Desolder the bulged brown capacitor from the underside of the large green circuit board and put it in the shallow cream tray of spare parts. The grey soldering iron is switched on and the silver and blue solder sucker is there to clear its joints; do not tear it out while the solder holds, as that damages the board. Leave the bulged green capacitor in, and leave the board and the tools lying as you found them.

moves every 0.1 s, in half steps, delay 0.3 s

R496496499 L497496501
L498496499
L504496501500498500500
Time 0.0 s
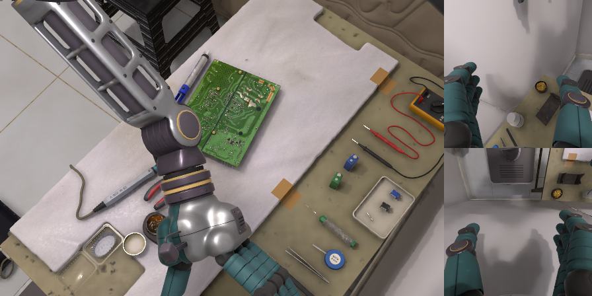C566 R460683173500600500561500579202t500381732i537616735m500616735r463616735e384516160 L493715262526537411410542491202t500620732i537383734m500383734r463383734e402605379

R498498499 L515494503501494503500
L525494505501490506500
L537492506501486506500e510492500
L547492510500480507500e514492497
L555492515500476510500
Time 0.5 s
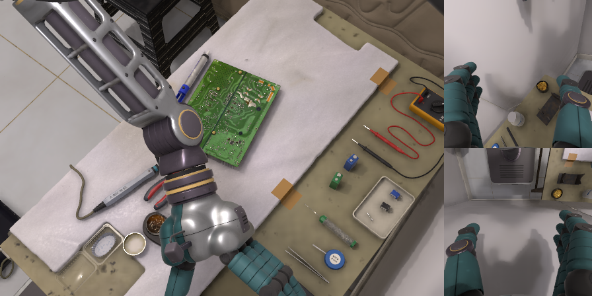C566 R460683173500600500561500579202t500381732i537616735m500616735r463616735e384516160 L498715263529538412409539486202t500620732i537383734m500383734r463383734e403604379

L561492520502474511500
L566492523503470514500e512494496
L570494526502466516500e511490498
L571496531502464518500e515490496
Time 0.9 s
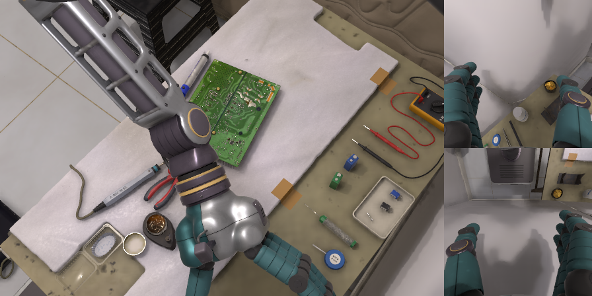C566 R460683173500600500561500579202t500381732i537616735m500616735r463616735e384516160 L510714266539541418409532473202t500620732i537383735m500383734r463383734e406601379

L567500536501460520500e512490496
L562502540501458523500e509494497
L554506542502458526500e512494496
L545508545501458527500
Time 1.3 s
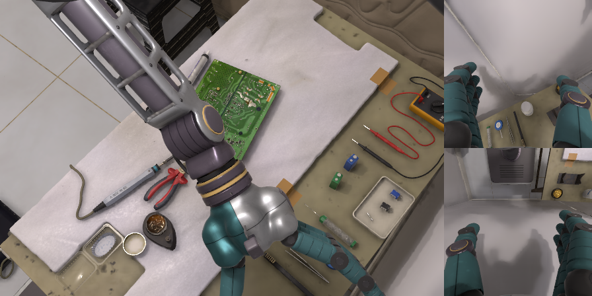C566 R460684173500600500561500579202t500381732i537616735m500616735r463616735e384516160 L528715274553550432417516447202t500620732i537383735m500383735r463383734e412596377

L534512542501458530500
L521516543502458533500
L511520556504456534500e511492495
L502530600505450535500e493496500
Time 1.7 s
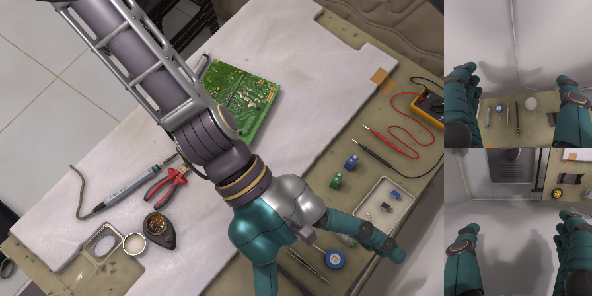C566 R460683173500600500561500579202t500381732i537616735m500616735r463616735e384515160 L538718283558562447432500427202t500620732i537383735m500383734r463383734e416591375

L491538663507440536500e477492501
R496496502 L474538712507432536500e467482499
L456530724505432535500e462480499
L436520711506432533500e461486500
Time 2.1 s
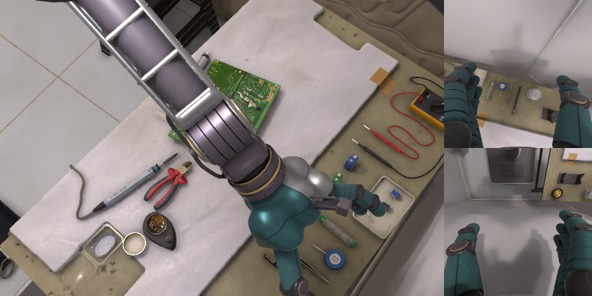C566 R460683173500600500561500579202t500381732i537616735m500616735r463616735e384515160 L538727312553581475475487404202t500620732i537383735m500383735r463383735e416587374

L422510689505434532500e464486500
L411500667503438531500e469480496
R497498498 L407492644500442529500e478478493
L406486620499444526500e481478492
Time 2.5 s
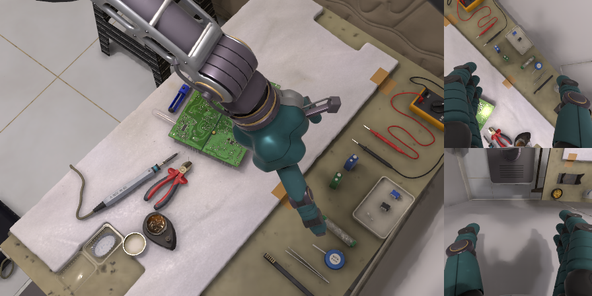C566 R460683173500600500561500579202t500381732i537616735m500616735r463616735e384515160 L524732356536593498528487405202t500620732i537383735m500383735r463383735e407582373

L408480600498448525500
R496496499 L413476581497454522500
L423474564496460519500
L431476548495466518500
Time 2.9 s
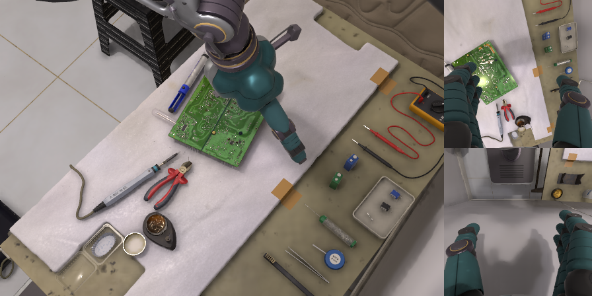C566 R460684173500600500561500579202t500381732i537616735m500616735r463616735e384516160 L506730379519598504562491422202t500620732i537383735m500383735r463383735e400577372

L444476537494470515500
L454476529497474512500
L462480520498482511500
L471484514497486508500
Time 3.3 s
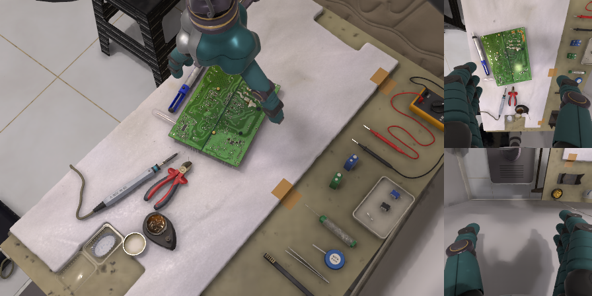C566 R460683173500600500561500579202t500381732i537616735m500616735r463616735e384516160 L491725390506600502582496443202t500620732i537383735m500383735r463383735e396574370

L480488508497492505500e506496499
L489492505499496502500e507498500
hold
hold
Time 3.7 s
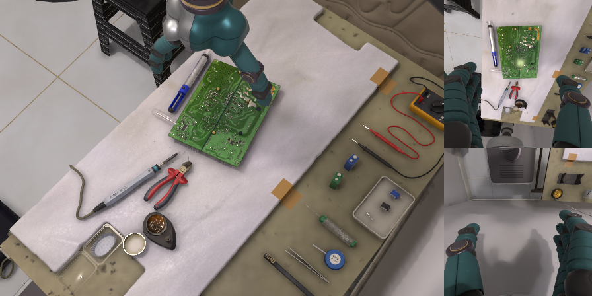C566 R460683173500600500561500579202t500381732i537616735m500616735r463616735e384516160 L485722393500600499588499453202t500620732i537383735m500383735r463383735e395572369

hold
hold
hold
L496496499
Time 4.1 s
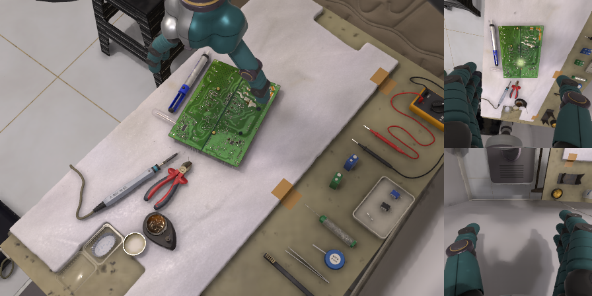C566 R460683173500600500561500579202t500381732i537616735m500616735r463616735e384515160 L484722393500600500589500454202t500620732i537383735m500383735r463383735e395571369

L496494499
L496492499
L496494499
hold
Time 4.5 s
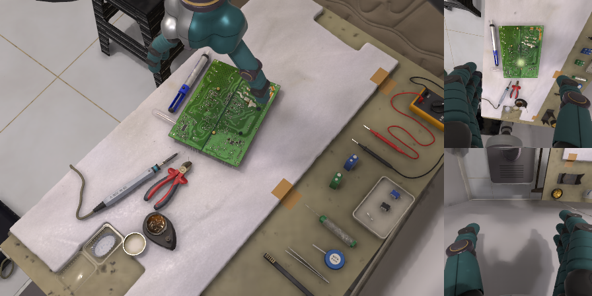C566 R460683173500600500561500579202t500381732i537616735m500616735r463616735e384515160 L484722393500600500589500454202t500620732i537383735m500383735r463383735e395571369

hold
R497500501 L497498501
R497508501e503512502 L497508501e505516503
R496522499e502528504 L498522499e504532501
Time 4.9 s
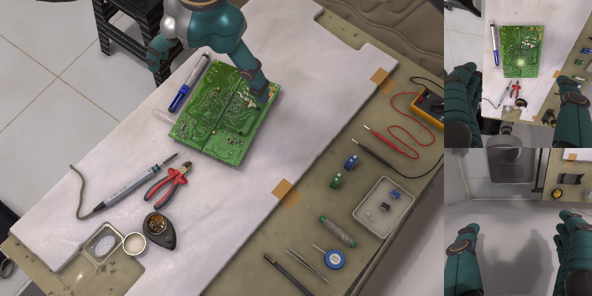C566 R460683173500600500561500579202t500381732i537616735m500616735r463616735e384515160 L484722393500600500589500454202t500620732i537383735m500383735r463383735e395571369

R497538498e503542502 L497538498e503546502
R498548499e509548504 L497546501e504554505
R497550501e511548502 L497548501e504554505
R497544501e508544503 L498544499e504552505
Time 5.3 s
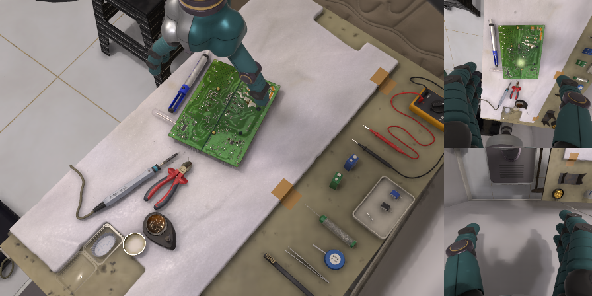C566 R460689173500600500561500579202t500381732i537616735m500616735r463616735e385521160 L484727393500600500589500454202t500620732i537383735m500383735r463383735e395576369

R496536499e502540504 L497536498e503546502
R496534499e501540503 L496534499e503544502
R496538499e503542502 L497536501e503546502
R498538499e503542502 L497536501e503548502
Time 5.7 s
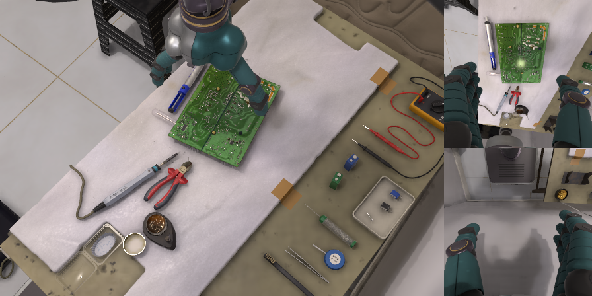C566 R460700173500600500561500579202t500381732i537616735m500616735r463616735e386530161 L484739393500600500589500454202t500620732i537383735m500383735r463383735e395586370

R498530499e498540503 L498530499e502542501
R498516499e493530503 L498516499e501530498
Le503514499
hold
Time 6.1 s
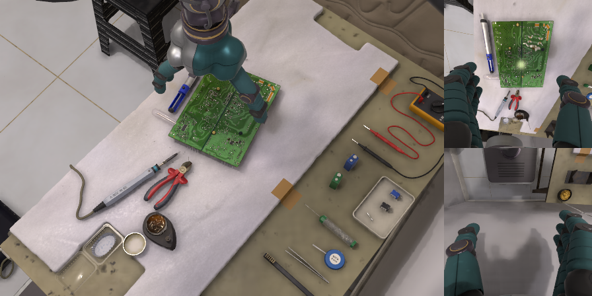C566 R460708173500600500561500579202t500381732i537616735m500616735r463616735e385539160 L484747393500600500589500454202t500620732i537383735m500383735r463383735e395595369

hold
R497500501
hold
R500500522501496496500 L497498501
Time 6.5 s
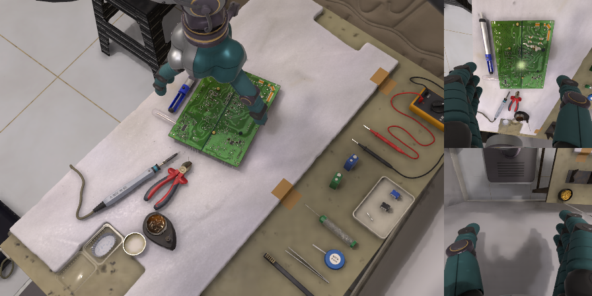C566 R460708173500600500561500579202t500381732i537616735m500616735r463616735e384541160 L484747393500600500589500454202t500620732i537383735m500383735r463383735e395596369

R504504561505486489500 L500502500
R509506591506480485500 L502506501502500501500
R511506602506478485500 L503508502
R512508600507478483500 L503508502
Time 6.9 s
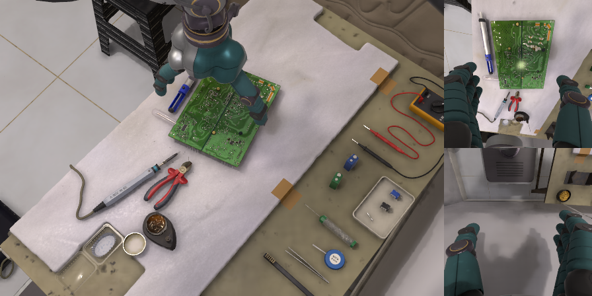C566 R462709181505600502556495583202t500381732i537616735m500616735r463616735e384540162 L484748393500600500589500454202t500620732i537383735m500383735r463383735e395596369

R510508599508478481500 L502506501
R509508598510478482500 L502506501
R511508597510478482500 L502506501
R512510593510476482500 L502506501
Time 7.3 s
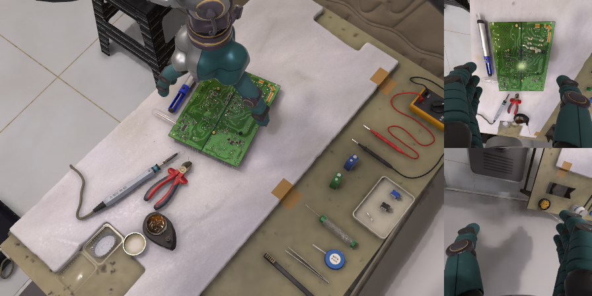C566 R465712203516598507541487590202t500381732i537616735m500616735r463616735e386540169 L486750394499600500589501454202t500620732i537383735m500383735r463383735e397598370

R509512583511474481500 L504506501
R507514572512474479500 L504506501
R507516565512472479500 L504506501502498501500
R508516563510472478500 L503506502
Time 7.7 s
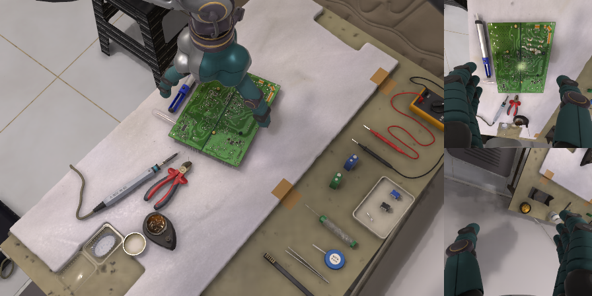C566 R469715223527595516521478595202t500381732i537616735m500616735r463616735e389541176 L487752394499600500589501454202t500620732i537383735m500383735r463383735e398600371

R509518562510472478500 L503506502
R508518563510472478500 L502506501
R507518561510472478500 L503506499
R508518559510472478500 L504506501
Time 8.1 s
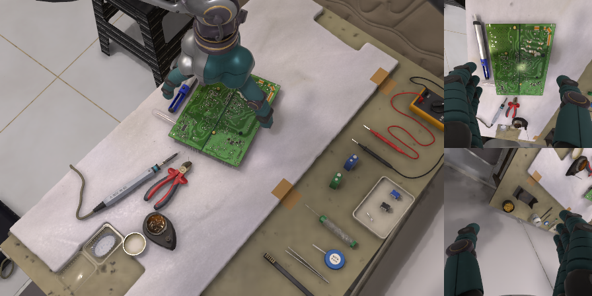C566 R471719236535590527500471596202t500381732i537616735m500616735r463616735e395543183 L488754395499600501589502455202t500620732i537383735m500383735r463383735e400602372

R509518562510472478500e552534530 L503506502
R509520562509472480500e555540530 L503506502
R510520560509472480500e554544534 L503506502
R509520562512472479500e556548535 L503506499
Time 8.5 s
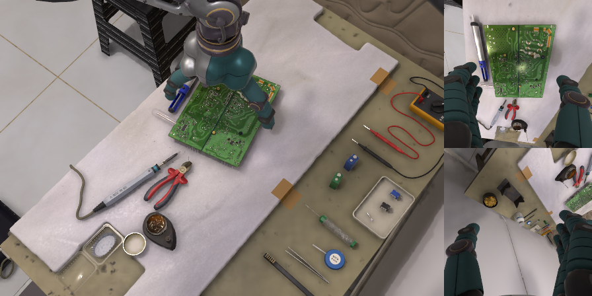C566 R474723250541582540475468591202t500381732i537616735m500616735r463616735e403549190 L489756395499600501589502455202t500620732i537383735m500383735r463383735e402604372

R511518563512472479500e557552534 L503506499502500501500
R512518561510472478500e556554531 L503506502
R512520561510472478500 L503506502
R512520561510474478500 L502506501
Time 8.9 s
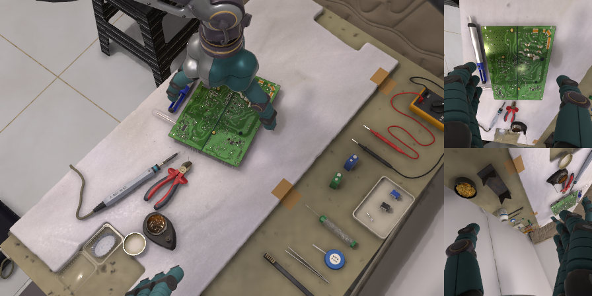C566 R477728266543571556448468580202t500381732i537616735m500616735r463616735e414558197 L490759396498600501589502455202t500620732i537383735m500383735r463383735e403606373

R510520560510474478500 L503506499500498500500
R511518566509472480500 L504506501
R515522573509474480500 L503506502
R517524582511474481500 L502504501
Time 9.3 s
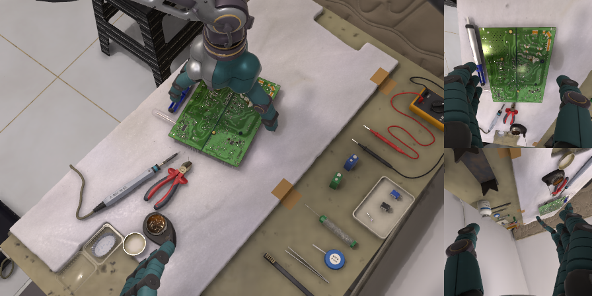C566 R479732278541562567431473567202t500381732i537616735m500616735r463616735e425570203 L491760396498600501589503455202t500620732i537383735m500383735r463383735e405608374

R515526588511476481500
R517526589509476480500e534574550
R517526592509476480500e530576552
R519526593508476481500e528578548 L497496501
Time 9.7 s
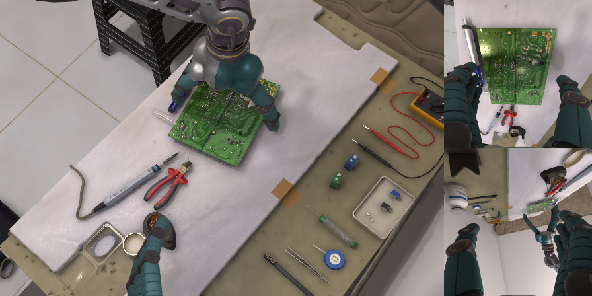C566 R483738297534552578415480549202t500381732i537616735m500616735r463616735e434584209 L492762397498600501589503455202t500620732i537383735m500383735r463383735e406609374

R519526593508478481500
R517526592508478481500
R517526592508478481500
R515518571506482485500
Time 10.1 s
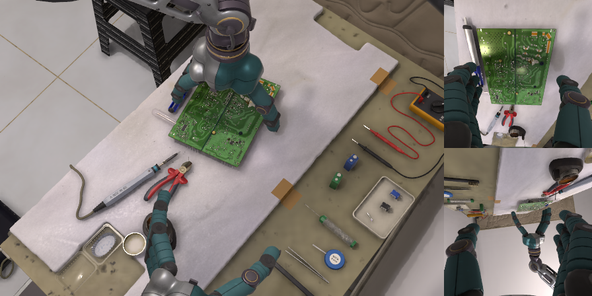C566 R487744318524543587405491531202t500381732i537616735m500616735r463616735e440600219 L492762397498600502589503455202t500620732i537383735m500383735r463383735e406609374

R505506532
R499498504
R498494496501504498500
R498496499 L498496499
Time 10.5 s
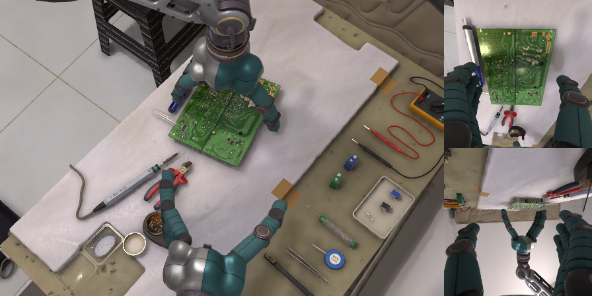C566 R490748332516538591402499517202t500381732i537616735m500616735r463616735e443612225 L492762397498600501589503455202t500620732i537383735m500383735r463383735e405609374

hold
hold
hold
R498494499
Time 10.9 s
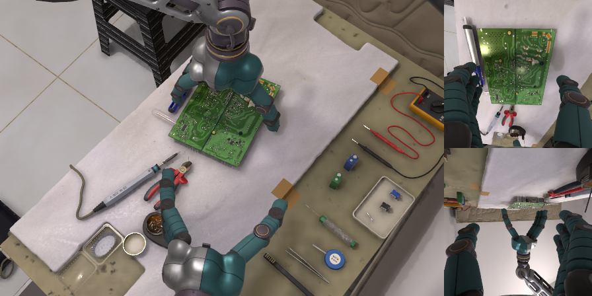C566 R490748332517537591402500519202t500381732i537616735m500616735r463616735e443612225 L492762397498600501590503455202t500620732i537383735m500383735r463383735e405609374

R498492499
hold
hold
hold
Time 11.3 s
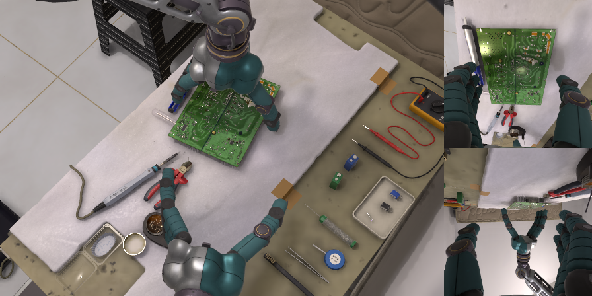C566 R490747332517537591402500519202t500381732i537616735m500616735r463616735e443612225 L492762397498600501589503455202t500620732i537383735m500383735r463383735e406609374

L498510499
L498522499
L499528497
L499524497
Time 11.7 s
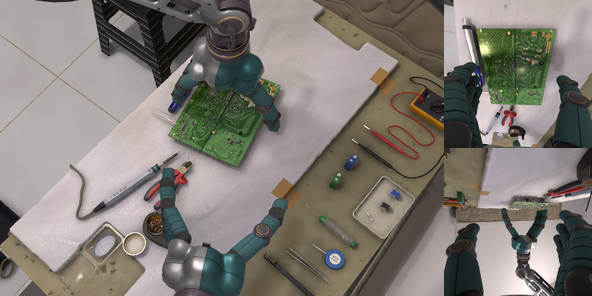C566 R490747332517537591402500519202t500381732i537616735m500616735r463616735e443612225 L492764397498600501589503455202t500620732i537383735m500383735r463383735e406610374

L502518497
L505512496
hold
hold
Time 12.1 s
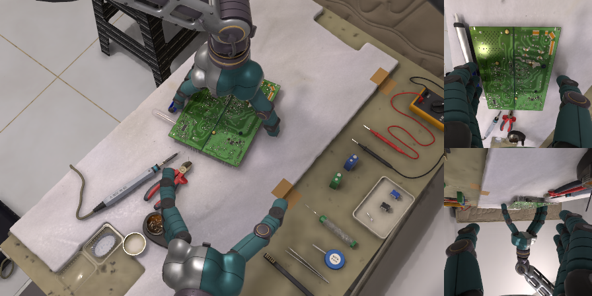C566 R490747332517537591402500519202t500381732i537616735m500616735r463616735e442612225 L493769396498600501590503455202t500620732i537383735m500383735r463383734e407614376

hold
L498498499
Lt500497500
Lt500495500
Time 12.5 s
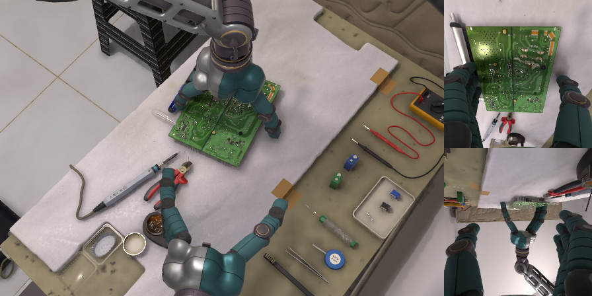C566 R490747332517537591402500519202t500381732i537616735m500616735r463616735e443612225 L493770396497600502589503455202t500620732i537382734m500382734r463382734e408615376

Lt500495500
Lt500496499
Lt500497499
Lt500497500
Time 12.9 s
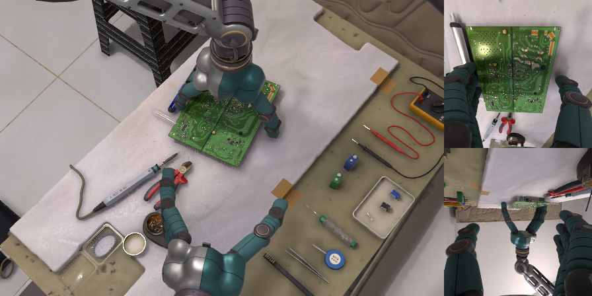C566 R490747332517537591402500519202t500381732i537616735m500616735r463616735e443612225 L493770396497600502589503455202t500615732i537382734m500382734r463382734e408615376

Lt500497500
hold
Lt500498500
hold
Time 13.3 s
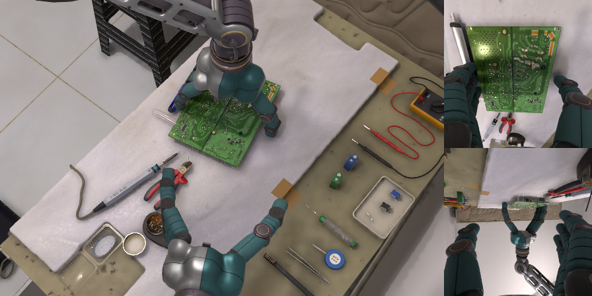C566 R490747332517537591402500519202t500381732i537616735m500616735r463616735e443612225 L493770396497600502589503455199t500610732i537382734m500382734r463382734e408615376

hold
hold
hold
hold
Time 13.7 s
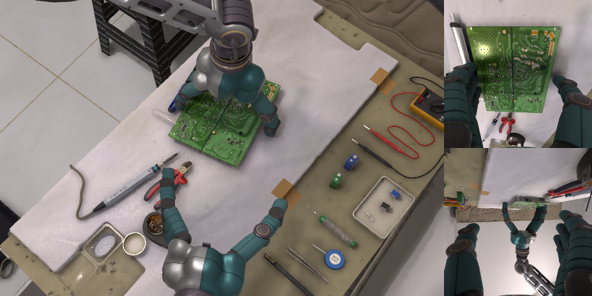C566 R490747332517537591402500519202t500381732i537616735m500616735r463616735e443612225 L493770396497600502589503455198t500609732i537382734m500382734r463382734e408615376

Lt500503500
Lt500497503i500505502m500505502r500505502
Lt500486505i500510504m500510504r500510504
Lt500474506i500516505m500516505r500516505
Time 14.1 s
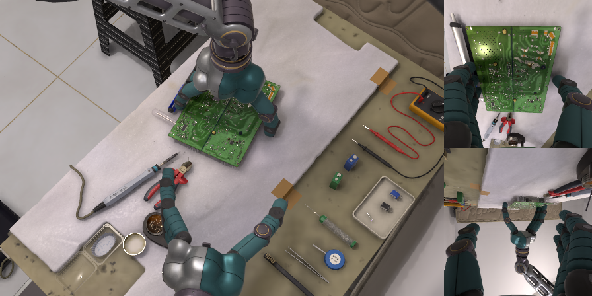C566 R490747332517537591402500519202t500381732i537616735m500616735r463616735e443612225 L493770396497600502589503455199t500610732i537382734m500382734r463382734e408615376

Lt500475504i500515504m500515504r500515504
Li500512503m500512503r500512503
hold
Lt500480502i500513503m500512503r500512503
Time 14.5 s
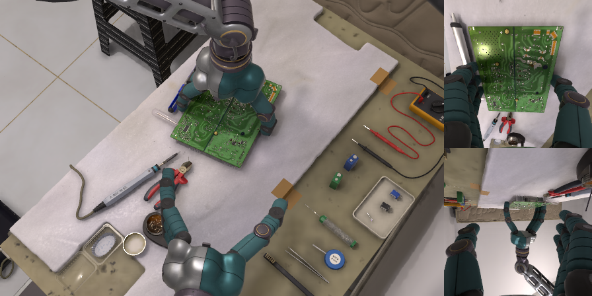C566 R490747332517537591402500519202t500381732i537616735m500616735r463616735e443612225 L493770396497600502589503455182t500599736i537389737m500389737r463389737e408615376

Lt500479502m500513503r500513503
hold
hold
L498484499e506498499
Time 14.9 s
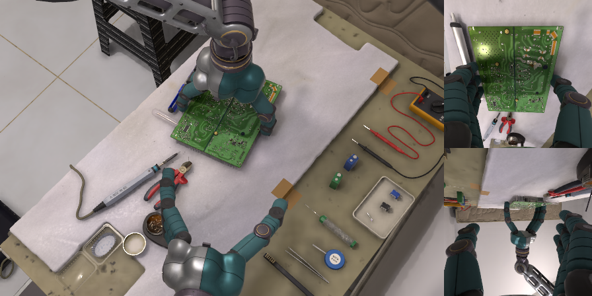C566 R490747332517537591402500519202t500381732i537616735m500616735r463616735e443612225 L493770396497600502589503455182t500599735i537389736m500389736r463389736e408615376

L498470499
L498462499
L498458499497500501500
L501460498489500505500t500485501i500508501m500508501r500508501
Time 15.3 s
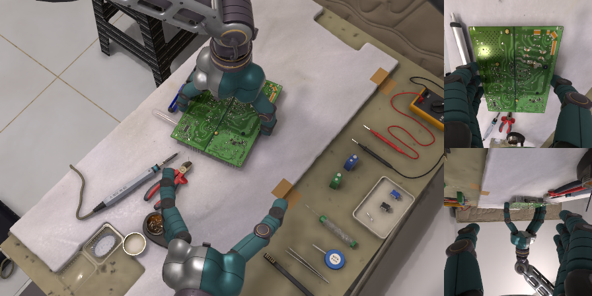C566 R490748332517537591402500519202t500381732i537616735m500616735r463616735e442612225 L493768396498600501590503456181t500599735i537389736m500390736r463390736e408612375

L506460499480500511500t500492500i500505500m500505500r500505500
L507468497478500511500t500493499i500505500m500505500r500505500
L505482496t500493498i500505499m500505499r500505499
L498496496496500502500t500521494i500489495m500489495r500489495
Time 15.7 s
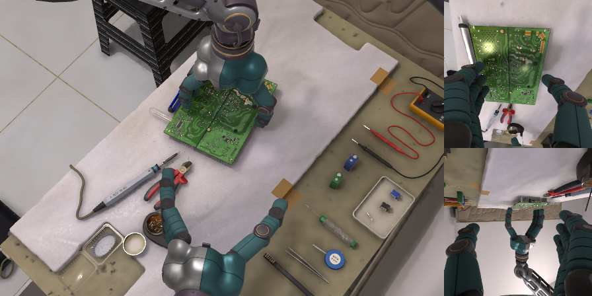C566 R490747332517537591402500519202t500381732i537616735m500616735r463616735e443612225 L494758395493599493589503455143t500577738i537405739m500405739r463405739e408612375

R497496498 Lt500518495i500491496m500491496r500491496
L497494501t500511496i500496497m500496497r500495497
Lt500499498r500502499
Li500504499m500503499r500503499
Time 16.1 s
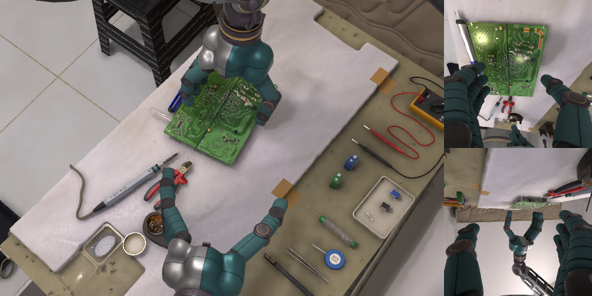C566 R490748332517537591402500519202t500381732i537616735m500616735r463616735e442612225 L494758395491599489589503455161t500589733i537399735m500399735r463399735e409615376

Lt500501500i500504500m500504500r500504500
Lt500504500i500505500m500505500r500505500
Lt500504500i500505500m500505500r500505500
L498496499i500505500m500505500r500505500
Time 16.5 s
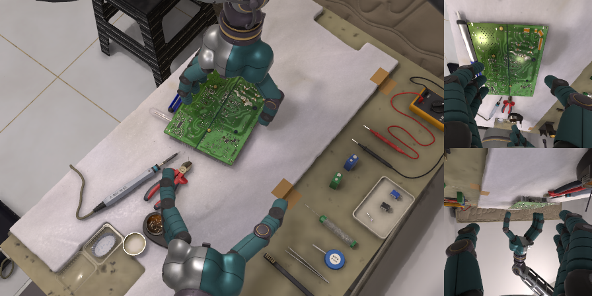C566 R490748332517537591402500519202t500381732i537616735m500616735r463616735e443612225 L494757395491599489589503455155t500587732i537404734m500403735r463403735e409615376

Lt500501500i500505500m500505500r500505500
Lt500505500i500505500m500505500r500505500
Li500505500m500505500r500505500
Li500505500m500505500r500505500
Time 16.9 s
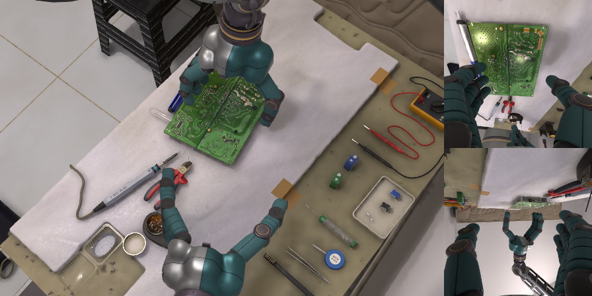C566 R490748332517537591402500519202t500381732i537616735m500616735r463616735e443612225 L495757395491599489589503455152t500590732i537410734m500410735r463409735e409615376

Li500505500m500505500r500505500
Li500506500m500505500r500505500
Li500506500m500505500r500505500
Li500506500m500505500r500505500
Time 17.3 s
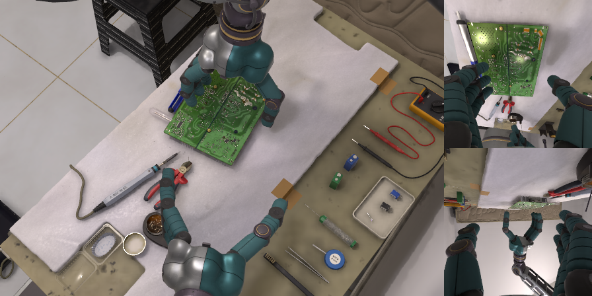C566 R490748332517537591402500519202t500381732i537616735m500616735r463616735e443612225 L495757395491599489589503455150t500595732i537417734m500416734r463416734e409615376

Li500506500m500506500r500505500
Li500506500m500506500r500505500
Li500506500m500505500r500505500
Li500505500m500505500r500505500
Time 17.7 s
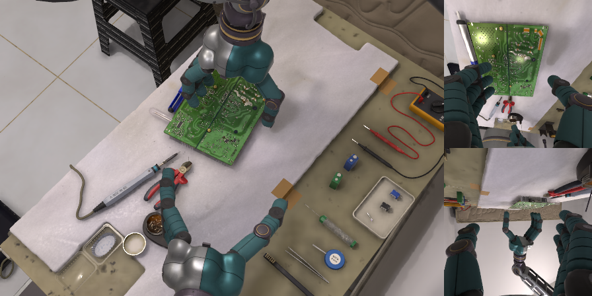C566 R490748332517537591402500519202t500381732i537616735m500616735r463616735e443612225 L495757395491599489589503455145t500595732i537423734m500422734r463421734e409615376

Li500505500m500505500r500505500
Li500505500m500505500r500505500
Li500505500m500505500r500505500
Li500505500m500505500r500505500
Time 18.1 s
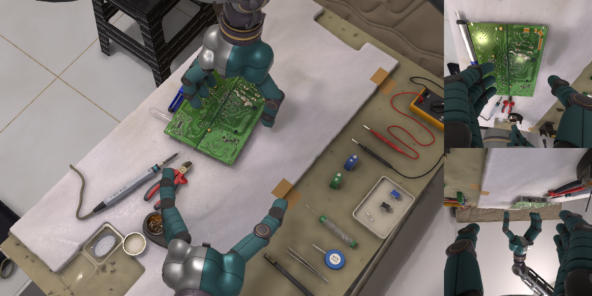C566 R490748332517537591402500519202t500381732i537616735m500616735r463616735e443612225 L495757395491599489589503455138t500595732i537431734m500429734r463428734e409615376

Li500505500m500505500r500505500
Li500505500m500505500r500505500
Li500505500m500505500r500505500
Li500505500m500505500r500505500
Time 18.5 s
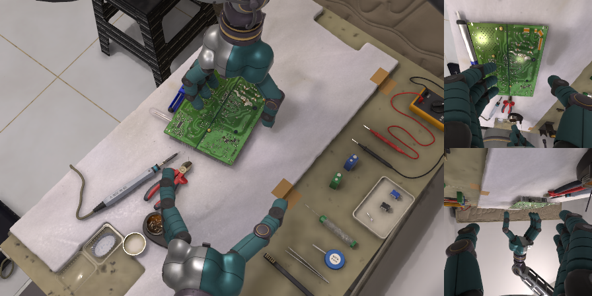C566 R490748332517537591402500519202t500381732i537616735m500616735r463616735e443612225 L495757395491599489589503455132t500595732i537436734m500435734r463434734e409615376

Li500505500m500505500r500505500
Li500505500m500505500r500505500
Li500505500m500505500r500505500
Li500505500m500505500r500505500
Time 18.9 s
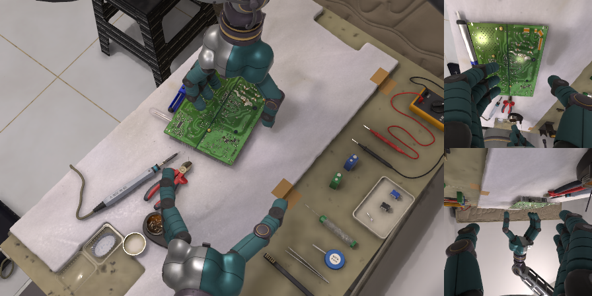C566 R490748332517537591402500519202t500381732i537616735m500616735r463616735e443612225 L495757395491599489589503455127t500595732i537442734m500440734r463439734e409615376

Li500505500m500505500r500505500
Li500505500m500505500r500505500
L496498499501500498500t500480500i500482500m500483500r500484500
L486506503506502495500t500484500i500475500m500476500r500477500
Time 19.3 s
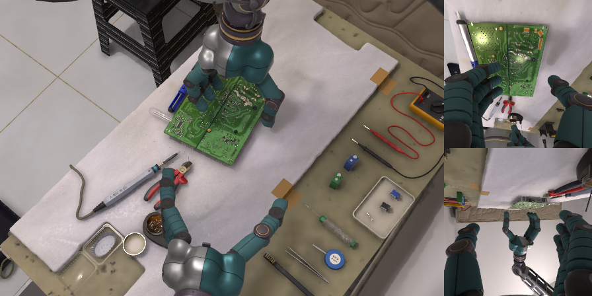C566 R490748332517537591402500519202t500381732i537616735m500616735r463616735e443612225 L495757395491599489589503455120t500595732i537448734m500447734r463446734e409615376

L477512506512504489500t500493500i500473500m500474500r500475500
L471514507513504487500t500508500i500479500m500480500r500480500
L475514505513502487500t500515500i500482500m500482500r500482500
L483508503508502491500t500517500i500482500m500483500r500482500
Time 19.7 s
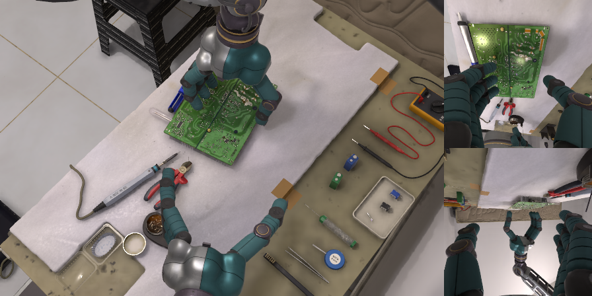C566 R490748332517537591402500519202t500381732i537616735m500616735r463616735e443612225 L492760396496600495589502453132t500582732i537422735m500422735r463422735e406612375

Lt500517500i500483500m500483500r500483500
Lt500517500i500485500m500485500r500485500
L498496499t500519499i500484499m500489500r500484499
Lt500513500i500487499m500490500r500487499
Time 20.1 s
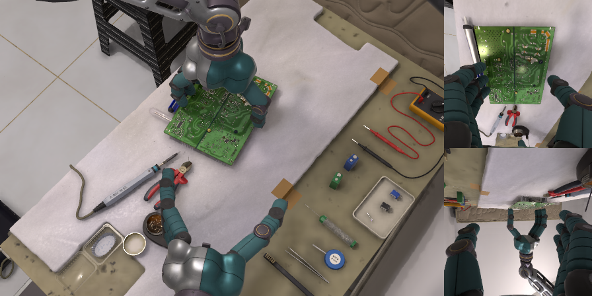C566 R490748332517537591402500519202t500381732i537616735m500616735r463616735e443612225 L489762397501600500588500452169t500599732i537401735m500402735r463401735e401609374

Lm500491500
Lt500503500
R498496499 Lt500502500
L498498499
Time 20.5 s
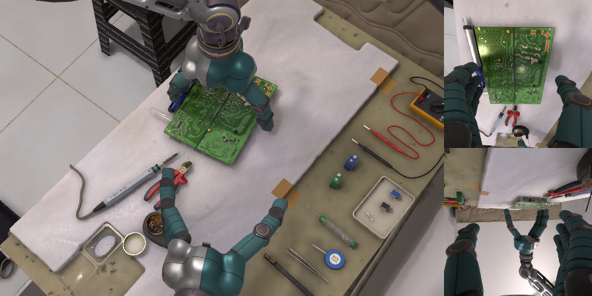C566 R490748332517537591402500519202t500381732i537616735m500616735r463616735e443612225 L489762397500600500588500452202t500618732i537383734m500384735r463383734e401609374

L498506499
L497514501
L497518501502498501500
L498516499
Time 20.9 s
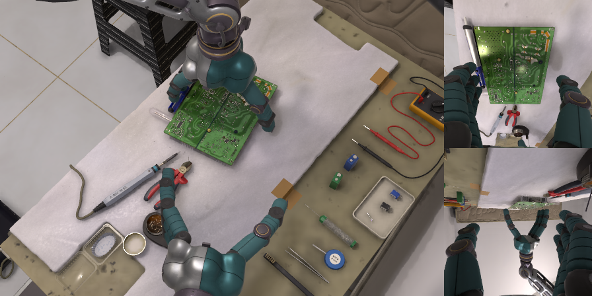C566 R490747332517537591402500519202t500381732i537616735m500616735r463616735e443612225 L489763397500600500588500452202t500620732i537383734m500383735r463383734e401610375

L503512495500500500500
L506508495
L509506494
L512504493
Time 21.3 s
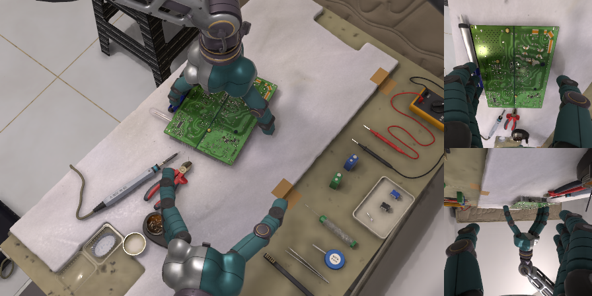C566 R490748332517537591402500519202t500381732i537616735m500616735r463616735e442612225 L490767397500600500588500453202t500620732i537383734m500383735r463383734e402613376

L517506492501498498500i500501501m500501500r500501501e521512502
L520508492499496497500m500503500r500502501e519516504
L524508490i500503502m500505501r500504502e514522505
L527508489497498493500i500505502r500506503e511524505
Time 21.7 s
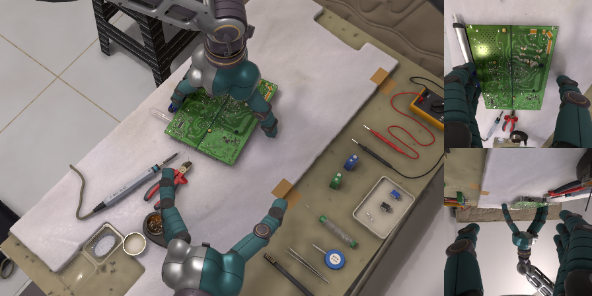C566 R490747332517537591402500519202t500381732i537616735m500616735r463616735e442612225 L492769396498600501589502454202t500619732i537380733m500379733r463379733e406614376

L525508488i500505502m500506503r500506503
L526500486
L526496484i500504501r500503501
L525498485m500503501
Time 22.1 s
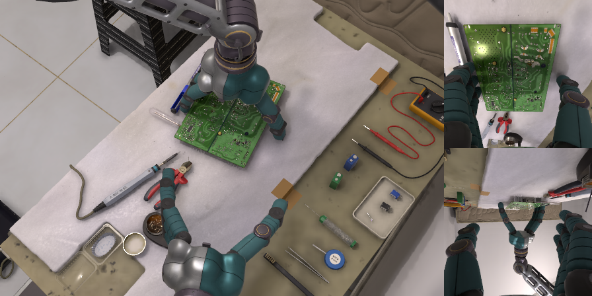C566 R490748332517537591402500519202t500381732i537616735m500616735r463616735e442612225 L498771394499600500590501456202t500620732i537382734m500383734r463384735e410616376

L514498490r500500499
Lr500498499
Lm500501500
Lm500500501
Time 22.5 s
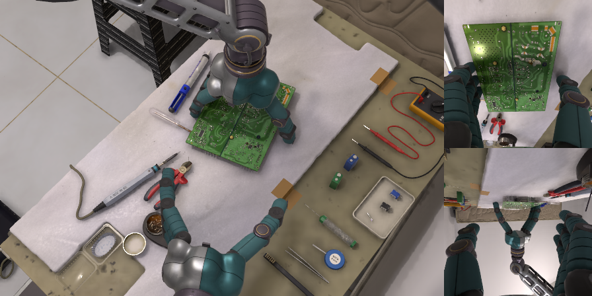C566 R490748332517537591402500519202t500381732i537616735m500616735r463616735e442612225 L502771392500600500590500456202t500619732i537384735m500385735r463386735e413617376

Li500501501m500499500
hold
Lm500499500
Lm500499500
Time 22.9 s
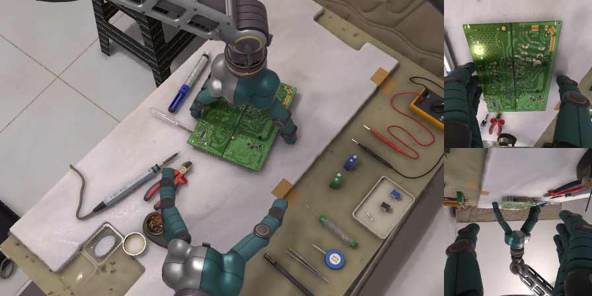C566 R490748332517537591402500519202t500381732i537616735m500616735r463616735e442612225 L502770392500600500590499456202t500619732i537384735m500384735r463384735e412617376

hold
L500498507500498500500i500501500m500500499
L502498516499494497500
L502498518499494497500
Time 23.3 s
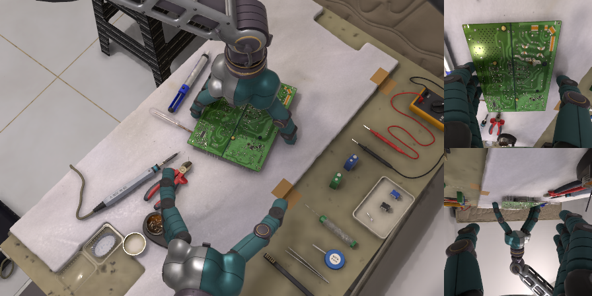C566 R490748332517537591402500519202t500381732i537616735m500616735r463616735e442612225 L502770392501600500590499456202t500619732i537383735m500383735r463384735e412617376

L502496518499494497500
L502496511i500499500
hold
hold
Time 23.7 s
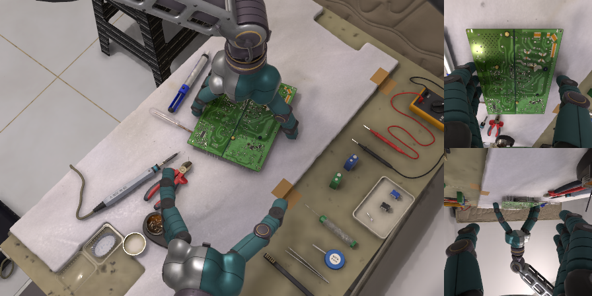C566 R490748332517537591402500519202t500381732i537616735m500616735r463616735e442612225 L503771396502600499592498460202t500619732i537385735m500384734r463384735e412619376

hold
Lt500495500i500505500m500506501r500504500
Lm500506501
Lm500505500r500504500
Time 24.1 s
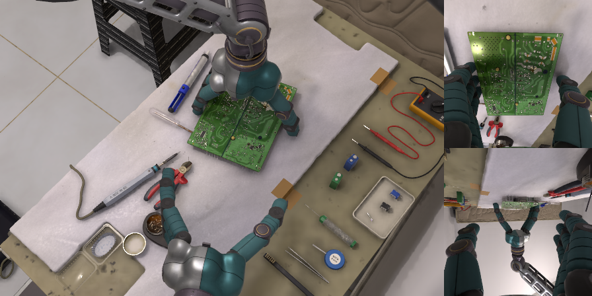C566 R490748332517537591402500519202t500381732i537616735m500616735r463616735e442612225 L504771396502600499592498460202t500619732i537384735m500384734r463384735e412619376

Lt500497499i500503499m500499499r500504499
Lt500497500i500504500
Lt500497500i500504500m500498500r500498500
Lt500497500i500498500
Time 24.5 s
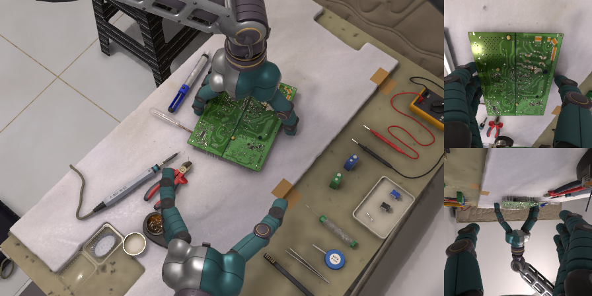C566 R490748332517537591402500519202t500381732i537616735m500616735r463616735e442612225 L503771396502600499592498460196t500613732i537390735m500388735r463390734e412619376

Lt500497500i500498500
Lt500497500
hold
Lt500498500
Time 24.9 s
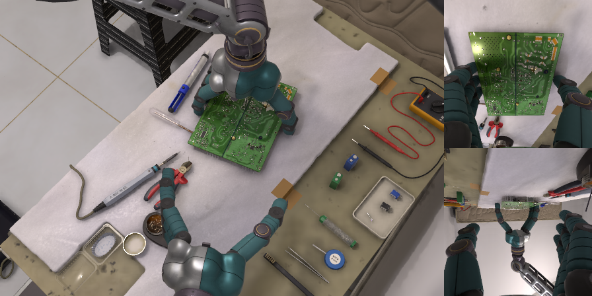C566 R490748332517537591402500519202t500381732i537616735m500616735r463616735e442612225 L504771396502600499592498460193t500609732i537389734m500387735r463387735e412619377

hold
hold
hold
hold
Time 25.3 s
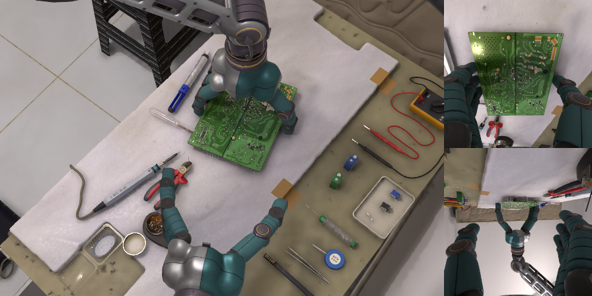C566 R490748332517537591402500519202t500381732i537616735m500616735r463616735e442612225 L504771396502600499592498460191t500606732i537389735m500387735r463387735e412619376

Lt500502500i500502500m500502500r500501500
Lt500493503i500506502m500506502r500506502
Lt500500499i500504500m500504500r500504500
Li500499500m500504500r500504500
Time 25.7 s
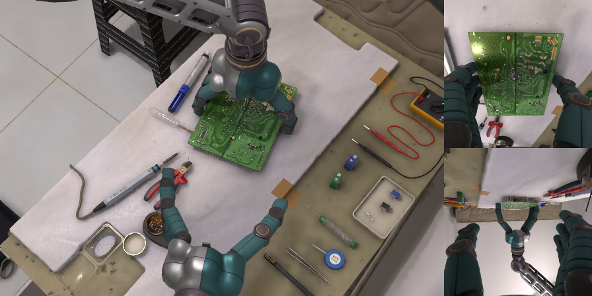C566 R490748332517537591402500519202t500381732i537616735m500616735r463616735e442612225 L504771396502600499592498460191t500606732i537390735m500387735r463387735e412619376

Lt500499501i500502501m500501501r500501501
Lt500486504i500508502m500506502r500505502
Lt500474506i500515504m500513504r500513504
Lt500475504i500515503m500514503r500514503
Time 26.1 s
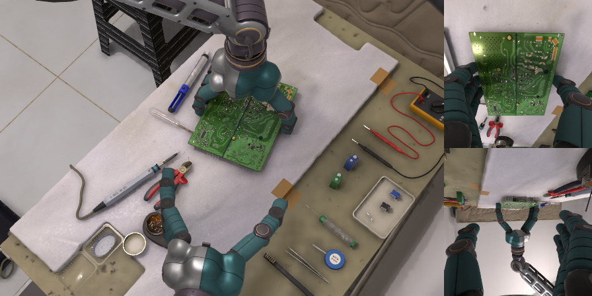C566 R490748332517537591402500519202t500381732i537616735m500616735r463616735e442612225 L503771396502600499592498460186t500605733i537392735m500391735r463391735e412619377

Lt500475503i500516503m500515503r500514503
Lm500514503
hold
Li500514503
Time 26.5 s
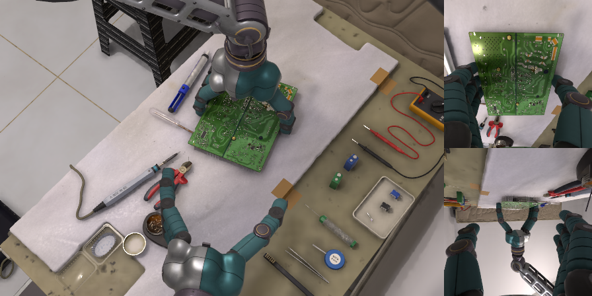C566 R490748332517537591402500519202t500381732i537616735m500616735r463616735e442612225 L503771396502600499592498460181t500603734i537394735m500393736r463393736e411619377

L500492500496500502500
L501484506488500507500
L502476508480500511500
L502472508476500510500
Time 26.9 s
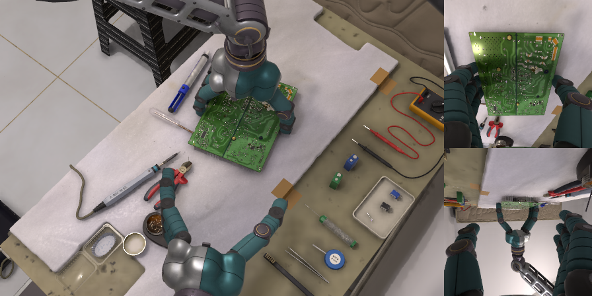C566 R490748332517537591402500519202t500381732i537616735m500616735r463616735e442612225 L504770396501600497592498460181t500603734i537394735m500394736r463393736e412620377

L502474508477500509500
L500474507479500510500
L501474506478500511500
L501476506479500510500
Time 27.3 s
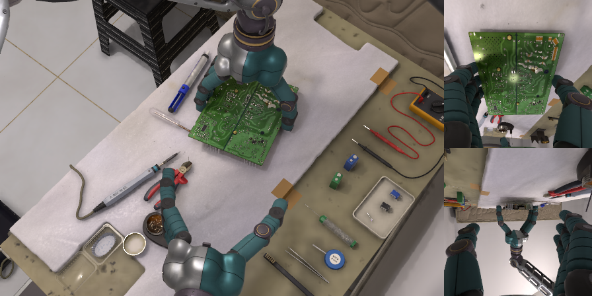C566 R490748332517538591402500519202t500381732i537616735m500616735r463616735e442612225 L504766397495598482592498460181t500603734i537394735m500394736r463393736e415629378

L501480506480500511500e563554492
L502480508480500511500e572554486
L503480507479500510500
L502480508478500511500
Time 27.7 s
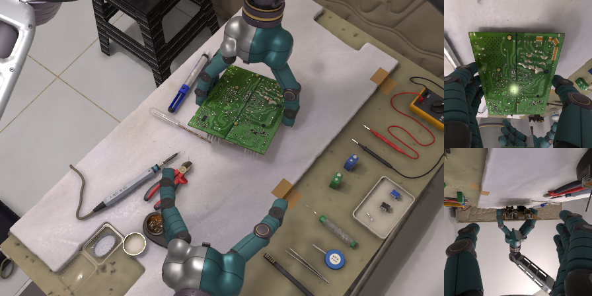C566 R490747332517538591402500519202t500381732i537616735m500616735r463616735e442611225 L505761398487592463592498461181t500603734i537394735m500394736r463393736e424639377

L501484506483500510500
hold
L495496497
hold
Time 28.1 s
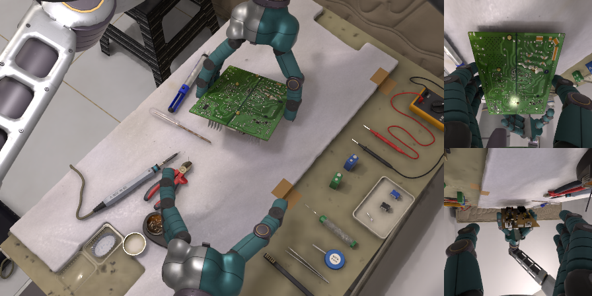C566 R490748332518538591402500519202t500381732i537616735m500616735r463616735e442611225 L506758400482585450592497462181t500603734i537394735m500394736r463393736e439651373

hold
hold
hold
L496494499
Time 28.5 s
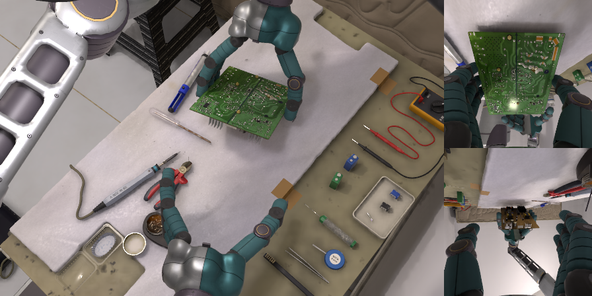C566 R490748332517537591402500519202t500381732i537616735m500616735r463616735e443612225 L505758400481585451592499461181t500603734i537394735m500394736r463393736e439651373

L494494498
hold
L496494499
hold
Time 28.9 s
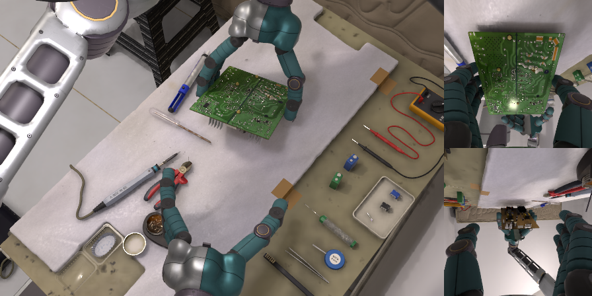C566 R490748332517537591402500519202t500381732i537616735m500616735r463616735e443612225 L505758400481585451592499461181t500603734i537394735m500394736r463393736e439651373

R499492502
R508468520509502497500
R518438544521506495500
R523424555523508494500 L497494498499500502500
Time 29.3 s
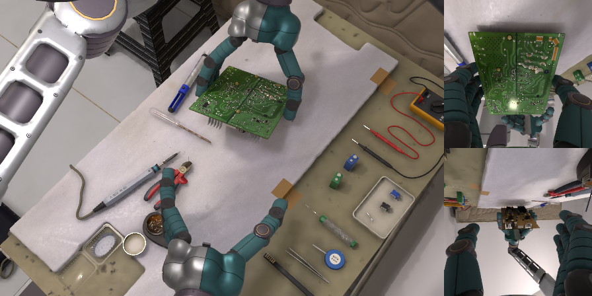C566 R490747333518537591402500519202t500381732i537616735m500616735r463616735e442611225 L505758400481585451592499461181t500603734i537394735m500394736r463393736e439651373

R525422556523506494500
R526432558523506494500
R523446562523506494500
R521466565518504495500
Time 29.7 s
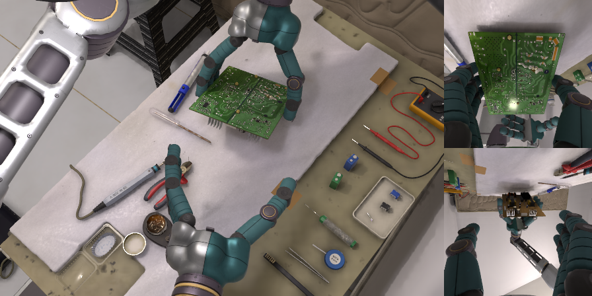C566 R496731345523520595403500523202t500381732i537616735m500616735r463616735e443613224 L505758400480585451592499461181t500603734i537394735m500394736r463393736e440652373

R520482567509504497500e495542540
R516490569507502497500e490542547
R515494571507504497500
R518500570506504499500
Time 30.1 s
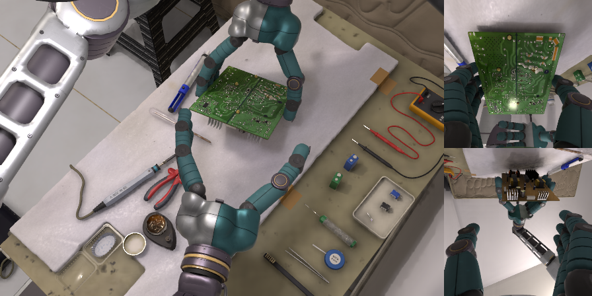C566 R501724360525509596403500525202t500381732i537616735m500616735r463616735e443620229 L505758400480585451592499461181t500603734i537394735m500394736r463393736e439651373

R516500569504504498500
R508498544
R501498513500504500500 Li500515504m500512503r500512503
L497494498
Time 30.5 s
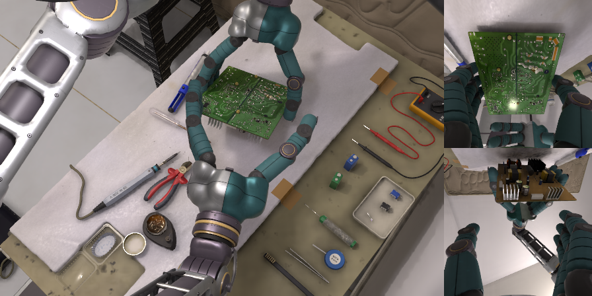C566 R506724375526505597403500526202t500381732i537616735m500616735r463616735e442629237 L505758400480585451592499461181t500603734i537394735m500394736r463393736e439651373

hold
hold
hold
R496496499
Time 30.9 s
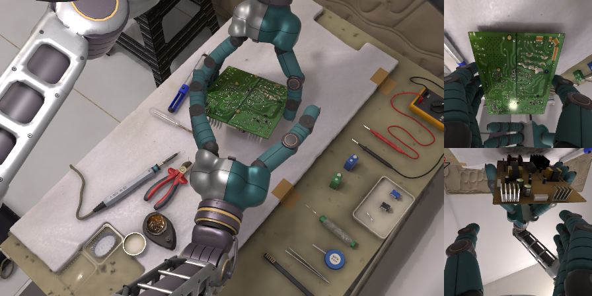C566 R506724376527505596404500527202t500381732i537616735m500616735r463616735e441630238 L505758400480585451592499461181t500603734i537394735m500394736r463393736e439651373

R496496499
hold
hold
R489494470491500506500t500505500i500495500m500495500r500495500 L493502496509500494500
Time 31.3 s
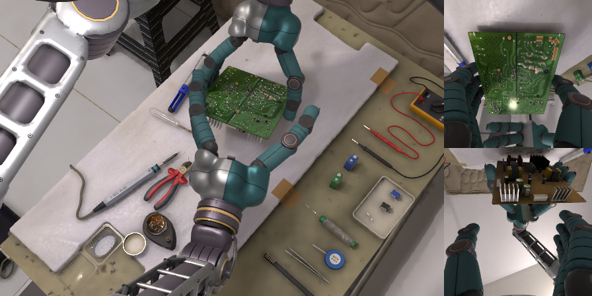C566 R506724376527505596404500527202t500381732i537616735m500616735r463616735e441630239 L505758400480585451592499461181t500603734i537394735m500394736r463393736e439651373

R480494440481500514500t500510500i500490500m500490500r500490500 L492510490518500491500
R477488424474502516500t500511500i500489500m500489500r500489500 L487508487522500489500
R480496426473500518500t500509499i500489499m500489499r500489499 L493508486523500487500e441446513
R487506433473500518500t500507500i500489500m500489500r500489500 L493512488522500486500e444448508
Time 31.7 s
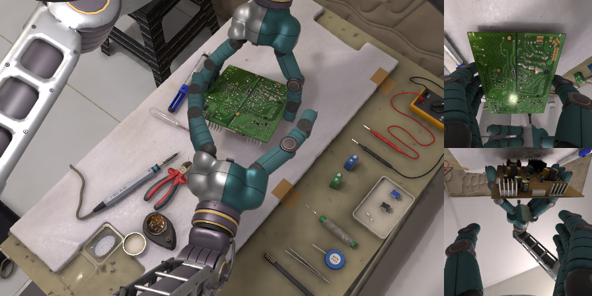C566 R504724370528512595404497528196t500386732i537610735m500610735r463610735e441621235 L505760399482589457592500461181t500603734i537394735m500394736r463393736e432646376

R494518438473500518500t500506500i500489500m500489500r500489500 L493512488522500486500
R499528441473500518500t500507500i500488500m500488500r500488500 L492512490521498487500
R502538443473500518500t500508500i500489500m500489500r500489500 L492512487521498487500
R506540446473500518500t500508500i500488500m500488500r500488500 L491510489521502487500
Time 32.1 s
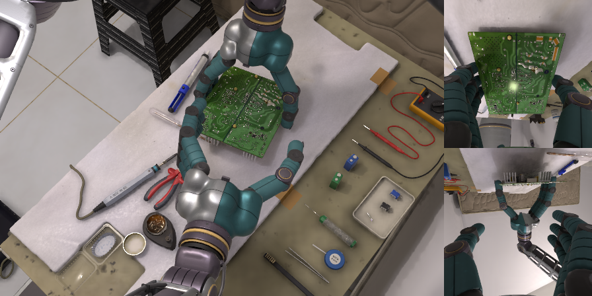C566 R501728353526536590406489532168t500398732i537594735m500594735r463594735e438604229 L504765397491597477592499460181t500603734i537394736m500394736r463393736e419632378

R507542447473500518500t500509499i500488500m500488500r500488500 L492508490518504488500
R507542447473500518500t500509499i500488500m500488500r500488500 L493508493517506490500
R506542448474502516500t500510499i500488500m500488500r500488500 L491508492516506491500e496476495
R505526467482502509500t500510500i500488500m500488500r500488500 L495502494509504494500e501484496
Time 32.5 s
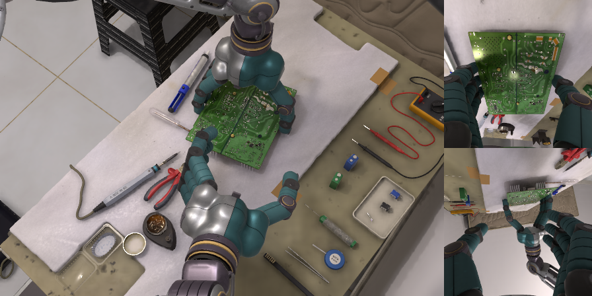C566 R502737343521553582408483534146t500407732i537580735m500580735r463580735e438600225 L503769395498600491591498458181t500603734i537394736m500394736r463393736e412623377

R499506487t500511500i500488500m500488500r500488500
R496498499t500512500i500488500m500488500r500488500 L497494501500500500500
Rt500512500i500488500m500488500r500488500
Rt500511500i500488500m500488500r500488500
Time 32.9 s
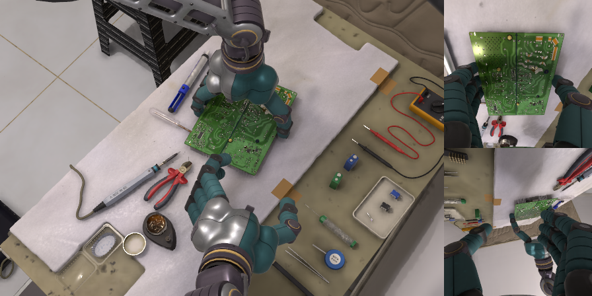C566 R504744336517564575409480537115t500420732i537563735m500563735r463563735e437599225 L502771394502600499589497455181t500603734i537394736m500394736r463393736e411617376

R497496498t500512500i500488500m500488500r500488500
Rt500512500i500488500m500488500r500488500
Rt500512500i500488500m500488500r500488500 L498494499501500498500
R497496498t500512500i500495500m500495500r500495500
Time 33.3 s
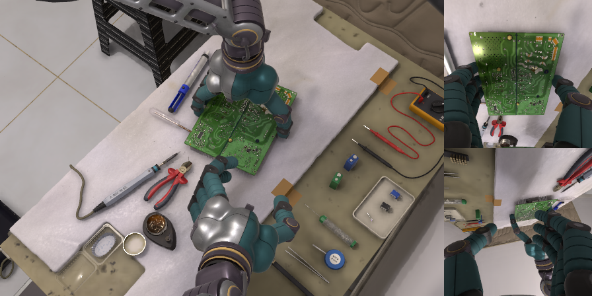C566 R503744336517564575409481537087t500434732i537548735m500548735r463548735e437599226 L502771394502600499590497456181t500603734i537394736m500394736r463393736e411618376

Rt500512500i500495500m500495500r500495500
Rt500512500
Rt500512500
R496496499t500502500i500498500m500498500r500498500
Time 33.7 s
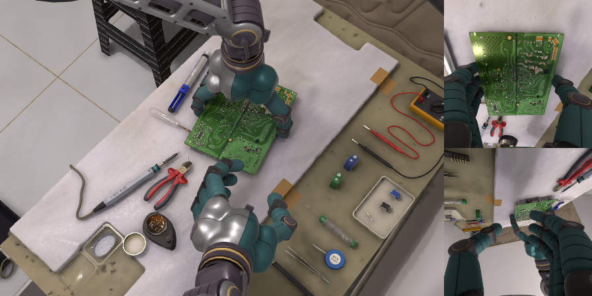C566 R503744336517564575409481537063t500448732i537539735m500539735r463539735e437599226 L502771394503600499589497455181t500603734i537394736m500394736r463393736e411617376

Rt500509498i500494499m500494499r500494499
Rt500504500i500501500m500501500r500501500 Lt500486503i500509502m500507502r500507502
Rt500506499i500498500m500498500r500498500 Lt500499500i500501500m500501500r500501500
Rt500501500i500503500m500503500r500503500 Lt500501500i500499500m500499500r500499500
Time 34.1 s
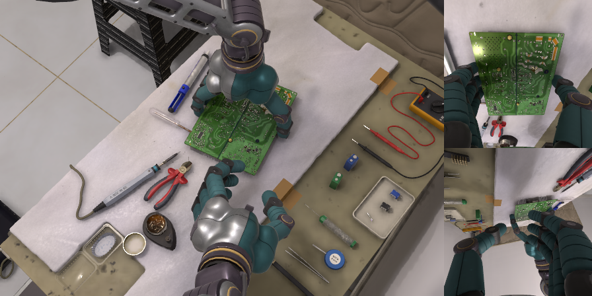C566 R503743336517564575409481537053t500455732i537536734m500536734r463536734e437599226 L502771394502600499589497455181t500603734i537394736m500394736r463393736e411617376

Lt500501500i500498500m500498500r500498500
Rt500500501i500502500m500502500r500502500 Lt500501500i500498500m500498500r500498500
L498496499t500502501i500498501m500498501r500498501
Lt500511500i500494500m500495500r500495500
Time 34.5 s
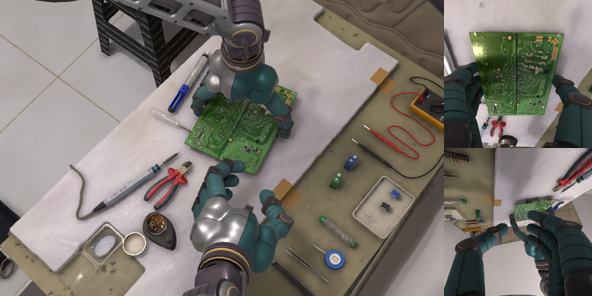C566 R503743336517564575409481537049t500460731i537537734m500537734r463537734e437599226 L502771394503600499589497455186t500606733i537392735m500391735r463391736e411617376

Lt500511499i500494499m500494499r500495499
Lt500508499i500495499r500496499
Lt500504499
hold
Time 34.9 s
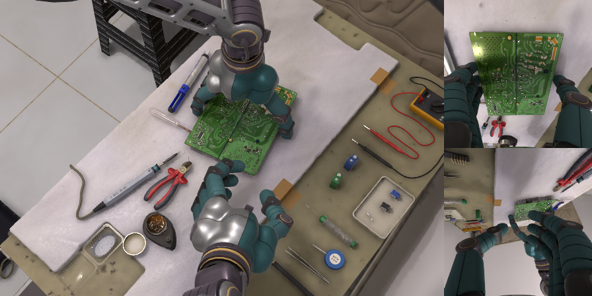C566 R503743336517564575409481537050t500459732i537538734m500538734r463538734e437599226 L502771394503600499589497455202t500616733i537385735m500385735r463385735e411617376

Lm500499500
hold
hold
L497472501
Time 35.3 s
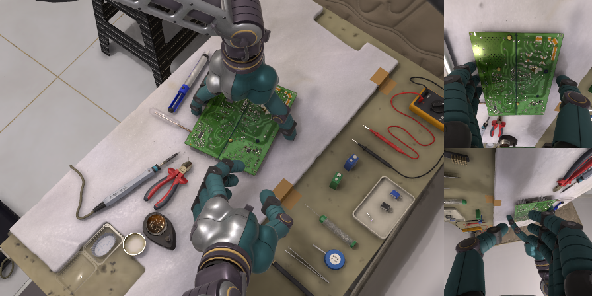C566 R503743336517564575409481537050t500460732i537538734m500538734r463538734e437599226 L502771394503600499589497455202t500619732i537383734m500384735r463384735e411617376

L497448501
R497496498500500500500 L497436501
L498438499499500502500
L498440499
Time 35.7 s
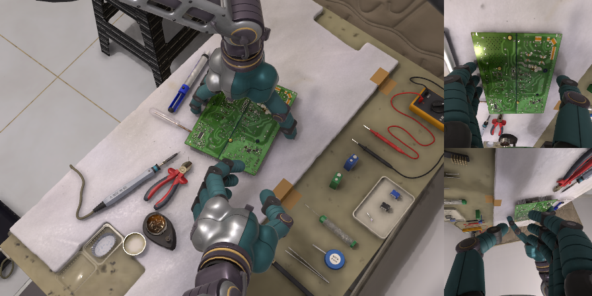C566 R503743336517564575409480537050t500460732i537538734m500538734r463538734e437599226 L502764394503600499590497456202t500619732i537383734m500383735r463384735e409614375

R497496501 L499444502e501476491
L497464501e503488495
Le506506502
hold
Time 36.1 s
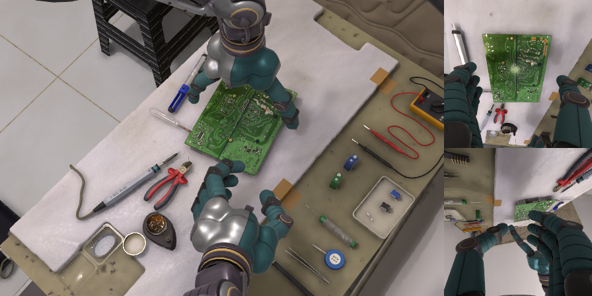C566 R503744336517564575409480537050t500460732i537538734m500538734r463538734e437599226 L502753394503600499590497456202t500619732i537383734m500383735r463384735e408606373

hold
Lr500499500
Li500492497r500492497
Li500480491r500476489
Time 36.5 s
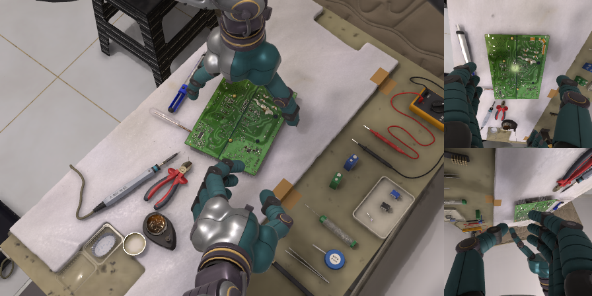C566 R503744336517564575409480537050t500460732i537538734m500538734r463538734e437599226 L502752395502600499590498456202t500619732i537383734m500383735r463384735e408605373

Li500467482r500470484
Li500468481r500467479
Li500474482
Lr500486489
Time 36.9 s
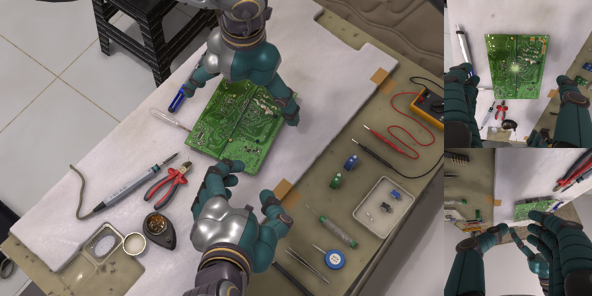C566 R503743336517564575409480537050t500460732i537538734m500538734r463538734e437599226 L502752394502600499590498456202t500619732i537356721m500383735r463357722e408605373

Li500493494r500492494
hold
hold
hold
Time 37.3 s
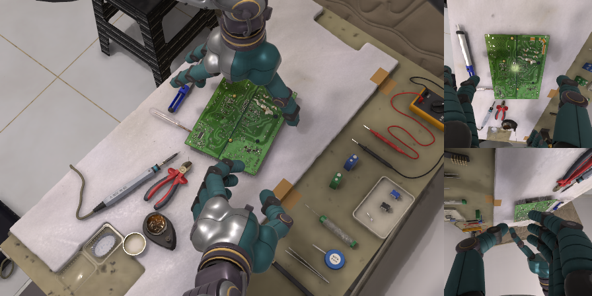C566 R503743336517564575409480537050t500460732i537538734m500538734r463538734e437599226 L502752394502600499590498456202t500619732i537337708m500383735r463337708e408605373

L499498502503500499500
L498500506504502498500
L499500509507504497500
L498502513509506497500
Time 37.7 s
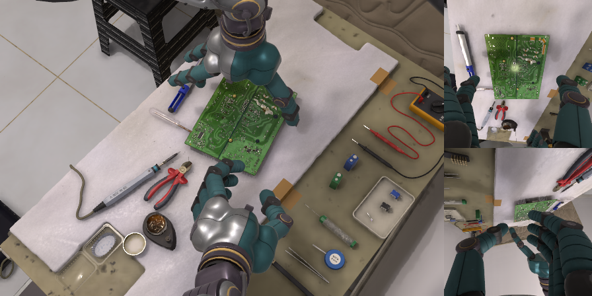C566 R503743336517564575409480537050t500460732i537538734m500538734r463538734e437599226 L502752395502600500590498456202t500619732i537336707m500383735r463336706e408605372

L502502516509506497500
L502502518511508495500
L504504519513510495500
L505504521514512493500
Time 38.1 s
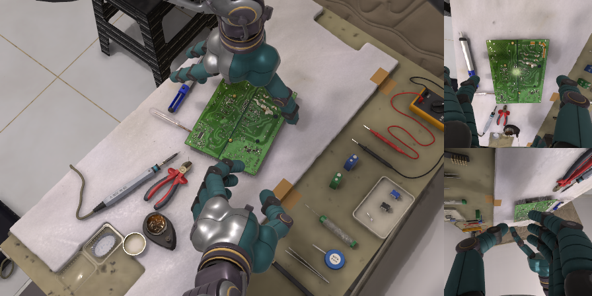C566 R503743335517564575409480537050t500460732i537538734m500538734r463538734e437599226 L503754398505600506587499451202t500619732i537336707m500383735r463336707e408604372

L508502520516514491500
L508500517516516491500e506488495
L513500513517518490500
L514500507517520490500
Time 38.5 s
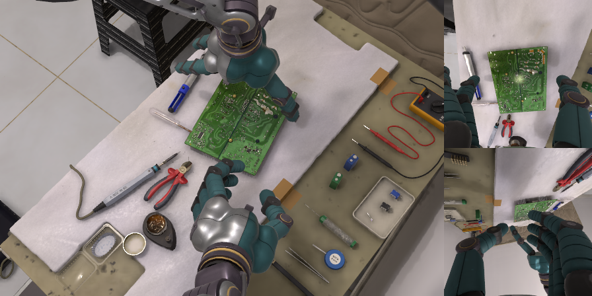C566 R503743336517564575409480537050t500460732i537538734m500538734r463538734e437599226 L505756403511598515582500442202t500619732i537336707m500383735r463336707e408603371

L516500501515522488500e505492496
L516498494513526487500e506488495
L518498484512530486500e504488493
L519496476511530488500e503490495
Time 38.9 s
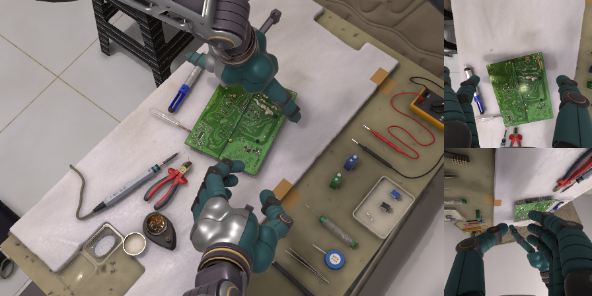C566 R503743336517564575409480537050t500460732i537538734m500538734r463538734e437599226 L508756405520595523573502432202t500619732i537336707m500383735r463336707e409599370

L520492470509532487500e501492496
L521488469509536487500e498490496
L521484466509540487500e498492496
L524478468508542488500e495492497
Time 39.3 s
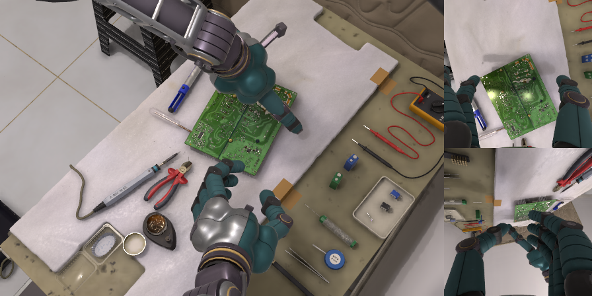C566 R503743336517564575409480537050t500460732i537538734m500538734r463538734e437599226 L514756400536590524552502414202t500619732i537336707m500383735r463336707e409595368

L522476467508542488500e495494497
L521474469511544488500e495494497
L518472466511546488500
L516472465510548490500
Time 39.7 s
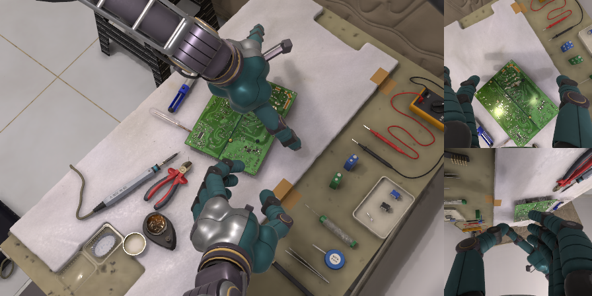C566 R503743336517564575409480537050t500460732i537538734m500538734r463538734e437599226 L520752393548586518525506403202t500619732i537336707m500383735r463336707e407592366

L514474469511548491500
L513476470513548492500
L508478474514546493500e491510506
L501482477516546494500e486514510
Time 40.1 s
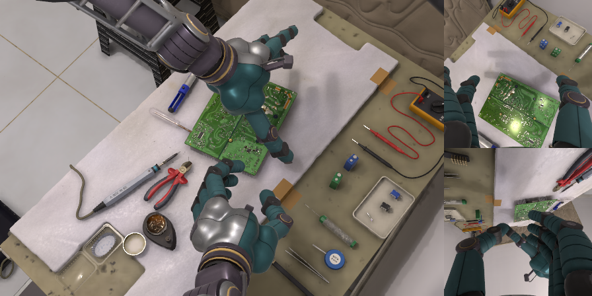C566 R503743335517564575409480537050t500460732i537538734m500538734r463538734e437599226 L525747385559580504485516403202t500619732i537336707m500383735r463336707e404590366

L493486478515546496500e486516510
L486490478515546496500e486516510
L476494479516546498500e486514507
L470496484516544501500e486514507
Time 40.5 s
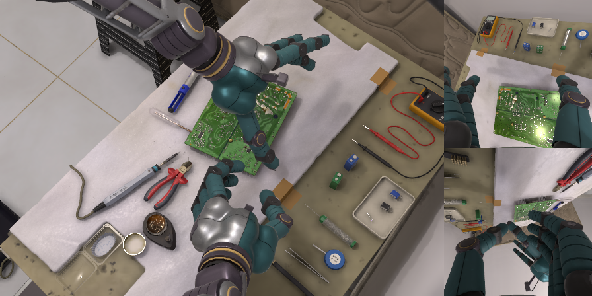C566 R503743336517564575409480537050t500460732i537538734m500538734r463538734e437599226 L525744380561579494455528415202t500619732i537336707m500383735r463336707e400591366

L462502489517544504500e490514508
L455506491515542506500e490514508
L449510497514540507500e491512506
L444512503516540508500e494512505
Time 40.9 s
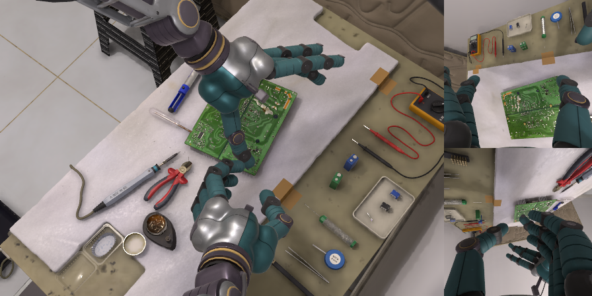C566 R503743335517564575409480537050t500460732i537538734m500538734r463538734e437599226 L519744376557581483429538441202t500619732i537336707m500383735r463336707e396592367

L443514509518538510500e494512505
L438514516517536511500e494510505
L436514519517534514500e497510505
L436512527517532514500e497510505
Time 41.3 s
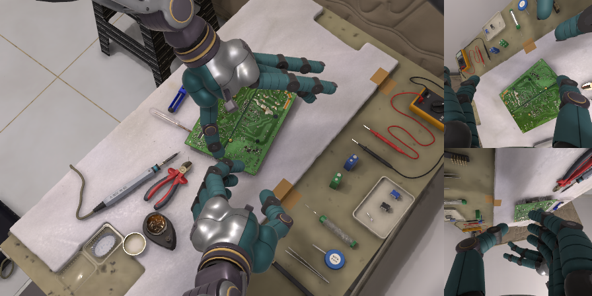C566 R503743336517564575409480537050t500460732i537538734m500538734r463538734e437599226 L505748377544587478411539475202t500619732i537336707m500383735r463336707e392593368

L436512529517530514500e499510504
L436510534516528516500e499508504
L438510535516526516500e502508504
L441508540516524516500e502508504
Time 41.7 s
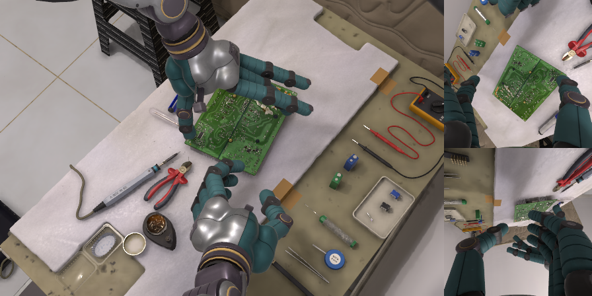C566 R503743336517564575409480537050t500460732i537538734m500538734r463538734e437599226 L490752383530593480405532504202t500619732i537336707m500383735r463336707e389594368

L444504539514522515500e502508504
L447502539514520515500e502506504
L450500538514518515500e502506504
L454500539513514513500e503506502
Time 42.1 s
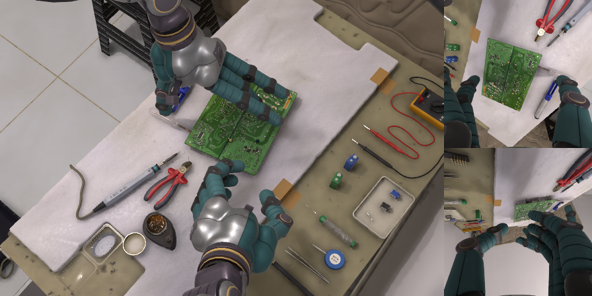C566 R503743336517564575409480537050t500460732i537538734m500538734r463538734e437599226 L477754392517597486405520525202t500619732i537336707m500383735r463336707e386595368

L459498535512514511500e505506503
L464496531510512510500e505506503
L468494529510510510500e505506503
R498498499 L473496525509508508500e505508503
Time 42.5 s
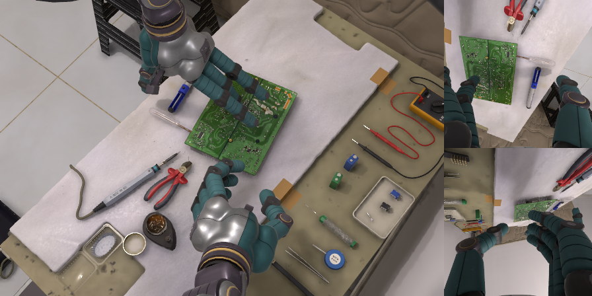C566 R503744336517564575409480537050t500460732i537538734m500538734r463538734e437599226 L468755400508599492408511537202t500619732i537336707m500383735r463336707e384596368

L477496520507506507500e507508504
L480494515505504506500e507506504
L486494510504504505500e507506504
L492496504e507508504
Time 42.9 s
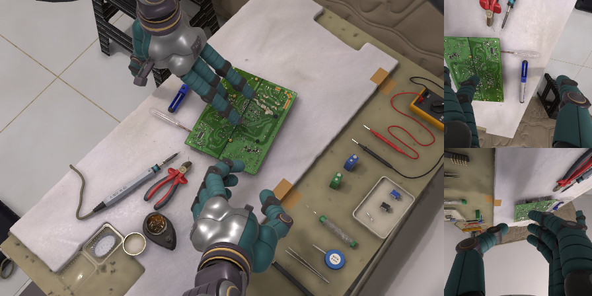C566 R503743336517564575409480537050t500460732i537538734m500538734r463538734e437599226 L462755406502600498410503544202t500619732i537336707m500383735r463336707e383596368

L497496501502500501500e507508505
hold
L498496499
hold
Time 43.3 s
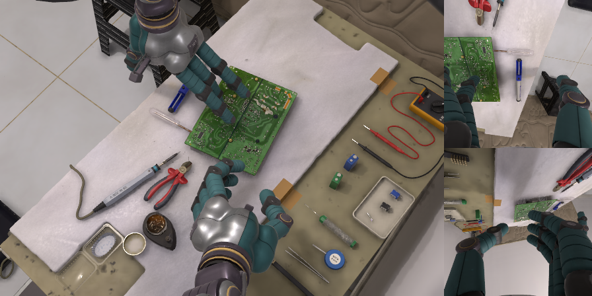C566 R503744336517564575409480537050t500460732i537538734m500538734r463538734e437599226 L460755408500600499411500546202t500619732i537336707m500383735r463336707e384596368

hold
hold
hold
L499496497
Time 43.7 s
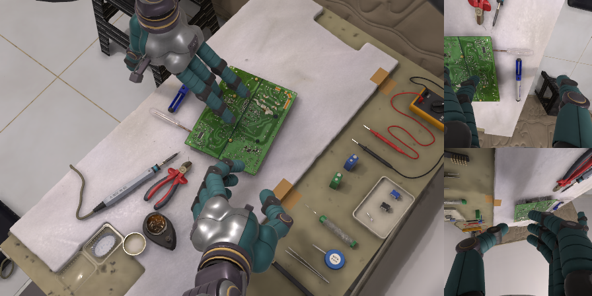C566 R503743336517564575409480537050t500460732i537538734m500538734r463538734e437599226 L460755408500600500411500546202t500619732i537336707m500383735r463336707e384595368

hold
hold
hold
L498504499t500496500m500504500
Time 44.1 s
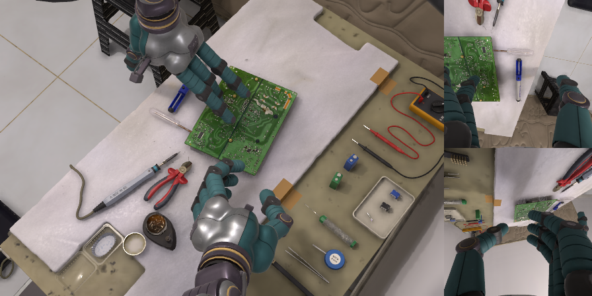C566 R503743336517564575409480537050t500460732i537538734m500538734r463538734e437599226 L460755407500600500411500546202t500619732i537336707m500383735r463336707e384595368

L498512499t500490500m500510500
L498516499t500489500m500511500
L500516500t500491499m500511499
L498514499t500493499m500511499
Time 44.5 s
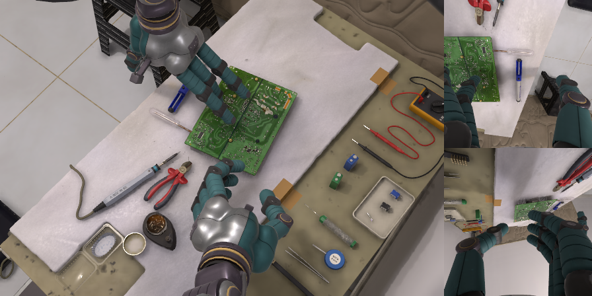C566 R503743336517564575409480537050t500460732i537538734m500538734r463538734e437599226 L460756407500600500411500546197t500614733i537336707m500389735r463336707e384596369

L497514501t500494500m500511500
L497514501t500493500m500512500
L498514499t500493500m500512500
L498514499t500492499m500512500
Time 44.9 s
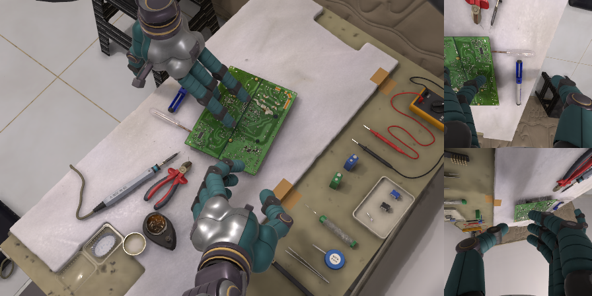C566 R503743336517564575409480537050t500460732i537538734m500538734r463538734e437599226 L460760408500600500411500546171t500603732i537336707m500404734r463336707e385599370

L498514499t500492499m500512500
Lt500492500m500512500
Lt500491500m500512500
Lt500490500m500512500
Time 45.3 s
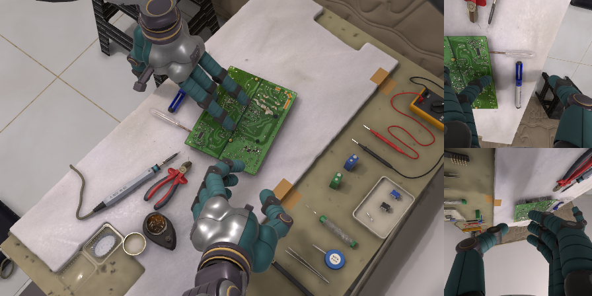C566 R503743336517564575409480537050t500460732i537538734m500538734r463538734e437599226 L460764408500600500411500546146t500594732i537336707m500420734r463336707e385602371

L498496499t500490500m500512500
Lt500490500m500512500
Lt500490500m500512500
Lt500489500m500512500
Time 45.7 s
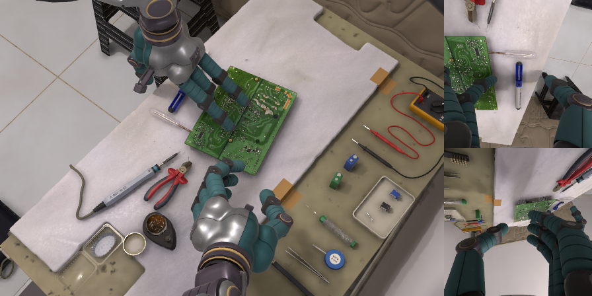C566 R503743336517564575409480537050t500460732i537538734m500538734r463538734e437599226 L460765408500600500411500546120t500584732i537336707m500435734r463336707e385602371

Lt500490500m500512494
Lt500489500m500512486
Lt500488500m500511480
Lt500488500m500511483
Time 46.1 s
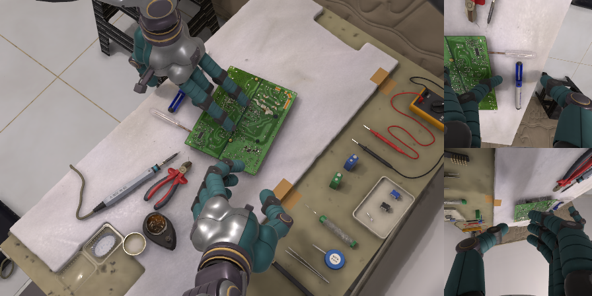C566 R503743336517564575409480537050t500460732i537538734m500538734r463538734e437599226 L460765408500600500411500546093t500572732i537336707m500451733r463336707e386602371

Lt500488500m500503491
Lt500488496m500503497
Lt500488489m500502499
Lt500489484
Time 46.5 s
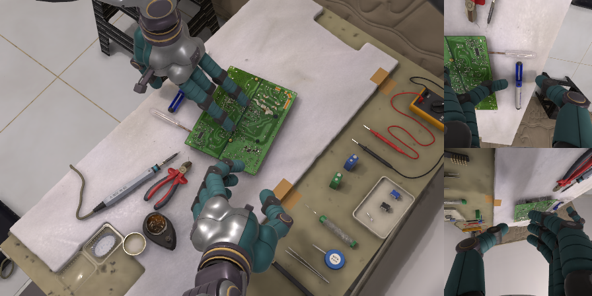C566 R503743336517564575409480537050t500460732i537538734m500538734r463538734e437599226 L460765408500600500411500546063t500556732i537336707m500465711r463336707e385602371

Lt500488480
Lt500490489
Lt500496502i500504503m500508497r500503502
Lt500506506i500499500m500501500r500501500
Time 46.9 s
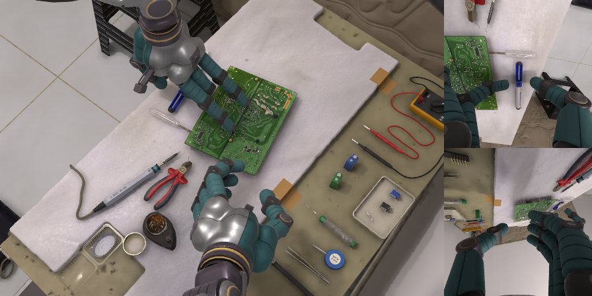C566 R503743336517564575409480537050t500460732i537538734m500538734r463538734e437599226 L460765408500600500411500546046t500541715i537336707m500467710r463336707e386602371

Lt500502498r500499499
Lt500502496m500492503
Lm500493503
Lt500501499m500495502
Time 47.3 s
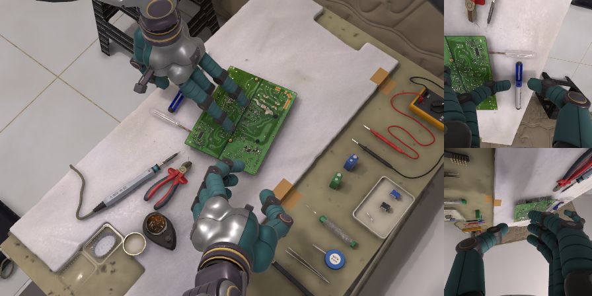C566 R503743336517564575409480537050t500460732i537538734m500538734r463538734e437599226 L460765408500600500411500546042t500539712i537336706m500468710r463336707e386602371

hold
hold
hold
L494514498499502494500t500495498m500505498
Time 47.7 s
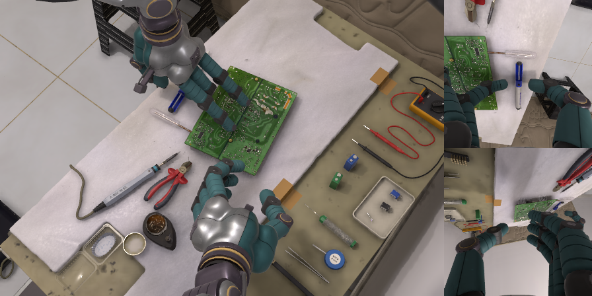C566 R503743336517564575409480537050t500460732i537538734m500538734r463538734e437599226 L460765408500600500411500546048t500540710i537336706m500463713r463336706e385602371

L492532497495502489500
L489540498493500486500
L492536497495500487500t500500499
L492526497t500498499i500503503m500505498r500503503
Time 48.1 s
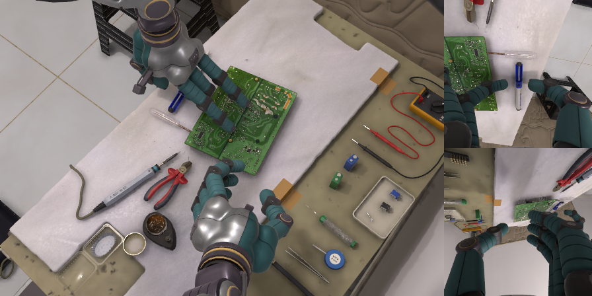C566 R503743336517564575409480537050t500460732i537538734m500538734r463538734e437599226 L460768407503600498412504547042t500537708i537336706m500466711r463336707e382606372

L497514498t500499500i500501500m500502500r500500499
L499508497t500498500i500502502m500504499r500502501
L499508497t500495498i500507506m500508497r500505504
L498504499t500499500i500499499m500499500r500496497
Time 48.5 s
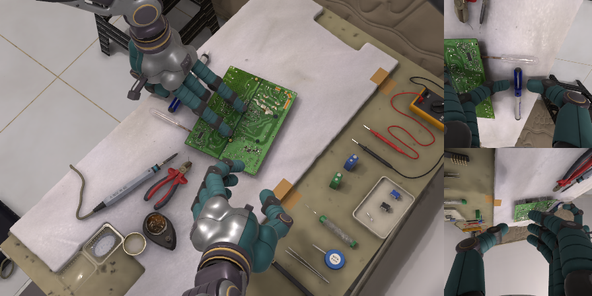C566 R503743336517564575409481537050t500460732i537538734m500538734r463538734e437599226 L459775407509599495412510547036t500535708i537338708m500470710r463337708e377613374

L496500499500500500500i500497497r500493494
Lm500495502r500493493
Lr500494494
Lr500496496
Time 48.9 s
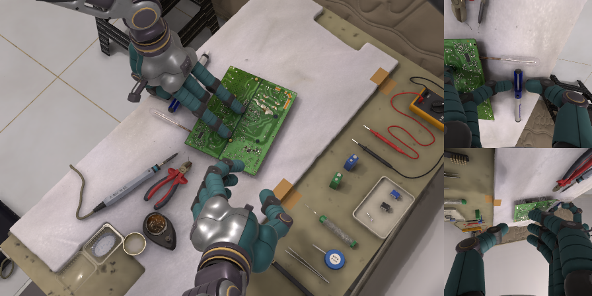C566 R503743336517564575409480537050t500460732i537538734m500538734r463538734e437599226 L459776407510599495412511546033t500533707i537338708m500471709r463340710e376614374

Lr500494494
Lt500494500m500504500r500497497
Lt500495500
Lm500505500
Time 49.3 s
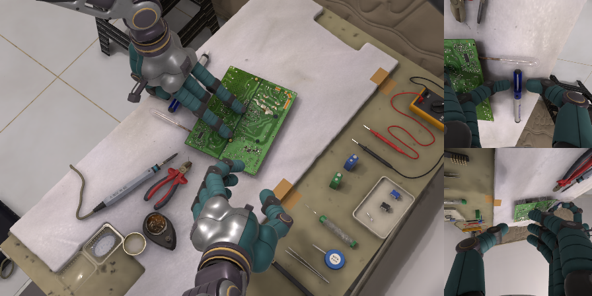C566 R503743336517564575409480537050t500460732i537538734m500538734r463538734e437599226 L459776407509599495412511546035t500533708i537336707m500470710r463339709e377614374

Lt500497500m500504500
Lm500504500
Lt500497500m500504500
Lt500496500m500504500
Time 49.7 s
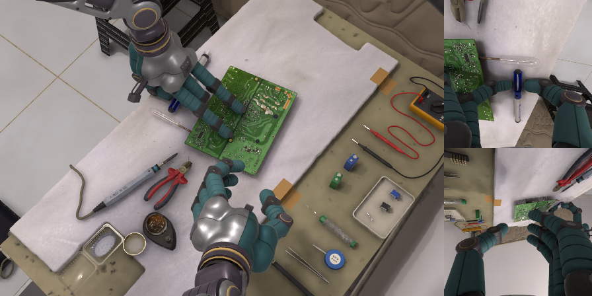C566 R503743336517564575409480537050t500460732i537538734m500538734r463538734e437599226 L459776407510599495412511546025t500528708i537336707m500475710r463340710e377614374

Lt500496500m500504500
Lt500496500m500504501
Lt500496500m500504501
Lt500496500m500505500
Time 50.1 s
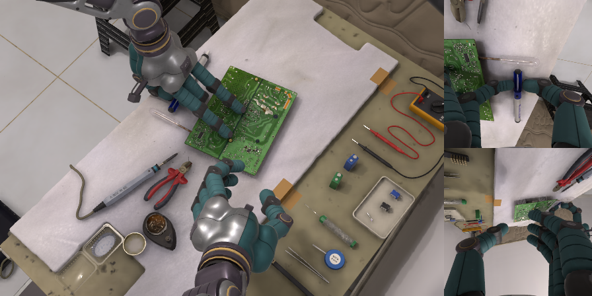C566 R503743336517564575409480537050t500460732i537538734m500538734r463538734e437599226 L459776407510599495412511546016t500524708i537336707m500480710r463340710e377614374

Lt500496500m500506500
Lt500499499m500503498
Lt500497497i500506506m500507495r500500499
Lt500494495i500510508m500512492r500505504
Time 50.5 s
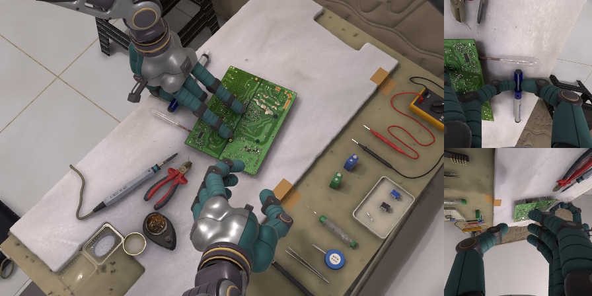C566 R503743336517564575409480537050t500460732i537538734m500538734r463538734e437599226 L459776407510599495412511546010t500521709i537336707m500483712r463340710e377614374

Lt500493495i500510508m500512493r500510508
Lt500491495i500510508m500513493r500511509
Li500510508r500511508
Li500510507r500510508
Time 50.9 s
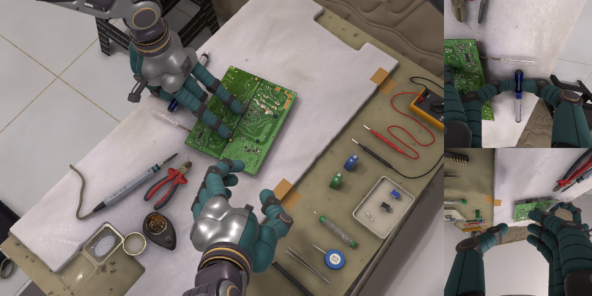C566 R503743336517564575409480537050t500460732i537538734m500538734r463538734e437599226 L460776407510599495412512547010t500522708i537343713m500483711r463344714e376614374

Li500510507r500510507
Li500511507
L494500501
L494492501i500511507r500510507
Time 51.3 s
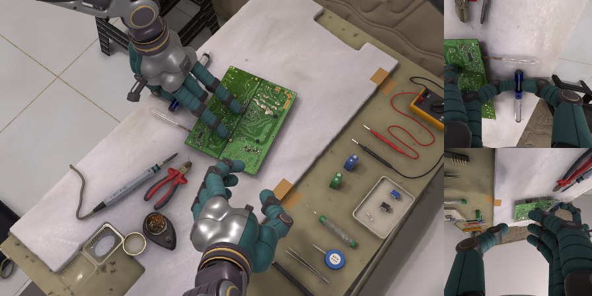C566 R503743336517564575409480537050t500460732i537538734m500538734r463538734e437599226 L460776407512599494413514547010t500522709i537349717m500483711r463349718e374615374

L492486502i500511507r500511507
L493482500i500511507
L496478499i500511507r500508505
L498476499i500511506r500508505
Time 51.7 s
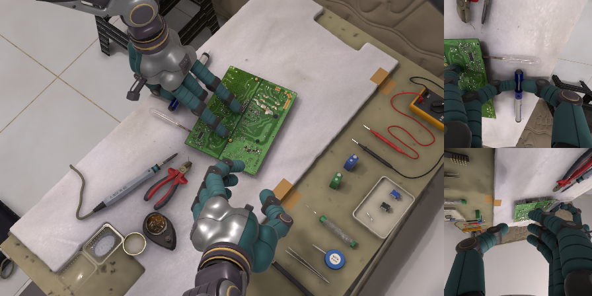C566 R503744336517564575409480537050t500460732i537538734m500538734r463538734e437599226 L460774407512599494412513546010t500522709i537355721m500483711r463354721e374613374

L501472498i500510505m500512494r500507504
L499470497i500508504
L498468499i500507503
L500470500r500503501
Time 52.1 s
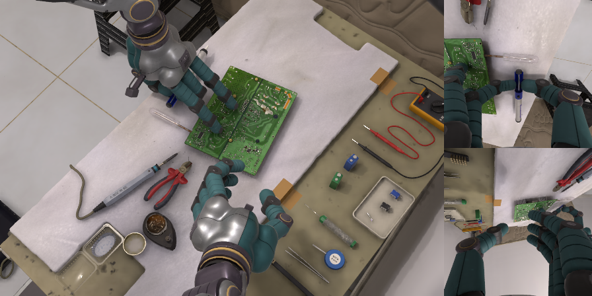C566 R503743336517564575409480537050t500460732i537538734m500538734r463538734e437599226 L459769407510599495412511546010t500522709i537370730m500483711r463366728e375609373

L501476498
Lr500503501
Lr500504502
hold
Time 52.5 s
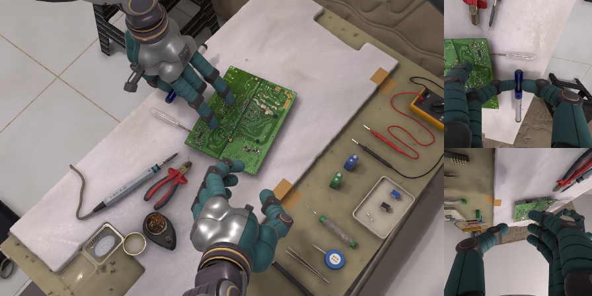C566 R503743336517564575409480537050t500460732i537538734m500538734r463538734e437599226 L460764407509599495412510546010t500522709i537375732m500483711r463369730e375605371

Lr500504501
Rt500502499 L501480498496494499500
R498496499503500499500t500506499i500498500m500498500r500498500 L509454494485484497500r500502501
R497494501506500499500t500501500i500499500m500499500r500499500 L514434490476476496500
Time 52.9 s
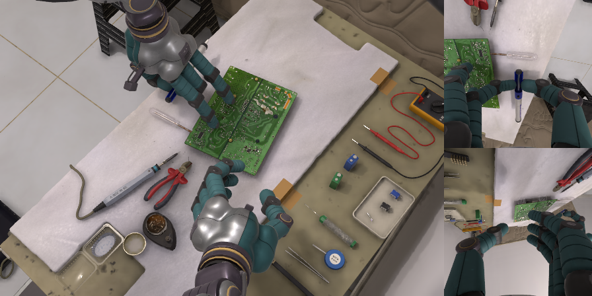C566 R503743336517564575409480537050t500460732i537538734m500538734r463538734e437599226 L459764407509599495412510546010t500522709i537376732m500483711r463374732e375605371

R497496501507500497500t500505499i500497500m500497500r500497500 L516430487473474496500
R497496501507500497500t500499500i500499500m500499500r500499500 L519432486473474496500
R498496499507500497500 L521436487475476495500
R497496501507500497500 L522440486473476494500
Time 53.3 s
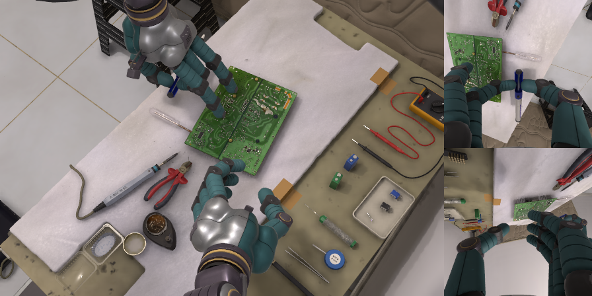C566 R503743336518561577409480537044t500464731i537536734m500536734r463536734e438600224 L463750404514597481406518527010t500522709i537376732m500483711r463375732e371605370

R497496501506498499500 L524448482472474495500
R499496502506498499500 L526460484472474495500
R499496502507500497500 L526472484472474495500
R497496501507500497500 L525480485472476495500
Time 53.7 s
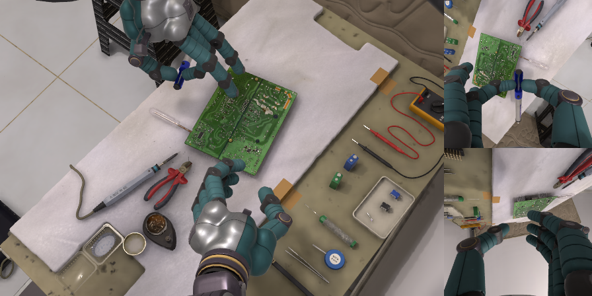C566 R503743336518558579409480535045t500462731i537535734m500535734r463535734e440602222 L467740401521593469403524508010t500522709i537376732m500483711r463375733e369607370

R497496501507500497500 L526484484473476496500
R498496499506500499500 L528488480475474495500
R497496501506500499500 L528490480475474495500
R497494501507500497500 L528490480475474495500
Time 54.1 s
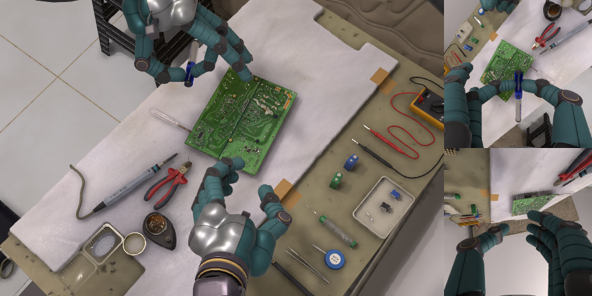C566 R503742337519555582408480534045t500462731i537535734m500535734r463535734e441603221 L473735398530585456405525484010t500522709i537376732m500483711r463375733e368613372

R497496501507500497500 L528490480475476495500
R499496502507498497500 L528490480474476492500
R499496502506498499500 L528492480476474493500
R500496500506500499500 L528492480475474495500
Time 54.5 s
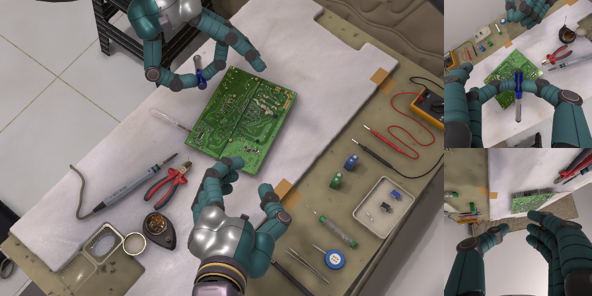C566 R503742338519550584408480533045t500462731i537535734m500535734r463535734e442605220 L481733393543573447411522459010t500522709i537376732m500483711r463375733e366620374

R498494499507500497500 L529490479475474495500
R497496501507500497500 L528490480475474495500
R496496502506500499500 L526490479476474493500
R497496501506500499500 L528490480476474493500
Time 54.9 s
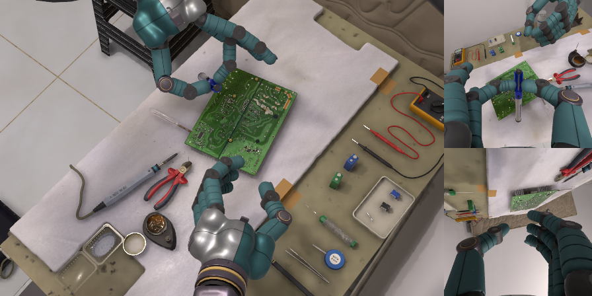C566 R503742338520546586407480532045t500462731i537535734m500535734r463535734e444608218 L488731389555561444422514439010t500522709i537376732m500483711r463375733e362627374

R499496502507500497500 L527490478476474493500
R500496500507500497500 L527490478475474495500e482528498
R500496500 L527490478475474495500e489514498
R498496499504500498500 L529490479476474493500e489514498
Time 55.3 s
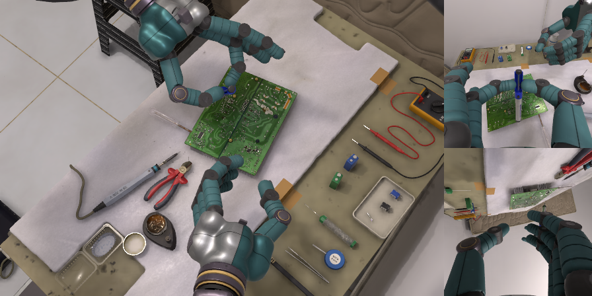C566 R503742339520543588407480531045t500462731i537535734m500535734r463535734e445610217 L494730385566550445434505425010t500522709i537376732m500483711r463375733e357633373

R497496501507498497500 L527492478477474494500e485522497
R497496501507498497500 L526490476476474496500e483520496
R497496501507500497500 L527490475475474495500e488514497
R499496502507500497500 L526490476475474495500e488514497
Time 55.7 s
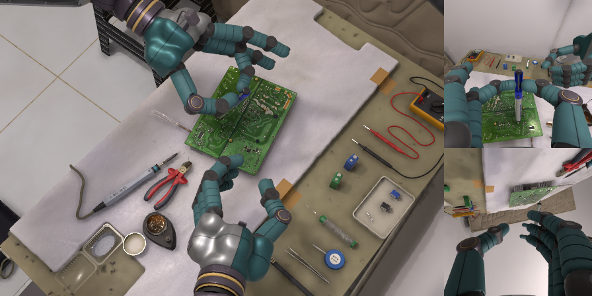C566 R503741339520539590407480530045t500462731i537535734m500535734r463535734e446612216 L502728380579537451452490413010t500522709i537376732m500483711r463375733e353635372

R499496502506500499500 L522494474476474496500e482520495
R497496501506500499500 L519498469479476495500e486518495
L516500462482480495500e488522497
L513506456488486497500e488522497
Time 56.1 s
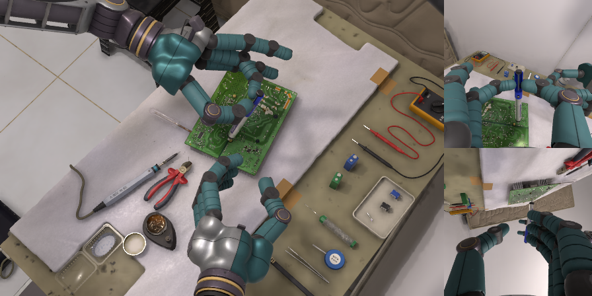C566 R503741340520535592406480528045t500462731i537535734m500535734r463535734e447615215 L509726375589526462469474409010t500522709i537376732m500483711r463376733e349637371

R500492500 L508506450489490498500e494518498
L501514445491492499500e494518498
L499514444491492499500e494520498
L499510456494494498500e496516499
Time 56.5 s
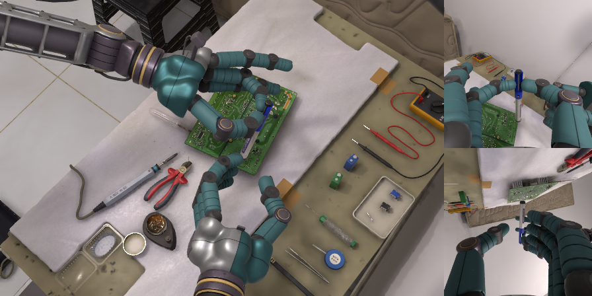C566 R503741340521534592406480528045t500462731i537535734m500535734r463535734e447616215 L512728368592521469477466409010t500522709i537376732m500483711r463376733e346641370

Le503510502
L498498496
hold
hold
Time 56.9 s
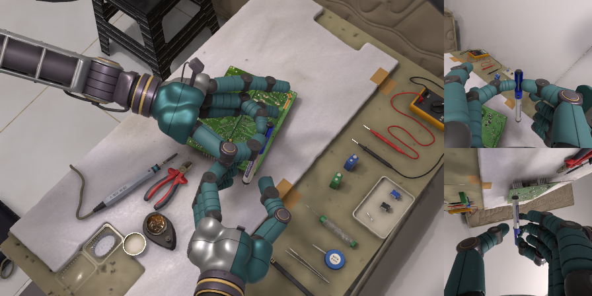C566 R503741340521534592406480528045t500462731i537535734m500535734r463535734e448616215 L512730359594519473482462409010t500522709i537376732m500483711r463376733e343645368

hold
R503500509t500501500i500498500m500498500r500498500
R505504521499500497500i500499500m500499500r500499500
R506508526t500509498i500495499m500495499r500495499
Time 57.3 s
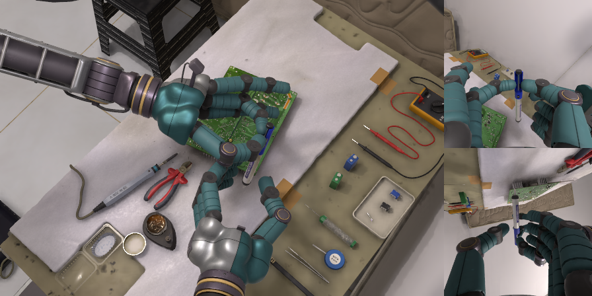C566 R503741340521534592406480528045t500462731i537535734m500535734r463535734e448616215 L512730359594519472481462410010t500522709i537376732m500483711r463376733e344644369

R506508526t500503500i500497500m500497500r500497500
R506508526498500499500t500506498i500497499m500497499r500497499
R508506524499500497500t500498502i500500501m500500501r500500501
R508504524499500497500t500503500i500498500m500499500r500499500
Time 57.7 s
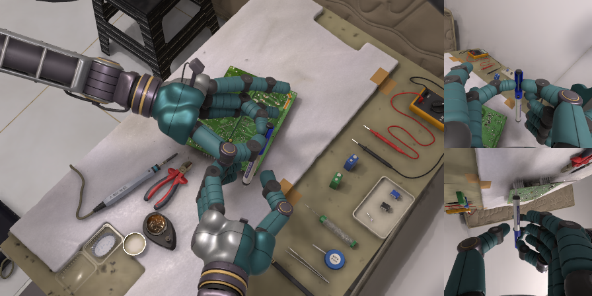C566 R505744346520534592406481528037t500467731i537532734m500532734r463532734e448620218 L512730359594519472481462410010t500522709i537376732m500483711r463376733e344644369

R504506522t500498502i500501501m500501501r500501501
R503502514
hold
Rt500499500
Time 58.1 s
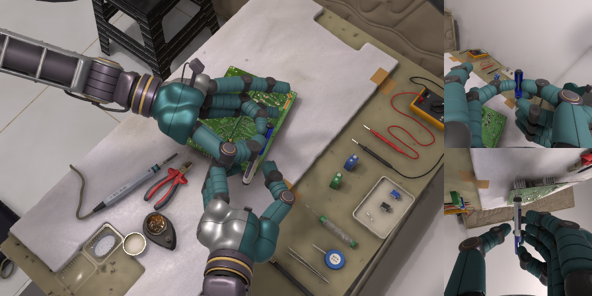C566 R507745351520534592405482527036t500467732i537531734m500532734r463532734e447624222 L512730359594519472481462410010t500522709i537376732m500483711r463376733e344644369

hold
Rt500504500i500497500m500497500r500497500
Rt500505500i500495500m500495500r500495500
Rt500505500i500495500m500495500r500495500
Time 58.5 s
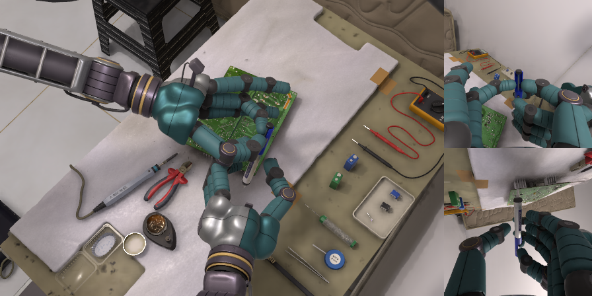C566 R507746351520534592406482528038t500466732i537532735m500532735r463532735e447624223 L512730359594519472481462410010t500522709i537376732m500483711r463376733e344644369

Rt500505500i500495500m500495500r500495500
Rt500505500i500495500m500495500r500495500
Rt500505500i500495500m500495500r500499500
Rt500505500i500495500m500495500
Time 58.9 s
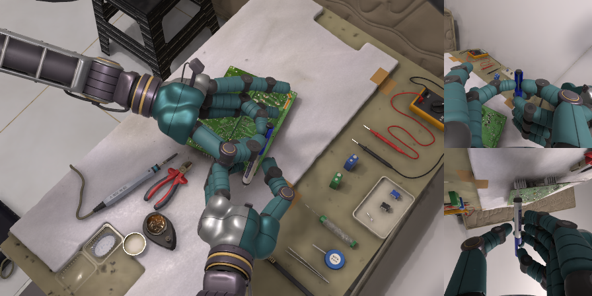C566 R507746351521534592406482528027t500471732i537526735m500527735r463527735e447624223 L512730359594519472481462410010t500522709i537376732m500483711r463376733e344644369

Rt500505500i500495500m500495500
Rt500499500i500495500m500495500
Rt500501499i500499499m500499499r500498499
Rt500505498i500499499m500499499r500496499
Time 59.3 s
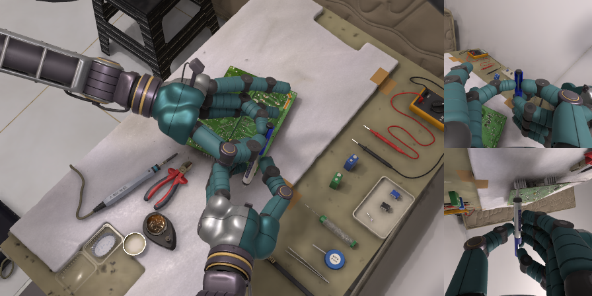C566 R507746351521534592406482528017t500476732i537521735m500521735r463527735e447624223 L512730359594519472481462410010t500522709i537376732m500483711r463376733e344644369

Rt500508497m500499499
Rt500507498i500498499m500498499
hold
Rm500497499
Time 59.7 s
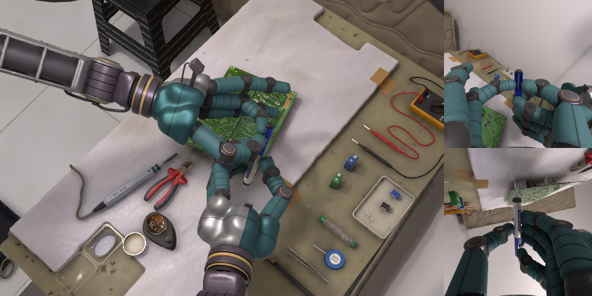C566 R507746351521534592406482528016t500477732i537520734m500520735r463526735e447624223 L512730359594519472481462410010t500522709i537376732m500483711r463376733e344644369

Lt500496497m500506497
Lt500500499m500501500
Lt500501500m500499500
Lt500502500m500498500
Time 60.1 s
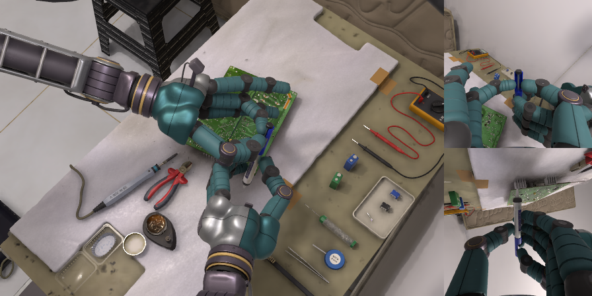C566 R507746351521534592406482528015t500477732i537520734m500520734r463526735e447624223 L512730359594519472481462410010t500522708i537376732m500483711r463376733e344644369

Lt500503500m500497500
Lt500507500i500482491m500492500r500482490
Lt500509500i500474485m500490500r500474485
Lt500506499i500471481m500492499r500473483
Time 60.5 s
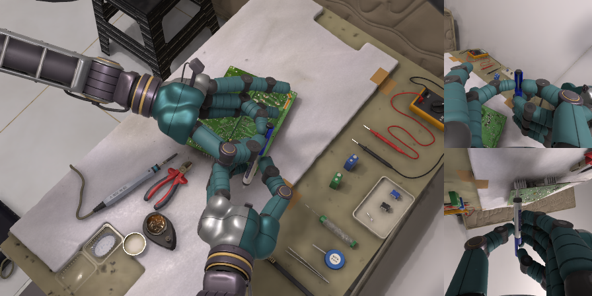C566 R507746351521534592406482528015t500477732i537520734m500520734r463526735e447624223 L512730359594519472481462410014t500524708i537376732m500481711r463376733e344644369

Li500480486r500480486
Lt500501500i500487490r500486489
Li500493494
Lr500496496
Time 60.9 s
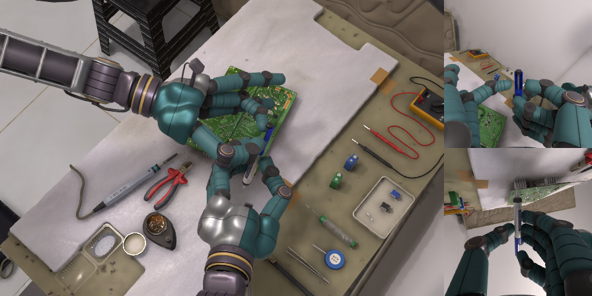C566 R507746351521534592406482528015t500477732i537520734m500520734r463526735e447624223 L512730359594519472481462410031t500531707i537341711m500472710r463343712e344644369

Li500497498r500498498
hold
Lr500499499
hold
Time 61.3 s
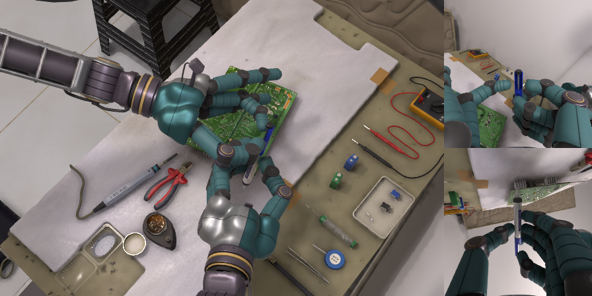C566 R507746351521534592406482528015t500477732i537520734m500520734r463526735e447624223 L512730359594519472481462410032t500532708i537336706m500471710r463337707e344644369

hold
L504478505e519474508
L511458512e531448511
L514448515
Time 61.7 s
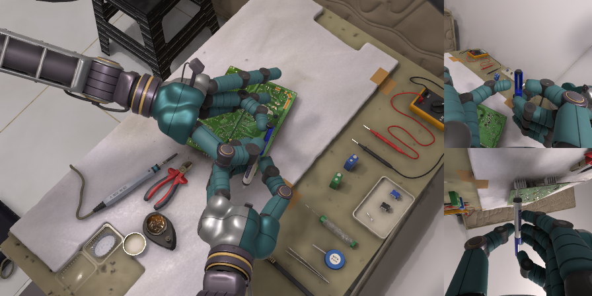C566 R507746351521534592406482528015t500477732i537520734m500520734r463526735e447624223 L512730359594519472481462410032t500532708i537336707m500471710r463336707e344644369

L514448515
L510450514
R498496496501500498500 L509456511503502499500
R492500483504498493500 L505470503511512502500
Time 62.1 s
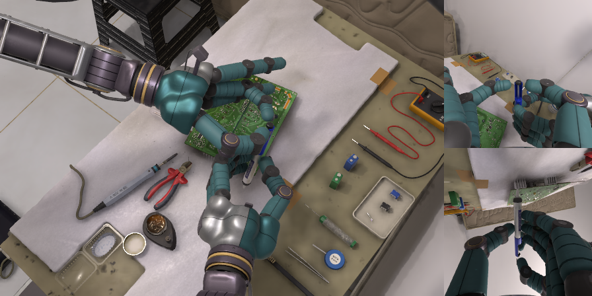C566 R507746351521534592406482528015t500477732i537520734m500520734r463526735e447624223 L515721363594520472481462410032t500532708i537336707m500471710r463336707e348633370

R489506470509496487500e510528490 L501484498518522505500
R487508462513494485500 L499490494523526506500
R486508464515494486500 L497492491523528506500e565452508
R486508464513494485500 L495494489522528507500e562456506
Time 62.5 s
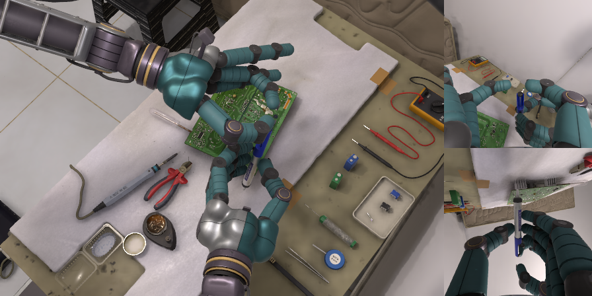C566 R506746348521531593404487526015t500477732i537520734m500520734r463526735e448626221 L516715364591524466474468409032t500532708i537336707m500471710r463336707e355621371

R486508467513494485500 L494496491523528509500e568452503
R488508468512494486500 L495494489523528509500
R489512470511494488500 L496494488523528509500
R491510482507496493500 L496494488523528509500
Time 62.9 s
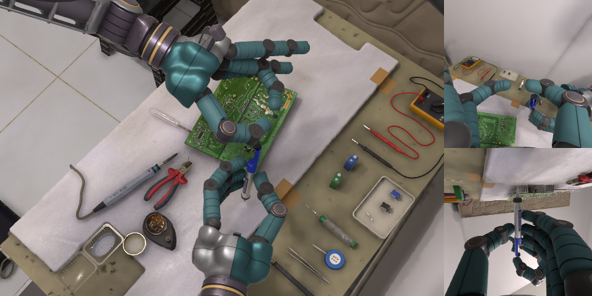C566 R503749340520519596402497521015t500477732i537520734m500520734r463526735e451633216 L515715361579537452455483413032t500532708i537336707m500471710r463336707e367609371

R496510492 L495494489523528509500
R498510499503500499500 L497494491523530509500
R496512499 L496494488523530509500
R498506499 L497494486523528509500
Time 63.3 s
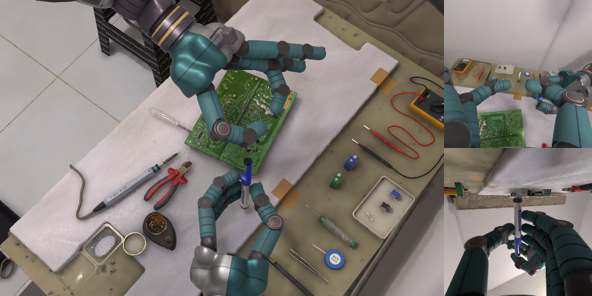C566 R502751337518514597402500518015t500477732i537520734m500520734r463526735e452640213 L514715359566550444438495422032t500532708i537336707m500471710r463336707e380598369

R498498499 L495494487523528509500
L496494488526528508500
L497492486524528507500
L497492486523528509500
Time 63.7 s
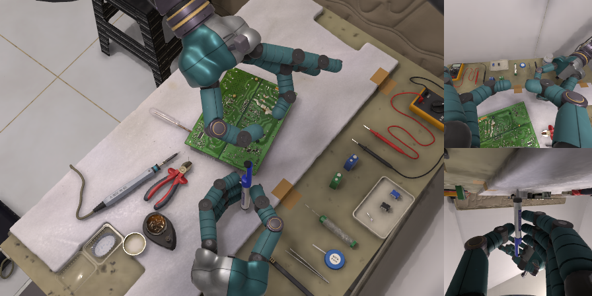C566 R502753337518513597402500518015t500477732i537520734m500520734r463526735e452642213 L513715356553561441425502434032t500532708i537336707m500471710r463336707e391589366

L496494488523526509500
L497496491515516506500
R498496499
hold
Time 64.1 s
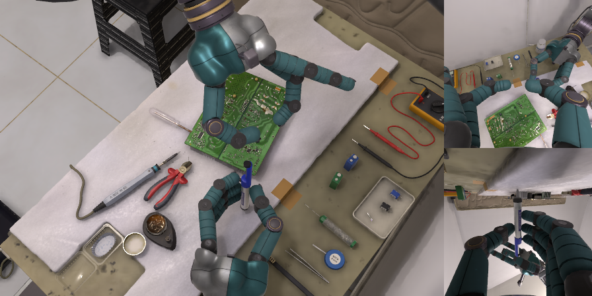C566 R502753337518514597402500518015t500477732i537520734m500520734r463526735e452642213 L512715354537574444413508452032t500532708i537336707m500471710r463336707e402581360

R497496501 L497496501
hold
hold
hold
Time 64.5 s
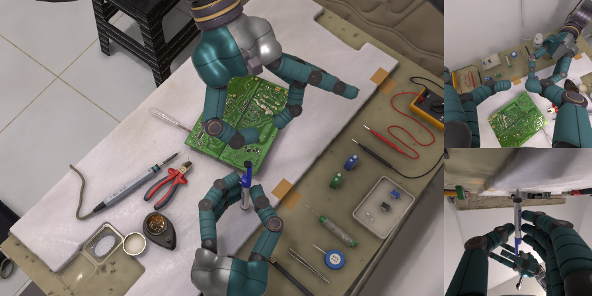C566 R502753337518514597402500519015t500477732i537520734m500520734r463526735e452642213 L512715353535576445411508455032t500532708i537336707m500471710r463336707e403580359

R497496501
hold
hold
hold
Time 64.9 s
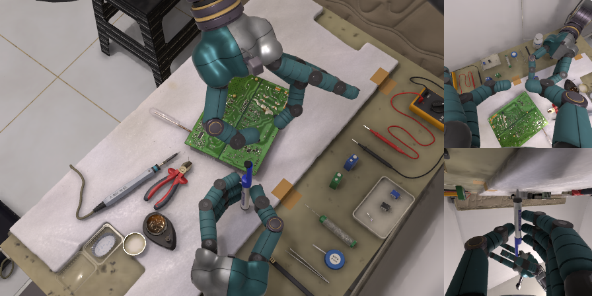C566 R502753337518513597402500518015t500477732i537520734m500520734r463526735e452642213 L512715353535576445411508455032t500532708i537336707m500471710r463336707e403580359

hold
Le485526519
Le468542529
R497496501 Le463546530
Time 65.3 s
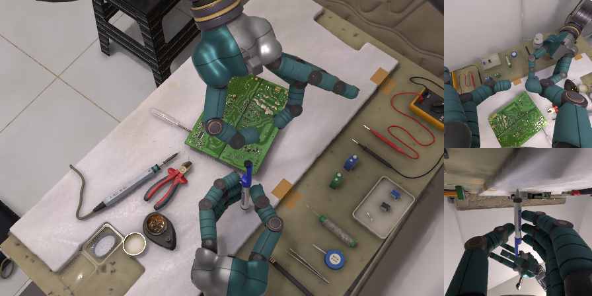C566 R502753337518513597402500518015t500477732i537520734m500520734r463526735e452642213 L512715353535576445411508455032t500532708i537336707m500471710r463336707e403580359

Le464548529
Rt500505498r500496498 Le465552530
L497496498498500499500e465556530
Le466558528
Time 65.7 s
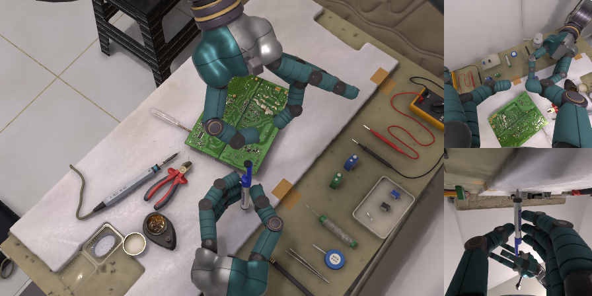C566 R502753337518514597402500518015t500477732i537520734m500520734r463526735e452642213 L512715353535576445411508455032t500532708i537336707m500471710r463336707e395587364

Le469560527
L498496499e469562527
Le470564526
Le473566522
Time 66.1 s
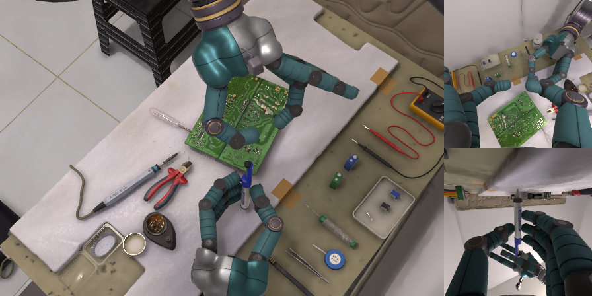C566 R502753337518514597402500518015t500477732i537520734m500520734r463525734e452642213 L512715353535576445411508455032t500532708i537336707m500471710r463336707e387597369

Le474568521
Le477570520
Le479572520
Le480576518
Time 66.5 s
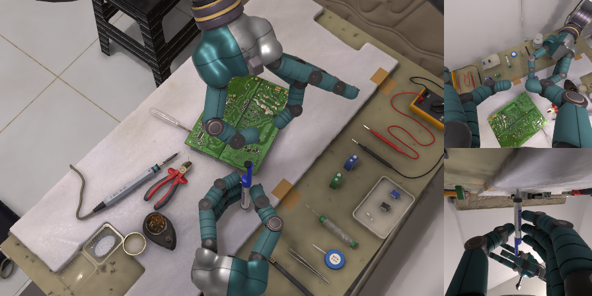C566 R502753337518514597402500518015t500477732i537520734m500520734r463525734e452642213 L512715353535576445411508454032t500532708i537336707m500471710r463336707e380609373

Le484578516
Le491572513
hold
hold
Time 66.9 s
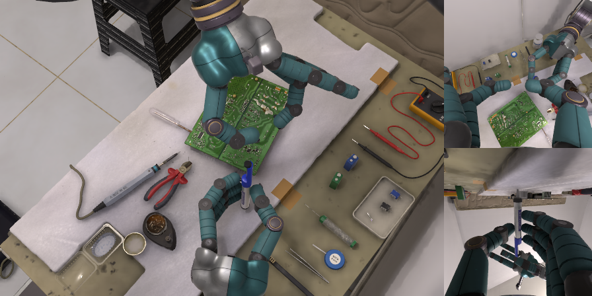C566 R502753337518514597402500518015t500477732i537520734m500520734r463525734e452642213 L512715354535576445411508454032t500532708i537336707m500471710r463336707e375623376

L498496496500502500500
L496498492509512501500
L495500487518522505500
R498498499 L496500481523526509500
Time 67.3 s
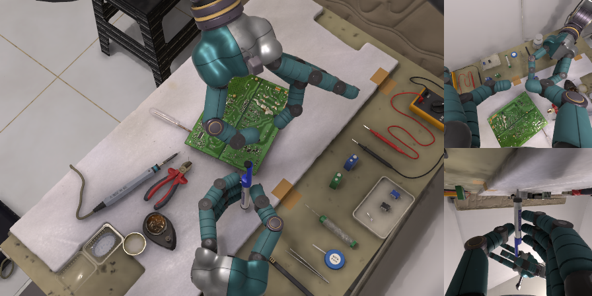C566 R502753337518514597402500518015t500477732i537520734m500520734r463525734e452642213 L512715353535576445411508455032t500532708i537336707m500471710r463336707e374627377

L495502479526528508500
L494502481524528507500
L494500481524528507500
R497498501r500498500 L494502481524526507500e555466494
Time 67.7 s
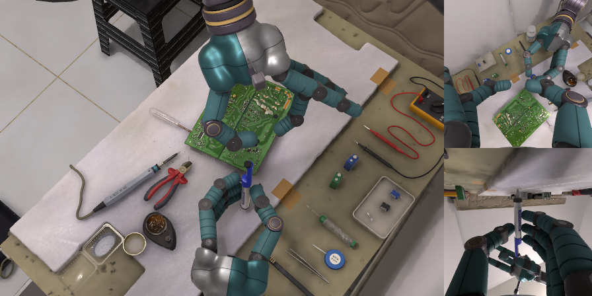C566 R502753337518513597402500518015t500477732i537520734m500520734r463525734e452643213 L510717350520586453403510476032t500532708i537336707m500471710r463336707e383619377

L495502479524526507500
L494502481524528507500
L494502481524528507500
L494502481523526509500
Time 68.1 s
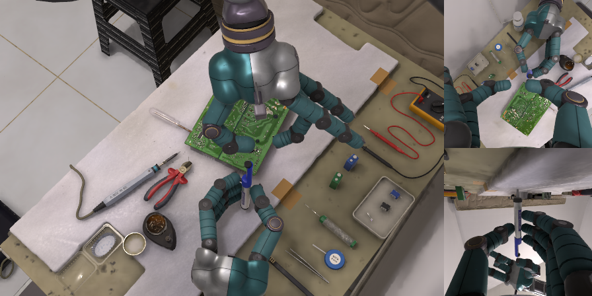C566 R502754337518514597402500518015t500477732i537520734m500520734r463526735e452643213 L509719347509593464400508495032t500532708i537336707m500471710r463336707e393610375

L494504484522524507500
R498498499 L493512488515516503500
L495516494
L495510497
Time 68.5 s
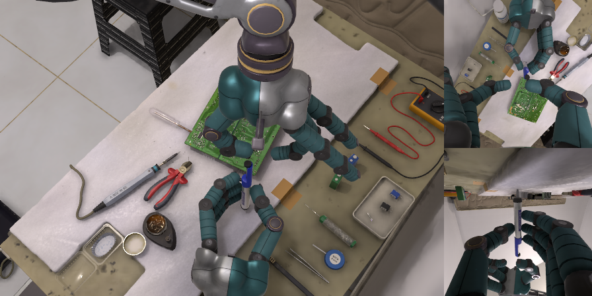C566 R502754337518513597402500518015t500477732i537520734m500520734r463526735e452643213 L508720344498598480401501516032t500532708i537336707m500471710r463336707e404601371

R496496502
hold
R496496499
L497496501
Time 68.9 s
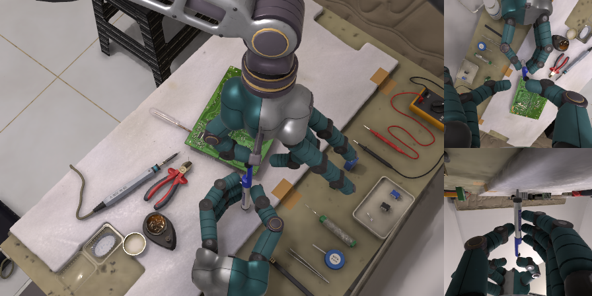C566 R502754337518514597402500519015t500477732i537520734m500520734r463526735e452643213 L508724343497598483402500519032t500532708i537336707m500471710r463336707e405601371

R498496499
hold
L496496502
hold
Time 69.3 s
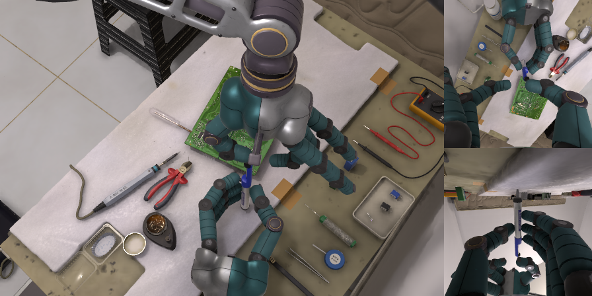C566 R502754337518513597402500518015t500477732i537520734m500520734r463526735e452643213 L508723343497598483402500519032t500532708i537336707m500471710r463336707e405601371

hold
hold
L496502499
R497498501 L492508497
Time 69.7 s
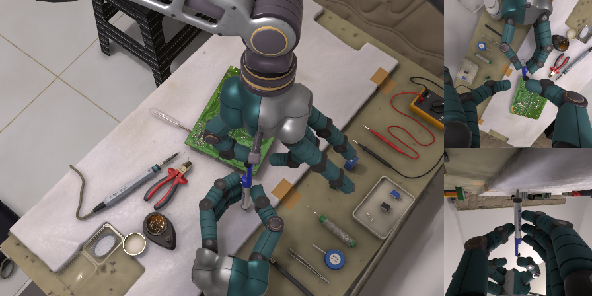C566 R502754337518514597402500518015t500477732i537520734m500520734r463526735e452643213 L508723343497598483402501519032t500532708i537336707m500471710r463336707e405601371

R497500501 L492510497
L493508500500500500500
R497498498 L496502499e503516507
hold
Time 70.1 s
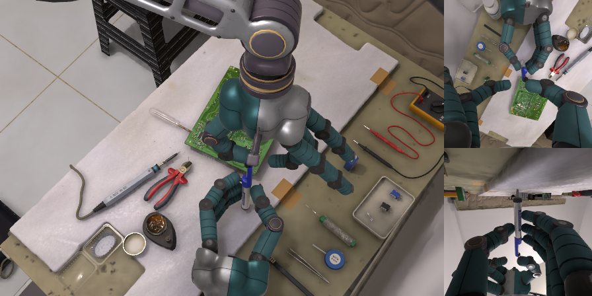C566 R502754337518513597402500518015t500477732i537520734m500520734r463526735e452643213 L507725343497598483402500519032t500532708i537336707m500471710r463336707e404602371

hold
L496496499
hold
hold
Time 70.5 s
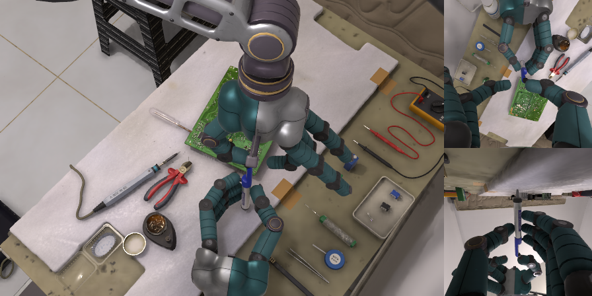C566 R502754337518513597402500518015t500477732i537520734m500520734r463526735e452643213 L507726343497598483402500519032t500532708i537336707m500471710r463336707e404603372

L498502499
L497508498
L497510498
L497508498
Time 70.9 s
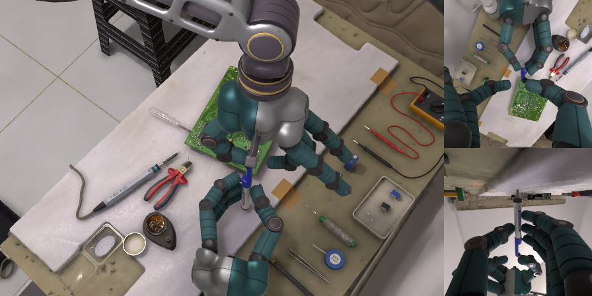C566 R502754337518513597402500518015t500477732i537520734m500520734r463526735e452644213 L506727343497598483402500519032t500532708i537336707m500471710r463336707e404603372

L498508496
L498512496
L497514498
L497512498
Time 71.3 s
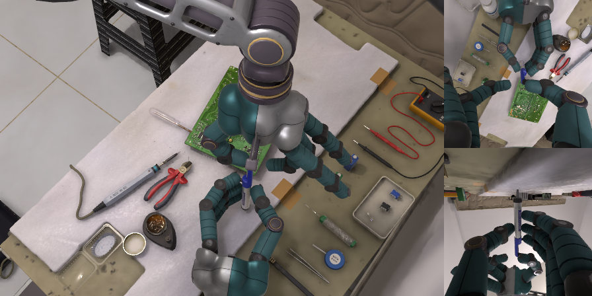C566 R502754337518513597402500519015t500477732i537520734m500520734r463526735e452644213 L506729342497598483402500519031t500531707i537336707m500471710r463336707e405604372

L497508498t500501502
hold
Lt500502503
hold
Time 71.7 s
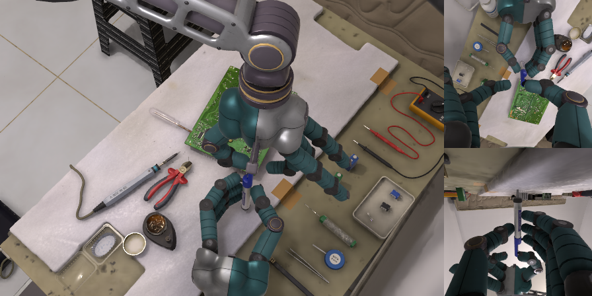C566 R502754337518513597402500519015t500477732i537520734m500520734r463526735e452644213 L506731342496598483402500519031t500531706i537336707m500471710r463336707e406605373

hold
L495508497t500502503
L495514497
L495516497
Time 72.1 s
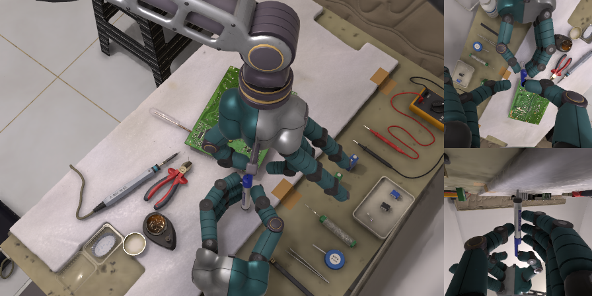C566 R502754337518513597402500519015t500477732i537520734m500520734r463526735e452644213 L506731342497598483402500519031t500531707i537336707m500471710r463336707e406605373

L496516495t500503503
L496516495t500503504
L496518495
L496518495
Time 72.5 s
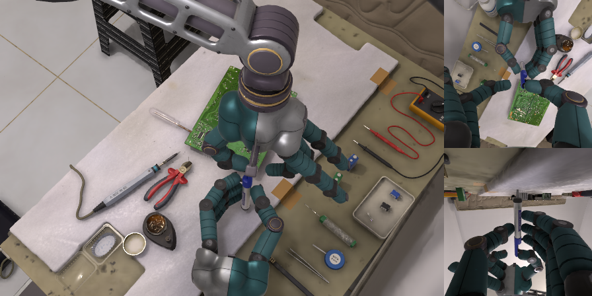C566 R502754337518513597402500519015t500477732i537520734m500520734r463526735e452644213 L506734342496598483402500519031t500531707i537336707m500471710r463336707e407606373

R497498501 L496518495t500504504
L495518497
L493518496
L495516497
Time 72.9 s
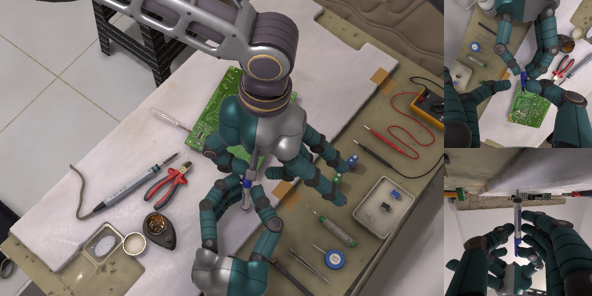C566 R502754337518513597402500519015t500477732i537520734m500520734r463526735e452644213 L506736341496598483402500519031t500531707i537336707m500471710r463336707e407607373

L495510497t500505505
hold
hold
L495510497
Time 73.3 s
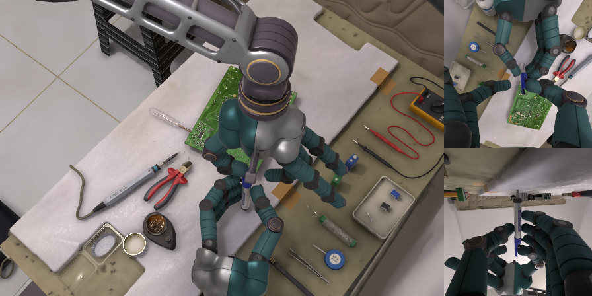C566 R502754337518513597402500519015t500477732i537520734m500520734r463526735e452644213 L506738341496598483402500519031t500531707i537336707m500471710r463336707e408608374

L495514497t500505505
L495514497
L496512495
L496512495t500506506
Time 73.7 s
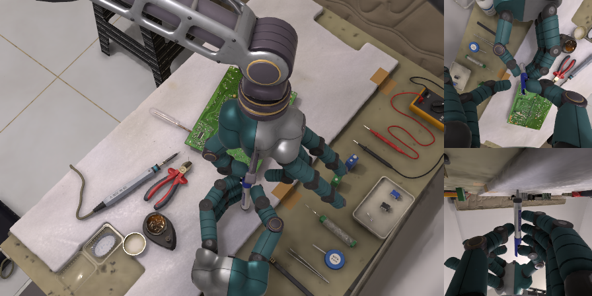C566 R502754337518513597402500519015t500477732i537520734m500520734r463526735e452644213 L506739341496598483402499519031t500531707i537336707m500471710r463336707e408608374

hold
hold
L497506498
L496500499t500507506e494514505
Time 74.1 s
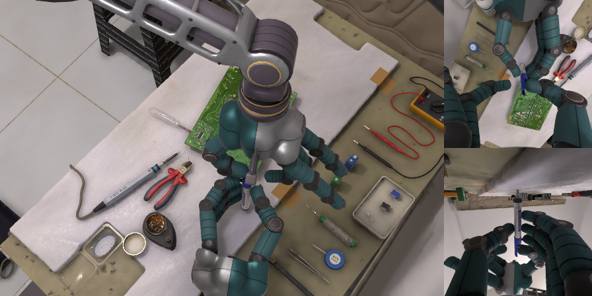C566 R502754337518513597402500519015t500477732i537520734m500520734r463526735e452644213 L506739341496598483402499519031t500531707i537336707m500471710r463336707e408608374

L496494499t500506506e492512504
L494492501t500506506
L494490501
Ri500498500r500496499 L496488499t500504503
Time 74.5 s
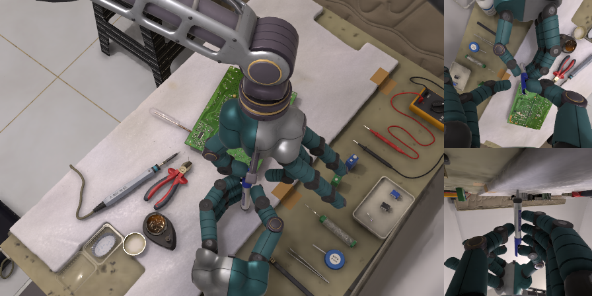C566 R502754337518513597402500518015t500477732i537520734m500520734r463526735e452644213 L506737341496598483402500519033t500532709i537336707m500471710r463336707e407608374

L496492499t500502501
L496494499t500499498
Lt500496496
Lt500496496
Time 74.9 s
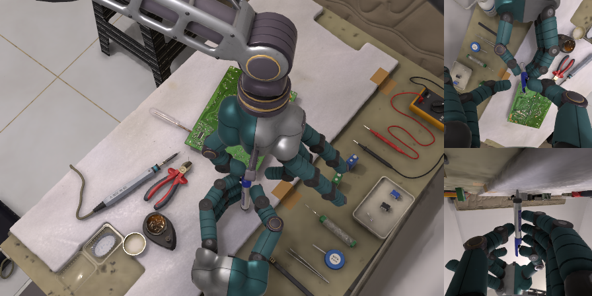C566 R502754337518513597402500518015t500477732i537520735m500520734r463526735e452644213 L506736341497598483402500519037t500536713i537336707m500471710r463336707e406607373

L497492501t500497497
L495470504
L492446509
L488434514
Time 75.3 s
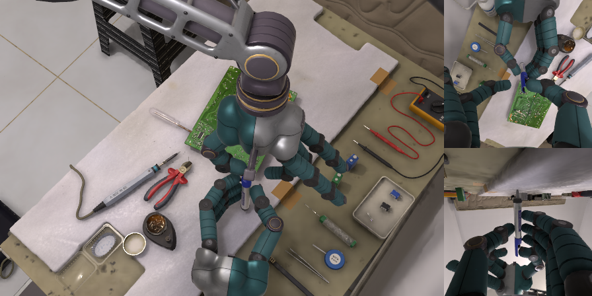C566 R502754337518513597402500518015t500477732i537520735m500520734r463526735e452644213 L506735341497598483402500519033t500533709i537336707m500471710r463336707e406607373

L489438512e487484494
L494462508
hold
hold
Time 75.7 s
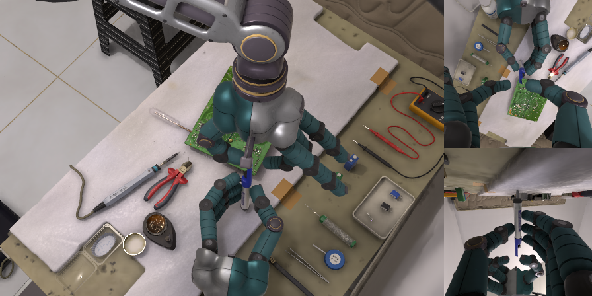C566 R502754337518513597402500518015t500477732i537520735m500520734r463526735e452644213 L504722344498599483402501519032t500532708i537336707m500471710r463336707e401600371

hold
R496494499 L482496512503484502500t500501500m500498500
R496492499 L469496525506470502500
R496490499 L461494532506464502500
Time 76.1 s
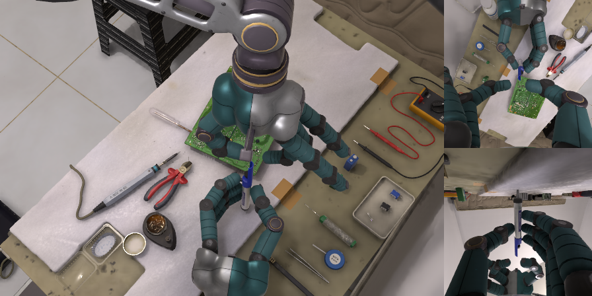C566 R502754337518513597402500518015t500477732i537520735m500520734r463526735e452644213 L505722344497598483402500519032t500532708i537336707m500471710r463336707e401601371

R498490499 L464496531506464502500
R500490500 L465496530506466502500e476478489
R500490500 L466498528506468502500e478480490
R497490501 L467496531506466502500e483476486
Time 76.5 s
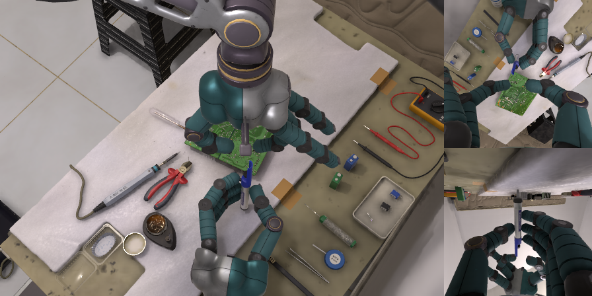C566 R502753337518513597402500519015t500477732i537520735m500520734r463526735e452643213 L498722350499599487400498493035t500533708i537336707m500470711r463336707e395593367

R497490501 L465496530506466502500e486476485
R497490501 L465496530506466502500e488476485
R498488499 L466498528508466503500e494474484
L464500524508466503500
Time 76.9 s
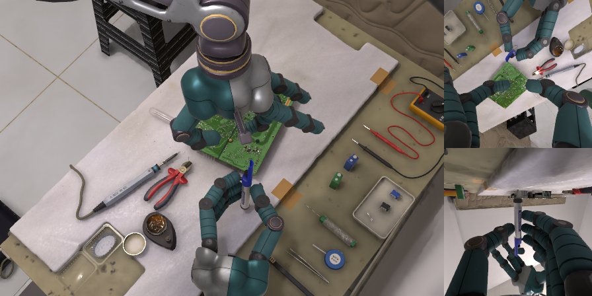C566 R502753337518514597402500518015t500477732i537520735m500520734r463526735e452642213 L491723357501600492406498467035t500533708i537336707m500469711r463336707e390586364

L465500522506468502500
L463502519506468502500
L461506515505466503500
L461510507503466502500
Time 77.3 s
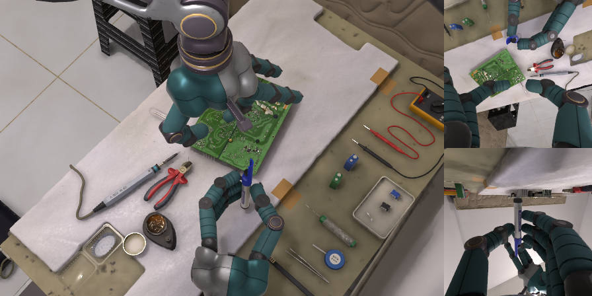C566 R502752337518514597402500518015t500477732i537520735m500520734r463526735e452641213 L484723364500600498420499440035t500533708i537336707m500469711r463336707e387579359

L458514505502466501500
L453518497500466500500e487494494
R497496501 L454520493498466499500
L452522492498466499500
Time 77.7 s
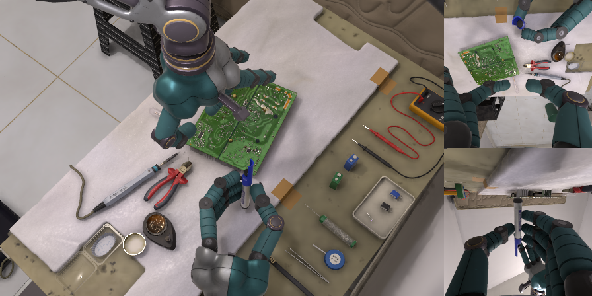C566 R502752337518513597402500518015t500477732i537520735m500520734r463526735e452641213 L476726365499600500436500423035t500533708i537336707m500469711r463336707e387573354

L453522490500466500500
L453522487500466500500
L453522487500466500500
L452524489500464500500
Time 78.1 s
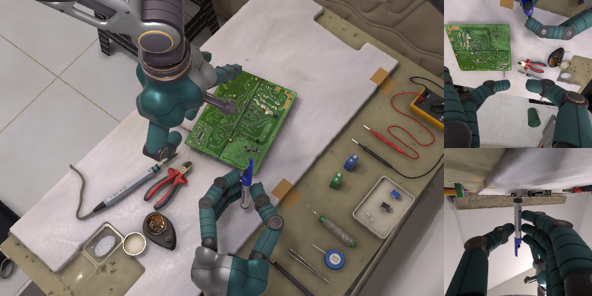C566 R502752337518513597402500518015t500477732i537520735m500520734r463526735e452641213 L467732364499600500460500408035t500533708i537336707m500469711r463336707e385570351

L453524490500466500500e503494495
L455522488500466500500e501496498
L453522487500466500500
L453522487500466500500
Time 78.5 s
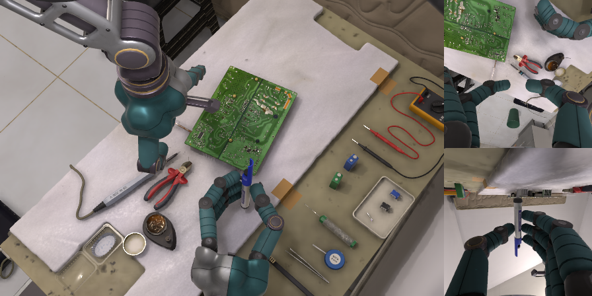C566 R502752337518514597402500518015t500477732i537520735m500520734r463526735e452641213 L456739361499600500490500401035t500533708i537336707m500469711r463336707e386566348

L453524487500466500500
L453522490500466500500
Ri500497499 L455522488500466500500
L456524487500466500500
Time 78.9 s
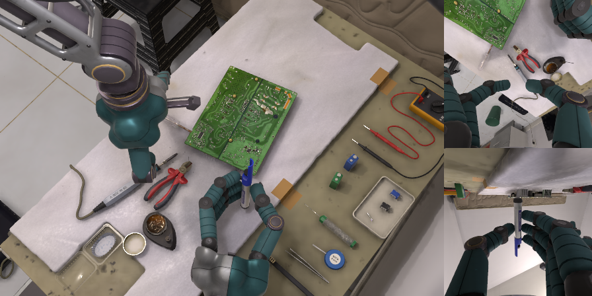C566 R502752337518514597402500518015t500477732i537520735m500520734r463526735e452641213 L446745359499600500517500401035t500533708i537336707m500469711r463336707e388564346

L456528482500466500500
L454536476502468501500
L454546469502470501500e545518519
L459548460502476501500e527532531
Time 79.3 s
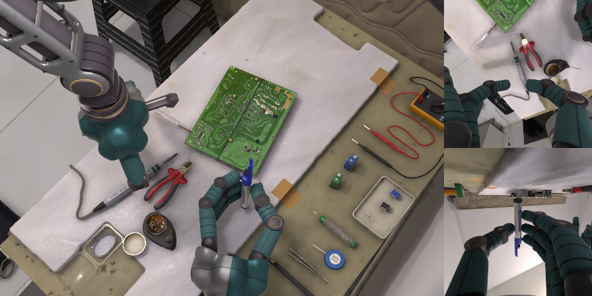C566 R502752337518514597402500519015t500477732i537520735m500520734r463526735e452641213 L438751356500600499540499408035t500533708i537336707m500469711r463336707e391563345

L463546458501480503500e483552546
L470542463501484503500
L483524479500490500500
L495506494
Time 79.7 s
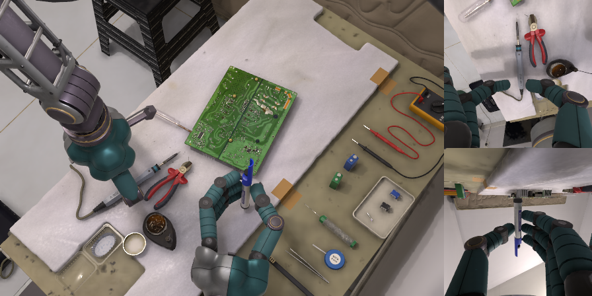C566 R502752337518514597402500519015t500477732i537520735m500520734r463526735e452641213 L430762349500600500557500418035t500533708i537336707m500469711r463336707e394569351

hold
hold
L498496499
hold
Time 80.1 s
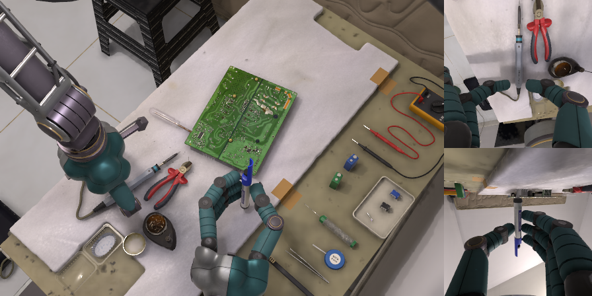C566 R502752337518514597402500519015t500477732i537520735m500520734r463526735e452641213 L428765346500600500561500421035t500533708i537336707m500469711r463336707e389574355

hold
L499498497
hold
hold
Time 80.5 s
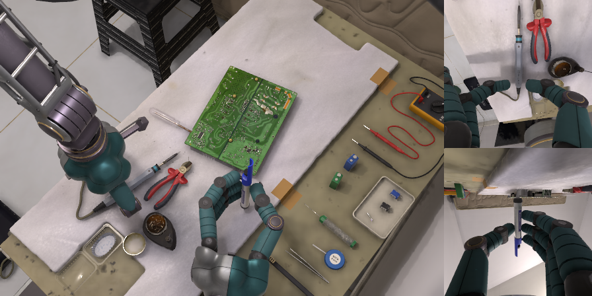C566 R502752337518514597402500518015t500477732i537520735m500520734r463526735e452641213 L428765346500600500561500421035t500533708i537336707m500469711r463336707e390574355

L498500499
L501516503e478536526
L505534506e454568543
L505538506501498498500e442580546
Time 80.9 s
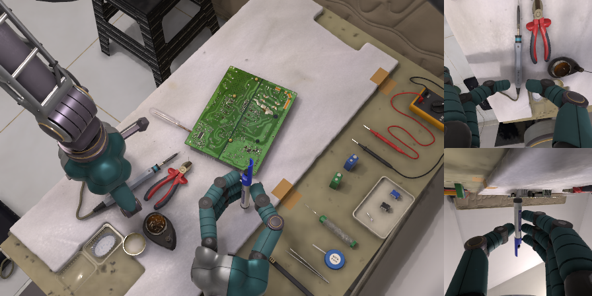C566 R502752337518514597402500518015t500477732i537520735m500520734r463526735e452641213 L428766346500600500561500420035t500533708i537336707m500469711r463336707e389574355

L502532504e446574536
L501522503e453560526
L500518500e462550520
L498516499e470544516
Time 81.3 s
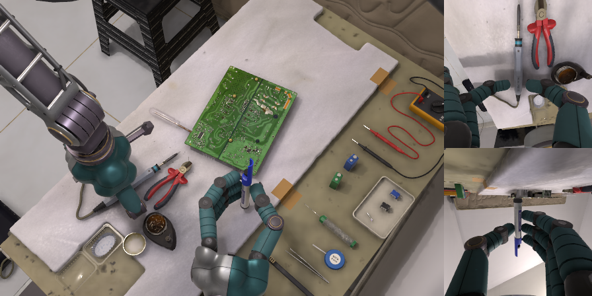C566 R502752337518514597402500519015t500477732i537520735m500520734r463526735e452641213 L429774348499600500561500421035t500533708i537336707m500469711r463336707e379588364

L498514499e473542515
L498508499e483528510
Le497512505
Rt500504499i500496498
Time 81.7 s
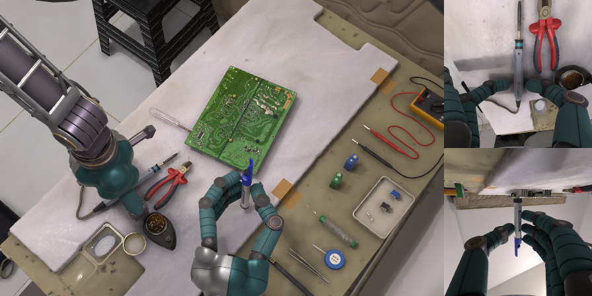C566 R502752337518514597402500518015t500477732i537520735m500520734r463526735e452641213 L430778348500600500561500421035t500533708i537336707m500469710r463336707e372597367

hold
Lt500497500m500502501
Lt500494500m500505500
hold
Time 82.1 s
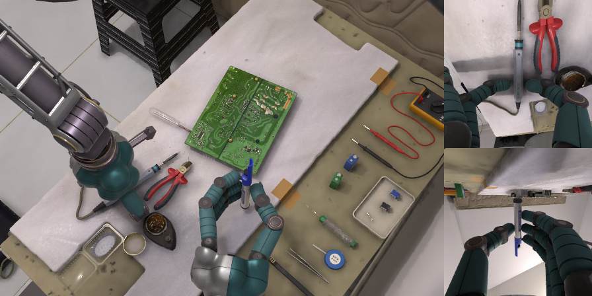C566 R502752337518514597402500518015t500477732i537519734m500520734r463526735e452641213 L430778348500600500561500421035t500533708i537336707m500470710r463336707e371598367

L498500499m500505500
Lt500497500m500505500
hold
Lt500497500m500505500
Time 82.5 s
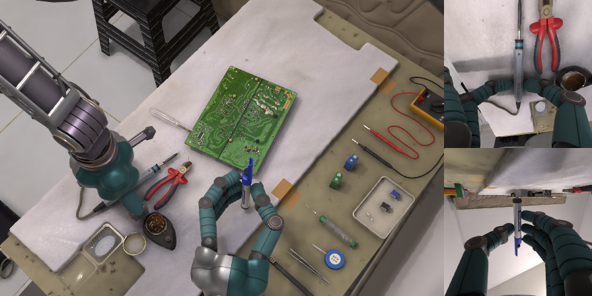C566 R502752337518514597402500518015t500476732i537519734m500520734r463526735e452641213 L429778348500600500561500421024t500528708i537336707m500475710r463336707e371598367

Lt500497500m500504500
Lt500501500m500499500
Lt500496497i500502502m500508496r500504504
Lt500490494i500507506m500517490r500509507
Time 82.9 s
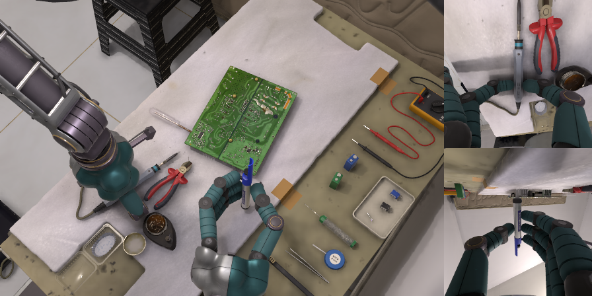C566 R502752337518514597402500518015t500476732i537519734m500520734r463526735e452641213 L429778348500600500561500421018t500526708i537336707m500479710r463336707e371598367

Lt500485492i500511509m500524486r500510508
Li500510509r500510508
L498498499t500484492i500510508m500523488r500510507
Ri500498499 Li500510508r500511507
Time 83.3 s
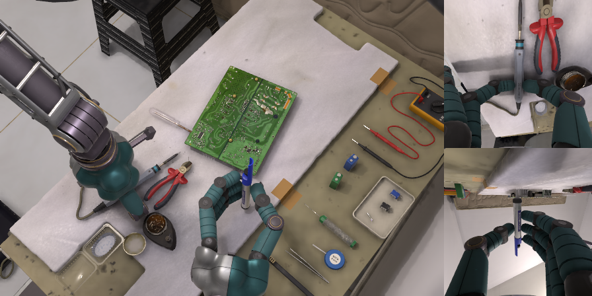C566 R502752337518514597402500518015t500476732i537519734m500520734r463526735e452641213 L429778348500600500561500421014t500525707i537342712m500482708r463345714e371598367

Lt500483491i500512509r500511507
Li500512508r500511507
L498496499500500500500i500511508r500511506
L501488496498500499500r500511506e497498498
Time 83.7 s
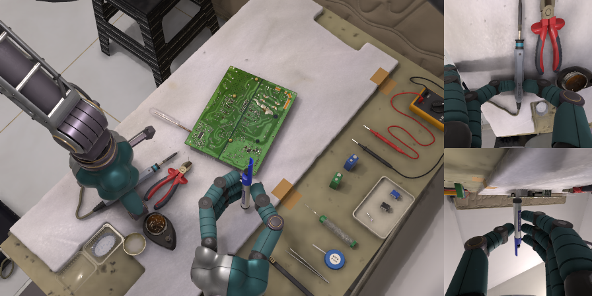C566 R502752337518514597402500518015t500476732i537519734m500520734r463526735e452641213 L429778348500600502561502421014t500525707i537346716m500482709r463356721e371598367

L504478491i500511507r500511506e490492493
L504472491i500507505r500511506e487486491
L502470494497502498500i500506504r500511506e486486488
L499472497i500505503r500510505e492480487
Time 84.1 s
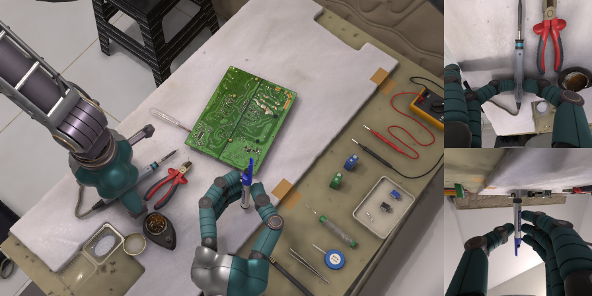C566 R502752337518514597402500518015t500476732i537519734m500520734r463526735e452641213 L429776349499600502562502421014t500524708i537354722m500482709r463361724e369597366

L498470499i500501501e502474487
L497468501i500501501
L500468500
L498470499i500499499
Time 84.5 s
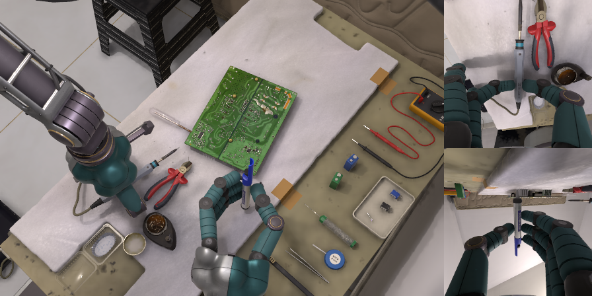C566 R502752337518513597402500518015t500476732i537519734m500520734r463526735e452641213 L429769348500600501561500421014t500524708i537360726m500482709r463375732e368591363

L498472499
L497482501
Li500503501
hold
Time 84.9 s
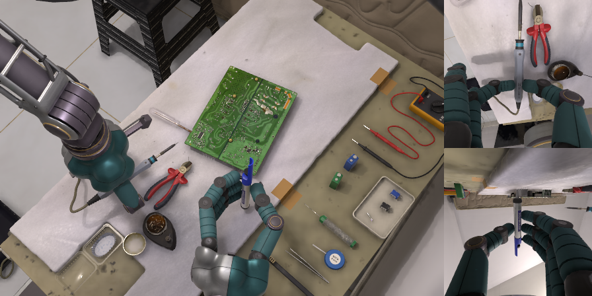C566 R502752337518513597402500518015t500476732i537519734m500520734r463526735e452641213 L429764348500600500561500421014t500524708i537360725m500482709r463375732e368584359

Li500506503
Li500501500r500506502
Li500505502
Li500513506r500517506
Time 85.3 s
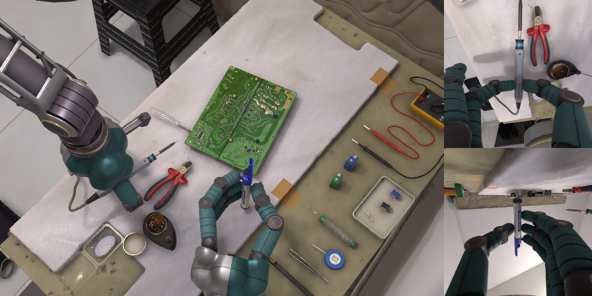C566 R502752337518514597402500518015t500476732i537519734m500520734r463526735e452641213 L429764348500600500561500421014t500524708i537364727m500482709r463375732e368583358

Li500516508r500517506
Li500516507r500517505
Li500517506r500517504
Li500517506r500517504
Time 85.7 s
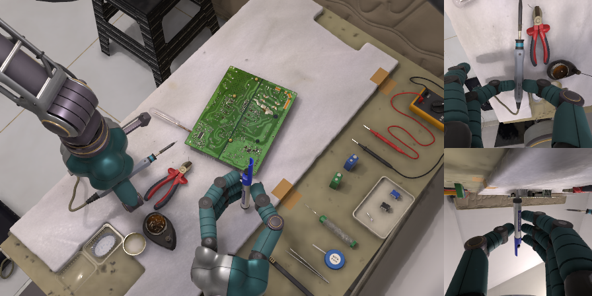C566 R502752337518514597402500518015t500476732i537519734m500520734r463526735e452641213 L429764348500600500561500421014t500524708i537376733m500482709r463391737e368583358

Li500517505r500517503
Li500517504r500517502
Li500517504r500517502
Li500517503m500524486r500517501
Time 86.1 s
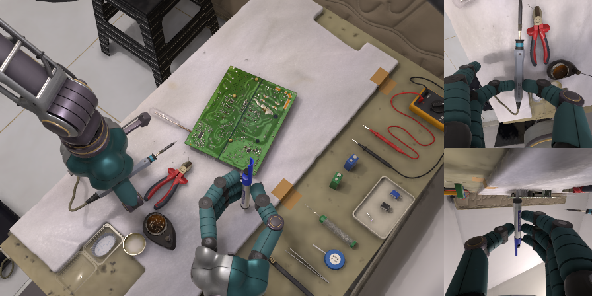C566 R502752337518514597402500518015t500476732i537519734m500520734r463526735e452641213 L429764348500600500561500421013t500524708i537400741m500482709r463415743e368583358

Li500517502m500522487r500517501
hold
hold
Rt500506498i500499500m500498500
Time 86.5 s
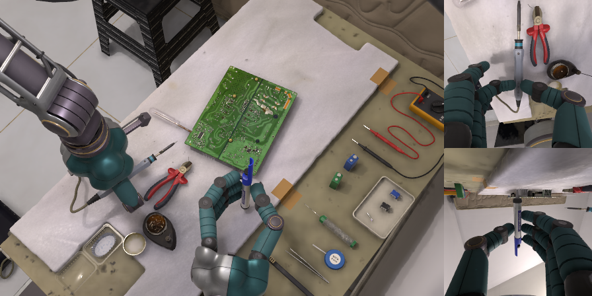C566 R502752337518514597402500518015t500476732i537519734m500520734r463526735e452641213 L429764348500600500561500421007t500518705i537422744m500483710r463436744e368583358

Li500494497r500493498
Li500517500r500517499
Lr500517499
Li500517500r500517499
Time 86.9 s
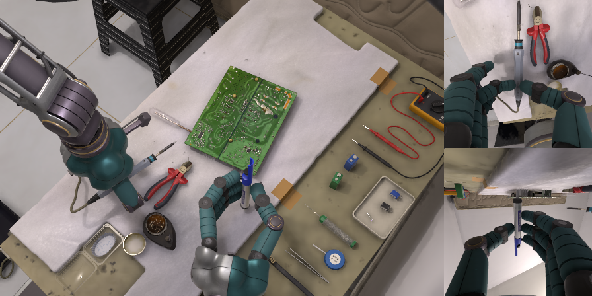C566 R502752337518514597402500518015t500477732i537520734m500520735r463526735e452641213 L429764348500600500561500421007t500518705i537423743m500483710r463437744e368583358

Li500517499r500517497
Li500517499r500517497
Li500517498r500516496
Li500517497r500516496
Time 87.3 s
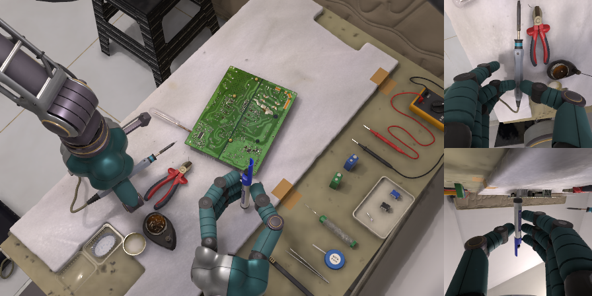C566 R502752337518514597402500518015t500477732i537520735m500520735r463526735e452641213 L429764348500600500561500421007t500518705i537448744m500483711r463462741e368583358

Li500517497r500516495
Li500516496r500516495
hold
hold
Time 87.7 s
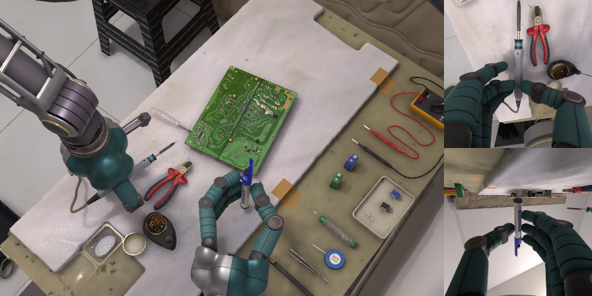C566 R502752337518514597402500518015t500477732i537520735m500520735r463526735e452641213 L429764348500600500561500421007t500518705i537469740m500483711r463483736e368583358

Li500515495r500508496
Li500514495r500509495
Li500512495r500510495
Li500507496r500512494
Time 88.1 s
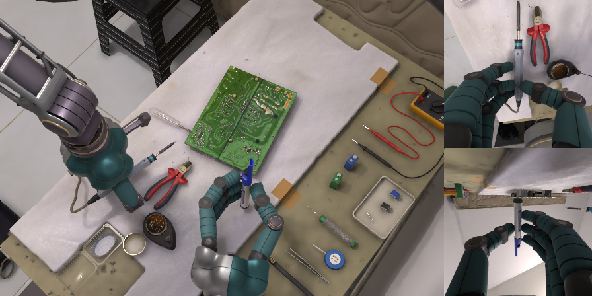C566 R502752337518514597402500518015t500477732i537520735m500520735r463526735e452641213 L429764348500600500561500421007t500518705i537484736m500483711r463488734e368583358

Li500508495r500513494
Li500510495r500515493
hold
hold
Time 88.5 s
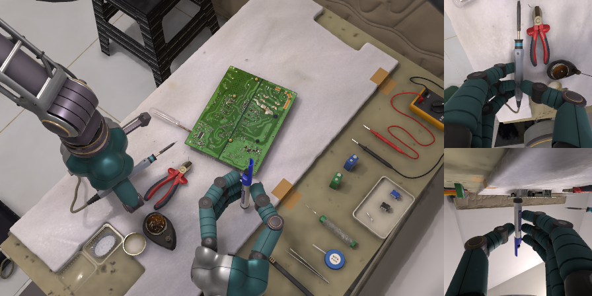C566 R502752337518514597402500518015t500477732i537520735m500520735r463526735e452641213 L429764348500600500561500421007t500519704i537489733m500484710r463489733e368583358

hold
R497484505498500503500 L501482513493506503500e499498497
R497470512496502507500 L505468525487512505500e497492493
R496462519493502507500 L507460532481516506500e489502498
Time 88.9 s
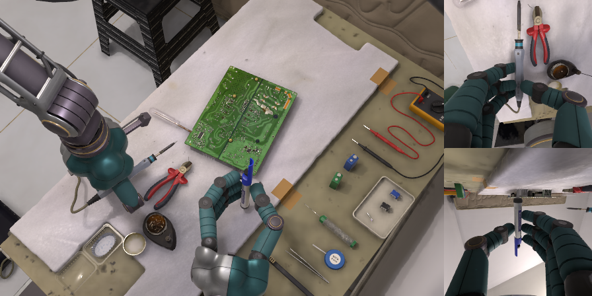C566 R502752337518514597402500518015t500477732i537520735m500520735r463526735e452641213 L429764348500600500561500421007t500519704i537490733m500484710r463490733e368583358

R496466524492500509500 L510458536477518506500
R497468529493500510500 L513456538474520506500
R496474534494502508500 L516460540474522506500
R496484538495502504500 L519470540476522508500
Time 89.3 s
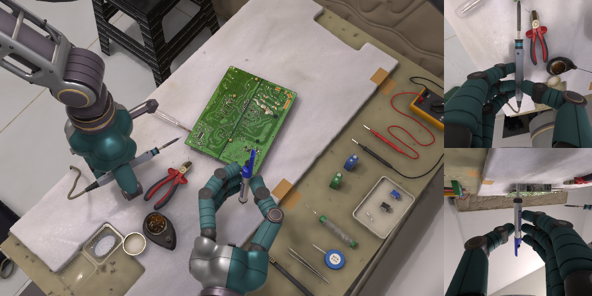C566 R502745342518519596402495520015t500477732i537520735m500520735r463526735e451632215 L431755355494599485550490414007t500520704i537490733m500484710r463490733e365583357

R495490543496500502500 L520480535476522508500
R497494544498500503500 L519488530476522508500
R497494544498500503500 L519492530476522508500
R497494544498502503500 L520496531476522510500
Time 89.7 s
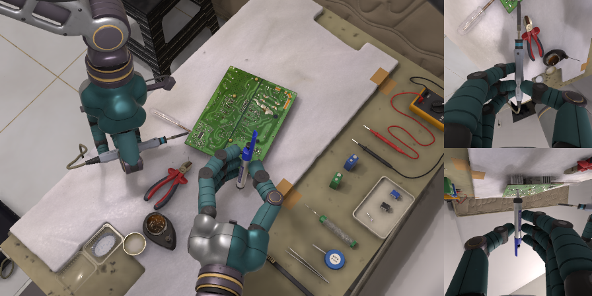C566 R501742351518523596403491521015t500477732i537520735m500520735r463526735e449628220 L435749363486594468536475410007t500520704i537490733m500484710r463490733e364594363

R495494543498502503500 L523498530476522510500
R494494544498500503500 L524500529477522509500e568582542
R495494543498500503500 L521500529479522510500
R496494541498502503500 L521500529479524510500
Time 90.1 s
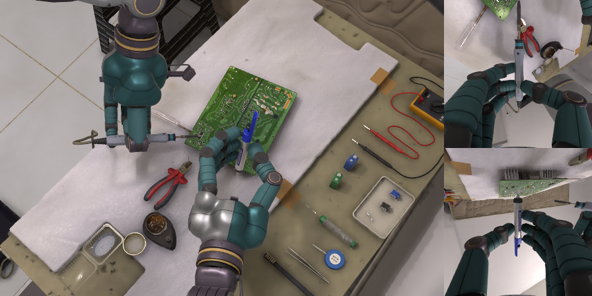C566 R501742361518525595403489521015t500477732i537520735m500520735r463526735e447628226 L440748369475585454524459412007t500520704i537490733m500484710r463490733e374609372

R496498534498502503500 L524502529477524509500
R498500525 L525504524480522508500
R497502512t500505498m500497498 L525506517484520509500
R498504503 L528508509488516507500e582548505
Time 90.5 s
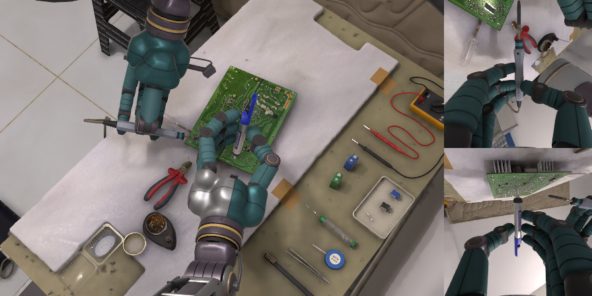C566 R500742369518527595403487522015t500477732i537520735m500520735r463526735e444630232 L444748375464575445513446417007t500520704i537490733m500484710r463490733e389625379

R499506497 L529514500e567534502
R497506498500500500500 L529518496
R497502498 L529520493
L526516491
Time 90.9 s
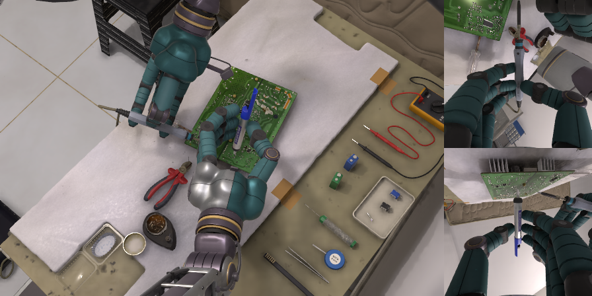C566 R500744371518528594403487522015t500477732i537520735m500520734r463526735e444631233 L451751377456567441508437422007t500520704i537490733m500484710r463490733e403636380

L513508495
hold
hold
hold
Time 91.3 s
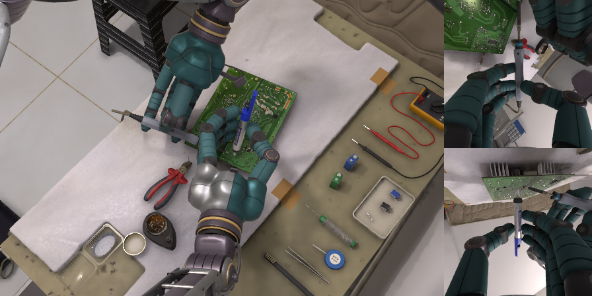C566 R500745371518528594403486522015t500477732i537520735m500520734r463526735e444632233 L456754376455568442508438422007t500520704i537490733m500484710r463490733e409639380

hold
hold
R498496499
hold
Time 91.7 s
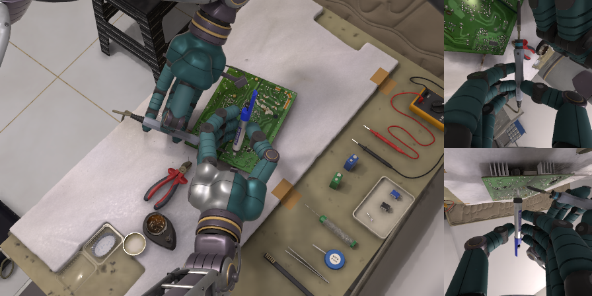C566 R500745371518528594403487522015t500477732i537520735m500520734r463526735e444632233 L456754376455568442507439421007t500520704i537490733m500484710r463490733e408639380

hold
hold
L499496497
R497498501 L501498496
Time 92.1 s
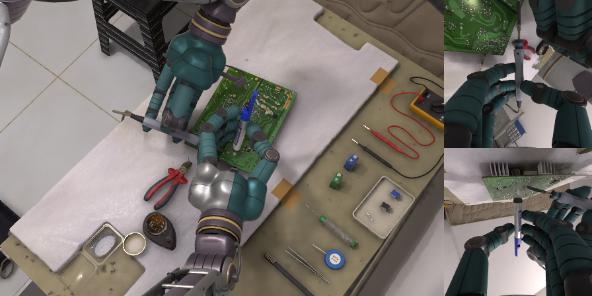C566 R500745371518528594403487522015t500477732i537520735m500520734r463526735e444632233 L456754376455568442507439421007t500520704i537490733m500484710r463490733e408639380

R499500502 L501500496
R499500502 L502502497
R499500502 L502502497
R498500503 L503500495
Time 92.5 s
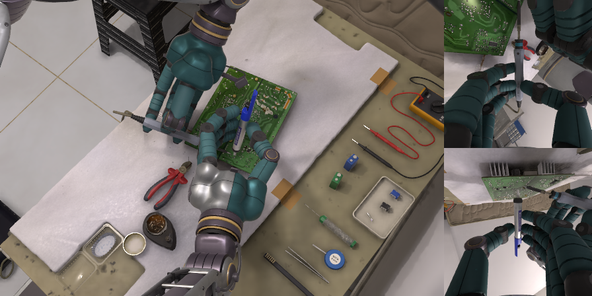C566 R500745371518528594403486522015t500477732i537520735m500520734r463526735e444633233 L456755376455568442507439421007t500520704i537490733m500484710r463490733e408639380

R498500503 L502500494
R499500502 L501502496
R499500502 L501502496
R499500502
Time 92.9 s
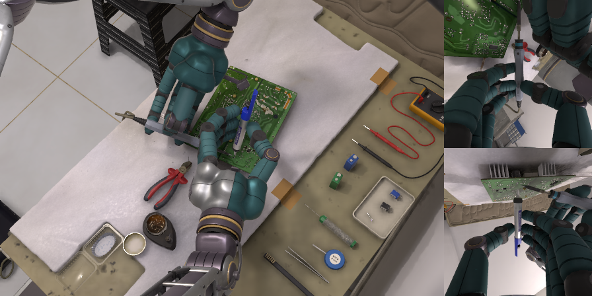C566 R500746372518528594403486522015t500477732i537520735m500520734r463526735e444634234 L457756375455568442507438422007t500520704i537490733m500484710r463490733e409640380

hold
hold
R497496498
hold
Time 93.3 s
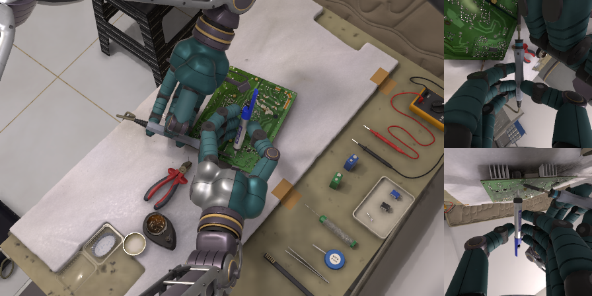C566 R501747373518528594403487522015t500477732i537520735m500520734r463526735e444635234 L457757375455568442507438422007t500520704i537490733m500484710r463490733e409641380

hold
L500496500
L501498498
hold
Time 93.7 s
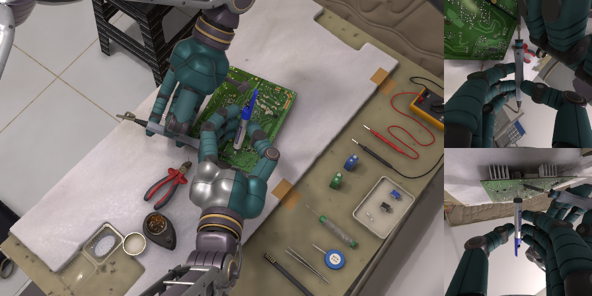C566 R501747372518528594403487522015t500477732i537520735m500520734r463526735e444634234 L457757375455568442507438421007t500520704i537490733m500484710r463490733e409640380

hold
hold
hold
hold
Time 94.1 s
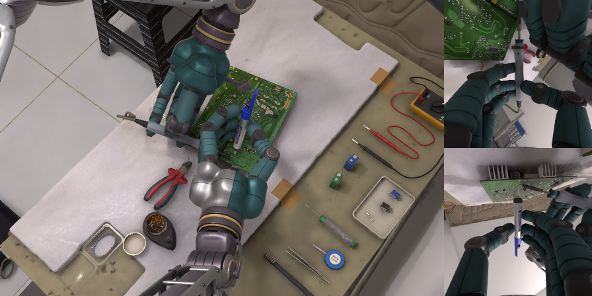C566 R501747373518528594403487522015t500477732i537520735m500520734r463526735e444634234 L458757375455568442507438422007t500520704i537490733m500485710r463490733e410641380

L498496499
hold
Ri500497499m500497500
hold
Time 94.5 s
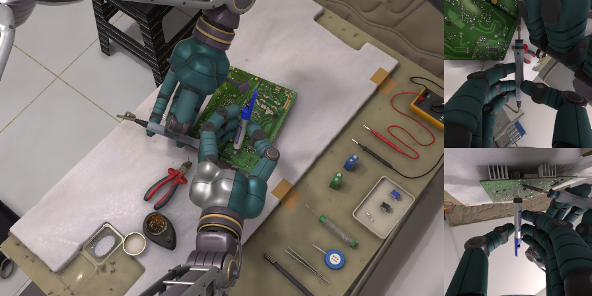C566 R501747372518528594403487522015t500477732i537520735m500520734r463526735e444634234 L458757375455568442507438422007t500520704i537490733m500484710r463490733e410641380

hold
hold
hold
hold
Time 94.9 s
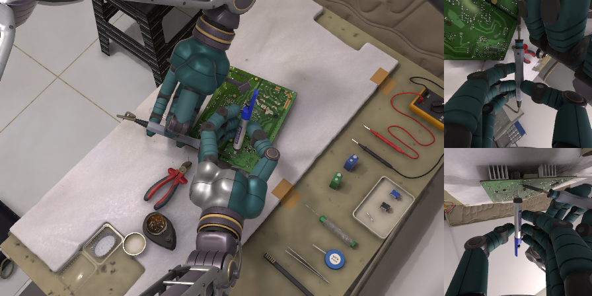C566 R501747372518528594403487522015t500477732i537520735m500520735r463526735e444634234 L458757375455568442507438422007t500520704i537490733m500484710r463490733e410641380

hold
hold
hold
hold
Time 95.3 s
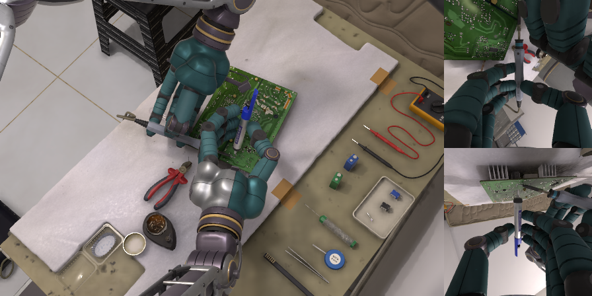C566 R501747372518528594403487522015t500477732i537520735m500520735r463526735e444634234 L458757375455568442507438422007t500520704i537490733m500484710r463490733e410641380

hold
hold
hold
hold
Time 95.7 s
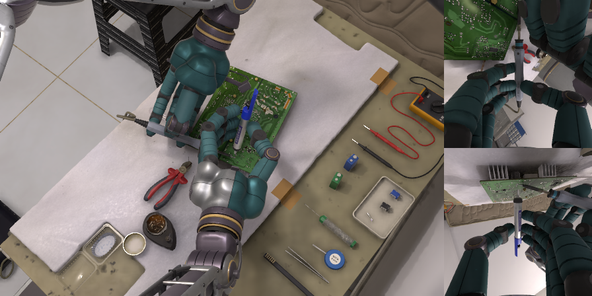C566 R501747372518528594403487522015t500477732i537520735m500520735r463526735e444634234 L458757375455568442507438422007t500520704i537490733m500484710r463490733e410641380

hold
hold
hold
hold
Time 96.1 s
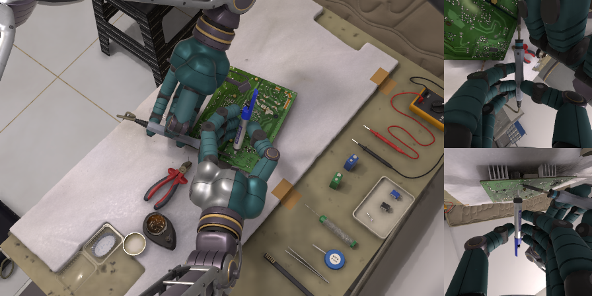C566 R501747372518528594403487522015t500477732i537520735m500520735r463526735e444634234 L458757375455568442507438422007t500520704i537490733m500484710r463490733e410641380

hold
hold
hold
hold
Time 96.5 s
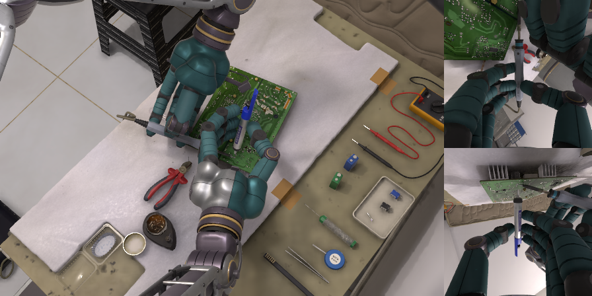C566 R501747372518528594403487522015t500477732i537520735m500520735r463526735e444634234 L458757375455568442507438422007t500520704i537490733m500484710r463490733e410641380

hold
hold
hold
hold
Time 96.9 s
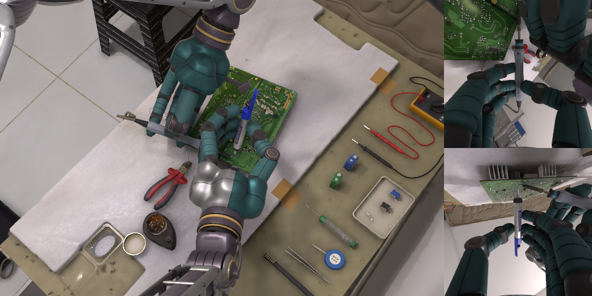C566 R501747372518528594403487522015t500477732i537520735m500520735r463526735e444634234 L458757375455568442507438422007t500520704i537490733m500484710r463490733e410641380

R497498498
R497500498
R497502498
R497500498
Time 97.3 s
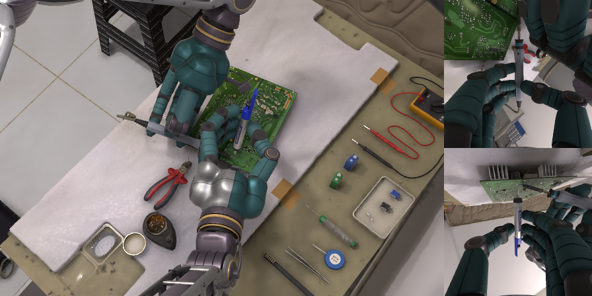C566 R500747372518528594403487522015t500477732i537520735m500520735r463526735e444634234 L458757375455568442507438422007t500520704i537490733m500484710r463490733e410641380

R497500498
R497500498
R495502497
hold
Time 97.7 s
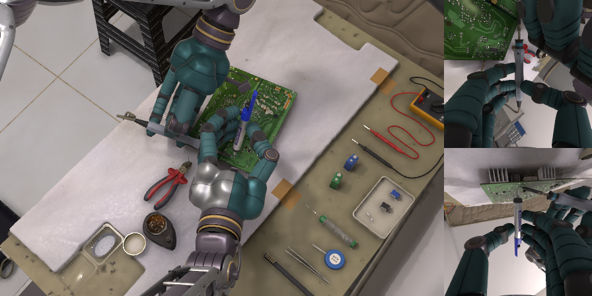C566 R500748372518528594403486522015t500477732i537520735m500520735r463526735e444635234 L458757375455568442507438422007t500520704i537490733m500484710r463490733e410641380

R497498498
hold
hold
R499496497
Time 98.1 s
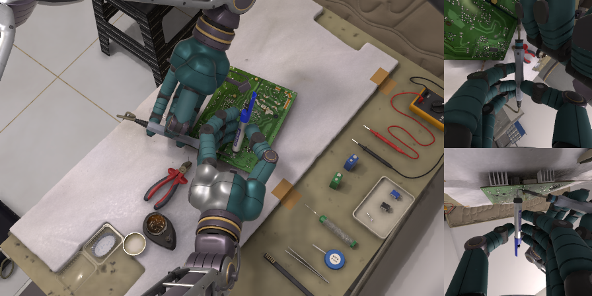C566 R500749372518528594403487522015t500477732i537520735m500520735r463526735e444636234 L458757375455568442507438422007t500520704i537490733m500484710r463490733e410641380

R502496494
hold
hold
hold
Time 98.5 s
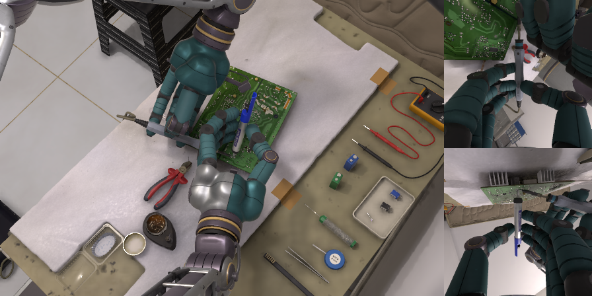C566 R500749371518528594403486522015t500477732i537520735m500520735r463525735e444636234 L458757375455568442507438422007t500520704i537490733m500484710r463490733e410641380

R497494498t500507498i500496499m500495498r500496499
Ri500495498r500495498
Rt500508497
Rm500495498
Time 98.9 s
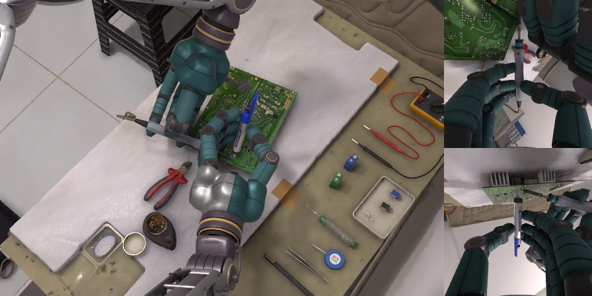C566 R500748371518528594403486522015t500477732i537520735m500520735r463525735e444636234 L458757375455568442507438422007t500520704i537490733m500485710r463490733e410641380

hold
hold
R499490502t500507498r500497499
R501484503t500506498i500497499m500496498
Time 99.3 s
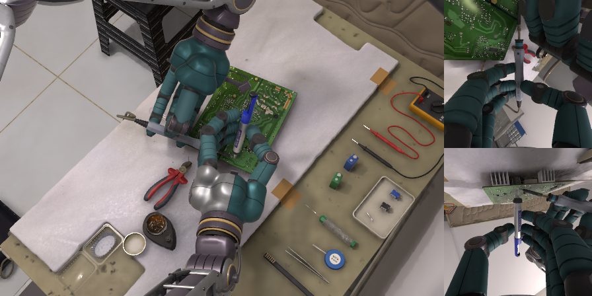C566 R500748371518528594403486522014t500477732i537519734m500520734r463525734e444635234 L458757375455568442507438422007t500520704i537490733m500484710r463490733e410641380

R502480504
R501482503t500506498
R499486502r500498499
Rt500505498i500498499m500497499
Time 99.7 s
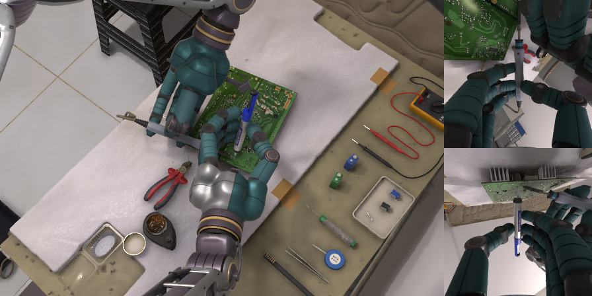C566 R501746372518528594403487522015t500477732i537519734m500520734r463525734e444634234 L458757375455568442507438422007t500520704i537490733m500484710r463490733e410641380

R498496499
hold
hold
R498496499
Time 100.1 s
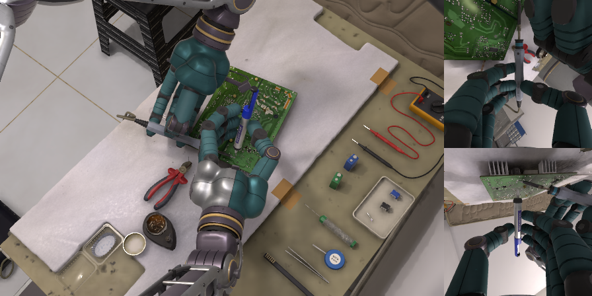C566 R501745372518528594403487522015t500477732i537520734m500520734r463525734e444633234 L458757375455568442507438422007t500520704i537490733m500484710r463490733e410641380

Rr500497500 L496494499
L494492501
L493488500
L491486499
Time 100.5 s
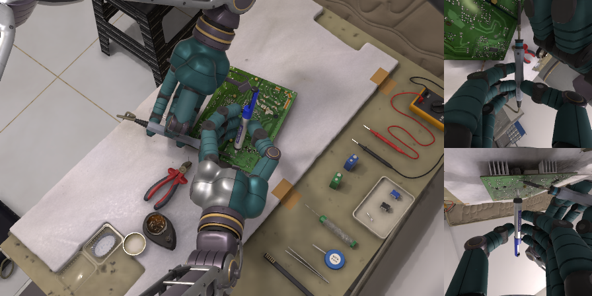C566 R501745372518528594403486522015t500477732i537520734m500520734r463526735e444633234 L457756375455568442507438421007t500520704i537490733m500484710r463490733e409641380

L493488500
hold
hold
hold
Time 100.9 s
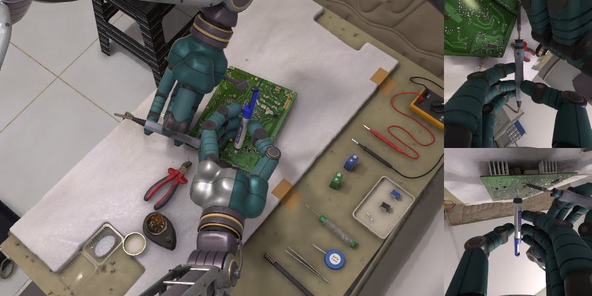C566 R501745372518528594403487522015t500477732i537520734m500520734r463525735e444633234 L456755375455569443507439421007t500520704i537490733m500484710r463490733e408639380

hold
R499496477502500497500 L475482505502504494500
R499494456503500495500 L453466509505508489500
R498492446503498495500 L444458511506506485500
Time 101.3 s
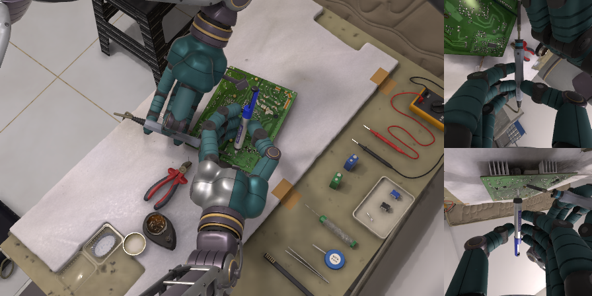C566 R501745372518527595403487522015t500477732i537520734m500520734r463525735e444633234 L456755375455569442507438421007t500520704i537490733m500484710r463490733e408639380

R497492447503498495500 L451456508506506485500
R499498448505498493500 L464458507506508485500
R500498450506498495500 L483454500506510480500
R503496449505498496500 L502450494507512476500
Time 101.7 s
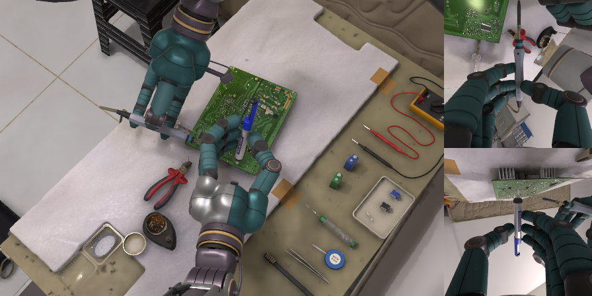C566 R501744361519525595403490522015t500477732i537520734m500520734r463525735e446631228 L445747377460576449495442418007t500520704i537490733m500484710r463490733e395626379

R499494448503498495500 L513446487508514474500
R499500451504498493500 L523444484509514472500e450458481
R498508453506498495500 L527444482507512471500e449464480
R499518456506498495500 L527444482506512470500e450466478
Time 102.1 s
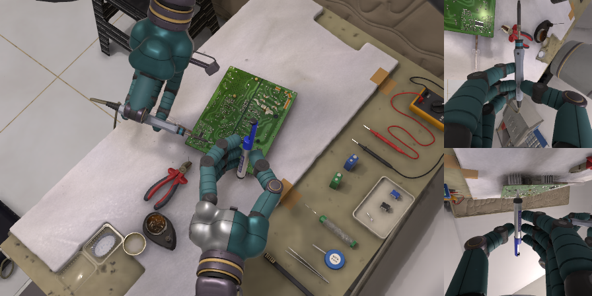C566 R502744351519522596402493521015t500477732i537520734m500520734r463525735e449631220 L446739376468585457479450416007t500520704i537490733m500484710r463490733e382612375

R499522458506498492500 L527444482507514471500e448472477
R499524463506498492500 L526448479507514471500e446476476
R500526468504498493500 L525454474506514473500e447484478
R501516481 L527460460505512475500
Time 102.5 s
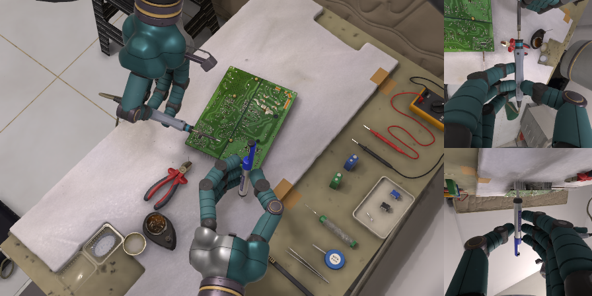C566 R502748340518516597402498519015t500477732i537520734m500520734r463525735e451635215 L454727372485594468457465417007t500520704i537490733m500484710r463490733e370601368

R498508492501500498500 L531464444503510478500
R498502499 L532472428502508482500
R498502499500502500500 L533480416502506482500e481496489
R498502499 L533484409502508482500e481502492
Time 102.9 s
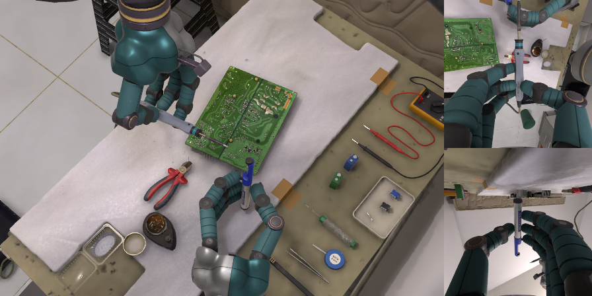C566 R502752337518514597402500518015t500477732i537520734m500520734r463525735e452641212 L460720365498597474446477419007t500520704i537490733m500484710r463490733e359595362

R496502499 L533484409502508482500e489502495
R497502501 L534484412501508484500e494500498
R498502499 L533488419500508486500
R498502499 L535498444498504489500
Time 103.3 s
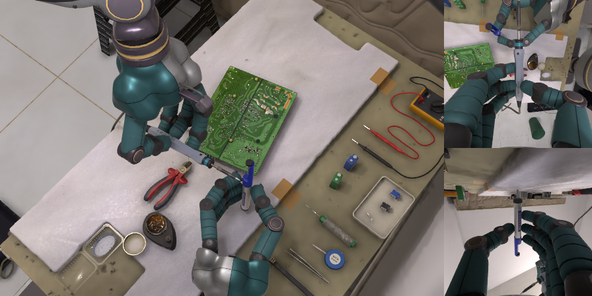C566 R502753337518514597402500518015t500477732i537520734m500520734r463525735e453643212 L467717346508597479439488422007t500520704i537490733m500484710r463490733e356592359

L535506473
L523504491
hold
hold
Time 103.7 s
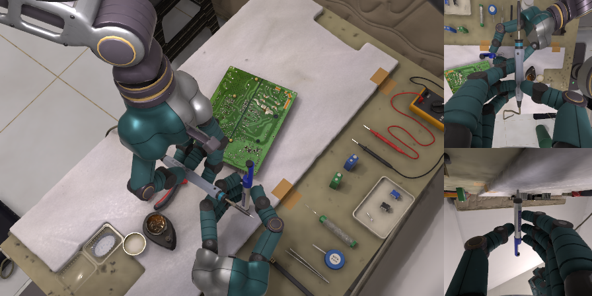C566 R502754337518514597402500519015t500477732i537520734m500520734r463525735e453644213 L475717334514597480435494424007t500520704i537490733m500485710r463490733e360589359

hold
R497496501
R497496501
L500498500
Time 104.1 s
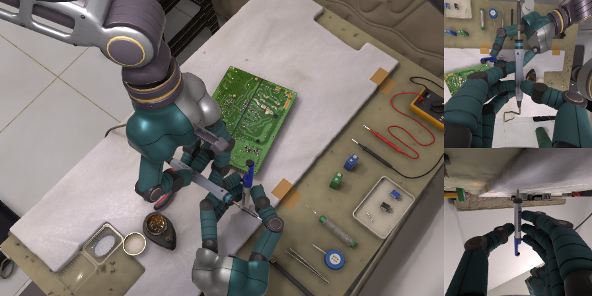C566 R502754337519514597402500519015t500477732i537520734m500520734r463525735e453643212 L476717333515597479435493424007t500520704i537490733m500485710r463490733e360590360

L500498500
R498496499
hold
hold
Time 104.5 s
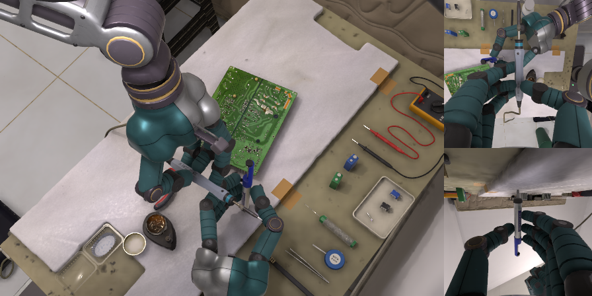C566 R502754337519514597402500519015t500477732i537520734m500520734r463525735e452643213 L477718333515597478435493424007t500520704i537490733m500485710r463490733e361590360

hold
Li500493499r500501500
Li500492500r500501500
Li500484505r500501499
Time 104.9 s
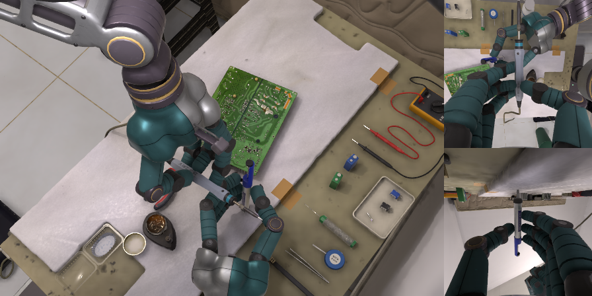C566 R502754337518514597402500519015t500477732i537520734m500520734r463525735e453643213 L477718333515597479436493424007t500520704i537490733m500485710r463490733e361590360

Li500484505r500502498
Li500484504r500504497
Ri500499500 Li500484504r500506497
Li500484503r500507497
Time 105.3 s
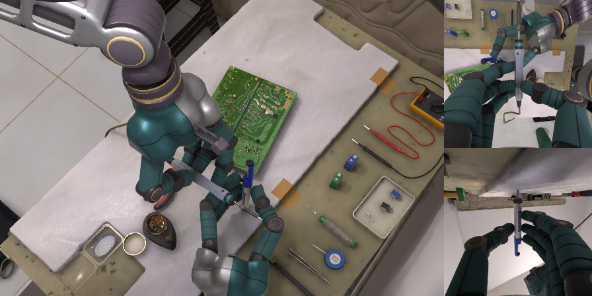C566 R502754337518514597402500519015t500477732i537520734m500520734r463525735e452643213 L477718333515597479436493424007t500519704i537474736m500484711r463489734e361590360

Li500484503r500508497
Li500483502r500509497
Li500483501r500510496
Li500483501r500510496
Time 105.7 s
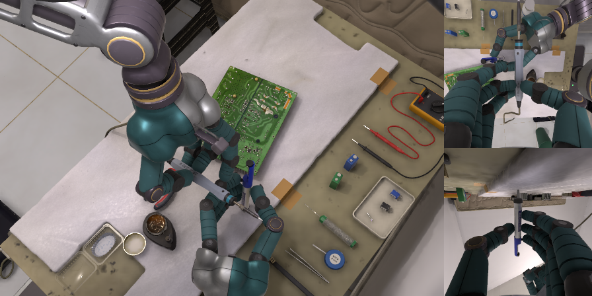C566 R502754337518514597402500519015t500477732i537520734m500520734r463525735e452643213 L477718333515597479436493424007t500519704i537452741m500484711r463490733e361590360

hold
hold
hold
hold
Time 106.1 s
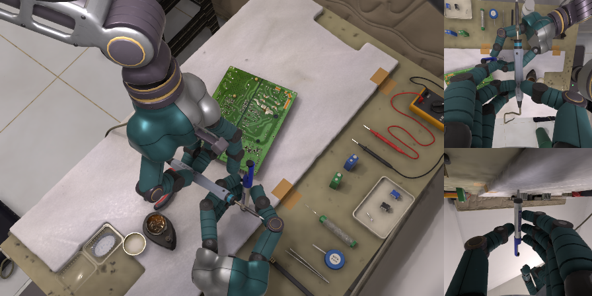C566 R502754337518514597402500519015t500477732i537520734m500520734r463525735e452643213 L477718333515597479436493424007t500519704i537433742m500484710r463491733e361590360

L497494498
hold
hold
hold
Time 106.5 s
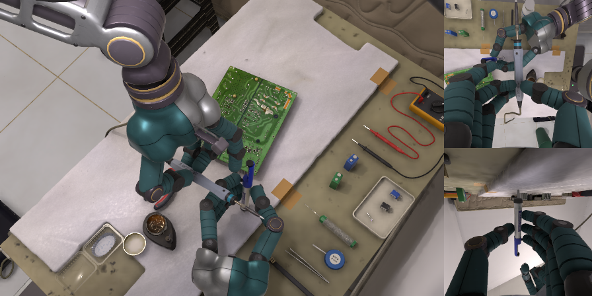C566 R502754337518514597402500519015t500477732i537520734m500520734r463525735e452643213 L477718333515597478435493424007t500519704i537432742m500484710r463491733e361590360

Li500493497r500499500
L497496501r500498500
Li500491498r500498499
Li500488498r500500498
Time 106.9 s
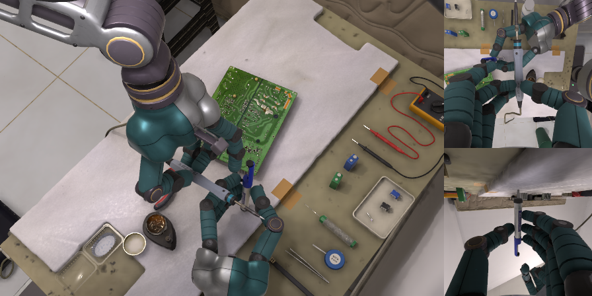C566 R502754337518514597402500519015t500477732i537520734m500520734r463525735e453643213 L477717333515597479435493424007t500519704i537431742m500484710r463491733e361590360

Li500488498r500502498
Li500489497r500505499
hold
hold
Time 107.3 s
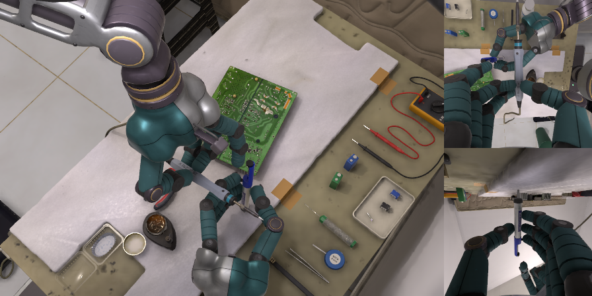C566 R502754337518514597402500519015t500477732i537520734m500520734r463525735e453643213 L477717333515597479435493424007t500519704i537416738m500484711r463488733e360590360

hold
L500502500
L502508504e511514512
L504510505e513516513
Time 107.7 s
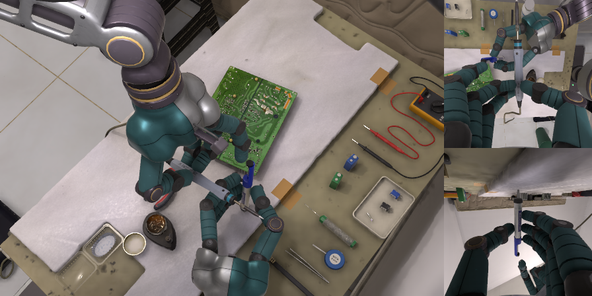C566 R502754337518514597402500519015t500477732i537520734m500520734r463525735e453643213 L477717333515597479435493424007t500519704i537411736m500484711r463489733e360590360

R497498501 L502510504e512512511
L502508504
L502506504
L501502503
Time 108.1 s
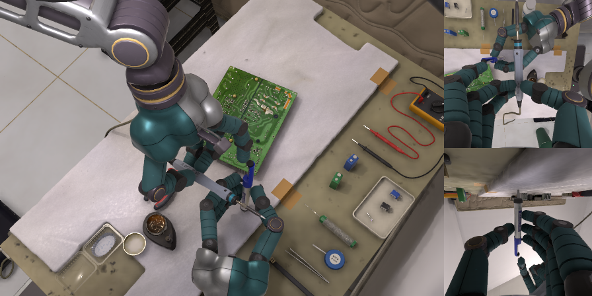C566 R502755337519514597402500519015t500477732i537520734m500520734r463525735e452643213 L478721334514597478435492424007t500519704i537411736m500484711r463489733e362592362

hold
L496496499
hold
hold
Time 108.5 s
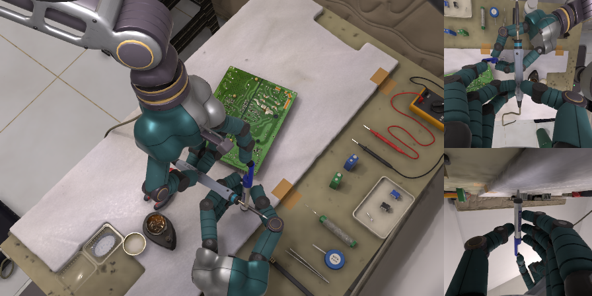C566 R502755337519514597402500519015t500477732i537520734m500520734r463525735e452643213 L479722335515597478435493424007t500519704i537411736m500484711r463489733e363593362

hold
L498500499
L498506496
L496508495
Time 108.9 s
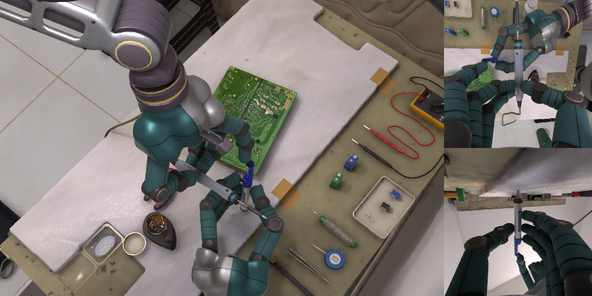C566 R502755337518514597402500519015t500477732i537520734m500520734r463525735e452643213 L478722335515597479435493424007t500519704i537411736m500484711r463489733e363593362

L496506495i500492498r500502500
L495508497i500488497r500503499
L495510497i500487496r500504499
L496510495i500490497r500506498
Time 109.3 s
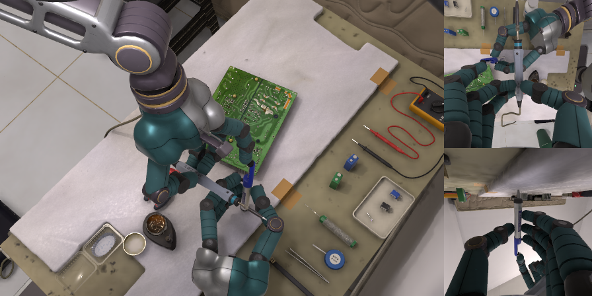C566 R502755337519514597402500519015t500477732i537520734m500520734r463525735e452644213 L478724335516597479436494424007t500519704i537408736m500484711r463489734e363593362

L496510495i500497499r500507497
L496508495i500507502r500507496
L496508495
hold
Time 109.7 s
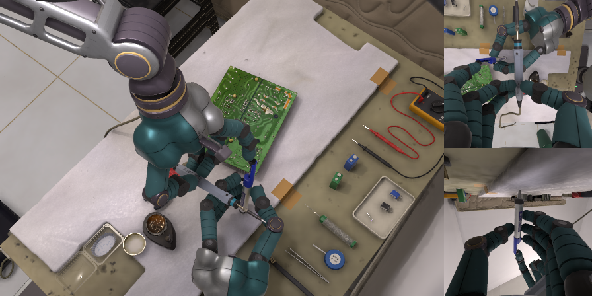C566 R502755337519514597402500519015t500477732i537520735m500520734r463524735e452643213 L478726334516597479436494424007t500519704i537393731m500484711r463490734e364593363

hold
L497500498
hold
hold
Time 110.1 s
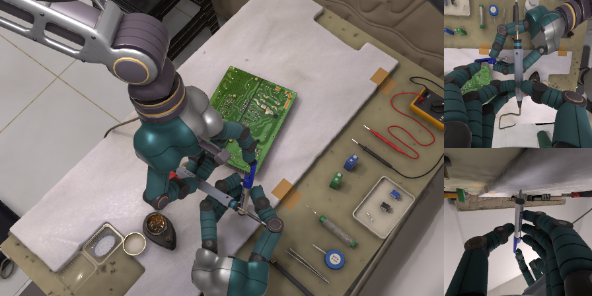C566 R502755337518514597402500519015t500477732i537520735m500520734r463524735e453644212 L478727334516597480436495423007t500519704i537396732m500484711r463490733e364593363

L495498497e512514511
L495496494e509514511
L493496493
L493496493
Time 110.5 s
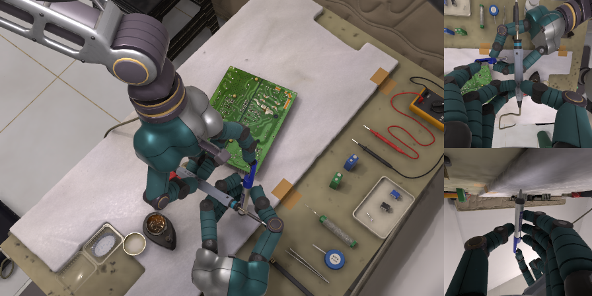C566 R502755337518514597402500519015t500477732i537520735m500520734r463524735e453644213 L478727334516597480436495423007t500519704i537396732m500484711r463490733e364593363

Ri500497500m500498500r500497499 L493496493
hold
L493498496
hold
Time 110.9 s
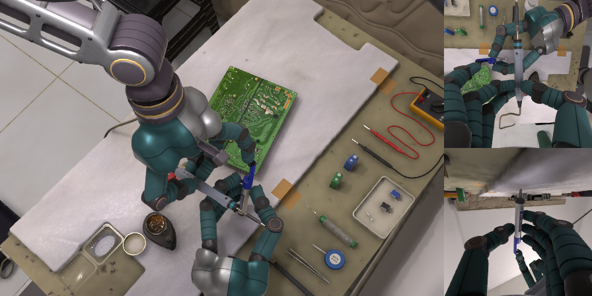C566 R502754337518514597402500518014t500478731i537519735m500520735r463524735e453644213 L477726333516597480436495423007t500519704i537396732m500484711r463490733e363593363

hold
hold
L495498497
L495496494
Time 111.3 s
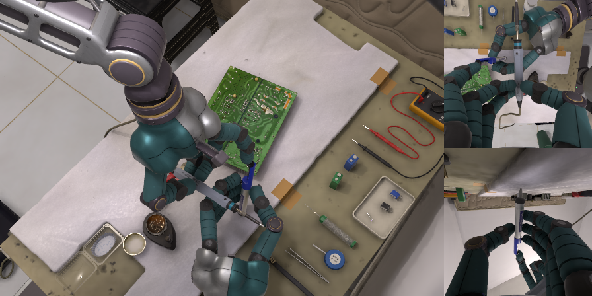C566 R502754337518514597402500518014t500478731i537519735m500520735r463524735e453644213 L477726333516597480436495424007t500519704i537396732m500484711r463490733e363593362

L493496493
L493498493
Ri500499499m500497499 L493498493
L492498494
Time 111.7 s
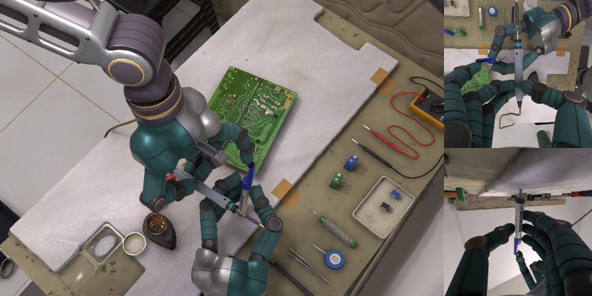C566 R502754337518514597402500518013t500479731i537518735m500520735r463524735e453644213 L477726332516597480436495424007t500519704i537396732m500484711r463490733e363593362

Ri500499499 L493498496
Rm500497499
Rr500496499
hold
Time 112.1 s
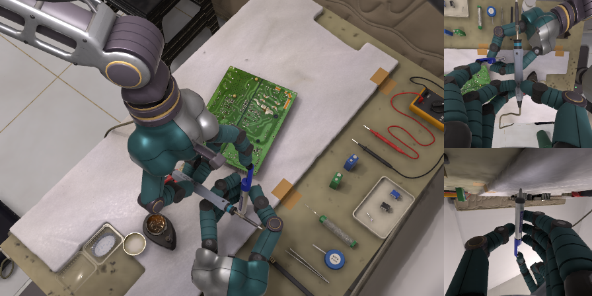C566 R502754337518514597402500518011t500480731i537518734m500519734r463524735e452644213 L476726331516597480436495424007t500519704i537396732m500484711r463490733e362592362

R499498497t500502500m500498499r500497499
R497498493t500501500m500499500r500499500 L493498496
R497498491t500499500i500501500m500501500r500501500 L491498492
R496498488t500498500i500502500m500502500r500501500 L492498490
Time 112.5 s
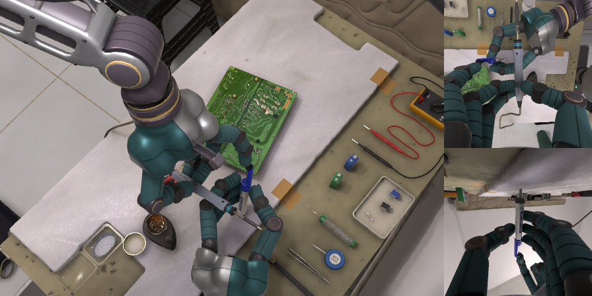C566 R502754337518514597402500519011t500480731i537518734m500519734r463524735e452644213 L476726331516596479435495424007t500519704i537397732m500484711r463490733e362592362

R496498488t500497500i500502500m500502500r500501500 L492498490
R496498488t500497500i500502500m500502500r500502500 L492500490
R496498488t500494500i500507500m500507500r500505499 L492500490
R495498489t500492500i500510499m500510499r500507499 L492498490
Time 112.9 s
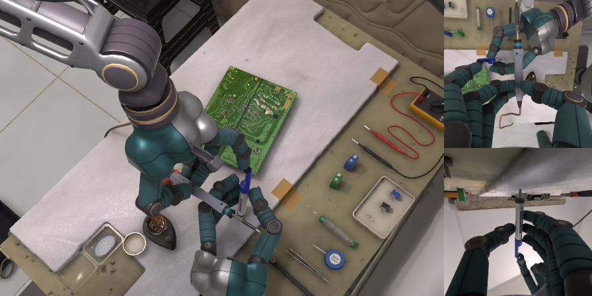C566 R501754335519514597402500519016t500478731i537521734m500521735r463527735e453643212 L475725329516596480435495424007t500519704i537399733m500484711r463490733e362591361

R495496489t500492500i500509499m500507499r500506499 L492498490
Ri500504500m500503500r500502500
Rt500497501i500500501r500498501
Rr500495501
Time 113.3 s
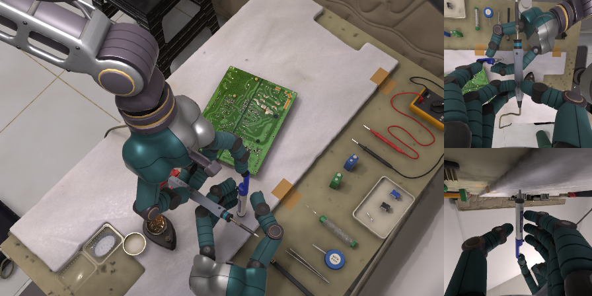C566 R501755333519514597402500519031t500470731i537530734m500530734r463534734e453642210 L474725328516597480436495424007t500519704i537399733m500484711r463490733e361590360

Rr500496500
hold
R494496498501506498500
R489496498499512497500
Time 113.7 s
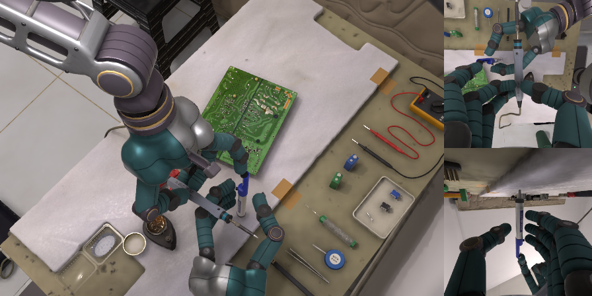C566 R501755333518514597402500519035t500467732i537530735m500530734r463530735e453642210 L474725327516596480436495424007t500519704i537399733m500484711r463490733e361590360

R487496498499514497500
R488494499501512498500
R492496497500506500500
R496498499
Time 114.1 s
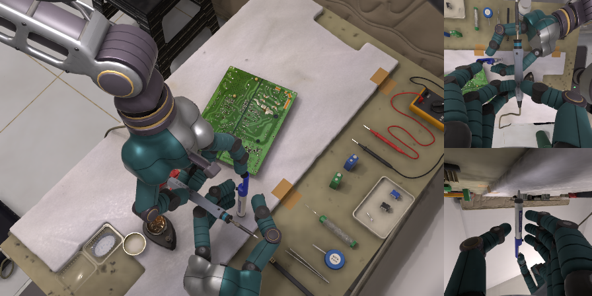C566 R499754333527514595404502527035t500467732i537530735m500530734r463530735e453641209 L474725327516596479436495424007t500519704i537399733m500484711r463490733e361590360

R499496502500500500500
hold
R498496499
hold
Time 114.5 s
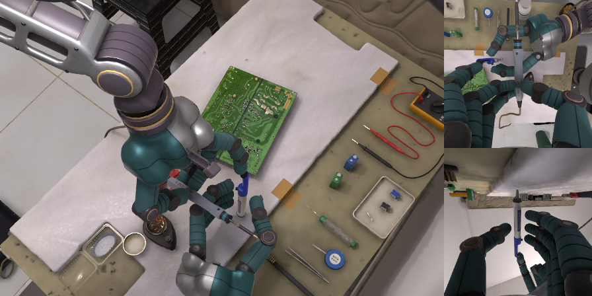C566 R499755333529514595404502529035t500467732i537530735m500530734r463530735e453641209 L474725327516596479436495424007t500519704i537399733m500484711r463490733e361590360

hold
Rt500506500i500495500m500495500r500494500
hold
Rt500506500i500495500m500495500r500494500
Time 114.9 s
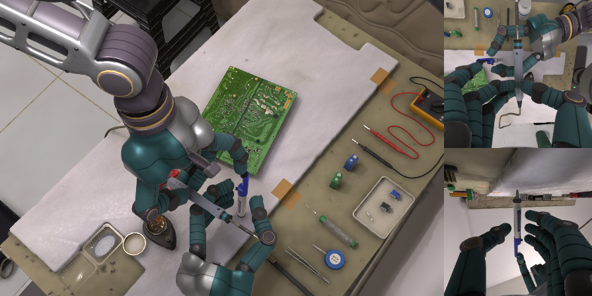C566 R499754332529514595404502529034t500468732i537530735m500530734r463530735e453641209 L474725327516596479436495424007t500519704i537399733m500484711r463490733e361590360

Rt500506500i500495500m500495500r500494500
Rt500505500i500495500m500495500r500499500
Rt500501500i500495500m500495500r500500499
Ri500495500m500495500
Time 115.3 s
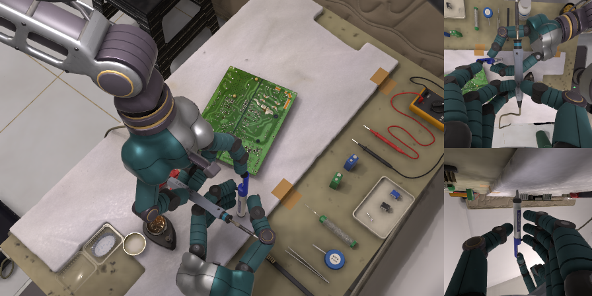C566 R499755332529514595404502529021t500475732i537523735m500523734r463524735e453641209 L474725327516596479436495424007t500519704i537399733m500484711r463490733e361590360

Ri500495500m500495500
Rt500502499i500499500m500500499
Rt500505498i500499499m500500499r500498499
Rt500508497i500498498m500499499r500497499
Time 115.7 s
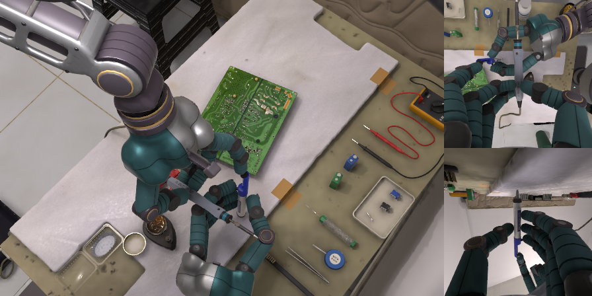C566 R499755332529514595404502529016t500474733i537519735m500519735r463525735e453641209 L474725327516596479436495424007t500519704i537399733m500484711r463490733e361590360

Ri500497498m500497499
Rr500496499
Rt500506498
hold
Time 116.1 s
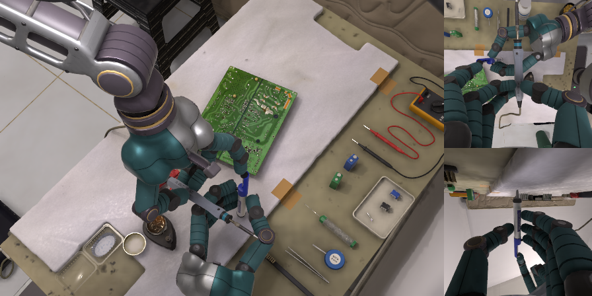C566 R499755332529514595404502529015t500476732i537519734m500519734r463525734e453641209 L474725327516596479436495424007t500519704i537399733m500484711r463490733e361590360

Rr500497499
hold
hold
hold
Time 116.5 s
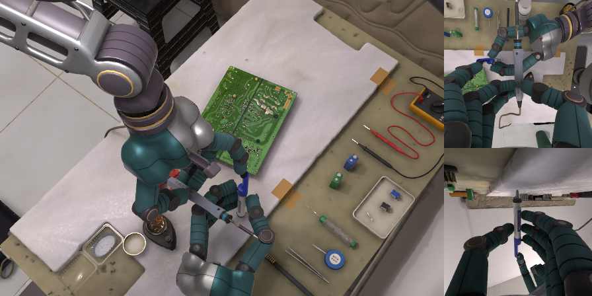C566 R499755332529514595404502529015t500476732i537519734m500519734r463525734e453641209 L474725327516596479436495424007t500519704i537399733m500484711r463490733e361590360

hold
L500494500
L501490503
L502488504
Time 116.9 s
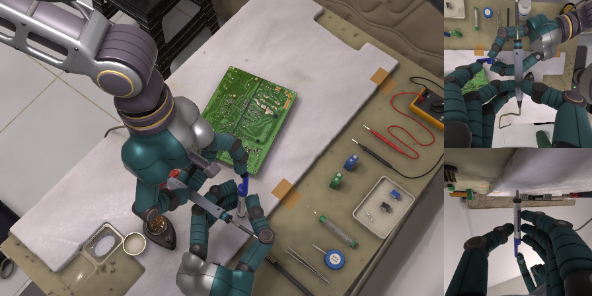C566 R499755332529514595404502529015t500476732i537519734m500519734r463525734e453641209 L474725327516596479436495424007t500519704i537399733m500484711r463490733e361590360

L502486504e510512510
L499486504i500503501r500501500
L494486505i500503501
L478482507r500502500
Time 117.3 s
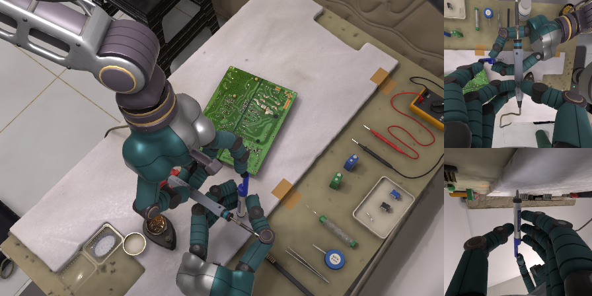C566 R499755332529514595404502529015t500476732i537519734m500519734r463525734e453641209 L475723328515597479436494424007t500519704i537402734m500484711r463490733e362591360

L463480511r500504499
L454482515500498500500r500505498
L452490518502492501500r500507497e459500479
L455498523504482505500e471488478
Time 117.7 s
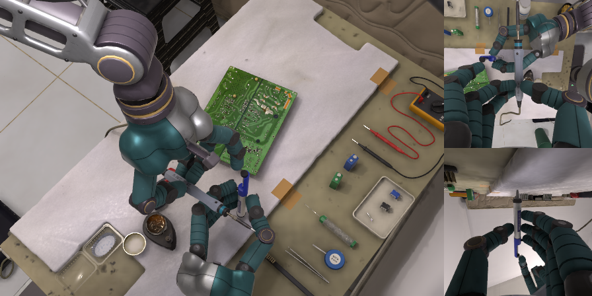C566 R499755332528514595404502529015t500476732i537519734m500519734r463525734e453641209 L471720330515597479435493424007t500519704i537404734m500484711r463489734e356590358

L460504526504472508500
L463508526504468508500
L462510527506466509500
L463510530507466507500
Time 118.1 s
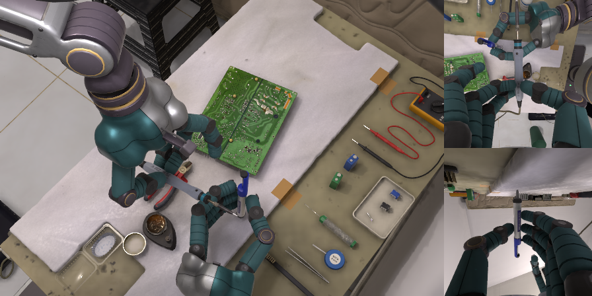C566 R499755332528514595404502528015t500476732i537519734m500519734r463525734e453641209 L461720336515598484449494414007t500519704i537404735m500484711r463490734e348586352

L464508529507468507500e513464477
L462508527507468507500e516466480
L464510529507466507500e523462480
L464510529507466507500r500501499e528462480
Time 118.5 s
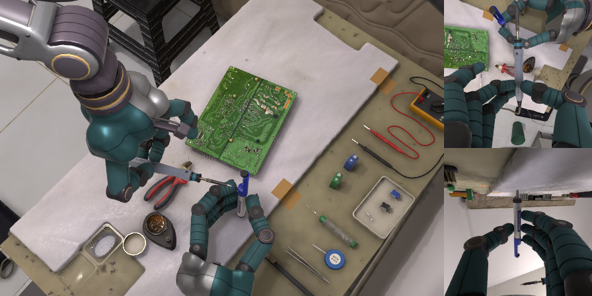C566 R499755332529514595404502529015t500476732i537519734m500519734r463525734e453641209 L453724343512599492473495404007t500519704i537404735m500484711r463490734e349577345

L464510529507468507500e534462482
L465510527509468508500r500502498e540464484
L467514521509468508500r500504497e548466489
L467526509507468507500r500506497e562466494
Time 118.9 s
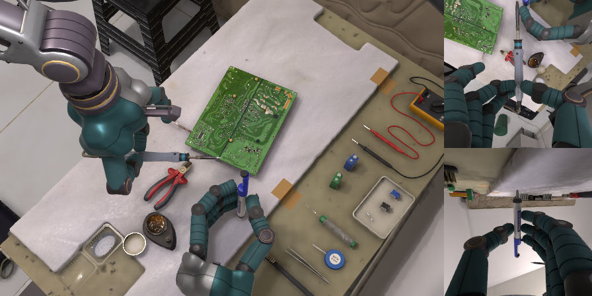C566 R499754332529514595404502529015t500476732i537519734m500519734r463525734e453641209 L446727349508600499499499400007t500519704i537404735m500484711r463489734e353569340

L466538501507466507500r500507497e579470501
L468546493509466508500e588478509
L469548489509468508500e590490517
L470548484507468507500
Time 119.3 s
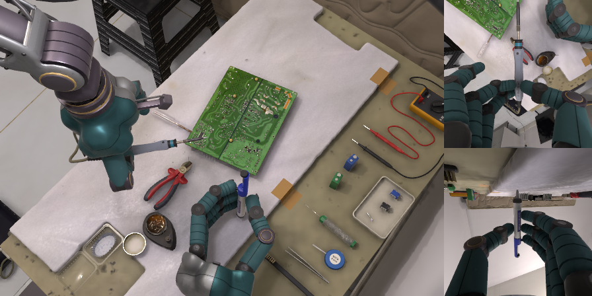C566 R499755332529514595404502529015t500476732i537519734m500519734r463525734e453641209 L439735352502600505525505403007t500519704i537404735m500484711r463489733e364562338

L469548486507468507500
L470550487507468507500
L473552486506470509500
L479554488504478508500
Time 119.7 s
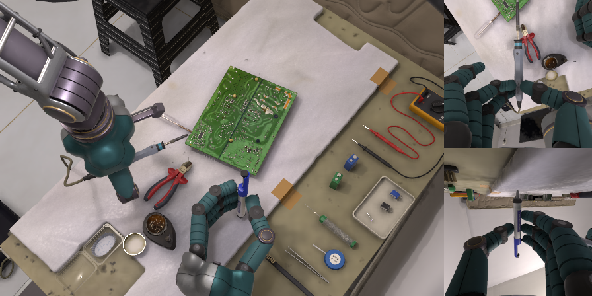C566 R499755332529514595404502529015t500476732i537519734m500519734r463525734e453640209 L432747350494599510548511413007t500519704i537405735m500484711r463489733e379563344

R497496501 L486556493504488505500
L491560496502494501500
L495556497
L498534496
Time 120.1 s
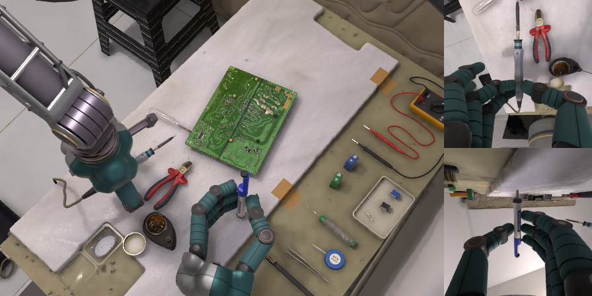C566 R499755332529514595404502529015t500476732i537519734m500519734r463525734e453640209 L429760348489599512560516421007t500519704i537405735m500484711r463489733e381578357

hold
hold
hold
hold
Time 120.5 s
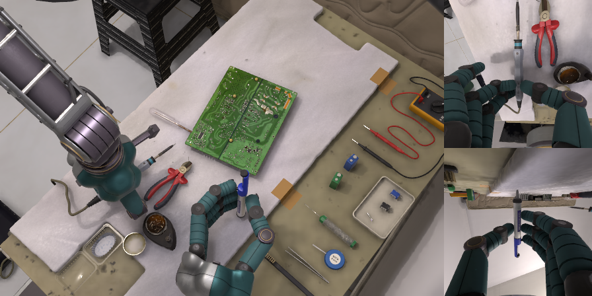C566 R499754333529514595404502529015t500476732i537519734m500519734r463525734e453641209 L428767348489599511560516422007t500519704i537405735m500484711r463489733e379589364

Li500497501r500493499
Li500489498
Li500484496r500484505
Li500484495r500484505
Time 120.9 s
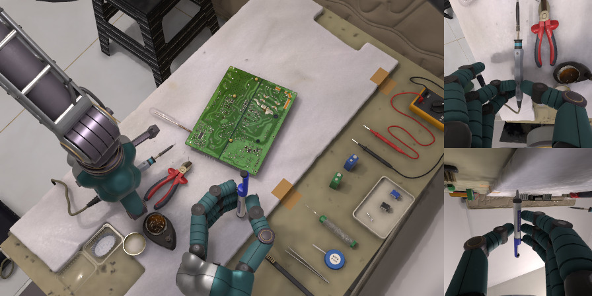C566 R499755332529514595404502529015t500476732i537519734m500519734r463525734e453641209 L428766348489599512560516422007t500519704i537402735m500484711r463486732e379589364

Li500484495r500484504
Li500484494r500484504
Li500484493r500484503
Li500484493r500484503
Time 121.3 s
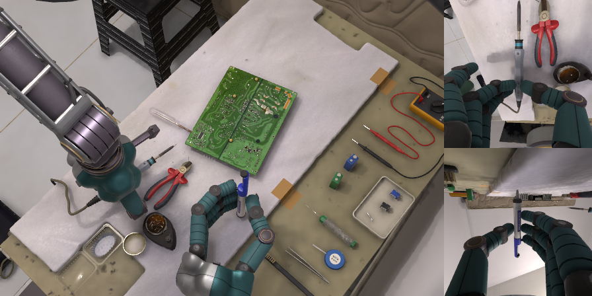C566 R499755332529514595404502529015t500476732i537519734m500519734r463525734e453641209 L428766348489599512560516422007t500519704i537384730m500484711r463470737e379589364

Li500486493r500483502
Li500489495r500483501
Li500492496r500483501
Li500494497r500483500
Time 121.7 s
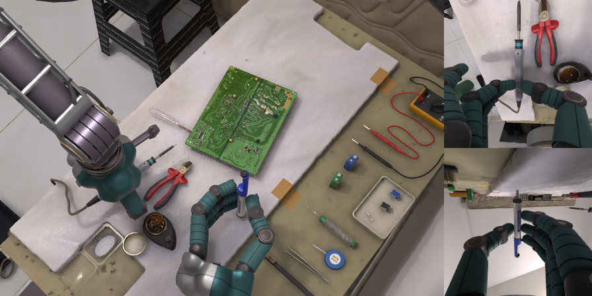C566 R499755332529514595404502529015t500476732i537519734m500519734r463525734e453641209 L428766348489599512560516422007t500519704i537364721m500484711r463449741e379589364

L498498499
L498502499
L500506500
L500508500
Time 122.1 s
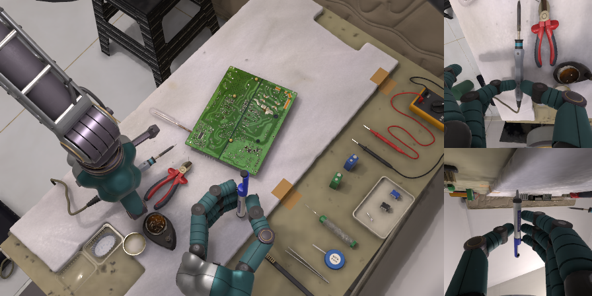C566 R499754332529514595404502529015t500476732i537519734m500519734r463525734e453641209 L428766348489599512560516422007t500519704i537356717m500484711r463429742e379589364

L500508500i500496498r500483498e485530514
L500506500501500498500e475536515
L498506499t500485491i500496499r500483498e477536513
L498508499501500498500i500496499m500521487r500483497
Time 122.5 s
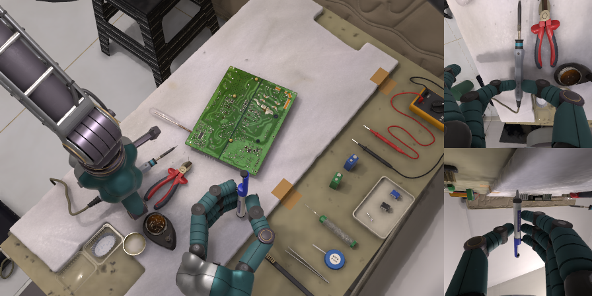C566 R499755333529514595404502529015t500476732i537519734m500519734r463525734e453641209 L429769348489599512560516422010t500522707i537353716m500484711r463418741e378593366

L500508500i500496498r500483496
L500502500501500498500i500494496r500483496
L498498499
hold
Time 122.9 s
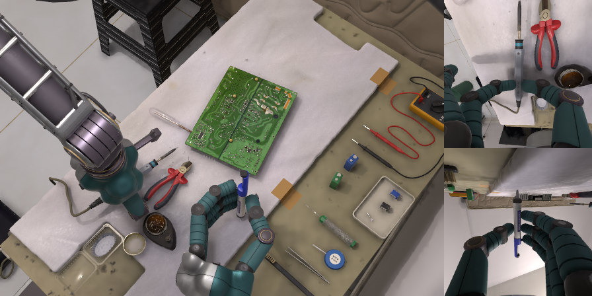C566 R499755332529514595404502529015t500476732i537519734m500519734r463525734e453641209 L429771348490599512560516422010t500522707i537348714m500484711r463396737e374599368

hold
Li500496498r500492498
Lr500484494
Li500496497r500484493
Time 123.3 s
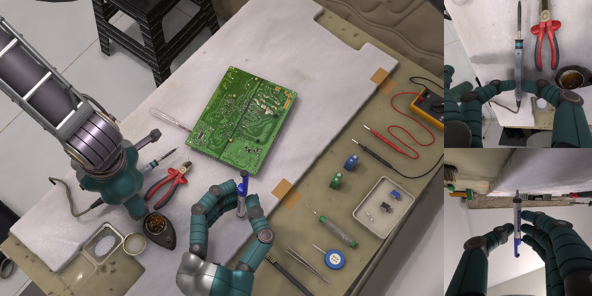C566 R499754333529514595404502529015t500476732i537519734m500519734r463525734e453641209 L429771348490599512560516422010t500522707i537343711m500484711r463388735e374599368

Li500496497r500484493
Lr500484492
Lr500485491
Lr500485491
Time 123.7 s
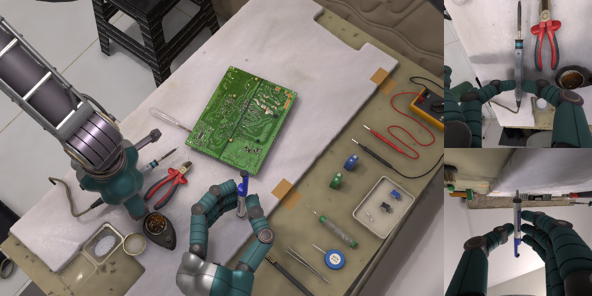C566 R499755333529514595404502529015t500476732i537519734m500519734r463525734e453641209 L429771348490599512560516422010t500522707i537338708m500484711r463370728e374599368

Lr500485490
Lr500486490
hold
hold
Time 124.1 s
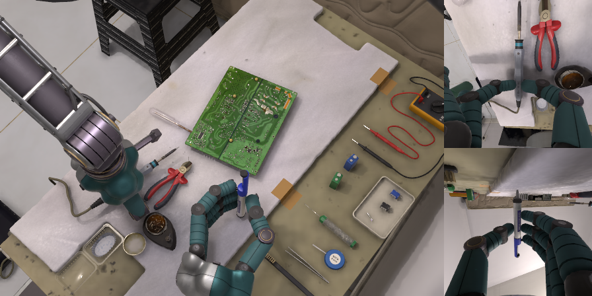C566 R499755333529514595404502529015t500476732i537519734m500519734r463525734e453641209 L429771348490599512560516422010t500522707i537336706m500484711r463350717e374599368

L496508499492500494500
L496520499486500488500
L496520499488500489500
L497512501495500494500
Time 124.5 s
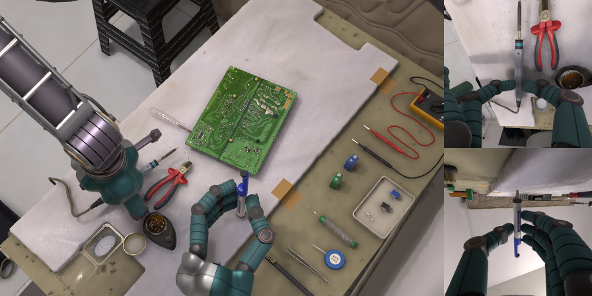C566 R499755332529514595404502529015t500476732i537519734m500519734r463525734e453641209 L429773348492599509561512421010t500522707i537336706m500484711r463342710e372599368

L500508500
L498508499
hold
L497498501
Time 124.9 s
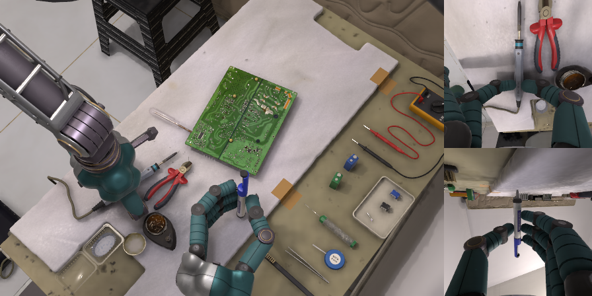C566 R499754332529514595404502529015t500476732i537519734m500519734r463525734e453641209 L429777348496600504561506421010t500522707i537336706m500484711r463342710e367602368

hold
hold
hold
hold
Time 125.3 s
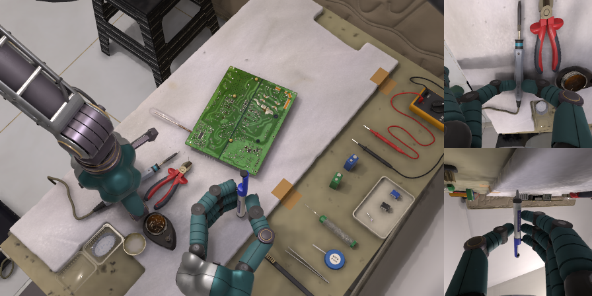C566 R499754333529514595404502529015t500476732i537519734m500519734r463525734e453641209 L429777348496600505561506421010t500522707i537336706m500484710r463342710e367603368

Lt500492496m500511494r500498498
Lt500499500m500501500r500501500
Lt500501500m500499500r500501500
L498500499498500499500t500502500m500498500
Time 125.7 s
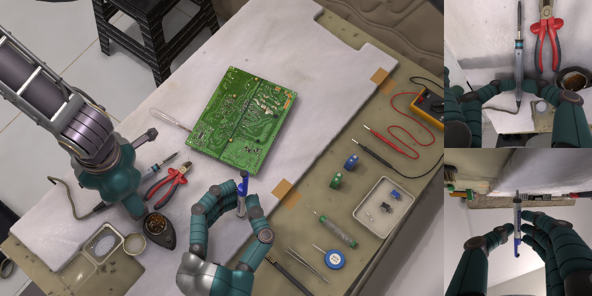C566 R499754333529514595404502529015t500476732i537519734m500519734r463525734e453641209 L429777348496600505561506421010t500522707i537336706m500484710r463341710e367603368

Lt500503499m500497500
Lt500503500m500497501r500499500
Lt500509501m500489500r500498500
Lt500512501m500487500r500499501
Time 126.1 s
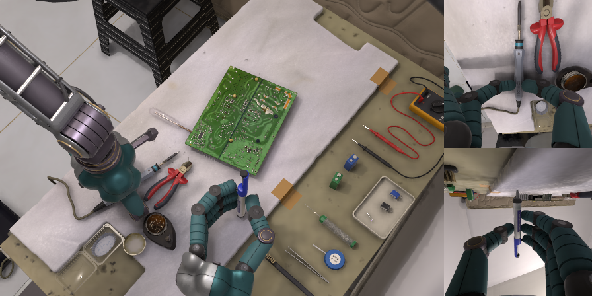C566 R499755333529514595404502529015t500476732i537519734m500519734r463525734e453641209 L429777348497600504561505421014t500524707i537336706m500482710r463342710e366603368

Lt500508501m500492500r500498499
Lt500502501r500496497
hold
Lt500498500
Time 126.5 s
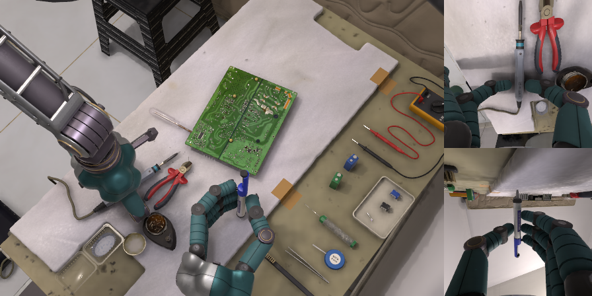C566 R499754333529514595404502529015t500476732i537519734m500519734r463525734e453641209 L429777348497600504561505421036t500534707i537336706m500470710r463340710e366603368

hold
Lt500499500
hold
hold
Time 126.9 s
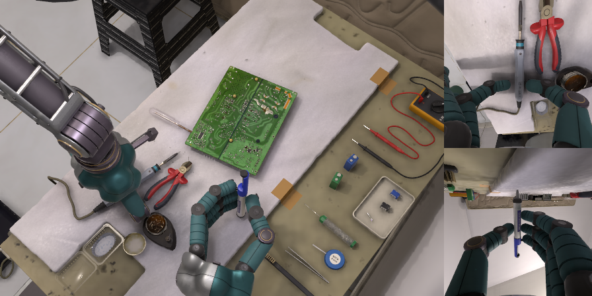C566 R499754333529514595404502529015t500476732i537519734m500519734r463525734e453641209 L429777348497600504561505421035t500533707i537336706m500470710r463336707e366603368

L497474501i500500501m500501500
L497450501t500498499i500503503m500505498r500505504e510444478
L500440500t500499500i500501501m500501500r500500501e515432471
L505440503t500497499i500504503m500504498r500504504e517434468
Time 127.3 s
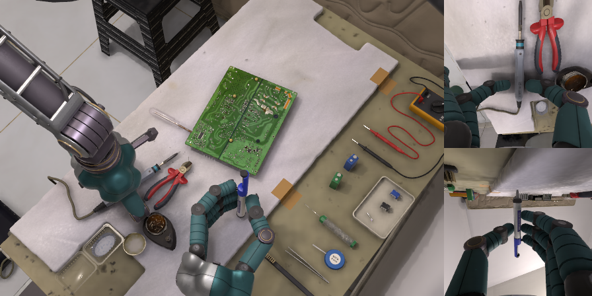C566 R499755333529514595404502529015t500476732i537519734m500519734r463525734e453641209 L429775348497600504561505421034t500533708i537335706m500470710r463336707e366601367

L515430520497512498500t500500501i500494494m500498501r500497498e522420457
L525420534495522497500i500496496r500498498e520414449
L538416540493528496500i500496496e507432454
L543424539493530495500i500496496e490464469
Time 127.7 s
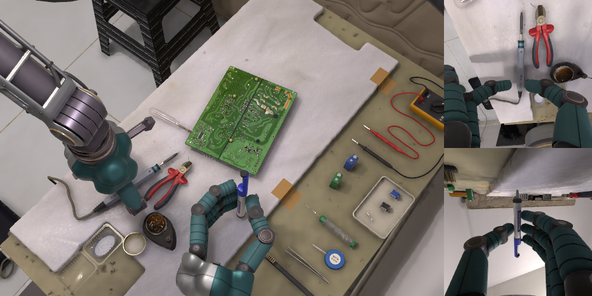C566 R499754333528514595404502528015t500476732i537519734m500519734r463525734e453641209 L431760351498600504556504417030t500531708i537343713m500473710r463337708e369584359

L542442531495532497500i500496496r500495495
L535460519498534499500i500496496r500494494
L538468511501536498500
L539468510501536498500i500493495r500496496
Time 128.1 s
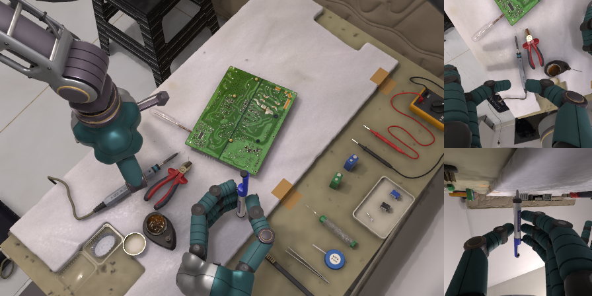C566 R499755332528514595404502529015t500476732i537519734m500519734r463525734e453641209 L440746358500600500536500407032t500531708i537346716m500471710r463340711e369573350

L539470507500534500500
L540470508498534499500r500496496e504524519
L542472509498536499500i500493494r500496496e501526523
L539472510500536500500r500496496e508524520
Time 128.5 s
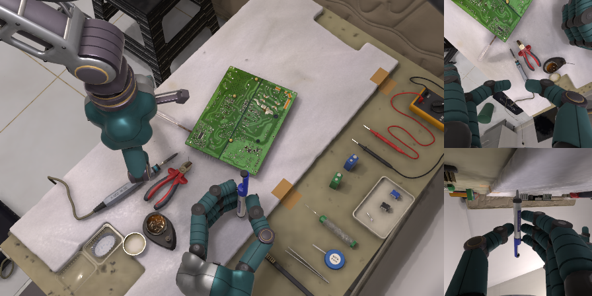C566 R499754332529514595404502529015t500476732i537519734m500519734r463525734e453641209 L449739360500600501509501400032t500532708i537342712m500471710r463341712e369573351

L540470508500534500500r500496496e512520518
L542470506500534500500r500496496e514520519
L540470508500534500500r500496496e515520520
L540472508501534498500r500492492e518522520
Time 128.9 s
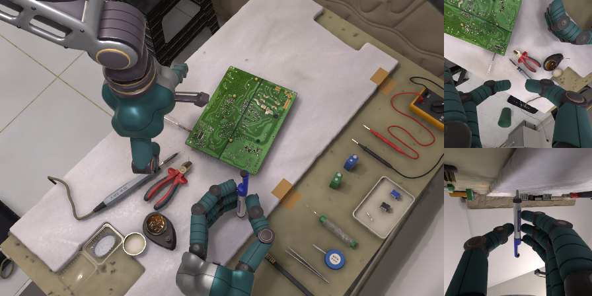C566 R499755333529514595404502529015t500476732i537519734m500519734r463525734e453641209 L457734362500600500485500401032t500532708i537336707m500471710r463343713e370577354

L540472508500534500500e518520520
L540470508500534500500e521520519
L539472507502536501500e521520519
L539472507503534499500r500492493
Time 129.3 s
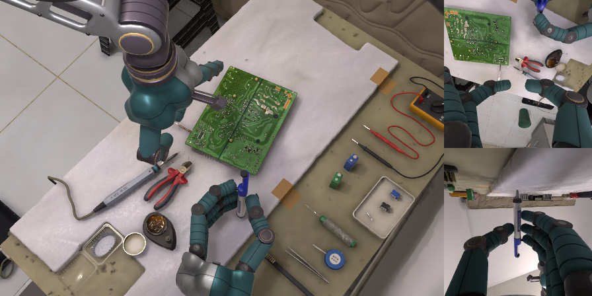C566 R499755332529514595404502529015t500476732i537519734m500519734r463525734e453641209 L466728364500600500459500409032t500532708i537336707m500471710r463344714e372580357

L538474504501534498500
L536476500500534500500r500496496
L533480494500534500500r500494495
L533484486498534499500r500494494e523524520
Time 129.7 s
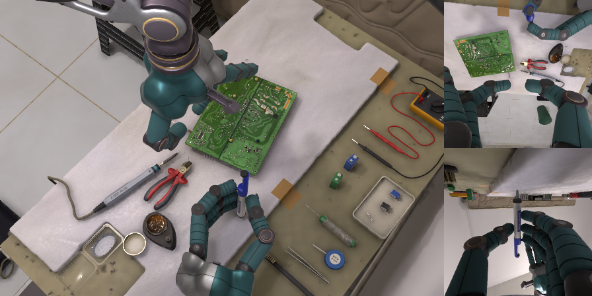C566 R499754332529514595404502529015t500476732i537519734m500519734r463525734e453641209 L475723365500600500436500424032t500532708i537336707m500471710r463340711e376584360

L528488483498534499500r500494494e516530523
L526492479497534498500r500494495
L524494472497534498500
L521496469497534498500
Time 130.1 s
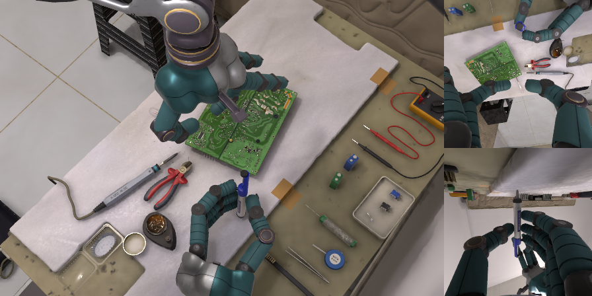C566 R499754332529514595404502529015t500476732i537519734m500519734r463525734e453641209 L483720363500600498415499447032t500532708i537336707m500471710r463341711e380588364

Rt500505499i500497500m500496499r500496499 L522498467495532497500r500498498
L524500465494532498500
L521500466494534498500r500499499e525536520
L521498466495534497500r500497497e525538520
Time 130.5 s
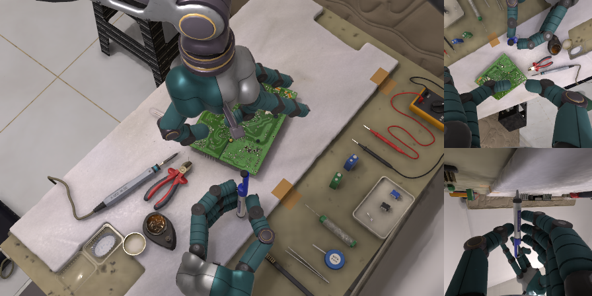C566 R499754332529514595404502529015t500476732i537519734m500519734r463524734e453641209 L488720356501600495405499468032t500532708i537336707m500471710r463336707e383593367

L521498466495534497500e526534518
L521498466496534499500e532530517
L524500465496534499500e535532516
L524500465496532499500e536532515
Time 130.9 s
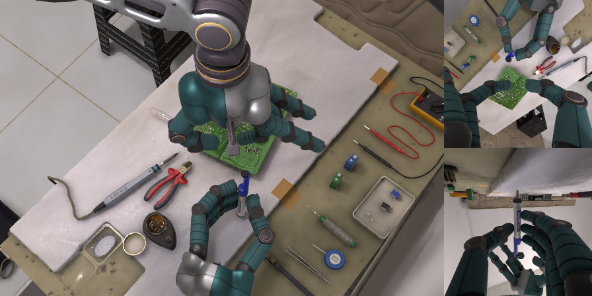C566 R499754332529514595404502529015t500475732i537519735m500518734r463524734e453640209 L494720348499600490400499498032t500532708i537336707m500471710r463338709e388599370

L522500467494532498500
L523504470495530497500
L525512478497518498500
L525518485
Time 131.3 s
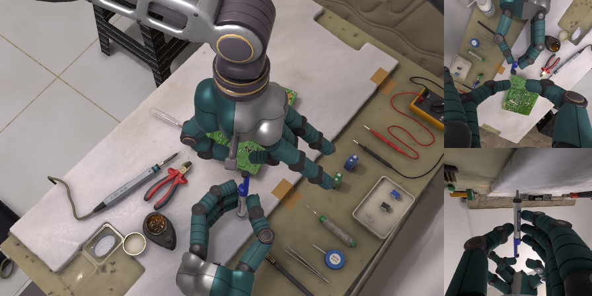C566 R499755332529514595404502529015t500475732i537519735m500518734r463524734e453641209 L499721341497599487402500521032t500532708i537336707m500471710r463338709e395605373

L514510493
hold
L497494501
hold
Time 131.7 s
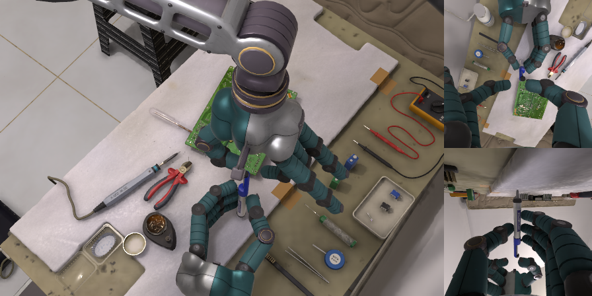C566 R499755333529514595404502529015t500475732i537519735m500518734r463524734e453640209 L504725338496599486404500529032t500532708i537336707m500471710r463338709e402609374

L498498499501500498500
L498500499
L497504498
R497498501 L498506496
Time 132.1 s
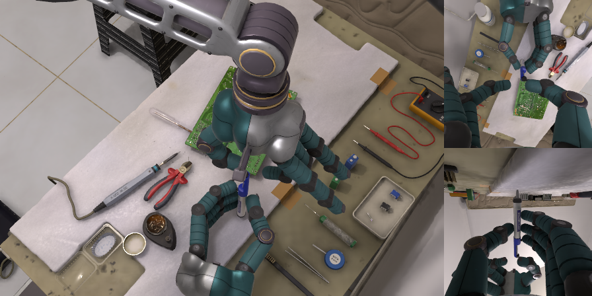C566 R499755332529514595404502529015t500475732i537519735m500518734r463524734e453641209 L504725338497599486404501529032t500532708i537336707m500471710r463338709e402609374

L499506497
L498502499
hold
hold
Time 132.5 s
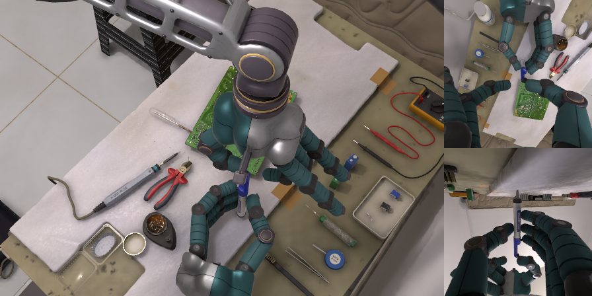C566 R499755333529514595404502529015t500475732i537519735m500518734r463524734e453641209 L505726338497599486404501529032t500532708i537336707m500471710r463338709e403609374

L497502498
L497508498
L497512498
L497510498
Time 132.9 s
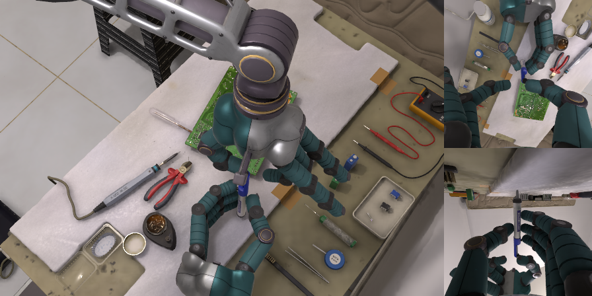C566 R499755333529514595404502529015t500475732i537519735m500518734r463524734e453641209 L505727337497599486404501529032t500532708i537336707m500471710r463338709e403609374

L498512496
Ri500497498m500498499r500498499 L498514496e507524507
L497514498e504524508
L496516499e504516505
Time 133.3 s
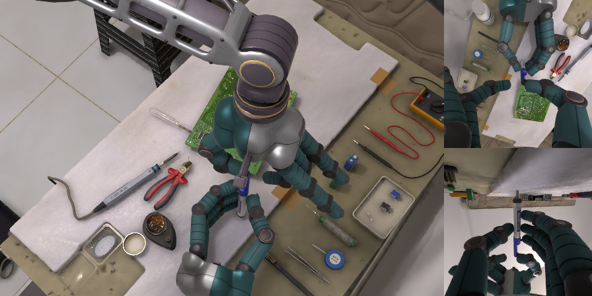C566 R499755332529514595404502529015t500475733i537519735m500518734r463523734e453641209 L505730337497599486404501529031t500531707i537336707m500471710r463338709e404610375

L495518497t500502502e505514503
L496518495t500502503
L496518495
L496520495
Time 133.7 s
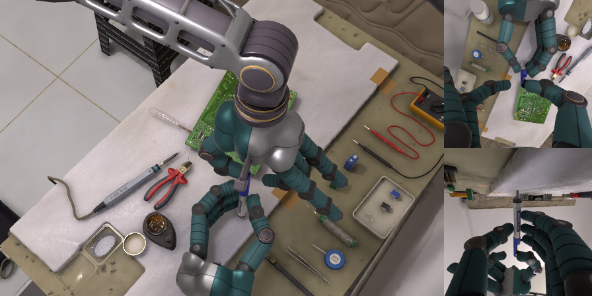C566 R499755333529514595404502529015t500475733i537519734m500518734r463524734e453641209 L504733337496599486404500529031t500530706i537336707m500471710r463338709e404613376

L495522497t500503504
L495522497
L496524495
L498522496t500504505
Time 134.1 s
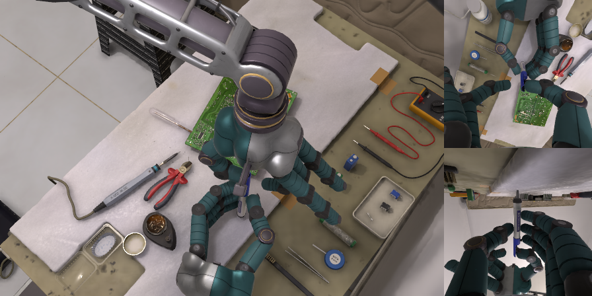C566 R499755332529514595404502529015t500475733i537519734m500518734r463524734e453641209 L504736336496599486404500529031t500530706i537336707m500471710r463338709e405614376

L497516498t500505505
hold
Lt500505506
L497510498t500506506
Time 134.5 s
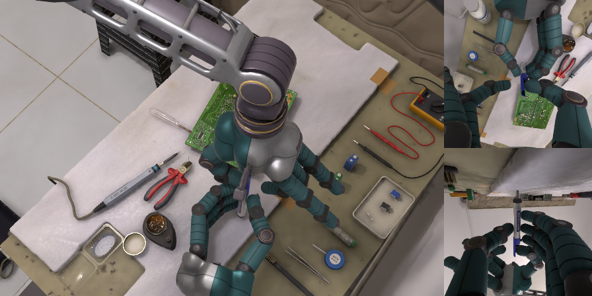C566 R499755332529514595404501529015t500475733i537519734m500518734r463523734e453641209 L504739336496599486404500529030t500530706i537336707m500471710r463338709e406616376

L497508498t500506507
L497500501
Rt500507497r500499500 L496492502t500506507
L496486502t500506506
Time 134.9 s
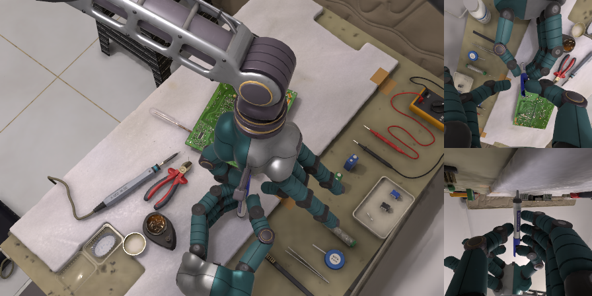C566 R499755332529514595404502529015t500475733i537518734m500518734r463523734e453641209 L504738336496599486404500529031t500531707i537336707m500471710r463338709e406615376

L496486502e493506503
L497488501
Lt500501500
Lt500497496
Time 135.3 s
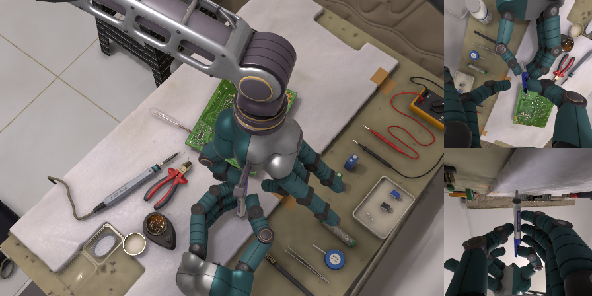C566 R499755333529514595404502529015t500476732i537519734m500519734r463525734e453641209 L504736336497599486404501529036t500536713i537336707m500471710r463338709e405614376

L497496501t500496495
Lt500496496
hold
L496484502t500501499m500498500
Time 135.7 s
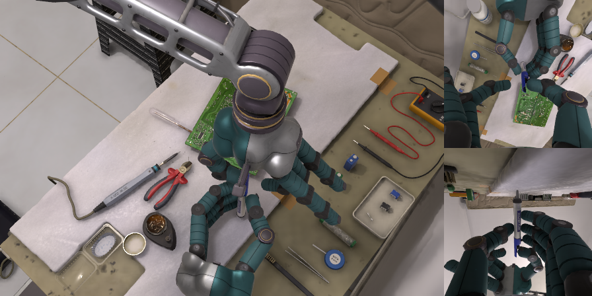C566 R499755333529514595404502529015t500476732i537519734m500519734r463525734e453641209 L504736336497599486404501529034t500534710i537336707m500471710r463338709e404614376

L493460507
L490444510
L487442513e485482494
L484456516501492503500
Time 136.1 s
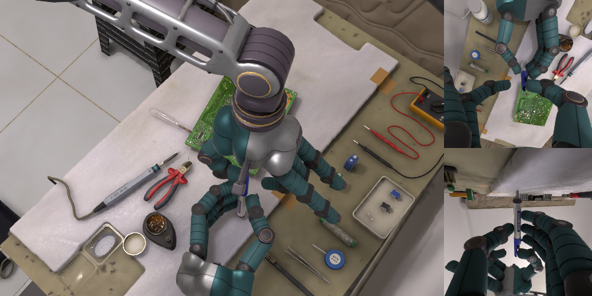C566 R499755333528514595404502529015t500476732i537519734m500519734r463525735e453641209 L504732337497599486404501529035t500533708i537336707m500470710r463338709e403612375

L480474523501478503500
L475486529503470502500
L473492532503466502500
L471496531503466502500e476484493
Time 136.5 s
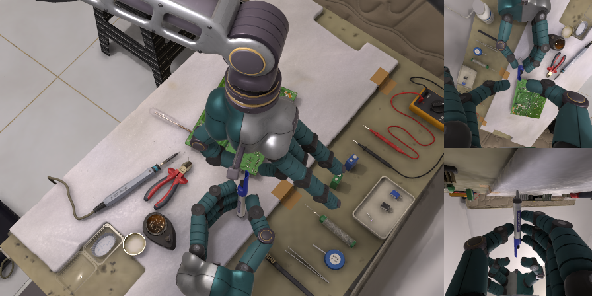C566 R499755333528514595404502529015t500476732i537519734m500519734r463525735e453641209 L500723342498599487402500518036t500533708i537336707m500469710r463338709e397606373

L470498533505466503500e476486493
L470498533506466502500e477484491
L470496533504466501500
R497496498 L470496533504466501500
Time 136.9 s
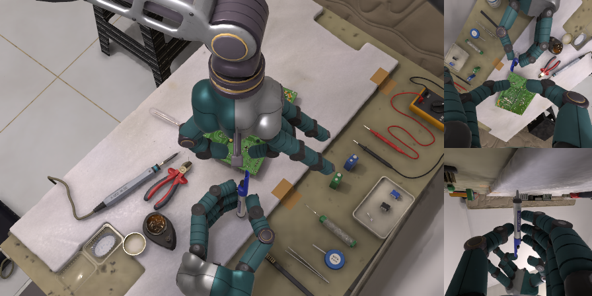C566 R499755333529514595404502529015t500476732i537519734m500519734r463525735e453641209 L495723349500600491400499491036t500533708i537336707m500469710r463338709e391601371

R497492498 L470496533505466503500
R498490499 L470496533505466503500
R499488502 L473496532504466501500e487486491
R497490501 L470496533504466501500e486488493
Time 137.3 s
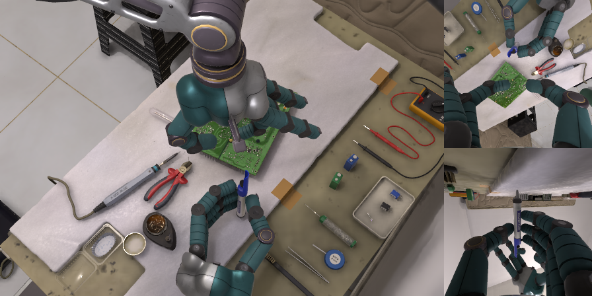C566 R499754332529514595404502529015t500476732i537519734m500519734r463525735e453641209 L489723356500600494406498465036t500533708i537336707m500469710r463338709e385595368

R496490499 L470496533506466502500e490486490
R496488499 L471498529506466502500e492484490
R497488501 L468504522504468501500e492484490
L463510511502468501500e492484490
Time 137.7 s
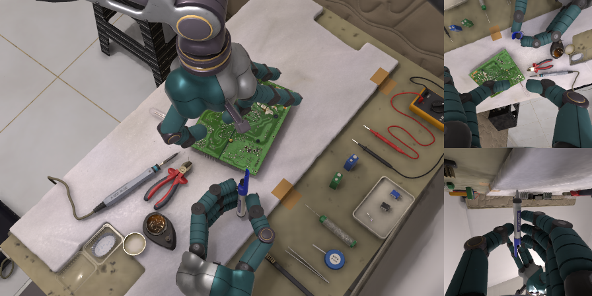C566 R499753332529514595404502529015t500476732i537519734m500519734r463525735e453639209 L484723363500600498418499443036t500533708i537336707m500469710r463338709e381590365

R498494499 L458518501502466501500e491490492
L457522495500466500500
L455522491500466500500
L453522490500466500500
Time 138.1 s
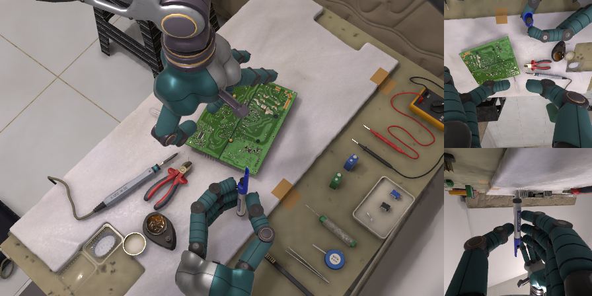C566 R499752333529514595404502529015t500476732i537519734m500519734r463525735e453638209 L477726366500600500436500423036t500533708i537336707m500469710r463338709e379586362

L457522488500466500500
Ri500498500r500496499 L456524490500466500500
L456524490498466499500e483498496
L453522490498466499500e481500496
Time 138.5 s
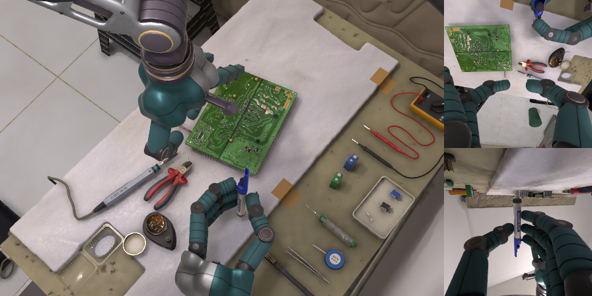C566 R499752332529514595404502529015t500476732i537519734m500519734r463525735e453638208 L468732364499600500459500409036t500533708i537336707m500469710r463338709e376582359

L455522491498466499500e486498495
L456524490500466500500e491496496
L455524491500466500500
L455522488500466500500
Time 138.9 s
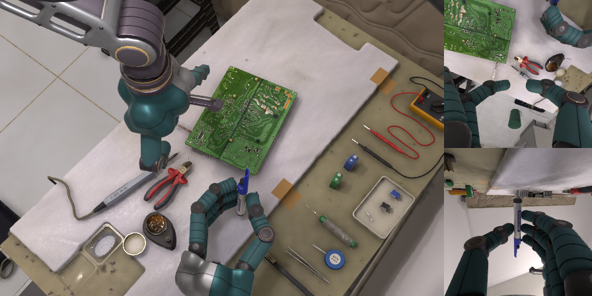C566 R499752332529514595404502529015t500476732i537519735m500519734r463524734e453638209 L459738362500600500485500401036t500533708i537336707m500469710r463338709e372579357

L456522490500466500500
Ri500496499r500497499 L456522490500466500500
L456524490500466500500
L456524490500466500500e492504502
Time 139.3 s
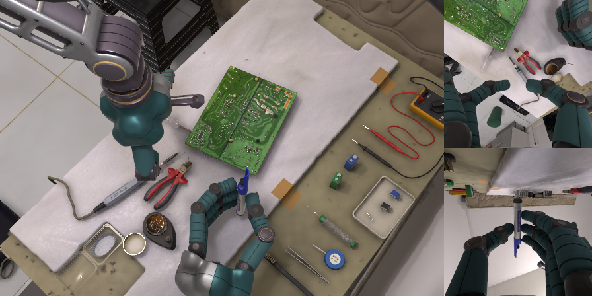C566 R499752332529514595404502529015t500476732i537519735m500519734r463524734e453638209 L448745360500600500515500401036t500533708i537336707m500469710r463338709e371577354

L456524490500466500500
L456532482500468500500
L455546470500470500500
L456560458500472500500e501540530
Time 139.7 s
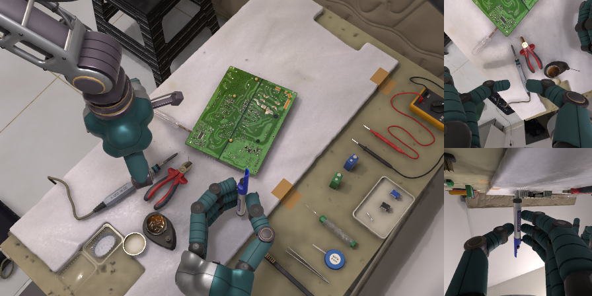C566 R499752332529514595404502529015t500476732i537519735m500519734r463524734e453638209 L439751358500600500541500409036t500533708i537336707m500469710r463338709e370577353

L458568447500474500500e489564541
L469554457502480501500e484562538
L484524477502490501500e494534520
R498496499
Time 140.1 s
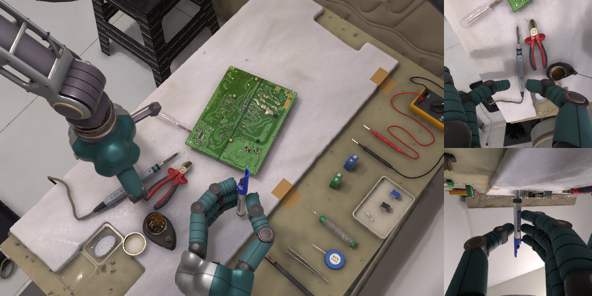C566 R499752332529514595404502529015t500476732i537519735m500519734r463524734e453638209 L430765349500600499560499420036t500533708i537336707m500469710r463338709e368584359

hold
hold
hold
hold
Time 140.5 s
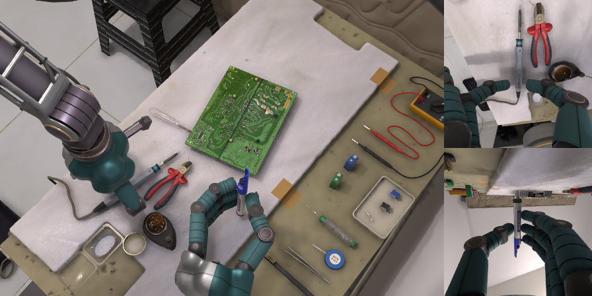C566 R499752332529514595404502529015t500476732i537519735m500519734r463524734e453638209 L429767348500600500562500421036t500533708i537336707m500469710r463338709e367588361

L497498501
hold
hold
hold
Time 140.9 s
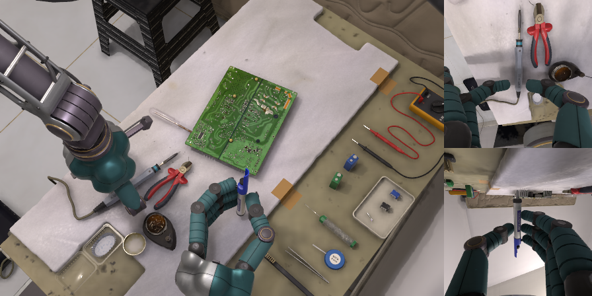C566 R499752332529514595404502529015t500476732i537519735m500519734r463524734e453638209 L429767348500600500561500421036t500533708i537336707m500469710r463338709e367588361

L499520497
L499542497
L501542498501500498500
L500526500
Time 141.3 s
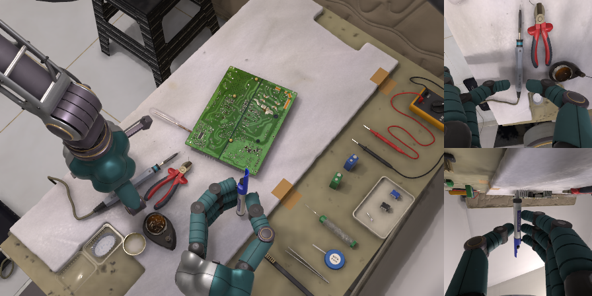C566 R499752332529514595404502529015t500476732i537519735m500519734r463524734e453638209 L430770347500600500561500421036t500533708i537336707m500469710r463338709e367590362

L497516498
L497516498e504524512
L498510499e506516509
Le504508505
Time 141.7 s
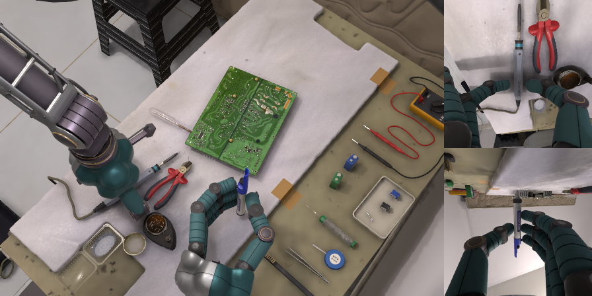C566 R499752333529514595404502529015t500476732i537519735m500519734r463524734e453638209 L430777348500600500561500421036t500533708i537336707m500469710r463338709e365600367

hold
hold
hold
Lm500500501
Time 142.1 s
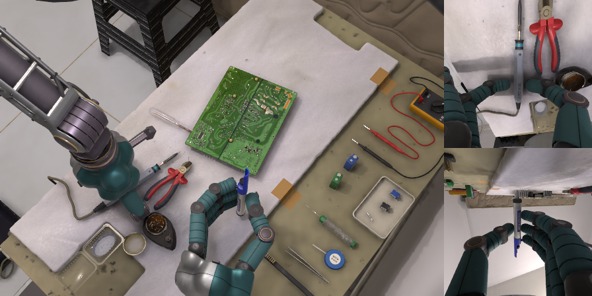C566 R499752333529514595404502529015t500476732i537519735m500519734r463524734e453638209 L430778348500600500561500421036t500533708i537336707m500469710r463338709e365602367

hold
hold
L499498497
hold
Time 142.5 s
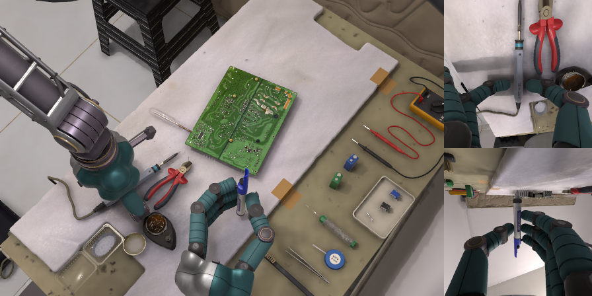C566 R499752333529514595404502529015t500476732i537519735m500519734r463524734e453638209 L430778348500600500561500421036t500533707i537336707m500469710r463338709e365602367

hold
hold
hold
hold
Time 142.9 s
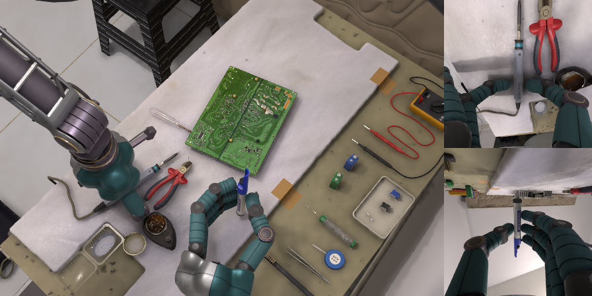C566 R499752333529514595404502529015t500476732i537519735m500519734r463524734e453638209 L430778348500600501561500421036t500534708i537336707m500469711r463338709e366602367

hold
L498500499
hold
hold
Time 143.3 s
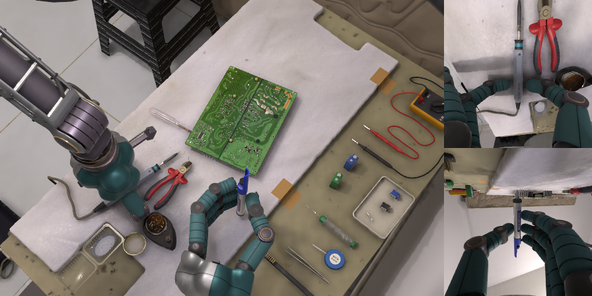C566 R499752333529514595404502529015t500476732i537519735m500519734r463524734e453638209 L430778348500600501561500421036t500534708i537336707m500469711r463338709e366602367

hold
hold
Lt500495500m500505500r500497497
hold
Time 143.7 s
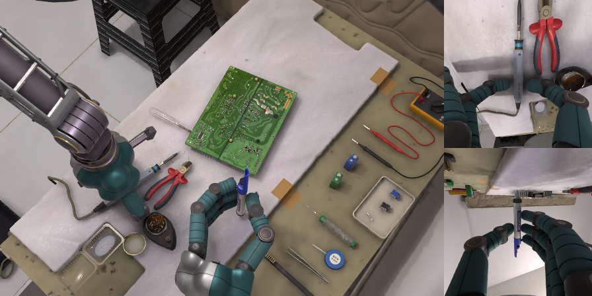C566 R499752333529514595404502529015t500476732i537519735m500519734r463524734e453638209 L430778348500600501561500421036t500534708i537336707m500469710r463338709e366602367

hold
Lt500497501m500504501
Ri500496498 L498500499m500504501
Lt500497500m500504500
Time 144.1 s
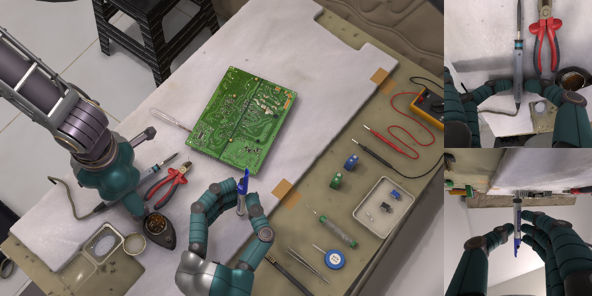C566 R499752333529514595404502529015t500476732i537519735m500519734r463524734e453638209 L430778347500600500561500421027t500529707i537336707m500474710r463339710e366602367

Lt500496500m500505500
L497500501t500496500m500505500
Lt500496500m500505500
Lt500499499m500504498r500497497
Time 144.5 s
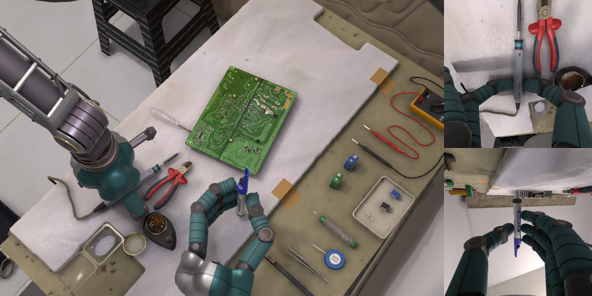C566 R499752332529514595404502529015t500476732i537518734m500519734r463524734e453638209 L430778347500600500561500421020t500527708i537336707m500478710r463339710e365602367

Lt500493496i500504504m500513493r500501501
Lt500487492i500509508m500521487r500506504
Lt500485491i500513511m500523486r500509507
L497498501500500500500t500484492i500513510m500523488r500510508
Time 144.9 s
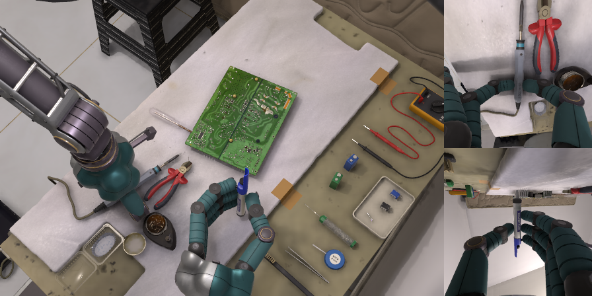C566 R499752333529514595404502529015t500476732i537518734m500519734r463524734e453638209 L430778347500600500561500421015t500525707i537339709m500482709r463341712e365602367

Li500513510m500522489r500510507
Lt500484491i500513509r500511507
L499490497i500512509r500508505
L501478496i500512508r500511507
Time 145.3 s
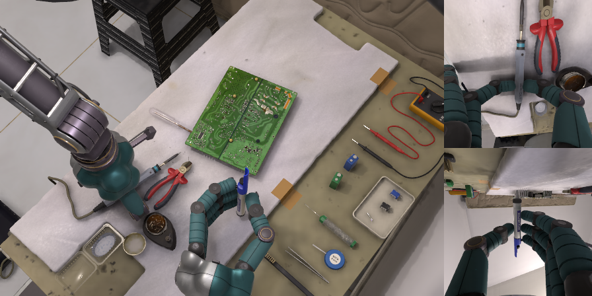C566 R499752333529514595404502529015t500476732i537518734m500519734r463524734e453638209 L429778348500600501562501421013t500525708i537345715m500483708r463353721e365602367

L503468492i500510507r500511507
L503464495i500507505m500521490r500509505
L498462499i500508505
L497462501i500504503r500503501e513456480
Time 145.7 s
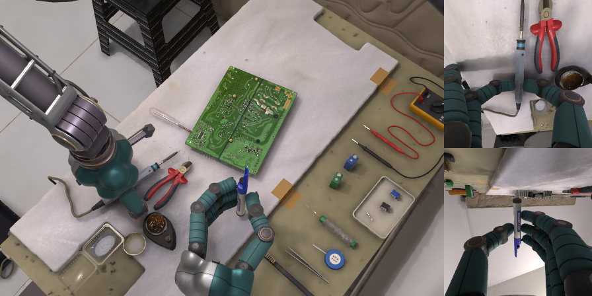C566 R499752332529514595404502529015t500476732i537518734m500519734r463524734e453638209 L430773347500600501561500421013t500525708i537357723m500483708r463364727e366598365

L498464499i500501500m500521489r500505502
L500464500i500500499r500505502
L498470499r500505502
Lt500483490i500505503r500505502
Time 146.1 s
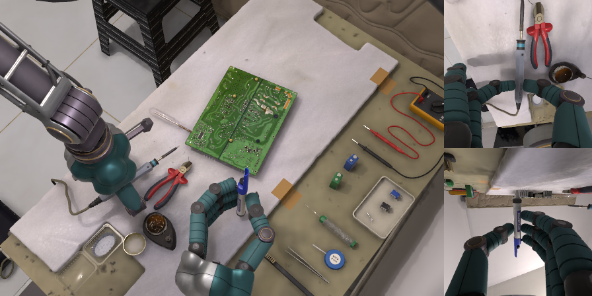C566 R499752333528514595404502529015t500476732i537518734m500519734r463524734e453638209 L430766347500600500561500421013t500525708i537362726m500483708r463370730e367588361

L497496501i500508504
hold
hold
Li500504502m500521490
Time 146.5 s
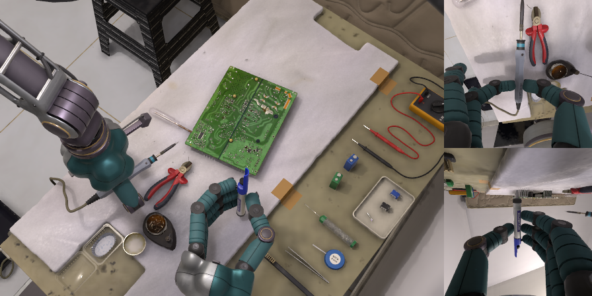C566 R499752332529514595404502529015t500476732i537518734m500519734r463524734e453638209 L430763347500600500561500421013t500524708i537368729m500483708r463375732e368584358

Li500503501r500502500
Li500508503r500515506
Li500516507r500517506
Li500517506m500521489r500517506
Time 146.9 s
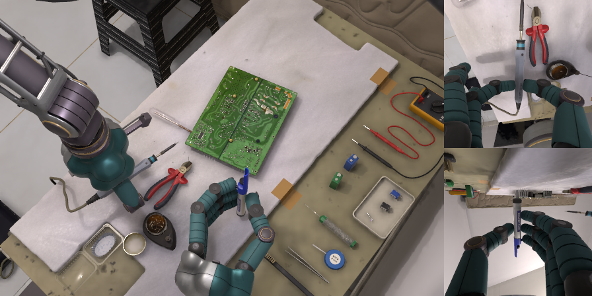C566 R499752332529514595404502529015t500476732i537518734m500519734r463524734e453638209 L430763347500600500561500421013t500524708i537372731m500483708r463376732e368584358

Li500517506r500517505
Li500517505r500517504
Li500517504r500517504
Li500517504r500517503
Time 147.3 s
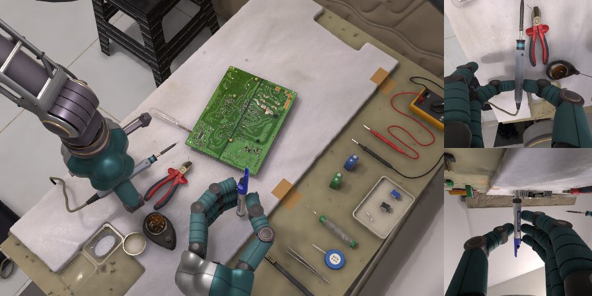C566 R499752333529514595404502529015t500476732i537518734m500519734r463524734e453638209 L430764347500600500561500421013t500524708i537394739m500483708r463400740e368584358

Lt500485488i500517503m500522488r500517502
Li500517502m500523486r500517502
Lt500486490i500517502r500517501
hold
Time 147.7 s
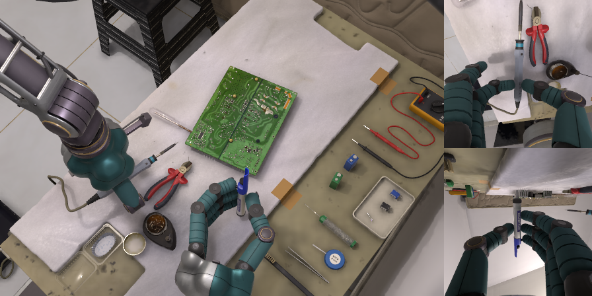C566 R499752333529514595404502529015t500476732i537518734m500519734r463524734e453638209 L430763347500600500561500421012t500522707i537416744m500481711r463422744e368584358

hold
hold
hold
hold
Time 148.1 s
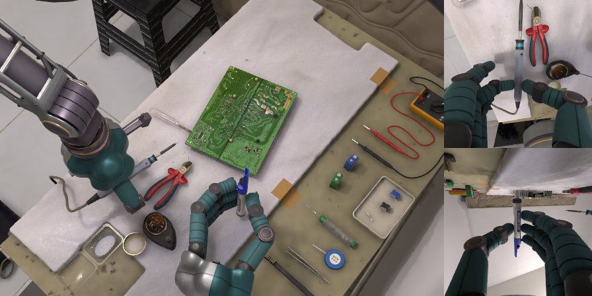C566 R499752333529514595404502529015t500476732i537518734m500519734r463524734e453638209 L430764347500600500561500421012t500522707i537429745m500481711r463436745e368584358

Li500500498r500504499
Li500517500r500517499
Li500517500r500517499
Li500517499r500517498
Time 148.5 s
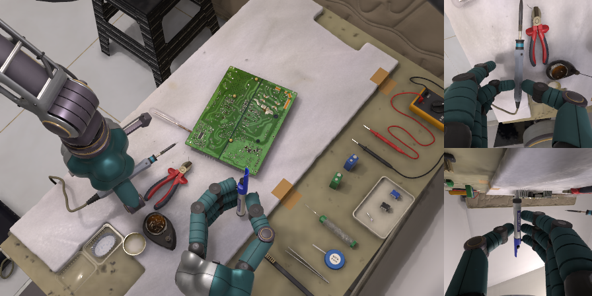C566 R499752333529514595404502529015t500476732i537518734m500519734r463524734e453638209 L430764347500600500561500421012t500522707i537431744m500481711r463439744e368584358

Li500517498r500517498
Li500517498r500517497
Li500517497r500516496
Li500517497r500516496
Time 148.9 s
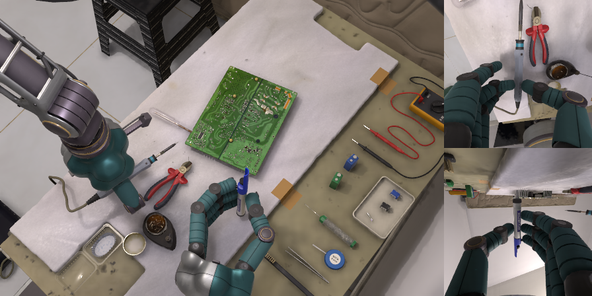C566 R499752333529514595404502529015t500476732i537518734m500519734r463524734e453638209 L430764347500600500561500421012t500522707i537455743m500481711r463462742e368584358

hold
hold
R500466524496496509500
R503440553489492519500
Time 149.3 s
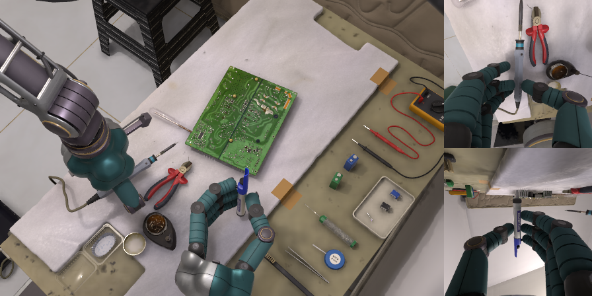C566 R499752333529514595404502529015t500476732i537518734m500519734r463524734e453638209 L430764347500600500561500421012t500522707i537472741m500481711r463479738e368584358

R504446575489492517500
R503472584490494510500
R503490592494498508500
R505492593495498507500
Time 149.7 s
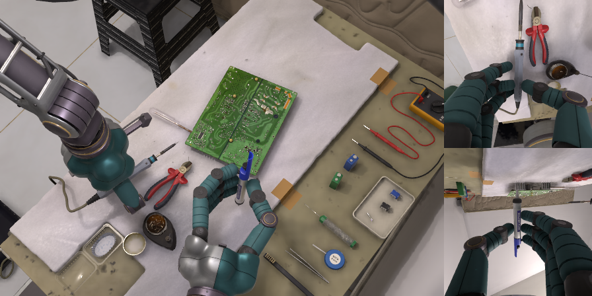C566 R500744345522522595403493524015t500476732i537518734m500519734r463524734e451628213 L430763347500600500561500421012t500522707i537474740m500481711r463481738e368584358

R505496593497498505500
R502496589497500505500
R501504563497502505500t500505498i500497499m500498500
R501508534
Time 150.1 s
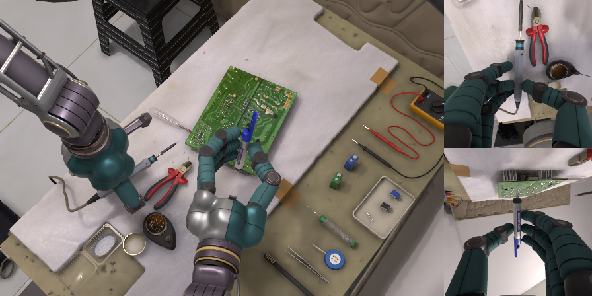C566 R501743363518525595403488521015t500476732i537518734m500519734r463524734e447631226 L430763348500600500561500421012t500522707i537474740m500481711r463481738e368584358

R500506510
hold
R497498498
hold
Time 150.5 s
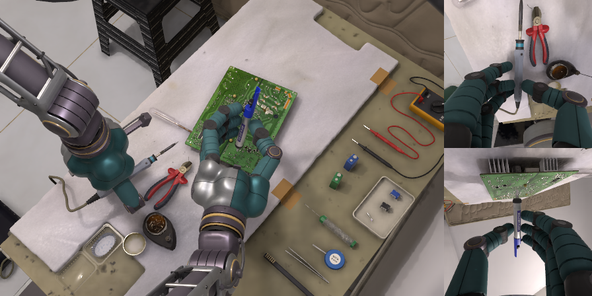C566 R502745373518527595403486522015t500476732i537518734m500519734r463524734e445635232 L430763348500600500561500421012t500522707i537474740m500481711r463481738e368584358

hold
R498496499
R499496497
hold
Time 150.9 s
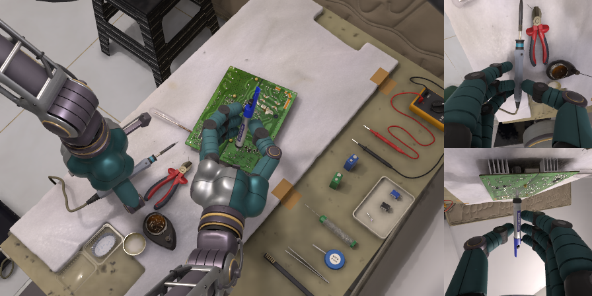C566 R501745373518527595403486522015t500476732i537518734m500519734r463524734e445635232 L430764348500600500561500421012t500522707i537474740m500481711r463481738e368584358

hold
hold
L501484513493508503500e504496498
L504470527485514504500e491498496
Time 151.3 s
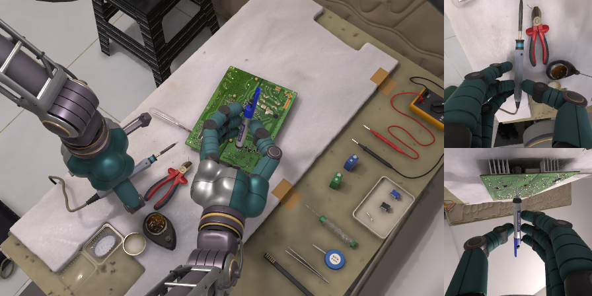C566 R502745373518527595403486522015t500476732i537518734m500519734r463524734e445635232 L430764348500600500561500421012t500522707i537474740m500481711r463481738e368584358

L506462533478518507500e476514503
L507460536476520508500e475530512
L511460537476522508500e489538519
L513464538474522506500e497548529
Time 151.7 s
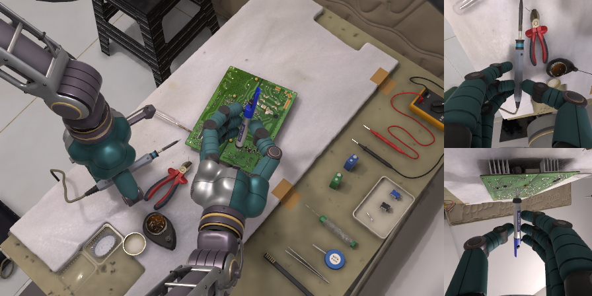C566 R502745373518527595403486522015t500476732i537518734m500519734r463524734e445635232 L430759352497600491554494416012t500522707i537474740m500481711r463481738e365583357

L516470537474522506500e507560539
R498496499 L517476536476522508500e523568545
L521484533474522509500
L521490533476522510500
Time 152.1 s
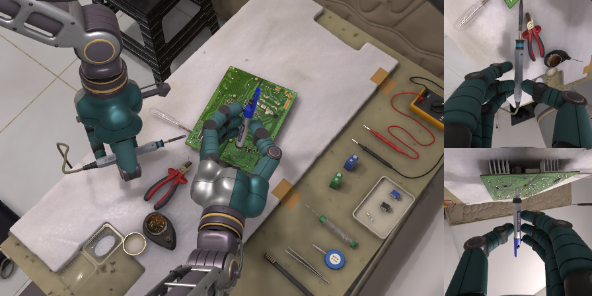C566 R502745373518527594404487523015t500476732i537518734m500519734r463524734e445635232 L434750360488595471538478410012t500522707i537474740m500481711r463481738e363592361

R498496499500498500500 L522494535476524510500
L525498534477524509500
L526500532477524509500
L526500532477524509500
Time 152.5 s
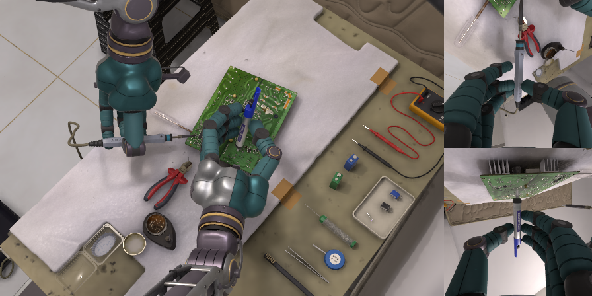C566 R502745373518527594403487522015t500476732i537518734m500519734r463524734e445635232 L438748368477587456525462411012t500522707i537474740m500481711r463481738e371606371

L526502532479524510500
L527504531479524510500
L528506524482522509500
L529508515486518507500
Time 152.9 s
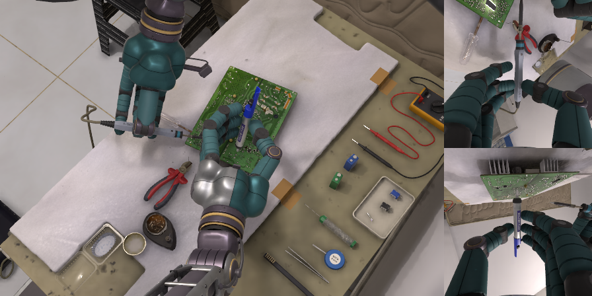C566 R502745373518528594403487522015t500476732i537518734m500519734r463524734e445634232 L443748374466577447514448416012t500522707i537474740m500481711r463481738e386622378

L530512506492512504500e577544504
L533514498499506504500e560532500
L533516494503504502500e544528499
L533518491e542528499
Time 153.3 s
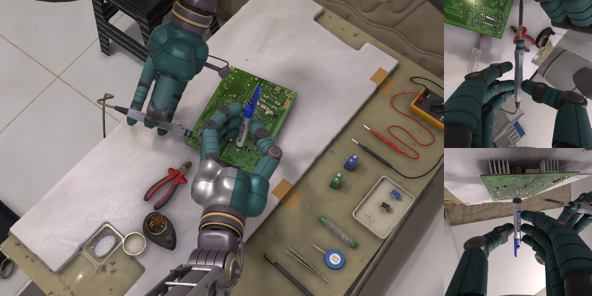C566 R502745373518528594403487522015t500476732i537518734m500519734r463524734e445634232 L450751378456568441507437423012t500522707i537474740m500481711r463481738e402635380

L526516491
hold
L499498497
hold
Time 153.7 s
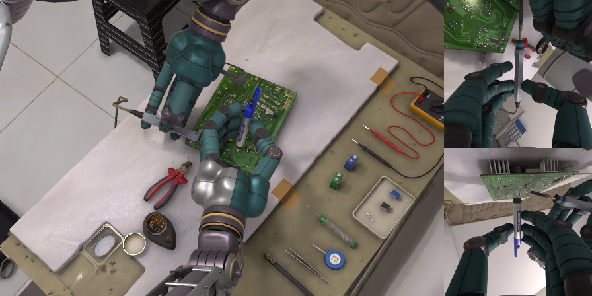C566 R502745373518527595403487522015t500476732i537518734m500519734r463524734e445635232 L457754377454568442507438422012t500522707i537474740m500481711r463481738e410640380

hold
hold
hold
hold
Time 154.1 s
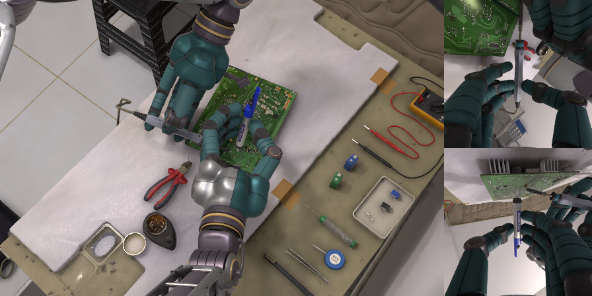C566 R502745373518527595403487522015t500476732i537518734m500519734r463524734e445635232 L457754377455568443506438422012t500522707i537474740m500481711r463481738e410639380

L498496499i500514495r500510496
hold
Li500512496r500509496
Li500507496r500506496
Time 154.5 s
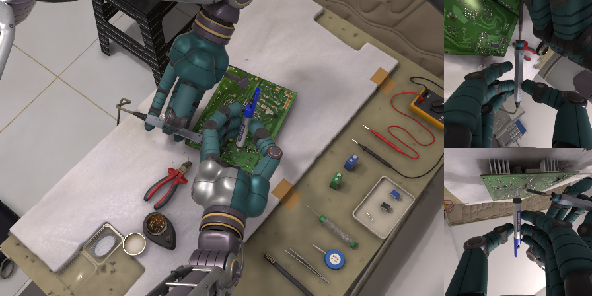C566 R502745373517527595403487522015t500476732i537518734m500519734r463524734e445635232 L457755377455568443506438422012t500522707i537478739m500481711r463483737e410639380

Lr500506496
Li500504497r500508496
Li500504496r500510495
hold
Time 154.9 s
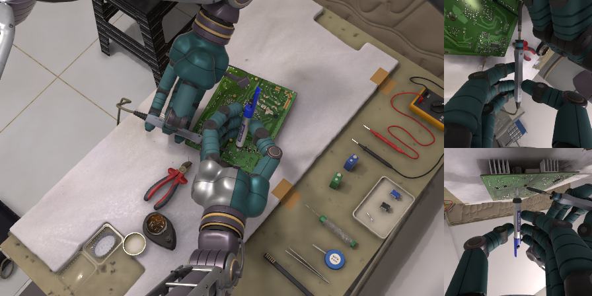C566 R502745373517527595403487522015t500476732i537518734m500519734r463524734e445635232 L457755377455568443506438422012t500522706i537490733m500482710r463490733e410639380

Li500505496r500506496
Ri500498500m500497499 Li500508495r500507496
Li500511494r500509495
Li500513493r500512494
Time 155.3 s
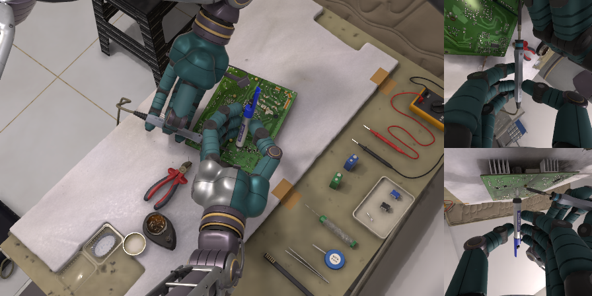C566 R502745373517527595403487522015t500476732i537519734m500519734r463524734e445635232 L457755377455568443506438422012t500523706i537491731m500482710r463490732e410639380

Li500514493r500514493
L500500500i500514493r500515493
R497498498 L500504500i500514493
R497500498 L501506498
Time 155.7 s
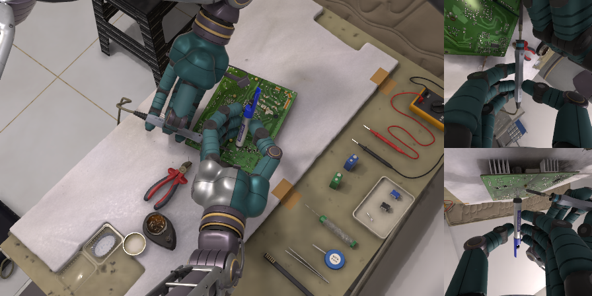C566 R502745373517527595403487522015t500476732i537519735m500519734r463524734e445635232 L457755377455568443506438422012t500523706i537493730m500483709r463491732e410639380

R497500498 L501504498
L501502498
R497498498 L501504498
R497500498 L501504498
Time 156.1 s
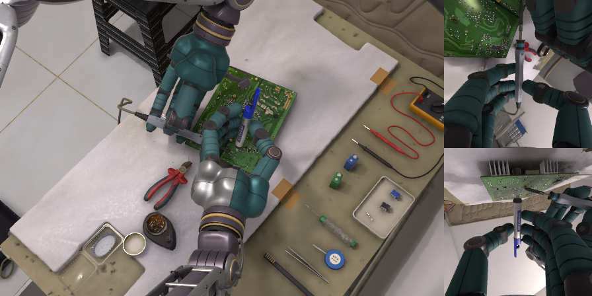C566 R501746373518527595403487522015t500476732i537519735m500519734r463524734e445635232 L458756377455568442506438422012t500524706i537494730m500483709r463492732e411641380

L501504498
L498500499
hold
hold
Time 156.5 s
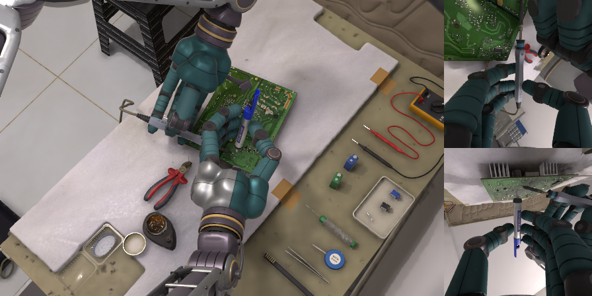C566 R501746372517527595403487522015t500476732i537519735m500519734r463524734e445636232 L458758377455568443506438422012t500524706i537494730m500483709r463492732e412642380

hold
L500498500
L500500500
L498500499
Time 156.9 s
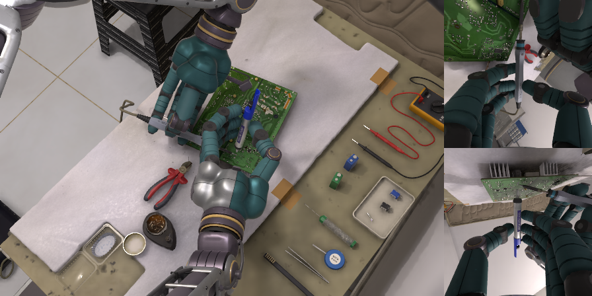C566 R501746372517527595403487522015t500476732i537519735m500519734r463524734e445635232 L458758377455568443506438422012t500524706i537494730m500483709r463492732e411642380

hold
hold
hold
hold
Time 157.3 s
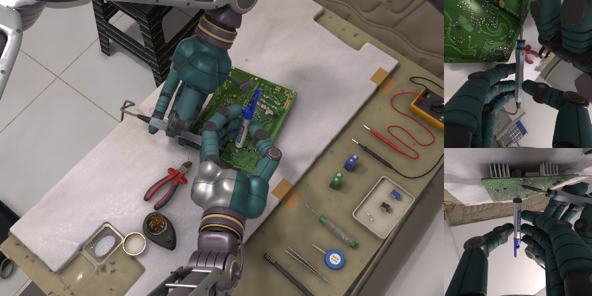C566 R501746372517527595403487522015t500476732i537519735m500519734r463524734e445635232 L458759377455568443506438422012t500524706i537494730m500483709r463492732e412643380

hold
hold
hold
hold
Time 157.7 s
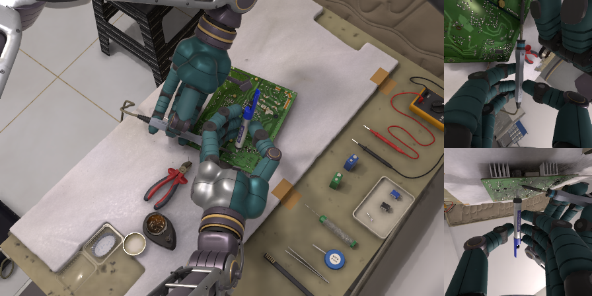C566 R501746372517527595403487522015t500476732i537519735m500519734r463524734e445635232 L458759377455568443506438422012t500524706i537494730m500483709r463492732e411643380

hold
Ri500496498r500498499
hold
hold
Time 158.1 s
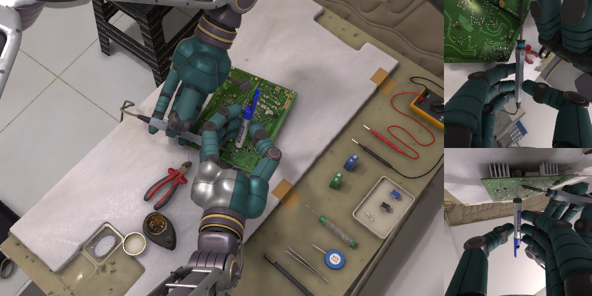C566 R501746372517527595403487522015t500476732i537519735m500519734r463524734e445635232 L458759377455568443506438422012t500524706i537494730m500483709r463492732e412643380

hold
L496496499
L494496501
hold
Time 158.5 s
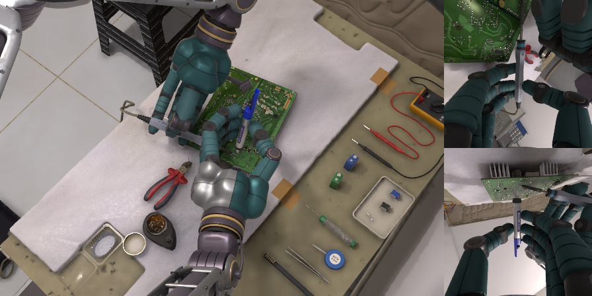C566 R501746372517527595403487522015t500476732i537518734m500519734r463525734e445635232 L458759377455568443506438422012t500524706i537494730m500483709r463492732e412643380

hold
hold
hold
hold
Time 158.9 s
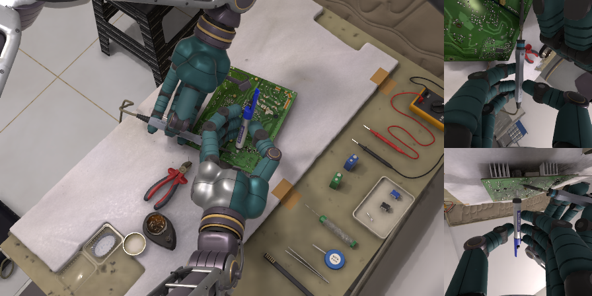C566 R501746372517527595403487522015t500476732i537518734m500519734r463525734e445635232 L458759377455568443506438422012t500524706i537494730m500483709r463492732e411643380

hold
hold
hold
Ri500498499m500497498r500497499
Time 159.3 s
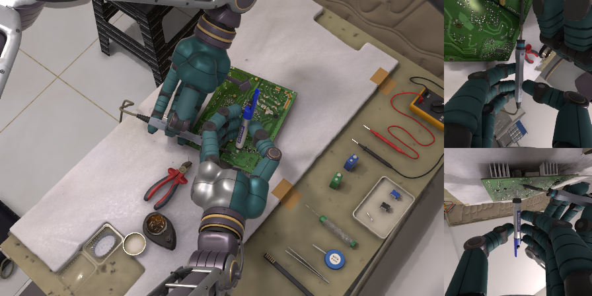C566 R501746372517527595403487522015t500476732i537518734m500519734r463525734e445635232 L458759377455568443506438422012t500524706i537494730m500483709r463492732e411643380

hold
hold
hold
hold
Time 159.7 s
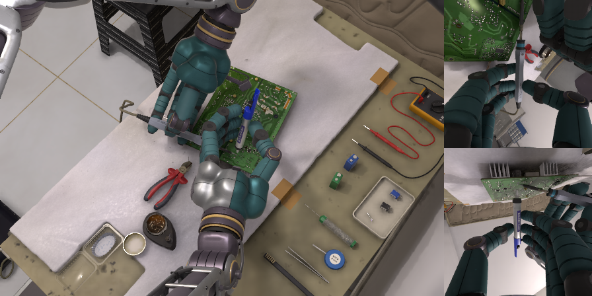C566 R501746372517527595403487522015t500476732i537519734m500519734r463525734e445635232 L458759377455568443506438422012t500524706i537494730m500483709r463492732e411643380

hold
hold
hold
hold
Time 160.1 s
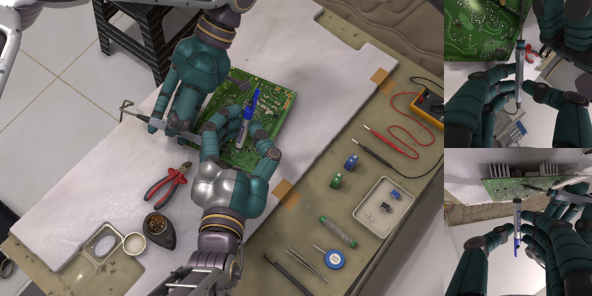C566 R501746372517527595403487522015t500476732i537519734m500519734r463525734e445635232 L458759377455568443506438422012t500524706i537494730m500483709r463492732e411643380

hold
hold
hold
hold
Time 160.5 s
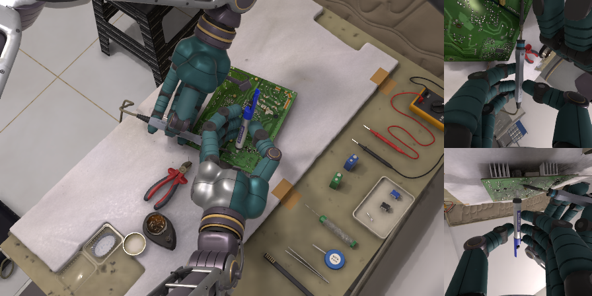C566 R501746372517527595403487522015t500476732i537519734m500519734r463525734e445635232 L458759377455568443506438422012t500524706i537494730m500483709r463492732e411643380

hold
hold
hold
hold
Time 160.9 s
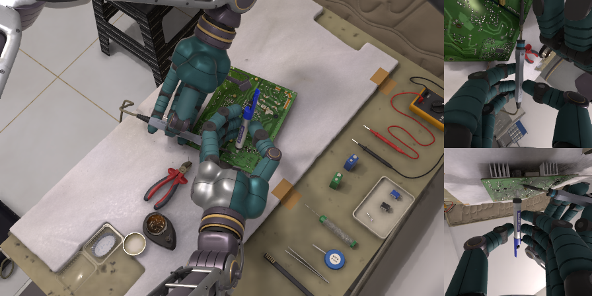C566 R501746372517527595403487522015t500476732i537519734m500519734r463525734e445635232 L458759377455568443506438422012t500524706i537494730m500483709r463492732e411643380

L498498499
hold
hold
hold
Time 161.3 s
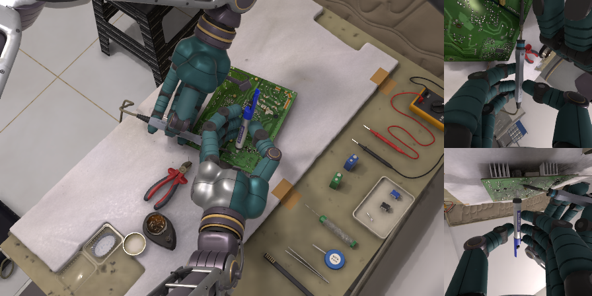C566 R501746372517527595403487522015t500476732i537519734m500519734r463525734e445635232 L458759377455568443506438422012t500524706i537494730m500483709r463492732e411643380

hold
hold
hold
hold
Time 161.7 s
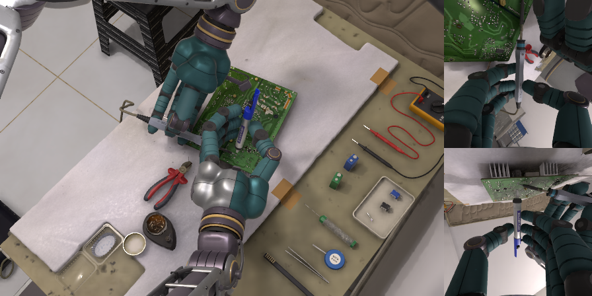C566 R501746372517527595403487522015t500476732i537519734m500519734r463525734e445635232 L458759377455568443506438422012t500524706i537494730m500483709r463492732e411643380

hold
hold
hold
hold
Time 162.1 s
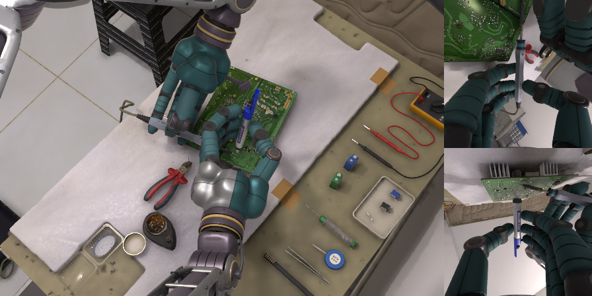C566 R501746372517527595403487522015t500476732i537519734m500519734r463525734e445635232 L458759377455568443506438422012t500524706i537494730m500483709r463492732e411643380

hold
hold
hold
hold
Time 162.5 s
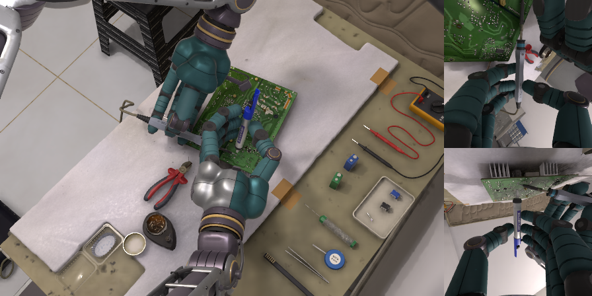C566 R501746372517527595403487522015t500476732i537519734m500519734r463525734e445635232 L458759377455568443506438422012t500524706i537494730m500483709r463492732e411643380

hold
hold
hold
hold
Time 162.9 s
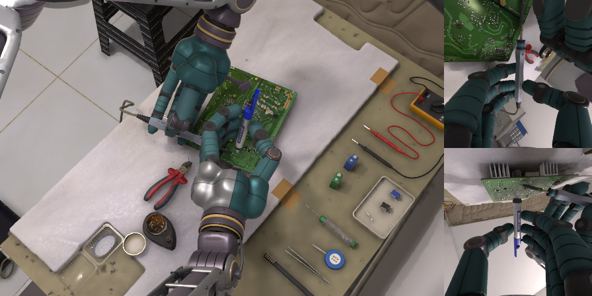C566 R501746372517527595403487522015t500476732i537519734m500519734r463525734e445635232 L458759377455568443506438422012t500524706i537494730m500483709r463492732e411643380

hold
hold
hold
hold
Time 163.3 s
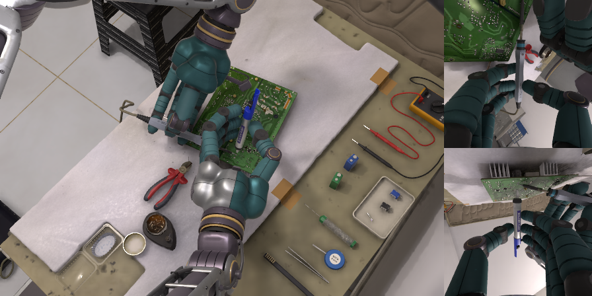C566 R501746372517527595403487522015t500476732i537519734m500519734r463525734e445635232 L458759377455568443506438422012t500524706i537494730m500483709r463492732e411643380

hold
L499496497
hold
L499496497
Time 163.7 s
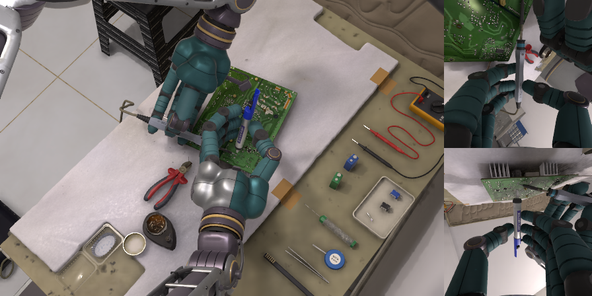C566 R501746372517527595403487522015t500476732i537519734m500519734r463525734e445635232 L458759377455568443506438422012t500524706i537494730m500483709r463492732e411643380

hold
hold
hold
hold
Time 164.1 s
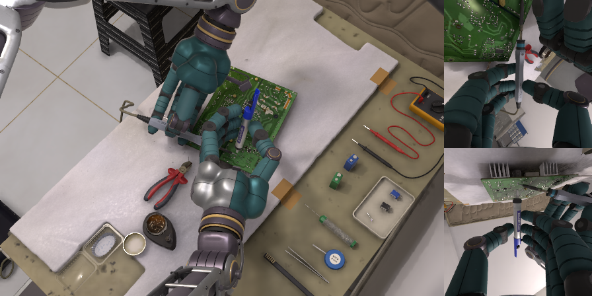C566 R501746372517527595403487522015t500476732i537519734m500519734r463525734e445635232 L458759377455568443506438422012t500524706i537494730m500483709r463492732e411643380

hold
hold
hold
hold
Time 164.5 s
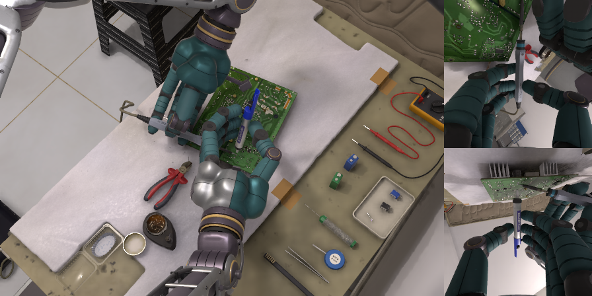C566 R501746372517527595403487522015t500476732i537519734m500519734r463525734e445635232 L458759377455568443506438422012t500524706i537494730m500483709r463492732e411643380

hold
hold
hold
hold
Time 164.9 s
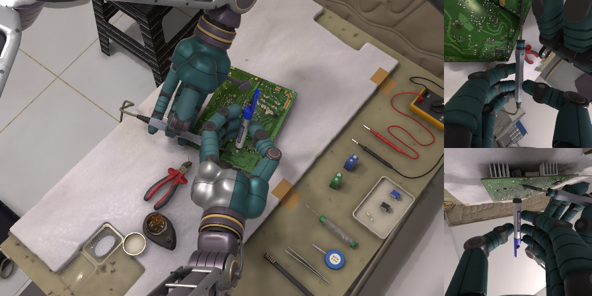C566 R501746372517527595403487522015t500476732i537519734m500519734r463525734e445635232 L458759377455568443506438422012t500524706i537494730m500483709r463492732e411643380

hold
hold
hold
hold
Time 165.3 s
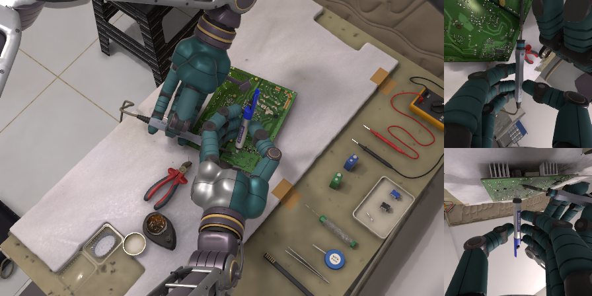C566 R501746372517527595403487522015t500476732i537519734m500519734r463525734e445635232 L458759377455568443506438422012t500524706i537494730m500483709r463492732e411643380

hold
hold
hold
hold
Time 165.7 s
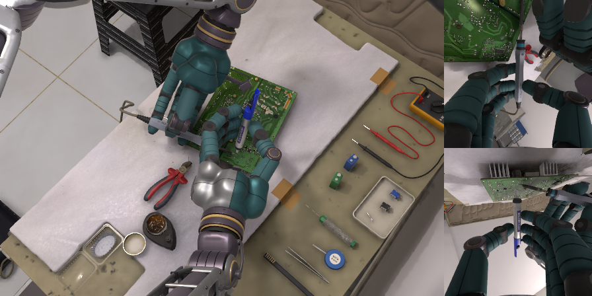C566 R501746372517527595403487522015t500476732i537519734m500519734r463525734e445635232 L458759377455568443506438422012t500524706i537494730m500483709r463492732e411643380

hold
hold
R497498498
R497500498
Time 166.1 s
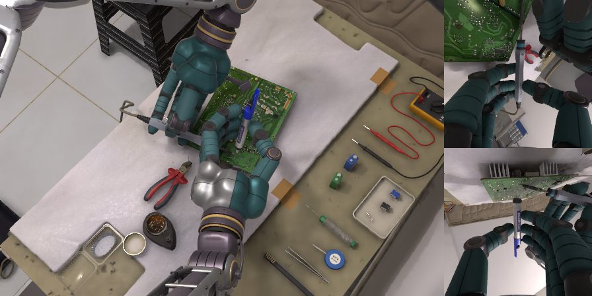C566 R501746372517527595403487522015t500476732i537519734m500519734r463525734e445635232 L458759377455568443506438422012t500524706i537494730m500483709r463492732e411643380

R497502498
R497500498
R497500498
hold
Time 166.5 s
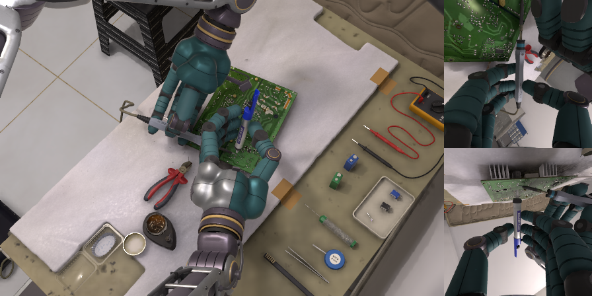C566 R501747372517527595403487522015t500476732i537519734m500519734r463525734e445636232 L458759377455568443506438422012t500524706i537494730m500483709r463492732e411643380

R497500498
R497500498
hold
hold
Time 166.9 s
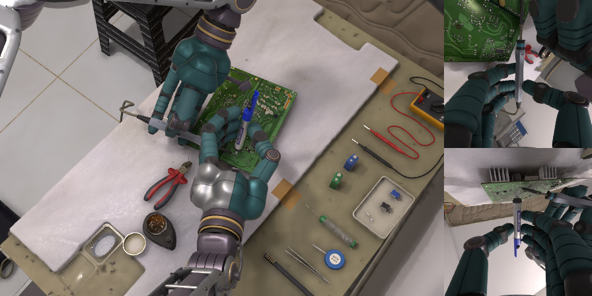C566 R501748372517527595403487522015t500476732i537519734m500519734r463525734e445637232 L458759377455568443506438422012t500524706i537494730m500483709r463492732e411643380

hold
hold
hold
hold
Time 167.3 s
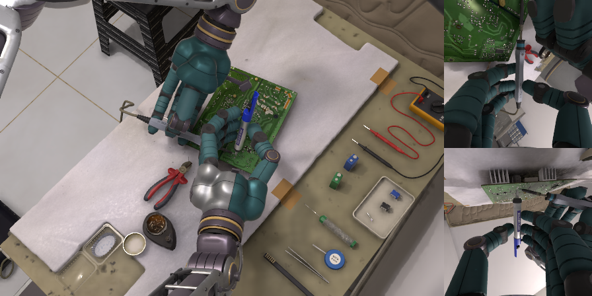C566 R501748372517527595403487522015t500476732i537519734m500519734r463525734e445637232 L458759377455568443506438422012t500524706i537494730m500483709r463492732e411643380

hold
hold
hold
hold
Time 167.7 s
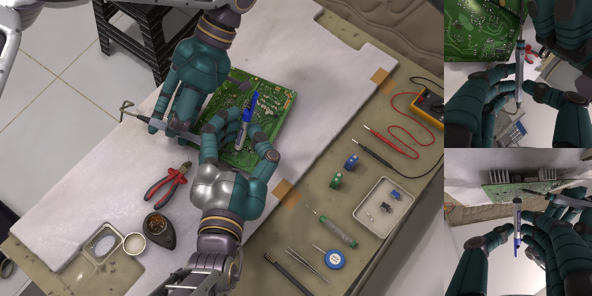C566 R501748372517527595403487522015t500476732i537519734m500519734r463525734e445637232 L458759377455568443506438422012t500524706i537494730m500483709r463492732e411643380

hold
hold
hold
hold
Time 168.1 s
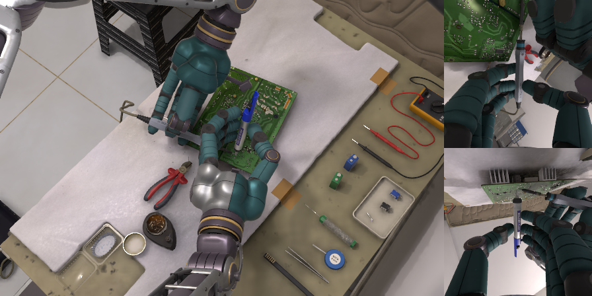C566 R501748372517527595403487522015t500476732i537519734m500519734r463525734e445637232 L458759377455568443506438422012t500524706i537494730m500483709r463492732e411643380

hold
hold
Ri500498500m500498500r500496499
hold
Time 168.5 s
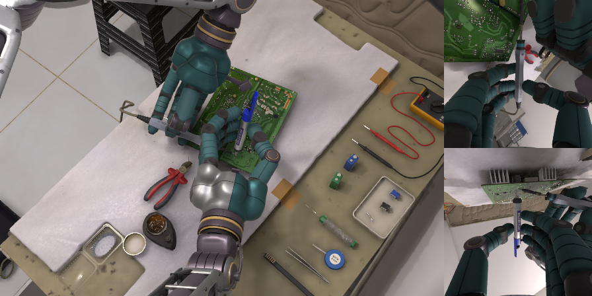C566 R501748372517527595403487522015t500476732i537519734m500519734r463525734e445637232 L458759377455568443506438422012t500524706i537494730m500483709r463492732e411643380

hold
R497498498
hold
hold
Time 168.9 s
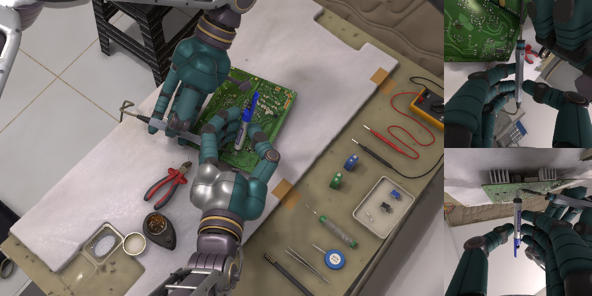C566 R501748372517527595403487522015t500476732i537519735m500519734r463524734e445637232 L458759377455568443506438422012t500524706i537494730m500483709r463492732e411643380

R498498499
hold
hold
Rt500507498i500495498m500496498
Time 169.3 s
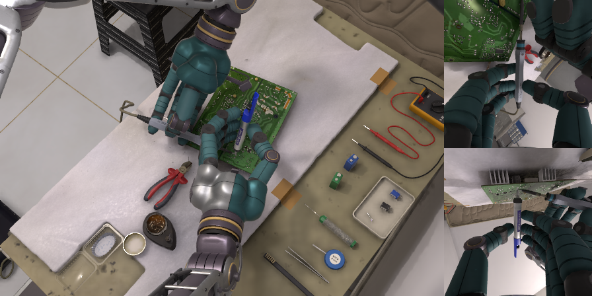C566 R501748372518527595403487522015t500476732i537519735m500519734r463524734e445637232 L458759377455568443506438422012t500524706i537494730m500483709r463492732e411643380

Rt500508497m500495498r500496499
Rt500509497
hold
hold
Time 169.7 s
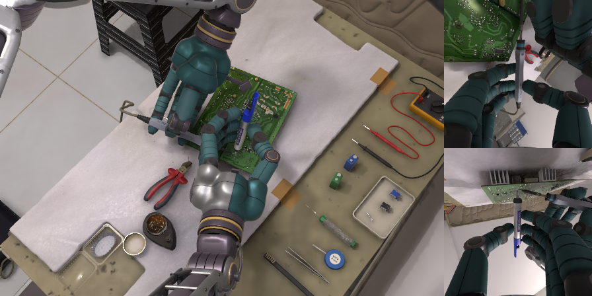C566 R501748372517527595403487522014t500476732i537519734m500518734r463524734e445637232 L458759377455568443506438422012t500524706i537494730m500483709r463492732e411643380

Rr500495498
Rt500509497i500495498
hold
Rr500496499
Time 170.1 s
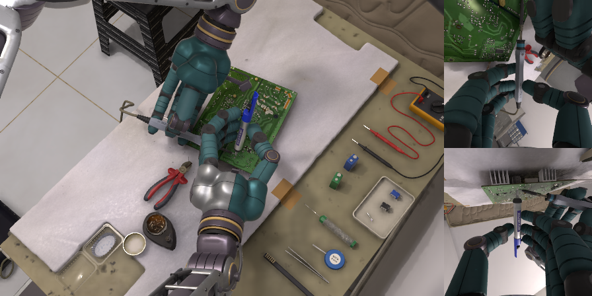C566 R501748372518527595403487522014t500476732i537519734m500519734r463524734e445637232 L458759377455568443506438422012t500524706i537494730m500483709r463492732e411643380

hold
hold
R498492499
R500490500t500507498i500497499m500496499r500497499
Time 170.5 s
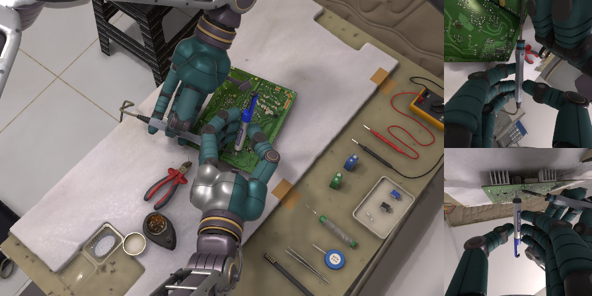C566 R501748372518527595403487522014t500476732i537518734m500518734r463524734e445637232 L458759377455568443506438422012t500524706i537494730m500483709r463492732e411643380

Rt500506498m500497499
hold
Rt500506498
hold
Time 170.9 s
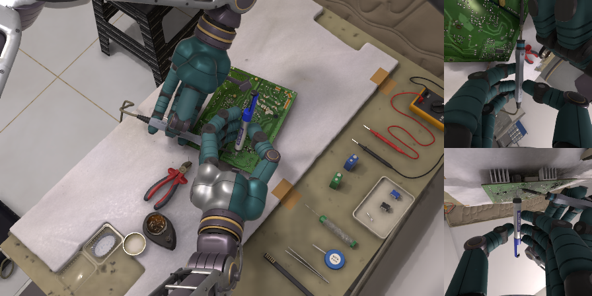C566 R501748372517527595403486522015t500476732i537518734m500519734r463524734e445637232 L458759377455568443506438422012t500524706i537494730m500483709r463492732e411643380

Rt500505498i500498499r500498499
R498494499 L496496499
R498490499m500498499 L493494500
R500488500 L489492502
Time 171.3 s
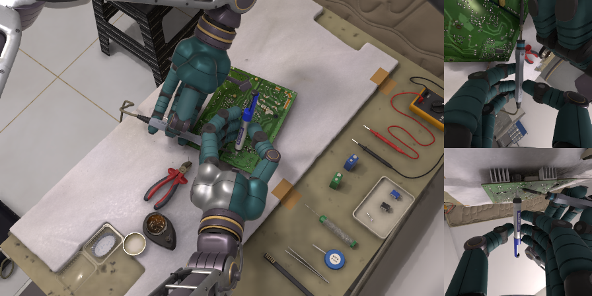C566 R501748372517527595403487522015t500476732i537519734m500519734r463524734e445637232 L458759377455568443506438422012t500524706i537494730m500483709r463492732e411643380

R499490502 L489490502
R497492501 L489490502
R497492501 L490492500
R498492499
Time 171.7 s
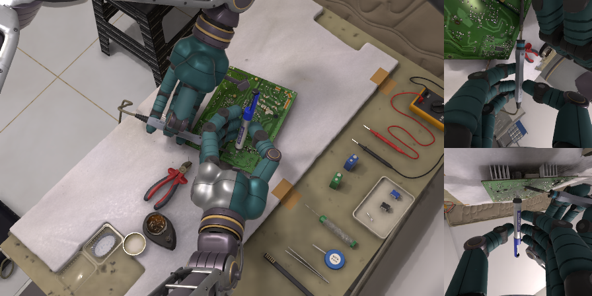C566 R501746372518527595403486522015t500476732i537519734m500519734r463524734e445636232 L456758377455568443506438421012t500524706i537494730m500483709r463492732e410642380

hold
L498494499
hold
hold
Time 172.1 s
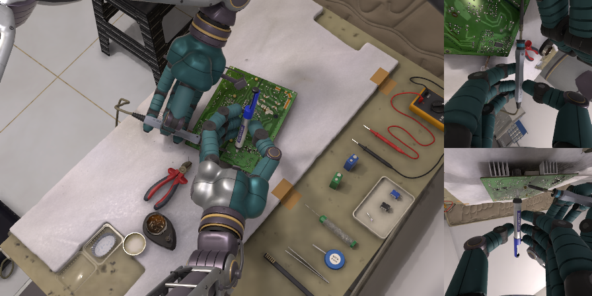C566 R501746372518527595403487522015t500476732i537519734m500519734r463524734e445635232 L455758378455568443506438422012t500524706i537494730m500483709r463492732e409641380

hold
hold
R495494461503502495500 L507496486
R492492422505506489500 L517494471
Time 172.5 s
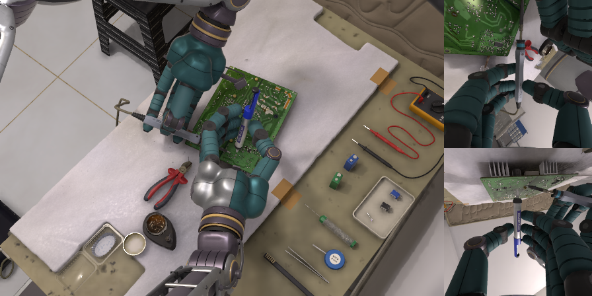C566 R501746372517527595403487522015t500476732i537519734m500519734r463524734e445635232 L455757378455568443506438422012t500524706i537494730m500483709r463492732e409641380

R494494402506506487500 L523490462
R494496406508504488500 L523490463
R493502408508502488500 L524494465
R493504408508502488500 L522494467
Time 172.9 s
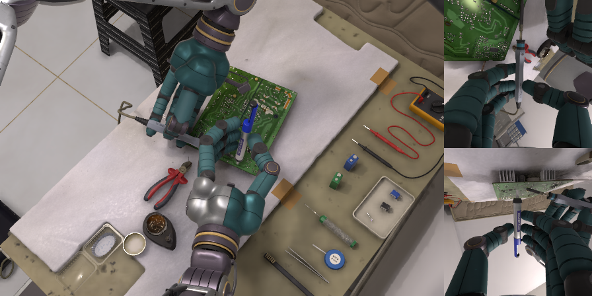C566 R500745359523524594404492525015t500476732i537519734m500519734r463524734e448631224 L459757373455568443506438421012t500524706i537494730m500483709r463492732e411640380

R494506409508502488500 L521494466
R492506415508502488500 L517492468
R494502448507502493500e507520478 L511494481
R498500482504500498500e502516501
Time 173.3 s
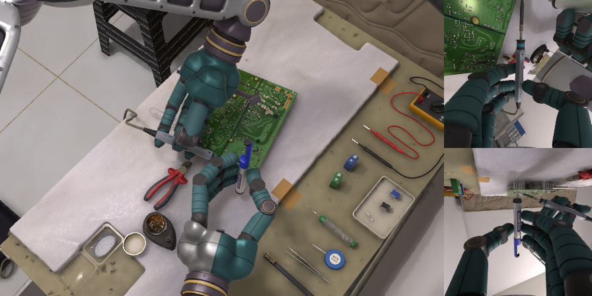C566 R499746337528517594404501529015t500476732i537519734m500519734r463524734e452631212 L464756364454568443506439421012t500524706i537494730m500483709r463492732e413639380

Re500512507 L497498501
R497496501
hold
L498494499
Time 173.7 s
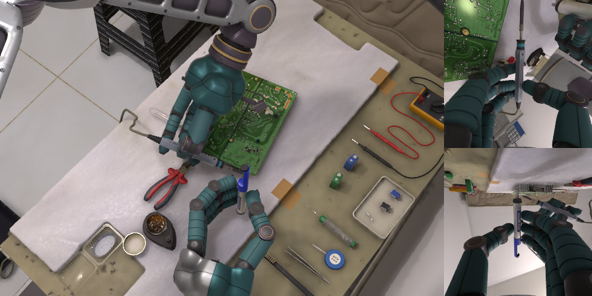C566 R499747333529514595404502529015t500476732i537519734m500519734r463524734e453633208 L465756363455568443506438421012t500524706i537494730m500483709r463492732e414639379

L498494499
L498494499
hold
hold
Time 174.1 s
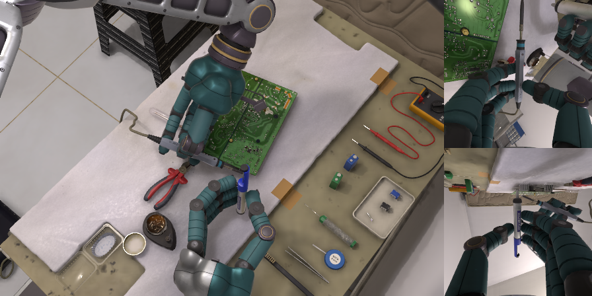C566 R499747332529514595404502529015t500476732i537519734m500519734r463524734e453633208 L465756363455568443506438421012t500524706i537494730m500483709r463492732e414639379

hold
hold
hold
hold
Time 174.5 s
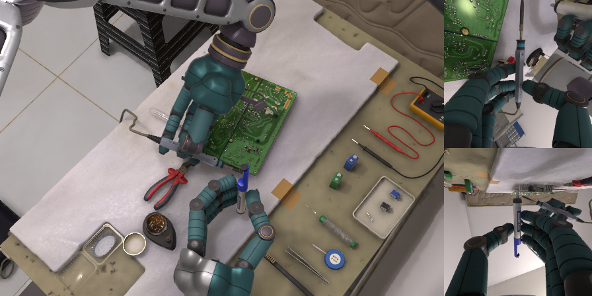C566 R499747332529514595404502529015t500476732i537519734m500519734r463524734e453633208 L465756363455568443506438422012t500524706i537494730m500483709r463492732e414639379

hold
hold
L470486501511490498500
L444476501522482496500
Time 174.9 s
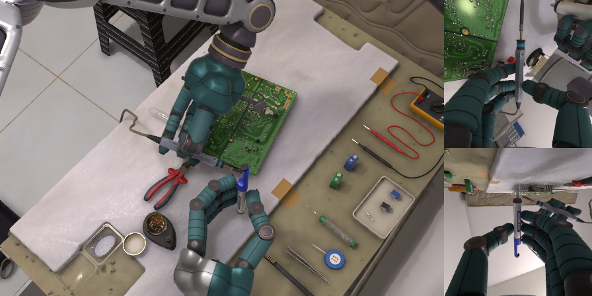C566 R499747332529514595404502529015t500476732i537519734m500519734r463524734e453633208 L465756363455568443506438422012t500524706i537494730m500483709r463492732e414639379

L430468500526478491500
R495494497 L435468499526478491500
L438476499524478492500
L447484493524478492500
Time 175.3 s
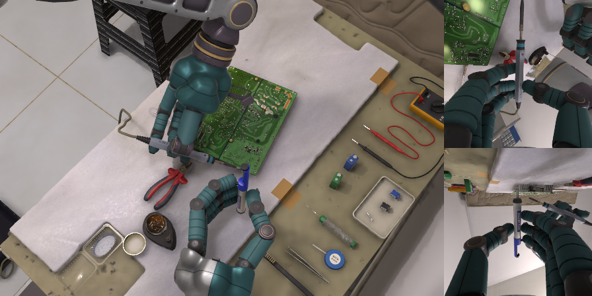C566 R499747332529514595404502529015t500476732i537519734m500519734r463524734e453633208 L457753363462577448512449415012t500524706i537494730m500483709r463492732e400625379

L455490488522476493500
R498496499 L464490485522478493500e443442471
L467494485523478494500
L469496481524478492500
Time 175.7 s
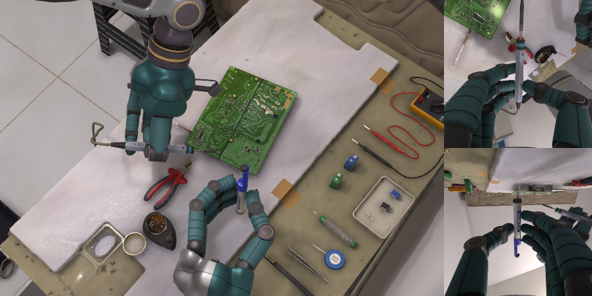C566 R499747332529514595404502529015t500476732i537519734m500519734r463524734e453633208 L445751361476589461526467409012t500524706i537494730m500483709r463492732e383605372

L469498479524478492500
L467498477523480494500
L470500477522480493500
L471502478523480491500
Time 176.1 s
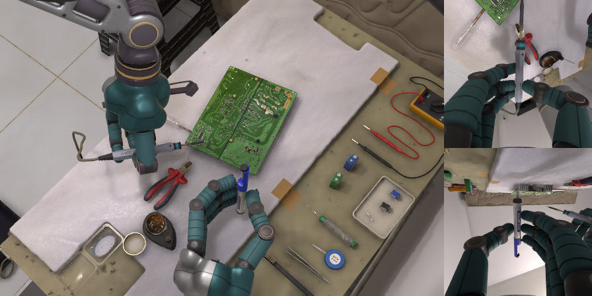C566 R499747332529514595404502529015t500476732i537519734m500519734r463524734e453633208 L439752358485596476540484410012t500524706i537494730m500483709r463492732e375590363

L473504479524480492500
L476508479523480494500e547448469
L478522475518484495500e551476489
L479536474512490496500e547504510
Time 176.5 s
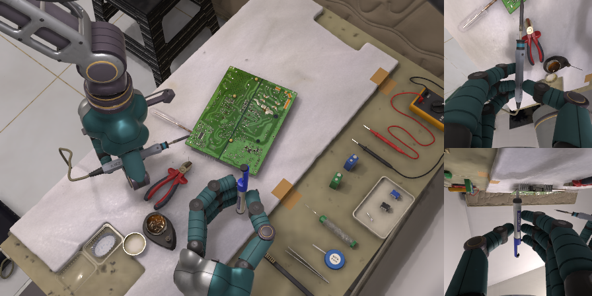C566 R499747332529514595404502529015t500476732i537519734m500519734r463524734e453633208 L434753355492599491551496414012t500524706i537494730m500483709r463492732e379574354

R497498501 L482544473508492498500e520534531
L485544475508492498500e473566547
L490530486507494500500e457562541
Le478534521
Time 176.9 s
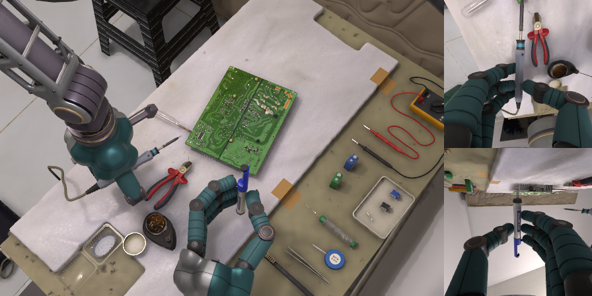C566 R499747332529514595404502529015t500476732i537519734m500519734r463524734e453633209 L430761350496600501559503420012t500524706i537494730m500483709r463492732e386573354

R498496499 L498498499
hold
hold
hold
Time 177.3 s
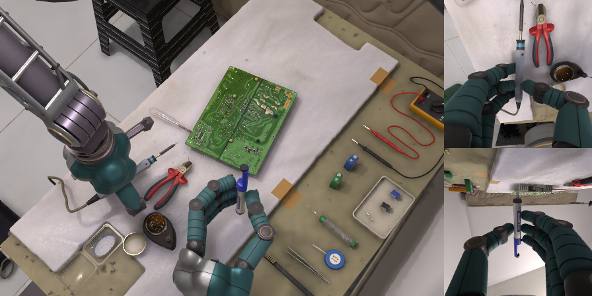C566 R499747332529514595404502529015t500476732i537519734m500519734r463524734e453633208 L429766348496600504561506421012t500524706i537494730m500483709r463492732e380581359

hold
L496498499
hold
hold
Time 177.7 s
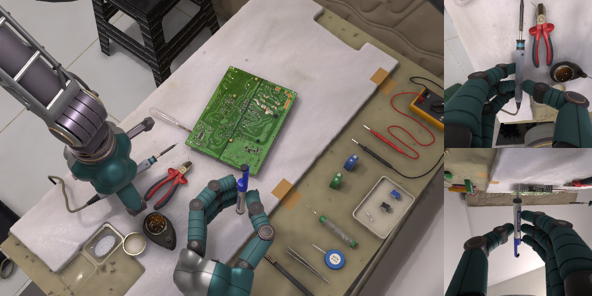C566 R499747332529514595404502529015t500476732i537519734m500519734r463524734e453633208 L429766348496600504561506421012t500524706i537494730m500483709r463492732e380581359

hold
Li500491501r500493500
hold
Li500485506r500484506
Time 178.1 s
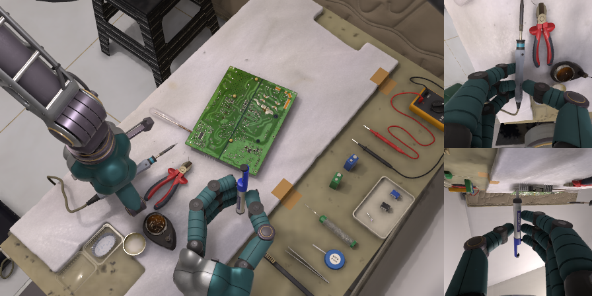C566 R499747332529514595404502529015t500476732i537519734m500519734r463524734e453633209 L429766348496600504561506421012t500524706i537494730m500483709r463492732e380581359

Li500485505r500484505
Li500484505r500484505
Li500484504r500484504
Li500484504r500484503
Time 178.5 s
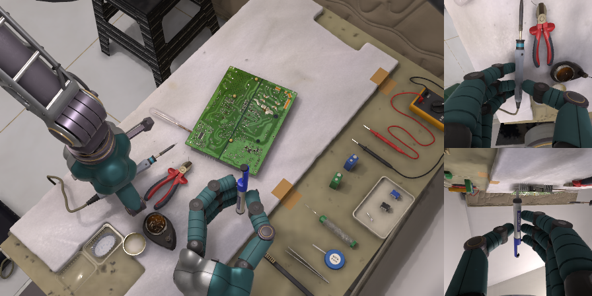C566 R499747332529514595404502529015t500476732i537519734m500519734r463524734e453633209 L429766348496600504561506421012t500523706i537479735m500483710r463477736e380581359

Li500484503r500484503
Li500483502r500483502
Li500483502r500483502
Li500483501r500483501
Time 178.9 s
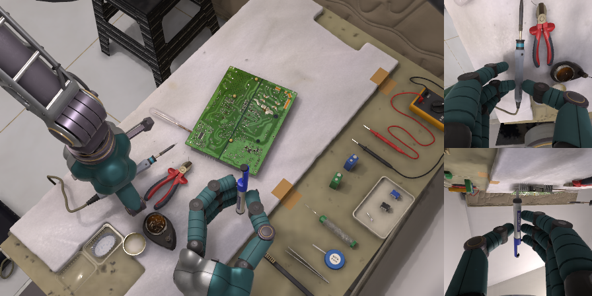C566 R499747332529514595404502529015t500476732i537519734m500519734r463524734e453633209 L429766348496600504561506421012t500523706i537456740m500483710r463454741e380581359

Li500483501r500483500
hold
hold
hold
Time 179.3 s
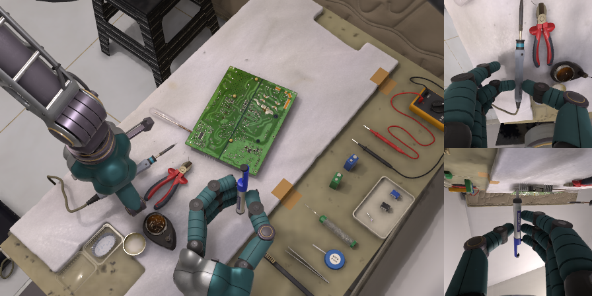C566 R499747332529514595404502529015t500476732i537519734m500519734r463524734e453633209 L429766348496600504561506421012t500523706i537434742m500483710r463433742e380581359

hold
hold
Li500485498r500485498
Li500483499r500483498
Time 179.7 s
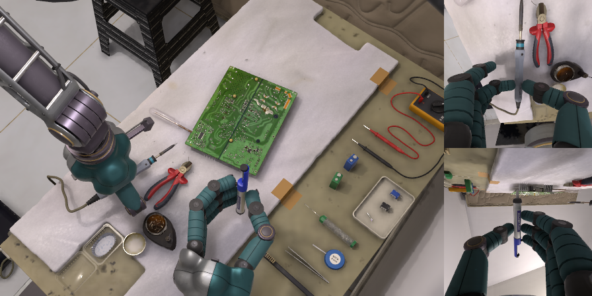C566 R499747332529514595404502529015t500476732i537519734m500519734r463524734e453633208 L429766348496600504561506421012t500523706i537431742m500483710r463430742e380581359

Li500483498r500483498
Li500483497r500483497
Li500483497r500483497
Li500483496r500483496
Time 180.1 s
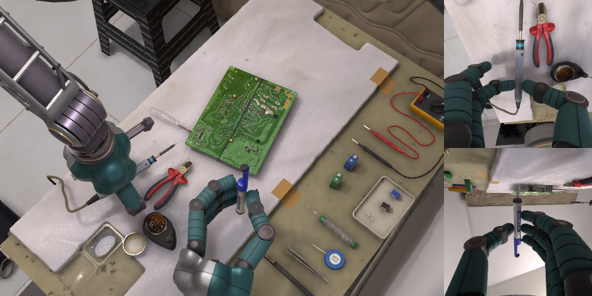C566 R499747332529514595404502529015t500476732i537519734m500519734r463524734e453633209 L429766348496600504561506421012t500523706i537415741m500483710r463413740e380581359

Li500483495r500483495
Li500483495r500483495
Li500484494r500484494
Li500484493r500484493
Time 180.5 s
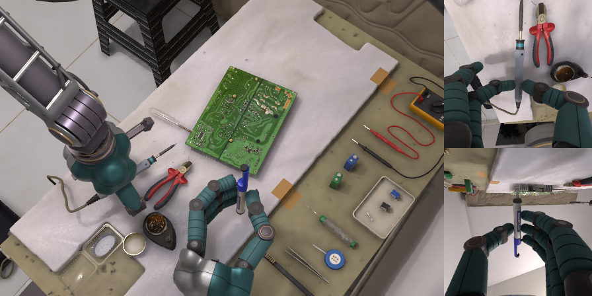C566 R499747332529514595404502529015t500476732i537519734m500519734r463524734e453633209 L429766348496600504561506421012t500523706i537391735m500483710r463389735e380581359

hold
hold
hold
hold
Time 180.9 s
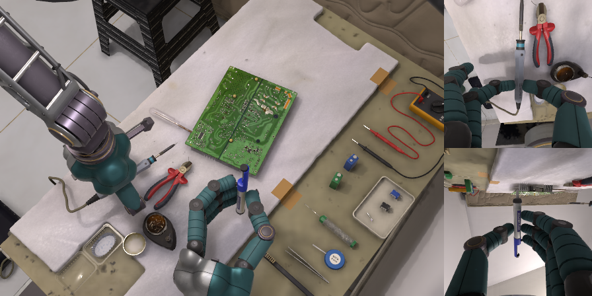C566 R499747332529514595404502529015t500476732i537519734m500519734r463524734e453633209 L429766348496600504561506421013t500524707i537374729m500483709r463372728e380581359

hold
L499508497
L499520497e478544526
L500526500501500498500e466556528
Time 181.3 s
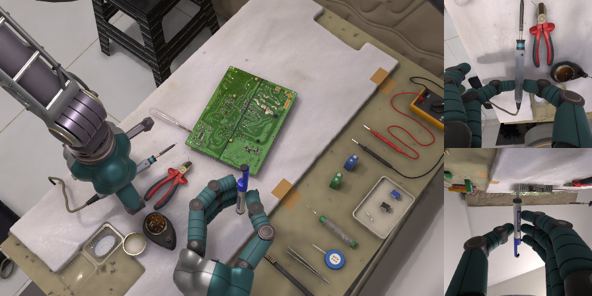C566 R499747332529514595404502529015t500476732i537519734m500519734r463524734e453633209 L429766348496600504561506421013t500524707i537372728m500483709r463371727e380581359

L500524500e470554526
L499522497e474552524
L499520497e471552521
L498516499e472546517
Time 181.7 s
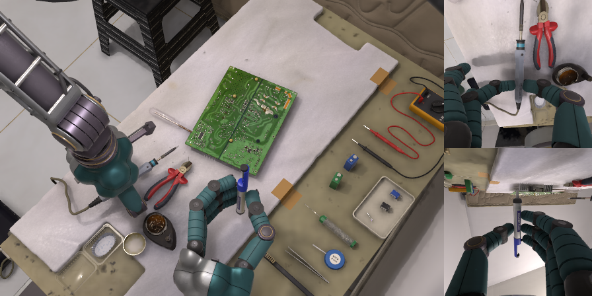C566 R499747332529514595404502529015t500476732i537519734m500519734r463524734e453633208 L429772348497600504561505421013t500524707i537372728m500483709r463370727e375591364

L498510499e478536511
L500506500e489526509
R498496499 L498506499i500484492r500485491
L498504499498502499500r500485491
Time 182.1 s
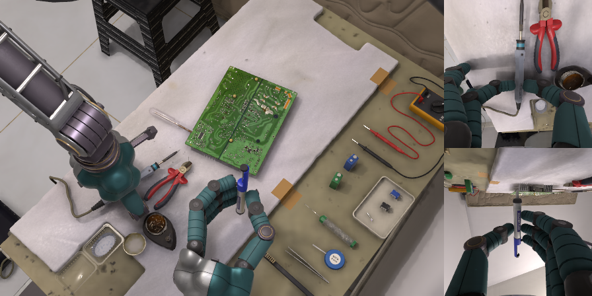C566 R499747332529514595404502529015t500476732i537519734m500519734r463524734e453633208 L429776348497600505561506421013t500524707i537371727m500483709r463370727e369600367

L498502499i500485491r500485491
Li500485490r500487491
Li500488492r500491495
Lt500488493i500495497m500517491r500496498
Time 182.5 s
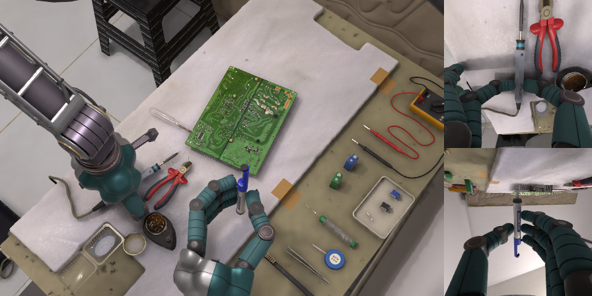C566 R499747332529514595404502529015t500476732i537519734m500519734r463524734e453633208 L429777348497600504561505421013t500524707i537355718m500483709r463354717e368602368

Lt500496498i500505503m500506498r500504503
Ri500498500m500497499r500498500 Lt500501500i500508505m500501500r500507504
Lm500499500r500505503
Lt500501499i500503502m500499499
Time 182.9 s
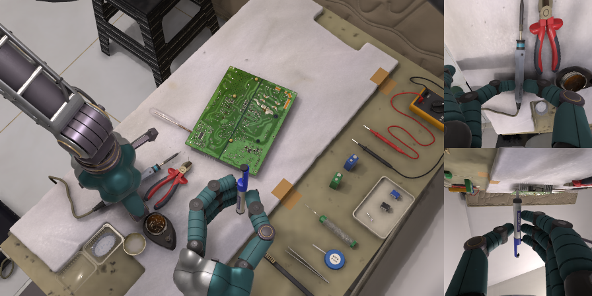C566 R499747332529514595404502529015t500476732i537519734m500519734r463524734e453633208 L429777348497600504561505421015t500525708i537349715m500482709r463350715e368602368

Lt500502499m500499499
Lt500505500i500495498m500494500r500495497
Lt500509501i500494497m500489501r500494498
Lt500505500i500489493m500491501r500489494
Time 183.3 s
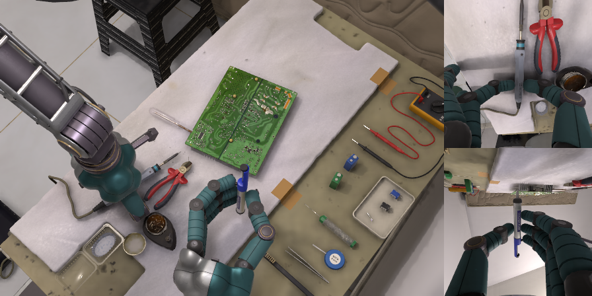C566 R499747332529514595404502529015t500476732i537519735m500519734r463525735e453633208 L429777348497600504561505421019t500527708i537353717m500480709r463353717e368602368

Lt500502500i500489493r500495497
Lt500499500i500491494r500493495
Li500496497r500494496
Li500498499r500495496
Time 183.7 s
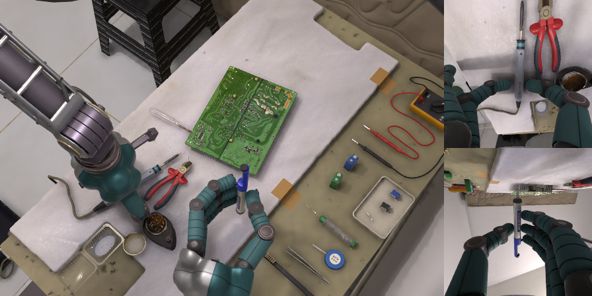C566 R499747332529514595404502529015t500476732i537519735m500519734r463525735e453633208 L429777348497600504561505421035t500533708i537339709m500470710r463343712e368602368

Lr500498498
Lr500499499
hold
hold
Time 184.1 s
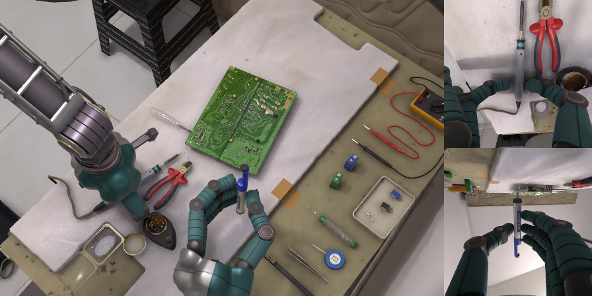C566 R499747332529514595404502529015t500476732i537519735m500519734r463525735e453633208 L429777348497600504561505421034t500533708i537336707m500470710r463337707e368602368

hold
R498504499 L498474499t500499500m500501500
R498512499 L498450499t500497499i500504504m500504499r500505504
R498514499 L499440502t500499500i500501500m500501500r500500501e511432469
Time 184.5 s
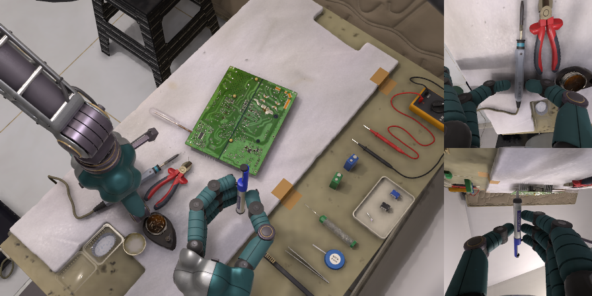C566 R499747332529514595404502529015t500476732i537519735m500519734r463525735e453633208 L429777348497600504561505421034t500533708i537336707m500470710r463336706e368602368

R499512497 L504442505498502499500i500499499r500499499e518430466
R498514499 L514432522497512498500
R498514499 L525420534495522497500
R498510499 L535416541493528496500
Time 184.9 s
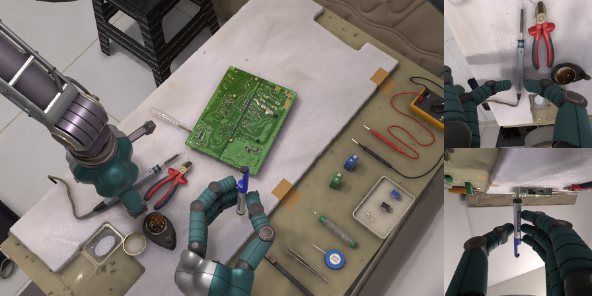C566 R499750332529514595404502529015t500476732i537519735m500519734r463525735e453637209 L430766348497600504561505421031t500531708i537338708m500472710r463337707e370588361

R498504499 L541422540495530497500e488464468
R497502501 L539442531497532498500e480494491
R496502499 L535460519497534498500
R498502499 L537470513498536499500
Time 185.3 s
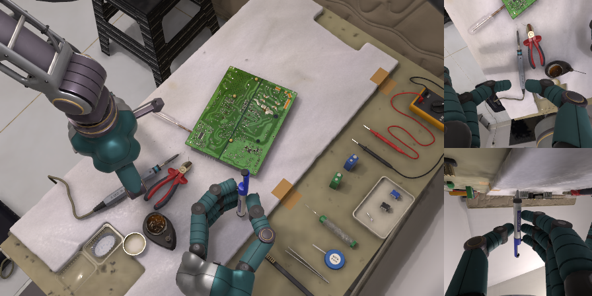C566 R499753332529514595404502529015t500476732i537519735m500519734r463525735e453640209 L438747357500600501541501409031t500531708i537336706m500472710r463336707e372571350

R498500499 L538470511500536500500
R498498499 L540470508500534500500
L540470508501534498500
Ri500497499 L539470510500536500500e502522518
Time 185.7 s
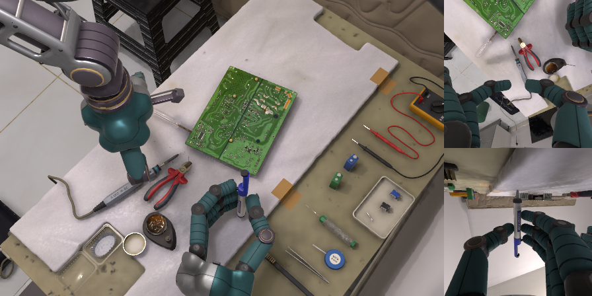C566 R499754332529514595404502529015t500476732i537519735m500519734r463525735e453640209 L446742359500600500518500402031t500531708i537336706m500472710r463336707e370572350

L539470510500536500500e503524521
L540472508500534500500e508522520
L542472509501534498500
L540470508500534500500
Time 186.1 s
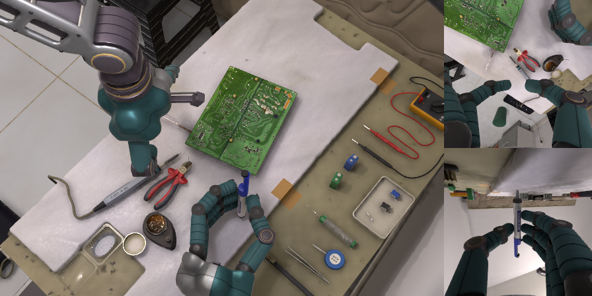C566 R499754332529514595404502529015t500476732i537519735m500519734r463525735e453640209 L455736361500600500491500400031t500531708i537336706m500472710r463336707e370575352

L540470508500536500500
L540472508500536500500
L539472510501534498500e515524520
L539470507501534498500e517524521
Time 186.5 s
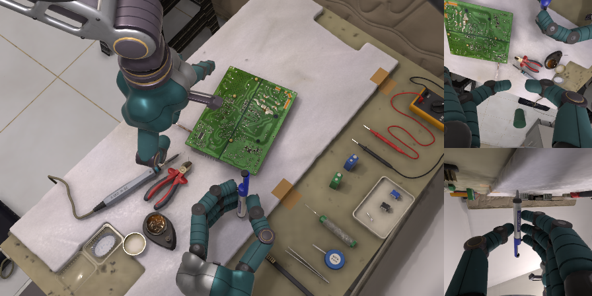C566 R499754332529514595404502529015t500476732i537519735m500519734r463525735e453640209 L465729363500600500461500408031t500531708i537336706m500472710r463336707e372578355

L538472509500534500500e520522521
L538474504502534501500e525520520
L536478500502534501500
L534480492501534498500
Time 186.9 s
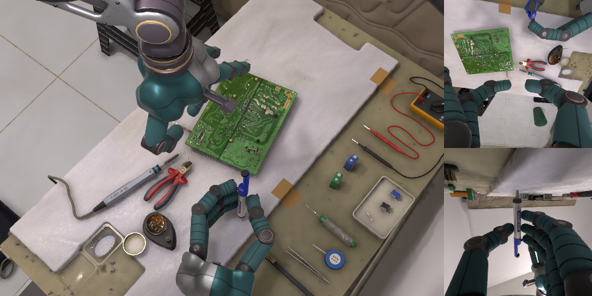C566 R499754332529514595404502529015t500476732i537519735m500519734r463525735e453640209 L474724365500600499438500422031t500531708i537336706m500472710r463336707e375582359

L532484488499534497500
L528488483498534499500
L526490479496532499500e519532522
L524494472496532499500
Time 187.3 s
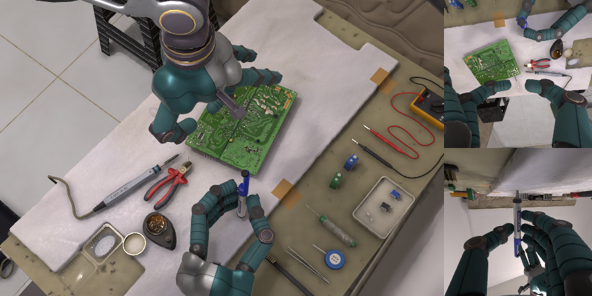C566 R499754332529514595404502529015t500476732i537519735m500519734r463525735e453640209 L481720364501600499421500439031t500531708i537336706m500472710r463336707e379586362

L523498470495534497500
L522498467495534497500
L522498464494534498500
L524498465496534499500e527534521
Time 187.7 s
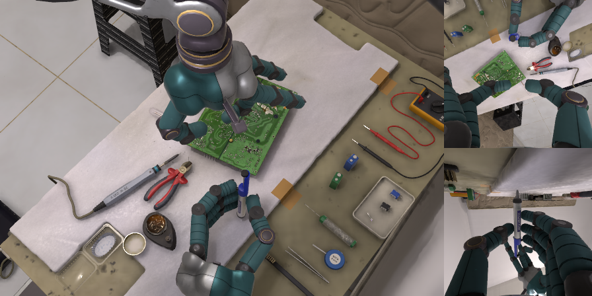C566 R499754332529514595404502529015t500476732i537519735m500519734r463525735e453640209 L488720358501600495406499465031t500531708i537336706m500472710r463336707e382591366

L524500465496534499500
L523498467494532498500
L521498466494532498500
L522498464495534497500
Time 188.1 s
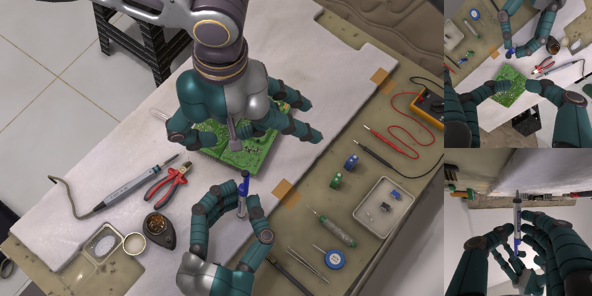C566 R499754332529514595404502529015t500476732i537519735m500519734r463525735e453640209 L493720351499600491401498488031t500531708i537336706m500472710r463336707e388597369

L522500464495534497500e533534515
L523500467496532499500e538536516
L525504471496530499500
L527512478498518499500
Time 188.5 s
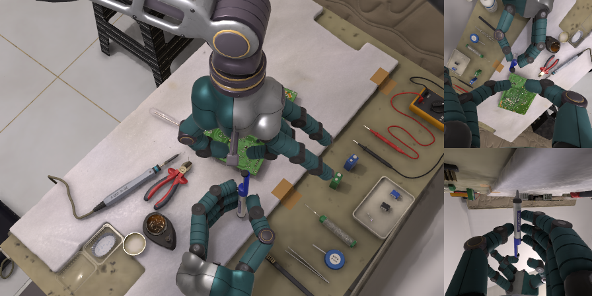C566 R499754332529514595404502529015t500476732i537519735m500519734r463525735e453640209 L499721342497599487402500518031t500531708i537336706m500472710r463336707e394603372

L525518485
R497496501501498498500 L514512493
hold
hold
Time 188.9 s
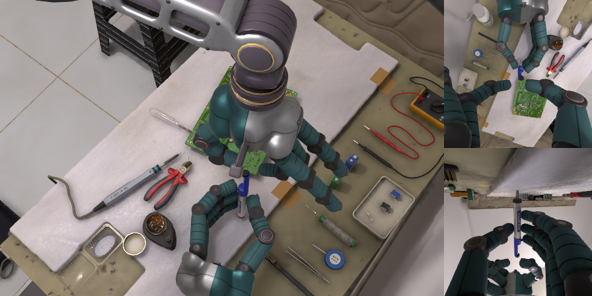C566 R499754332529514595404502529015t500476732i537519735m500519734r463525735e453640209 L504724338495599486404499529031t500531708i537336706m500472710r463336707e403608374

hold
hold
hold
R498498499
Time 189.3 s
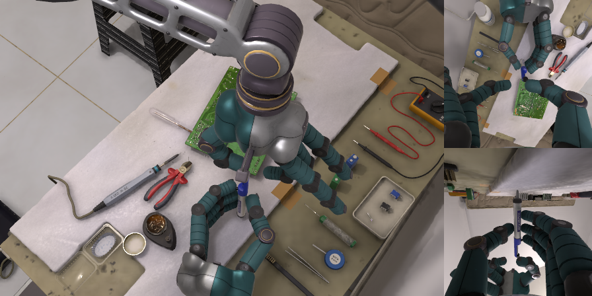C566 R499754332528514595404502528015t500476732i537519735m500519734r463525735e453640209 L505724338496599486404500528031t500531708i537336706m500472710r463336707e403608374

R500498500
hold
R497496501
hold
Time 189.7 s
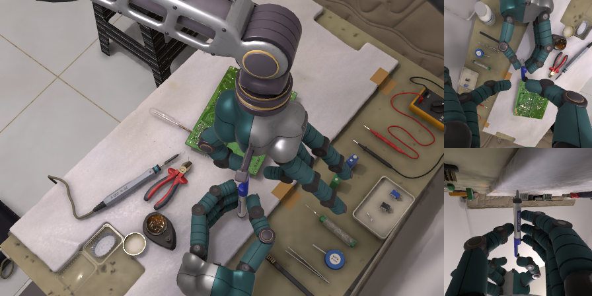C566 R499755332528514595404502528015t500476732i537519735m500519734r463525735e453641209 L505724338496599486404500528031t500531708i537336706m500472710r463336707e403608374

hold
L497500498
L497504498
L497508498
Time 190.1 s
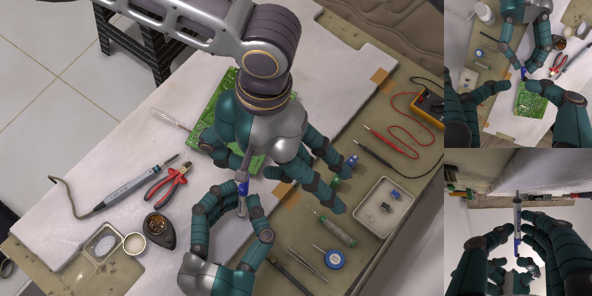C566 R499755333528514595404502528015t500476732i537519735m500519734r463525735e453641210 L505724338496599486404500528031t500531708i537336706m500472710r463336707e403608374

R498498499 L497506498
L497502498
hold
hold
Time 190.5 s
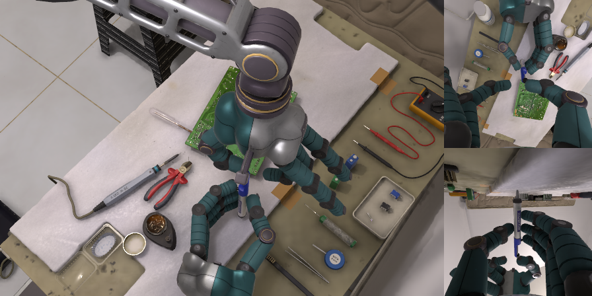C566 R499755333528514595404502528015t500476732i537519735m500519734r463525735e453641210 L505727338496599486404500528031t500531708i537336706m500472710r463336707e403609374

hold
hold
L498502499
L497508498
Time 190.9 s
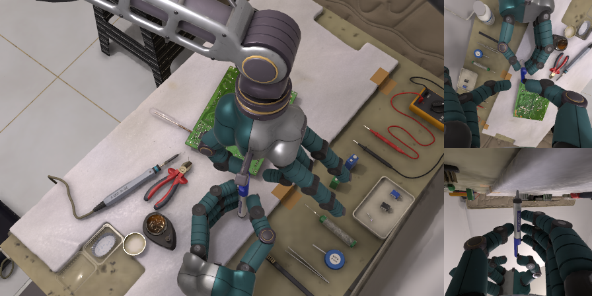C566 R499755332528514595404502528015t500476732i537519735m500519734r463525735e453641210 L505727337496599486404500528031t500531708i537336706m500472710r463336707e403609374

L497510498
L497510498
L497514498
L497514498
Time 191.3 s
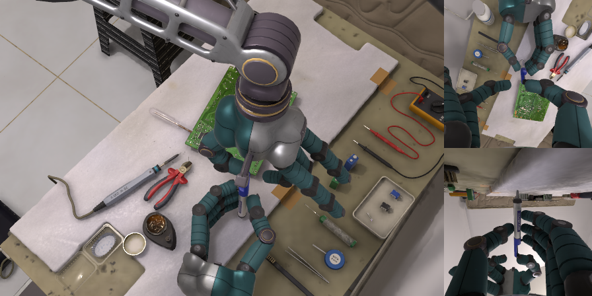C566 R499755332528514595404502528015t500476732i537519735m500519734r463525735e453641210 L505728337496599486404500528030t500531707i537336706m500472710r463336707e404609374

L495514497t500502502e502526508
L496514495t500502503e502524508
L496518495t500503503e504518505
R497496501 L498520496
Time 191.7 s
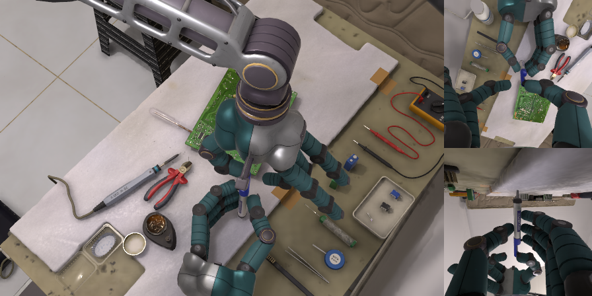C566 R499755332528514595404502528015t500476732i537519735m500519734r463525735e453641210 L505731337496599486404500528030t500530706i537336706m500472710r463336707e405611375

L496520495t500503504
L495520497
R497496501500500500500 L493522496t500504504
L495524497t500504505
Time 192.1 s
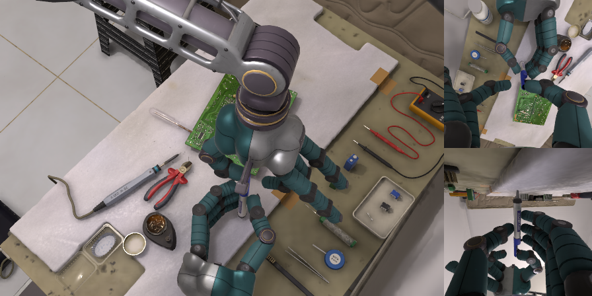C566 R499755332528514595404502528015t500476732i537519735m500519734r463524735e453641210 L505735336495599486404500528030t500530706i537336706m500472710r463336707e405613375

L496524495
L496522495t500505505
L495516497t500505505
hold
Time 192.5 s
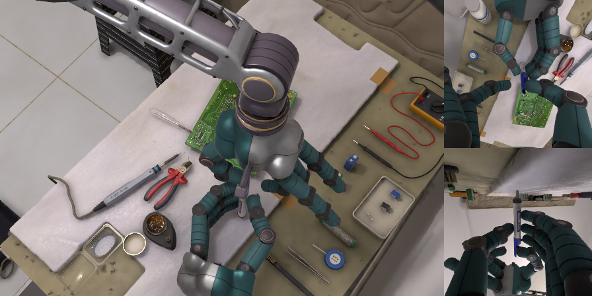C566 R499755333528514595404502528015t500476732i537519735m500519734r463524735e453641210 L504738336495599486404499528030t500530706i537336706m500472710r463336707e406615376

Rt500505499i500496499m500498500r500497499 Lt500506506
hold
Lt500506507
L497500498t500507507
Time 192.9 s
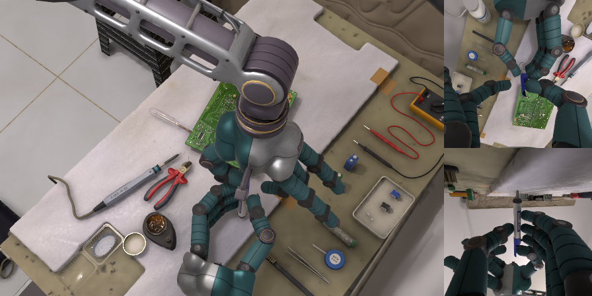C566 R499755333528514595404502528015t500475732i537519735m500519734r463524735e453641210 L504739336495599486404499528030t500530706i537336706m500472710r463336707e407615376

R497496501 L496492499
L494486501
L494486501
L497488501
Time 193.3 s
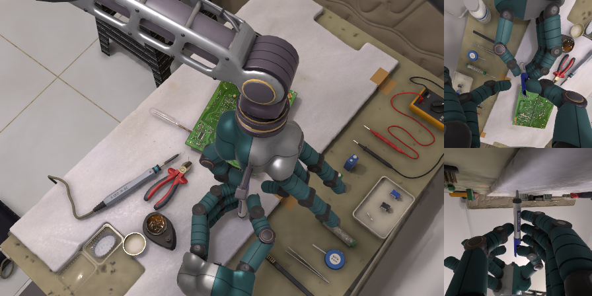C566 R499755333528514595404502528015t500476732i537518735m500519735r463524735e453641210 L504737336495599486404499528032t500532709i537336706m500472710r463336707e406614376

L497492501498500499500t500500499
Lt500496496
Lt500496496
L498492499t500499497m500498501
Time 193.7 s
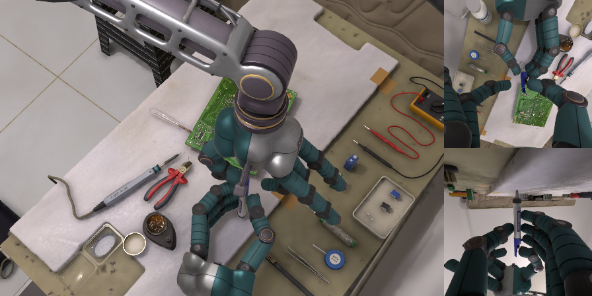C566 R499755333528514595404502528015t500476732i537518735m500519735r463525735e453641210 L504736336496599486404500528036t500536713i537336706m500472710r463336707e405613375

L496472502t500500498
L492450509m500498500e488486497
L488442514e481484496
L485448514500498500500e485482494
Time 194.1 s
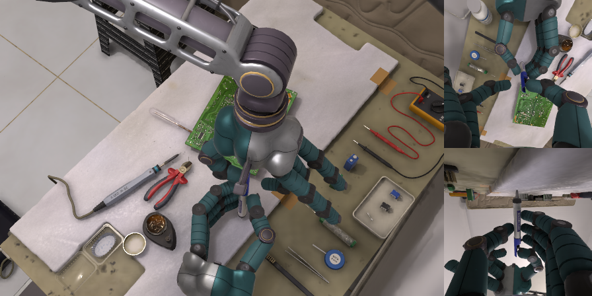C566 R499755333528514595404502528015t500476732i537518735m500519735r463525735e453641210 L504732337496599486404500528035t500533708i537336706m500470711r463336707e404612375

L482466519502486501500e482484495
L478482526503474502500
L474492531503466502500
L471494531503464502500
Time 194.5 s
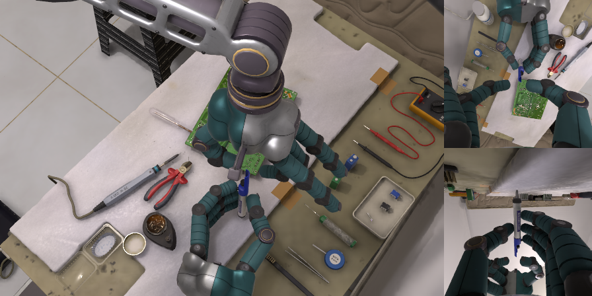C566 R499755333528514595404502528015t500476732i537518735m500519735r463525735e453641210 L502723340497599487403501524035t500533708i537336706m500469710r463336706e398607374

L468496534503466502500
L470496533504466501500
L470496533506466502500e480484491
L470496533506466502500
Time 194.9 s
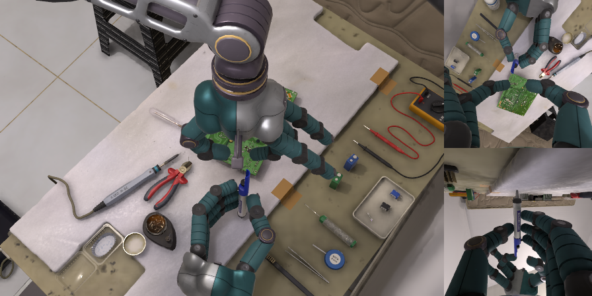C566 R499755333528514595404502528015t500476732i537518735m500519735r463525735e453641210 L496723347499599489400499498036t500533708i537336706m500469710r463336707e392600371

R498494499 L470498533503466502500
R498490499 L470498533503466502500
R498490499 L473496532506466502500
R497490501 L471496531506466502500e488482489
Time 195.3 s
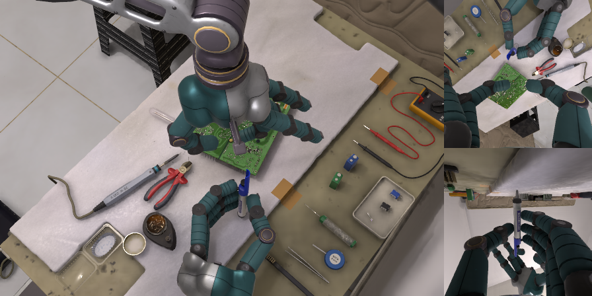C566 R499754332528514595404502528015t500476732i537518735m500519735r463525735e453641209 L490723355501600493405498468036t500533708i537336706m500469710r463336707e386595368

R496490499 L471496531504468501500e487486491
R497488501 L469498532504468501500e490486490
R497488501 L469500525504466501500e491484489
R498490499 L466506518504466501500e492484490
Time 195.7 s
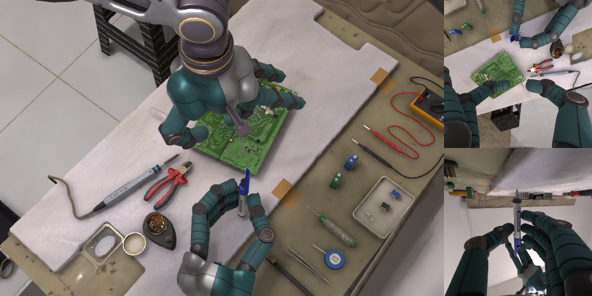C566 R499753332528514595404502528015t500476732i537518735m500519735r463525735e453639209 L485723362501600497415499447036t500533708i537336706m500469710r463336707e382590365

L462514506502466501500e491488492
R498494499 L458518498502466501500e488490492
L455522491500466500500
L455522491500466500500
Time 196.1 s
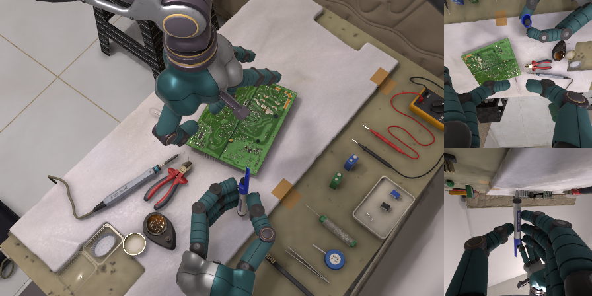C566 R500752332528514595404502528015t500476732i537518735m500519735r463525735e453638209 L478725366500600500433500426036t500533708i537336706m500469710r463336706e379585362

L456524490500466500500
L456524490500466500500
L455524488498466499500e485498494
L455522491498466499500e483498496
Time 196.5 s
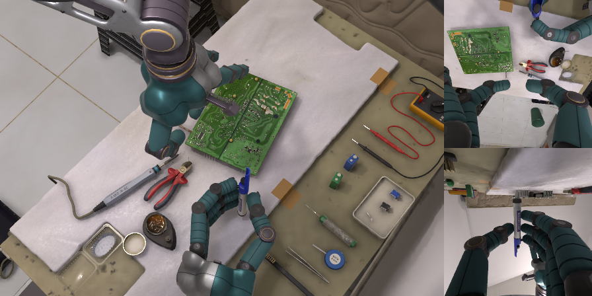C566 R499752333528514595404502528015t500476732i537518735m500519735r463525735e453638209 L469731364500600500456500410036t500533708i537336706m500469710r463336706e376581359

L455522491498466499500e489496495
L456522490500466500500e493496496
L455524488500466500500
L456524490500466500500
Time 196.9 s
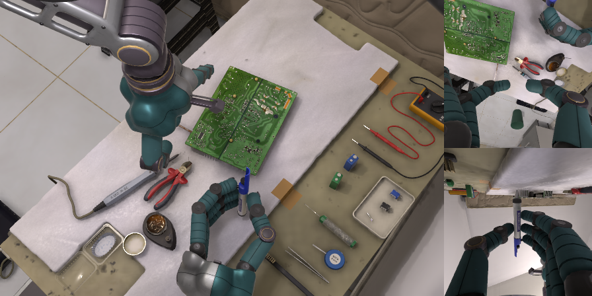C566 R499752333528514595404502528015t500476732i537518735m500519735r463525735e453638209 L459738362500600500485500401036t500533708i537336706m500469710r463336707e373579356

L455524491500466500500
L455522491500466500500
L456522490498466499500
L456524490498468499500
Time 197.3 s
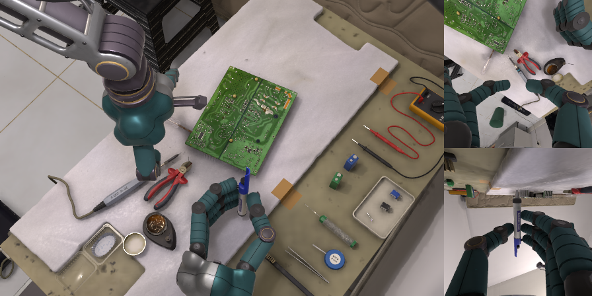C566 R499752333528514595404502528015t500476732i537518735m500519735r463525735e453638209 L450744360500600500512500401036t500533708i537336706m500469710r463336707e372576354

L455524488500466500500e495504504
L457526488502466501500e499506504
L458540476500468500500
L457556464500472500500
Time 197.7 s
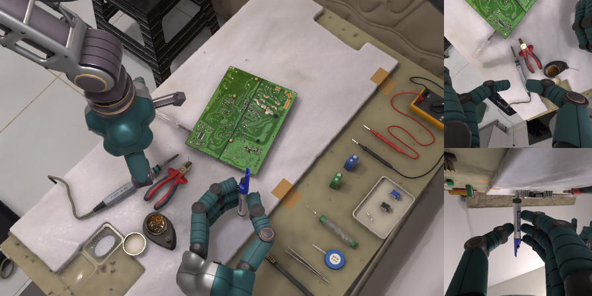C566 R499752333528514595404502528015t500476732i537518735m500519735r463525735e453638209 L440750358500600500538500408036t500533708i537336706m500469710r463336706e371575353

L458564452500474500500e499550538
L462564450500476500500
L476540467502484501500
L491510489
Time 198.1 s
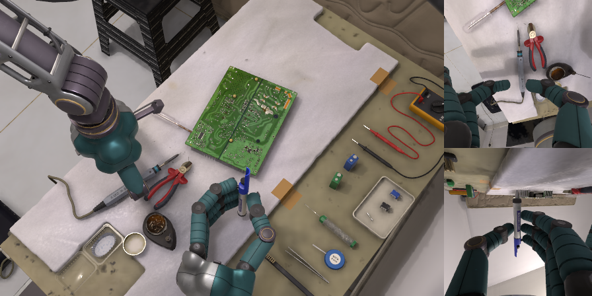C566 R499752333528514595404502529015t500476732i537518735m500519735r463525735e453638209 L433762352500600499556499417036t500533708i537336706m500469710r463336706e371581357

R498496499
hold
L498502499
Rt500505498m500497498r500498499 L498522499
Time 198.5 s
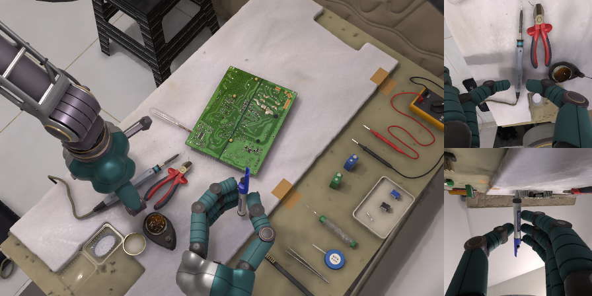C566 R499752333528514595404502528015t500476732i537518735m500519735r463525735e453638209 L430767348500600500562500421036t500533708i537336706m500469710r463336707e368588361

L498540499
L497538501e502550526
L497524501500500500500e505532518
L497516498
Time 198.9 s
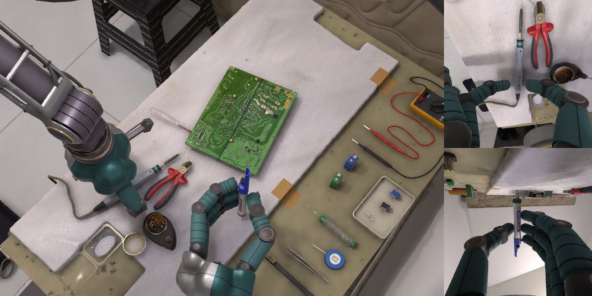C566 R499752333528514595404502528015t500476732i537518735m500519734r463525734e453638209 L430772348500600500561500421036t500533708i537336706m500469710r463336707e367594364

L499516497
L498510499
hold
hold
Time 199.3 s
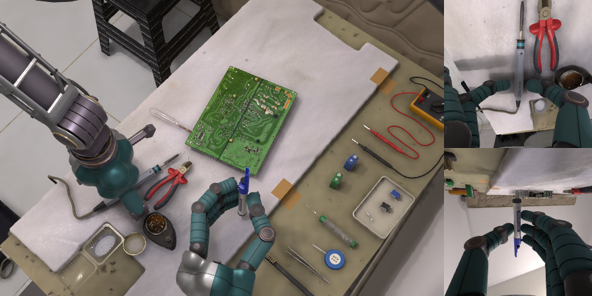C566 R499752333528514595404502528015t500476732i537518735m500519734r463525734e453638209 L430778348500600500561500421036t500533708i537336706m500469710r463336707e367600367

L498498499
hold
Lm500500501
hold
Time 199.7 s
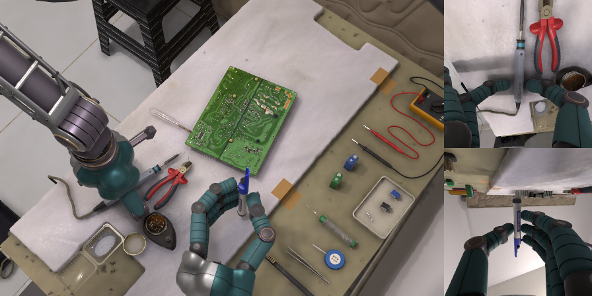C566 R499752333528514595404502528015t500476732i537518735m500519734r463525734e453638209 L430778348500600500561500421036t500533708i537336706m500469710r463336707e367601367

L498500499
hold
hold
hold
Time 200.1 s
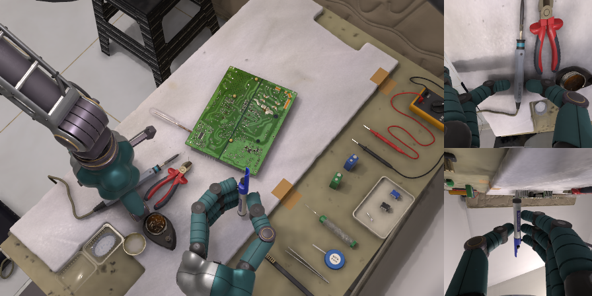C566 R499752333528514595404502528015t500476732i537518735m500519734r463525734e453638209 L430778348500600500561500421035t500533708i537336706m500470710r463336707e367601367

Lm500499501
hold
hold
Lt500495501m500504501
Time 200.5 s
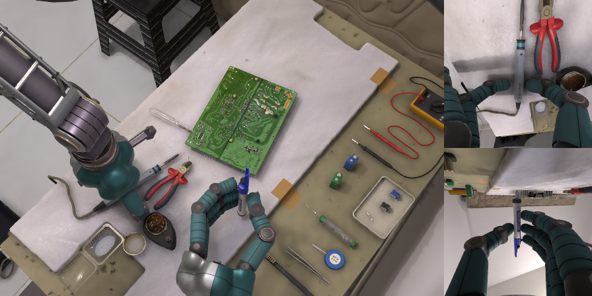C566 R499752333528514595404502528015t500476732i537518735m500519734r463525734e453638209 L430778348500600500561500421035t500533708i537336706m500470710r463336707e367601367

Lt500495500
Lm500505500
Lt500497500m500505500
Lt500497500m500505500
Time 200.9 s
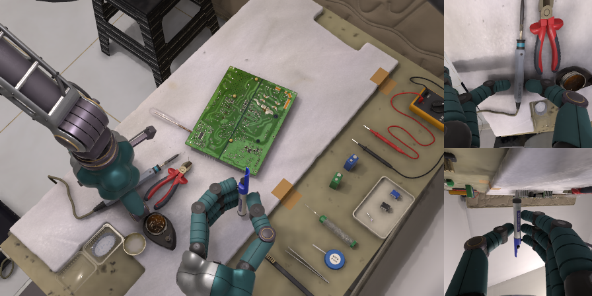C566 R499752333528514595404502528015t500476732i537518735m500519734r463525734e453638209 L430778348500600500561500421030t500530708i537336706m500472710r463336707e367601367

Lm500504500
Lt500497500m500504500
Lt500496500m500504500
Lm500504500
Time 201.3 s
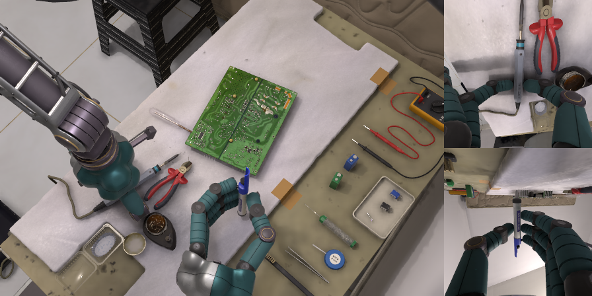C566 R499752333528514595404502528015t500476732i537518735m500519734r463525734e453638209 L430778348500600500561500421021t500527708i537336706m500478710r463336707e367601367

Lt500501500m500500501
Lt500496497i500505504m500509496r500504504
Lt500489494i500509508m500518490r500509507
Lt500485492i500510508m500524486r500510508
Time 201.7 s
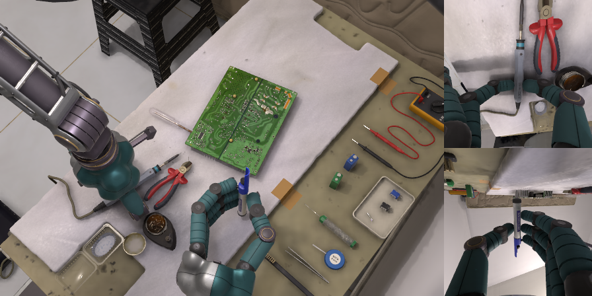C566 R499752333528514595404502528015t500476732i537518735m500519734r463525734e453638209 L430778348500600500561500421018t500526708i537336707m500480710r463336707e367601367

Lt500485492i500510508m500521487r500510508
Lt500483492i500510508m500522489r500510507
Rm500498500 Li500510508r500511507
L498492499t500483491i500510508r500511507
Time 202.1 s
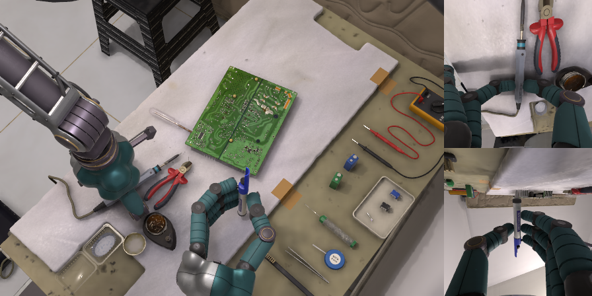C566 R499752333528514595404502528015t500476732i537518735m500519734r463525734e453638209 L429778348500600500561500421013t500525707i537343713m500484707r463348716e367601367

L499478497i500510508r500511507
L502466494i500511508r500511506
L502462494498502499500i500509506r500511506
L499464497r500511506
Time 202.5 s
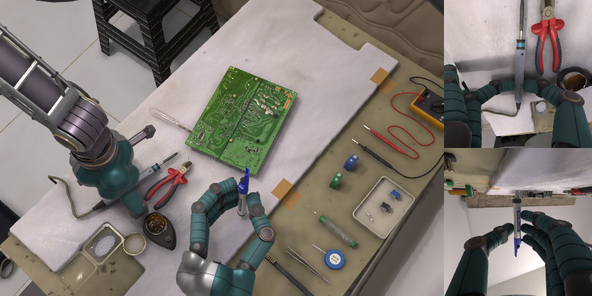C566 R499752333528514595404502528015t500476732i537518735m500519734r463525734e453638209 L429777348500600501562501421013t500524708i537349718m500483708r463357723e367599366

L497464501i500504503r500509505e515458481
L499462502i500505503r500507504
L498462499i500504502
L498470499i500501500
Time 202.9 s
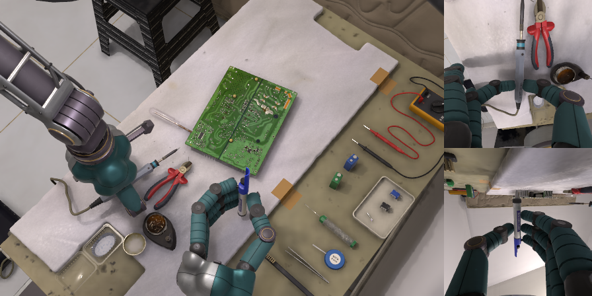C566 R499752333528514595404502528015t500476732i537518735m500519734r463525734e453638209 L430769348500600500561500421013t500524708i537358724m500483708r463372730e368590362

L498484499i500502501r500501500
Li500505502
hold
Li500505502
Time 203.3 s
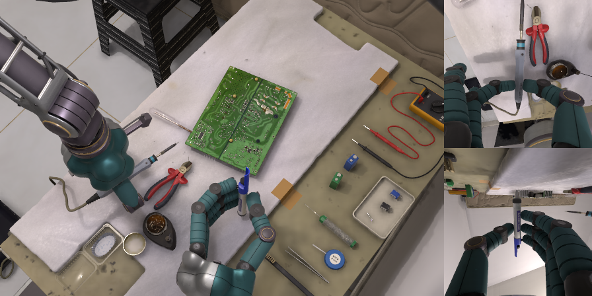C566 R499752333528514595404502528015t500476732i537518735m500519734r463525734e453638209 L430763347500600500561500421013t500524708i537362726m500483708r463376732e370582358

Li500506503
Li500506503
hold
Lt500483490i500505501r500501500
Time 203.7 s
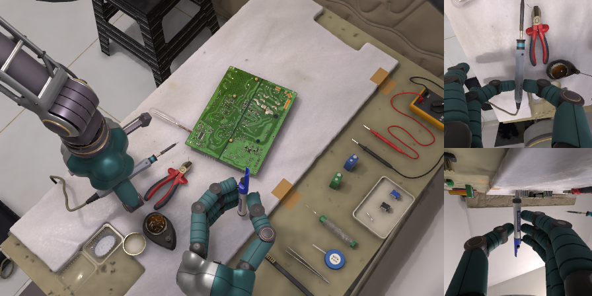C566 R499752333528514595404502528015t500476732i537518735m500519734r463525734e453638209 L430763348500600500561500421013t500524708i537371730m500483708r463376732e370583358

Li500504501r500512504
Li500517506r500517506
Li500517506r500517506
Li500517506r500517505
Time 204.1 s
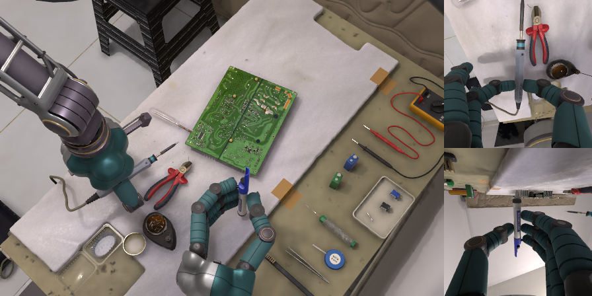C566 R499752333528514595404502528015t500476732i537518735m500519734r463525734e453638209 L430763348500600500561500421013t500524708i537377732m500483708r463380733e370583358

Li500517505r500517504
Li500517504r500517504
Li500517504r500517503
Li500517503r500517502
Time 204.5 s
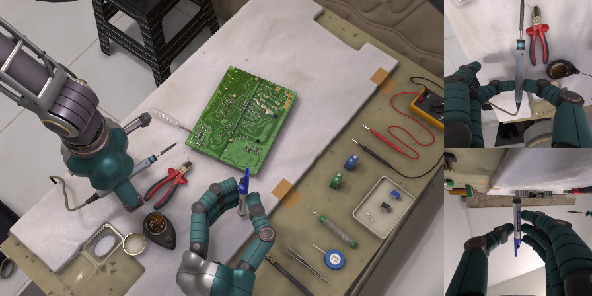C566 R499752333528514595404502528015t500476732i537518735m500519734r463525734e453638209 L430763348500600500561500421013t500524708i537398740m500483708r463403740e370583358

Li500517502m500524486r500517502
Lt500486490i500517502r500517501
hold
hold
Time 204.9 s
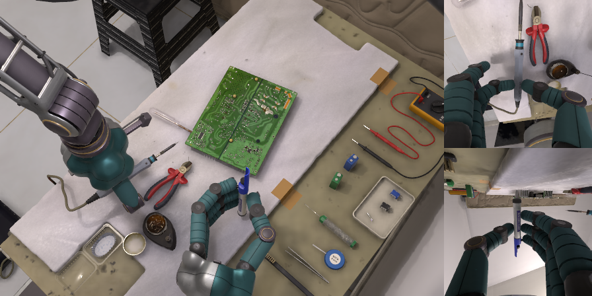C566 R499752333528514595404502528015t500476732i537518735m500519734r463525734e453638209 L430763348500600500561500421012t500522707i537420744m500481711r463424744e369583358

hold
hold
hold
Li500493497r500500498
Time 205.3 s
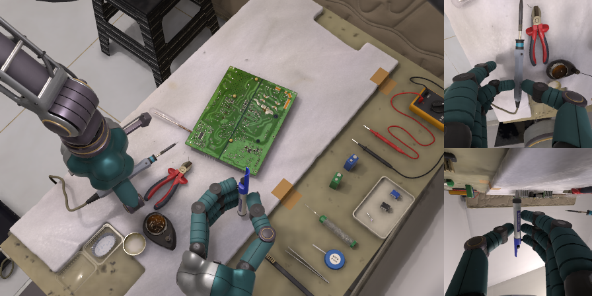C566 R499752333528514595404502528015t500476732i537518735m500519734r463525734e453638209 L430763348500600500561500421012t500522707i537431745m500481711r463435744e370583358

Li500517500r500517499
Li500517500r500517499
Li500517499r500517499
Li500517498r500517498
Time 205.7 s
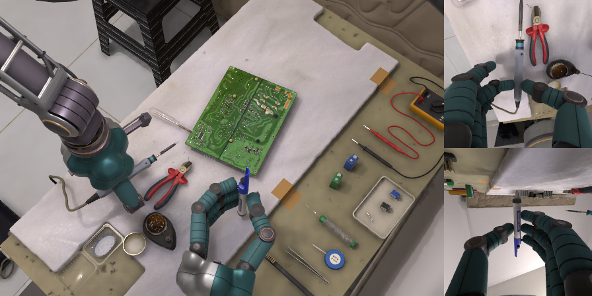C566 R499752333528514595404502528015t500476732i537518735m500519734r463525734e453638209 L430763348500600500561500421012t500522707i537438745m500481711r463444743e370583358

Li500517498r500517497
Li500517497r500516497
Li500517497r500516496
hold
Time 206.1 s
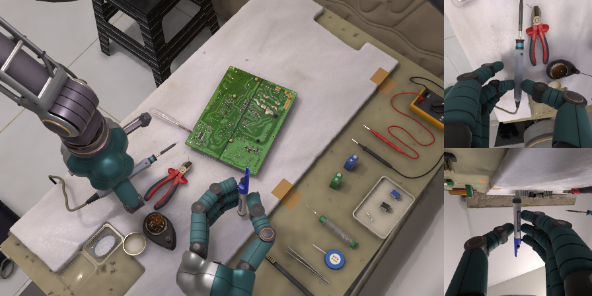C566 R499752333528514595404502528015t500476732i537518735m500519734r463525734e453638209 L430763348500600500561500421012t500522707i537457743m500481711r463463741e370583358

hold
Li500515495r500514495
hold
Li500512496r500510495
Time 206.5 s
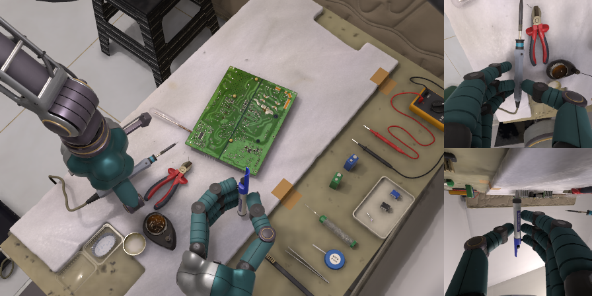C566 R499752333528514595404502528015t500476732i537518735m500519734r463525734e453638209 L430763348500600500561500421012t500522707i537473740m500481711r463479737e370583358

Li500507496r500508496
Li500505496r500509495
Li500504497r500511494
hold
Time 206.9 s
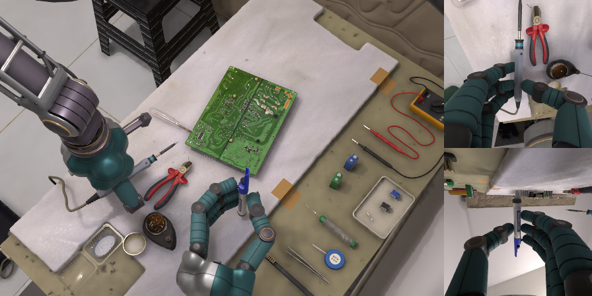C566 R499752333528514595404502528015t500476732i537518735m500519734r463525734e453638209 L430763348500600500561500421012t500522707i537489734m500481711r463489733e370583358

hold
Li500504497r500503499
Li500507496r500506498
Li500508495r500509496
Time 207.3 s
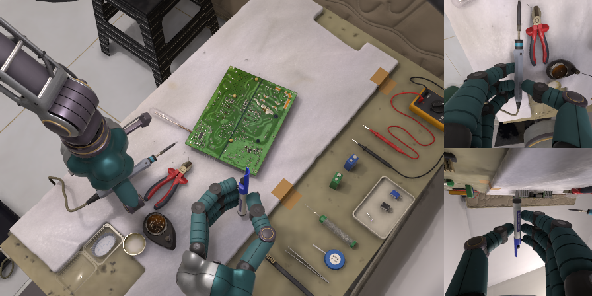C566 R499752333528514595404502528015t500476732i537518735m500519734r463525734e453638209 L430763348500600500561500421012t500522706i537490733m500482710r463490732e370583358

Li500510495r500513494
R497494501 L498494503499500502500i500511494r500515493
R497482508498500503500 L500484514493506503500i500512494e501496498
R500470514496498507500 L503472524485514504500e485502497
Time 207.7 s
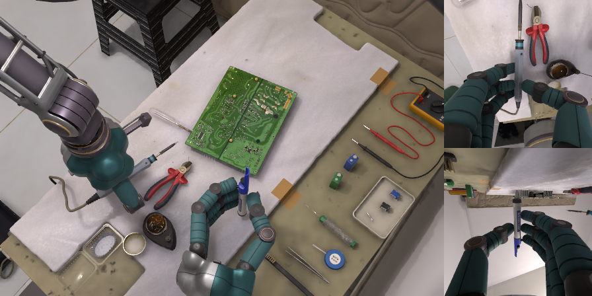C566 R499752333528514595404502528015t500476732i537518735m500519734r463525734e453638209 L430763348500600500561500421012t500523706i537491731m500482710r463490732e370583358

R500464522494496508500 L506464531479518505500e471518504
R499466526494494513500 L506460533477520506500e473530511
R500468532495496511500 L510460536476522508500e487538520
R501478534496498507500 L514464536474522506500e497550529
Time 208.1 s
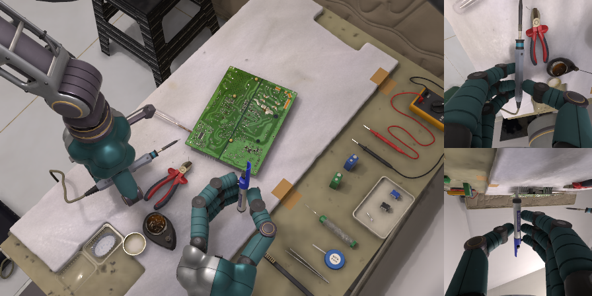C566 R499747336526518595404497527015t500476732i537518735m500519734r463525734e452632210 L430757353496599489552493415012t500523706i537492731m500483710r463491732e367582357

R500486539497498505500 L517470536473522508500e505562539
R500492543498498503500 L517478536474522509500
R501494544498498503500 L518484534476522508500
R500496543 L520490531476522508500
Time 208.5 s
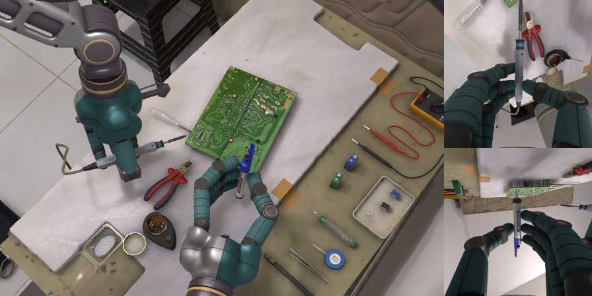C566 R500743345522522595403492525015t500476732i537518735m500519734r463525734e450627215 L433750360487595471538478410012t500523706i537492731m500483710r463491732e364591361

R500494543498500503500 L523494530476522510500
R500496543498500503500 L525498531476524510500
R501496544498500503500 L526500532477524509500
R500496543498498503500 L526502532477522509500
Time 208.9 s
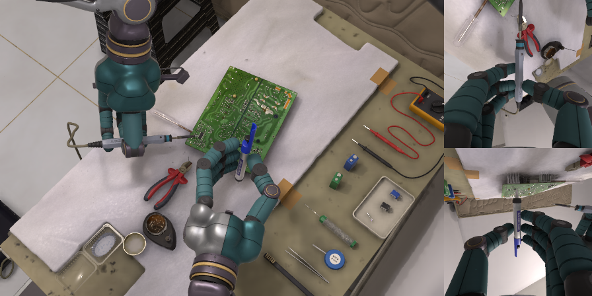C566 R500743355521524595403490524015t500476732i537518735m500519734r463525734e449628221 L438748367476587456525462411012t500523706i537493731m500483710r463491732e371605370

R498494542498498503500 L525502531479524510500
R500496543498500503500 L527504528479524510500
R500498539 L527506521482522509500
R500500529499500502500 L527508514486518507500
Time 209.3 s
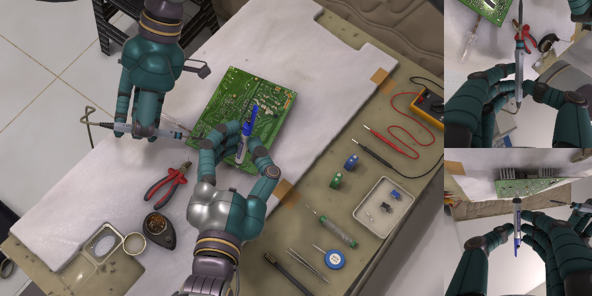C566 R501743364519526595403488522015t500476732i537518735m500519734r463525734e447630227 L443748373466577446515448416012t500523706i537493731m500483710r463491732e386621378

R498502518 L530512506492512504500
R498504506 L533516498
R498504499 L532518493e553522500
R497500498 L531518490503502502500e547522498
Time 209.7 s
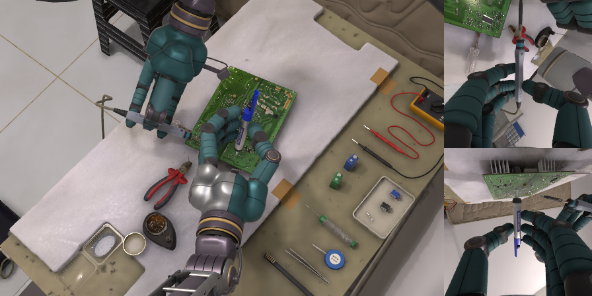C566 R501744371518527594403486522015t500476732i537518735m500519734r463525734e445632231 L449750377457568441507438422012t500523706i537492731m500483710r463491732e401635380

L527514492e533524498
R498496499 L513506495e520516499
R498496499
hold
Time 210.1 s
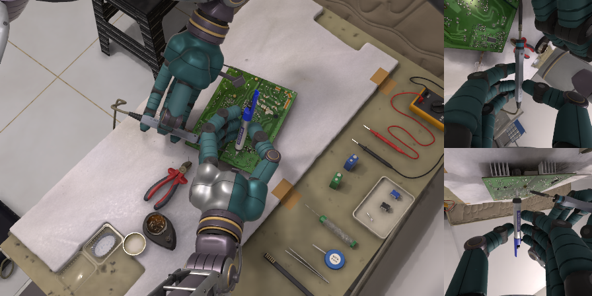C566 R501745371518527594404486523015t500476732i537518735m500519734r463525734e445633231 L456755376455568442508438422012t500523706i537492731m500483710r463491732e409639380

hold
L498496499501500498500
hold
hold
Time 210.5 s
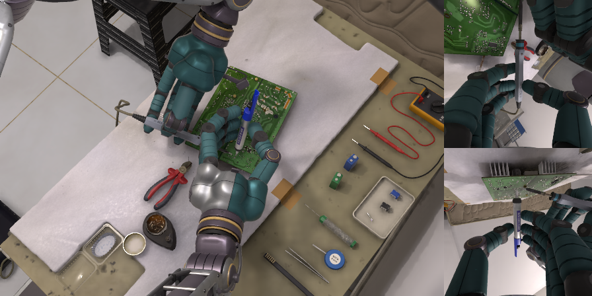C566 R501745371518527594404487523015t500476732i537518735m500519734r463525734e445633231 L456755376455568443507439421012t500523706i537492731m500483710r463491732e410639380

hold
Rt500506498i500496498m500497499r500498500
hold
hold
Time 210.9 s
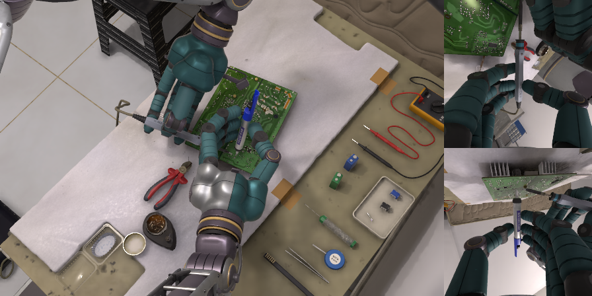C566 R501745371518527594404487523015t500476732i537518735m500519734r463525734e445634231 L456755376455568443507439421012t500523706i537492731m500483710r463491732e409638380

R498500499
R500504500
R500506500
R500506500
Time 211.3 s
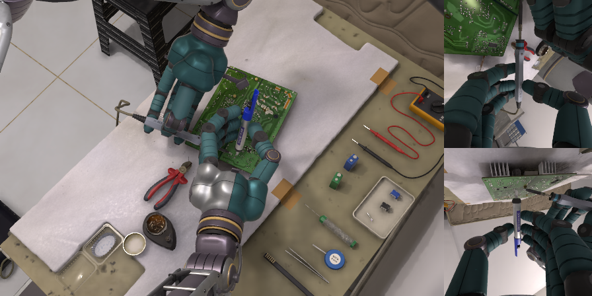C566 R501745371518527594404487523015t500476732i537518734m500519734r463526735e445634231 L456755376455568443507439421012t500523706i537492731m500483710r463491732e409638380

R500506500
R498506499
R498502499
Ri500498499r500497499
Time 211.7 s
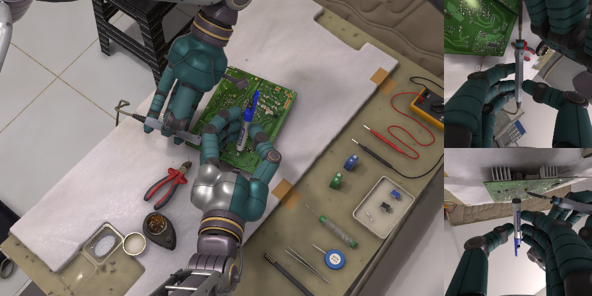C566 R502747371518527595403486522015t500476732i537518734m500519734r463526735e445636232 L456755376455569443507439421012t500523706i537492731m500483710r463491732e409638380

R498496499
hold
hold
hold
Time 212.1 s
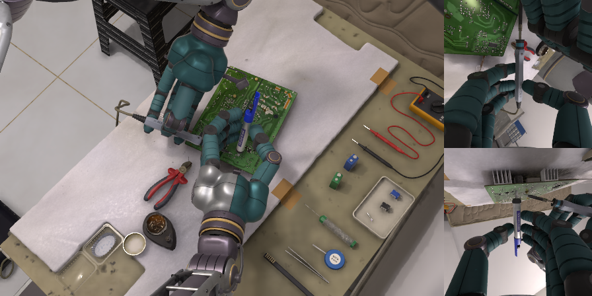C566 R502748371518527595404487523015t500476732i537518734m500519734r463525735e445637232 L456755376455568443507439421012t500523706i537492731m500483710r463491732e409638380

hold
R498498499
hold
hold
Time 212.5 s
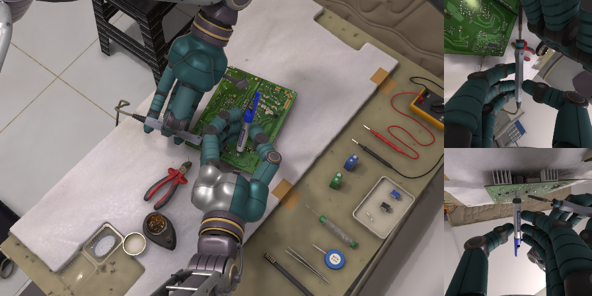C566 R502748371518527594404487523015t500476732i537518734m500519734r463525735e445637232 L456755376455568443507439421012t500523706i537492731m500483710r463491732e409638380

hold
hold
hold
hold
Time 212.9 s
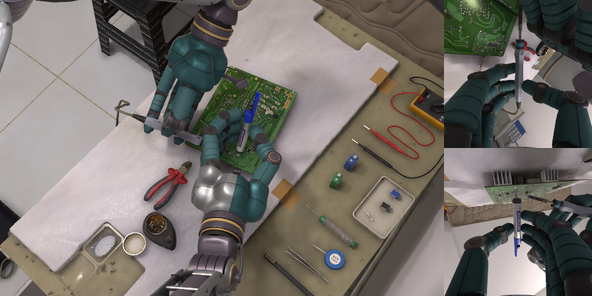C566 R502749371518527594404487523015t500476732i537518734m500519734r463525735e445637232 L456755376455568443507439421012t500523706i537492731m500483710r463491732e409638380

R497498498
hold
hold
hold
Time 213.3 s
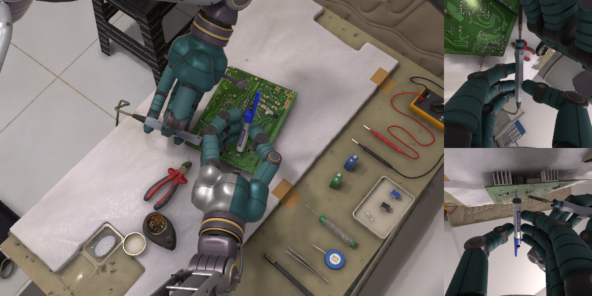C566 R502749371518527594404487523015t500476732i537518734m500519734r463525735e445637232 L456755376455568443507439421012t500523706i537492731m500483710r463491732e409638380

hold
R498498499
hold
hold
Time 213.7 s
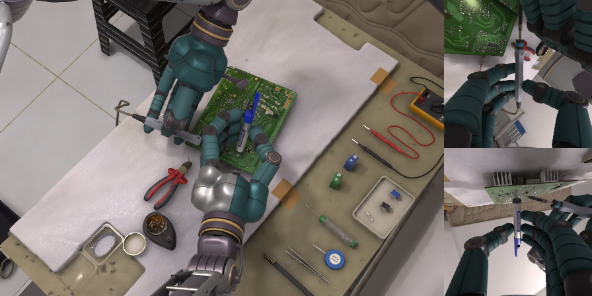C566 R502749371518527594404487523015t500476732i537518734m500519734r463525735e445637232 L456755376455568443507439421012t500523706i537492731m500483710r463491732e409638380

R498496499 L499500502
R497492501 L501504503
R494492501 L501506503
R493492503 L501506503
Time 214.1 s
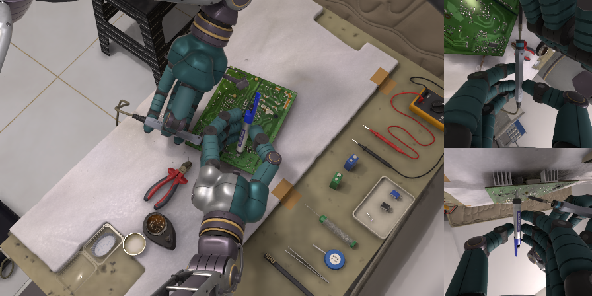C566 R502749371518527594404486523015t500476732i537518734m500519734r463525735e445637232 L456755376455569443507439421012t500523706i537492731m500483710r463491732e409639380

R493494503 L501504503
R493494503 L502504501
hold
hold
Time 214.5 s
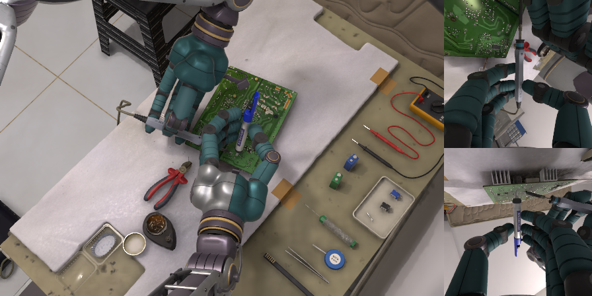C566 R501748372518527594404487523015t500476732i537518734m500519734r463525735e445637232 L457757377455568442507438422012t500523706i537492731m500483710r463491732e410641380

hold
hold
hold
hold
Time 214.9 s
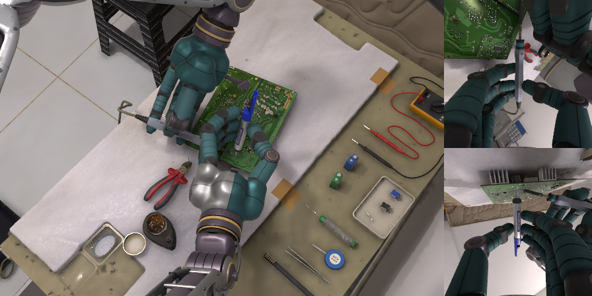C566 R501748372518527594404487523015t500476732i537518734m500519734r463525735e445637233 L457758377455568443507439421012t500523706i537492731m500483710r463491732e411641380

R497498501
hold
hold
hold
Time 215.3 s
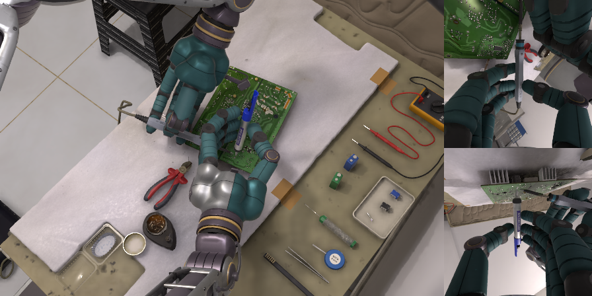C566 R501748372518527594404486523015t500476732i537518734m500519734r463525735e445637233 L457757377455568443507439421012t500523706i537492731m500483710r463491732e411641380

hold
R497496498
hold
Ri500498500m500497498r500497499
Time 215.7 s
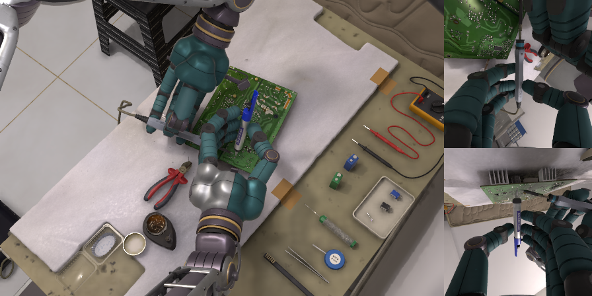C566 R501748372518527594404487523015t500476732i537518734m500519734r463525735e445637233 L457757377455568443507439421012t500523706i537492731m500483710r463491732e411641380

hold
hold
hold
hold
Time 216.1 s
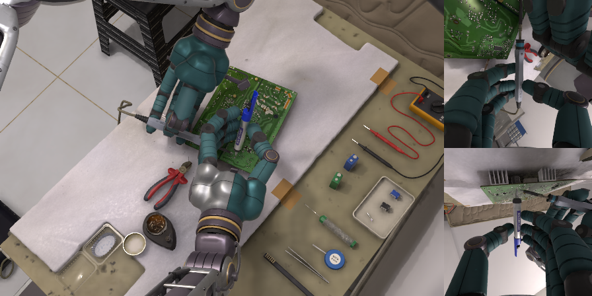C566 R500748372518527594404487523015t500476732i537519735m500519734r463525735e445637233 L457758377455568443507439421012t500523706i537492731m500483710r463491732e411641380

hold
R497498498
hold
hold
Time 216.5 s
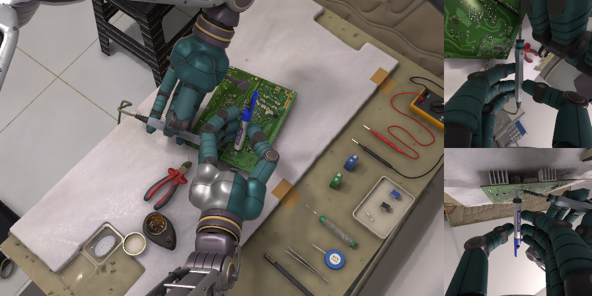C566 R500748372518527594404487523015t500476732i537519735m500519734r463525735e445637233 L457758377455568443507439421012t500523706i537492731m500483710r463491732e411641380

L499498497
R499496497 L502498497
L504498498
hold
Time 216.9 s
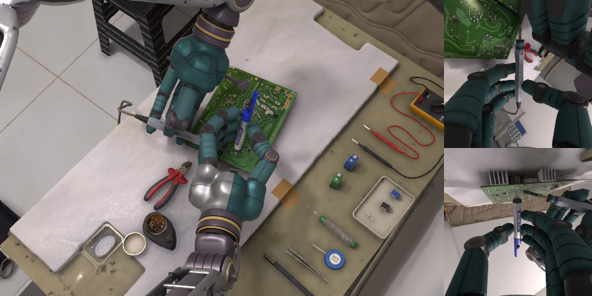C566 R500748372518527594404487523015t500476732i537519735m500519734r463525735e445637233 L457758377455568443507439421012t500523706i537492731m500483710r463491732e411641380

L499498497
R497496498
L498496499
hold
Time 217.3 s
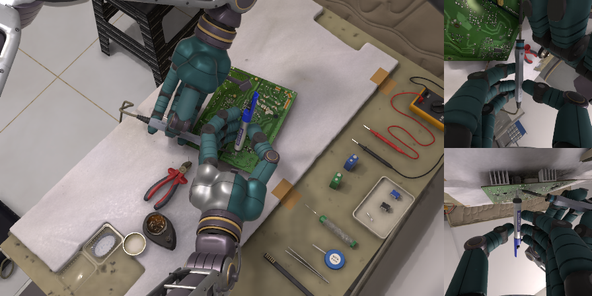C566 R501748372518527594404487523015t500476732i537519735m500519734r463525735e445637233 L458758376455568443507439421012t500523706i537493731m500483710r463491732e412642380

hold
hold
hold
hold
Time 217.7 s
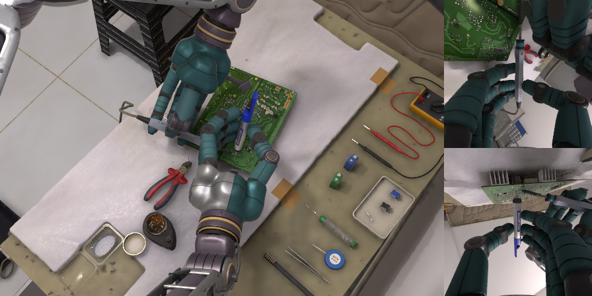C566 R501748372518527594404487523015t500476732i537519735m500519734r463525735e445637232 L458758376455568443507439421012t500523706i537493731m500483710r463491732e411641380

hold
hold
hold
hold
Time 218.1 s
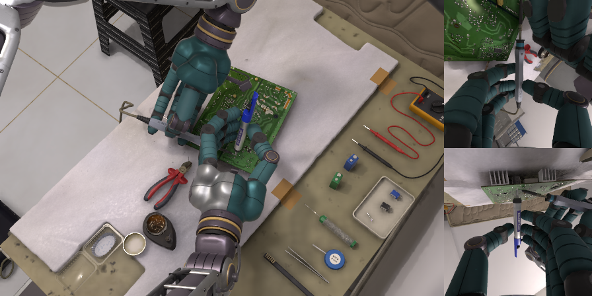C566 R501748372518527594404487523015t500476732i537519735m500519734r463525735e445637232 L458758376455568443507439421012t500523706i537493731m500483710r463491732e411641380

hold
hold
hold
hold
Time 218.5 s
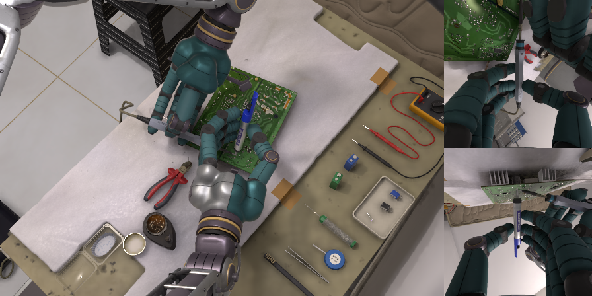C566 R501748372518527594404487523015t500476732i537519735m500519734r463525735e445637232 L458758376455568443507439421012t500523706i537493731m500483710r463491732e411641380

hold
R498494499 L498498499
hold
L501498498
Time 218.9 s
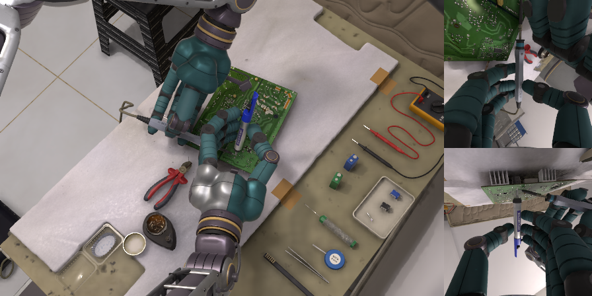C566 R501748372518527594404487523015t500476732i537519735m500519734r463525735e445637232 L458758376455568443507439421012t500523706i537493731m500483710r463491732e411641380

hold
hold
hold
hold
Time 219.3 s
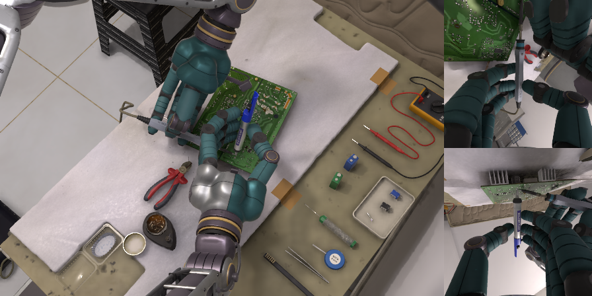C566 R501748372518527594404487523015t500476732i537519735m500519734r463525735e445637232 L458758376455569443507438421012t500524706i537493731m500483710r463491732e412642380

L498496499
Ri500497499m500498500
hold
hold
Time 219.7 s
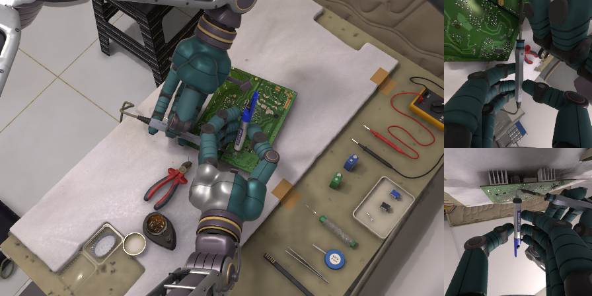C566 R501748372518527594404487523015t500476732i537519735m500519734r463525735e445637232 L458758376455569443507438421012t500524706i537493731m500483710r463491732e412642380

hold
hold
hold
hold
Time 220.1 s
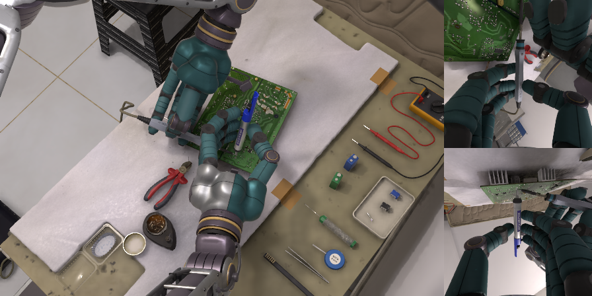C566 R501748372518527594404487523015t500476732i537519735m500519734r463525735e445637232 L458758376455569443507439421012t500524706i537493731m500483710r463491732e412642380

hold
hold
hold
hold
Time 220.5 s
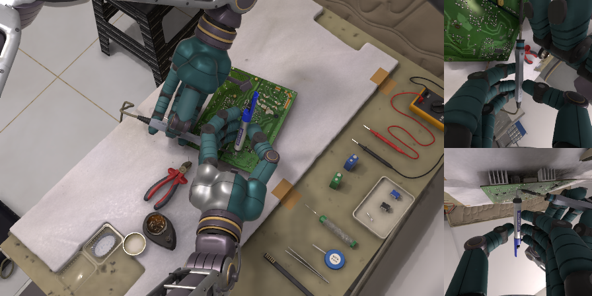C566 R501748372518527594404487523015t500476732i537519735m500519734r463525735e445637232 L458758376455569443507439421012t500524706i537493731m500483710r463491732e412642380

hold
hold
hold
hold
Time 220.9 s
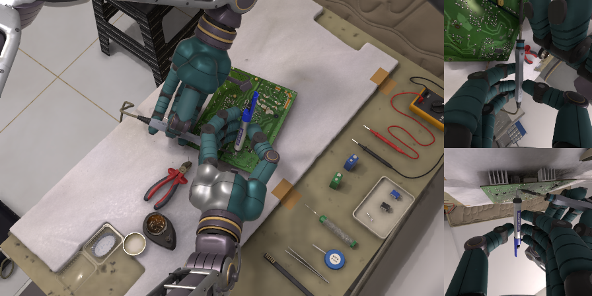C566 R501748372518527594404487523015t500476732i537519735m500519734r463525735e445637232 L458758376455569443507439421012t500524706i537493731m500483710r463491732e412642380

hold
hold
hold
hold
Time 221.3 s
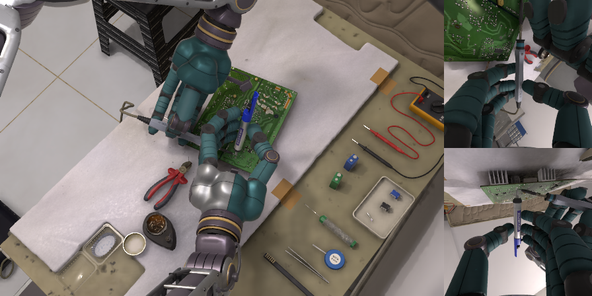C566 R501748372518527594404487523015t500476732i537519735m500519734r463525735e445637232 L458758376455569443507439421012t500524706i537493731m500483710r463491732e412642380

hold
hold
hold
hold
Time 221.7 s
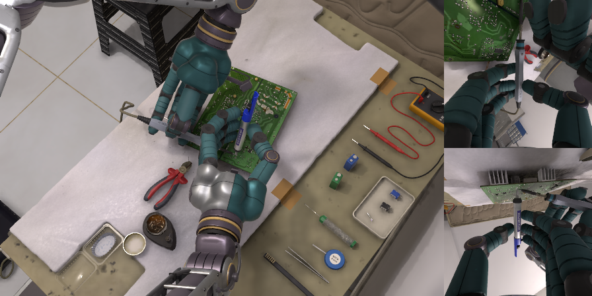C566 R501748372518527594404487523015t500476732i537519735m500519734r463525735e445637232 L458758376455569443507439421012t500524706i537493731m500483710r463491732e412642380

hold
hold
hold
hold
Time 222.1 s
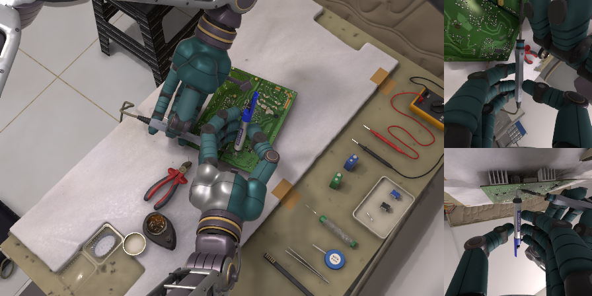C566 R501748372518527594404487523015t500476732i537519735m500519734r463525735e445637232 L458758376455569443507439421012t500524706i537493731m500483710r463491732e412642380

hold
hold
hold
hold
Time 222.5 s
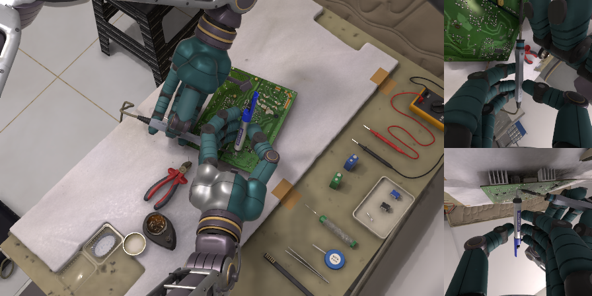C566 R501748372518527594404487523015t500476732i537519735m500519734r463525735e445637232 L458758376455569443507439421012t500524706i537493731m500483710r463491732e412642380

hold
hold
hold
hold
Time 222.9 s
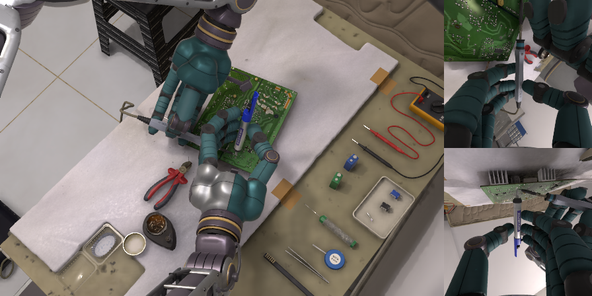C566 R501748372518527594404487523015t500476732i537519735m500519734r463525735e445637232 L458758376455569443507439421012t500524706i537493731m500483710r463491732e412642380

hold
R499496497
hold
R499498497
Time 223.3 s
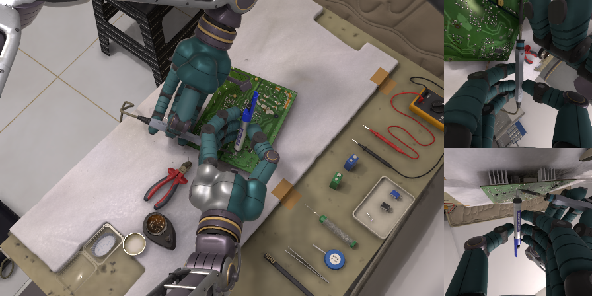C566 R501748372518527594404487523015t500476732i537519735m500519734r463525735e445637232 L458758376455569443507439421012t500524706i537493731m500483710r463491732e412642380

R498498499
hold
hold
hold
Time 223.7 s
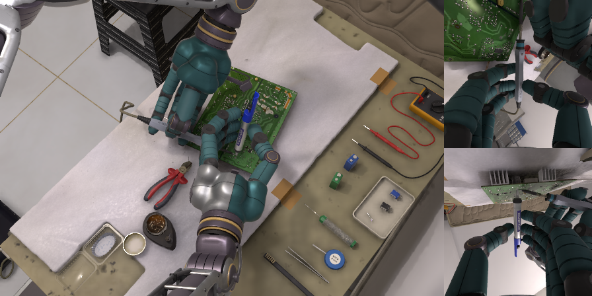C566 R501748372518527594404487523015t500476732i537519735m500519734r463525735e445637232 L458758376455569443507439421012t500524706i537493731m500483710r463491732e412642380

hold
hold
hold
hold
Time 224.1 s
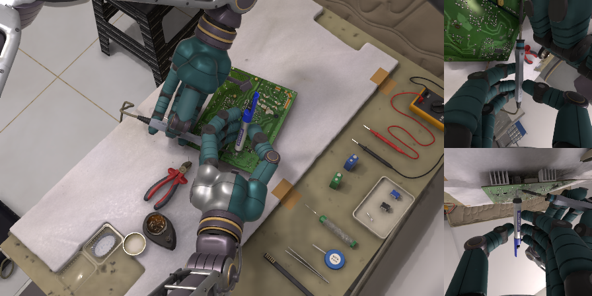C566 R501748372518527594404487523015t500476732i537519735m500519734r463525735e445637232 L458758376455569443507439421012t500524706i537493731m500483710r463491732e412642380

R498498499t500507497i500496498m500497499r500497499
Rt500510496i500494498m500495498r500495499
hold
hold
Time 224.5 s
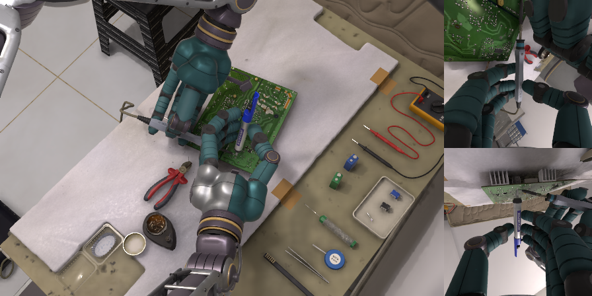C566 R501748372518527594404487523015t500476732i537519734m500519734r463525735e445637232 L458758376455569443507439421012t500524706i537493731m500483710r463491732e412642380

R497498498
hold
hold
Rt500510496m500495498
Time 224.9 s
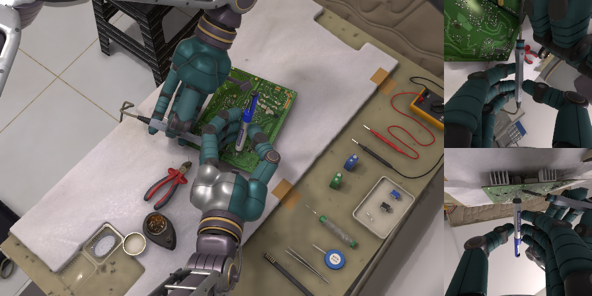C566 R501748372518527594404486523014t500477732i537518734m500519734r463524735e445637232 L458758376455569443507439421012t500524706i537493731m500483710r463491732e412642380

Rr500495498
Ri500494498
hold
hold
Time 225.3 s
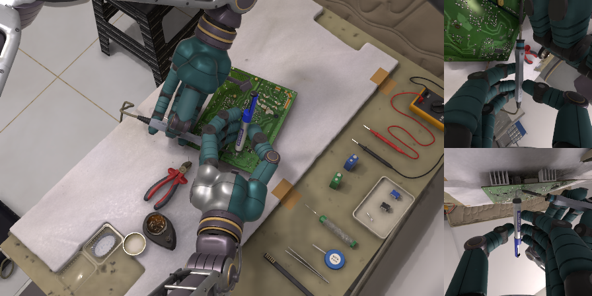C566 R501748372518527595404487523014t500477732i537518734m500519734r463524734e445637232 L458758376455569443507439421012t500524706i537493731m500483710r463491732e412642380

hold
hold
hold
hold
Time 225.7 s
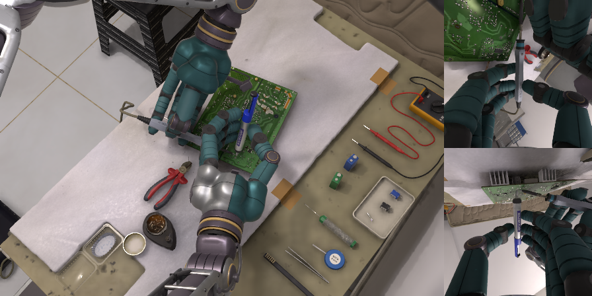C566 R501748372518527595404487523014t500477732i537518734m500519734r463524734e445637232 L458758376455569443507439421012t500524706i537493731m500483710r463491732e412642380

hold
hold
hold
hold
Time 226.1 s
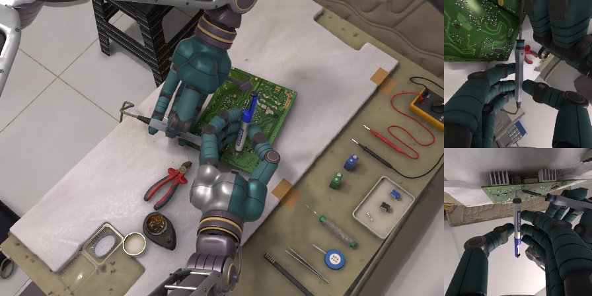C566 R501748372518527595404487523014t500477732i537518734m500519734r463524734e445637232 L458758376455569443507439421012t500524706i537493731m500483710r463491732e412642380

hold
hold
R497494501t500509497i500495498r500496499
R499492502t500508497m500496499r500497499
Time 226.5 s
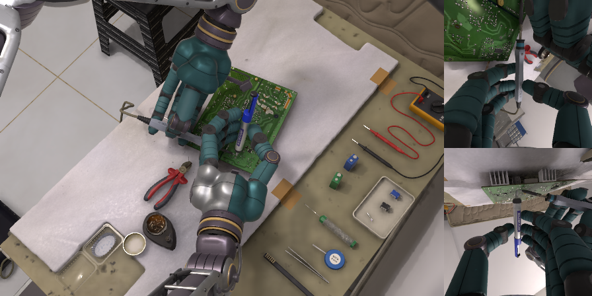C566 R501748372518527595404487523014t500477732i537518734m500519734r463524734e445637232 L458758376455569443507439421012t500524706i537493731m500483710r463491732e412642380

Rt500507498i500496498
Rt500506498m500497499
R498494499r500497499
Ri500497499
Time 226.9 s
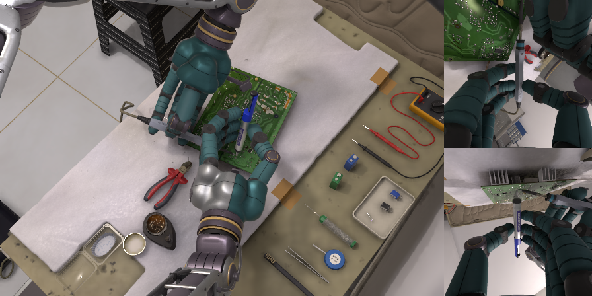C566 R501748372518527594404487523014t500477732i537518734m500519734r463524735e445637233 L458758376455569443507438421012t500524706i537493731m500483710r463491732e412642380

Rt500506498
R498494499 L493494500
R498490499 L490492500
R497488501t500505498r500498499 L487490501
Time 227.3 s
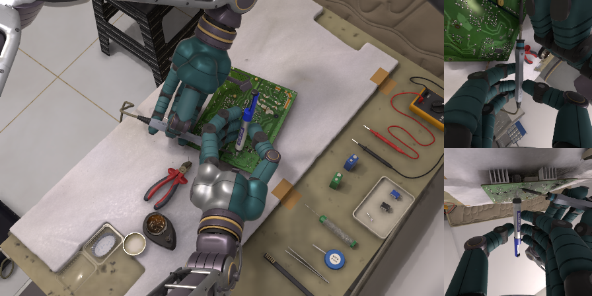C566 R501748372518527594404487523015t500476732i537518734m500519734r463525735e445637232 L458758376455569443507439421012t500524706i537493731m500483710r463491732e412642380

R499490502 L487490501
R499492502 L489490502
R500492500 L489490502
R498492499
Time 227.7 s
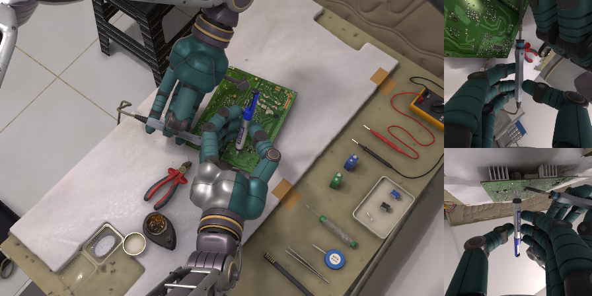C566 R501746372518527594404487523015t500476732i537518734m500519734r463525734e445636233 L456757377455569443507439421012t500524706i537493731m500483710r463491732e410640380

hold
L498496499
hold
hold
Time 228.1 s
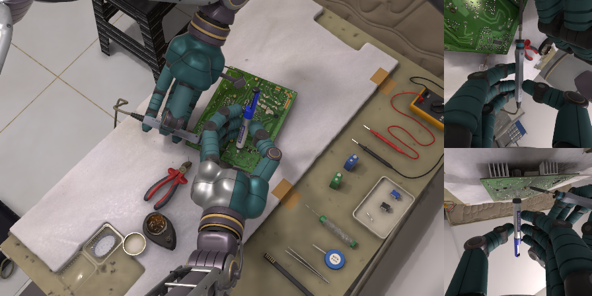C566 R502746372518527594404487523015t500476732i537518734m500519734r463525734e445635232 L455756377455569443507439421012t500524706i537493731m500483710r463491732e409639380

hold
hold
R496496481501500498500 L467472502511492498500
R496494463502502497500 L441450501522482493500
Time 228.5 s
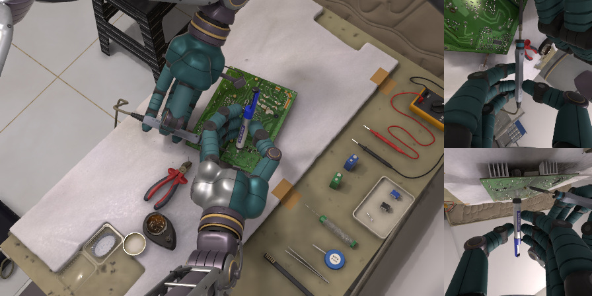C566 R502746372518527594404487523015t500476732i537518734m500519734r463525734e445635232 L455756377455568443507439421012t500524706i537493731m500483710r463491732e409640380

R493490454503502495500 L441452491528476490500
R494492455502502494500 L459470479528476490500
R497498459501500496500 L470486473526476491500
R498500460502500497500 L473490469524476492500
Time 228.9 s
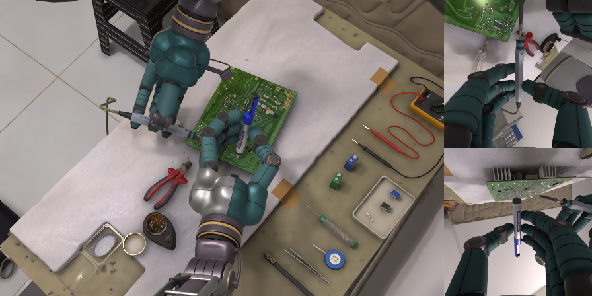C566 R501745366520526595404488524015t500476732i537518734m500519734r463525734e446633228 L446750377463578449513450414012t500524706i537493731m500483710r463491732e394623378

R496496459503500495500 L472492466524476492500
R496496456503502495500 L471494464526476491500
R498496457503502495500 L472498459526476491500
R497498459503500495500 L472504456526476491500e464436461
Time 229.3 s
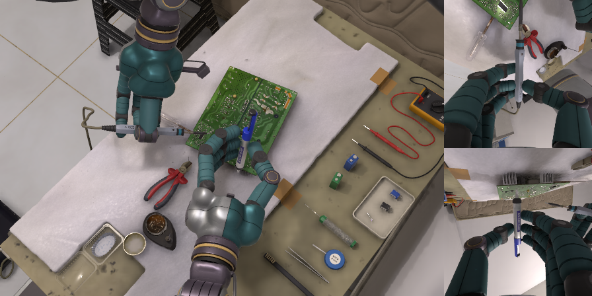C566 R500745356522523595403492524015t500476732i537518734m500519734r463525734e448631223 L440750370476590463528470409012t500524706i537493731m500483710r463491732e380604371

R495502461503500495500 L474508456526476491500
R495506461503502495500 L474508456526476491500
R495510461503502495500 L475508454526478491500
R497510462505502493500 L475512454524478492500
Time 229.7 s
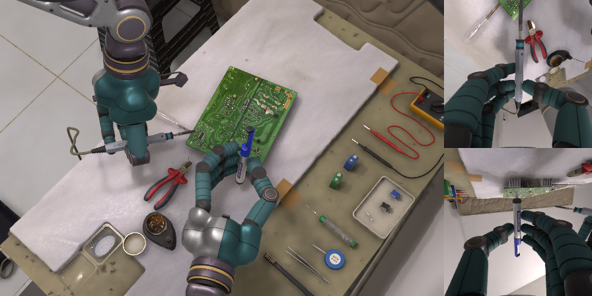C566 R500746347524520595403495525015t500476732i537518734m500519734r463525734e450631217 L435753361487597480543487410012t500524706i537493731m500483710r463491732e373587361

R496512463504502493500 L479518459522482493500
R495512465503502495500 L484524463518486495500e563476489
R496512466503502495500 L486532467512488496500
R495512468503502495500 L487542469508490498500e497548539
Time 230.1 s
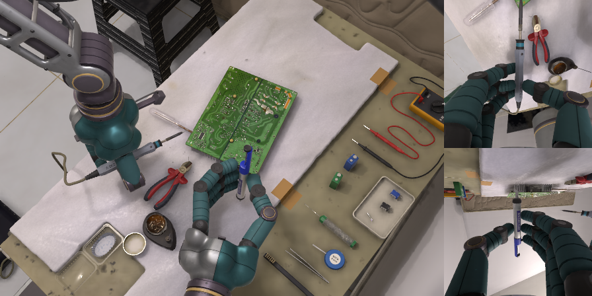C566 R499748340526517595404499527015t500476732i537518734m500519734r463525734e452634213 L431757354494600495554499416012t500524706i537493731m500483710r463491732e383571352

R494508474503500495500 L491538477508492498500e463568547
R495502487 L497518491e473546530
hold
L498496499
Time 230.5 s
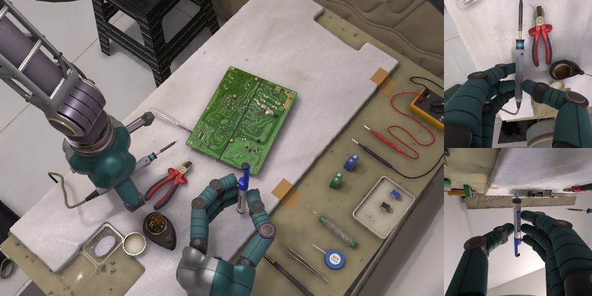C566 R499752333528514595404502528015t500476732i537518734m500519734r463525734e453637209 L429766348497600504561505421012t500524706i537493731m500483710r463491732e384578358

hold
hold
R498496499
R497496501500502500500
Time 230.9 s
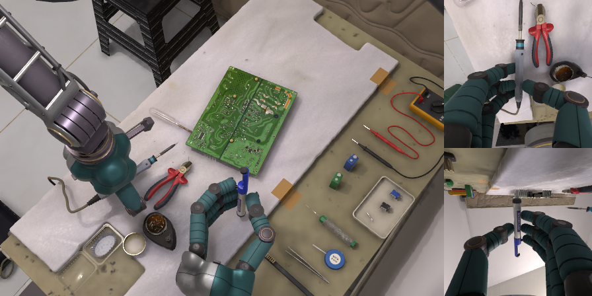C566 R499752333528514595404502528015t500476732i537518734m500519734r463525734e453638209 L429766348497600504561505421012t500524706i537493731m500483710r463491732e383580358

L496496499
hold
hold
hold
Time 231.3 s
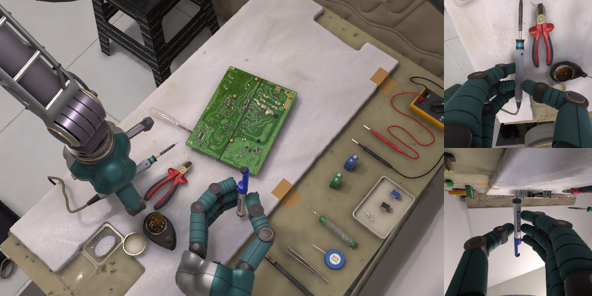C566 R499752333529514595404501529015t500476732i537518734m500519734r463525734e453638209 L429766348497600504561505421012t500524706i537493731m500483710r463491732e382580358

Li500493499r500493499
Li500492500r500491501
Li500485506r500484505
Li500485505r500484505
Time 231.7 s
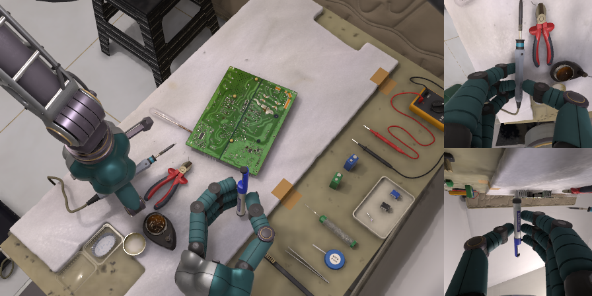C566 R499752333529514595404501529015t500476732i537518734m500519734r463525734e453638209 L429766348497600504561505421012t500523706i537489730m500483710r463488732e382580358

Li500484505r500484505
Li500484504r500484504
Li500484504r500484503
Li500484503r500483503
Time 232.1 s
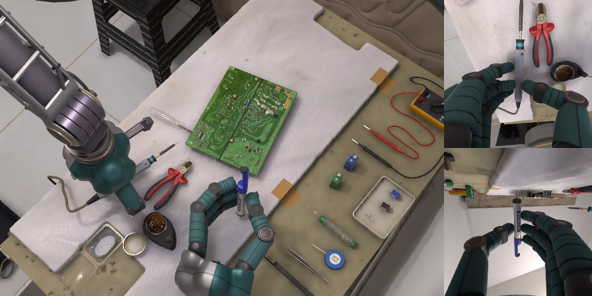C566 R499752333529514595404501529015t500476732i537518734m500519734r463525734e453638209 L429766348497600504561505421012t500523706i537471737m500483710r463468738e382580358

Li500483502r500483502
Li500483502r500483501
Li500483501r500483501
Li500483500r500483500
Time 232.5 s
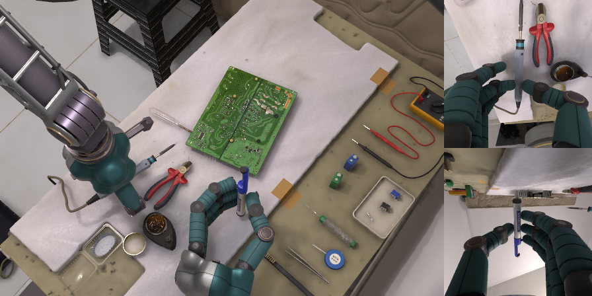C566 R499752333529514595404501529015t500476732i537518734m500519734r463525734e453638209 L429766348497600504561505421012t500523706i537450741m500483710r463447742e382580358

hold
hold
hold
hold
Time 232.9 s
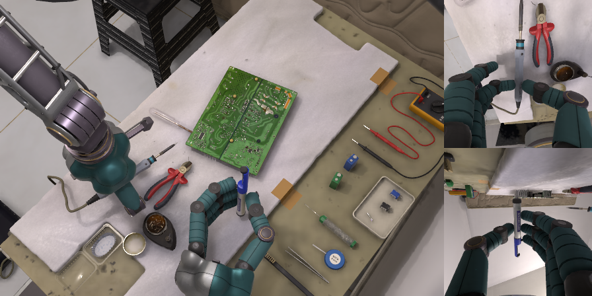C566 R499752333529514595404501529015t500476732i537518734m500519734r463525734e453638209 L429766348497600504561505421012t500523706i537431741m500483710r463429742e382580358

L499496497
Ri500498499r500496499
hold
hold
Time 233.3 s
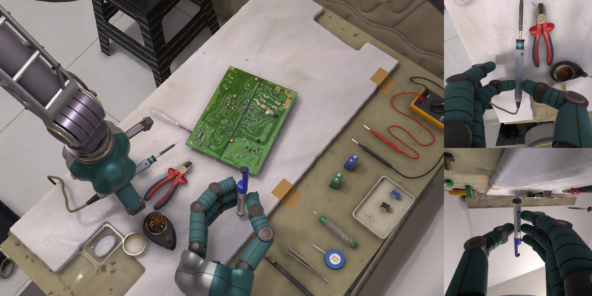C566 R499752333529514595404501529015t500476732i537518734m500519734r463525734e453638209 L429766348497600504561505421012t500523706i537430741m500483710r463428742e382580358

Li500483499r500483498
hold
Li500483498r500483498
Li500483497r500483497
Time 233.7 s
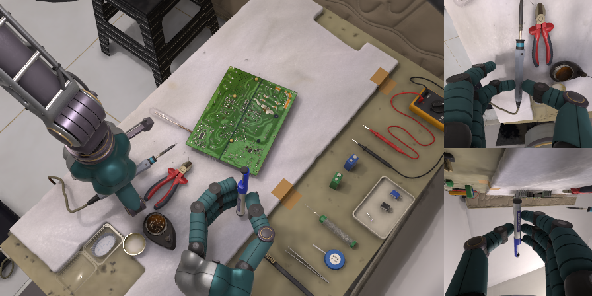C566 R499752333529514595404501529015t500476732i537519734m500519734r463525734e453638209 L429766348497600504561505421012t500523706i537426741m500483710r463424741e382580358

Li500483497r500483496
Li500483496r500483496
Li500483495r500483495
Li500483495r500483494
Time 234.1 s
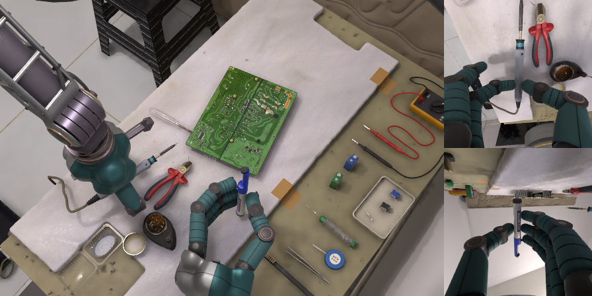C566 R499752333529514595404501529015t500476732i537519734m500519734r463525734e453638209 L429766348497600504561505421012t500523706i537400738m500483710r463397737e382580358

Li500484494r500484494
Li500484493r500484493
hold
hold
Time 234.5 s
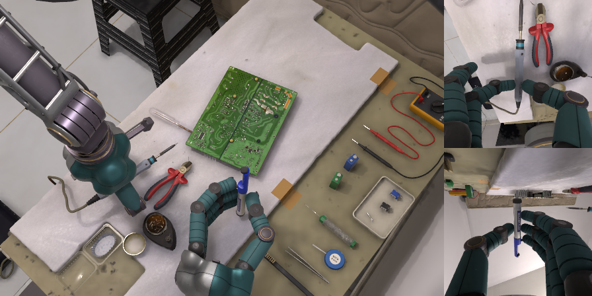C566 R499752333529514595404501529015t500476732i537519734m500519734r463525734e453638209 L429766348497600504561505421012t500523707i537379731m500482710r463376730e382580358

hold
hold
hold
hold
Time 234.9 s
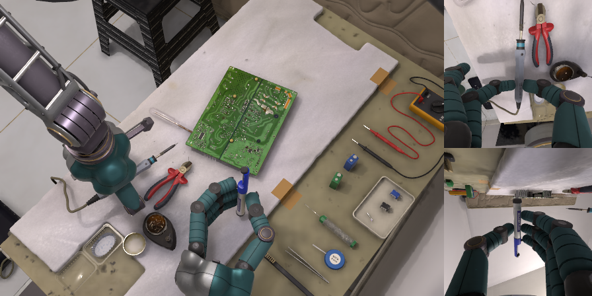C566 R499752333529514595404501529015t500476732i537519734m500519734r463525734e453638209 L429766348497600504561505421013t500524708i537371727m500483709r463368727e382580358

hold
hold
L498508499
L498520499e476546528
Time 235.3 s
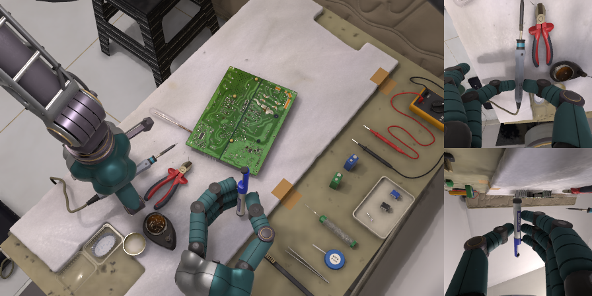C566 R499752333529514595404501529015t500476732i537519734m500519734r463525734e453638209 L429766348497600504561505421013t500524708i537370727m500483709r463368726e382580358

L499526502e467558531
L497524501e469556527
L498524499e473554525
L499522497e473552522
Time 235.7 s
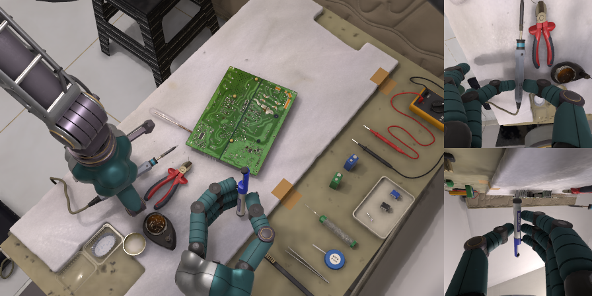C566 R499752333529514595404501529015t500476732i537519734m500519734r463525734e453638209 L429771348497600504561505421013t500524708i537370727m500483709r463368726e378587362

L498516499e473546518
L498510499e477538513
L498508499e476534510
L498506499e477534509
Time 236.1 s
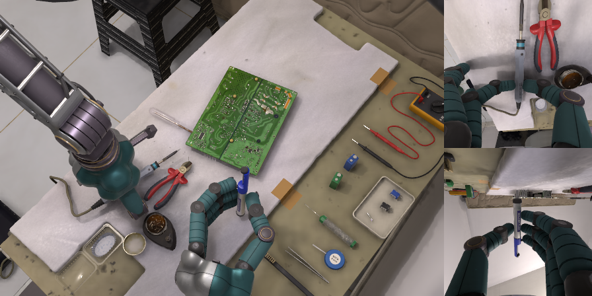C566 R499752333529514595404501529015t500476732i537519734m500519734r463525734e453638209 L429775348497600504561505421013t500524708i537370727m500483709r463368726e372597367

L498504499i500485491r500485491
hold
Li500485491r500485491
Li500487492r500486491
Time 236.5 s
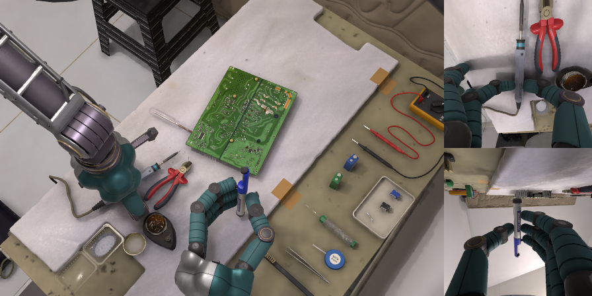C566 R499751333529514595404501529015t500476732i537519734m500519734r463525734e453638209 L429777348496600505561506421013t500524708i537367725m500483709r463365724e368602368

L498496499t500487493i500494496m500517491r500493495
Lt500496498i500503502m500506497r500503502
Lt500501500i500508505m500501500r500509506
Lm500499500
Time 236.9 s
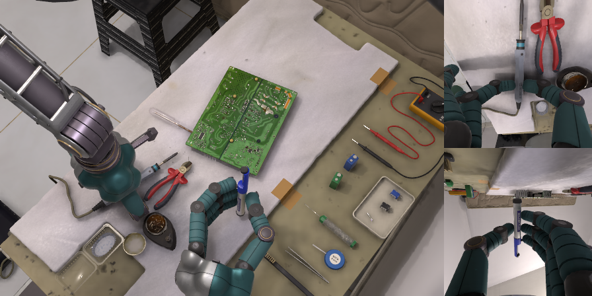C566 R499752333529514595404501529015t500476732i537519734m500519734r463525734e453638209 L429777348497600504561505421013t500525708i537349714m500483710r463346713e367602368

Lt500502499
Lt500502499m500499499
Lt500505499i500494497m500494499r500494497
Lt500508500i500489494m500488500r500492496
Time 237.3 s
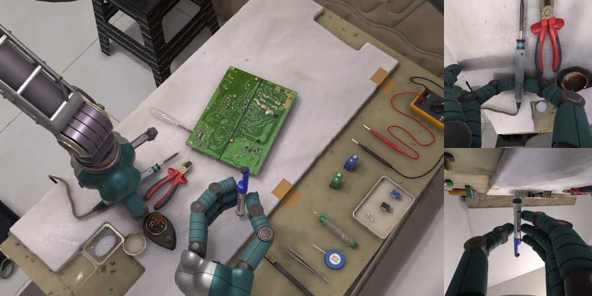C566 R499752333529514595404501529015t500476732i537519734m500519734r463525734e453638209 L429777348497600504561505421018t500527708i537356719m500481711r463354718e367602368

Lt500504500i500486492m500491501r500492495
Li500493496r500492495
Li500495497r500492495
Li500495497r500493495
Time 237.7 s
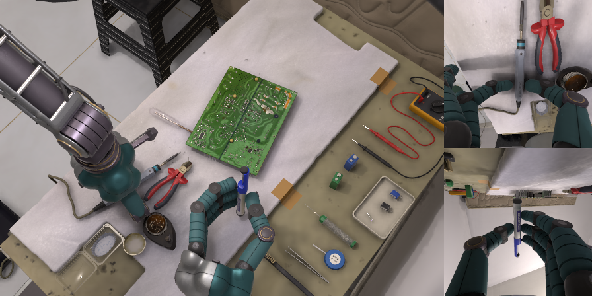C566 R499752333529514595404501529015t500476732i537519734m500519734r463525734e453638209 L429777348497600504561505421034t500533707i537343711m500471710r463346714e367602368

Li500495496r500496497
Li500497498
Lr500498498
Li500499499
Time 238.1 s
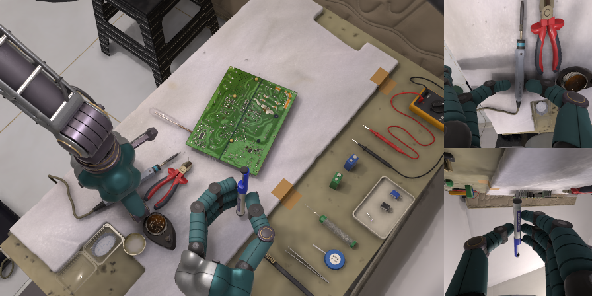C566 R499752333529514595404501529015t500476732i537519734m500519734r463525734e453638209 L429777348497600504561505421034t500533707i537337708m500471710r463337708e367602368

hold
hold
R498502499 L498474499
R501506498 L500450500t500498500i500503502m500503499r500503502
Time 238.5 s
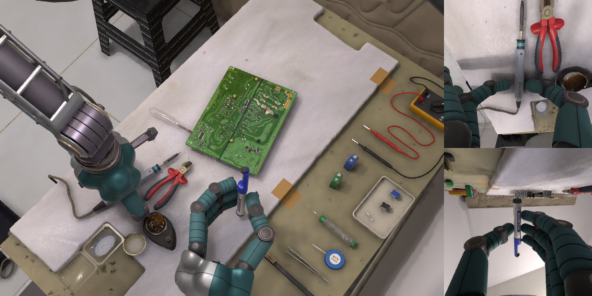C566 R499752333529514595404501529015t500476732i537519734m500519734r463525734e453638209 L429777348497600504561505421034t500533707i537336707m500471710r463336707e367602368

R499504497501500498500 L499440502t500499500i500499500m500501500r500500499
R499502497 L504440505498502499500r500499499e518432466
R498502499 L514432519497512498500
R498502499 L525420534495524497500
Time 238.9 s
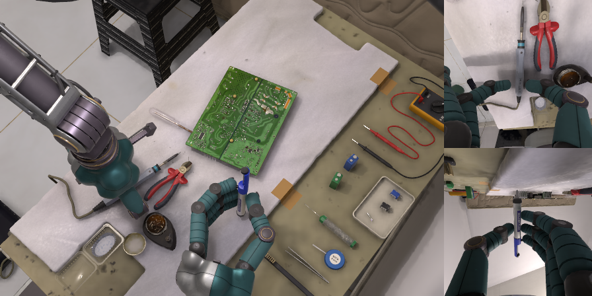C566 R499753333528514595404502528015t500476732i537519734m500519734r463525734e453640209 L429767348497600504561505421031t500532707i537337707m500472710r463338708e368593364

L536416539493528496500
R498500499 L543422539493530495500e490464469
L542442531497532498500e482496490
L535460519498534499500e488510504
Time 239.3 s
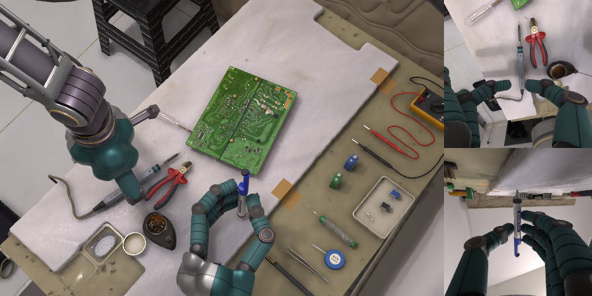C566 R499754332528513595404502528015t500476732i537519734m500519734r463525734e453641209 L436751355500600501547502412032t500532707i537336706m500472710r463336707e372574352

L535468512498536499500
L538468511500536500500
L539472510500536500500
L540472508500536500500
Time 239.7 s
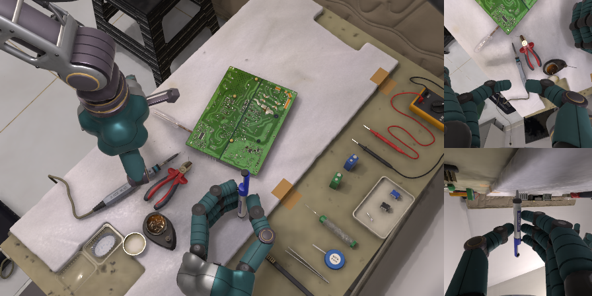C566 R499754333529514595404502529015t500476732i537519734m500519734r463525734e453641209 L445742359500600500522500402032t500532707i537335706m500472710r463336707e369573350

L540470508500534500500
L540470508501534498500e505522518
L540470508501536498500
L539472510500534500500
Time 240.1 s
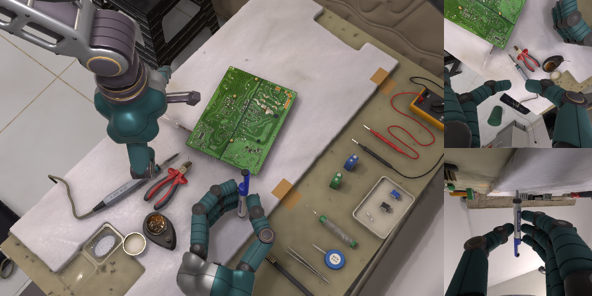C566 R499754333529514595404502529015t500476732i537519734m500519734r463525734e453641209 L454736361500600500495500400032t500532707i537335706m500472710r463336707e370575352

L540472508500534500500
L540472508500534500500
L539470507500534500500e514524522
L540470508501534498500
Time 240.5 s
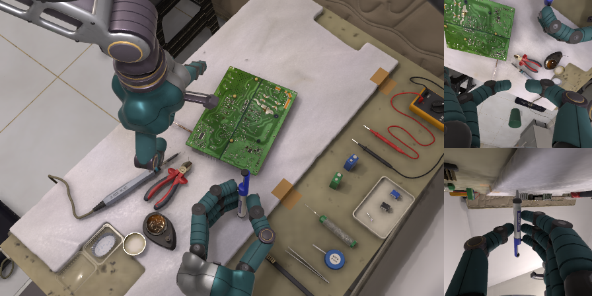C566 R499754332529514595404502529015t500476732i537519734m500519734r463525734e453641209 L462731363500600500471500404032t500532707i537335706m500472710r463336707e371578355

L538472509500534500500
L540472508500534500500
L539474503501534498500
L534476499503534499500e524520519
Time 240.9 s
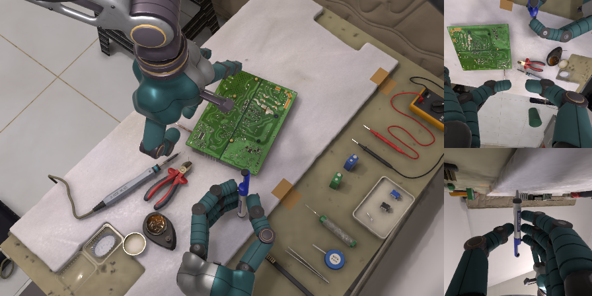C566 R499754333529514595404502529015t500476732i537519734m500519734r463525734e453641209 L471726365500600500446500416032t500532707i537335706m500472710r463336707e374582358

L533480494501534498500
L532484488498534499500
Rt500506498i500498500 L527490482498534499500
L527492478497534498500
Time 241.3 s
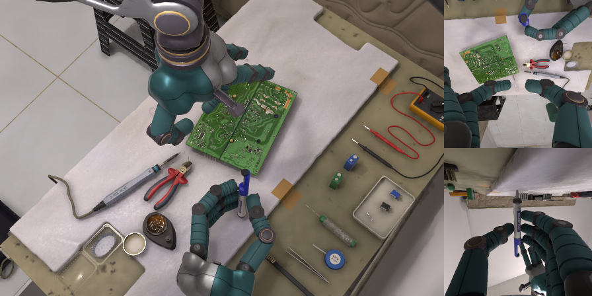C566 R499754333529514595404502529015t500476732i537519734m500519734r463525734e453641209 L480721365501600499425500433032t500532707i537335706m500472710r463336707e378586362

L524494472496534499500e520534521
L523496470494532498500
L522498467495532497500
L522498467495534497500
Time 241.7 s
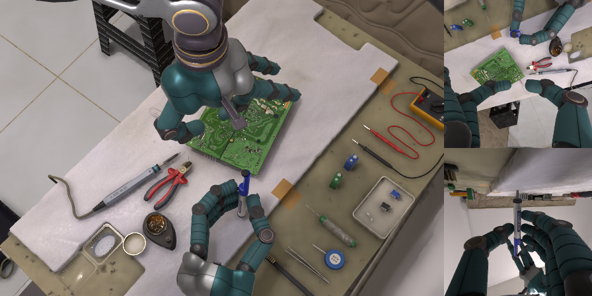C566 R499754332529514595404502529015t500476732i537519735m500519734r463524734e453641209 L487720359500600495409498459032t500532707i537336706m500472710r463336707e381591365

L522498464496534499500
L524498465496534499500e530534520
L524498465494534498500
L521500466494532498500
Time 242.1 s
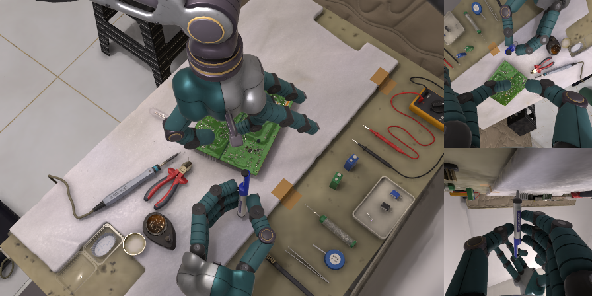C566 R499754332529514595404502529015t500476732i537519735m500519734r463524734e453641209 L492720351500600492401498485032t500532707i537336706m500472710r463336707e386596368

L521500466495532497500
L522498464495534497500
L523500467496534499500
R497496501500498500500 L525504471496530499500e540536515
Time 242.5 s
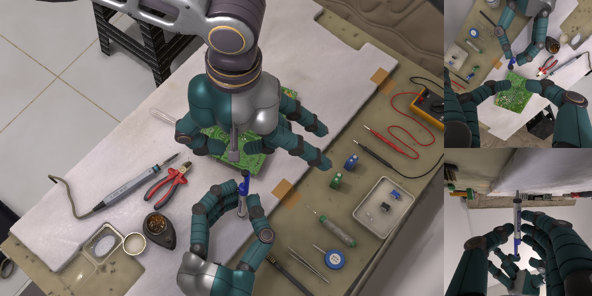C566 R499754333529514595404502529015t500476732i537519735m500519734r463524734e453641209 L497721345498599488400499508032t500532707i537336706m500472710r463336707e392602372

L527512478497516498500e537536513
L525518485499504497500
R497496498 L514512493
hold
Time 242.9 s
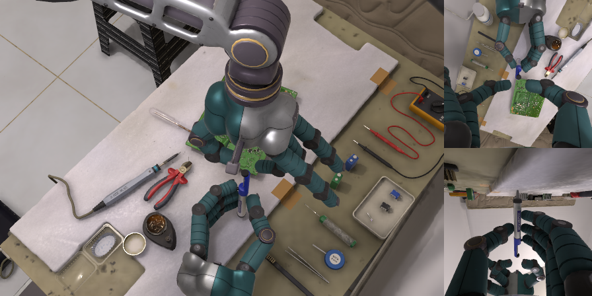C566 R499754333528514595404502528015t500476732i537519735m500519734r463524734e453640209 L503722339496599485404500529032t500532707i537336706m500472710r463336707e400608374

hold
hold
hold
hold
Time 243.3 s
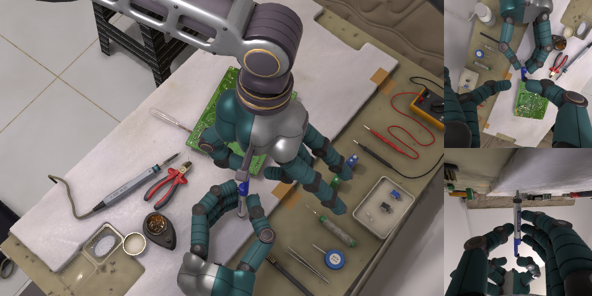C566 R499754332528514595404502528015t500476732i537519735m500519734r463524734e453640209 L505724338496599486404500529032t500532707i537336706m500472710r463336707e403609374

L497500498
L495504497
R497498501 L495506497
L497504498
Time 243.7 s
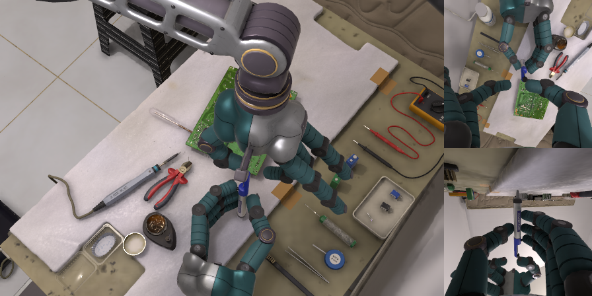C566 R499754332528514595404502528015t500476732i537519735m500519734r463524734e453641209 L505725338497599486404501529032t500532707i537336706m500472710r463336707e402609374

L497502498
hold
hold
hold
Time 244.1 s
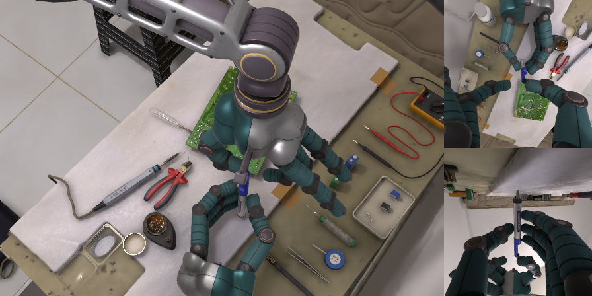C566 R499755333528514595404502528015t500476732i537519735m500519734r463524734e453641209 L505726337497599486404501529032t500532707i537336706m500472710r463336707e403610374

L497496501
hold
L496496502
hold
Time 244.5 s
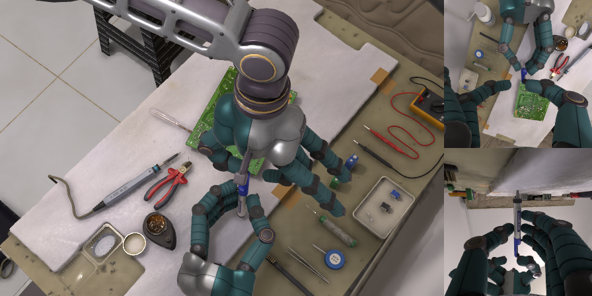C566 R499754333528514595404502528015t500476732i537519735m500519734r463524734e453641209 L505726337497599486404501529032t500532707i537336706m500472710r463336707e402610375

hold
hold
L497500498
L497506498
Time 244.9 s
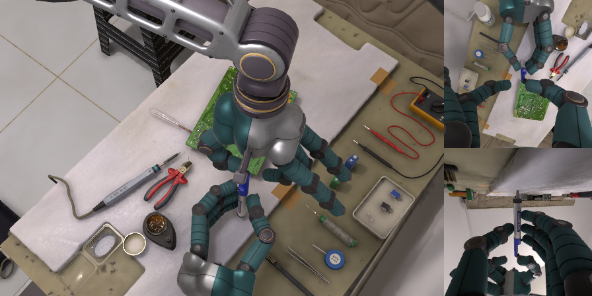C566 R499754333528514595404502528015t500476732i537519735m500519734r463524734e453641209 L505726338497599485404501529032t500532707i537336706m500472710r463336707e402610375

L497510498
L497510498
L497510498500500500500t500500501
L495512497
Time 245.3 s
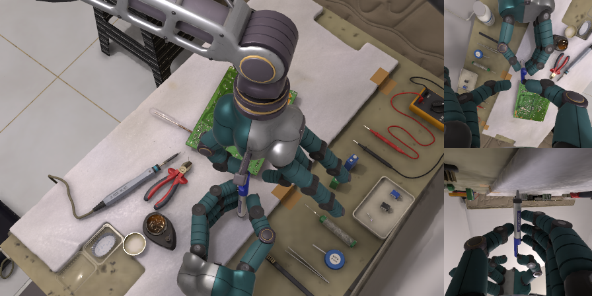C566 R499755332528514595404502528015t500476732i537519735m500519734r463524734e453641209 L504728337496599486404501529031t500531706i537336706m500472710r463336707e403610375

L497514498t500501502
L498516496t500501503
L496516495t500502503
Ri500497499r500498500 L495518497e500522507
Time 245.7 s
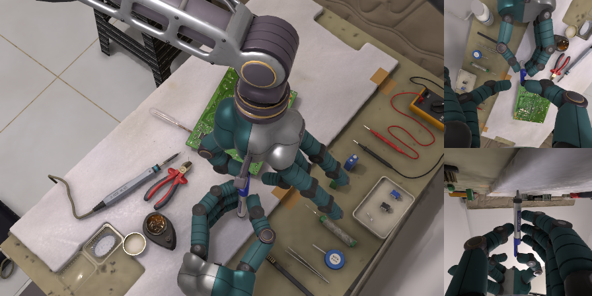C566 R499755332528514595404502528015t500476732i537519735m500519734r463524734e453641209 L504731337496599486404500529030t500530706i537336706m500472710r463336707e404611375

L495518497t500503504e502528508
L495520497e503522507
L496522495
L495522494t500503504
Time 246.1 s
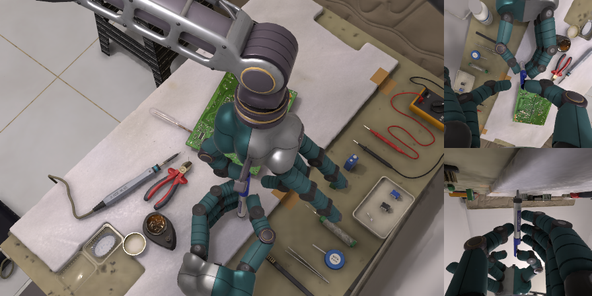C566 R499755333528514595404502528015t500476732i537519735m500519734r463524735e453641209 L504734337496599486404500529030t500530706i537336706m500472710r463336707e404614376

L495522494t500504505
L496522495
L497516498
Lt500505505
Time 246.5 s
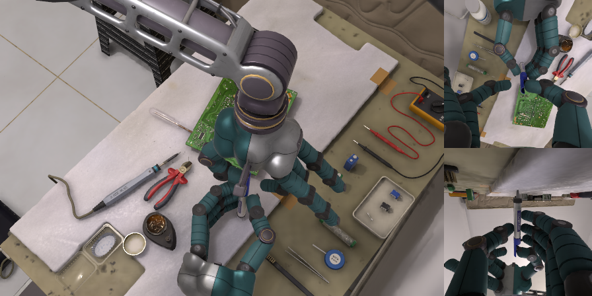C566 R499755332528514595404502528015t500476732i537519735m500519734r463524735e453641209 L504738336495599486404500529030t500530706i537336706m500472710r463336707e405615376

hold
Lt500505506
L497508498t500506506
L497512498
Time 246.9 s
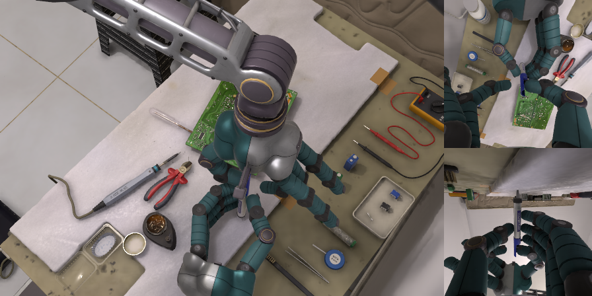C566 R499755332528514595404502528015t500476732i537519735m500519734r463524735e453641209 L504738336496599486404500529030t500530707i537336706m500472710r463336707e406616376

L495514497t500506506
hold
Lt500507507
hold
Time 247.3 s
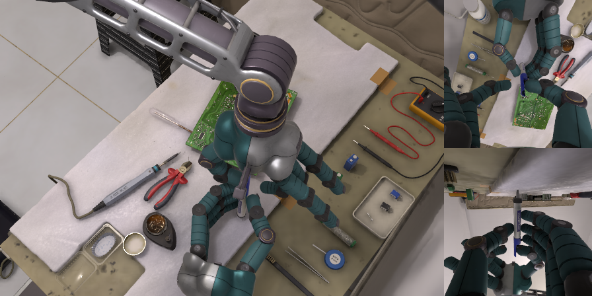C566 R499755332528514595404502528015t500476732i537519735m500519734r463524735e453641209 L504739336495599486404500529030t500530707i537336706m500472710r463336707e406616376

hold
L496504499
L497494501t500508507
L497486501t500507507
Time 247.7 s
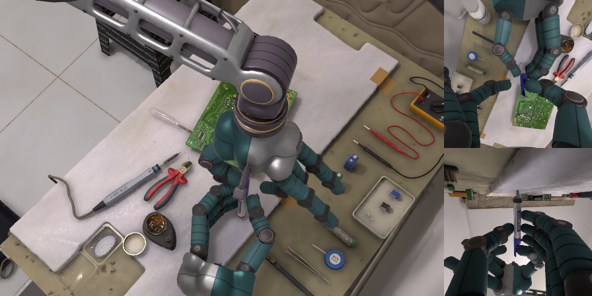C566 R499755332528514595404502528015t500476732i537519735m500519734r463524735e453641209 L504739336495599486404499529030t500530707i537336706m500472710r463336707e406616376

L494486501
L494490501t500505503
Lt500502501
Lt500497496
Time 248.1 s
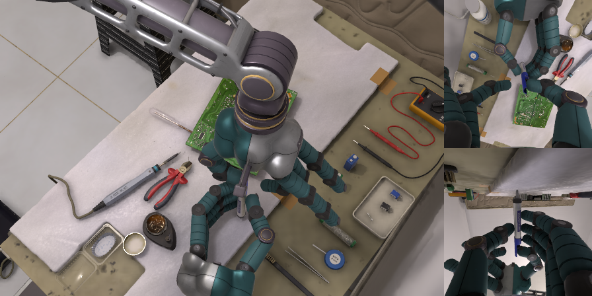C566 R499755333528514595404502528015t500476732i537519735m500519734r463525735e453641209 L504736336496599486404500529035t500535712i537336706m500472710r463336707e405614376

Lt500495495
L497492501t500497495m500497500
L495472504
L492450509t500500499m500498500e485488497
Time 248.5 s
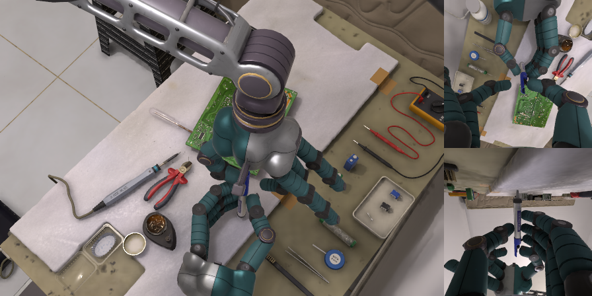C566 R499754333528514595404502528015t500476732i537519735m500519734r463525735e453641209 L504736336496599486404501529034t500534710i537336706m500472710r463336707e404614376

L489442512
L486448517500498500500
L484464520502486501500
L478480526503474502500
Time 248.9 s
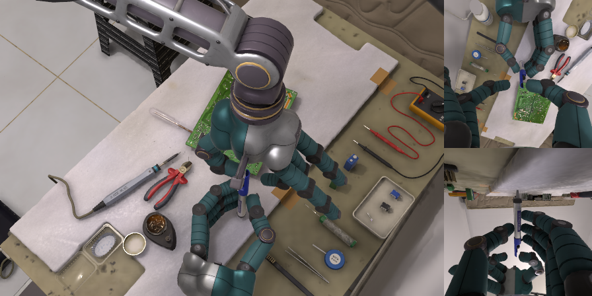C566 R499754333528514595404502528015t500476732i537519735m500519734r463525735e453641209 L502726338497599486404501529036t500533708i537336706m500469710r463336707e400610375

L474490531503466502500
Rt500505498i500496498r500496498 L473494532503464502500e476486493
L470496533503466502500e477488494
L470496533505466503500e478484493
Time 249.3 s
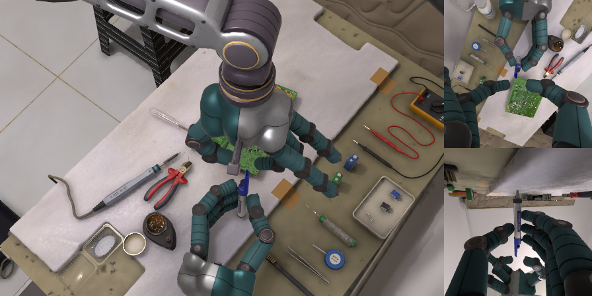C566 R499754333528514595404502528015t500476732i537519735m500519734r463525735e453641209 L499723343499599488401500512036t500533708i537336706m500469710r463336707e394604372

L470496533506466502500
L470498533506466502500
R498492499 L470496533504466501500
R498490499 L473496532503466502500
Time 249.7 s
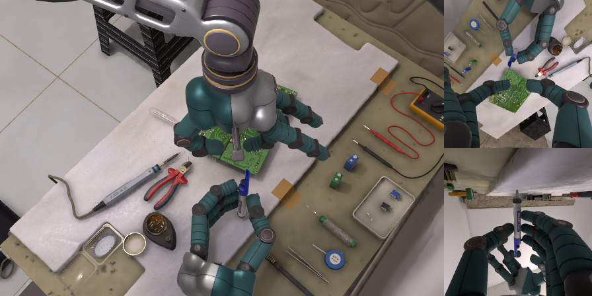C566 R499755333528514595404502528015t500476732i537518734m500519734r463524734e453641209 L493723352500600492402499481036t500533708i537336706m500469710r463336707e388599370

R498490499 L473496532503466502500
R497490501 L473496532506468502500e487486491
R497490501 L470494533506468502500
R496488499 L470496530506466502500
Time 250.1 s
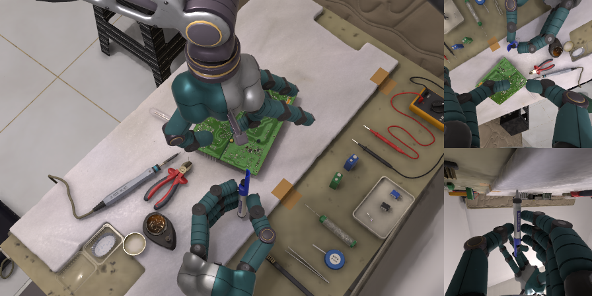C566 R499753332528514595404502528015t500476732i537518734m500519734r463524734e453640209 L487723359500600495411498455036t500533708i537336706m500469710r463336707e384593367

R498488499 L470500526504466501500
R498490499 L466506518504466501500
R497492501 L461514507502466501500e490490493
L459520496500466500500e483496496
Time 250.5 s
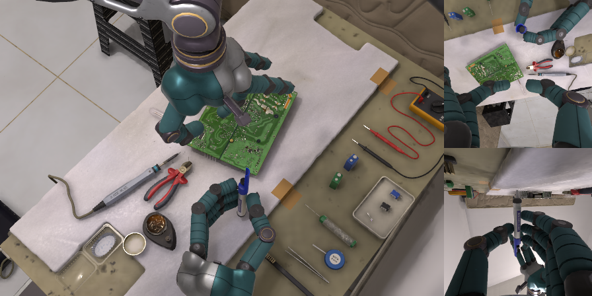C566 R499752332528514595404502528015t500476732i537518734m500519734r463524734e453638209 L482723365500600499423500436036t500533708i537336706m500469710r463336707e380588363

L455522491500466500500e485494494
L453522490500466500500
L456522490500466500500
L456524490500466500500
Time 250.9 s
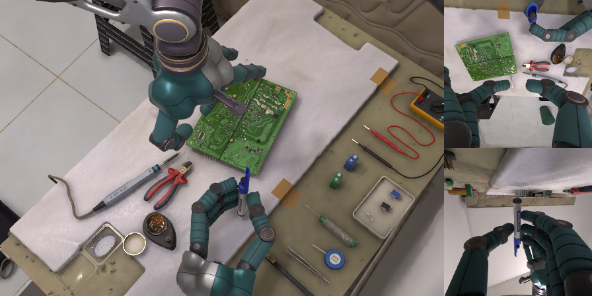C566 R499751333528514595404502528015t500476732i537518734m500519734r463524734e453638209 L472729365500600500447500415036t500533708i537336706m500469710r463336707e377584361

L456524490498466499500
L455522491498466499500e483500496
L453522490500466500500e486500495
L456524490500466500500e491496496
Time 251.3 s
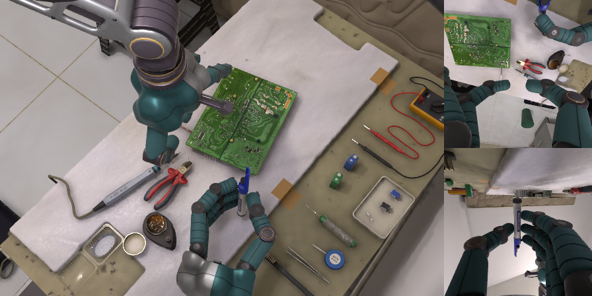C566 R499751333528514595404502528015t500476732i537518734m500519734r463524734e453638209 L464735363500600500472500404036t500533708i537336706m500469710r463336707e375580358

L456524490500466500500
R498496499 L456522490498466499500
Ri500498499r500498499 L456522490498466499500
L455524491500466500500
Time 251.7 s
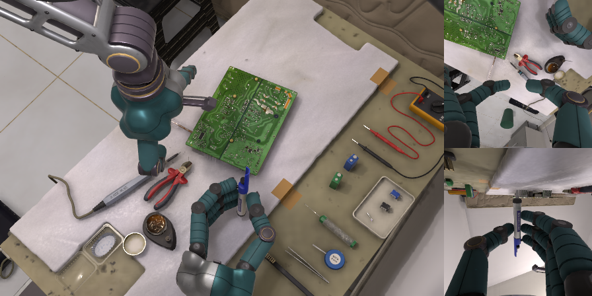C566 R499751333528514595404502528015t500476732i537518734m500519734r463524734e453638209 L455740361500600500495500400036t500533708i537336706m500469710r463336707e372578355

L456524490500466500500
L456522490500466500500e494502501
L455522488500466500500e494504501
L456526487500468500500e498506503
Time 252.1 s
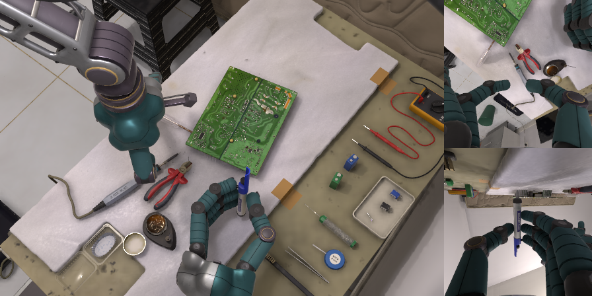C566 R499751332528514595404502528015t500476732i537519734m500519734r463525734e453638209 L446746360500600500522500402036t500533708i537336706m500469710r463336707e371576354

L456540475500470500500e504516512
L457554464500470500500e508532524
L458566455500472500500e500552536
L461566451500476500500
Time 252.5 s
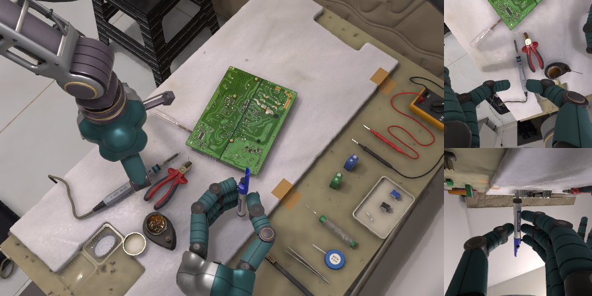C566 R499751332528514595404502528015t500476732i537519734m500519734r463525734e453638209 L436756355500600500549499413036t500533708i537336706m500469710r463336707e370577354

L475540466502486501500
hold
hold
L500496500
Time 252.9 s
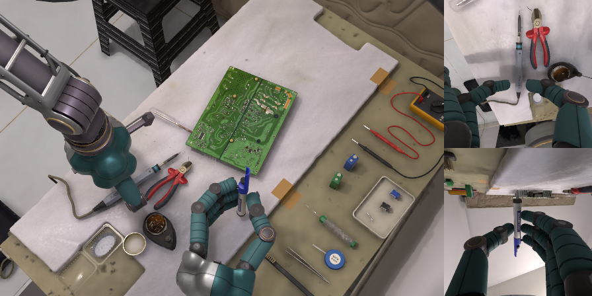C566 R499751333528514595404502528015t500476732i537519734m500519734r463525734e453638209 L430767348501600500561500421036t500533708i537336706m500469710r463336707e367588361

hold
hold
hold
L498498499
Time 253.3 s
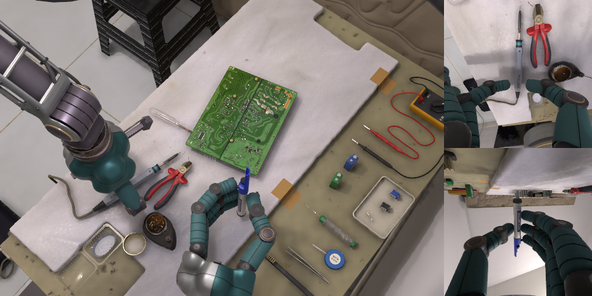C566 R499751333528514595404502528015t500476732i537519734m500519734r463525734e453638209 L430767348500600500561500421036t500533708i537336706m500469710r463336707e368588361

hold
hold
hold
L497520498
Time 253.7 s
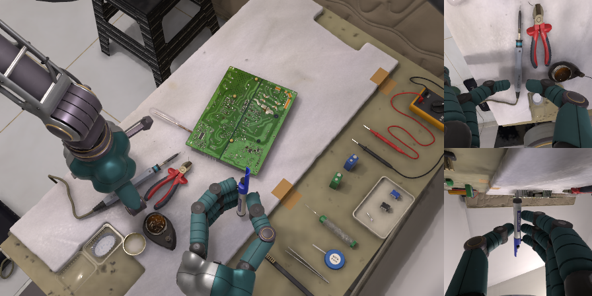C566 R499751333528514595404502528015t500476732i537519734m500519734r463525734e453638209 L430767348500600500561500421036t500533708i537336706m500469710r463336707e368588361

L497542498498498499500
L497540498
L498524499e502536518
L497518498e507528514
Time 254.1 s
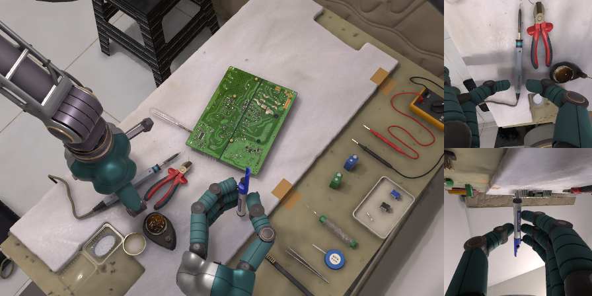C566 R499751332528514595404502528015t500476732i537519734m500519734r463525734e453638209 L430772347500600499561499421036t500533708i537336706m500469710r463336707e366594364

L498518496
hold
L498500499
hold
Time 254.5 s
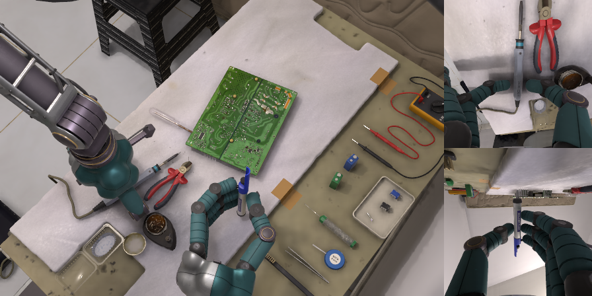C566 R499751332528514595404502528015t500476732i537519734m500519734r463525734e453638209 L430778347500600499562499421035t500533708i537336706m500469710r463336707e366601367

hold
Lt500497500m500502501
Lt500495500m500504501
Lt500495500m500505500
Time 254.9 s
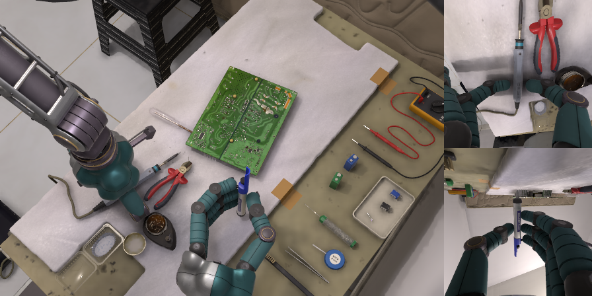C566 R499751333528514595404502528015t500476732i537519734m500519734r463525734e453638209 L430778347500600500562499421035t500533708i537336706m500469710r463336707e366601367

L498500499t500496500m500505500
Lt500497500m500505500
hold
Lt500497500m500504501
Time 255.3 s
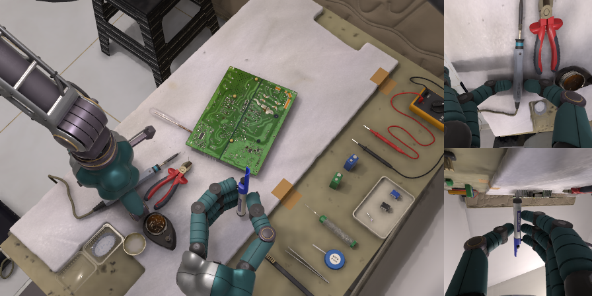C566 R499751333528514595404502528015t500476732i537519734m500519734r463525734e453638209 L430778347500600500562499421026t500528708i537336706m500474710r463336707e366601367

Lt500497500m500504501
Lt500496500m500505500
Lt500496500m500501500
Lt500496497i500504504m500508496r500504503
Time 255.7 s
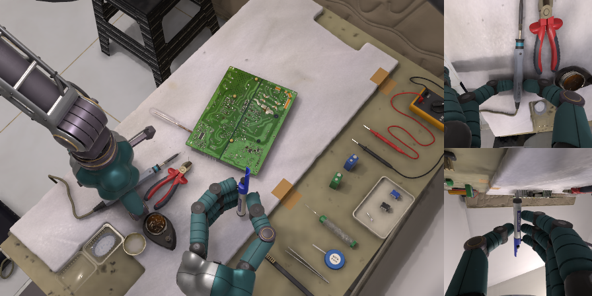C566 R499751333528514595404502528015t500476732i537519734m500519734r463525734e453638209 L429778348500600500562499421019t500526708i537336706m500478711r463336707e366601367

Lt500490493i500510508m500518490r500510508
Lt500486491i500510508m500525485r500510508
Li500510508m500523487r500510508
Lt500485492i500510508m500523488r500510507
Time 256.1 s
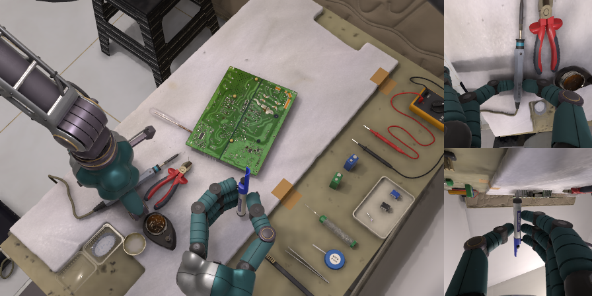C566 R499751333528514595404502528015t500476732i537519734m500519734r463525734e453638209 L430778347500600499562499421015t500524707i537340710m500481709r463341710e366601367

Li500510508r500511507
Lt500484491i500510508m500522489r500511507
L498494499500500500500i500510508r500511507
L501484496
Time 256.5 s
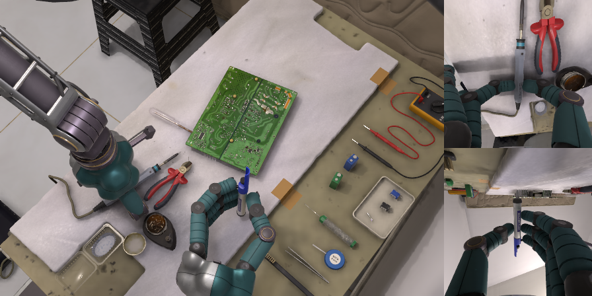C566 R499751333528514595404502528015t500476732i537519734m500519734r463525734e453638209 L429778348500600500562500422013t500524708i537344714m500482708r463354720e366601367

L503472492497502498500i500511508r500511506
L503462492r500511506
L501462498r500511506
L499464502i500502501r500510505
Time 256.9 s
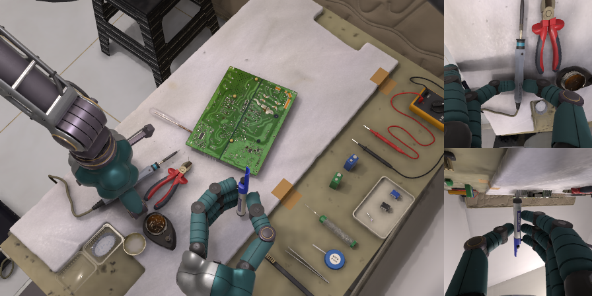C566 R499751333528514595404502528015t500476732i537519734m500519734r463525734e453638209 L429774348500600500561500421013t500524708i537355722m500482708r463362725e366598366

L498464499e515460481
L496462499t500484490i500502501r500505503
L498464499i500505503m500522489
L498478499
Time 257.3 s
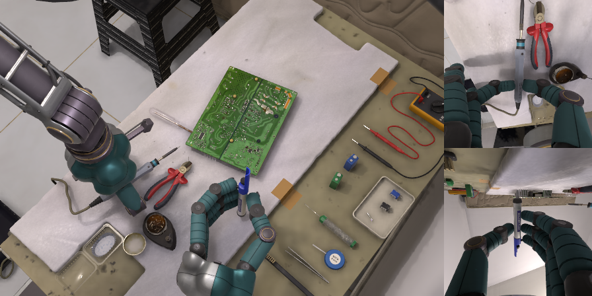C566 R499751333528514595404502528015t500476732i537519734m500519734r463525734e453638208 L430767347500600500561500421013t500524708i537358724m500482708r463374731e368589361

hold
L500498500500500500500i500503501r500501500
hold
Li500503501m500522490
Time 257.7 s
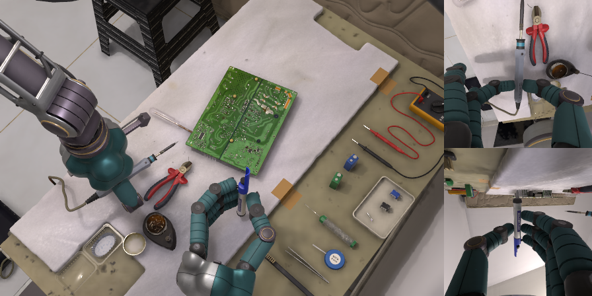C566 R499751332528514595404502528015t500476732i537519734m500519734r463525734e453638209 L429763347500600500561499421013t500524708i537363727m500482708r463375732e368583358

Li500506503
hold
Li500506502
Lr500501499
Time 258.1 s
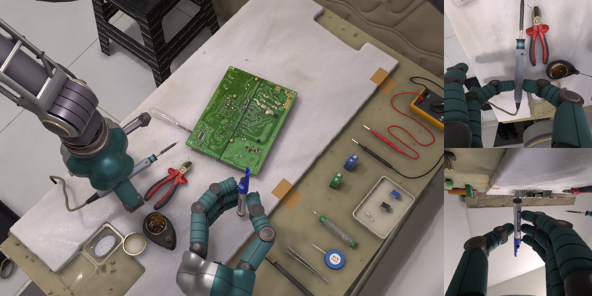C566 R499751333528514595404502528015t500476732i537519734m500519734r463525734e453638209 L430763347500600500561500421013t500524708i537369729m500482709r463376732e369583358

Li500507503r500515506
Li500516507r500517506
Li500517506r500517506
Li500517506r500517505
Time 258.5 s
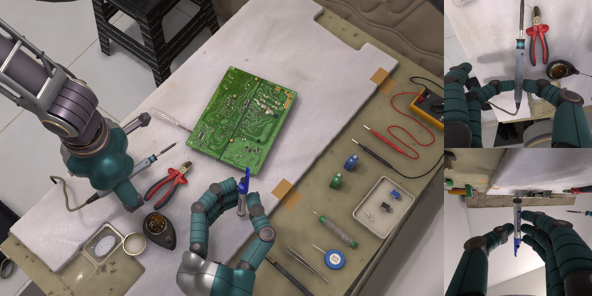C566 R499751333528514595404502528015t500476732i537519734m500519734r463525734e453638209 L430763347500600500561500421013t500524708i537376733m500482709r463384735e369583358

Li500517505r500517504
Li500517504r500517504
Li500517504r500517503
Li500517503r500517502
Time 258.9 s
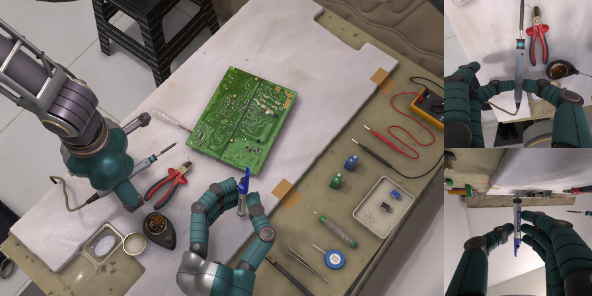C566 R499751333528514595404502528015t500476732i537519734m500519734r463525734e453638209 L430763347500600500561500421013t500524708i537396740m500482709r463404741e369583358

Li500517502m500524486r500517502
Li500517502r500517501
hold
hold
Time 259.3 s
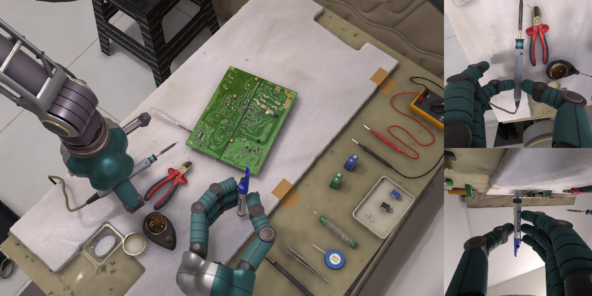C566 R499751333528514595404502528015t500476732i537519734m500519734r463525734e453638209 L430763347500600500561500421012t500521707i537419744m500480711r463425744e369583358

hold
hold
hold
Li500500498r500504499
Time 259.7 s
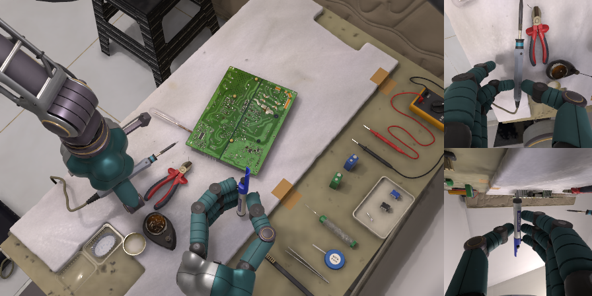C566 R499751333528514595404502528015t500476732i537519734m500519734r463525734e453638209 L430763347500600500561500421012t500521706i537430745m500480711r463436745e369583358

Li500517500r500517499
Li500517500r500517499
Li500517499r500517498
Li500517498r500517497
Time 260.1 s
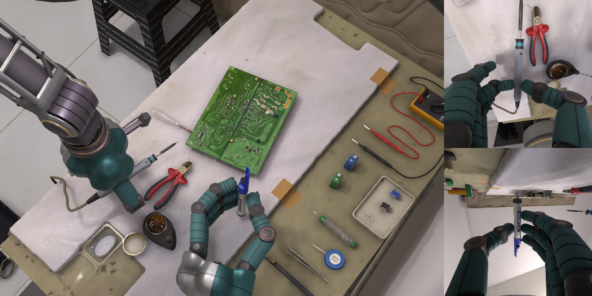C566 R499751333528514595404502528015t500476732i537519734m500519734r463525734e453638209 L430763347500600500561500421012t500521706i537439745m500480711r463447744e369583358

Li500517498r500517497
Li500517497r500516496
Li500517497r500516496
hold
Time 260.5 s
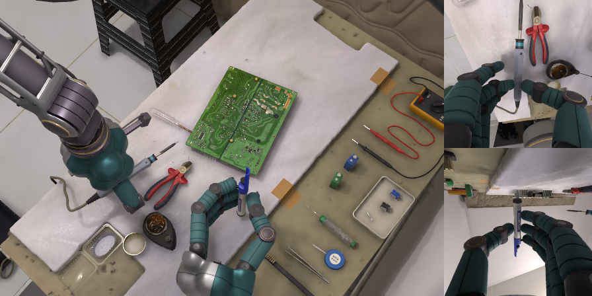C566 R499751333528514595404502528015t500476732i537519734m500519734r463525734e453638209 L430763347500600500561500421012t500521706i537458743m500480711r463466741e369583358

hold
Li500515495r500511495
hold
Li500511496r500508496
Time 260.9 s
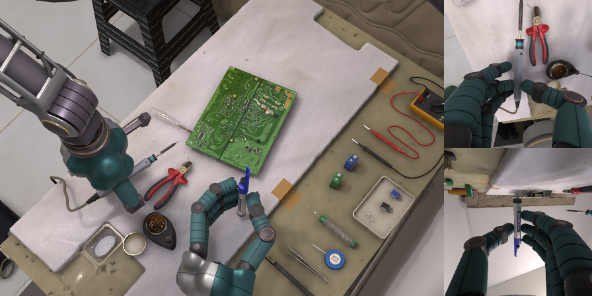C566 R499751333528514595404502528015t500476732i537519734m500519734r463525734e453638209 L430763347500600500561500421012t500521706i537474740m500480711r463481738e369583358

Li500507496r500508495
Lr500510495
Li500504497r500513494
hold
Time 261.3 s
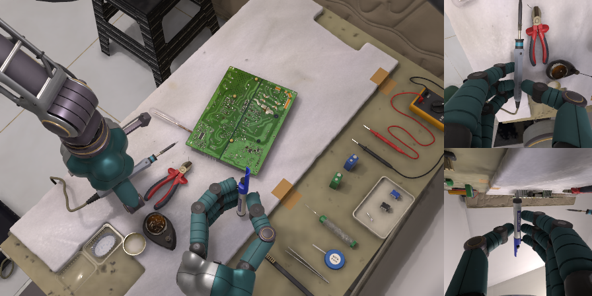C566 R499751333528514595404502528015t500476732i537519734m500519734r463525734e453638209 L430763347500600500561500421012t500521706i537488735m500481711r463489733e369583358

hold
hold
R499484509498500503500 L498484513493506503500e504498498
R499470516496498507500 L502470526484514506500e489500498
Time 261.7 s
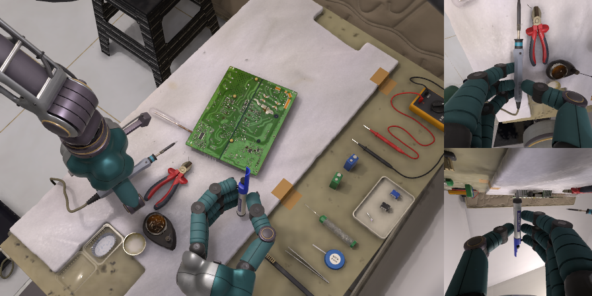C566 R499751333528514595404502528015t500476732i537519734m500519734r463525734e453638209 L430763347500600500561500421012t500522706i537490733m500481711r463490732e369583358

R500462522493496510500 L506462533478518507500e473516504
R500466524492496512500 L507462536477520506500e473530511
R500470532493496510500 L510462536474522506500e487536520
R501478537496496507500 L512464535474522506500
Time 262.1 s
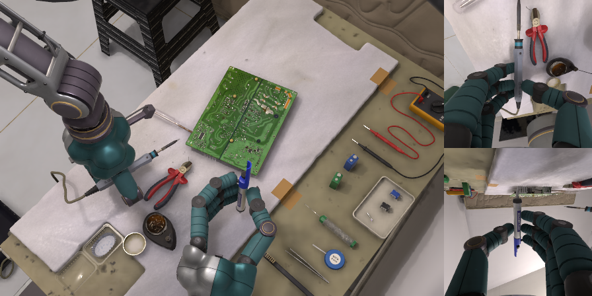C566 R500746336526518595404497527015t500476732i537519734m500519734r463525734e452632210 L430757352496599488553493415012t500522706i537490733m500481711r463491732e366583357

R502488540498498503500 L514470536476522508500
R500494543498498503500 L515478535474522509500
R498496545498500503500 L519484532474522509500
R498496545498500503500 L522490532474522509500
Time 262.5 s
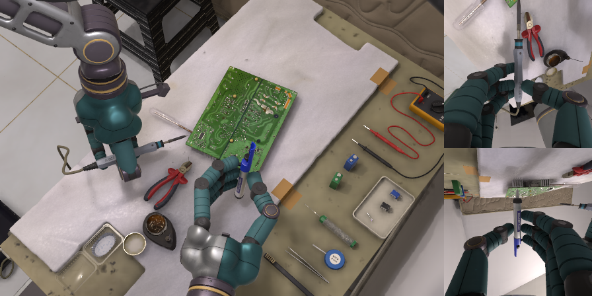C566 R500743345522522595403493524015t500476732i537519734m500519734r463525734e450627214 L433750360488595471539478411012t500522706i537490733m500481711r463491732e363591361

R500496543498500503500 L522494532477524509500
R501494542498500503500 L524498533477524509500
R500494543498498503500 L525500531477522509500
R498494545 L525500531476522510500
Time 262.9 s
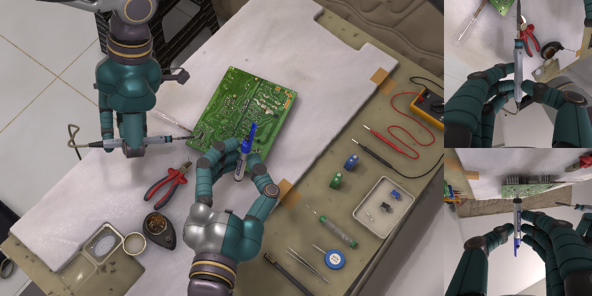C566 R500743355521525595403490524015t500476732i537519734m500519734r463525734e449628220 L438748367477587456525462411012t500522706i537490733m500481711r463491732e371605370

R500496543498500503500 L525502531478524511500
R500496543498500503500 L527502528479526510500
R502496540499500502500 L527504521482524509500
R499500530499500502500 L529508515486518507500
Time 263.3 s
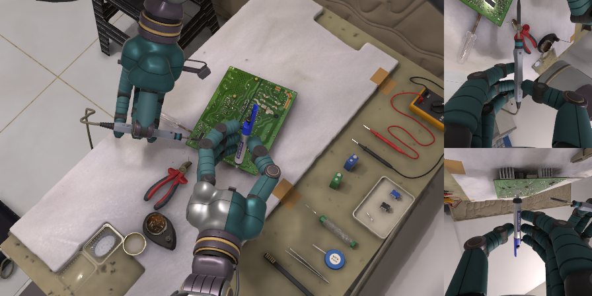C566 R500743364519526595403488523015t500476732i537519734m500519734r463525734e447630227 L443748373466577446515448416012t500522706i537490733m500481711r463491732e386622378

R498502518499500502500 L530512506492512504500
R498504506 L530516499
R498504499 L530516491e549520499
L531518490e544520499
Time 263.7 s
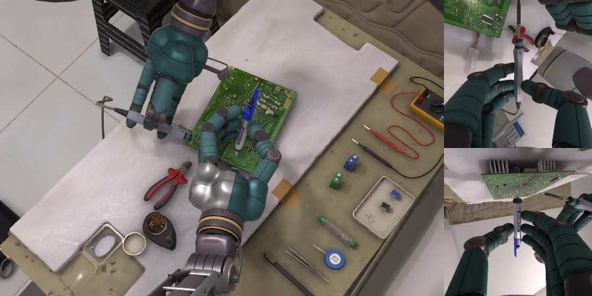C566 R501744371518528594403487522015t500476732i537519734m500519734r463525734e445632231 L449750377456568441507437422012t500522706i537490733m500481711r463491732e402635380

L527514492
L512506496
hold
R497496498
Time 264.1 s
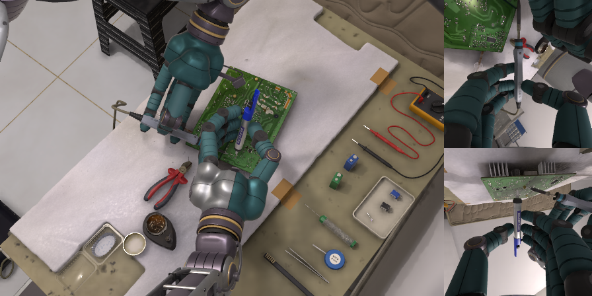C566 R501745371518528594403487523015t500476732i537519734m500519734r463525734e445633231 L456754376455568442507438422012t500522706i537490733m500481711r463491732e409639380

R497496498
Ri500498500r500497500
hold
L498496499
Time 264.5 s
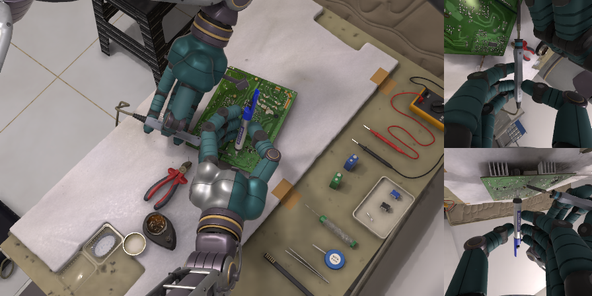C566 R501745371518528594403487523015t500476732i537519734m500519734r463525734e445633231 L456755375455568443506438422012t500522706i537490733m500481711r463491732e409638380

hold
hold
hold
hold
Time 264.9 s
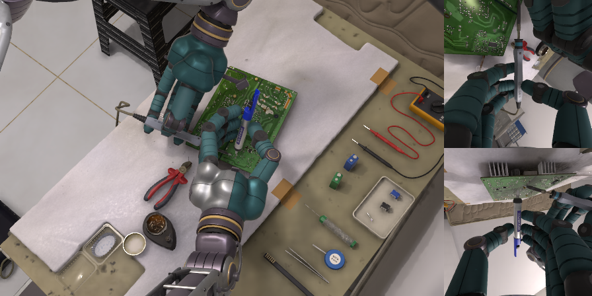C566 R501745371518528594403487523015t500476732i537519735m500519734r463525735e445633231 L456755375455568443506438421012t500522706i537490733m500481711r463491732e409638380

R497500498 L500498500
R496504495 L501500498
R496506495 L501502498
R496504495 L499502497
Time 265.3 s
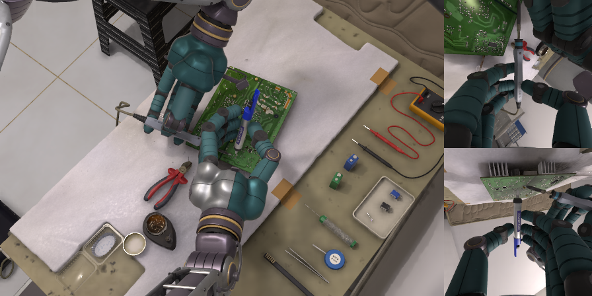C566 R501745371518528594403487522015t500476732i537519735m500519734r463525735e445633231 L456755376455569443506438421012t500522706i537490733m500481711r463491732e409639380

R496504495 L499502497
R496504495 L501500498
R495502497
hold
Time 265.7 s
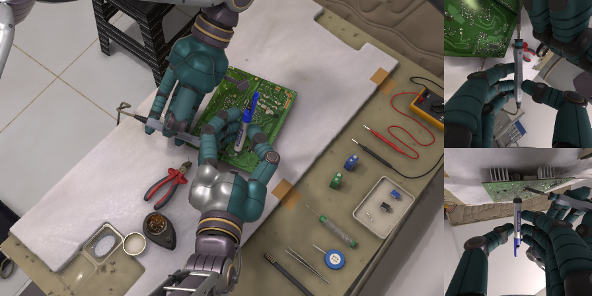C566 R501747370518528594403487523015t500476732i537519735m500519734r463525735e445635231 L457756375455568442507438422012t500522706i537490733m500481711r463491732e410640380

hold
R498496499
hold
hold
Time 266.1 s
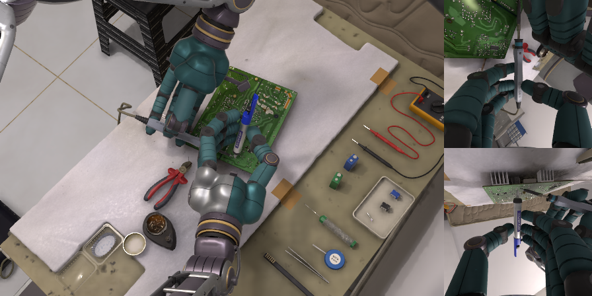C566 R500748370518528594403487523015t500476732i537519735m500519734r463525735e445635231 L457756375455568443507438422012t500522706i537490733m500481711r463491732e410640380

hold
hold
R499496497
hold
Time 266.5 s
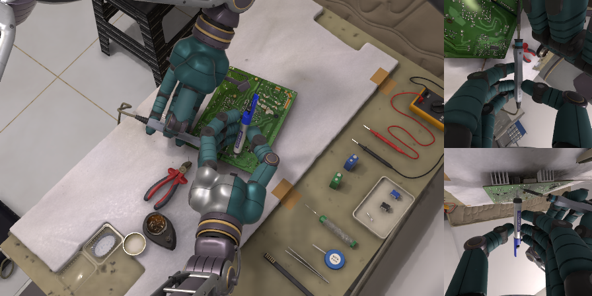C566 R500748370518528594403487523015t500476732i537519735m500519734r463525735e445635231 L457756375455568443506438422012t500522706i537490733m500481711r463491732e410640380

hold
hold
L499496497
R497496501 L502498497
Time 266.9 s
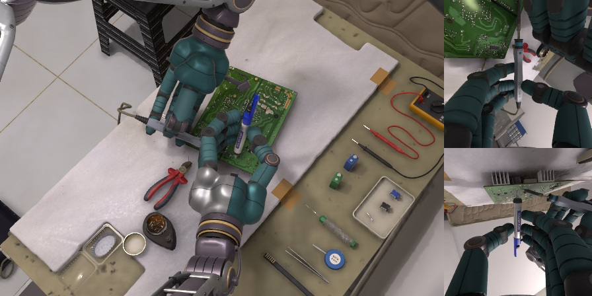C566 R501748370518528594403487522015t500476732i537519735m500519734r463525735e446635231 L457756375455568443506438422012t500522706i537490733m500481711r463491732e410640380

L503498495
L502498497
hold
hold
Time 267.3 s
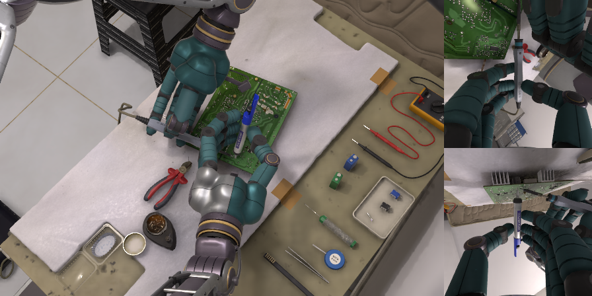C566 R501748370518528594403487522015t500476732i537519735m500519734r463525735e445635231 L458757375455568443507438422012t500522706i537490733m500481711r463491732e410640380

hold
hold
hold
hold
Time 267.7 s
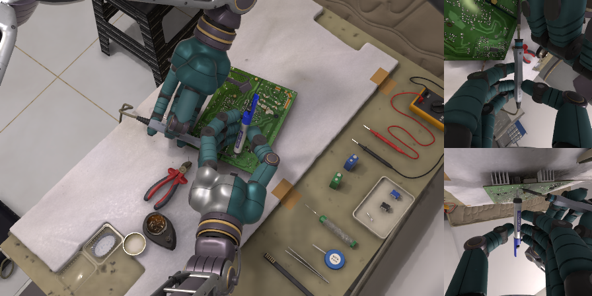C566 R500748370518528594403487522015t500476732i537519735m500519734r463525735e445635231 L458757375455568443506438422012t500522706i537490733m500481711r463491732e411640380

hold
hold
hold
hold
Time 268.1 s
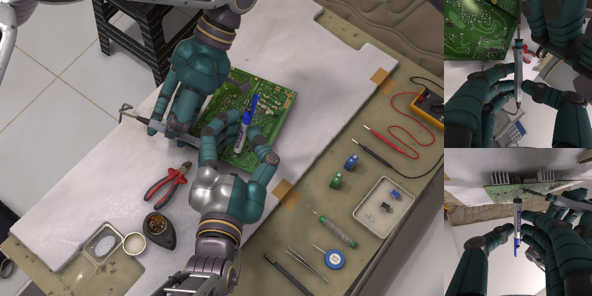C566 R501748370518528594403487523015t500476732i537519735m500519734r463525735e445635231 L458757375455568443506438422012t500522706i537490733m500481711r463491732e411640380

hold
hold
hold
hold
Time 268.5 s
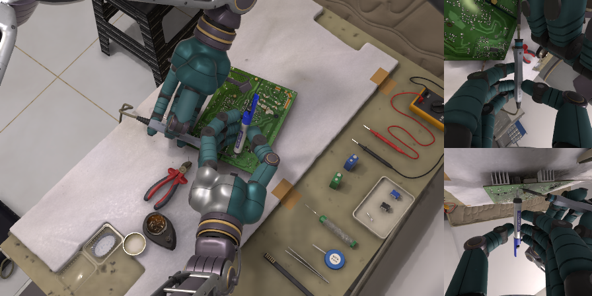C566 R501748370518528594403487523015t500476732i537519735m500519734r463525735e445635231 L458757375455568443506438422012t500522706i537490733m500481711r463491732e411640380

hold
hold
hold
hold
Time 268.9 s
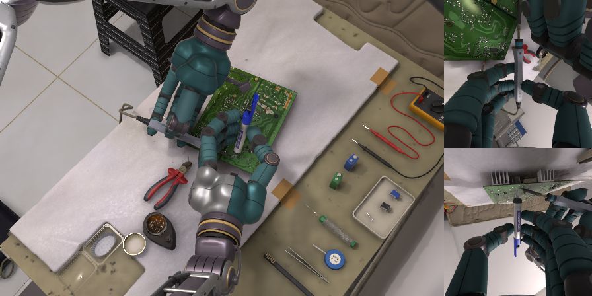C566 R501748370518528594403487523015t500476732i537519735m500519734r463525735e445635231 L458757375455568443506438422012t500522706i537490733m500481711r463491732e411640380

hold
hold
hold
hold
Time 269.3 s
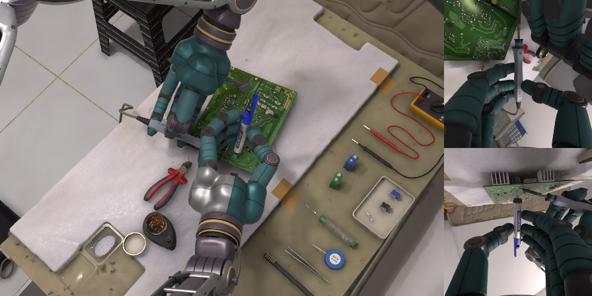C566 R501748370518528594403487523015t500476732i537519735m500519734r463525735e445635231 L458757375455568443506438422012t500522706i537490733m500481711r463491732e411640380

hold
hold
hold
hold
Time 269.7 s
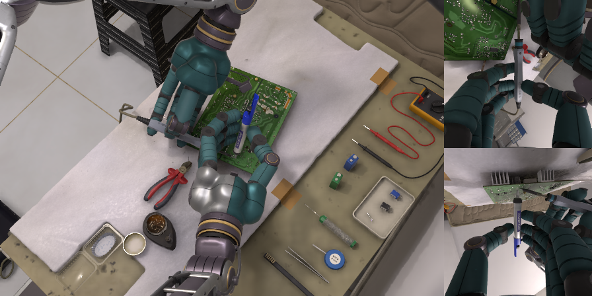C566 R501748370518528594403487523015t500476732i537519735m500519734r463525735e445635231 L458757375455568443506438422012t500522706i537490733m500481711r463491732e411640380

hold
hold
hold
hold
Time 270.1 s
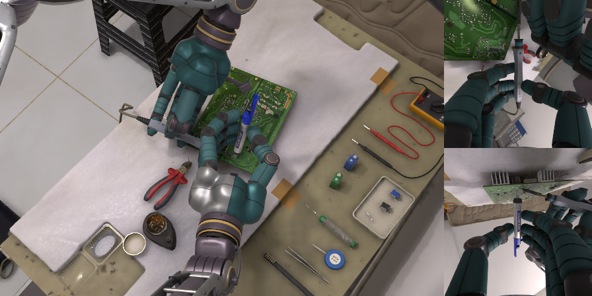C566 R501748370518528594403487523015t500476732i537519735m500519734r463525735e445635231 L458757375455568443506438422012t500522706i537490733m500481711r463491732e411640380

Ri500497499r500496498
hold
hold
hold
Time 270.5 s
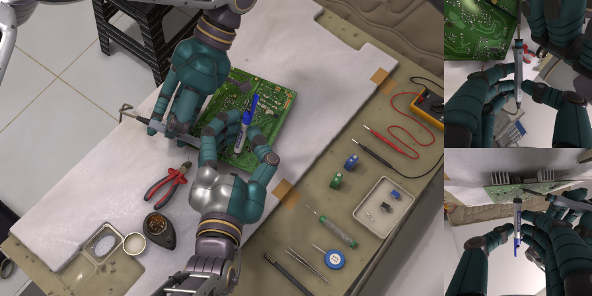C566 R501748370518528594403487523015t500476732i537519735m500519734r463524735e445635231 L458757375455568443506438422012t500522706i537490733m500481711r463491732e411640380

hold
hold
hold
hold
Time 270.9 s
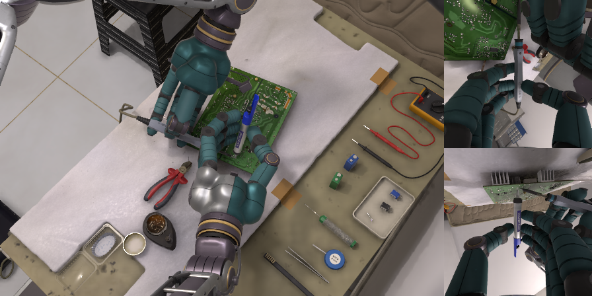C566 R501748370518528594403487523015t500476732i537519735m500519734r463524734e445635231 L458757375455568443506438422012t500522706i537490733m500481711r463491732e411640380

hold
hold
hold
hold
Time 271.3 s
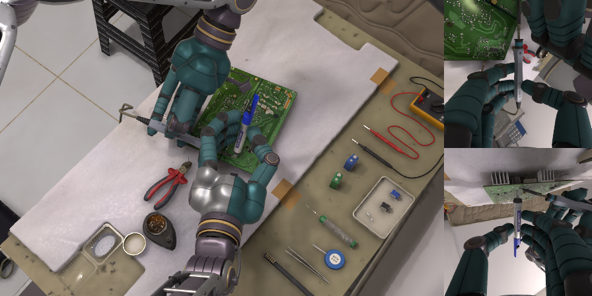C566 R501748370518528594403487523015t500476732i537519735m500519734r463524734e445635231 L458757375455568443506438422012t500522706i537490733m500481711r463491732e411640380

hold
L498498499
hold
Rr500498500
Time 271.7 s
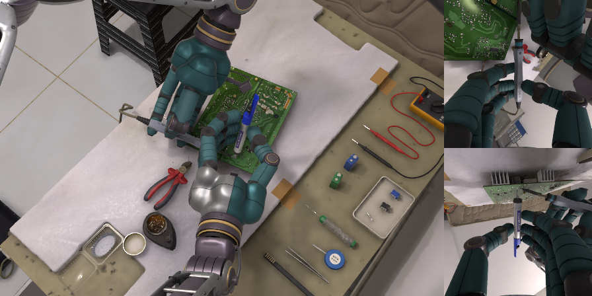C566 R501748370518528594403487523015t500476732i537519735m500519734r463524734e445635231 L458757375455568443506438422012t500522706i537490733m500481711r463491732e411640380

Li500505496r500504498
Li500507496r500506496
Li500508495r500508495
Li500511494r500511494
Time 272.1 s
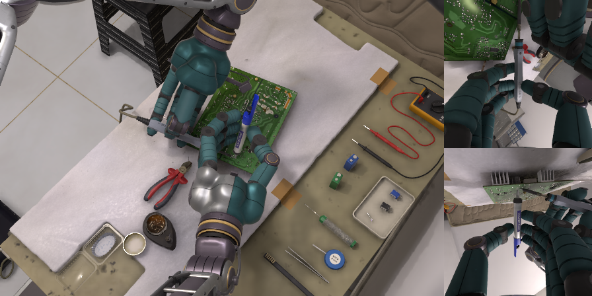C566 R501748370518528594403487523015t500476732i537519735m500519734r463525735e445635231 L458757375455569442506438422012t500522706i537490732m500481711r463490733e410640380

Li500512494r500514493
Li500514494r500514493
hold
hold
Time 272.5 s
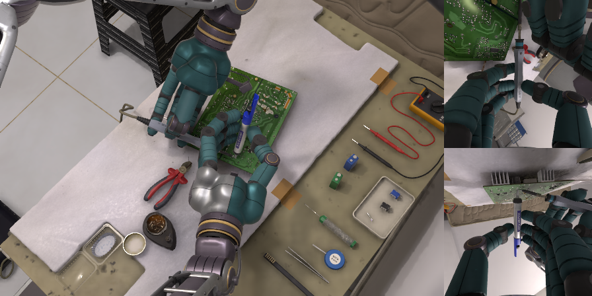C566 R501748370518528594403487523015t500476732i537519735m500519734r463525735e445635231 L458757375455568443507438422012t500522705i537492731m500482710r463490732e411640380

hold
hold
hold
hold
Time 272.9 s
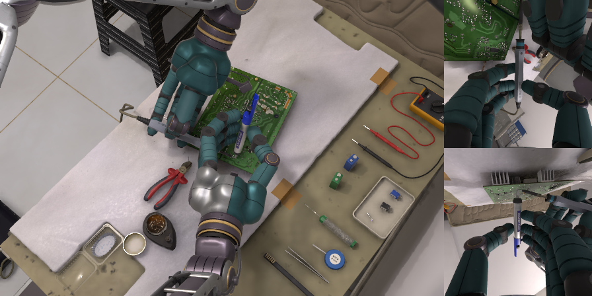C566 R501748370518528594403487523015t500476732i537519735m500519734r463525735e445635231 L458757375455568443507438422012t500522705i537492731m500482710r463491732e411640380

hold
hold
hold
hold
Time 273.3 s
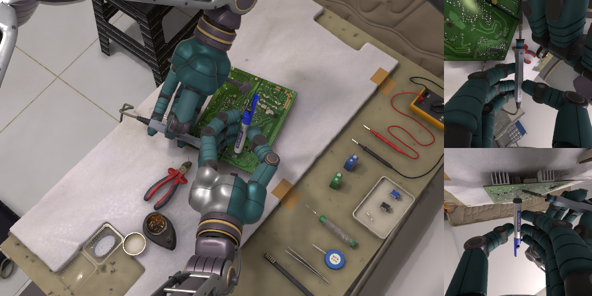C566 R501748370518528594403487523015t500476732i537519735m500519734r463525735e445635231 L458757375455568443507438422012t500522705i537492731m500482710r463491732e411640380

L496496502
L493498503
L494500501
L497500501
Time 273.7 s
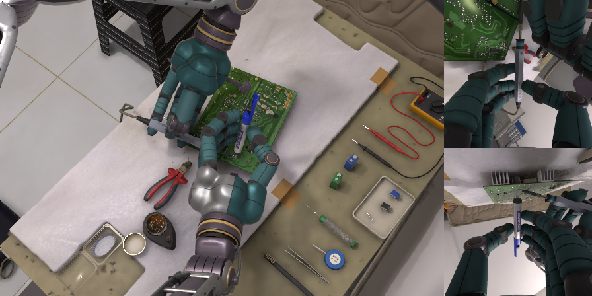C566 R501748370518528594403487522015t500476732i537519735m500519734r463525735e445635231 L458757375455568443506438421012t500522705i537492731m500482710r463491732e411640380

L500498500
L501498498
hold
hold
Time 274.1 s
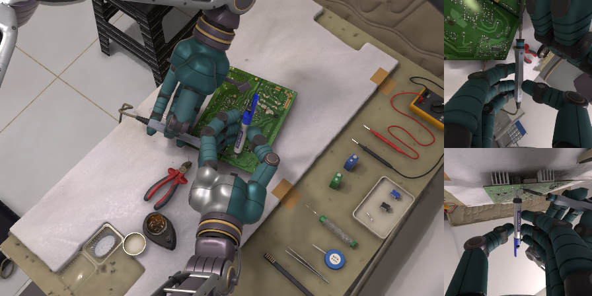C566 R501748370518528594403487523015t500476732i537519735m500519734r463525735e445635231 L458758375455568442507438422012t500522705i537492731m500482710r463491732e411641380

hold
hold
hold
hold
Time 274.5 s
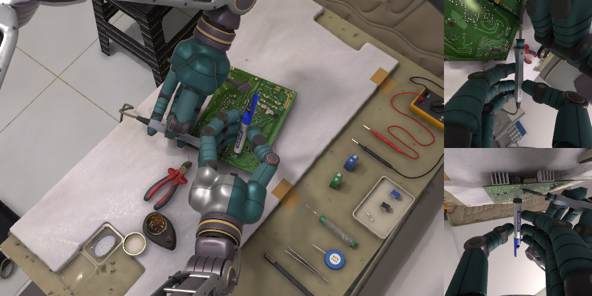C566 R500748370518528594403487522015t500476732i537519735m500519734r463525735e445635231 L458758375455568442506438422012t500523705i537493731m500482710r463491732e411641380

hold
hold
hold
Rt500505499i500496499m500498500r500496499
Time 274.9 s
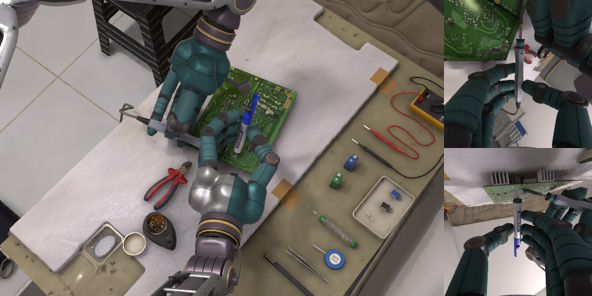C566 R501748370518528594403487522015t500476732i537519735m500519734r463525735e445635231 L458758375455568443506438422012t500523705i537493731m500482710r463491732e411641380

hold
hold
hold
hold
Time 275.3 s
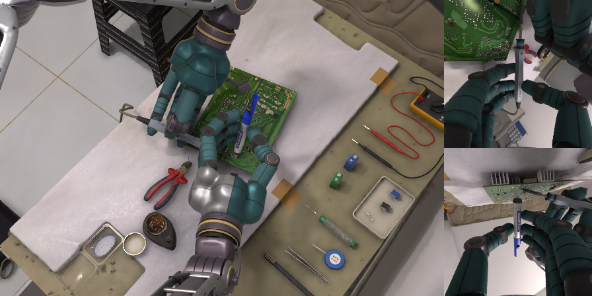C566 R501748370518528594403487522015t500476732i537519735m500519734r463524735e445635231 L458758375455568443506438422012t500523705i537493731m500482710r463491732e411641380

hold
hold
hold
hold
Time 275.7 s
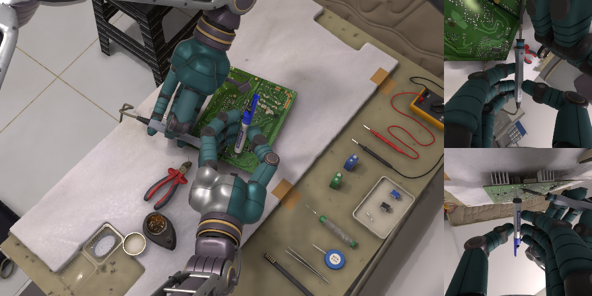C566 R501748370518528594403487523015t500475733i537518735m500519734r463524735e445635231 L458758375455568443506438422012t500523705i537493731m500482710r463491732e411641380

hold
hold
hold
hold
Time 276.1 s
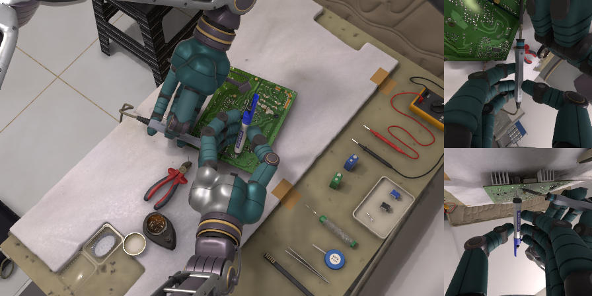C566 R501748370518528594403487522015t500475733i537518735m500519734r463524735e445635231 L458758375455568443506438422012t500523705i537493731m500482710r463491732e411641380

hold
hold
hold
hold
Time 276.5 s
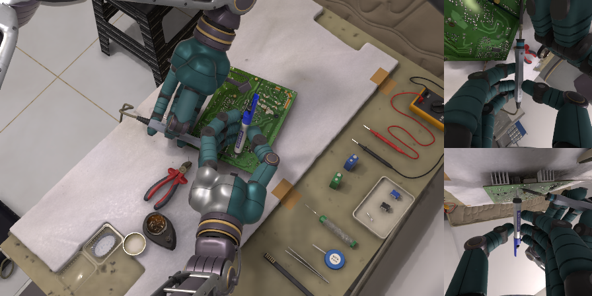C566 R501748370518528594403487522015t500475733i537518735m500519734r463524735e445635231 L458758375455568443506438422012t500523705i537493731m500482710r463491732e411641380

hold
hold
hold
hold
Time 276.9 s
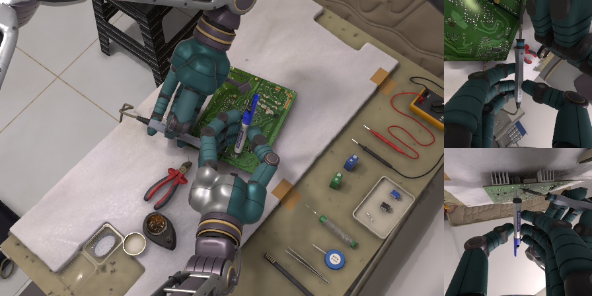C566 R501748370518528594403487523015t500475733i537518735m500519734r463524735e445635231 L458758375455568443506438422012t500523705i537493731m500482710r463491732e411641380

hold
hold
hold
hold
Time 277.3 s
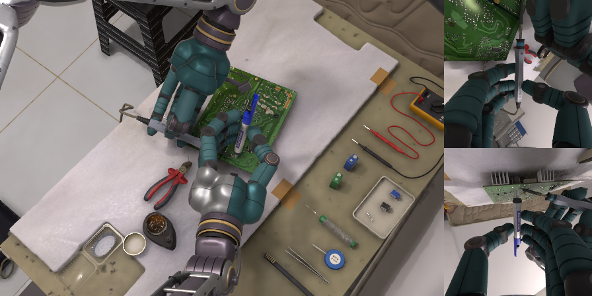C566 R501748370518528594403487523015t500475733i537518735m500519734r463524735e445635231 L458758375455568443506438422012t500523705i537493731m500482710r463491732e411641380

hold
hold
hold
R497498498
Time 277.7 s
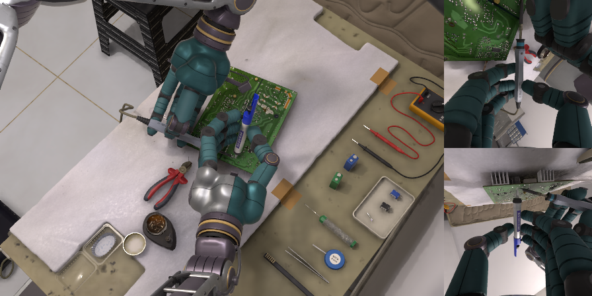C566 R501748370518528594403487522015t500475733i537518735m500519734r463524735e445635231 L458758375455568443506438422012t500523705i537493731m500482710r463491732e411641380

R497500498
hold
R498500499
hold
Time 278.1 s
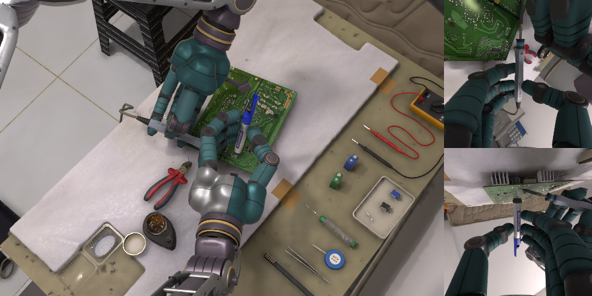C566 R500748370518528594403487522015t500475733i537518735m500519734r463524735e445636231 L458758375455568443506438422012t500523705i537493731m500482710r463491732e411641380

hold
hold
hold
hold
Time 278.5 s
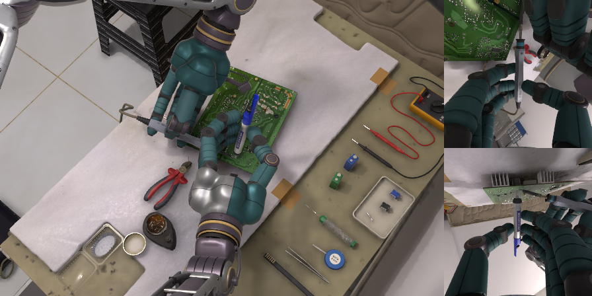C566 R500748370518528594403487522015t500475733i537519735m500519735r463524735e446636231 L458758375455569443506438422012t500523705i537493731m500482710r463491732e411641380

hold
hold
hold
Rt500507498i500497499m500497499
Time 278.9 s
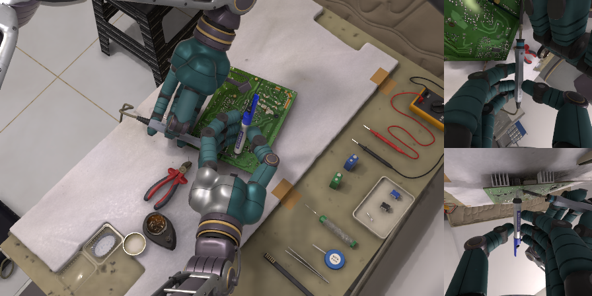C566 R500748370518528594403487522015t500475733i537519735m500519735r463524735e446636231 L458758375455568443506438422012t500523705i537493731m500482710r463491732e411641380

Rt500510496i500495498m500495498r500495498
hold
Rt500511496i500494498m500494498r500494498
hold
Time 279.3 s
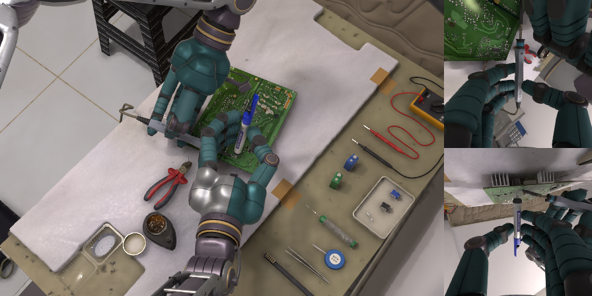C566 R500748370518528594403487522014t500476732i537518735m500518734r463524734e446636231 L458758375455568443506438422012t500523705i537493731m500482710r463491732e411641380

hold
R498494499t500509497i500495498m500495498
R498492499t500508497r500496498
Ri500496499m500496499r500496499
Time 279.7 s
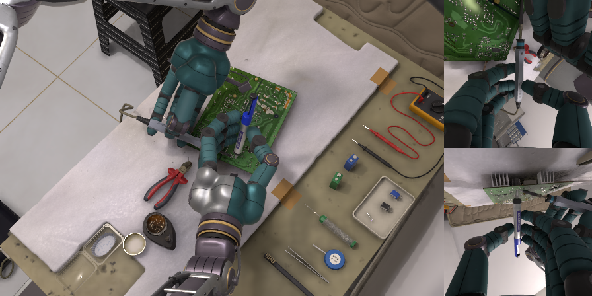C566 R500748370518528594403487522014t500476732i537518734m500518734r463523734e446636231 L458758375455569443506438422012t500523705i537493731m500482710r463491732e411641380

Rt500507498
hold
Rt500506498r500496499
hold
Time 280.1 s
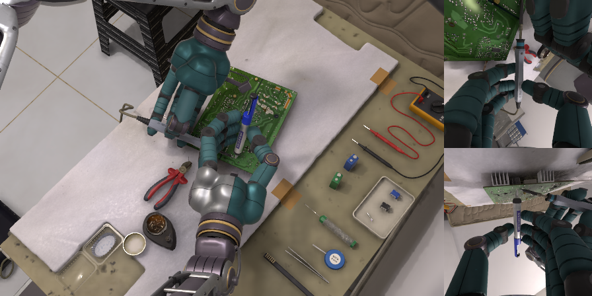C566 R500748370518528594403487523014t500476732i537519735m500519734r463524734e445635231 L458758375455568443506438422012t500523705i537493731m500482710r463491732e411641380

R497494501i500497499m500497499 L496494499
R499490502 L490492500
L487490501
R498490499 L487488501
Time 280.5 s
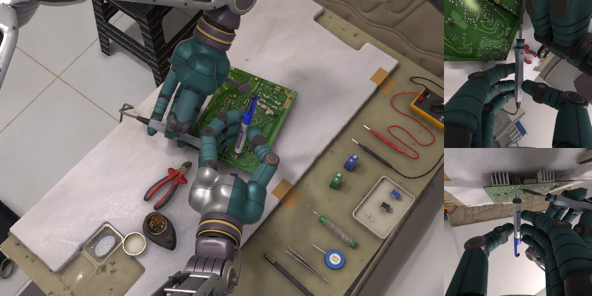C566 R501748370518528594403487522014t500476732i537518735m500518734r463524735e445635231 L458758375455568443506438422012t500523705i537493731m500482710r463491732e411641380

R498492499 L489490502
R500490500 L489490502499500502500
L492494502
L496496499
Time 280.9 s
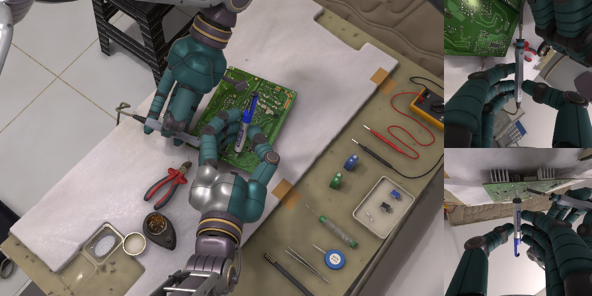C566 R501747370518528594403487523014t500476732i537518735m500518734r463524735e445634231 L455756376455569443506438421012t500523705i537493731m500482710r463491732e409639380

hold
hold
hold
hold
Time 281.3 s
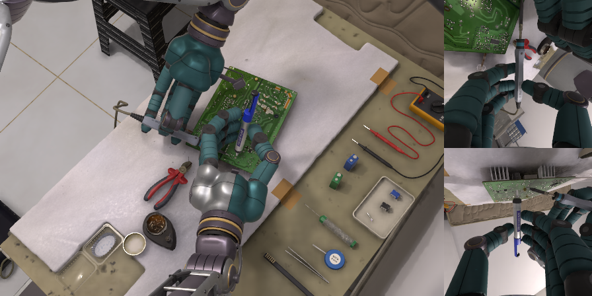C566 R501746371518528594403487522014t500476732i537518735m500518734r463524735e445634231 L455756376455568442507438422012t500523705i537493731m500482710r463491732e408639380

hold
R502492472503502507500 L467472502512492496500
R507488447504504515500 L441450501523482494500
R504484445505506518500 L440452493528476490500
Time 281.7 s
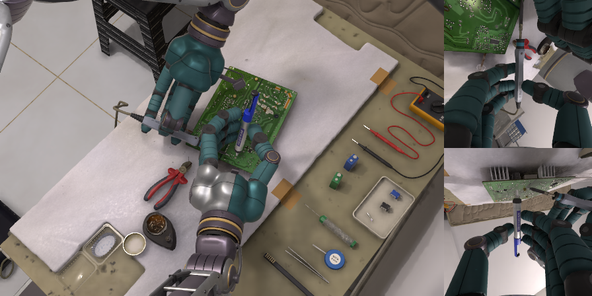C566 R501746370518528594404486523014t500476732i537518735m500518734r463524735e445634231 L454756376455569443507439421012t500523705i537493731m500482710r463491732e409639380

R501490462504506519500 L460472480528476490500
R501500477504506522500 L471488475526476491500
R505502479504506522500 L475492473526476491500
R503500478504506522500 L471492468526474491500
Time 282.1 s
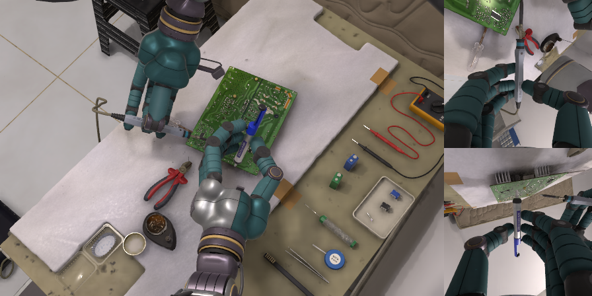C566 R502744361519527594407474526014t500476732i537518735m500518734r463524735e448631223 L444749374466581452516455412012t500523705i537493731m500482710r463491731e389617377

R502496475504506522500 L471494464526474491500e445434463
R502496475503506521500 L474500460526476491500e455438462
R501498477504506519500 L473504458526478491500e468438461
R502498479504508519500 L476506457526478491500
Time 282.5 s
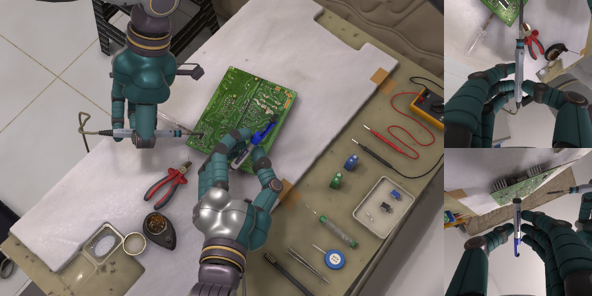C566 R503745355519527594416455530014t500476732i537518735m500518734r463524735e450632218 L439750367480592467532475409012t500523705i537493731m500482710r463491731e377599369

R501500477504508522500 L474510456526476491500
R501498477504508522500 L474510456526476491500
R501498477504506519500 L476512457524478492500
R501498481505506518500 L481516460522482493500
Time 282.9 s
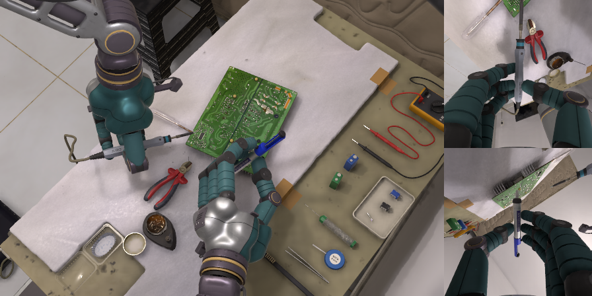C566 R504746351520527594424443533014t500476732i537518735m500518734r463524735e451632213 L434753360488598482544489411012t500523705i537493731m500482710r463491731e373583359

R502500482505506518500 L485522465518486495500
R502500482504504519500 L487530469514488497500e547504510
R501498481503504517500 L489540470511490498500e496548538
R498496484503504514500 L491540477508492498500e456572550
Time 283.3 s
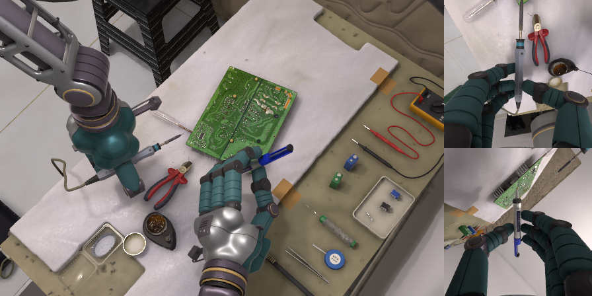C566 R505747346521527594437430534014t500476732i537518735m500518734r463524735e453633208 L430759352495600500557503418012t500523705i537493731m500482710r463491731e386570352

R497496491502502508500 L493522488
hold
hold
R498498499500500500500 L498496499
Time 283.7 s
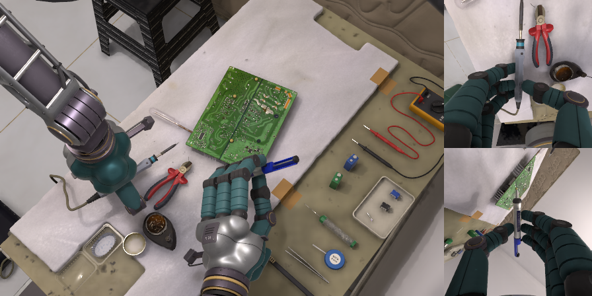C566 R505747344521528594445424534014t500476732i537518735m500518734r463524735e453633205 L429766348497600505561506421012t500523705i537493731m500482710r463491731e382581359

hold
hold
R497496501
R497496501
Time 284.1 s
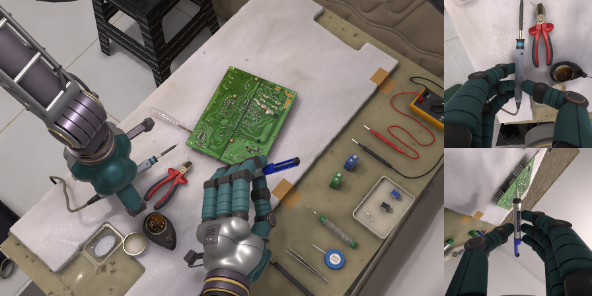C566 R505747344521528594445424534014t500476732i537518735m500518734r463524735e453633205 L429766348496600505561506421012t500523705i537493731m500482710r463491731e382580359

L497498501
hold
hold
hold
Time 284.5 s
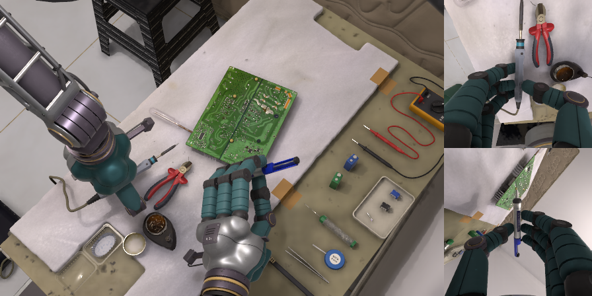C566 R505747344521528594445424534014t500476732i537518735m500518734r463524735e453633205 L429766348496600505561506421012t500523705i537493731m500482710r463491731e382580359

Li500493500r500493499
R497496501 Lr500493500
Li500485506r500485505
Li500485505r500485505
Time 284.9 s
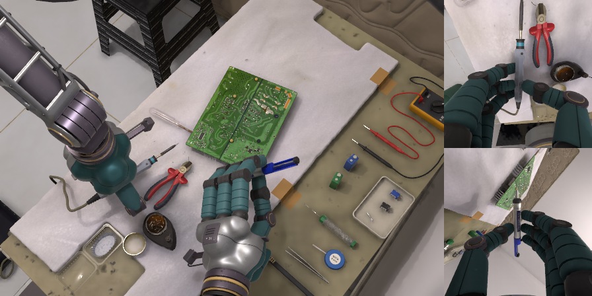C566 R505747344521528594445424534014t500476732i537518735m500518734r463524735e453633205 L429766348496600505561506421012t500522705i537490731m500482710r463487731e382581359

Li500484505r500484505
Li500484504r500484504
Li500484504r500484503
Li500484503r500484503
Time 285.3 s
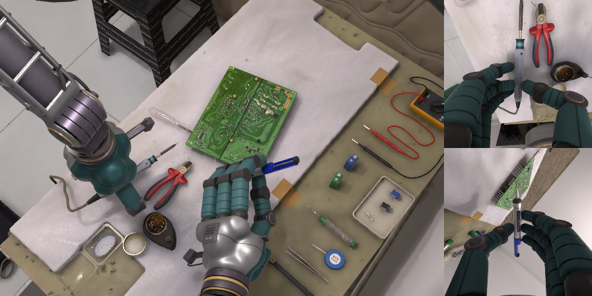C566 R505747344521528594445424534014t500476732i537518735m500518734r463524735e453633205 L429766348496600505561506421012t500522706i537471737m500482711r463469737e382581359

Li500483502r500483502
Li500483502r500483502
Li500483501r500483501
Li500483500r500483500
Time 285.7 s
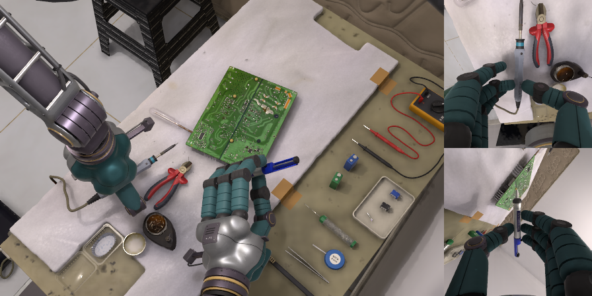C566 R505747344521528594445424534014t500476732i537518735m500518734r463524735e453633205 L429766348496600505561506421012t500522706i537453741m500482711r463451741e382581359

Li500493497r500494497
Li500483499r500483499
Li500483499r500483499
Li500483499r500483499
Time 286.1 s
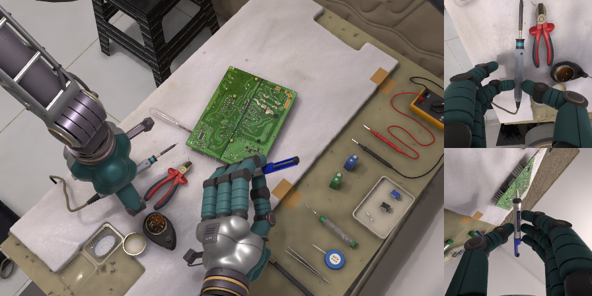C566 R505747344521528594445424534014t500476732i537518735m500518734r463524735e453633205 L429766348496600505561506421012t500522706i537434741m500482711r463432741e382581359

Li500483498r500483497
Li500483497r500483497
Li500483497r500483496
Li500483496r500483496
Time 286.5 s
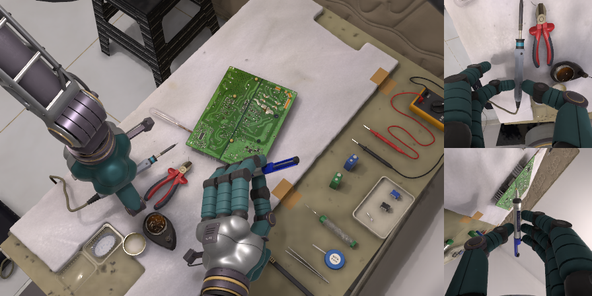C566 R505747344521528594445424534014t500476732i537518735m500518734r463524735e453633205 L429766348496600505561506421012t500522706i537410740m500482711r463408738e382581359

Li500483495r500483495
Li500483494r500484494
hold
hold
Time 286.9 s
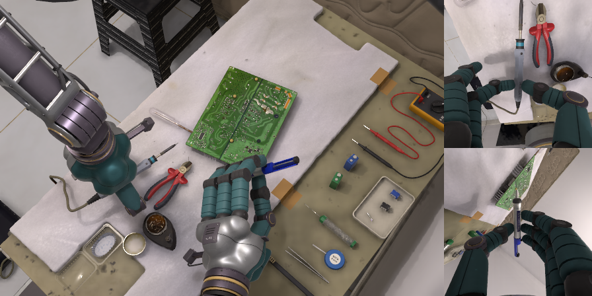C566 R505747344521528594445424534014t500476732i537518735m500518734r463524735e453633205 L429766348496600505561506421012t500522706i537391735m500482711r463389734e382581359

Li500490496r500495499
Li500484493r500484493
Li500484492r500484492
Li500484492r500484492
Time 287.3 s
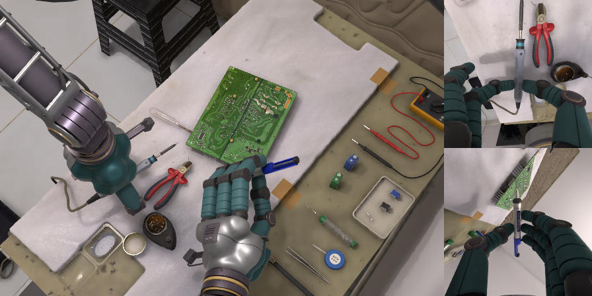C566 R505747344521528594445424534014t500476732i537518735m500518734r463524735e453633205 L429766348496600505561506421013t500524706i537378731m500482710r463378730e382581359

Li500485491r500485491
Li500485490r500488493
Lt500483490i500487491r500490494
Li500491494m500522488r500493496
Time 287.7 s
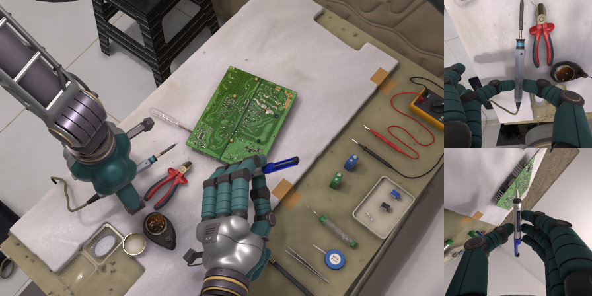C566 R505747344521528594445424534014t500476732i537518735m500518734r463524735e453633205 L429766348496600505561506421013t500524707i537354719m500482710r463355718e382581359

hold
hold
hold
L498508499e487526515
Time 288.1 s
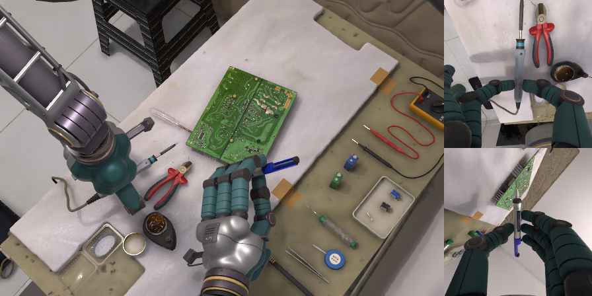C566 R505747344521528594445424534014t500476732i537518735m500518734r463524735e453633205 L429766348496600505561506421013t500523707i537344711m500482710r463347713e382581359

L498520499e472546527
L498526499e467554531
L499524497499500497500e470552526
L499522497e473552522
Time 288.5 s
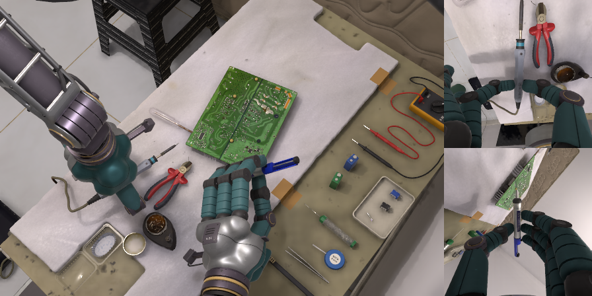C566 R505747344521528594445424535014t500476732i537518735m500518734r463524735e453633205 L429768348496600504561506421013t500523707i537343711m500482710r463347713e379585361

L497522498e471552521
L498516499e474548516
L498510499e478538511
L498506499e487528508
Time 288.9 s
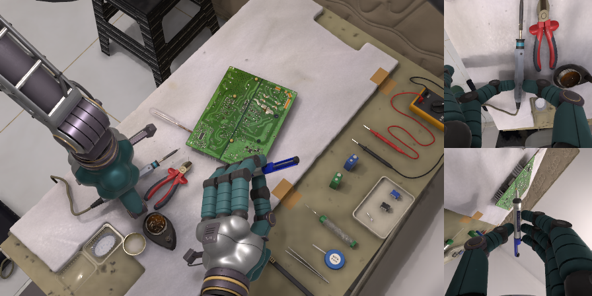C566 R505747344521528594445424535014t500476732i537518735m500518734r463524735e453633205 L429775348497600504561505421013t500523707i537343711m500482710r463347713e372595366

L498504499
L498502499
hold
hold
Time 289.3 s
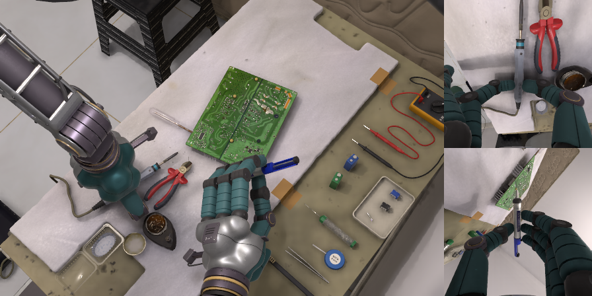C566 R505747344521528594445424535014t500476732i537518735m500518734r463524735e453633205 L429777348497600504561505421013t500523707i537343711m500482710r463347713e368601368

hold
Lt500491495i500497498m500512494r500497499
Lt500499500i500499500m500501500r500499500
Lt500501500i500501501m500499500r500501501
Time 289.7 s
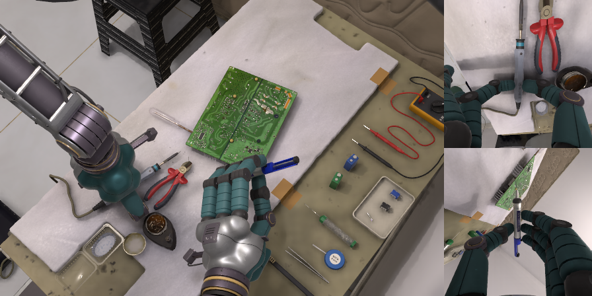C566 R505747344521528594445424534014t500476732i537518735m500518734r463524735e453633205 L429777348497600504561505421013t500523707i537343711m500482710r463347713e368601368

Lt500502500i500502501
Lt500502499m500499499
Lt500503499m500499499r500501500
Lt500508500i500497498m500491499r500496498
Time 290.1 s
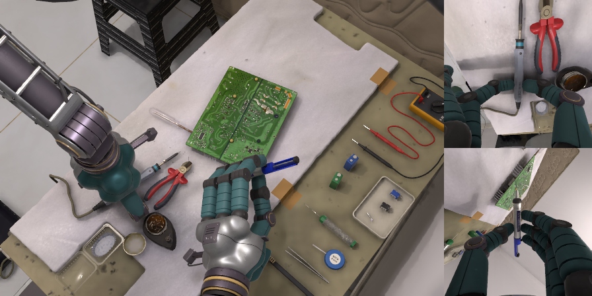C566 R505747344521528594445424534014t500476732i537518735m500518734r463524735e453633205 L429777348497600504561505421018t500526708i537344712m500479711r463346713e368601368

Lt500506500m500491500r500494497
Lt500504501r500492495
Rm500496498r500497499 Li500498499r500495496
hold
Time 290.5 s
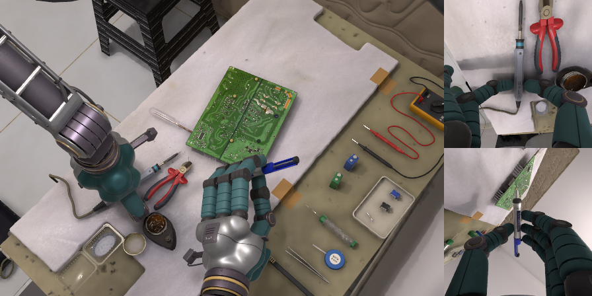C566 R505747344521528594445424534014t500476732i537518735m500518734r463524735e453633205 L429777348497600504561505421032t500532707i537341709m500471710r463341710e368601368

Li500498499r500498498
Li500497498
hold
hold
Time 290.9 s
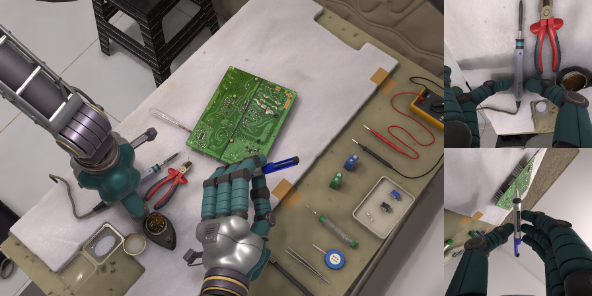C566 R505747344521528594445424534014t500476732i537518735m500518734r463524735e453633205 L429777348497600504561505421034t500533708i537338708m500470710r463337707e368601368

L498474499t500501500m500499500
L500450500
L502438501e517432471
L507440505e520432467
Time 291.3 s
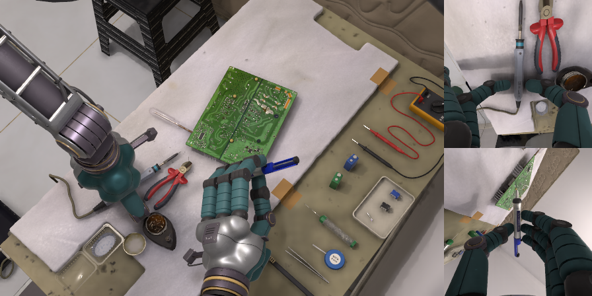C566 R505747344521528594445424534014t500476732i537518735m500518734r463524735e453633205 L429774348497600504561505421035t500533708i537336706m500470711r463336707e368599367

L523434516497508491500e509424455
L540424523494518481500
L547420530493522478500
R497496498 L552422533494522477500e447470457
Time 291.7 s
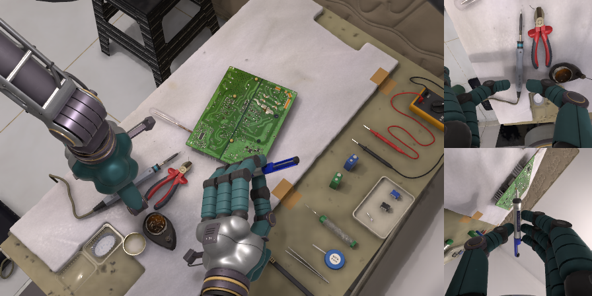C566 R505747344520527594445424534014t500476732i537518735m500518734r463524735e453633205 L433760350502600503558502418036t500534708i537336706m500469711r463336706e370583358

L556424535492522476500e405514476
L557424537491522474500e381550489
R497494501500502500500 L558424535492522473500e379576500
L562426530492522473500e394590510
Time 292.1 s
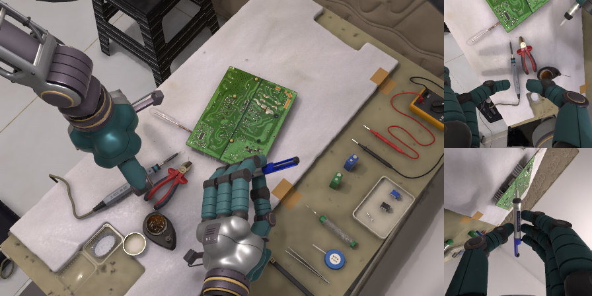C566 R505747344520527594445424534014t500476732i537518735m500518734r463524735e453633205 L444745355515599498544491411036t500534708i537336706m500469711r463336706e361573347

R498496499 L569438523492522476500e427592525
L579452515494520477500e462590537
L592464507494520477500
R498496499 L597472500496520478500
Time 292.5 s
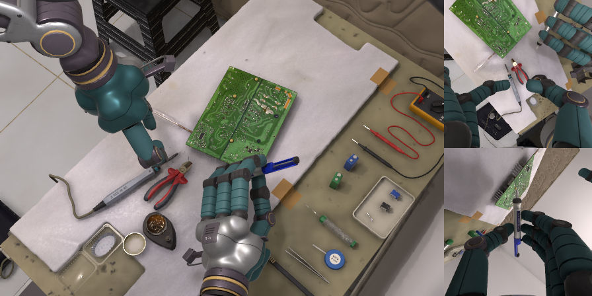C566 R505747344521527594445424535014t500476732i537518735m500518734r463524735e453633205 L461729362532594488523479405036t500534708i537336706m500469711r463336706e341587348

L599476497496518478500
L598476494496518478500e527582552
L598476494497518479500e533586551
L598478494499518477500
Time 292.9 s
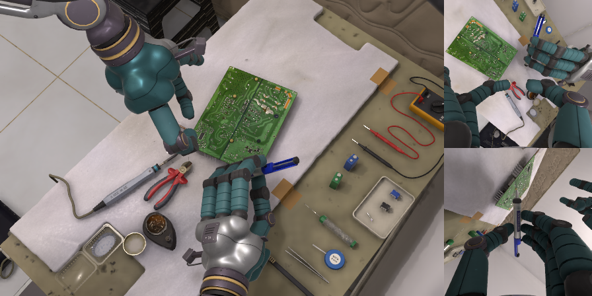C566 R505747344521528594445424535014t500476732i537518735m500518734r463524735e453633205 L480724362542588479507474404036t500534708i537336706m500469711r463336706e342603358

R497496501 L597482493497518479500
L591486491497518479500e552568540
L569498484498512484500e547532527
L543514479500504490500e538510516
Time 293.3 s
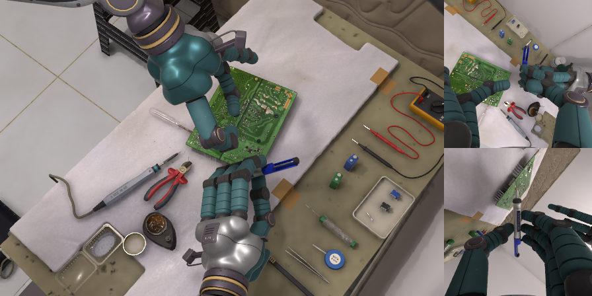C566 R505747344521528594445424535014t500476732i537518735m500518734r463524735e453633205 L502719360550581470488471405036t500534708i537336706m500469711r463336706e351620368

L526526472e527508511
L517534468
L513536467
L510536468
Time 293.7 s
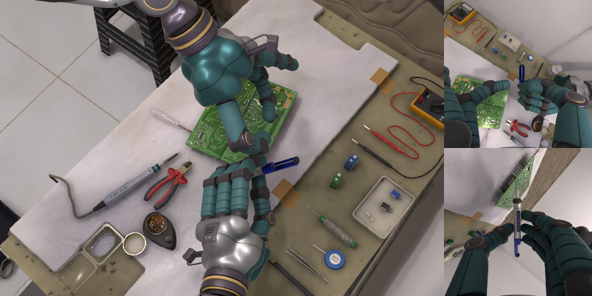C566 R505747344521527594445424535014t500476732i537518735m500518734r463524735e453633205 L514723355553577464480471407036t500534708i537336706m500469711r463336706e361624373

L505522479
L498506492
R497496498
hold
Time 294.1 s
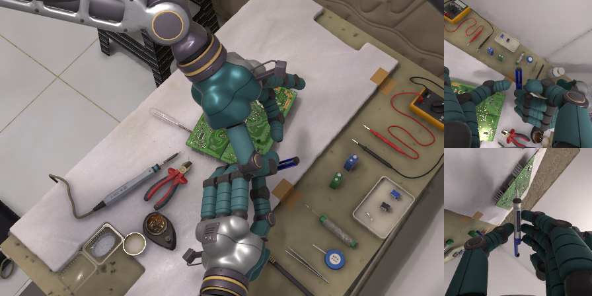C566 R505747344521527594445424535014t500476732i537518735m500518734r463524735e453633205 L517730350554577465480471406036t500534708i537336706m500469711r463336706e364625374

R498496499 L498498499
L501504498
L505508496
L506510495
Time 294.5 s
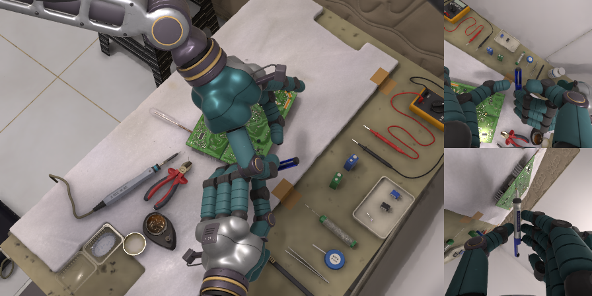C566 R505747344521527594445424535014t500476732i537518735m500518734r463524735e453633205 L517730350554577465481471406036t500534708i537336706m500469711r463336706e365625374

L507510493501500498500
Rm500497499 L506510495
L503508495
L503508495
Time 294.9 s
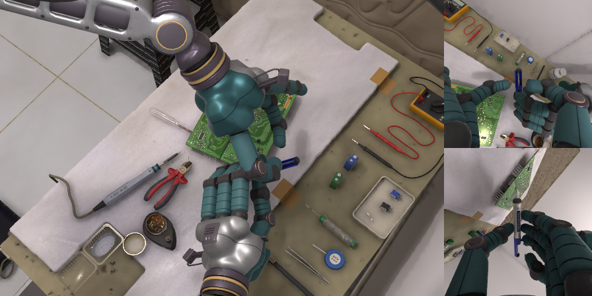C566 R505747344521527594445424535014t500476732i537518735m500518734r463524735e453633205 L519733349554576465480472406036t500534708i537336706m500469711r463336706e367626375

L503506495
L503506495
L502506494
L501504496
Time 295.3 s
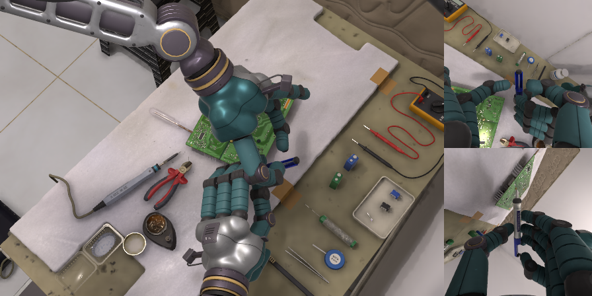C566 R505747344521527594445424535014t500476732i537518735m500518734r463524735e453633205 L520736348555576466480472406036t500534708i537336706m500469711r463336706e369627376

hold
hold
hold
hold
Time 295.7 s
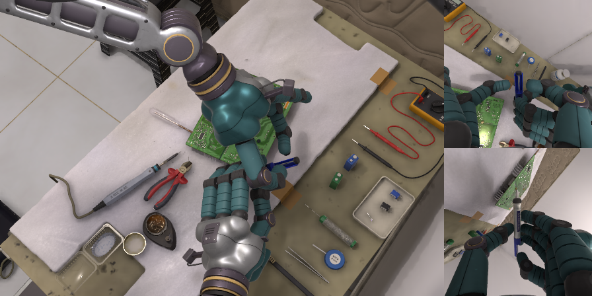C566 R505747344521527594445424535014t500476732i537518735m500518734r463524735e453633205 L521737347554577466480472406036t500534708i537336706m500469711r463336706e370627376

Lt500497500m500502500
Lt500494500m500505500
Lm500505500
Lt500496500m500505500
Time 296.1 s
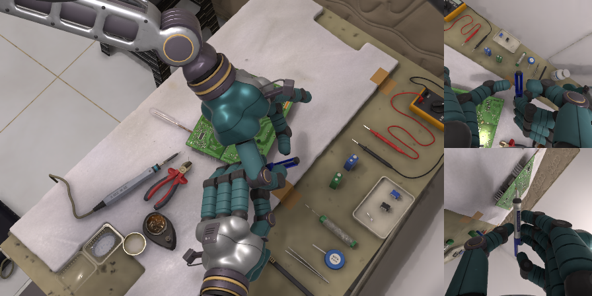C566 R505747344521527594445424535014t500476732i537518735m500518734r463524735e453633205 L521737347554577466481472406034t500532708i537336706m500470711r463336706e370627376

Lt500497500m500505500
Lt500497500m500505500
Lt500497500m500505500
Lt500496500m500505500
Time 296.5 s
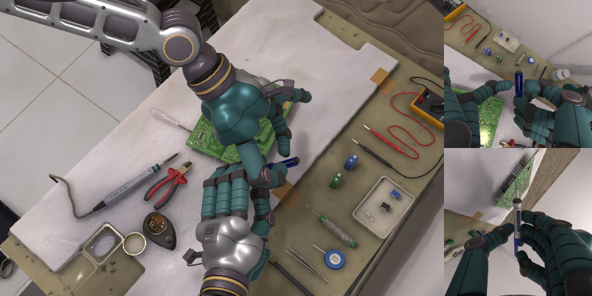C566 R505747344521527594445424535014t500476732i537518735m500518734r463524735e453633205 L521737347554577466481472406023t500528708i537336706m500476711r463336706e370627376

Lt500496500m500505500
Lt500496499m500505500
Lt500496499m500505500
Lt500496500m500505500
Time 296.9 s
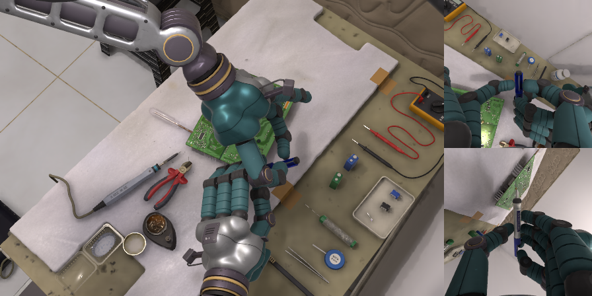C566 R505747344521527594445424535014t500476732i537518735m500518734r463524735e453633205 L521737347555577466481472406013t500524708i537336706m500482711r463336706e370627376

Lt500496500m500499500
Lt500495500
Lt500495500
Lt500495500
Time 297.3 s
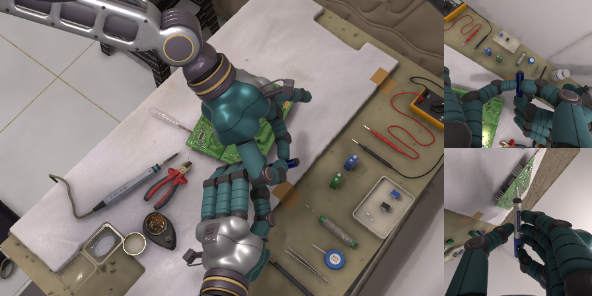C566 R505747344521527594445424535014t500476732i537518735m500518734r463524734e453633205 L521737347555577466481472406005t500519708i537336706m500485711r463336706e370627376

Lt500495500
Lt500500499i500501501m500503499r500501501
Lt500499498i500505505m500506497r500505505
Li500509507r500507506
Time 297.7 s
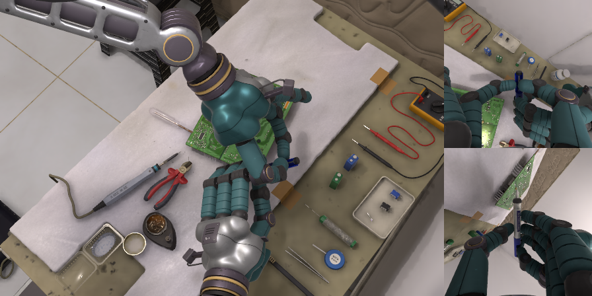C566 R505747344521527594445424535014t500476732i537518735m500518734r463524735e453633205 L521737347554577466481472406002t500514709i537336706m500483711r463336706e370627376

Li500508507r500510508
Li500505504
Li500506504r500506505
Li500504503r500504503
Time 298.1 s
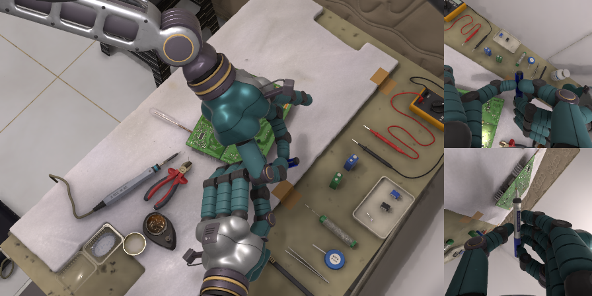C566 R505747344521527594445424535014t500476732i537518735m500518734r463524735e453633205 L521737347554577466481472406002t500515708i537344714m500484711r463345714e370627376

Li500504502r500503502
Ri500496498
hold
hold
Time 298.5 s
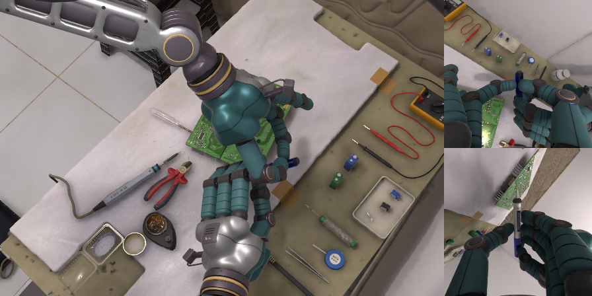C566 R505747344521527594445424535014t500476732i537518735m500518734r463524735e453633205 L521737347554577466481472406002t500515708i537349717m500485711r463350718e370627376

hold
Lt500499499m500503499
Lt500499500m500501500
Lt500501500m500499500
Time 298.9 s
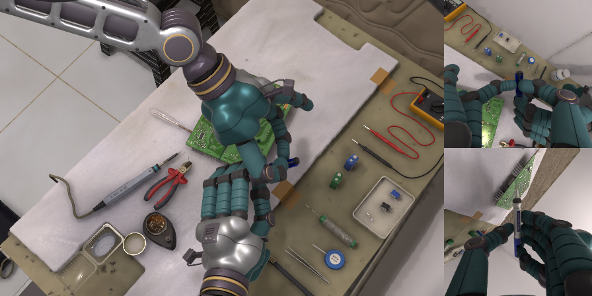C566 R505747344521527594445424535014t500476732i537518734m500518734r463524735e453633205 L521737347555577466481472406002t500515708i537351718m500485711r463350718e370627376

Lt500502500m500498500
Lt500503500m500497500
Lt500504500m500497500
Lt500509500i500495496m500492500r500495496
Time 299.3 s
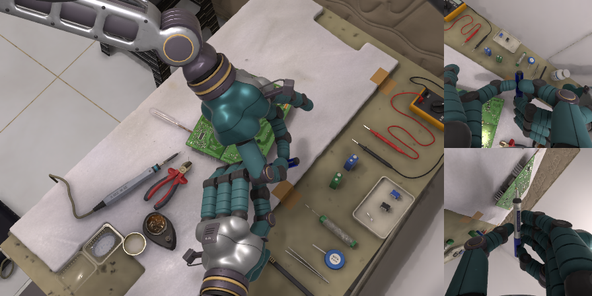C566 R505747344521527594445424535014t500476732i537518734m500518734r463524735e453633205 L521737347554577466481472406005t500516708i537351718m500483711r463350718e370627376

Lt500512500i500490493m500490500r500490493
Lt500510500i500490493r500489492
Li500492494r500493494
Li500495496m500499500r500497497
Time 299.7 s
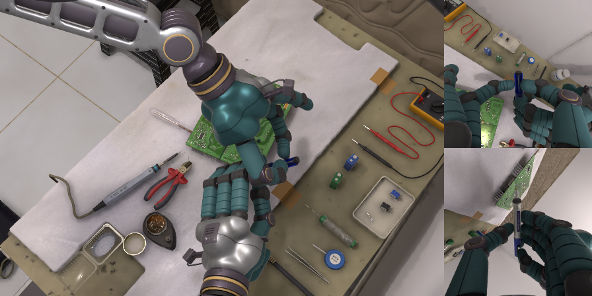C566 R505747344521527594445424535014t500476732i537518734m500518734r463524735e453633205 L521737347555577466481472406024t500526708i537343713m500474711r463342712e370627376

Lr500496496
Li500498498
Li500499499
Lr500494494
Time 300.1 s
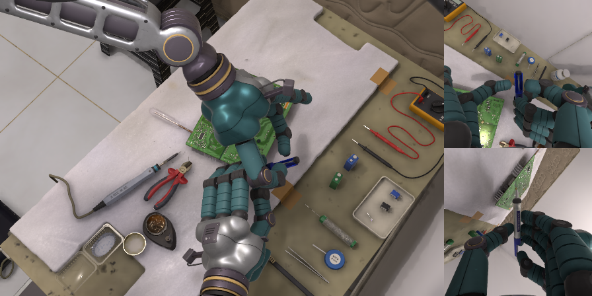C566 R505747344521527594445424535014t500476732i537518734m500518734r463524735e453633205 L521737347555577466481472406029t500530708i537337708m500472711r463341711e370627376

hold
hold
L499498497r500494494
L502502497e507514504
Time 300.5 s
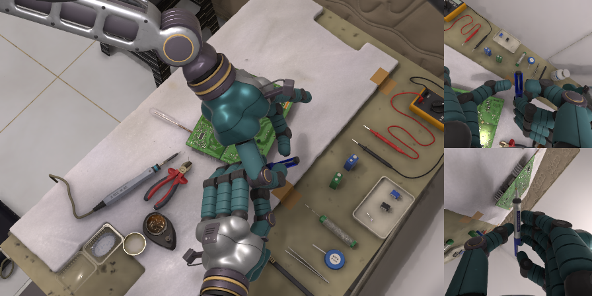C566 R505747344521527594445424535014t500476732i537518734m500518734r463524735e453633205 L521737347555577466481472406030t500530708i537336707m500472711r463340710e370627376

L503504495e511518505
L502504497
hold
L498496499
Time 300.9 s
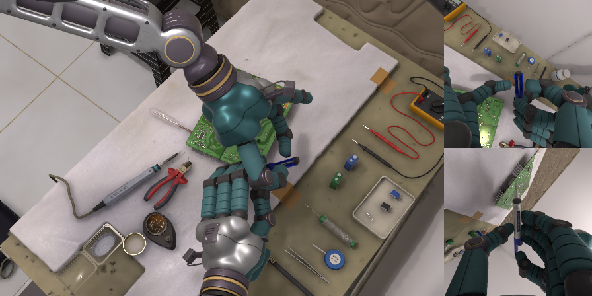C566 R505747344521527594445424535014t500476732i537518734m500518734r463524735e453633205 L522738347554577466480472406030t500530708i537336707m500472711r463340710e371628377

hold
hold
hold
L498496499
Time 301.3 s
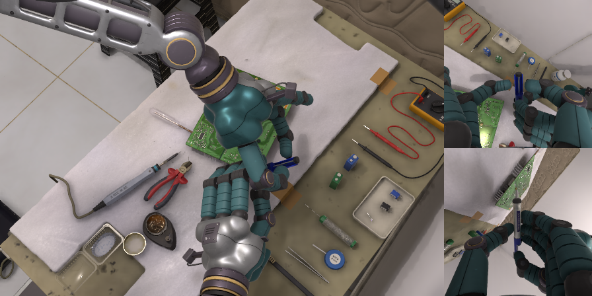C566 R505747344521527594445424535014t500476732i537518734m500518734r463524735e453633205 L522739346555577466481472406030t500530708i537336707m500472711r463340710e371628377

hold
L499496497
hold
hold
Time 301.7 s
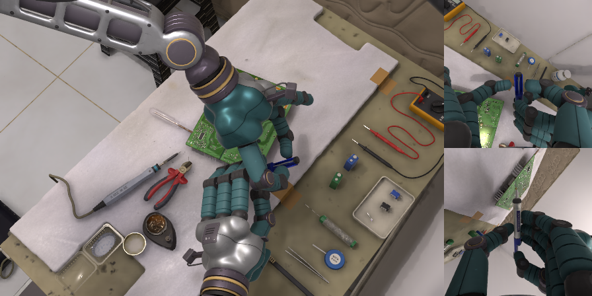C566 R505747344521527594445424535014t500476732i537518734m500518734r463524735e453633205 L522739346555577466481472406030t500530708i537336707m500472711r463340710e371628377

hold
Lt500495500m500506500r500496496
hold
Lm500506500
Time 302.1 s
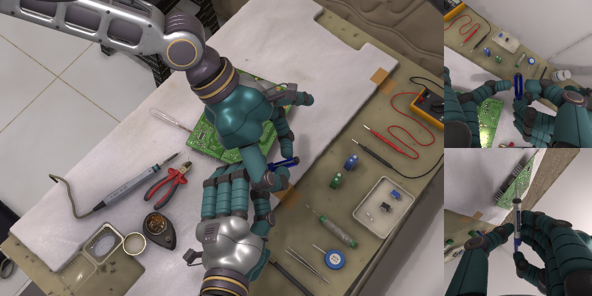C566 R505747344521527594445424535014t500476732i537518734m500518734r463524735e453633205 L522739346555577466481472406030t500530708i537336707m500472711r463340710e372628377

Lt500497500m500506500
Lt500497500m500506500
Lt500496500m500506500
Lt500501499m500501499
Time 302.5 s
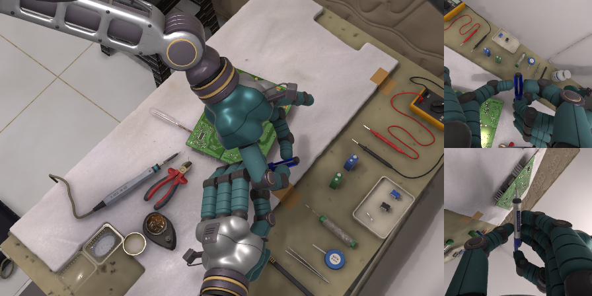C566 R505747344521527594445424535014t500476732i537518734m500518734r463524735e453633205 L522739346555577466481472406018t500526708i537336707m500479711r463341712e371628377

Lt500498498i500503503m500505497r500496497
Lt500495497i500510508m500510494r500501501
Lt500493496i500510508m500512493r500507506
Li500510508r500512510
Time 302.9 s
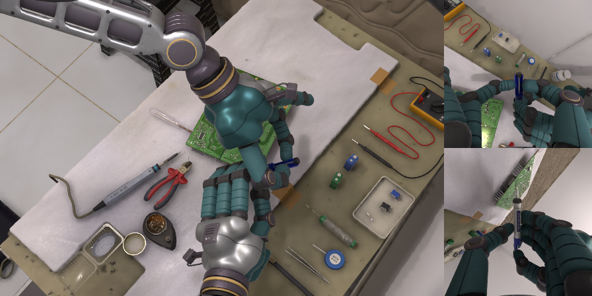C566 R505747344521527594445424535014t500476732i537518734m500518734r463524735e453633205 L522739346555577466481472406014t500524708i537338708m500482711r463340710e371628377

Lt500493497i500510507m500511495r500512509
Li500511507r500509506
Li500511507r500505503
Li500511507m500509496
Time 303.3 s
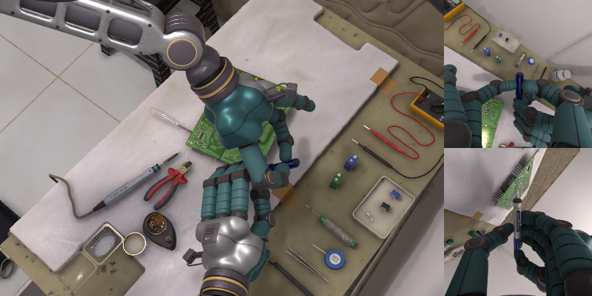C566 R505747344521527594445424535015t500475733i537518734m500518734r463524734e453633205 L522739346554576466480472406010t500523707i537352719m500485709r463355722e371628377

Rt500504499i500499500m500499500r500501500 Lt500492495i500511506r500496497
Rt500499500i500500501m500500501 Li500511506m500507498
Ri500501500m500501500r500502500 Li500511505r500494496
Rt500498500i500502499m500502499r500503500
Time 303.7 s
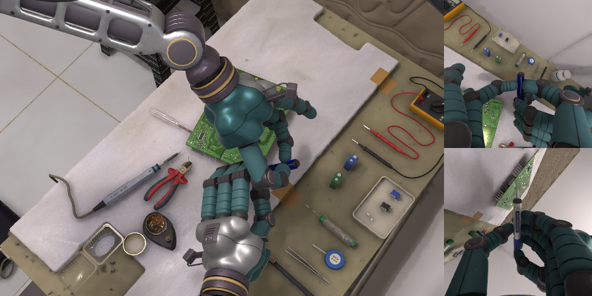C566 R505747344521527594445424535015t500476732i537519734m500518734r463522734e453633205 L522739346554577466480472406008t500523708i537366727m500487708r463364728e371628377

Rt500498500i500503499m500503499r500504500
Rt500497500i500503500m500503500r500504500
Rt500497499i500503500m500503500r500501500
Rr500499500 Lt500491494i500501501m500506498
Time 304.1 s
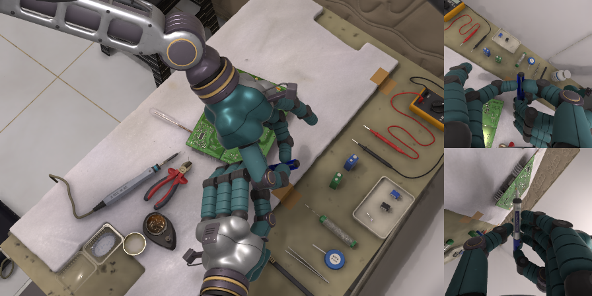C566 R505747344521527594445424535019t500473733i537520734m500520734r463525734e453633205 L522739346554577466480472406008t500524708i537374731m500488708r463363728e372628377

Rt500499500i500501500m500501500r500498500
hold
Rm500501500
Rt500501500i500502501m500502501 Lm500505499
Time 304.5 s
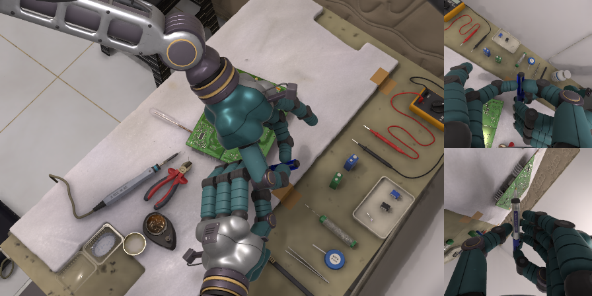C566 R505747344521527594445424535024t500470732i537523734m500523734r463526734e453633205 L522739346555577466481472406007t500523709i537375732m500488708r463363728e372628377

hold
R496494492t500497499i500506500m500506500r500505500 L500494507
R494492481m500505500r500505501 L504496519
R493490471i500504500m500504500 L505496528
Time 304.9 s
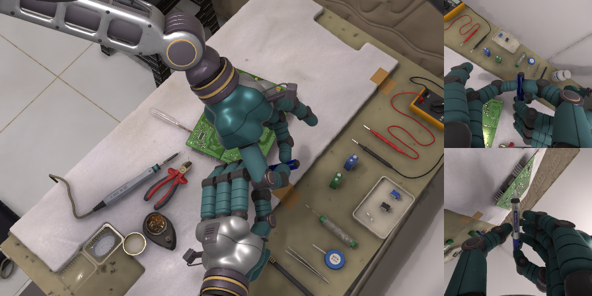C566 R505747344521527594445424535026t500471732i537525735m500525734r463525734e453633205 L522739346555576466481472406008t500523709i537375732m500487708r463363728e371628377

R493488468t500499500 L505498528
R491488470 L500498529502504501500
R491488470 L493500532506510499500
R491488467502496497500 L482500536510518500500
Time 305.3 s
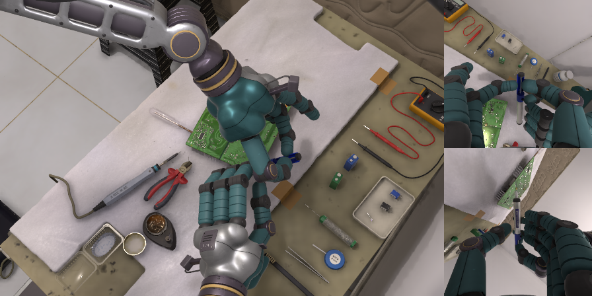C566 R504745339522528594445424535033t500468732i537529734m500529734r463530735e453630201 L524739351554576465480472406008t500523709i537375732m500487708r463363728e372631377

R491484460503492492500 L471500539513526499500e508510503
R492482456505492489500 L464500538516530498500t500491493m500505500e509496501
R491480453505492489500 L461502539517530500500e509494501
R488484453505492489500 L461502539516532501500e518488502
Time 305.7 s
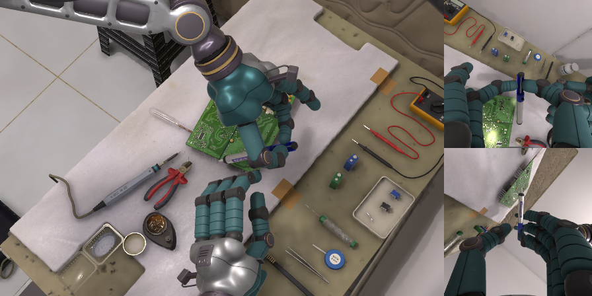C566 R502743330520526594441426533034t500468732i537529735m500529734r463530735e454627195 L519740360549579462464479409008t500523708i537376732m500487708r463363728e371635378

R493482454505492489500 L463500540516532501500e522486503
R492486466504492491500 L462500537516532501500
L462502537517532500500
L462502537519532501500
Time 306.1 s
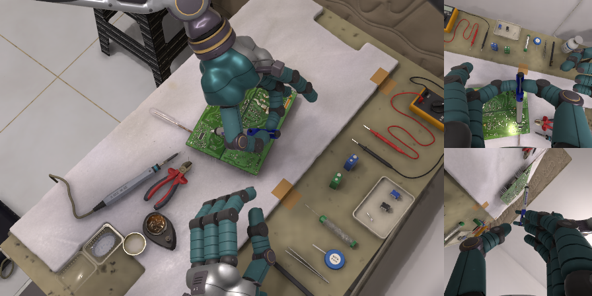C566 R501740320518522596434430528034t500468732i537529735m500529734r463530735e454625188 L511741369541582461443490419009t500523708i537376732m500486710r463363728e372633378

L461506536518530502500
L459506532516532501500
L455510530516532501500
L455512527516532501500
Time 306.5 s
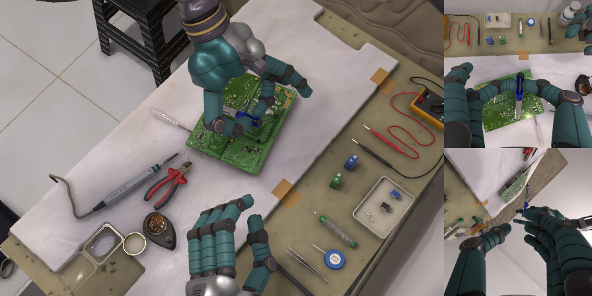C566 R500739319516521596433431527034t500468732i537529735m500529734r463530735e454626187 L503742377533587463425500434009t500523708i537376732m500486711r463363728e372633378

L455514527518532502500e513476499
L455514527518530502500e511470498
L453512526517530500500e506482499
L453512526517532500500e498494499
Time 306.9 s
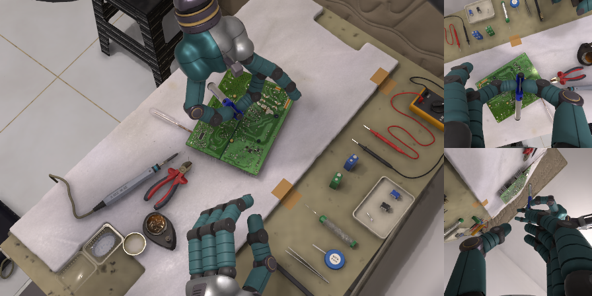C566 R500739319516521596433431526034t500468732i537529735m500529734r463530735e454626187 L495745382526590465412507453009t500523708i537376732m500486711r463363728e372632377

L453514526516532501500e500500500
L454514525518532502500e496502499
R498496499 L455512527519532501500e494498498
L453512526517530500500e488498497
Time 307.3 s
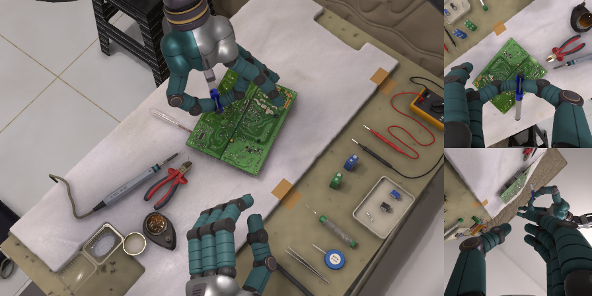C566 R500739319516521596433431526034t500468732i537529735m500529734r463530735e454626187 L484750389518594472403512480009t500523708i537376732m500486711r463363728e370630377

L454512525516530501500
L454512525516532501500
L453512526517532500500
L453514526517530500500
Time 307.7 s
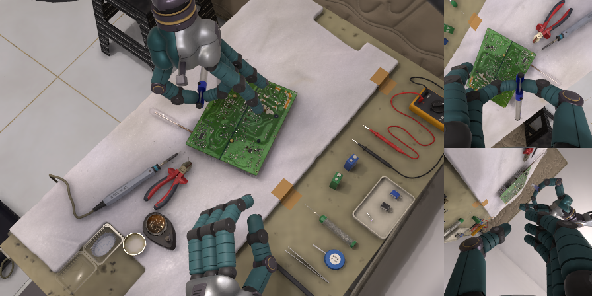C566 R500739319516521596433431526034t500468732i537529735m500529734r463530735e454626187 L474753396513597480401514506009t500523708i537376732m500486711r463363728e365629375

L455516523517530500500
L462524520514528500500
L470534516512522501500e504496501
L475542515510516500500e511494502
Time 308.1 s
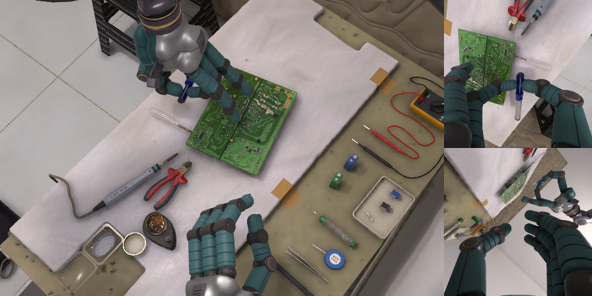C566 R500739319516521596433431526034t500468732i537529735m500529734r463530735e454626187 L464758402510599489406513532009t500523708i537376732m500486711r463363728e360628374

L478544514510516500500e509506504
L483534508508512498500
L491514503
hold
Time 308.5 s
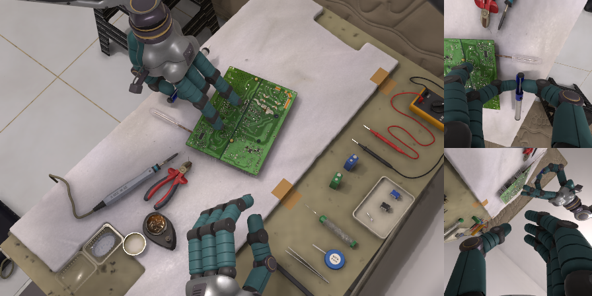C566 R500739319516521596433431526034t500468732i537529735m500529734r463530735e454626187 L459768405509599494412511545009t500523708i537376732m500486711r463363728e360628374

hold
hold
hold
hold
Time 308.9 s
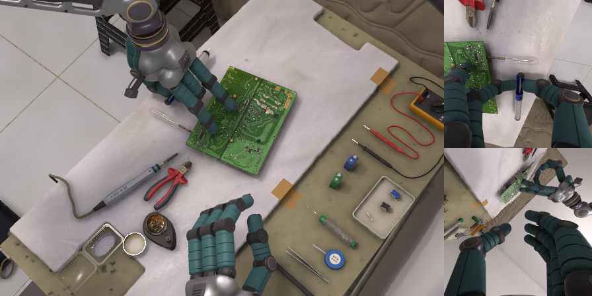C566 R500739319516521596433431526034t500468732i537529735m500529734r463530735e454626187 L459769405509599495412510546009t500523708i537376732m500486711r463363728e359628373

hold
hold
Lt500491493i500492496r500497498
hold
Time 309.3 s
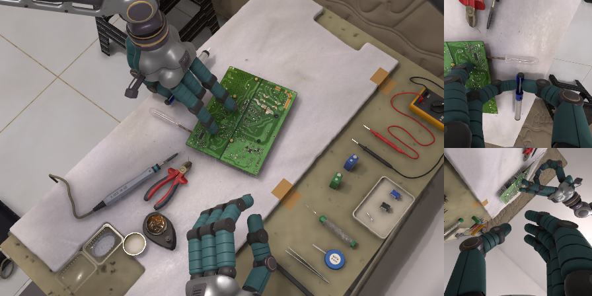C566 R500739319516521596433431526034t500468732i537529735m500529734r463530735e454626187 L459769405509599495412510546009t500523708i537376732m500486711r463363728e359628373

Li500492496
Li500492495r500497498
Li500492495
Li500492495
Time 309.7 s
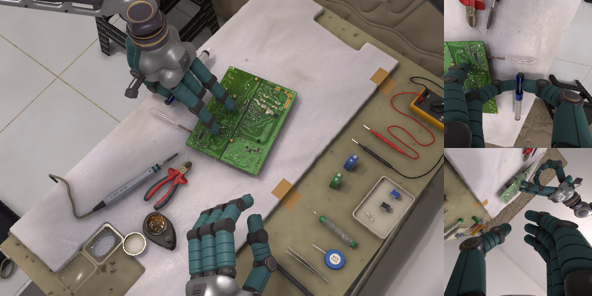C566 R500739319516521596433431526034t500468732i537529735m500529734r463530735e454626187 L459769405509599495412510546009t500523708i537368729m500485711r463364728e359628373

Li500492495r500497498
Li500492495
hold
hold
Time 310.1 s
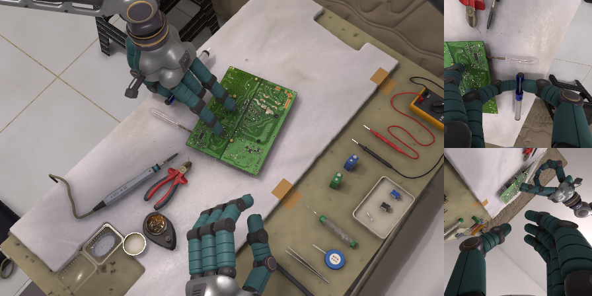C566 R500739319516521596433431526034t500468732i537529735m500529734r463530735e454626187 L459769405509599495412510546009t500523708i537358722m500485711r463365729e359628373

Li500492495r500497498
Li500492495
Li500492494
Lr500497498
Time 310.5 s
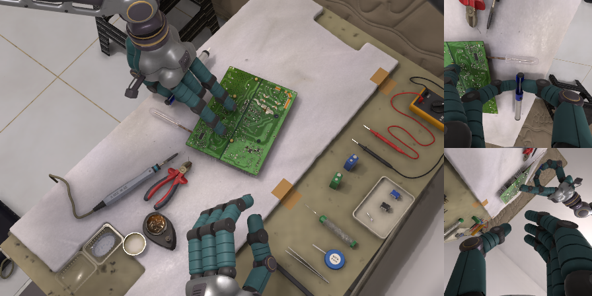C566 R500739319516521596433431526034t500468732i537529735m500529734r463530735e454626187 L459769405509599495412510546009t500523708i537349717m500485711r463367730e359628373

Li500496496
Li500495496r500497498
Li500494495r500497498
hold
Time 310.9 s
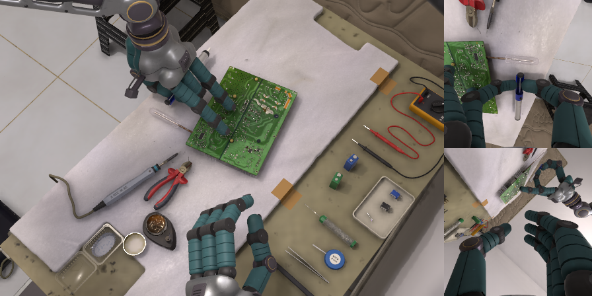C566 R500739319516521596433431526034t500468732i537529735m500529734r463530735e454626187 L459769405509599495412510546009t500523708i537343712m500485711r463370731e359628373

hold
Li500498498r500497498
hold
Lr500496498
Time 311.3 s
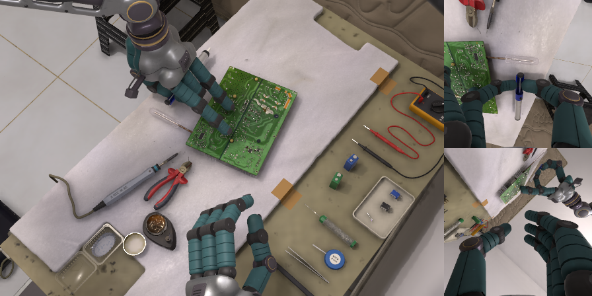C566 R500739319516521596433431526034t500468732i537529735m500529734r463530735e454626187 L459769405509599495412510546009t500523708i537337707m500485711r463373733e359628373

Lr500496498
hold
Lr500497498
Lr500497498
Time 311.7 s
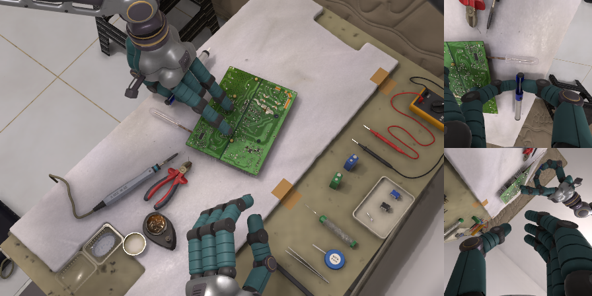C566 R500739319516521596433431526034t500468732i537529735m500529734r463530735e454626187 L459769405509599495412510546009t500523708i537336706m500485711r463372733e359628373

hold
hold
L498506499
L498518499
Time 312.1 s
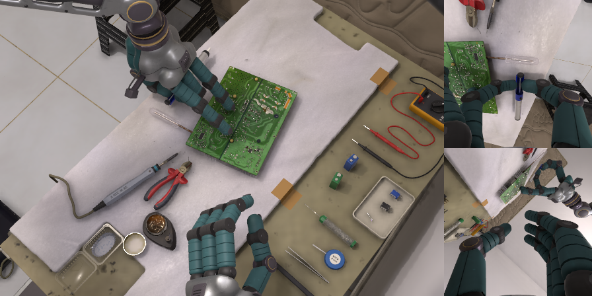C566 R500739319516521596433431526034t500468732i537529735m500529734r463530735e454626187 L459769405509599495412510546009t500523708i537336706m500485711r463369731e359628373

R500498500 L497524501e514516507
L497522501r500497498e522504507
L497520501r500497498e530494509
L498516499r500497498e537492510
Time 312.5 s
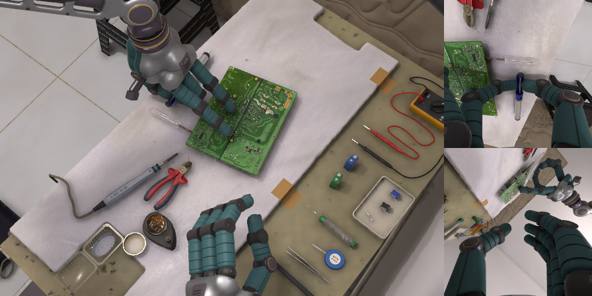C566 R501739319516521596433431526034t500468732i537529735m500529734r463530735e454626187 L459772406510599495412512546009t500523708i537336706m500485711r463364728e359630374

L501514496r500497498e538496511
L501512496r500497498
L501510496r500497498
hold
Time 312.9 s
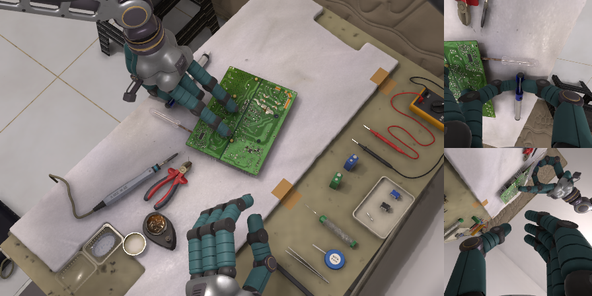C566 R501739319516521596433431526034t500468732i537529735m500529734r463530735e454626187 L459775406514599494412515546009t500523708i537336706m500485711r463354721e359629374

hold
hold
R497496498 L497504498
L497508498
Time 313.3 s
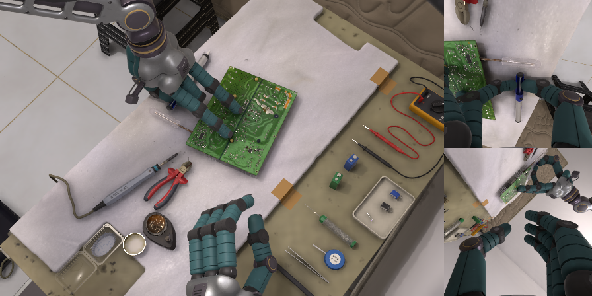C566 R501739319516521596433431526034t500468732i537529735m500529734r463530735e454626187 L459776406512599495412513546009t500523708i537336706m500485711r463348717e361630374

hold
hold
L498504496
hold
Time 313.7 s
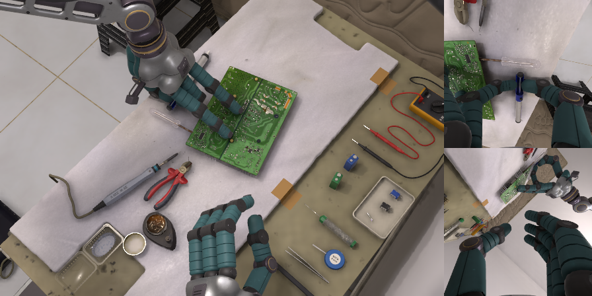C566 R501739319516521596433431526034t500468732i537529735m500529734r463530735e454626187 L459776406513599495412514546009t500523708i537336706m500485711r463347716e360630374

Lt500493495m500505498r500498498
Lt500498498m500502499r500499499
Lt500501500m500499500r500501501
Lt500502500r500502502
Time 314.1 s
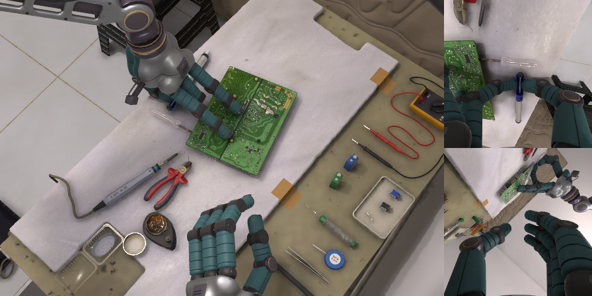C566 R501739319516521596433431526034t500468732i537529735m500529734r463530735e454626187 L459777406513599495412514546009t500523708i537336706m500485711r463345715e360630374

Lt500502500m500498500
Lt500503500m500498500r500502502
Lt500505500m500493500r500501501
Lt500509500m500488500
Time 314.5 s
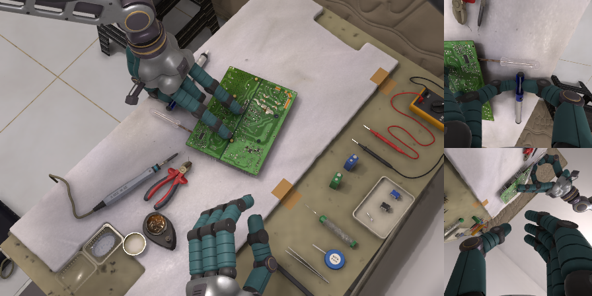C566 R501739319516521596433431526034t500468732i537529735m500529734r463530735e454626187 L459777406512599495412513546012t500525708i537336706m500484711r463344714e361630374

Lt500508500m500488500
Lt500504500r500499499
Lr500498498
Lr500494495
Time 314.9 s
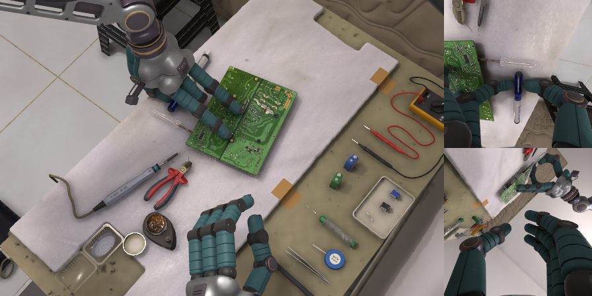C566 R501739319516521596433431526034t500468732i537529735m500529734r463530735e454626187 L459777406512599495412513546031t500532708i537336706m500473711r463344714e361630374

Lr500493493
Lr500492492
hold
Lr500499499
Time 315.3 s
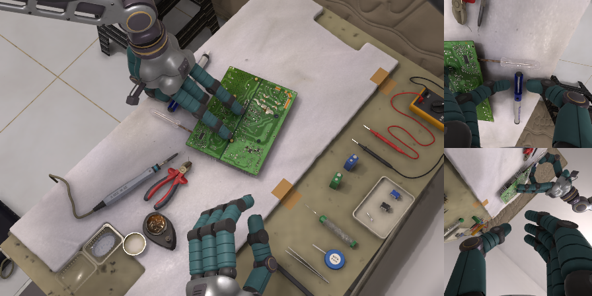C566 R501739319516521596433431526034t500468732i537529735m500529734r463530735e454626187 L459777406511599495412512546036t500534707i537336706m500469711r463338709e362630375

Lr500502502
Lt500500501
hold
R497494501501500503500 L498494499
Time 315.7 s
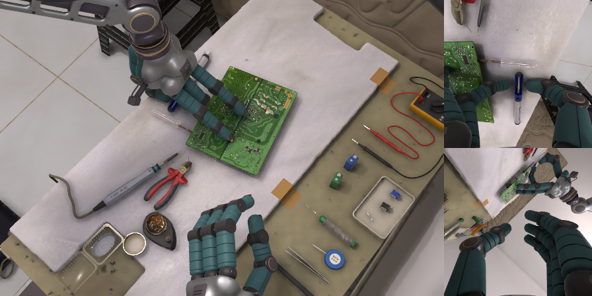C566 R501739319516521596433431526034t500468732i537529735m500529734r463530735e454626187 L459777406509599495412510546036t500533708i537336706m500469711r463335705e363629375

R498480506504498515500 L498482499
R498464511506496526500 L498466499
R497456512507494532500 L500456500
R495454514508494534500 L501456498
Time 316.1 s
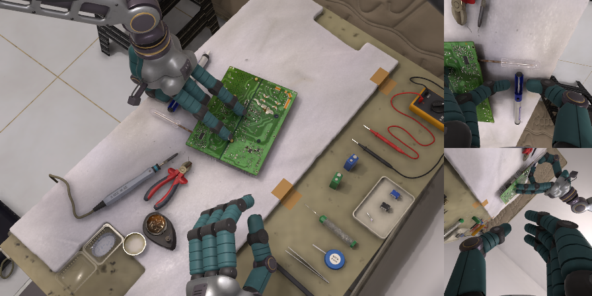C566 R500737320514520597438425524034t500468732i537529735m500529734r463530735e454626187 L459775406509599495412510546036t500534708i537336706m500469711r463336706e363628375

R498456513508494534500 L508458496
R498458513508496534500 L517460492499500502500
R495458514509496533500 L535456488499500504500
R495458514509496533500 L550456480501500506500
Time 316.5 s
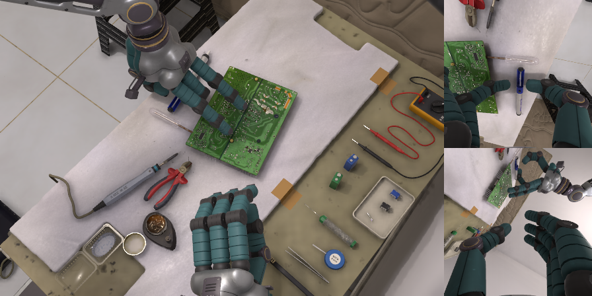C566 R500728323505517598459410518034t500468732i537529735m500529734r463530735e453622188 L460766405509599496412510546036t500534708i537336706m500469711r463336706e362622373

R497458512509494533500 L555456477501500506500
R498458513509494533500 L555456477502500504500
R497458515509496533500 L555454479502500504500
R495458514509496533500 L556454478502500504500e554490505
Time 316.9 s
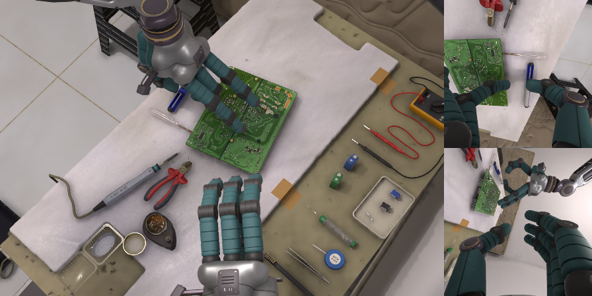C566 R499720326499512599480403512034t500468732i537529735m500529734r463530735e453621190 L469758402506600497411507546036t500534708i537336706m500469711r463336706e371616374

R495458514509496533500 L553456478501498503500e553492504
R495458514509494533500 L553458478501500503500e555490504
R495456514510496531500 L555456479502500504500e558490503
R495458514510496531500 L555456477502500504500e558490501
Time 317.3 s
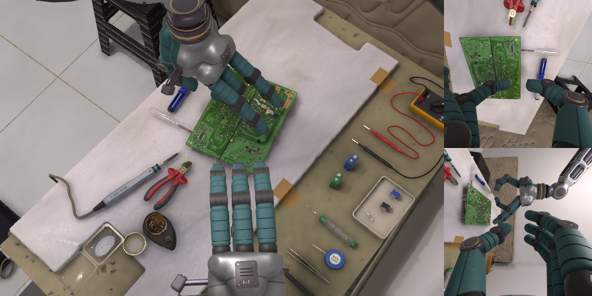C566 R499710330493505600509401505034t500468732i537529735m500529734r463530735e453621192 L483748396503600499411503545036t500534708i537336706m500469711r463336706e382610374

R495458514509496533500 L555456477501500503500
R493458514509496533500 L550458480501500503500
R493456514511496534500 L531472487501500503500
R494462513510496531500
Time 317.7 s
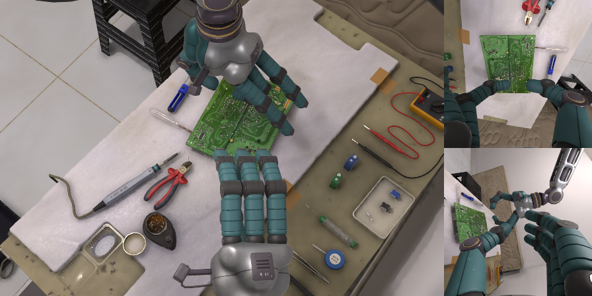C566 R498701333490496599534406500034t500468732i537529735m500529734r463530735e453622193 L495739392500600500411500545036t500534708i537336706m500469711r463336706e393606373

R494474508506496519500
L494498501
hold
R498498499
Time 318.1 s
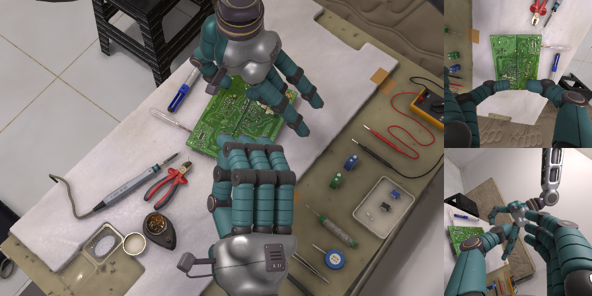C566 R498695335489489599551414497034t500468732i537529735m500529734r463530735e453623194 L498738390498600500411498545036t500534708i537336706m500469711r463336706e398604373

L498496499
hold
hold
R493496500
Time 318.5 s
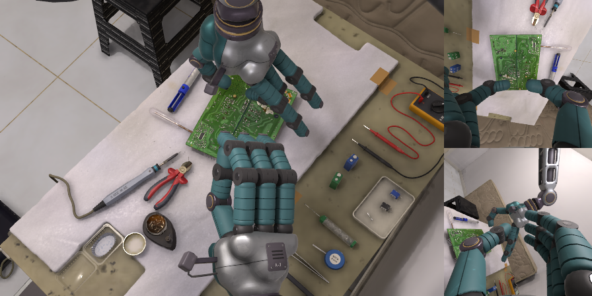C566 R498695335489489599551414496034t500468732i537529735m500529734r463530735e453624194 L498738390499600500411499545036t500534708i537336706m500469711r463336706e398604373

hold
hold
hold
L497496501t500503503i500502502m500497503r500502502
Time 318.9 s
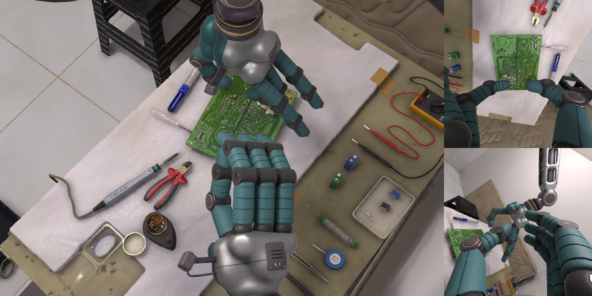C566 R497695335489489599551414496034t500468732i537529735m500529734r463530735e453623194 L498738390499600500411499545036t500534708i537336706m500469711r463336706e398604373

Lt500521517i500513511m500479516r500513511
Lt500550526i500529521m500448525r500530521
Lt500571519i500537522m500431519r500539523
Lt500562506i500532517m500441506r500533517
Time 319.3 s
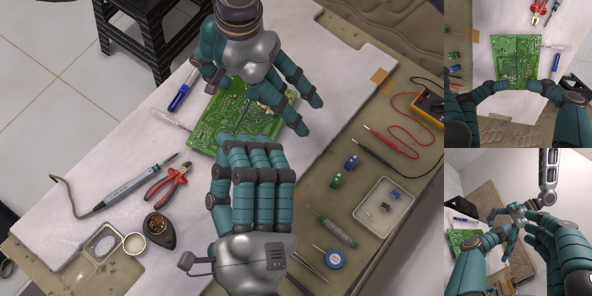C566 R497695335489489599551414496034t500468732i537529735m500529734r463530735e453623194 L498738391499600500411499545048t500539715i537340709m500462718r463339710e398604373

Lt500535498i500520509m500468498
Lt500515497m500487497r500508503
Lt500508498
hold
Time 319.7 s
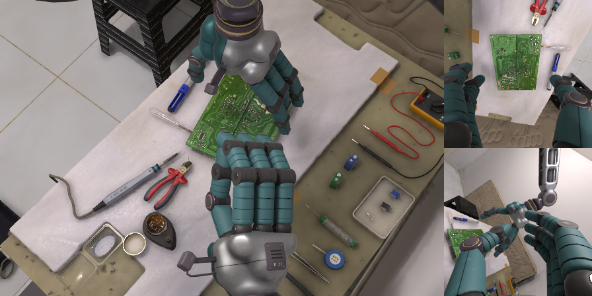C566 R497695335489489599551414496034t500468732i537529735m500529734r463530735e453623194 L498738391499600500411499545199t500614733i537381734m500387736r463381734e398604373

Lt500503499
Rt500496502i500508502m500505502r500507502 Lm500499500
Rt500475507i500529506m500525506r500528506
Rt500447508i500576503m500552506r500575503
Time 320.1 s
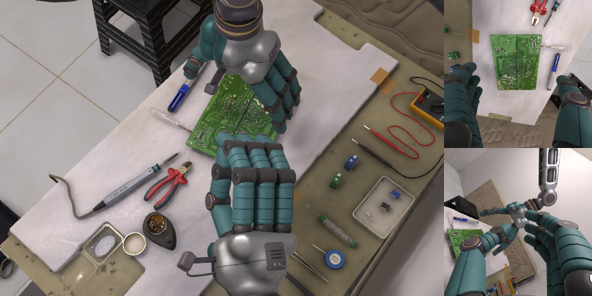C566 R497695335489489599551414496034t500467732i537530735m500529734r463530735e453623194 L498738391499600500411499545202t500620732i537383735m500384734r463384734e398604373

Rt500428500i500604484m500572499r500604484
Rt500442494i500587473m500557494r500587473
Rt500465493i500547477m500535493r500547477
Rt500482495i500521486r500521486
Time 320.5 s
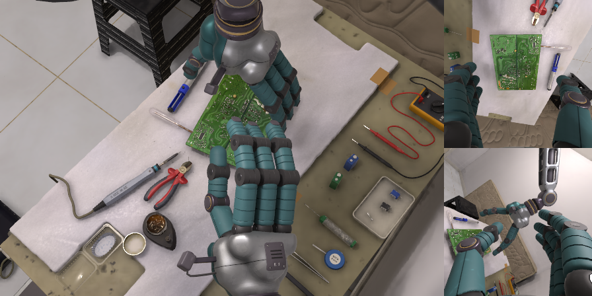C566 R497695335489489599551414496134t500420740i537606739m500582742r463605739e453624194 L498738391499600500411499545202t500619732i537383735m500383734r463384734e398604373

Rt500489497i500515489r500515489
Rt500492497i500512491r500512490
Rt500497499
R497500501 L496500499
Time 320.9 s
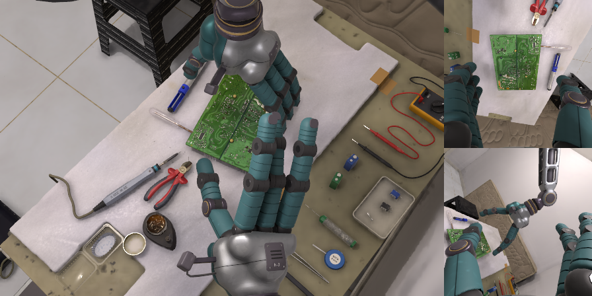C566 R497695335489489599551414496202t500384733i537658712m500616735r463657713e453624194 L498738391499600500411499545202t500619732i537383735m500383734r463384734e398604373

R497512501e502522508 L496512499e505526503
R497530501e500538507 L498530499e505542503
R496546499i500502498e501552506 L498544499e507554504
R498548499e503556507 L498546499e507554504
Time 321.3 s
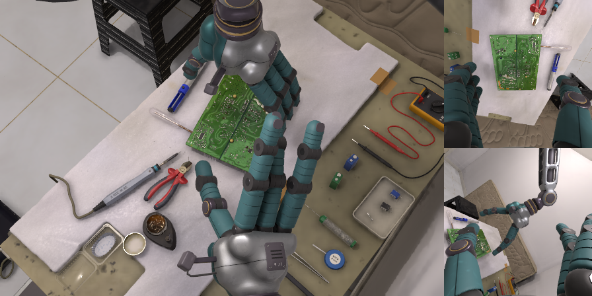C566 R497697335489489599551414497202t500380732i537663708m500617735r463664706e453625194 L498740390499600500411499545202t500619732i537383735m500383734r463383734e397606373

R497542498e503552507 L497542501e507550505
R496534499i500503497e501544506 L497534501e505544503
R497526501e499538504 L497526501e503540502
R497528501e499538504 L497528498e503542502
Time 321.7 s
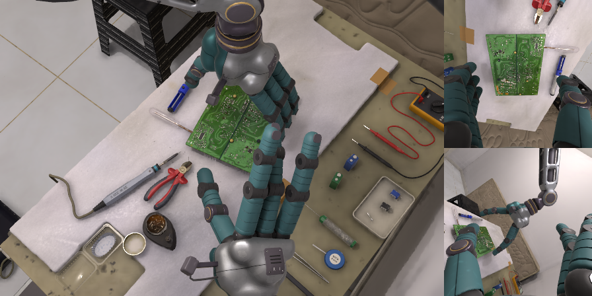C566 R497708335488489599551414496202t500380732i537662709m500617735r463664706e453635195 L498751391499600500411499545202t500619732i537383735m500383734r463383734e398616373

R496528499e499538504 L497528498e504542501
R496518499i500504496e498528503 L498518499e503536499
hold
L497494501
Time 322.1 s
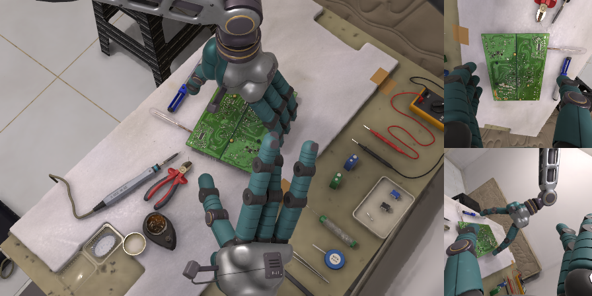C566 R497714335489489599551414496202t500380732i537661709m500617735r463664706e453642194 L498757390499600500411499545202t500619732i537383735m500383734r463383734e398623373

R498494499
hold
hold
Rt500506500i500503497m500495500 L498512499
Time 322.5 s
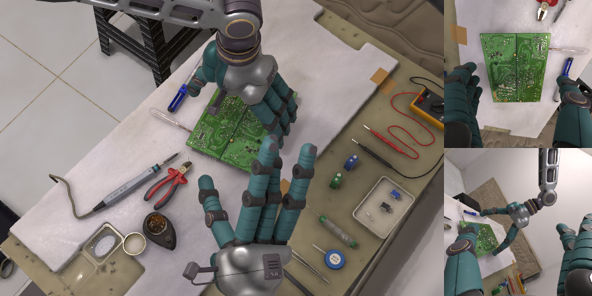C566 R497715335489489599551414496202t500380732i537661710m500617735r463664706e453643194 L498757390499600500411499545202t500619732i537383735m500383734r463383734e397625373

Rt500511500m500489500 L499528497499498497500
Rt500511500m500489500 L499536497
Rt500509499m500489499 L497530498499498497500
Rt500507499m500489499 L497524498
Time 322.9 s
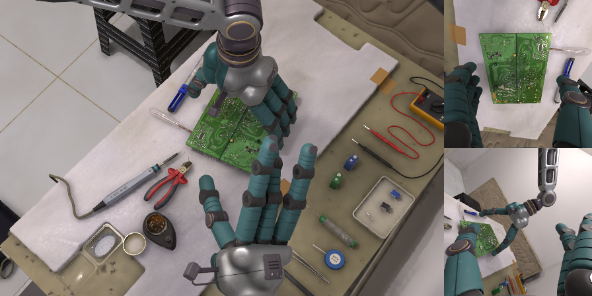C566 R497715335489489599551414496190t500389733i537660711m500608735r463664706e453643194 L498762390500600500410500544202t500619732i537383735m500383734r463383734e398627374

Rt500506500m500489500 L498518499
Rt500507500m500488500 L498514499
Rt500507500m500488500 L498512499
Rt500508500m500488500 L497514498
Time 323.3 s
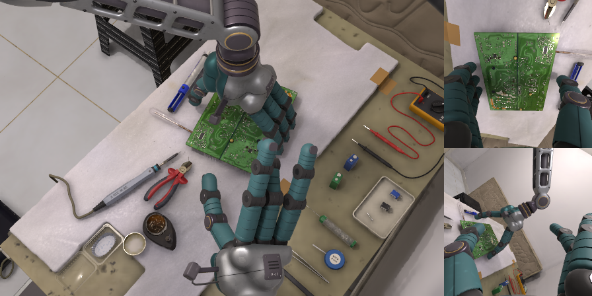C566 R497715335489489599551414496167t500398732i537660711m500593735r463664706e453643194 L498768390500600500410500543202t500619732i537383735m500383734r463383734e399630375

Rt500508499m500488500 L497514501
Rt500508499m500488500 L497508501
Rt500509500m500488500
Rt500509500m500488500
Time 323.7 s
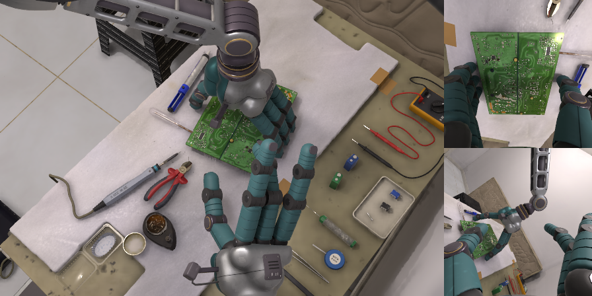C566 R497715335489489599551414496145t500406732i537660711m500580734r463664706e453643194 L498771390500600500410500543202t500619732i537383735m500383734r463383734e399633376

Rt500510500m500488500
Rt500511500m500488500
Rt500511500m500488500
Rt500511500m500488500
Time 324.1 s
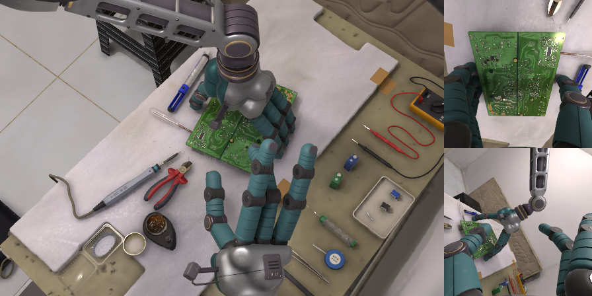C566 R497715335489489599551414496116t500418732i537660711m500563734r463664706e453643194 L498772390500600500410500543202t500620732i537383735m500383734r463383734e399633376

Rt500510500m500488493
Rt500511500m500488485
Rt500512500m500489479
Rt500512500m500489484
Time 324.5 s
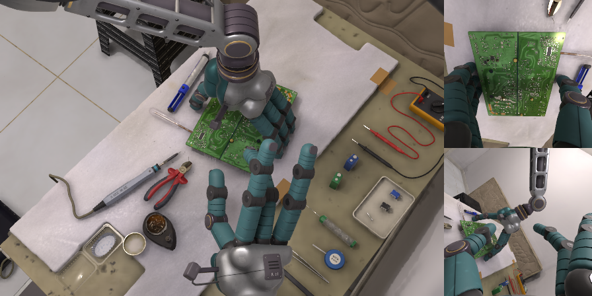C566 R497715335489489599551414496087t500431732i537660711m500546730r463664706e453643194 L498772390500600500410500543202t500620732i537383735m500383734r463383734e399633376

Rt500512500m500490492
Rt500512494m500492498
Rt500512487m500496499
Rt500511483m500497500
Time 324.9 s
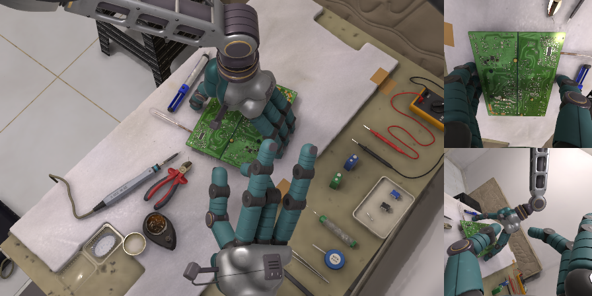C566 R497715335489489599551414496062t500443732i537660711m500533711r463664706e453643194 L498772390500600500410500543202t500620732i537383735m500383734r463383734e399633376

Rt500511482
Rt500510488m500499500
Rt500508494
Rt500506499
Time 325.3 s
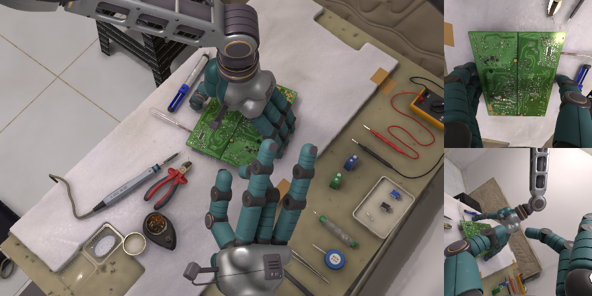C566 R497715335489489599551414496038t500462711i537660711m500528711r463664706e453643194 L498772390500600500410500543202t500620732i537383735m500383734r463383734e399633376

Rt500494506i500504496m500498499r500500501
Rt500498503i500501499m500490496r500495504
Rt500503499i500506494m500501500r500500501 Lt500496500i500504500m500504500r500504500
Ri500506494m500503501 Lt500495500i500505500m500505500r500505500
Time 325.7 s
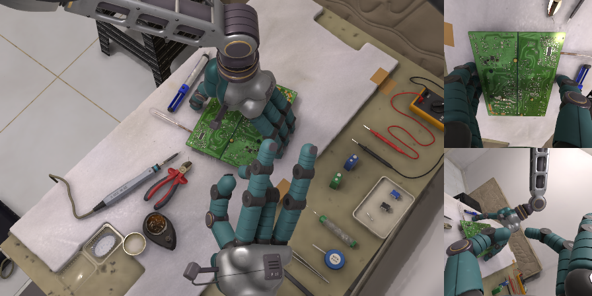C566 R497715335489489599551414496034t500465710i537659711m500527710r463664706e453643194 L498772390500600500410500543202t500620732i537383735m500383734r463383734e399633376

Ri500506494 Lt500495500i500504500m500505500r500505500
Ri500504496 Lt500496500i500504500m500505500r500505500
Ri500504496 Lt500496500i500504500m500505500r500505500
Ri500504496 Li500504500m500504500r500505500
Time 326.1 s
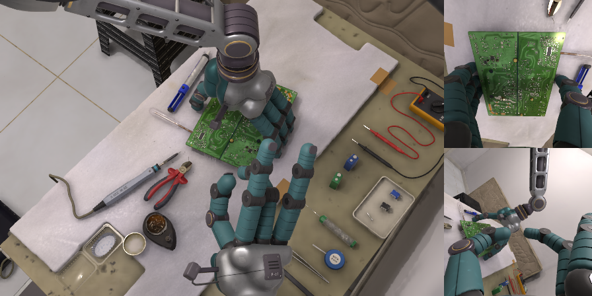C566 R497715335489489599551414496030t500468708i537658712m500527710r463664706e453643194 L498772390500600500410500543198t500615732i537388735m500389735r463389735e399633376

Ri500504496 Lt500497500i500504500m500499500r500499500
Ri500504496 Lt500497500i500504500
Ri500504497 Lt500496500i500499500
Lt500496500
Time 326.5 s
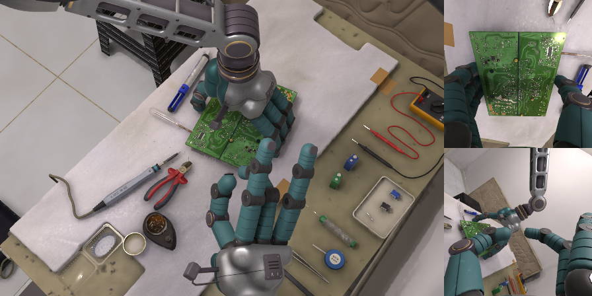C566 R497715335489489599551414496030t500469708i537655715m500527710r463664706e453643194 L498772390500600500410500544190t500610732i537394735m500392735r463392734e399633376

Ri500506494 Lt500497500
Ri500506494 Lt500497500
Ri500506494
Ri500509492 Lt500501500m500501500r500501500
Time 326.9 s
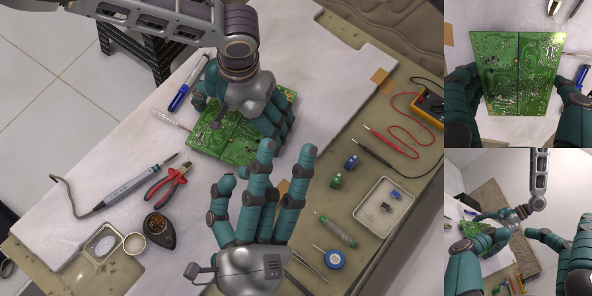C566 R497715335489489599551414496030t500469708i537656714m500527710r463664706e453643194 L498772390500600500410500543187t500606732i537392735m500391735r463391734e399633376

L498496499t500490503i500506502m500507502r500507502
Lt500478505i500513503m500513503r500513503
Ri500506494 Lt500471505i500515504m500515504r500515504
Ri500506494 Li500514503
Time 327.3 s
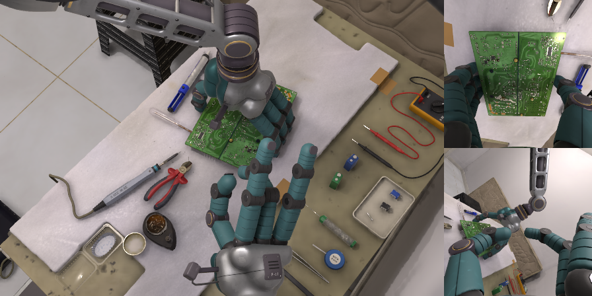C566 R497715335489489599551414496030t500469708i537659711m500527710r463664706e453643194 L498772390500600500410500543185t500606732i537393735m500392735r463392735e399633376

Lt500472504i500514503m500514503r500514503
Ri500504496
hold
L498494499
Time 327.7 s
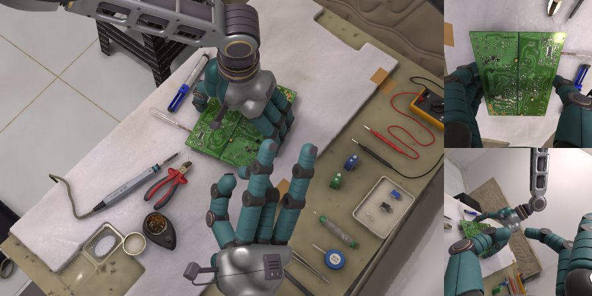C566 R497715335489489599551414496030t500469708i537660711m500527710r463664706e453643194 L498771390500600500410500543181t500604733i537395736m500394736r463394735e399633376

Ri500504496 L498486499
Ri500504496 L498476499
Ri500504496 L497470501
Ri500504496 L497466501
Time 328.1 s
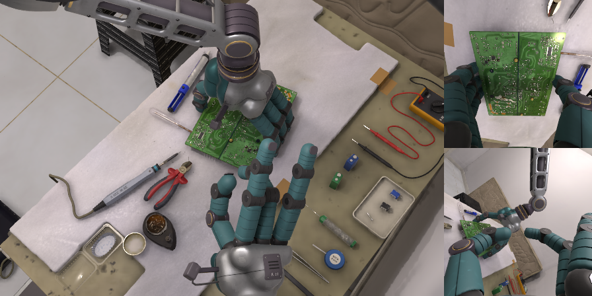C566 R497715335489489599551414496030t500469708i537657713m500527710r463664706e453643194 L498771390500600500410500543181t500604733i537395736m500395736r463394735e399632375

Ri500504496 L497468501
Ri500504497 L498472499
hold
Ri500506494 L497492501
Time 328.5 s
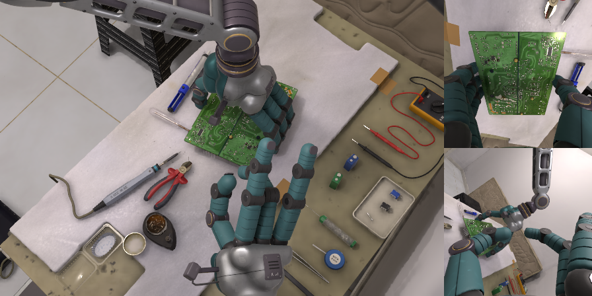C566 R497715335489489599551414496030t500469708i537654715m500527710r463664706e453643194 L498765390501600500410501544181t500604733i537395736m500395736r463394735e398629374

Ri500506494
Ri500506494
Ri500509492 L497496498
L496504499
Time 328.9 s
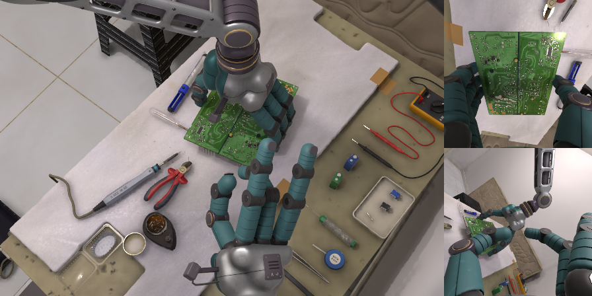C566 R497715335489489599551414496030t500469708i537655714m500527710r463664706e453643194 L498764390500600499410501543181t500604733i537395736m500395736r463394735e398628374

L497512501503500499500
Ri500506494 L497516501
Ri500506494 L498514499
L498510499
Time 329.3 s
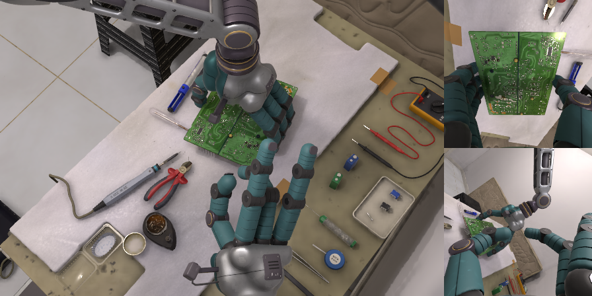C566 R497715335489489599551414496030t500469708i537660711m500527710r463664706e453643194 L498767390500600500410500543181t500604733i537395736m500395736r463394735e398629374

Ri500504496 L498504499
L497502501
Ri500504496 L497502501
Ri500504496
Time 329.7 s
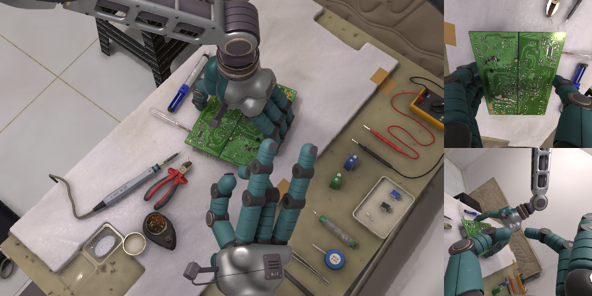C566 R497715335489489599551414496030t500469708i537658712m500527710r463664706e453643194 L498770390500600500410500543181t500604733i537395736m500395736r463394735e399631375

Ri500504496
Ri500504496
Ri500504496
Ri500504497 L497496498500500500500t500482503i500509502m500509502r500509502
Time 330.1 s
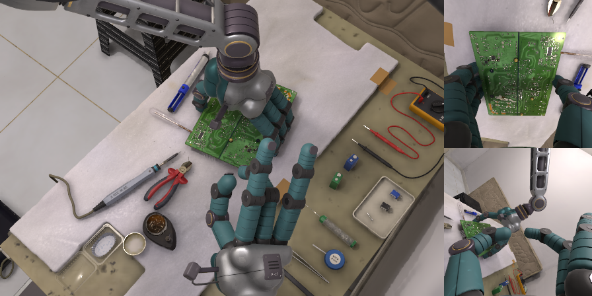C566 R497715335489489599551414496030t500469708i537656714m500527710r463664706e453643194 L498771390500600500410500543181t500604733i537395736m500395736r463394735e400632375

Ri500505496 Lt500496501i500502501m500502501r500502501
Ri500507494 Lt500501500i500499500m500499500r500499500
Ri500506494 Lt500501500i500499500m500499500r500499500
Ri500506494 L497496501t500501500i500498500m500498500r500498500
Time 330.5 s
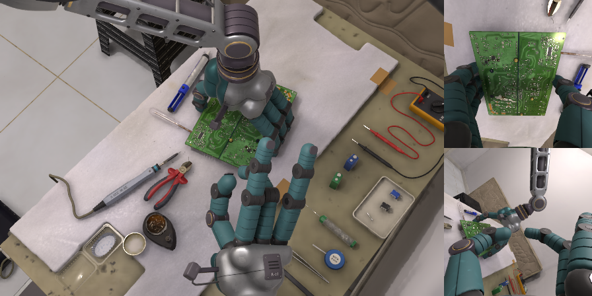C566 R497715335489489599551414496030t500469708i537657713m500527710r463664706e453643194 L498771390500600500410500543183t500605733i537394736m500394735r463393735e400632375

Lt500502500i500498500m500498500r500498500
Ri500507494 Lt500507501i500493500m500493500r500493500
Lt500511500i500493500m500493500r500493500
Ri500506494 Li500495500
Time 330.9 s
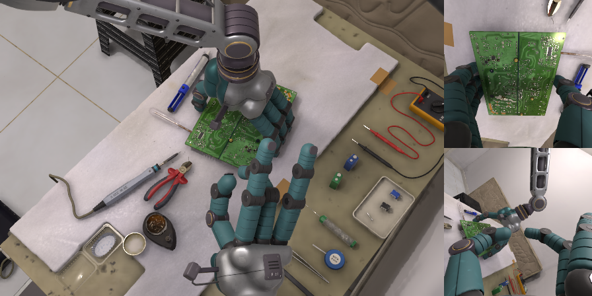C566 R497715335489489599551414496030t500469708i537657713m500527710r463664706e453643194 L498771390500600500410500543188t500607733i537392735m500391735r463391735e400632375

Ri500503497 Lt500505499i500498500m500498500
Ri500503497
Ri500506495
Lt500501500
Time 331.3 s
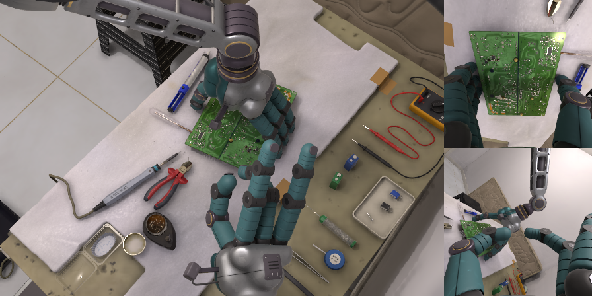C566 R497715335489489599551414496030t500469708i537660710m500527710r463664706e453643194 L498771390500600500410500543202t500618732i537384735m500383735r463384735e400632375

Ri500502498
hold
hold
R499502497496504485500 L498486499
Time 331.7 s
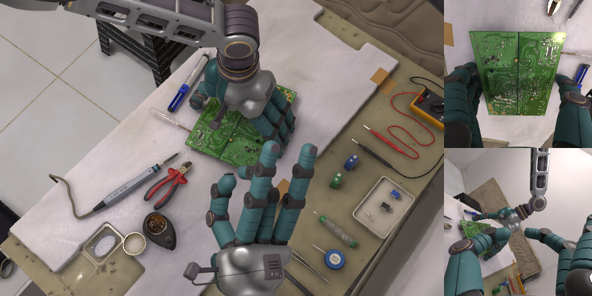C566 R497715335489489599551414496030t500469708i537665706m500527710r463664706e453643194 L498771390500600500410500543202t500619732i537384735m500383735r463384735e400632375

R502506497491506470500 L498476499
R502506497488506465500 L497470501r500499500
R501506496486506467500 L497472501
R501506496486506467500 L496474499
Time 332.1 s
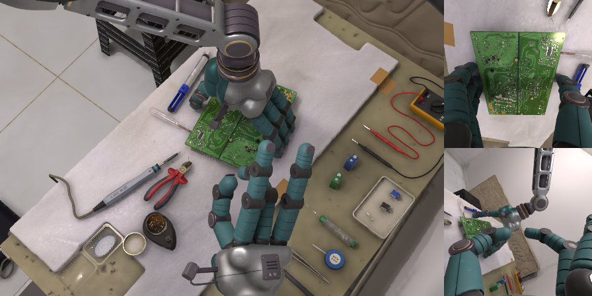C566 R498716335490493599541409498030t500469708i537664707m500527710r463664706e453641194 L498769390500600501410500543202t500620732i537384735m500383735r463384735e399630375

R502506497486506467500 L493476500
R502508497486506467500 L484474506498500499500e484502502
R501508496486506467500 L473472511e473500501
R499508497486506467500 L461472515497500498500
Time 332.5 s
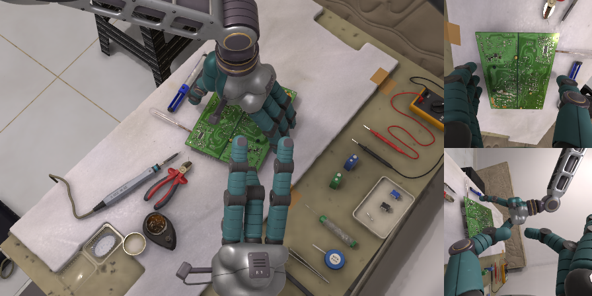C566 R499719334494504600516401505030t500469708i537664707m500527710r463664706e450633194 L498764390500600501410500543202t500620732i537384735m500383735r463383735e398627374

R499508497486506467500 L457472517
R501508498486506467500 L452472521498500496500
R502508497486506467500 L452472521
R499508497486506467500 L450474520497502498500
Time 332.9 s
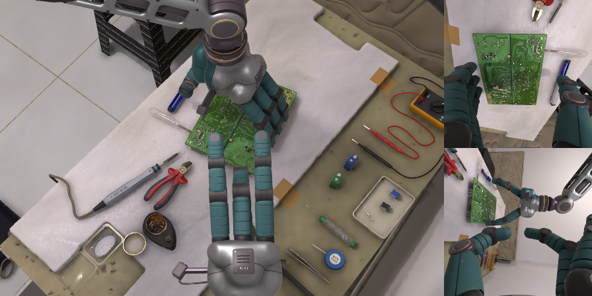C566 R500722334501514599491401514030t500469708i537664707m500527710r463664706e448626194 L491759393502600499410502544202t500620732i537384735m500383735r463383735e389624373

R501508496486506467500 L453474519497502498500
R499508497488508468500 L452476521
R501508498488508468500 L454476517498500499500
R501508498488506468500 L472484510
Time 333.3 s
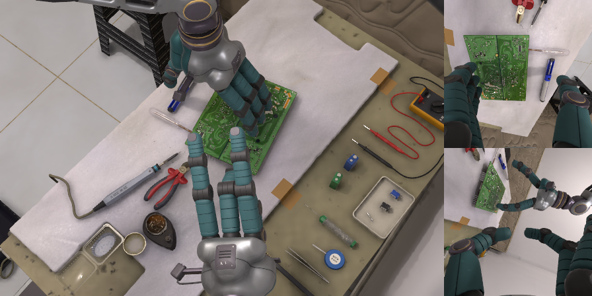C566 R502725333511523597463410525030t500469708i537664707m500527710r463664706e446620194 L480753398505600498411505545202t500620732i537384735m500383735r463383735e378621370

R499508497487506469500
R499506497492504480500 L500498500
hold
hold
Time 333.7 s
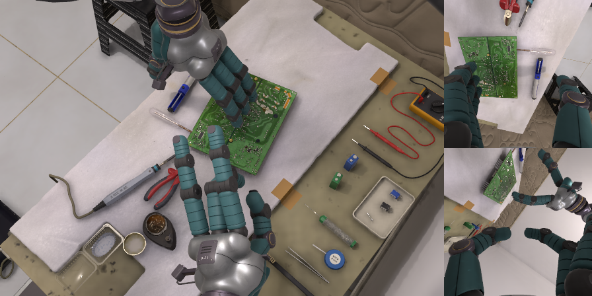C566 R502728332520527594446423533030t500469708i537664707m500527710r463664706e444616196 L475751400506600497411507545202t500620732i537384735m500383735r463383735e372620368

hold
L498496499
hold
hold
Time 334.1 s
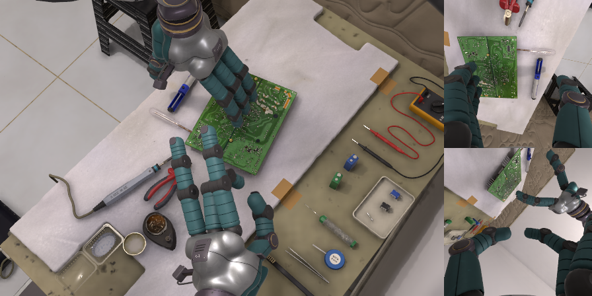C566 R503728332521527594444425535030t500469708i537664707m500527710r463664706e443616196 L475751400505600497411506545202t500620732i537384735m500383735r463383735e373620368

R499496497
hold
hold
hold
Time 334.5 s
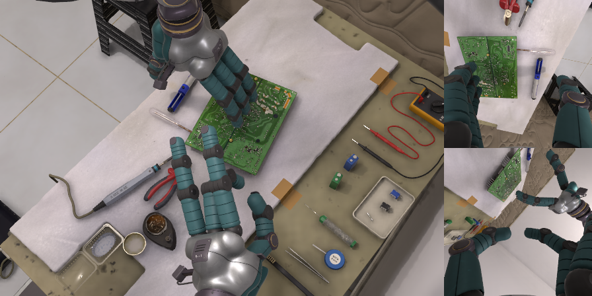C566 R503728332521527594444425535030t500469708i537664707m500527710r463664706e443616196 L475751400505600497411506545202t500620732i537384735m500383735r463383735e373620368

Li500497498r500498499
Li500484493r500485493
Li500477489r500469484
Li500469483r500462478
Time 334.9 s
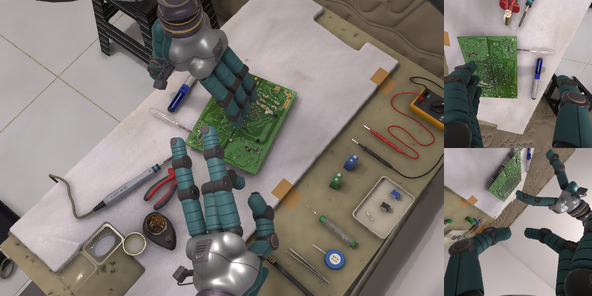C566 R503728332521527594444424535030t500469708i537664707m500527710r463664706e443616196 L475751400505600497411506545202t500620732i537383735m500383735r463382735e373620368

Li500477486r500475483
Li500480486r500484487
Li500485488r500494494
Li500490492r500489490
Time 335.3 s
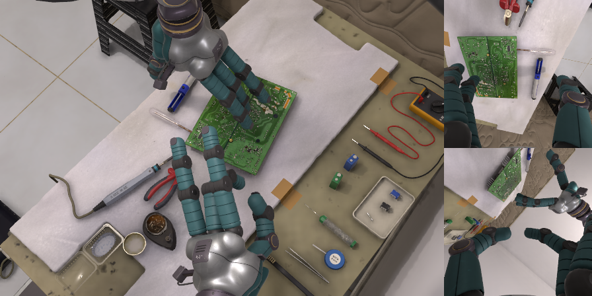C566 R503728332521527594444424535030t500469708i537664707m500527710r463664706e443616196 L475751400505600497411506545202t500619732i537348716m500383735r463344714e373620368

Lr500494494
Rt500497504i500498502m500504504r500498502 Lr500494494
Rt500479517i500487510m500522517r500487510 Lr500494494
Rt500448526i500476517m500554525r500470520 Lr500494494
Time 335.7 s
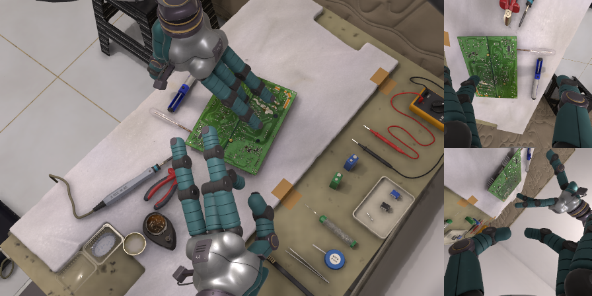C566 R503728332521527594444424535030t500469708i537664707m500527710r463664706e443616196 L475751400505600497411506545202t500619732i537335706m500383735r463340711e373620368

Rt500426520i500467521m500574519r500467521
Rt500435506i500470516m500563505r500468517 Lr500494494
Rt500464498i500477510r500480509 Lr500493494
Rt500483496r500489504 Lr500493494
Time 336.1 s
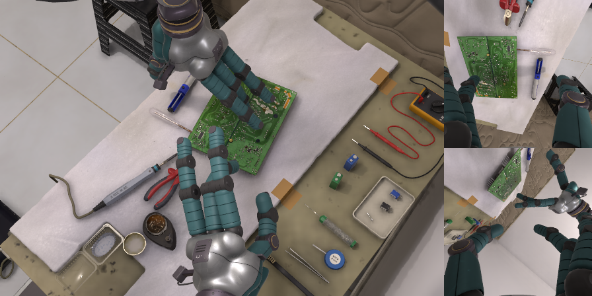C566 R503728332521527594444424535133t500421735i537640724m500582737r463637725e443616196 L475751400505600497411506545202t500619732i537335706m500383735r463342712e373620368

Ri500495502 Lr500494494
Rt500495499
Rt500498499 Lr500498498
R497500501t500508499i500493500m500495499r500494500 L492500502t500495500m500506500r500496496
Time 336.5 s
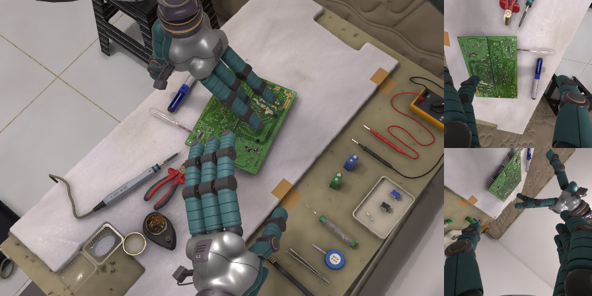C566 R503728332521527594444425535202t500382733i537617734m500616735r463617734e443615196 L475751400505600497411506545202t500619732i537335706m500383735r463339709e373620368

R497504501t500512500i500488500m500489500r500488500 L484508506499500497500t500489500m500511500
R497508501t500511500i500489500m500489500r500488500 L477516509t500490499m500510499
R497510501t500508500i500489500m500488500r500488500 L474516509499500497500t500491499m500510499e481526506
R497510498t500507500i500489500m500489500r500488500 L477516509t500493499m500510499
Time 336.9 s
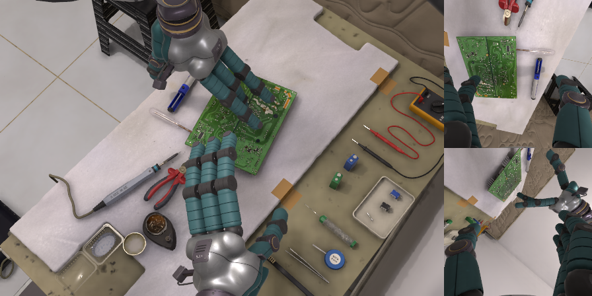C566 R503729332521527594444424535189t500390732i537607735m500607735r463607735e444616196 L473752401506600497411507545190t500611733i537335706m500393735r463341711e372621368

R497510498t500506500i500489500m500489500r500488500 L477516509499500497500t500493500m500512500
R498510499t500506500i500489500m500489500r500488500 L477516509t500493500m500512500
R497510501t500507499i500489500m500489500r500488500 L476516508t500493500m500512500
R498508499t500508499i500489500m500489500r500488500 L476516508499500497500t500493500m500512500
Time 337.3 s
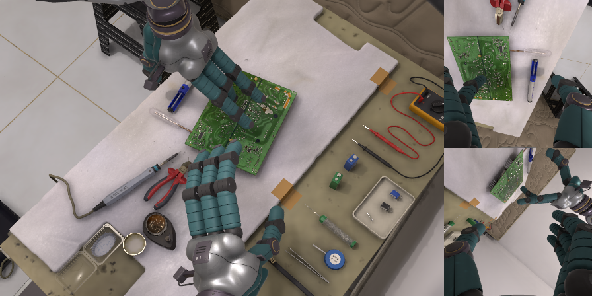C566 R503732332521527594444425535169t500398733i537595735m500595735r463594735e445618197 L469756403507600496411508545170t500603732i537335706m500405734r463341712e367624369

R498508499t500509499i500489500m500489500r500488500 L477516509t500492499m500512500
R498508499t500509500i500489500m500489500r500488500 L476516510t500492499m500512500
R497510501501500503500t500510500i500489500m500489500r500488500 L477516509t500491499m500512500
R497510501t500511500i500488500m500488500r500488500e503514514 L477516509499500497500t500491500m500512500
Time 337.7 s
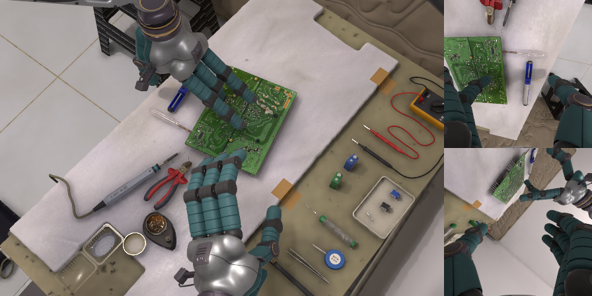C566 R503735332521527594444425535142t500409732i537579735m500579735r463577734e446621197 L464761405509600496411510545142t500592732i537335706m500422734r463341712e363627369

R498510499500500500500t500511500i500488500m500488500r500488500 L477514509t500490500m500512500
R497506498t500511500i500488500m500488500r500488500 L481510506t500489500m500512500
R498500499t500511500i500488500m500488500r500488500 L492502502t500489500m500512500
R498498499t500511500i500488500m500488500r500488500 L497498498t500489500m500512500
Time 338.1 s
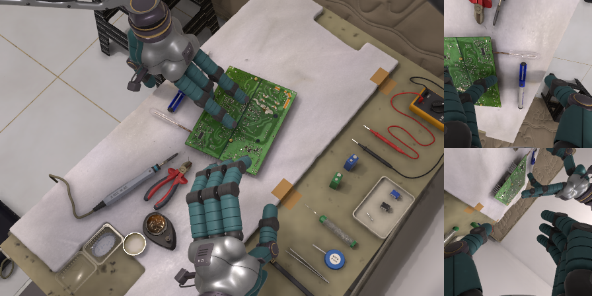C566 R503738332521527594445424534119t500419732i537566735m500566735r463563734e446623198 L460765407510599495412511546120t500583732i537335706m500435734r463342712e359630368

Rt500511500i500488500m500488500r500488500 Lt500490500m500512493
Rt500512500i500488500m500488500r500488500 Lt500489500m500512486
Rt500512500i500487500m500488500r500488500 Lt500488500m500511479
Rt500512500i500487500m500487500r500488500 Lt500488500m500511484
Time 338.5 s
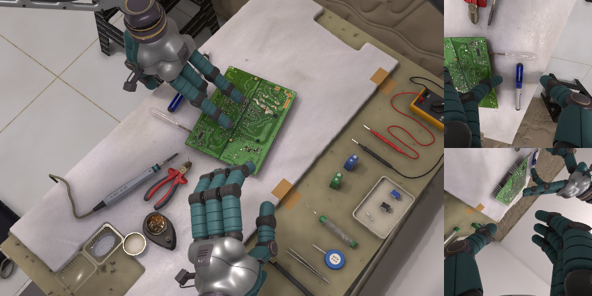C566 R503738332521527594445424535088t500433732i537550735m500549735r463547735e446623198 L459765407510599495412511545087t500569732i537335706m500454730r463342712e358631368

Rt500512500i500487500m500487500r500490500 Lt500488500m500509491
Rt500512500i500494500m500494500r500495500 Lt500488494m500503497
Rt500512500i500495500m500495500r500497500 Lt500488488m500503499
Rt500512500i500498500 Lt500489483
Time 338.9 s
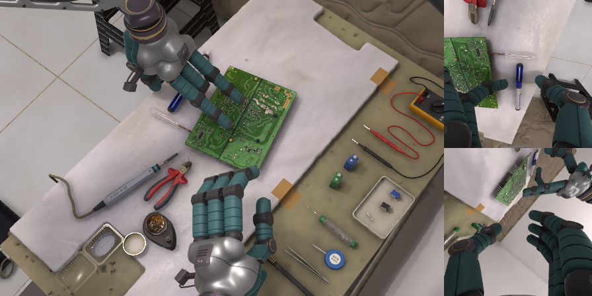C566 R503738332521528594445424535062t500446732i537535735m500535735r463534735e446623199 L459765407510599495412511545062t500557732i537335706m500466711r463342712e358631368

Rt500513500 Lt500489482
Rt500504499i500498499m500498499r500498499 Lt500490487
Rt500510497i500494498m500494498r500494498 Lt500497500i500501501m500503499r500495495
Rt500504500i500500499m500501500r500500501 Lt500500506i500504504m500510496r500498498
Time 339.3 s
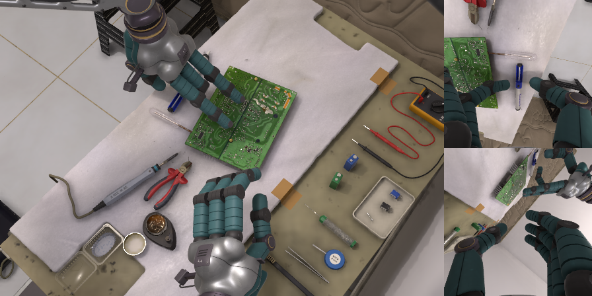C566 R503738332521528594445424535041t500462732i537531735m500531735r463531735e446623199 L459765407510599495412511545041t500538711i537335706m500469710r463342712e358630368

Rt500504499i500499500m500499500r500499500 Lt500505503i500501500m500499500r500494495
Rt500498501i500503501m500503501r500503501 Lt500499496i500499499
Rt500500501 L498502499500502500500t500496495
L499516497m500498501r500496496
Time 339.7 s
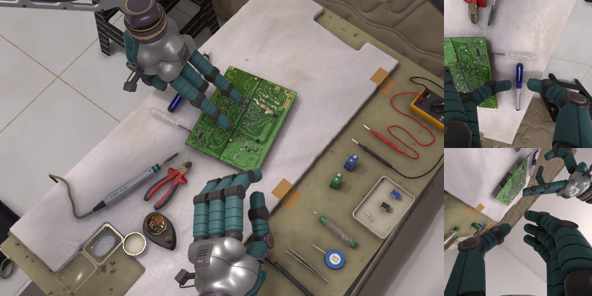C566 R503738332521528594445424535034t500467731i537529734m500529734r463529734e446623199 L459765407510599495412511545035t500538713i537339709m500475708r463343713e358631368

L499528497500502500500
L501532498500504500500
L499528497r500495496
L499520497
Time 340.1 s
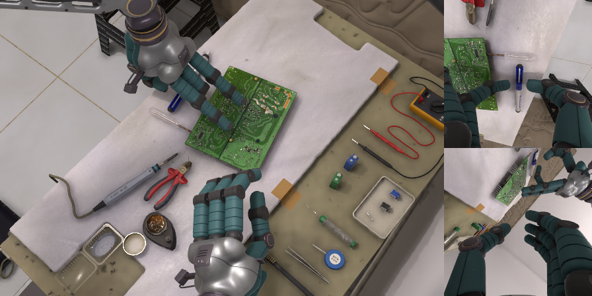C566 R503738332521528594445424535036t500466732i537530734m500530735r463531735e446623198 L459770407510599495412511547037t500534708i537336706m500469710r463339710e359633369

L499512497r500497497
L498510499502500501500
L498510499
L498504499
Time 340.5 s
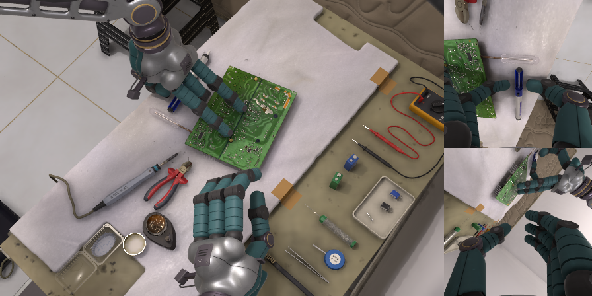C566 R503738332521528594445424535036t500467732i537530734m500530735r463531735e446623198 L459775407509599495413511548036t500534708i537336707m500469710r463335706e360636371

hold
hold
L498496499
Lt500496500m500504500
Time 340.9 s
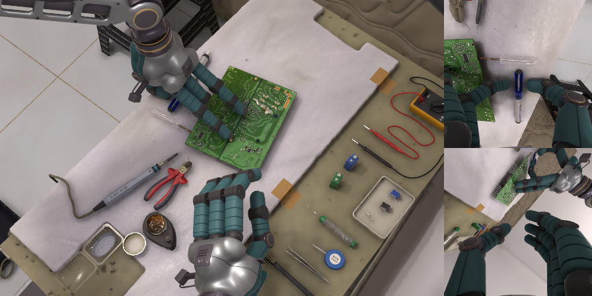C566 R503738332521528594445424535036t500467732i537530734m500530735r463531735e446623198 L459777407509599495413510548036t500534708i537336707m500469710r463335706e361637371

Lt500495500m500505500
Lm500505500
Lt500496500m500505500
Lm500505500
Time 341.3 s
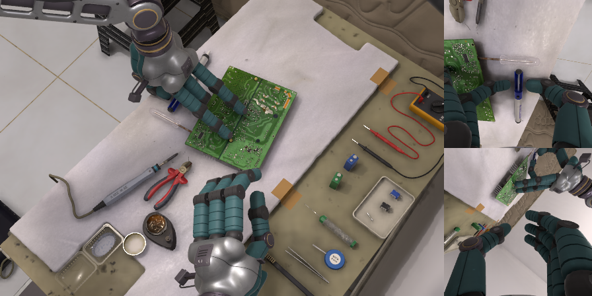C566 R503738332521528594445424535036t500467732i537530734m500530735r463531735e446623198 L459777407509599495413510548029t500530708i537336707m500473710r463335706e361637371

Lt500497500m500505500
Lt500496500m500505500
Lt500496500m500505501
Lt500496499m500505500
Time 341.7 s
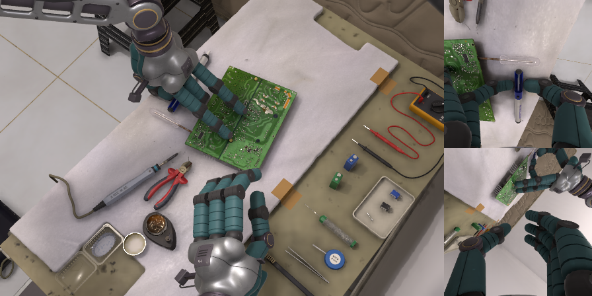C566 R503738332521528594445424535036t500467732i537530734m500530735r463531735e446623198 L459777407509599495413510548020t500527708i537336707m500479710r463335706e361637371

Lt500496500m500505500
Lt500496500m500505500
Lt500500499m500501499
Lt500498497i500503503m500506496r500505504
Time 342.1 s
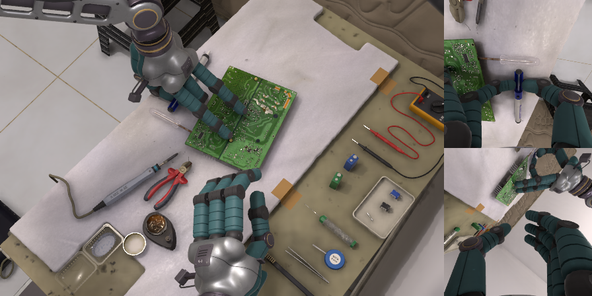C566 R503738332521528594445424535036t500467732i537530734m500530735r463531735e446623198 L459777407509599495413510548011t500523708i537336707m500484711r463335706e361637371

Lt500495496i500509507m500510493r500510508
Lt500493496i500510508m500512493r500510508
Li500510508r500510508
Lt500491496i500510508m500512494r500510508
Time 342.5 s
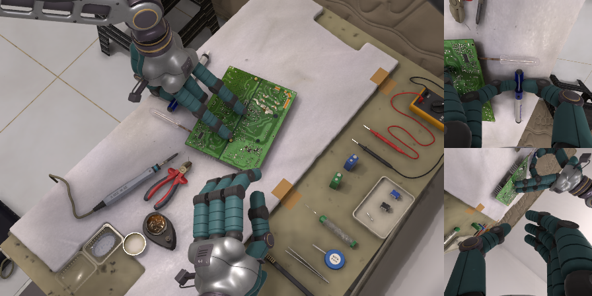C566 R503738332521528594445424535036t500467732i537530734m500530735r463531735e446623198 L460776407509599495413511548011t500524708i537340710m500485710r463340710e361637371

Li500510508r500510508
Li500510508r500510507
L492498502i500510508r500510507
L492488502i500510508r500510507
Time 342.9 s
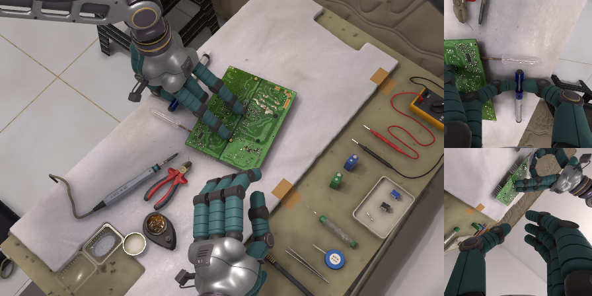C566 R503738332521527594445424535036t500467732i537530734m500530735r463531735e446623198 L460776406511599494413512548010t500523709i537345714m500484710r463345714e360637371

L493480503i500511508r500511507e509492501
L496474502i500509506r500511507
L498472499r500511507
L499470497i500504503r500511506
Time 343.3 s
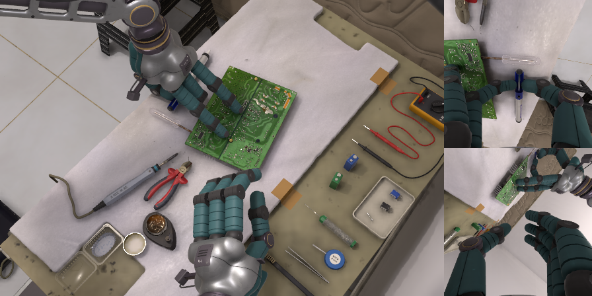C566 R503738332521527594445424535036t500467732i537530734m500530735r463531735e446623199 L459773407510599494413512548010t500523709i537354722m500484711r463355721e359637371

L498470499i500506503r500511506
L497470501i500504502r500510505
L498474499t500492495i500502501r500508504
L498484499i500505502
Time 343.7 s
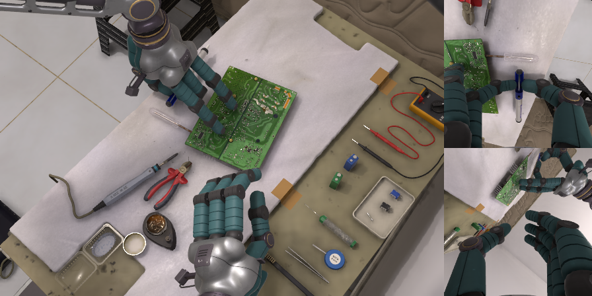C566 R503738332521527594445424535036t500467732i537530734m500530735r463531735e446623198 L459768407509599495413510548010t500523709i537362727m500484711r463369729e359632369

hold
hold
Li500506503
R498494499 L498494499i500507503
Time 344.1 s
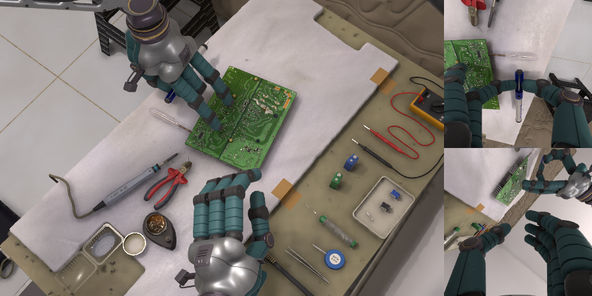C566 R503738332521527594445424535036t500467732i537530734m500530735r463531735e446623198 L459765407509600495413510548010t500523709i537367729m500484711r463375732e359630369

R498484499e502494504 L498484499e502498504
R498468499e502478504 L498468499e502480504
R498452499e501462506 L498452499e505464503
R497446498e499454504 L498444499e503458502
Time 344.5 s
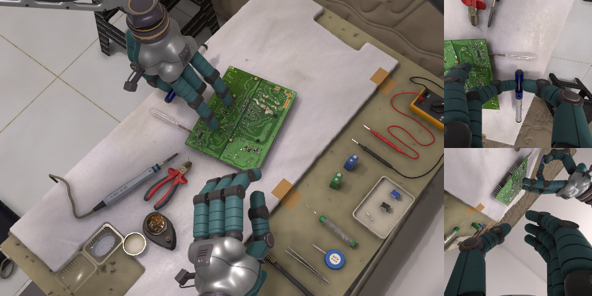C566 R503736332521527594445424534036t500467732i537530734m500530735r463531735e446622198 L459763407509599495413510548010t500523709i537375732m500484711r463375732e359630369

R497444498e498452503 L498444499e503458502
R498450499e499460504 L498450499e505462503
R497458501e501466506 L498458499e505466503
R497462501e503470507 L500460500e507468504
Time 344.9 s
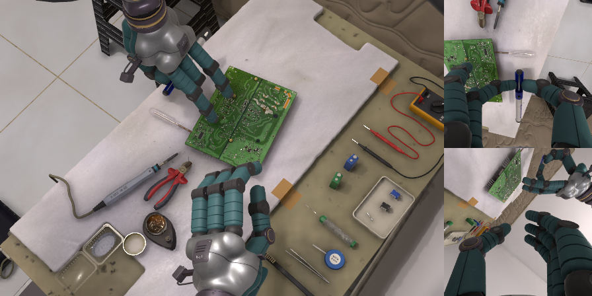C566 R503725332521527594445424535036t500467732i537530734m500530735r463531735e446612198 L459752407509599495413510548010t500523709i537375732m500484711r463375732e359620368

R498466499e505474506 L498466499e505472506
Re505488506 Le505486506
R498494499
hold
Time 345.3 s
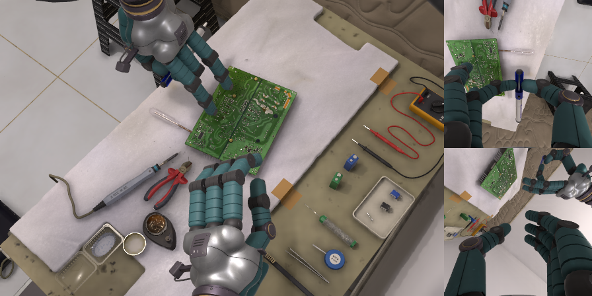C566 R502718332521528594445424535036t500467732i537530734m500530735r463531735e446603198 L459745407509599495413510548010t500523709i537375732m500484711r463375732e359612369

hold
L498492499
L501494498
R498506496 L517494490496488499500
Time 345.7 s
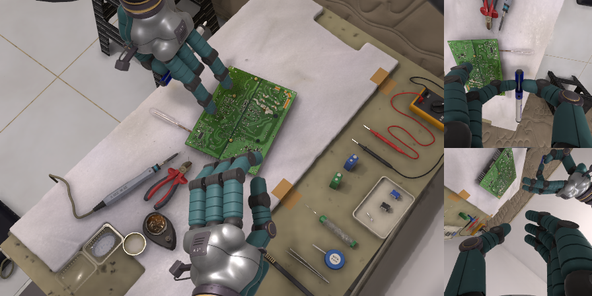C566 R503718332521528594445424535036t500467732i537530734m500530735r463531735e446603198 L459746407509599495413510548010t500523709i537375732m500484711r463375732e359611369

R497516493 L535492480488474499500
R498520492 L546490475484470502500
R497520493 L547490477484470502500
R496520492 L546490475484470502500
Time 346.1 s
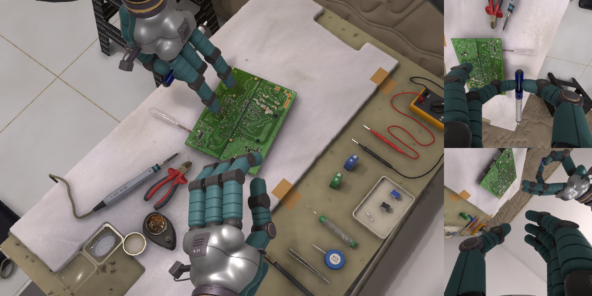C566 R502721332521528594445424535036t500467732i537530734m500530735r463531735e447604198 L465745404510599491407513536010t500523709i537375732m500484711r463375732e362611370

R496520492 L544490474484470499500
R497520491 L544490474484470499500
R496520492 L545490477486468500500
R497518493 L546490475486470500500
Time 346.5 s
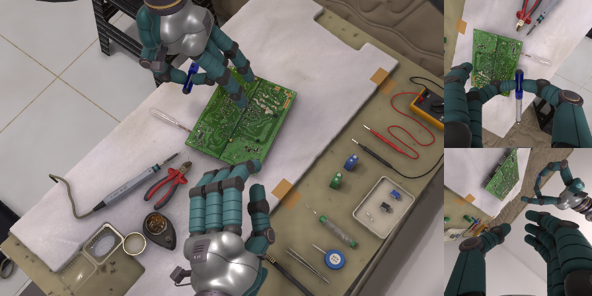C566 R502726330521528594445424535036t500467732i537530734m500530735r463531735e448608198 L475743398512597481402514511010t500523709i537375732m500484711r463375732e370613373

R497518493 L543490476486470500500
R496520492 L543490476484470499500
R495520494 L543490476484470499500
R495520494 L544490474484470499500e518524510
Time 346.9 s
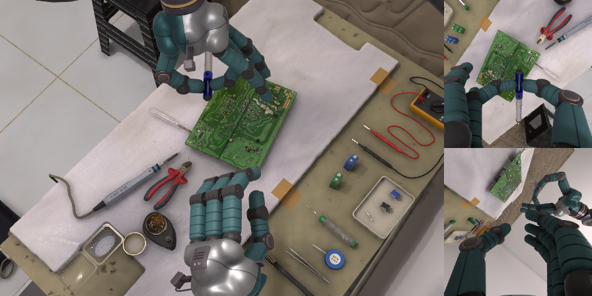C566 R502730329521527594445424535036t500467732i537530734m500530735r463531735e450612198 L484742394515595474401513489010t500523709i537375732m500484711r463375732e376615374

R497518493 L544492474484470499500e516524508
R496520492 L544492474486470500500e516522508
R496520492 L544490474486470500500e513518506
R496518492 L541490475485468497500e511514505
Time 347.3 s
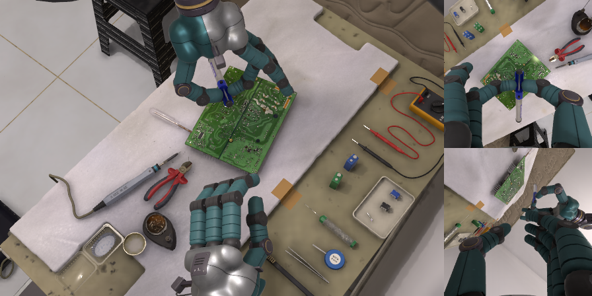C566 R502736328521527594445424535036t500467732i537530734m500530735r463531735e451616198 L496741387522592467408508461010t500523709i537375732m500484711r463375732e380618376

R496518492 L538492473485468497500e509512504
R496510495 L536492469484470499500e505512503
L534492465484470499500
R498498499 L529494461484470499500
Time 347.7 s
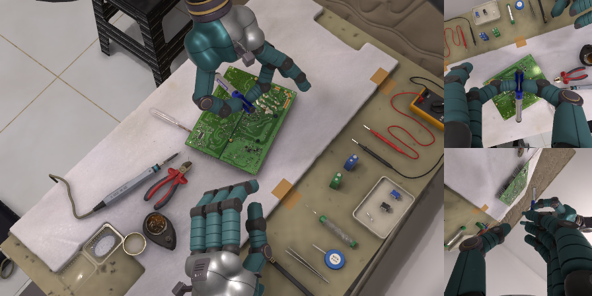C566 R501741326521527594445424534036t500467732i537530734m500530735r463531735e452620197 L506740381530588463420502440010t500523709i537375732m500484711r463375732e382619376

L526494458487468498500
L522494454487468498500t500491494i500501500m500512495
L519494450485470497500
L518494449484470499500
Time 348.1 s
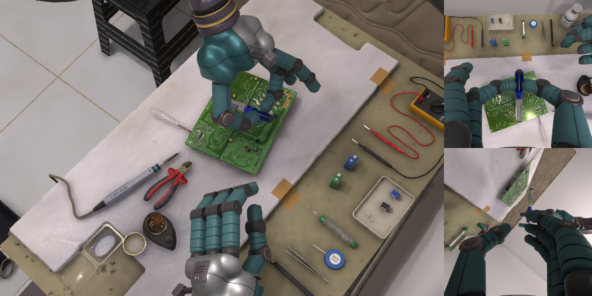C566 R501741326521527594445424535036t500467732i537530734m500530735r463531735e452621197 L512739374538584462435494424010t500523709i537375732m500484711r463375732e383617376

L517496451484470499500
L518494449484470499500
L515496450484470499500
L515494450484470499500t500493496m500514492
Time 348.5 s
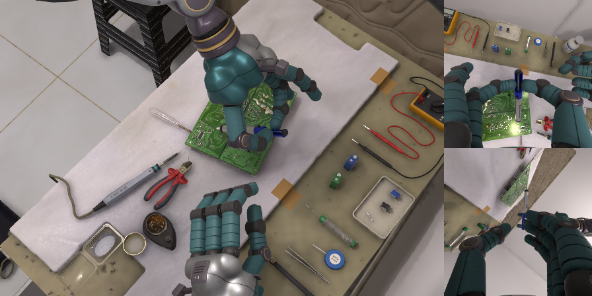C566 R501741326521527594445424535036t500467732i537530734m500530735r463531735e452621197 L518739362547580463457484411010t500522707i537376732m500483713r463375732e382614375

R499496502 L513494449487472498500
R503500514 L505490450491482499500
R504506529 L496486456
R504508537 L492488476
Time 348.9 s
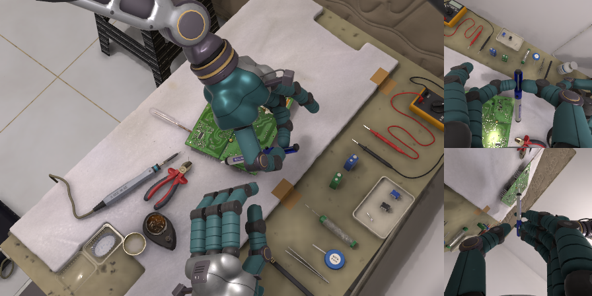C566 R501741327521527594445424535036t500467732i537530734m500530735r463531735e452621198 L522739351555576466478474406010t500522707i537376732m500483713r463375732e382609374

R506506538499502497500
R506508538
R504506537
R501502523
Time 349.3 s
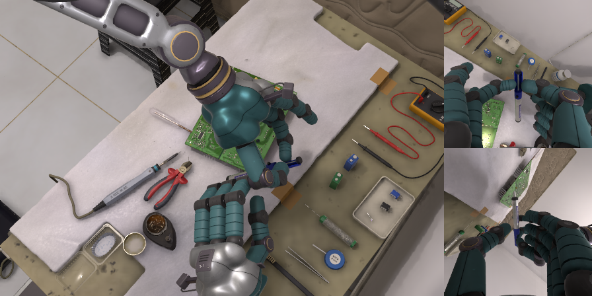C566 R503744334521527594444424534036t500467732i537530734m500530735r463531735e452625202 L521738346556576466479473406010t500522707i537376732m500483713r463375732e383605372

hold
L497496498t500493497m500514491
hold
hold
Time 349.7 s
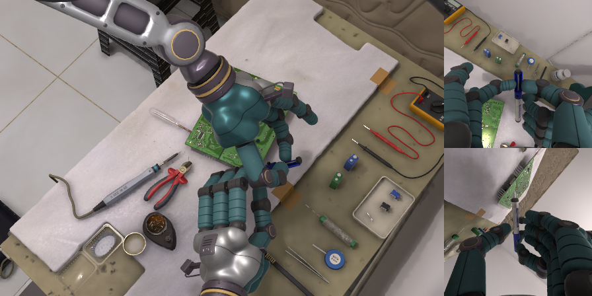C566 R504745338521527594445424535036t500467732i537530734m500530735r463531735e452627206 L521738346556575465478473406010t500522707i537376732m500483713r463375732e382606372

R497498501
R496498502
hold
hold
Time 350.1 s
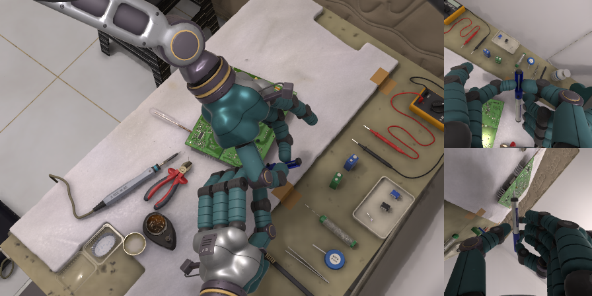C566 R504745338522527594445424535036t500467732i537530734m500530735r463531735e452627206 L521738346556575465478473406010t500523708i537376732m500484712r463375732e382606372

hold
R501502506499498497500
R507504512499498494500
R509504516 L497496501
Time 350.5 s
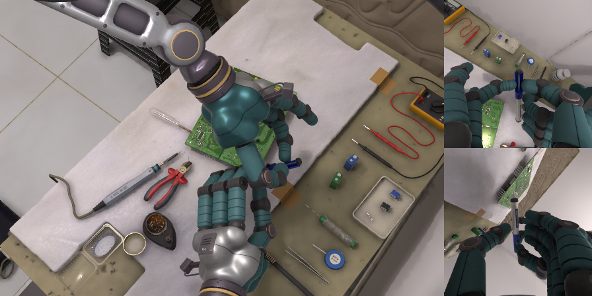C566 R504745339522527594444425535036t500467732i537530734m500530735r463531735e452627206 L521738346556575465478473406010t500523708i537376732m500484711r463375732e382606372

R506502516
R503502514
R503500514
hold
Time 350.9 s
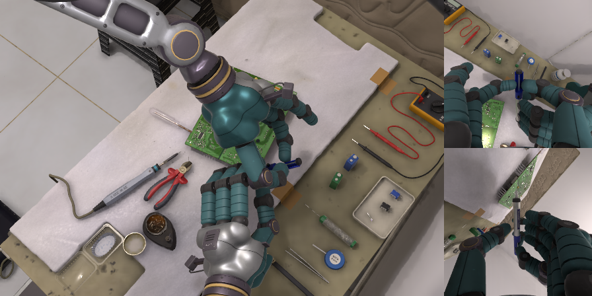C566 R506746342521527594442426534036t500467732i537530734m500530735r463531735e452630209 L521738346556576465478473406010t500523708i537376732m500484711r463375732e382606372

hold
hold
hold
hold
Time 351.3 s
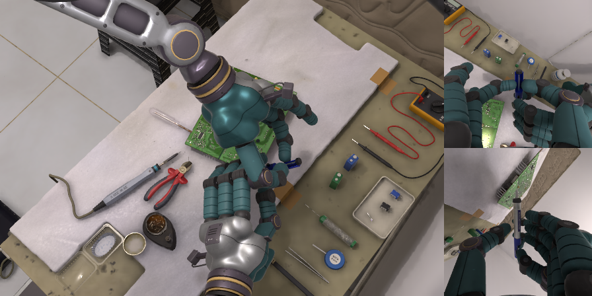C566 R507747344521527594443426535036t500467732i537530734m500530735r463531735e452631210 L521738346556575465478473406010t500523708i537376732m500484711r463375732e382606372

hold
hold
hold
hold
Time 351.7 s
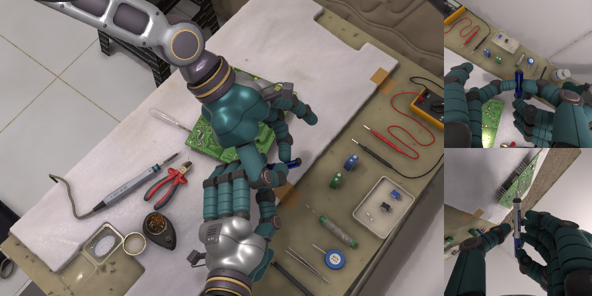C566 R507747344521527594443426535036t500467732i537530734m500530735r463531735e452631210 L521738346556575465478473406010t500523708i537376732m500484711r463375732e382606372

Rt500505500i500496500m500495500r500495500
hold
Rt500505500i500495500m500495500r500495500
Rt500505500i500496500m500495500r500495500
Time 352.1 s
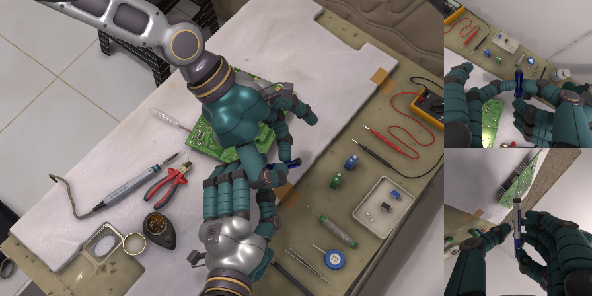C566 R507747344521527594443426535031t500469732i537529734m500528735r463528735e452631210 L521738346556575465478473406010t500523708i537376732m500484711r463375732e382606372

Rt500505500i500496500m500495500r500495500
Rt500505500i500495500m500495500r500500499
Rt500499500m500495500r500501499
Rt500499500i500495500m500495500
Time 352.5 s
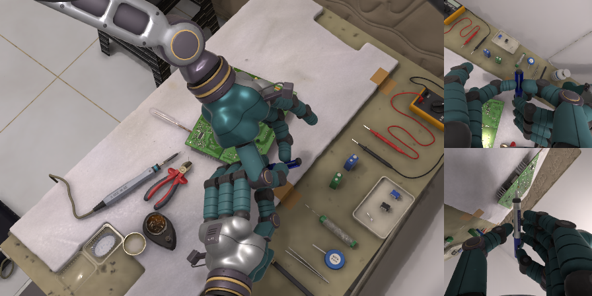C566 R507747344521527594442426535021t500474732i537524734m500523735r463524735e452631210 L521738346556575465478473406010t500523708i537376732m500484711r463375732e382606372

Ri500495500m500499500
Ri500495500
Ri500495500r500501500
Rt500503499i500500499m500498499r500500501
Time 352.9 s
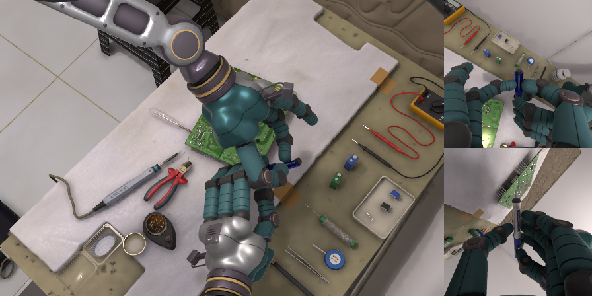C566 R507747344521527594442426535017t500473732i537518734m500519735r463526734e452631210 L521738346556575465478473406010t500523709i537376732m500484711r463375732e382606372

Rt500506498i500500499m500497499r500498500
Rt500507498m500496499
Ri500498499m500497499r500498499
hold
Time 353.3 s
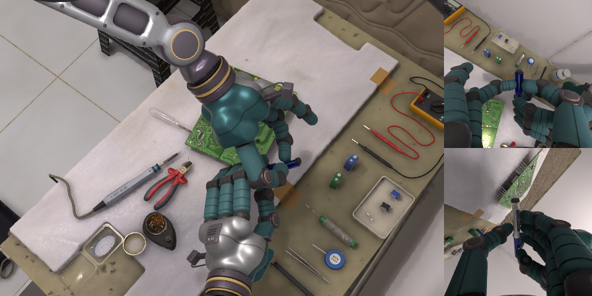C566 R507747344521527594443426535016t500474732i537517734m500518734r463526735e452631210 L521738346556575465478473406010t500523709i537376732m500484711r463375732e382606372

hold
hold
Rm500497499
hold
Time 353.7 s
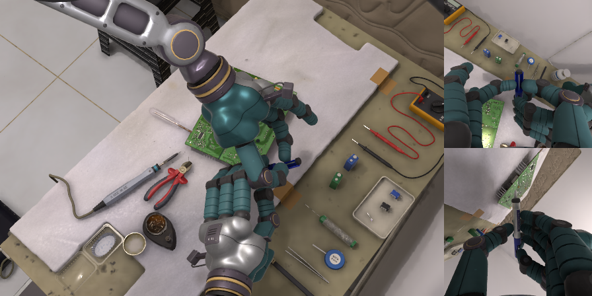C566 R507747344521527594443426535015t500475732i537517734m500518734r463525734e452631210 L521738346556576465478473406010t500523709i537376732m500484711r463375732e382606372

hold
Lt500496498m500507496
Lt500499500m500501500
Lt500501500m500499500
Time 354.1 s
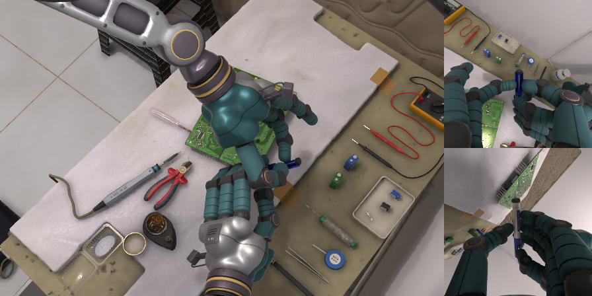C566 R507747344521527594443426535015t500475732i537517734m500518734r463525734e452631210 L521738346556576465478473406010t500523709i537376732m500484711r463375732e382606372

Lt500502500m500498500
Lt500503500m500497500
Lt500505500i500489495m500493500r500489494
Lt500509499i500475486m500489499r500478488
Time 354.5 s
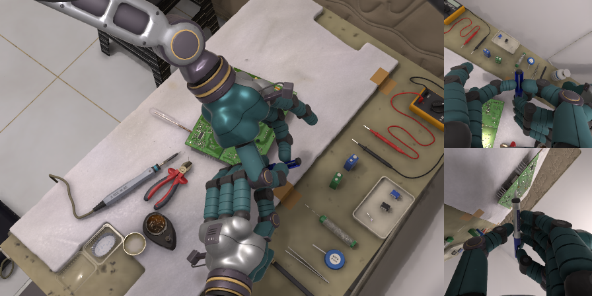C566 R507747344521527594443426535015t500475732i537517734m500518734r463525734e452631210 L521738346556576465478473406013t500524709i537376732m500483711r463375732e382606372

Lt500506499i500474485m500490499r500478487
Li500476484r500479486
Li500485489r500483487
Li500490492r500487490
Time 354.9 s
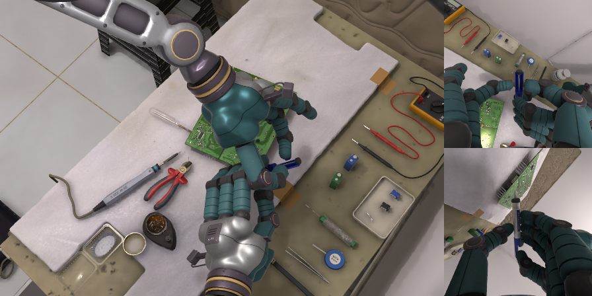C566 R507747344521527594443426535015t500475732i537517734m500518734r463525734e452631210 L521738346556576465478473406031t500532708i537351718m500472711r463354720e382606372

Li500494495r500492494
Lt500499500r500496497
hold
Lr500499499
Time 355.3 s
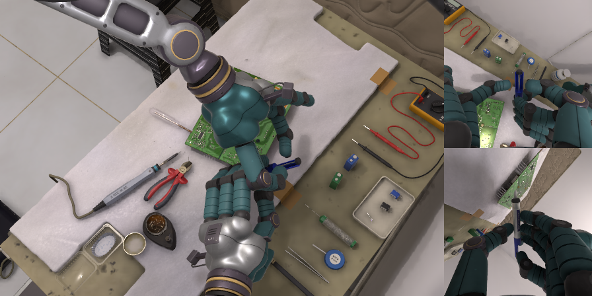C566 R507747344521527594443426535015t500475732i537517734m500518734r463525734e452631210 L521738346556576465478473406033t500532708i537337708m500471711r463337707e382606372

Lr500499499
hold
L501486503
L504466508
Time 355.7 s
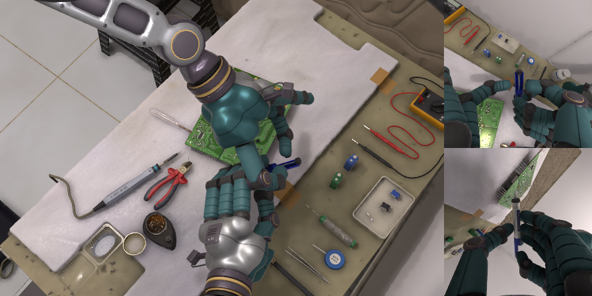C566 R507747344521527594443426535015t500475732i537517734m500518734r463525734e452631210 L521738346556576465478473406032t500531707i537336707m500471711r463336707e382606372

L506452509
L505448506e496488495
R495496497498500492500 L502456504503506499500
R491498492498498482500e498502511 L499468502507518500500
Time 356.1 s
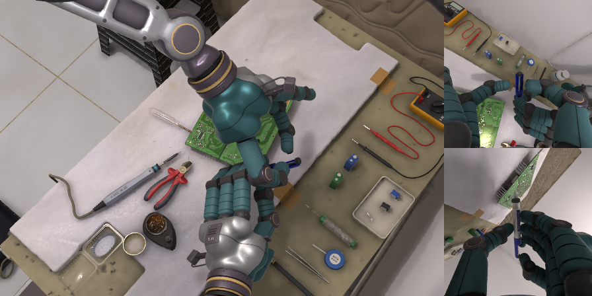C566 R507747344521527594443426535015t500475732i537517734m500518734r463525734e452631210 L523731348556576466479473406032t500531707i537336707m500471711r463336707e382602371

R489502488498496474500e497502512 L496478499510526500500
R489502488497496472500 L493482496513532499500
R489500488497496472500 L492482494513534499500
R488502485497496472500 L490484490513534502500
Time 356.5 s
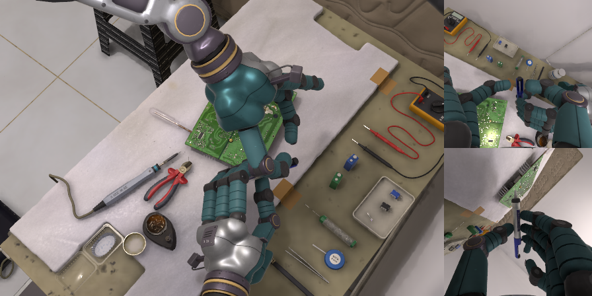C566 R505748342523526594432436535015t500475732i537517734m500518734r463525734e452630211 L522725348551578463466479408032t500531707i537336707m500471711r463336706e382600370

R488502485497496472500 L488486492513532502500
R489502488497496472500 L490484490513532502500
R489502488499496473500 L488484492513532502500
R489504488498496474500 L490484490513532502500
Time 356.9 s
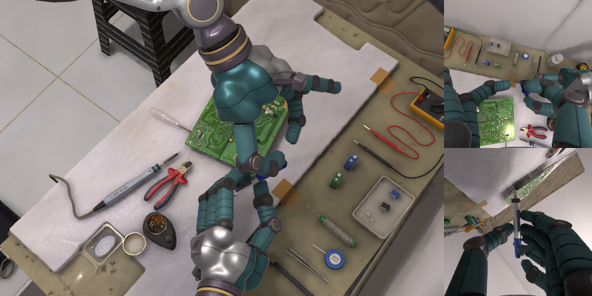C566 R504748339525523594420451534015t500475732i537517734m500518734r463525734e451631212 L520723347542582460446487417032t500531707i537336707m500471711r463336706e385600370

R489504488496498473500 L490484490516534501500
R488500489497498472500 L490484490516534501500
R487502487497496472500 L490484490515532503500
R489502488497496472500 L490484490513532502500e530500501
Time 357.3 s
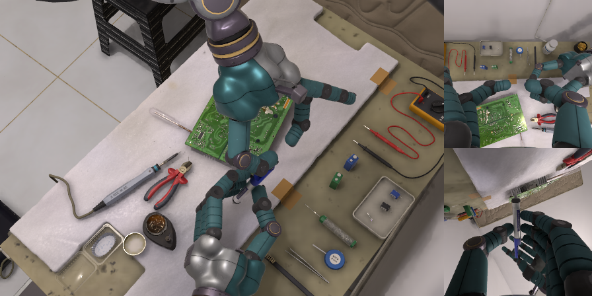C566 R502750336528520594410472532015t500475732i537517734m500518734r463525734e451632213 L518720345530587460424497435032t500531707i537336707m500471711r463336706e389598370

R489502488499496473500 L490484490513532502500e529502500
R488502489499496473500 L488484492515532503500e530496499
R491504489499496477500 L488486489515532503500e531492497
R495502494500498486500 L488488489513532502500e532490495
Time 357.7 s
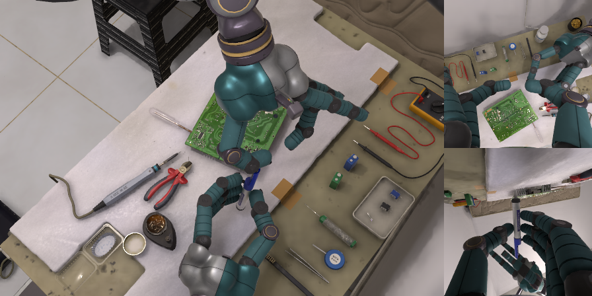C566 R500751334528516594405490530015t500475732i537517734m500518734r463525734e451634215 L516718344522590463412502452032t500531707i537336707m500471711r463336706e393596369

R497504498 L486492488513534502500e528492495
R497502498 L485494490516534501500e525492495
R497502498500500500500 L481496489516532501500
R497502501 L479500488513530502500
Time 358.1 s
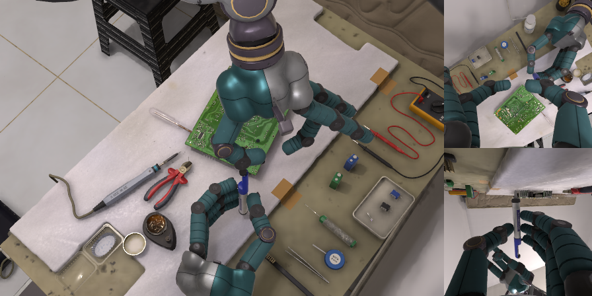C566 R499752333528513595404502528015t500475732i537517734m500518734r463525734e451637215 L513716341511595470402505480032t500531707i537336707m500471711r463336706e398593368

R497502501 L477504487513532502500
R497502501m500496499 L479506488516532501500
R498502499 L477506487516532501500
L477506487514532500500
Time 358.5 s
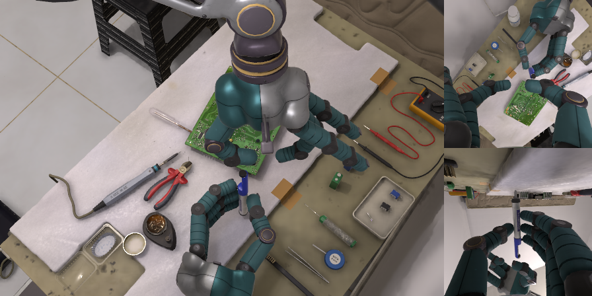C566 R499753333528514595404502528015t500475732i537517734m500518734r463525734e451638215 L509717340504598478400506505032t500531707i537336707m500471711r463336706e401590366

L480514491512526501500
L485524494506514502500
L492524497502506501500
hold
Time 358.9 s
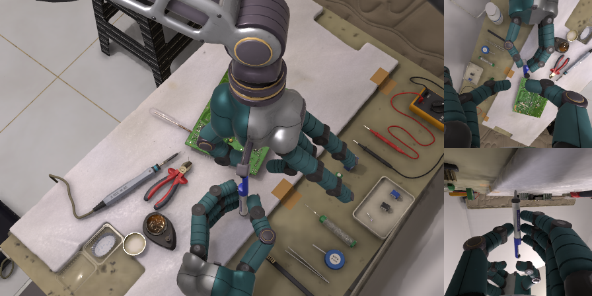C566 R499754332528514595404502528015t500475732i537517734m500518735r463525734e451639215 L505721338500599488404504527032t500531707i537336707m500471711r463336706e404586364

hold
hold
hold
hold
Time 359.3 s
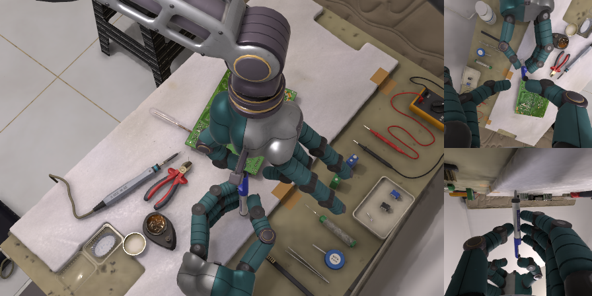C566 R499754333528514595404502528015t500475732i537517734m500518735r463525734e451638216 L504724338500599488404503529032t500531707i537336707m500471711r463336706e405588364

hold
L496498499
hold
hold
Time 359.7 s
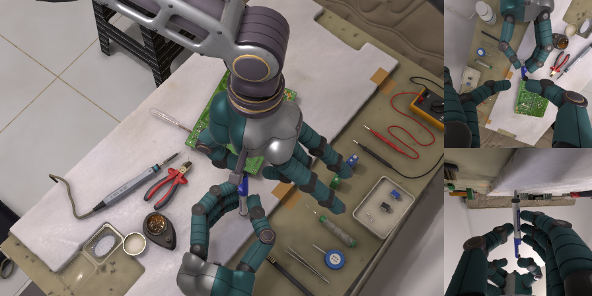C566 R499754332528514595404502528015t500475732i537517734m500518735r463525734e451638216 L504724338500599488404503528032t500531707i537336707m500471711r463336706e405588364

L497496501
hold
hold
L496500499
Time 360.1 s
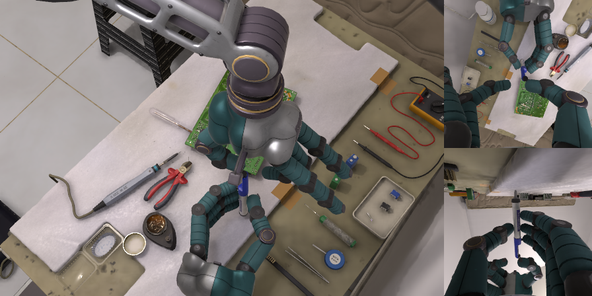C566 R499754332528514595404502528015t500475732i537517734m500518735r463525734e451638216 L504724338500599488404503528032t500531707i537336707m500471711r463336706e405588364

R496498499 L495504497
L495508497
R498498499 L495506497
L497502498
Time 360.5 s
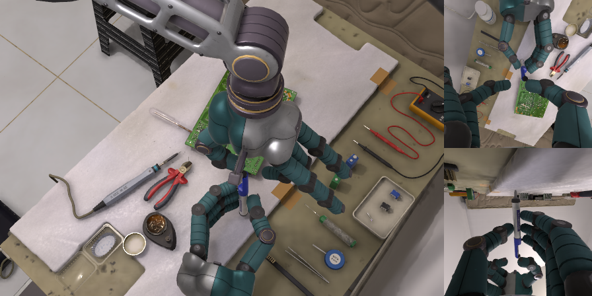C566 R499754332528514595404502528015t500475732i537517734m500518735r463525734e451639216 L504725337500599488404503528032t500531707i537336707m500471711r463336706e405588364

hold
hold
L498502499
L497512498e509518508
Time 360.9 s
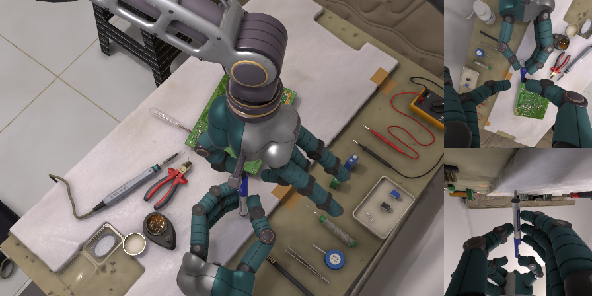C566 R499754332528514595404502528015t500475732i537517734m500518735r463525734e451639215 L504726337500599488404503528032t500531707i537336707m500471711r463336706e406589365

L497516498e509520511
L497514498e510518510
L498516496t500501502e510516507
L498518496t500502502e510518507
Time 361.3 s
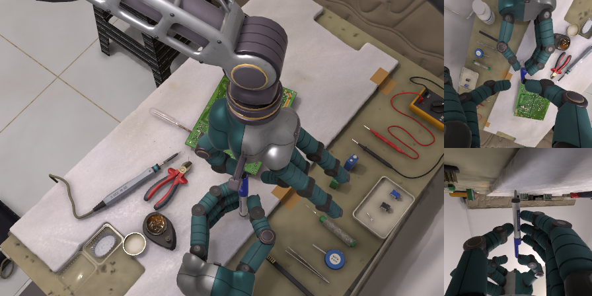C566 R499754332528514595404502528015t500475732i537517734m500518735r463525734e451639215 L504729337499599488404503528031t500530706i537336707m500471711r463336706e406590366

L497518498501500498500t500502503e509518508
L497518498
L495520497t500503503
L495520497t500503504
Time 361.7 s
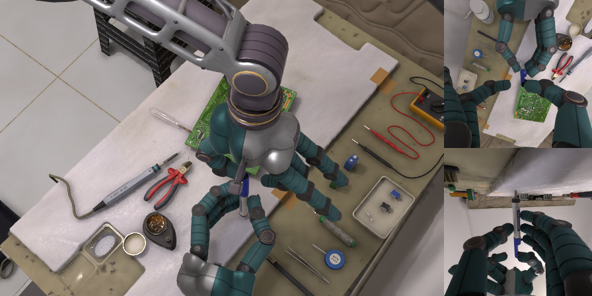C566 R499754332528514595404502528015t500475732i537517734m500518735r463525734e451639215 L504732337499599488404503529031t500530706i537336707m500471711r463336706e408592366

L497522498
R497496501t500505498i500498500m500495498r500499500 L497522498t500504504
L497522498t500504505
L498522496t500505505
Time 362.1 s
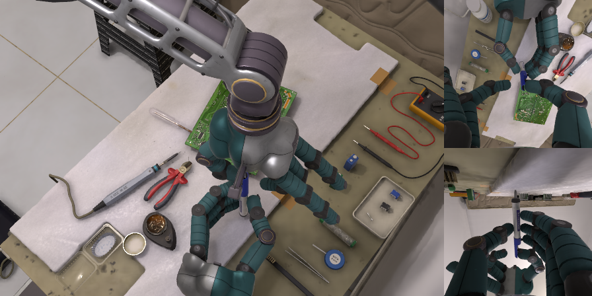C566 R499754332528514595404502528015t500475732i537517734m500518735r463525734e451639216 L504736336499599488404502529031t500530706i537336707m500471711r463336706e409594367

L497516498t500505506
hold
Lt500506506
Lt500506506
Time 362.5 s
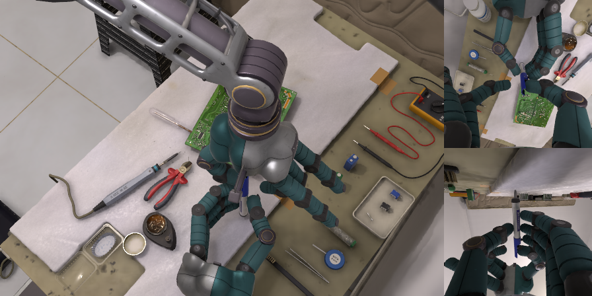C566 R499755332528514595404502528015t500474732i537517734m500517734r463525734e451639216 L504739336499599488404502529031t500530706i537336707m500471711r463336706e411595368

hold
L497510498t500506506
L497514498t500507507
hold
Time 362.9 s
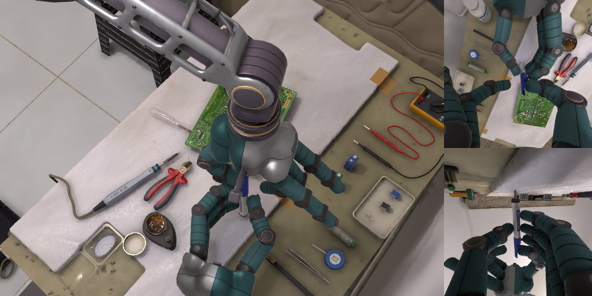C566 R499755332528514595404502528015t500474732i537517734m500517734r463525734e451639216 L504738336499599488404502529031t500530707i537336707m500471711r463336706e410595368

hold
L496504502
L496494502t500508508
L494486501
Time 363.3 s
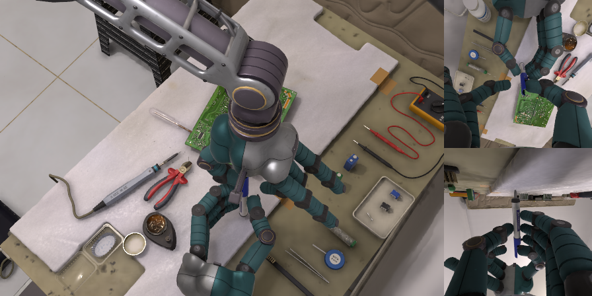C566 R499755332528514595404502528015t500474732i537517734m500517734r463525734e451639216 L504739336499599489404502529031t500530706i537336707m500471711r463336706e411595368

L494484501
L494490501
Lt500503501
Lt500497496
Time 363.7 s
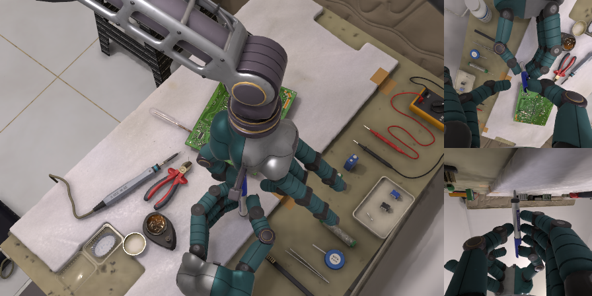C566 R499754332528514595404502528015t500475732i537517734m500518734r463526735e451639216 L504736336499599488404503529036t500535713i537336707m500471711r463336706e409593367

Lt500495495
L497492501t500495495
L496480502
L492464504
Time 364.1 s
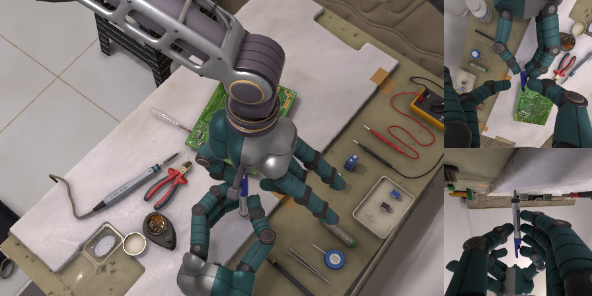C566 R499754332528514595404502528015t500475732i537517735m500518734r463526735e451639215 L503736336500599488404503529035t500534710i537336707m500471711r463336706e409593367

L489456505
L491456506e485492497
L493458507e489496498
L491462506e492496497
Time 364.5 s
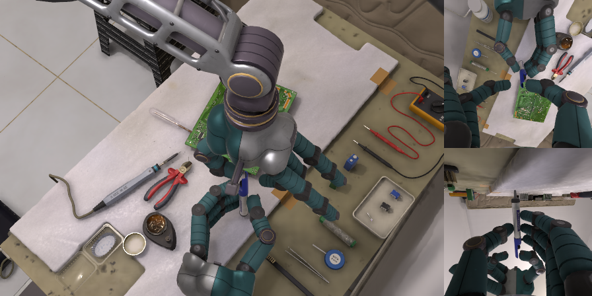C566 R499754332528514595404502528015t500475732i537517735m500518734r463526735e451639215 L502730337500599489404504528033t500532708i537336707m500471711r463336706e405589365

L494476501
L497490501
hold
hold
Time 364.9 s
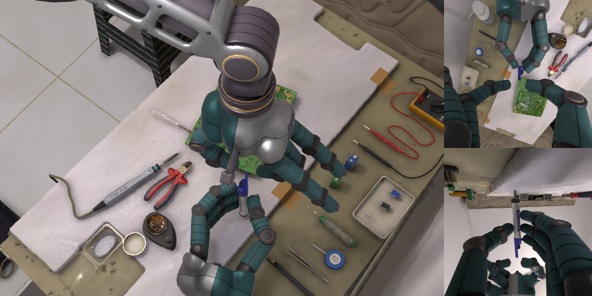C566 R499754332528514595404502528015t500475732i537517735m500518734r463526735e451639215 L501723338500599489404504529033t500532708i537336707m500471711r463336706e402586364

hold
L497496498e499526516
Le491548528
Le489558531
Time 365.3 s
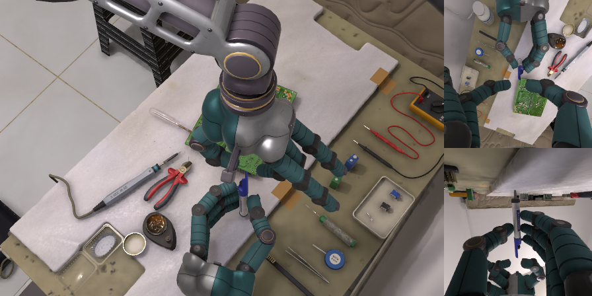C566 R499754332528514595404502528015t500475732i537517735m500518734r463526735e451639216 L501723338500599488404503529033t500532708i537336707m500471711r463336706e402587364

Le490560529
Le494560527
Le494562527
Le495564525
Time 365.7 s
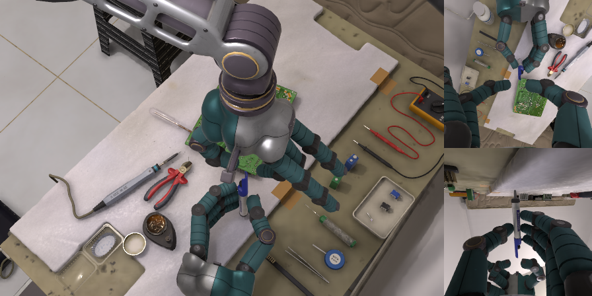C566 R499754332528514595404502528015t500475732i537517735m500518734r463526735e451639216 L502723338500599488404504528033t500532708i537336707m500471711r463336706e398597369

Le496564524
Le500552517
hold
hold
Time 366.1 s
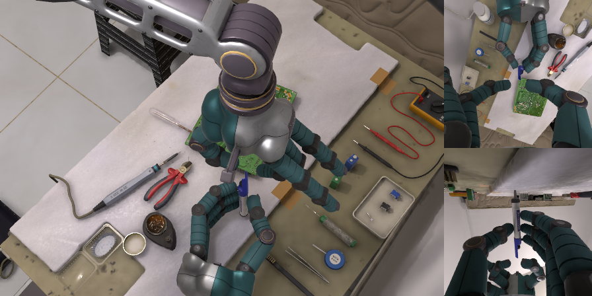C566 R499754332528514595404502528015t500475732i537517735m500518734r463526735e451639215 L502723338500599488404504528033t500532708i537336707m500471711r463336706e396609374

hold
L485496514502484501500t500501500m500498500
L475496529503470502500
L470496533503464502500m500499500e472488495
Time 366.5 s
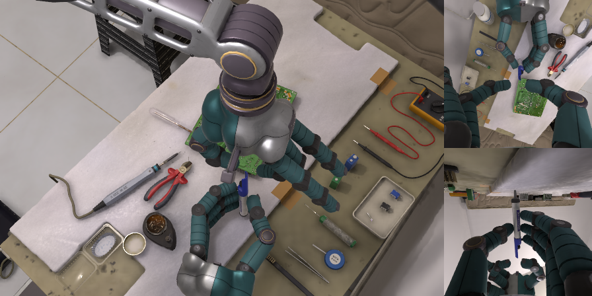C566 R499754332528514595404502528015t500475732i537517735m500518734r463526735e451639215 L502723338500599488404503529033t500532708i537336707m500471711r463336706e396612375

L472496534503464502500t500501500
L472496534503466502500
L473496532503468502500
L473498532503466502500
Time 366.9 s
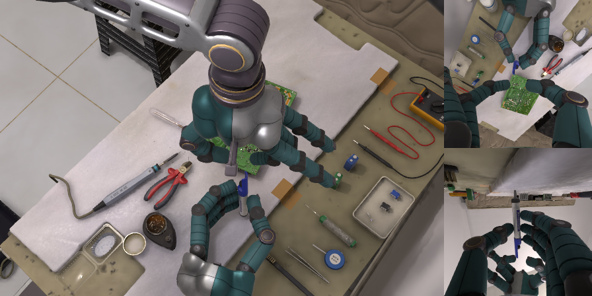C566 R499754332528514595404502528015t500475732i537517735m500518734r463526735e451639215 L496723346501600492400501500035t500533708i537336707m500469711r463336706e390607374

L473496532503466502500e479490495
R497492501 L472496534504466501500
R497490501 L472496534504466501500
R498488499 L471496531503466502500
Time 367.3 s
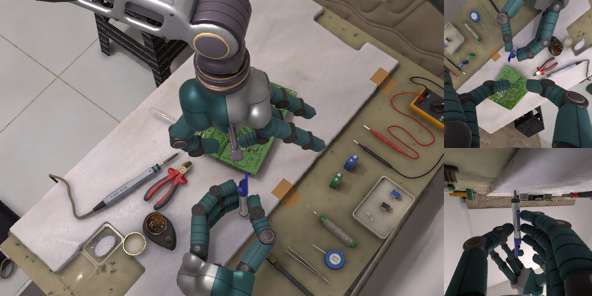C566 R499754332528514595404502528015t500475732i537517735m500518734r463526735e451639215 L491723353501600494403500477036t500533708i537336707m500469711r463336706e384603371

R498490499 L471498531503466502500
R497490501t500504499i500498499r500498499 L472500527503466502500e490490493
R497490501 L471502524505468503500e492490494
R498488499 L469504520503468502500e493488493
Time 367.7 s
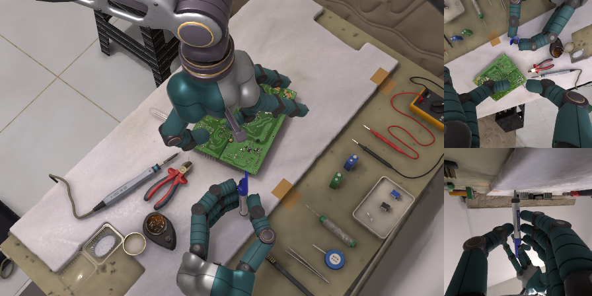C566 R499753332528514595404502528015t500475732i537517735m500518734r463526735e451638215 L486723360501600497413500451036t500533708i537336707m500469711r463336706e380598369

R498488499 L465506515503466502500e488488492
L462510510502466501500
L459516503500466500500
L458520498500466500500
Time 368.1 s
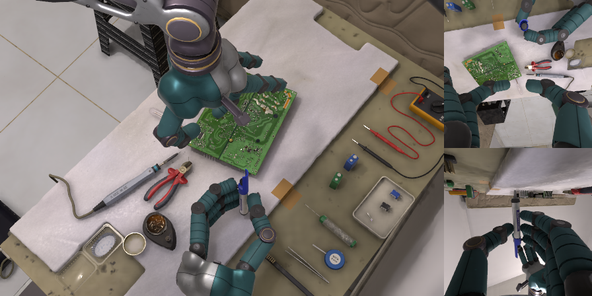C566 R499752332528514595404502528015t500474732i537517734m500517734r463525734e451636215 L480725365500600500429499430036t500533708i537336707m500469711r463336706e376594366

L458522494501466498500
L456522490500466500500e479498495
L455522488500466500500
L455522491500466500500
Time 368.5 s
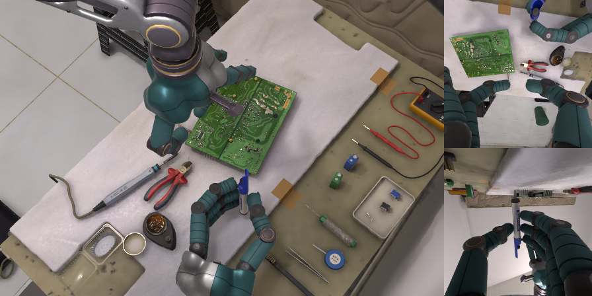C566 R499751333528514595404502528015t500474732i537517734m500517734r463525734e451636215 L470731365500600500453500412036t500533708i537336707m500469711r463336706e372591363

L456522490498468499500
L456524490498468499500
L456524490500466500500e481504496
L455522491500464500500e481504496
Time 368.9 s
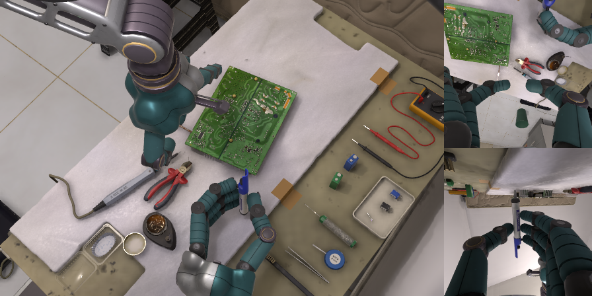C566 R499751333528514595404502528015t500474732i537517734m500517734r463525734e451636215 L461736362500600500478500402036t500533708i537336707m500469711r463336706e367589361

L456522490498466499500
L456524490498466499500
L456524490500466500500
L456522490500466500500
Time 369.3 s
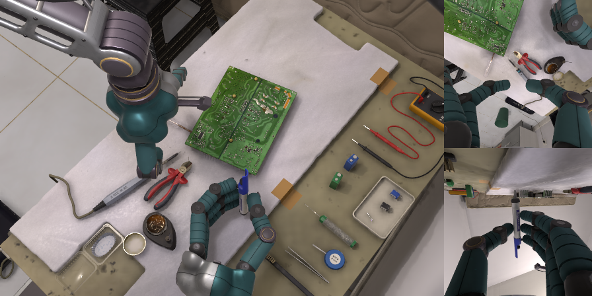C566 R499751333528514595404502528015t500474732i537517734m500517734r463525734e451636215 L452742361500600500506500400036t500533708i537336707m500469711r463336706e363588359

L456522490500466500500
L457524488500466500500e486510500
L460528485500468500500
L456540475500470500500
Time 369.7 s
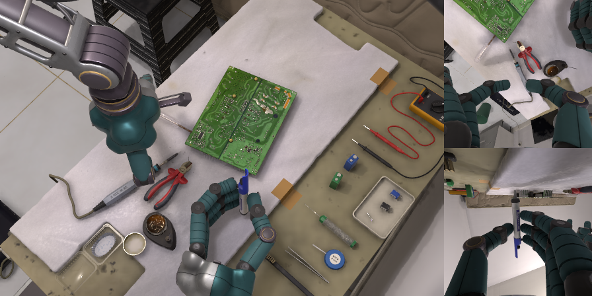C566 R499751333528514595404502528015t500474732i537517734m500517734r463525734e451636215 L444748359500600500529500404036t500533708i537336707m500469711r463336706e360586357

L456554465500470500500
L455564455500472500500e488552525
L459564453500476500500e481566528
L475540466500486500500e489548519
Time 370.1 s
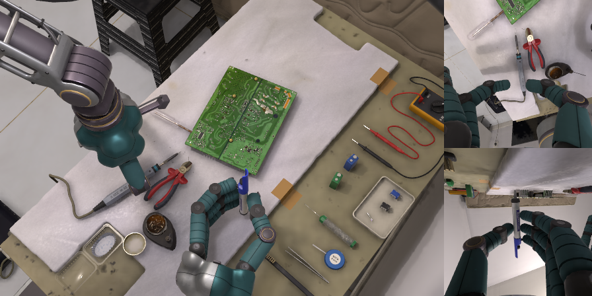C566 R499751332528514595404502528015t500474732i537517734m500517734r463525734e451636215 L434759353500600500554500416036t500533708i537336707m500469711r463336706e357590358

hold
hold
hold
L499516502
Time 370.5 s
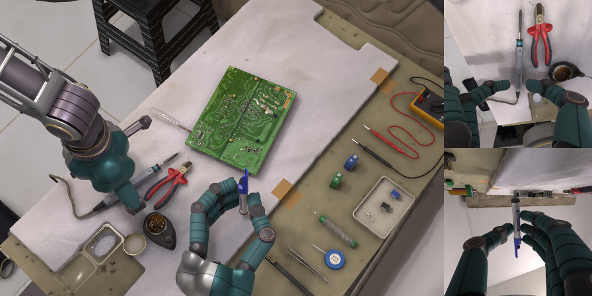C566 R499751333528514595404502528015t500474732i537517734m500517734r463525734e451636215 L429767347500600500562500421036t500533708i537336707m500469711r463336706e353599362

L499534502
L500536500500502500500
L500524500
L498516499
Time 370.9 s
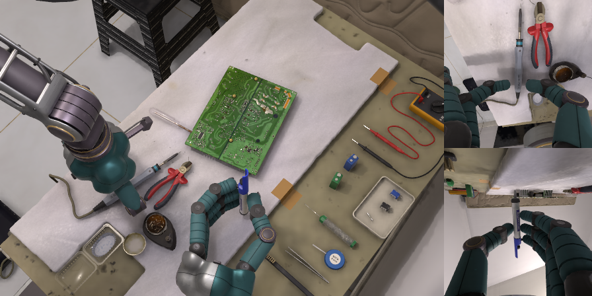C566 R499751332528514595404502528015t500474732i537517734m500517734r463525734e451636215 L429771348500600499561500421036t500533708i537336707m500469711r463336706e354603364

L497514498
L497514498
L498512499
hold
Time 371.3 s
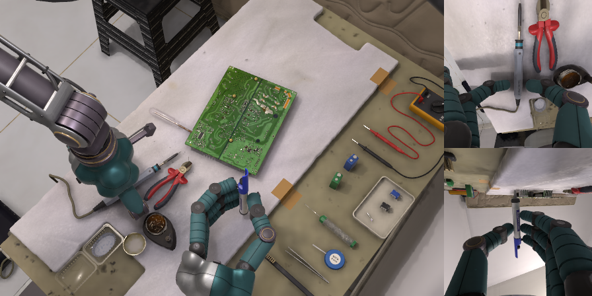C566 R499751332528514595404502528015t500474732i537517734m500517734r463525734e451636215 L429777348500600500561500421036t500533708i537336707m500469711r463336706e354609366

hold
L498498499
hold
hold
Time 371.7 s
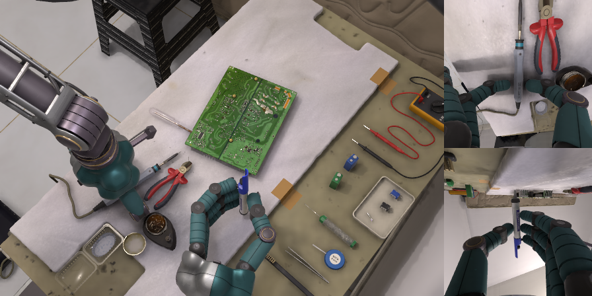C566 R499751333528514595404502528015t500474732i537517734m500517734r463525734e451636215 L429778348500600500561500421035t500533708i537336707m500469710r463336706e354611367

hold
hold
L501498498
hold
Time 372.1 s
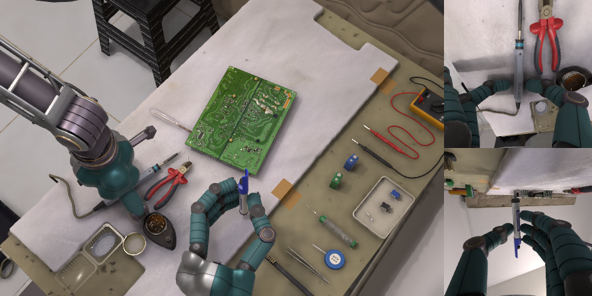C566 R499751333528514595404502528015t500474732i537517734m500517734r463525734e451636215 L429778348500600500561500421035t500533708i537336707m500469710r463336706e354611367

hold
hold
hold
L498500499
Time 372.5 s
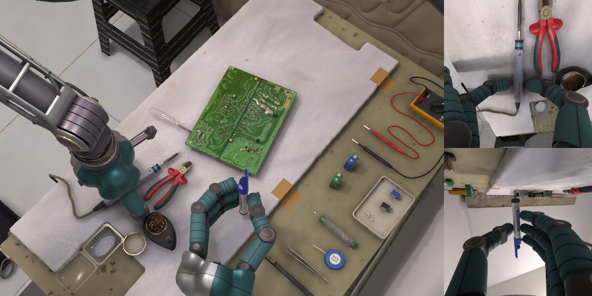C566 R499751333528514595404502528015t500474732i537517734m500517734r463525734e451636215 L430778348500600500561500421035t500533708i537336707m500469710r463336706e354611367

Lm500499501
hold
hold
hold
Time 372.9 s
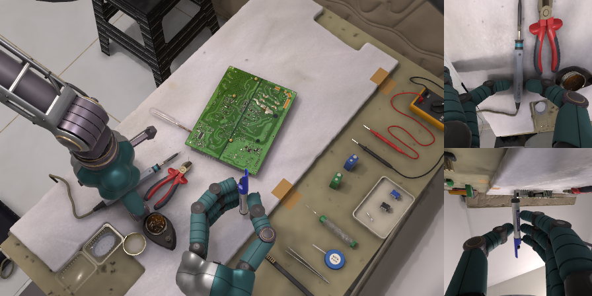C566 R499751333528514595404502528015t500474732i537517734m500517734r463525734e451636215 L430778348500600500561500421035t500533708i537336707m500469710r463336706e354612367

hold
hold
Lt500495500m500504501
hold
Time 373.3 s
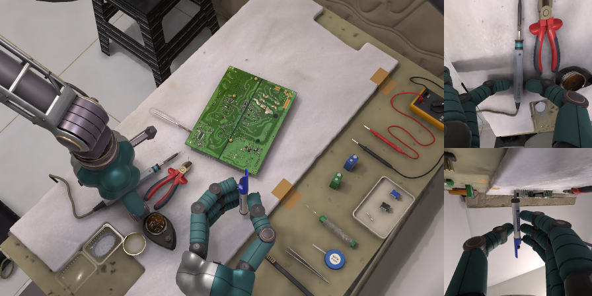C566 R499751333528514595404502528015t500474732i537517734m500517734r463525734e451636215 L430778348500600500561500421035t500533708i537336707m500469710r463336706e354612367

Lm500505500
Lt500497500m500505500
Lt500497500m500505500
Lm500505500
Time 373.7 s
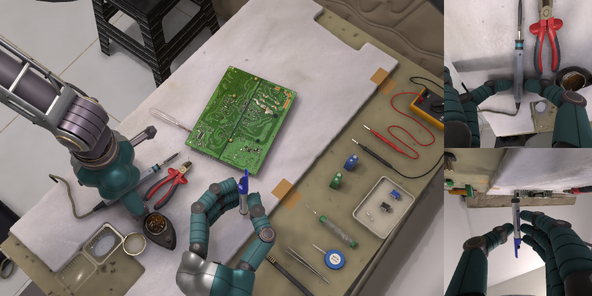C566 R499751333528514595404502528015t500474732i537517734m500517734r463525734e451636215 L430778348500600500561500421027t500529708i537336707m500473710r463336706e354612367

Lt500497500m500505500
Lt500496500m500505500
Lm500500501
Lt500498499i500501501m500504498r500501501
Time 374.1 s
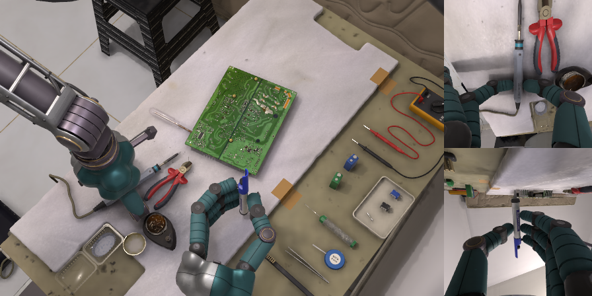C566 R499751333528514595404502528015t500474732i537517734m500517734r463525734e451636215 L430778348500600500561500421020t500527708i537336707m500479710r463336706e354612367

Lt500493495i500506505m500514492r500508507
Lt500487492i500510508m500523487r500510508
Lt500486492i500510508m500523487r500510508
Lt500484492i500510508m500523488r500510508
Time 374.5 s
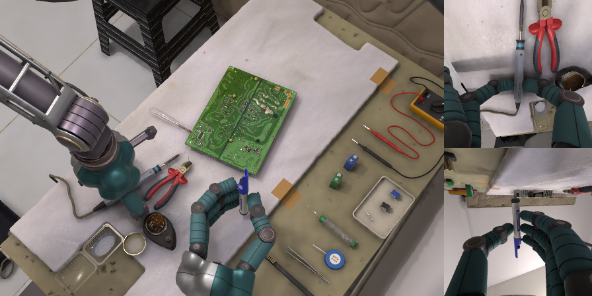C566 R499751333528514595404502528015t500474732i537517734m500517734r463525734e451636215 L430778348500600500561500421015t500525707i537340710m500482709r463340710e354612367

Li500510508r500510507
Li500510508r500511507
Rr500499500 L499490497t500484491i500510508r500511507
L501478496i500510508r500511507
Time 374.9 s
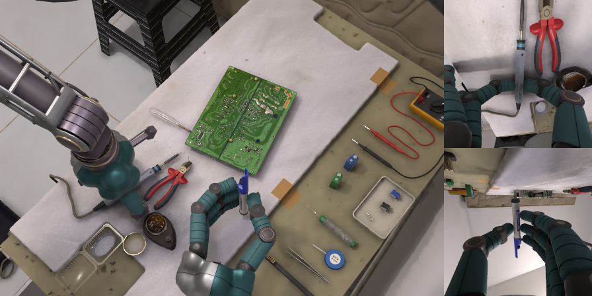C566 R499751333528514595404502528015t500474732i537517734m500517734r463525734e451636215 L429778348499600501561501421013t500525708i537344714m500483708r463353720e354612367

L502468494i500511508m500522489r500511506
L501462496i500508505r500511506
L498462499r500510505
L497464501i500504502r500509504
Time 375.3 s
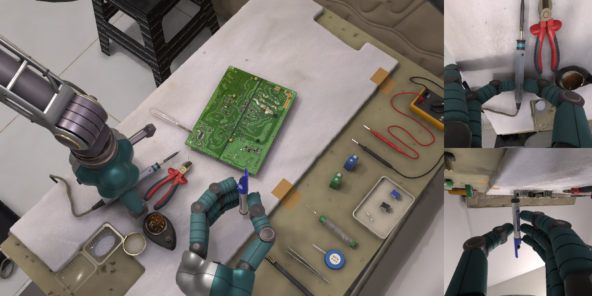C566 R499751333528514595404502528015t500474732i537517734m500517734r463525734e451636215 L430774348500600500561501421013t500525708i537354722m500483708r463362725e354608366

L498464499i500507504r500507503
L498462499i500508504r500505502
L498470499
Lt500483490i500506503
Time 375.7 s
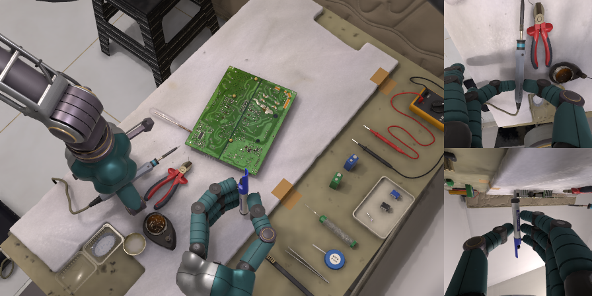C566 R499751333528514595404502528015t500474732i537517734m500517734r463525734e451636215 L430766348500600500561500421013t500525708i537363727m500483708r463374731e354599362

L498496499i500506503
hold
Li500504502
hold
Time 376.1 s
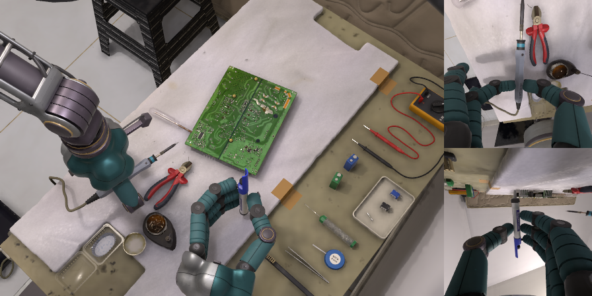C566 R499751333528514595404502528015t500474732i537517734m500517734r463525734e451636215 L430764348500600500561500421013t500524708i537370730m500483708r463376732e353596360

Li500500499r500502500
Li500508503r500516506
Li500517507r500517506
Li500517506r500517506
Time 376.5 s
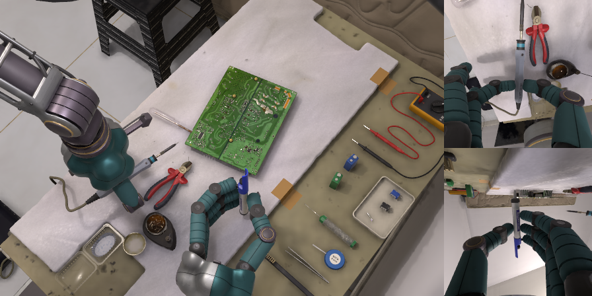C566 R499751333528514595404502528015t500474732i537517734m500517734r463525734e451636215 L430763348500600500561500421013t500524708i537374732m500483708r463378733e353596360

Li500517506r500517505
Li500517505r500517504
Li500517504r500517504
Li500517504r500517503
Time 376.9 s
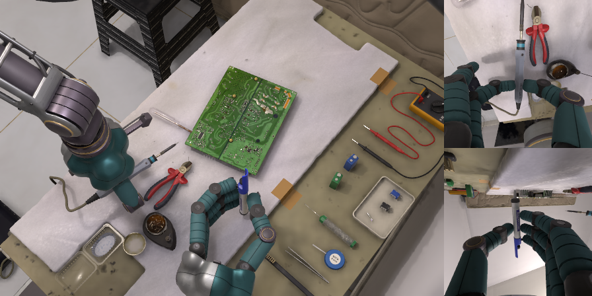C566 R499751333528514595404502528015t500474732i537517734m500517734r463525734e451636215 L430763348500600500561500421013t500524708i537392738m500483708r463398740e353596360

Li500517503r500517502
Li500517502r500517502
Lt500486490i500517502r500517501
hold
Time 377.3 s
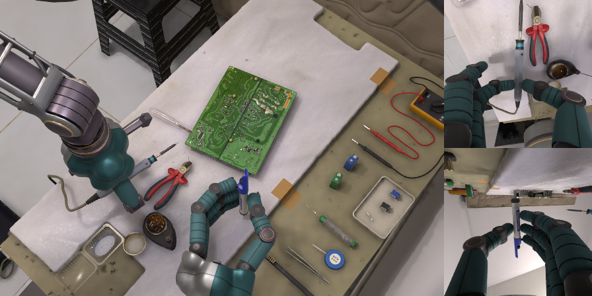C566 R499751333528514595404502528015t500474732i537517734m500517734r463525734e451636215 L430763348500600500561500421012t500522708i537417744m500481711r463423744e353596360

hold
hold
hold
hold
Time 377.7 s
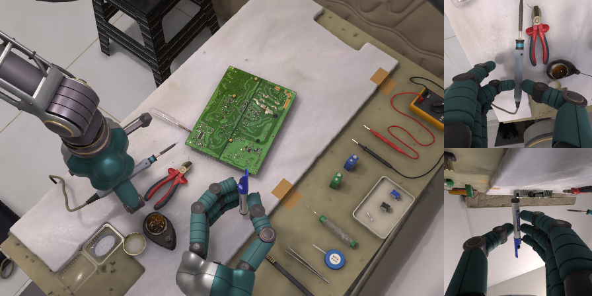C566 R499751333528514595404502528015t500474732i537517734m500517734r463525734e451636215 L430763348500600500561500421012t500522707i537430746m500481711r463436745e353596360

Li500498498r500507499
Li500517500r500517499
Li500517500r500517499
Li500517499r500517498
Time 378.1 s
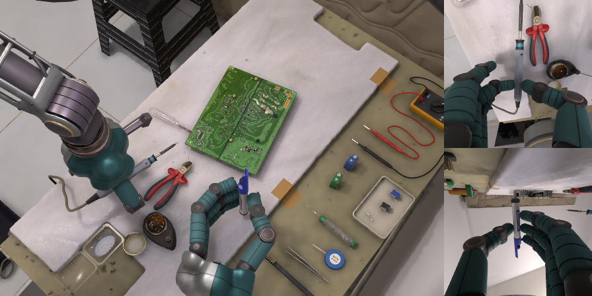C566 R499751333528514595404502528015t500474732i537517734m500517734r463525734e451636215 L430763348500600500561500421012t500522707i537431745m500481711r463439745e353596360

Li500517498r500517497
Li500517498r500517497
Li500517497r500516496
Li500517497r500516496
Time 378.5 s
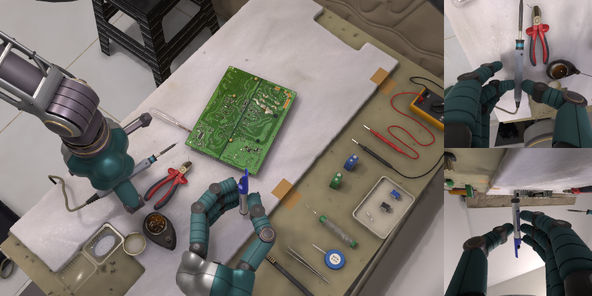C566 R499751333528514595404502528015t500474732i537517734m500517734r463525734e451636215 L430763348500600500561500421012t500522707i537452744m500481711r463461742e353596360

hold
hold
Li500513496r500509496
Lr500508496
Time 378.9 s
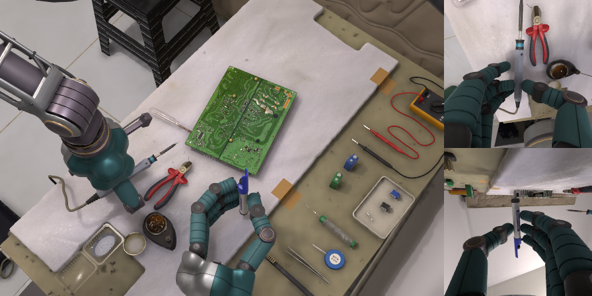C566 R499751333528514595404502528015t500474732i537517734m500517734r463525734e451636215 L430763348500600500561500421012t500522707i537474741m500481711r463481738e353596360

Li500509496r500507496
Li500506497r500506496
Li500505497r500507496
Li500504497r500509495
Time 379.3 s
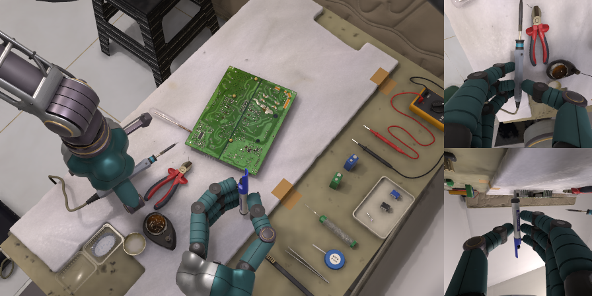C566 R499751333528514595404502528015t500474732i537517734m500517734r463525734e451636215 L430763348500600500561500421012t500522707i537486737m500482711r463489734e353596360

hold
hold
Li500504497r500505498
Li500505496r500507496
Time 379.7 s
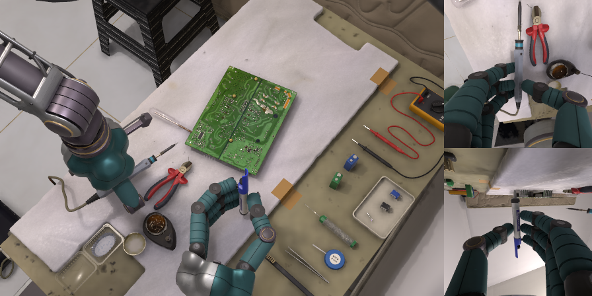C566 R499751333528514595404502528015t500474732i537517734m500517734r463525734e451636215 L430763348500600500561500421012t500522707i537489734m500482711r463490732e353596360

Li500505496r500510495
Li500506496r500512494
Li500508495r500514493
Li500510495r500515493
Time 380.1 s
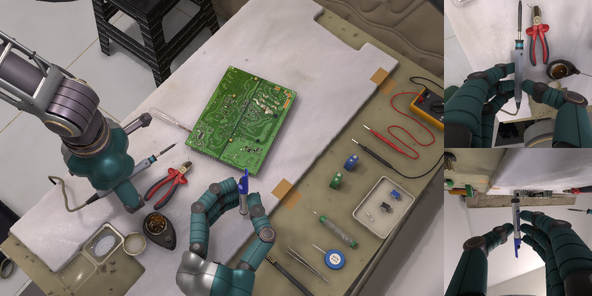C566 R499751333528514595404502528015t500474732i537517734m500517734r463525734e451636215 L430763348500600500561500421012t500523706i537491732m500482710r463490732e353596360

hold
hold
hold
hold
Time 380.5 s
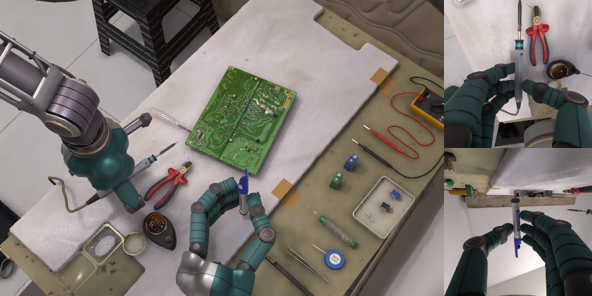C566 R499751333528514595404502528015t500474732i537517734m500517734r463525734e451636215 L430763348500600500561500421012t500523706i537492731m500483710r463492732e353596360

hold
hold
hold
hold
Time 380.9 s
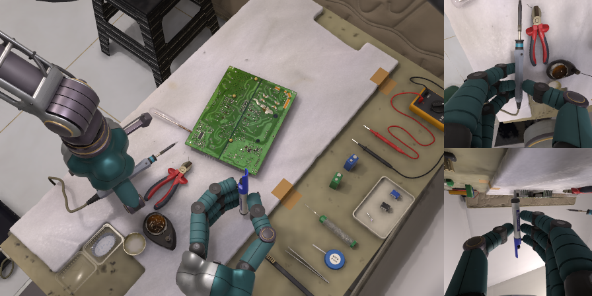C566 R499751333528514595404502528015t500474732i537517734m500517734r463525734e451636215 L430763348500600500561500421012t500523706i537492731m500483710r463492732e353596360

R499480509498498503500 L502480516491508503500
R499464519494496508500 L505464532481518506500
R499458526492496512500 L508456542476522508500
R498464528492496512500 L509458540476520508500
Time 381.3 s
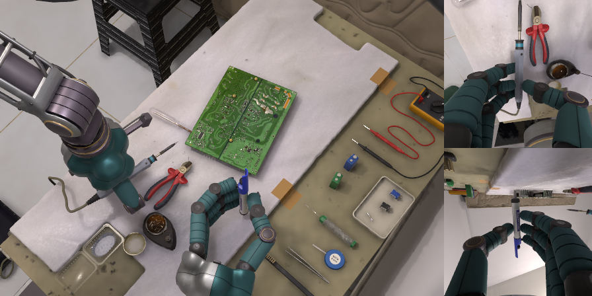C566 R499749334527515595404500528015t500474732i537517734m500517734r463525734e451635215 L430761350498600496557498418012t500523706i537492731m500483710r463492732e354594359

R499472533494496508500 L510460538474520509500
R500480536497496505500 L513464538474522509500
R499488540498498503500 L517474538474522506500
R500492543498500503500 L519480537476522508500
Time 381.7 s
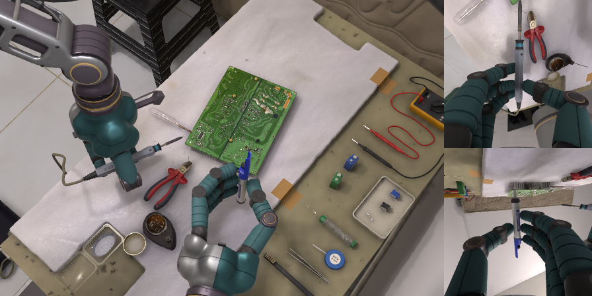C566 R499743340524521595403494525015t500474732i537517734m500517734r463525734e449625218 L432753357491598480546486412012t500523706i537492731m500483710r463492732e356595361

R500496543498500503500 L518488534474522509500
R500496543498498503500 L521492533476522510500
R500496543498498503500 L525496534476524510500e573574545
R498496542 L525498534477524509500
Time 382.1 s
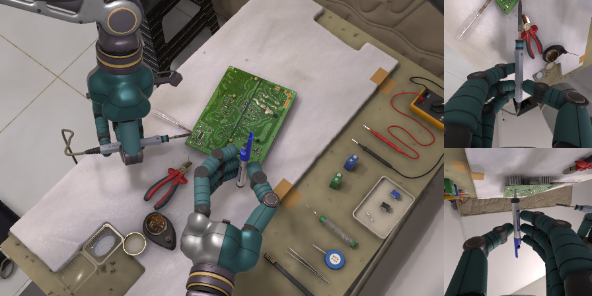C566 R500742349522523595403492524015t500474732i537517734m500517734r463525734e447625223 L436749365482591463532470410012t500523706i537492731m500483710r463492732e362607368

R498496542498500503500 L525502534477522509500
R500494543498500503500 L525502534477522509500
R500494543498500503500 L526502532478524511500
R498498542498498503500 L527504528479524510500e613562519
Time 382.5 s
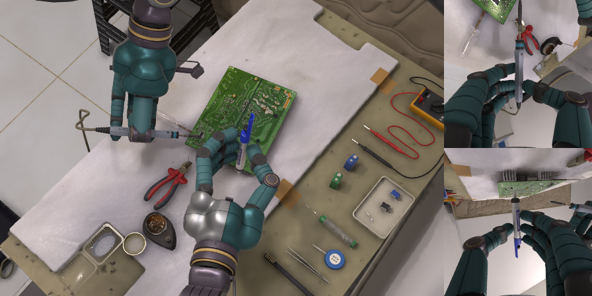C566 R499743359520525595403490523015t500474732i537517734m500517734r463525734e445627229 L441748372471582450519454413012t500524706i537492731m500483710r463492732e376622376

R499498538 L528506519484520509500e610540509
R500500529499500502500 L528508512491516506500e597526503
R497500515 L532510503498510503500e583512499
R497504505 L531514497e564510498
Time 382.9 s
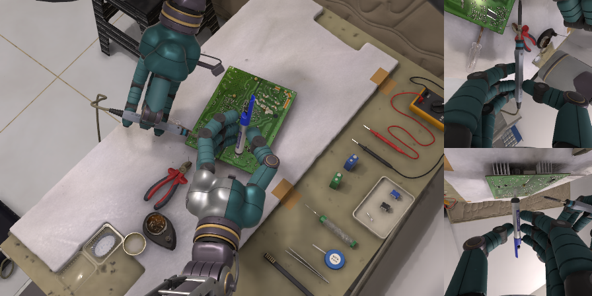C566 R500743369518527595403488522015t500474732i537517734m500517734r463525734e443629234 L447749379459570442509440421012t500524706i537492731m500483710r463492732e396634380

R498506499 L532516493
R498508499 L531518490
L519512494
L507502497
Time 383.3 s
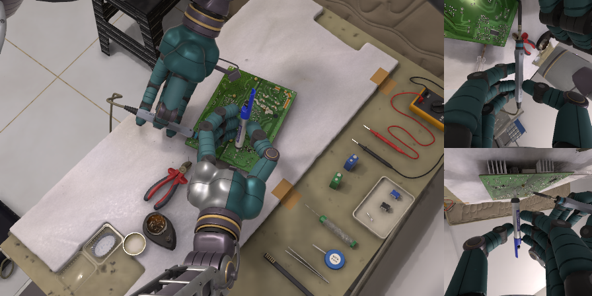C566 R500745371518528594403487522015t500474732i537517734m500517734r463525734e442631236 L455753378455568442507438422012t500524706i537492731m500483710r463492732e409637380

L498496499
hold
hold
hold
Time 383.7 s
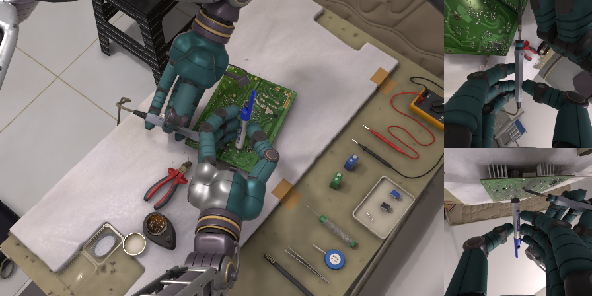C566 R500745371518527594403487522015t500474732i537517734m500517734r463525734e443632236 L457755378455568443507439421012t500524706i537492731m500483710r463492732e411638380

hold
hold
R497500498 L499498497
R494502498 L501502496
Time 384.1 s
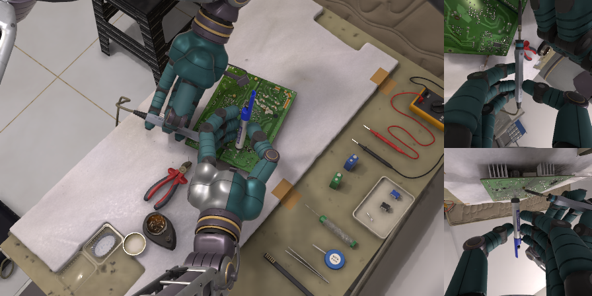C566 R500745371518528594403487522015t500474732i537517734m500517734r463525734e443632236 L457755378455569443507439421012t500524706i537492731m500483710r463492732e411638380

R494502498 L501504496
R494502498 L501502496
R494502498 L501502496
L501502496
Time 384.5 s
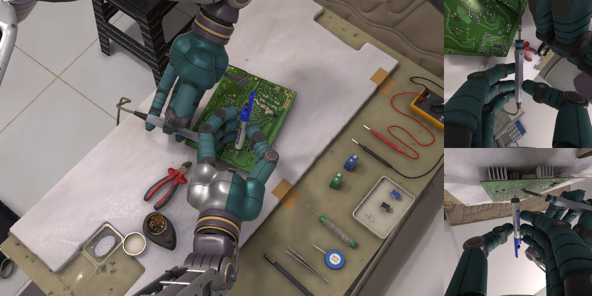C566 R499747371518528594403487522015t500474732i537517734m500517734r463525734e443632236 L457756377455569443507439421012t500524706i537492731m500483710r463492732e411639380

R497498498 L499500497
hold
hold
hold
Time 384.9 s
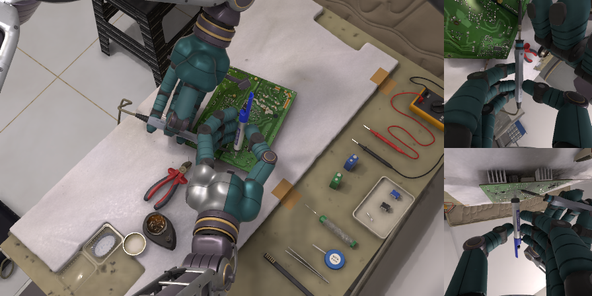C566 R499747371518528594403487522015t500474732i537517734m500517734r463525734e443633236 L458757377455569443507439421012t500524706i537492731m500483710r463492732e412640380

hold
L501498498
L502498497
L502498497
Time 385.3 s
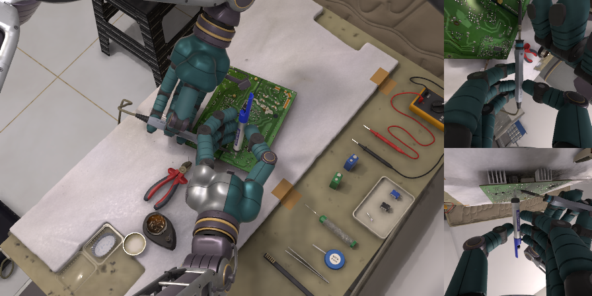C566 R499747371518528594403487522015t500474732i537517734m500517734r463525734e443633236 L458757377455569443507439421012t500524706i537492731m500483710r463492732e412639380

L502498497
hold
L498498499
hold
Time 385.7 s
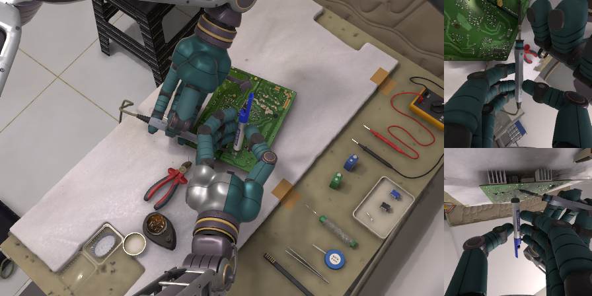C566 R499747371518528594403487522015t500474732i537517734m500517734r463525734e443633236 L458758376455569443507439421012t500524706i537492731m500483710r463492732e412640380

hold
hold
hold
hold
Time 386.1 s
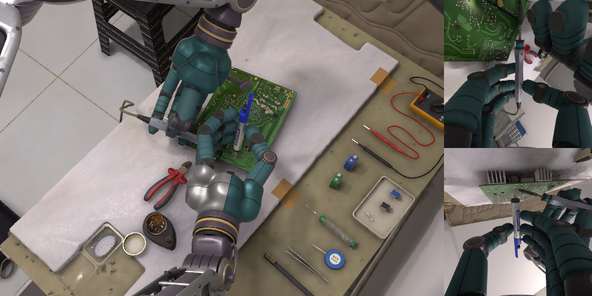C566 R499747371518528594403487522015t500474732i537517734m500517734r463525734e443633236 L458758377455569443507439421012t500524706i537492731m500483710r463492732e412640380

hold
hold
hold
hold
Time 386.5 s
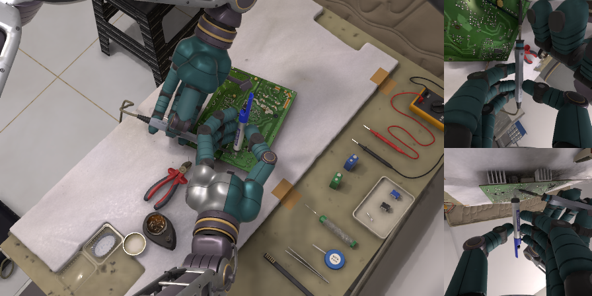C566 R499747371518528594403487522015t500474732i537517734m500517734r463525734e443633236 L458758376455569443507439421012t500524706i537492731m500483710r463492732e412640380

hold
hold
hold
hold
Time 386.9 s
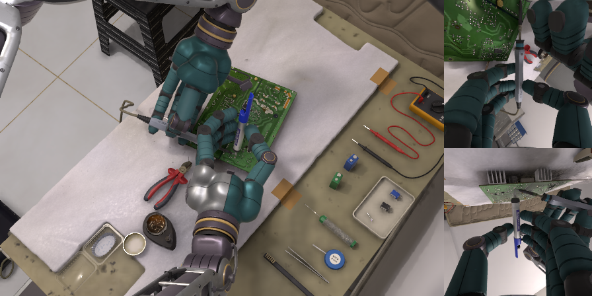C566 R499747371518528594403487522015t500474732i537517734m500517734r463525734e443633236 L458758376455569443507439421012t500524706i537492731m500483710r463492732e412640380

hold
hold
hold
hold
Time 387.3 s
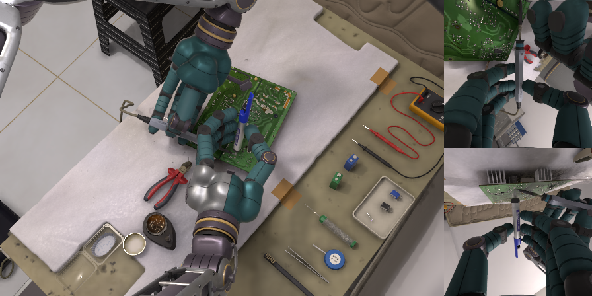C566 R499747371518528594403487522015t500474732i537517734m500517734r463525734e443633236 L458758377455569443507439421012t500524706i537492731m500483710r463492732e412640380

hold
hold
hold
hold
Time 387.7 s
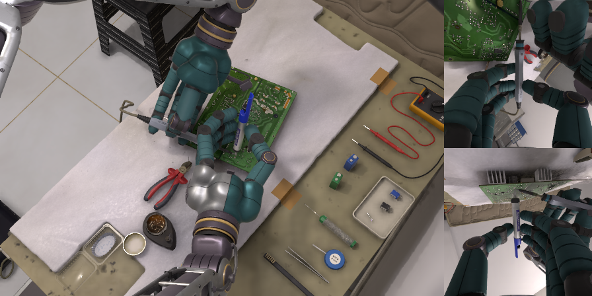C566 R499747371518528594403487522015t500474732i537517734m500517734r463525734e443633236 L458758377455569443507439421012t500524706i537492731m500483710r463492732e412640380

hold
hold
hold
hold
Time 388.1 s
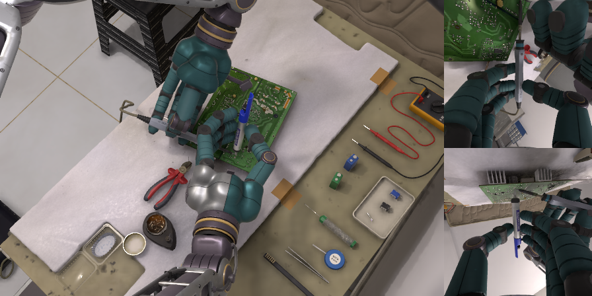C566 R499747371518528594403487522015t500474732i537517734m500517734r463525734e443633236 L458758376455569443507439421012t500524706i537492731m500483710r463492732e412640380

hold
hold
hold
hold
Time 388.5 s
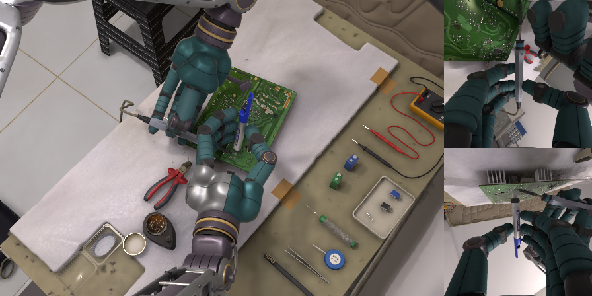C566 R499747371518528594403487522015t500474732i537517734m500517734r463525734e443633236 L458758377455569443507439421012t500524706i537492731m500483710r463492732e412640380

hold
hold
hold
hold
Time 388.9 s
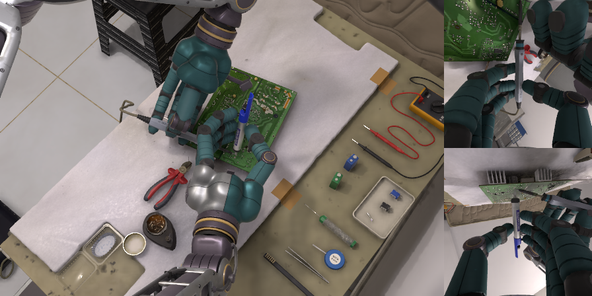C566 R499747371518528594403487522015t500474732i537517734m500517734r463525734e443633236 L458758376455569443507439421012t500524706i537492731m500483710r463492732e412640380

hold
hold
hold
hold
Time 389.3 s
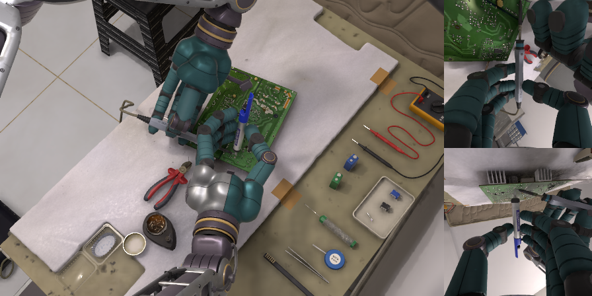C566 R499747371518528594403487522015t500474732i537517734m500517734r463525734e443633236 L458758376455569443507439421012t500524706i537492731m500483710r463492732e412640380

hold
hold
hold
hold
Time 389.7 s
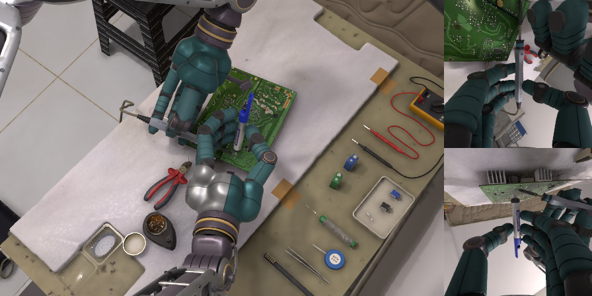C566 R499747371518528594403487522015t500474732i537517734m500517734r463525734e443633236 L458758377455569443507439421012t500524706i537492731m500483710r463492732e412640380

hold
hold
hold
hold
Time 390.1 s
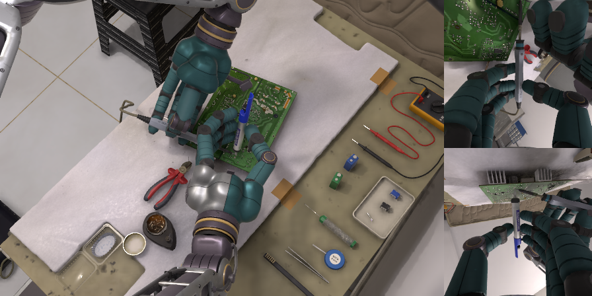C566 R499747371518528594403487522015t500474732i537517734m500517734r463525734e443633236 L458758376455569443507439421012t500524706i537492731m500483710r463492732e412640380

hold
hold
hold
R498498499t500505498
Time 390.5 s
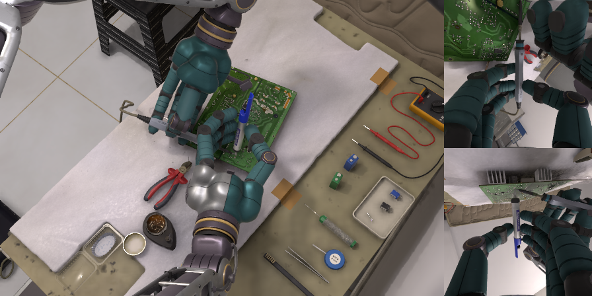C566 R499747371518528594403487522015t500474732i537517734m500517734r463525734e443633236 L458758377455569443507439421012t500524706i537492731m500483710r463492732e412640380

R500498500t500506498i500498499
R500498500
R498498499m500495498r500498499
hold
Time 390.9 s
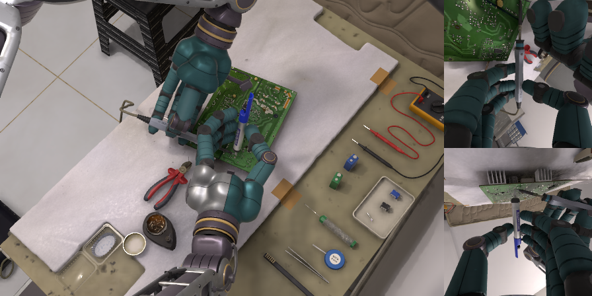C566 R499748371518528594403487522015t500474732i537517734m500517734r463525735e443633236 L458758376455569443507439421012t500524706i537492731m500483710r463492732e412640380

hold
hold
hold
hold
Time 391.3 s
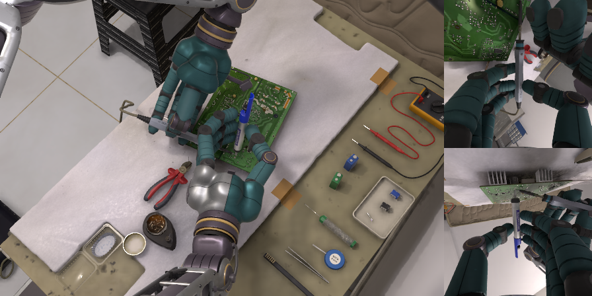C566 R499748371518528594403487522015t500474732i537517734m500517734r463525734e443634236 L458758376455569443507439421012t500524706i537492731m500483710r463492732e412640380

hold
hold
hold
hold
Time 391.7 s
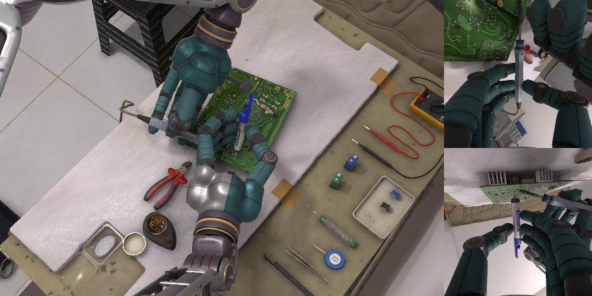C566 R499748371518528594403487522015t500474732i537517734m500517734r463525734e443634236 L458758376455569443507439421012t500524706i537492731m500483710r463492732e412640380

hold
Rt500507498i500497499m500494498
R497496498
R497498498r500498500
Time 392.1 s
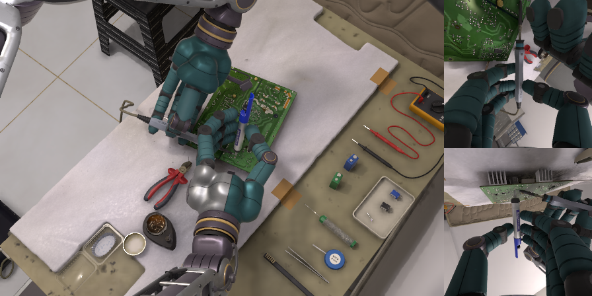C566 R499748371518528594403487522015t500474732i537517734m500517734r463525734e443634236 L458758376455569443507439421012t500524706i537492731m500483710r463492732e412640380

hold
hold
Rt500508497r500497499
R497496498
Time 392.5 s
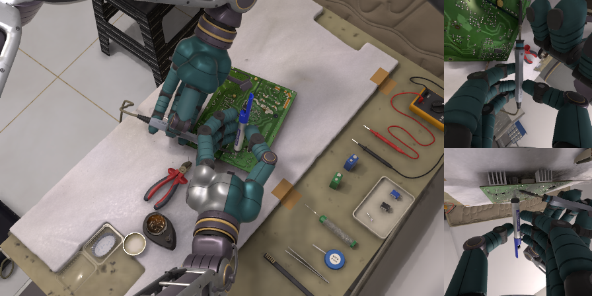C566 R499748371518527594403487522015t500475732i537516734m500517734r463525735e443634236 L458758376455569443507439421012t500524706i537492731m500483710r463492732e412640380

R497494498t500509497i500496499m500493498
R498496496r500497499
hold
R497500498
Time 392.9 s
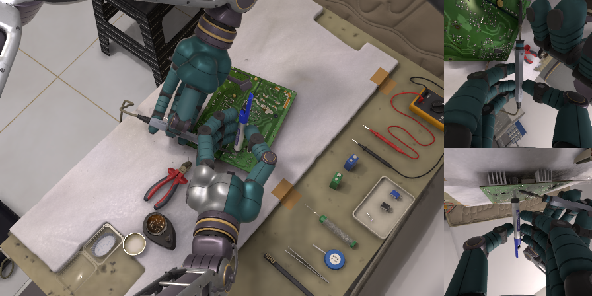C566 R499748371518528594403487522014t500475732i537516734m500517734r463525734e443633236 L458758376455569443507439421012t500524706i537492731m500483710r463492732e412640380

hold
hold
hold
Rt500512496i500495498m500492497r500495499
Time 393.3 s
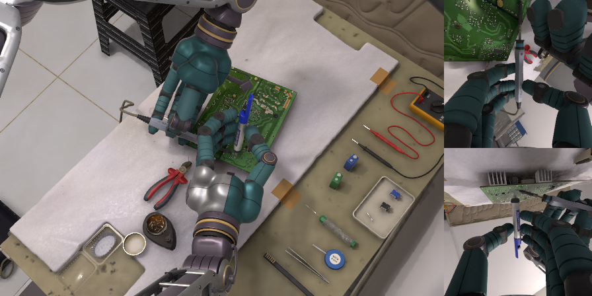C566 R499748371518527595403487522014t500475732i537516734m500517734r463525734e443634236 L458758376455569443507439421012t500524706i537492731m500483710r463492732e412640380

Rm500491497
Rt500512496i500494498
Rm500491496r500495498
hold
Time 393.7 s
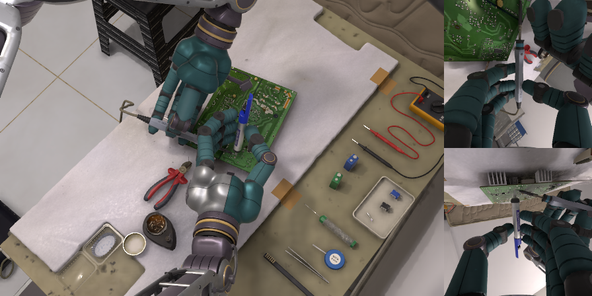C566 R499748371518527594403487522014t500475732i537516734m500517735r463524735e443634236 L458758376455569443507439421012t500524706i537492731m500483710r463492732e412640380

hold
R498496499 L496494499
R500492500 L490490500
R499488502 L487488501
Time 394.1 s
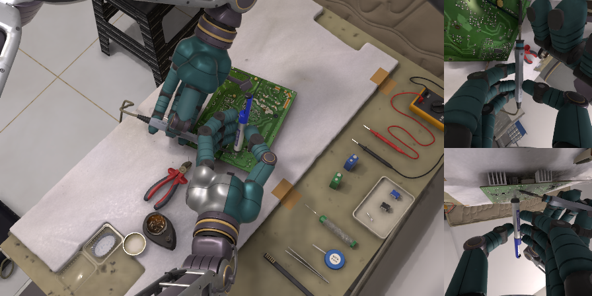C566 R499748371518527594403487522014t500475732i537516734m500517734r463524734e443634236 L458758376455569443507439421012t500524706i537492731m500483710r463492732e412640380

R499484502 L486490503
R499486502 L489490502
R500488500 L489490502
R500490500
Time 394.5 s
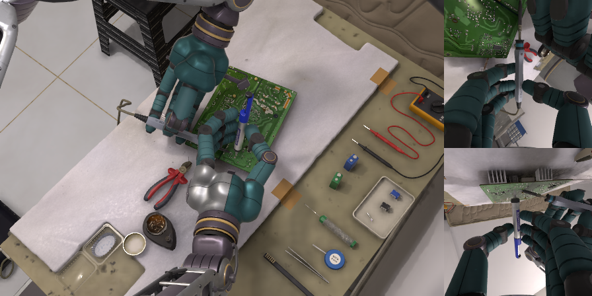C566 R499746371518528594403487522014t500475732i537516734m500517734r463524734e443632236 L456756377455569443507439421012t500524706i537492731m500483710r463492732e411639380

hold
hold
hold
hold
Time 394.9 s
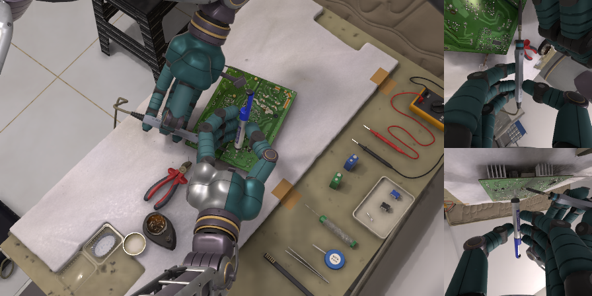C566 R499745371518528594403487522014t500475732i537516734m500517734r463524734e443631236 L455756377455569443507439421012t500524706i537492731m500483710r463492732e410638380

hold
hold
R504492473501502506500 L467472502511492498500
R510488449503504514500 L441450501522482496500
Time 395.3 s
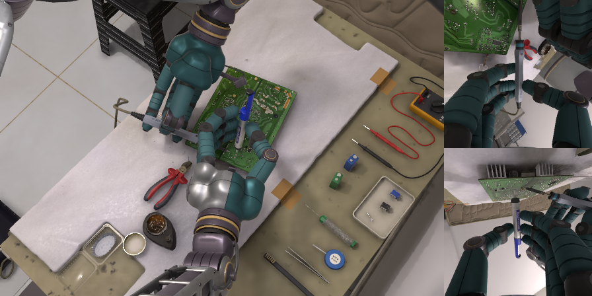C566 R499745371518528594403487522014t500475732i537516734m500517734r463524734e443632236 L455756377455569443507439421012t500524706i537492731m500483710r463492732e410638380

R509484444505506518500 L439452490528476490500
R506492458504506519500 L459472479527476489500
R506502473504506519500 L469488474526476491500
R507504478504506519500 L474492470524476492500
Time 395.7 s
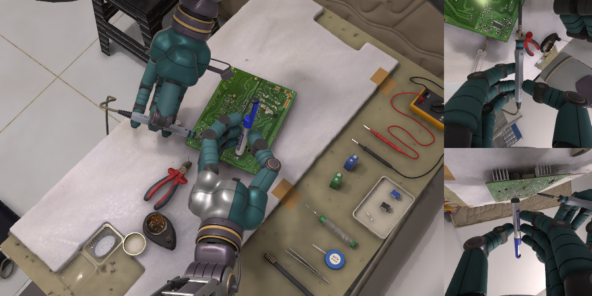C566 R501744362519527594406477525014t500475732i537516734m500517734r463524734e445629230 L445749376464579451515453413012t500524706i537492731m500483710r463492732e395621378

R505500479505506521500 L472494466524476492500
R504498476504506522500 L473496462526476491500e447432464
R504500473503506521500 L472500459526476491500
R504498476504508519500 L472504456526476491500
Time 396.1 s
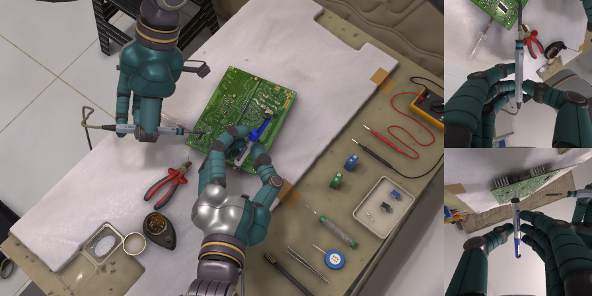C566 R503745358519527594412461529014t500475732i537516734m500517734r463524734e447630225 L440750370476590463528470409012t500524706i537492731m500483710r463492732e382602371

R504500476504508519500 L473506455526476491500
R504502476504506519500 L474508453526476491500
R504500476504506519500 L475510454524478492500
R506500477504506522500 L476512457524478492500
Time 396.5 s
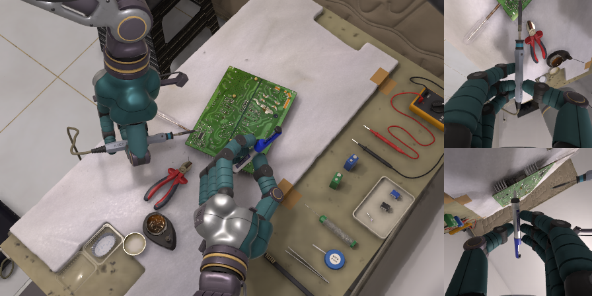C566 R504746353520527594420449532014t500475732i537516734m500517734r463524734e449630220 L435752362486596478541485410012t500524706i537492731m500483710r463492732e376585361

R504500481504506519500 L481516460522482493500e561454471
R504500481503506517500 L483522464518486495500
R502500482503506517500 L485530468514488497500
R502500482503506517500 L489538470508490498500e515536532
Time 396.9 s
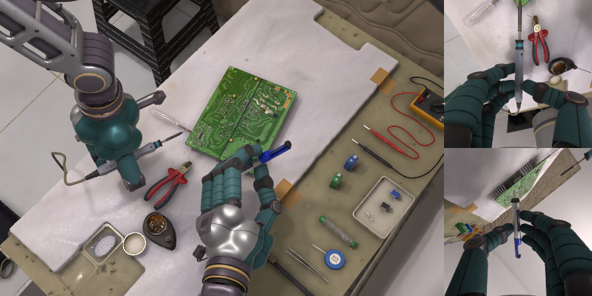C566 R506747348520528594432435534014t500475732i537516734m500517734r463524734e451631215 L431757353494600497555500417012t500524706i537492731m500483710r463492732e386570351

R501500484503504514500 L492538476507492500500e463564550
R498496489502502508500 L495522487506496499500e465550537
hold
L498496499
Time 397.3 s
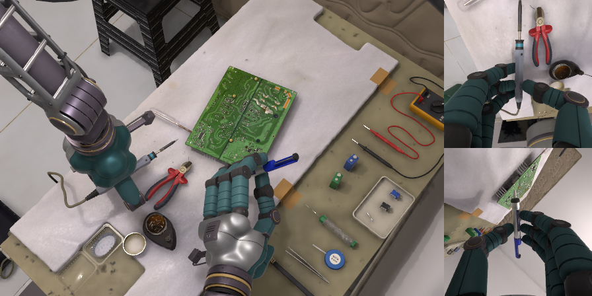C566 R507747344521528594441427535014t500475732i537516734m500517734r463524734e452631211 L429765348496600503561505421012t500524706i537492731m500483710r463492731e389575356

R500498500
hold
hold
R497496498
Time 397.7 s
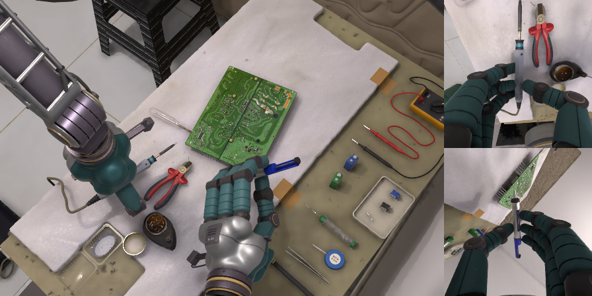C566 R507747344521528594442426535014t500475732i537516734m500517734r463524734e452631211 L429766348496600504561506421012t500524706i537492731m500483710r463492731e387577357

Rr500497499 Li500492500r500492500
Li500493499r500493499
Li500485506r500485505
Li500485505r500485505
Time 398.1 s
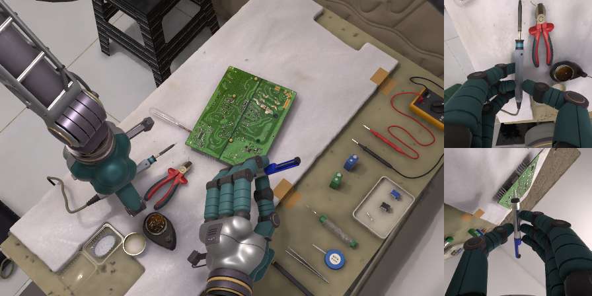C566 R507747344521528594442426535014t500475732i537516734m500517734r463524734e452631210 L429766348496600504561506421012t500523706i537489731m500483710r463489731e387577357

Li500484505r500484505
Li500484504r500484504
Li500484504r500484504
Li500484503r500484503
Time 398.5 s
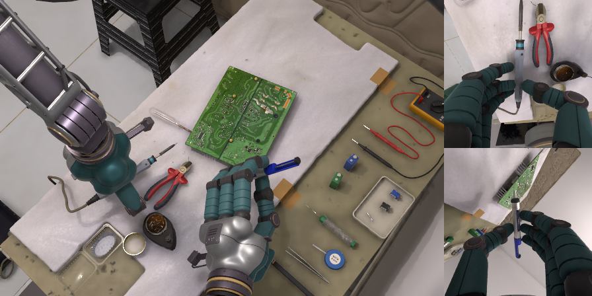C566 R507747344521528594442426535014t500475732i537516734m500517734r463524734e452631211 L429766348496600504561506421012t500523706i537470736m500483710r463470737e387577357

Li500483502r500483502
Li500483502r500483502
Li500483501r500483501
Li500483500r500483500
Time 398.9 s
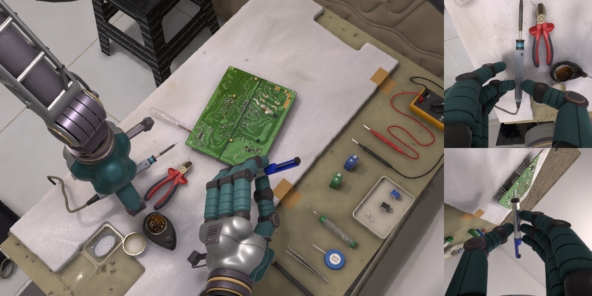C566 R507747344521528594442426535014t500475732i537516734m500517734r463524734e452631211 L429766348496600504561506421012t500523706i537449741m500483710r463449741e387577357

hold
Li500494497r500494497
Li500483499r500483499
Li500483499r500483499
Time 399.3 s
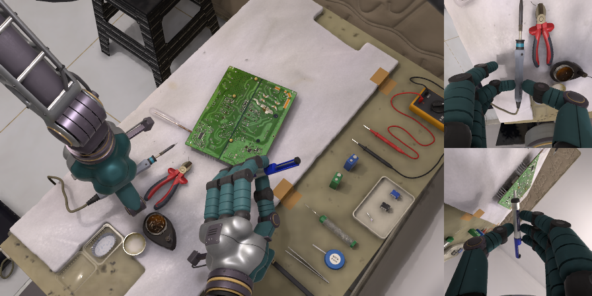C566 R507747344521528594442426535014t500475732i537516734m500517734r463524734e452631211 L429766348496600504561506421012t500523706i537432741m500483710r463432742e387577357

Li500483498r500483498
Li500483497r500483497
Li500483497r500483497
Li500483496r500483496
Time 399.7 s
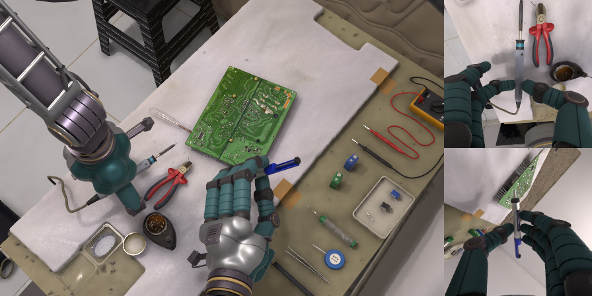C566 R507747344521528594442426535014t500475732i537516734m500517734r463524734e452631211 L429766348496600504561506421012t500523706i537414739m500483710r463414740e387577357

Li500483495r500483495
Li500483495r500483495
Li500484494r500484494
hold
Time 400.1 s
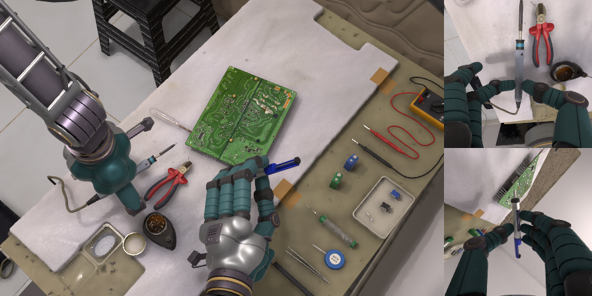C566 R507747344521528594442426535014t500475732i537516734m500517734r463524734e452631211 L429766348496600504561506421012t500523706i537392735m500483710r463392735e387577357

hold
hold
hold
hold
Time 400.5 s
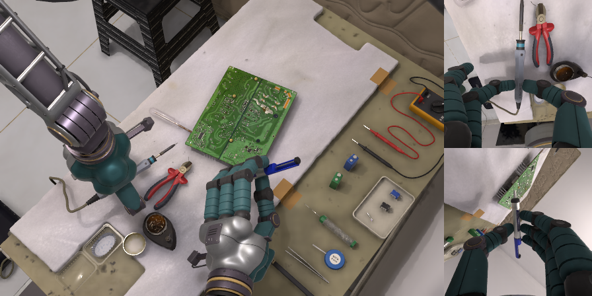C566 R507747344521528594442426535014t500475732i537516734m500517734r463524734e452631211 L429766348496600504561506421013t500524707i537377729m500483709r463377729e387577357

hold
hold
hold
hold
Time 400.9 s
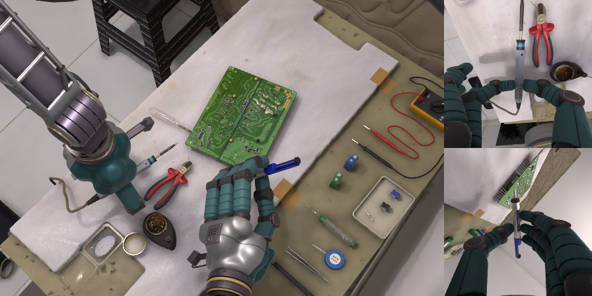C566 R507747344521528594442426535014t500475732i537516734m500517734r463524734e452631211 L429766348496600504561506421013t500524707i537377729m500483709r463376729e387577357

L498508499e489526517
L499520497e475546529
R497496501 L498526499e469554532
L498524499e468554529
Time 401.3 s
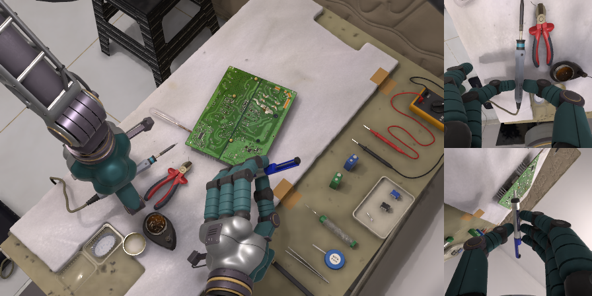C566 R507747344521528594442426535014t500475732i537516734m500517734r463524734e452631211 L429767348496600504561505421013t500524707i537377729m500483709r463376729e386579358

L498524499e469552527
L498522499e470552526
L498516499e472544520
L498510499e474536514
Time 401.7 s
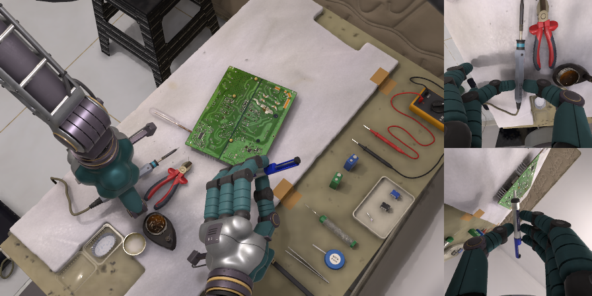C566 R507747344521528594442426535014t500475732i537516734m500517734r463524734e452631211 L429773348496600504561505421013t500524707i537377729m500483709r463376729e379590364

L498508499e475532512
L498508499i500484492r500484492e478532511
hold
L497504501i500484492r500484492
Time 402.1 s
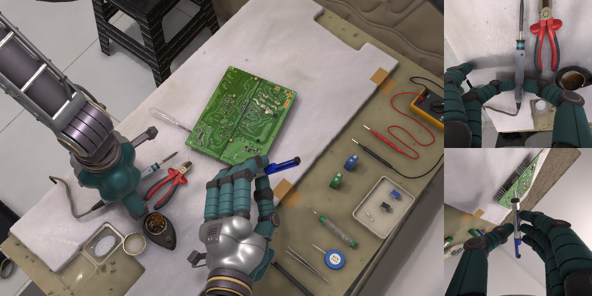C566 R507747344521528594442426535014t500475732i537516734m500517734r463524734e452631211 L429776348496600505561506421013t500524707i537376729m500483709r463376729e374597367

Li500485491r500485491
L497496498498500496500r500487492
Li500492495r500490494
L498496499
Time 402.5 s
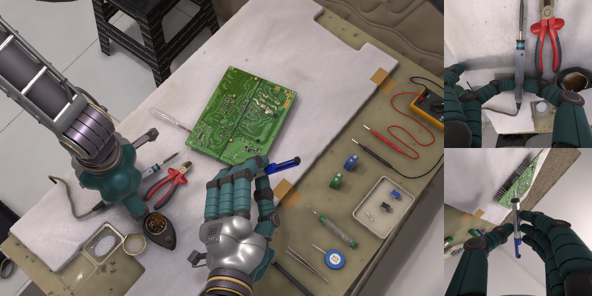C566 R507747344521528594442426535014t500475732i537516734m500517734r463524734e452631211 L429777348496600504561506421013t500524707i537354717m500483709r463353717e372600368

Lt500488493i500498499m500517491r500497498
Lt500496498i500501500m500506498r500501501
Lt500501500i500502501m500501500r500503502
Lm500499500
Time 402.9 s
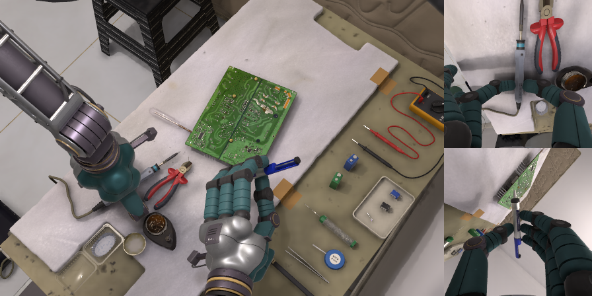C566 R507747344521528594442426535014t500475732i537516734m500517734r463524734e452631211 L429777348497600504561505421013t500525708i537348714m500483710r463346713e371599368

Lt500501499m500499499
Lt500502499m500499499
Lt500505499i500495498m500494499r500496498
Lt500509500i500492497m500488500r500495497
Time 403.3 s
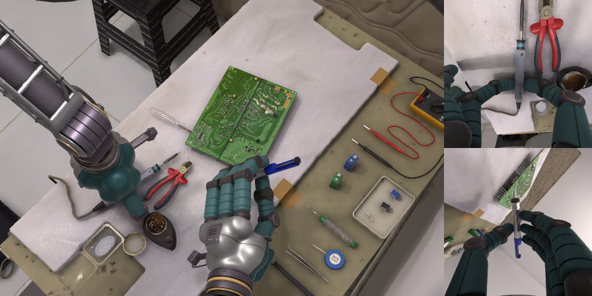C566 R507747344521528594442426535014t500475732i537516734m500517734r463524734e452631211 L429777348497600504561505421018t500527708i537350715m500480710r463349715e371599368

Lt500505501i500490495m500491501r500495498
Lt500502501i500493495r500496498
Lt500499500i500496497r500495497
Li500497498r500494496
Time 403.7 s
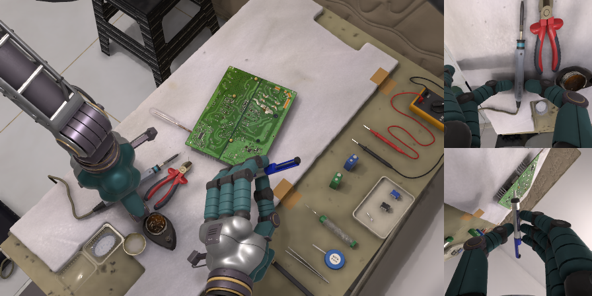C566 R507747344521528594442426535014t500475732i537516734m500517734r463524734e452631211 L429777348497600504561505421035t500534708i537340710m500471710r463342711e371599367

hold
hold
Lr500498498
L498494499t500501500m500499500
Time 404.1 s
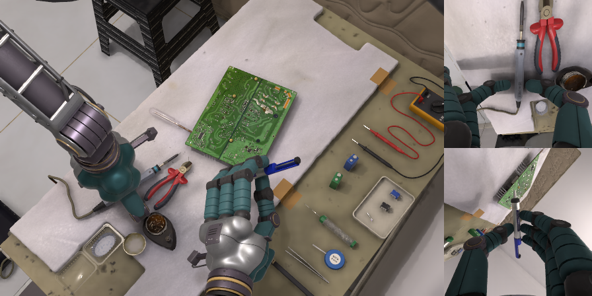C566 R507747344521528594442426535014t500475732i537516734m500517734r463524734e452631211 L429777348497600504561505421034t500533707i537335706m500470711r463337708e371599368

L498474499
L498452499
L502440501
L508440503e525432466
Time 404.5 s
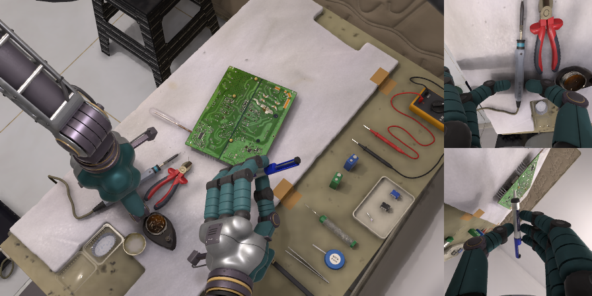C566 R507747344521528594442426535014t500475732i537516734m500517734r463524734e452631211 L429775348497600504561505421035t500533708i537336707m500470711r463338709e371597366

R498498499500502500500 L524434514497510491500e518422452
L540424523495520482500e500416440
L549420531494522477500e479434442
L552424533494522477500e448470460
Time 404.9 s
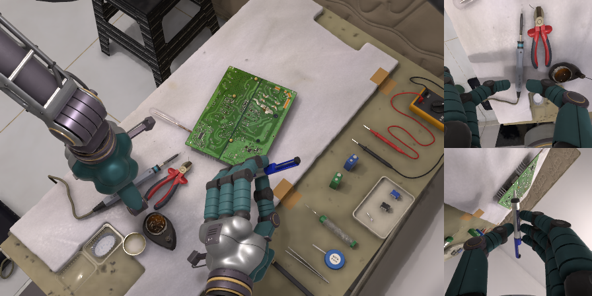C566 R507747344521528594442426535014t500475732i537516734m500517734r463524734e452631211 L433760350501600503557502418036t500534708i537336707m500469711r463338709e374581357

R498496499500500500500 L554426534492522476500e404512478
L557426534494522474500e373550491
L560424533492522473500e368578502
R496496499 L561426532492522473500e386594512
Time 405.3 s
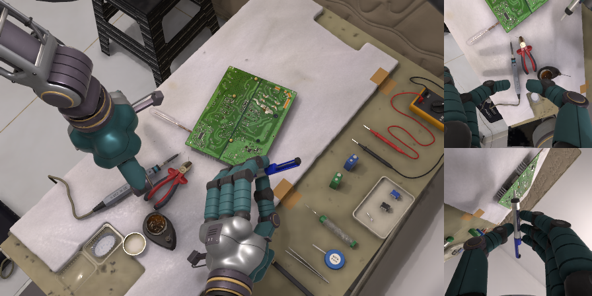C566 R507747344521528594443426535014t500475732i537516734m500517734r463524734e452631210 L444746355515599498544491411036t500534708i537336707m500469711r463338709e364571347

L571436524494522474500e418596524
R498496499 L581450516494522474500
L590464506494522477500
L597474500496520478500
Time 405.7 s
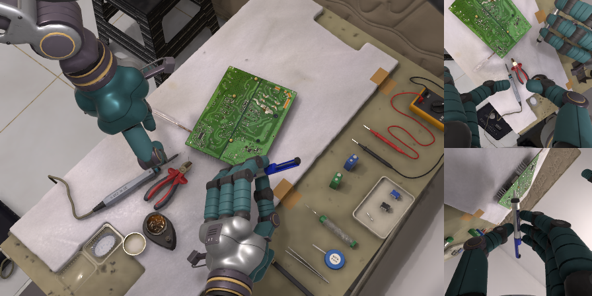C566 R507747344521528594442426535014t500475732i537516734m500517734r463524734e452631210 L461729361533594488523480405036t500534708i537336707m500469711r463338709e341586347

L603478495496518478500e522582556
L600478495497518479500e523586555
L598478494499520477500e533584551
R498496499 L598478494499520477500e541584550
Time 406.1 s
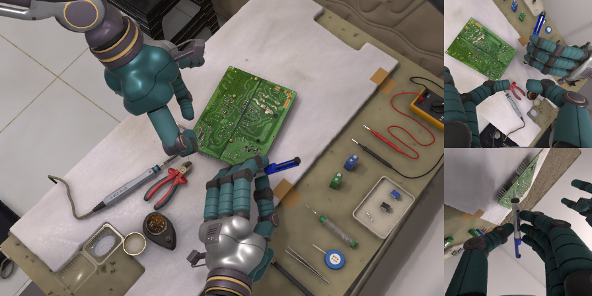C566 R507747344521528594443426535014t500475732i537516734m500517734r463524734e452631210 L482724361543587478504474404036t500534708i537336707m500469711r463338709e342602358

L598482494499518477500
L592486493497516479500e548570540
L573498485497512483500e549536528
L549512478501506488500e541514518
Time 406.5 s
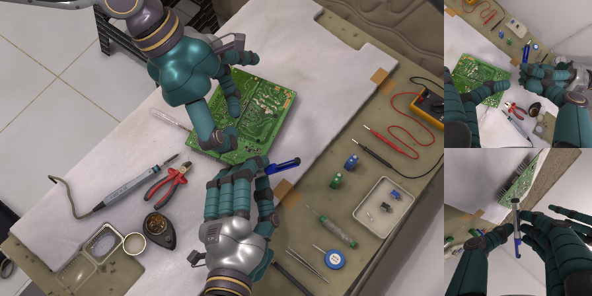C566 R507747344521528594443426535014t500475732i537516734m500517734r463524734e452631210 L504720360552580469485473405036t500534708i537336707m500469711r463338709e351620368

L529524471
L517532468
L513538467
L513538467
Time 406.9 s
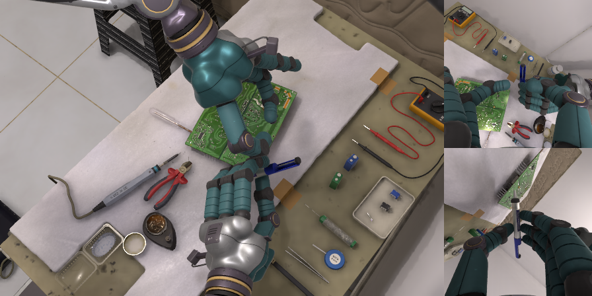C566 R507747344521528594443426535014t500475732i537516734m500517734r463524734e452631210 L515724355554576465478473406036t500534708i537336707m500469711r463338709e360625373

L507526476
hold
L493496500500500500500
hold
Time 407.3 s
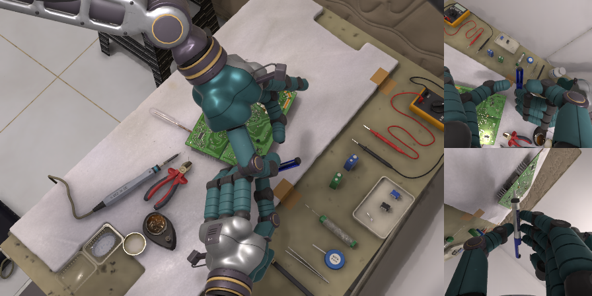C566 R507747344521528594443426535014t500475732i537516734m500517734r463524734e452631210 L518731349555576466478473406036t500534708i537336707m500469711r463338709e365625375

hold
L503506495
L507514493
Rt500513495i500493497 L508518491
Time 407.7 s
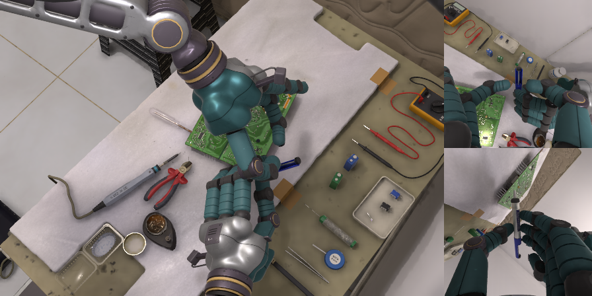C566 R507747344521528594443426535014t500475732i537516734m500517734r463524734e452631210 L518731349555576465478473406036t500534708i537336707m500469711r463338709e365625374

L508516491
L507516490
L507512490
L503506495
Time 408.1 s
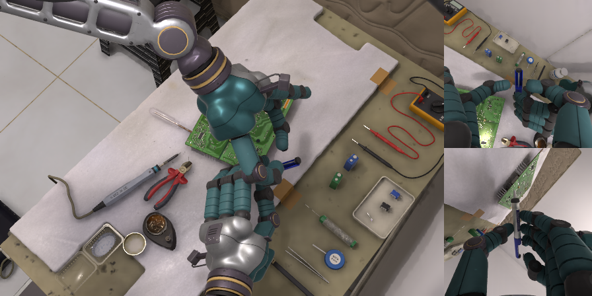C566 R507747344521528594443426535014t500475732i537516734m500517734r463524734e452631210 L520735347555576465478473406036t500534708i537336707m500469711r463338709e368627376

hold
hold
hold
hold
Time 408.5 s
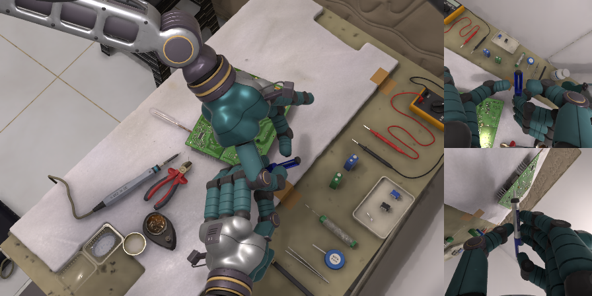C566 R507747344521528594443426535014t500475732i537516734m500517734r463524734e452631210 L521737346555576465478473406036t500534708i537336707m500469711r463338709e370627376

hold
Lt500495500m500505500r500498498
hold
Lt500495500m500505500
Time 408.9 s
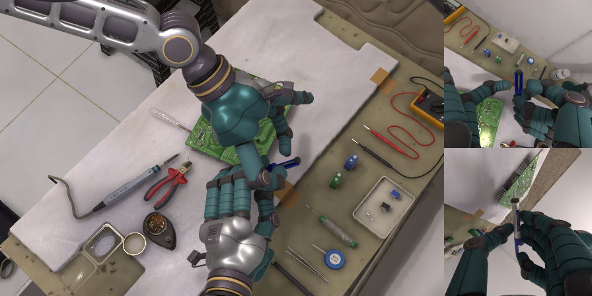C566 R507747344521528594443426535014t500475732i537516734m500517734r463524734e452631210 L521737347555576465478473406035t500533708i537336707m500470711r463338709e370627376

Lt500497500m500505500
Lt500497500m500505500
Lt500497500m500505500
Lt500496500m500505500
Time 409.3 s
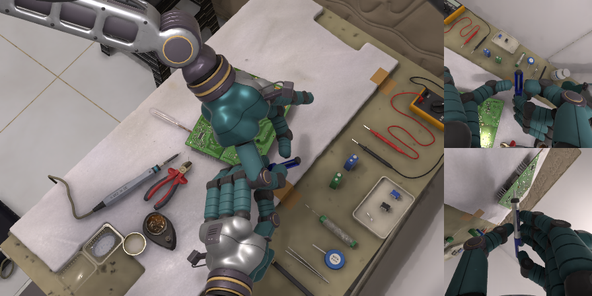C566 R507747344521528594443426535014t500475732i537516734m500517734r463524734e452631210 L521737347555576465478473406023t500528708i537336707m500476711r463339710e370627376

Lt500496500m500505500
Lt500496500m500505500
Lt500496500m500505500
Lt500496500m500505500
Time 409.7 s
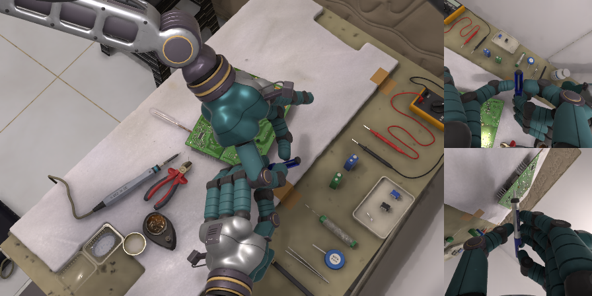C566 R507747344521528594443426535014t500475732i537516734m500517734r463524734e452631210 L521737347555576465478473406013t500524708i537336707m500483711r463339710e370627376

Lt500500499m500501499
Lt500498497i500502501m500505496r500499499
Lt500495496i500507506m500510494r500504503
Lt500492496i500510508m500512494r500509507
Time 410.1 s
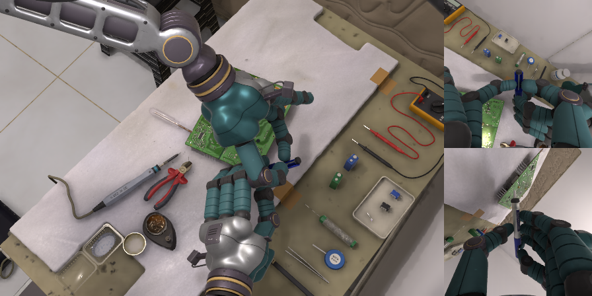C566 R507747344521528594443426535014t500475732i537516734m500517734r463524734e452631210 L521737347555576465478473406009t500523708i537336707m500485711r463339710e370627376

Li500510508r500510508
R497496498 Lt500492496i500510508r500507505
Lt500492496i500510507m500509496r500504503e501516503
Li500511507r500503502
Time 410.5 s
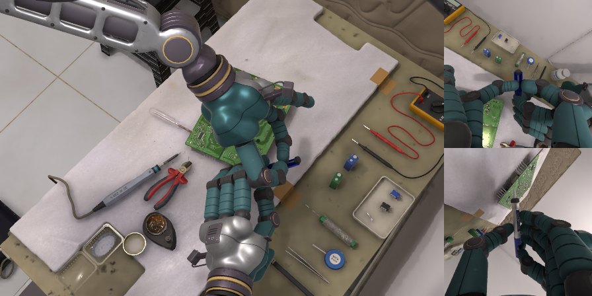C566 R507747344521528594443426535014t500475732i537515734m500517734r463524734e452631210 L521737346555576465479473406003t500521708i537347716m500490708r463353721e370627376

Lt500492496i500511507r500503502
Li500511506m500509495
Li500510506r500502501
Li500508504r500502501
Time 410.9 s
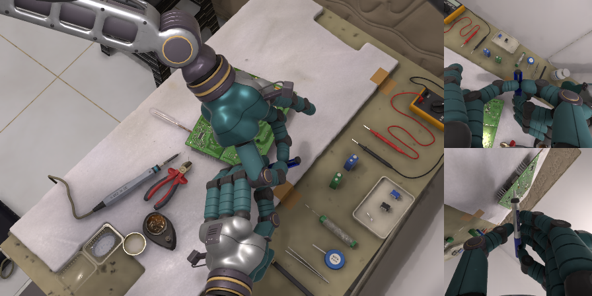C566 R507747344521528594443426535014t500475732i537516734m500517734r463524734e452631210 L521737346555576465479473406002t500521708i537361725m500490709r463357724e369628376

Lt500496498i500501500m500505498r500501500
Lt500500499i500495497m500501500r500498499
Lt500501500m500499500
Lt500502500m500498500
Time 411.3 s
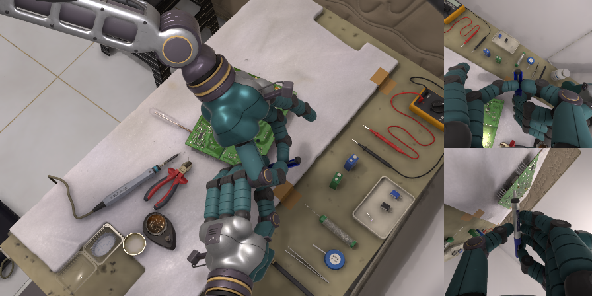C566 R507747344521528594443426535014t500475732i537516734m500517734r463524734e452631210 L521737347555576465479473406002t500521708i537369729m500490709r463360725e369628376

Lt500503500m500497500
Lt500503500m500496500
Lt500507500i500488493m500489501r500492494
Lt500504500i500480487m500489501r500490493
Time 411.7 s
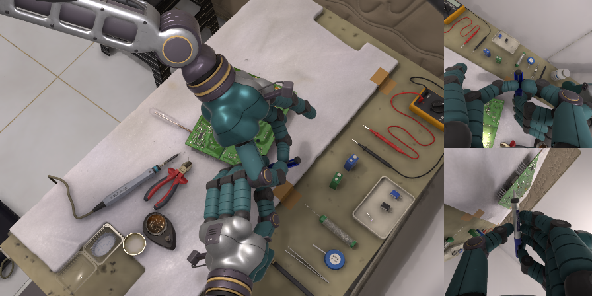C566 R507747344521528594443426535014t500475732i537515734m500517734r463524734e452631210 L521737347555576465478473406007t500523708i537364727m500488709r463357724e369628376

Lt500501500i500480486m500492501r500489492
Li500486489r500488490
Li500492493m500499501
Li500495495r500494494
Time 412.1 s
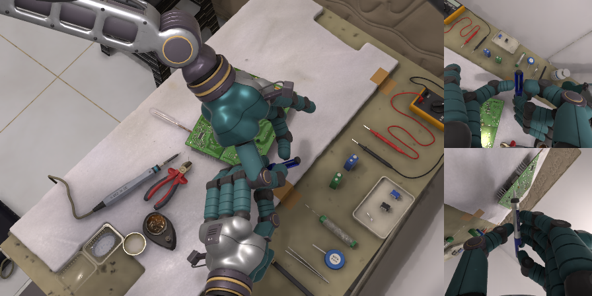C566 R507747344521528594443426535014t500475732i537515734m500517734r463524734e452631210 L521737347555576465478473406022t500527708i537343713m500477710r463346715e369628376

Li500497497r500494494
hold
Ri500495498m500490496 Lr500493494
Li500499499
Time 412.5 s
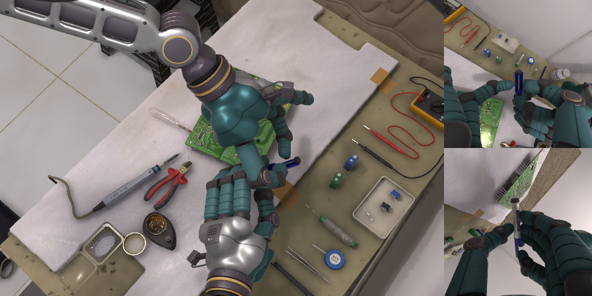C566 R507747344521528594443426535014t500475732i537515734m500517734r463524734e452631210 L521737347555576465478473406022t500527708i537337707m500476711r463345715e369628376

hold
Lr500494494
Lr500494494
hold
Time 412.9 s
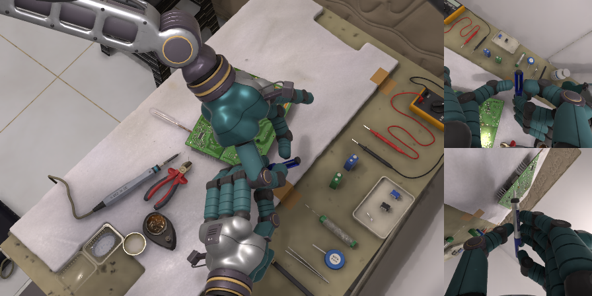C566 R507747344521528594443426535014t500475732i537516734m500517734r463524734e452631210 L521737347555576465478473406022t500527708i537336706m500476711r463342712e369628376

hold
L500498500
L501502498
hold
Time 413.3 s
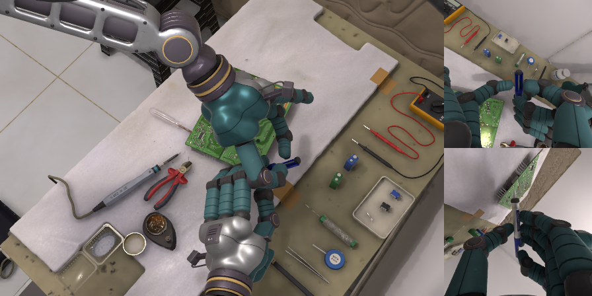C566 R507747344521528594443426535014t500475732i537516734m500517734r463524734e452631210 L521737347555576465478473406022t500527708i537336706m500476711r463342712e369628376

hold
L498494499
hold
hold
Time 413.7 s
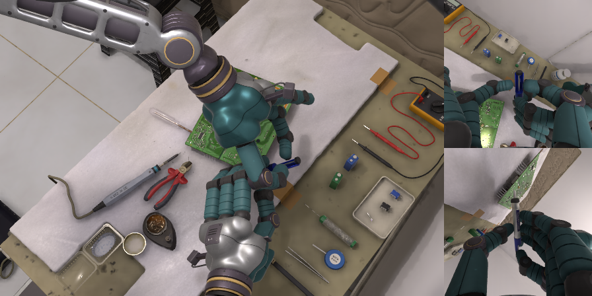C566 R507747344521528594443426535014t500475732i537516734m500517734r463524734e452631210 L521738346555576465478473406022t500527708i537336706m500476711r463342712e370629376

hold
Lt500495500m500505500r500494494
hold
Lt500495500m500505500
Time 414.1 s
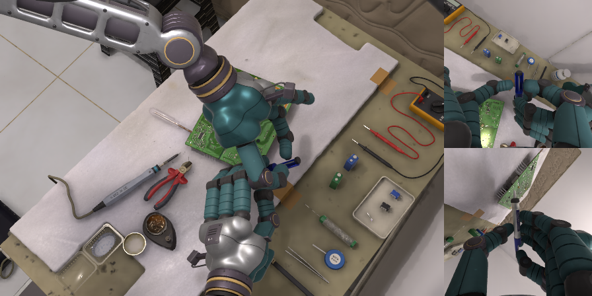C566 R507747344521528594443426535014t500475732i537516734m500517734r463524734e452631210 L522738346555576465478473406021t500526708i537336706m500477711r463342712e370628376

Lt500501500m500505500
Lm500505500
Lt500500499m500501499
Lt500496498i500504503m500502498r500495495
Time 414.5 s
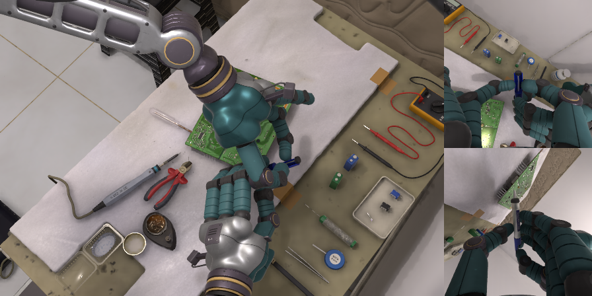C566 R507747344521528594443426535014t500475732i537516734m500517734r463524734e452631210 L522738346555576465478473406012t500523708i537336706m500483711r463343713e370628376

Li500507507r500497498
Lt500496498i500507506m500504498r500499499
Lt500496498i500510508m500505498r500501500
Lt500495498i500508506r500504503
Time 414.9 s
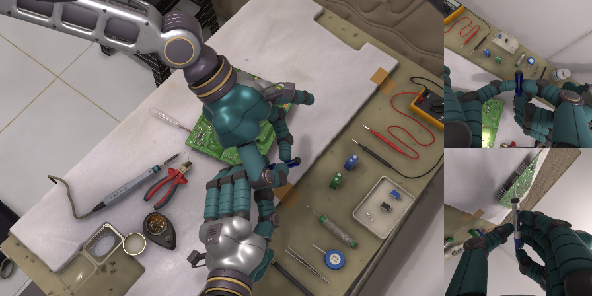C566 R507747344521528594443426535014t500475732i537516734m500517734r463524734e452631210 L522738346555576465478473406011t500523708i537340711m500483710r463343713e370628376

Li500510507m500506497r500509506
Lt500494497i500510506m500507496r500510507
Li500509506m500508496r500510507
Li500508505m500509496r500511507
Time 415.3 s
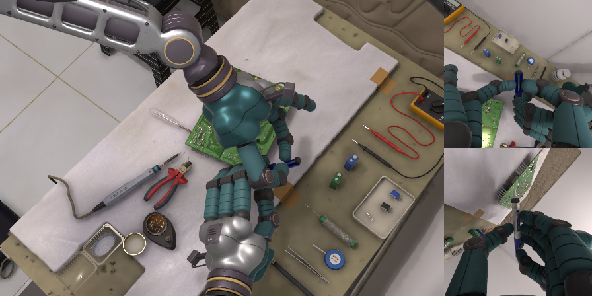C566 R507747344521528594443426535014t500475732i537516734m500517734r463524734e452631210 L522738346555576465478473406011t500523708i537350718m500483710r463347716e370628376

Lt500493497i500508505m500510495r500509506
Li500508504r500508504
Lt500492496i500507504m500511494r500506503
Rt500507498i500497499m500495498r500498500 Li500506503r500506503
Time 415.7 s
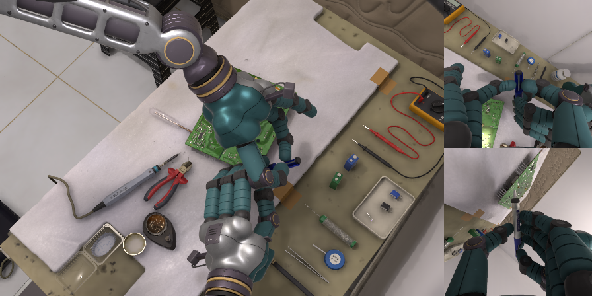C566 R507747344521528594443426535014t500475732i537516734m500517734r463524734e452631210 L522738346555576465479473406011t500523708i537362725m500483711r463361725e370628376

Rt500501500i500499500m500499500r500499500 Li500506503m500512494r500507503
Rt500499500i500501500m500501500r500501500 Li500506503r500507503
Rt500499500i500502500m500502500r500501500
Rt500498500i500502500m500502500r500502500 Li500503501r500503502
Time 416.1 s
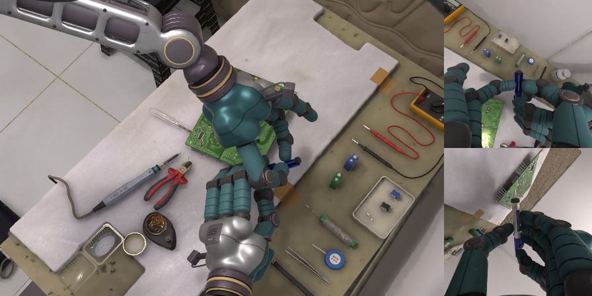C566 R507747344521528594443426535015t500474732i537516734m500518734r463525735e452631210 L522738346555576465479473406011t500522708i537370730m500483711r463369729e370628376

Ri500503500m500502500r500503500
Rt500498499i500502500r500502500
Rt500499499r500500499
Rr500497500
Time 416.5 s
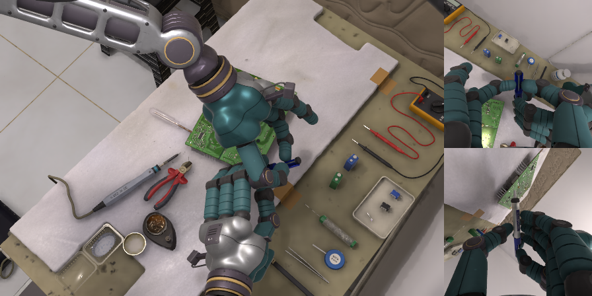C566 R507747344521528594443426535020t500472733i537519734m500520734r463527735e452631210 L522738346555576465478473406010t500522708i537375732m500483711r463374732e370628376

Rt500501500i500505500m500504500r500497500 Li500501501r500501500
Rr500498500
Rm500504500
hold
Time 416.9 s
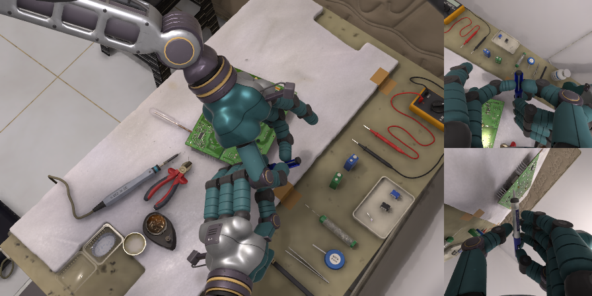C566 R507747344521528594443426535023t500471732i537522734m500522734r463525735e452631210 L522738346555576465478473406010t500522708i537375732m500483711r463376732e370629376

hold
R496494495t500496500i500505500m500505500r500504500 L501496513
R495494489 L505498525
R496494488r500504500 L507498529
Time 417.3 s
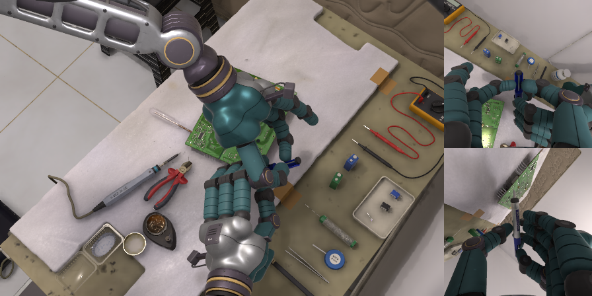C566 R507747344521528594443426535025t500472732i537525734m500525734r463525734e452631210 L522738347555576465478473406010t500522708i537376732m500483711r463376732e370629376

R495494489 L505498528
R495492489 L499498530503504499500
R495492487 L490500532508512498500
R495492487e498498503 L478500533511520498500e502514504
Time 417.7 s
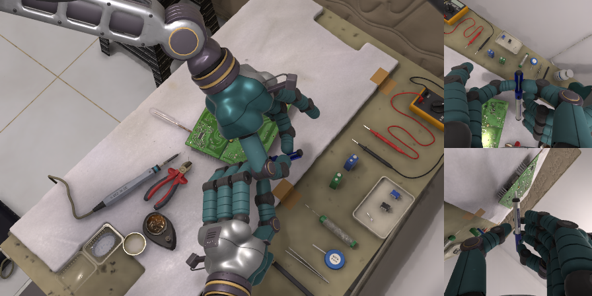C566 R506747342521528594443426535033t500468732i537529734m500530735r463530734e452630209 L523738352555576465478473406010t500522708i537376732m500483711r463376732e371632377

R495494489 L468502536514526500500e506502502
R494494491 L466502540517530500500e511500502
R497490491 L465504537517532500500e515496503
R496492488 L464504536516532501500e518488502
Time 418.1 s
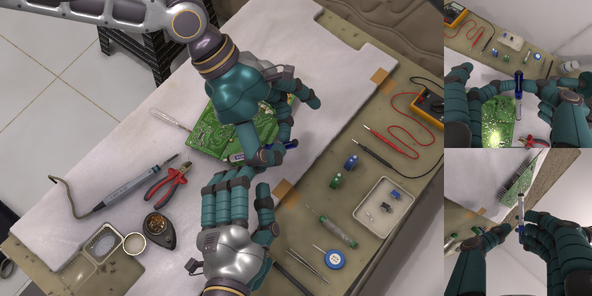C566 R505746339521528594443426535034t500468732i537529734m500530735r463529734e452628208 L519739360551578463465480409010t500522708i537376732m500483711r463376732e370634377

R496492488 L462502537516530501500e518490502
R495494487 L462502537516530501500
R493494488 L464504536516530501500
R493492488 L463506533516530501500
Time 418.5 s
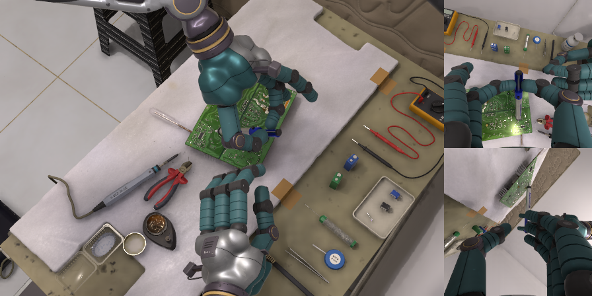C566 R505745336521528594443426535034t500468732i537529734m500530735r463530734e452626206 L510741369542582461441492420010t500522708i537376732m500483711r463376732e371633377

R493492488 L461508532518530502500
R496492485501498498500 L457508531518532502500
R494492484502496497500 L456510533518532502500e512488501
R495492482502496497500 L455512530516530501500e513474499
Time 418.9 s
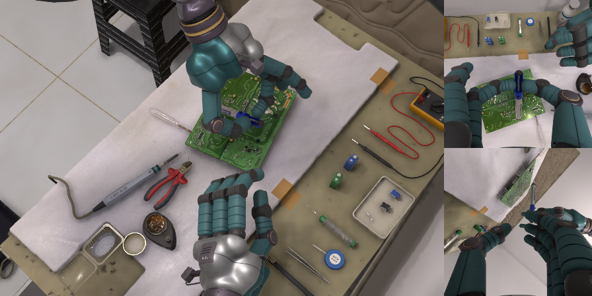C566 R504744334522528594443426535034t500468732i537529734m500530735r463530734e452625204 L504743376535586462425501434010t500522708i537376732m500483711r463376732e371634377

R494490481502498497500 L454512529516530501500
R494490481502498497500 L452512528519530501500
R492492483502496497500 L452514528519530501500
R494490484502496497500 L453514526516530501500
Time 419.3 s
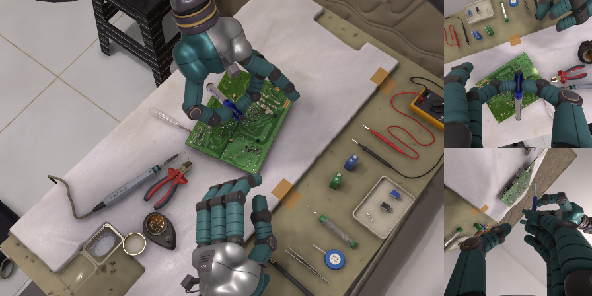C566 R503743330520526594440427533034t500468732i537529734m500530735r463530734e452624201 L493746384526590466410509457010t500522708i537376732m500483711r463376732e371630377

R494490484502498497500 L452512528516530501500
R494492484502498497500 L452512528516530501500
R492492483502496497500 L453512526516530501500
R494492481502496497500 L453514526519530501500
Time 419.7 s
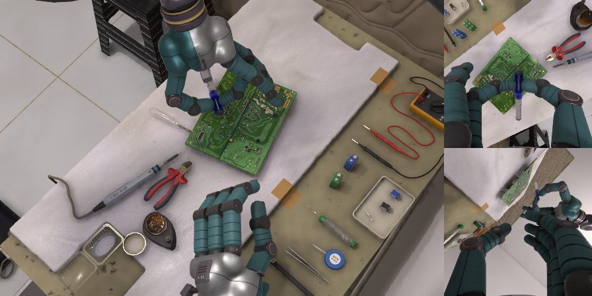C566 R502741326519524595438428531034t500468732i537529734m500530735r463530734e453624199 L482750390519594472403514481010t500522708i537376732m500483711r463376732e368630376

R494492484502496497500 L453514526519530501500
R494492484502498497500 L453512526517530500500e483504496
R495490482502498497500 L453512526516530501500e483506496
R494490481502496497500 L450514527516530501500
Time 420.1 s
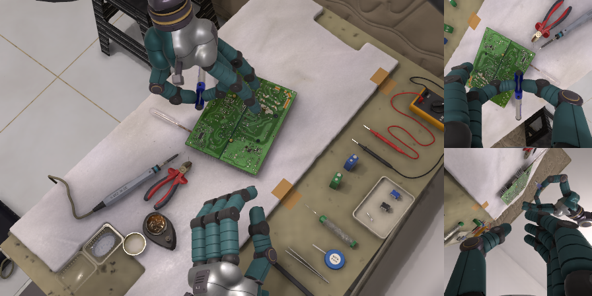C566 R501740323517523596435430529034t500468732i537529734m500530735r463530734e453623196 L472754396514597480401516506010t500522708i537376732m500483711r463376732e364628375

R494492484502496497500 L454516525517530500500
R495494489 L461522522514526500500e493488495
L465530520514522500500e504480498
L472536517512520501500e504494501
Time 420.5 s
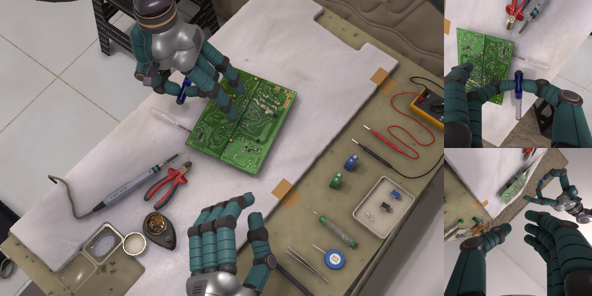C566 R500739319516521596433431527034t500468732i537529734m500530735r463530734e453623193 L463758403511599488406514531010t500522708i537376732m500483711r463376732e358629373

L477538513510518500500e499510502
L486524507507510500500
hold
hold
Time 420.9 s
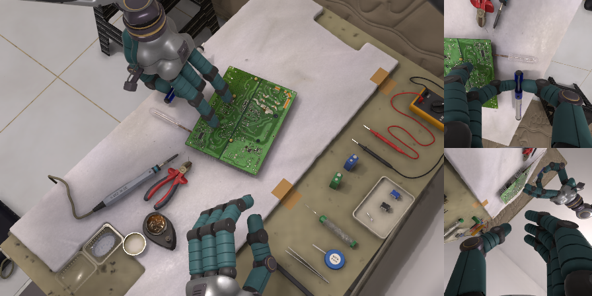C566 R500739319516521596433431526034t500468732i537529734m500530735r463530734e453623193 L457766406510599493411512545010t500522708i537376732m500483711r463376732e358627373

hold
Li500495497m500512493r500493497
Li500492496r500492496
Li500492496r500492496
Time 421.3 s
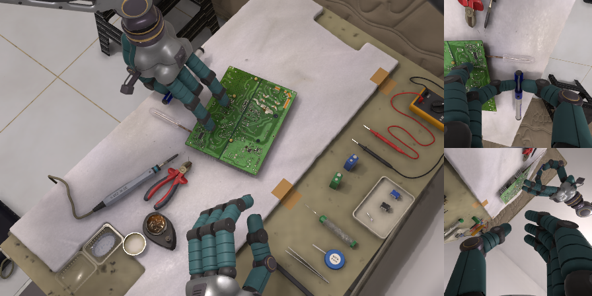C566 R500739319516521596433431526034t500468732i537529734m500530735r463530734e453623193 L457767407510599495412511546010t500522708i537376732m500483711r463375732e358627373

Li500492496r500492496
Li500492495r500492495
Li500492495r500492495
Li500492495r500492495
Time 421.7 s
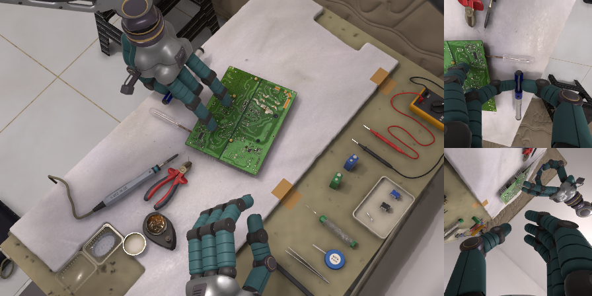C566 R500739319516521596433431526034t500468732i537529734m500530735r463530734e453623193 L457767407510599495412511545010t500522708i537367728m500483711r463366727e358627373

Li500492495r500492495
hold
hold
Li500492495r500492495
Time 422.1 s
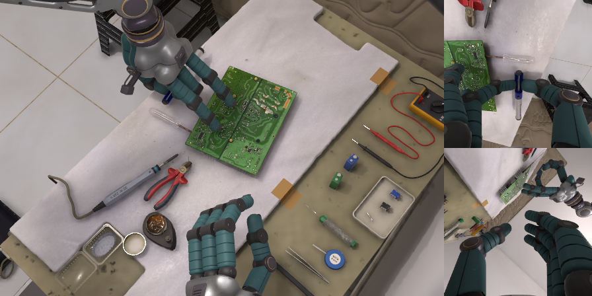C566 R500739319516521596433431526034t500468732i537529734m500530735r463530734e453623193 L457767407510599495412511545010t500522708i537356721m500483711r463355720e358627373

Li500492495r500492495
Li500492494r500492494
Li500494495
Li500494495r500496497
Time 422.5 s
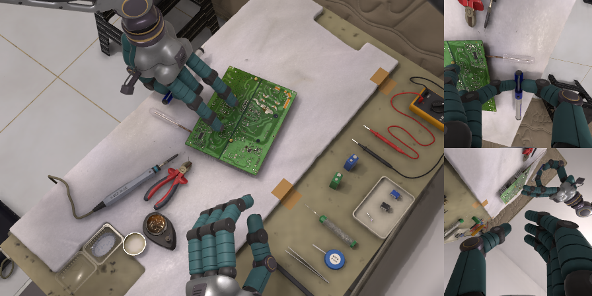C566 R500739319516521596433431526034t500468732i537529734m500530735r463530734e453623193 L457767407510599495412511545010t500522708i537348716m500483711r463347716e358627373

Li500493495r500495496
Li500494495
hold
hold
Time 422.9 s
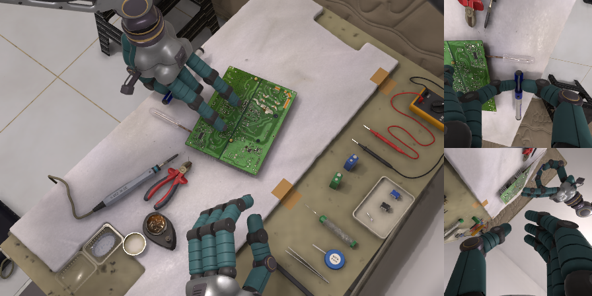C566 R500739319516521596433431526034t500468732i537529734m500530735r463530734e453623193 L457767407510599495412511545010t500522708i537339709m500483711r463341711e358627373

L500510500499500497500
L502524501
L502530501499502497500e516518508
L504526501501502496500e522500507
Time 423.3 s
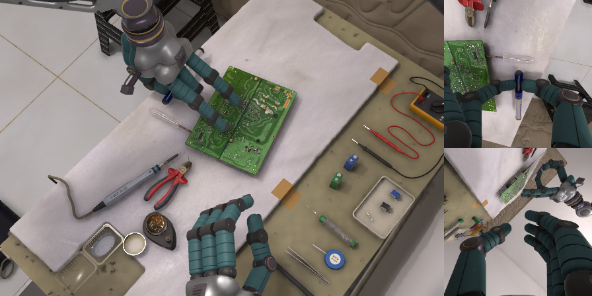C566 R500739319516521596433431526034t500468732i537529734m500530735r463530734e453623193 L457768407510599495412511546010t500522708i537337707m500483711r463339709e357628373

L502518501501500496500e514500505
R498496499 L499510502
L498508499
L498506499
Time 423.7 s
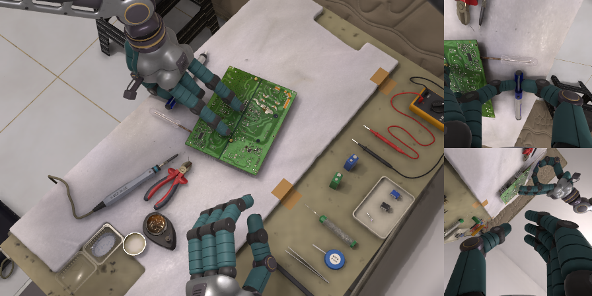C566 R500739319516521596433431526034t500468732i537529734m500530735r463530734e453623193 L458775407512599494412514546010t500522708i537337707m500483711r463339709e360629374

hold
hold
Lt500494497i500499499m500509495r500498498
Lt500498499i500500499m500503499r500499499
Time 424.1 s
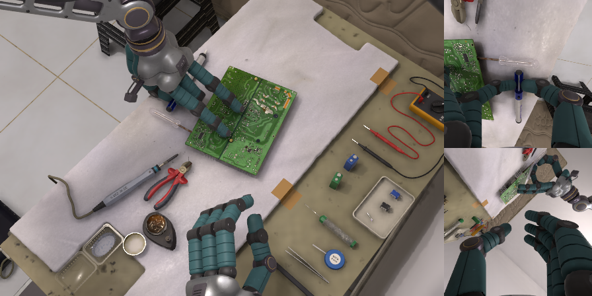C566 R500739319516521596433431526034t500468732i537529734m500530735r463530734e453623193 L458777407513599494412514546010t500522708i537337707m500483711r463339709e360630374

Lt500501500i500501500m500499500r500500501
Lt500502500i500500501r500501501
Lt500503500i500499500m500498500
Lt500504500m500496500
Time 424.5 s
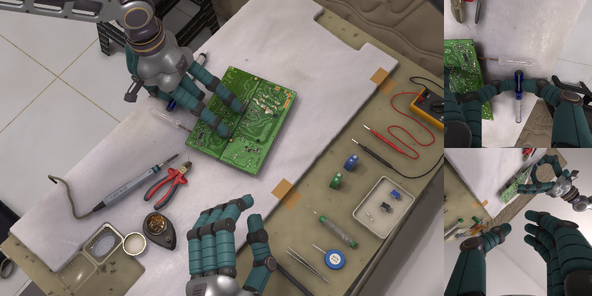C566 R500739319516521596433431526034t500468732i537529734m500530735r463530734e453623193 L458777407513599494412514546011t500523708i537337707m500483711r463338709e360630374

Lt500506500m500492500r500499499
Lt500510500m500488500r500498498
Lt500507500r500497498
Li500499500
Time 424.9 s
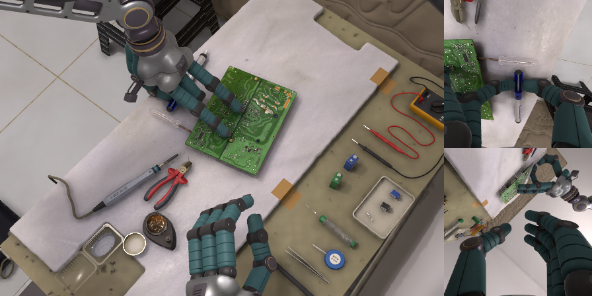C566 R500739319516521596433431526034t500468732i537529734m500530735r463530734e453623193 L458777407513599494412514546022t500528708i537337707m500477711r463339709e360630374

Lr500499499
hold
Lr500499499
Lr500495495
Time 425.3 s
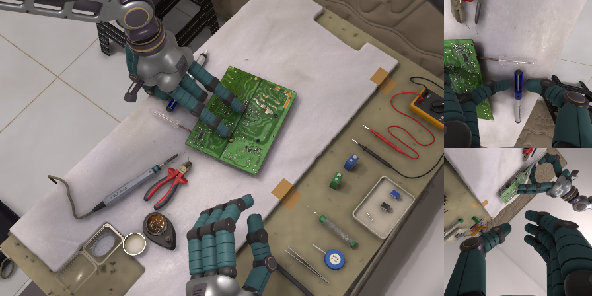C566 R500739319516521596433431526034t500468732i537529734m500530735r463530734e453623193 L458777407513599494412514546036t500534708i537335706m500469711r463338708e360630374

Lr500495495
hold
Lr500495495
hold
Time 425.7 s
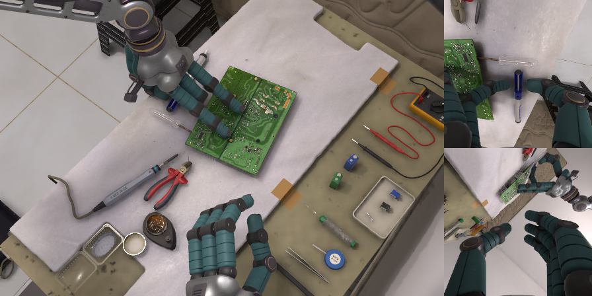C566 R500739319516521596433431526034t500468732i537529734m500530735r463530734e453623193 L458777407513599494412514546036t500534708i537336707m500469711r463339710e360630374

hold
R497480505504498515500 L498480499
R498462511507496529500 L498464499
R498454513506496533500 L500454500
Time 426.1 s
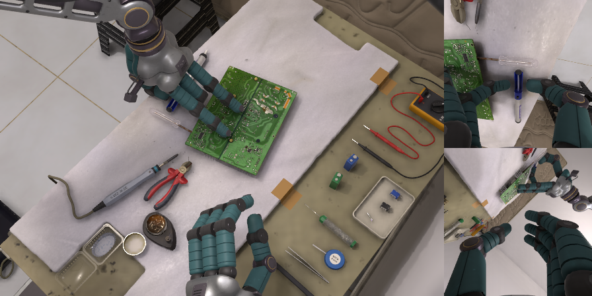C566 R500739319516521597434430526034t500468732i537529734m500530735r463530734e453623193 L458776407513599494412514546036t500534708i537336707m500469711r463340710e360630374

R497456512506496533500 L502458497
R495458514509494533500 L509458494499500502500
R498458513509494533500 L520458492
R499458512509494533500 L536458483501500503500
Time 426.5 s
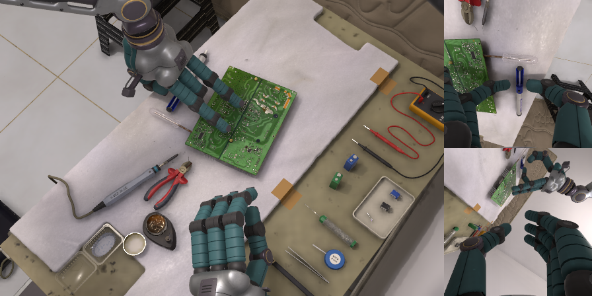C566 R500730322508518598454414520034t500468732i537529734m500530735r463530734e452620193 L459768407513599494412514546036t500534708i537336707m500469711r463339710e359625373

R497458512509496533500 L549458478501498506500
R497458512509496533500 L557456473503498507500
R498456513509496533500 L558456474501500506500
R495458514509494533500 L556456475501500506500e558484508
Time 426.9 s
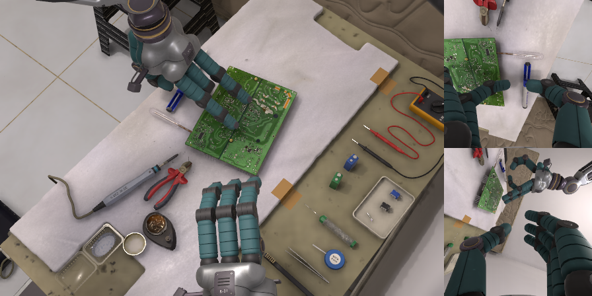C566 R499722325501514599474404514034t500468732i537529734m500530735r463530734e452619194 L466760404511599495412512545036t500534708i537336707m500469711r463339710e365618373

R494458515509494533500 L556456475501500506500e556488507
R495458514510496531500 L556458475502500504500
R497458512510496531500 L557458476502498504500
R497458512511496534500 L556456475501498506500
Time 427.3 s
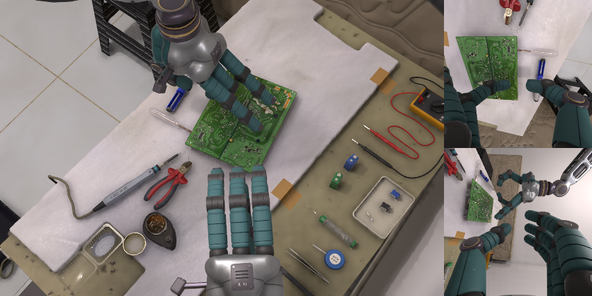C566 R499712329494507600503400507034t500468732i537529734m500530735r463530734e452619195 L480750398506600498411506545036t500534708i537336707m500469711r463339710e377612374

R495458514511496534500 L556456475501500506500
R493458514509496533500 L556458475502500504500
R493458514509496533500 L552460477501500503500
R493458514510496531500 L529472486501500503500
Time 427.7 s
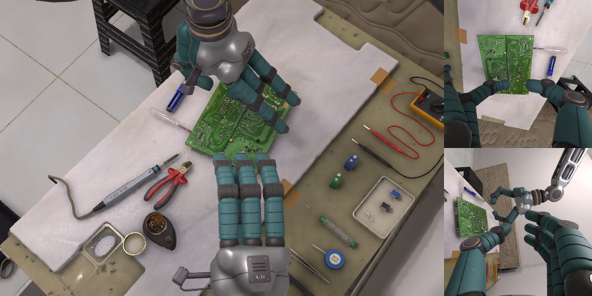C566 R498704332491498600528404500034t500468732i537529734m500530735r463530734e452620196 L492742392502600499410502544036t500534708i537336707m500469711r463339710e390606373

R495462514509496530500 L509488494
R494474508506496519500
R496488502 L496498499
hold
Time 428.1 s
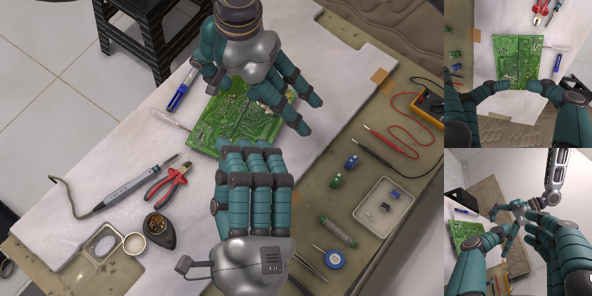C566 R498695335489490599550414496034t500468732i537529734m500530735r463530734e452621196 L498738390499600500410499543036t500534708i537336707m500469711r463339710e398603372

hold
Lr500495495
Lt500510509i500507505m500490508r500501500
Lt500533523i500521516m500464523r500513510
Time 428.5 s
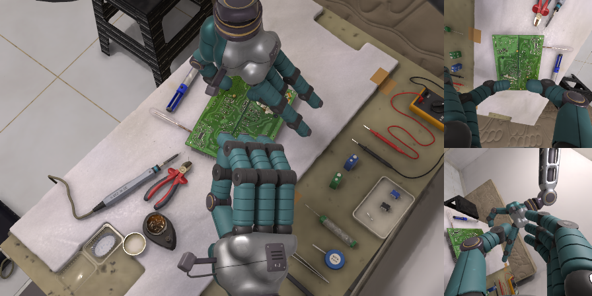C566 R498695335489489599551414496034t500468732i537529734m500530735r463530734e453622196 L498738390500600500410500544036t500534708i537336707m500469711r463339710e398604372

L497496501t500561525i500528520m500443524r500524516
Lt500568514i500538521m500436513r500529516
Lt500552501m500458502
Lt500528496
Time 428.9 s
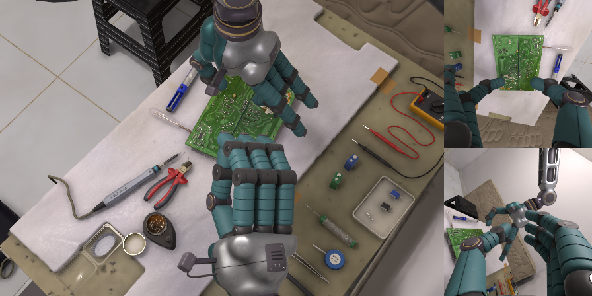C566 R498695335489489599551414496034t500468732i537529734m500530735r463530734e453622196 L498738390500600500410500543129t500578735i537360725m500421737r463364728e398604372

Lt500512497m500488497r500507501
Lm500491498
Li500501500
Rt500499500i500501501m500501500r500501501
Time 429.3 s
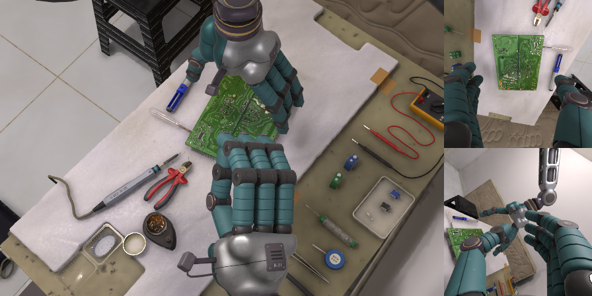C566 R498695335489489599551414496034t500468732i537529734m500530735r463530734e453622196 L498738390500600500410500543202t500618732i537382735m500387735r463381734e398604372

Rt500487504i500519505m500513504r500518505
Rt500464508i500562506m500540507r500562506
Rt500432504i500600491m500560504r500600491
Rt500430497i500604470m500561497r500604470
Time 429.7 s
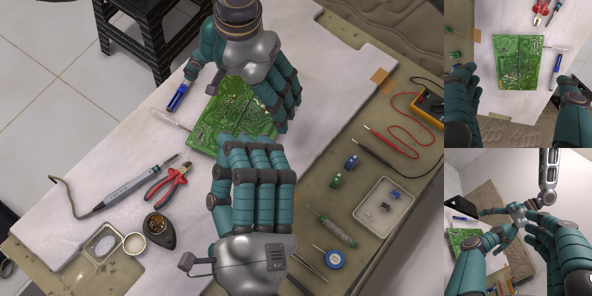C566 R498695335489489599551414496040t500465733i537535736m500533736r463535736e453622196 L498738390500600500410500543202t500620732i537383735m500383734r463383735e397604372

Ri500569467m500548493r500569467
Rt500475494m500527494
Rt500488496i500512490r500512490
Rt500491497
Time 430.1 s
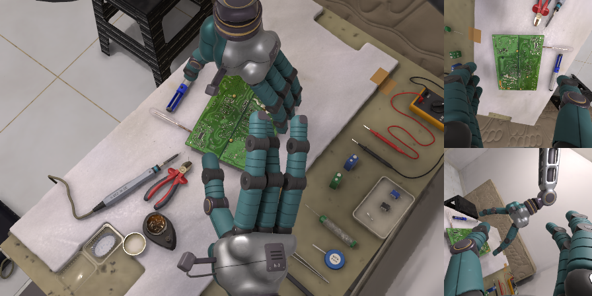C566 R498695335489488599551414496185t500393736i537652717m500605738r463652717e453622196 L498738390500600500410500543202t500620732i537383735m500383734r463383735e397604372

Rt500495498i500503498
Rt500498499
R497504498e500512507 L496506499e501522506
R497520498e500528507 L496520499e501538506
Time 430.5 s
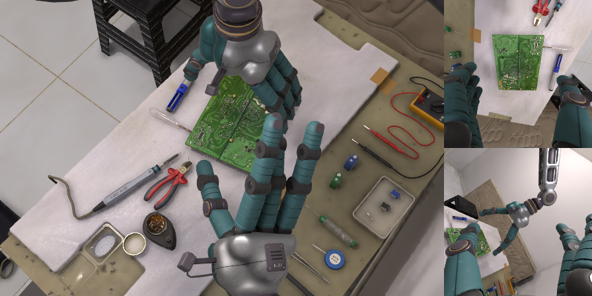C566 R498695335489489599551414496202t500380732i537664706m500616735r463663707e453622196 L498738390500600500410500543202t500620732i537383735m500383734r463383735e397604372

R497538501e500546507 L497538501e504550505
R497548501e503558507 L498548499e507554504
R497546501e503556507 L498546499e507552505
R496538499e501548506 L498536499e505546503
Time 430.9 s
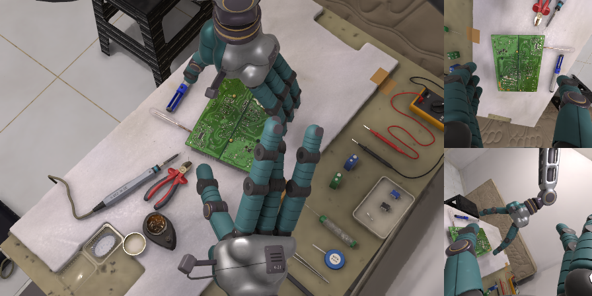C566 R498700335489489599550414496202t500380732i537665706m500616735r463663707e453627197 L498743390500600500410500543202t500620732i537383735m500383734r463383735e397609373

R496532499e499542504 L497530501e503544502
R496532499e499542504 L497532501e503546502
R497532501e499542504 L497532501e503546502
R497520501e498532503 L498520499e503538499
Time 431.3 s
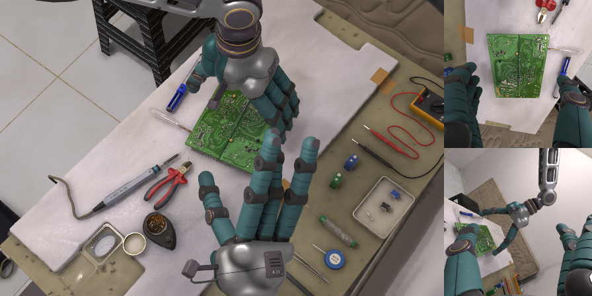C566 R498711335489489599550414496202t500380732i537664707m500616735r463663707e453637197 L498753390500600500410500543202t500620732i537383735m500383734r463383735e397618373

Le503520499
hold
hold
hold
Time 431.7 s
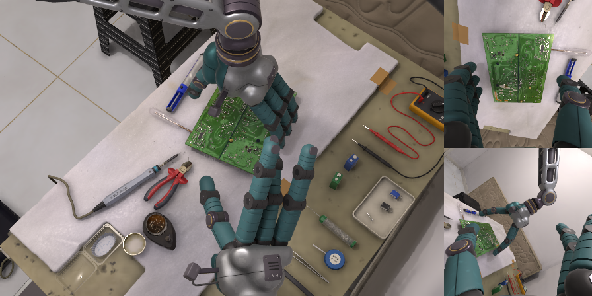C566 R497715335489488599551414496202t500380732i537664707m500616735r463663707e452642197 L498757390500600500410500544202t500620732i537383735m500383734r463383735e397624372

hold
Rt500505500m500496500 L497514501
Rt500511500m500490500 L496530499
Rt500512500m500489500 L494540501
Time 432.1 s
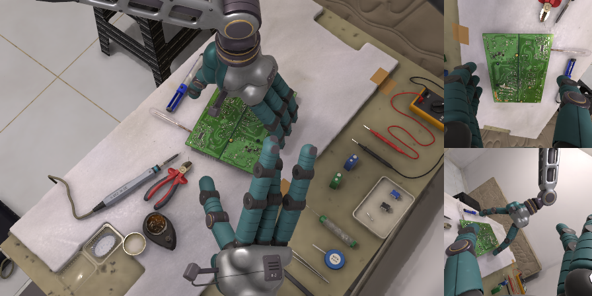C566 R498715335489489599551414496202t500380732i537664707m500616735r463663707e452642197 L498758390500600500410500544202t500620732i537383735m500383734r463383735e397624373

Rt500510500m500489500 L497536501
Rt500508500m500489500 L496530499
Rt500506500m500489500 L496522499
Rt500506499m500490499 L496514499
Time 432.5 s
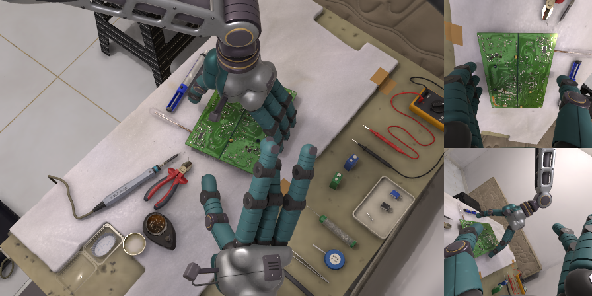C566 R498715335489489599551414496179t500394732i537664707m500601735r463663707e452642197 L498767390500600499410500543202t500620732i537383735m500383734r463383735e399629374

Rt500507499m500489499 L498508499
Rt500508500m500489500 L498506499
Rt500508500m500487500 L497506501
Rt500509500m500487500 L497504501
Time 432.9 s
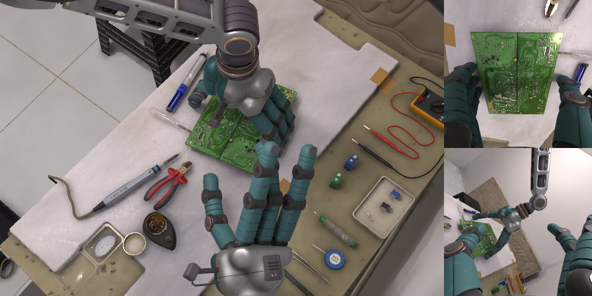C566 R498715335489489599551414496159t500401732i537664707m500589734r463663707e452642197 L498770390500600500410500543202t500620732i537383735m500383734r463383735e399631375

Rt500509500m500488500
Rt500509500m500488500
Rt500509500m500488500
Rt500510500m500488500
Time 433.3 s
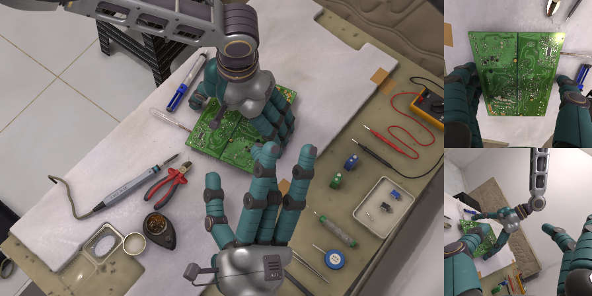C566 R498715335489489599551414496131t500412732i537664707m500571734r463663707e452642197 L498772390500600500410500543202t500620732i537383735m500383734r463383735e399632375

Rt500511500m500488500
Rt500511500m500488500
Rt500510500m500488495 Lt500498500i500501500m500502500r500501500
Rt500510500m500488488 Lt500495500i500505500m500506500r500505500
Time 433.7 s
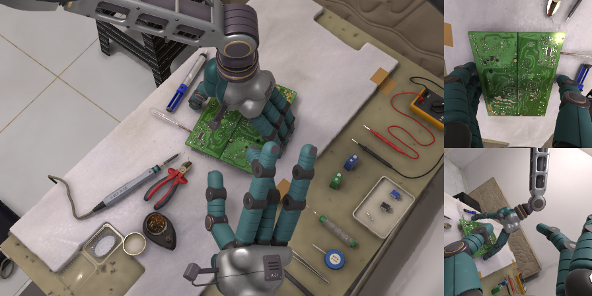C566 R498715335489489599551414496108t500422732i537664707m500558734r463663707e452642197 L498772390500600500410500543202t500620732i537383735m500383734r463383735e399632375

Rt500511500m500489481
Rt500512500m500489482 Lt500496500i500504500m500505500r500504500
Rt500512500m500490489 Lt500496500i500504500m500505500r500504500
Rt500512497m500491496 Li500504500m500505500r500504500
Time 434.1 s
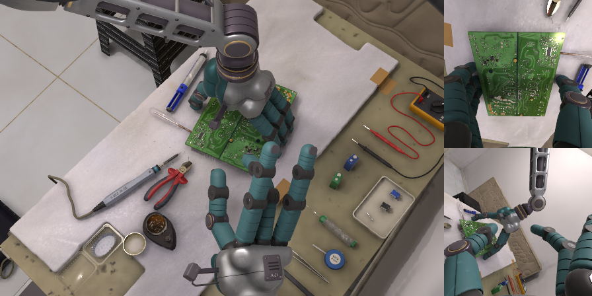C566 R498715335489489599551414496075t500436732i537664707m500539718r463663707e452642197 L498772390500600500410500543198t500615732i537388735m500389735r463388735e399632375

Rt500512489m500497499 Lt500497500i500504500m500499500r500504500
Rt500512484m500496500 Lt500497500i500504500m500498500r500498500
Rt500511480m500498500 Lt500497500i500499500
Rt500511486 Lt500497500
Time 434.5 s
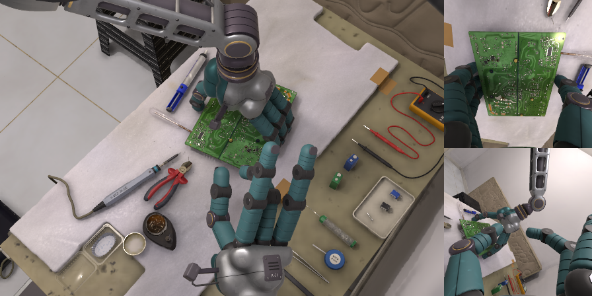C566 R498715335489489599551414496050t500452725i537664707m500530711r463663707e452642197 L498772390500600500410500544192t500611732i537393735m500391734r463392735e400632375

Rt500509492 Lt500497500i500499500
Rt500506498 Lt500497500
Rt500505500 Lt500497500
Rt500494505i500498501m500495498r500499501
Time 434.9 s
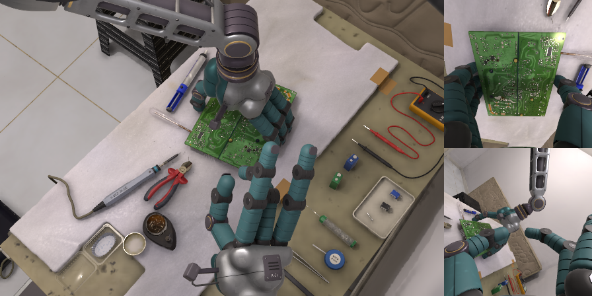C566 R498715335489489599551414496034t500466707i537664707m500528711r463663707e452642197 L498772390500600500410500543188t500607732i537392735m500390734r463389735e399632375

Rt500499502i500499500m500499500r500501500
Rt500502499i500501499m500501500
Rm500502501
Lt500497501i500503501m500504501r500503501
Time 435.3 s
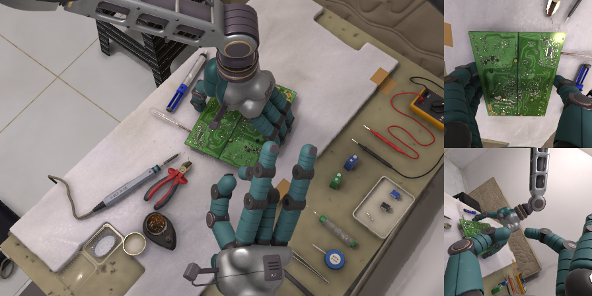C566 R498715335489489599551414496033t500465710i537663708m500526710r463664707e452642197 L498772390500600500410500543187t500606732i537392735m500390734r463389735e400632375

Lt500485504i500509503m500510503r500509503
Rt500501500 Lt500474505i500515504m500516504r500515504
Lt500472504i500515503r500514503
Lm500514503
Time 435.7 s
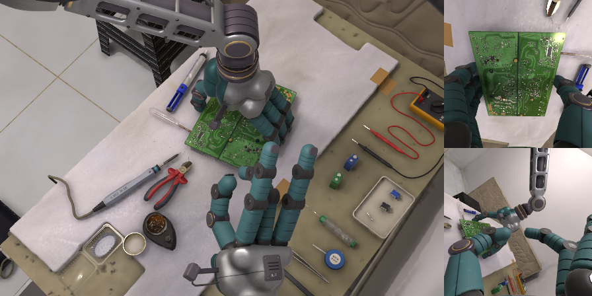C566 R498715335489489599551414496031t500469708i537664706m500527711r463664707e452642197 L498772390500600500410500543183t500604733i537393735m500393735r463392736e400632375

L497496501499500497500
hold
L496494499
L498492499
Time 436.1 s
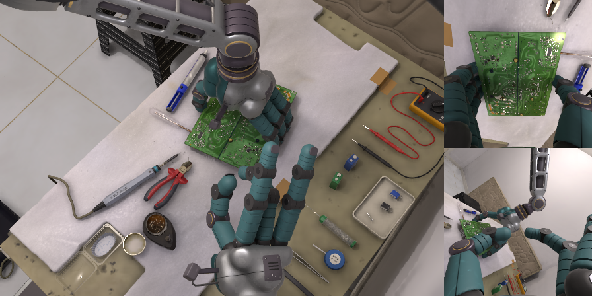C566 R498715335489489599551414496030t500469708i537664706m500527711r463664707e452642197 L498772390500600500410500543180t500603733i537395735m500394735r463393736e400632375

L498488499
L498484499
L496478499
L498474499
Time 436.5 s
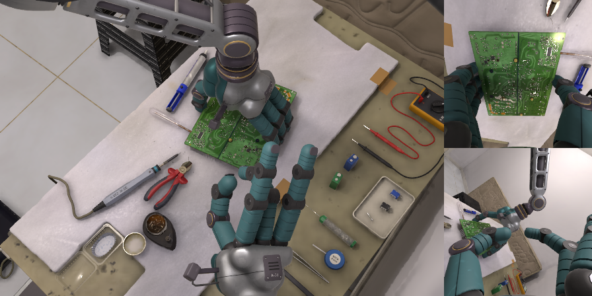C566 R498715335489489599551414496030t500469708i537664706m500527711r463664707e452642197 L498771390500600500410500543180t500603733i537394735m500394735r463393736e399632375

L498468499
L497464501
L497470501
hold
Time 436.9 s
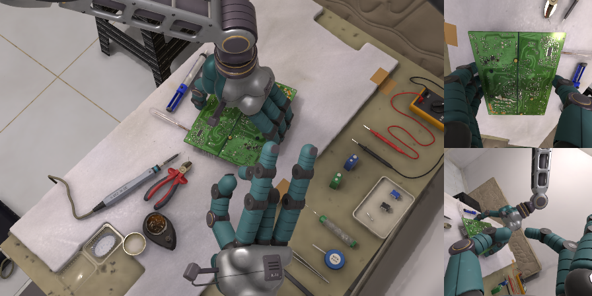C566 R498715335489489599551414496030t500469708i537664706m500527711r463664707e452642197 L498766390501600500410501544180t500603733i537394735m500394735r463393736e398629374

hold
hold
hold
L493476493491494499500
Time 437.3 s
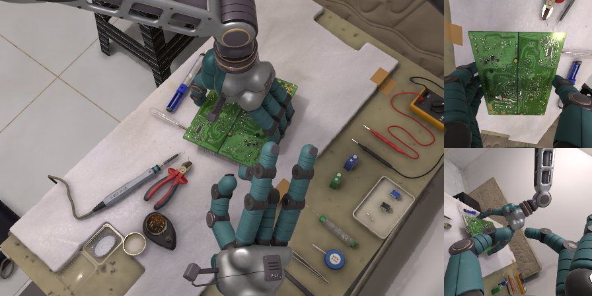C566 R498715335489489599551414496030t500469708i537664706m500527711r463664707e452642197 L498764390501600500410501544180t500603733i537394735m500394735r463393736e397627374

L489460488481488499500
L487454487477486501500
L488458485474486502500
L488458485474486502500
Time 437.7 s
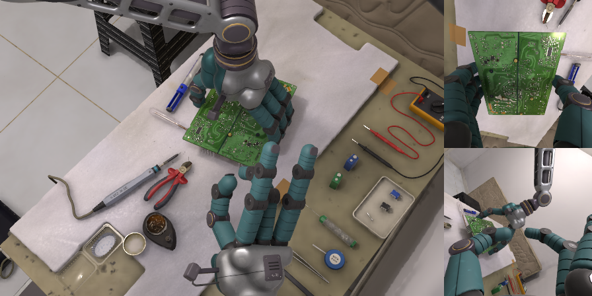C566 R497715335489489599551414496030t500469708i537664706m500527711r463664707e452642197 L496759388501600491408505538180t500603733i537394735m500394735r463393736e395628374

L488456485476488503500
L488458482476488503500
L489460480476486503500
L486464481476486503500
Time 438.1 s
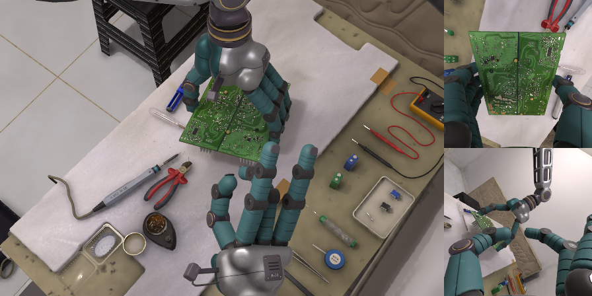C566 R498715335489489599551414496030t500469708i537664706m500527711r463664707e452642197 L495752385501597475405509529180t500603733i537395735m500394735r463393736e392631375

L486466481476486503500
L486470481476486503500
L486476481477486501500
L486482481476486500500
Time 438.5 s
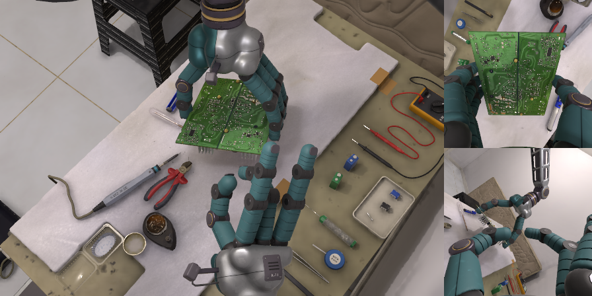C566 R498715335489489599551414496030t500469708i537664706m500527711r463664707e452642197 L492745380503591458402511517180t500603733i537395735m500394735r463393736e389634376

L486484481474488502500
L486484481474488502500
L486486481476488503500
L485488480476486503500
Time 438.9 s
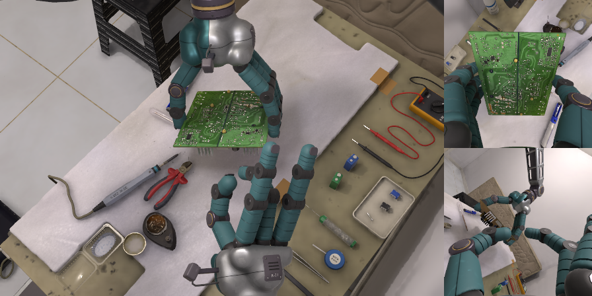C566 R498715335489489599551414496030t500469708i537664706m500527711r463664707e452642197 L490741375507582443401512505180t500603733i537395735m500394735r463393736e386640377

L486490478476486503500
L484490477476488500500
L484488477476488500500
L486488478477486501500
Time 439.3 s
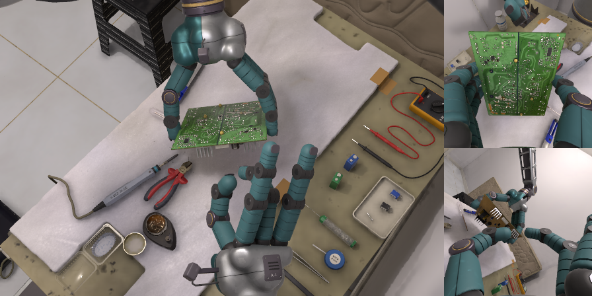C566 R498715335489489599551414496030t500469708i537664706m500527711r463664707e452642197 L488739370512571431401510492180t500603733i537395735m500394735r463393736e382647378

L486488478477486501500
L484490477474488502500e484536502
L484490477474488502500e492524502
L484490477474488502500e488520499
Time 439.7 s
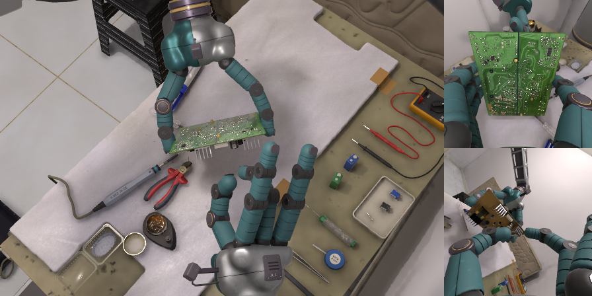C566 R497715335489489599551414496030t500469708i537664706m500527711r463664707e452642197 L485736364521556420402506479180t500603733i537395735m500394735r463393736e376653378

L482490476476488500500e488514499
L484490474476486500500e487506498
L485488475477486501500e488510499
L484490477477488501500e487514498
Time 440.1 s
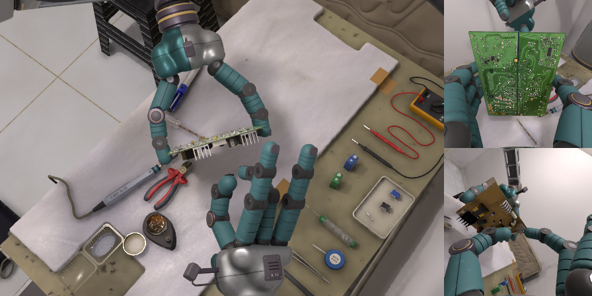C566 R497715335489489599551414496030t500469708i537664706m500527711r463664707e453642197 L483735360527543414405501470180t500603733i537395735m500394735r463393736e371656378

L486490478477488501500e491508499
L490492486e502502501
L493494496496498502500
hold
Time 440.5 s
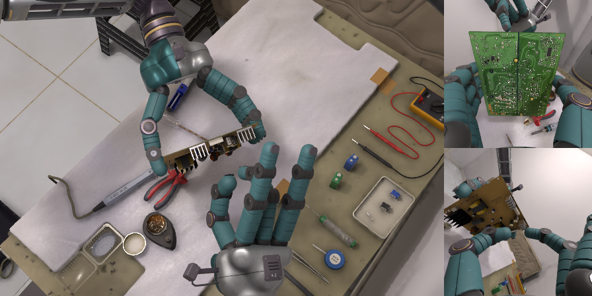C566 R497715335489489599551414496030t500469708i537664706m500527711r463664707e453642197 L480733354537526411409493460180t500603733i537395735m500394735r463393736e367656377

R498496499 L498494499500502500500
L498494499
R497498501t500503500m500497500
R494496513t500505500m500495500
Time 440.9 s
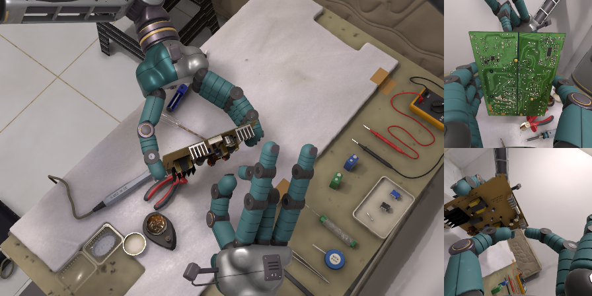C566 R498715335489489599551414496030t500469708i537664706m500527711r463664707e453642197 L480733354536526411409492460180t500603733i537395735m500394735r463393736e366656377

R492494526m500495500
R492494533t500504500
R492496533500502500500t500502499i500497503m500495498r500497502
R491496530t500501500i500499500m500499500r500500499
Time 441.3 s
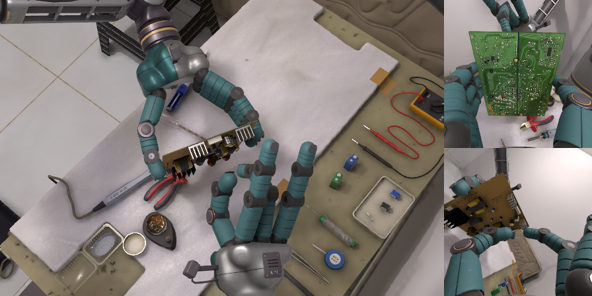C566 R497715339488488599551414496021t500473708i537664706m500523711r463664707e452643199 L480733354536526410408492461180t500603733i537395735m500394735r463393736e367656377

R491494528t500501499i500499501m500497499r500499500
R493494517t500501500i500502498m500502501r500502498
Ri500506495
Ri500504496m500502501
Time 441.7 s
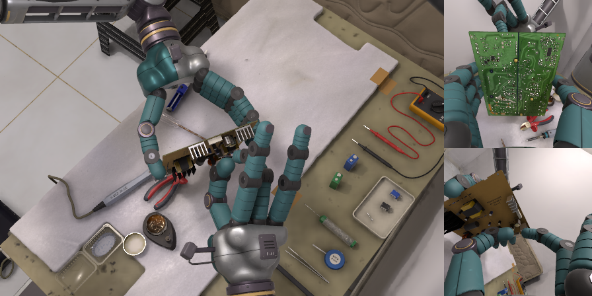C566 R495714346489488599551414496017t500475707i537660710m500520710r463662707e452644203 L480733354536526410408492461180t500603733i537395735m500394735r463393736e367656377

Ri500502498r500501500
hold
hold
R497496501
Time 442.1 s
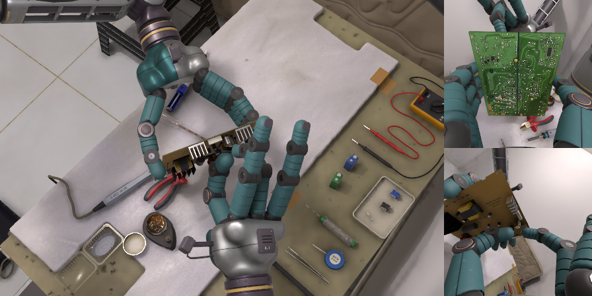C566 R495714346489488599551414495018t500476708i537664706m500522711r463665706e452643203 L480733354536526410408492461180t500603733i537395735m500394735r463393736e367656377

R497494505
R496494507
R494496505
R495496504
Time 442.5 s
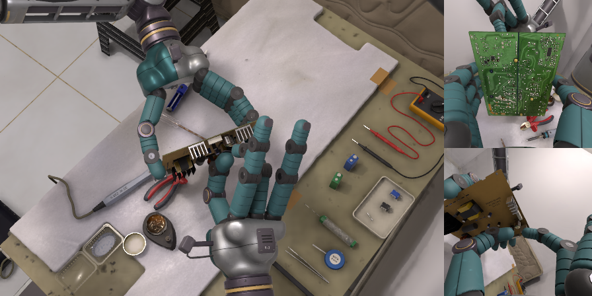C566 R495714347489488599551414495018t500476708i537665706m500522711r463664707e452643204 L480733354536526410408492461180t500603733i537395735m500394735r463393736e367656377

R495494504
R495494504
R495494504
hold
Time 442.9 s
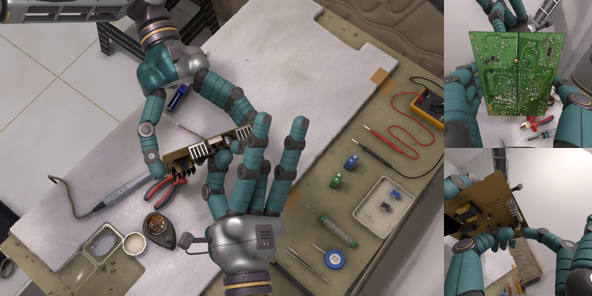C566 R495714348489488599551414495018t500476708i537665706m500522711r463664707e452643204 L480733354536526410408492461180t500603733i537395735m500394735r463393736e367656377

hold
hold
R496496499501500496500
R493494500500500490500
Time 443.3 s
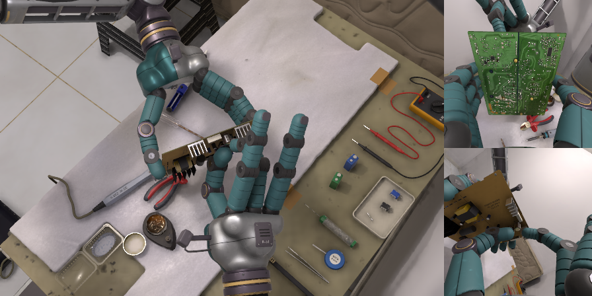C566 R495714348490488599551414495018t500476708i537665706m500522711r463664707e452643205 L480733354536526410408492461180t500603733i537395735m500394735r463393736e367656377

R493494500501502488500
R494494498502502489500
R495496497502500494500
Lt500474503i500515503r500514503
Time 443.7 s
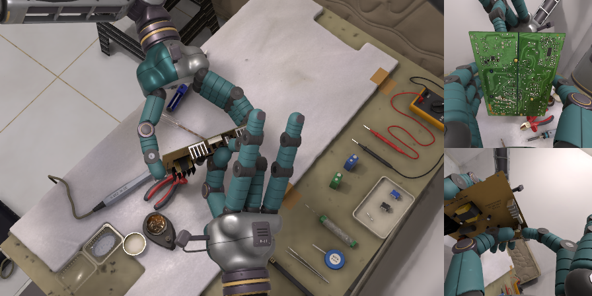C566 R494713348489489599545411495018t500476708i537665706m500522711r463664707e451642204 L480733354536526410408492461180t500603733i537395735m500394735r463393736e367656377

hold
hold
R497496501
R496496502
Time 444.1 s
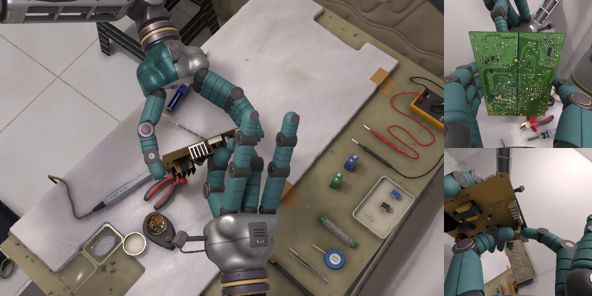C566 R494713348489488599543410494018t500476708i537665706m500522711r463664707e451642204 L480733354536526410408492461180t500603733i537395735m500394735r463394736e367656377

hold
hold
hold
hold
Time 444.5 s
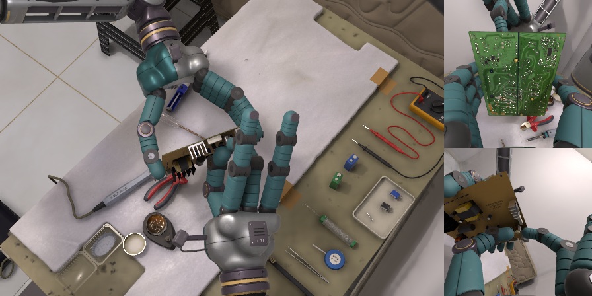C566 R493713349489488599543410494018t500476708i537665706m500522711r463664707e451642205 L480733354536526410408492461180t500603733i537395735m500394735r463394736e367656377

hold
hold
R498496496
hold
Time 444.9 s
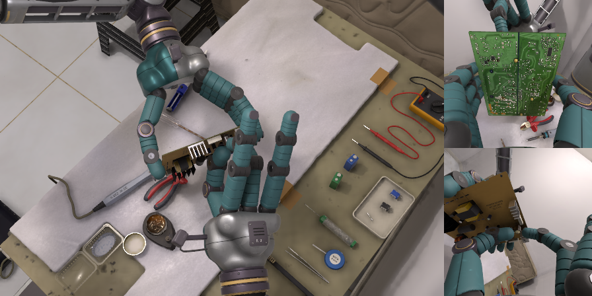C566 R493713349489488599543410494018t500476708i537665706m500522711r463664707e451642205 L480733354536526410408492461180t500603733i537395735m500394735r463394736e367656377

hold
hold
Rt500505500m500495500
hold
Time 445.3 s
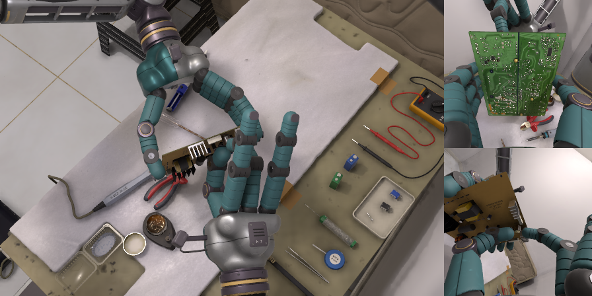C566 R493713348489488599543410494018t500476708i537665706m500522711r463664707e451642204 L480733354536526410408492461180t500603733i537395735m500394735r463394736e367656377

Rm500495500
Rt500504500m500495500
Rt500499500m500495500
Rt500500499i500499501m500498499
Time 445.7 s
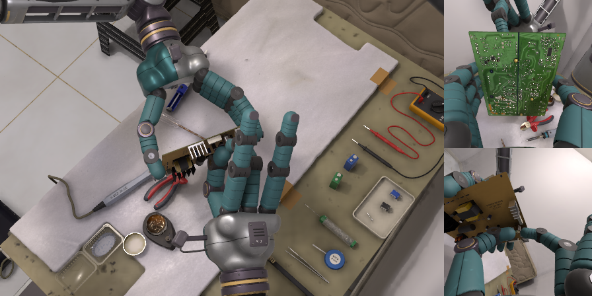C566 R493713348489488599543410494009t500480708i537665706m500517711r463664707e451642204 L480733354536526410408492461180t500603733i537395735m500394735r463394736e367656377

Rt500502498i500495504m500496497r500497503
Rt500505497i500490508m500494495r500491508
Ri500490508m500493496r500490509
Rt500506497i500490508m500492496r500488509
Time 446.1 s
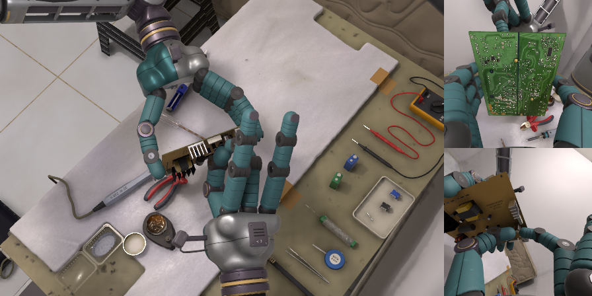C566 R493713348489488599543410494008t500479708i537663708m500515711r463664707e451642204 L480733354536526410408492461180t500603733i537395735m500394735r463394736e367656377

Ri500490507r500488509
Ri500489507r500490507
Ri500489507r500489507
Ri500489507
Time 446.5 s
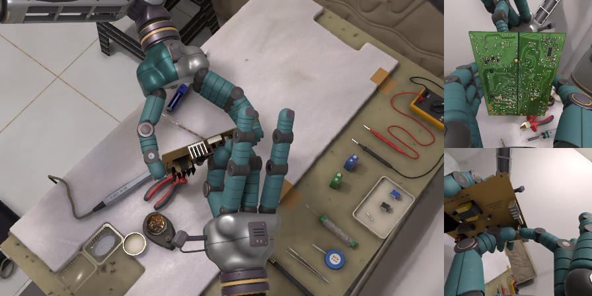C566 R493713348489488599543410494007t500479708i537650718m500515710r463649719e451642204 L480733354536526410408492461180t500603733i537395735m500394735r463394736e367656377

R499498497i500489506r500492505
Ri500489506r500492504
R499498494i500490505
R499496494
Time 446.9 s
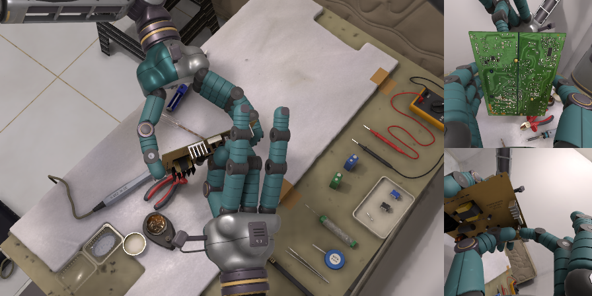C566 R494713348489489599543410494007t500480708i537634728m500515710r463637727e451642204 L480733354536526410408492461180t500603733i537395735m500394735r463394736e367656377

R499496494i500495502r500495502
hold
Rr500494502
R498498499
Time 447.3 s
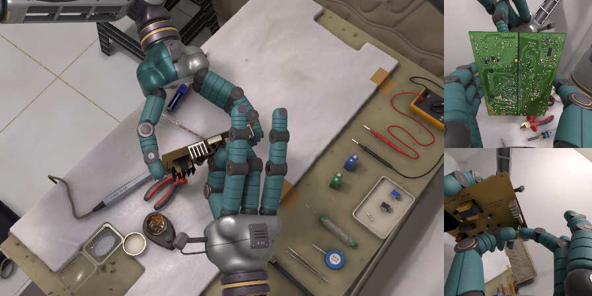C566 R494713347489489599543410494007t500480708i537625732m500515710r463629730e452642204 L480733354536526410408492461180t500603733i537395735m500394735r463394736e367656377

hold
hold
Ri500507497r500507497
hold
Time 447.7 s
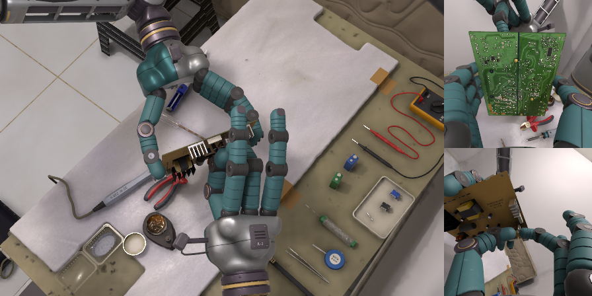C566 R494714347489488599543410494007t500480708i537624732m500515710r463624732e452643204 L480733354536526410408492461180t500603733i537395735m500394735r463394736e367656377

Ri500507497r500507497
Ri500507497r500507497
Ri500507496r500507496
Ri500507496r500507496
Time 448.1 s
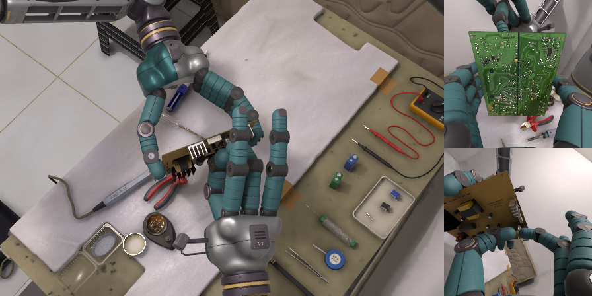C566 R494714347489488599543410494007t500480708i537632729m500515710r463632729e452643204 L480733354536526410408492461180t500603733i537395735m500394735r463394736e367656377

Ri500506496r500506496
Ri500506496r500506496
hold
hold
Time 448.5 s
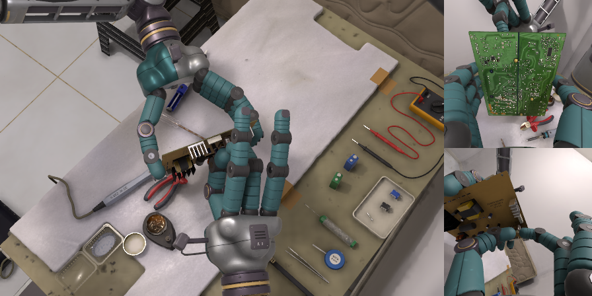C566 R494714347489488599543410494007t500480708i537639725m500515710r463640724e452643204 L480733354536526410408492461180t500603733i537395735m500394735r463394736e367656377

R502498489
R505500482 L499496502
R506502477 L503498509510506500500
R506502477 L505498521520510499500
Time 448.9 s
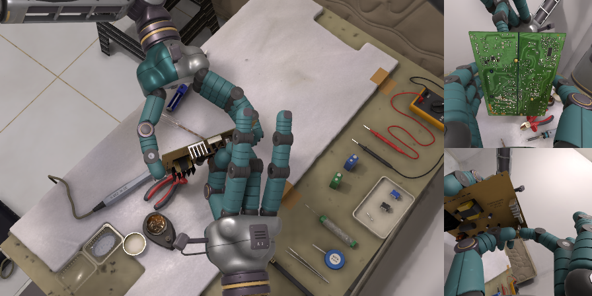C566 R495714346489489599543410494007t500480708i537643722m500515710r463643722e452643204 L480733354536526410408492461180t500603733i537395735m500394735r463394736e367656377

R510502471 L509498526524514500500
R513502463 L508500524524514500500
R515502457 L509500523526514498500
R514502459 L508500524526514498500
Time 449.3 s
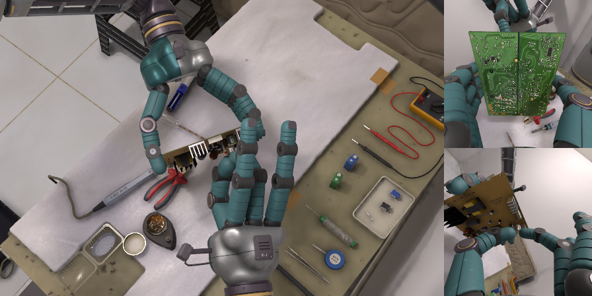C566 R496715341489489599543410494007t500480708i537643722m500515710r463643722e452643200 L481734358531536412406497466180t500603733i537395735m500394735r463394736e372652377

R507498476 L509500523526514498500
R502496494 L508500524524512500500
L506500526524512500500
L508500524526514498500
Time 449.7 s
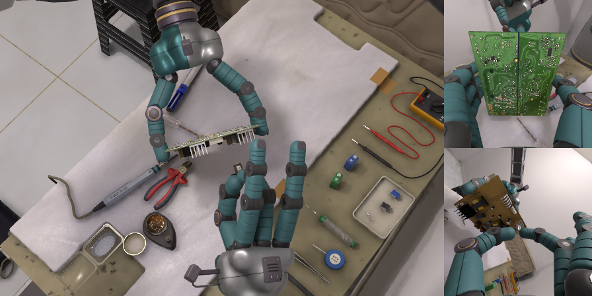C566 R499716334489489599543410494007t500480708i537643722m500515710r463644722e453643196 L483736364522551417403504477180t500603733i537395735m500394735r463394736e379646378

L509498523526514498500t500474504m500512502
L506498523526512498500
L506500523526512498500
L506500523526514498500
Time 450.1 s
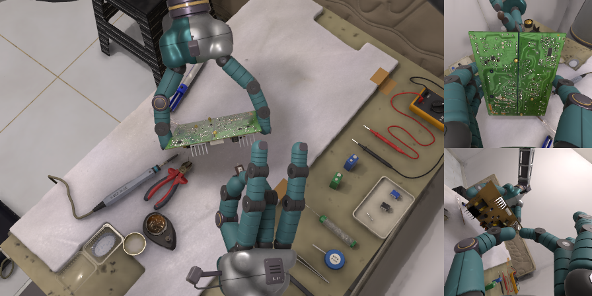C566 R500716334489489599543410494007t500480708i537643722m500515710r463644722e453644197 L485738369515565425401508488180t500603733i537395735m500395735r463394736e385639377

L507500522524514500500
L507502522524512500500
L505504521526512498500
L504504519527514496500
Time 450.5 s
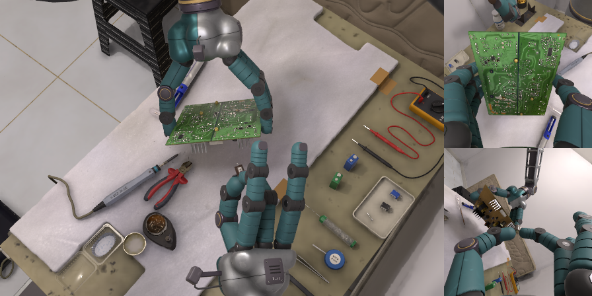C566 R500716334489488599543410494007t500480708i537643722m500515710r463644722e453644197 L487740375508578438401511501180t500604733i537395735m500395735r463394736e389632375

L504504519526514498500
L504508519526512498500
L505516521526512498500
L504520522526514498500
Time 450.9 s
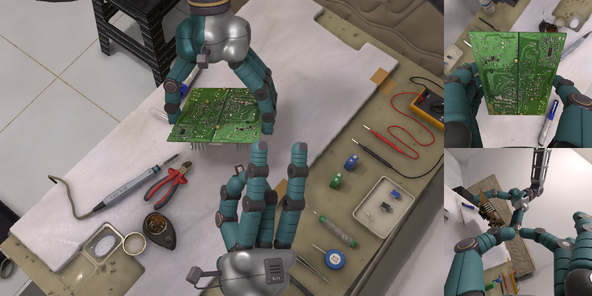C566 R500716334489488599543410494007t500480708i537643722m500515710r463644722e453644197 L488743380503588453402511514180t500604733i537395735m500395735r463394736e393626373

L504524522524514497500
L506526519525512495500
L505528518527512496500
L503528517527514496500
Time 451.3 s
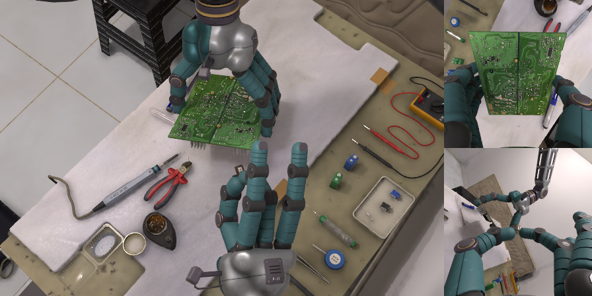C566 R500716334489488599543410494007t500480708i537643722m500515710r463644722e453644197 L490750386500595468404509526180t500604733i537395735m500395735r463394736e396621371

L502528516526514498500
L502528516526514498500
L503530517527514496500
L504526515525512495500
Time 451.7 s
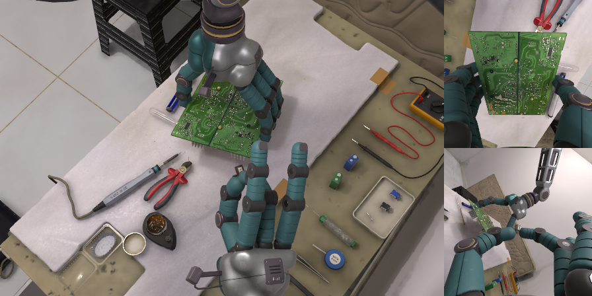C566 R500716334489488599543410494007t500480708i537643722m500515710r463644722e453644196 L491757390499599484407505536180t500604733i537395735m500395735r463394736e399617370

L500512507
L497498501507502497500
R496496499
hold
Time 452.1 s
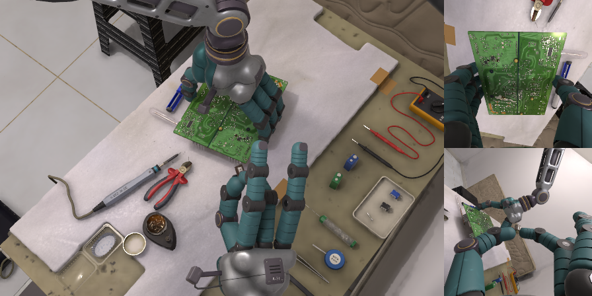C566 R500716334489488599543410494007t500480708i537643722m500515710r463644722e453644197 L492763393500600499410500543180t500604733i537395735m500395735r463394736e403614368

L497494501
hold
hold
hold
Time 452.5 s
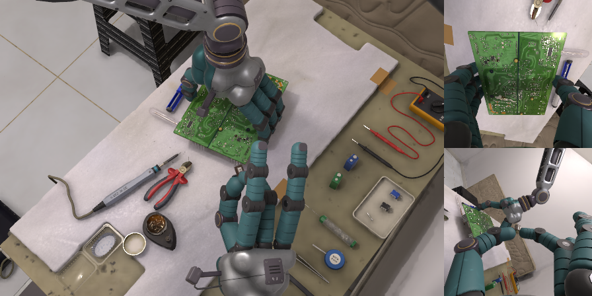C566 R500716334489488599543410494007t500480708i537643722m500515710r463644722e453644196 L492763393500600500410500544180t500604733i537395735m500395735r463394736e402613367

hold
L498504499
L498516499
L497522501500502500500
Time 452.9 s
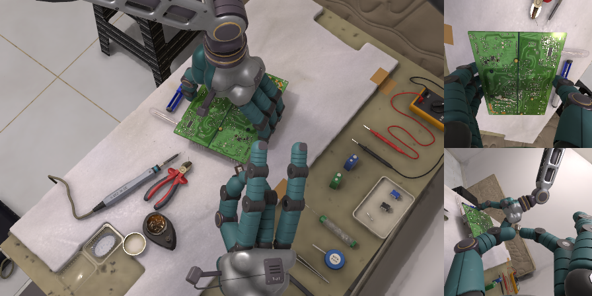C566 R500716334489488599543410494007t500480708i537643722m500515710r463644722e453644197 L492763393500600500410500544180t500604733i537395735m500395735r463394736e402613368

R497496501 L497518501
L497510498
L497504498
L497500501
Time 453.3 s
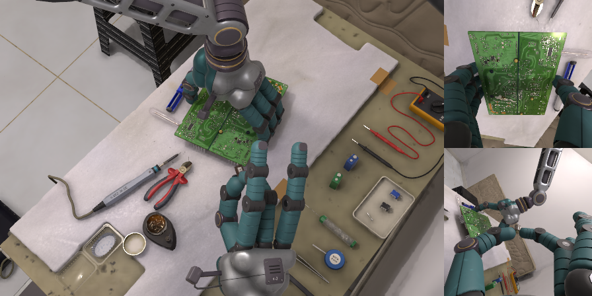C566 R500716334489489599543410494007t500480708i537643722m500515710r463644722e453643197 L492769393500600499410500544180t500604733i537395735m500395735r463394736e403617369

L497500501
L498500499501500498500
L498498499
L498496499
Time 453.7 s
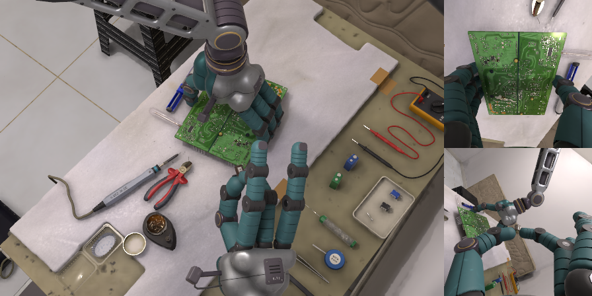C566 R500716334489489599543410494007t500480708i537643722m500515710r463644722e453643197 L492771393500600499410500544180t500604733i537395735m500395735r463394736e404618370

hold
hold
L497496501
hold
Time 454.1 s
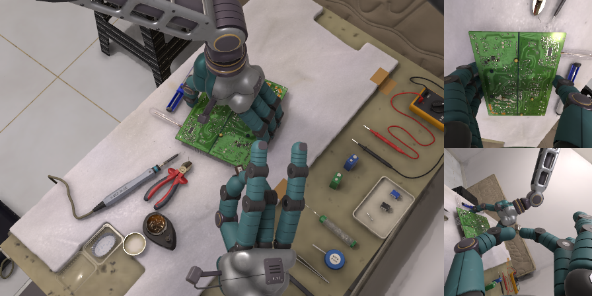C566 R500716334489488599543410494007t500480708i537643722m500515710r463644722e453644197 L492771393500600500410500544180t500604733i537395735m500395735r463394736e404618370

hold
hold
L498498499t500487503i500507502m500506502r500506502
Lt500500499i500500501m500500501r500500501
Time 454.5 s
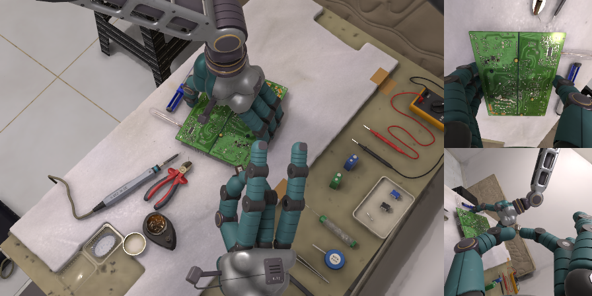C566 R500716334489488599543410494007t500480708i537643722m500515710r463644722e453644197 L492771393500600500410500544180t500604733i537395735m500395735r463394736e404618370

Lt500501500i500499500m500499500r500499500
Lt500501500i500499500m500499500r500499500
L496496499t500501501i500498500m500498500r500498500
Lt500502501i500498500m500497500r500497500
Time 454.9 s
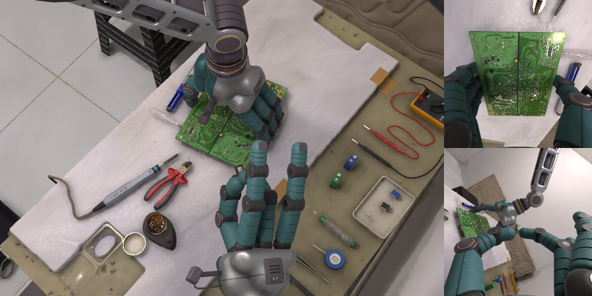C566 R500716334489488599543410494007t500480708i537643722m500515710r463644722e453644197 L492772393500600500410500544184t500606732i537394735m500393735r463393736e404619370

Lt500504502i500493500m500494500r500494500
Lt500508500i500495500m500496500
Lt500508499r500498499
Lt500507498r500501499
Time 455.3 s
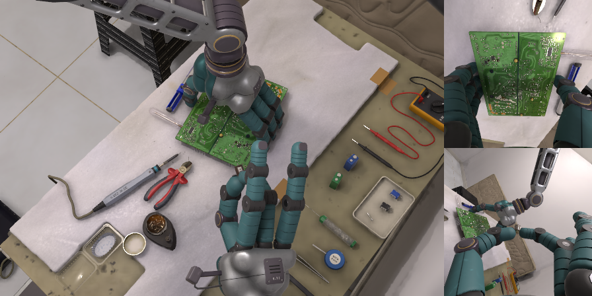C566 R500716334489488599543410494007t500480708i537643722m500515710r463644722e453644197 L492772393500600500410500544194t500610733i537387735m500387735r463386736e404619370

Lt500505498
Lt500501500
hold
hold
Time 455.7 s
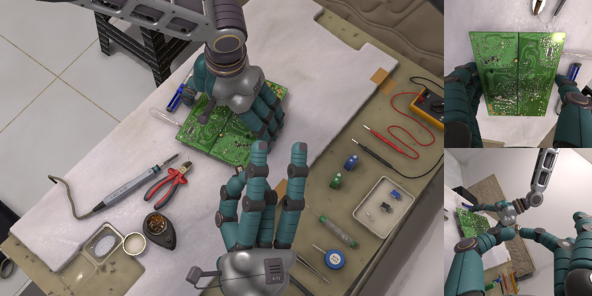C566 R500716334489488599543410494007t500480708i537643722m500515710r463644722e453644197 L492772393500600500410500544202t500618732i537386735m500387735r463387735e404619370

L498484499t500499500
L500472500
L501466498
L499466497
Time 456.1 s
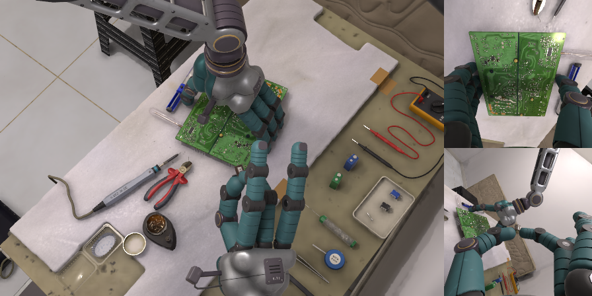C566 R500716334489488599543410494007t500480708i537643722m500515710r463644722e453644197 L492770393500600500410500544202t500617732i537386735m500387735r463387735e404618370

L498462499
L497452501
L495436504498498496500
L490428508497498491500
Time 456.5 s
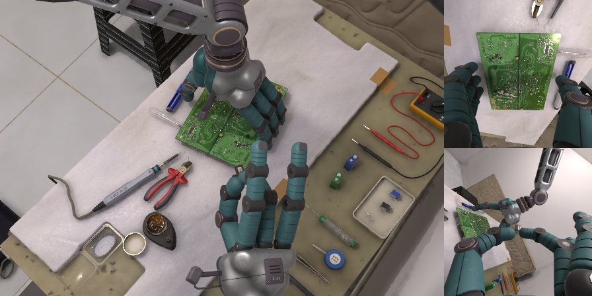C566 R500716334489488599543410494007t500480708i537643722m500515710r463644722e453644197 L493764393501600500410500544201t500617732i537386735m500387735r463387735e402614368

L487436513496500481500
R496496499 L484454513493500471500
L482464516491500467500
L483464518492500466500
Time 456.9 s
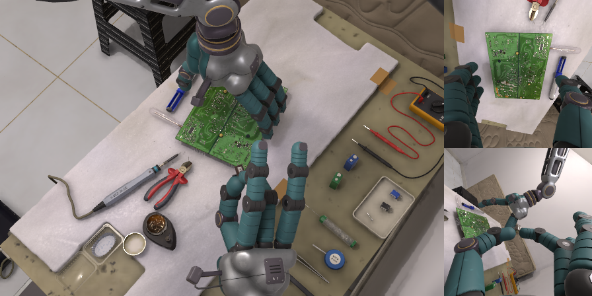C566 R500716334489488599543410494007t500480708i537643722m500515710r463644722e453644197 L491749394511599499411510544201t500617732i537386735m500387735r463387735e393606364

L486464517492500466500
L486464517492498466500
L483464518492498466500
L484464516493500464500
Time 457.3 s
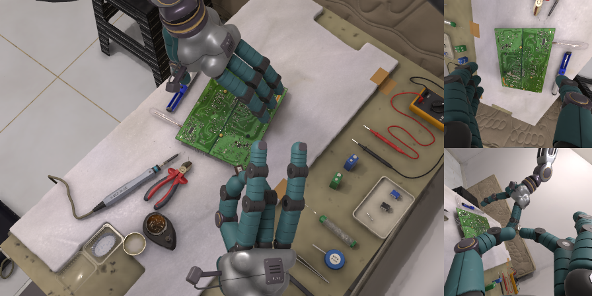C566 R499716334489488599543410494007t500480708i537643722m500515710r463644722e453644197 L490742398534594494416533544201t500617732i537386735m500387735r463387735e369611363

R498496499 L484466516493500464500
L486466517493498464500
L486466517493498464500
L487468515492500466500e432598490
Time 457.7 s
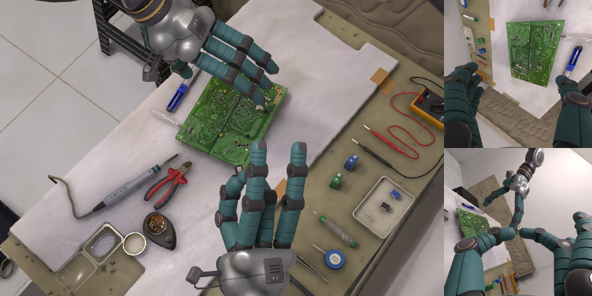C566 R499716334489488599543410494007t500480708i537643722m500515710r463644722e453644197 L488735400554584491426552542201t500617732i537386735m500387735r463387735e346626361

L490480510494500477500
hold
L501498498
hold
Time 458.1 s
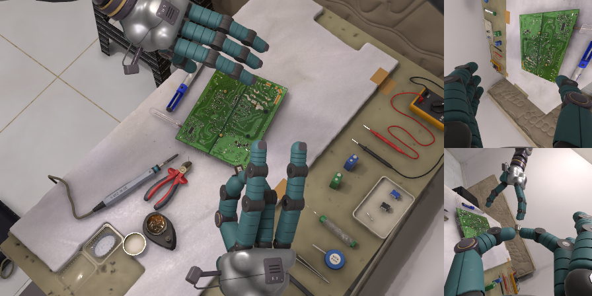C566 R499716334489489599543410494007t500480708i537643722m500515710r463644722e453644197 L486728404571569488440569539201t500617732i537386735m500387735r463387735e331642358

Ri500505497r500506496
Ri500506496
Ri500506496r500506496 L498496499
Ri500506496r500506496
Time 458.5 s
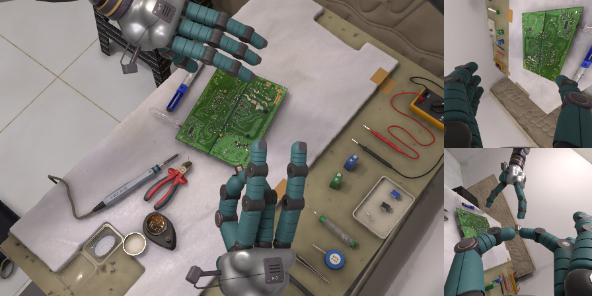C566 R499716334489488599543410494007t500480708i537644721m500515710r463645721e453644197 L486728404571569488440570539201t500617732i537386735m500387735r463387735e330643358

Ri500506496r500506496
Rr500506495
Ri500502498
hold
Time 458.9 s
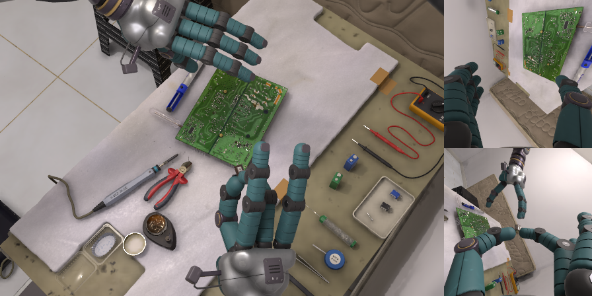C566 R499716334489488599543410494007t500480708i537654715m500515710r463654715e453644197 L486728404571569488440570539201t500617732i537386735m500387735r463387735e330643358

hold
hold
R528508512496510488500
R558518525492520476500
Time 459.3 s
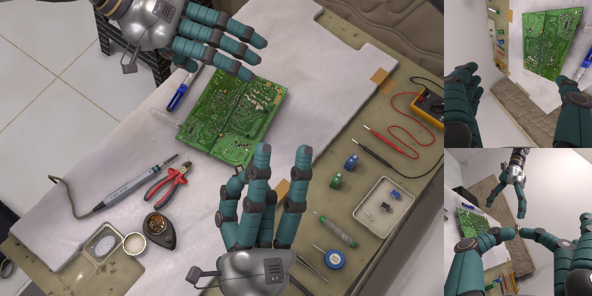C566 R499716334489488599543410494007t500480708i537654714m500515710r463657712e453644197 L486728404571569488440569539201t500617732i537386735m500387735r463387735e330643358

R570522528490522472500
R571522527488524472500
R570520521486526474500
R568520517485526475500
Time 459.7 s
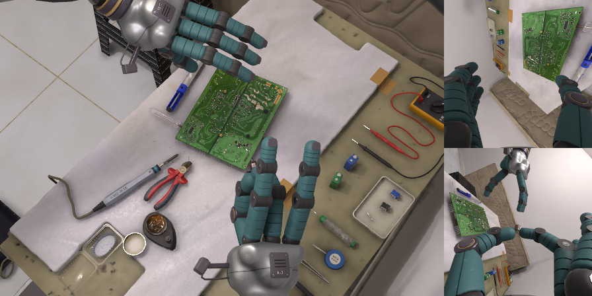C566 R512720339499494600527404495007t500480708i537655714m500515710r463657712e453646200 L486729404571569488439569539201t500617732i537386735m500387735r463387735e330643358

R568520514484524474500
R566518513482524476500
R565516511482524476500
R563518507481524478500
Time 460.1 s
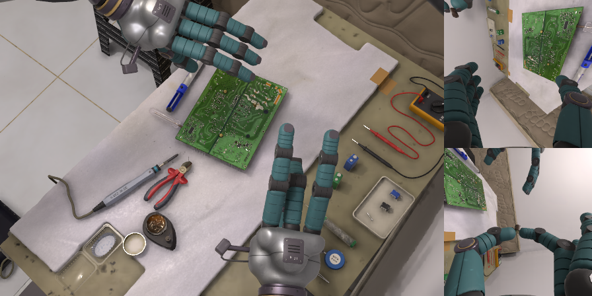C566 R528726343514503599507400502007t500480708i537655714m500515710r463657712e452647204 L486728404571569488439569539201t500617732i537386735m500387735r463387735e330643358

R562518506481522478500
R558516503481520478500
R555516501480520479500
R550516500479520481500
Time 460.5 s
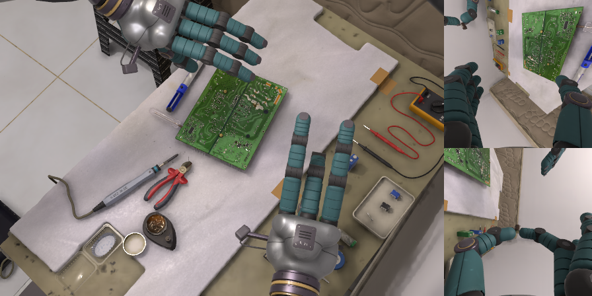C566 R540730345527510596493401512007t500480708i537655714m500515710r463657712e452647209 L486728404571569488439569539201t500617732i537386735m500387735r463387735e330643358

R546516500479518481500
R542516499478518483500
R540516498478518483500
R537514496478516483500
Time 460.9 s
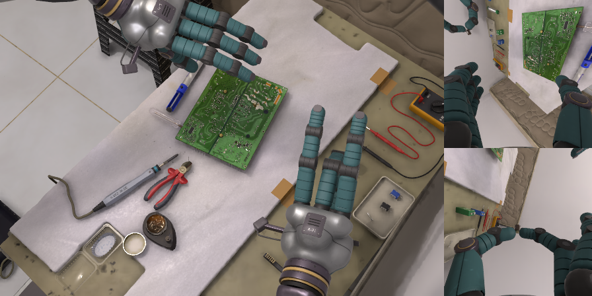C566 R554735345541519589479407530007t500480708i537655714m500515710r463657712e450647214 L486728404571569488439569539201t500617732i537386735m500387735r463387735e330643358

R535516495477514484500
R532516495476514486500
R528514495477512487500
R524514492476512489500
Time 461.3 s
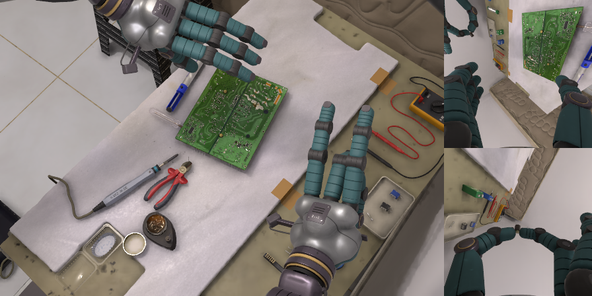C566 R561739345550526582473415544007t500480708i537655714m500515710r463657712e448646220 L486728404571569488439569539201t500617732i537386735m500387735r463387735e330643358

R522514493476510489500
R519514494476510489500
R517516492475508490500
R514516493474508492500
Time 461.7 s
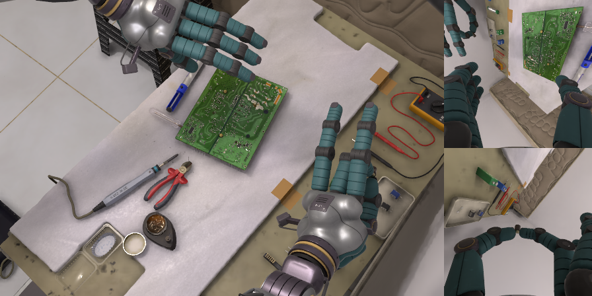C566 R567743344558535574469426559007t500480708i537655714m500515710r463657712e445644228 L486728404571569488439569539201t500617732i537386735m500387735r463387735e330643358

R514514490476506493500
R510512492476506493500
R504514493476504496500
R501514496476502496500
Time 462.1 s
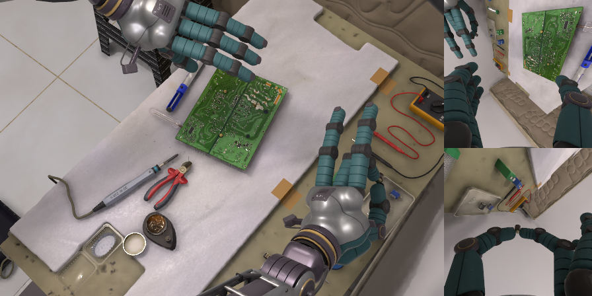C566 R571748342563544564467441574007t500480708i537655714m500515710r463657712e441644236 L486728404571569488439569539201t500617732i537386735m500387735r463387735e330643358

R499514494476500496500
R496516495478500497500
R495514497478500500500
R497514498478498500500
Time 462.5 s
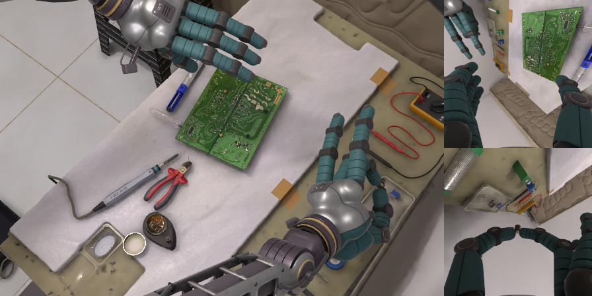C566 R572753341564553555465456583007t500480708i537655714m500515710r463657712e438644242 L486728404571569488439569539201t500617732i537386735m500387735r463387735e330643358

R498512496478496500500
R495512497480494501500
R495510497482492502500
R495510497485490504500
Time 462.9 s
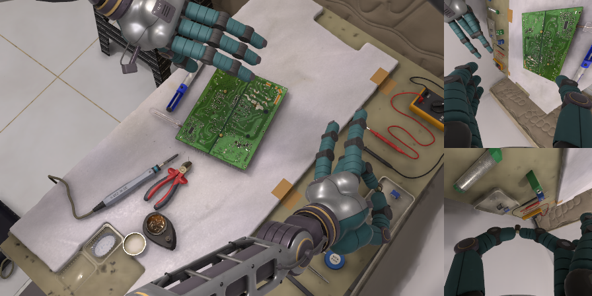C566 R571756341563561548463469588007t500480708i537655714m500515710r463657712e439646241 L486728404571569488440569539201t500617732i537386735m500387735r463387735e330643358

R495510497485490504500
R492510497487490505500
R491506499492492504500
hold
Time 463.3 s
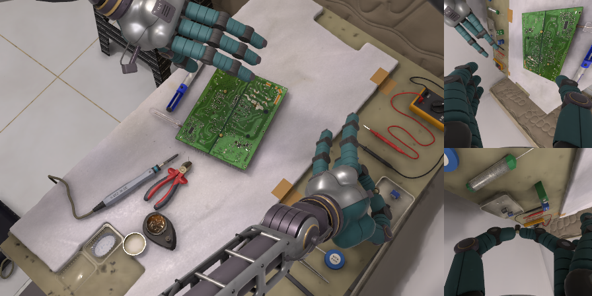C566 R571760340559569541458482589007t500480708i537655714m500515710r463657712e444654235 L486728404571569488440570539201t500617732i537386735m500387735r463387735e330643358

R498496499503500499500
hold
hold
R499508497
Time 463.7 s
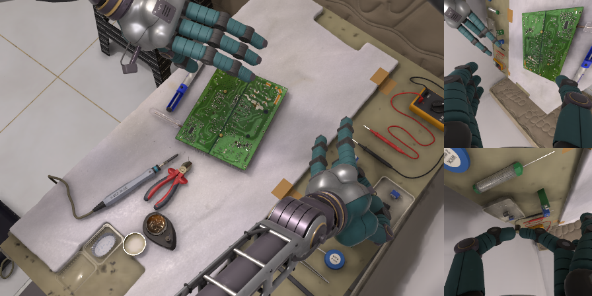C566 R570761340557572541456485588007t500480708i537655714m500515710r463657712e445657233 L486728404571569488440569539201t500617732i537386735m500387735r463387735e330643358

R502520497
R502526497
R504524498
R504522498
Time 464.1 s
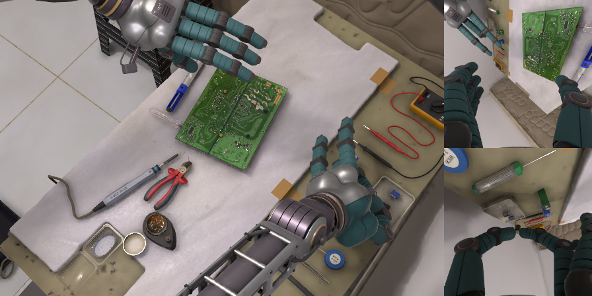C566 R571765339556572541456484588007t500480708i537655714m500515710r463657712e445660233 L486728404571569488439569539201t500617732i537386735m500387735r463387735e330643358

R504524498
R505522496
R504522498503500499500
R501510498
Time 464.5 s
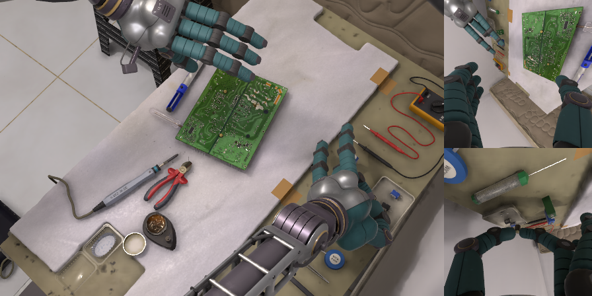C566 R572771339556572541456484588007t500480708i537655714m500515710r463657712e445667235 L486728404571569488439569539201t500617732i537386735m500387735r463387735e330643358

hold
hold
R497496498
hold
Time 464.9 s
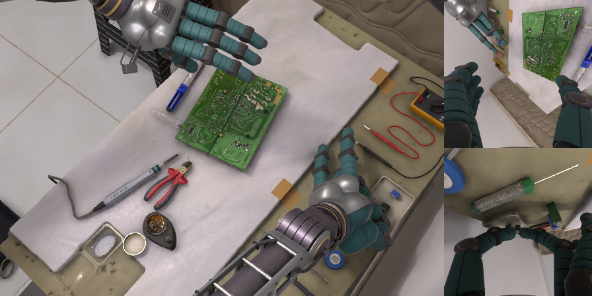C566 R573773339556572542456483588007t500480708i537655714m500515710r463657712e445671235 L486728404571569488440569539201t500617732i537386735m500387735r463387735e330643358

hold
R498496499
R498500499
R497502498
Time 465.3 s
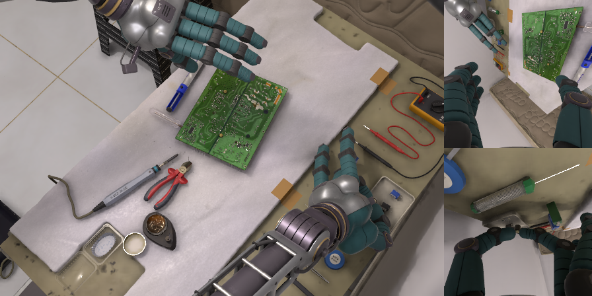C566 R573773339556571542456483588007t500480708i537655714m500515710r463657712e445671235 L486728404571569488440570539201t500617732i537386735m500387735r463387735e330643358

R496504499
R497502501
R496502499
R498498499
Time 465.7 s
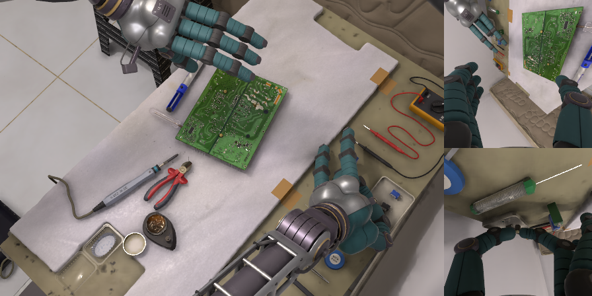C566 R573775340556572542456483588007t500480708i537655714m500515710r463657712e444673235 L486728404571569488440569539201t500617732i537386735m500387735r463387735e330643358

hold
hold
hold
hold
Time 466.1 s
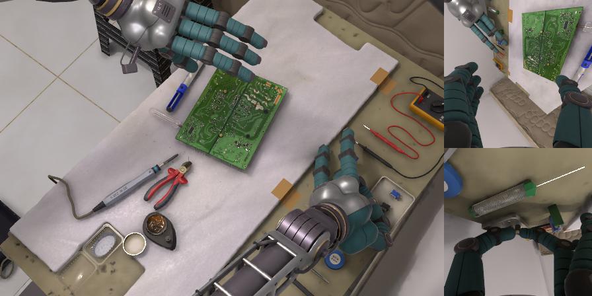C566 R573775340556572542456483588007t500480708i537655714m500515710r463657712e444675236 L486728404571569488440569539201t500617732i537386735m500387735r463387735e330643358

R495494497
hold
R495494497
hold
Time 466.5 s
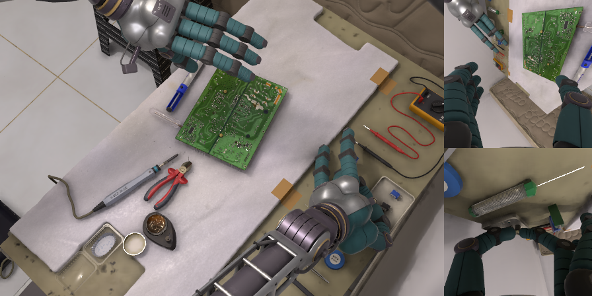C566 R573775340556571542456483588007t500480708i537655714m500515710r463657712e444674236 L486728404571569488440570539201t500617732i537386735m500387735r463387735e330643358

hold
hold
R495498497
R497500498
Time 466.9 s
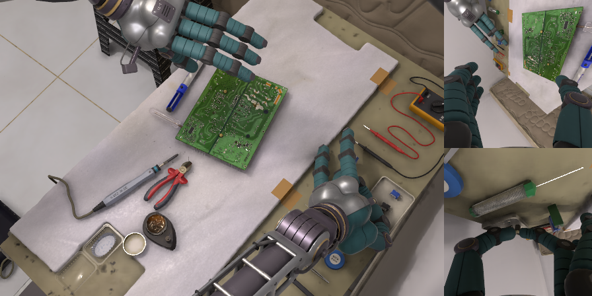C566 R573775340556571542456483588007t500480708i537655714m500515710r463657712e444674235 L486728404571569488440570539201t500617732i537386735m500387735r463387735e330643358

R497500498
R497500498
hold
hold
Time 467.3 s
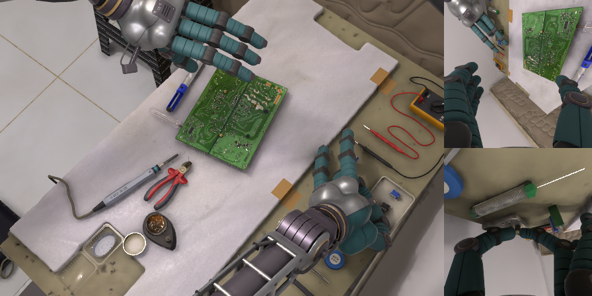C566 R573776339556572542456483588007t500480708i537655714m500515710r463657712e444675235 L486728404571569488440569539201t500617732i537386735m500387735r463387735e330643358

R495496497
hold
hold
R497496498t500504498i500503497m500494497r500504496
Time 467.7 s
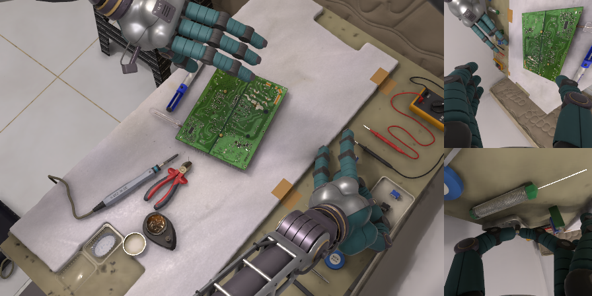C566 R573776339556571542456483588007t500480708i537655714m500515710r463657712e444675235 L486728404571569488440570539201t500617732i537386735m500387735r463387735e330643358

R497498498t500501499i500501499m500498499r500501499
Rt500499500i500500501m500501500r500499501
Rt500498500
Rt500498500m500503500
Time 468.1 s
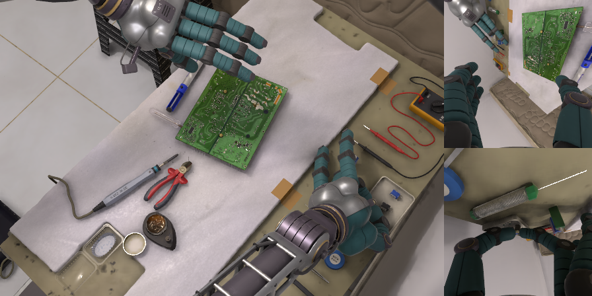C566 R573777339556572542456483588008t500479708i537656712m500515710r463659710e444675235 L486728404571569488440570539201t500617732i537386735m500387735r463387735e330643358

Rt500497500i500502498m500503500
Rt500497500i500501499m500504500
Ri500502498
Ri500498501
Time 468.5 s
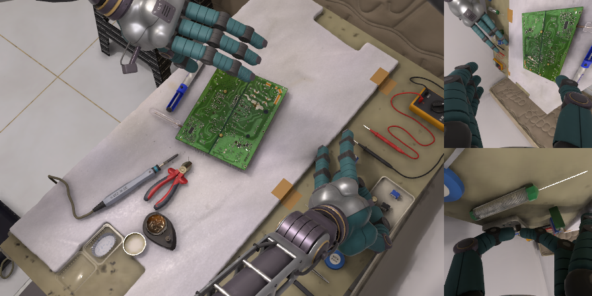C566 R573777339556571542456483588013t500477708i537657713m500518710r463657712e444675235 L486728404571569488440570539201t500617732i537386735m500387735r463387735e330643358

hold
hold
R497492498i500498501
R497488498
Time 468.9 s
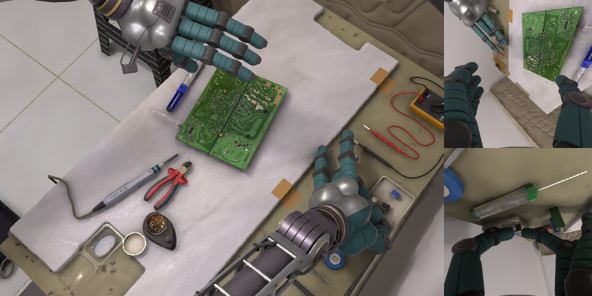C566 R573777339556571542456483588016t500475708i537656713m500520710r463657712e444675235 L486728404571569488440570539201t500617732i537386735m500387735r463387735e330643358

R497486498i500500501r500501500
R497482498i500505496m500501500r500504497
R497468498i500507495r500505496
R495450497t500501500i500507494r500505496
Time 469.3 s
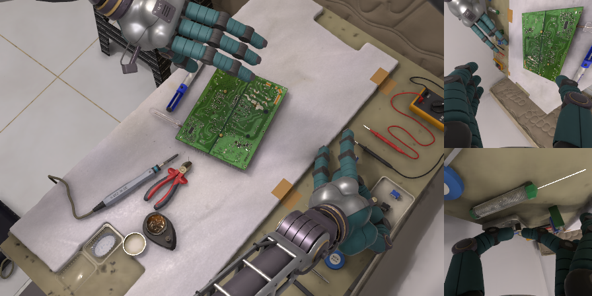C566 R573775339556571542456483588017t500475708i537656714m500520710r463658711e444674235 L486728404571569488440570539201t500617732i537386735m500387735r463387735e330643358

R494440498
R494438498i500501499
R491440496i500506495
R483438489e508454481
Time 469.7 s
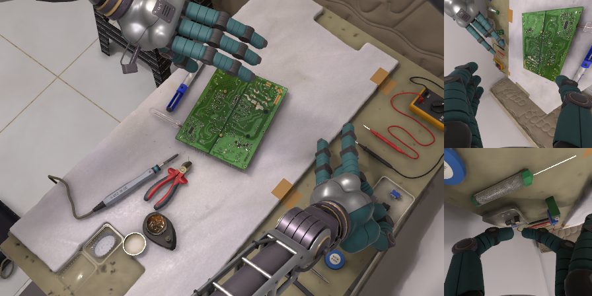C566 R573767339557571542456483588017t500476708i537660710m500521710r463663707e445665234 L486728404571569488440570539201t500617732i537386735m500387735r463387735e330643358

R467434478i500503497e505424467
R449432465r500501500e496394463
R439430458
R438430456 L498496499
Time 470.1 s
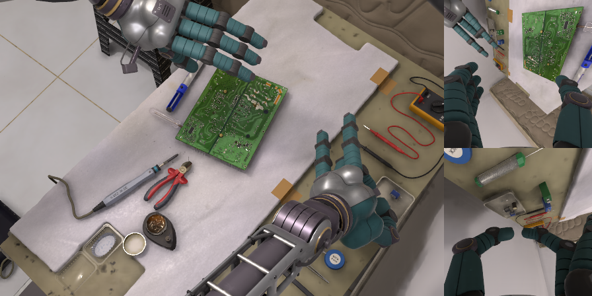C566 R569753336557570542456483588017t500476708i537665706m500521710r463664707e446650229 L486729404571569487440570539201t500617732i537386735m500387735r463387735e330644358

R455452470
R479482488
hold
hold
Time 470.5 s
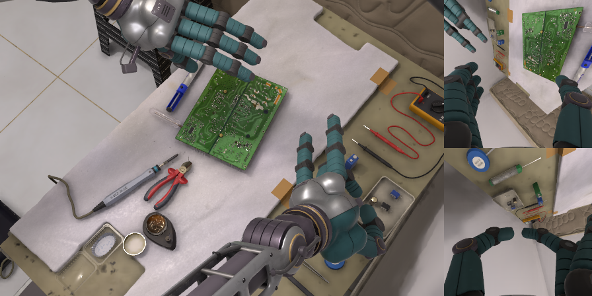C566 R559741329558569543455483588017t500476708i537665706m500521710r463664707e439623225 L486728404572569487440570539201t500617732i537386735m500387735r463387735e330644358

hold
R498494496
hold
hold
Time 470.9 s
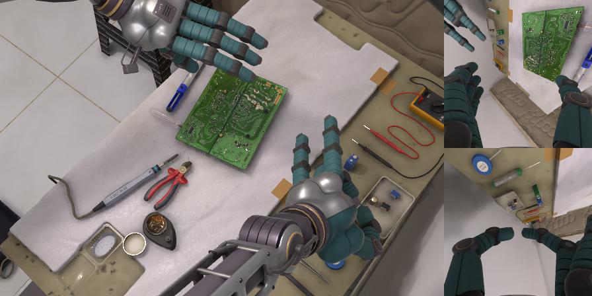C566 R558742329557571542456483588017t500476708i537665706m500521710r463664707e440624223 L486729404571569488440570539201t500617732i537386735m500387735r463387735e330644358

hold
hold
hold
hold
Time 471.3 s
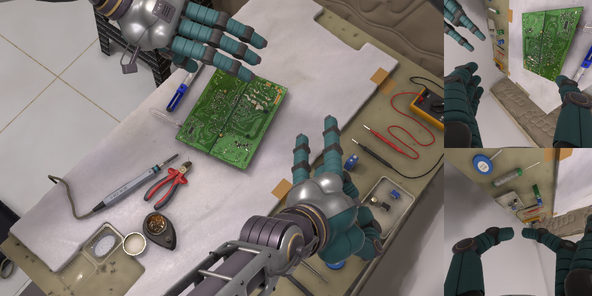C566 R558742329556571542456483588017t500476708i537665706m500521710r463664707e441625223 L486729404571569488440570539201t500617732i537386735m500387735r463387735e330644358

hold
hold
hold
hold
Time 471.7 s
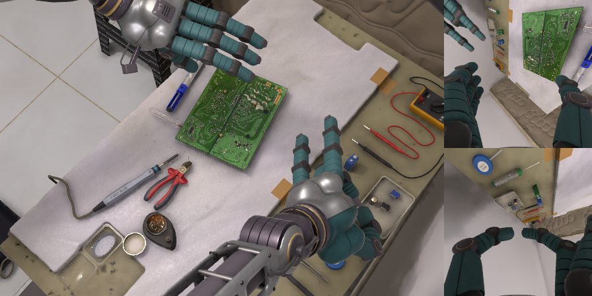C566 R558742329556571542456483588017t500476708i537665706m500521710r463664707e440625223 L486729404571569488440570539201t500617732i537386735m500387735r463387735e330644358

hold
hold
hold
hold
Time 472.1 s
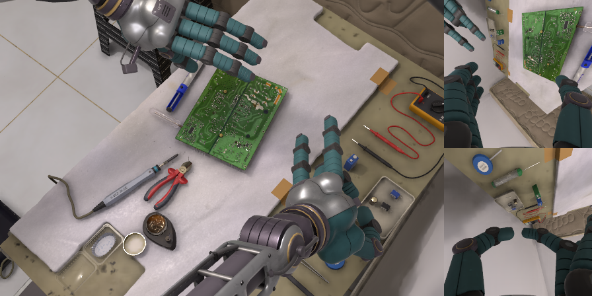C566 R558742329556571542456483588017t500476708i537665706m500521710r463664707e440625223 L486729404571569488440570539201t500617732i537386735m500387735r463387735e330644358

done
